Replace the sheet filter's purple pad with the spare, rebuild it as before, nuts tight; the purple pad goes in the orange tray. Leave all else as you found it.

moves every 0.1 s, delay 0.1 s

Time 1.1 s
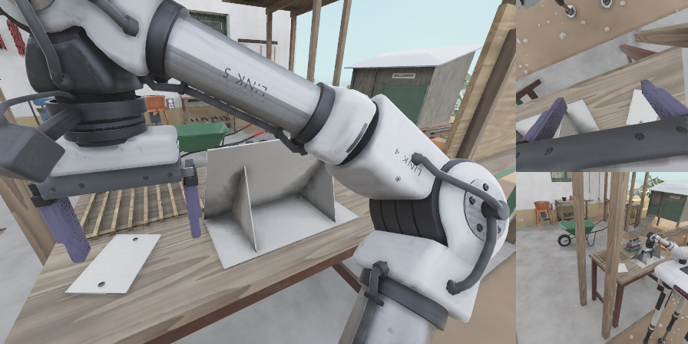C525 R466545297500600500405500469110e545531296 E482525

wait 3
R500501500e502498501
Re503496501
Re504494501
Re504494502
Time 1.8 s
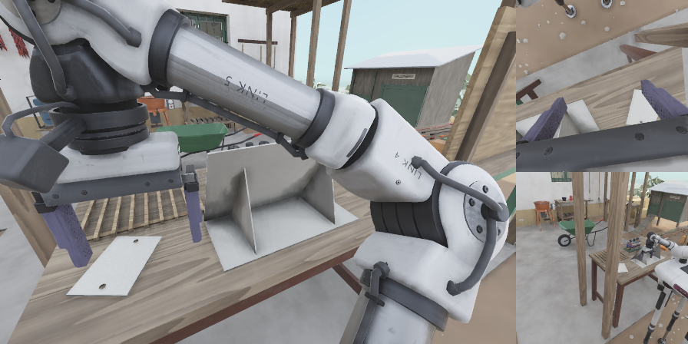C525 R466547297500600500405500469110e545532296 E482525

Re504493502
Re505492502
Re505491502
Re505489503
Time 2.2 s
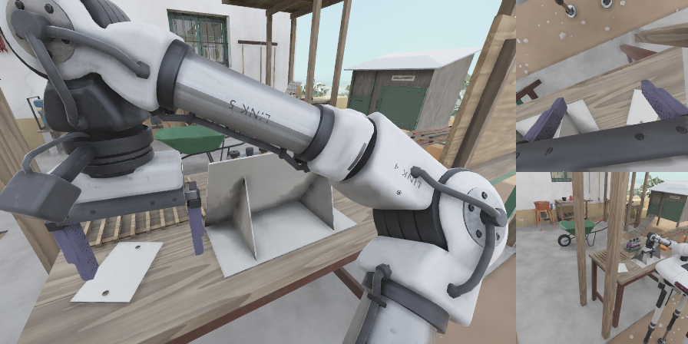C525 R466554297500600500405500470110e548535297 E482525

Re506489503
Re506488503
Re506488502
Re505488502
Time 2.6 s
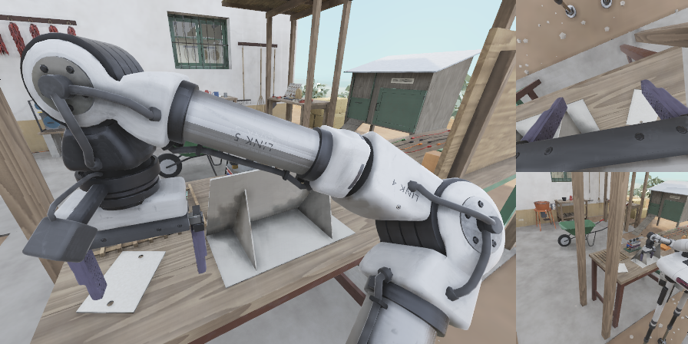C525 R466563297500600500405500469110e550539298 E482525

Re505489503
Re505488503
Re505487502
Re505488502
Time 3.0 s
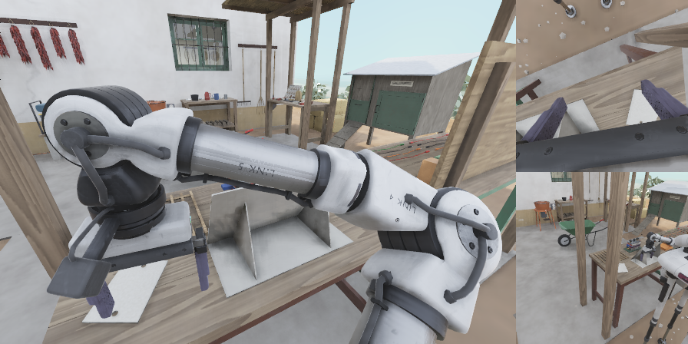C525 R466570297500600500405500469110e551543299 E482525

Re504488502
Re504488502
Re504488502
Re504488502
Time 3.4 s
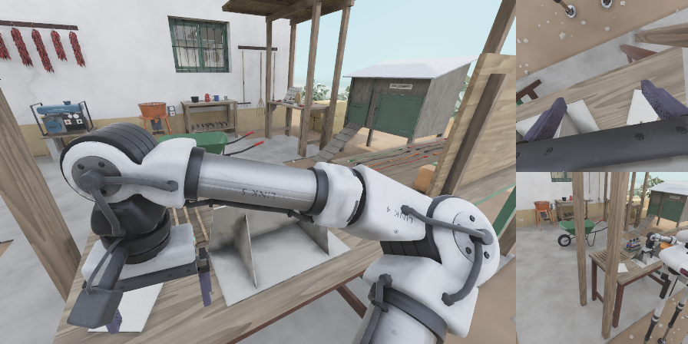C525 R466580297500600500405500469110e553546300 E482525

Re503487502
Re503487502
Re503487502
Re503487502
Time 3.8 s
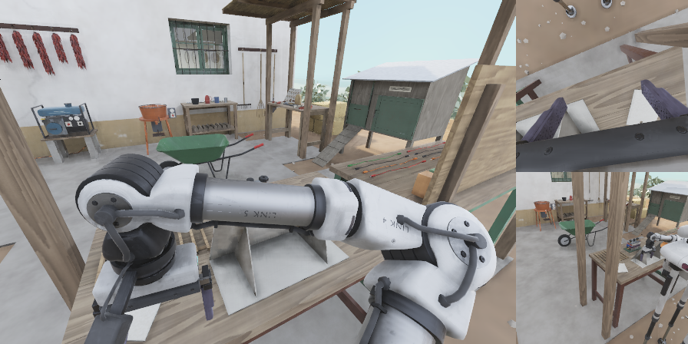C525 R466587297500600500405500469110e554549301 E482525

R500499500e502489502
R500499500e502492501
Re501495501
hold
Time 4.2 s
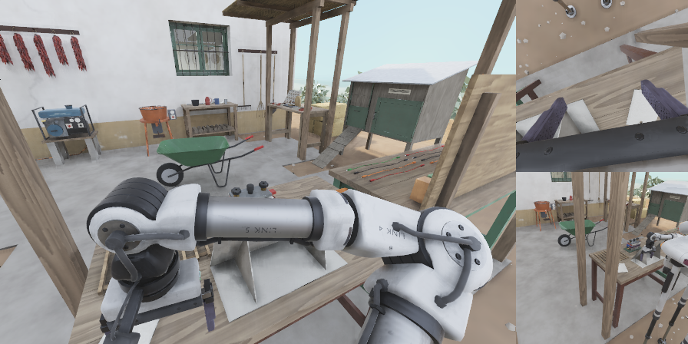C525 R466594297500600500405500469110e555551301 E482525

R500499500e500497500
hold
hold
hold
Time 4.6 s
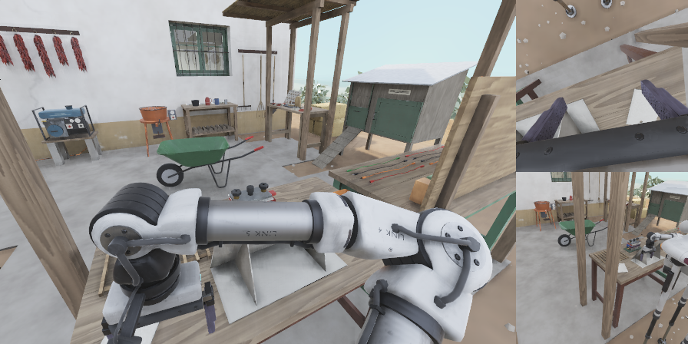C525 R467595297500600500405500469110e555551301 E482525

R500493500
R499487500500501500460
R494483504500507500460
R488487510500516500460
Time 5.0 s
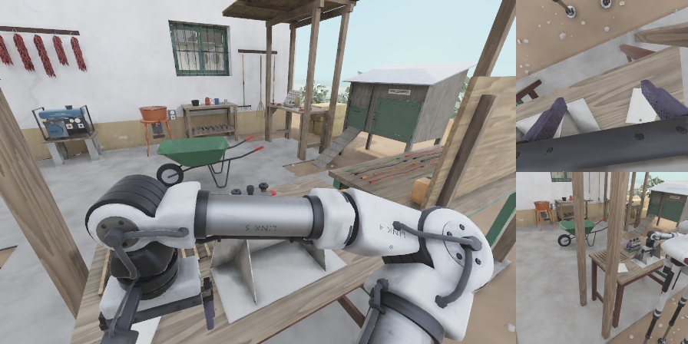C525 R466592298500600500404500471108e555550301 E482525

R476504520500531500462e479490515
R466522528500544500500e468510535
R460533532500551500500e463516539
R460535533500553500500e463514533
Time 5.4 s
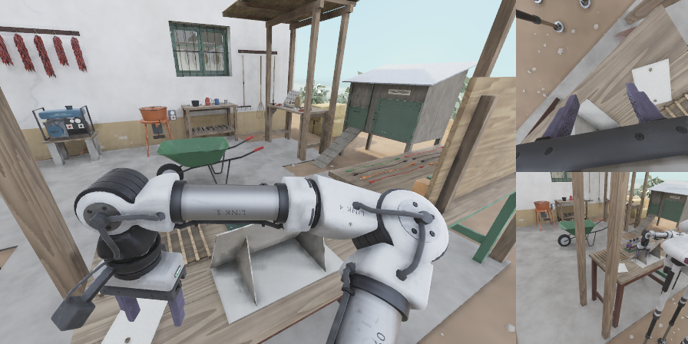C525 R455595306500600499402500519066e547548307 E482525

R460534533501553500500e463517531
R460534533501553500500e463513526
R460535534501553501500e463515523
R460534534501553501500e463517521
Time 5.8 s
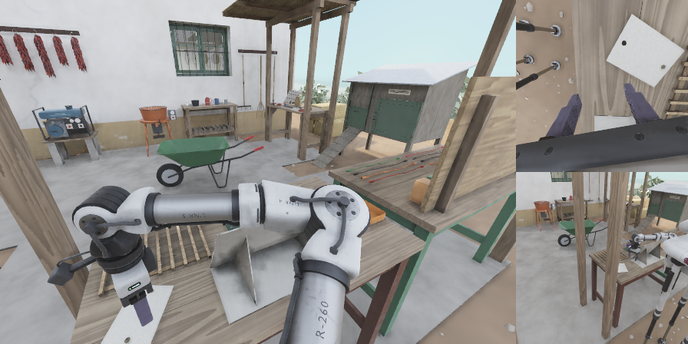C525 R439610320501600499441501581063e531554320 E482525

R460535533501553501500e461514518
R461536531501551500500e461509514
R472537522501537500500
R484538512501520501500
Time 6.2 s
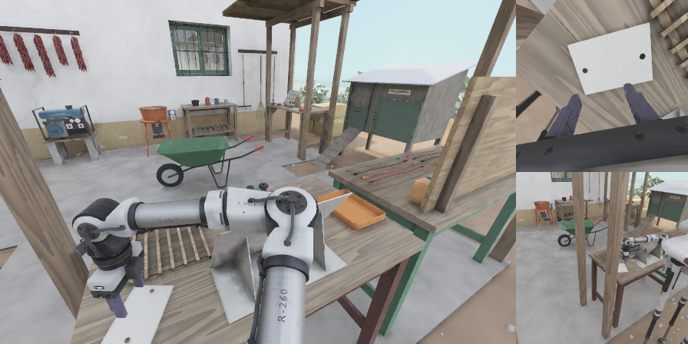C525 R423624333501600499510501600063e515559328 E482525

R494531505501508501500
R498520502
R500509500
hold
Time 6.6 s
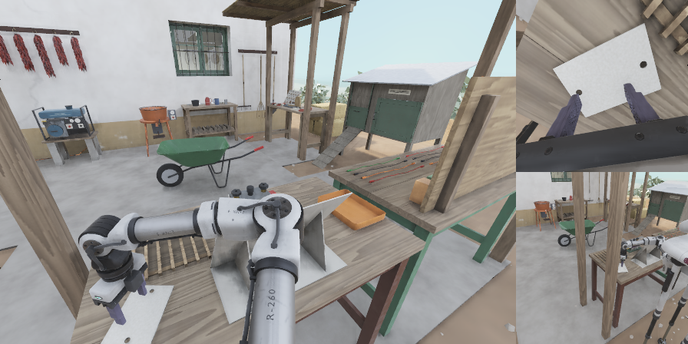C525 R421635335500600500521500598063e510564330 E482525

hold
hold
Re499492498
Re496480495
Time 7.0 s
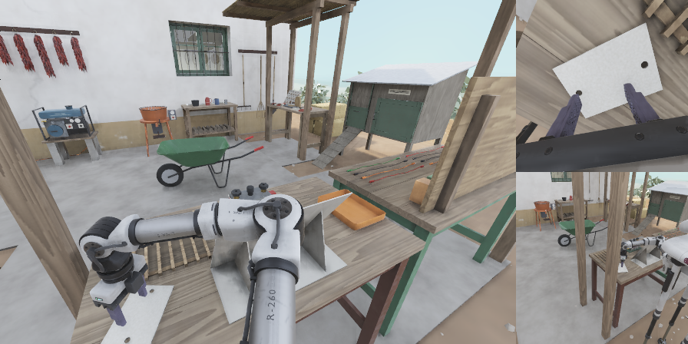C525 R421635335500600500521500598063e510564330 E482525

R500500500e494473493
Re492470491
Re491470490
Re493477492
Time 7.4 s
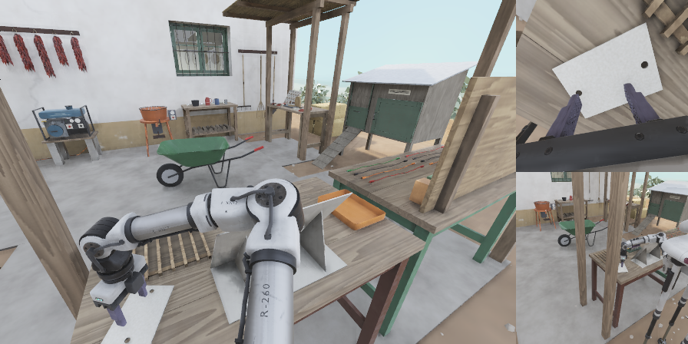C525 R421635335500600500521500598063e508555328 E482525

hold
hold
hold
R500506501500503500500e501510504
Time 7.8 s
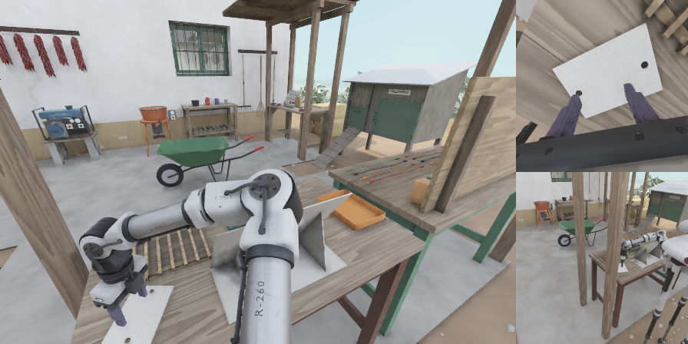C525 R421636335500600500521500598063e506549325 E482525

R500513501500506500500e503521508
R500521502500509500500e503528510
R500523502500509500500e502528509
R500518501500506500500e501519506
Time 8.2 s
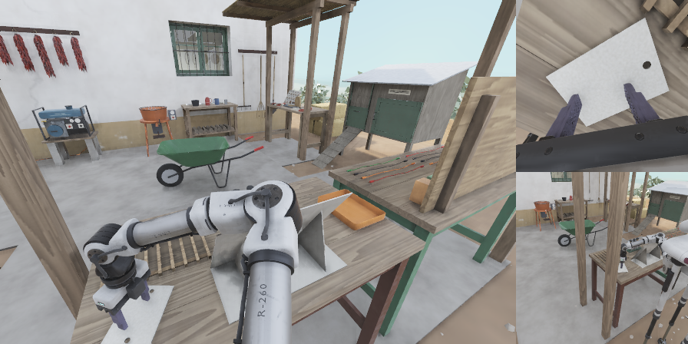C525 R421641335500600500530500595063e507556328 E482525

R500512500500503500500e500510503
R500508500e499505502
R500507500
hold
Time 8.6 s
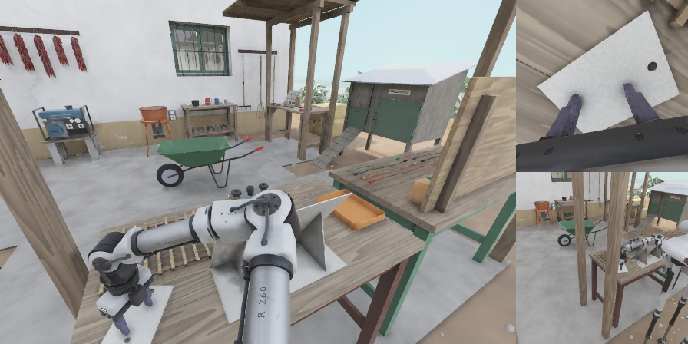C525 R421647335500600500534500594063e507562330 E482525

hold
R502503497500502500500
R505503494500504500500
R511503487500508500500
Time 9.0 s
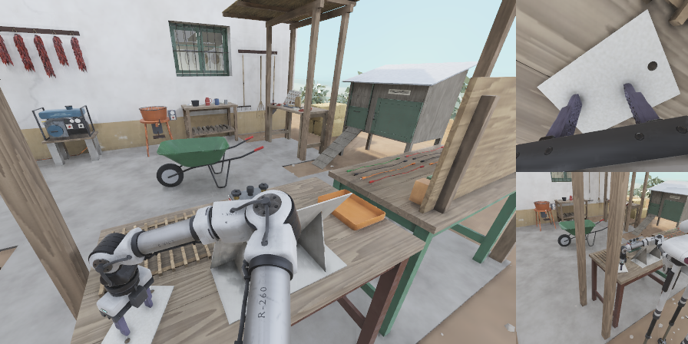C525 R421647334500600500536500593063e508562330 E482525

R515502482500511500500
R518503478500514500500
R519503476500515500500
R520503475499515499500e519505497
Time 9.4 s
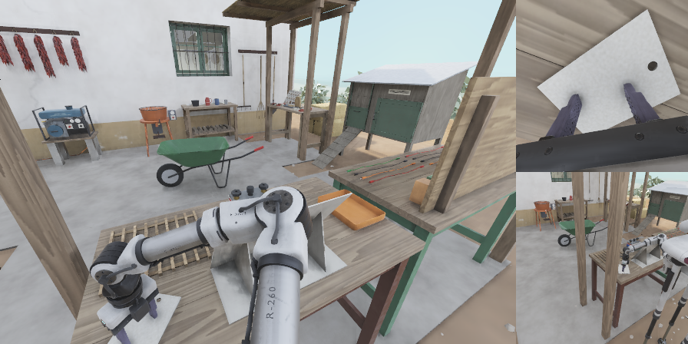C525 R427647328499600500550500586063e512559328 E482525

R520503475499515499500e520510498
R520503475500516500500e518504496
R520503475500516500500e516496494
R520503474500516500500
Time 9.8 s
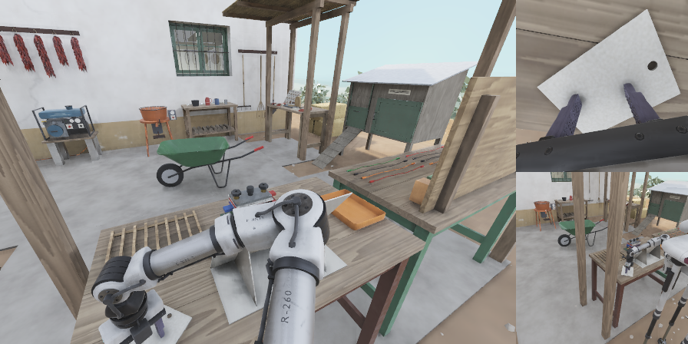C525 R435647318499600501568500573063e520560327 E482525

R520503475499515499500
R519503476499514499500e515504496
R517503477499513499500e517515499
R513503483500510500500e513512499
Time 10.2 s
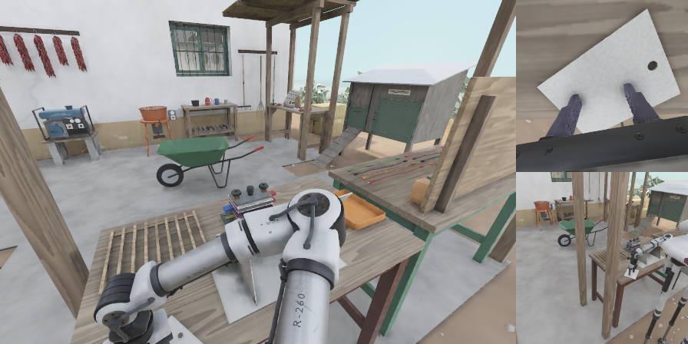C525 R442647308500600500582500558063e526558324 E482525

R509503489500507500500
hold
R502502498
R501499500
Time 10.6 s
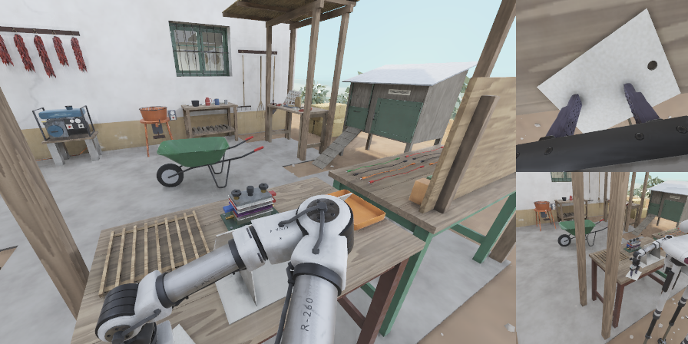C525 R445647304500600500586500551063e529561323 E482525

R501494499
R500486500
R500481500
R500483500
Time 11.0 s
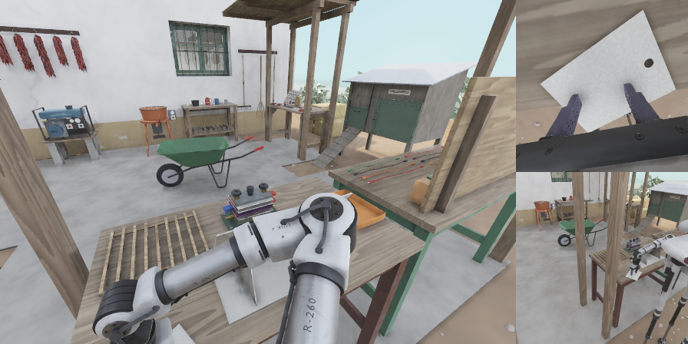C525 R446643304500600500586500551063e530559323 E482525

R500489500
R500495500
hold
hold
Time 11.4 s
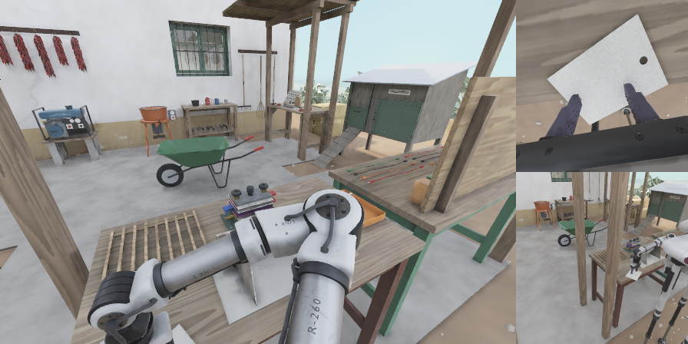C525 R446639304500600500586500551063e531556321 E482525

R500500500
hold
B496503500
B489508501
B481514501
B473519502
B465524502
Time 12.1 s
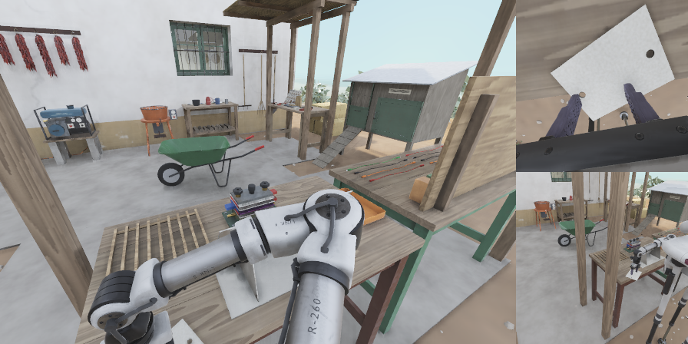C525 R446639304500600500586500551063e531556319 E482525

B458528503
B453533503
B449536504
B445539504
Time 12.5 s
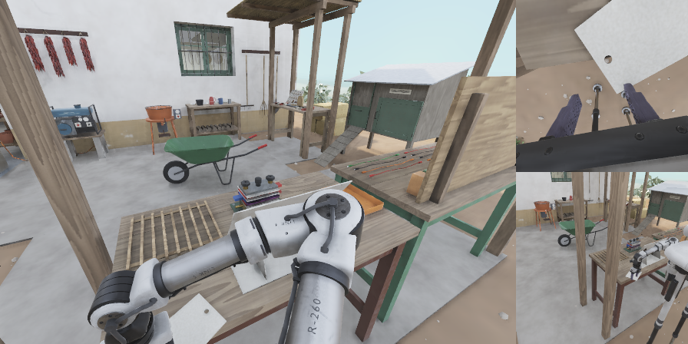C525 R445639304500600500586500551063e531556321 E482525

B442540504
B441541504
B441542504
B441541504
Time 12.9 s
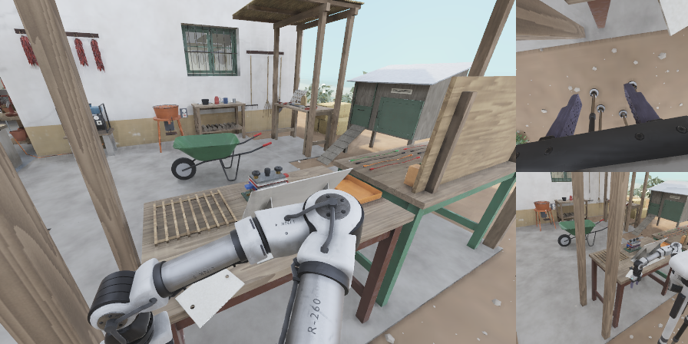C525 R446639304500600500586500551063e531556321 E482525

B443540503
B446537503
B451535503
B456531504
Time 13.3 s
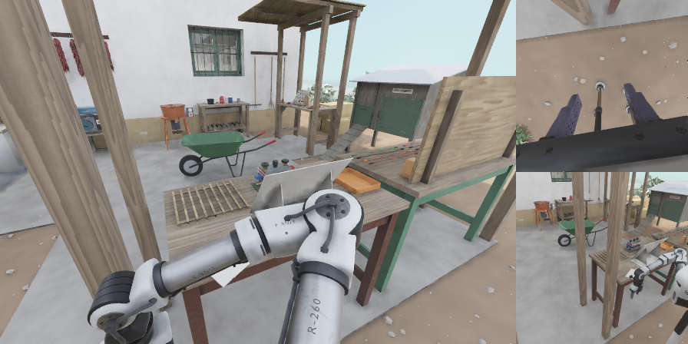C525 R446639304500600500586500551063e531556321 E482525

B462527503
B468522502
B476517501
B484511501
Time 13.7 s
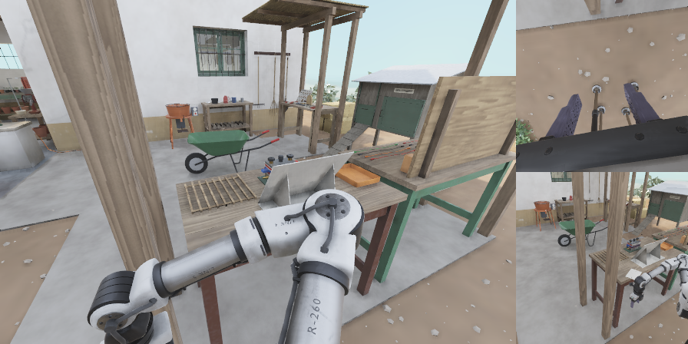C525 R446639304500600500586500551063e531556321 E482525

B492505501
hold
hold
hold
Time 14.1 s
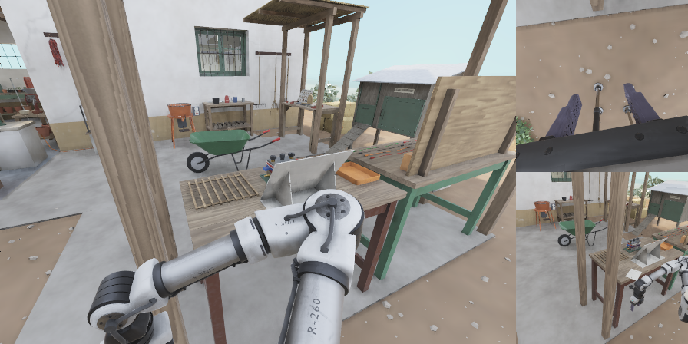C525 R446639304500600500586500551063e531556321 E482525

hold
R501495501500500500460e505504500
R504490505499502502460e514508496
R511492516496507508460e538518485
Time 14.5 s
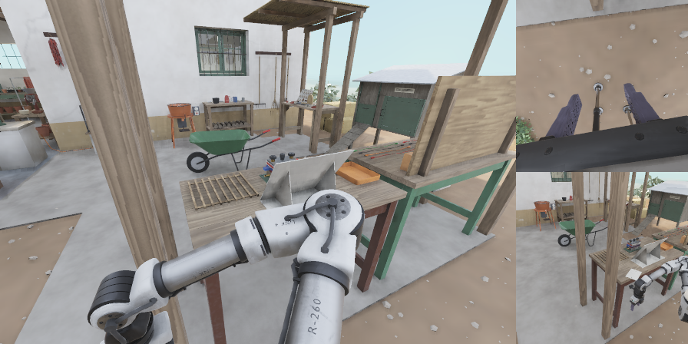C525 R446638304500600500586500551063e532557321 E482525

R519497529493513514500
R526501540491517520470
R529503545492519523500
R529503547493520524500
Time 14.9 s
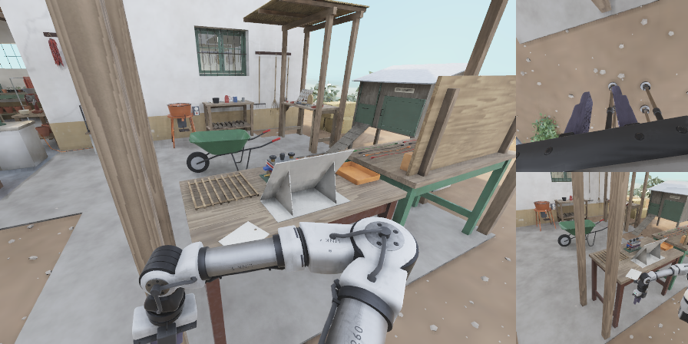C525 R452636315482598493591520536024e553567311 E482525

R529502548495520524500
R529501549497520524500
R530501548499519524500
R530501549501519524500
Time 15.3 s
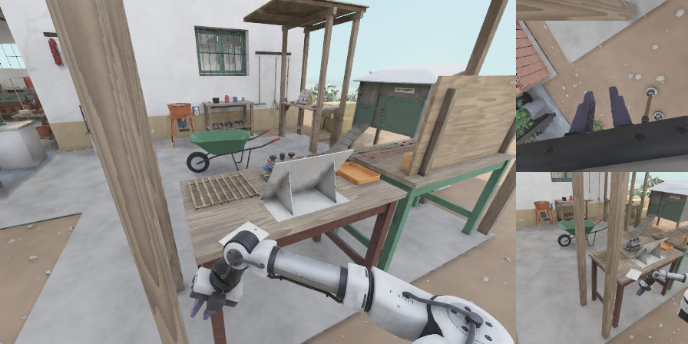C525 R465637334447585496585553507022e573588290 E482525

R530501550502519524500
R530500550503519524500
R531499550505519523500e494554472
R532498550507520522500
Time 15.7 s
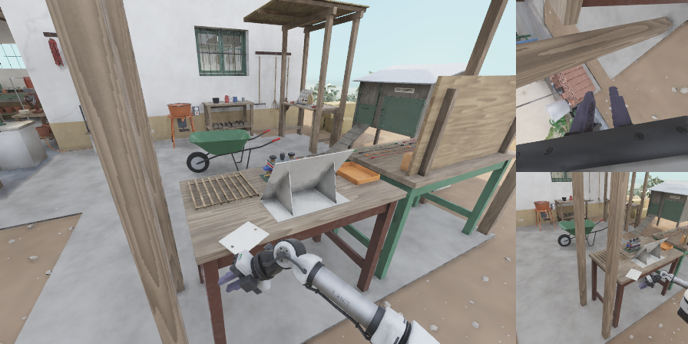C525 R479637357421559518557581487022e576614272 E482525

R533498551508520522500
R533498551510519522500
R534498551512519521500
R534498550513519520500
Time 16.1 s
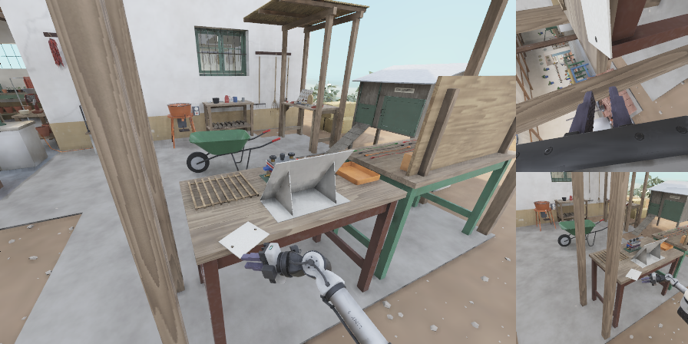C525 R491636376415532542529595486022e570630267 E482525

R533501547513518519500
R524513533510514513500
R513524518506508507500
R503523507
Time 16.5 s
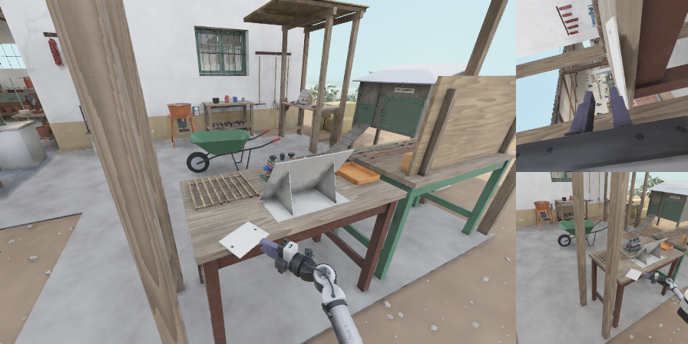C525 R504638394424503565502600498022e557648266 E482525

R500517502
R499508500
hold
hold
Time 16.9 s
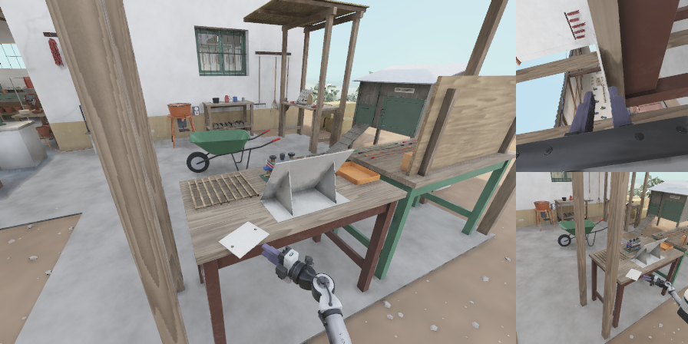C525 R505646396425500567500600501022e552652266 E482525

R496502504
R492504508
R488504511
R487502511
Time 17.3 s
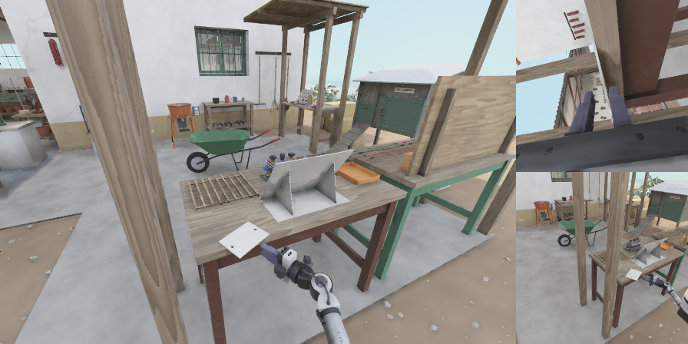C525 R503646397425500567500600500022e551652268 E482525

R487501511
R488500511
R490500510
R491500508
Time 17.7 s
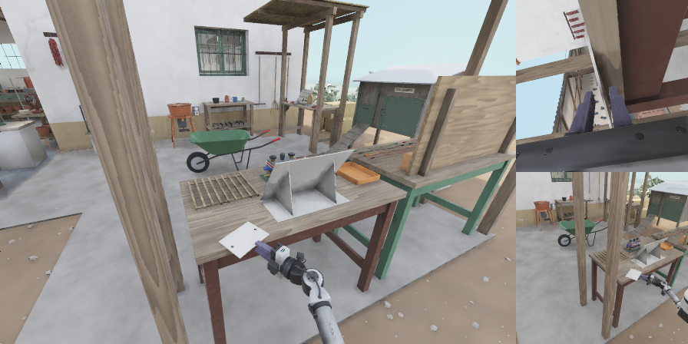C525 R498647402425500566500600500022e549652273 E482525

R494500505
hold
hold
R500500500500500500478
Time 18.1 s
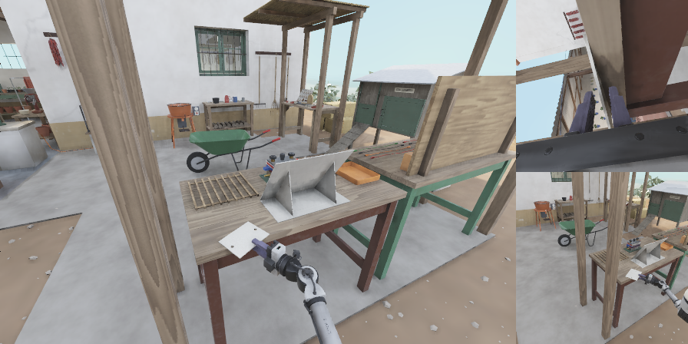C525 R496647404425500567500600500022e549651275 E482525

hold
hold
hold
R500499500
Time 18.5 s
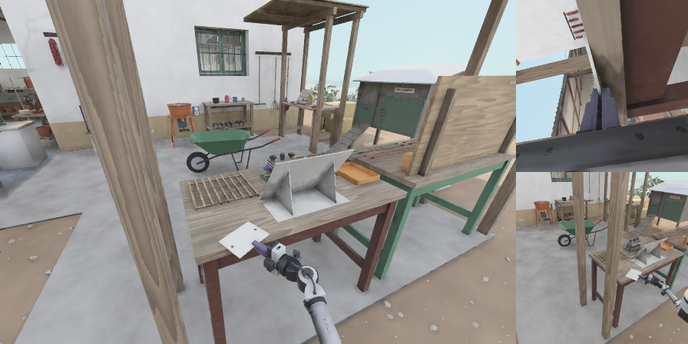C525 R495647404425500567500600500003e549651275 E482525

R501493499
R501485499
R501476500
R500472501
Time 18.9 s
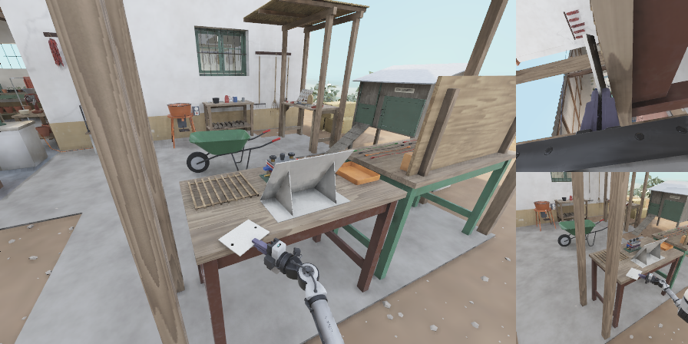C525 R496643404425500567500600500003e550650275 E482525

R500474500
R500481499
R500489500
hold
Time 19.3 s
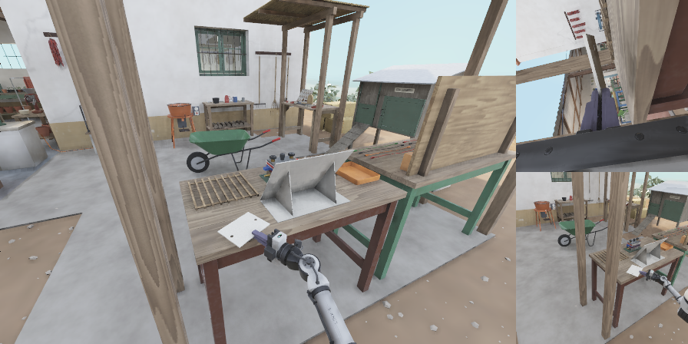C525 R496634404425500567500600500003e555645276 E482525

hold
hold
R498499493500498500500
R495497483500495500500
R490494469500492500500
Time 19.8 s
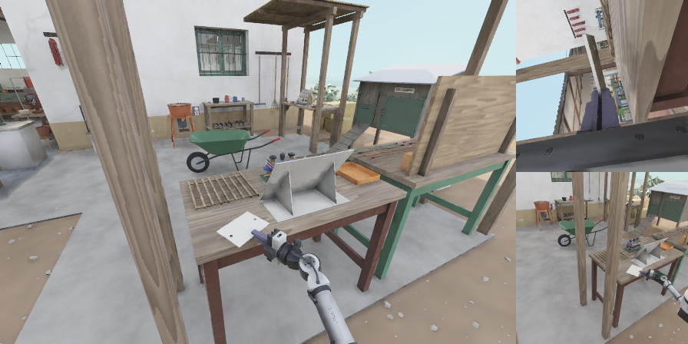C525 R495633402424500565500600500003e555645276 E482525

R487492458500489500500
R484491450500486500500
R483490447500485500500
R483491445500485501500
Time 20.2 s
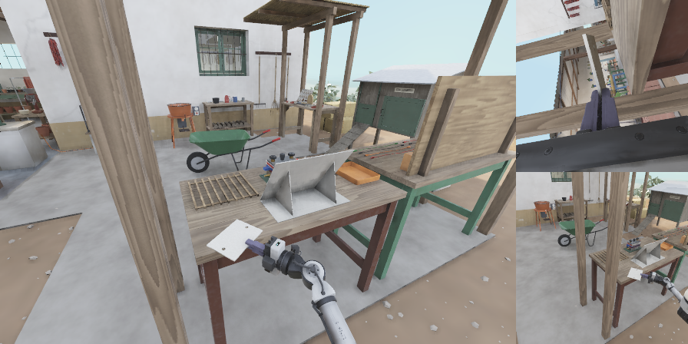C525 R490630385415500553500600500003e557646268 E482525

R483491443500484501500
R483491443500484500500
R483490444500484500500
R484490444500485500500e501503480
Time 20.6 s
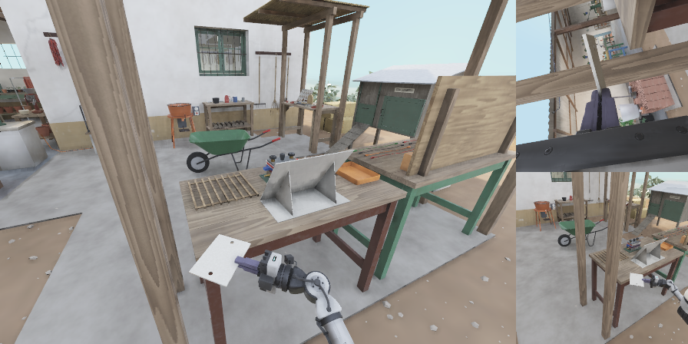C525 R483626362406500534500600500003e559648258 E482525

R484490444500485500500e500503480
R485491445500485500500e501501482
R487492450500486500500e501500484
R490494462500489500500
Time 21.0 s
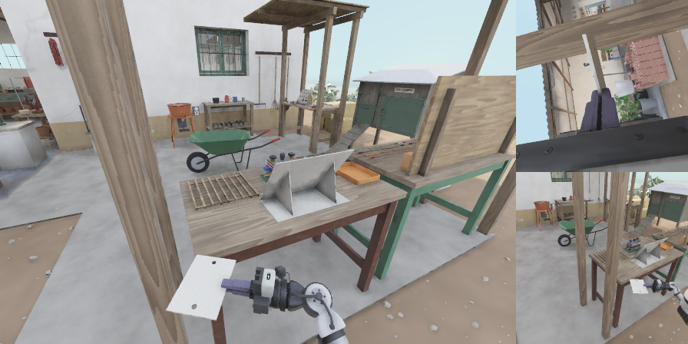C525 R476622339401500514500600500003e560649249 E482525

R493496475500492500500
R496498487
hold
hold
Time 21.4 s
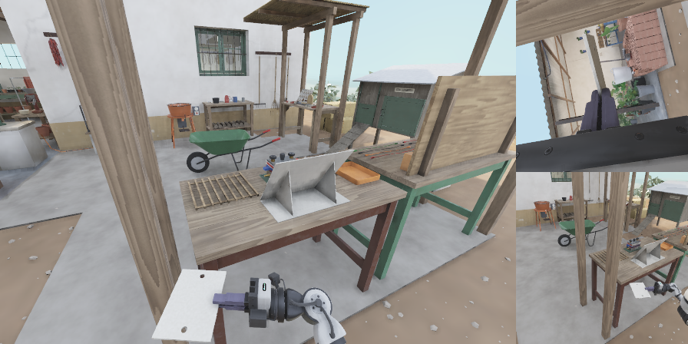C525 R474620330400500506500600500003e560649245 E482525

hold
hold
hold
R500500501
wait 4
B501503500
B501508501
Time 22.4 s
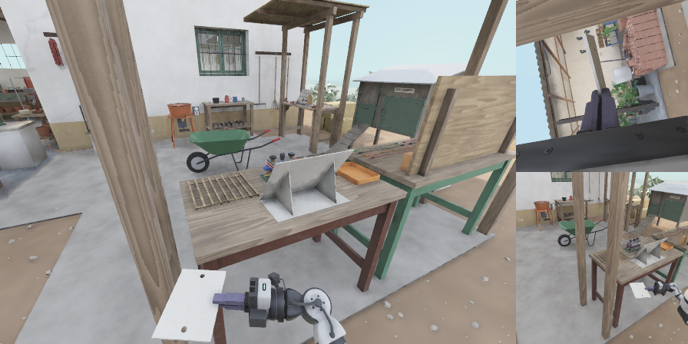C525 R474620330400500506500600500003e560649246 E482525

R500500500 B501512502
B501516503
B501520503
B502524503
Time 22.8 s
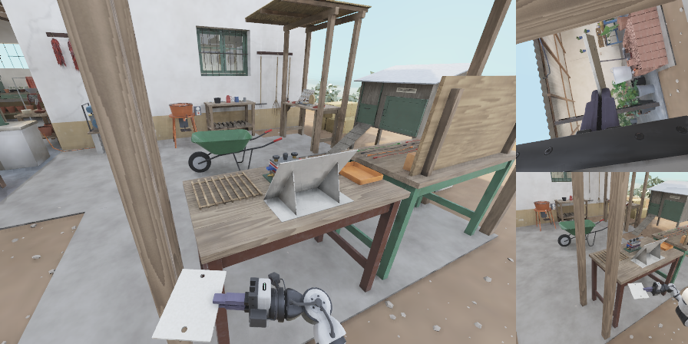C525 R474620330400500506500600500003e560649246 E482525

B502528503
B502531504
B502534505
B502536505
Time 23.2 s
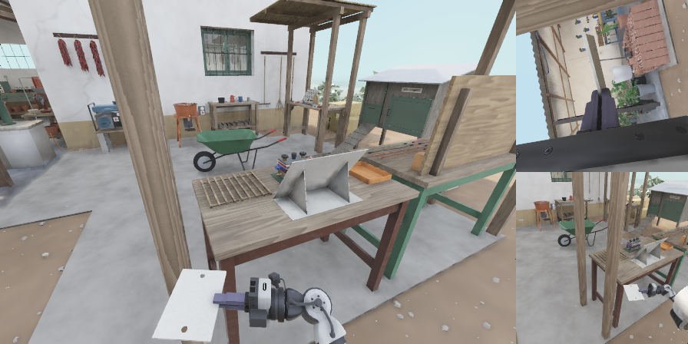C525 R474620330400500506500600500003e558648245 E482525

B503539505
B503541506
B503543506
B503544506
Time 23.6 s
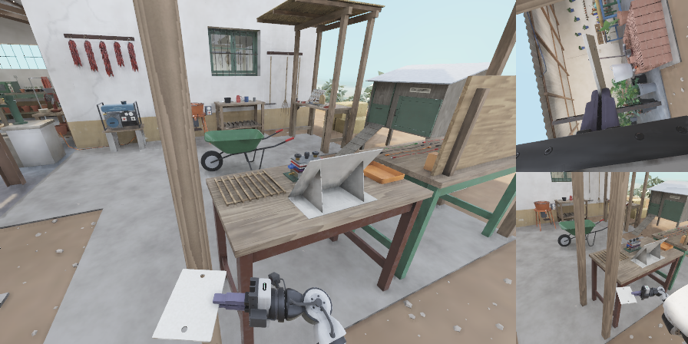C525 R474620330400500506500600500003e560649245 E482525

B503545506
B503546507
B503547507
B503547506
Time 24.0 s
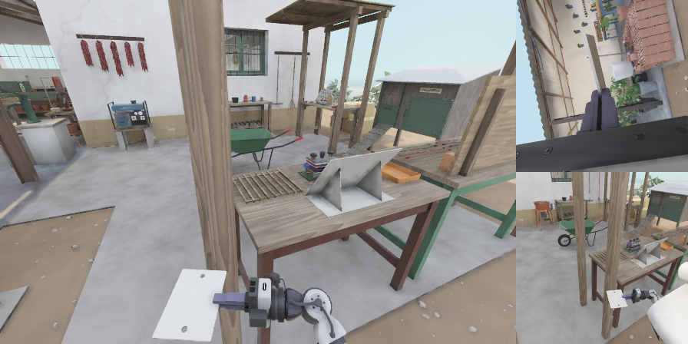C525 R474620330400500506500600500003e560648245 E482525

B503546506
B503545506
B503544506
B503543506
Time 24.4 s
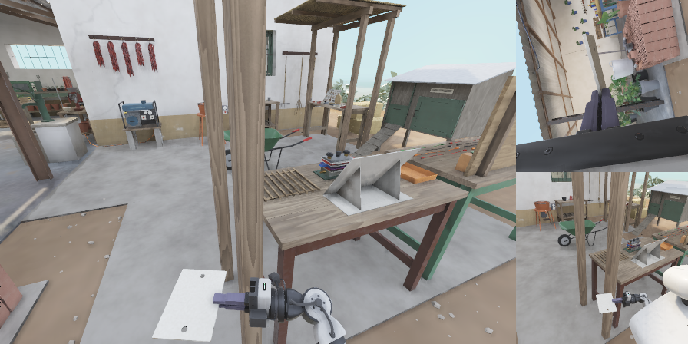C525 R474620330400500506500600500003e560649246 E482525

B503541506
B502539505
B502536505
B502533505
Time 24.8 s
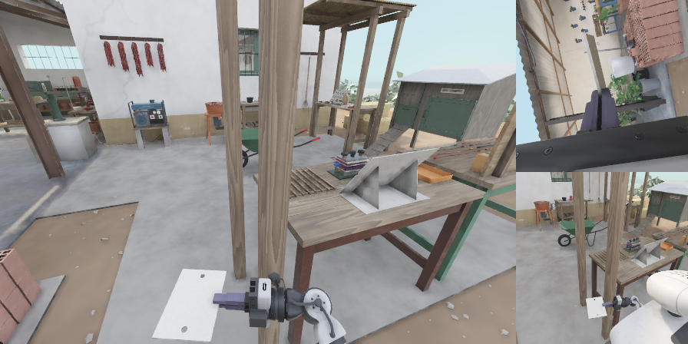C525 R474620330400500506500600500003e560648245 E482525

B502530504
B502527503
B502523503
B501519503
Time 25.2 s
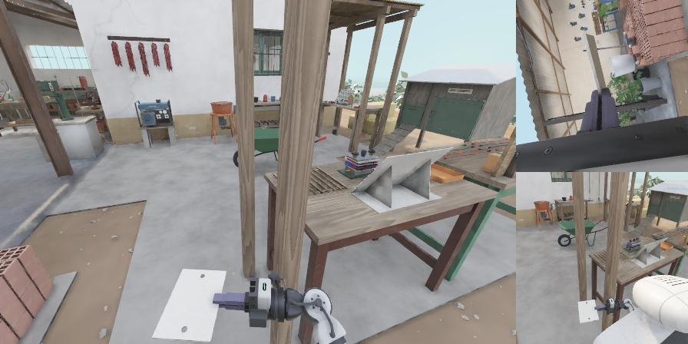C525 R474620330400500506500600500003e560649246 E482525

B501515502
B501511502
B501507501
hold
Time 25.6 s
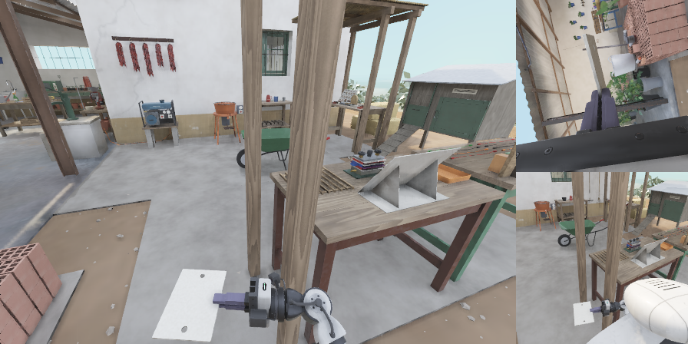C525 R474620330400500506500600500003e560649246 E482525

B504502500
B510504500
B519508500
B527512500
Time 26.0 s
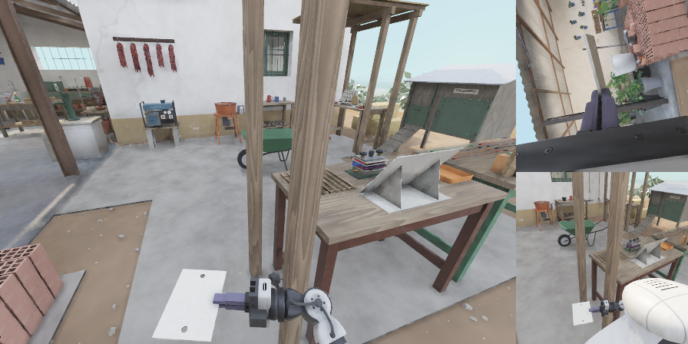C525 R474620330400500506500600500003e560649246 E482525

B535515500
B542517500
B548519500
B553522500
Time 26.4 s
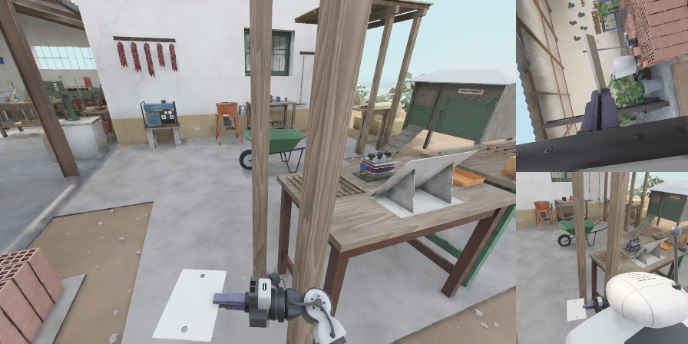C525 R474620330400500506500600500003e560649246 E482525

B558524500
B562526500
B565527500
B567528500
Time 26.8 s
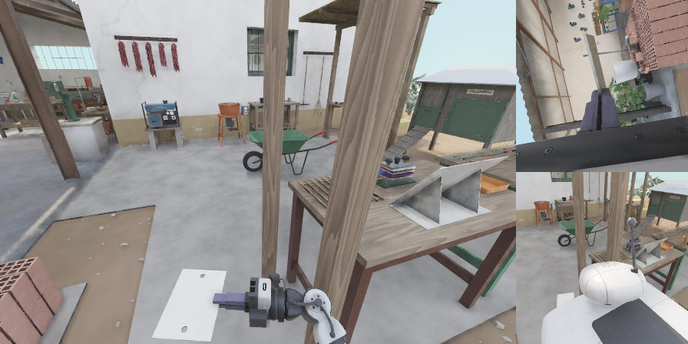C525 R474620330400500506500600500003e558648248 E482525

B569528500
B569528500
B569528500
B567528500
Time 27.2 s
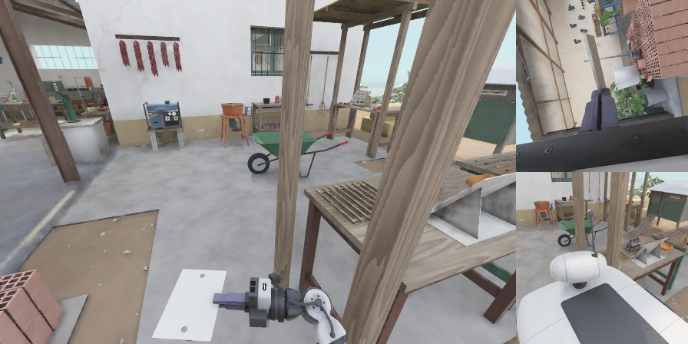C525 R474620330400500505500600500003e558648248 E482525

B564527500
B560525500
B556523500
B551521500
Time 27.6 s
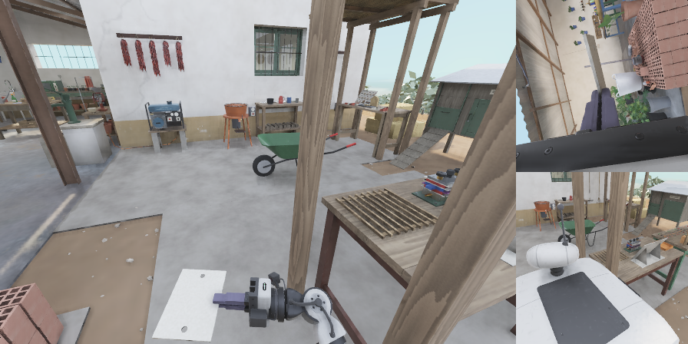C525 R474620330400500505500600500003e560648245 E482525

B545518500
B539515500
B532513500
B524510500
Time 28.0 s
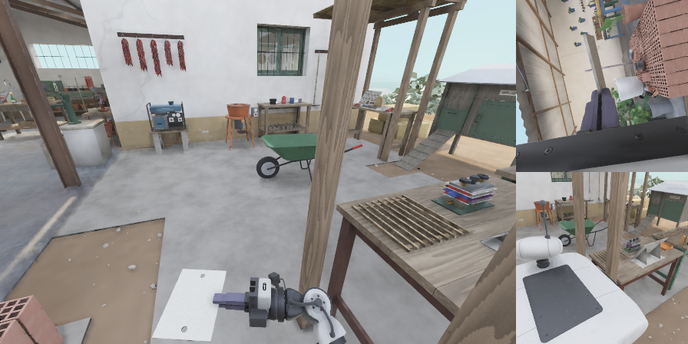C525 R474620330400500505500600500003e560648245 E482525

B516507500
B508503500
B503501500
B505500500
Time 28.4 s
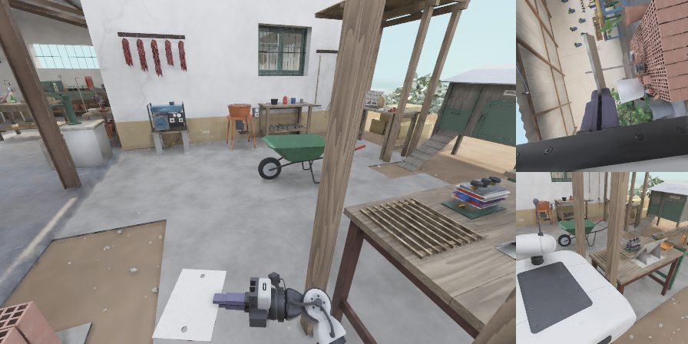C526 R474620330400500505500600500003e560648245 E482525

B510500500
B516501499
B521501499
B526501499
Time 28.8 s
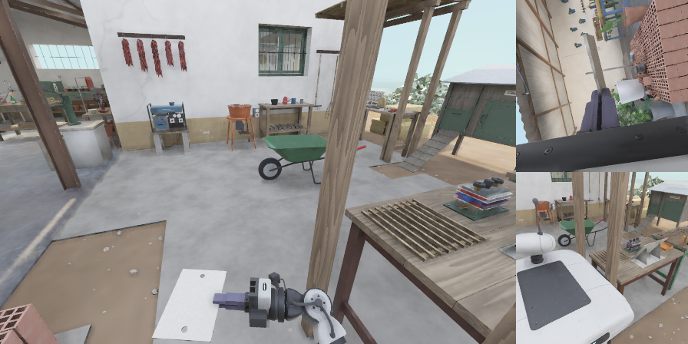C525 R474620330400500506500600500003e560648245 E482525

B531501499
B536501498
B541501498
B545502498
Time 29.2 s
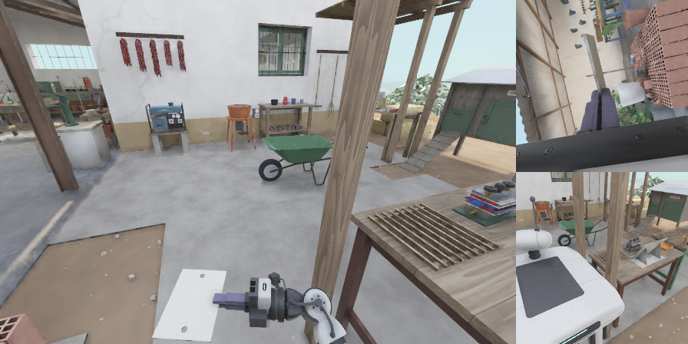C525 R474620330400500506500600500003e559649248 E482525

B548502498
B552502498
B556502498
B560502498
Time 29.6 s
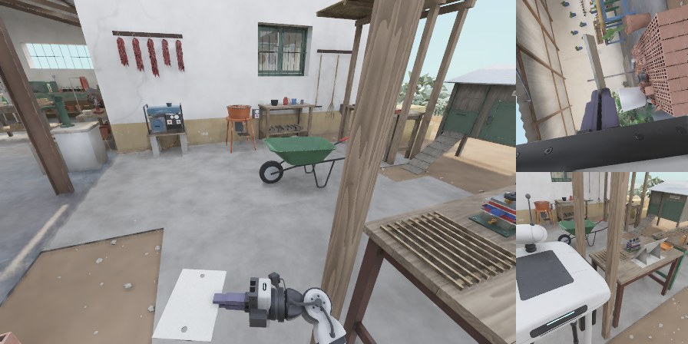C525 R474620330400500506500600500003e560649246 E482525

B563502498
B566502497
B569502497
B571502497
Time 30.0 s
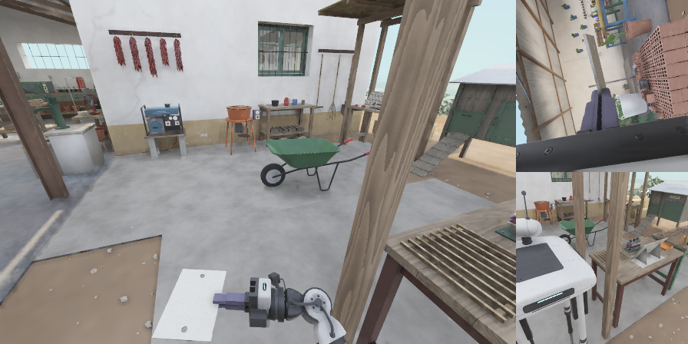C525 R474620330400500506500600500003e560649246 E482525

B573502497
B575503497
B577503497
B578503497
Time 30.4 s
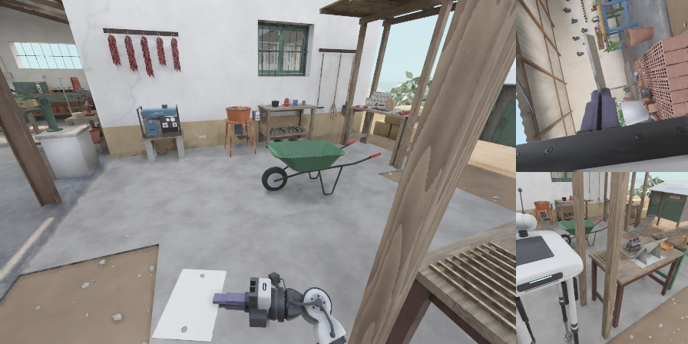C525 R474620330400500506500600500003e560648246 E482525

B579502497
B579502497
B579502497
B579503497
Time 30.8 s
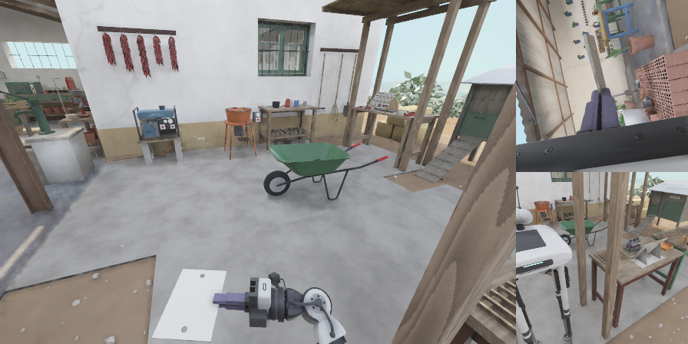C525 R474620330400500505500600500003e560648246 E482525

B578503497
B577503497
B576502497
B575502497
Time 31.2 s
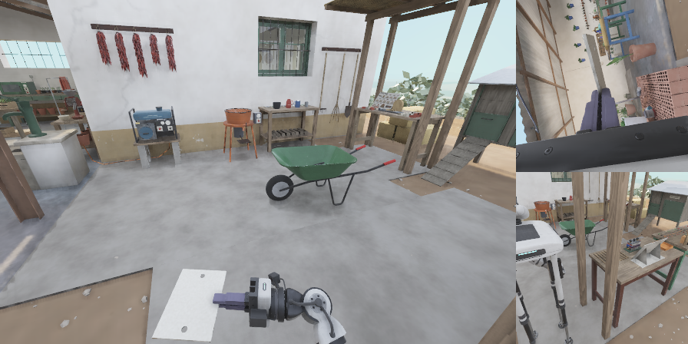C525 R474620330400500505500600500003e560648245 E482525

B573502497
B571503497
B568503497
B565502498
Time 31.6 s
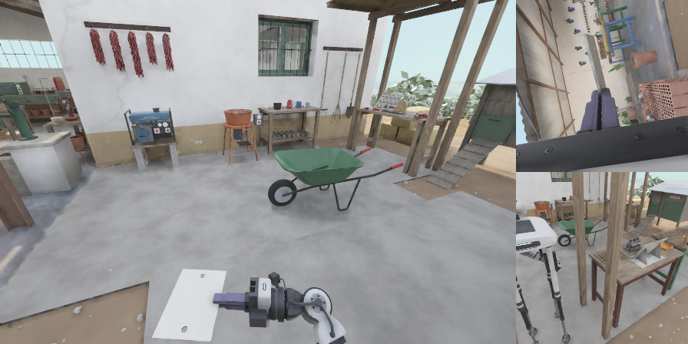C525 R474620330400500505500600500003e560648245 E482525

B562502498
B559502498
B555502497
B551501498
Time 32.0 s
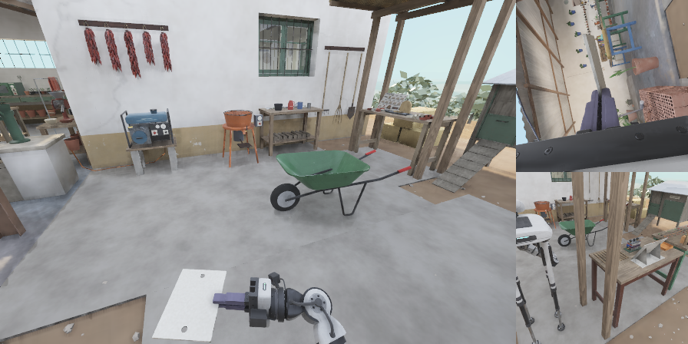C525 R474620330400500505500600500003e560648245 E482525

B547501498
B543502498
B539502498
B534501499
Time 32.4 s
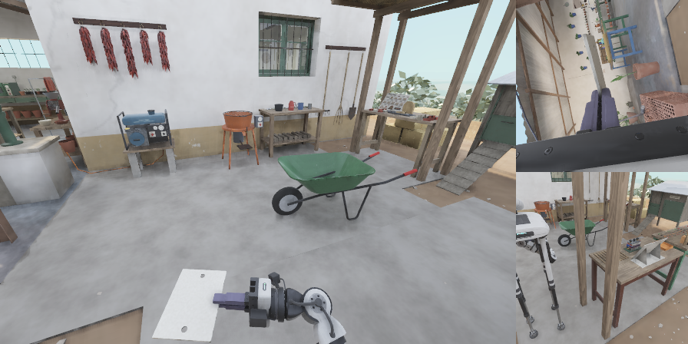C526 R474620330400500505500600500003e560648245 E482525

B529501499
B524501499
B520501499
B515500500
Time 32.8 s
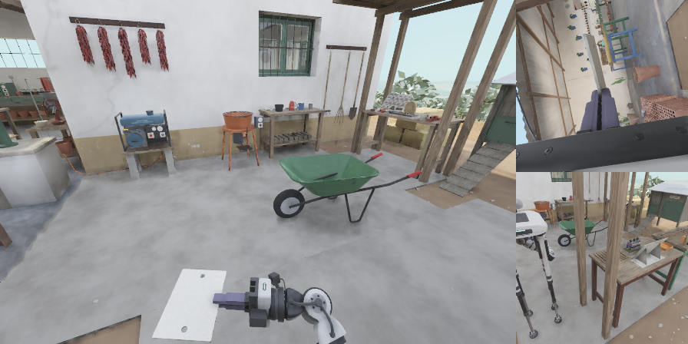C525 R474620330400500505500600500003e560648246 E482525

B509500500
hold
hold
hold
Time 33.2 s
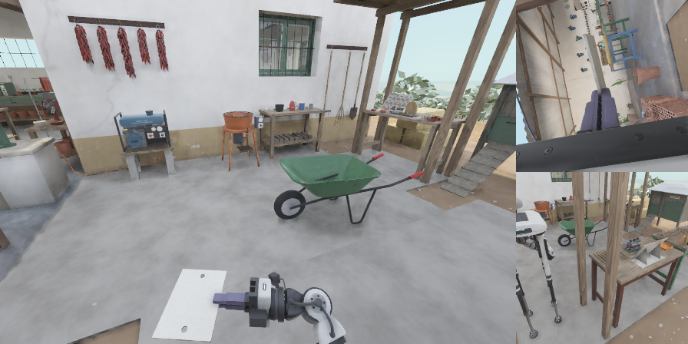C526 R474620330400500505500600500003e560648245 E482525

hold
hold
B501500499
B505500495
B512500488
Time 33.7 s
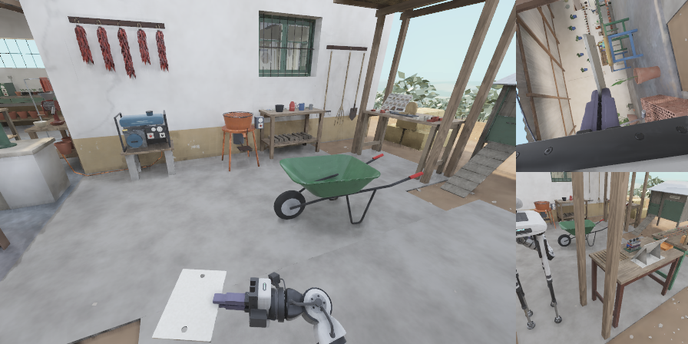C525 R474620330400500506500600500003e560649246 E482525

B520499481
B528499474
B534498468
B540498462
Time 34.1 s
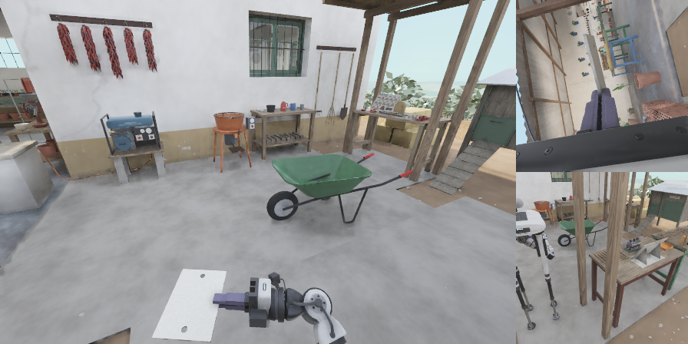C525 R474620330400500506500600500003e560649246 E482525

B546497456
B552497451
B557496446
B562495442
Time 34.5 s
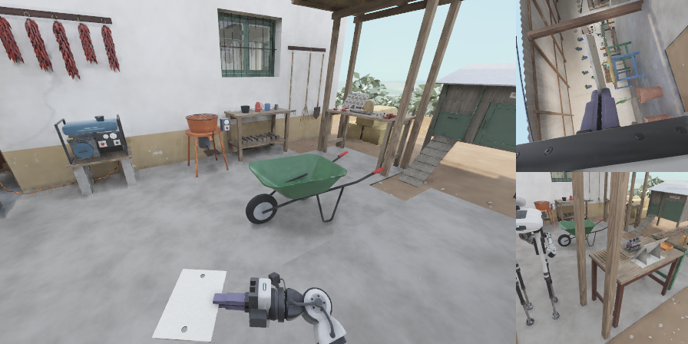C525 R474620330400500506500600500003e560649246 E482525

B566495437
B569494434
B571494431
B573494430
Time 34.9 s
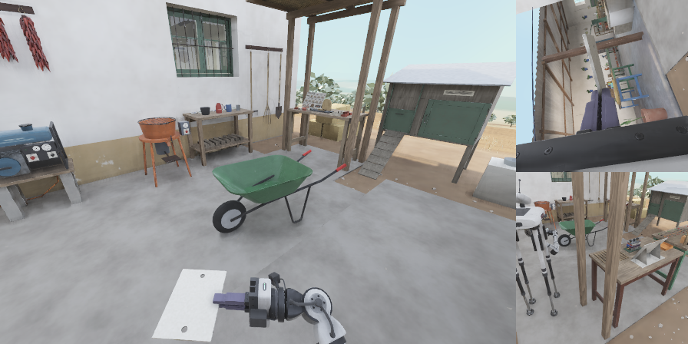C525 R474620330400500506500600500003e560648246 E482525

B575494428
B576493427
B577493427
B576493428
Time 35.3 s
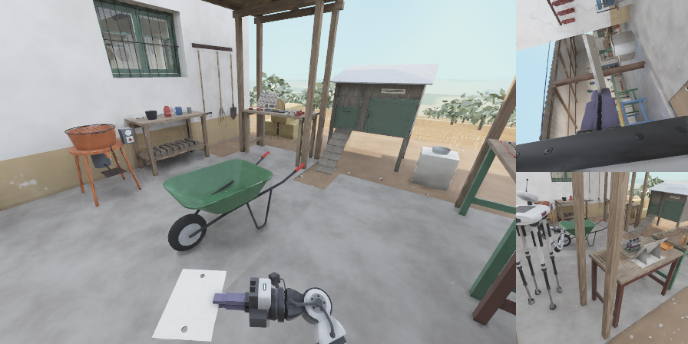C525 R474620330400500505500600500003e560648246 E482525

B574494429
B572494431
B570494433
B567494436
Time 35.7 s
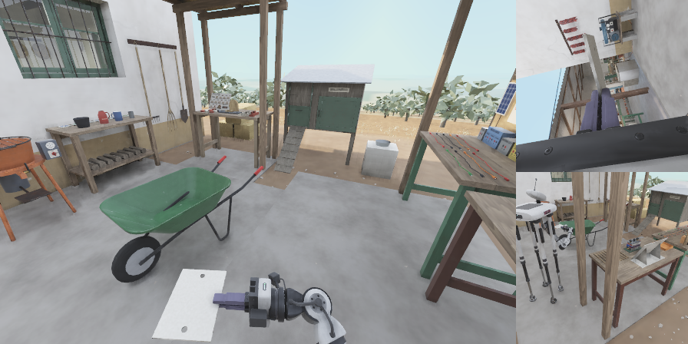C525 R474620330400500505500600500003e560648246 E482525

B563495440
B558496445
B553497449
B547497454
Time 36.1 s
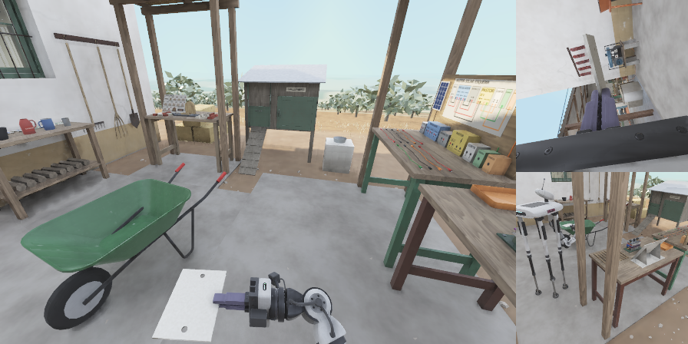C525 R474620330400500505500600500003e560648245 E482525

B542497460
B536498466
B529499472
B522500479
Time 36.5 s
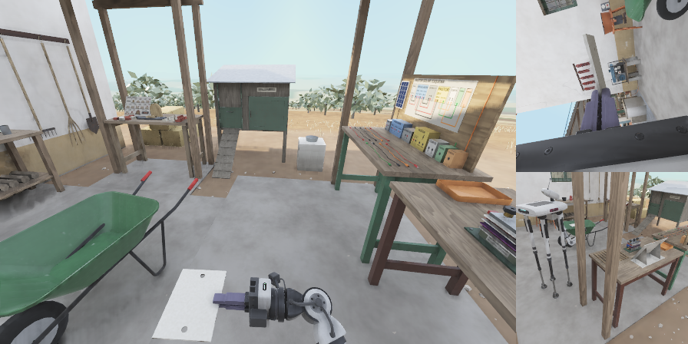C526 R474620330400500505500600500003e560648245 E482525

B515500486
B508500493
B504500496
B506503494
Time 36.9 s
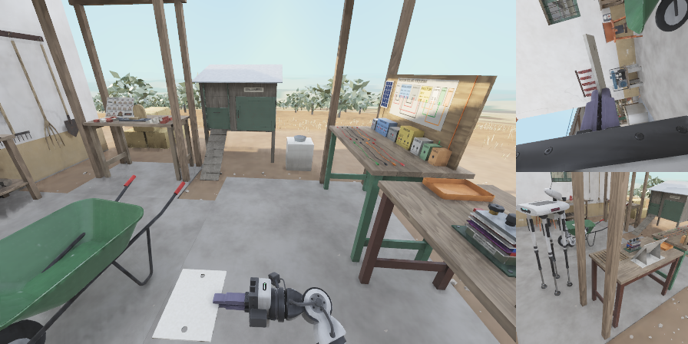C526 R474620330400500505500600500003e560648245 E482525

B512506487
B520509480
B527511473
B533514467
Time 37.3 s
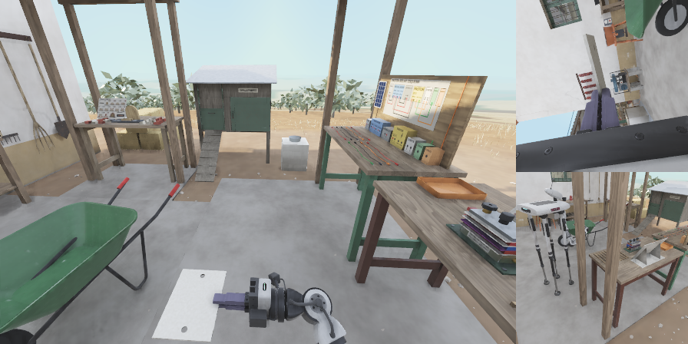C525 R474620330400500506500600500003e560649246 E482525

B539517461
B544519456
B549521450
B554522445
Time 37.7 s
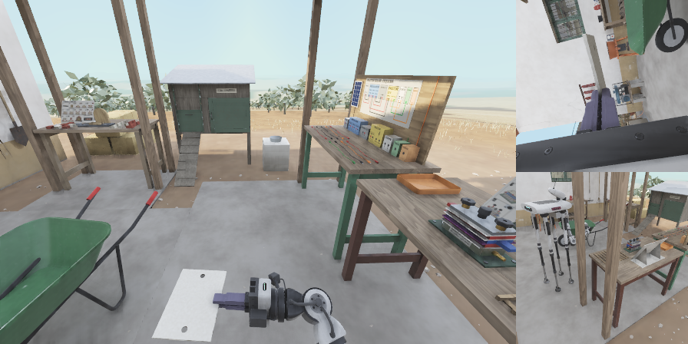C525 R474620330400500506500600500003e560649246 E482525

B558524441
B562525438
B565526435
B568527433
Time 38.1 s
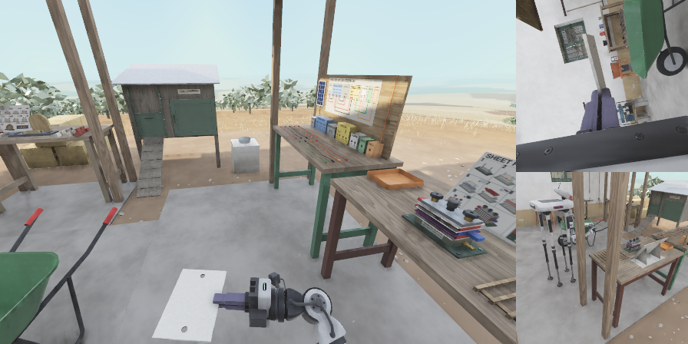C525 R474620330400500506500600500003e560649246 E482525

B569527431
B571528429
B571528428
B571528429
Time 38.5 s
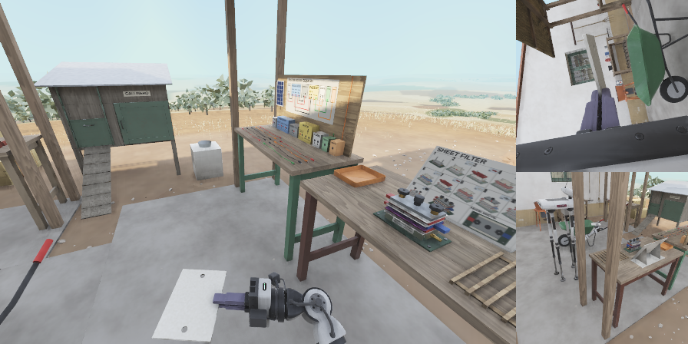C525 R474620330400500505500600500003e560649246 E482525

B570528430
B569527431
B566526433
B564525436
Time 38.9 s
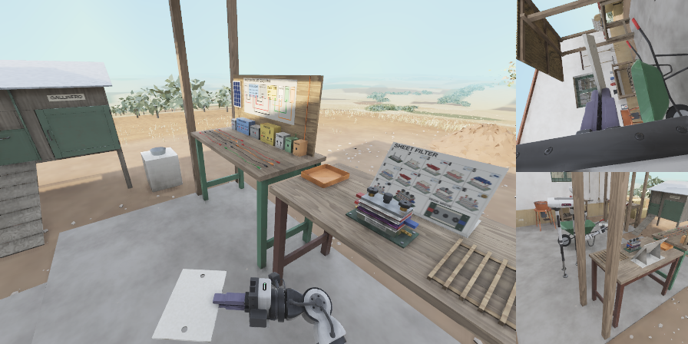C525 R474620330400500505500600500003e560648246 E482525

B560525440
B556523444
B551522448
B547520452
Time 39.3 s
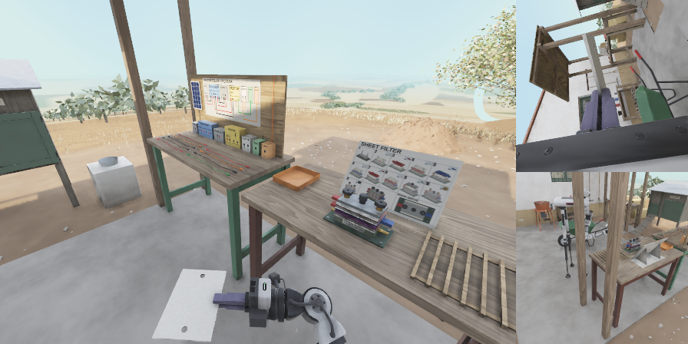C525 R474620330400500505500600500003e560648245 E482525

B541518458
B536515464
B529512470
B523510476
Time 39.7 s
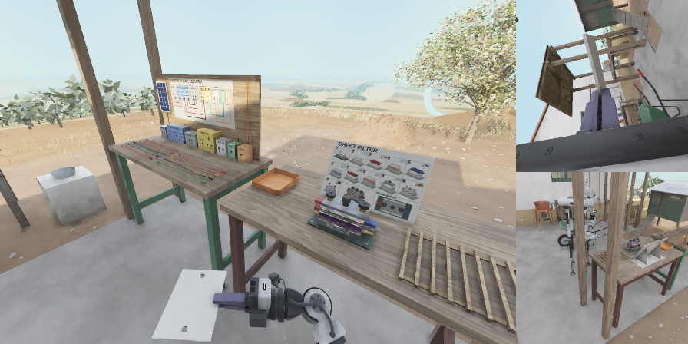C525 R474620330400500505500600500003e560648245 E482525

B516508483
B510505490
hold
B501502498
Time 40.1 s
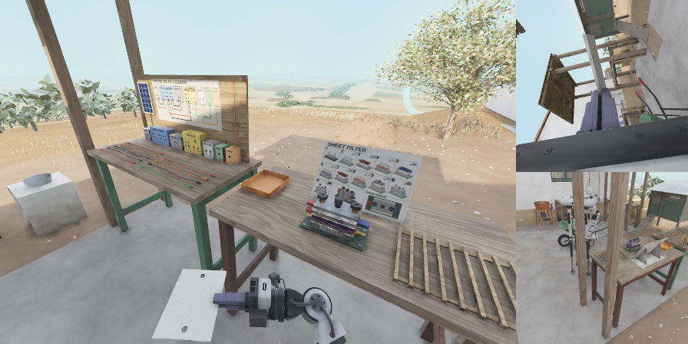C525 R474620330400500505500600500003e560648245 E482525

B501505496
B502508492
B504511488
B505515485
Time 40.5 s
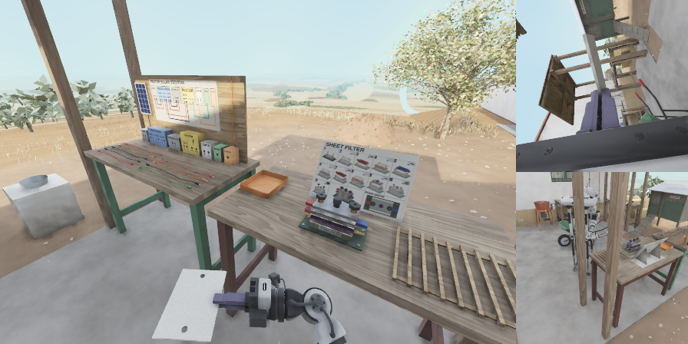C525 R474620330400500506500600500003e560649245 E482525

B506518482
B506521479
B507523476
B508525473
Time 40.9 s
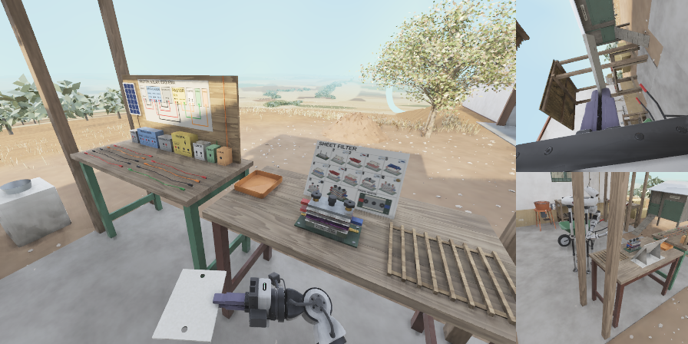C525 R474620330400500506500600500003e560649246 E482525

B509528470
B510531467
B510533465
B511535463
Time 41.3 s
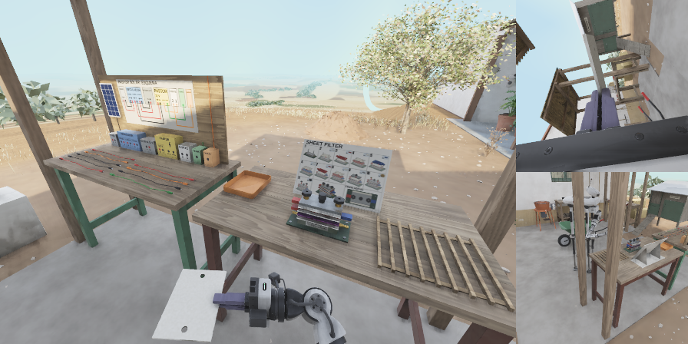C525 R474620330400500506500600500003e559649245 E482525

B512537461
B513539459
B513541458
B513543456
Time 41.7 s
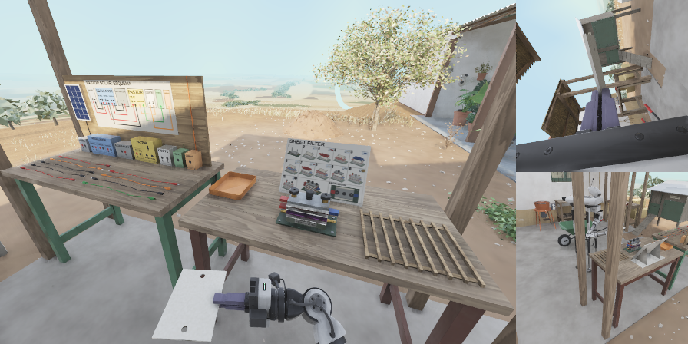C525 R474620330400500506500600500003e560649245 E482525

B514544454
B515545453
B515545452
B515546451
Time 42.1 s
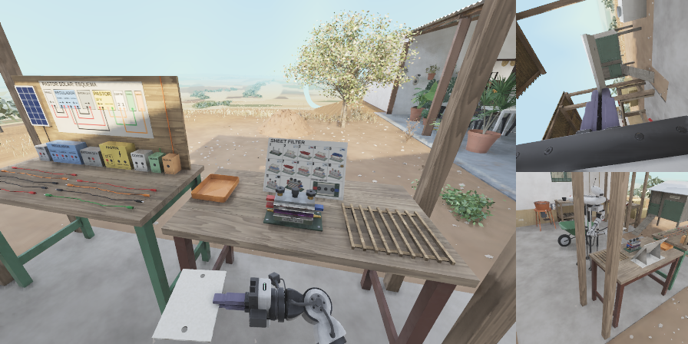C525 R474620330400500506500600500003e560649246 E482525

B516547451
B516548451
B516547450
B515547450
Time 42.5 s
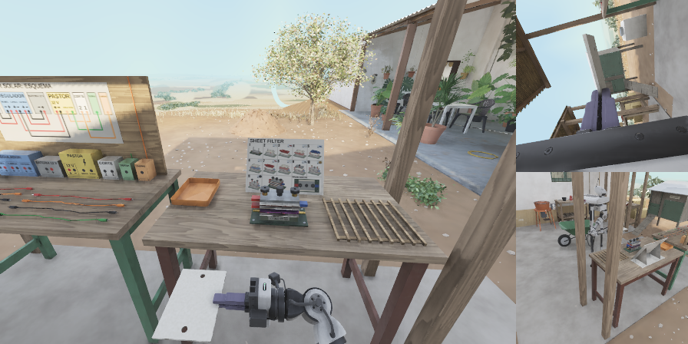C525 R474620330400500506500600500003e560649246 E482525

B515547451
B515546452
B515545452
B515545453
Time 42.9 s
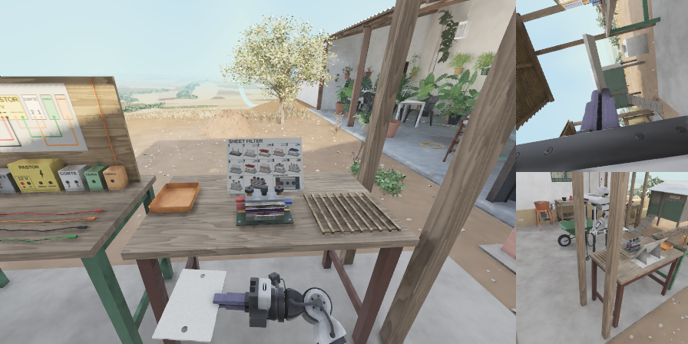C525 R474620330400500506500600500003e560649246 E482525

B515544454
B514542456
B513540457
B512539459
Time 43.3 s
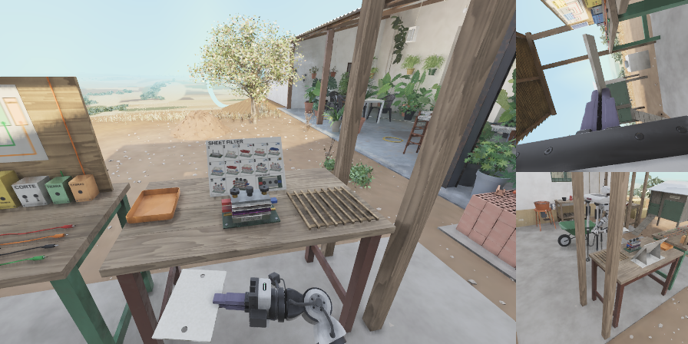C525 R474620330400500506500600500003e560649246 E482525

B512537461
B511535463
B510533465
B510531468
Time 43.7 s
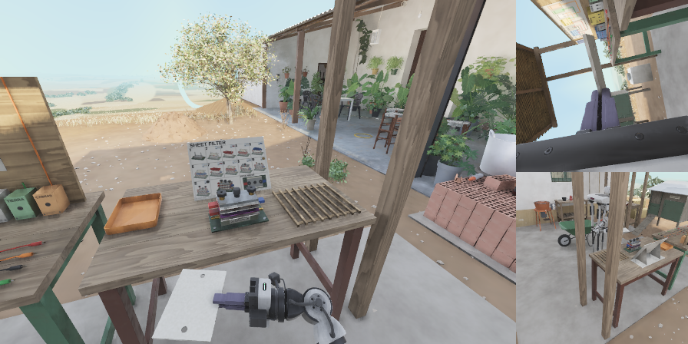C525 R474620330400500506500600500003e559648245 E482525

B509528471
B508526474
B507523476
B506520479
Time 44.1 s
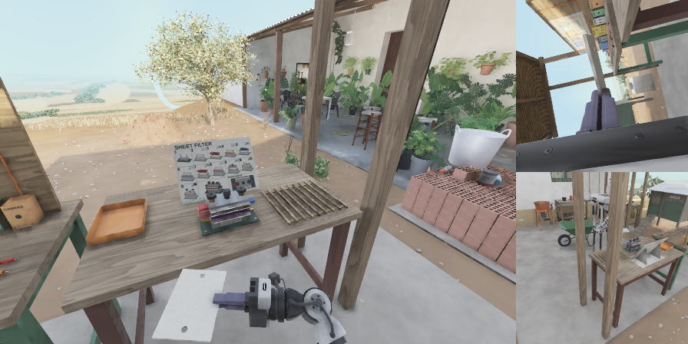C525 R474620330400500506500600500003e560648245 E482525

B505517482
B504514485
B503511489
B502508492
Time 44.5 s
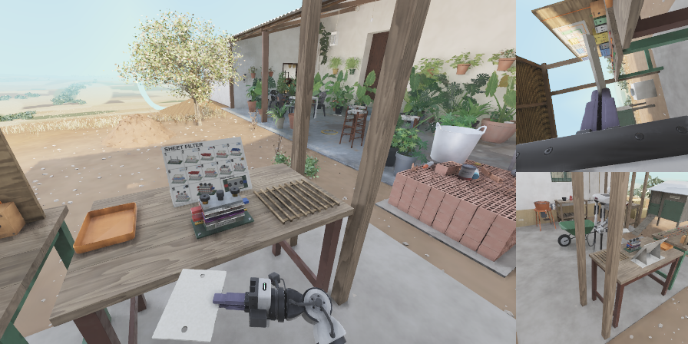C525 R474620330400500506500600500003e560649245 E482525

B501505495
hold
hold
hold
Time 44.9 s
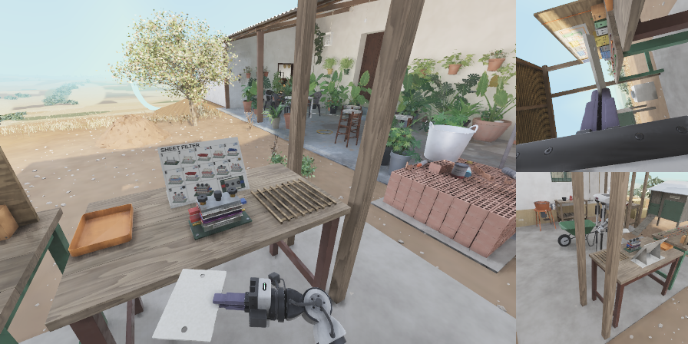C525 R474620330400500506500600500003e560649246 E482525

E512511
E535533
E560557
E570567
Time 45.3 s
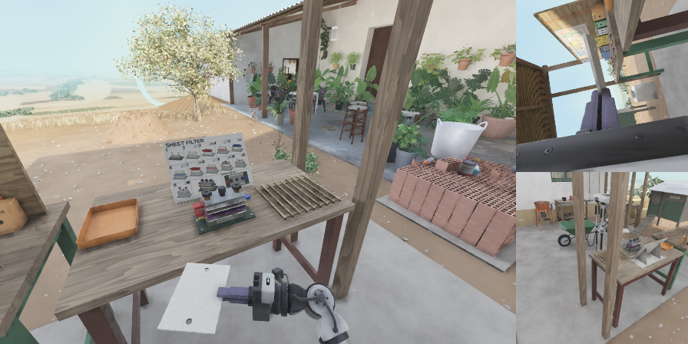C528 R478619331400500510500600500003e561648243 E485527

E558556
hold
hold
hold
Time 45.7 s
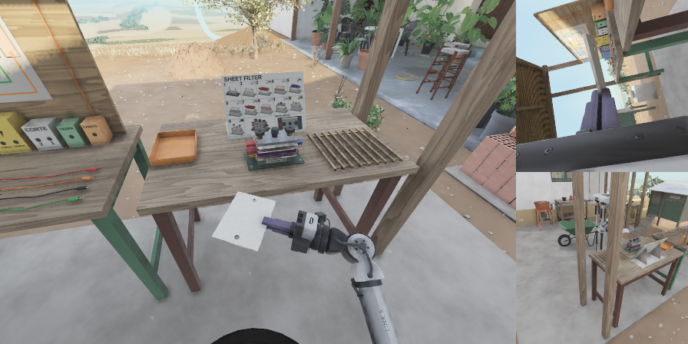C542 R506614336406500535500600500003e563642229 E499541

hold
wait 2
R500499500
R501495503500501500500
R504491508500502500500
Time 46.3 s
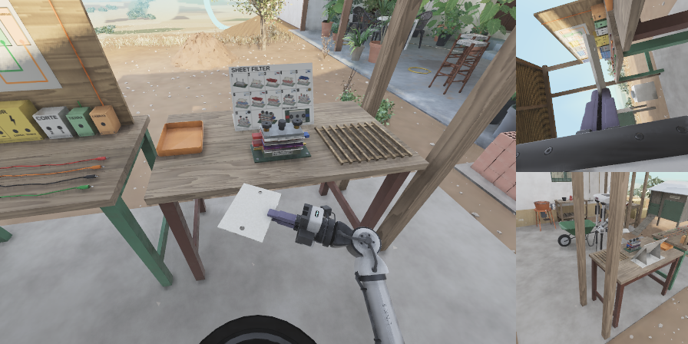C542 R507614336407500536500600500003e563642229 E500542

R512498522500507500500
R520508536500512500500
R525514544500515501500
R526516547500516501500
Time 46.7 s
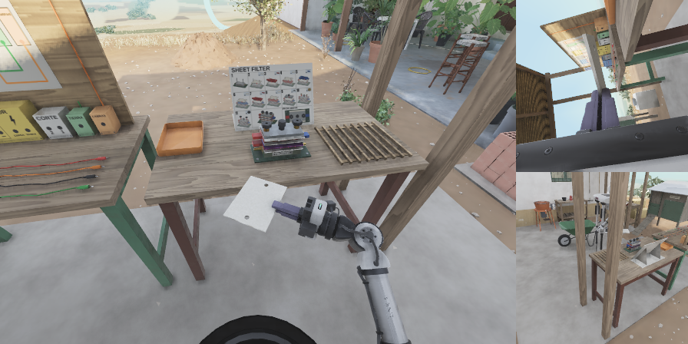C542 R511613344410500544500600500003e565641232 E500542

R527516548500517500500
R528516548500517499500
R528516549500517500500
R528516549500517500500
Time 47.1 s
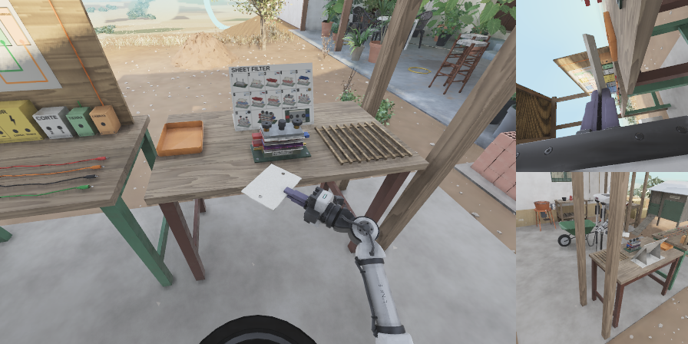C542 R522620363422500563500600500003e565642239 E500542

R528517549500517500500
R527518546500516500500e495505522
R524523540500514500500
R519528532500512500500
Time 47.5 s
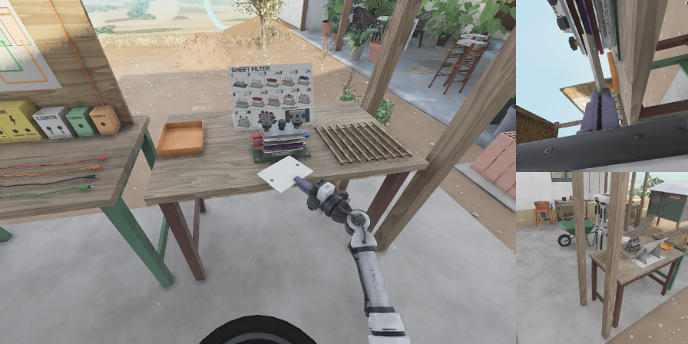C542 R533627383438500578500600500003e564643249 E500542

R511528518
R504524507
R501518501
R500512500
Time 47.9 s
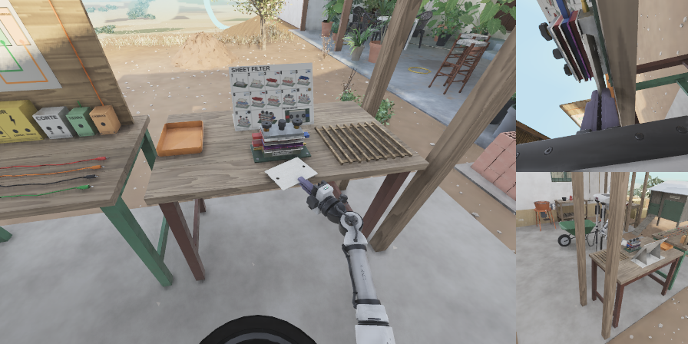C542 R539637392446500584500600500003e560647253 E500542

R500507500
hold
hold
hold
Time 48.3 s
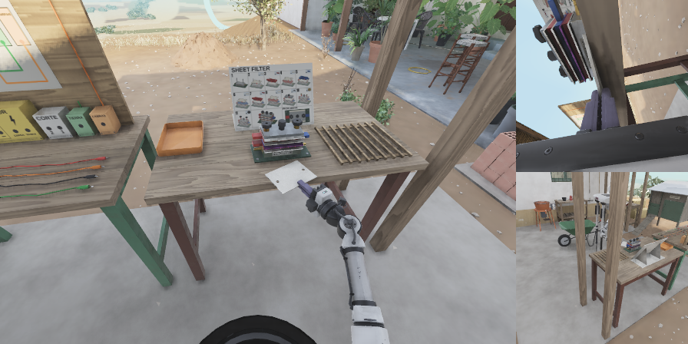C542 R539641392446500584500600500003e558649253 E500542

hold
hold
R499500499
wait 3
R500500500500500500514
R500500500500500500511
hold
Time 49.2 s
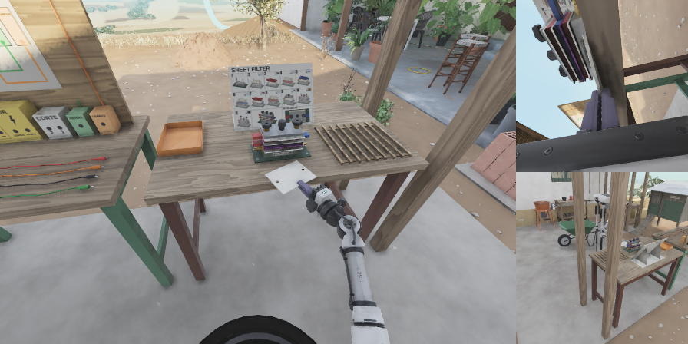C542 R538641392446500584500600500003e558649253 E500542

hold
hold
hold
R502500497
R505500493
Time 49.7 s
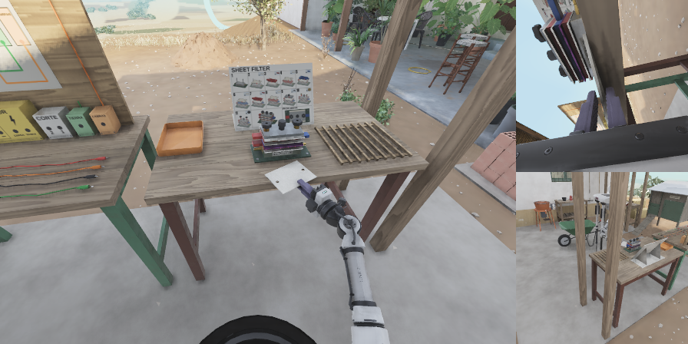C542 R539641392446500584500600500014e558649252 E500542

R507498489
R508493487
R501479488499497500540
R486460491498491499540
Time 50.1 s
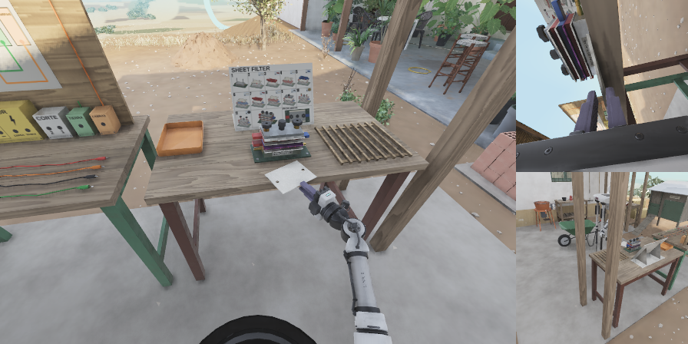C542 R541639387446500584500600500014e560647248 E500542

R468452491493484498540
R453457489484479498537
R445465487476477496500
R442469486472479493500
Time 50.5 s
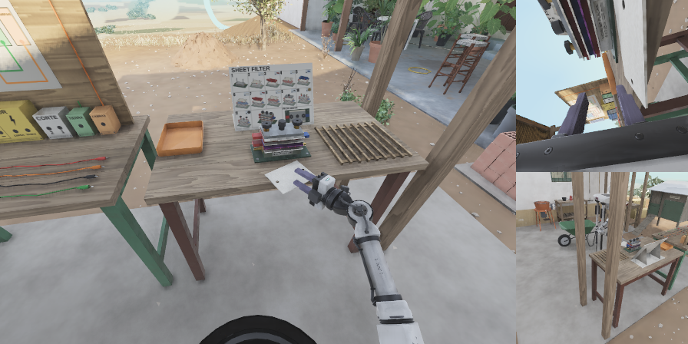C542 R530623384431510572503599489049e572634253 E500542

R444471486471482490500
R445473485471486488500e516416550
R447475486471491485500e504414551
R448477486472495481500
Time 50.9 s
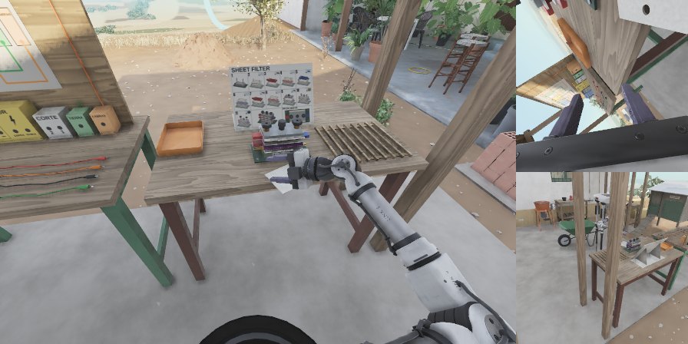C542 R507611378420543541522586453058e585600270 E500542

R450478487474500479500
R451479488476504477500
R451480490479508476500e454420546
R451481491481511475500e447439546
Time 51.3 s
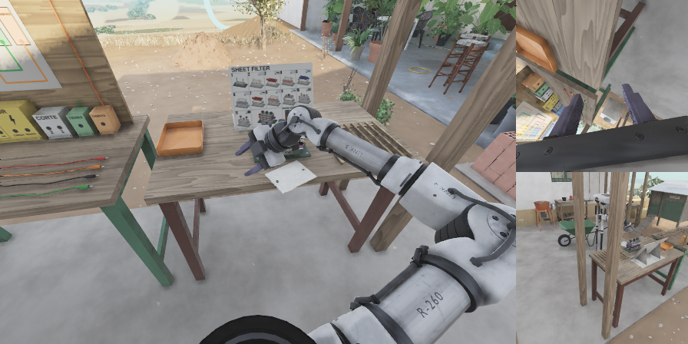C542 R486601372437576517543552427058e577562291 E500542

R453482491485515474500e442458546
R453484492488519473500e438471545
R456486492492521474500e436481542
R460490493495522476500e439492537
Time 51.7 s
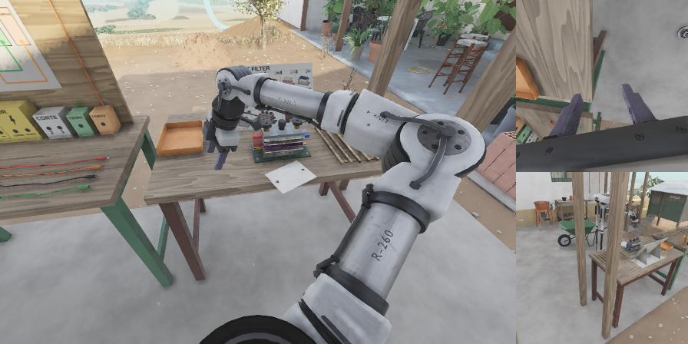C542 R463594368476597505537514408058e547541314 E500542

R471502494496518482500e452508532
R483517496495510489500e471517523
R494522499495504495500e487515513
R499513500
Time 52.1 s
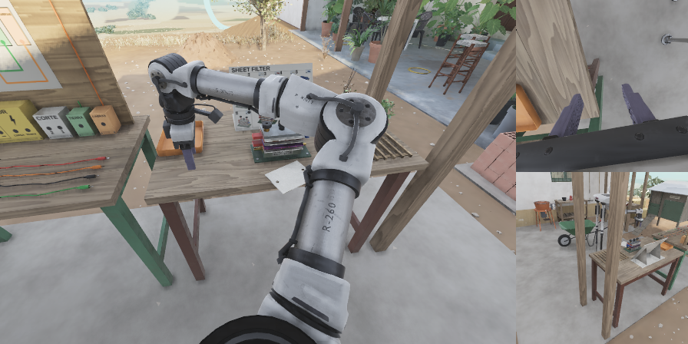C542 R453595366498600502519502402058e534544323 E500542

hold
hold
hold
B502499500
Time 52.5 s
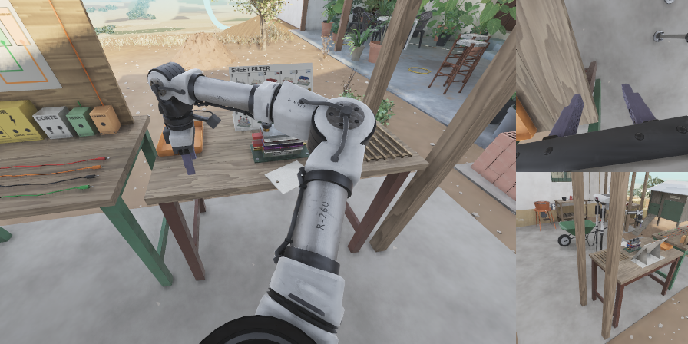C542 R453598366500600500518500402058e533545324 E500542

B508495500
B516488500
B525481500
R501501501 B533474500
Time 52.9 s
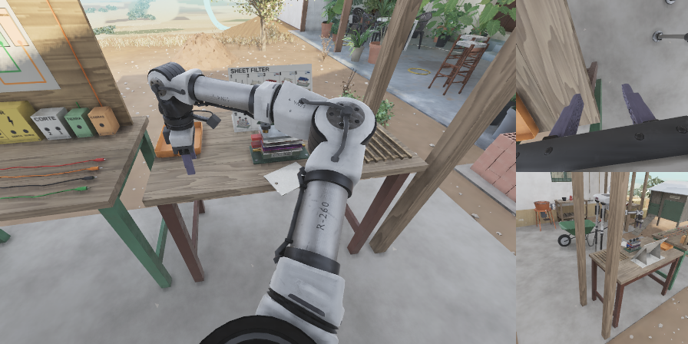C542 R453598366500600500518500402058e533545324 E500542

B541469500
B547465500
B551462500
B554459500
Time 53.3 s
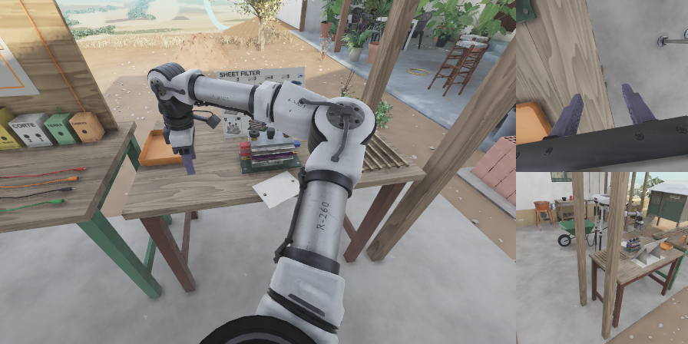C542 R453598366500600500518500402058e535545327 E500542

B556458500
B557457500
B556458500
B553460500
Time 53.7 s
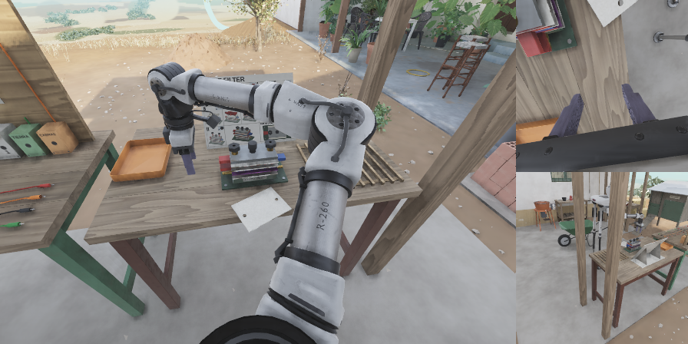C542 R453598366500600500518500402058e533545324 E500542

B549463499
B544467500
B538471500
B531477500
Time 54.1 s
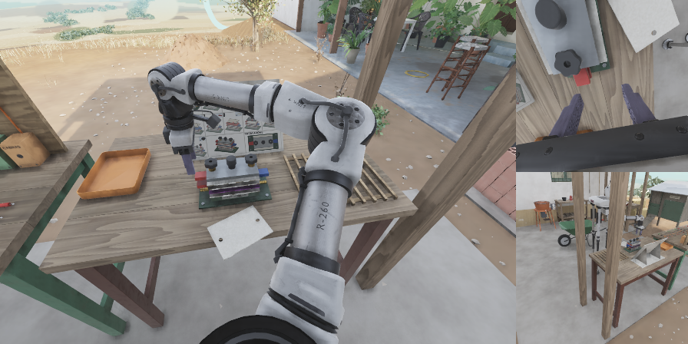C542 R453598366500600500518500402058e534545326 E500542

B523483500
B514490500
hold
hold
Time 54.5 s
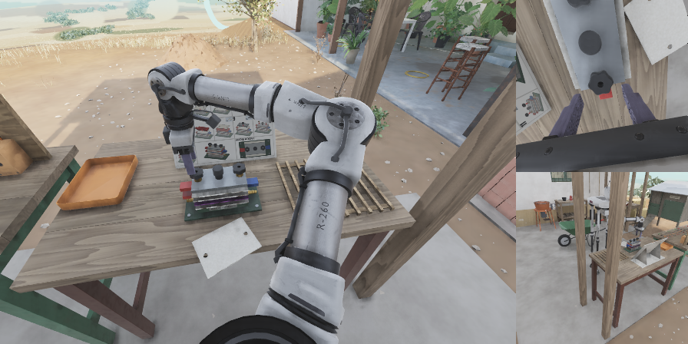C542 R453598366500600500518500402058e533545324 E500542

hold
hold
hold
hold
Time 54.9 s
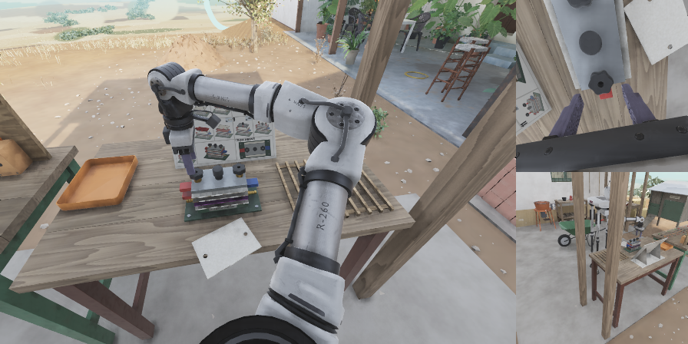C542 R453598366500600500518500402058e533545324 E500542

hold
R501506500
R502512500
R503519500
R502521500
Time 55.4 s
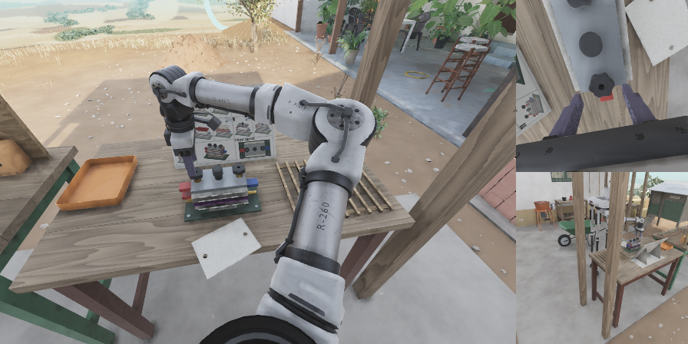C542 R453600366500600500518500402058e533546324 E500542

R501519501
R500514500
R500508500
hold
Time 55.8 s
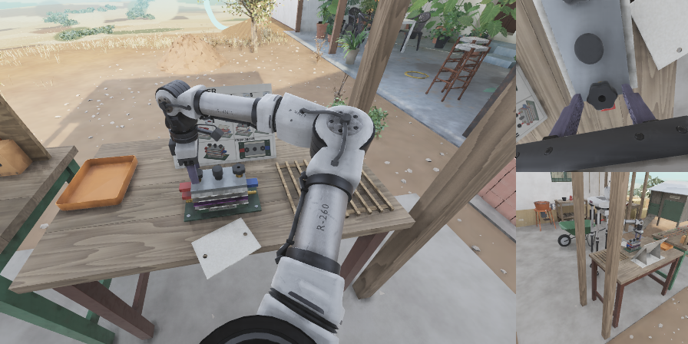C542 R454608366500600500518500402058e534549325 E500542

hold
R500500500500500500460
R500500500500500500460
R500500500500500500460
R500500500500500500460
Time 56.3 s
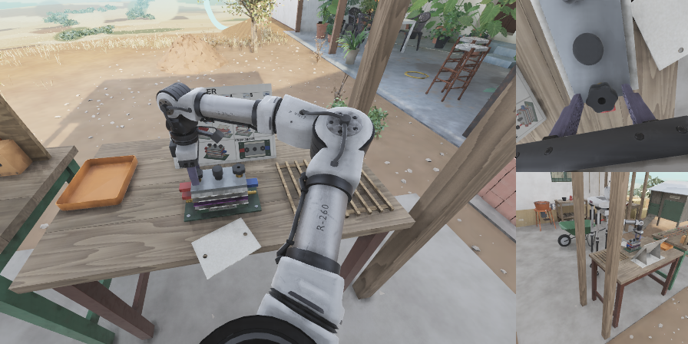C542 R454609366500600500518500402052e534550325 E500542

R500500500500500500462
hold
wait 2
R500500500500477500500
R500500500500454500500
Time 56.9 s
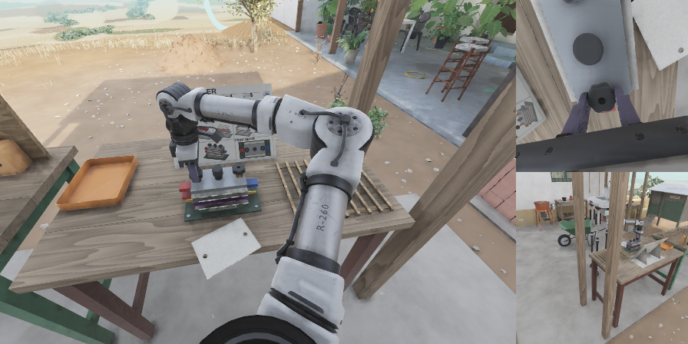C542 R454609366500600500518500402035e534550325 E500542

R500500500500442500500
R500500500500441500500
R500500500500441500500
R500500501500441500500
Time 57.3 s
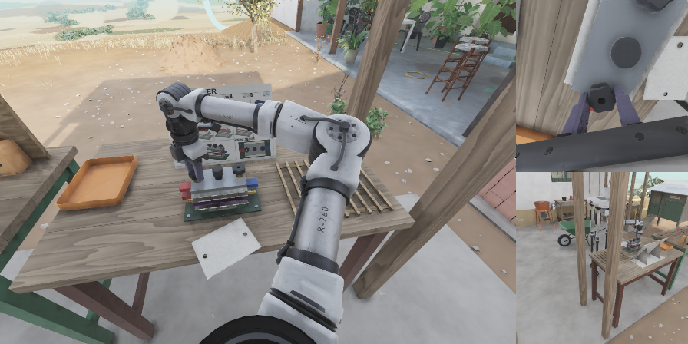C542 R454609366500600500585500448035e535555327 E500542

R500500501500441500500e500515504
R500500501500441500500
R500500501500441500500
R499500501500441500500
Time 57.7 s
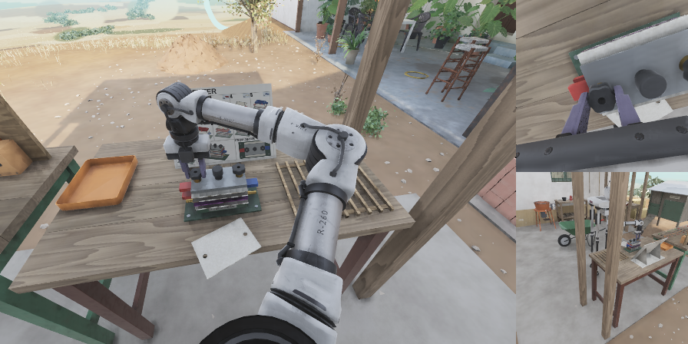C542 R454608366500600500598500518035e535560328 E500542

R499500501500441500500
R499500500500441501500
R499500500500441501500
R499500500500441500500
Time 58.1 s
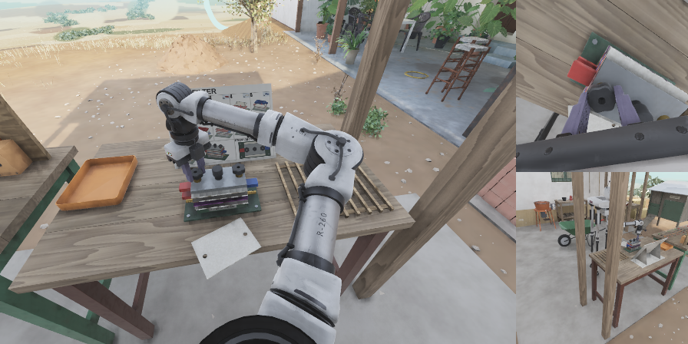C542 R454608366500600500552500585035e535563329 E500542

R499500500500441500500
R499500500500441500500e499497500
R499499500500441500500
R499499499500441500500
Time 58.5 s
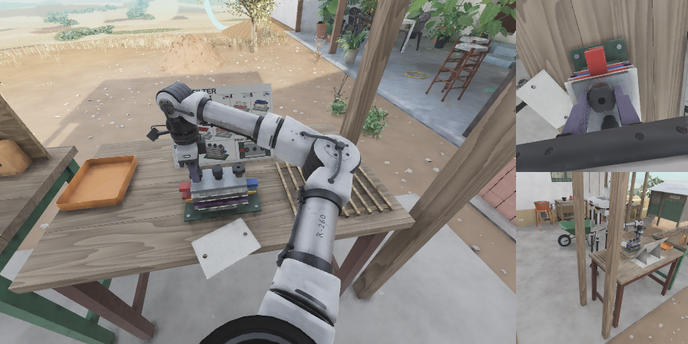C542 R454608366500600500471500596035e535565329 E500542

R499499499500441500500
R499499499500441500500
R499500499500441500500e500494499
R499500499500441500500e501490498
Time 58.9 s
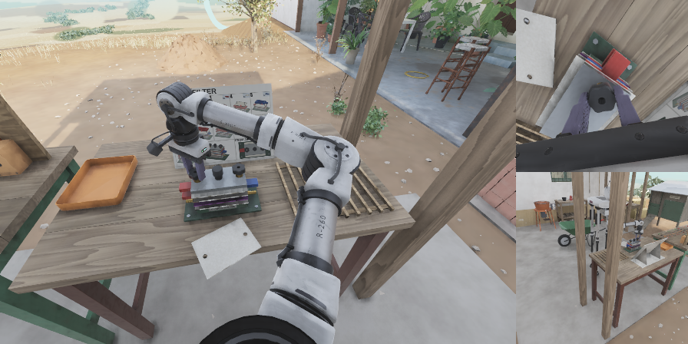C542 R454608366500600500410500543035e535566329 E500542

R499500499500441500500
R500500499500443500500
R500500499500452500500
R500500499500465500514
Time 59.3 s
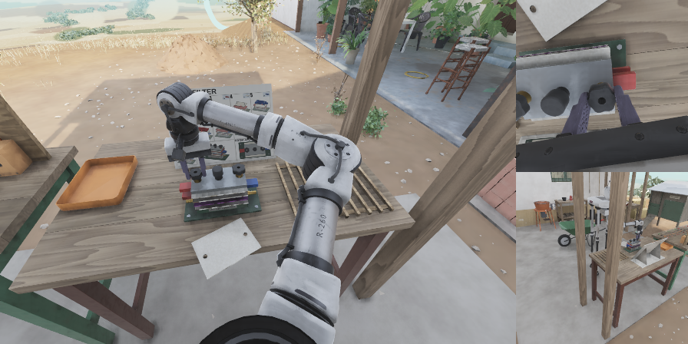C542 R454608366500600500407500462035e535565329 E500542

R500500499500481500500
hold
hold
hold
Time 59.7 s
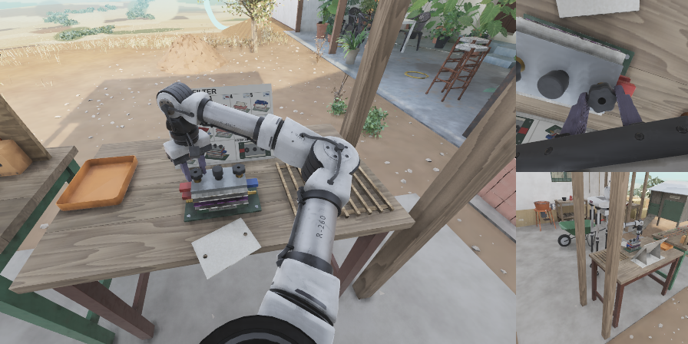C542 R454608366500600500425500434045e535566329 E500542

hold
R500500500500504500500
R500500500500523500500
R500500500500544500500
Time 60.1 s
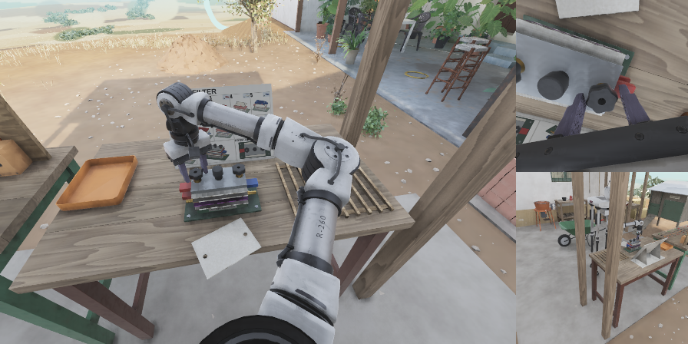C542 R454608366500600500423500436049e535566329 E500542

R500500500500556500500
R500500500500559500500
R500499500500559500500
R500499500500559500500
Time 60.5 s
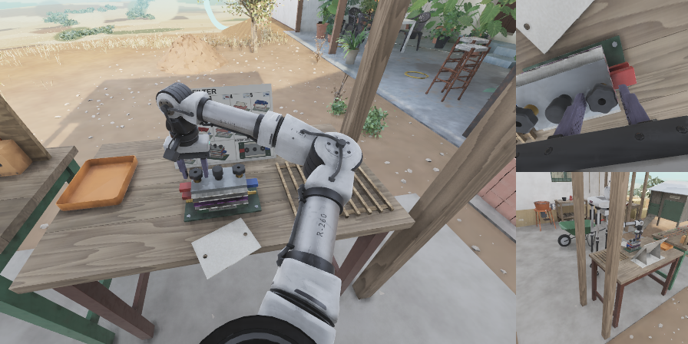C542 R454609366500600500400500501049e535563329 E500542

R500500500500559500500
R500500500500558501500
R500500500500558501500
R500500500500559500500
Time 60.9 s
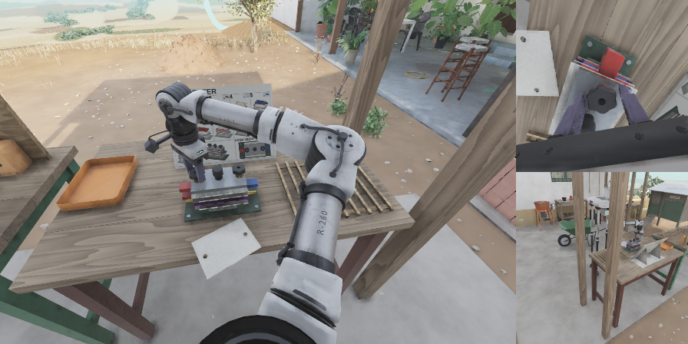C542 R454608366500600500442500582049e535558327 E500542

R500500500500559500500
R500500500500559500500
R500500500500559500500
R500500500500558500500
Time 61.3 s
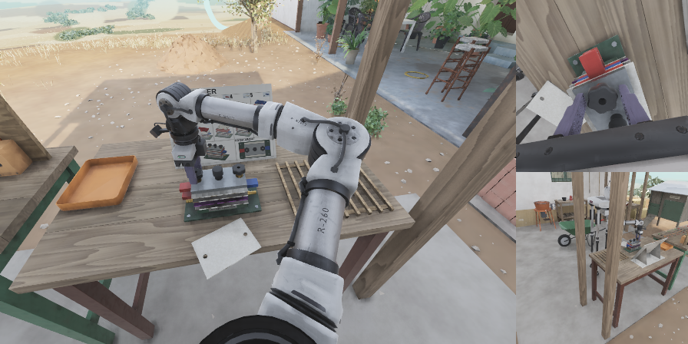C542 R454608366500600500522500597049e535553326 E500542

R500500500500558500500
R500500500500559500500e499492497
R500500500500559500500e501503500
R500500500500559500500
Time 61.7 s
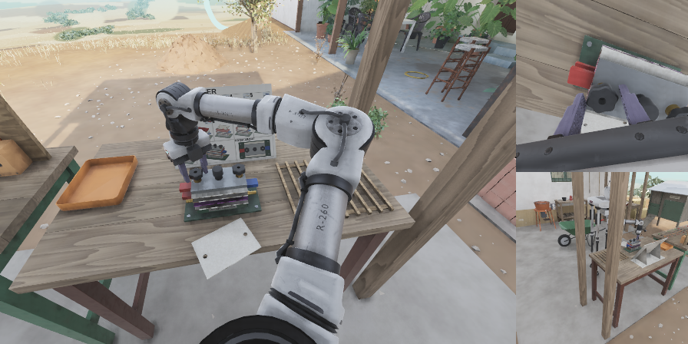C542 R454608366500600500587500549049e534550325 E500542

R500500501500559500500e500496499
R500499500500558500500e501500500
R500500499500558500500
R500501500500559500500e501502500
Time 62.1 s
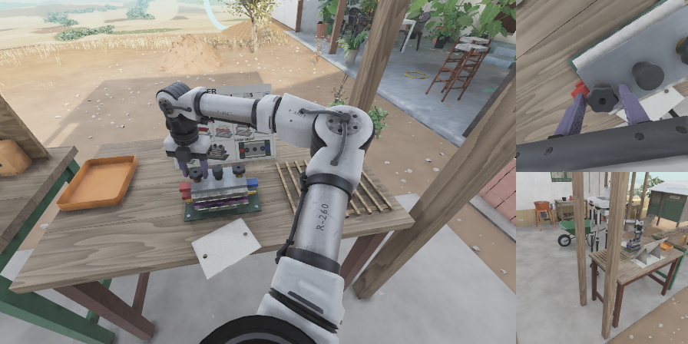C542 R454608366500600500595500468049e534549325 E500542

R500500500500559500500e501504501
R500500500500557500500
R500500501500547500500
R500499500500534500460
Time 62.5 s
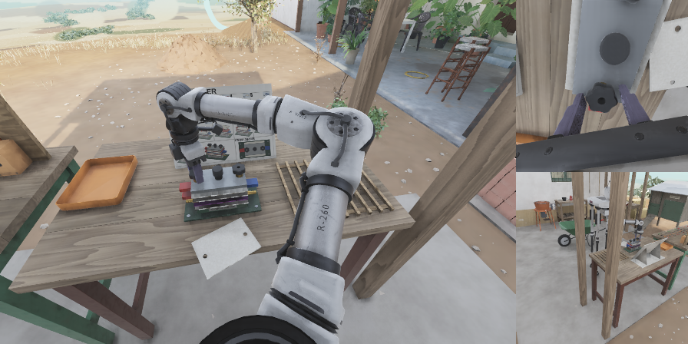C542 R454608366500600500549500413049e535549325 E500542

R500500500500519500460
R500500500500507500460
hold
hold
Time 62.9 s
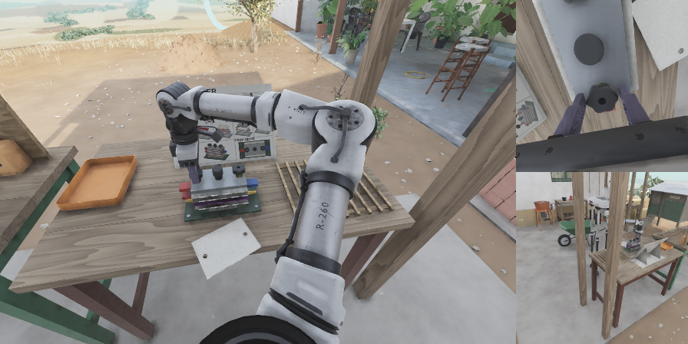C542 R454608366500600500519500402049e534546324 E500542

R500500500500500500464
hold
hold
R500500500500476500500
R500500500500453500500e503516505
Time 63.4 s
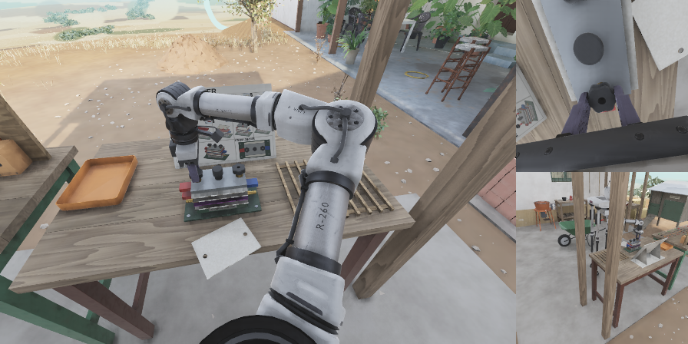C542 R454608366500600500521500402035e534547324 E500542

R500500500500442500500
R500500500500442500500
R500500500500441500500
R500500500500441500500
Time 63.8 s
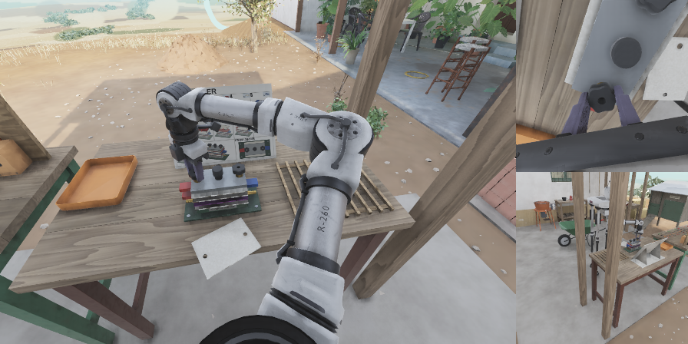C542 R454608366500600500586500448035e535554326 E500542

R500500501500441500500
R500500501500442500500
R500500501500442500500
R499500501500441500500
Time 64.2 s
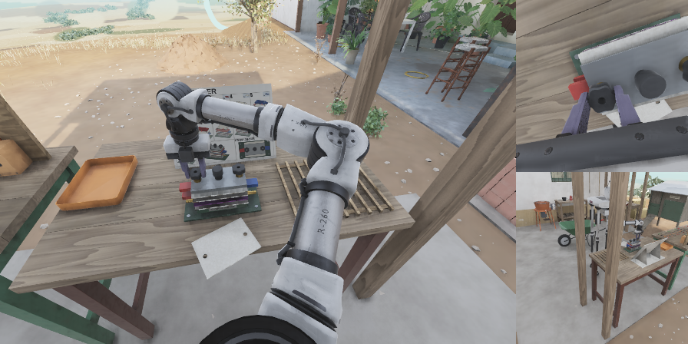C542 R454608366500600500598500519035e535557327 E500542

R499500500500441500500
R499500500500441500500
R499500500500441500500
R499500500500441500500
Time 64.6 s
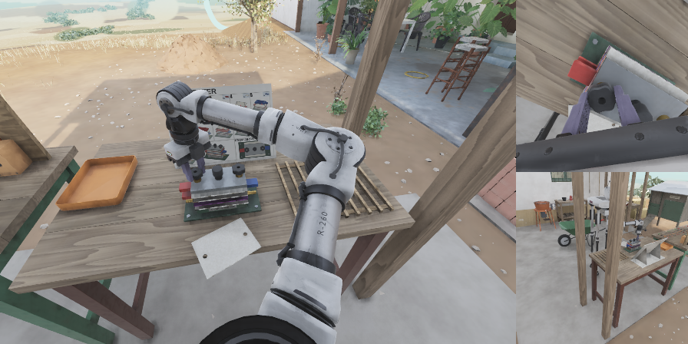C542 R454608366500600500552500585035e535561328 E500542

R499500500500441500500e498511503
R499500500500441500500
R499500500500441501500e500500500
R499500500500441501500e502494498
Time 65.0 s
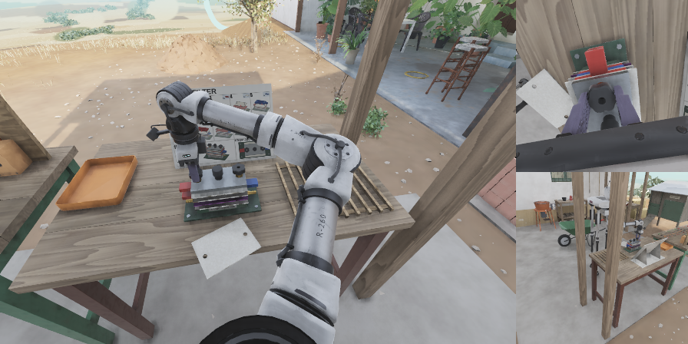C542 R454608366500600500471500596035e535565329 E500542

R499500500500441501500
R499500499500441501500
R499500499500441501500
R499500499500441501500e500499500
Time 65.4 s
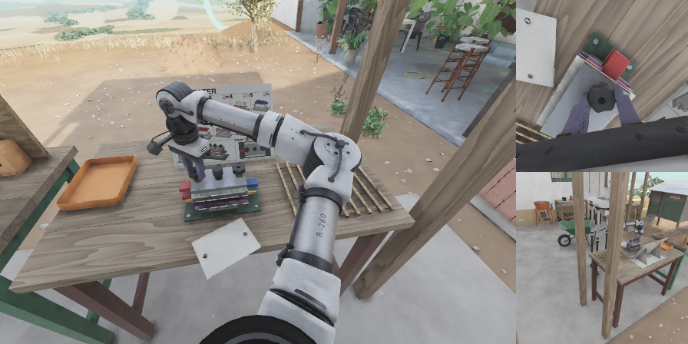C542 R454608366500600500409500543035e535565329 E500542

R499500499500441501500e502493498
R499500499500443500500
R499500499500453500500
R500500499500465500515
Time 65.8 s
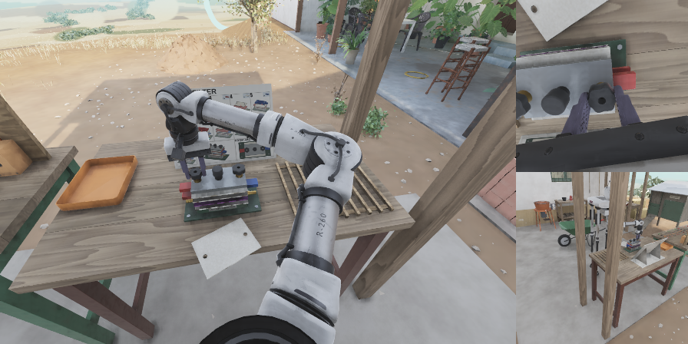C542 R454608366500600500408500462035e535564329 E500542

R500500499500481500514
R500500499500493500500
hold
R500500500500504500500
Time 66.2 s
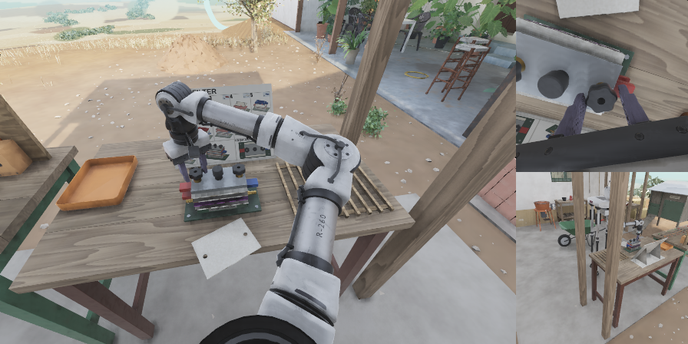C542 R454608366500600500425500434049e535565329 E500542

R500500500499524500500
R500500500500545500500
R500500501500556500500
R500500500500558500500
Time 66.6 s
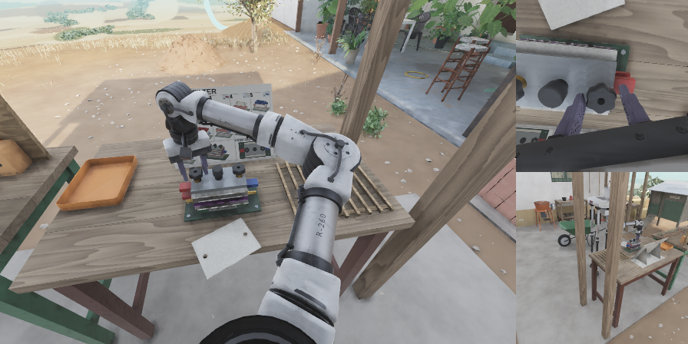C542 R454608366500600500404500471049e535563329 E500542

R500500500500559500500
R500500500500559500500
R500500500500559501500
R500500500500558501500
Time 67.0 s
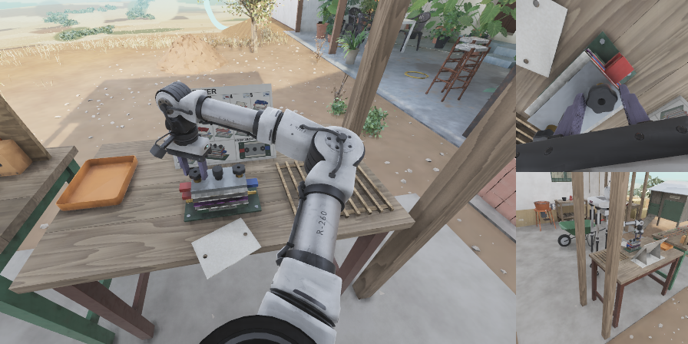C542 R454608366500600500409500542049e535560328 E500542

R500500500500558500500
R500499500500559500500
R500499500500559500500
R500500500500559500500
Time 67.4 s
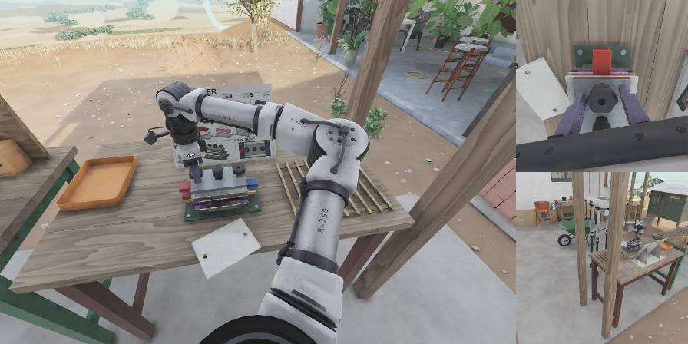C542 R454608366500600500470500596049e535555327 E500542

R500500500500559500500
R500500500500559500500
R501500500500558500500e500495498
R501500500500558500500e501501500
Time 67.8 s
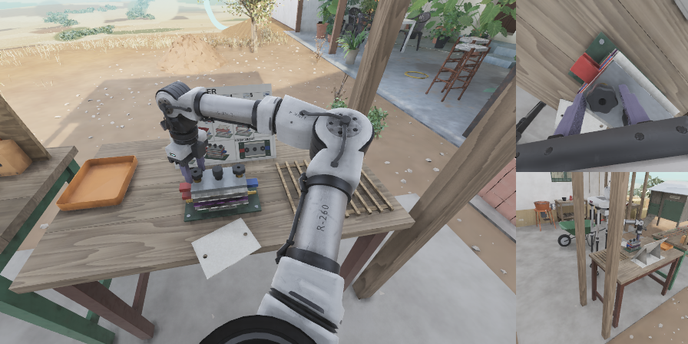C542 R454608366500600500560500580049e534549325 E500542

R500500500500559500500
R500500500500559500500e500502501
R500500500500559500500
R500501500500558500500e500501500
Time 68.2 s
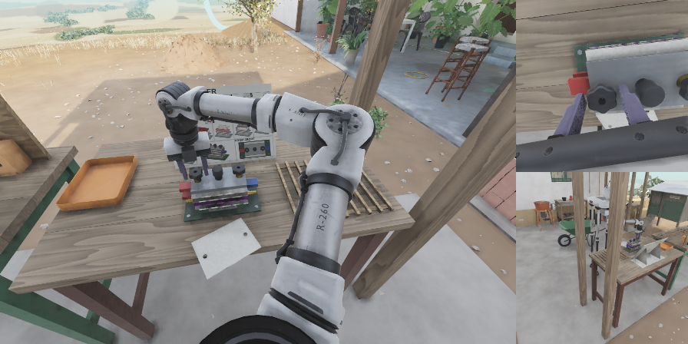C542 R454608366500600500598500519049e534549325 E500542

R500499501500558500500e500503501
R499499500500559500500
R500500500500559500500e499496499
R500500499500557500500e500503501
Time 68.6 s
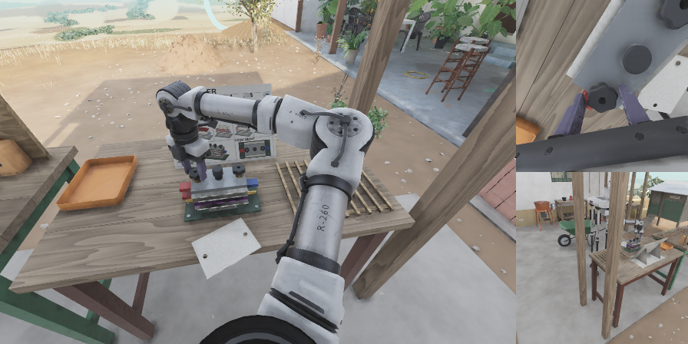C542 R454608366500600500580500440049e534549325 E500542

R500500500500547500500
R500501501500534500460
R500500500500519500460
R500500499500507500460
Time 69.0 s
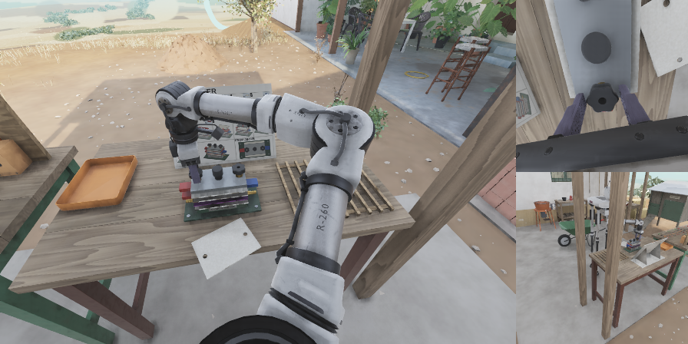C542 R454608366500600500525500403049e534549325 E500542

hold
R500500500500500500460
R500500500499500500490
R500500500499500500490
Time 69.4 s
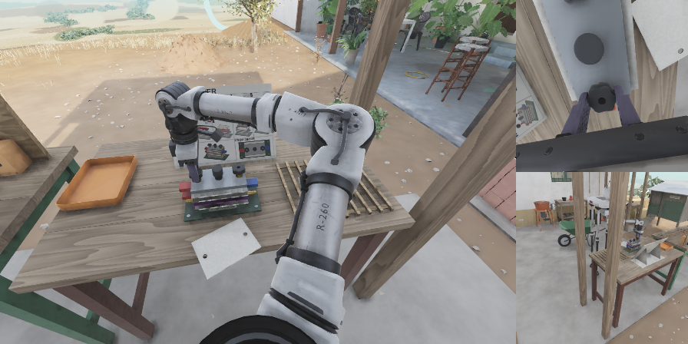C542 R454608366500600500519500402035e534548325 E500542

R500500500500500500490
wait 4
R500500500500476500500
R500500500500453500500
R500500500500442500500e502517505
R500500500500442500500
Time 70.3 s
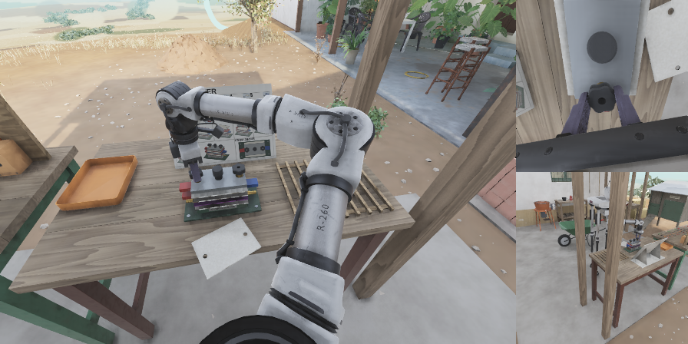C542 R454608366500600500557500418035e535552326 E500542

R500500500500441500500
R500500500500441500500
R500500500500441500500
R500500500500441500500
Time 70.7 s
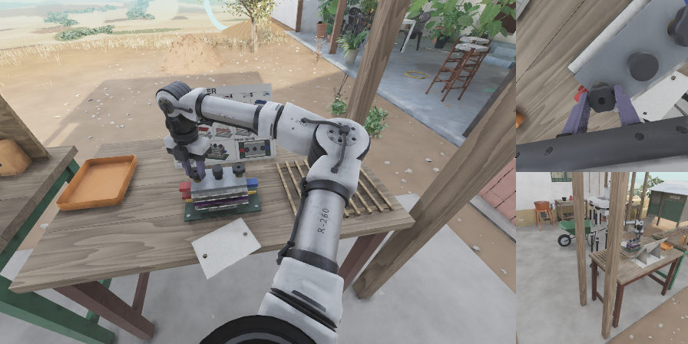C542 R454608366500600500597500477035e535556327 E500542

R500500500500441500500
R500500500500441500500
R500499500500442500500
R499499500500442500500
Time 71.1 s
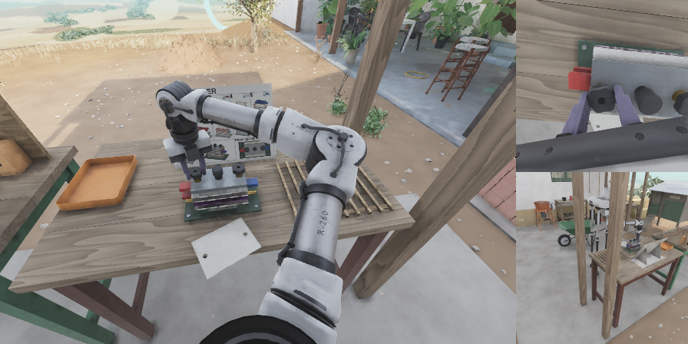C542 R454608366500600500582500557035e535560328 E500542

R499499500500441500500e499512503
R499499500500441500500
R499499500500441500500
R499500500500441500500e500495499
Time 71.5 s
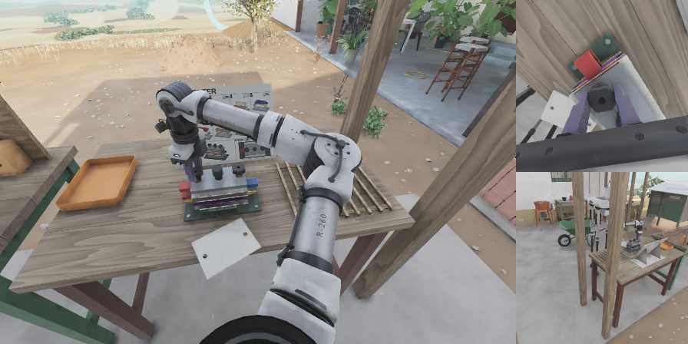C542 R454608366500600500513500599035e535565329 E500542

R499500500500441500500
R499500500500441500500
R499500500500441500500
R499499499500441500500e500501500
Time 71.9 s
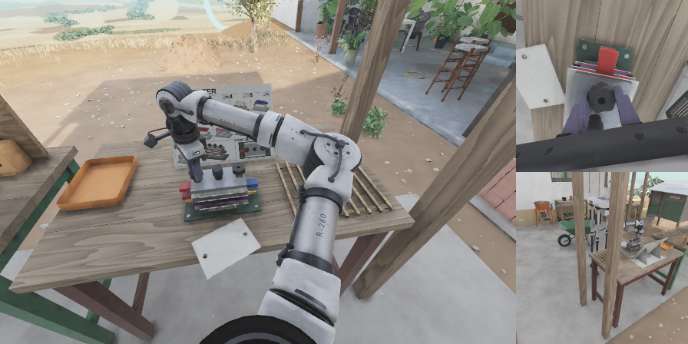C542 R454608366500600500435500576035e535565329 E500542

R499499499500441500500e501491498
R499500499500441500500
R500500500500441500500
R500499500500443500500
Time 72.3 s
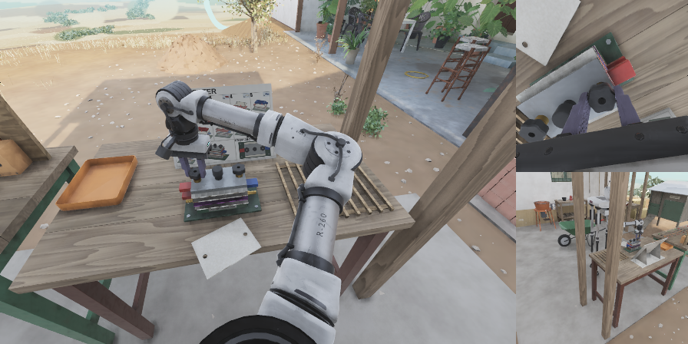C542 R454608366500600500400500492035e535565329 E500542

R500499500500453500500
R500499500500465500514
R500499500500481500500
R500500500500493500500
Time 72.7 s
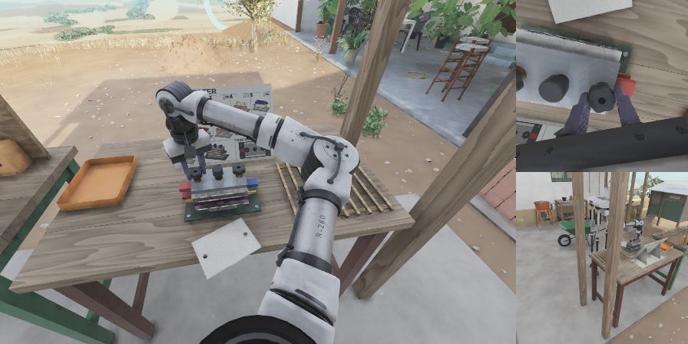C542 R454608366500600500421500439035e535566329 E500542

hold
R500501500500504500500
R500500499500524500500
R500500499500545500500
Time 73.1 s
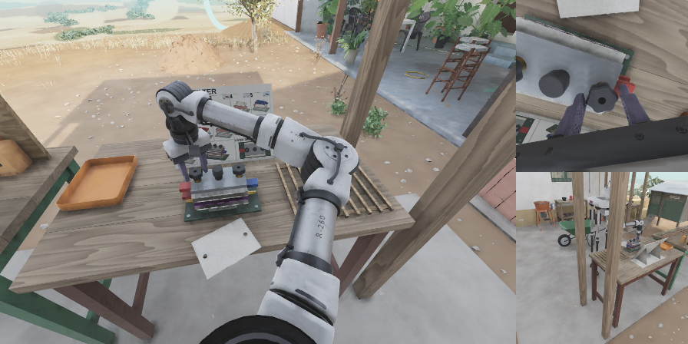C542 R454608366500600500424500435049e535566329 E500542

R500500500500556500500
R500500500500558500500
R500500500500559500500
R500499500500559500500
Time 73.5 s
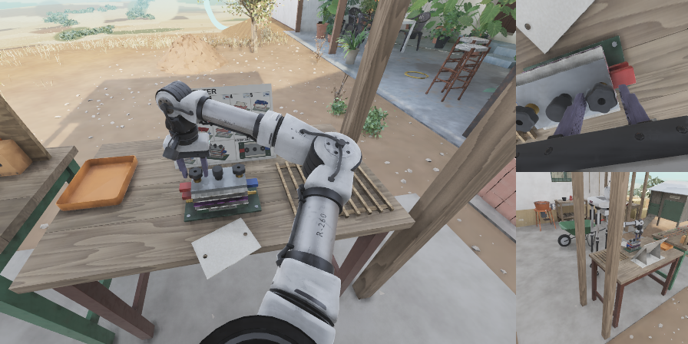C542 R454608366500600500400500501049e535563329 E500542

R500499500500559500500
R500500500500559500500
R500500500500558501500
R500500500500558501500
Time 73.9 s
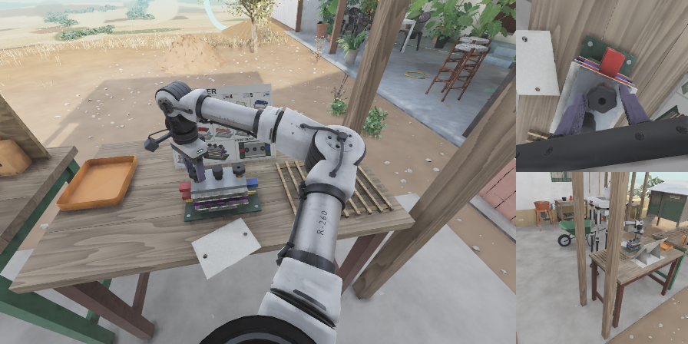C542 R454608366500600500443500582049e535558327 E500542

R500500500500559500500
R500500500500559500500
R500500500500559500500
R500500500500559500500
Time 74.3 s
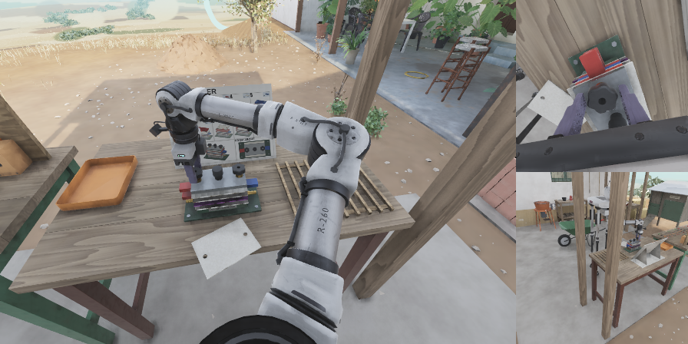C542 R454608366500600500512500599049e535554326 E500542

R500500500500558500500
R500500500500558500500e498490497
R500500500500559500500e500500500
R500500500500559500500
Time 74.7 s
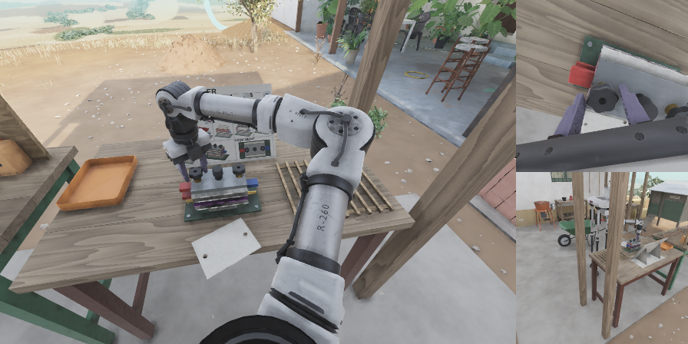C542 R454608366500600500581500558049e535549325 E500542

R500500500500559500500e500502501
R500500500500559500500e500503501
R500500500500558500500
R500500501500558500500e499502501
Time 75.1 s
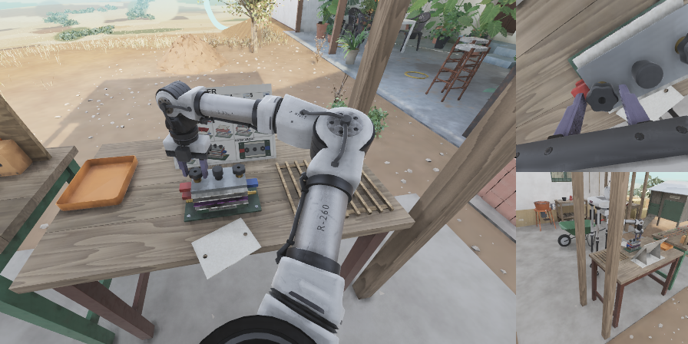C542 R454608366500600500597500478049e535550325 E500542

R500499500500559500500e500503501
R500501500499557500500
R500500500500547500500
R500500500500534500460
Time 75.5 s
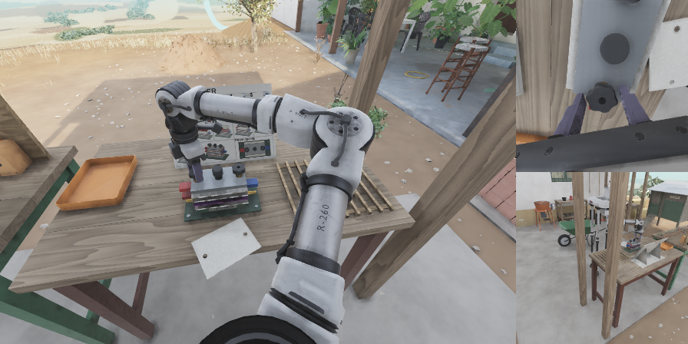C542 R454608366500600500542500409049e534548324 E500542

R500500499500519500460
R500500500500507500460
R500500500500501500460
hold
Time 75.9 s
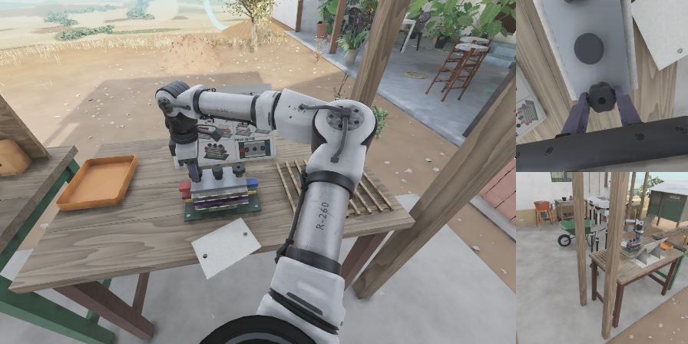C542 R454607366500600500519500402036e534546324 E500542

hold
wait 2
R500500500500477500500
R500500500500453500500
R500500500500442500500
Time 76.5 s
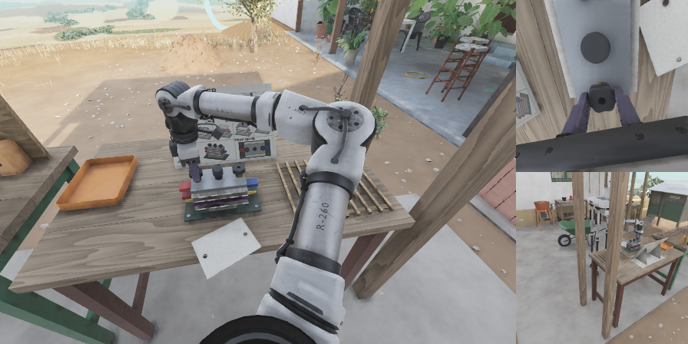C542 R454607366500600500539500408035e534547324 E500542

R500500500500441500500
R500500500500441500500
R500500500500441500500
R500500500500442500500
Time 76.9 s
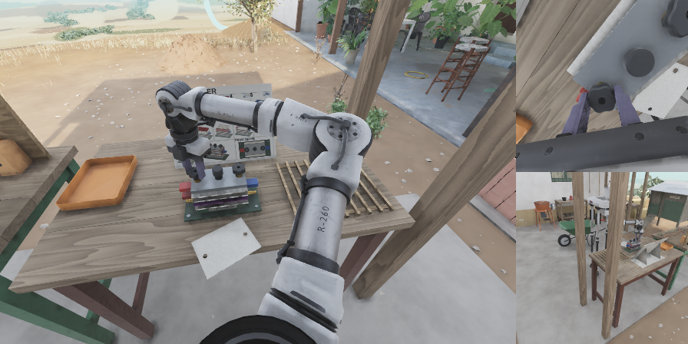C542 R454607366500600500595500467035e535553326 E500542

R500500500500441500500e501515504
R500500500500441500500
R500500500500441500500
R499500500500441500500
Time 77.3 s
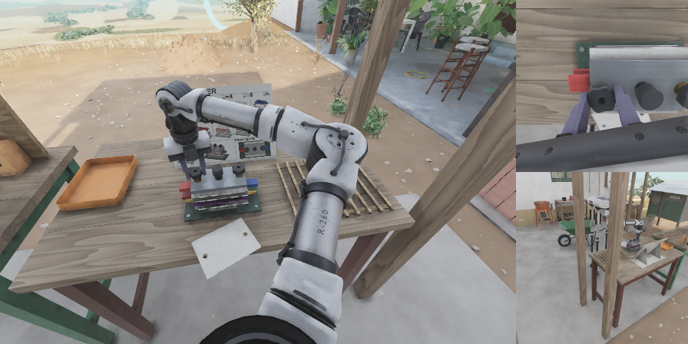C542 R454607366500600500588500548035e535558327 E500542

R499500500500441500500
R499500500500441500500
R499500500500441500500
R499500500500441500500
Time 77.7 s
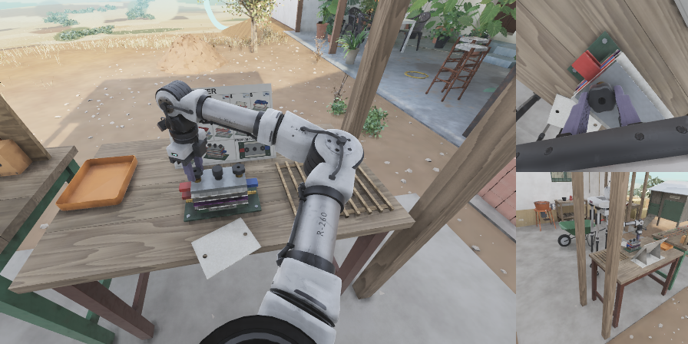C542 R454607366500600500522500597035e535562328 E500542

R499500500500441500500
R499499500500441500500e500495499
R499499500500442500500
R499499500500442500500
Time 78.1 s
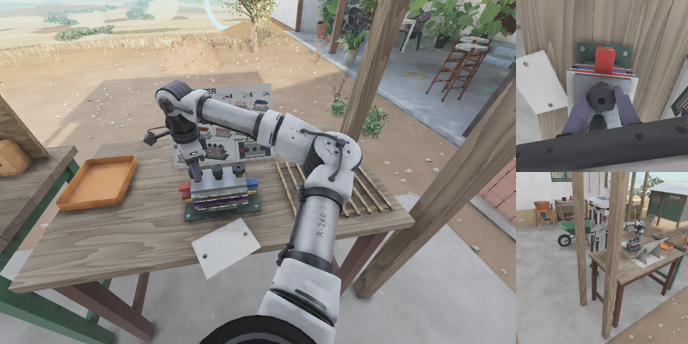C542 R454607366500600500435500576035e535563329 E500542

R499499499500441500500
R499499499500441500500e499503501
R499499499500441500500e500494499
R499499499500441500500
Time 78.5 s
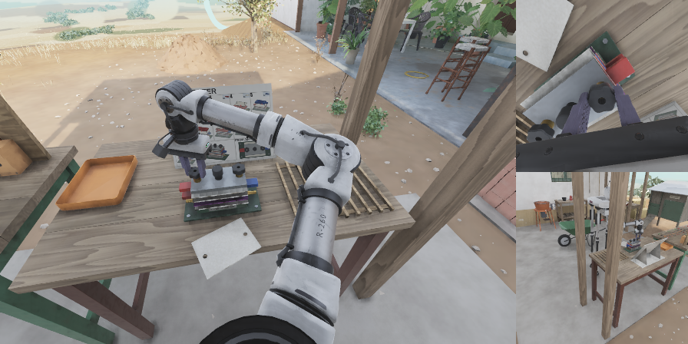C542 R454607366500600500401500513035e535565329 E500542

R499499499500443500500
R500499499500452500500
R500499499500465500514
R500500499500481500500
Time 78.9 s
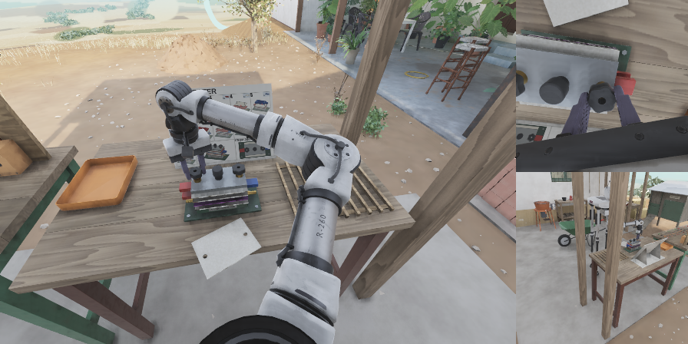C542 R454607366500600500421500439035e535566329 E500542

hold
hold
hold
hold
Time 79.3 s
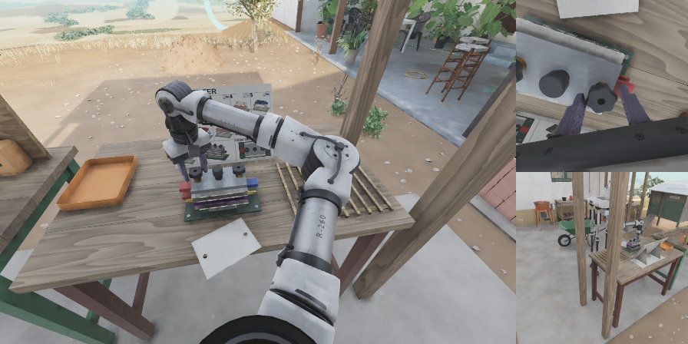C542 R454607366500600500425500434049e535566329 E500542

R500500500500504500500
R500499500500523500500
R500500500500544500500
R500500501500556500500
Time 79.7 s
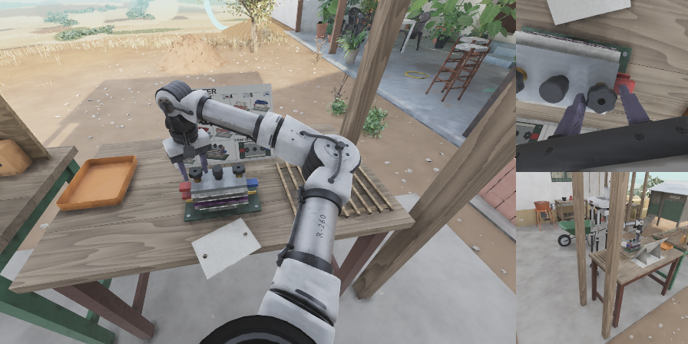C542 R454607366500600500412500452049e535565329 E500542

R500500501500559500500
R500500500500559500500
R500500500500559500500
R500500500500558500500
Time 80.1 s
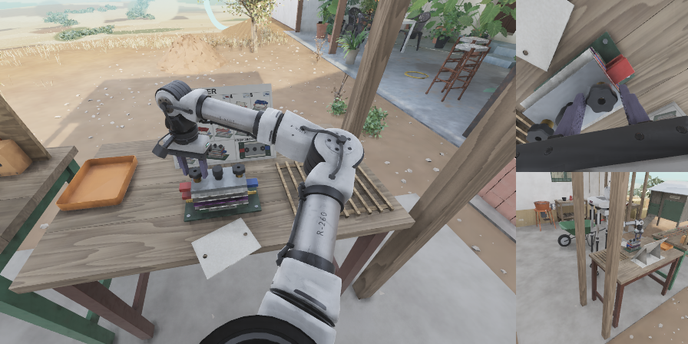C542 R454607366500600500405500532049e535561328 E500542

R500500500500558501500
R500500500500559501500
R500500500500559500500
R500499500500559500500
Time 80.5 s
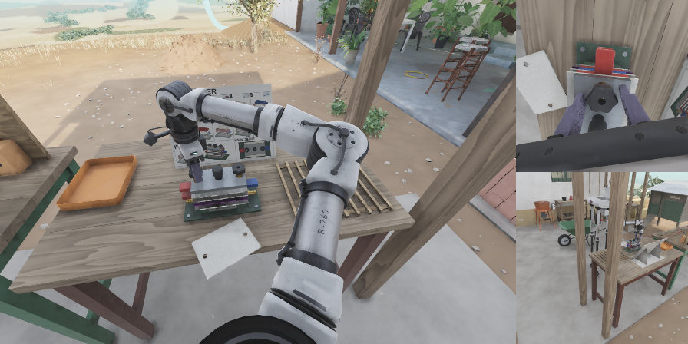C542 R454607366500600500470500596049e535556327 E500542

R500499499500559500500
R500500500500559500500
R500500500500558500500
R500500500500558500500e500492497
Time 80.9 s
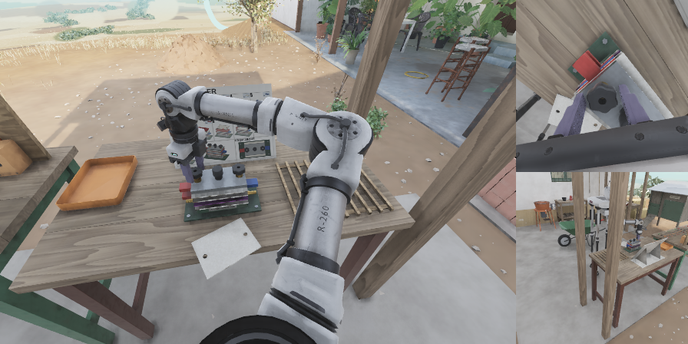C542 R454607366500600500542500591049e535552326 E500542

R500500500500559500500e500498499
R500500500500559500500
R500500500500559500500e501501500
R500500500500558500500e500502501
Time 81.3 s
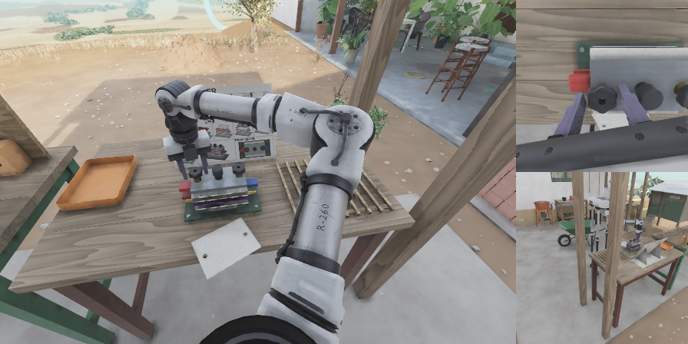C542 R454607366500600500596500529049e534549325 E500542

R500501500500558500500
R500500500500559500500e500500500
R500499500500559500500e500503501
R500500500500559500500e500501500
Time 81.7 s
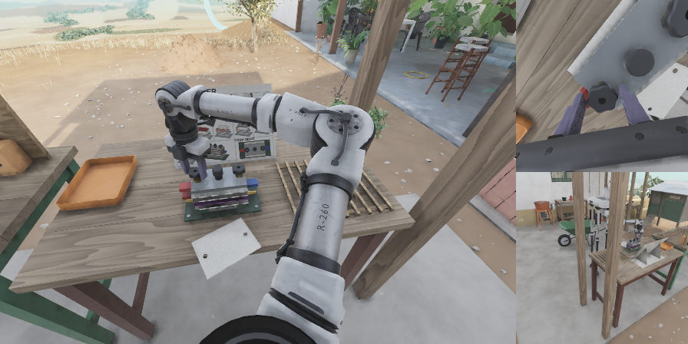C542 R454607366500600500586500449049e534549325 E500542

R500500500500557500500e500502501
R500500499500547500500
R501500500500534500460
R500499501500519500460
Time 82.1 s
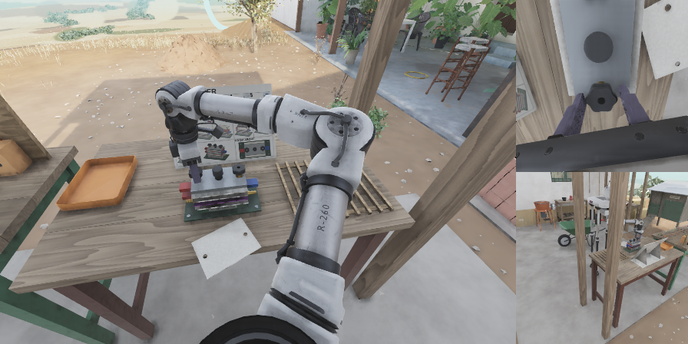C542 R454607366500600500530500405049e535550325 E500542

R500500500500507500460
R500500500
hold
R500499500499500500464
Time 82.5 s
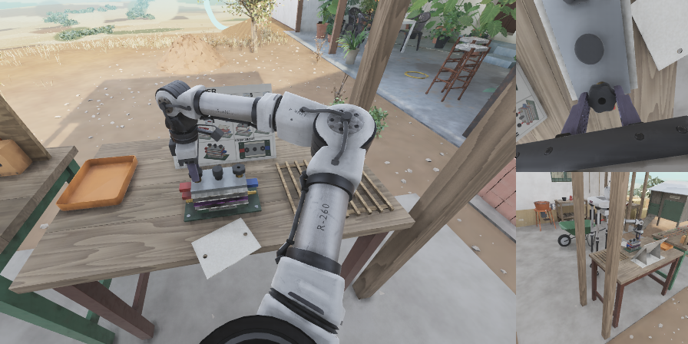C542 R454607366500600500519500402036e534548324 E500542

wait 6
R500498499
hold
hold
R500498499500476500500
R500498499500452500500
R500498499500440500500e502517505
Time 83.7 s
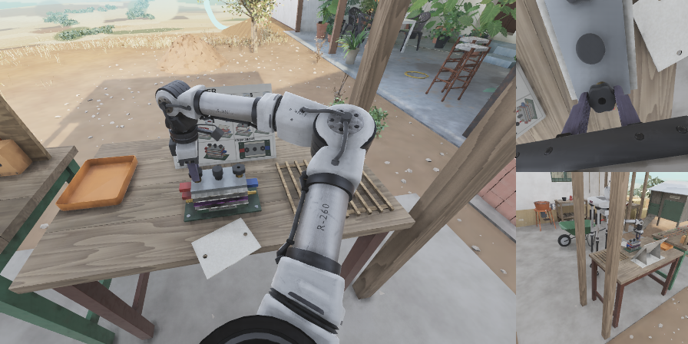C542 R454607366500600500530500405035e535549325 E500542

R500499499500439500500
R500499499500439500500
R500499499500439500500
R500499499500440500500
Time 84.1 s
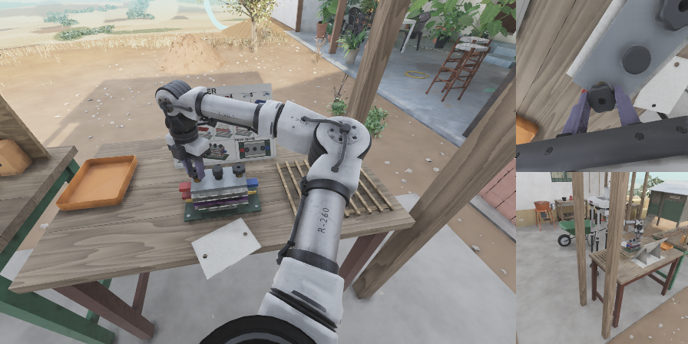C542 R454607366500600500592500460035e535555326 E500542

R500499499500440500500
R499499499500439500500
R499499499500439500500
R499499499500439500500
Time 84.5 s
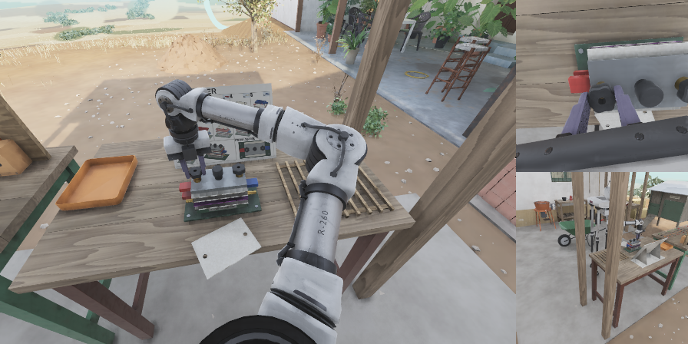C542 R454607366500600500590500543035e535560328 E500542

R499499500500439500500e499512503
R499499500500439500500
R499499499500440500500e500501500
R499499499500440500500e502495498
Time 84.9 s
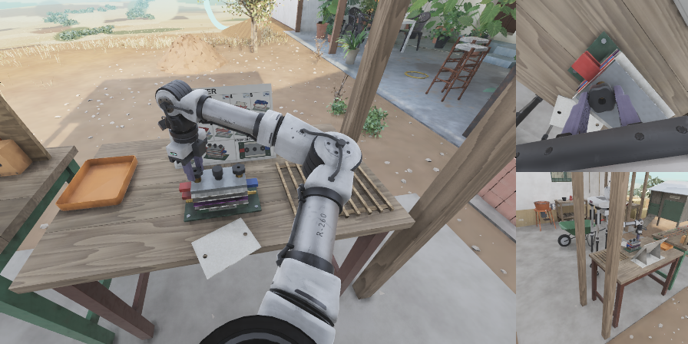C542 R454607366500600500515500599035e535564329 E500542

R499499499500439500500
R499499500500439500500
R499499500500439500500
R499499500500440500500e501493498
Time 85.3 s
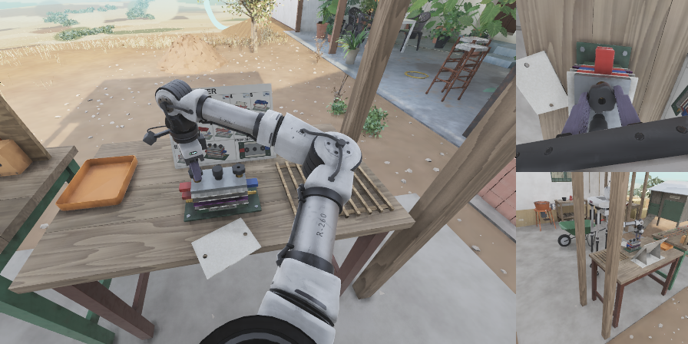C542 R454607366500600500443500582035e535564329 E500542

R500499499500441500500
R500499499500451500500
R499498499500464500500
R499496499500481500500
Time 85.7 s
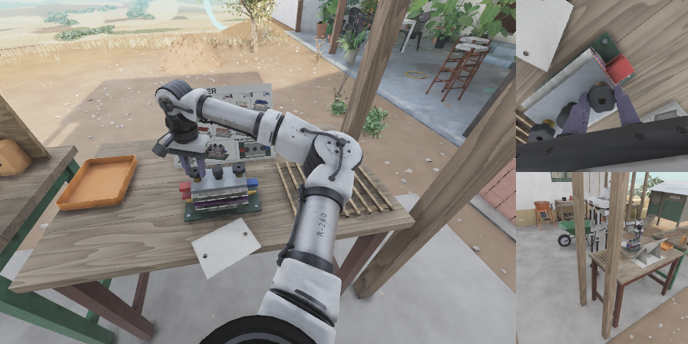C542 R454607366500600500401500517035e535563329 E500542

R499494500500493500500
R500493500
R500493500
hold
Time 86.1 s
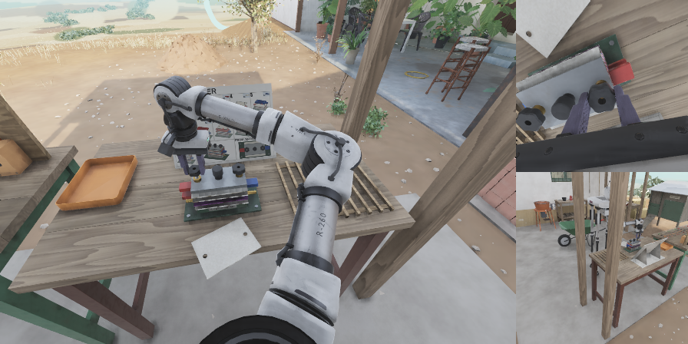C542 R454605366500600500400500499035e534563329 E500542

R500498500
hold
hold
R501493500e501487497
R503486499e503476493
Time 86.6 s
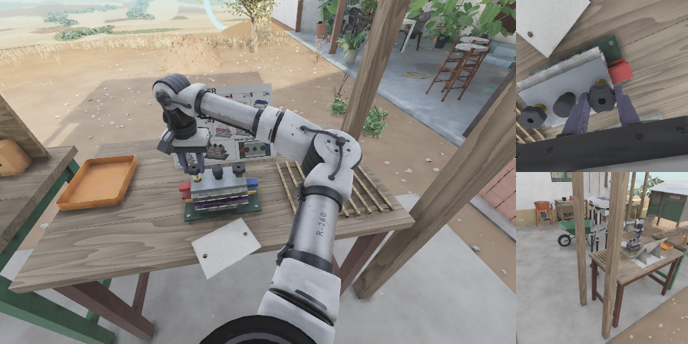C542 R454603366500600500400500499035e534561328 E500542

R514481496500499500500e512478489
R528482491500498500500
R544488487499497500500
R555495483499496500500
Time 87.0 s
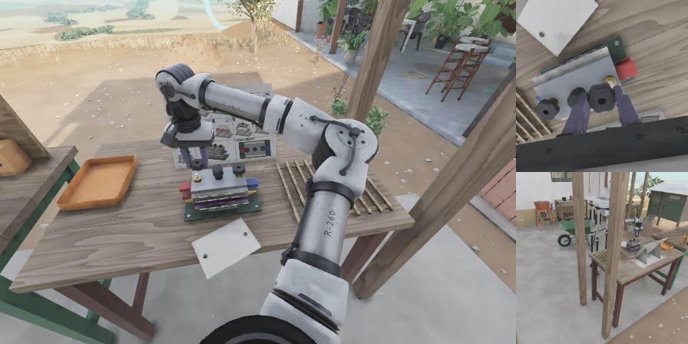C542 R460597364500600501400500498035e539555325 E500542

R560499481499495500500
R561500480500495500500e549494458
R561500480500495500500e546491453
R561501479500496500500e542499453
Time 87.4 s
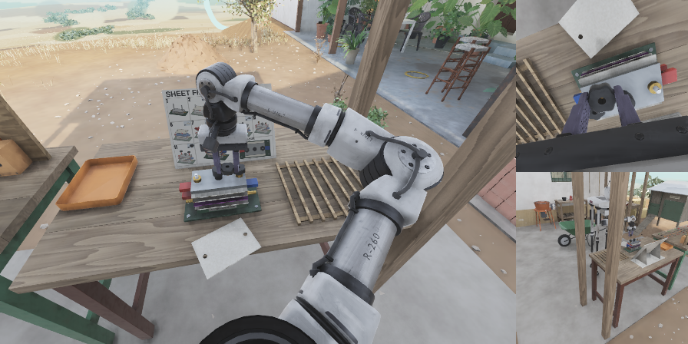C542 R483596357500600500400500492035e559555311 E500542

R560505480499496500500e538509455
R557511481499495500500e533502451
R548526484499496499500e527506457
R536542488500497499500e521516468
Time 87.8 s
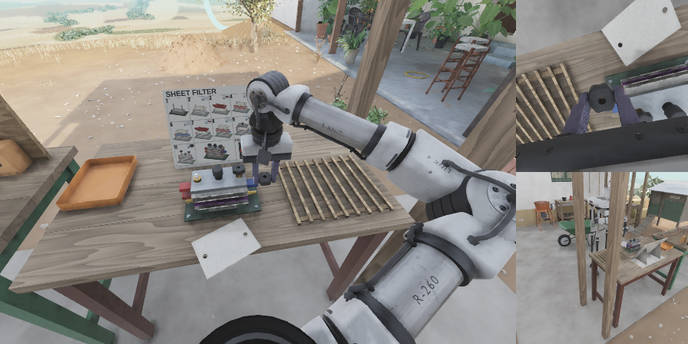C542 R507598349499600500401499485035e576556291 E500542

R520555494
R508560498
R501558500
R500552500
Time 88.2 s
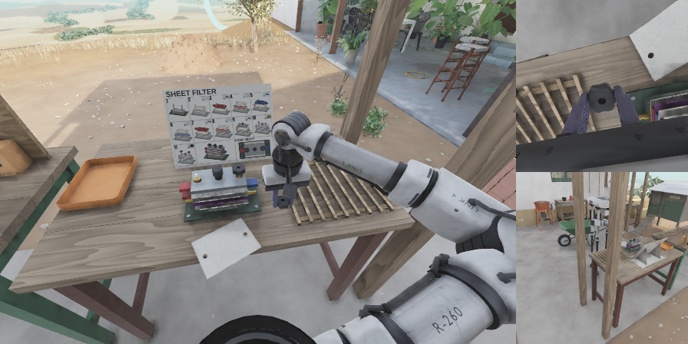C542 R518619345500600500402500482035e582565282 E500542

R500539500
R500527500
R500518501
R499513500500500500521
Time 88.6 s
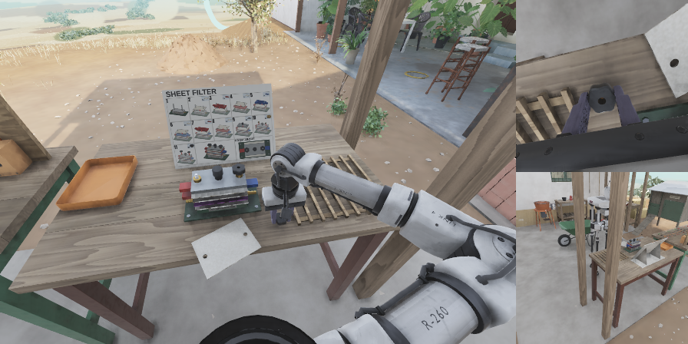C542 R518636345500600500402500482035e583574283 E500542

R500507500
hold
hold
hold
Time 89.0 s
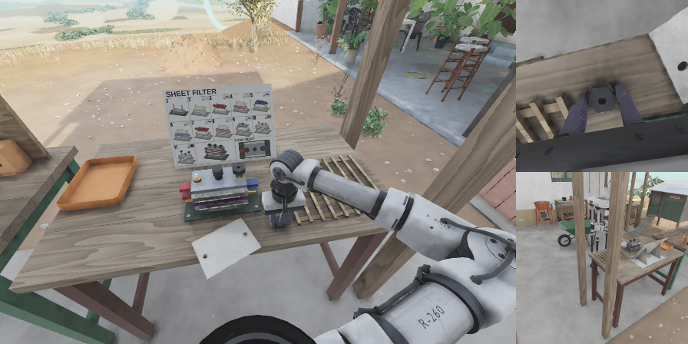C542 R518640345500600500402500482046e583575283 E500542

hold
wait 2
R500493500
R499484500
R499470500
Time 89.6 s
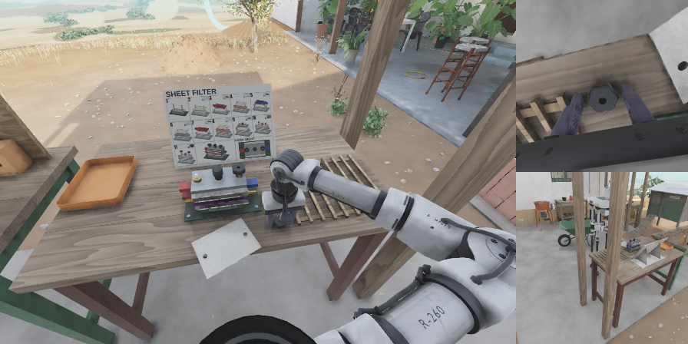C542 R518638345500600500402500482056e583574283 E500542

R499458500
R499447501
R497443503500502500505
R492450507500511500500
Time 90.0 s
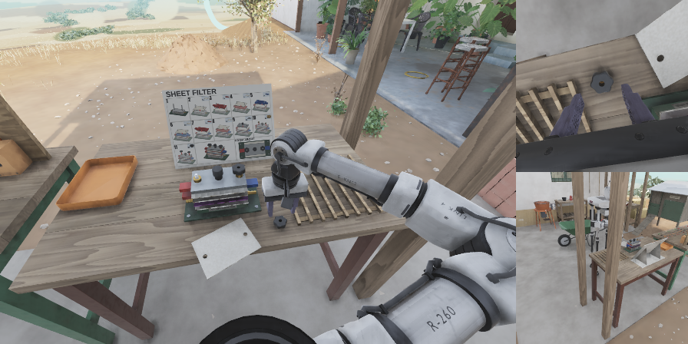C542 R517623346500600500402500483056e582567283 E500542

R488462510500523500500
R488477510499538500500
R490488508499550500497
R491493507500556500500
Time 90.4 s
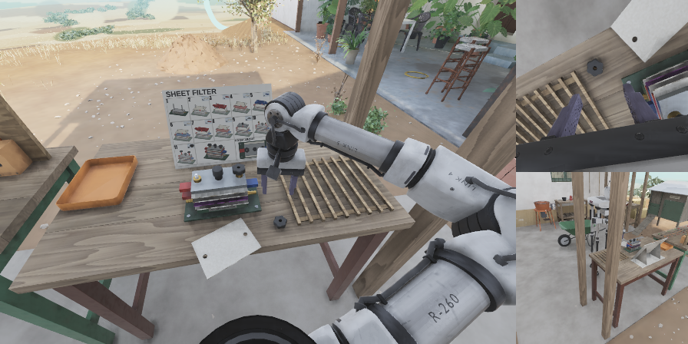C542 R513606349500600500401500513061e578556286 E500542

R490494508501557500500
R490495509500557500507e492491508
R489497509500557501500e492497511
R488498510500557501500e493504514
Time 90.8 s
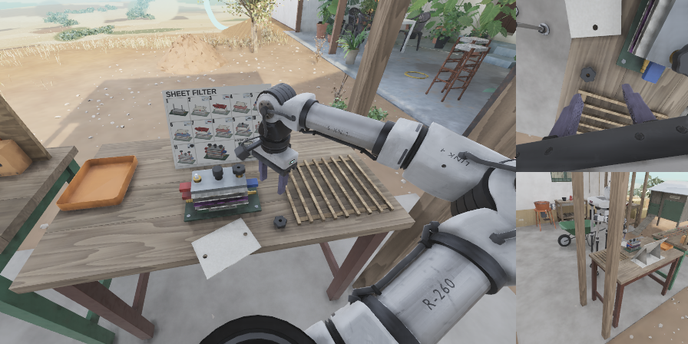C542 R509603352500600500441500581058e574548289 E500542

R487498510500557500500e491498513
R486499510500557500500e491504516
R486499511500557500500e490499514
R487499511500557500500e490501514
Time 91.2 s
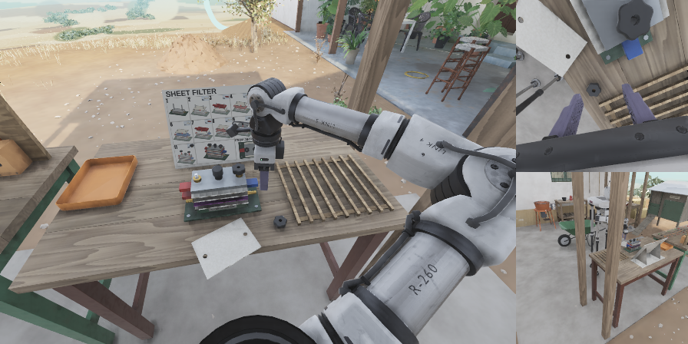C542 R504602356500600500518500598058e570548295 E500542

R487498511500557499500e489499514
R486498510500557500500e489498513
R487499511500557500500e490501513
R487499511500557500500e489497511
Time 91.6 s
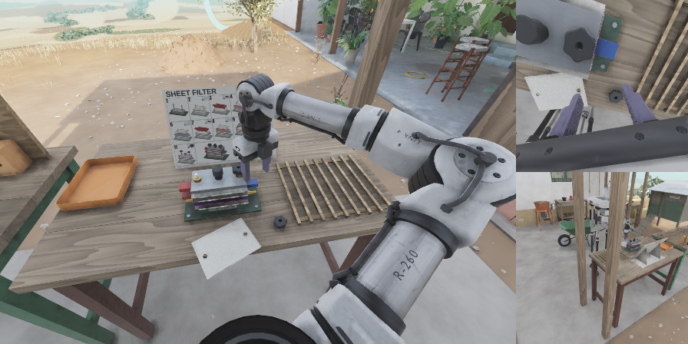C542 R498602361500600499584501555058e566548301 E500542

R486499511500557500500e488502514
R486498511500557499500e488500513
R487499511500557500500e487498512
R487499511500557500500e488500512
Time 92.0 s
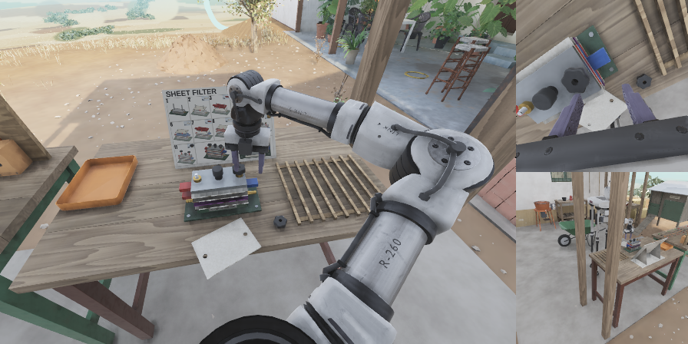C542 R493601365500600499597500476058e561548306 E500542

R487499511500557500500e487498511
R487499510500555500500e488500511
R489501509500551499500e490503510
R492508506500536500500e494506508
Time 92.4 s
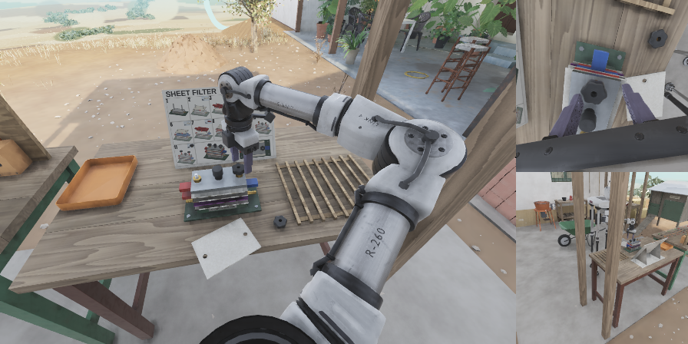C542 R487601370500600500550500414058e556547311 E500542

R496516504500519500500e497506505
R498518501500507500500e500507503
R499515500500502500460
R500509500500500500460
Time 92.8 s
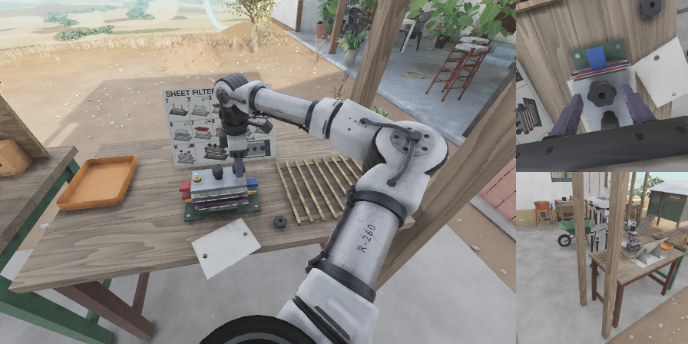C542 R485606372500600500518500402058e554550313 E500542

R500503500500500500460
hold
R500499500500500500460
R500500500500500500460
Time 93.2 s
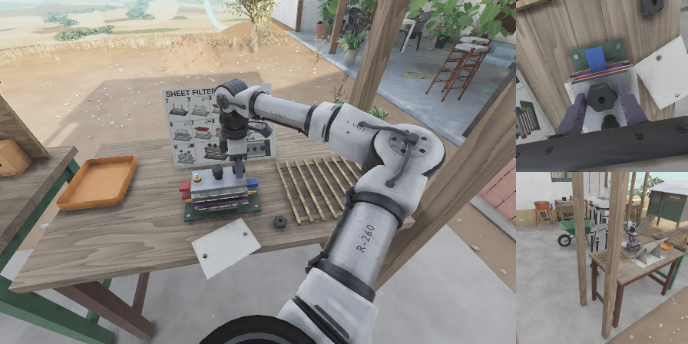C542 R485608371500600500517500401039e554551314 E500542

hold
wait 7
R500501500500476500500
R500501500500451500500
R500501500500439500500
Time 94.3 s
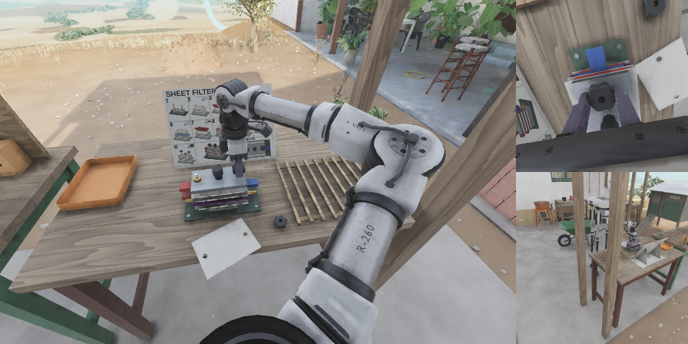C542 R485608372500600500528500404035e555552314 E500542

R500501500500439500500
R500501501500439500500
R499501501500439501500
R499501501500439501500
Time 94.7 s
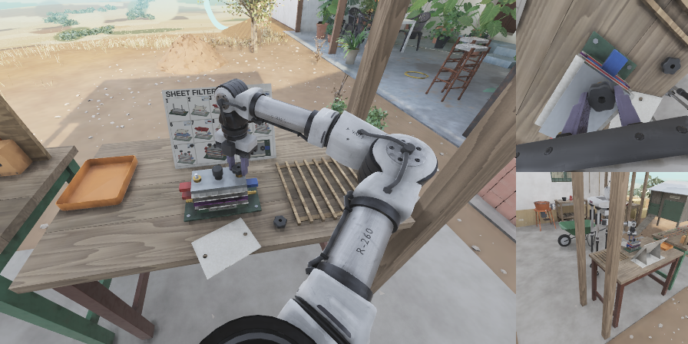C542 R485608371500600500591500459035e555557315 E500542

R499501501500439501500
R499501501500439501500
R498501501500438501500e500516504
R498501501500438501500
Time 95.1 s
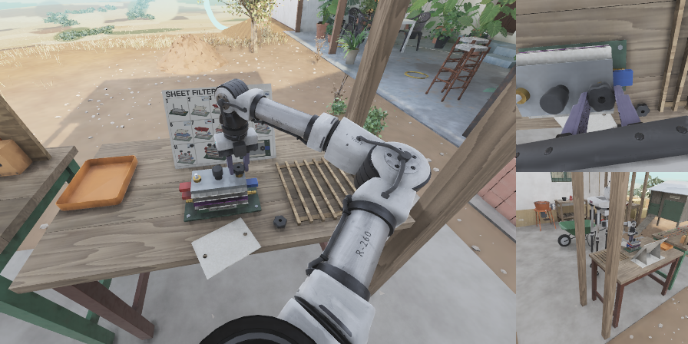C542 R485608371500600500591500542035e556561316 E500542

R498501501500439501500
R498501501500439501500e499501501
R498501501500439501500e500495499
R497501500500439501500
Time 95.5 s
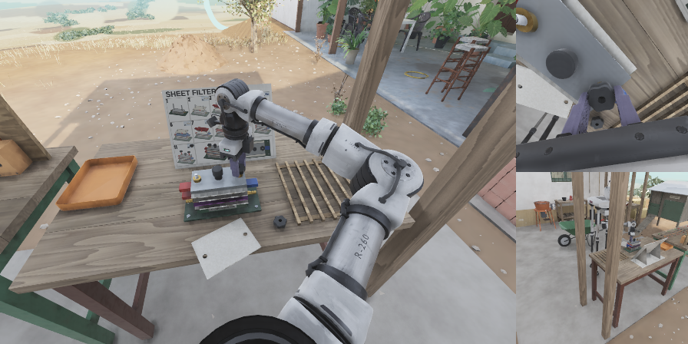C542 R486608372500600500515500599035e556564317 E500542

R497500500500439500500
R497500499500438500500
R497501499499438500500e499496500
R497501499499438500500e499492499
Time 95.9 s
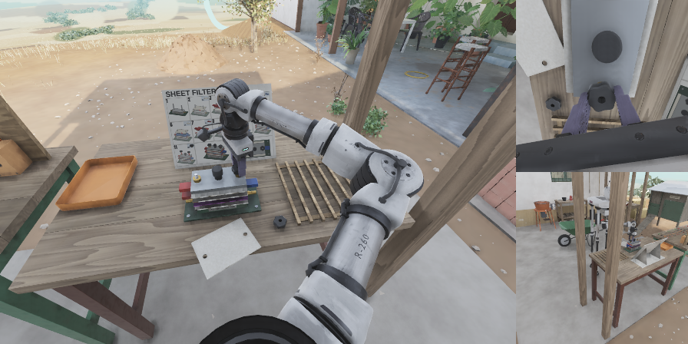C542 R486608372500600500435500576035e556565317 E500542

R498501499500439500500
R498501499500439500500
R498501498500440500500
R498501498500450500500
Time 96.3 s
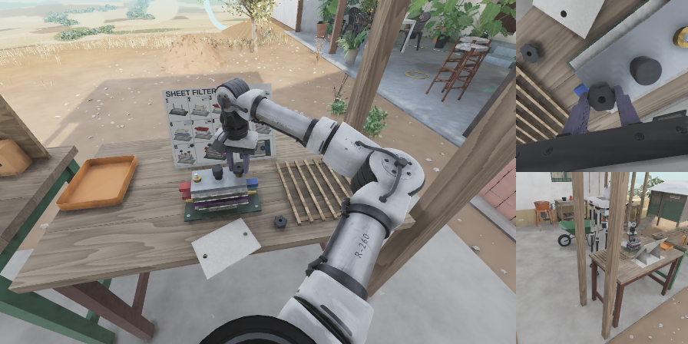C542 R486608372500600500401500510035e556565317 E500542

R498501498500464500514
R499501498500480500500
hold
hold
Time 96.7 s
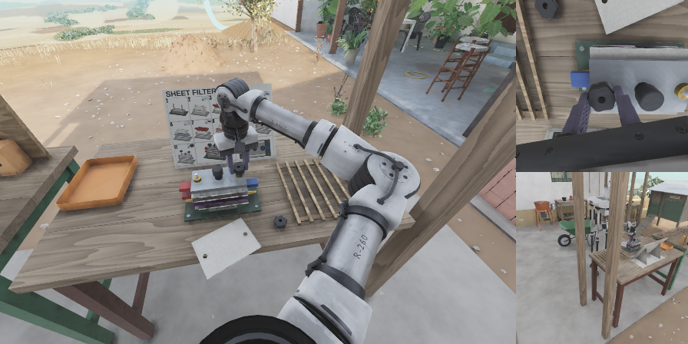C542 R485608372500600500410500456042e555567317 E500542

R500500500500500500500
hold
R500500500500504500500
R500500500500524500500
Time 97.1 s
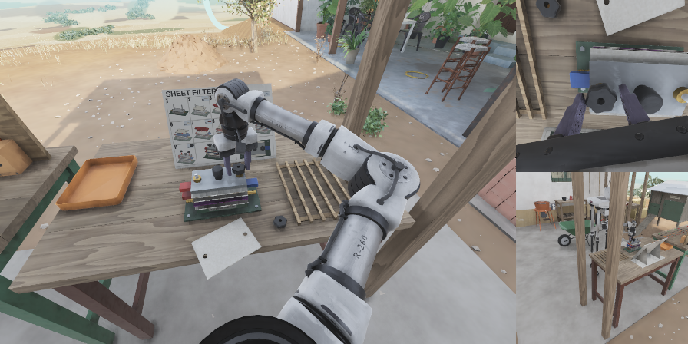C542 R485608372500600500410500456049e556567317 E500542

R500500500500545500500
R500500501500556500500
R500500500500558500500
R500499500500559500500
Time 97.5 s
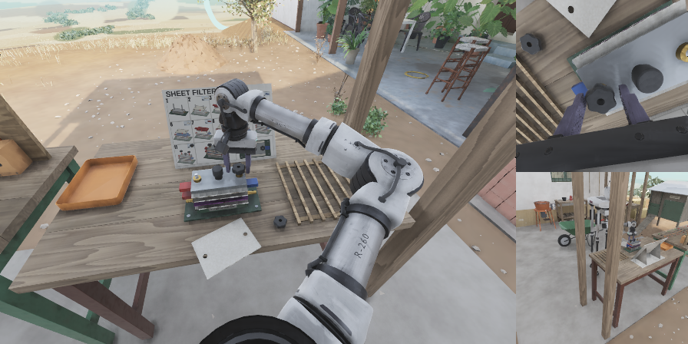C542 R485608372500600500402500517049e556565317 E500542

R500499500500559500500
R500500500500559500500
R500500500500558500500
R500500500500558501500
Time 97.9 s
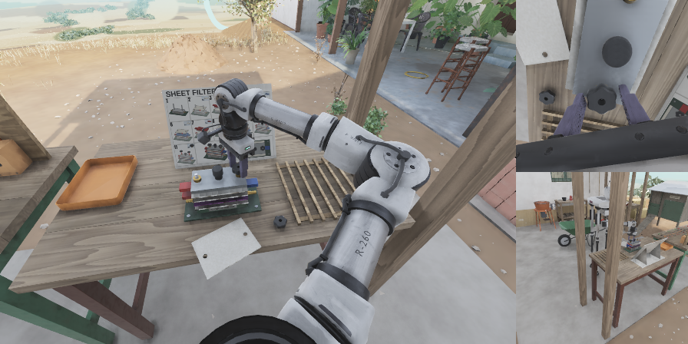C542 R485608371500600500447500585049e555560316 E500542

R501500500500559500500
R501501500500559500500
R500500500500559500500
R500500500500559500500
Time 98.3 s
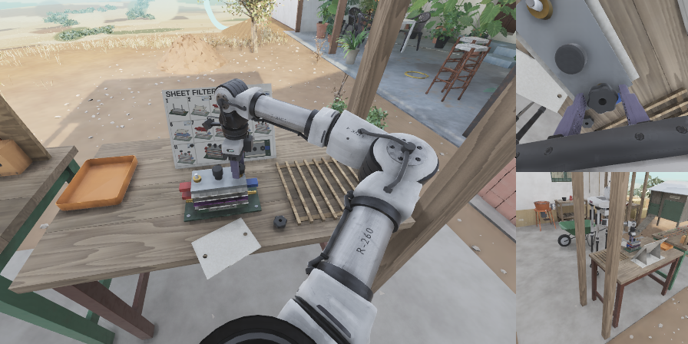C542 R485608371500600500528500596049e555556315 E500542

R500499500500558500500
R500500500500558500500
R500500500500559500500e498490497
R499500500500559500500e500502501
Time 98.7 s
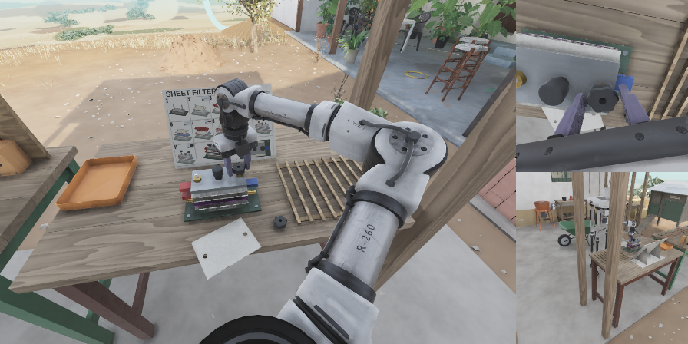C542 R485608371500600500590500544049e554550313 E500542

R499500500500559500500
R500500500500558500500e500499500
R501499500500558500500e501504501
R500500500500559500500
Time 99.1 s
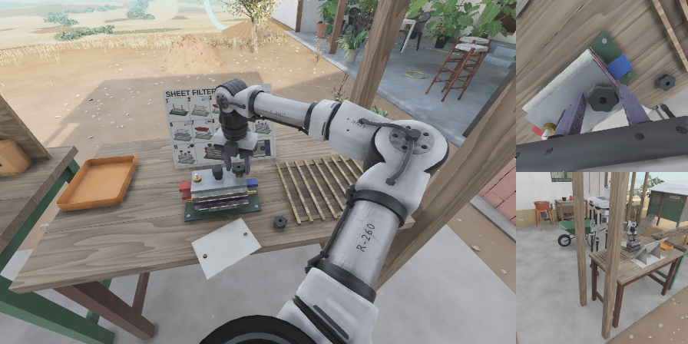C542 R485608372500600500593500463049e554549313 E500542

R500501500500559500500e500501500
R499500500500559500500e500502501
R500500500500557500500
R500499501500547500500
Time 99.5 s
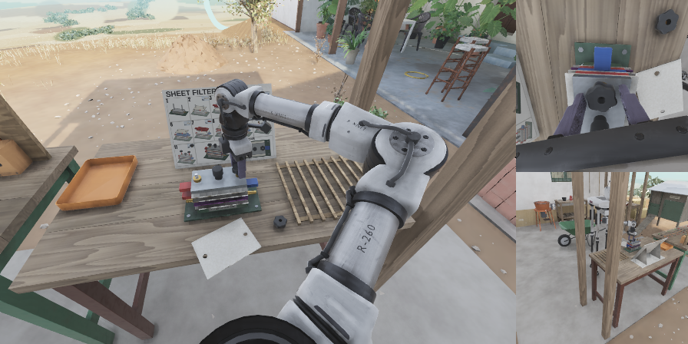C542 R485608372500600500534500406049e554550313 E500542

R500500500500534500460
R500500500500519500460
R500500500500507500460
R500500500499501500460
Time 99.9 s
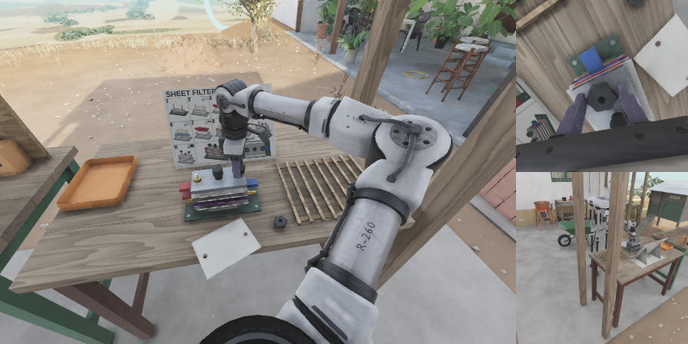C542 R485608372500600500493500400039e553547312 E500542

R500500500499500500464
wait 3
R500500500500476500500
R500500500500453500500e504516504
R500500500500442500500
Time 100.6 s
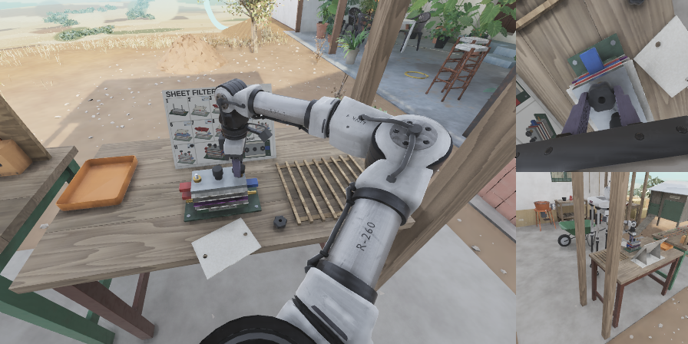C542 R485608372500600500504500400035e554547312 E500542

R500500500500442500500
R500500500500441500500
R500500501500441500500
R500500501500441500500
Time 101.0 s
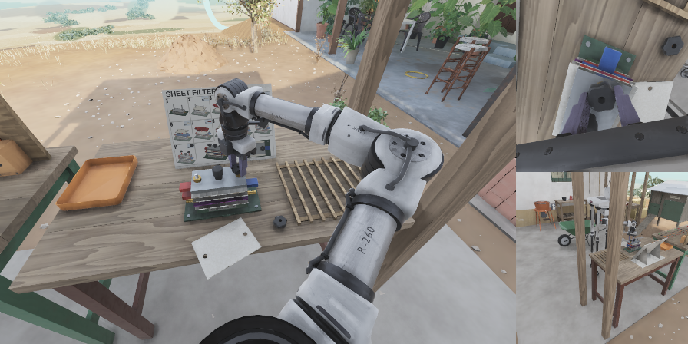C542 R485608371500600500576500435035e555554314 E500542

R499500501500441500500
R499500501500441500500
R499500501500441500500
R499500501500441500500
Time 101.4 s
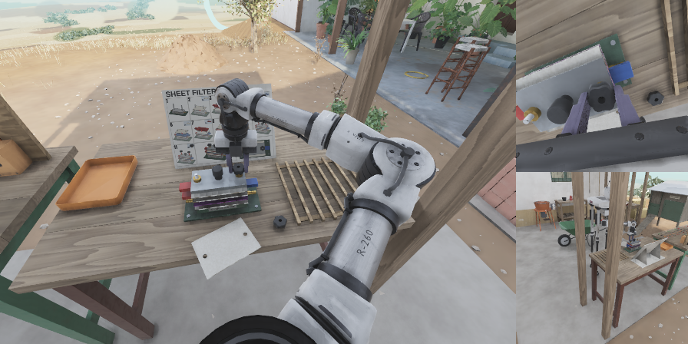C542 R485608371500600500599500513035e556559315 E500542

R499500501500441500500
R498500501500441500500e499513504
R498500501500441500500
R498500500500441500500
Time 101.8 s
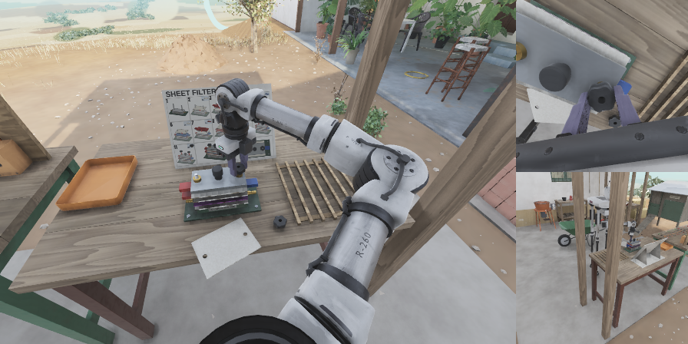C542 R486608371500600500556500583035e556563316 E500542

R498500500500441500500e500496499
R498500500500441500500
R498500500500441500500
R498500499500441500500
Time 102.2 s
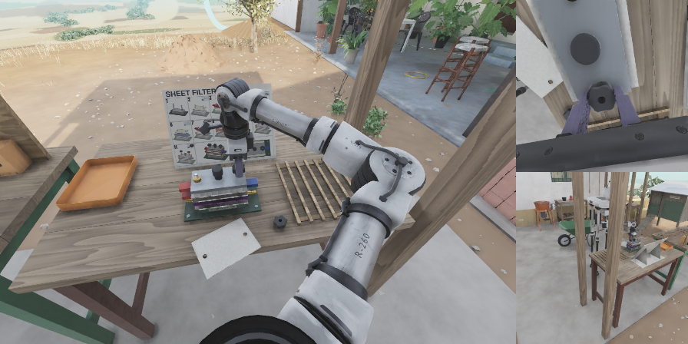C542 R486608372500600500466500594035e555565317 E500542

R498500499500441501500e500500500
R498500499500441501500e500491498
R498500498500441501500
R498500498500441501500
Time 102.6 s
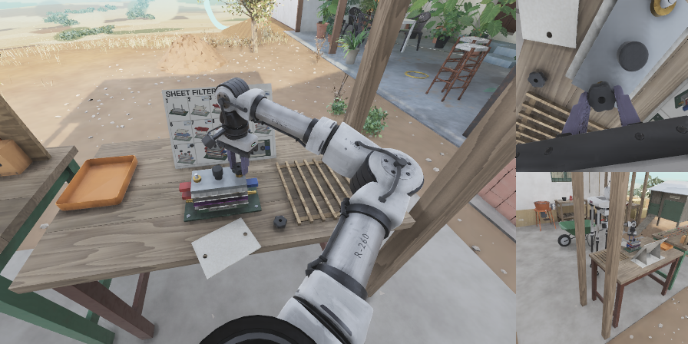C542 R486608372500600500412500548035e555564317 E500542

R498500498500443500500
R499500498500452500500
R499500498500465500514
R499500498500481500500
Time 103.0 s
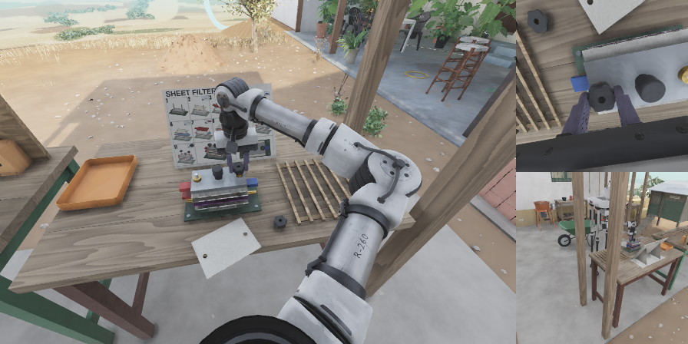C542 R485608372500600500404500472035e555566317 E500542

hold
hold
R500500499500500500500
hold
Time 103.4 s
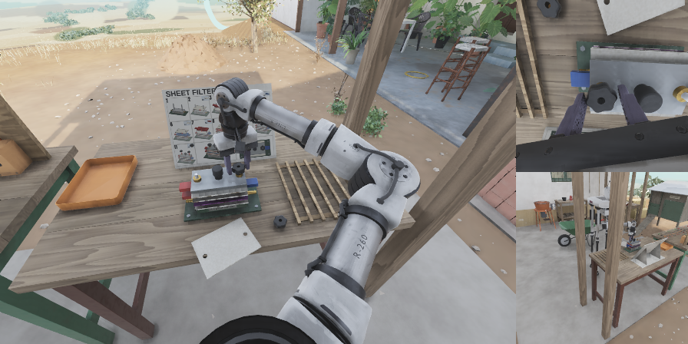C542 R485608372500600500410500456049e555566317 E500542

R500500500500504500500
R500500500500523500500
R500500500500544500500
R500500500500556500500
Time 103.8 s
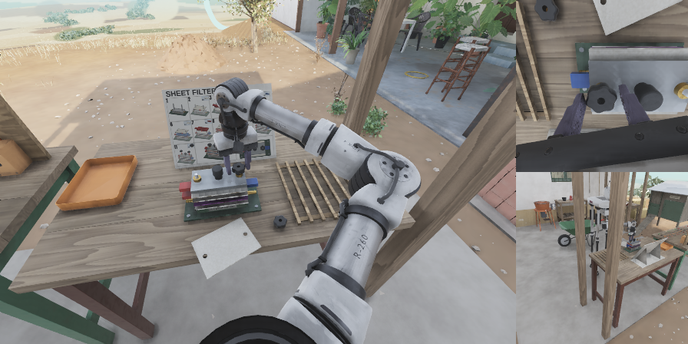C542 R485608372500600500403500476049e555565317 E500542

R499500500500559500500
R500500500500559500500
R500500500500559501500
R500500500500559501500
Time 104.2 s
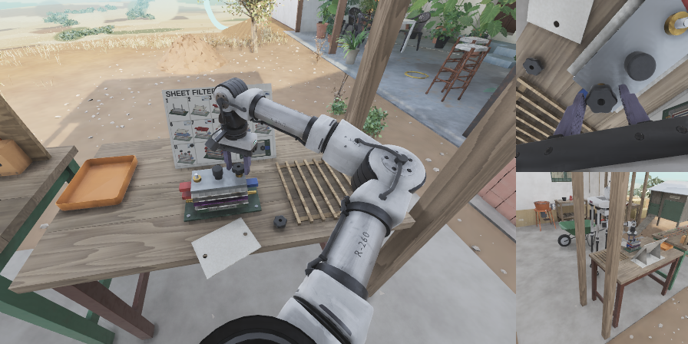C542 R485608371500600500412501547049e555562316 E500542

R500500500500559500500
R500500500500559500500
R500500500500559500500
R500500500500558500500
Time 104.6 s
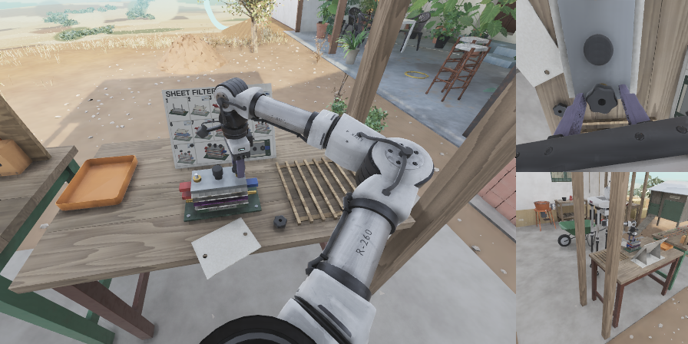C542 R485608371500600500476500597049e555558315 E500542

R500499500500558500500
R500500500500559500500
R500500500500559500500
R500500500500559500500
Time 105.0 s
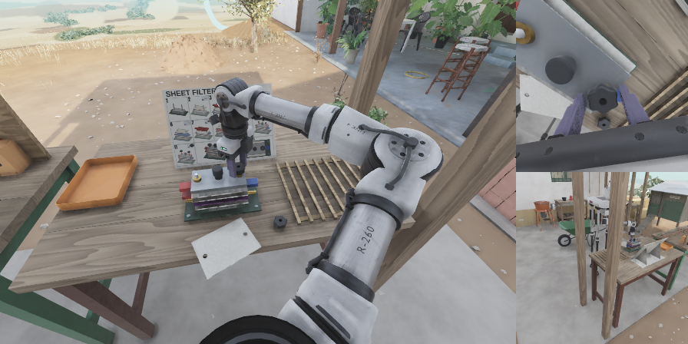C542 R485608371500600500564500576049e554551313 E500542

R500500500500558500500e500498499
R500500500500558500500
R500500500500559500500e500499500
R500499500500559500500e501503501
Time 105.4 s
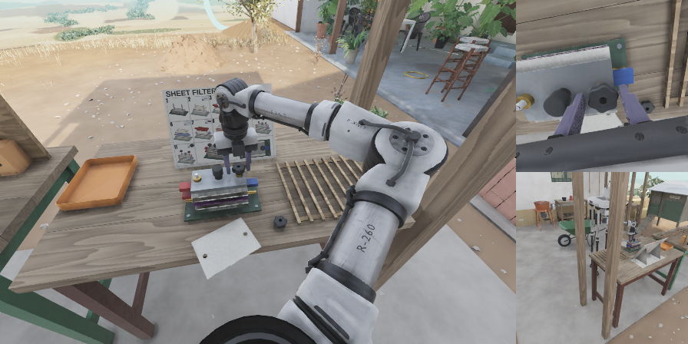C542 R485608371500600500600500504049e554549313 E500542

R500500500500559500500
R500501500500559500500e500502501
R500500500500558500500e500503501
R500500500500558500500
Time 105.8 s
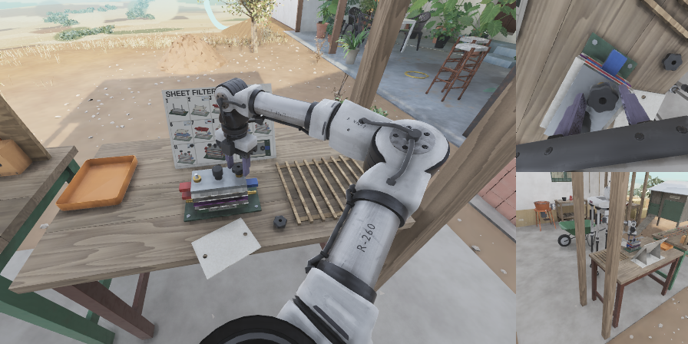C542 R485608372500600500576500435049e554549313 E500542

R500500501500557500500e499497499
R500499500500547500500e500504502
R500501500499535500460
R500500500500519500460
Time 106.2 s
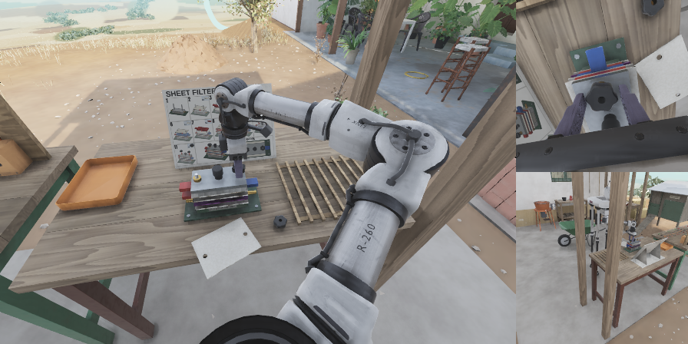C542 R485608372500600500510500400049e554550313 E500542

R500500500500507500460
hold
R500500500
hold
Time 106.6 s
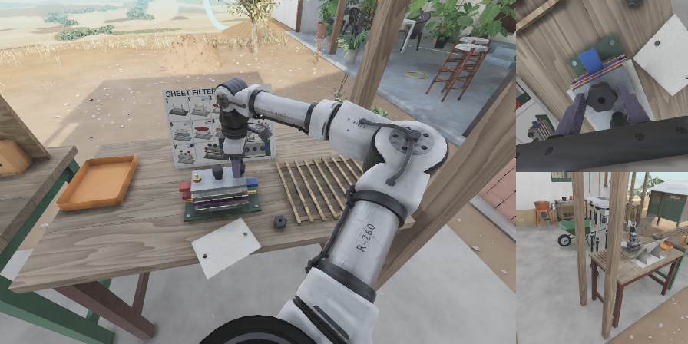C542 R485608372500600500492500400049e554549313 E500542

R500500500500500500460
R500500500
hold
hold
R500500500500476500500
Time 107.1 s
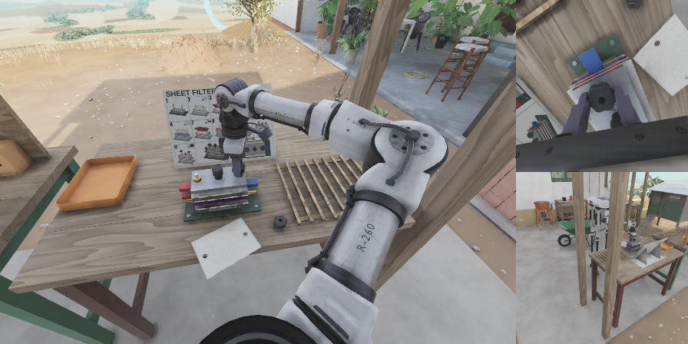C542 R485608372500600500492500400035e554549313 E500542

R500500500500453500500
R500500500500442500500
R500500500500442500500e503516504
R500500500500441500500
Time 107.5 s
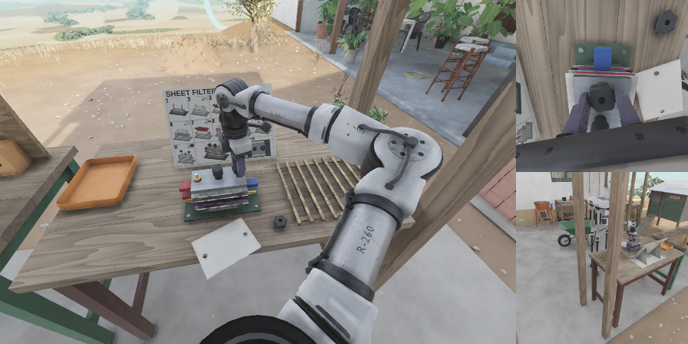C542 R485608372500600500553500415035e555553314 E500542

R500500500500441500500
R500500500500441500500
R499500500500441501500
R499500500500441501500
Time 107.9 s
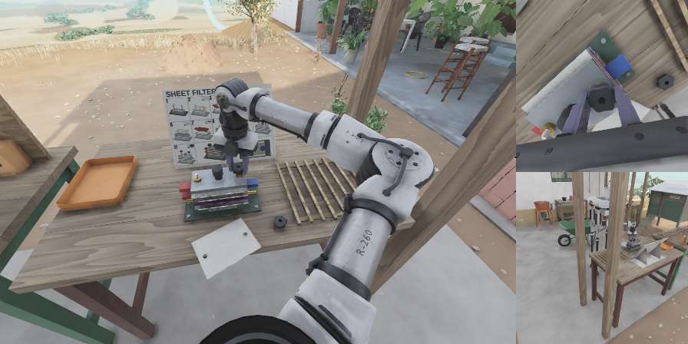C542 R485608371500600500598500482035e555558315 E500542

R499500501500441501500
R499500501500442501500
R499500501500442501500e500513503
R499500500500441500500
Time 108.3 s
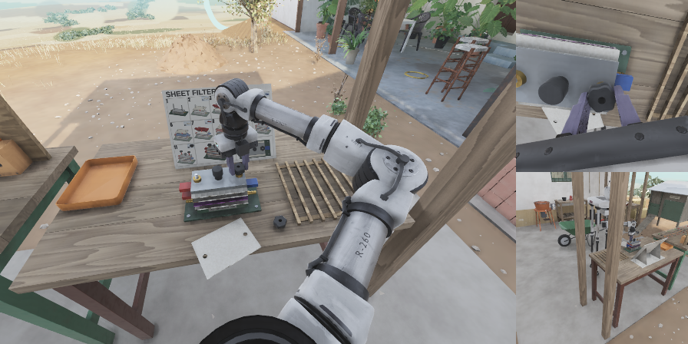C542 R485608371500600500579500561035e556562316 E500542

R498500500500441500500e499498500
R498500500500441500500
R498500500500441500500
R498500500500441500500
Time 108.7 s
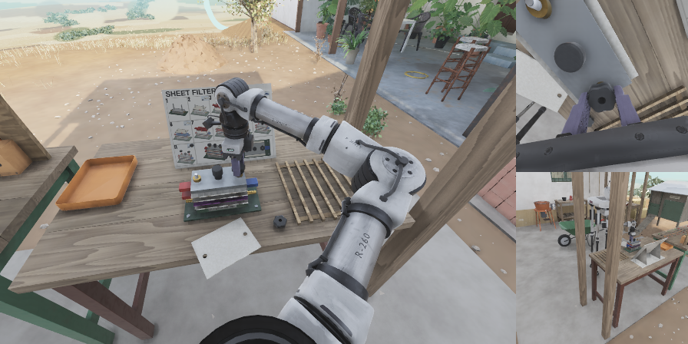C542 R486607372500600500508500600035e556563316 E500542

R498500500500441500500e499501501
R498500499500441500500e499490499
R498499499500441500500
R498499499500441500500
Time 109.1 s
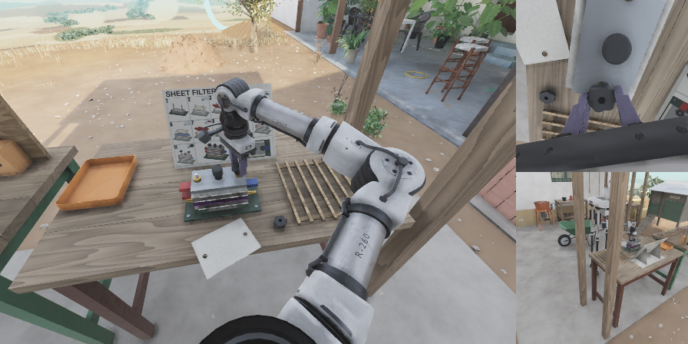C542 R486608372500600500431500573035e556564316 E500542

R498499499500441500500
R498499499500441500500e499497500
R498499499500443500500e499492499
R499499498500452500500
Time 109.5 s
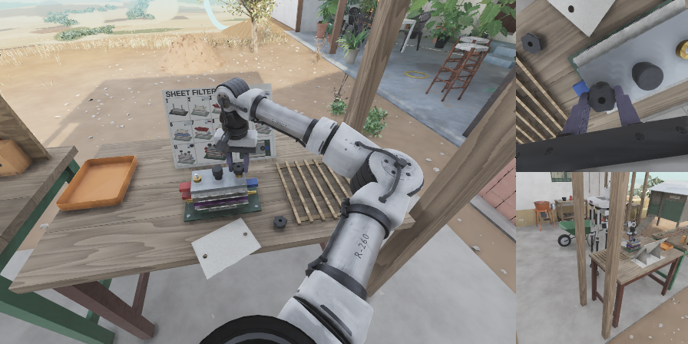C542 R485608372500600500400500498035e556565317 E500542

R499500499500465500514
R499500499500481500500
R499500499500493500500
hold
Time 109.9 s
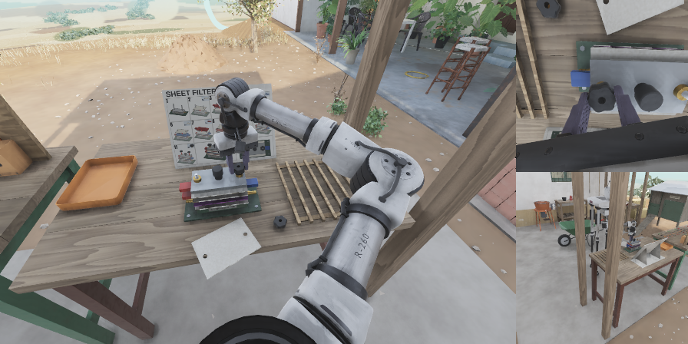C542 R485608372500600500410500457036e556564317 E500542

hold
hold
R500500500500504500500
R500500500500523500500
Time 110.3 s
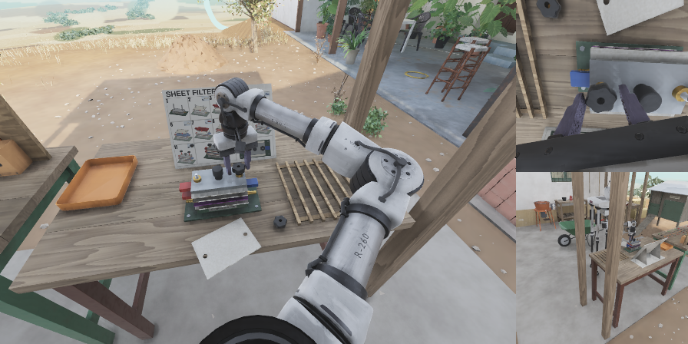C542 R485608372500600500410500457049e555564317 E500542

R500500500500544500500
R500500499500556500500
R500500500500559500500
R500499500500559500500
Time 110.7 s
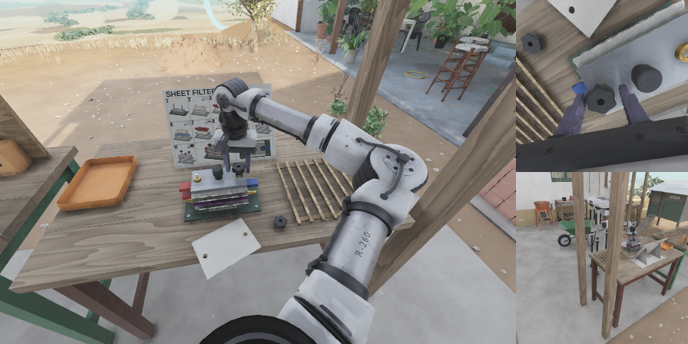C542 R485608371500600500404500527049e555561316 E500542

R500500500500559500500
R500500500500559500500
R501500500500559500500
R501500500500559501500e499484495
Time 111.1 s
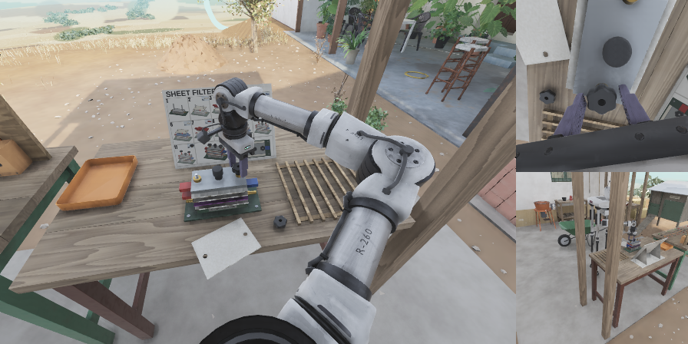C542 R485608371500600500447500585049e555557315 E500542

R500500500500558501500
R500500500500558500500
R499499500500559500500
R500500500500559500500e499498500
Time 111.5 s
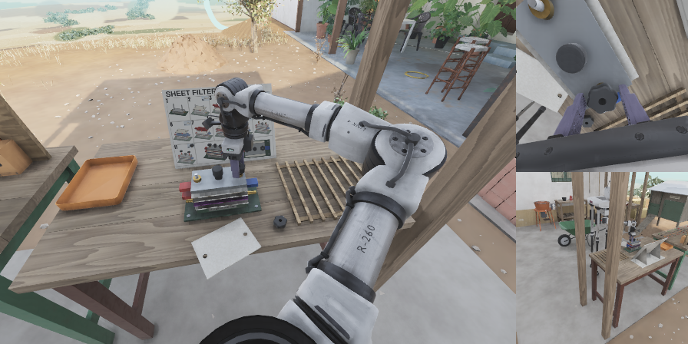C542 R485608371500600500527500596049e554551313 E500542

R500500500500559500500e500502501
R500501500500558500500e500500500
R499499500500558500500e500502501
R500499500500559500500
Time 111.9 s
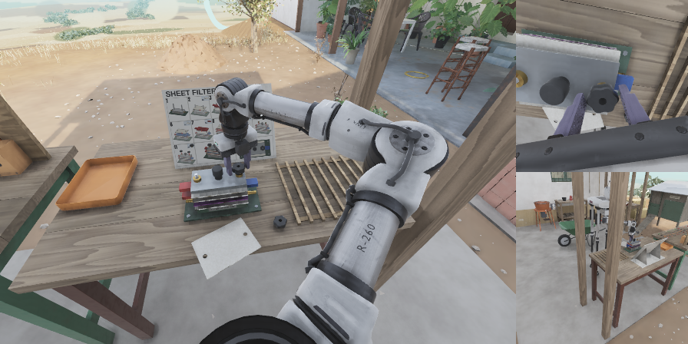C542 R485607371500600500590500544049e554549313 E500542

R500500500500559500500e499496499
R500500500500559500500e500500500
R500500500500558500500
R500501500500559500500e500502501
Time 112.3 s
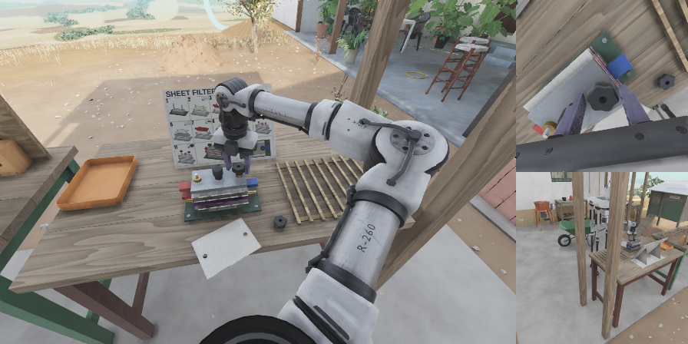C542 R485607371500600500593500462049e554549313 E500542

R500500500500559500500e501504501
R500501500499559500500
R500499501500557500500e500502501
R500499500500547500500
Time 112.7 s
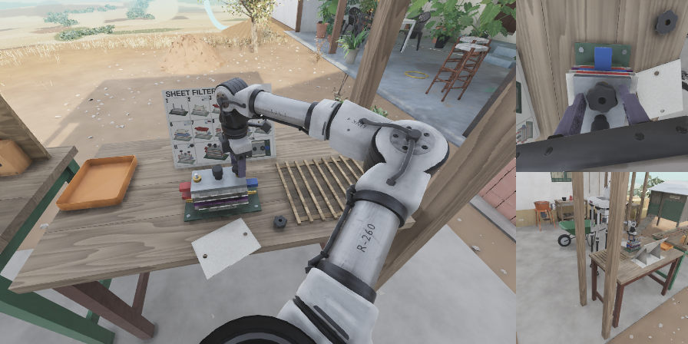C542 R485608372500600500534500406049e554549313 E500542

R500501499500534500460e501502500
R501500500500519500460
R500500500500507500460
hold
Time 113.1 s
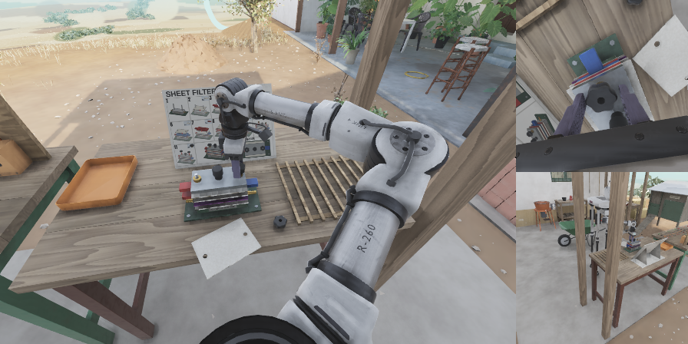C542 R485607372500600500493500400047e554550313 E500542

R500500500500499500461
hold
hold
hold
R500500500500477500500
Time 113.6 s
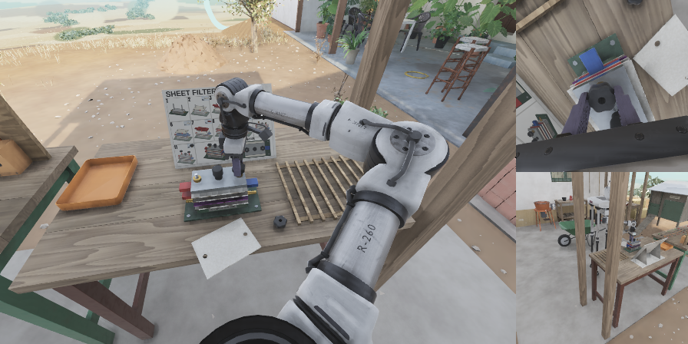C542 R485607372500600500493500400035e554550313 E500542

R500500500500454500500
R500500500500442500500
R499500500500441500500
R499500500500441500500
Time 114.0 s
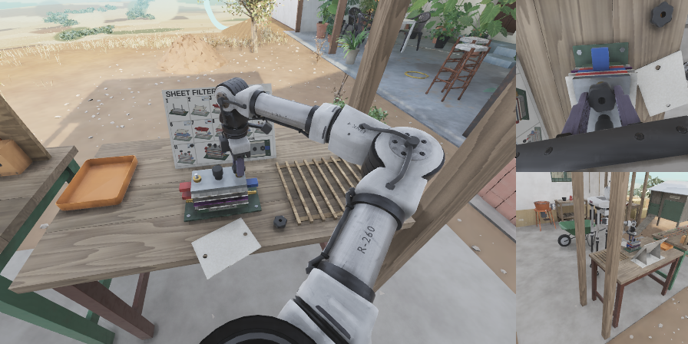C542 R485607372500600500553500415035e555554314 E500542

R499500500500442500500
R499500500500441500500e501515504
R499500500500441500500
R499500500500441500500
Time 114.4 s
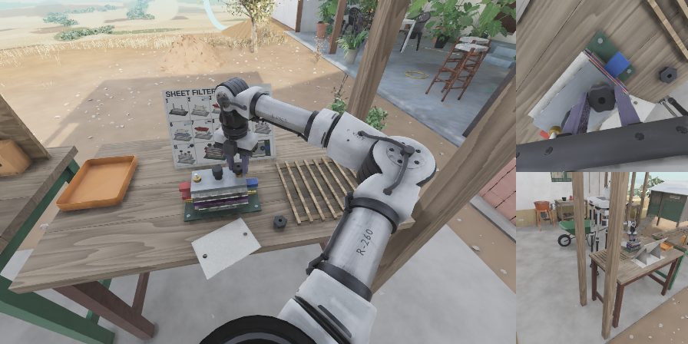C542 R485607371500600500596500472035e555558315 E500542

R499500501500441500500
R499500500500441500500
R499500500500441500500
R498500500500441500500
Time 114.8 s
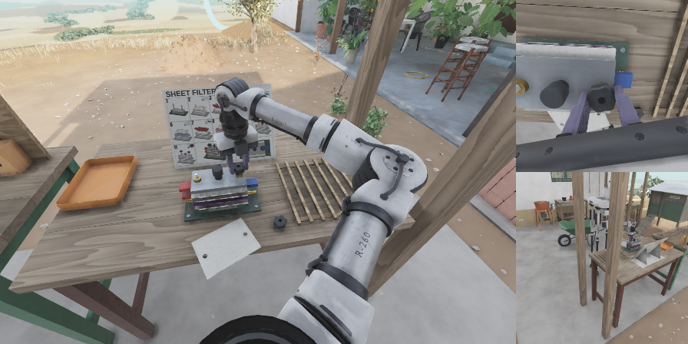C542 R485607371500600500579500561035e555563317 E500542

R498500500500441500500e499497500
R498500500500441501500
R498500500500441501500
R498500500500441500500
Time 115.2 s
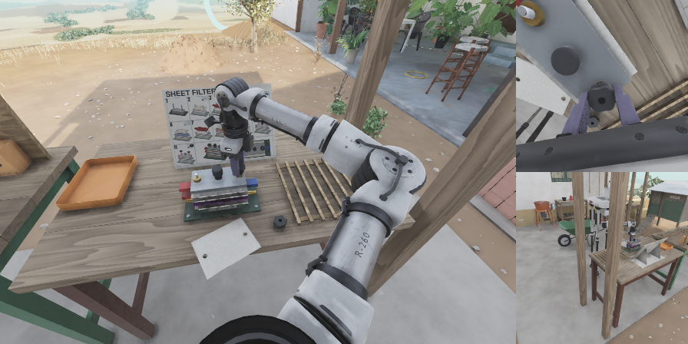C542 R486607372500600500508500600035e555564317 E500542

R498500499500441501500e501498499
R498500499500441501500e500491498
R498500499500441500500
R498500499500441501500
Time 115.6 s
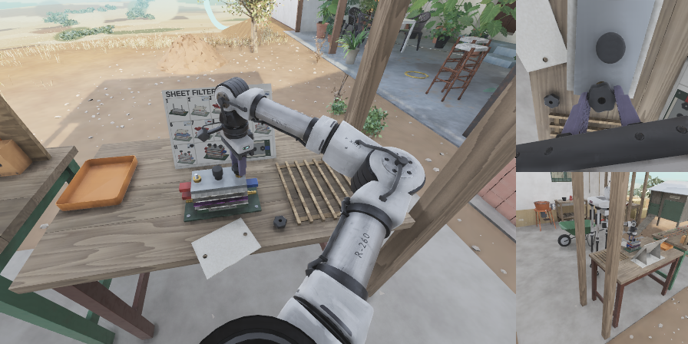C542 R486607372500600500431500572035e555563316 E500542

R498500499500441501500
R498500499500441500500e500495499
R498500499500443500500
R499500499500453500500
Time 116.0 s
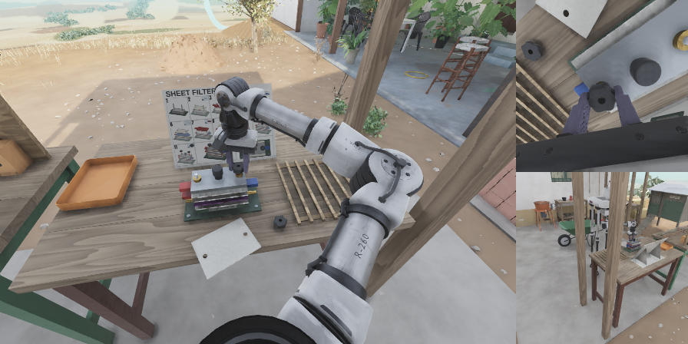C542 R485607372500600500400500497035e555563316 E500542

R499500499499465500514
R499500499499481500500
R499500499500493500500
hold
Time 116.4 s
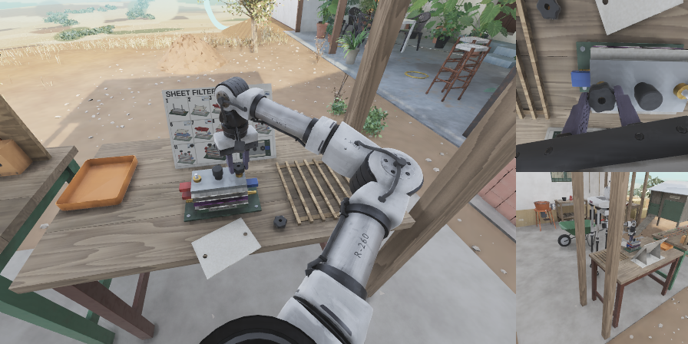C542 R485607372500600500410500457035e555565317 E500542

hold
hold
R500500500500504500500
R500500500500523500500
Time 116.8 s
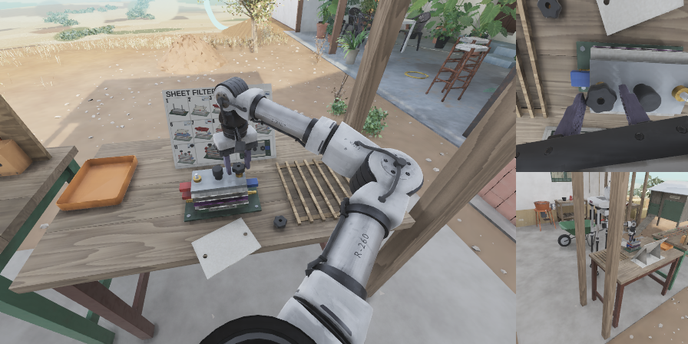C542 R485607372500600500410500456049e555565317 E500542

R500500500500544500500
R500500500500556500500
R500500500500559501500e500488497
R500499500500559501500
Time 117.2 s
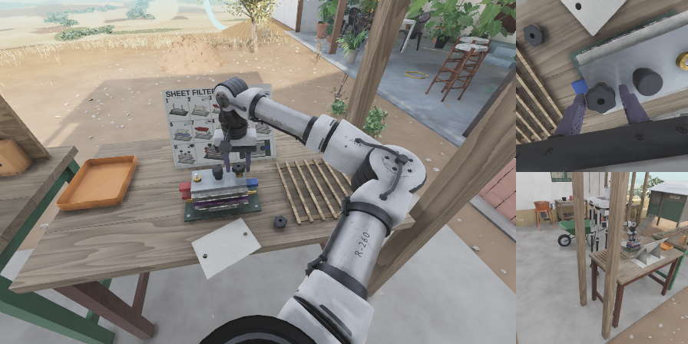C542 R485607372500600500400500507049e555562316 E500542

R501500500500559500500
R500500500500559500500
R500500500500559500500
R500500500500558500500
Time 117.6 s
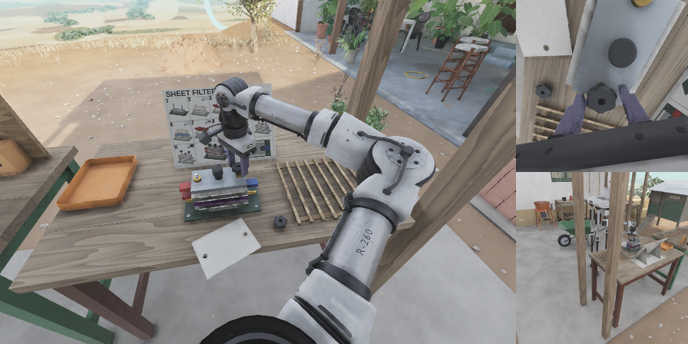C542 R485607372500600500447500585049e555556315 E500542

R500500500500558500500
R500500500500559501500
R500500500500559500500
R500500500500559500500e498492498
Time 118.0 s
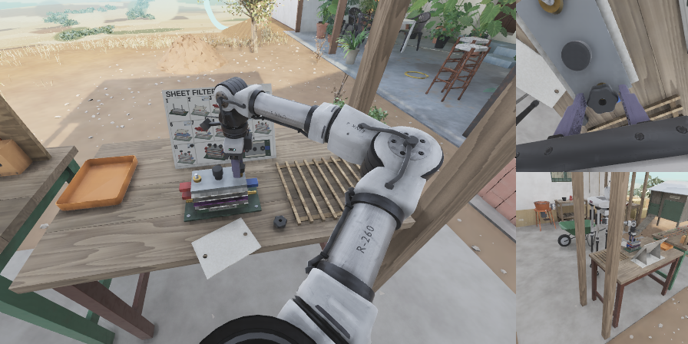C542 R485607371500600500517500598049e555552314 E500542

R500500500500558500500e500498499
R500500500500558500500
R500499500500559500500e501502500
R500499500500559500500
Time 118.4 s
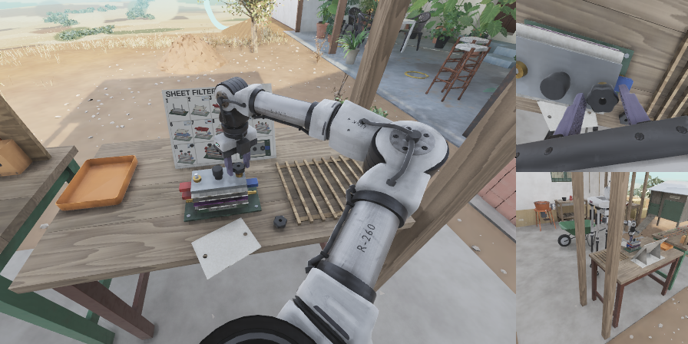C542 R485607372500600500590500544049e554549313 E500542

R500501500500559500500e500500500
R500500500500559500500e500502501
R499500499500558500500
R500500500500558500500e500501501
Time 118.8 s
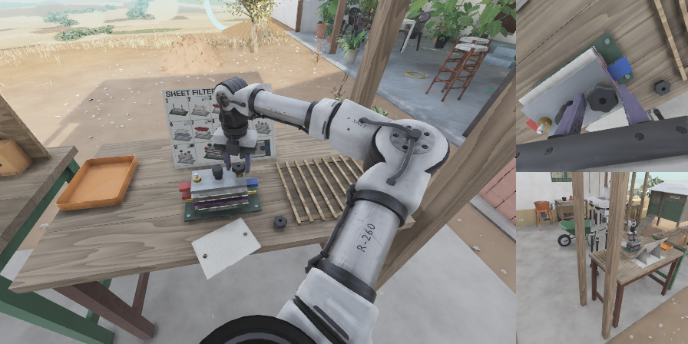C542 R485607372500600500596500472049e554549313 E500542

R500499500500559500500e500504502
R500500500500559500500
R500500500500557500500e500502501
R500499500500547500500
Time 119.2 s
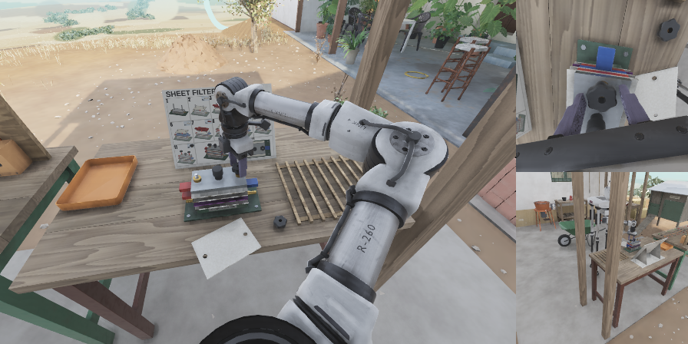C542 R485607372500600500534500406049e554549313 E500542

R500501500500534500460e500502501
R500500501500519500460
R500500500500507500460
hold
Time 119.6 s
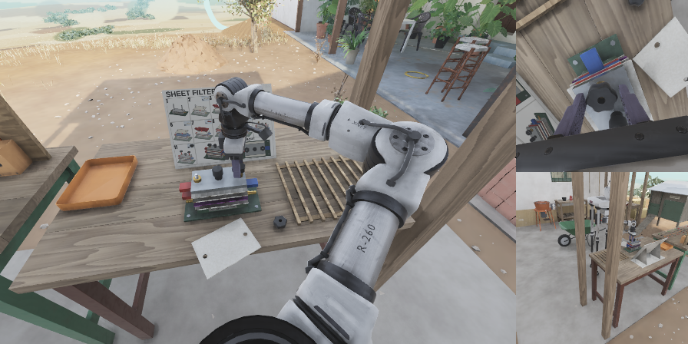C542 R485607372500600500494500400049e554550313 E500542

R500500500500500500461
hold
hold
hold
R500500500500476500500
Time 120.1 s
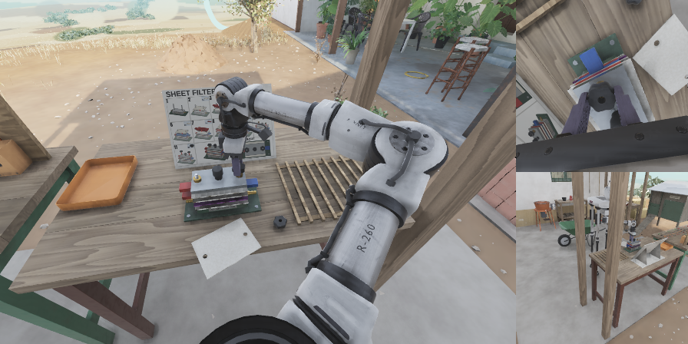C542 R485607372500600500492500400035e554550313 E500542

R500500500500453500500
R500500500500443500500
R500500500500442500500
R500500500500442500500
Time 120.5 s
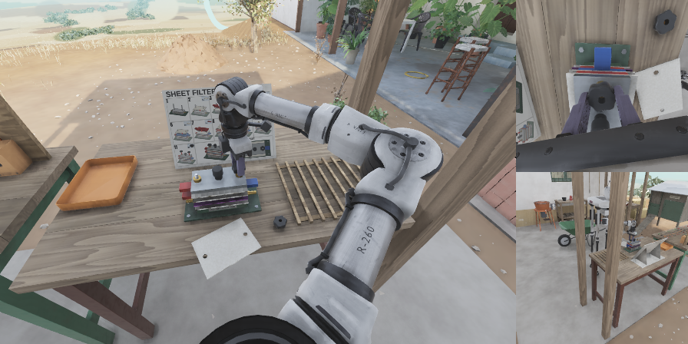C542 R485607372500600500552500415035e555553314 E500542

R500500500500442500500
R500500500500442500500
R500500501500441500500e501516504
R499500501500441500500
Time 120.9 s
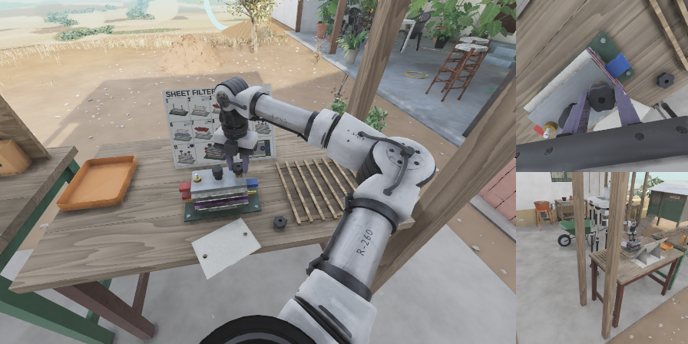C542 R485607371500600500598500481035e555558315 E500542

R499500501500441500500
R499500501500442500500
R499500501500442500500
R498500501500442500500
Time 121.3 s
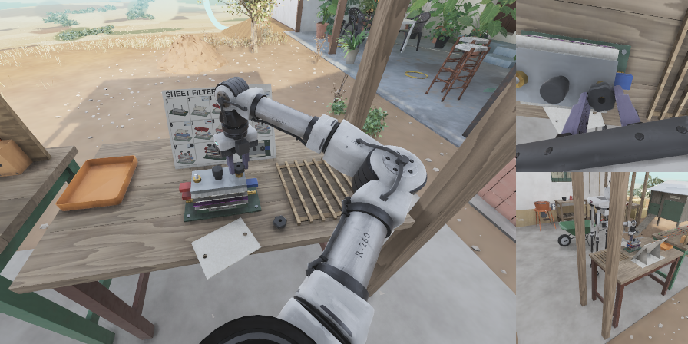C542 R485607371500600500580500560035e556563316 E500542

R498500501500441500500e499497500
R498500500500441501500
R498500500500441501500
R498500500500442500500
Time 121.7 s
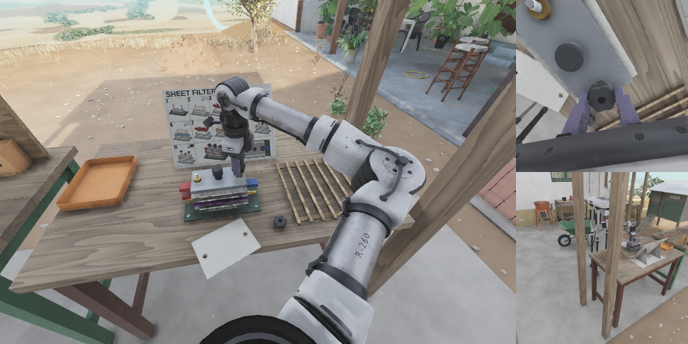C542 R486607371500600500499500600035e556564317 E500542

R498500500500442500500e499496500
R498500499500441501500e500491498
R498500499500441501500
R498500499500441500500
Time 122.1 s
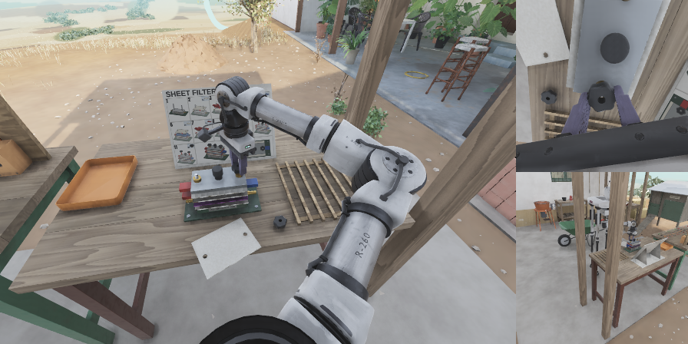C542 R486607372500600500433500574035e556563316 E500542

R498500499500443500500
R498500499500453500500e500495499
R498500498500466500500e501490497
R499497499500481500500
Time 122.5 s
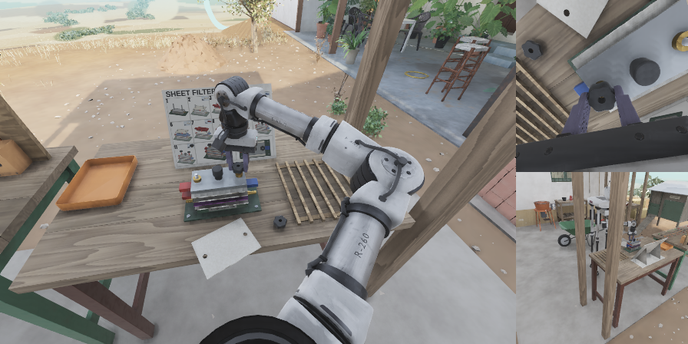C542 R485607372500600500401500511035e555564317 E500542

R499495499
R499492499
R499493499
R499495499
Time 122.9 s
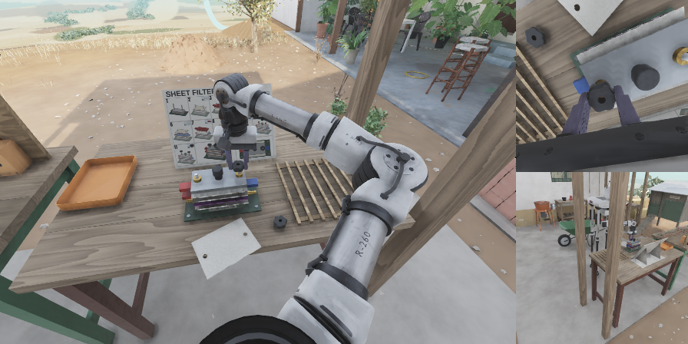C542 R485604372500600500400500500035e555561316 E500542

hold
hold
hold
R500494500
R503489499500499500500
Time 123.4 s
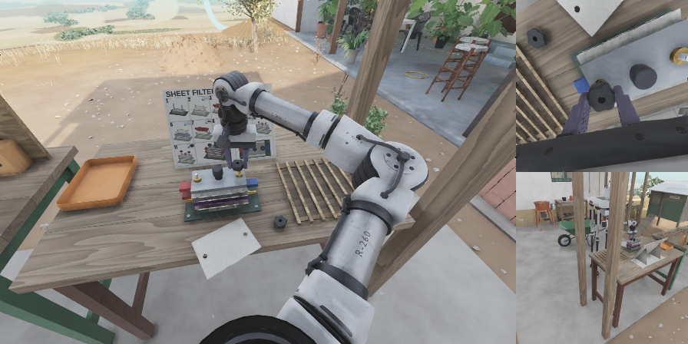C542 R485603372500600500400500500035e555561316 E500542

R516490497500497500500
R533495496500494500500e521497481
R547502494500492500500e529491470
R553510492499491500500e531495467
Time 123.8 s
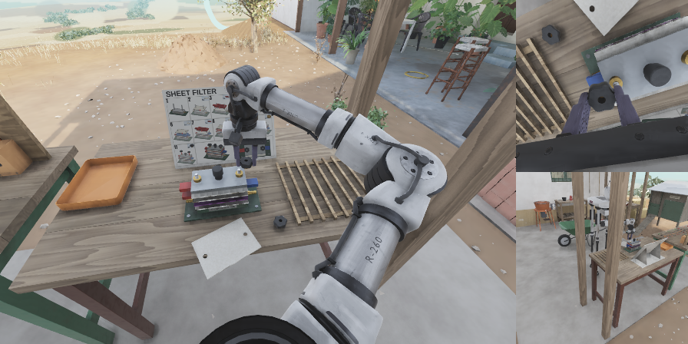C542 R494601370500600500400500494035e559559313 E500542

R548524492499491500500e529509471
R538538495500493500500
R523550497
R510554499500499500500
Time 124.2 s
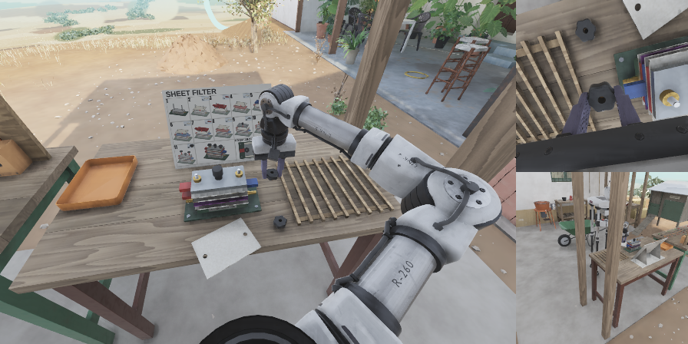C542 R512612368500600500401500483035e571562301 E500542

R502552499
R500546499
R500534499
R500524500
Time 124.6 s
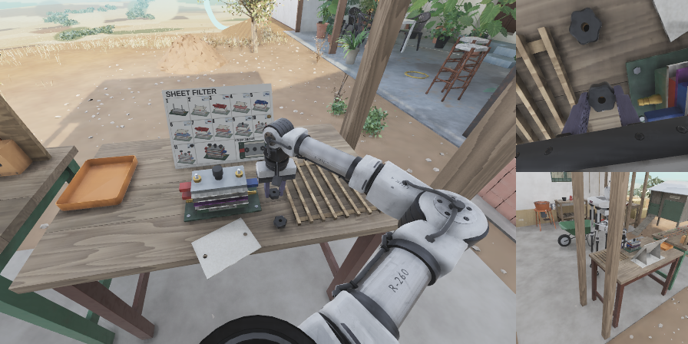C542 R513633367500600500401500483035e573573300 E500542

R500516500
R500512500500500500521
R500506500
hold
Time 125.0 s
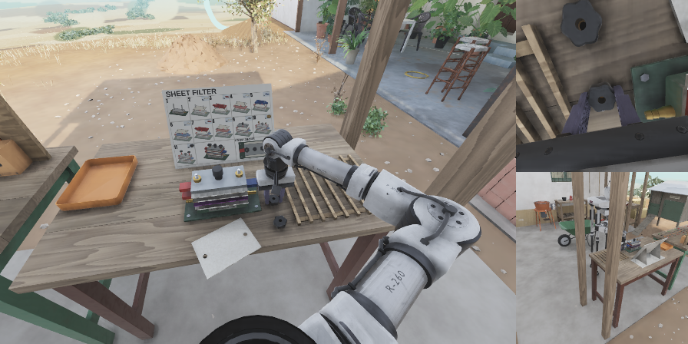C542 R513639367500600500401500483035e574577300 E500542

hold
hold
hold
hold
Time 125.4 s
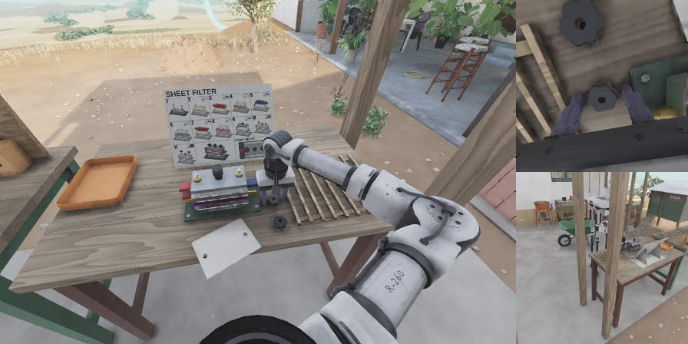C542 R513639367500600500401500483056e573577300 E500542

hold
R500495500
R500487500
R500473500
R500460500
R500450501
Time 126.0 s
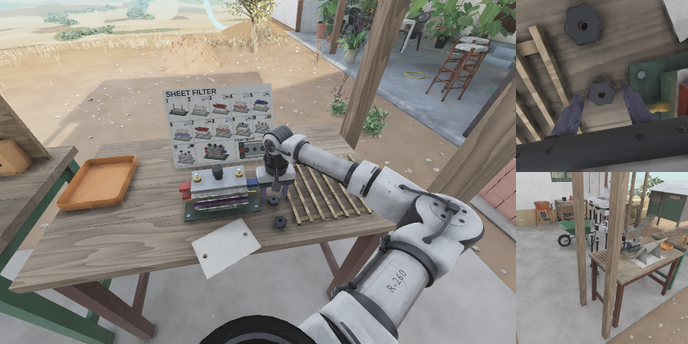C542 R513634367500600500401500483056e573574300 E500542

R497445501
R486447501
R473453501
R458469501
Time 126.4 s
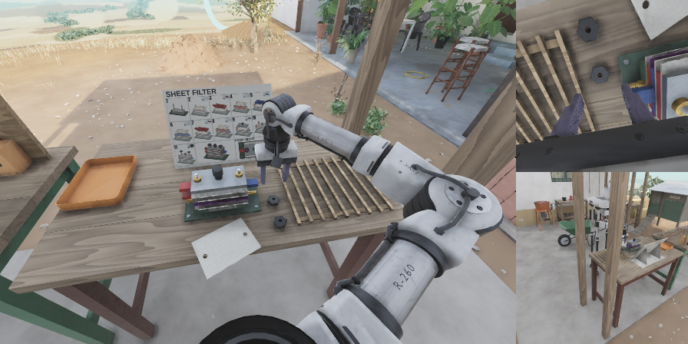C542 R511612368500600500401500483056e571563301 E500542

R448484501
R442494501
R441498502
R442499502
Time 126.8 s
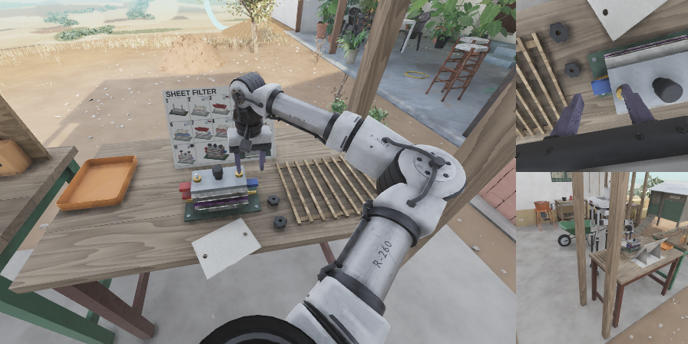C542 R491604368500600500401500483056e560557311 E500542

R448501502
R456510501
R480518501
R496519500
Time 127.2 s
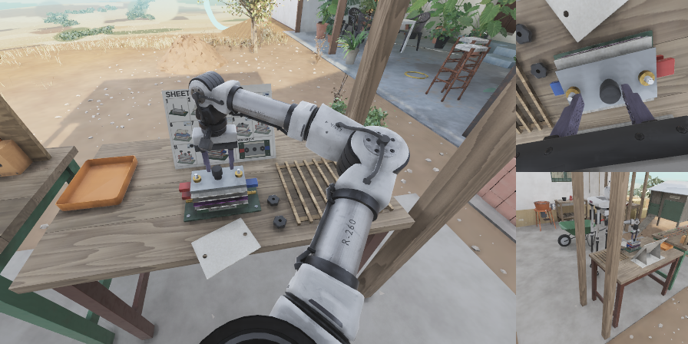C542 R470605369500600500401500483056e546557321 E500542

R501514499
R500508500
R500503500
hold
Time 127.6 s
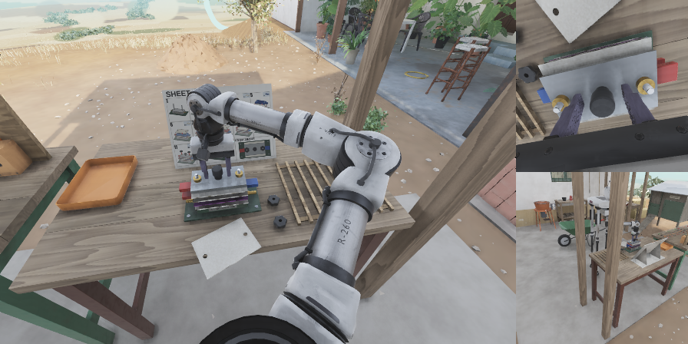C542 R469610369500600500401500483056e547559322 E500542

R501500500500500500460
R500500500500500500460
R500500500500500500460
hold
hold
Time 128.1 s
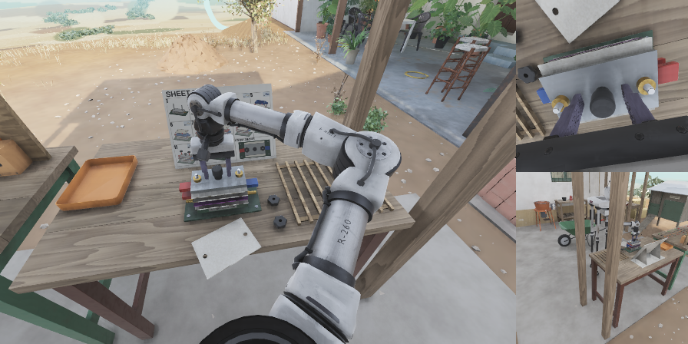C542 R470611368500600500401500483056e547559322 E500542

R500500500500500500460
R500500500500500500468
hold
R500499500
R500494500
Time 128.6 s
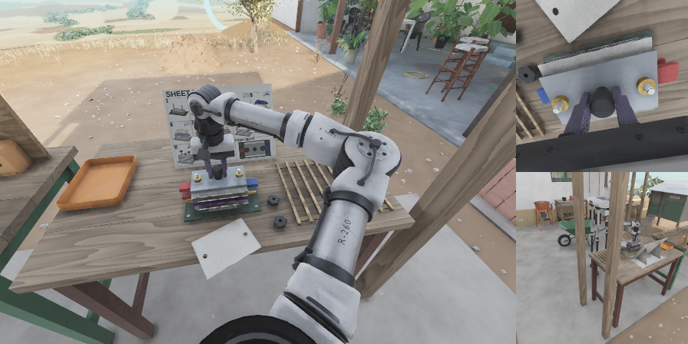C542 R470610368500600500401500483031e547559322 E500542

R500487500
R500478500
R500474500
R500475500
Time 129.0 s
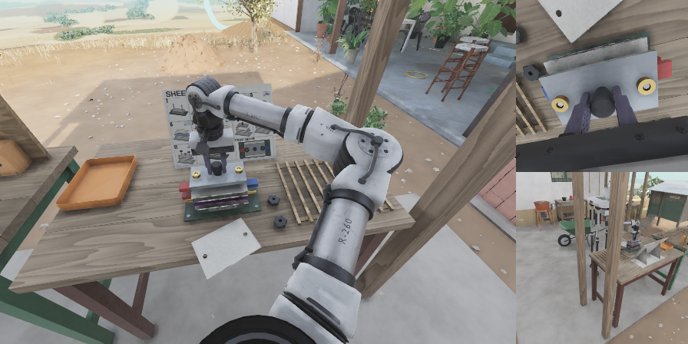C542 R470605368500600500401499483031e546557321 E500542

R500481501
R500489500
R500495500
hold
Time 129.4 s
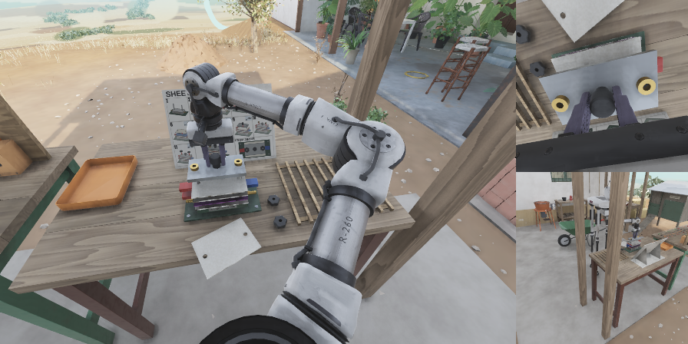C542 R470599369500600500401500483031e545554321 E500542

hold
R499493498
R495488495
R484490486
R472497476
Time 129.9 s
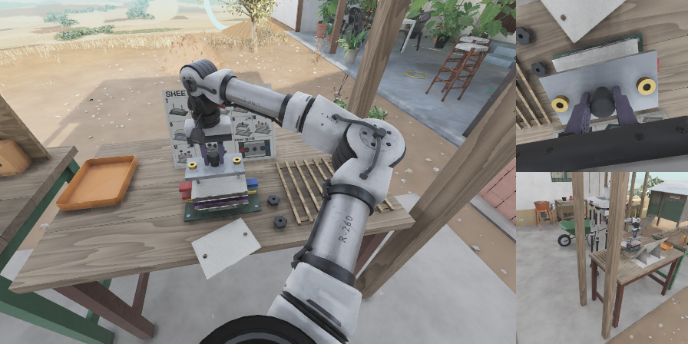C542 R468596367500600500401500483031e545553321 E500542

R465503470
R464504468
R464504468
R463504467
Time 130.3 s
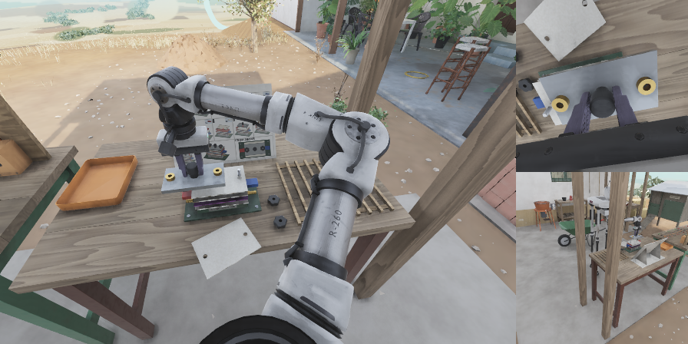C542 R454598355500600500401500483031e539551323 E500542

R463504467
R464505467
R464506468
R465509469
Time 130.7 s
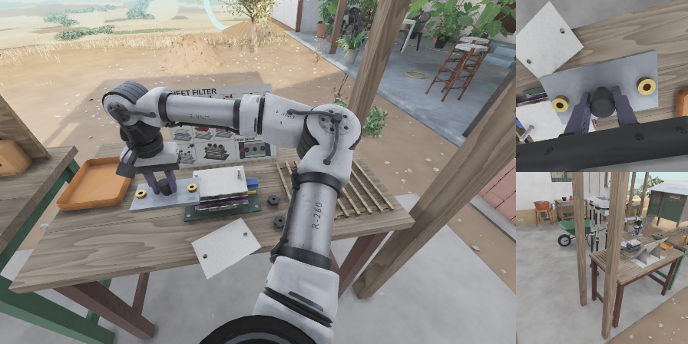C542 R439601342500600500401500483031e530550327 E500542

R468518472
R475529477
R484538485
R492544492
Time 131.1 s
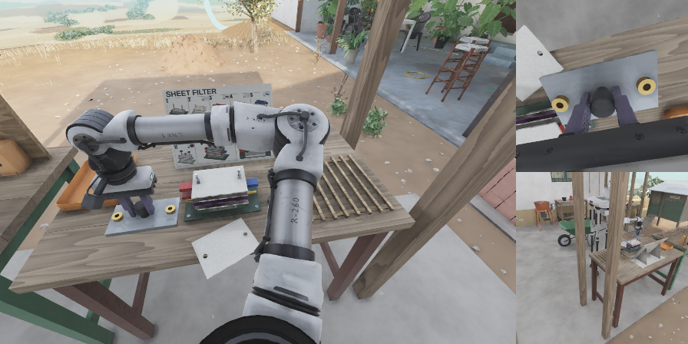C542 R427611331500600500401500483031e519551331 E500542

R498545497
R500542499
R501533500
R501523500
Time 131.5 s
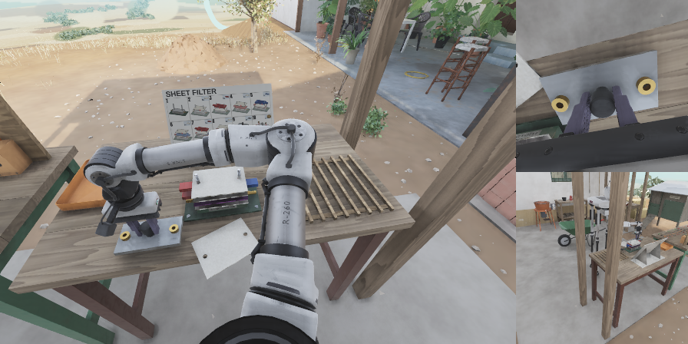C542 R426629330500600500401500483031e516559333 E500542

R501515500
R500512500500500500525
R500506500
R500501500
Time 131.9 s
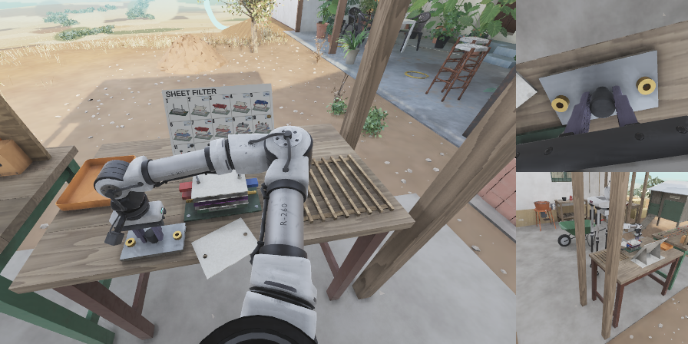C542 R426636330500600500401500483032e515564334 E500542

hold
hold
hold
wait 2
R500493500
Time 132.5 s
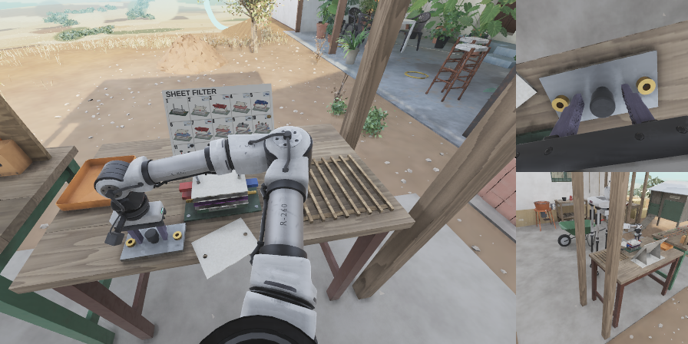C542 R426636330500600500401500483056e515564335 E500542

R500484500500500500503
R501471502
R503463506500504500500
R510466519500524500495
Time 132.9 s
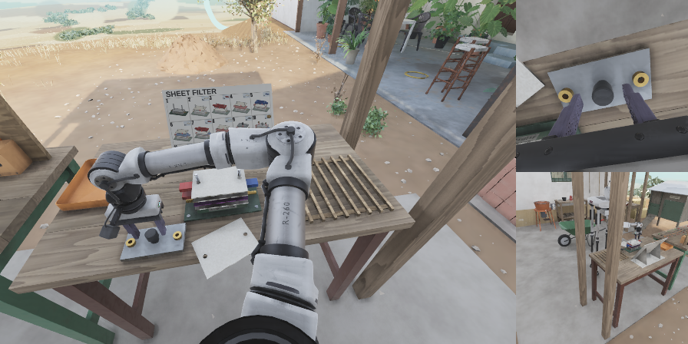C542 R426628330500600500401499483059e516561334 E500542

R518475533500544500500
R524482541500555500500e517481490
R525484543500558500505e516480489
R524484544500558500500e514492493
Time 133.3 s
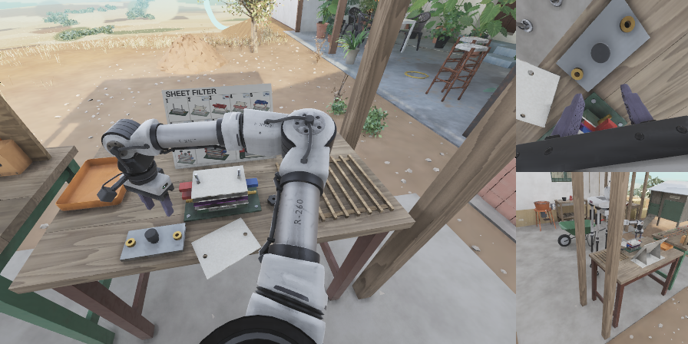C542 R434617344500600500410500544054e522553330 E500542

R524485544500557500500e513502497
R523488540500552500500
R520494534500545500500
R512505520500527499500
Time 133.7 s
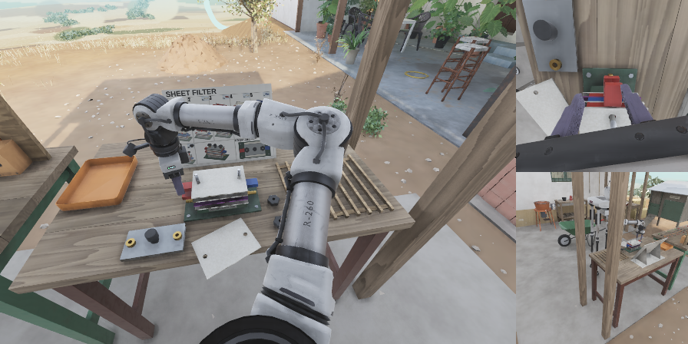C542 R443612361499600500467500594054e527551328 E500542

R505517508500510499500
R500520501
R499516500501500500460
R499509500501500500460
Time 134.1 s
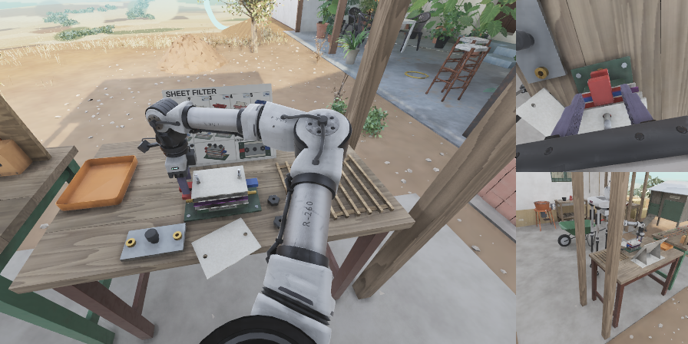C542 R445618364500600499483501599054e528552328 E500542

R500504500500500500460
R500500500500500500460
R500499500500500500466
hold
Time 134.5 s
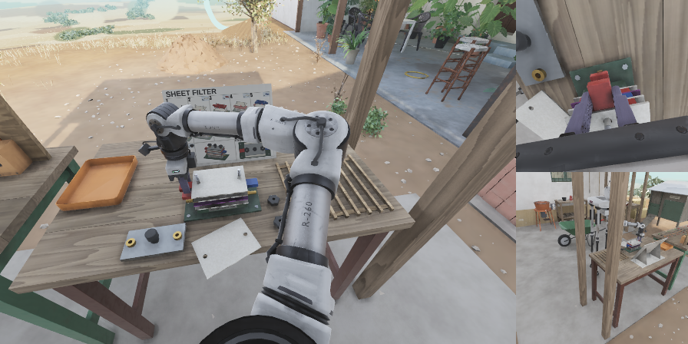C542 R445619364500600500483500599029e528553329 E500542

hold
R500495500
R500490500
R501483500
R501477500
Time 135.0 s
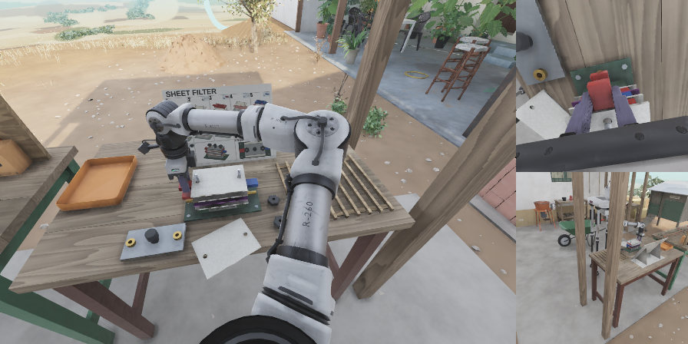C542 R445618364500600500483500599029e528552328 E500542

R500473500
R500473499e499496499
R500477499e499505502
R501484500
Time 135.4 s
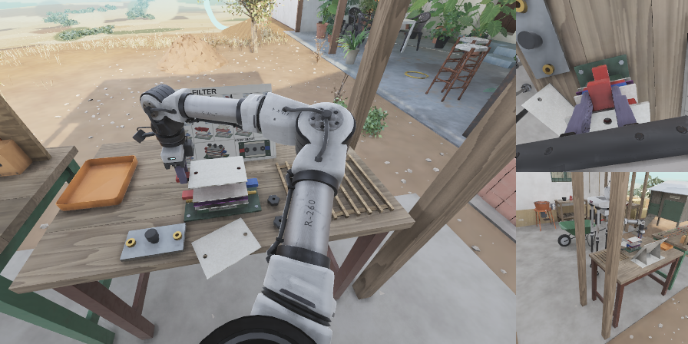C542 R445606364500600500483500599029e528550328 E500542

R500491500
R500496500
hold
hold
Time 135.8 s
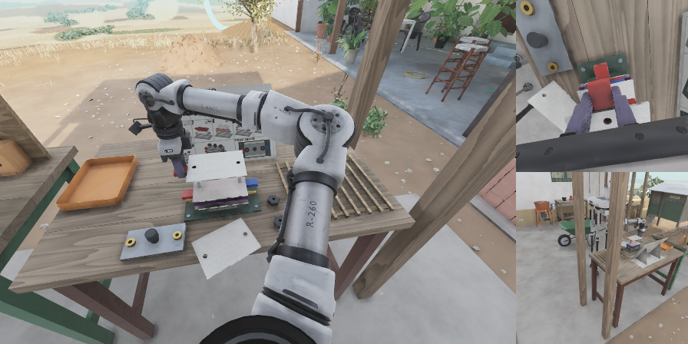C542 R445603364500600500483500599029e528550328 E500542

R500494503
R499490508
R496497522
R493508536
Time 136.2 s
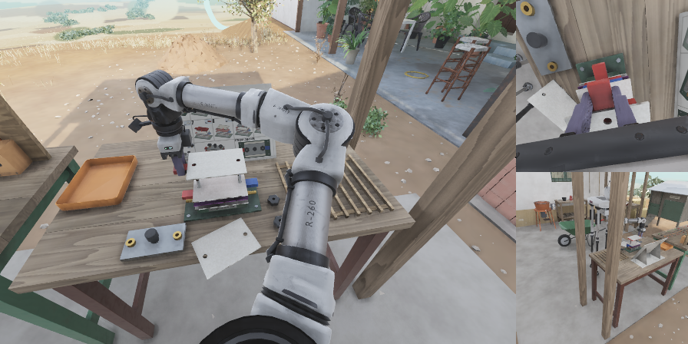C542 R445601367500600500483500599029e525550328 E500542

R492515546
R491517548
R492522547
R494528543
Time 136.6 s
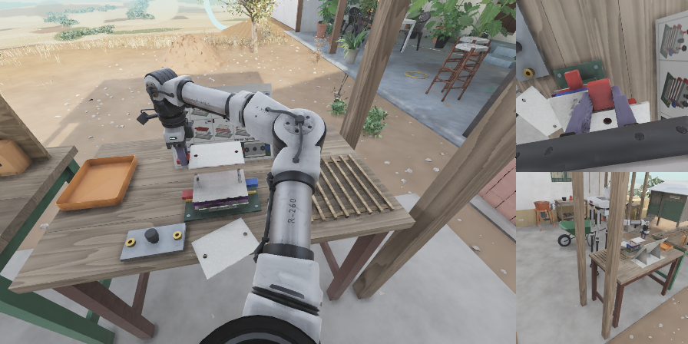C542 R442606383500600499483501599029e516554332 E500542

R496538533
R497546521
R498549510
R499547503
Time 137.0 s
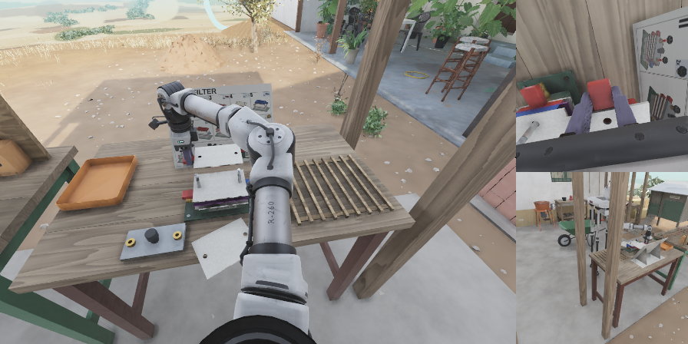C542 R440623397500600499483501599029e506566336 E500542

R499538499
R500527499
R500518500
R500514500500499500525
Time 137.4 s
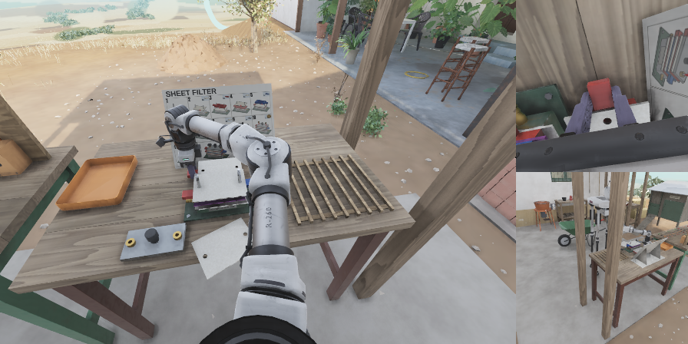C542 R440637397500600500483500599029e507572337 E500542

hold
hold
R500500500
hold
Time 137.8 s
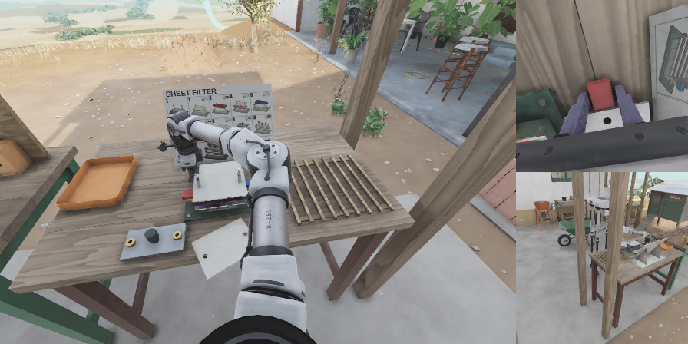C542 R440640397500600500482500598046e506574337 E500542

hold
hold
hold
R500493500
R500484500
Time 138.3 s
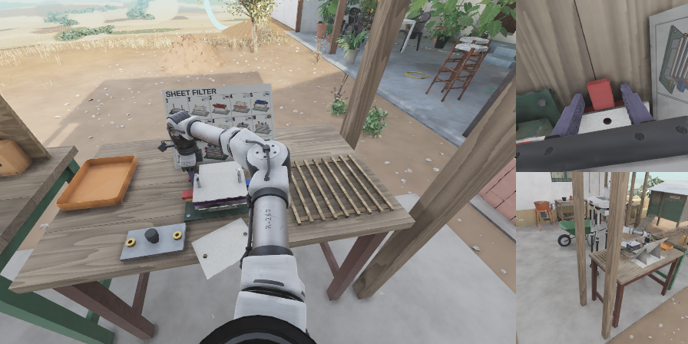C542 R440640397500600500482500598054e506574337 E500542

R500471500
R500460500
R502448500
R506442498
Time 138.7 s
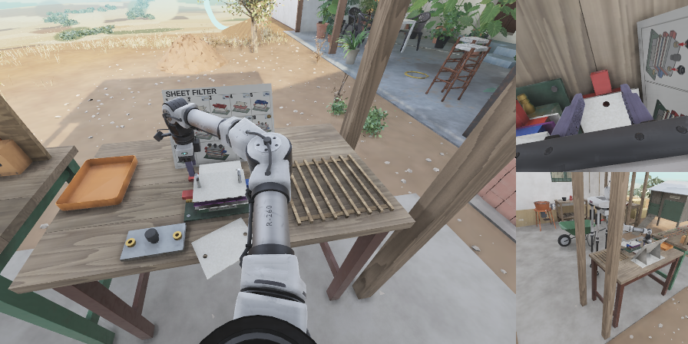C542 R440627397500600500482500598054e506568336 E500542

R520447491
R535458484
R548473479
R554484477
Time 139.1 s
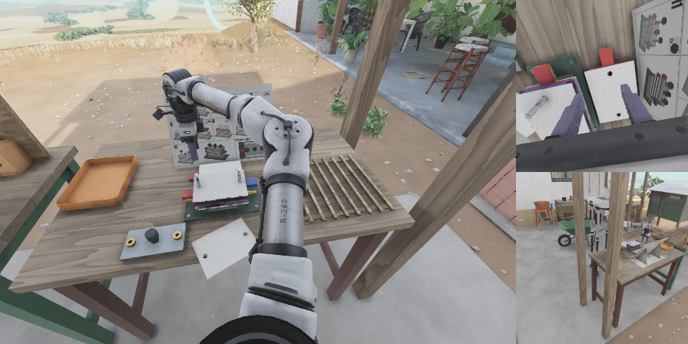C542 R450607393500600500482499598054e514557333 E500542

R557491475
R558492474
R558491474499501500500
R556493474
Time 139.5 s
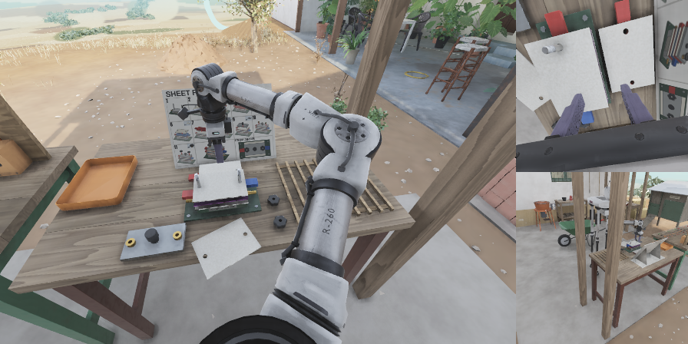C542 R473602383500600501482499598054e538553325 E500542

R552504476
R546517479
R529534487
R512544494
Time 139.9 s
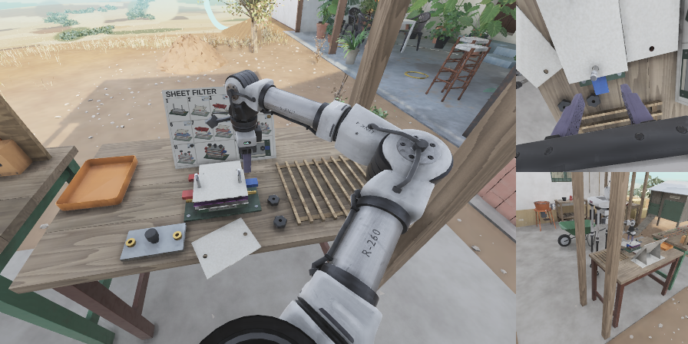C542 R493605374500600500483500599054e557552312 E500542

R501541498
R500530500
R500520500
R500516500500500500460
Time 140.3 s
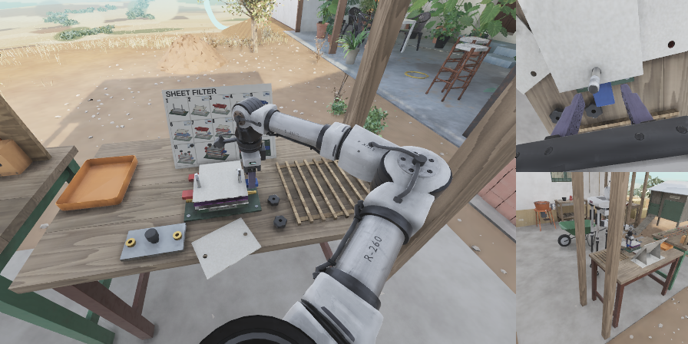C542 R494621373500600500483500599054e560560311 E500542

R500509500500500500460
R500503500500500500460
R500500500500500500460
R500500500500500500464
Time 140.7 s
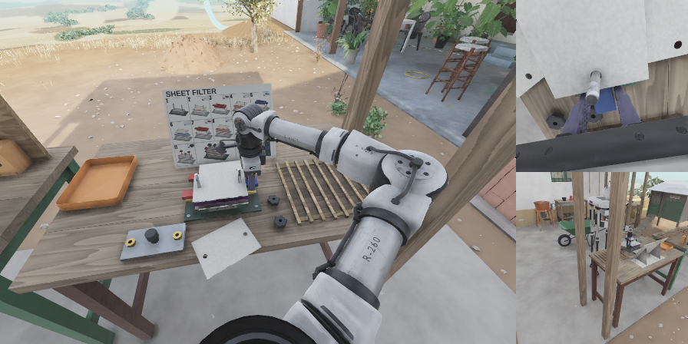C542 R494624373500600500483500599029e561562312 E500542

hold
R500499500
R500496500
R500492500
R500484500
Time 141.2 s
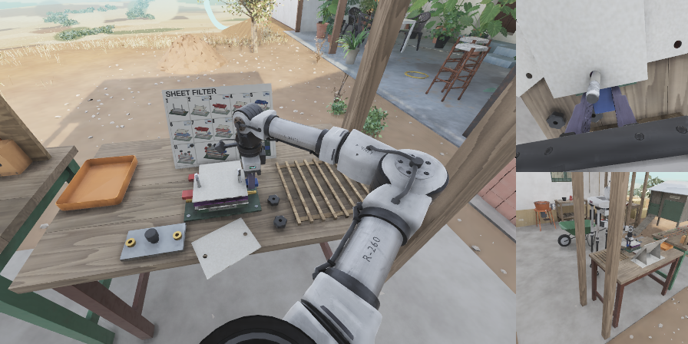C542 R494623373500600500483500599029e561561312 E500542

R500478500
R500474500
R499474500
R500474500
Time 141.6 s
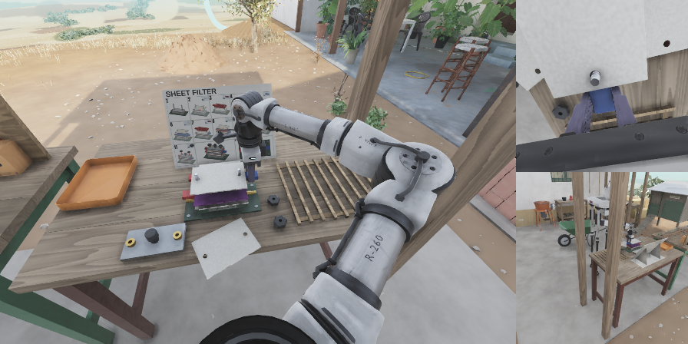C542 R494614373500600500483500599029e560558311 E500542

R500474500
R500477501
R500483500
R500491500
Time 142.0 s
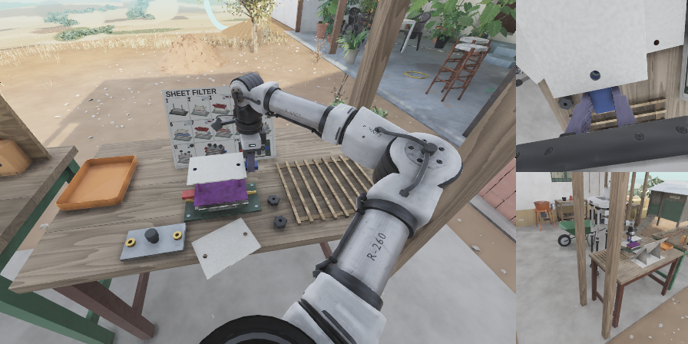C542 R494604373500600500483500598029e559552310 E500542

hold
hold
hold
R499494502500500501500
R499489507
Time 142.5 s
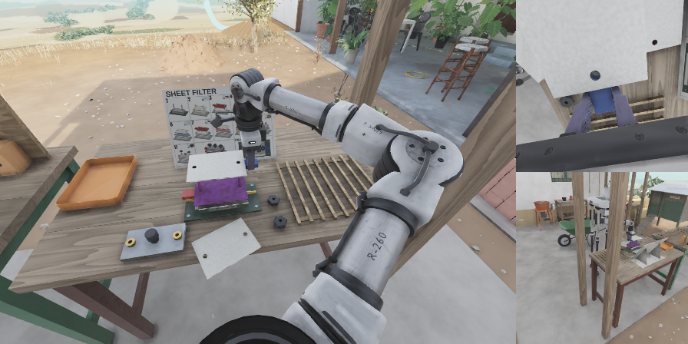C542 R494603373500600500483500599029e559552310 E500542

R497492522
R494499537
R491505549
R491508553
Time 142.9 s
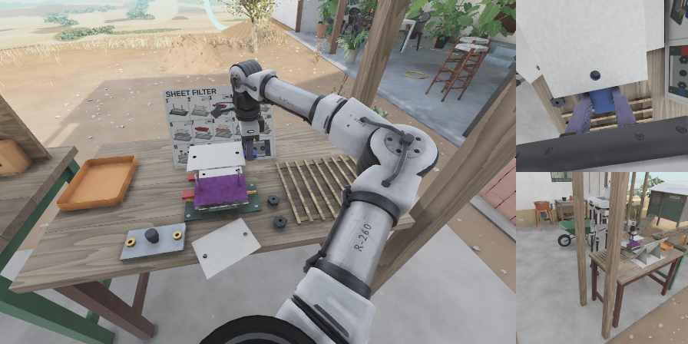C542 R493601384500600499483501599029e553552315 E500542

R491516551501499500500
R492527545
R494540531
R497549517
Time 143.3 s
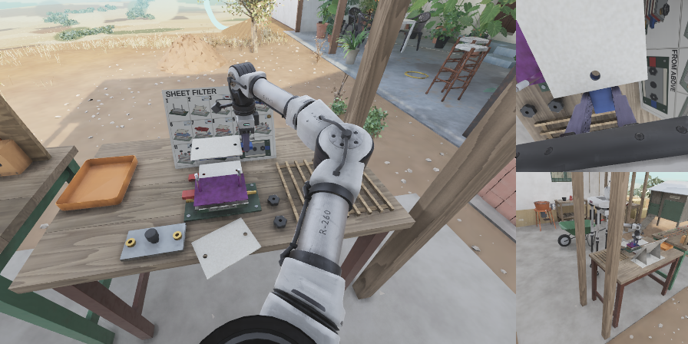C542 R489609403500600499482501598029e538558326 E500542

R498551507
R499547502
R499536500
R500525499
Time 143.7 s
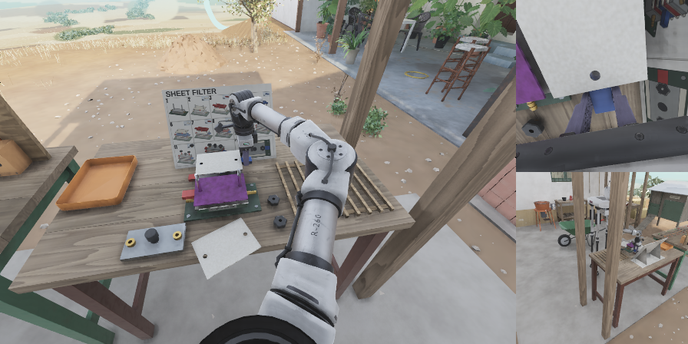C542 R488629406500600500482500598029e535568329 E500542

R500516499
R500512499500500500525
R500507500
hold
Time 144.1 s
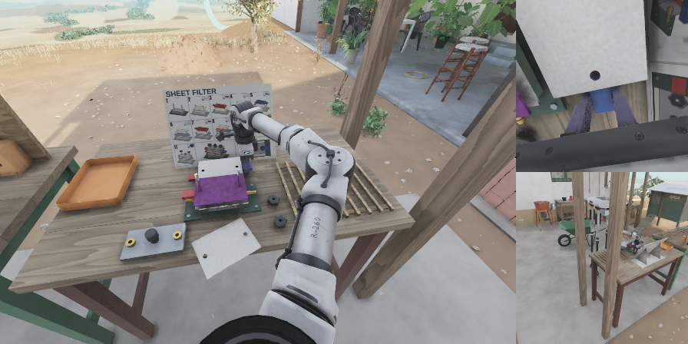C542 R488636406501600500482500598029e536572329 E500542

hold
hold
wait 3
R500494500
R500487500500501500500
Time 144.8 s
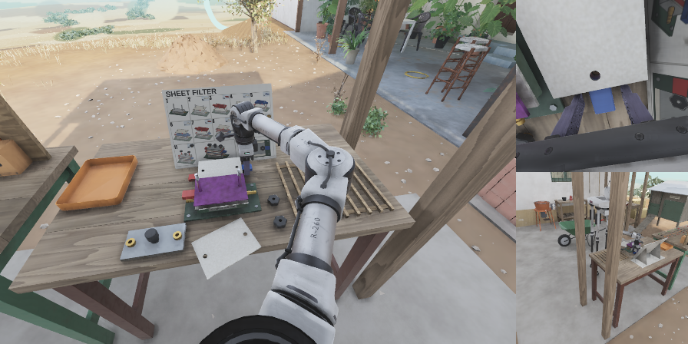C542 R488636406500600500482500598054e536572329 E500542

R502479499500508500500
R505474497500517500500
R510470495500532500500
R514468492500544500500
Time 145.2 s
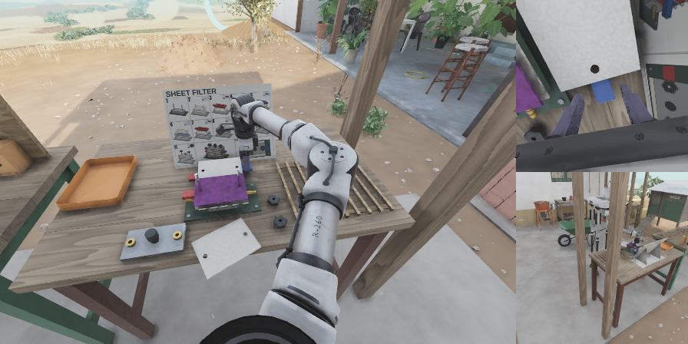C542 R489629405500600500494500600054e537568329 E500542

R517467491500551500500
R516468490500553500500
R516468490500554500500
R515468491500553500500
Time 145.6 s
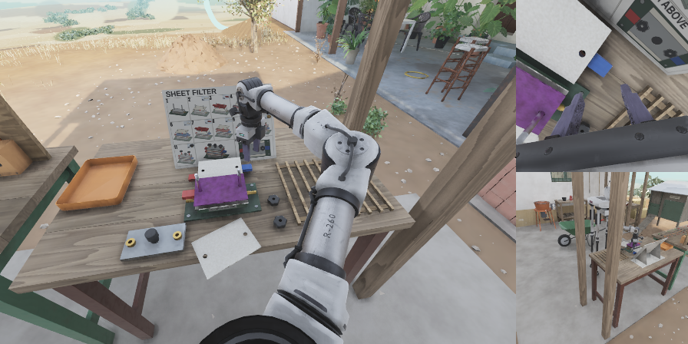C542 R496614401500600500565500576054e543557323 E500542

R514470492500549500500
R513475492499542500500
R509482494499530500500
R506489497500519500500
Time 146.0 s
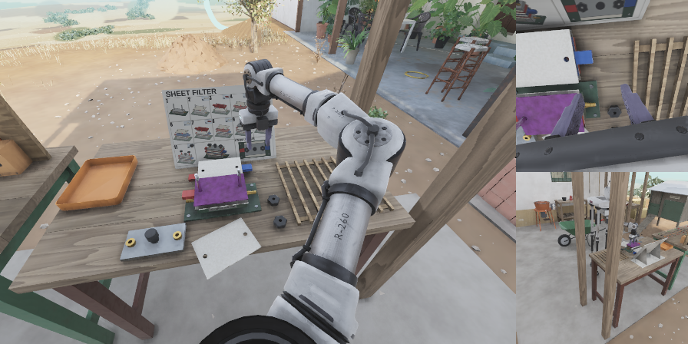C542 R502602398500600500598500520054e546550319 E500542

R502495499500509500500
hold
hold
hold
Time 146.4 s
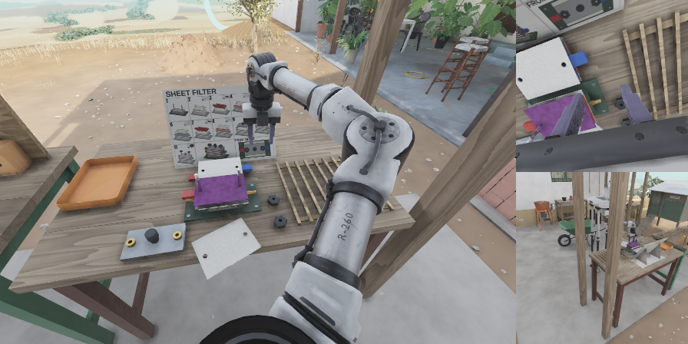C542 R503600398500600500600500508054e546549319 E500542

B496503500
B490509500
B483516500
B477522500
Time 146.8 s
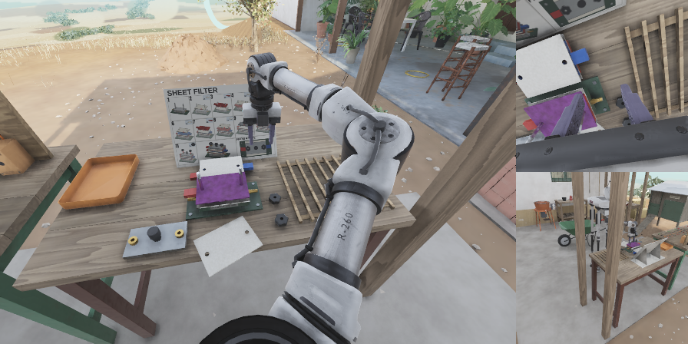C542 R503600397500600500600500508054e547549319 E500542

B471528500
B466533500
B462537500
B458540500
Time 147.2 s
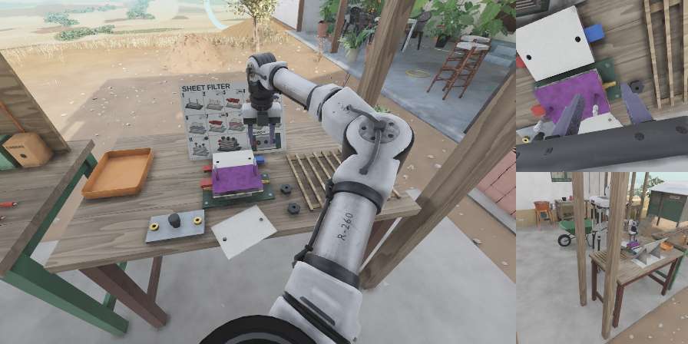C542 R503600398500600500600500509054e546549319 E500542

B456542500
B455543500
B455543500
B455542500
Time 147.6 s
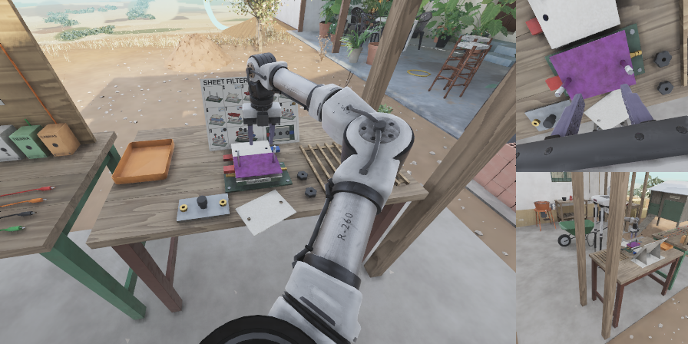C542 R503600398500600500600500509054e548549321 E500542

B457541500
B460538500
B465534500
B470529500
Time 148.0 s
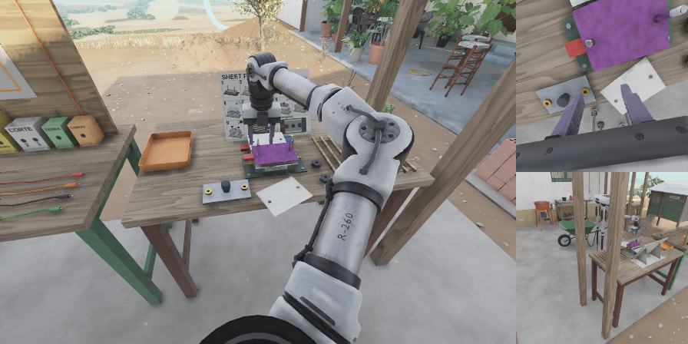C542 R503600398500600500600500509054e548549321 E500542

B476523500
B481517500
B488511500
hold
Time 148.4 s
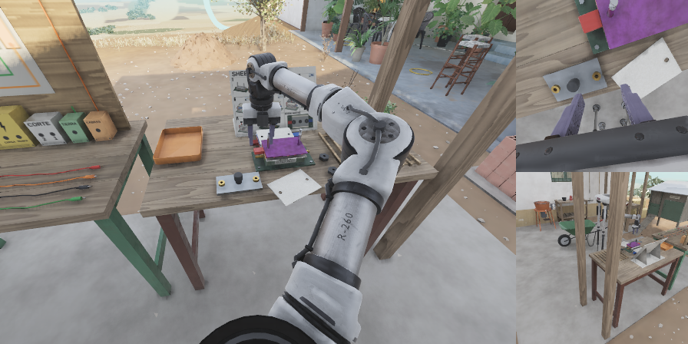C542 R503600398500600500600500509054e547549320 E500542

hold
hold
hold
hold
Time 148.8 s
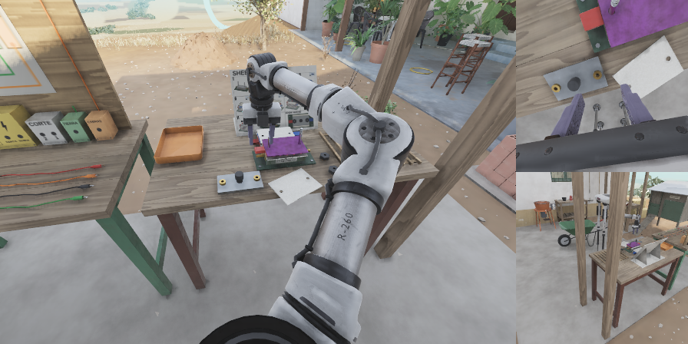C542 R503600397500600500600500508054e546549318 E500542

hold
hold
hold
R500493500
R500487500500500501460
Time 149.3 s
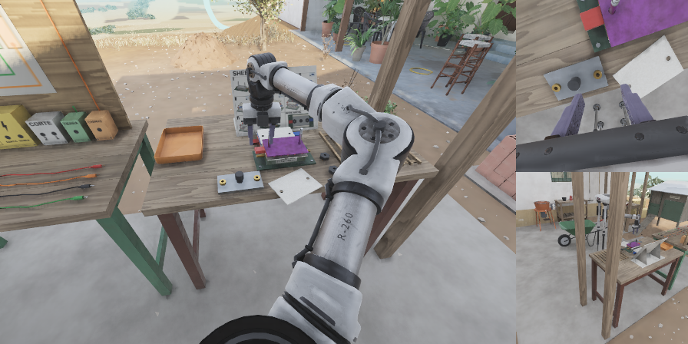C542 R503600398500600500600500509054e546549319 E500542

R502481501500503504460
R505482501500506508460
R509494503500512516466
R513509504501517524500
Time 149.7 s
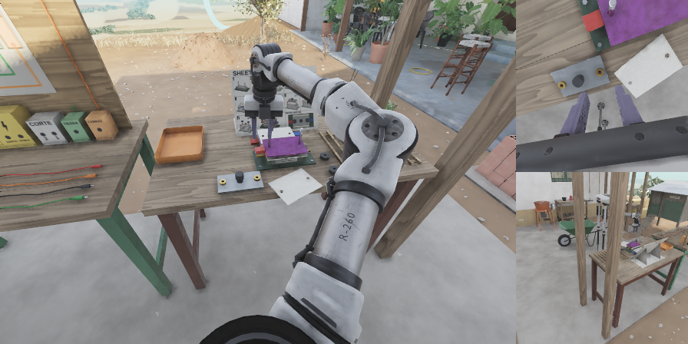C542 R503594398494600500600506505031e547547318 E500542

R515517506502520527500
R515516506504520527500
R514515507506519526500
R515514507507518525500
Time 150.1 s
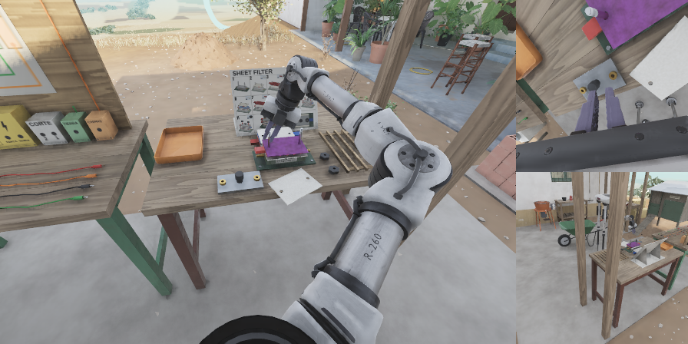C542 R509598400461592509590540480012e561559310 E500542

R515514508509518524500
R516513508511518523500
R517512508512518522500
R518512508513518522500
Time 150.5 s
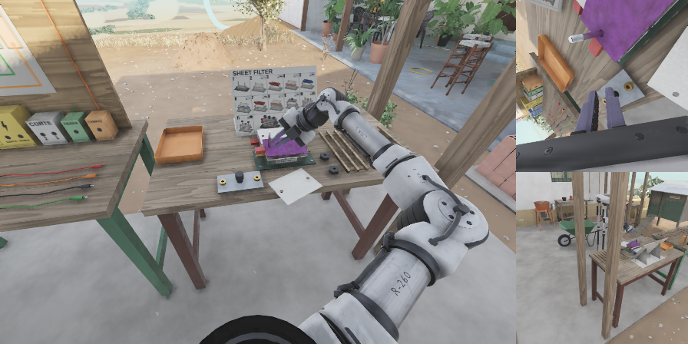C542 R515604403438571532563570467012e575575298 E500542

R518512509515518521500
R519511509516518519500
R520511508517518518500
R520511508519518517500
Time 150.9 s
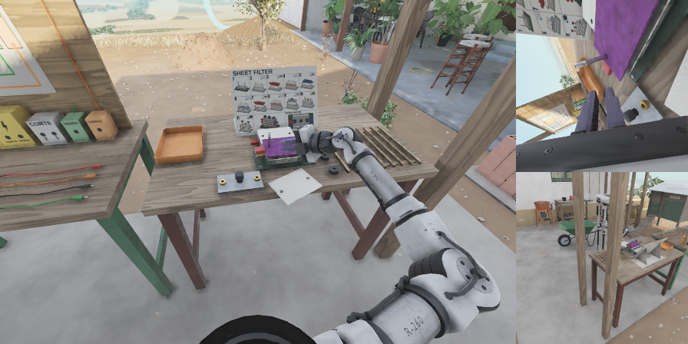C542 R523609407433542561531591472012e581596283 E500542

R520512507520518516500
R519513506519517514500
R515522504514512510500
R509529503507506505500
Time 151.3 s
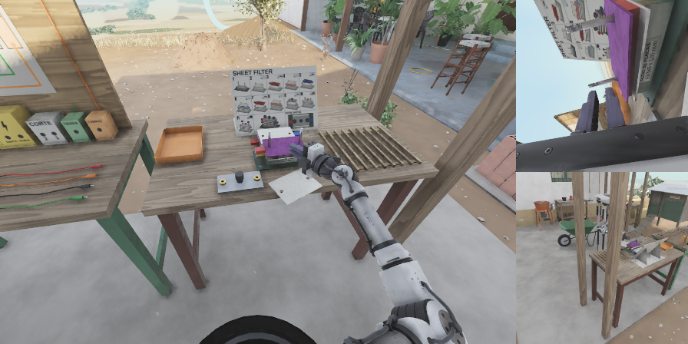C542 R531613410445508583504600493012e576622272 E500542

R504527501
R500518500501501500500
R499509500
hold
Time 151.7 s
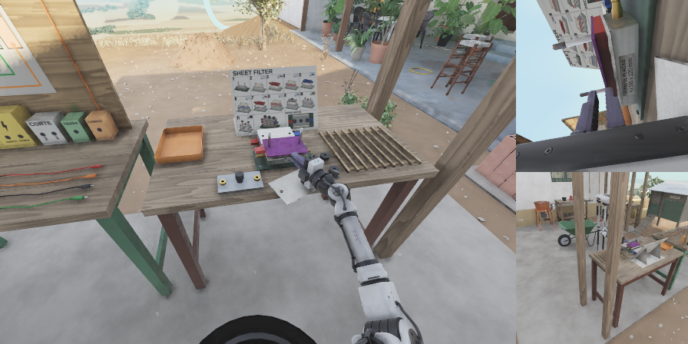C542 R533624410450500587500600500012e567636270 E500542

hold
hold
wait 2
R500499501
hold
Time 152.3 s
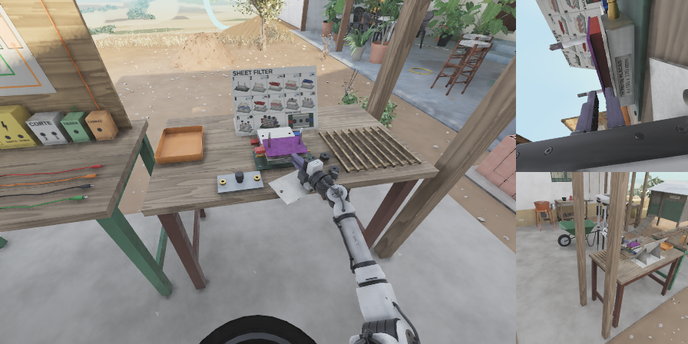C542 R533624410450500587500600500012e567636270 E500542

hold
hold
R498500504
R496500507
R494500511
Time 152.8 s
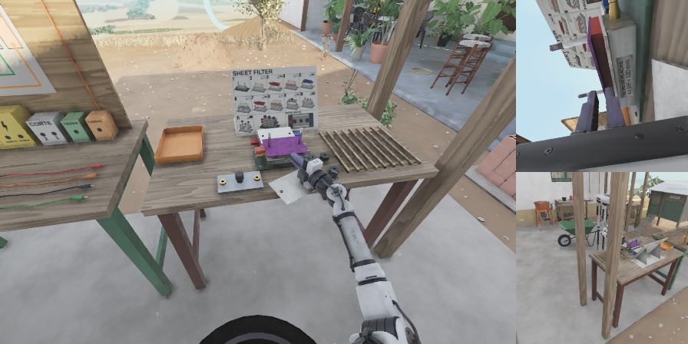C542 R533624412450500587500600500012e567635271 E500542

R493500512
R493500512
R495501509
R497500505
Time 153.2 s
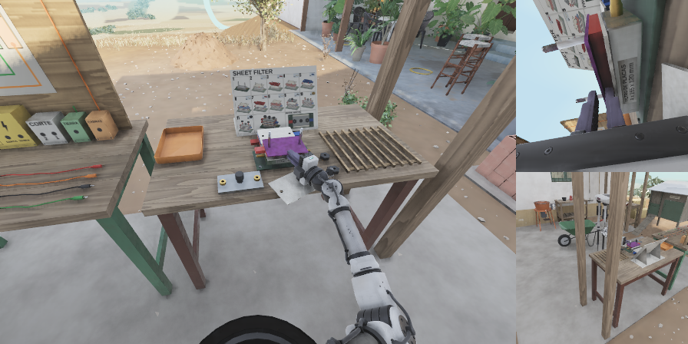C542 R530624416450500587500600500012e566634275 E500542

hold
hold
R500500500500500500488
hold
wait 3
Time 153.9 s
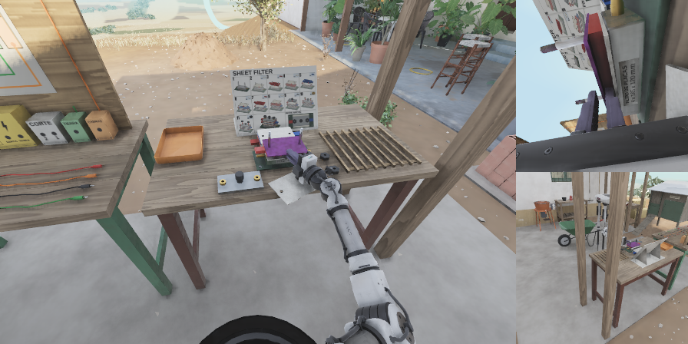C542 R530624417450500587500600500012e566634276 E500542

hold
hold
R500495500
R500490500
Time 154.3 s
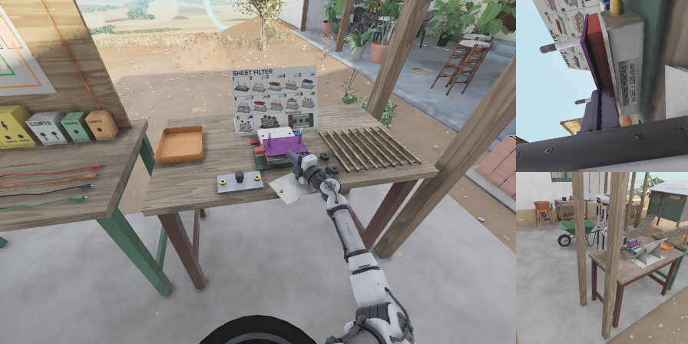C542 R530624417450500587500600500003e566634277 E500542

R500484500
R500482500
R500481500
R500481499
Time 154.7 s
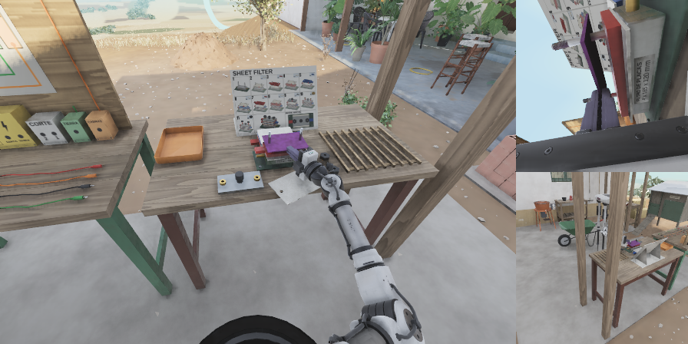C542 R530619417450500587500600500003e569630277 E500542

R500480499
R500480500
R500480500
R499481500
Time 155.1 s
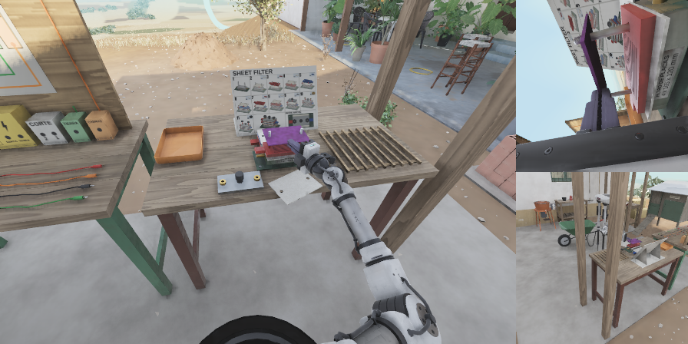C542 R530611417450500587500600500003e573624278 E500542

R500483500
R500487500
R500492500
hold
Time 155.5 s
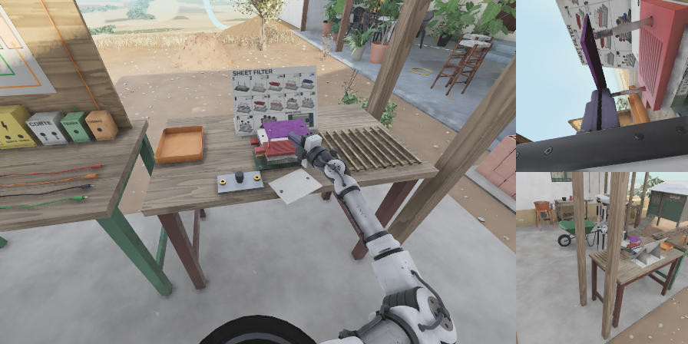C542 R529604417450500587500600500003e576618278 E500542

hold
hold
R497494500
R492490502499500500500
R476491505498500499500
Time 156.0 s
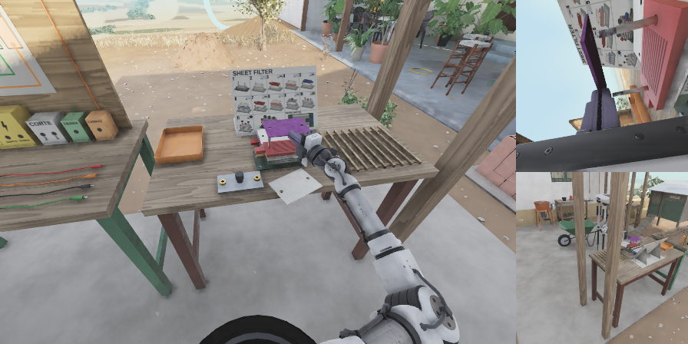C542 R529602417450500587500600500003e576616278 E500542

R461497508496500497500
R453501509495500497500
R455502509495500497500
R453503509495500497500
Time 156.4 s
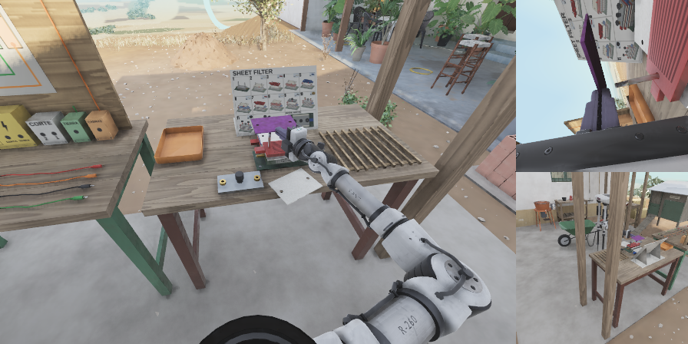C542 R515600420450506587503600495003e580593286 E500542

R449503510495500497500
R444503511494501497500
R442503511494501496500
R442503511494501496500
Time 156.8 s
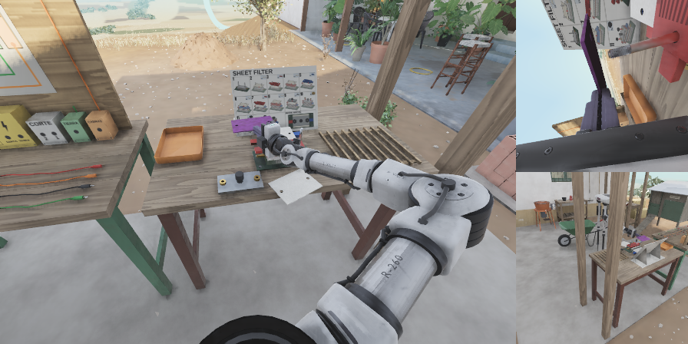C542 R491602425451515586507599486003e564556307 E500542

R443503512494500496500e449469532
R442503512494500496500e452481529
R442503512494501496500e454488526
R442504511494501497500e453492524
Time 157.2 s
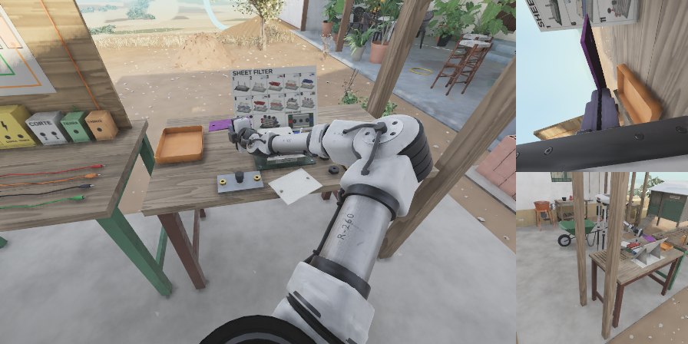C542 R471603429452524585512597479003e549547316 E500542

R442504511494500497500e451493521
R443504511494500497500e449495519
R444503510493500496500e447495516
R444503510493501496500e445497513
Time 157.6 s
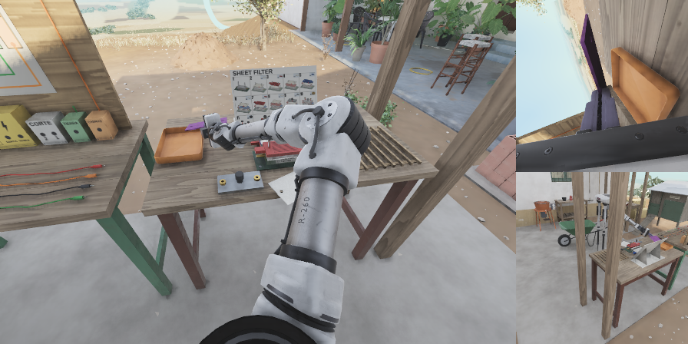C542 R444605434454534582517594470003e523545327 E500542

R443503510494501497500e441499511
R445507510495501497500e442504508
R452515509495500497500e450514508
R465521506496500498500e467522508
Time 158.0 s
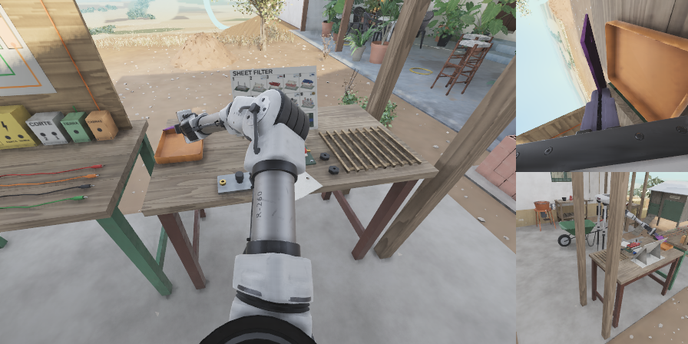C542 R424606438456542579520591463003e505545330 E500542

R483522503e489524508
R495516501e503520507
Re506511504
R501502500
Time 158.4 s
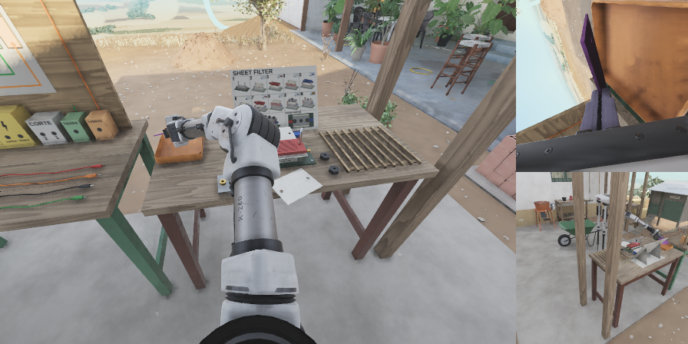C542 R414614440457546578522589460003e497553333 E500542

hold
hold
R500500500
hold
R500504500
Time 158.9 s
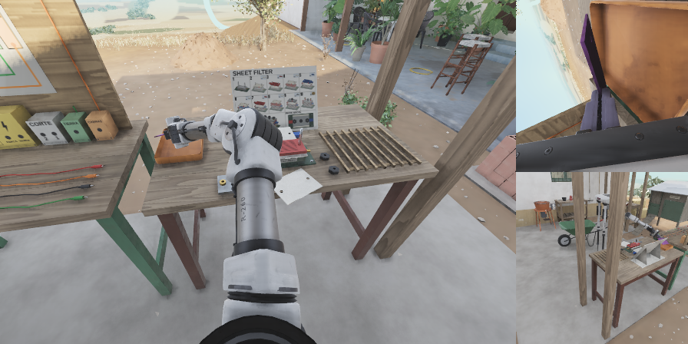C542 R414615440457546578522589460003e497554334 E500542

R500508500e503510503
R500513500e507517504
R500514500e507518504
R500514500
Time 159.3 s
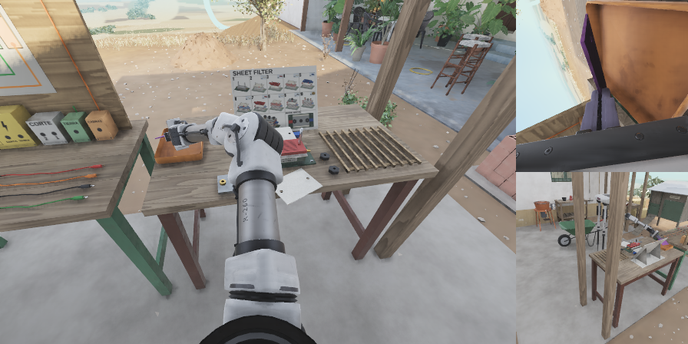C542 R414618440457546578522589460003e499558334 E500542

R500511500
R500509500
R500509500499500500514
R500510499497500499513
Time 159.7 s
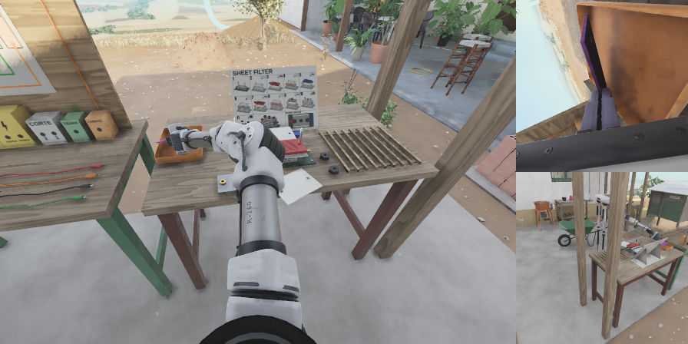C542 R414623440457546578522589460003e500562336 E500542

R500510498495500497500e491497500
R501513498493500496500
R501513498493500496500
R502511498493500495500e486494498
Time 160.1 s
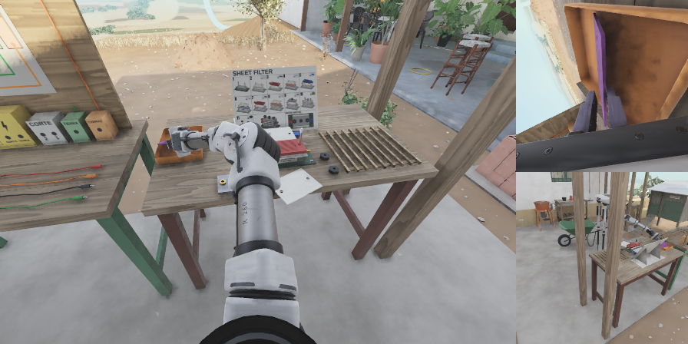C542 R414627439459552575525585454016e497562335 E500542

R501511497492500495500
R501511498492500496500
R501513498492500496500
R502512496493500496500
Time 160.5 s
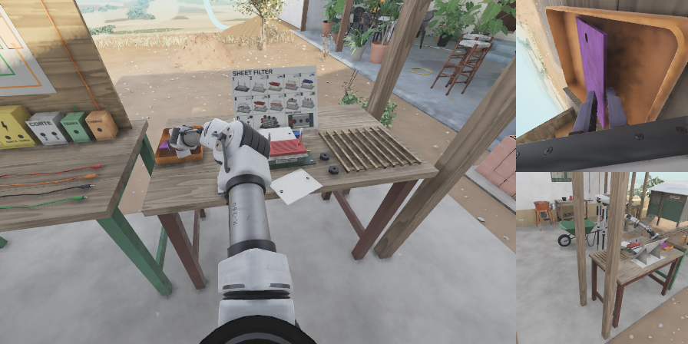C542 R415632439462562569530578446016e492562335 E500542

R503509494494500496500
R505499492496500498500e510501501
R506489490e518495500
R506478489e521489499
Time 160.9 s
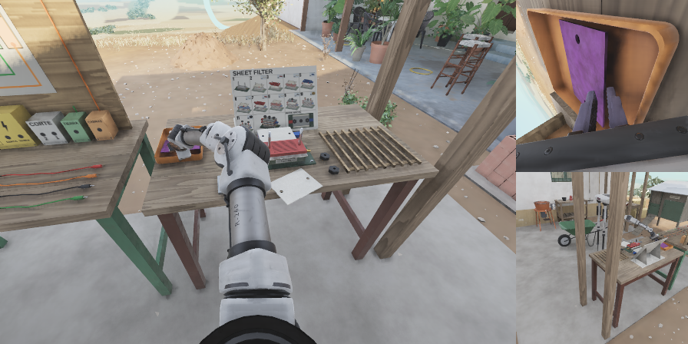C542 R416635436465569563533572439016e493564336 E500542

R505471490
R504464493
R503462496
R501467498
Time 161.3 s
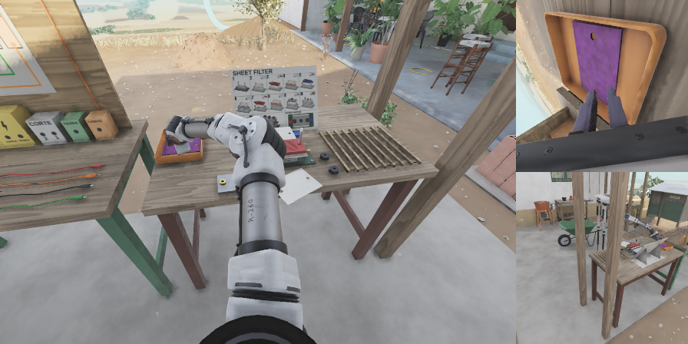C542 R418622432465569563533572439016e502556334 E500542

R500476499e501487497
R500488500
hold
hold
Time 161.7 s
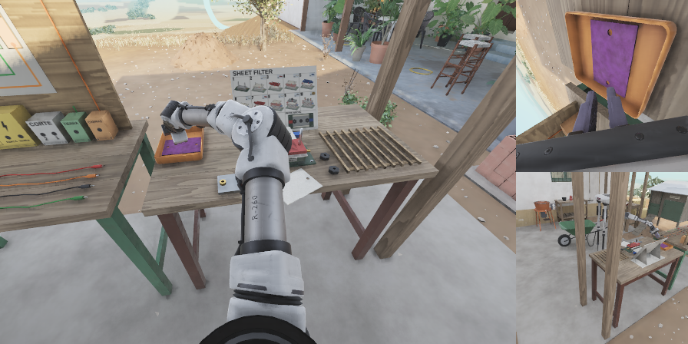C542 R418613432465570563533572439016e502553333 E500542

hold
hold
R503494498500500500506e506500500
R508491496501500500500e514499499
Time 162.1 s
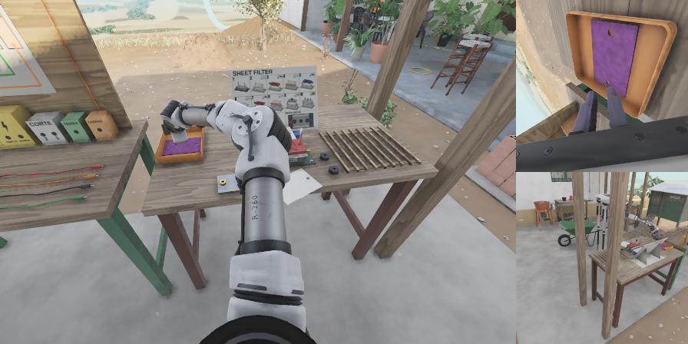C542 R419613432465570563533572439016e503553333 E500542

R523494490504500502500e535497496
R537502482506499503500e555502493
R549506477507499504500e568505488
R553507474508499505500e569506482
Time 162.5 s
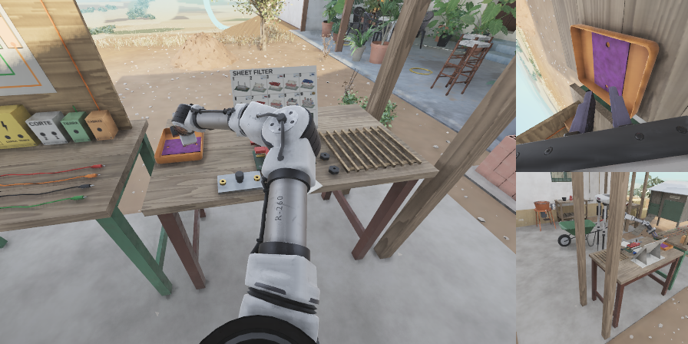C542 R430612426463565567532576443022e515552332 E500542

R555507473508499505500
R555509472508499505500
R556509473508499505500
R556509473508499505500
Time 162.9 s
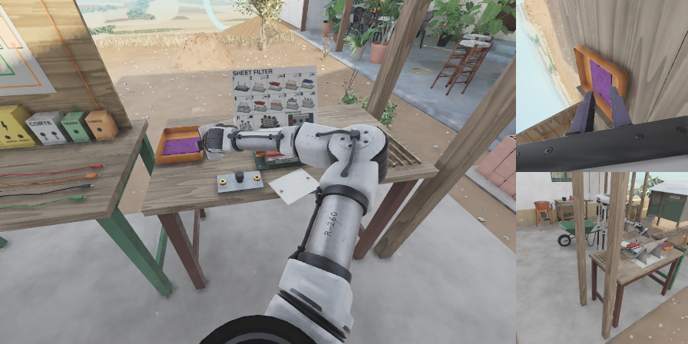C542 R452615415459554573527584453022e543556323 E500542

R556509473508499505500
R555509473508499505500
R555509473508499505500
R555509473509499505500
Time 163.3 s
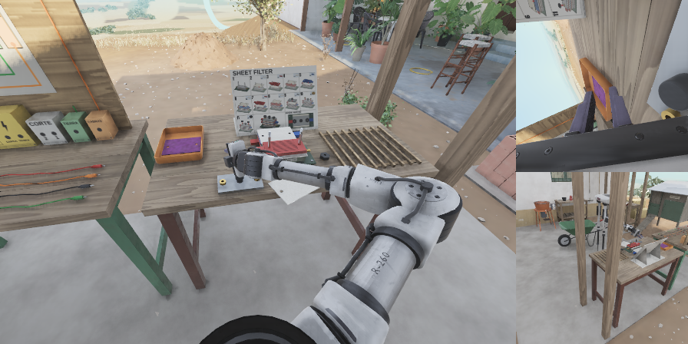C542 R475618404454542578521591464022e568571306 E500542

R556508473509499505500
R556508473508499505500
R555508473508499505500
R555509473508499505500
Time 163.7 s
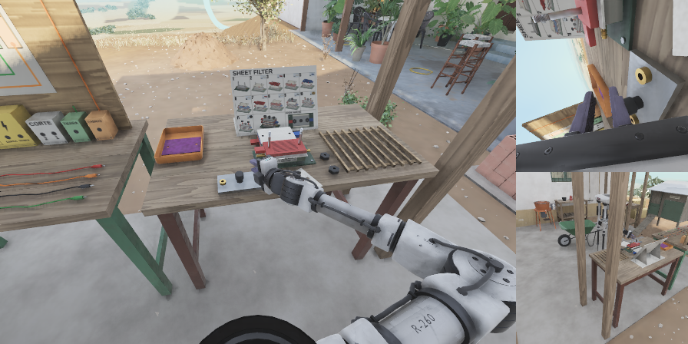C542 R498621393451529582515596475022e584586280 E500542

R556508473508499505500
R557508473508499505500
R557508473508499505500
R556508472508499505500
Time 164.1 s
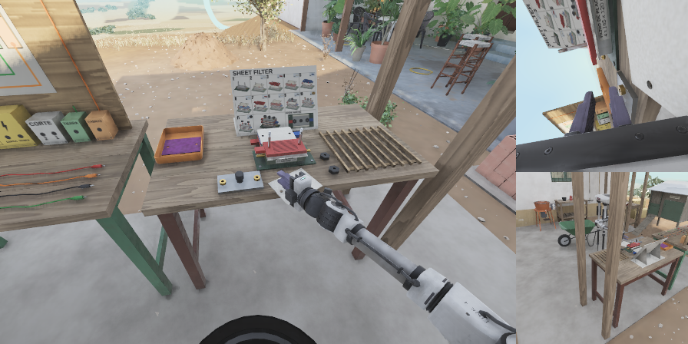C542 R525625380448514584507599488022e589598249 E500542

R556508471508499505500
R553510472508499505500
R540521480506499504500
R523532488503499503500
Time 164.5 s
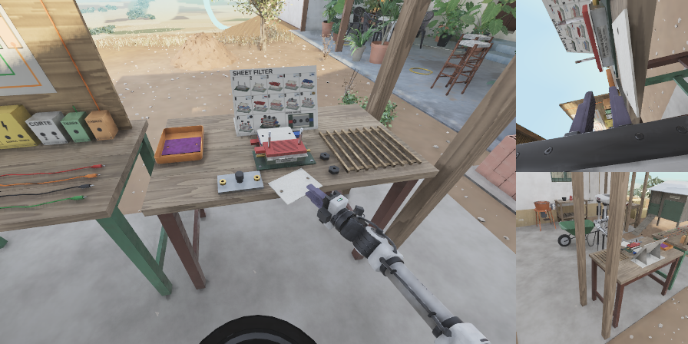C542 R545630369447502585501600499022e586605233 E500542

R509530496
R503521499
R500510501
hold
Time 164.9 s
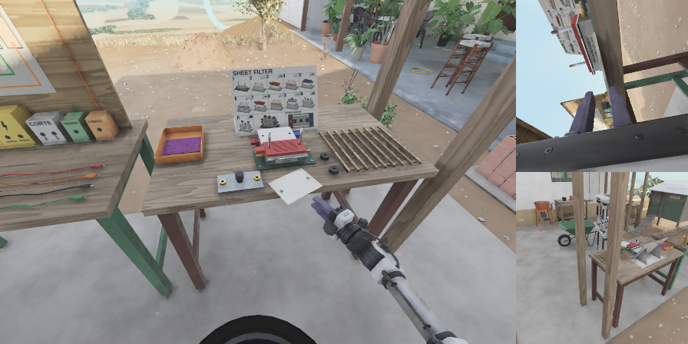C542 R548639368446500584499600500022e584611232 E500542

R500500500
hold
R500500501
R497502505
R494503510
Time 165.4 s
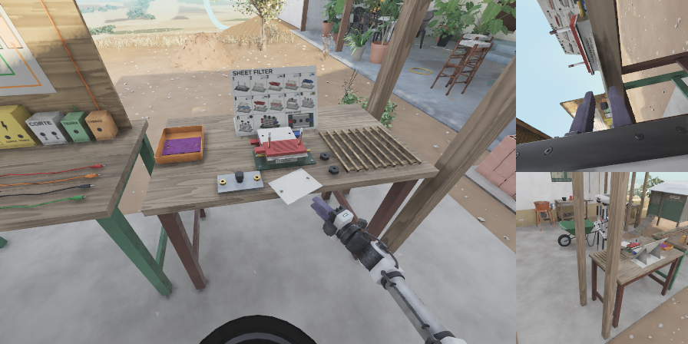C542 R547640369446500584500600499022e584612233 E500542

R492502513
R492501514
R492500514
R491500514
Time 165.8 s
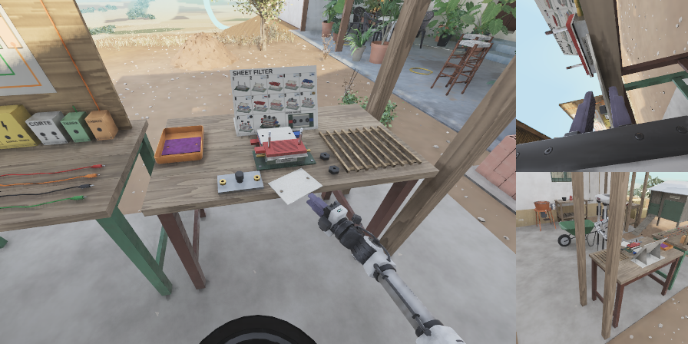C542 R545640374446500584500600500022e583613237 E500542

R492500512
R494500510
R497500506
hold
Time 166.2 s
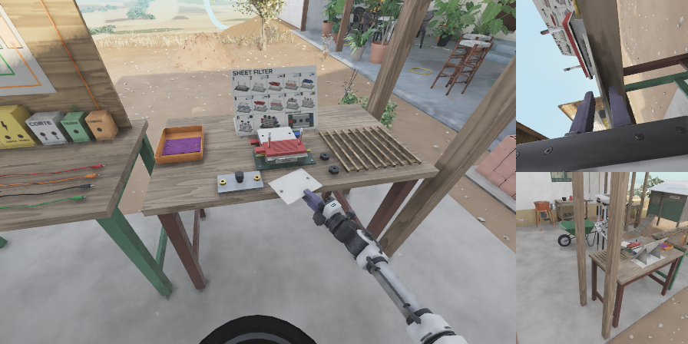C542 R542640378446500584500600499022e583615242 E500542

hold
R500500500500500500478
hold
hold
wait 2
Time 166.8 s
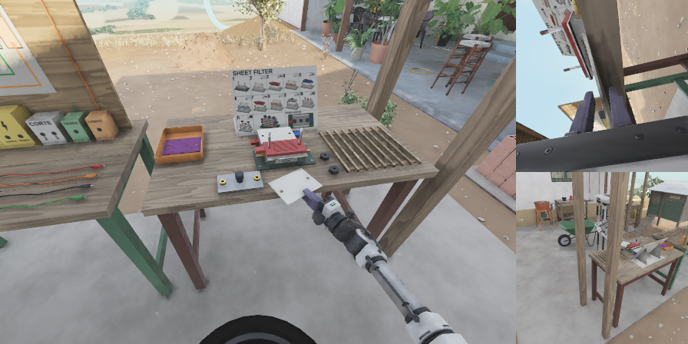C542 R541640378446500584500600499009e583615243 E500542

hold
R500499500
R500493500
R500485500
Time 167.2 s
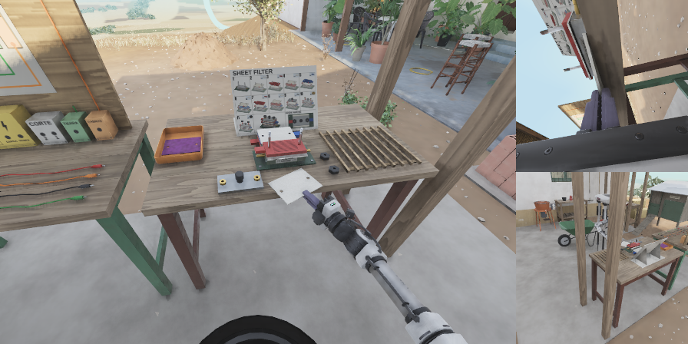C542 R541639378446500584500600499003e583615243 E500542

R500477500
R500473500
R500474500
R501480500501500500500
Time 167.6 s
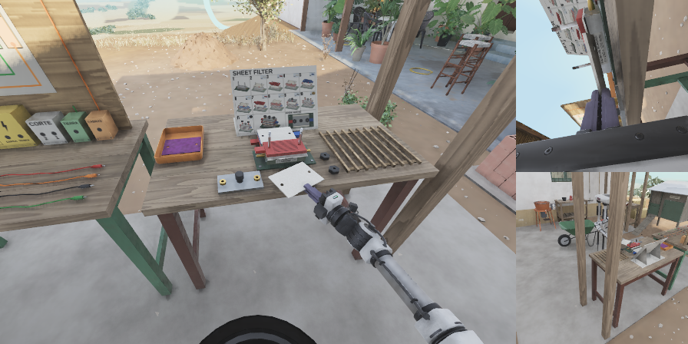C542 R541629379446500584500600499003e586608242 E500542

R500489500
hold
hold
hold
R500494500
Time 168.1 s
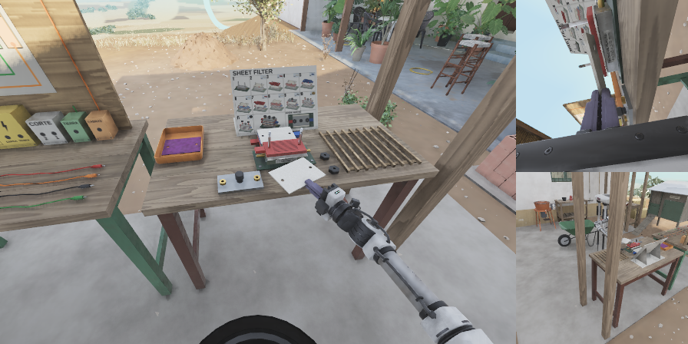C542 R541626378446500584500600500003e586607242 E500542

R500487501
R498474504
R496465509500501500500
R494460518500504500500
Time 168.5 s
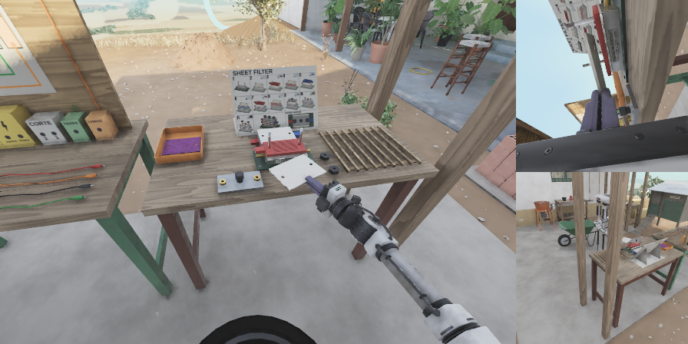C542 R541621379446500584500600500003e587604242 E500542

R492463527500508500500
R489471536500512500500
R488478542500514500500
R487484545500514500500
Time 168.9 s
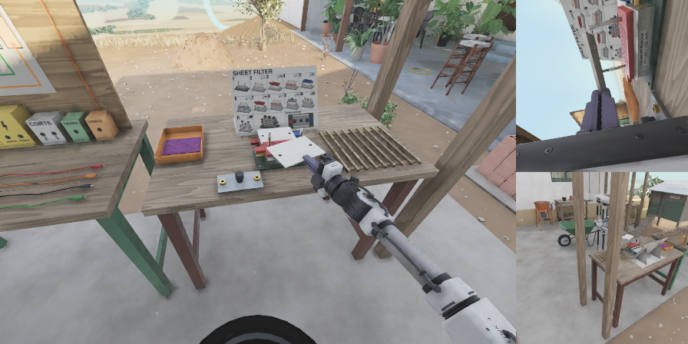C542 R538606390455500589500600500003e588599250 E500542

R487487546500514500500
R487488546500515500500
R488490544500514500500
R491499532501510500500
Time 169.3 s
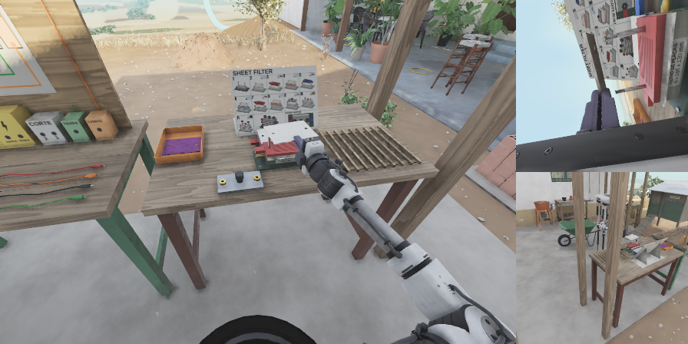C542 R532599411475501597500600499003e582607274 E500542

R495509519501506500500
R498513508
R499511502500501500500
R499507500
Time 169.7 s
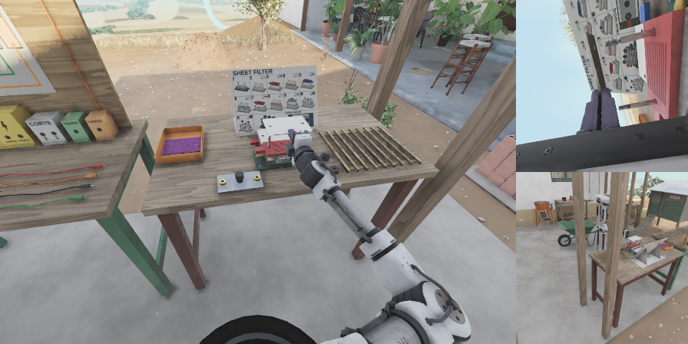C542 R530602418482500598500600500003e578613278 E500542

hold
hold
hold
R500502500
R500505500
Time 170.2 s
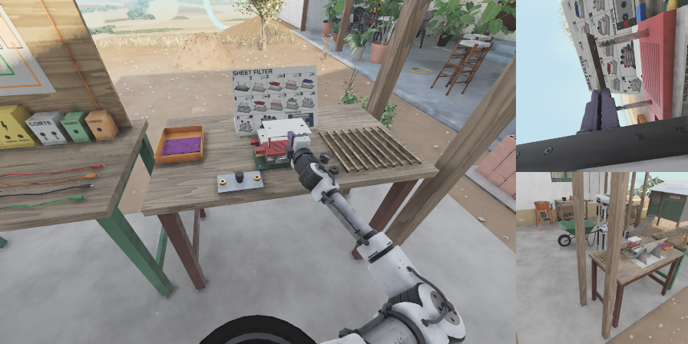C542 R529603418483500598500600500003e577615278 E500542

R500507501
R500507501
R500504498
R501502496
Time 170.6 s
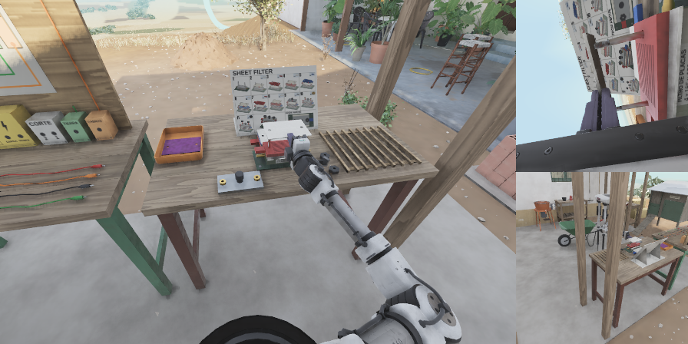C542 R529606418482500598500600500003e576617278 E500542

R501501498
R500502501
R500506501
R500510501
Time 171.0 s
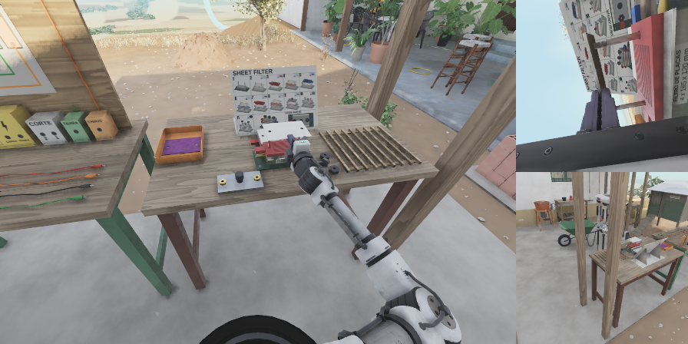C542 R530606417483500598500600500003e576618277 E500542

R500512500
R500511500
R500510500
R500508500
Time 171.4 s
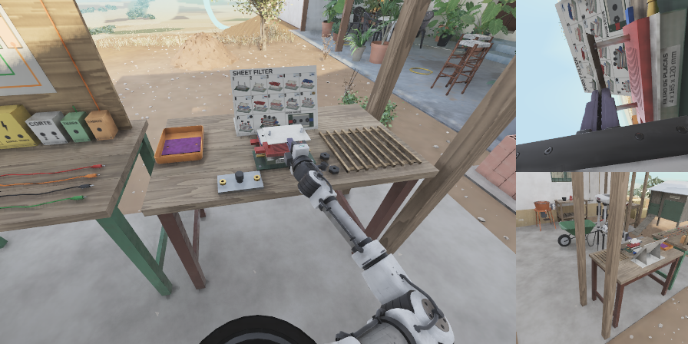C542 R530611418482500598500600500003e574622277 E500542

R500505499
hold
R500500500
hold
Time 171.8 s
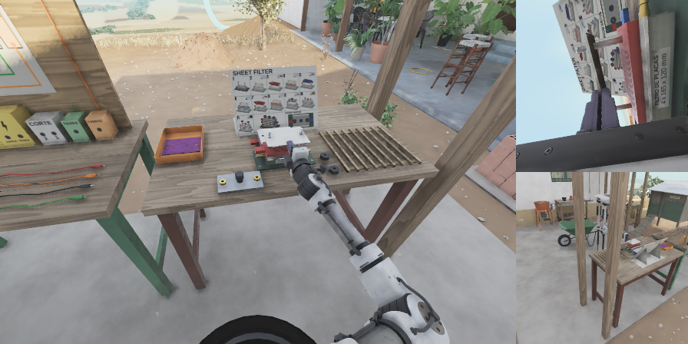C542 R529613417482500598500600500003e574623276 E500542

R500501500
R500505500
R500509500
R500513500
R500516500
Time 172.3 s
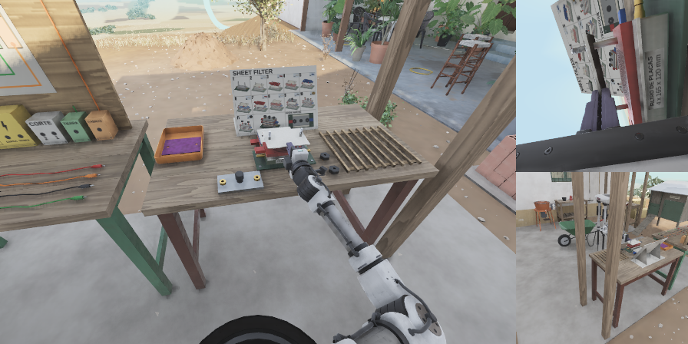C542 R529616417482500598500600500003e573624276 E500542

R500518500
R500517500
R500513500
R500509500
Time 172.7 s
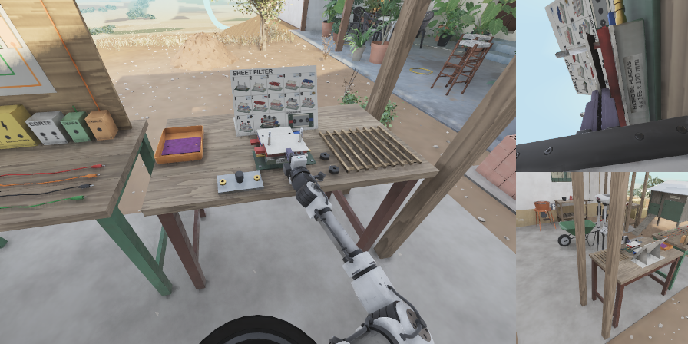C542 R529623417482500598500600500003e570629275 E500542

R500505500
R500502500
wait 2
R500500500500500500514
R500500500500500500508
hold
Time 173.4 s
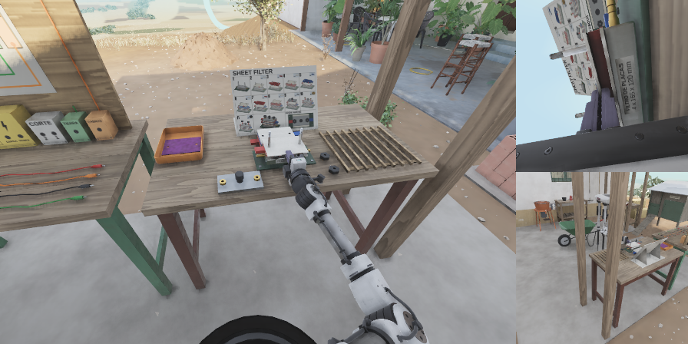C542 R529625417483500598500600500003e569631274 E500542

hold
hold
hold
R500500497
R501500490
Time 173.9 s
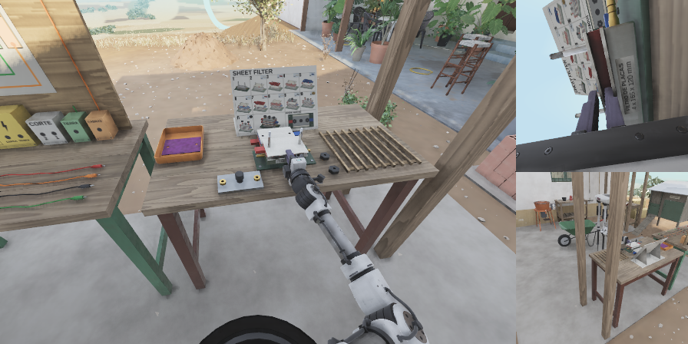C542 R529625417483500598500600500011e569631274 E500542

R503496486
R503489485
R499483489498497500540
R493479495495490499540
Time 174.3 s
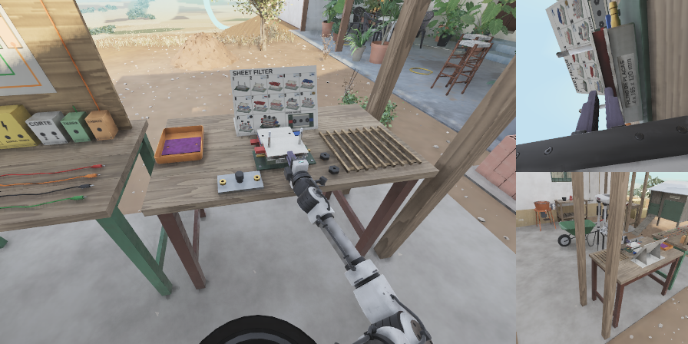C542 R530623413483500598500600500011e571630270 E500542

R488481499492484497540
R484488499490479496540
R483494498489476496540
R484496498489474494532
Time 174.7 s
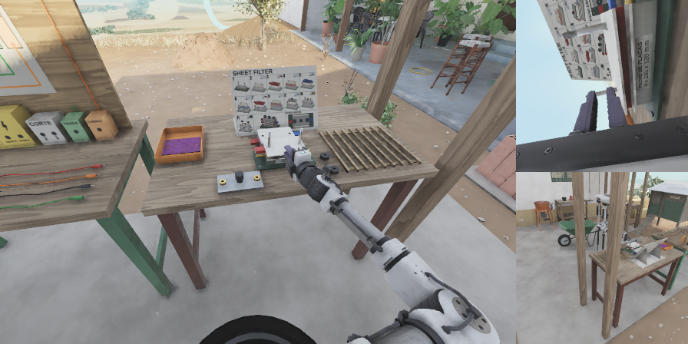C542 R525615411460512591505599489029e584594276 E500542

R484496497489473493500
R484495496489473491500e478418537
R484494496489473490500e470434539
R484494495491472489500e467453538
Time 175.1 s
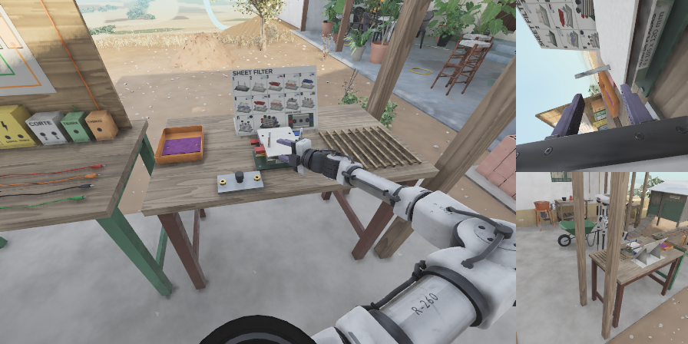C542 R519614410435528570519596480054e581567287 E500542

R483495494492472488500e467471537
R484496493493472488500e469486536
R485496494494472487500e472500534
R487496494495472486500
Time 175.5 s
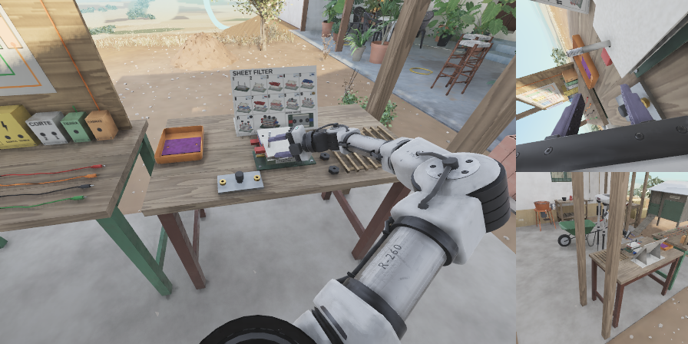C542 R512612408419546537542589481054e568553301 E500542

R488495494497472486500
R488495495498472486500e464509534
R489496495500472486500
R489496496501472486500
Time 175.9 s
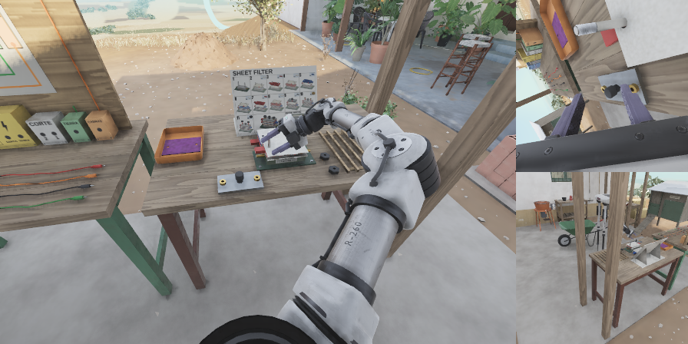C542 R508609405423564502564577498054e554555315 E500542

R489495496502471487500
R489495497504471487500
R490496497505472487500
R491496498507472488500
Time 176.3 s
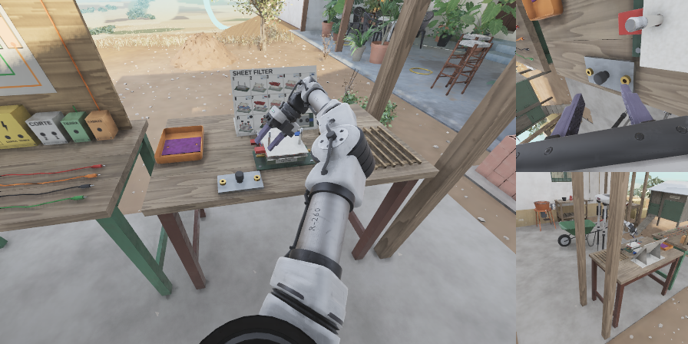C542 R504607404441577477572563528054e536558327 E500542

R490495499508471489500
R490495501510470489500
R490494502511469489500
R490492502513467490500
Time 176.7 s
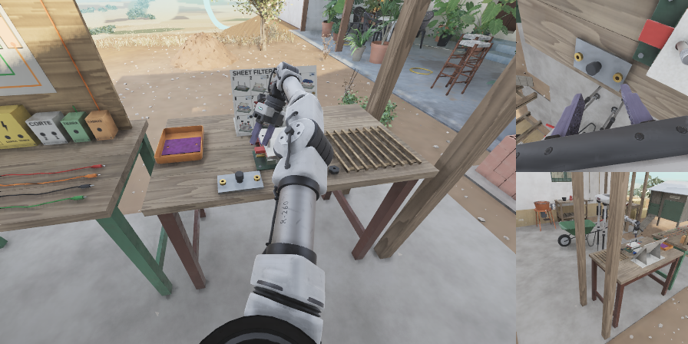C542 R500605403467589468562547563054e520558332 E500542

R489491503515466491500
R487491504517464493500e511472488
R486491505518462495500e517476487
R486492506518463498500e523483487
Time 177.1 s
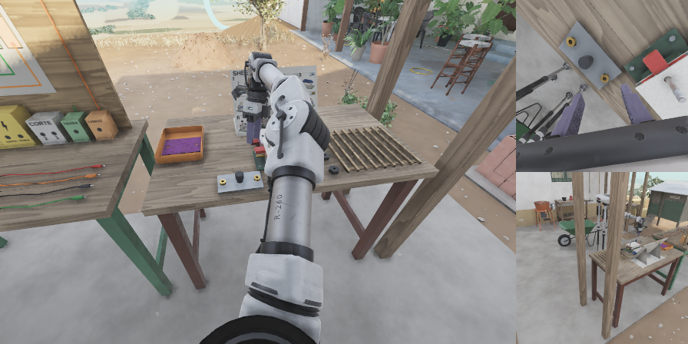C542 R495602405493597477528524593054e519548330 E500542

R488495505517468500500e527492489
R491501503511480501500e522502494
R494507502505491501500e512507499
hold
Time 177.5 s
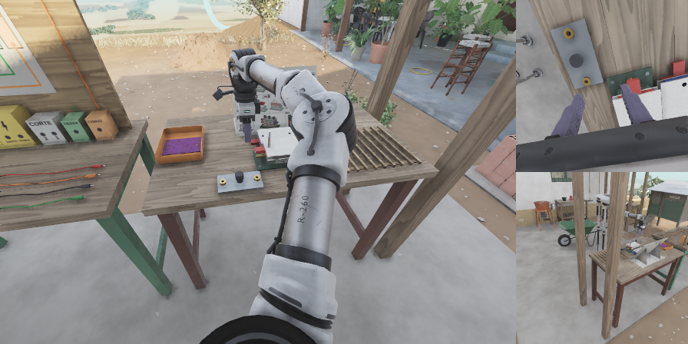C542 R490600407500600499485501599054e528544326 E500542

R499503500
R500500499500500500500
hold
B501499500
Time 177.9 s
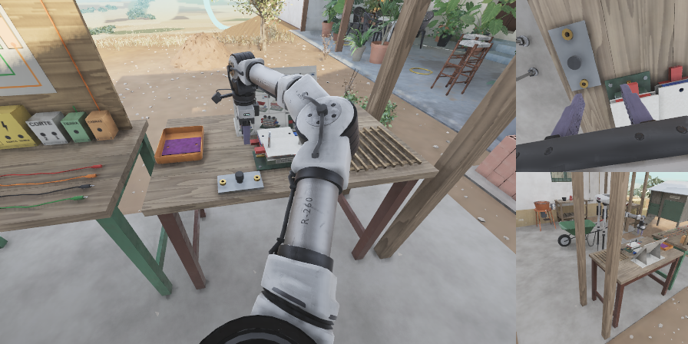C542 R490602407500600500483500599054e529546326 E500542

B504496500
B510491500
B517484500
B523477500
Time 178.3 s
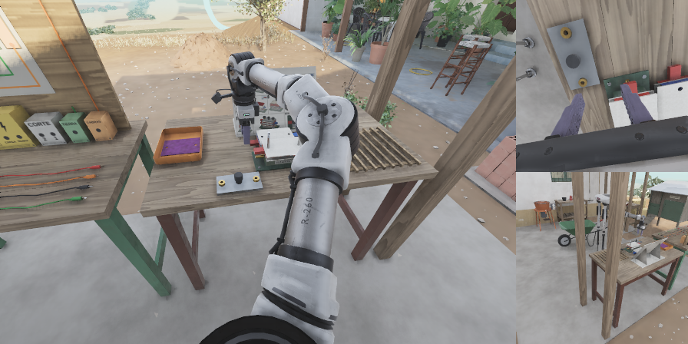C542 R490601407500600500483500598054e529546326 E500542

B529471500
B534467500
B539463500
R500501501 B542460500
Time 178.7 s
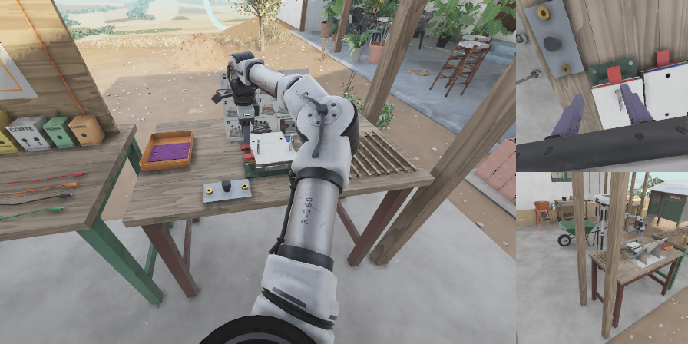C542 R490601407500600500483500599054e529545326 E500542

B544458500
B545457500
B545457500
B543458500
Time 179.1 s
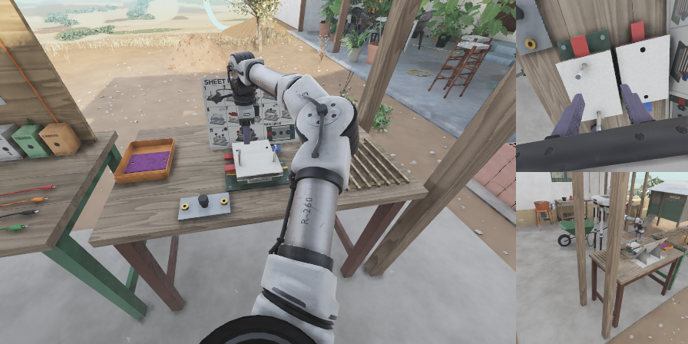C542 R490602407500600500483500599054e529545326 E500542

B541460500
B538463500
B534468500
B528473500
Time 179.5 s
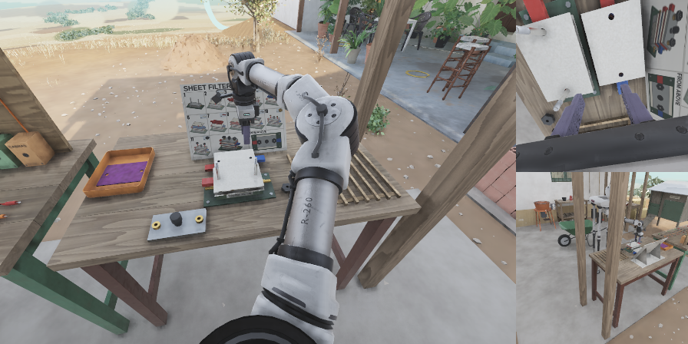C542 R489602407500600500483500599054e529545326 E500542

B522478500
B516484500
B510491500
hold
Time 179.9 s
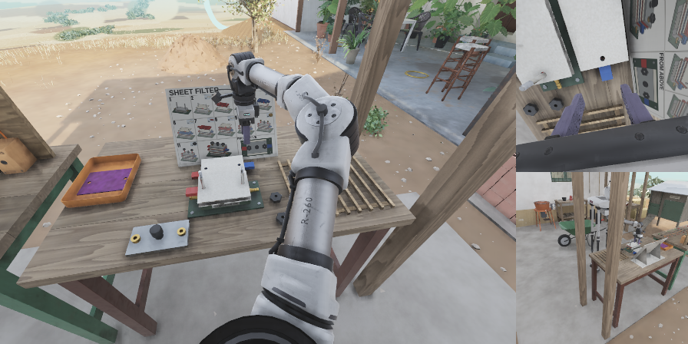C542 R489602407500600500483500599054e529545326 E500542

hold
hold
hold
hold
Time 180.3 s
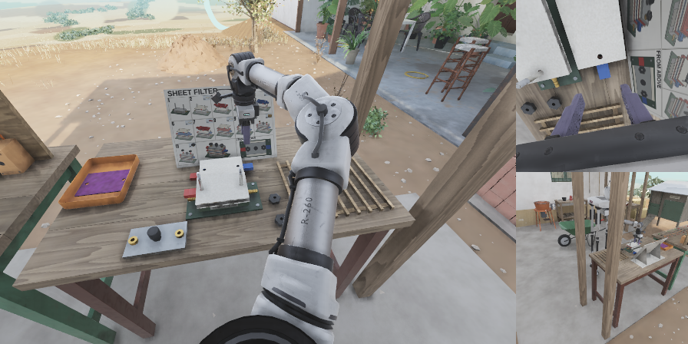C542 R489601407500600500483500599054e529546326 E500542

R500493500
R500487500e499499500
Re500503501
R500505501
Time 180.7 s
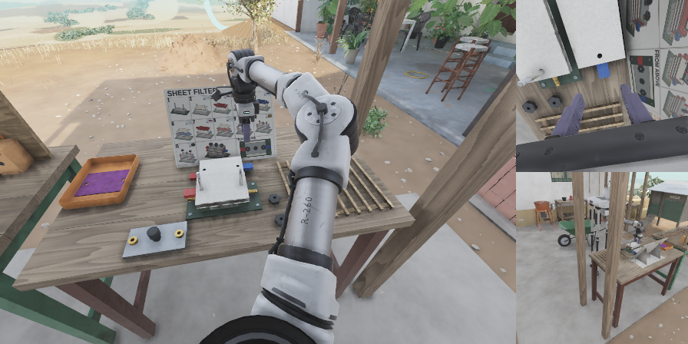C542 R489599407500600500483500599054e529545326 E500542

R500530501
R500551501
R499557500
R499550501
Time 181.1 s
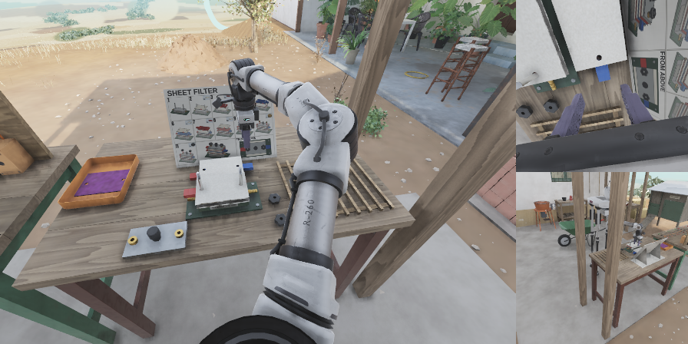C542 R489609407500600500483500599054e531550327 E500542

R500536500
R500523500
R500510500
hold
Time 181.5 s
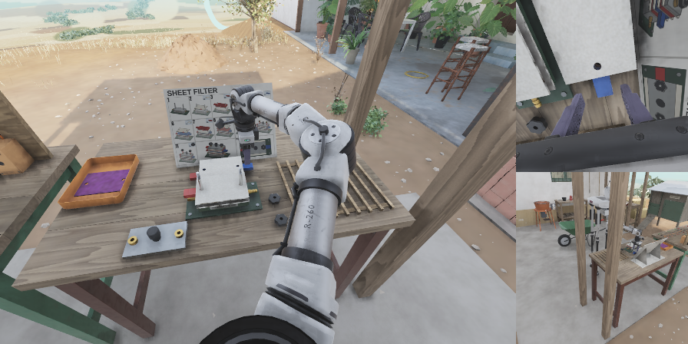C542 R489625407500600500483500599054e532558328 E500542

hold
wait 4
R499500499
hold
R500500500
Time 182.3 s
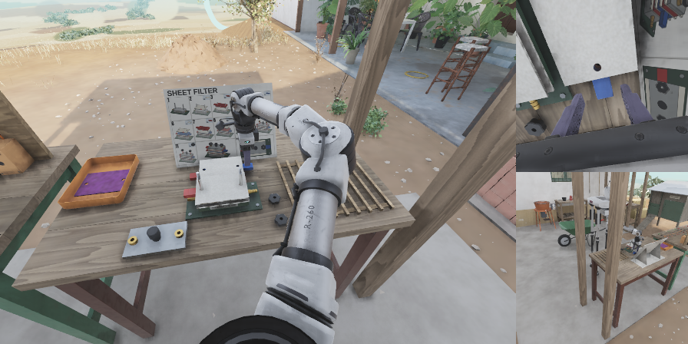C542 R489626407500600500483500599054e532558328 E500542

hold
R500501500
R500506500
R501513501
R501519502
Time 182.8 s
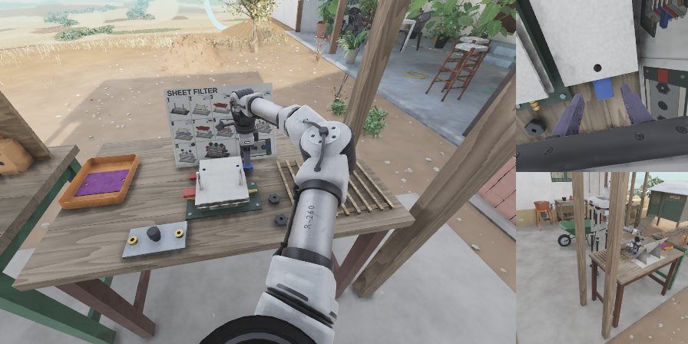C542 R489627407500600500483500599054e533559329 E500542

R501520502
R501518500
R500514500
R500508500
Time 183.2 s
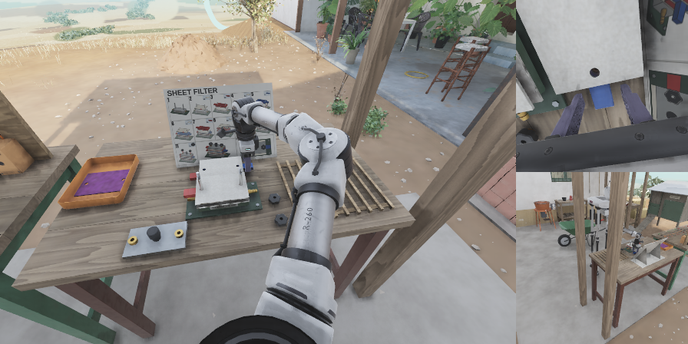C542 R489634408500600500483500599054e533562329 E500542

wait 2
R500500500500500500460
R500500500500500500460
R500500500500500500460
hold
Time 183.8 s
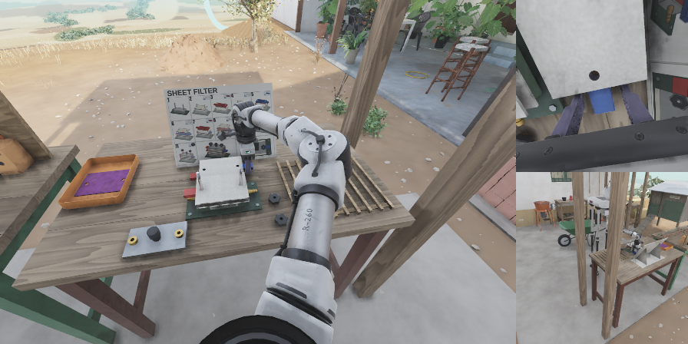C542 R489636408500600500483500599054e533563330 E500542

hold
R500500500500500500462
hold
hold
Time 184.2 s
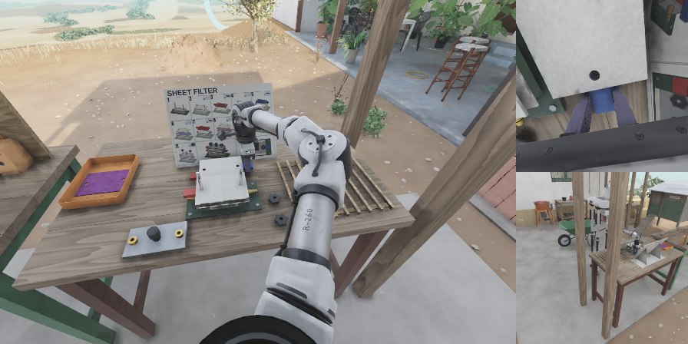C542 R489636408500600500483500599029e533563330 E500542

R500499500
R500496500
R500490500
R500483500
R500481500
R500484500
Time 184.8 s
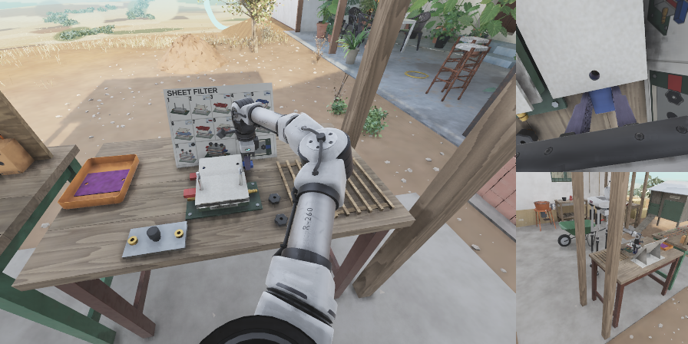C542 R490633408500600500483500598029e532561329 E500542

R499489500
hold
hold
hold
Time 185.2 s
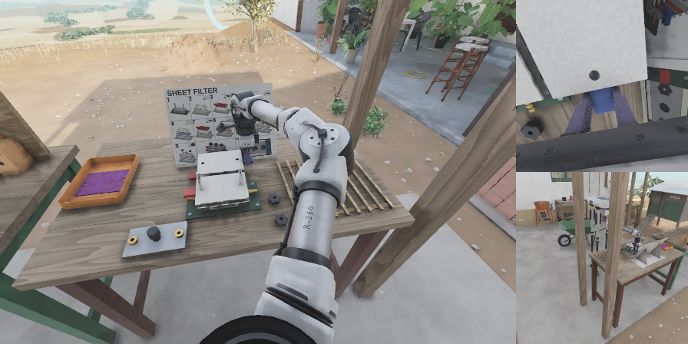C542 R489628408500600500483500599029e532559329 E500542

R500494499
R500486498500500501500
R501473494
R503464488
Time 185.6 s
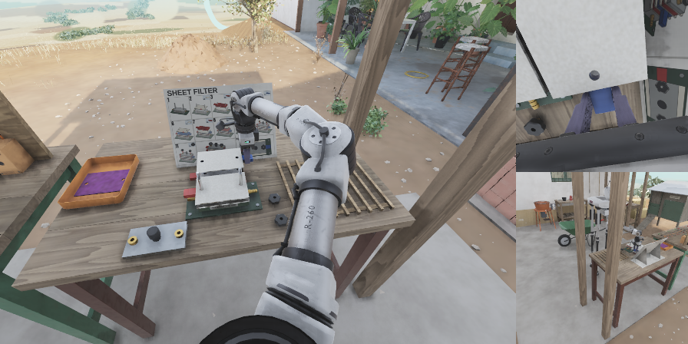C542 R489625407500600500483500599029e533558328 E500542

R504461476
R506465464e529478478
R507470456e537491477
R508473454e537498477
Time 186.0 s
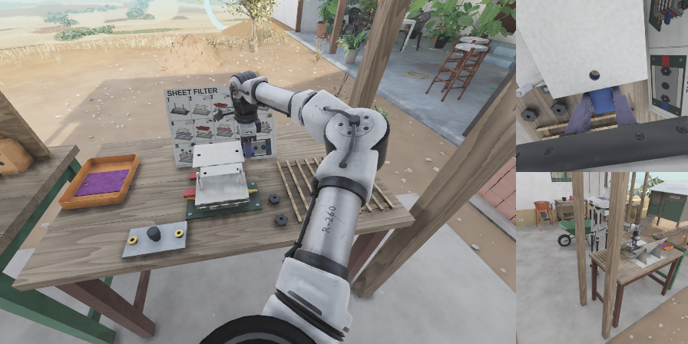C542 R491610396500600501483499598029e540549322 E500542

R508475454e533495475
R508478456e529499478
R506490467e522505485
R504504481e514508492
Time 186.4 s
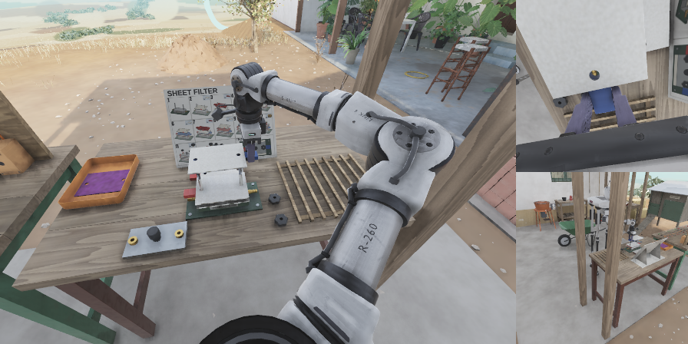C542 R495601377500600501483499598029e556548311 E500542

R501512492
R500510497
R500505499
hold
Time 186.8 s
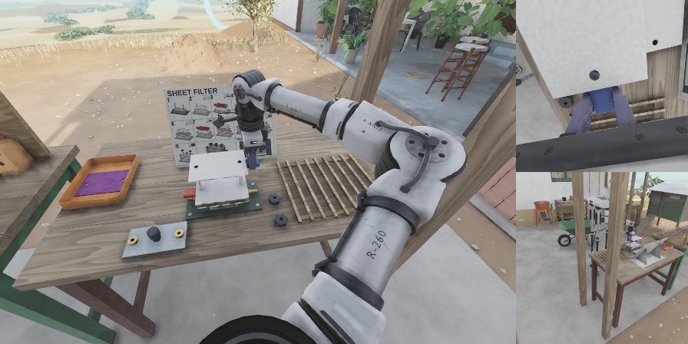C542 R495604374500600500483500599029e558550310 E500542

hold
hold
R500502500
R499504501500501501500
R499506501
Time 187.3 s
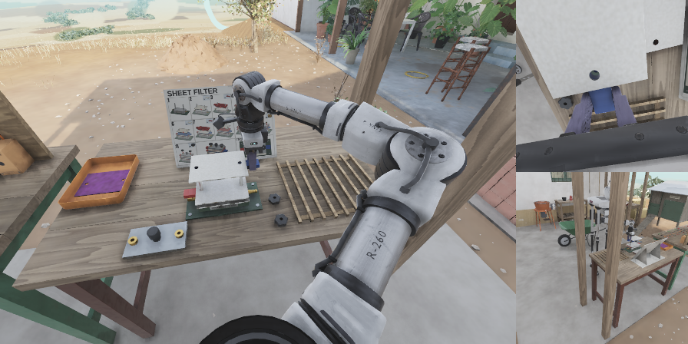C542 R495605375500600500483500599029e558550310 E500542

R499507500
R500509499
R501513500
R501514500
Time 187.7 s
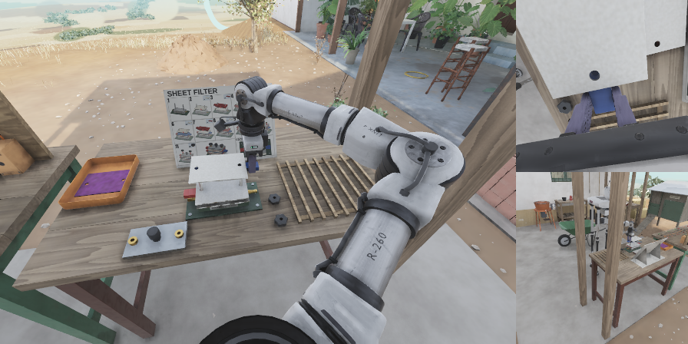C542 R495608375497600500484500599029e559552310 E500542

R501512500
R500510500
R499506500
R500503500
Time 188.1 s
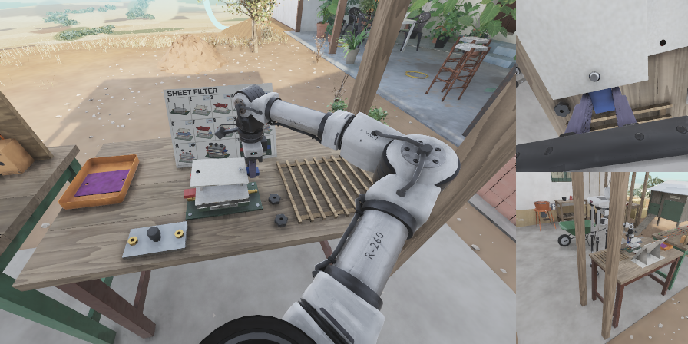C542 R495613375500600500483500599029e559554311 E500542

hold
hold
hold
R500505500
R500512500
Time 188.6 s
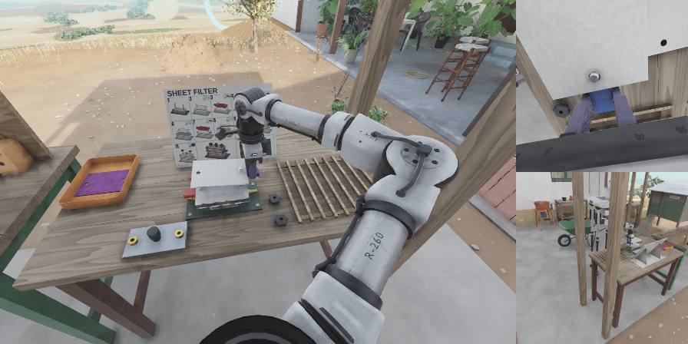C542 R495614375500600500483500599029e559554311 E500542

R500519500
R500522500
R500519500
R500513500
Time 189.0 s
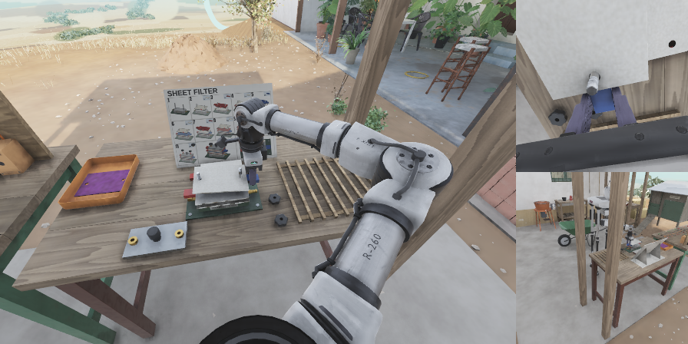C542 R495622375500600500483500599029e560558311 E500542

R500506500
hold
hold
R500499500500500499500
R500499500500500497500
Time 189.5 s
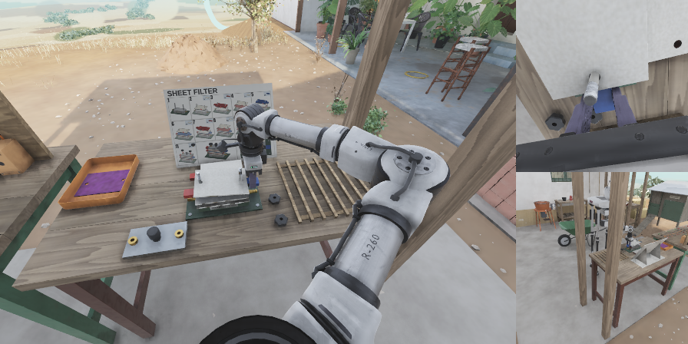C542 R495624375500600500484500599029e560559312 E500542

R500499500501500496500
R500499500501500496500
R500500500501500496500
R499500500500500497500
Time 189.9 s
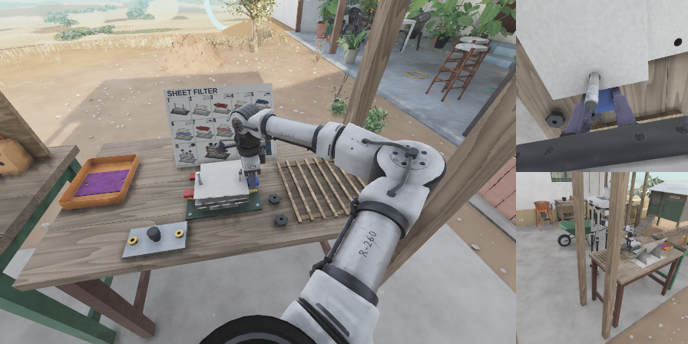C542 R495624375505600501483500599029e558557313 E500542

hold
hold
hold
R500500500500500499527
hold
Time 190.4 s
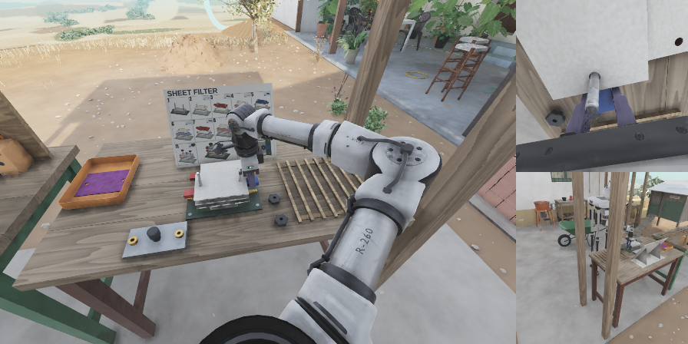C542 R495624375508600501483500599029e557556314 E500542

hold
hold
hold
hold
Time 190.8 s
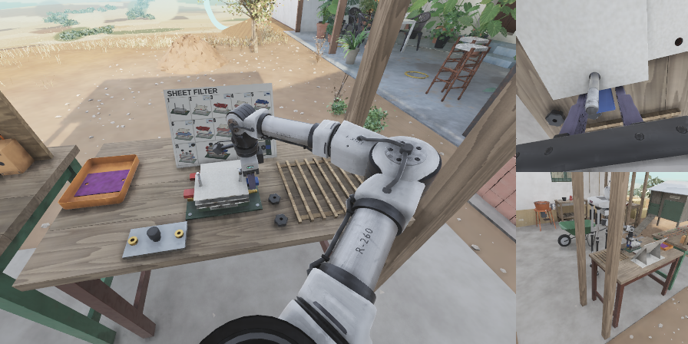C542 R495624375509600501483500599053e557556314 E500542

hold
hold
R500497500
R500491500500500501500
R500479500
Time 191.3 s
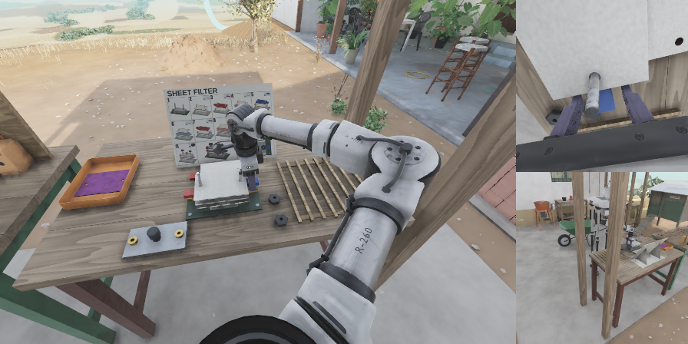C542 R495623375509600501483500599056e557556313 E500542

R500467500500500501500
R496457502500500501503
R488451505499500502500
R474460510
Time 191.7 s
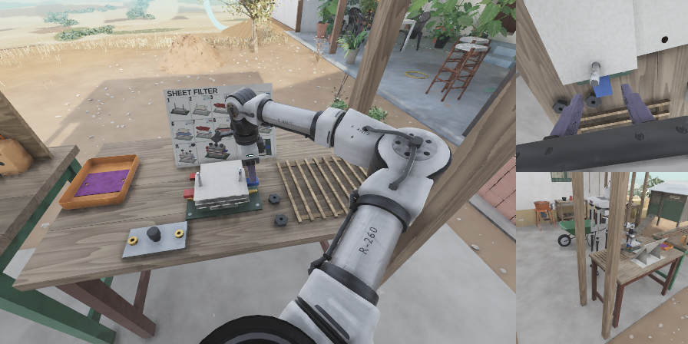C542 R494609375507600501483500599056e554549313 E500542

R458481518500500501500
R446499524500500501495
R443507525
R444508525500500501500
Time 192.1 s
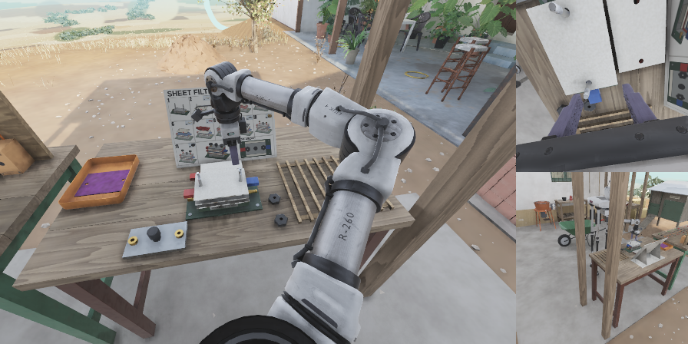C542 R479601382505600501483500599059e543548320 E500542

R445508525500500502505
R444510526
R445512526
R452523522501499501500
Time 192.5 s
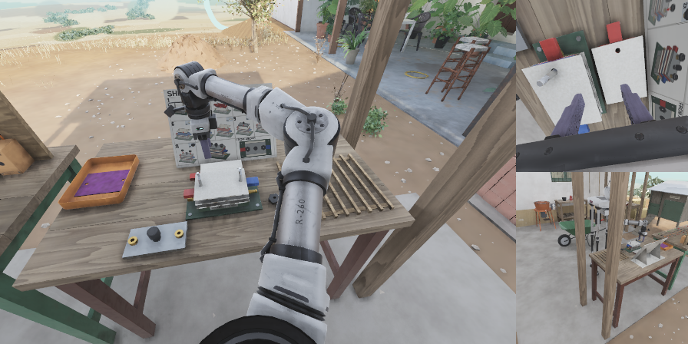C542 R456604392503600499483501599054e520552331 E500542

R466539516501500502500
R481550510501500502500
R492550504
R497539501500500501500
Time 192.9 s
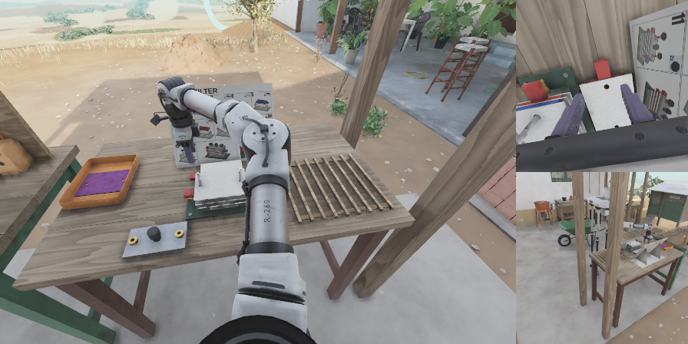C542 R441621399502600500483501599054e504564336 E500542

R500526500500500502500
R500514501
R501506500
hold
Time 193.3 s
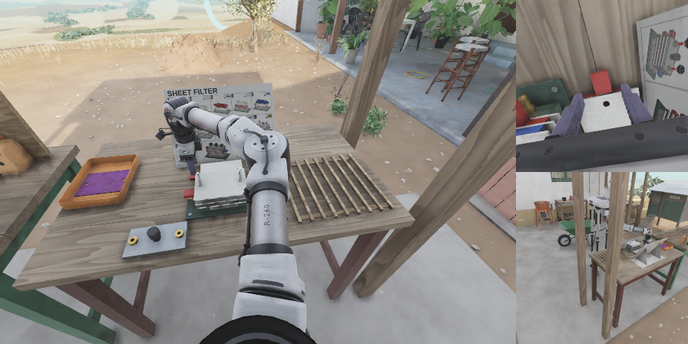C542 R441630399500600499483501599054e505568336 E500542

R500500500
hold
R500503500
R500509500
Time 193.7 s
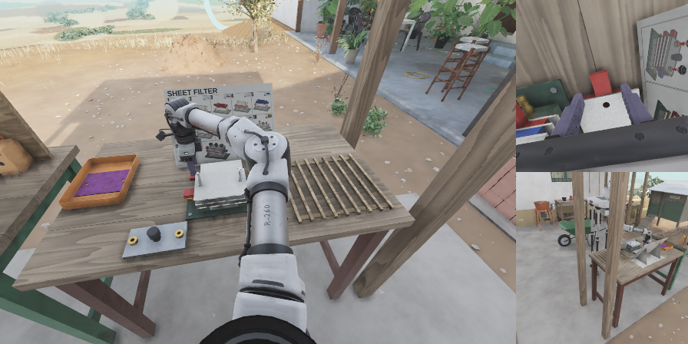C542 R441631399500600500483500599054e506568336 E500542

R500515499
R500520499500499500500
R500520500
R500517500
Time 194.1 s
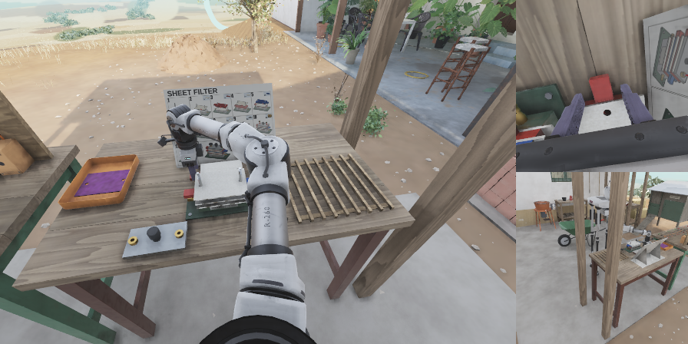C542 R441638399500600500482500598054e506572337 E500542

R500511500
hold
hold
R500499500500500500460
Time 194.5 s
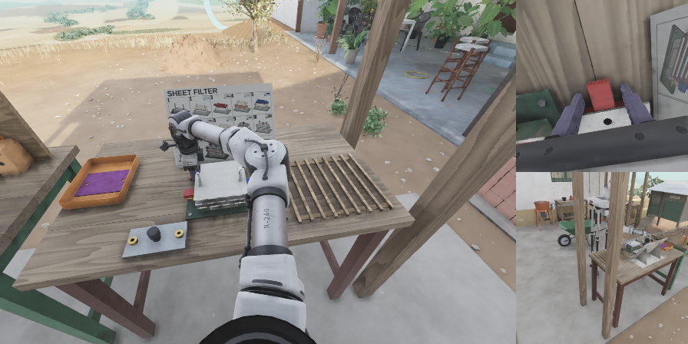C542 R441641399500600500482500598054e506573337 E500542

R500499500500500500460
R500500500500500500460
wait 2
R500500500500500500461
hold
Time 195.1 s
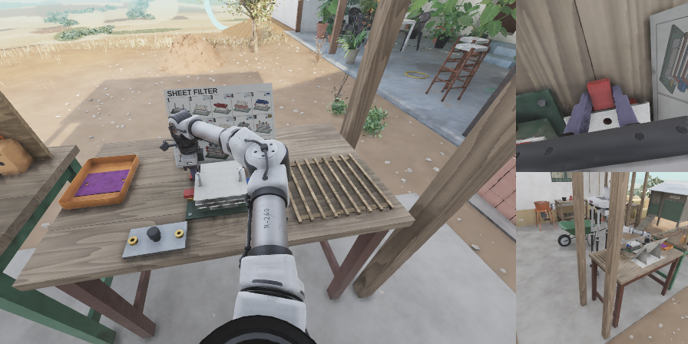C542 R441641399500600500482500598029e506573337 E500542

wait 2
R500497500
R500493500
R500486500
R500482500
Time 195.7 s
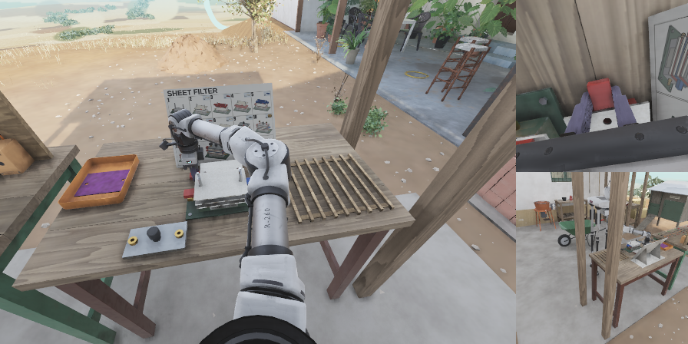C542 R441639399499600500482500598029e506573337 E500542

R501482500
R501487500
R500492500
hold
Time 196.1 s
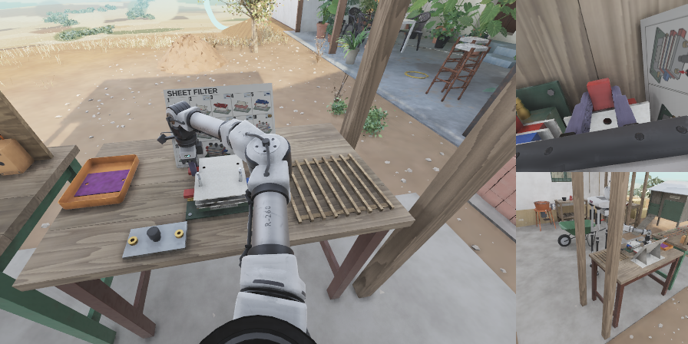C542 R441633399499600500482500598029e506569336 E500542

R500499500
R500500500500500499500
hold
R500499500
R500494500
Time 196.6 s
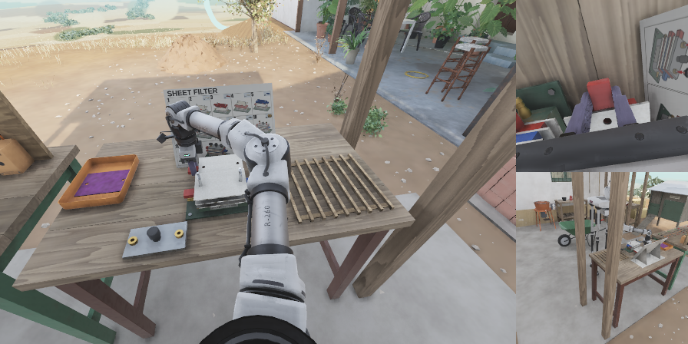C542 R441633399500600500482500598029e506569336 E500542

R500486500
R500473499
R500462498
R502455493
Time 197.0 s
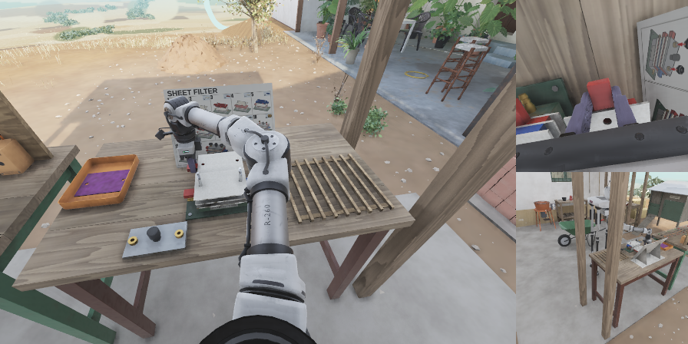C542 R440625399500600500482500598029e506564336 E500542

R503455486
R505459476
R507465467
R508474459
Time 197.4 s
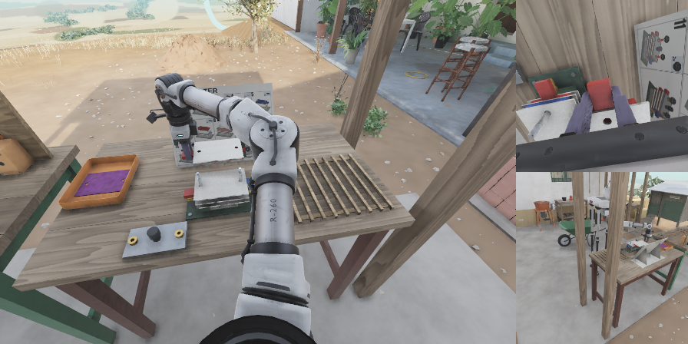C542 R442608391500600500482500598029e513554333 E500542

R508481455
R509486454500501499500
R508490456
R506499467
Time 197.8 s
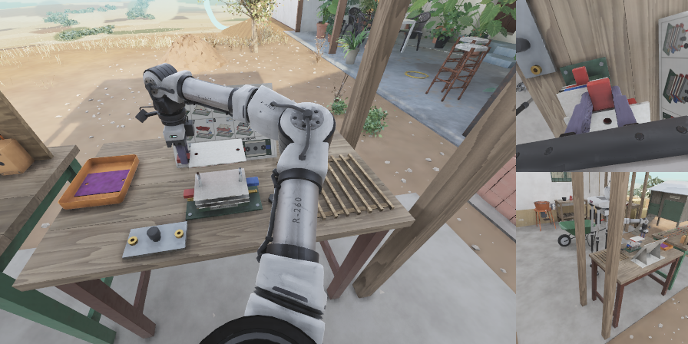C542 R445601376500600501483499599029e522549329 E500542

R503509481
R501512492
R500511498
hold
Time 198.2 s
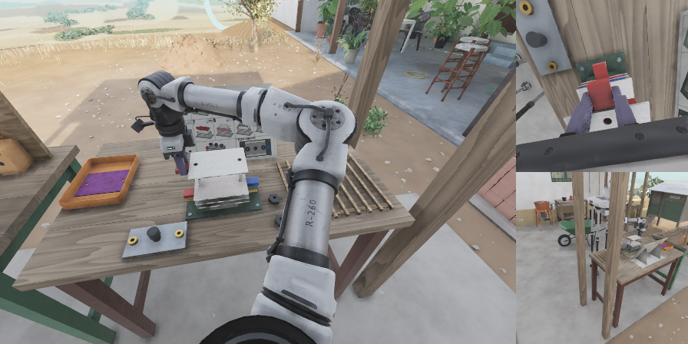C542 R446603366500600500483500599029e528548327 E500542

R500502500
hold
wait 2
R500502500
R499505500
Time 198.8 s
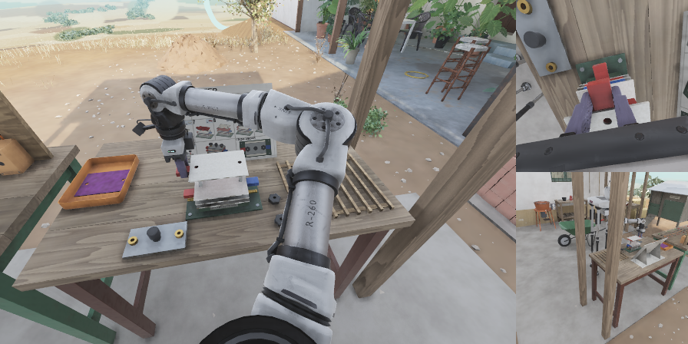C542 R446605366500600500483500599029e528549327 E500542

R499509500
R500511500
R501512500
R501513500
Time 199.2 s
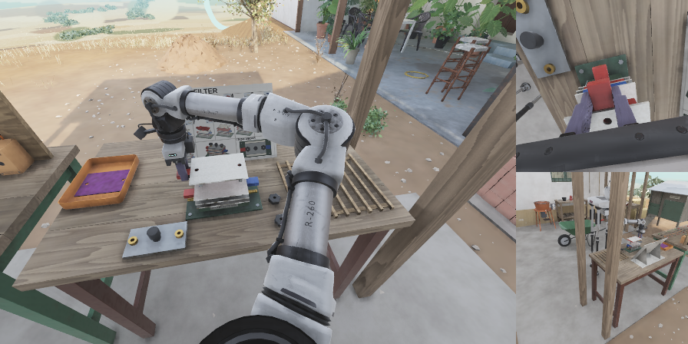C542 R446608366500600500483500599029e528550328 E500542

R500512500
R500510500
R500505500
hold
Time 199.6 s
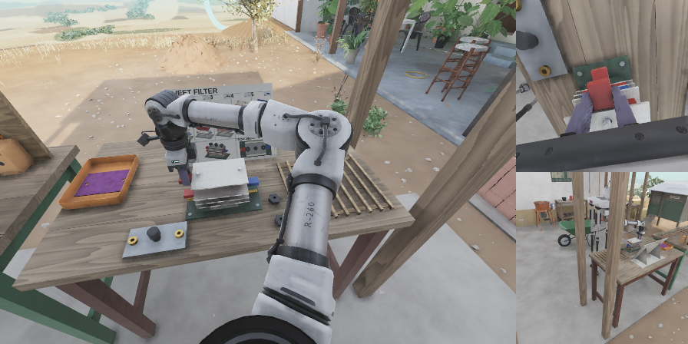C542 R446613366500600500483500599029e528553328 E500542

hold
R500506500
R500512500
R500515500
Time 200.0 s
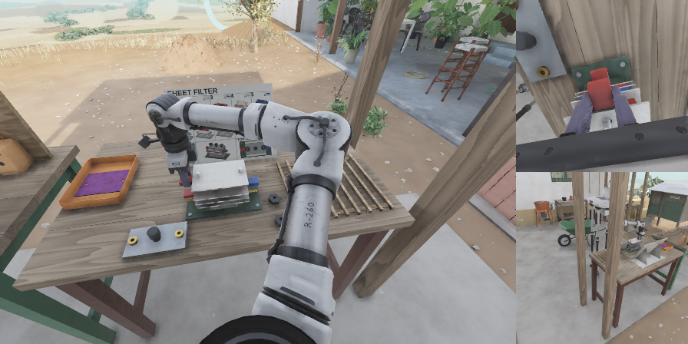C542 R446615366500600500483500599029e528553329 E500542

R500512500
hold
R500501500
hold
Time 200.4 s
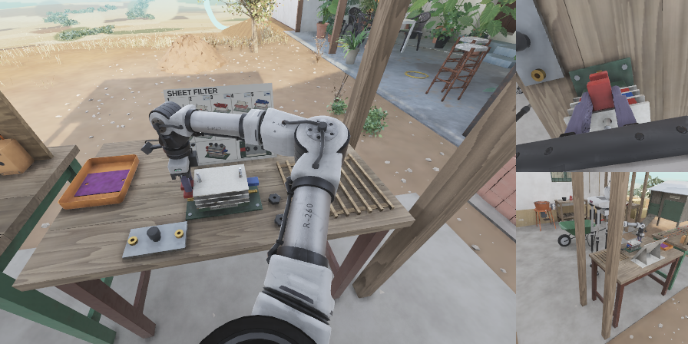C542 R446620366500600500483500599029e528556329 E500542

hold
R501500500500500500527
hold
hold
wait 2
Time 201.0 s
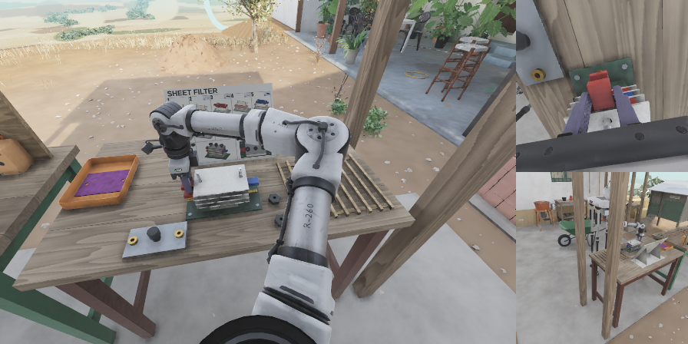C542 R446620366500600500483500599040e529556329 E500542

hold
R500496500
R500490500
R497483496500495500500
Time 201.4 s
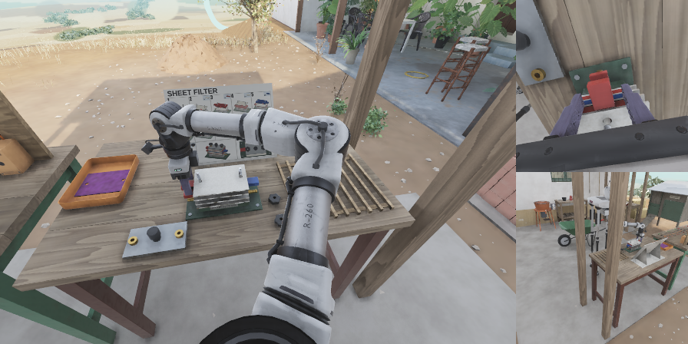C542 R446619366500600500483500599056e529556329 E500542

R494479490500486500500
R487483478500472500500
R480494465500456500500
R476503457499445500500
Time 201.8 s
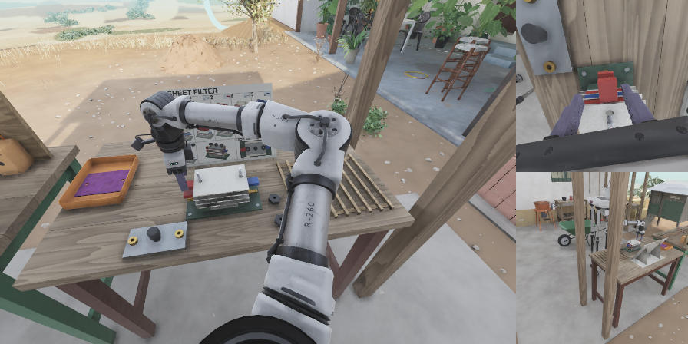C542 R444612362500600500464500593056e528553329 E500542

R476507455499441500500
R475507456500440500500
R475506456500441500500
R478511462500450500500
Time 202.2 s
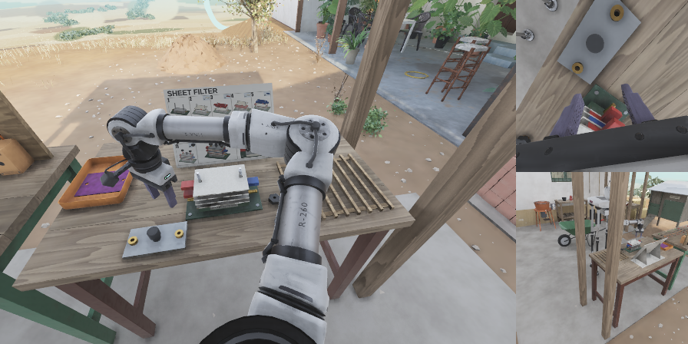C542 R432614342500600500404500527056e521558332 E500542

R485522474500465500500
R492527486499481500500
R497523494
R499514498
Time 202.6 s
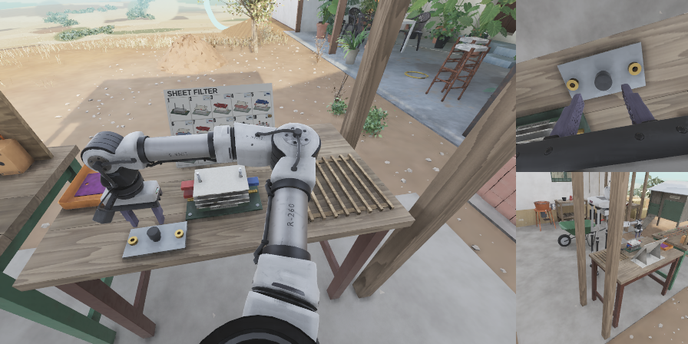C542 R427621332500600500401500484056e517562334 E500542

R500506500500500500500
hold
hold
R500507500
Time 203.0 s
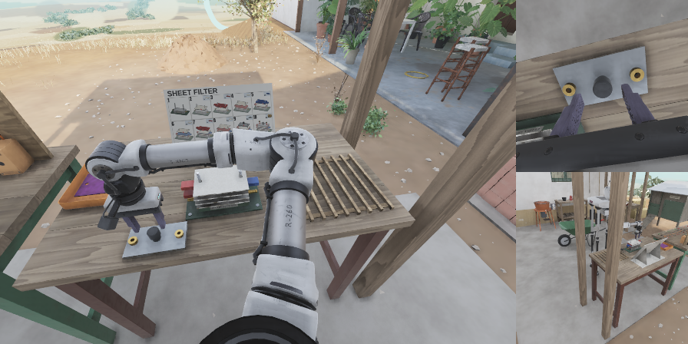C542 R427625332500600500401500483056e517564334 E500542

R499514500
R499520500
R499521501
R500519500
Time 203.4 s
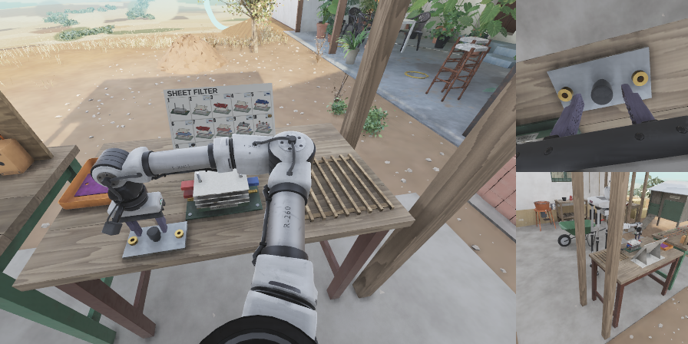C542 R427631332500600500401500483056e517567335 E500542

R500515500
R500508500
R500503500
hold
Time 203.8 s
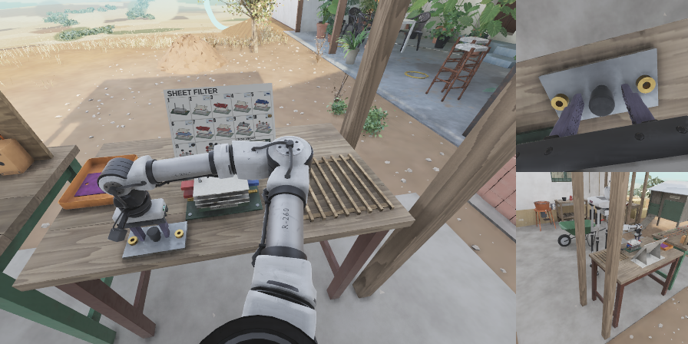C542 R427636332500600500401500483056e516570335 E500542

R500500500500500500460
R500500500500500500460
R500500500500500500460
hold
R500500500500500500460
hold
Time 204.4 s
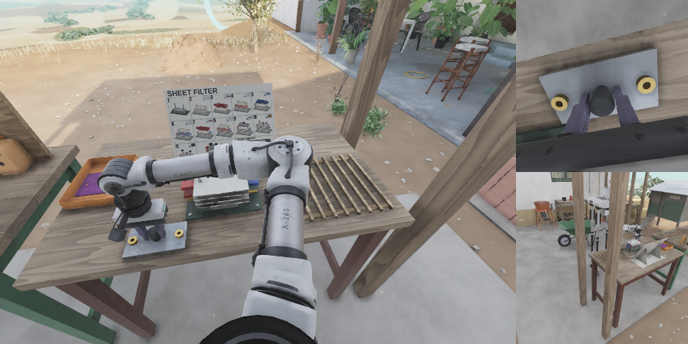C542 R427636332500600500401500483031e516570335 E500542

R500496500
R500489501
R500482501
R500479500
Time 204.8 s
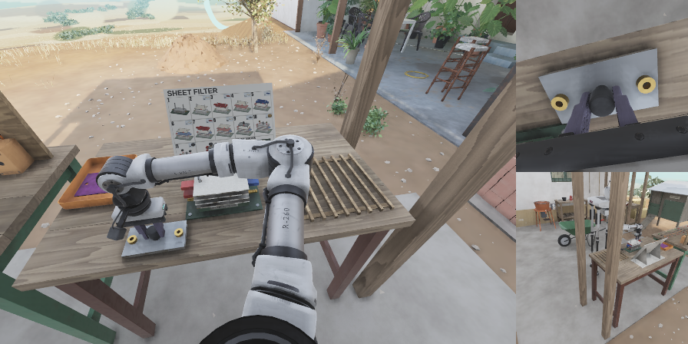C542 R427634332500600499401500483031e517569335 E500542

R500482499
hold
R500496500
hold
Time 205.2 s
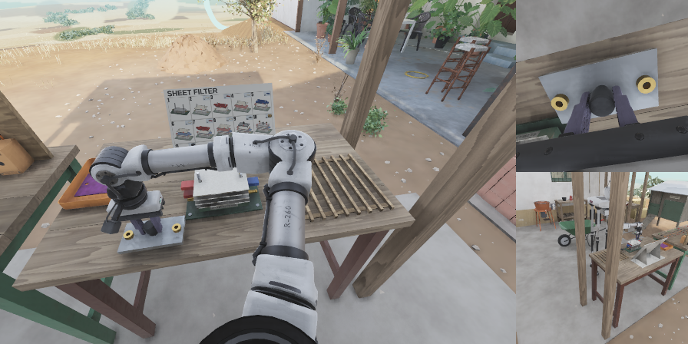C542 R427629332500600499401500483031e517566335 E500542

hold
R500492500
R500484500
R501470501
R504460503
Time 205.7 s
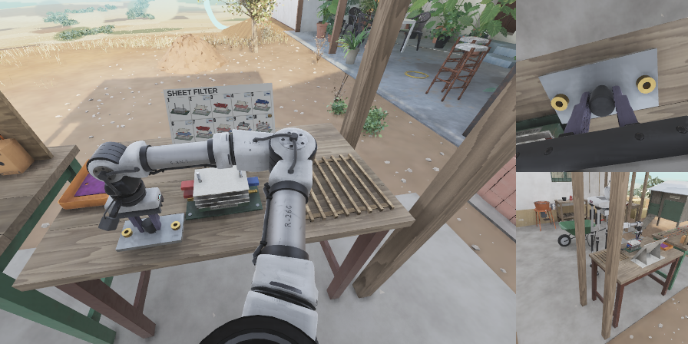C542 R427623332500600499401500483031e517563334 E500542

R511456510
R518459516
R525466522
R529474527
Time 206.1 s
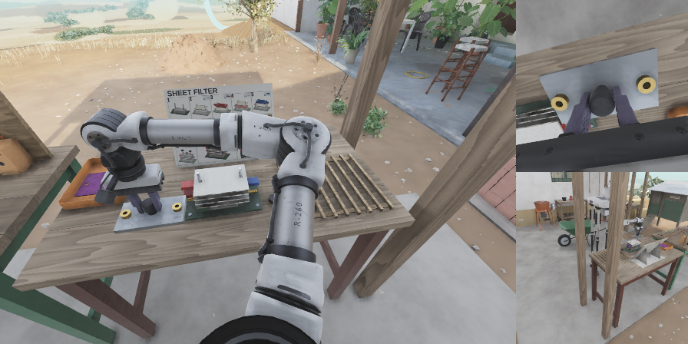C542 R432608337500600499401500483031e521557332 E500542

R534481530
R536486531
R537488531
R537489531
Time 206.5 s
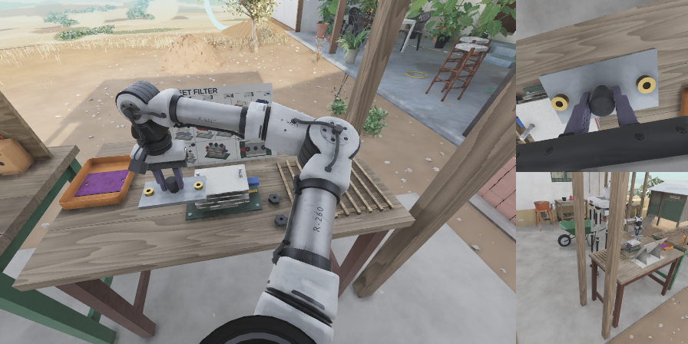C542 R448601351500600499401500483031e534556327 E500542

R537489531
R536489531
R535488531
R533489529
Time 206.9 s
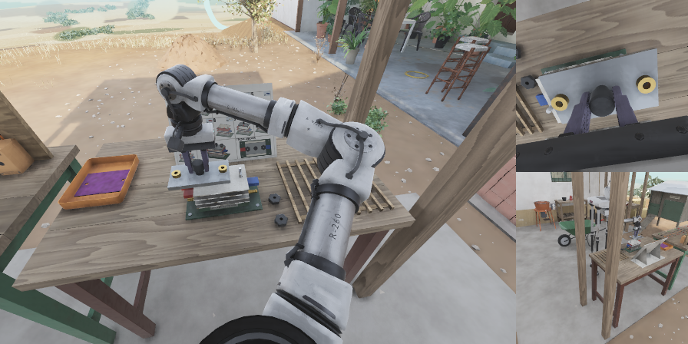C542 R461597362500600499401500483031e540556324 E500542

R526497522501501500500
R516506514
R507511507
R502509502
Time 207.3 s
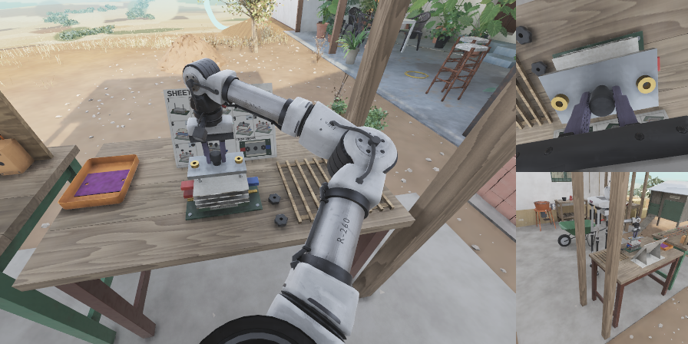C542 R470598370500600500401500484031e545557322 E500542

R500505499
hold
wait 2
R500500500
R499503500
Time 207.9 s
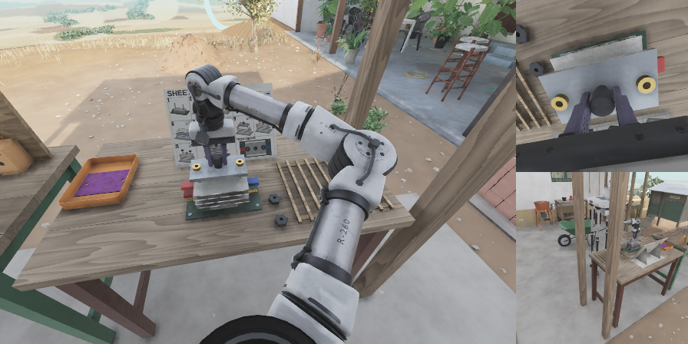C542 R471600370500600500401500484031e545559322 E500542

R499507499
R499509499
R501513499
R501518499
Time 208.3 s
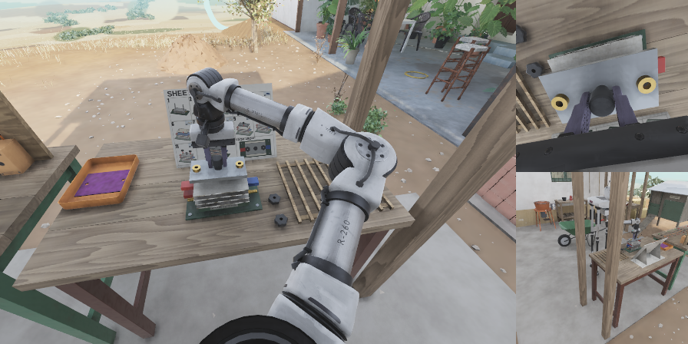C542 R470602371498600500401498484031e546560323 E500542

R500518500
R500508500
R500503499
hold
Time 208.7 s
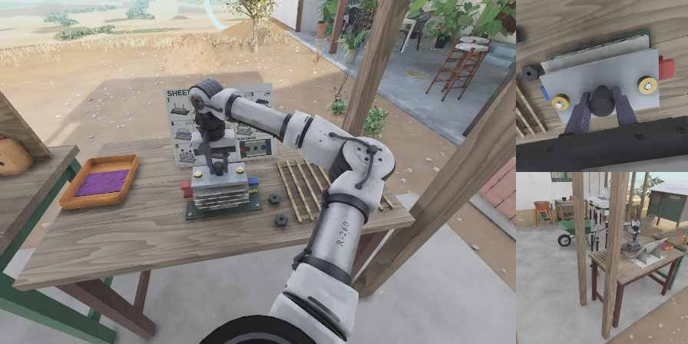C542 R470608371500600500401500484031e546563323 E500542

hold
R500501500
R500500500
R500500500500498499500
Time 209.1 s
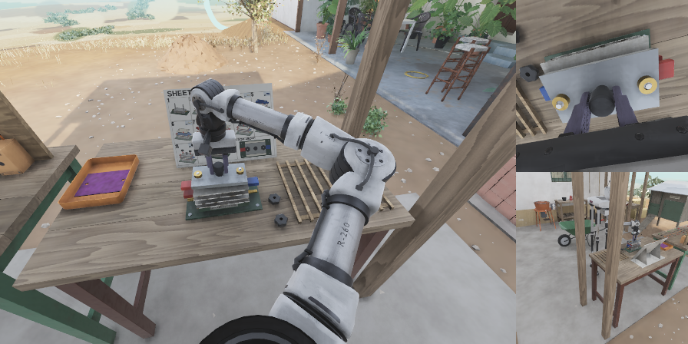C542 R471608371499600500401499484031e547563323 E500542

R501500499
R501500499500498499500
R501498499
hold
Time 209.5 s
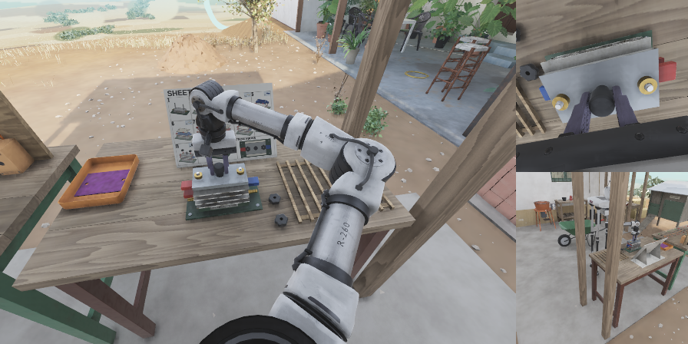C542 R471609370500600500402500482031e547563323 E500542

R500499500500501500500
hold
R499499500
hold
hold
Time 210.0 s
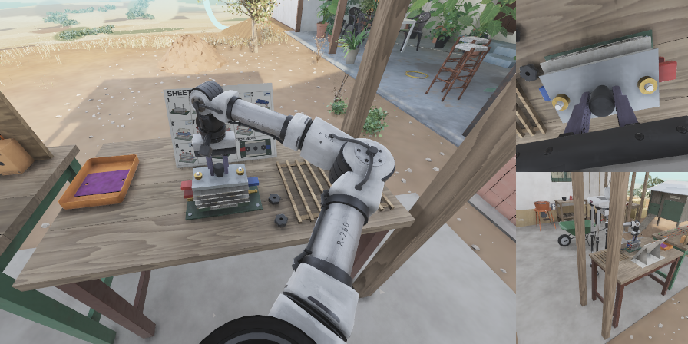C542 R471609370500600500402500483031e547563323 E500542

hold
R500501500
R500504500
hold
hold
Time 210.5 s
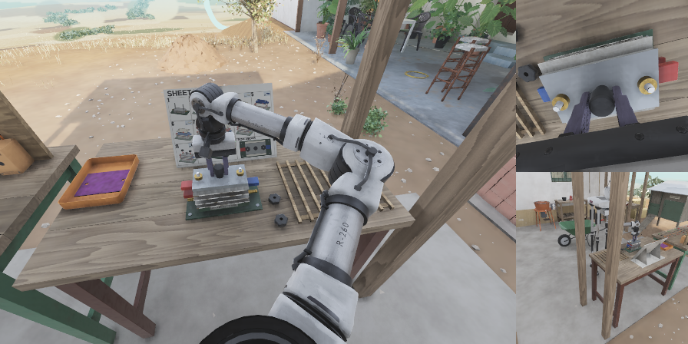C542 R471610370500600500402500483031e547564323 E500542

hold
R500501499500500501525
hold
hold
R500501500
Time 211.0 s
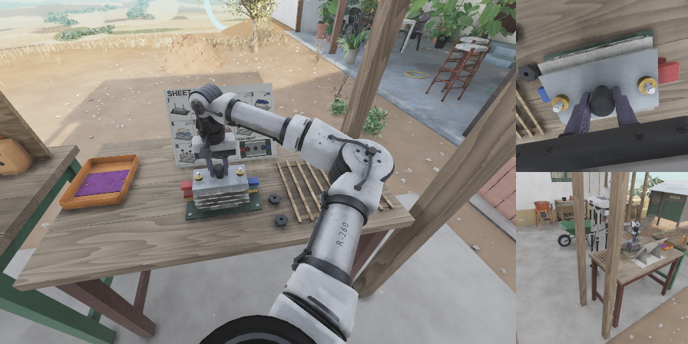C542 R471611370500600500402501482031e546564323 E500542

hold
hold
R500496500
R500489500
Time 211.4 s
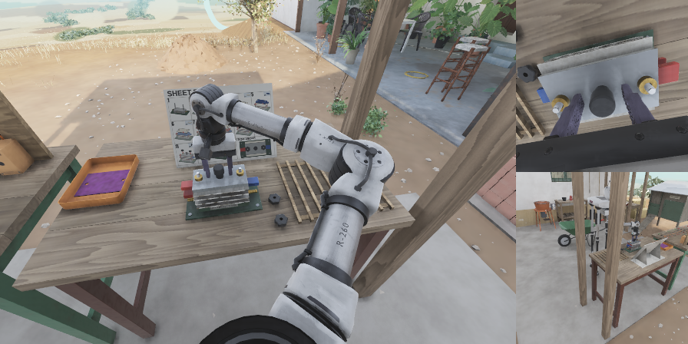C542 R471611370500600500402500483056e547564323 E500542

R501478500
R502466499
R515467499500500500505
R538483499e523490482
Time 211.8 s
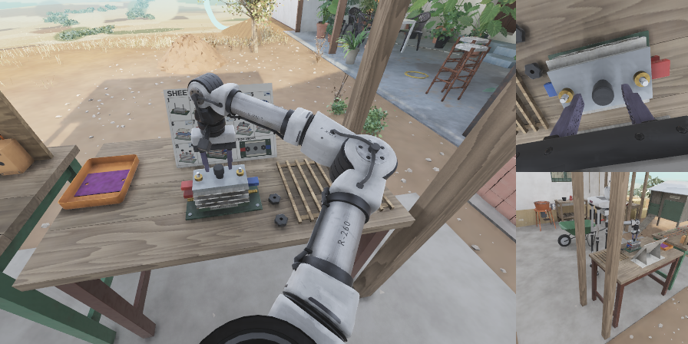C542 R471602370500600500402500483056e546560322 E500542

R557499499e536488470
R564506497e540492465
R564509496500501500504
R562513497500501500497
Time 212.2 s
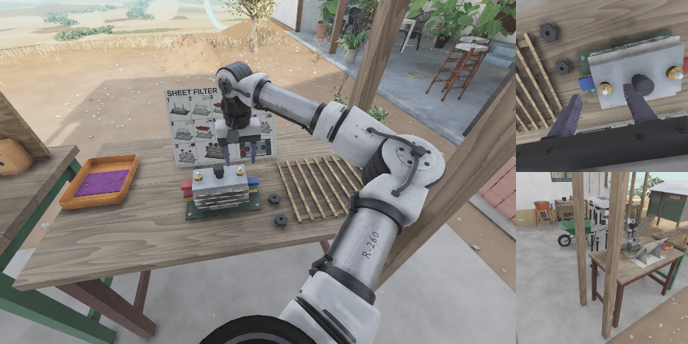C542 R494599369500600500402500483061e563556308 E500542

R553524499
R538541499
R521552499
R508553499
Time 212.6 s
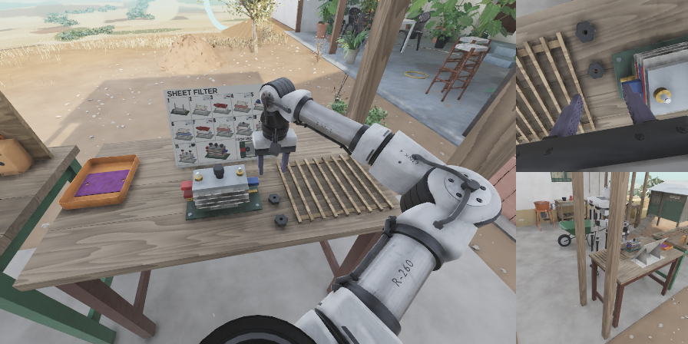C542 R512609369499600500401499484058e571563301 E500542

R502543500
R500529500
R499515500
hold
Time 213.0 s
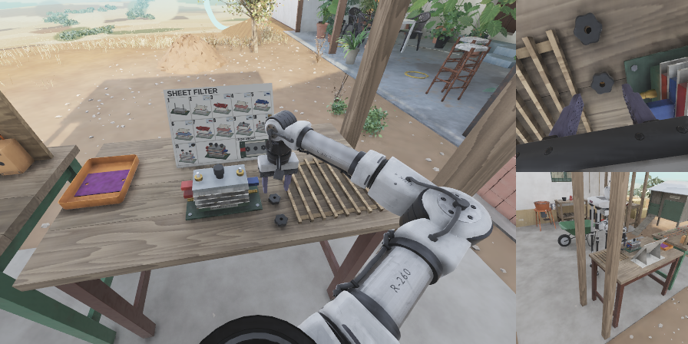C542 R515627368500600500401500483058e573571299 E500542

hold
R500500501
hold
R500504500500499500500
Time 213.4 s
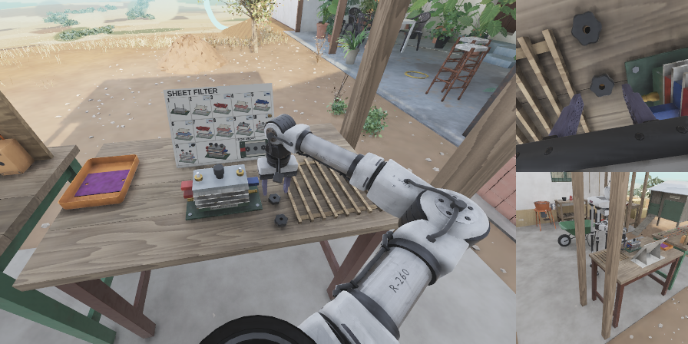C542 R514629369500600500401500484058e573572300 E500542

R500510500500498500500
R500517501500497500500
R500521501500497500500
R500521500
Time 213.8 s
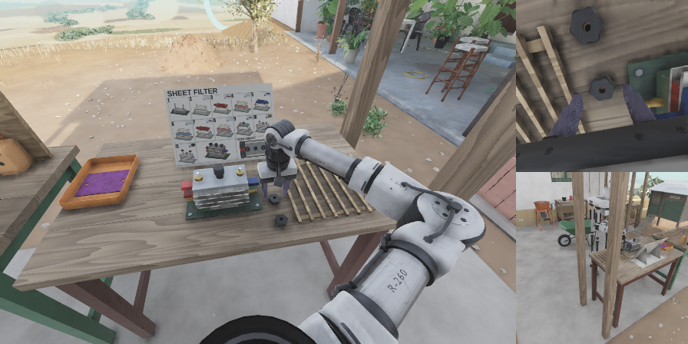C542 R514635369500600500402500480058e573575300 E500542

R500518500500499500500
R499512500
hold
R500501500
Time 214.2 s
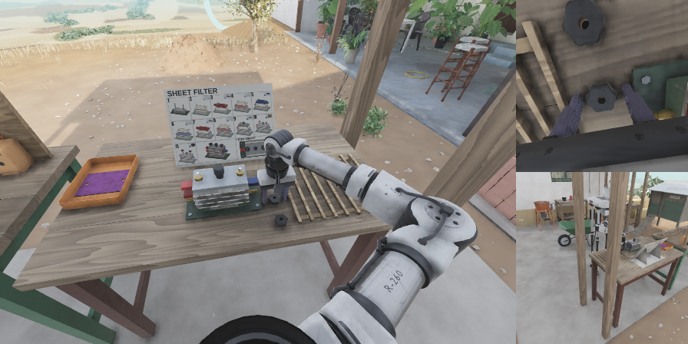C542 R514640369500600500402500479058e573578300 E500542

R501500500500500500460
R501500500500500500460
R500500500500500500460
R500500500500500500460
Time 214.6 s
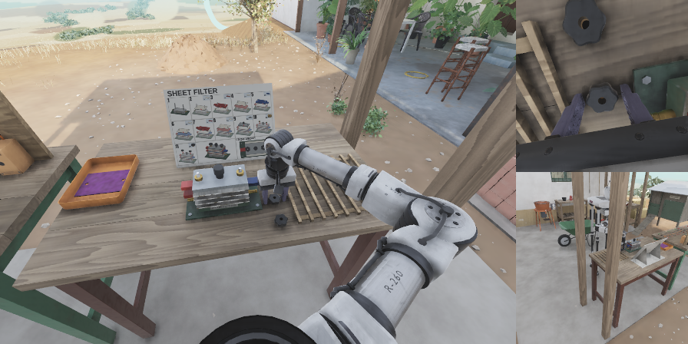C542 R514640369500600500402500479047e573578300 E500542

R500500500500500500460
hold
R500499500
R500493500
R500486500
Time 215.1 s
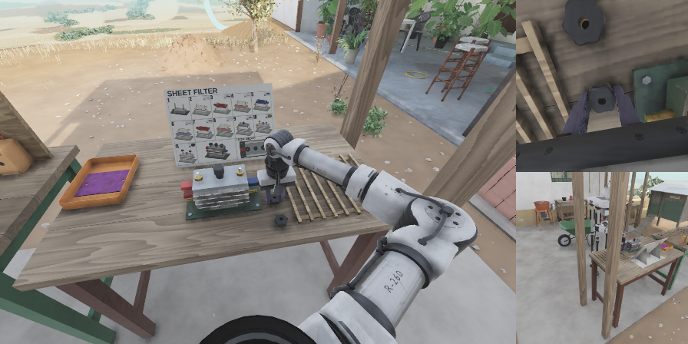C542 R514640369500600500402500479035e573578300 E500542

R500482500
R500482500
R500489500
hold
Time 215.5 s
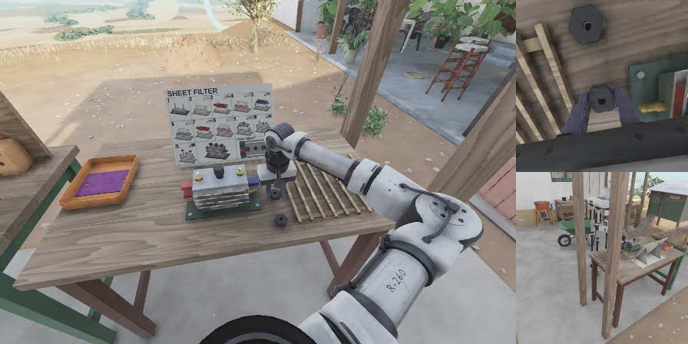C542 R514634369500600500402500479035e573574300 E500542

R500500500
hold
R500499500
R500494500
R499487500
R494476501500498500500
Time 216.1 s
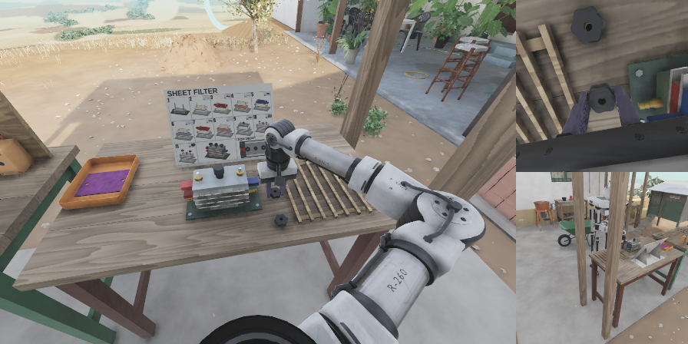C542 R514632369500600500402500479035e573573300 E500542

R488468502500495500500
R478463504500490500500
R470463504500485500500
R463464505500483499500
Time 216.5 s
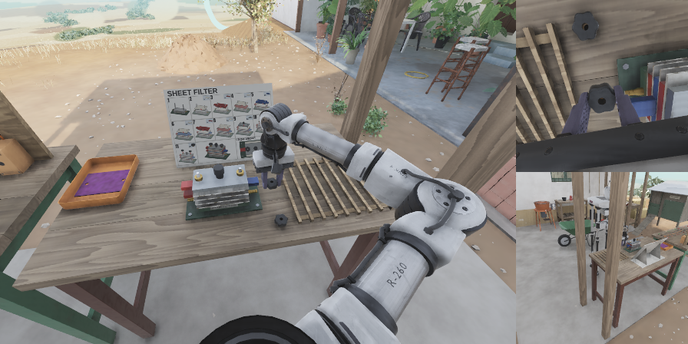C542 R510620370499600500404499472035e570568303 E500542

R461465506500483500500
R461466506500483500500
R465470505500484500500
R474485503500489500500
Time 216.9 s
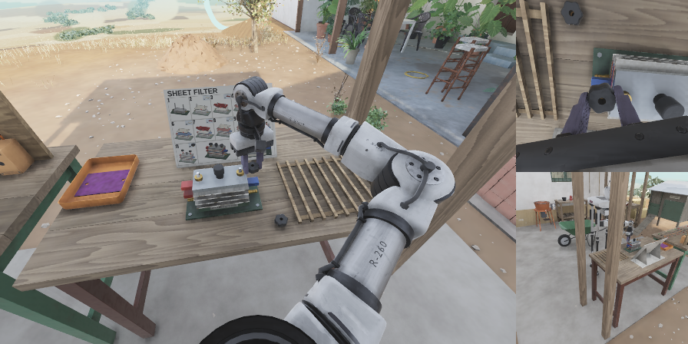C542 R494605372500600500414500450035e560560312 E500542

R485500502500494500500
R493509502500497500500
R498509501
R500506500
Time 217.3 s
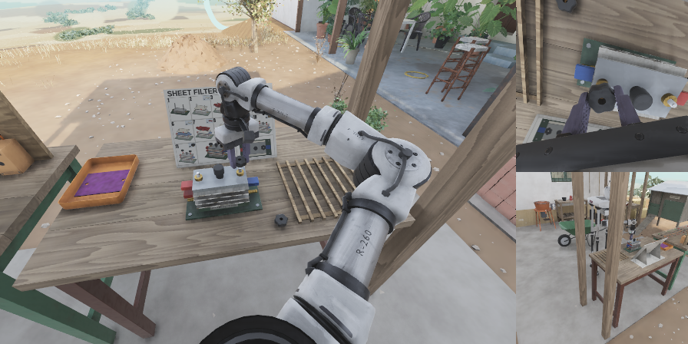C542 R486603373500600500420500440035e555559316 E500542

hold
hold
hold
R500501501
R500503501
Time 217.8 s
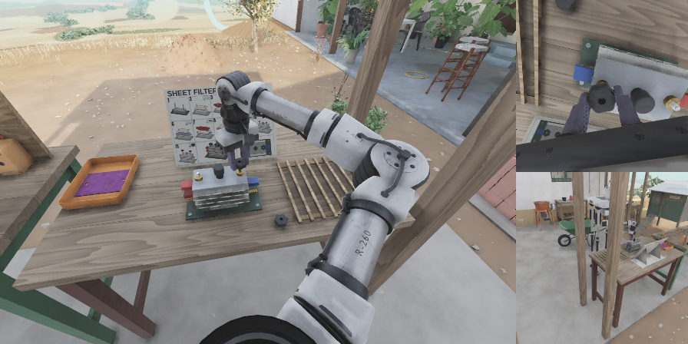C542 R486604373500600500420500440035e555560316 E500542

R500505501
R500506500
R500506500
R500506500
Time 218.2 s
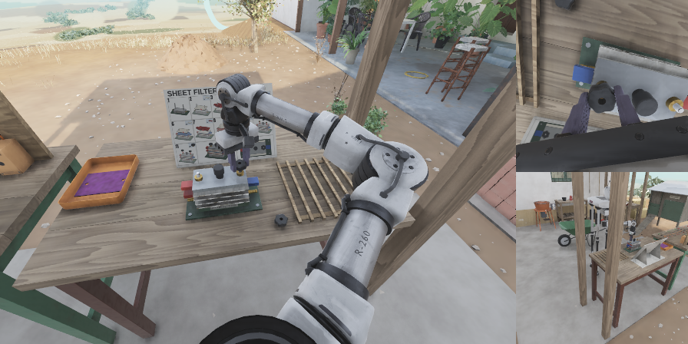C542 R486607373500600500420500440035e555561316 E500542

hold
hold
R500501500500524500500
R500501500500548500500
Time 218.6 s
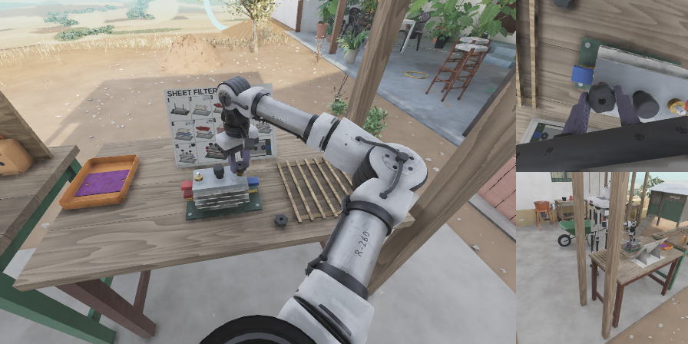C542 R486607373500600500414500449035e555561316 E500542

R500501500500560500500
R500501500500561500500
R500500500500561500500
R500500500500561500500
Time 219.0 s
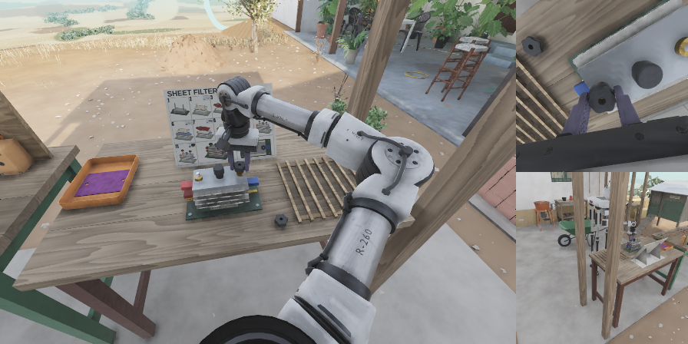C542 R486607373500600500402500522035e555558315 E500542

R500500500500561500500
R500500500500561500500
R500500500500561500500
R500500500500561500500
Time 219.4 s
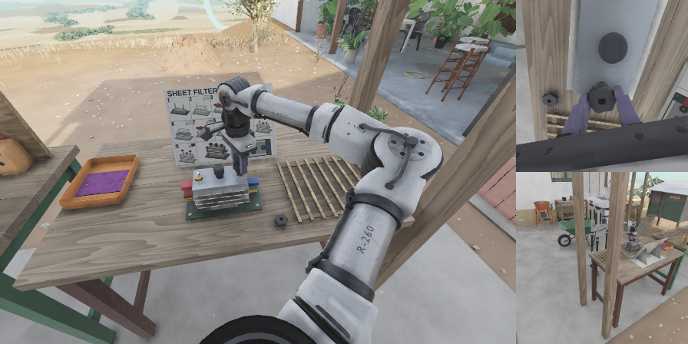C542 R486607373500600500454500589035e555553314 E500542

R500500500499562500500e498497500
R500500501499562500500
R500500501500561500500e499498500
R500500501499561500500e500504502
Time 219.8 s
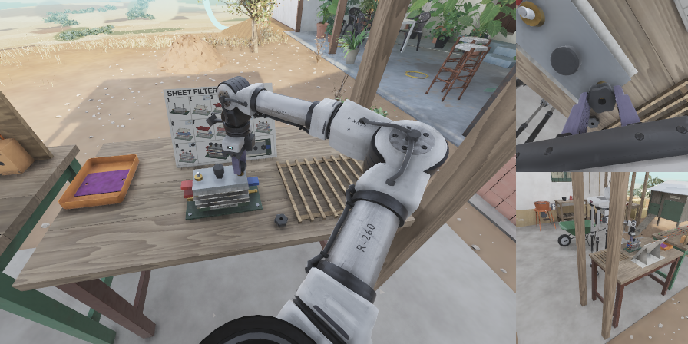C542 R486607373500600500538500592035e554549313 E500542

R500500501499561500500
R500500501500561500500e499501501
R500500501500561500500e500502501
R500500501500561500500
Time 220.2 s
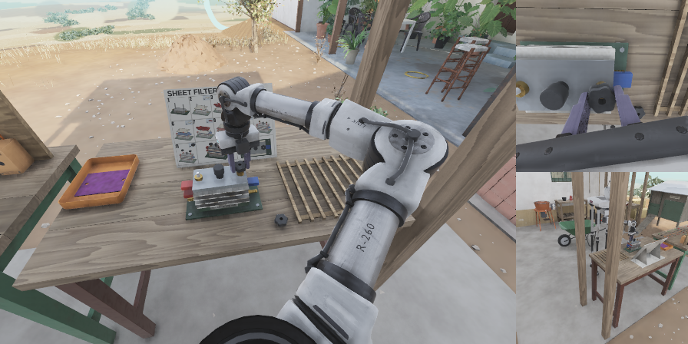C542 R486607373500600500595500531035e554549313 E500542

R500500501500561500500e500502501
R500500501500562500500
R500500501500562500500e501502500
R500500501500561500500e501504501
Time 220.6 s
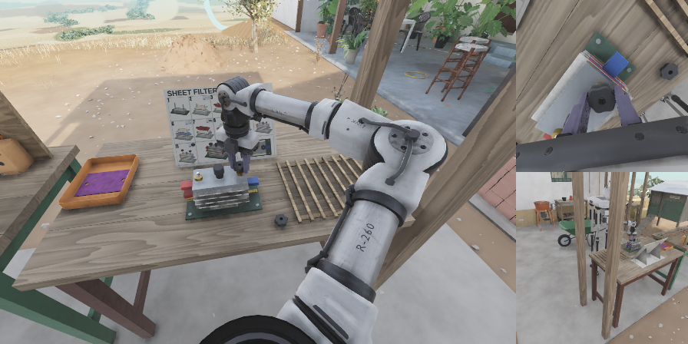C542 R486607373500600500578500438035e554549313 E500542

R500500501500561500500
R501500501500559500500e500498499
R501500501500549500500e501504501
R501500501500537500515
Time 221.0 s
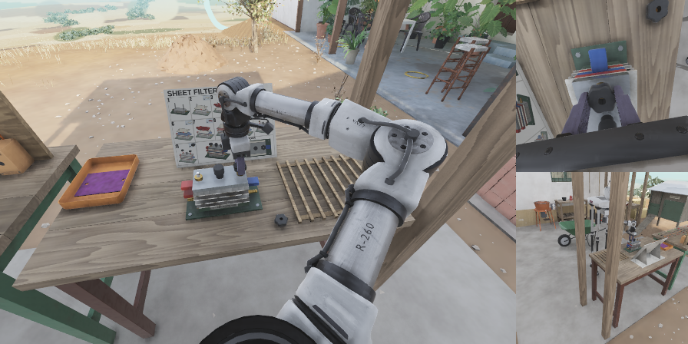C542 R486607373500600500510500400035e554550313 E500542

R500500501500521500514
hold
hold
R501500500500496500500
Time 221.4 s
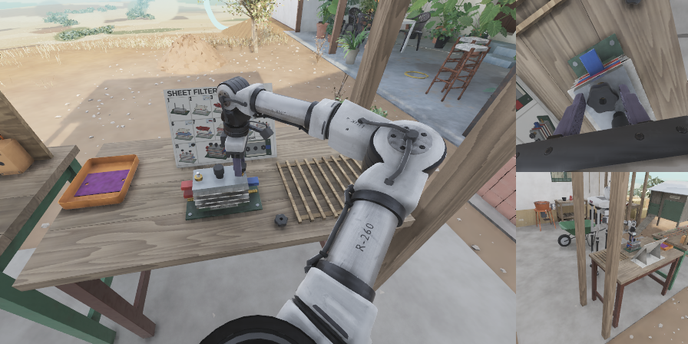C542 R486608373500600500491500400050e554549313 E500542

R501500499500476500500
R500500499500455500500
R500500499500444500500
R500500500500442500500
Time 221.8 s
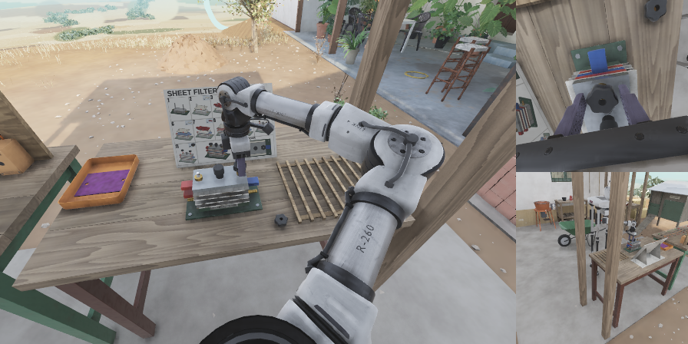C542 R486607373500600500532500405049e554551314 E500542

R500500500500441500500e503515503
R500500500500441501500
R500500500500441500500
R500500500500441500500
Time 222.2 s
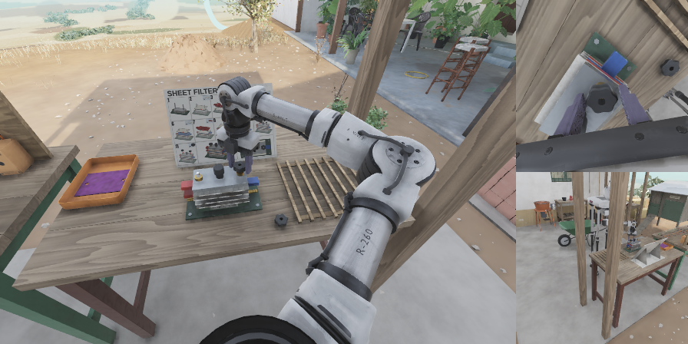C542 R487607373500600500596500470049e555558315 E500542

R499500500500441500500
R500501500500442500500
R500500500500442500500
R500500500500441500500
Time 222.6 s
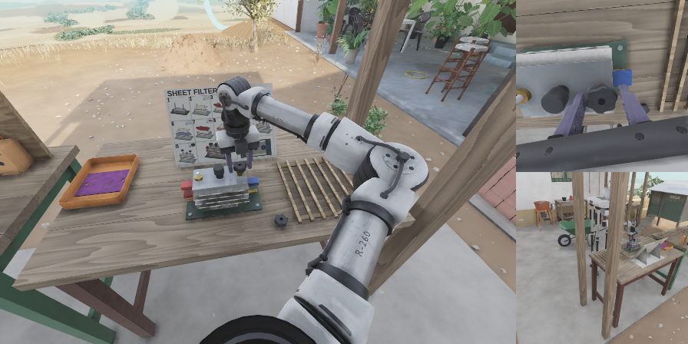C542 R486608373500600500586500551049e555562316 E500542

R500500500500441501500e500513503
R500500500500441501500e501503500
R500501500500441500500e501495498
R500500500501442500500
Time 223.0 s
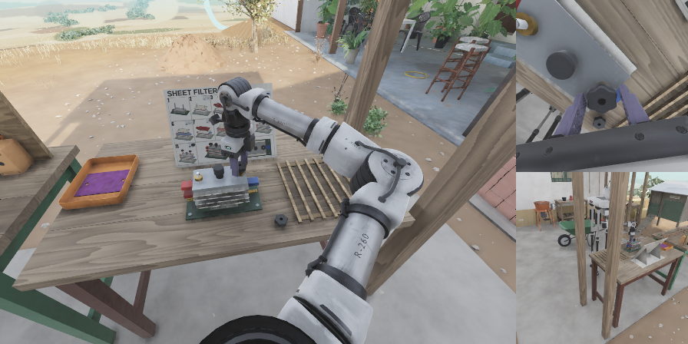C542 R486608373500600500519500598049e555563317 E500542

R500500500500442500500
R501500500500441500500
R500500500500441500500e500495499
R500500500500441500500
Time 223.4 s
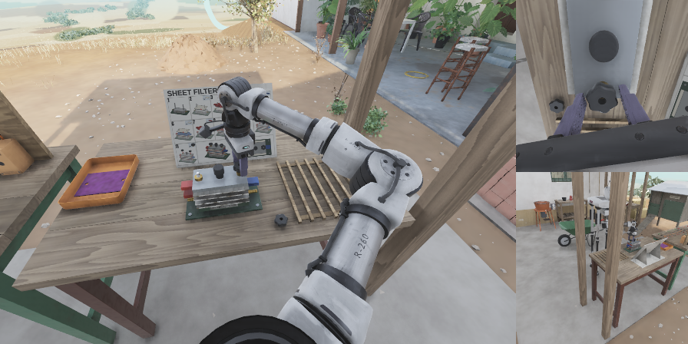C542 R486608373500600500440500580049e556564317 E500542

R500499500500442500500
R500500500500441500500
R500500500500441500500
R500500500500443500500e500492498
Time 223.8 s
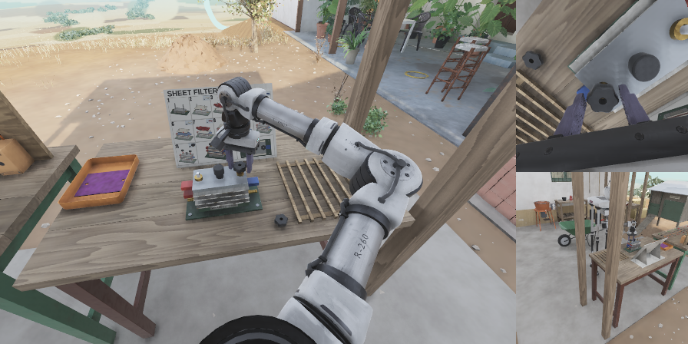C542 R487608373500600500402500519049e556565317 E500542

R500500500500453500500
R500499500500466500460
R500500500500481500460e500499500
R500500501500493500460
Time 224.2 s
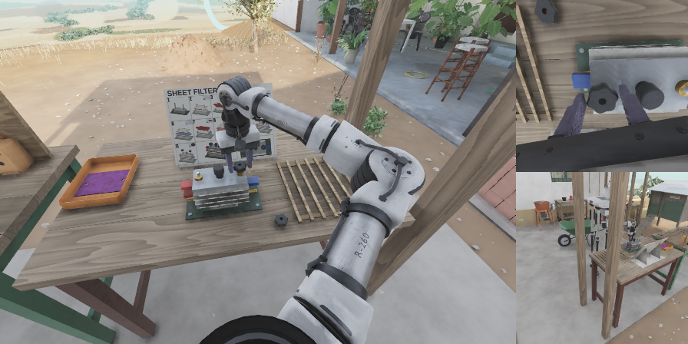C542 R486607373500600500408500460048e555564317 E500542

R500500500500499500460
R501500500500501500490
R501500500500501500490
R501500500500500500490
hold
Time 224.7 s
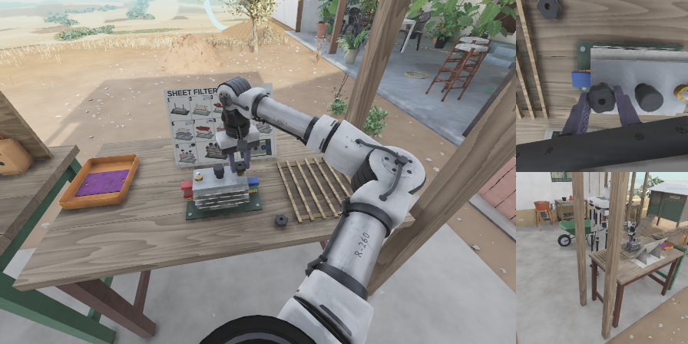C542 R486608373500600500410500457035e556563317 E500542

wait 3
R501500500500524500500
R501500500500547500500
R501500500500558500500
R501500500500559500500
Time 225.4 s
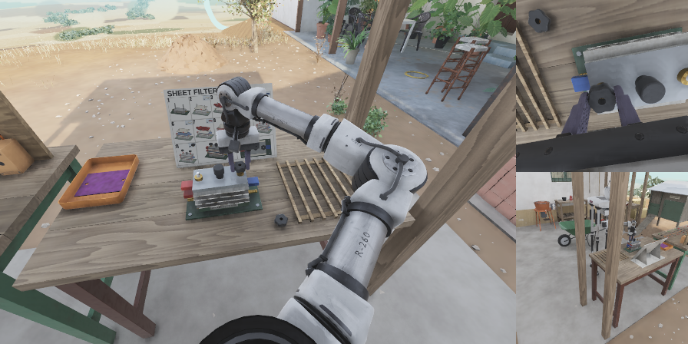C542 R486608373500600500401500487035e556562316 E500542

R501500500500560500500
R501500500500560500500
R501500500500560500500
R501500500500560500500
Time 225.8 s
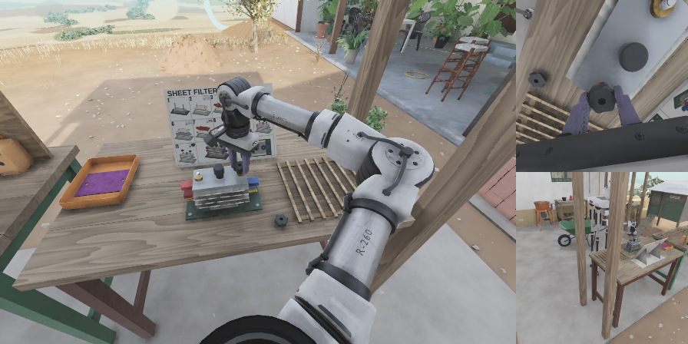C542 R486608373500600500424500565035e555558315 E500542

R501500500500560500500
R501500500500560500500
R501500500499560500500
R501500500500560500500
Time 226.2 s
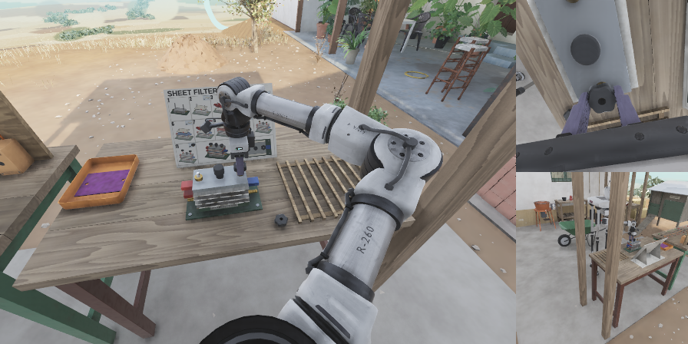C542 R486608373500600500508500600035e554551314 E500542

R501500500500560500500e499496499
R501500500499560500500
R501500500500559500500e500498499
R501500500500559500500e501504501
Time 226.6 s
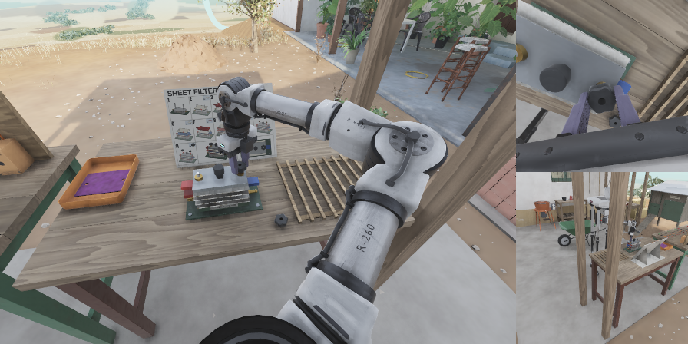C542 R486608373500600500573500569035e554549313 E500542

R501500500499559500500
R501500500500559500500e500500500
R501500500500559500500e501502500
R501500500499560500500
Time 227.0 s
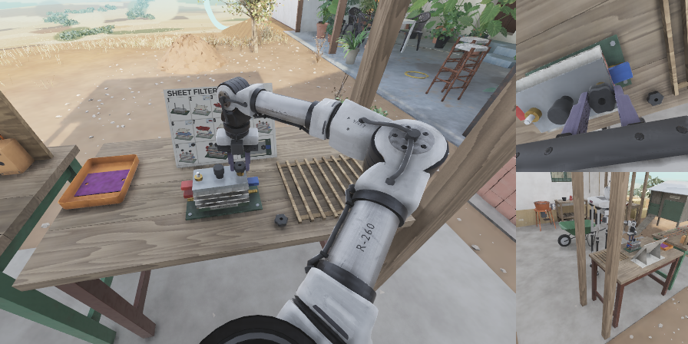C542 R486608373500600500600500492035e554549313 E500542

R501500500500559500500e501503501
R501500500500559500500
R501500500500559500500e499496499
R500500500500557500500e500502500
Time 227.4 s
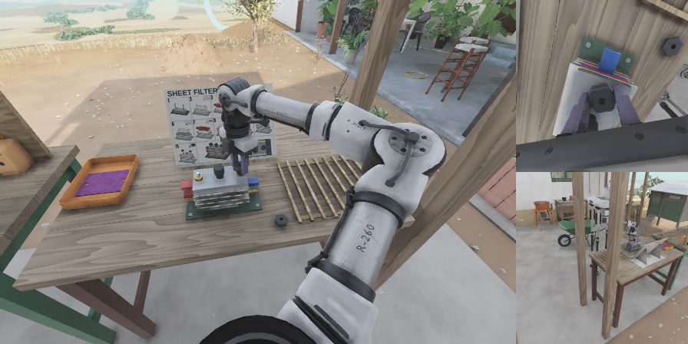C542 R486608373500600500561500420035e554550313 E500542

R501500500500547500500
R501500500500535500514e501501500
R501500500500519500500
R501500500500507500500
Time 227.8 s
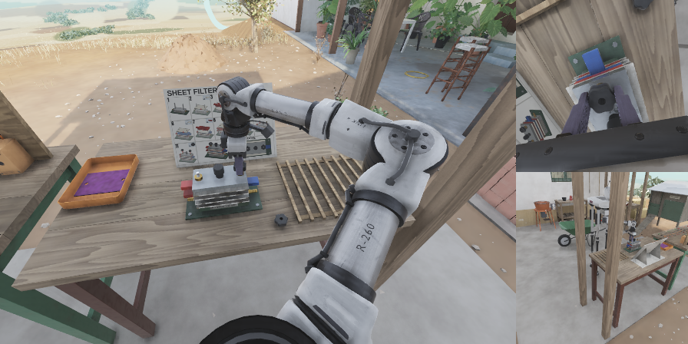C542 R486608373500600500497500400035e554549313 E500542

hold
R500500500
hold
R499500500500496500500
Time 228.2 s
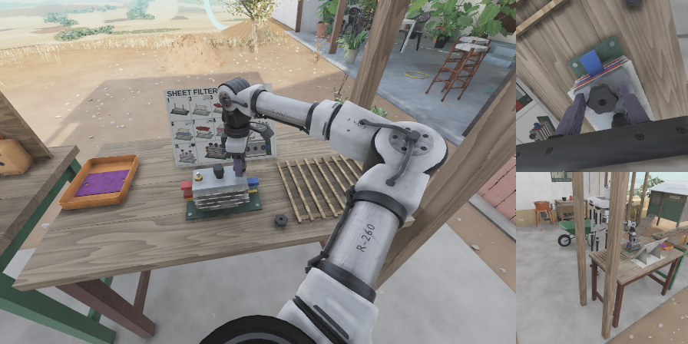C542 R487608373500600500491500400049e554550313 E500542

R500500500500477500500
R500500500500455500500
R500500500500444500500
R500500500500441500500
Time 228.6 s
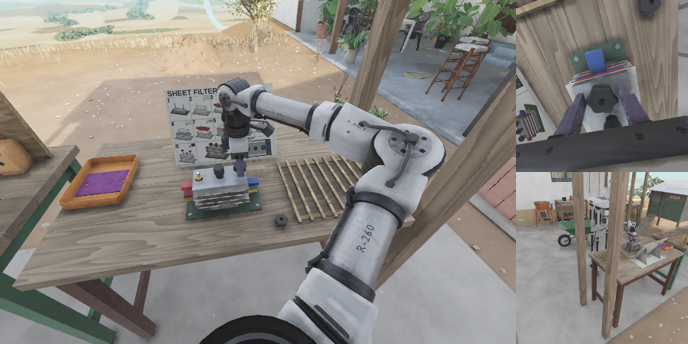C542 R487608373500600500522500403049e555552314 E500542

R500500500500441500500
R500500500500441500500
R500500500500442500500
R500501500500442500500
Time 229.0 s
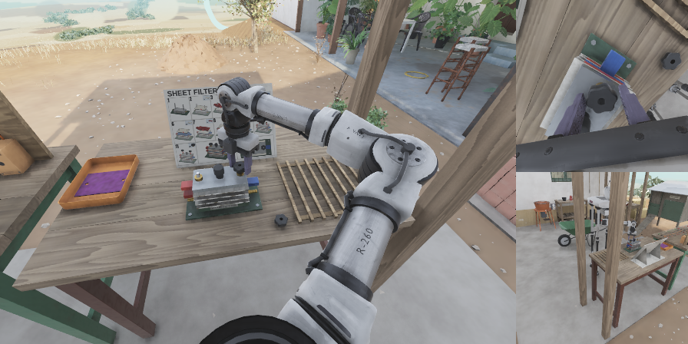C542 R486608373500600500587500451049e555557315 E500542

R500500500500441500500e501514503
R500500500500441500500
R500500500500441500500
R500501500500441500500
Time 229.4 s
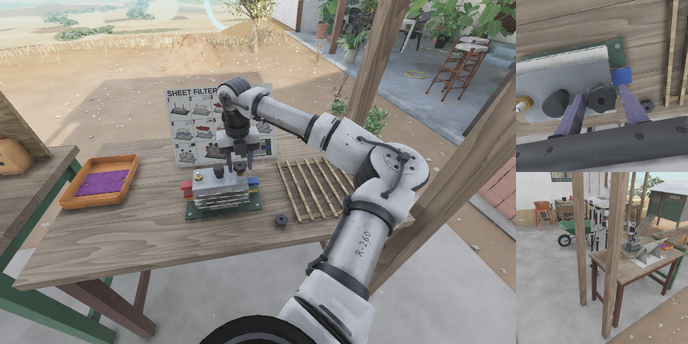C542 R486608373500600500595500532049e556562316 E500542

R500500500500441500500
R500500500500442500500
R500500500500442500500e500496499
R500500500500441500500
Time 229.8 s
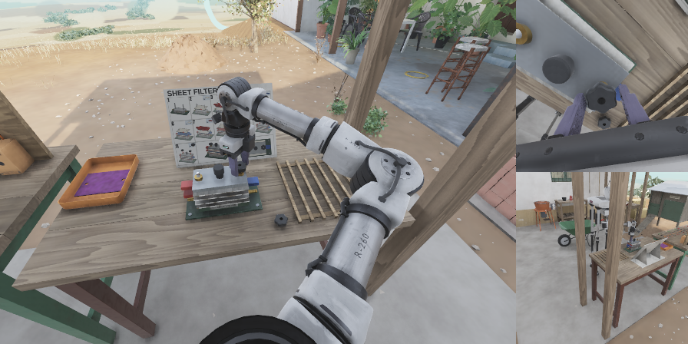C542 R487608373500600500530500595049e556564317 E500542

R500499500500441500500
R500500500500441501500
R500501500500442500500e501503500
R500500500500442500500e500491498
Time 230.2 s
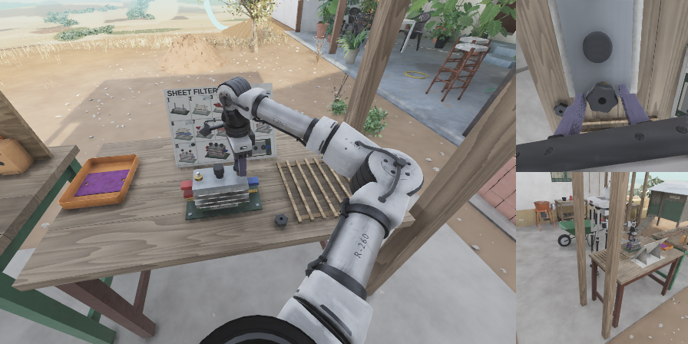C542 R487608373500600500458500591049e556565317 E500542

R500500500500441500500
R501500500500441500500
R500500500500441500500
R500500500500443500500
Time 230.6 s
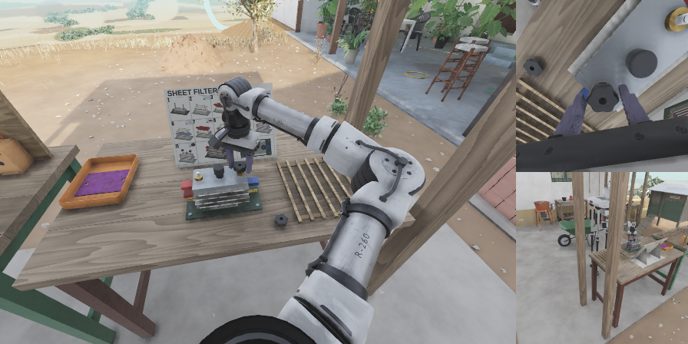C542 R487608373500600500404500529049e556564317 E500542

R500500500500453500500
R500500500500466500460
R500500500500481500460
R500500500500493500460
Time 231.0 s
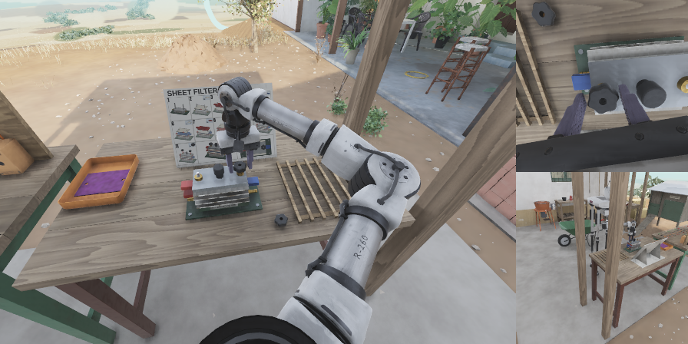C542 R487608373500600500407500463049e556567317 E500542

R500500500500499500460
R501500500500501500490
R501500500500501500490
R501500500500500499490
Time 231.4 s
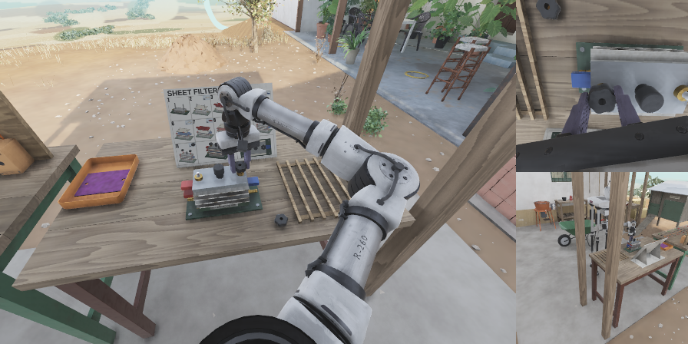C542 R486608373499600500409499458035e556567317 E500542

hold
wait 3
R501500500500524499500e500485497
R501500500500547499500e500475495
R501500500500558499500
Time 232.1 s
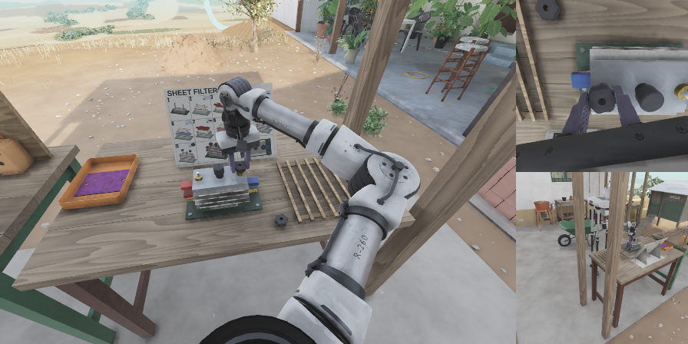C542 R486608373499600500405499467035e556565317 E500542

R501500500500559499500
R501500500500560499500
R501500500499560499500
R501500500499559499500
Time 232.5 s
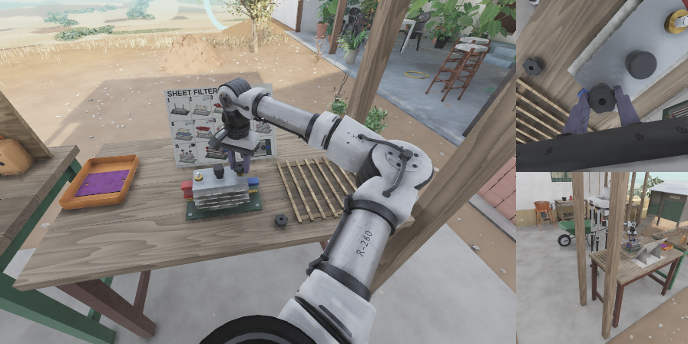C542 R486608373499600500418499557035e556558315 E500542

R501500500499559500500e498492499
R501500500499560500500
R502500500499560500500
R502500500499559500500
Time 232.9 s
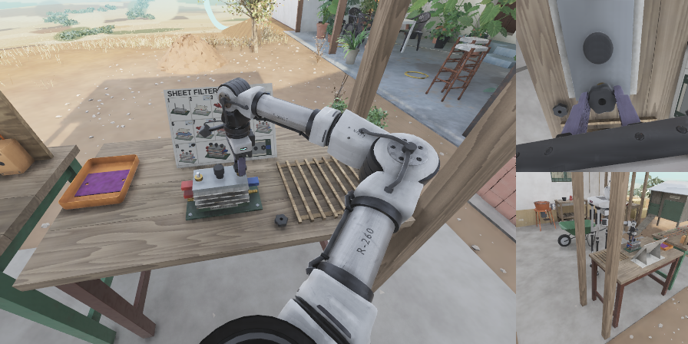C542 R486608373500600501477499597035e555555314 E500542

R502500500499559500500
R501500500499560500500
R501500500499560500500e499494498
R501500500499559501500e501505501
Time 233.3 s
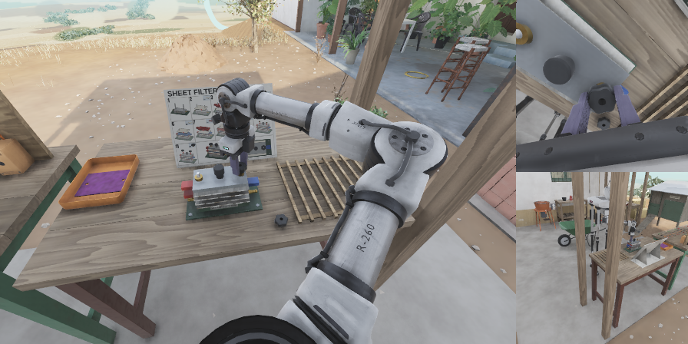C542 R486608373500600501557499582035e554549313 E500542

R501500499499559501500e502507501
R501500499499559501500
R501500499499560501500e501500499
R501500499500560501500e502503500
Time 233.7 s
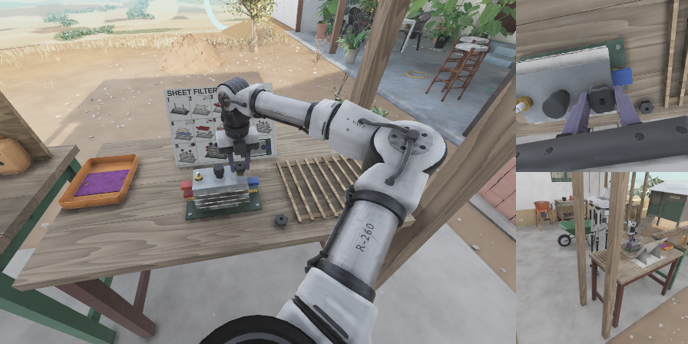C542 R486608373501600500599499513035e554549313 E500542

R501500499500559501500
R501500500500559501500e502503500
R500500500500559501500e502504500
R500500500500559501500e501500499
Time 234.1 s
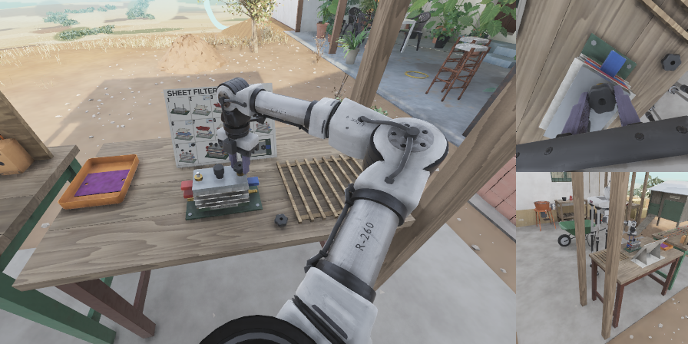C542 R487608373500600500569499427035e554550313 E500542

R500500500500557501500e502504500
R500500500500548500500
R500500500500535500514
R500500500501519500500
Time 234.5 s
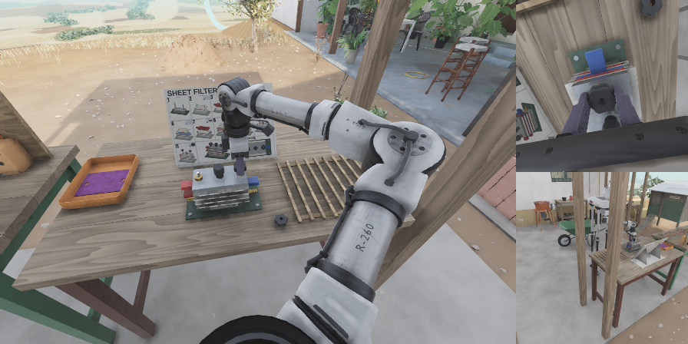C542 R486608373500600499502499400035e554549313 E500542

hold
R500500500500501500500
R500500500500496500500
R500500500500477500500e503510502
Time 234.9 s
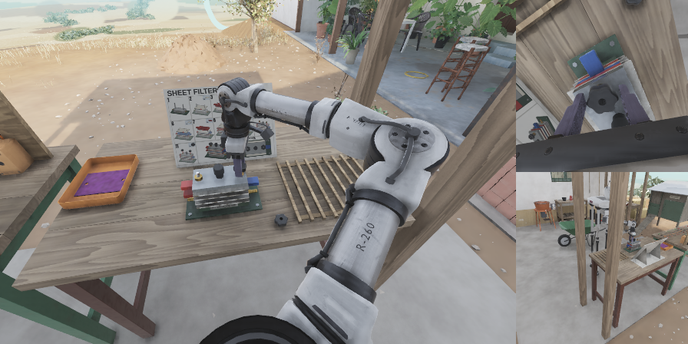C542 R486608373500600500491500400049e554548313 E500542

R500500500500455500500
R500500500500444500500
R500500500500441500500
R500500500500441500500
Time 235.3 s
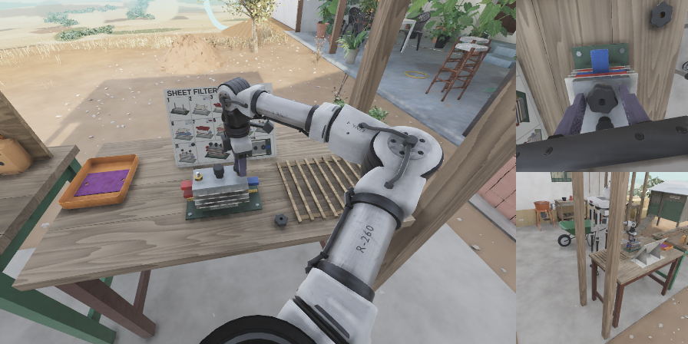C542 R486608373500600500542500409049e555553314 E500542

R500500500500441501500
R500500500500442501500
R500500500500442500500
R500500500501441500500
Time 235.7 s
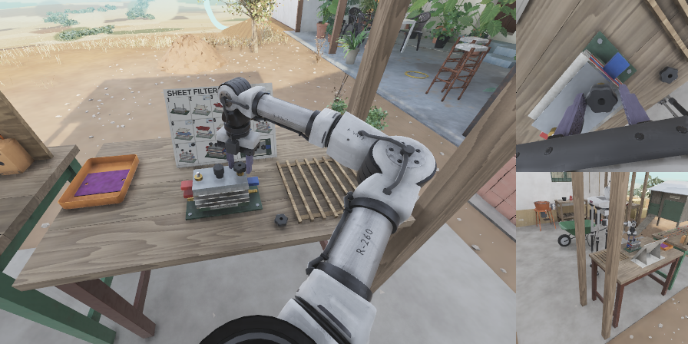C542 R487608373499600499596500470049e555558315 E500542

R500500500500441500500
R501500500500441500500
R500500500500441500500
R500501500500441500500e500513503
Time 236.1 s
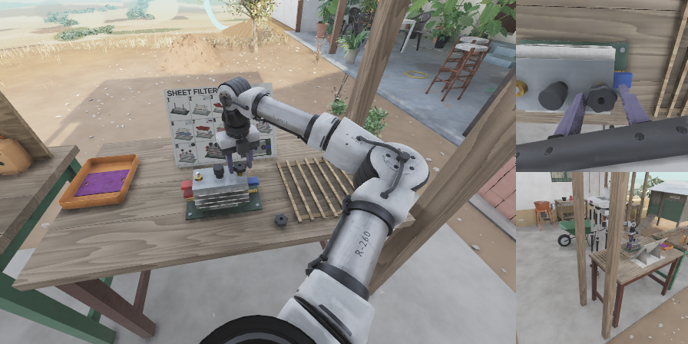C542 R486608373500600500586500551049e555562316 E500542

R500500500500442500500
R500500500500442500500e500500500
R500500500500441500500e500491498
R500500500500441500500
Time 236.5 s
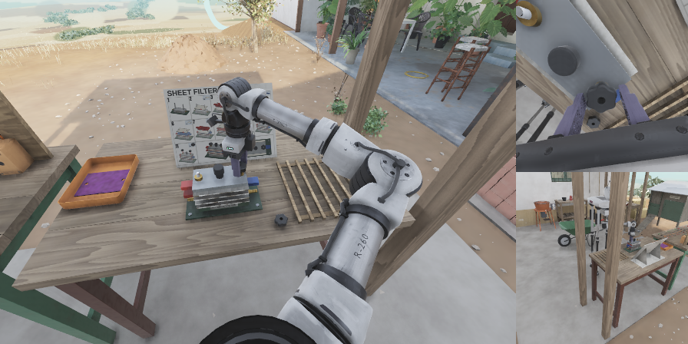C542 R487608373500600500520500598049e555565317 E500542

R500500500500441501500
R499500500500441501500
R500500500500442500500e500499500
R500500500500442500500e500494499
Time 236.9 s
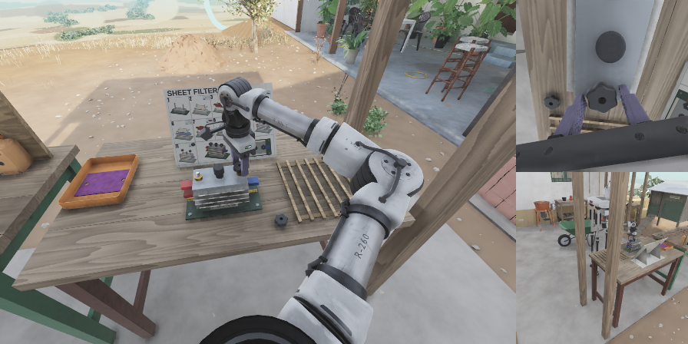C542 R487608373499600500440500580049e556565317 E500542

R500500500500441500500
R500501500500441500500
R500501500500443500500
R500500500500453500500
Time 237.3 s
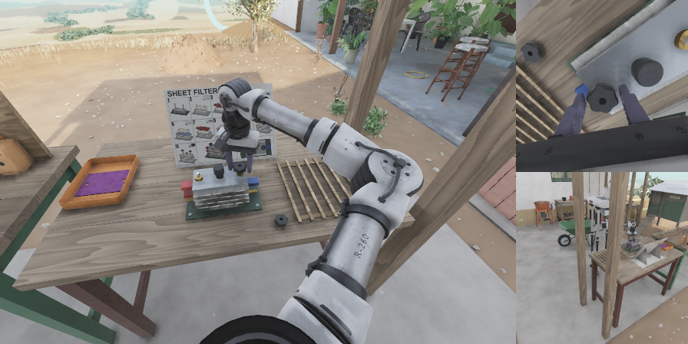C542 R487608373500600500400500509049e556565317 E500542

R499499500500466500460
R500500500500481500460
R500500500500493500460
hold
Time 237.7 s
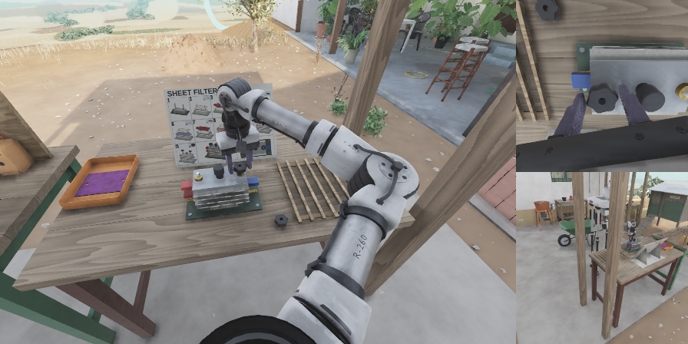C542 R486608373500600500409500459049e555567317 E500542

hold
R500500500500500500462
hold
hold
R501500500500523500500
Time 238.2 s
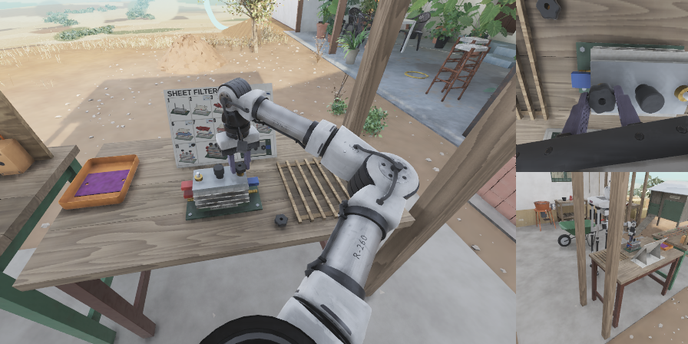C542 R486608373500600500409500458035e555567317 E500542

R501500500500547500500
R501500500500558500500
R501500500500559500500
R501500500500560500500
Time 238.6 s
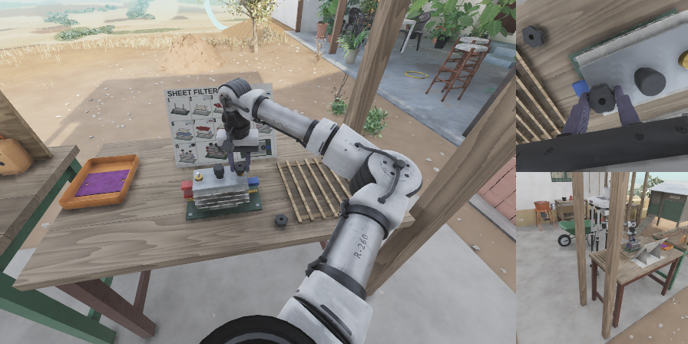C542 R486608373500600500400500508035e556565317 E500542

R501500500500560500500
R501500500500559500500
R501500500499559500500
R501500500499560500500
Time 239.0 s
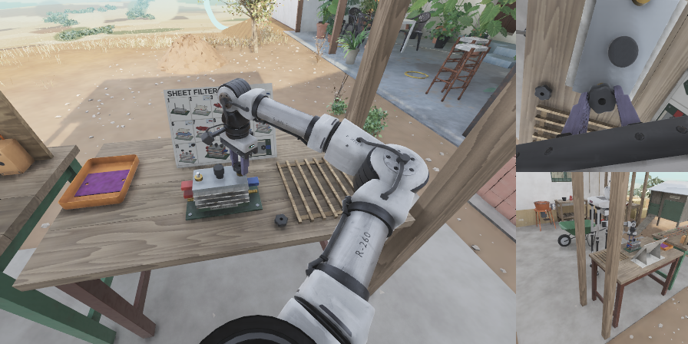C542 R486608373500600500448500585035e556560316 E500542

R501500500499560500500
R501500500499559500500
R501500500499559500500
R501500500499559500500
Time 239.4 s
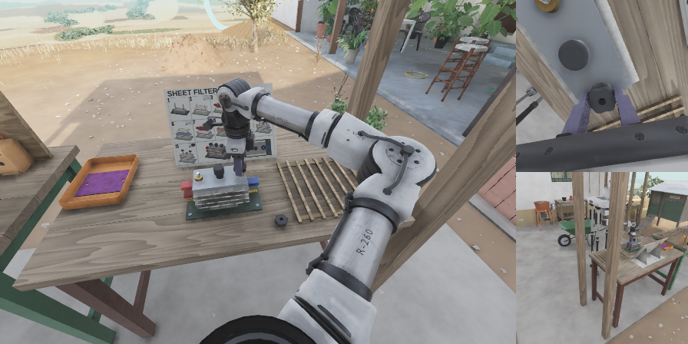C542 R486608373500600500518500598035e555557315 E500542

R501500500499560500500
R501500500499560500500
R501500500499559500500
R501500500499559500500e500499499
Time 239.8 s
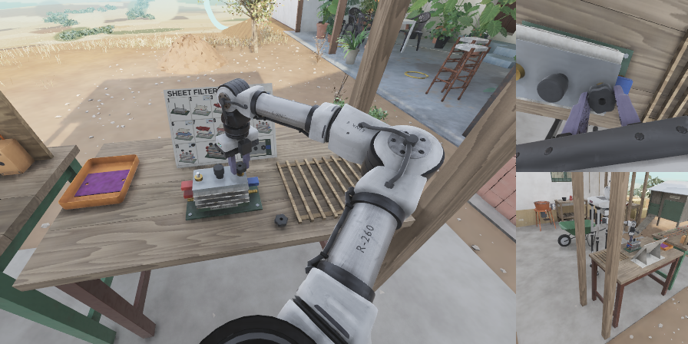C542 R486608373500600500585500552035e554551314 E500542

R501500500499560501500
R501500500500560501500e500496498
R501500500500559500500e501502500
R501500500500559500500
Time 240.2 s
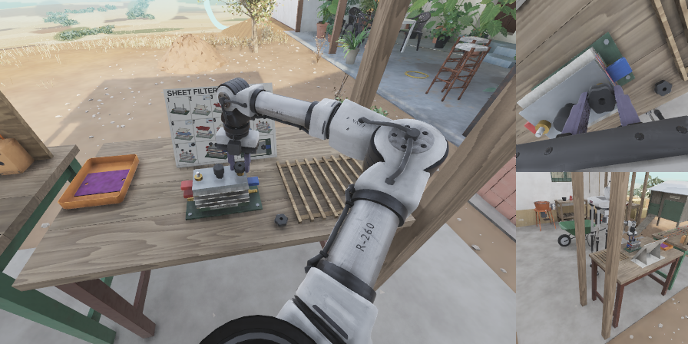C542 R486608373500600500596500471035e554548313 E500542

R501500500500559501500e501499499
R501500500500559500500e502505501
R501500500500557500500
R501500500500547500500
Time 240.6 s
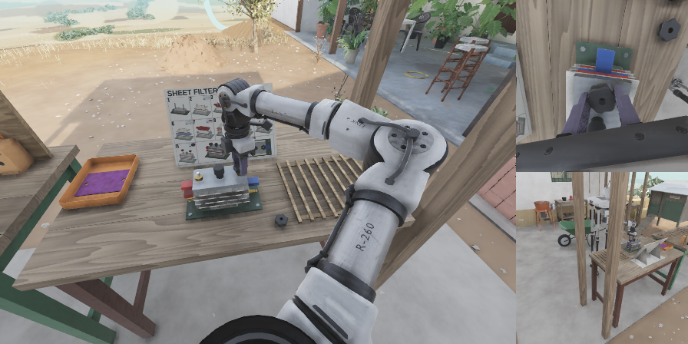C542 R487608373500600500542500409035e554550313 E500542

R501500500500535500514
R501500500500519500500
hold
hold
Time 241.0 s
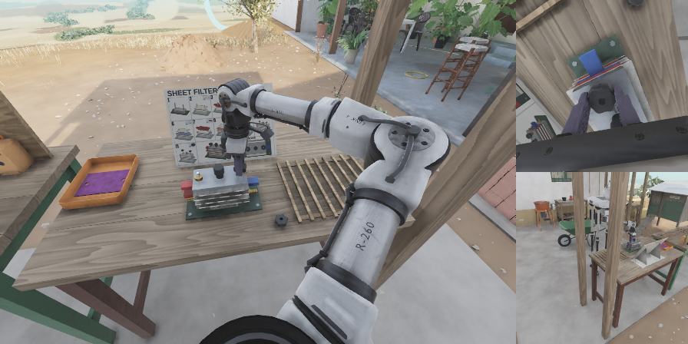C542 R486608373500600500492500400035e553547313 E500542

R501500500500500500500
hold
R499500500500496500500
R499500500500476500500
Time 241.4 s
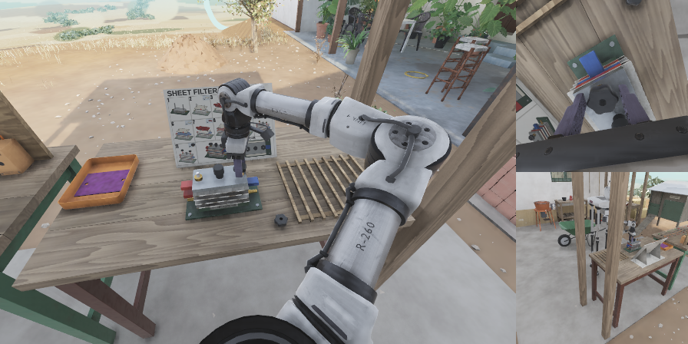C542 R487608373500600500491500400049e553547312 E500542

R500500500500455500500
R500500500500444501500
R500500500500442501500
R500500500500441500500
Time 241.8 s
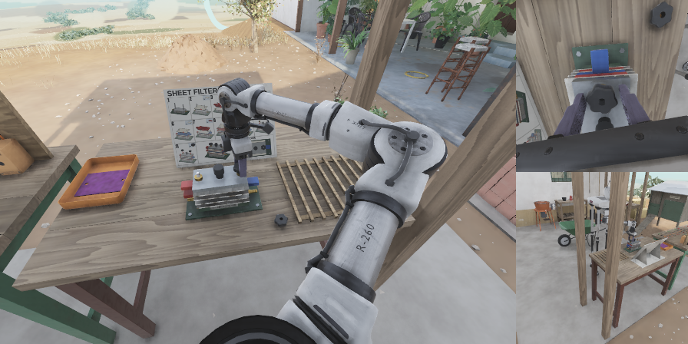C542 R487608373500600500542500409049e554551313 E500542

R500500500500441500500e502516504
R499500500500441500500
R500500500500442500500
R500500500501442500500
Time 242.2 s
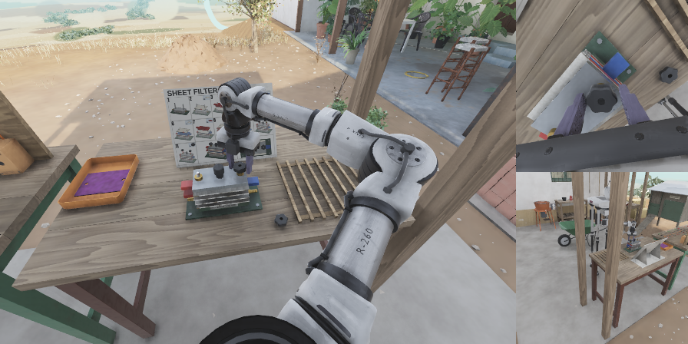C542 R486608373500600499596500471049e555557315 E500542

R500500500501441501500
R500501500500441500500
R500501500500441500500
R500500500500441500500
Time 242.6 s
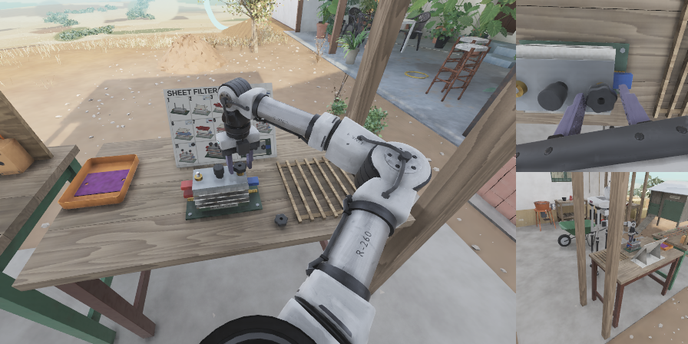C542 R487608373500600500586500551049e556561316 E500542

R501500500500442500500
R500500500500442500500
R499500500500441500500
R500500500500441500500e500495499
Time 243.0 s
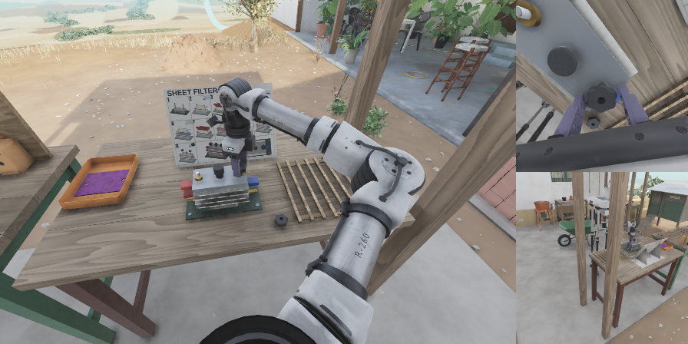C542 R487608373500600500520500598049e556564317 E500542

R500500500500441500500
R501500500500442500500
R499500500500441501500
R500500500500441500500e500504501
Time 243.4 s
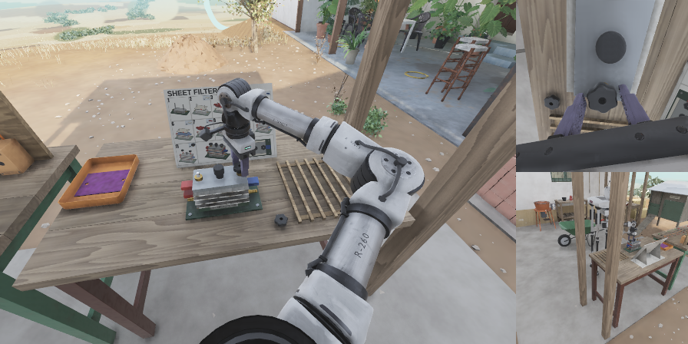C542 R487608373500600500440500580049e556565317 E500542

R500500500500441500500e499491499
R500500500500442500500
R501500500500444500500
R500500500500453500500
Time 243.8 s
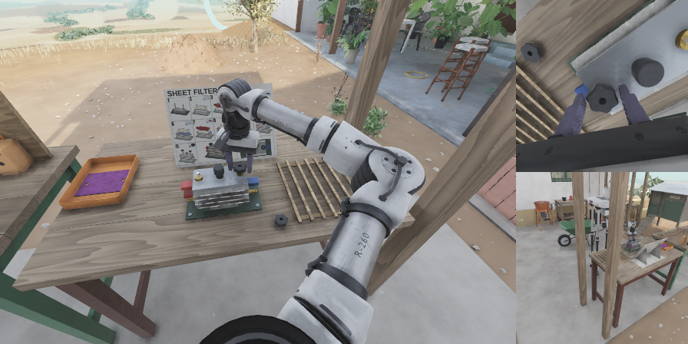C542 R487608373500600500400500509049e556564317 E500542

R500500500500465500460
R500500500500481500460
R500500500500493500460
hold
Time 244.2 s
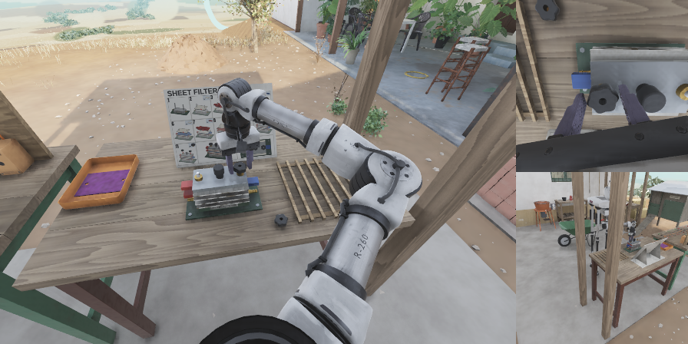C542 R487608373500600500409500458049e556566317 E500542

R500500500500500500463
hold
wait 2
R500500500500525500500
R501500500500549500500
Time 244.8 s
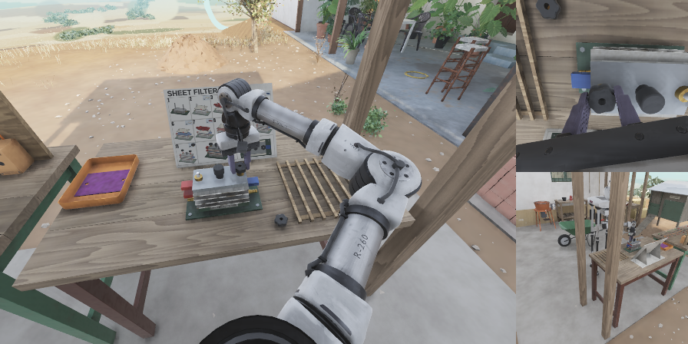C542 R486608373500600500409500460035e556565317 E500542

R501500500500560500500
R501500500500561500500
R501500500500561500500
R501500500500561500500
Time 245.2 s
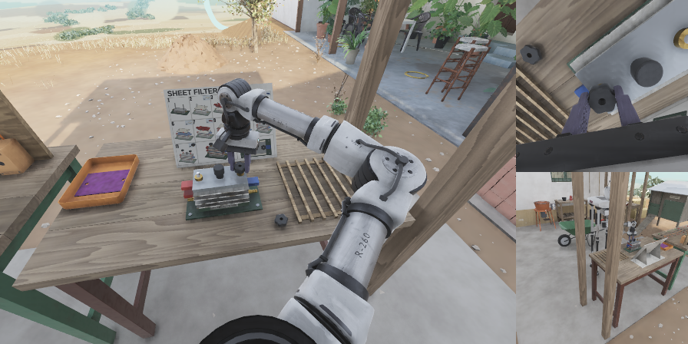C542 R486608373499600500409500542035e556562316 E500542

R501500500500561500500
R501500500499562500500
R501500500499561500500
R501500500499561500500
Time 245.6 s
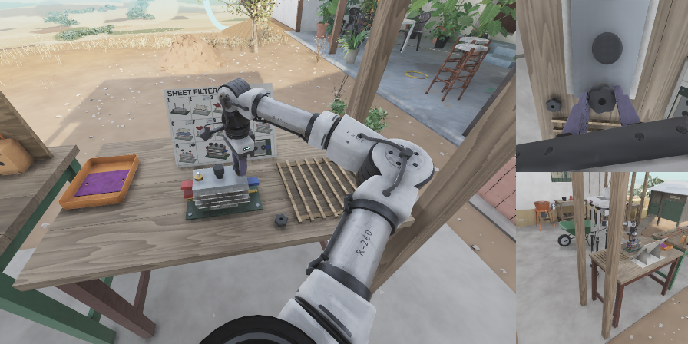C542 R486608373500600500463500593035e556558315 E500542

R501500500499561500500
R501500500499562500500
R501500500499562500500
R501500500499561500500
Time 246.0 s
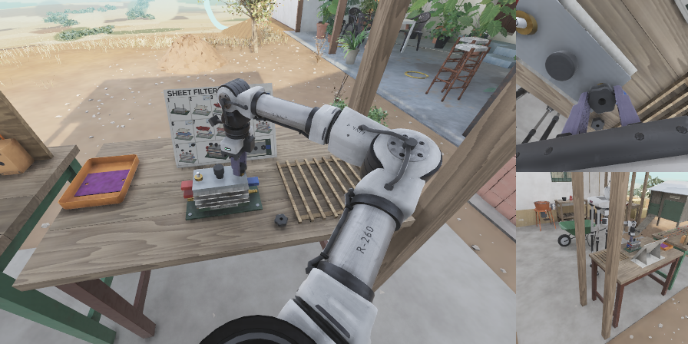C542 R486609373500600500547500588035e555553314 E500542

R501500499499561500500e500497499
R501500499499561500500e501502500
R501500499499562501500
R501500499500564501500e501502500
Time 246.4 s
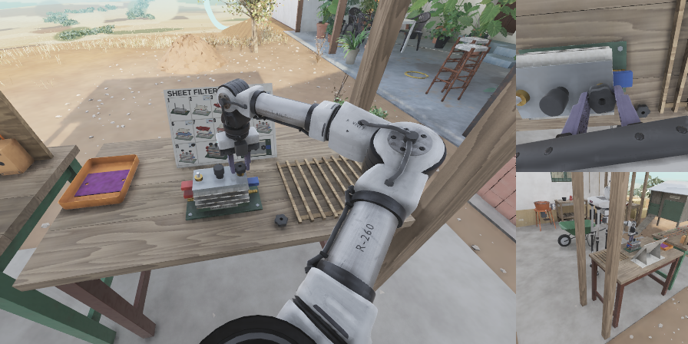C542 R486609373500600500597500523035e554550313 E500542

R501500500500565500500
R501500500500566500500e500498499
R501500500500568500500e501500499
R501500500500570500500
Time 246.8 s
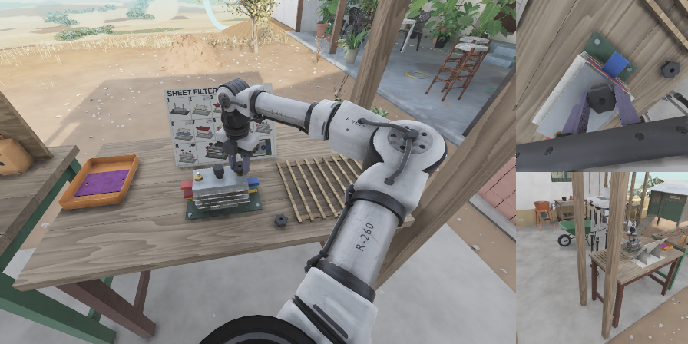C542 R486609373500600500583500444036e554549313 E500542

R502501501500569500500e502501499
R506501503500566499500e502503500
R510501503500556499500e503499497
R510501500500541499500e502493495
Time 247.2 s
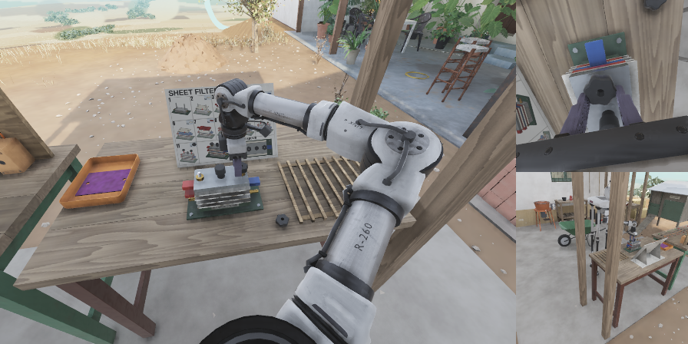C542 R485609373499600499509500400038e554550314 E500542

R508501499500523499500e502494496
Re502497497
hold
hold
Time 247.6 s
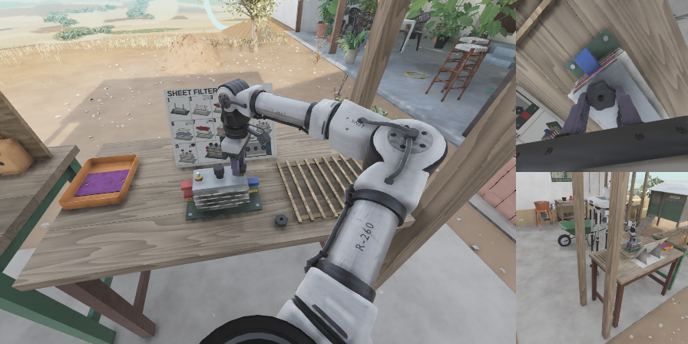C542 R485609373498600500473500404037e554549313 E500542

R506501499500503498519
hold
hold
hold
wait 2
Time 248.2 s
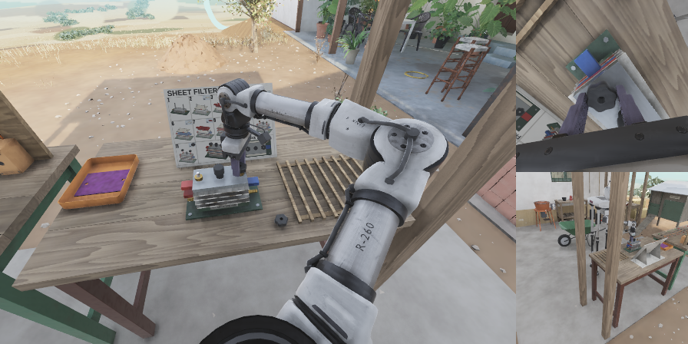C542 R487609373499600500472500404055e554548313 E500542

R499499500
R499493500
R500486499
R501478499500496500500
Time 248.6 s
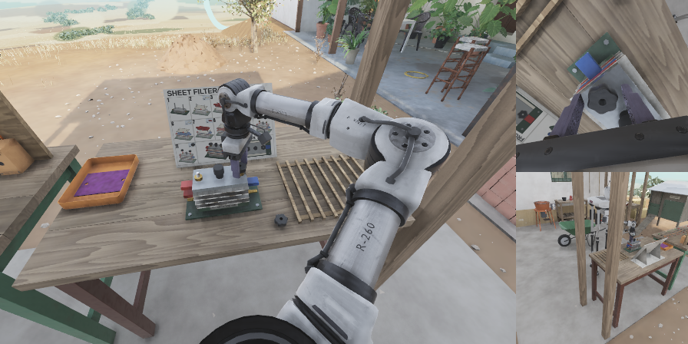C542 R487608373500600500471500404056e554548312 E500542

R503475498500489500505
R507484495500472500500
R510497492500455500500
R512504491500446500500
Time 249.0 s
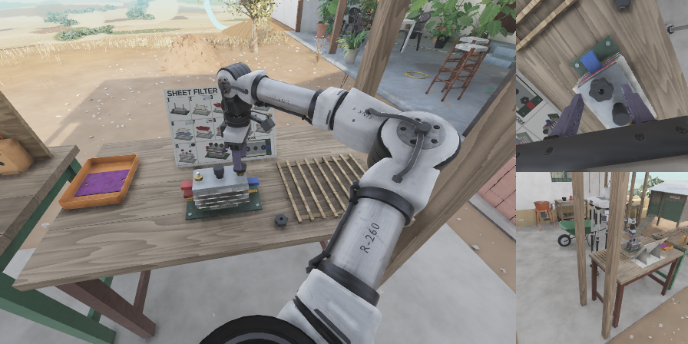C542 R488599372500600500498500400057e556547310 E500542

R511505491500444500497e514520497
R511505490500444500500e514520496
R512505490500444500500e513518495
R513505490500443500500e513518494
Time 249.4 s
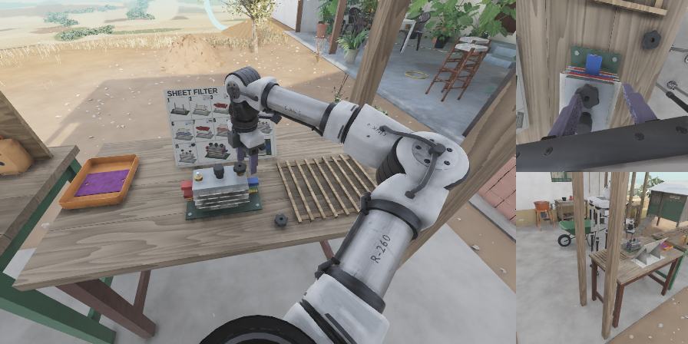C542 R493601368500600500570500429058e562554308 E500542

R512505490500443500500
R512505490500444500500
R512505490500444500500e511506490
R512505490500444500500e510499488
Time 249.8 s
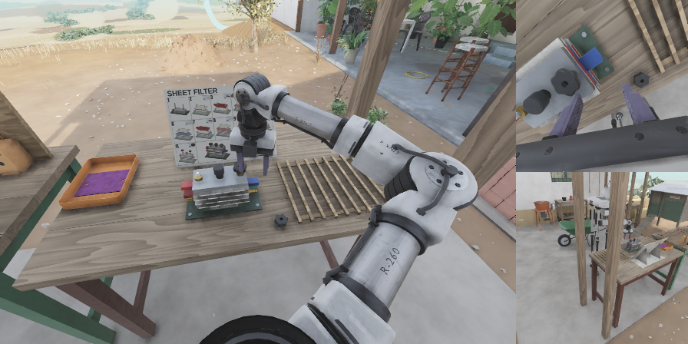C542 R497603364499600500600501491058e566560306 E500542

R512505490500443500500
R512504490500443500500e510508490
R511504490500444500500e509499488
R512504490500444500500e509501488
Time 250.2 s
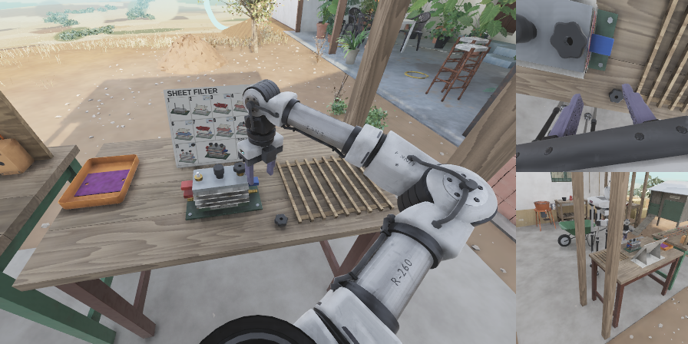C542 R502605360500600500575500566058e570562301 E500542

R512505490500444500500
R512506490500444500500e510507488
R511505490500443500500e509498486
R512504490500443500500
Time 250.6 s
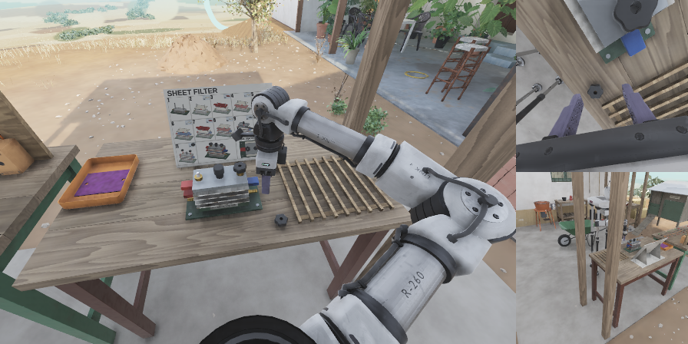C542 R507607356500600500505500600058e574563296 E500542

R512505490500444500500e509509488
R512506491500444500500e508502487
R511505491500444500500e508502487
R510505491500443500500e507509490
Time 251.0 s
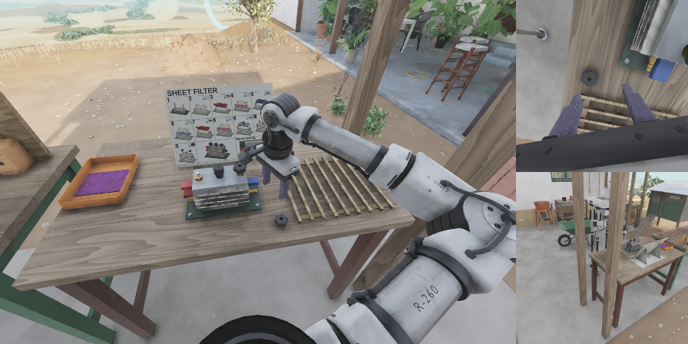C542 R513610351500600500424500566058e579565289 E500542

R510508492500444500500e507508489
R510514492500451500500e507501486
R510521492500460500500e507506487
R507531494500476500500
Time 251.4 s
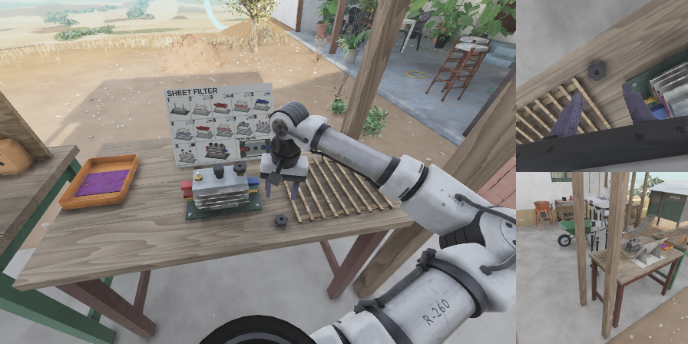C542 R516613348500600500400500505058e581567286 E500542

R503538497500490500500
R501532498
R500520500
R500509500
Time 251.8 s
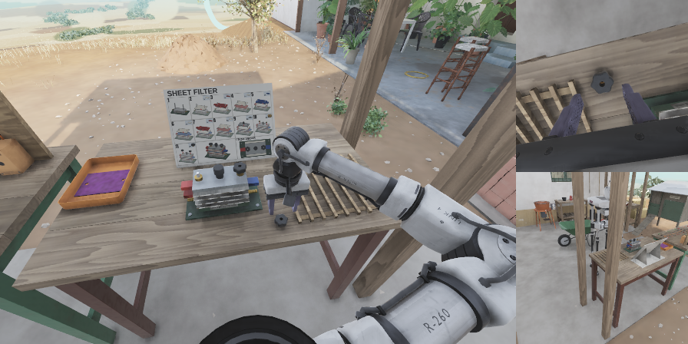C542 R518627346500600500402500482058e583574283 E500542

hold
hold
hold
R500507501500499500500
R500514501500498500500
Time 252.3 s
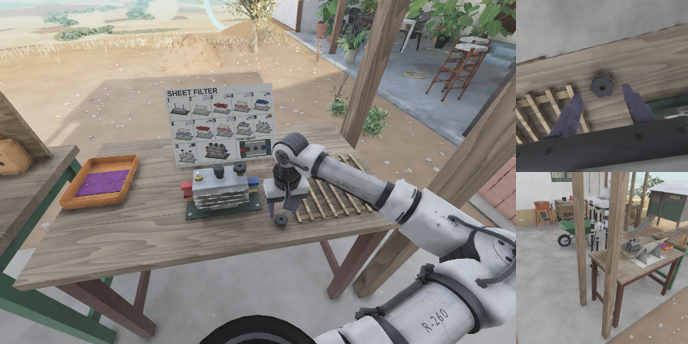C542 R518629347500600500402500483058e583575283 E500542

R500520501500498500500
R500521500500498500500
R500519500
R500515500
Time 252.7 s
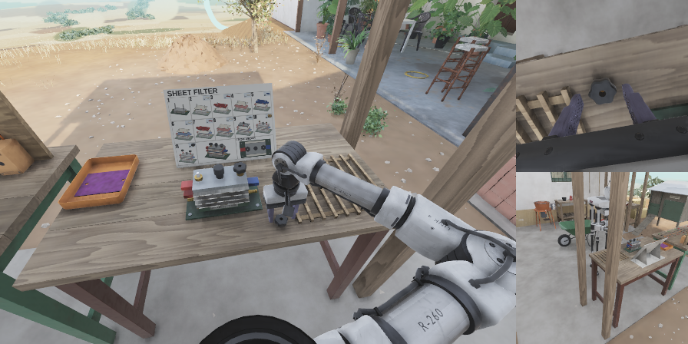C542 R518636347500600500402500480058e583578283 E500542

R500508500
R500503500
hold
R500500500500500500460
R500500500500500500460
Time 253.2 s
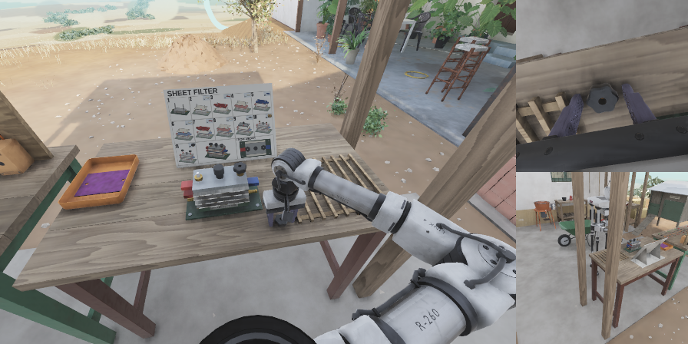C542 R518640347500600500402500480058e583580283 E500542

R500500500500500500460
hold
R500500500500500500460
R500500500500500500460
hold
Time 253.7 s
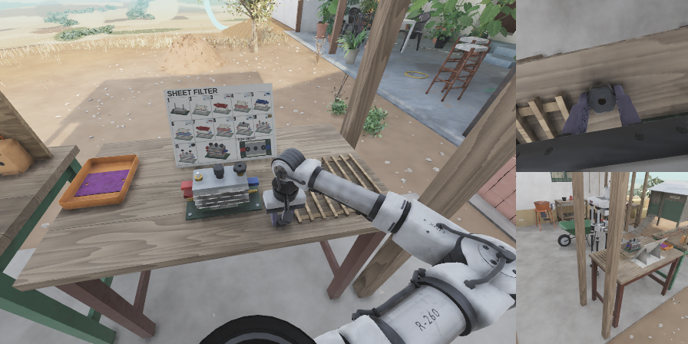C542 R518640347500600500402500480035e583580283 E500542

hold
R500499500
R500493500
R500486501
R500482500
R500483500
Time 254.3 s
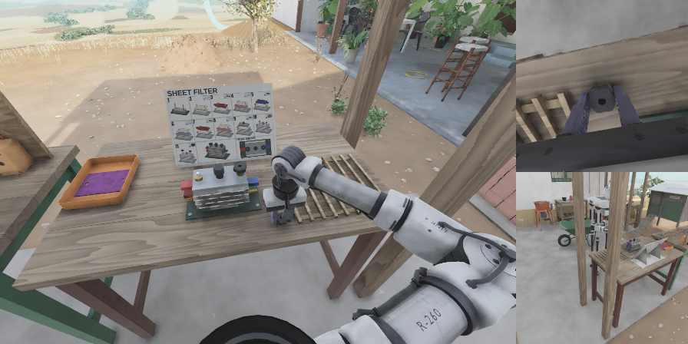C542 R518637347500600500402500480035e583579283 E500542

R500489500
hold
hold
hold
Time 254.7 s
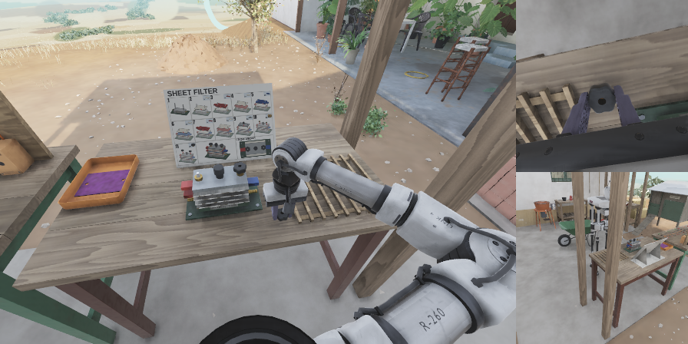C542 R518632347500600500402500480035e583576283 E500542

R500493500
R500483500
R501468500
R500455501
R495447502
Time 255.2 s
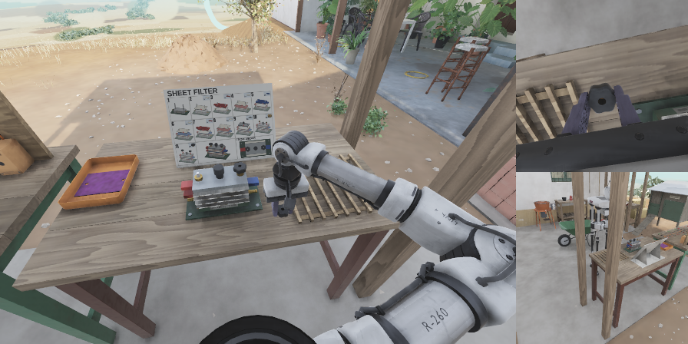C542 R518626347500600500402500480035e583573283 E500542

R488446505500499500500
R474454509499493500500
R461466514499486500500
R449481517500482500500
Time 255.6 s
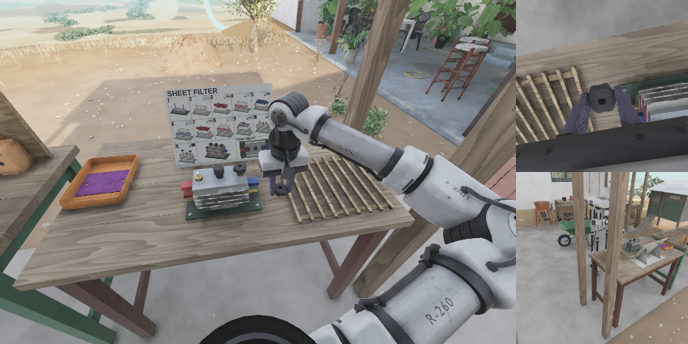C542 R513605349500600500403500476035e579562288 E500542

R444491518501482500500
R442497518501482500500
R443499518500483500500
R443499518500483500500
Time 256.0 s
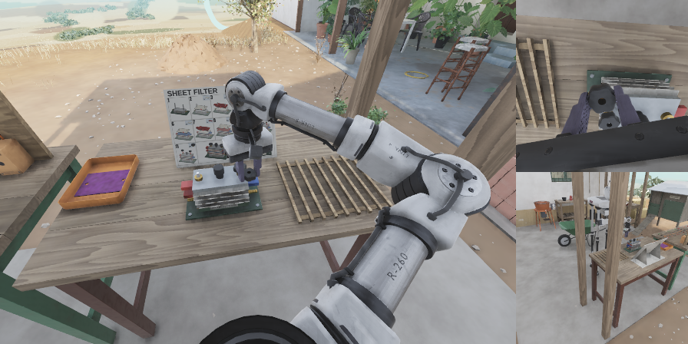C542 R488599357500600500414500450035e560558311 E500542

R443498518501483501500
R443498518501483501500
R446500517500483500500
R459506514500487500500
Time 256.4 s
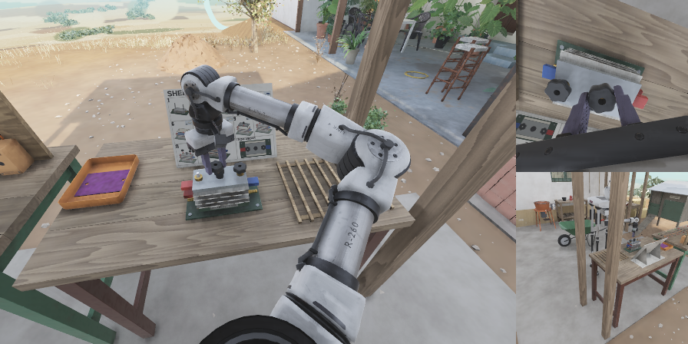C542 R468598364500600499426500432035e546557322 E500542

R474512509501492500500
R488513505501496501500
R496512501
R500507500
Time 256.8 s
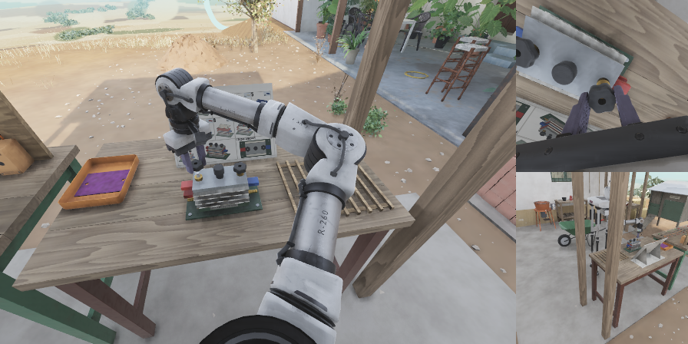C542 R455602368500600500436500423035e534559328 E500542

hold
hold
R500502500
R500504500
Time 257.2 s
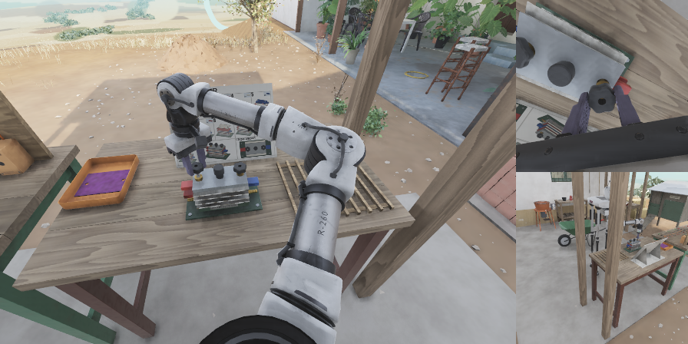C542 R455604368500600500436500423035e535560328 E500542

R500506500
R500506500
R500506500
R500506500
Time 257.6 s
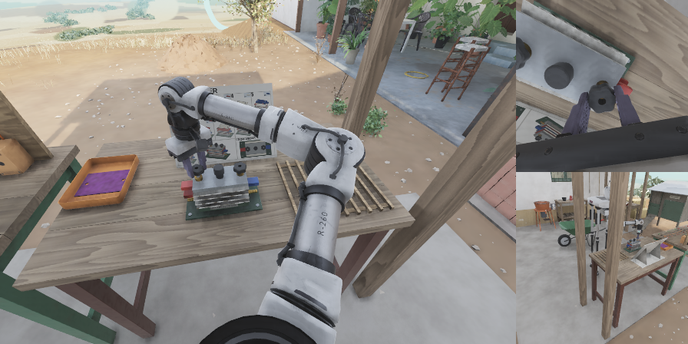C542 R455606368500600500436500423035e535561328 E500542

hold
hold
R500501501500524500500
R500501501500549500500
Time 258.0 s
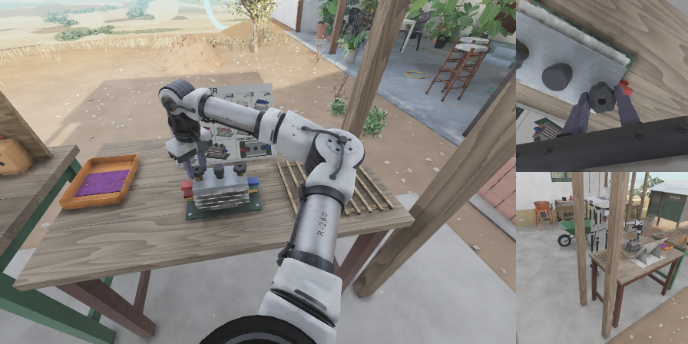C542 R455607368500600500428500430035e535561328 E500542

R500501501500561500500
R500501501500561500500
R500501501500561500500
R500501501500562500500
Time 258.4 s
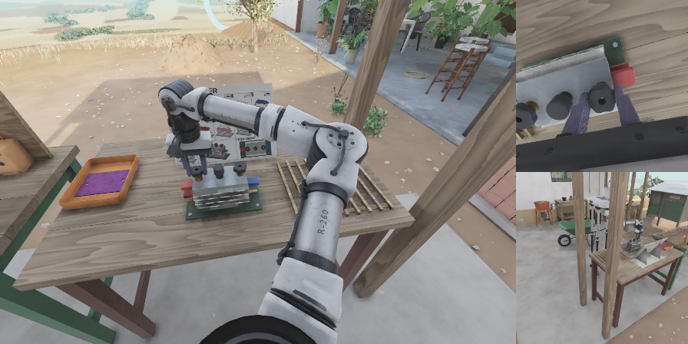C542 R455607368500600500400500498035e535558327 E500542

R500501501500562500500
R501501501500562500500
R500501501500562500500
R500501501499562500500
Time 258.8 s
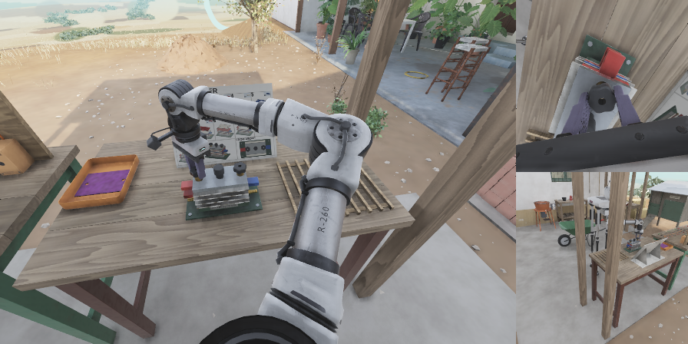C542 R455607368500600500434500575035e535553326 E500542

R500501501500562500500e499494498
R501500501500562500500e500498499
R501500501500562500500
R501500501500562500500e500502501
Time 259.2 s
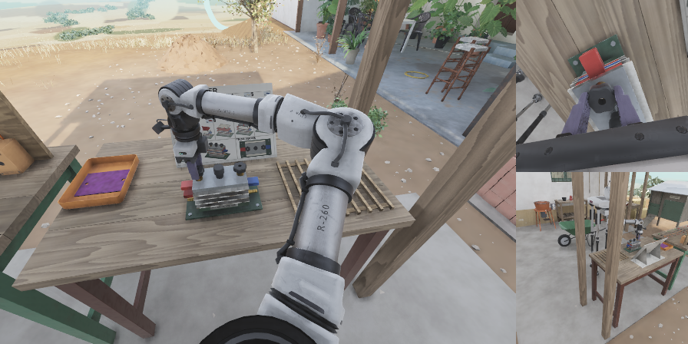C542 R455607367500600500515500599035e535550325 E500542

R501500501500562500500
R501500501500561500500e500497499
R501500501500561500500e500500500
R501500501500561500500
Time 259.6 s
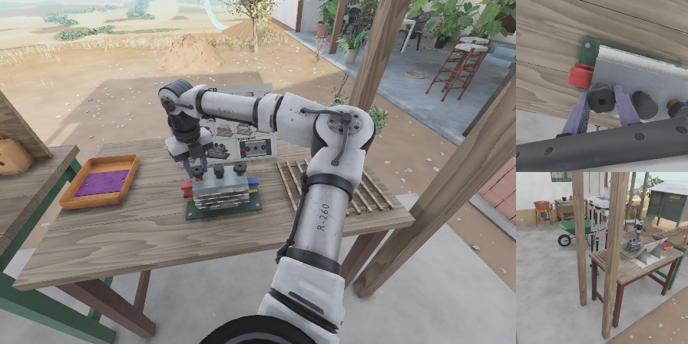C542 R455607368500600500586500552035e535549325 E500542

R501500501500561500500e500503501
R500500501500562500500e501503501
R500500501500562500500
R500500501500561500500e500500500
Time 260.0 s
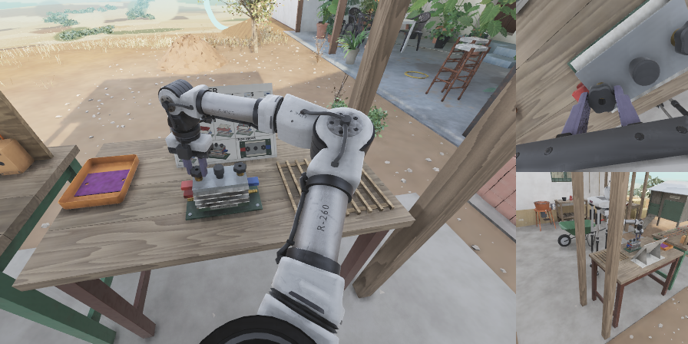C542 R455608368500600500590500457035e534549325 E500542

R501500501500561500500
R501500501500559500500e500496498
R501500501500549500500
R500500501500537500514
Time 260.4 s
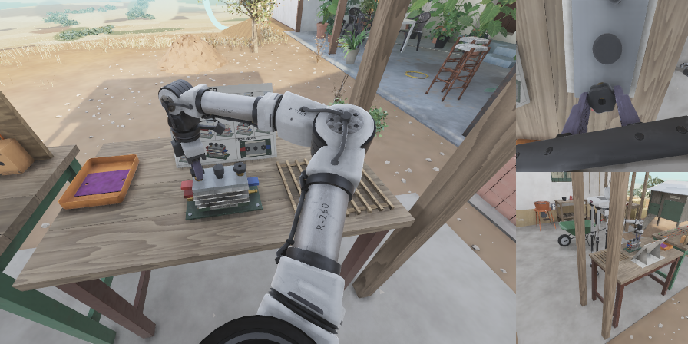C542 R455607368500600500539500408035e534548325 E500542

R500500501500520500500
hold
R501500501500501500500
hold
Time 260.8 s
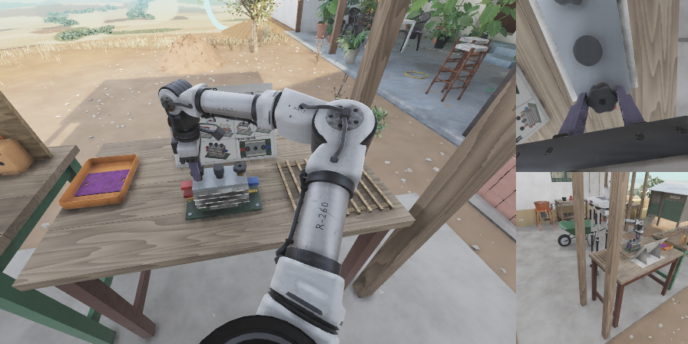C542 R455607368500600500515500401049e534546324 E500542

hold
R499500499500496500500
R499500500500477500500
R499500500500455500500
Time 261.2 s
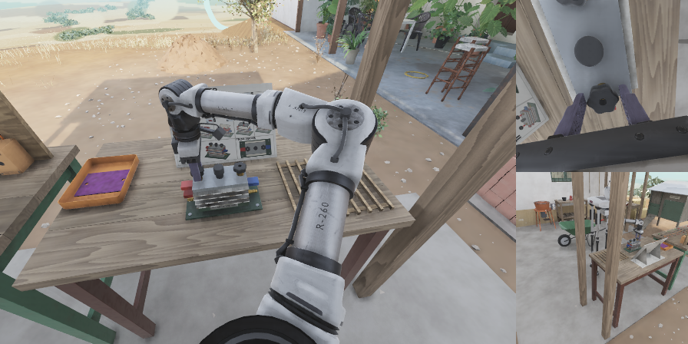C542 R455607368500600500527500404049e534547324 E500542

R500500500500444501500
R500500500500442500500
R500500500500441500500
R500500500500441500500
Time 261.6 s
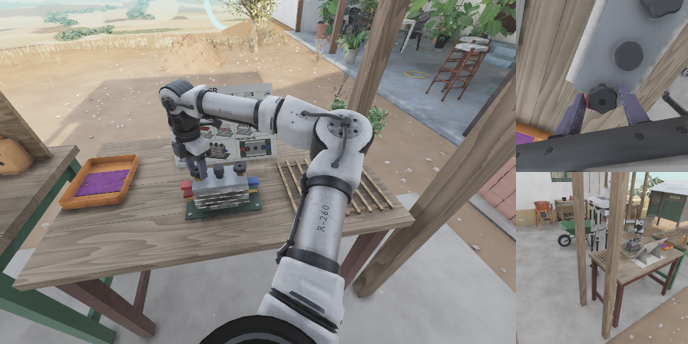C542 R455607368500600500583500444049e535551325 E500542

R500500500500441500500
R500500500500441500500
R499500500500441501500
R500501500500442500500
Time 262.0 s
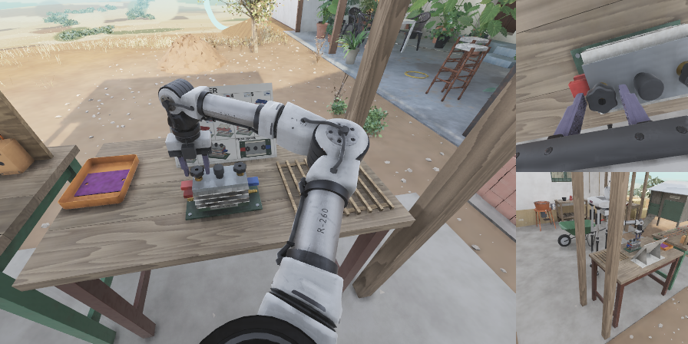C542 R455607368500600499597500525049e535556327 E500542

R500500500500442500500
R500500500500441500500
R500500500500441501500e501515503
R500500500500441501500
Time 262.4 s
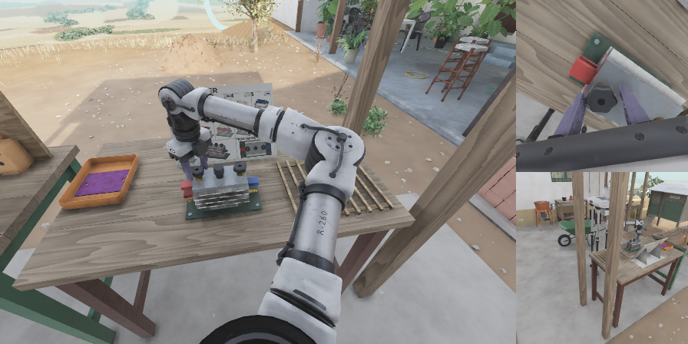C542 R455607368500600499546500589049e535560328 E500542

R500501500500441500500
R500500500501442500500
R500500500500442500500
R500500500500441500500e501493498
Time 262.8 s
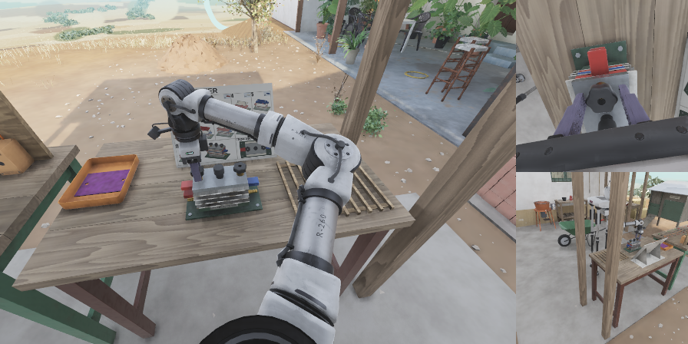C542 R455607368500600500465500594049e535565329 E500542

R500500500500441500500
R501499500500442500500
R500500500500441500500
R500501500500441500500e499502501
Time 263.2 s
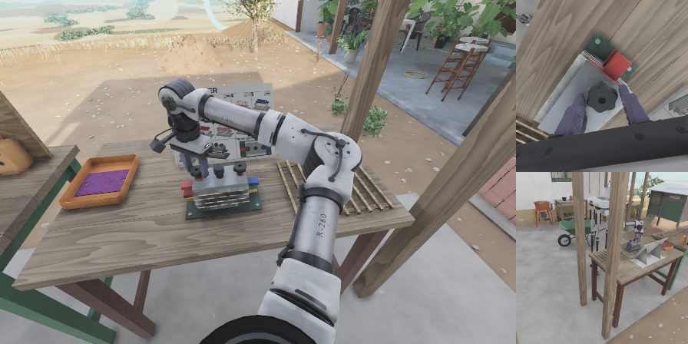C542 R455607368500600500407500537049e535564329 E500542

R500500500500441500500e501491498
R500500500500444500500
R500500500500453500500
R500500500500465500460
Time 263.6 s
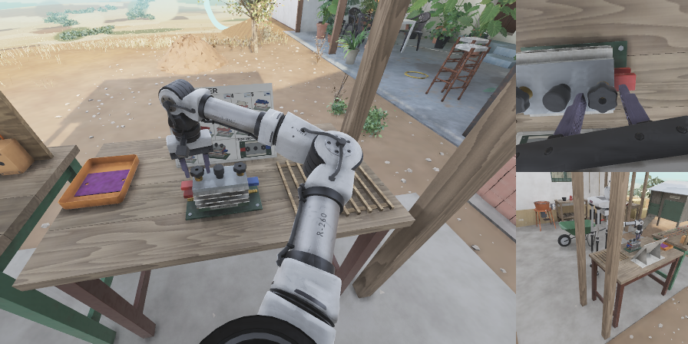C542 R455607368500600500409500458049e535563329 E500542

R500500500500481500460
R500500500500493500460
hold
R500500500500500500460
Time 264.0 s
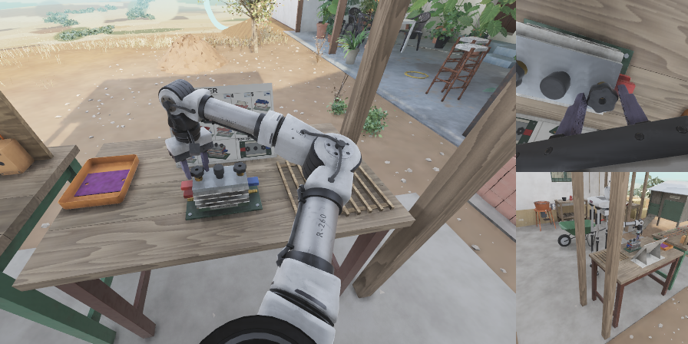C542 R455607368500600500422500437039e535564329 E500542

R500500501500501500464
hold
hold
R500500501500523500500
R500500501500547500500
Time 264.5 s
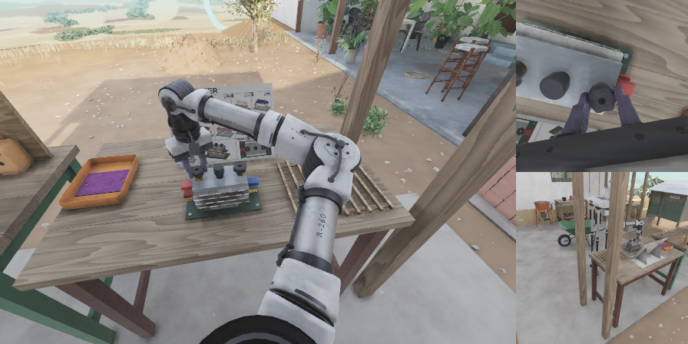C542 R455607368500600500420500439035e535565329 E500542

R500500501500559500500
R500500501500559500500
R500500501500559500500
R500500501500560500500
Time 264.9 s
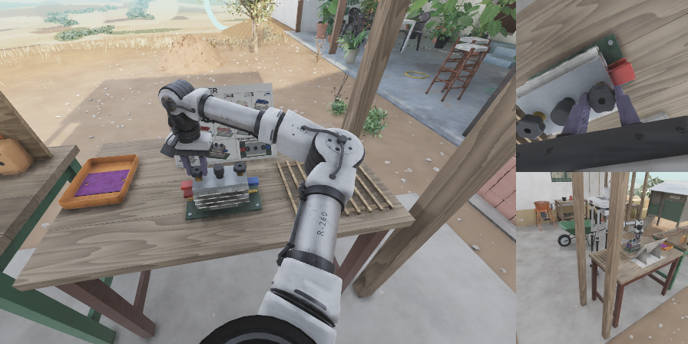C542 R455607368500600500403500525035e535560328 E500542

R500500501500560500500
R500500501500560500500
R500500501500560500500
R500500501500560500500
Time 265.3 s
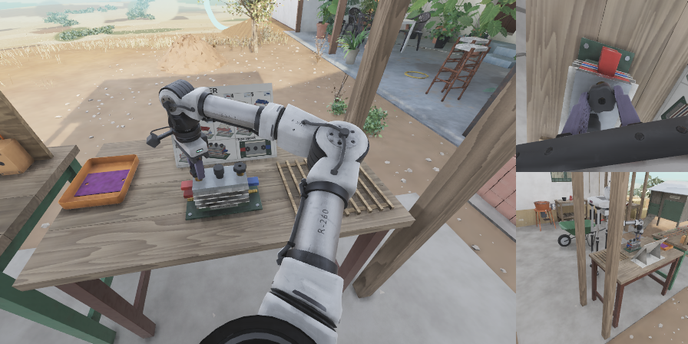C542 R455607368500600500446500584035e535557327 E500542

R500500501500559500500
R500500501500559500500
R500500501500560500500
R500500501500560500500
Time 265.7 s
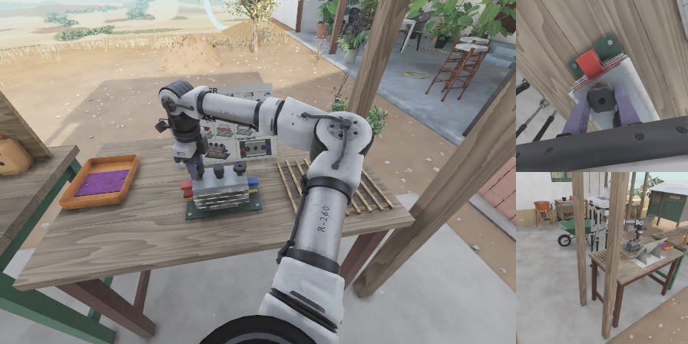C542 R455608368500600500525500597035e535552326 E500542

R500500501499560500500e499497499
R500500501499560500500e500500500
R500500501499560500500e500499500
R500500501500560500500e500502501
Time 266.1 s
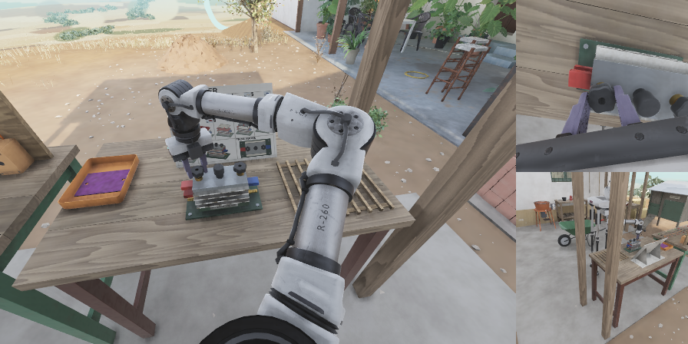C542 R455608367500600500589500546035e535549325 E500542

R500500501500560500500
R500500501499559500500e500503501
R500500501500559500500e502505501
R500500501500560500500
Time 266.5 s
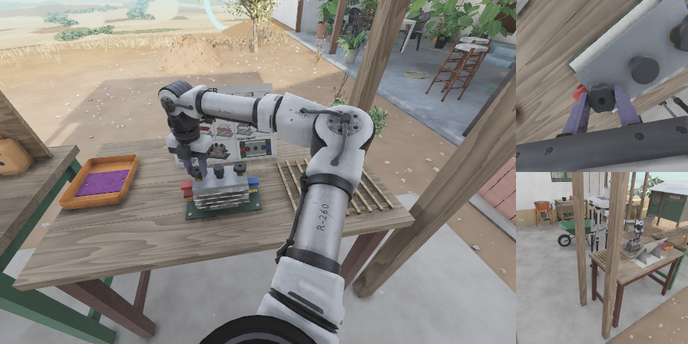C542 R455608368500600500594500465035e534549325 E500542

R500500501500560500500e501499499
R500500501500557500500e501502500
R501500501500548500500
R501500501500535500514
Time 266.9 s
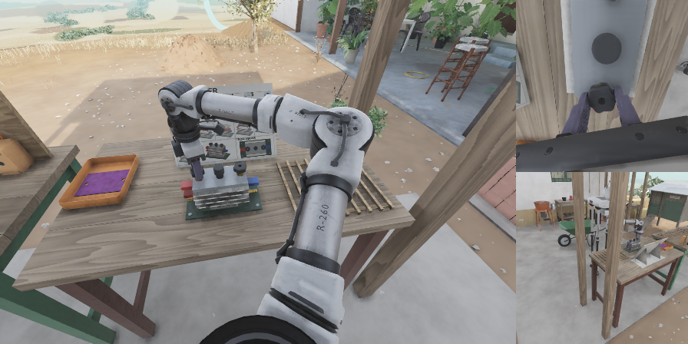C542 R455608368500600500538500408035e534550325 E500542

R500500501500519500500
R500500501500507500500
hold
hold
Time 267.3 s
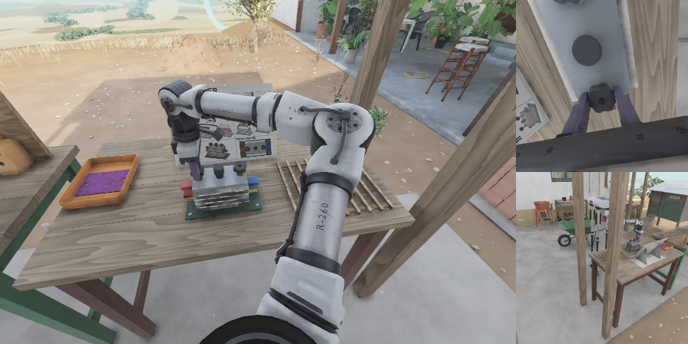C542 R455608368500600500515500401039e534548325 E500542

hold
R500500499500496500500
R500500500500477500500
R501500500500456500500
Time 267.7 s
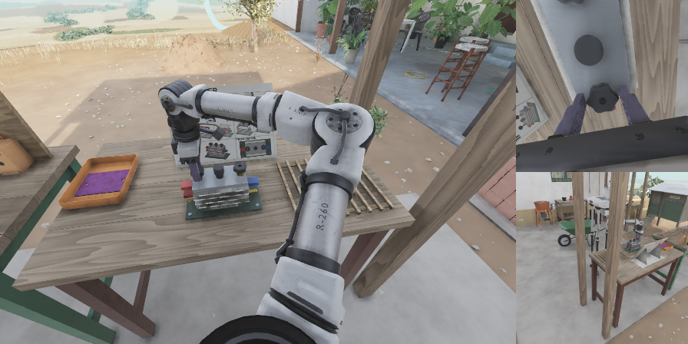C542 R455608368500600500520500402049e534548325 E500542

R500501500500444500500
R500500500500441501500
R500500500500441500500e501516505
R500500500500441500500
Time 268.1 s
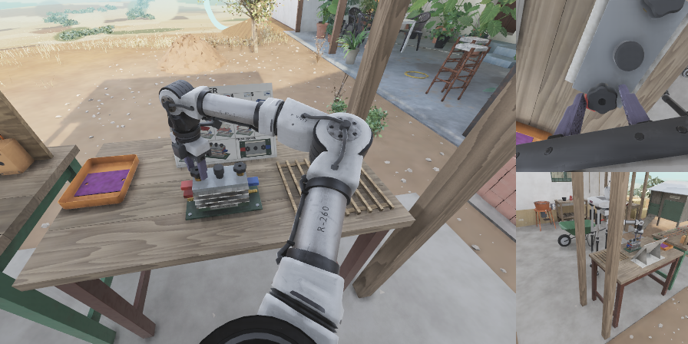C542 R455608368500600500583500445049e535553326 E500542

R500501500500441500500
R500500500500441500500
R500500500500442500500
R499500500500442500500
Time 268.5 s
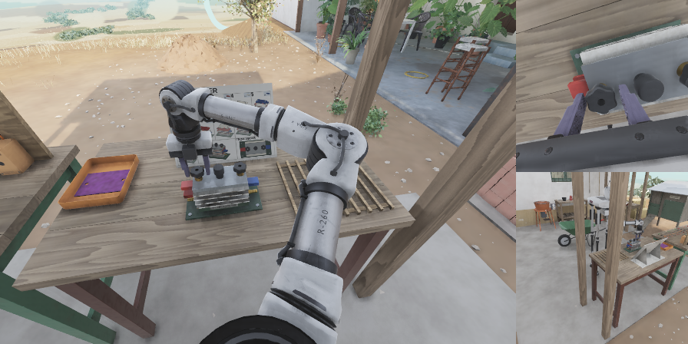C542 R455608368500600500597500525049e535558327 E500542

R500500500500441500500
R500500500500441501500
R500500500500441501500
R500500500500441500500
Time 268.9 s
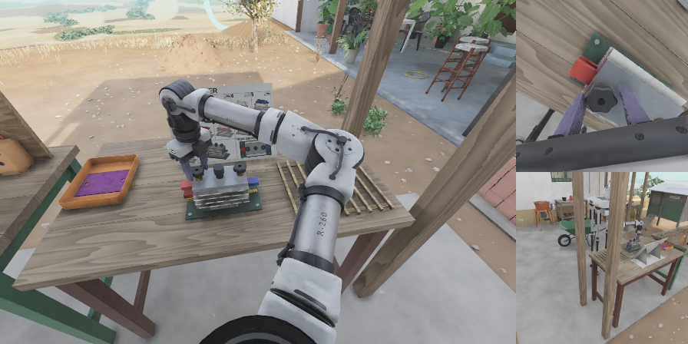C542 R455608368500600500537501593049e535563328 E500542

R500500500500441500500
R500500500500442500500
R500500500500442500500e501497499
R500500500500441500500
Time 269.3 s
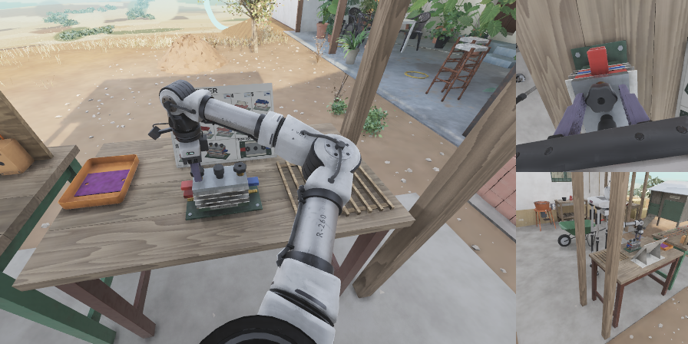C542 R455608368500600499465500594049e535565329 E500542

R500500500500441500500
R500500500500441501500
R500500500500442501500e501503500
R500500500500442500500e501491498
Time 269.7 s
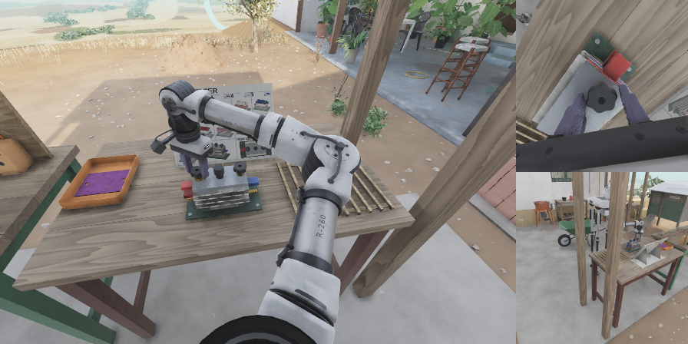C542 R455608368500600500407500537049e535566329 E500542

R500500500500441500500
R500500500501443500500
R500500500500453500500
R500500500500466500460
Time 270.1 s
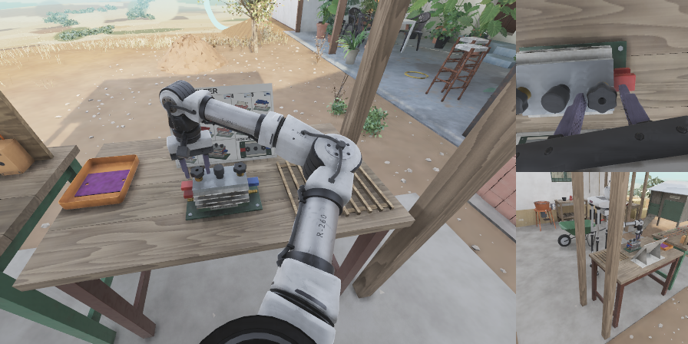C542 R455608368500600500409500458049e535565329 E500542

R500500500500481500460
R500500500500493500460
hold
R500500500500500500463
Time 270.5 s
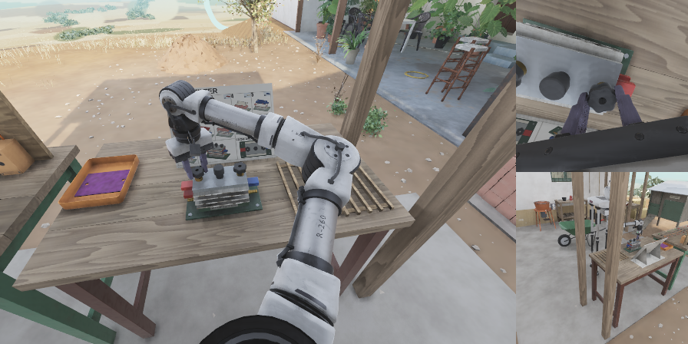C542 R455608368500600500422500438036e535566329 E500542

hold
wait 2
R500500501500524500500
R501500501500547500500
R501500501500558500500
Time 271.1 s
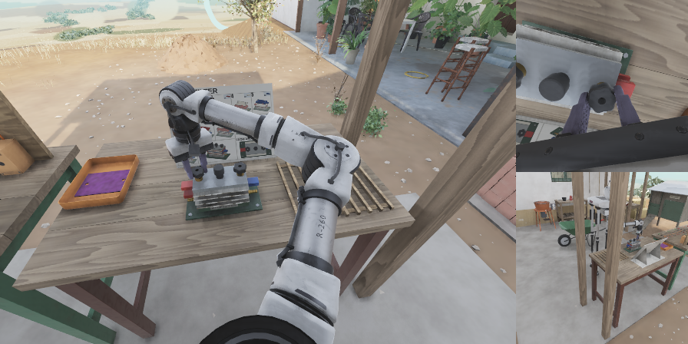C542 R455608368500600500415499447035e535566329 E500542

R500500500500559499500
R500500500500559499500
R500500500500559500500
R500500500500559500500
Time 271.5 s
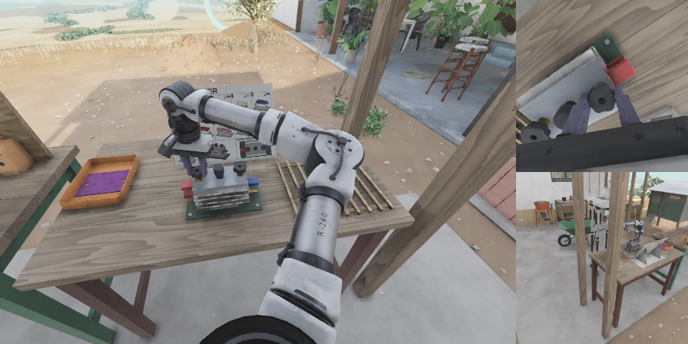C542 R455608368500600500404500526035e535562328 E500542

R500500500499559500500
R500500501499559500500
R500500501499559500500
R500500501499559500500
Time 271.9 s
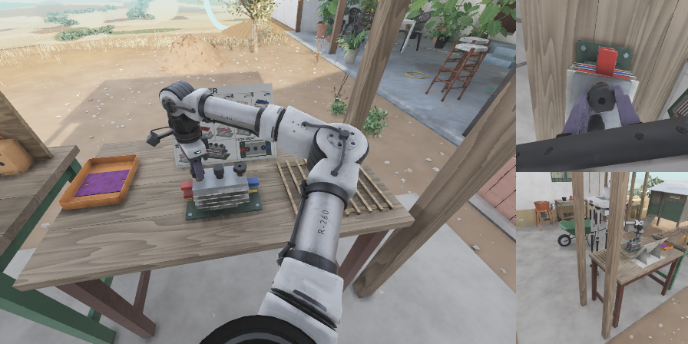C542 R455608368500600500465500594035e535556327 E500542

R500500501499559500500
R500500501499559500500
R500500501499559500500
R500500501499559500500
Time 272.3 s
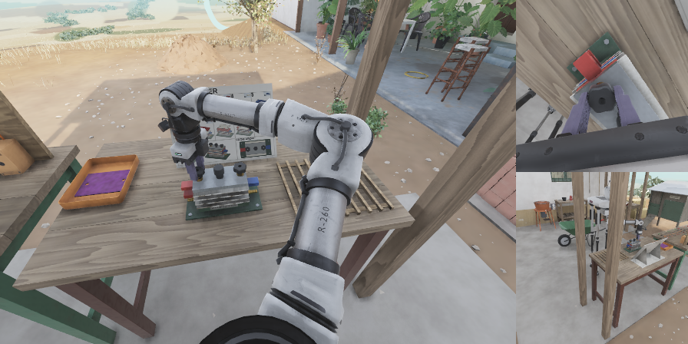C542 R455608368500600500536500593035e535552326 E500542

R500500501499559500500e499499500
R500500501499559500500
R500500501499559500500e499497499
R500500501499559501500e500503501
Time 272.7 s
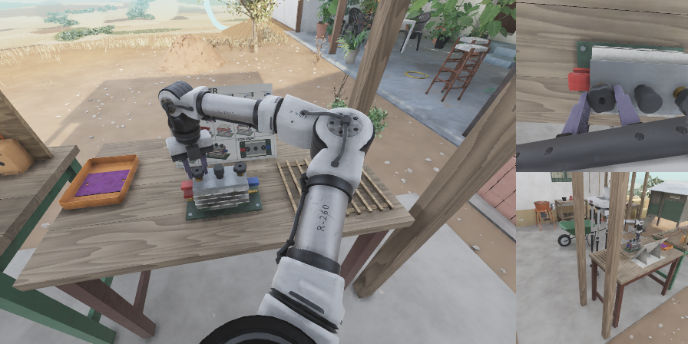C542 R455608367500600500594500535035e535550325 E500542

R500500501500559501500e501504501
R500500501500559501500e500500500
R500500501500559501500e501504501
R500500501500559501500
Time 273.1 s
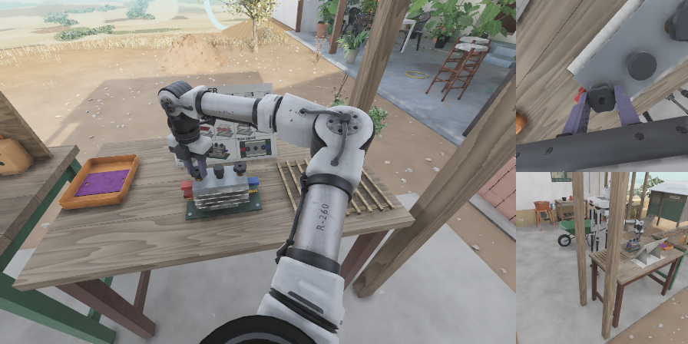C542 R455608367500600500589500454035e534549325 E500542

R500500501500557501500
R500500501500547501500
R501500501500534501515
R501500501500519501514
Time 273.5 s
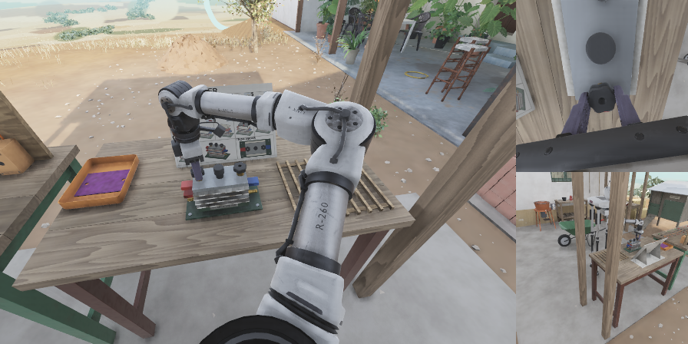C542 R455608368500600500531500405035e534547324 E500542

hold
hold
R499500500500496500500
R499500500500477500500
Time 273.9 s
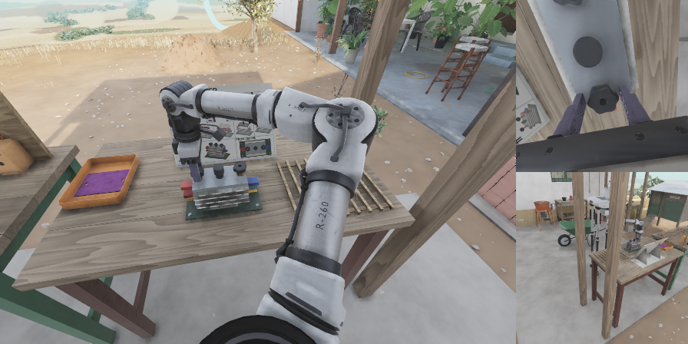C542 R455608368500600500515500401049e534545324 E500542

R500500500500455500500e503515505
R501500500500444500500
R500500500500442500500
R499500500500441500500
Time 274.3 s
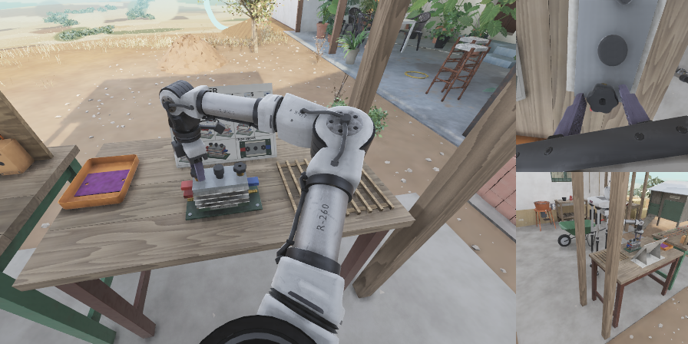C542 R455608368500600500570500428049e535551326 E500542

R500501500500441500500
R500500500500441501500
R500500499500441500500
R499500500501441500500
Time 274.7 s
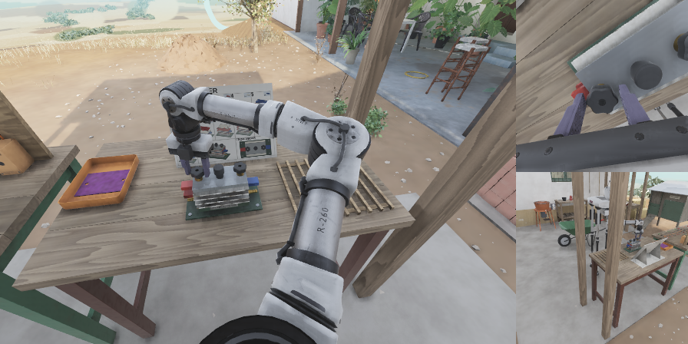C542 R455608368500600499600500494049e535555327 E500542

R500500500500441500500
R500500500500442500500
R500500500500442501500
R500501500500441500500
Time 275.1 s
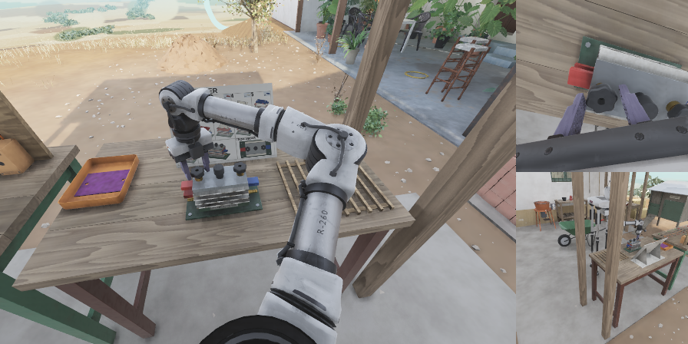C542 R455608368500600500564500577049e535560328 E500542

R500500500500441500500
R500500500500441500500e499513503
R500500500500442500500
R500500500500442500500
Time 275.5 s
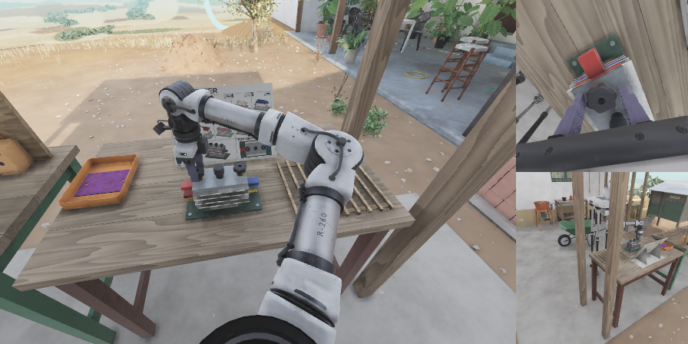C542 R455608368500600500496500600049e535564329 E500542

R500500500500441500500e501497499
R500500500500441500500e501492498
R500500500500441500500
R500500500500441500500
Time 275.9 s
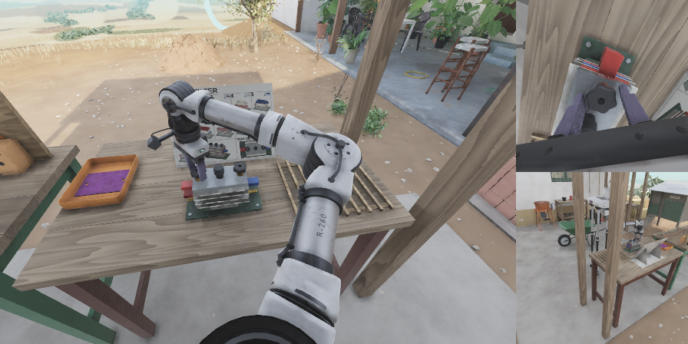C542 R455608368500600500423500564049e535564329 E500542

R500500500500441500500
R500500500500442500500e499503501
R500500500500444500500e501491498
R500500500500453500500
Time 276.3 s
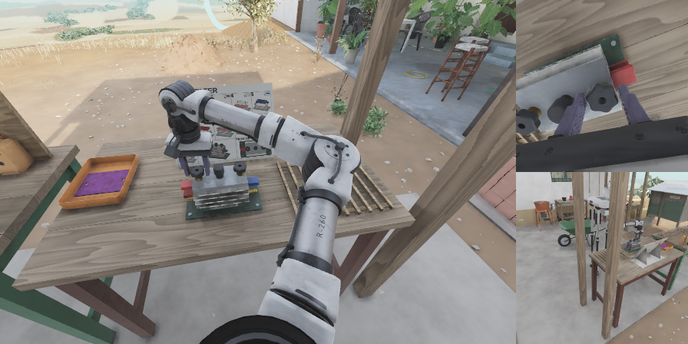C542 R455608368500600500401500485049e535566329 E500542

R501500500500465500460
R500500500500481500460
R500500500500493500460
hold
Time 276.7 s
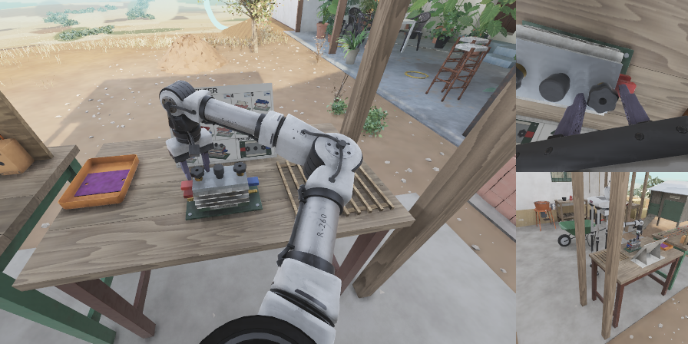C542 R455608368500600500421500438049e535564329 E500542

R500500500500500500460
R500500501500501500490
R500500501500501500490
R500500501500500500490
hold
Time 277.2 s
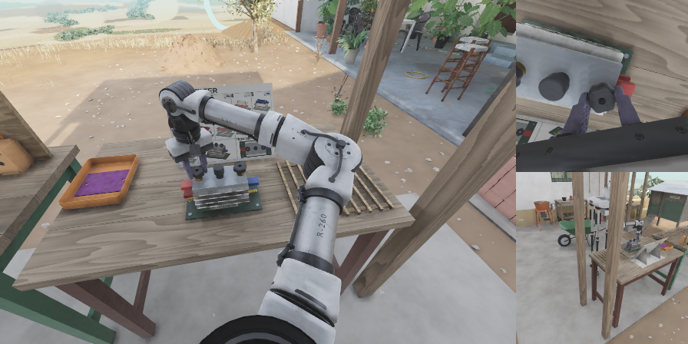C542 R455608368500600500422500438035e535564329 E500542

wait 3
R500500501500524500500
R500500501500547500500
R500500501500558500500
R500500501500559500500
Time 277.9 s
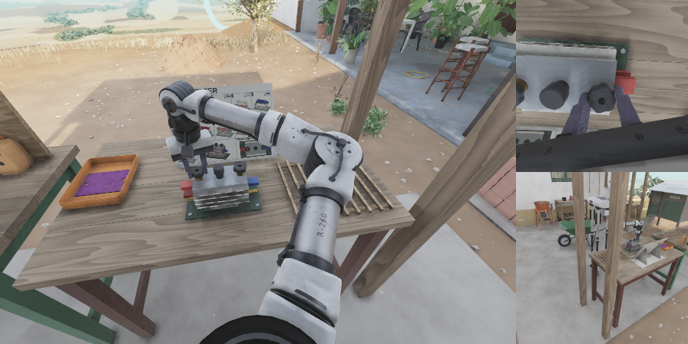C542 R455608368500600500407500464035e535563329 E500542

R500500501500560500500
R501500501499560500500
R501500501499560500500
R500500501499560500500
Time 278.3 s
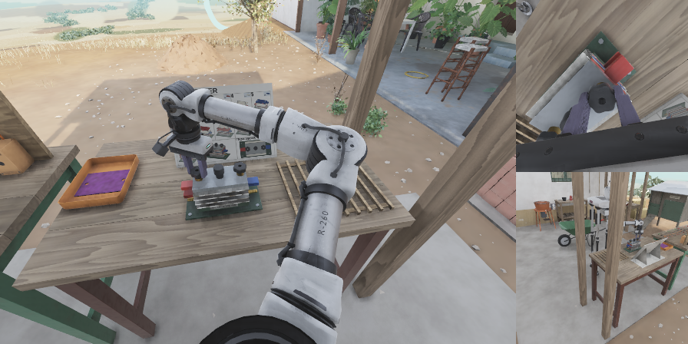C542 R455608368500600500411500545035e536559328 E500542

R500500501499560500500
R500500501499560500500
R500500501499560500500
R500500501499560500500
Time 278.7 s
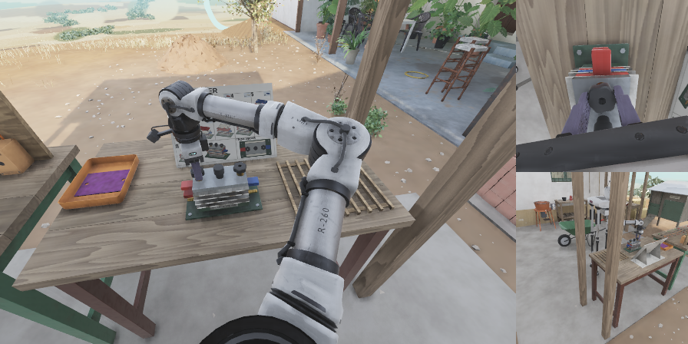C542 R455608368500600500474500597035e535554326 E500542

R500500501499560500500
R500500501499559500500e499494498
R500500501499559500500e500500500
R500500501499560501500
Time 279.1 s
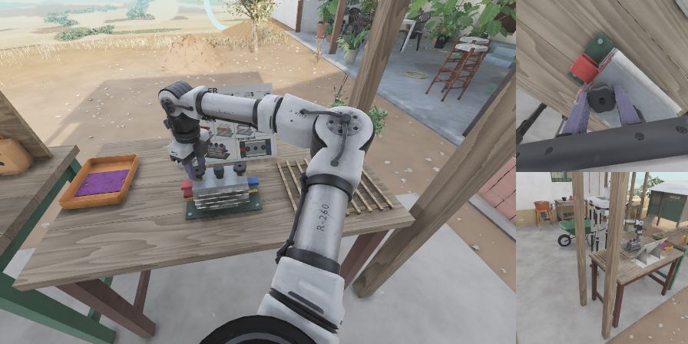C542 R455608368500600500554500584035e535549325 E500542

R500500501500560501500e500500500
R500500501500560501500e501503501
R500500501500560501500
R500500501500560501500e500502501
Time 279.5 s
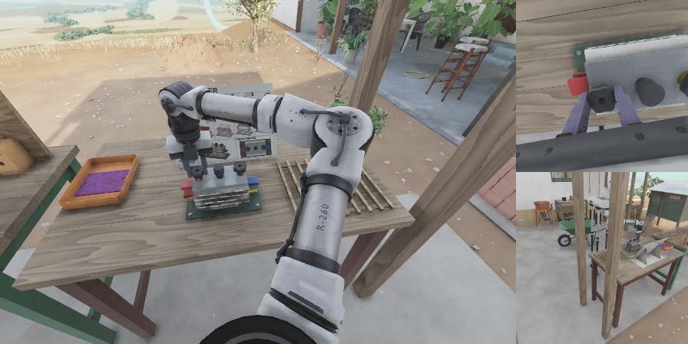C542 R455608368500600500599500516035e534550325 E500542

R500500501500559500500e501502500
R500500501500559500500
R500500501500559500500e501501500
R500500501500558500500e501504501
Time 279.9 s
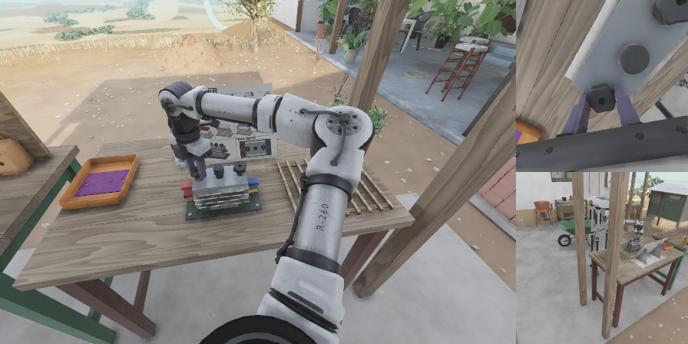C542 R455608368500600500578500437035e534549325 E500542

R501500501500548500500
R501500501500535500514
R500500501500519500500
hold
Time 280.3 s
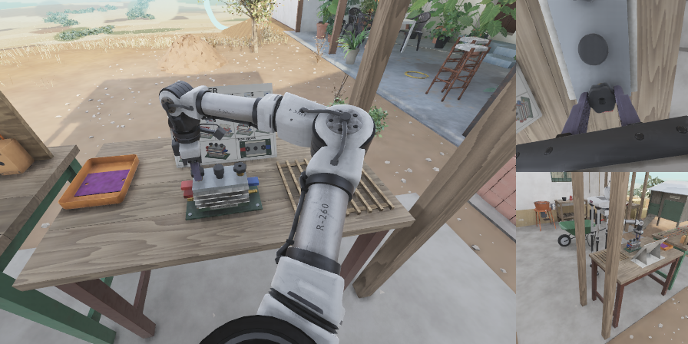C542 R455608368500600500521500402035e534548325 E500542

hold
R500500500500496500500
R500500500500477500500
R500500500500456500500
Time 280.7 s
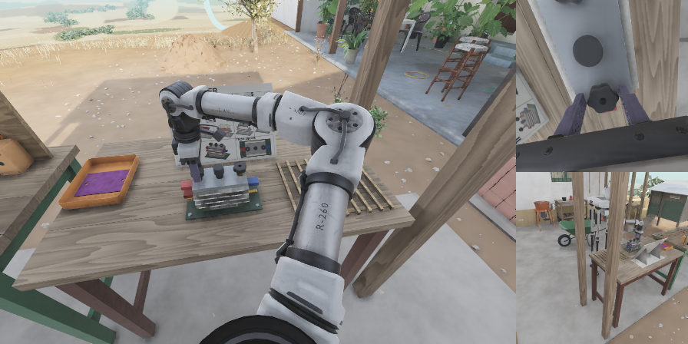C542 R455608368500600500517500401049e534548325 E500542

R500500500500444500500
R500500500500441500500
R500500499500441500500
R500501500500441500500
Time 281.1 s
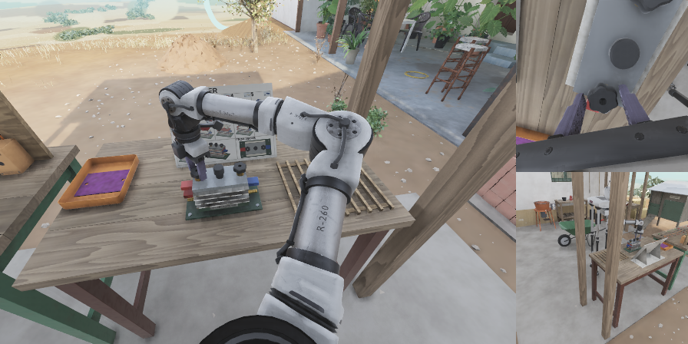C542 R455608368500600500577500436049e535552326 E500542

R500500500500441501500
R500500500500441501500e502514503
R500500500500442500500
R500501500500442500500
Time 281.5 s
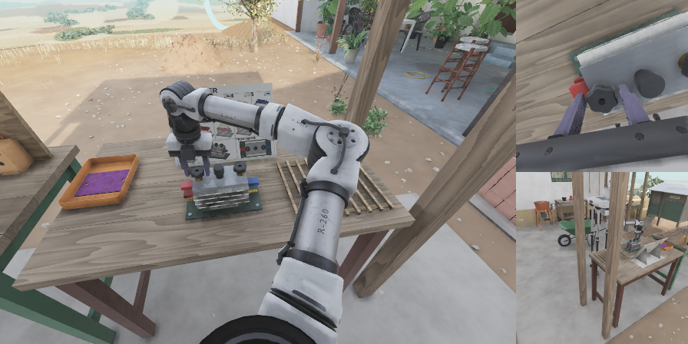C542 R455608368499600500599501515049e535558327 E500542

R500500500501441500500
R500500500501441500500
R500500500500441500500
R500500500500441500500
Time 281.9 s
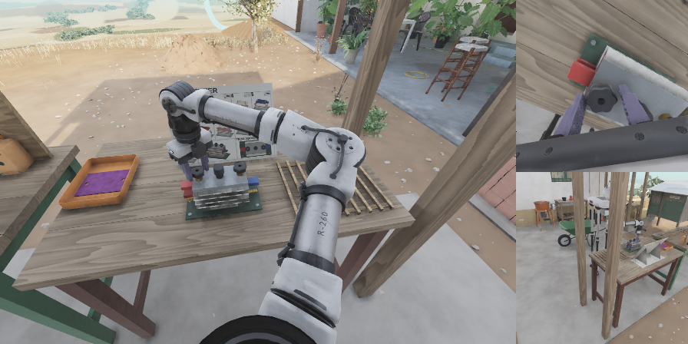C542 R455608368500600500555500583049e535561328 E500542

R500500500500441500500
R500500500500442500500e498511503
R499500500500442500500
R500500500500441500500e500495499
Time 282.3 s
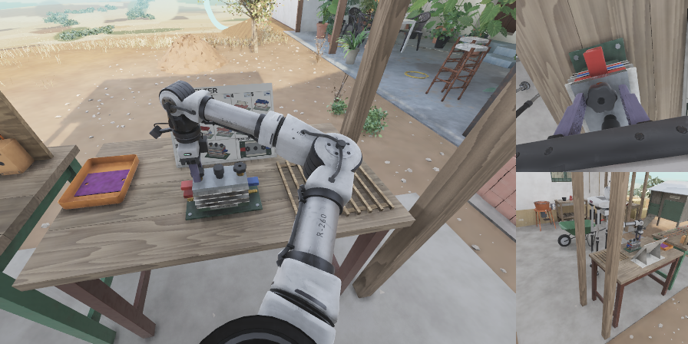C542 R455608368500600500465500594049e535566329 E500542

R500500500500441500500
R501500500500442500500
R500500500500441500500
R500500500500441500500
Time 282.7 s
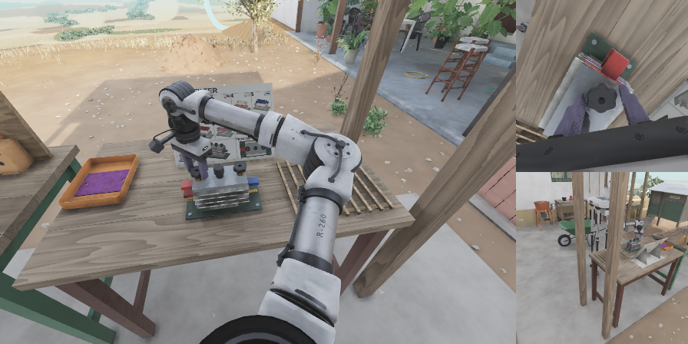C542 R455608368500600500412500547049e535565329 E500542

R499500500500441500500e500493499
R500500500500443500500
R501500500500453500500
R500501500500466500460
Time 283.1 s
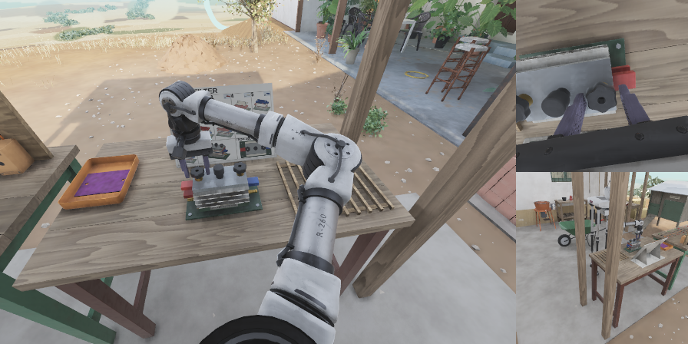C542 R455608368500600500406500466049e535565329 E500542

R500500500500481500460
R500500500500493500460
R500500500
hold
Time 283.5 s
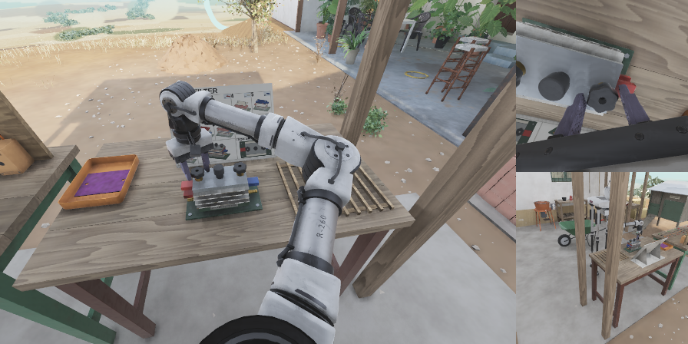C542 R455608368500600500422500437049e535566329 E500542

hold
hold
R501500500500500500464
hold
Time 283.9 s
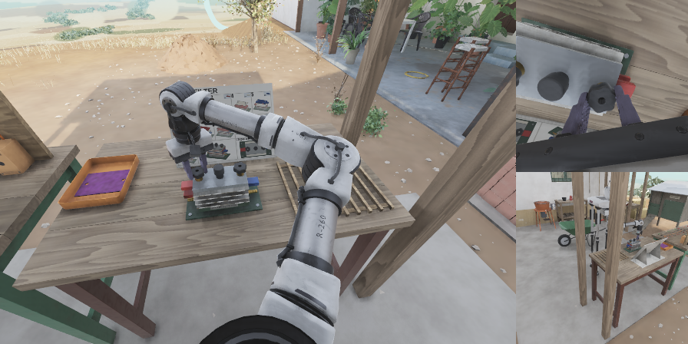C542 R455609368500600500422500438035e535566329 E500542

hold
R501500500500524500500
R501500500500549500500
R501500500500561500500
R500500500500561500500
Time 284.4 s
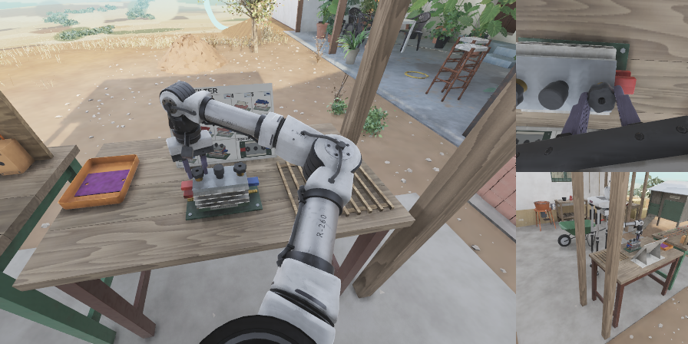C542 R455609368500600500403500476035e535564329 E500542

R500500500499562500500
R500500500499562500500
R500500500499561500500e500484496
R500500500499561500500
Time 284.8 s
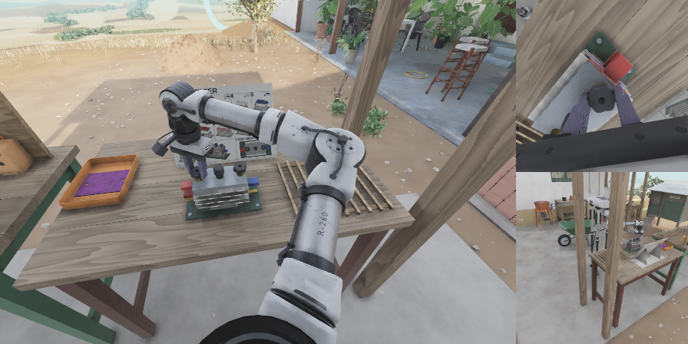C542 R455609368500600500413500550035e536561328 E500542

R500500500499561500500
R500500500499561500500
R499500500499561500500
R499500500499561500500
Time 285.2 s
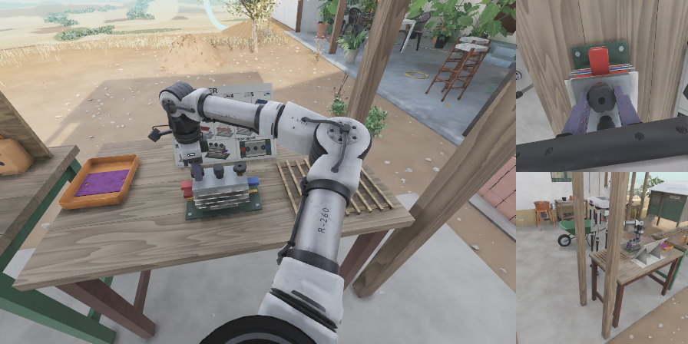C542 R455608368500600500482500598035e535554326 E500542

R499500501499561500500
R499500501499561500500e499493498
R499500501499562501500e500503501
R499500501500562501500
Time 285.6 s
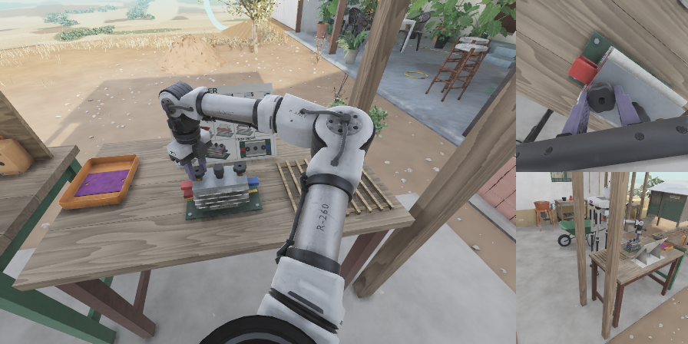C542 R455609368500600500564500577035e534549325 E500542

R500500502500561501500e500500500
R500500502500561501500e501504501
R500500502500561501500
R500500502500562501500e501504501
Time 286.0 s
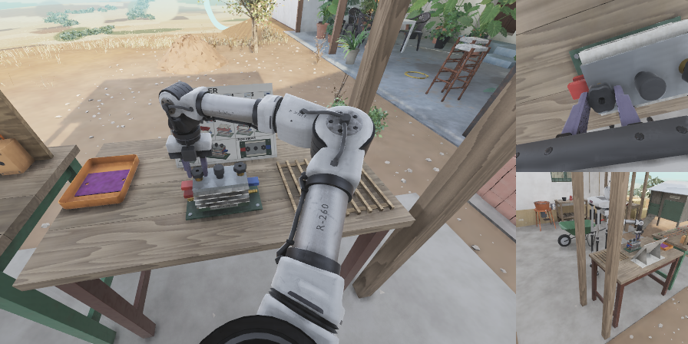C542 R455609367500600500600500501035e535550325 E500542

R500500502500562501500e501503501
R500500502500562500500
R500500502500562500500e501501500
R501500502500560500500e502502500
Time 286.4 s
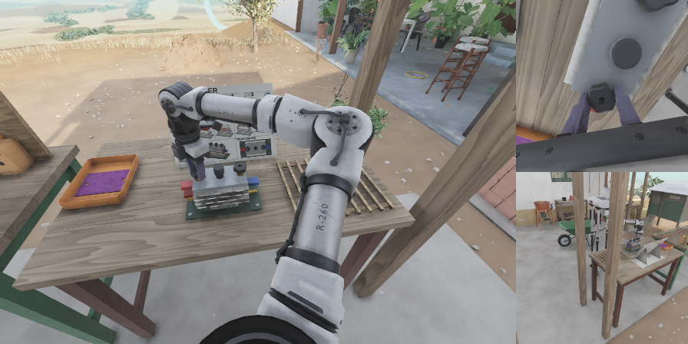C542 R455609367500600500565500424035e534549325 E500542

R501499502500550500500
R501499501500538500500
R501499501500523500500
hold
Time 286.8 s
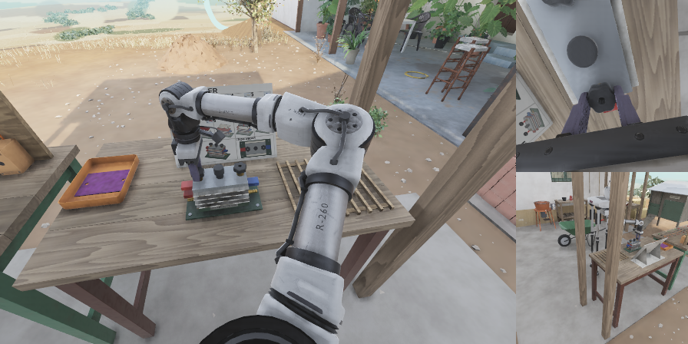C542 R455609368500600500503500400035e534548325 E500542

hold
hold
R501499501500503500515
R501499501500502500514
hold
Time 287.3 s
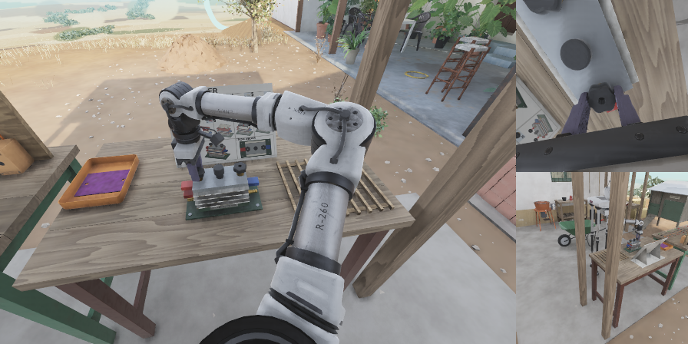C542 R455609368500600500496500400035e534547324 E500542

hold
R501499501500502500500
R500500500
R500501500500488500500
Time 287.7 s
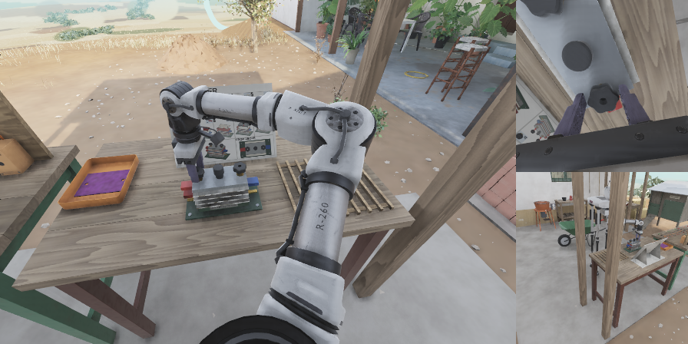C542 R455608368500600500494500400049e534547324 E500542

R500500500500465500500e502512504
R500500500500448500500
R500501499500442500500
R499501500500448500500
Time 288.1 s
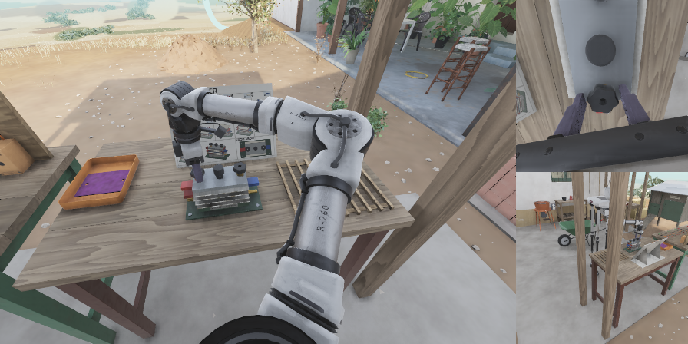C542 R455609368500600500554500416049e535552326 E500542

R500500500500459500500
R500500500500474500460
R500500500500488500460
R500500500500497500460
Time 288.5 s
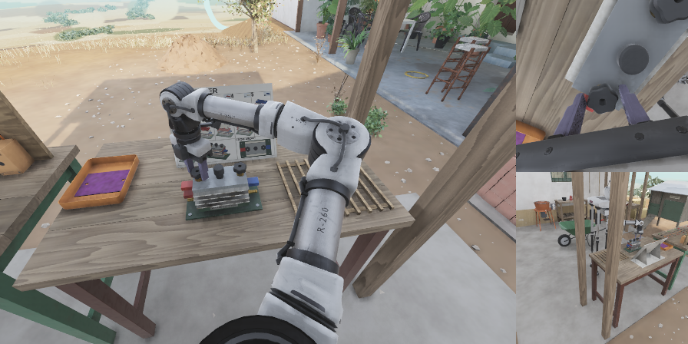C542 R455609368500600500583500444049e535555326 E500542

hold
R500500500500500500460
R500500500500500500490
R500500500500510500490
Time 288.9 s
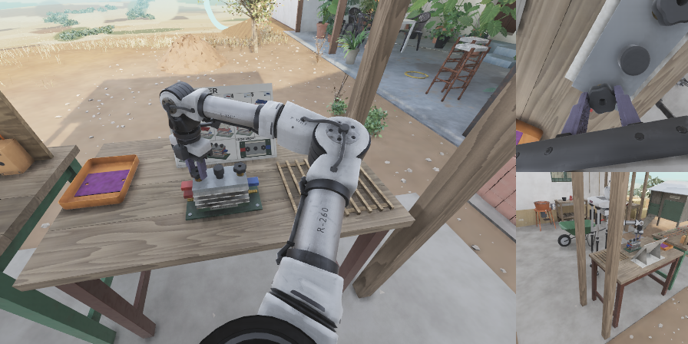C542 R455609368500600500583500445035e535555327 E500542

R500500500500526500490
R500500500500535500500
R500500500500533500500
R500500500500523500500
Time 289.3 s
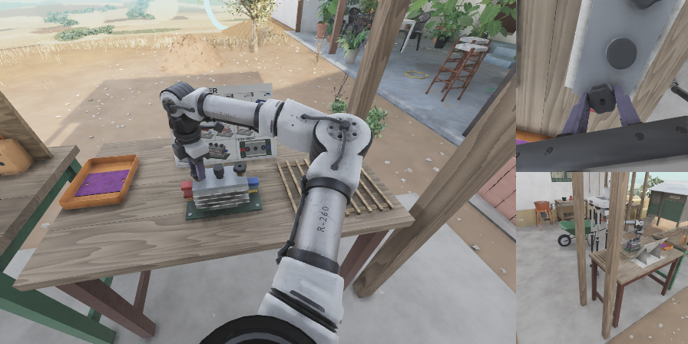C542 R455609368500600500562500422035e535553326 E500542

R500500500500513500500
hold
hold
R499500500500503500534
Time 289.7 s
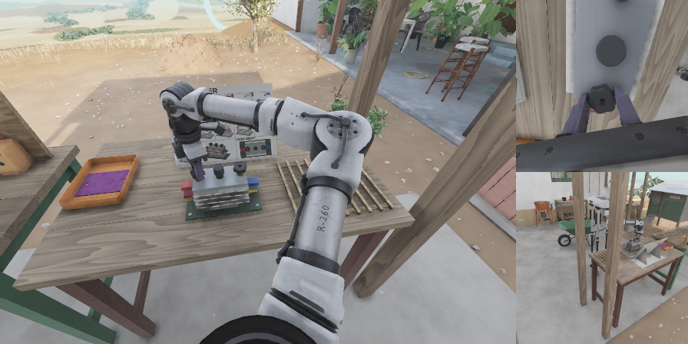C542 R455609368500600500552500414035e535552326 E500542

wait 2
R500500500500503500500
hold
R500500500
hold
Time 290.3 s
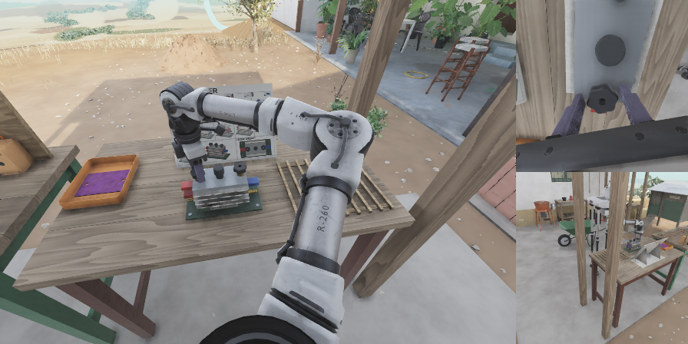C542 R455609368500600500550500413060e535551326 E500542

hold
R500499500
R500493500
R500484500e499496499
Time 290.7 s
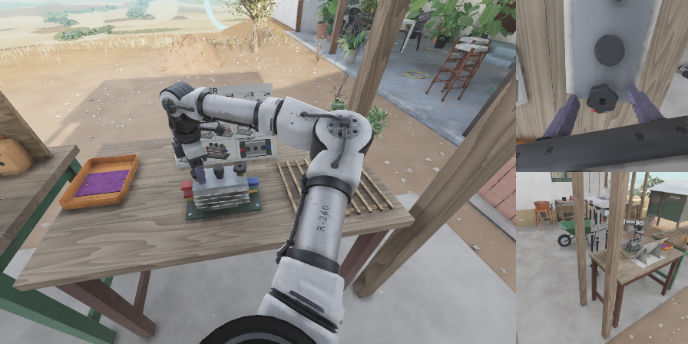C542 R455608368500600500549500413069e535551325 E500542

R500469500e498490497
R500458500
R501452500
R501453500
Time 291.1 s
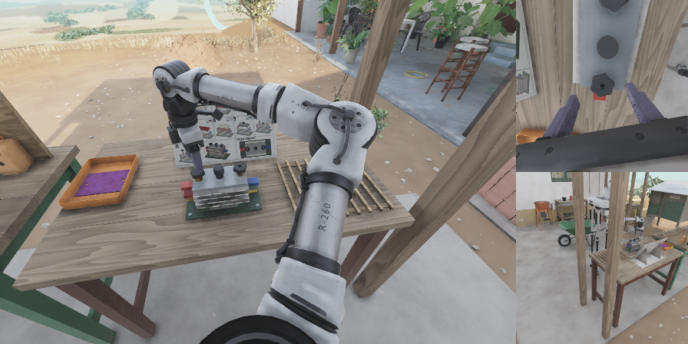C542 R455595368500600500549500413069e534547324 E500542

R500463500
R499477500
R500490500
R500497500
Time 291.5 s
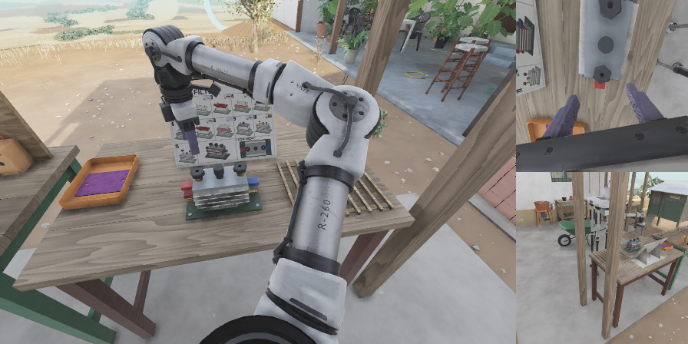C542 R455581368500600500549500413069e531540322 E500542

hold
hold
hold
hold
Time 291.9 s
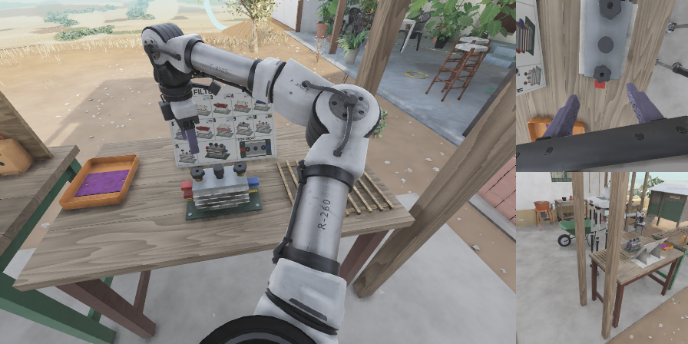C542 R455581368500600500549500413069e531540322 E500542

hold
hold
hold
hold
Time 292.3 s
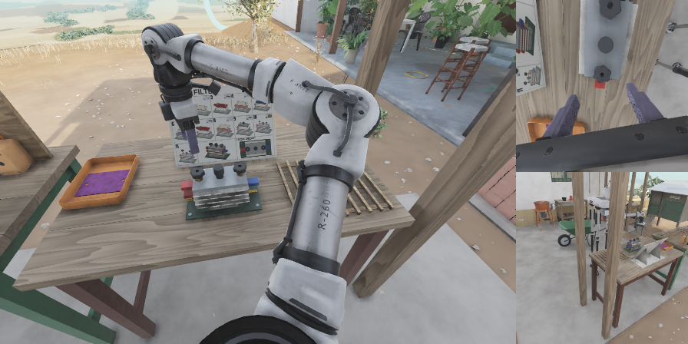C542 R455581368500600500549500413069e531540322 E500542

done
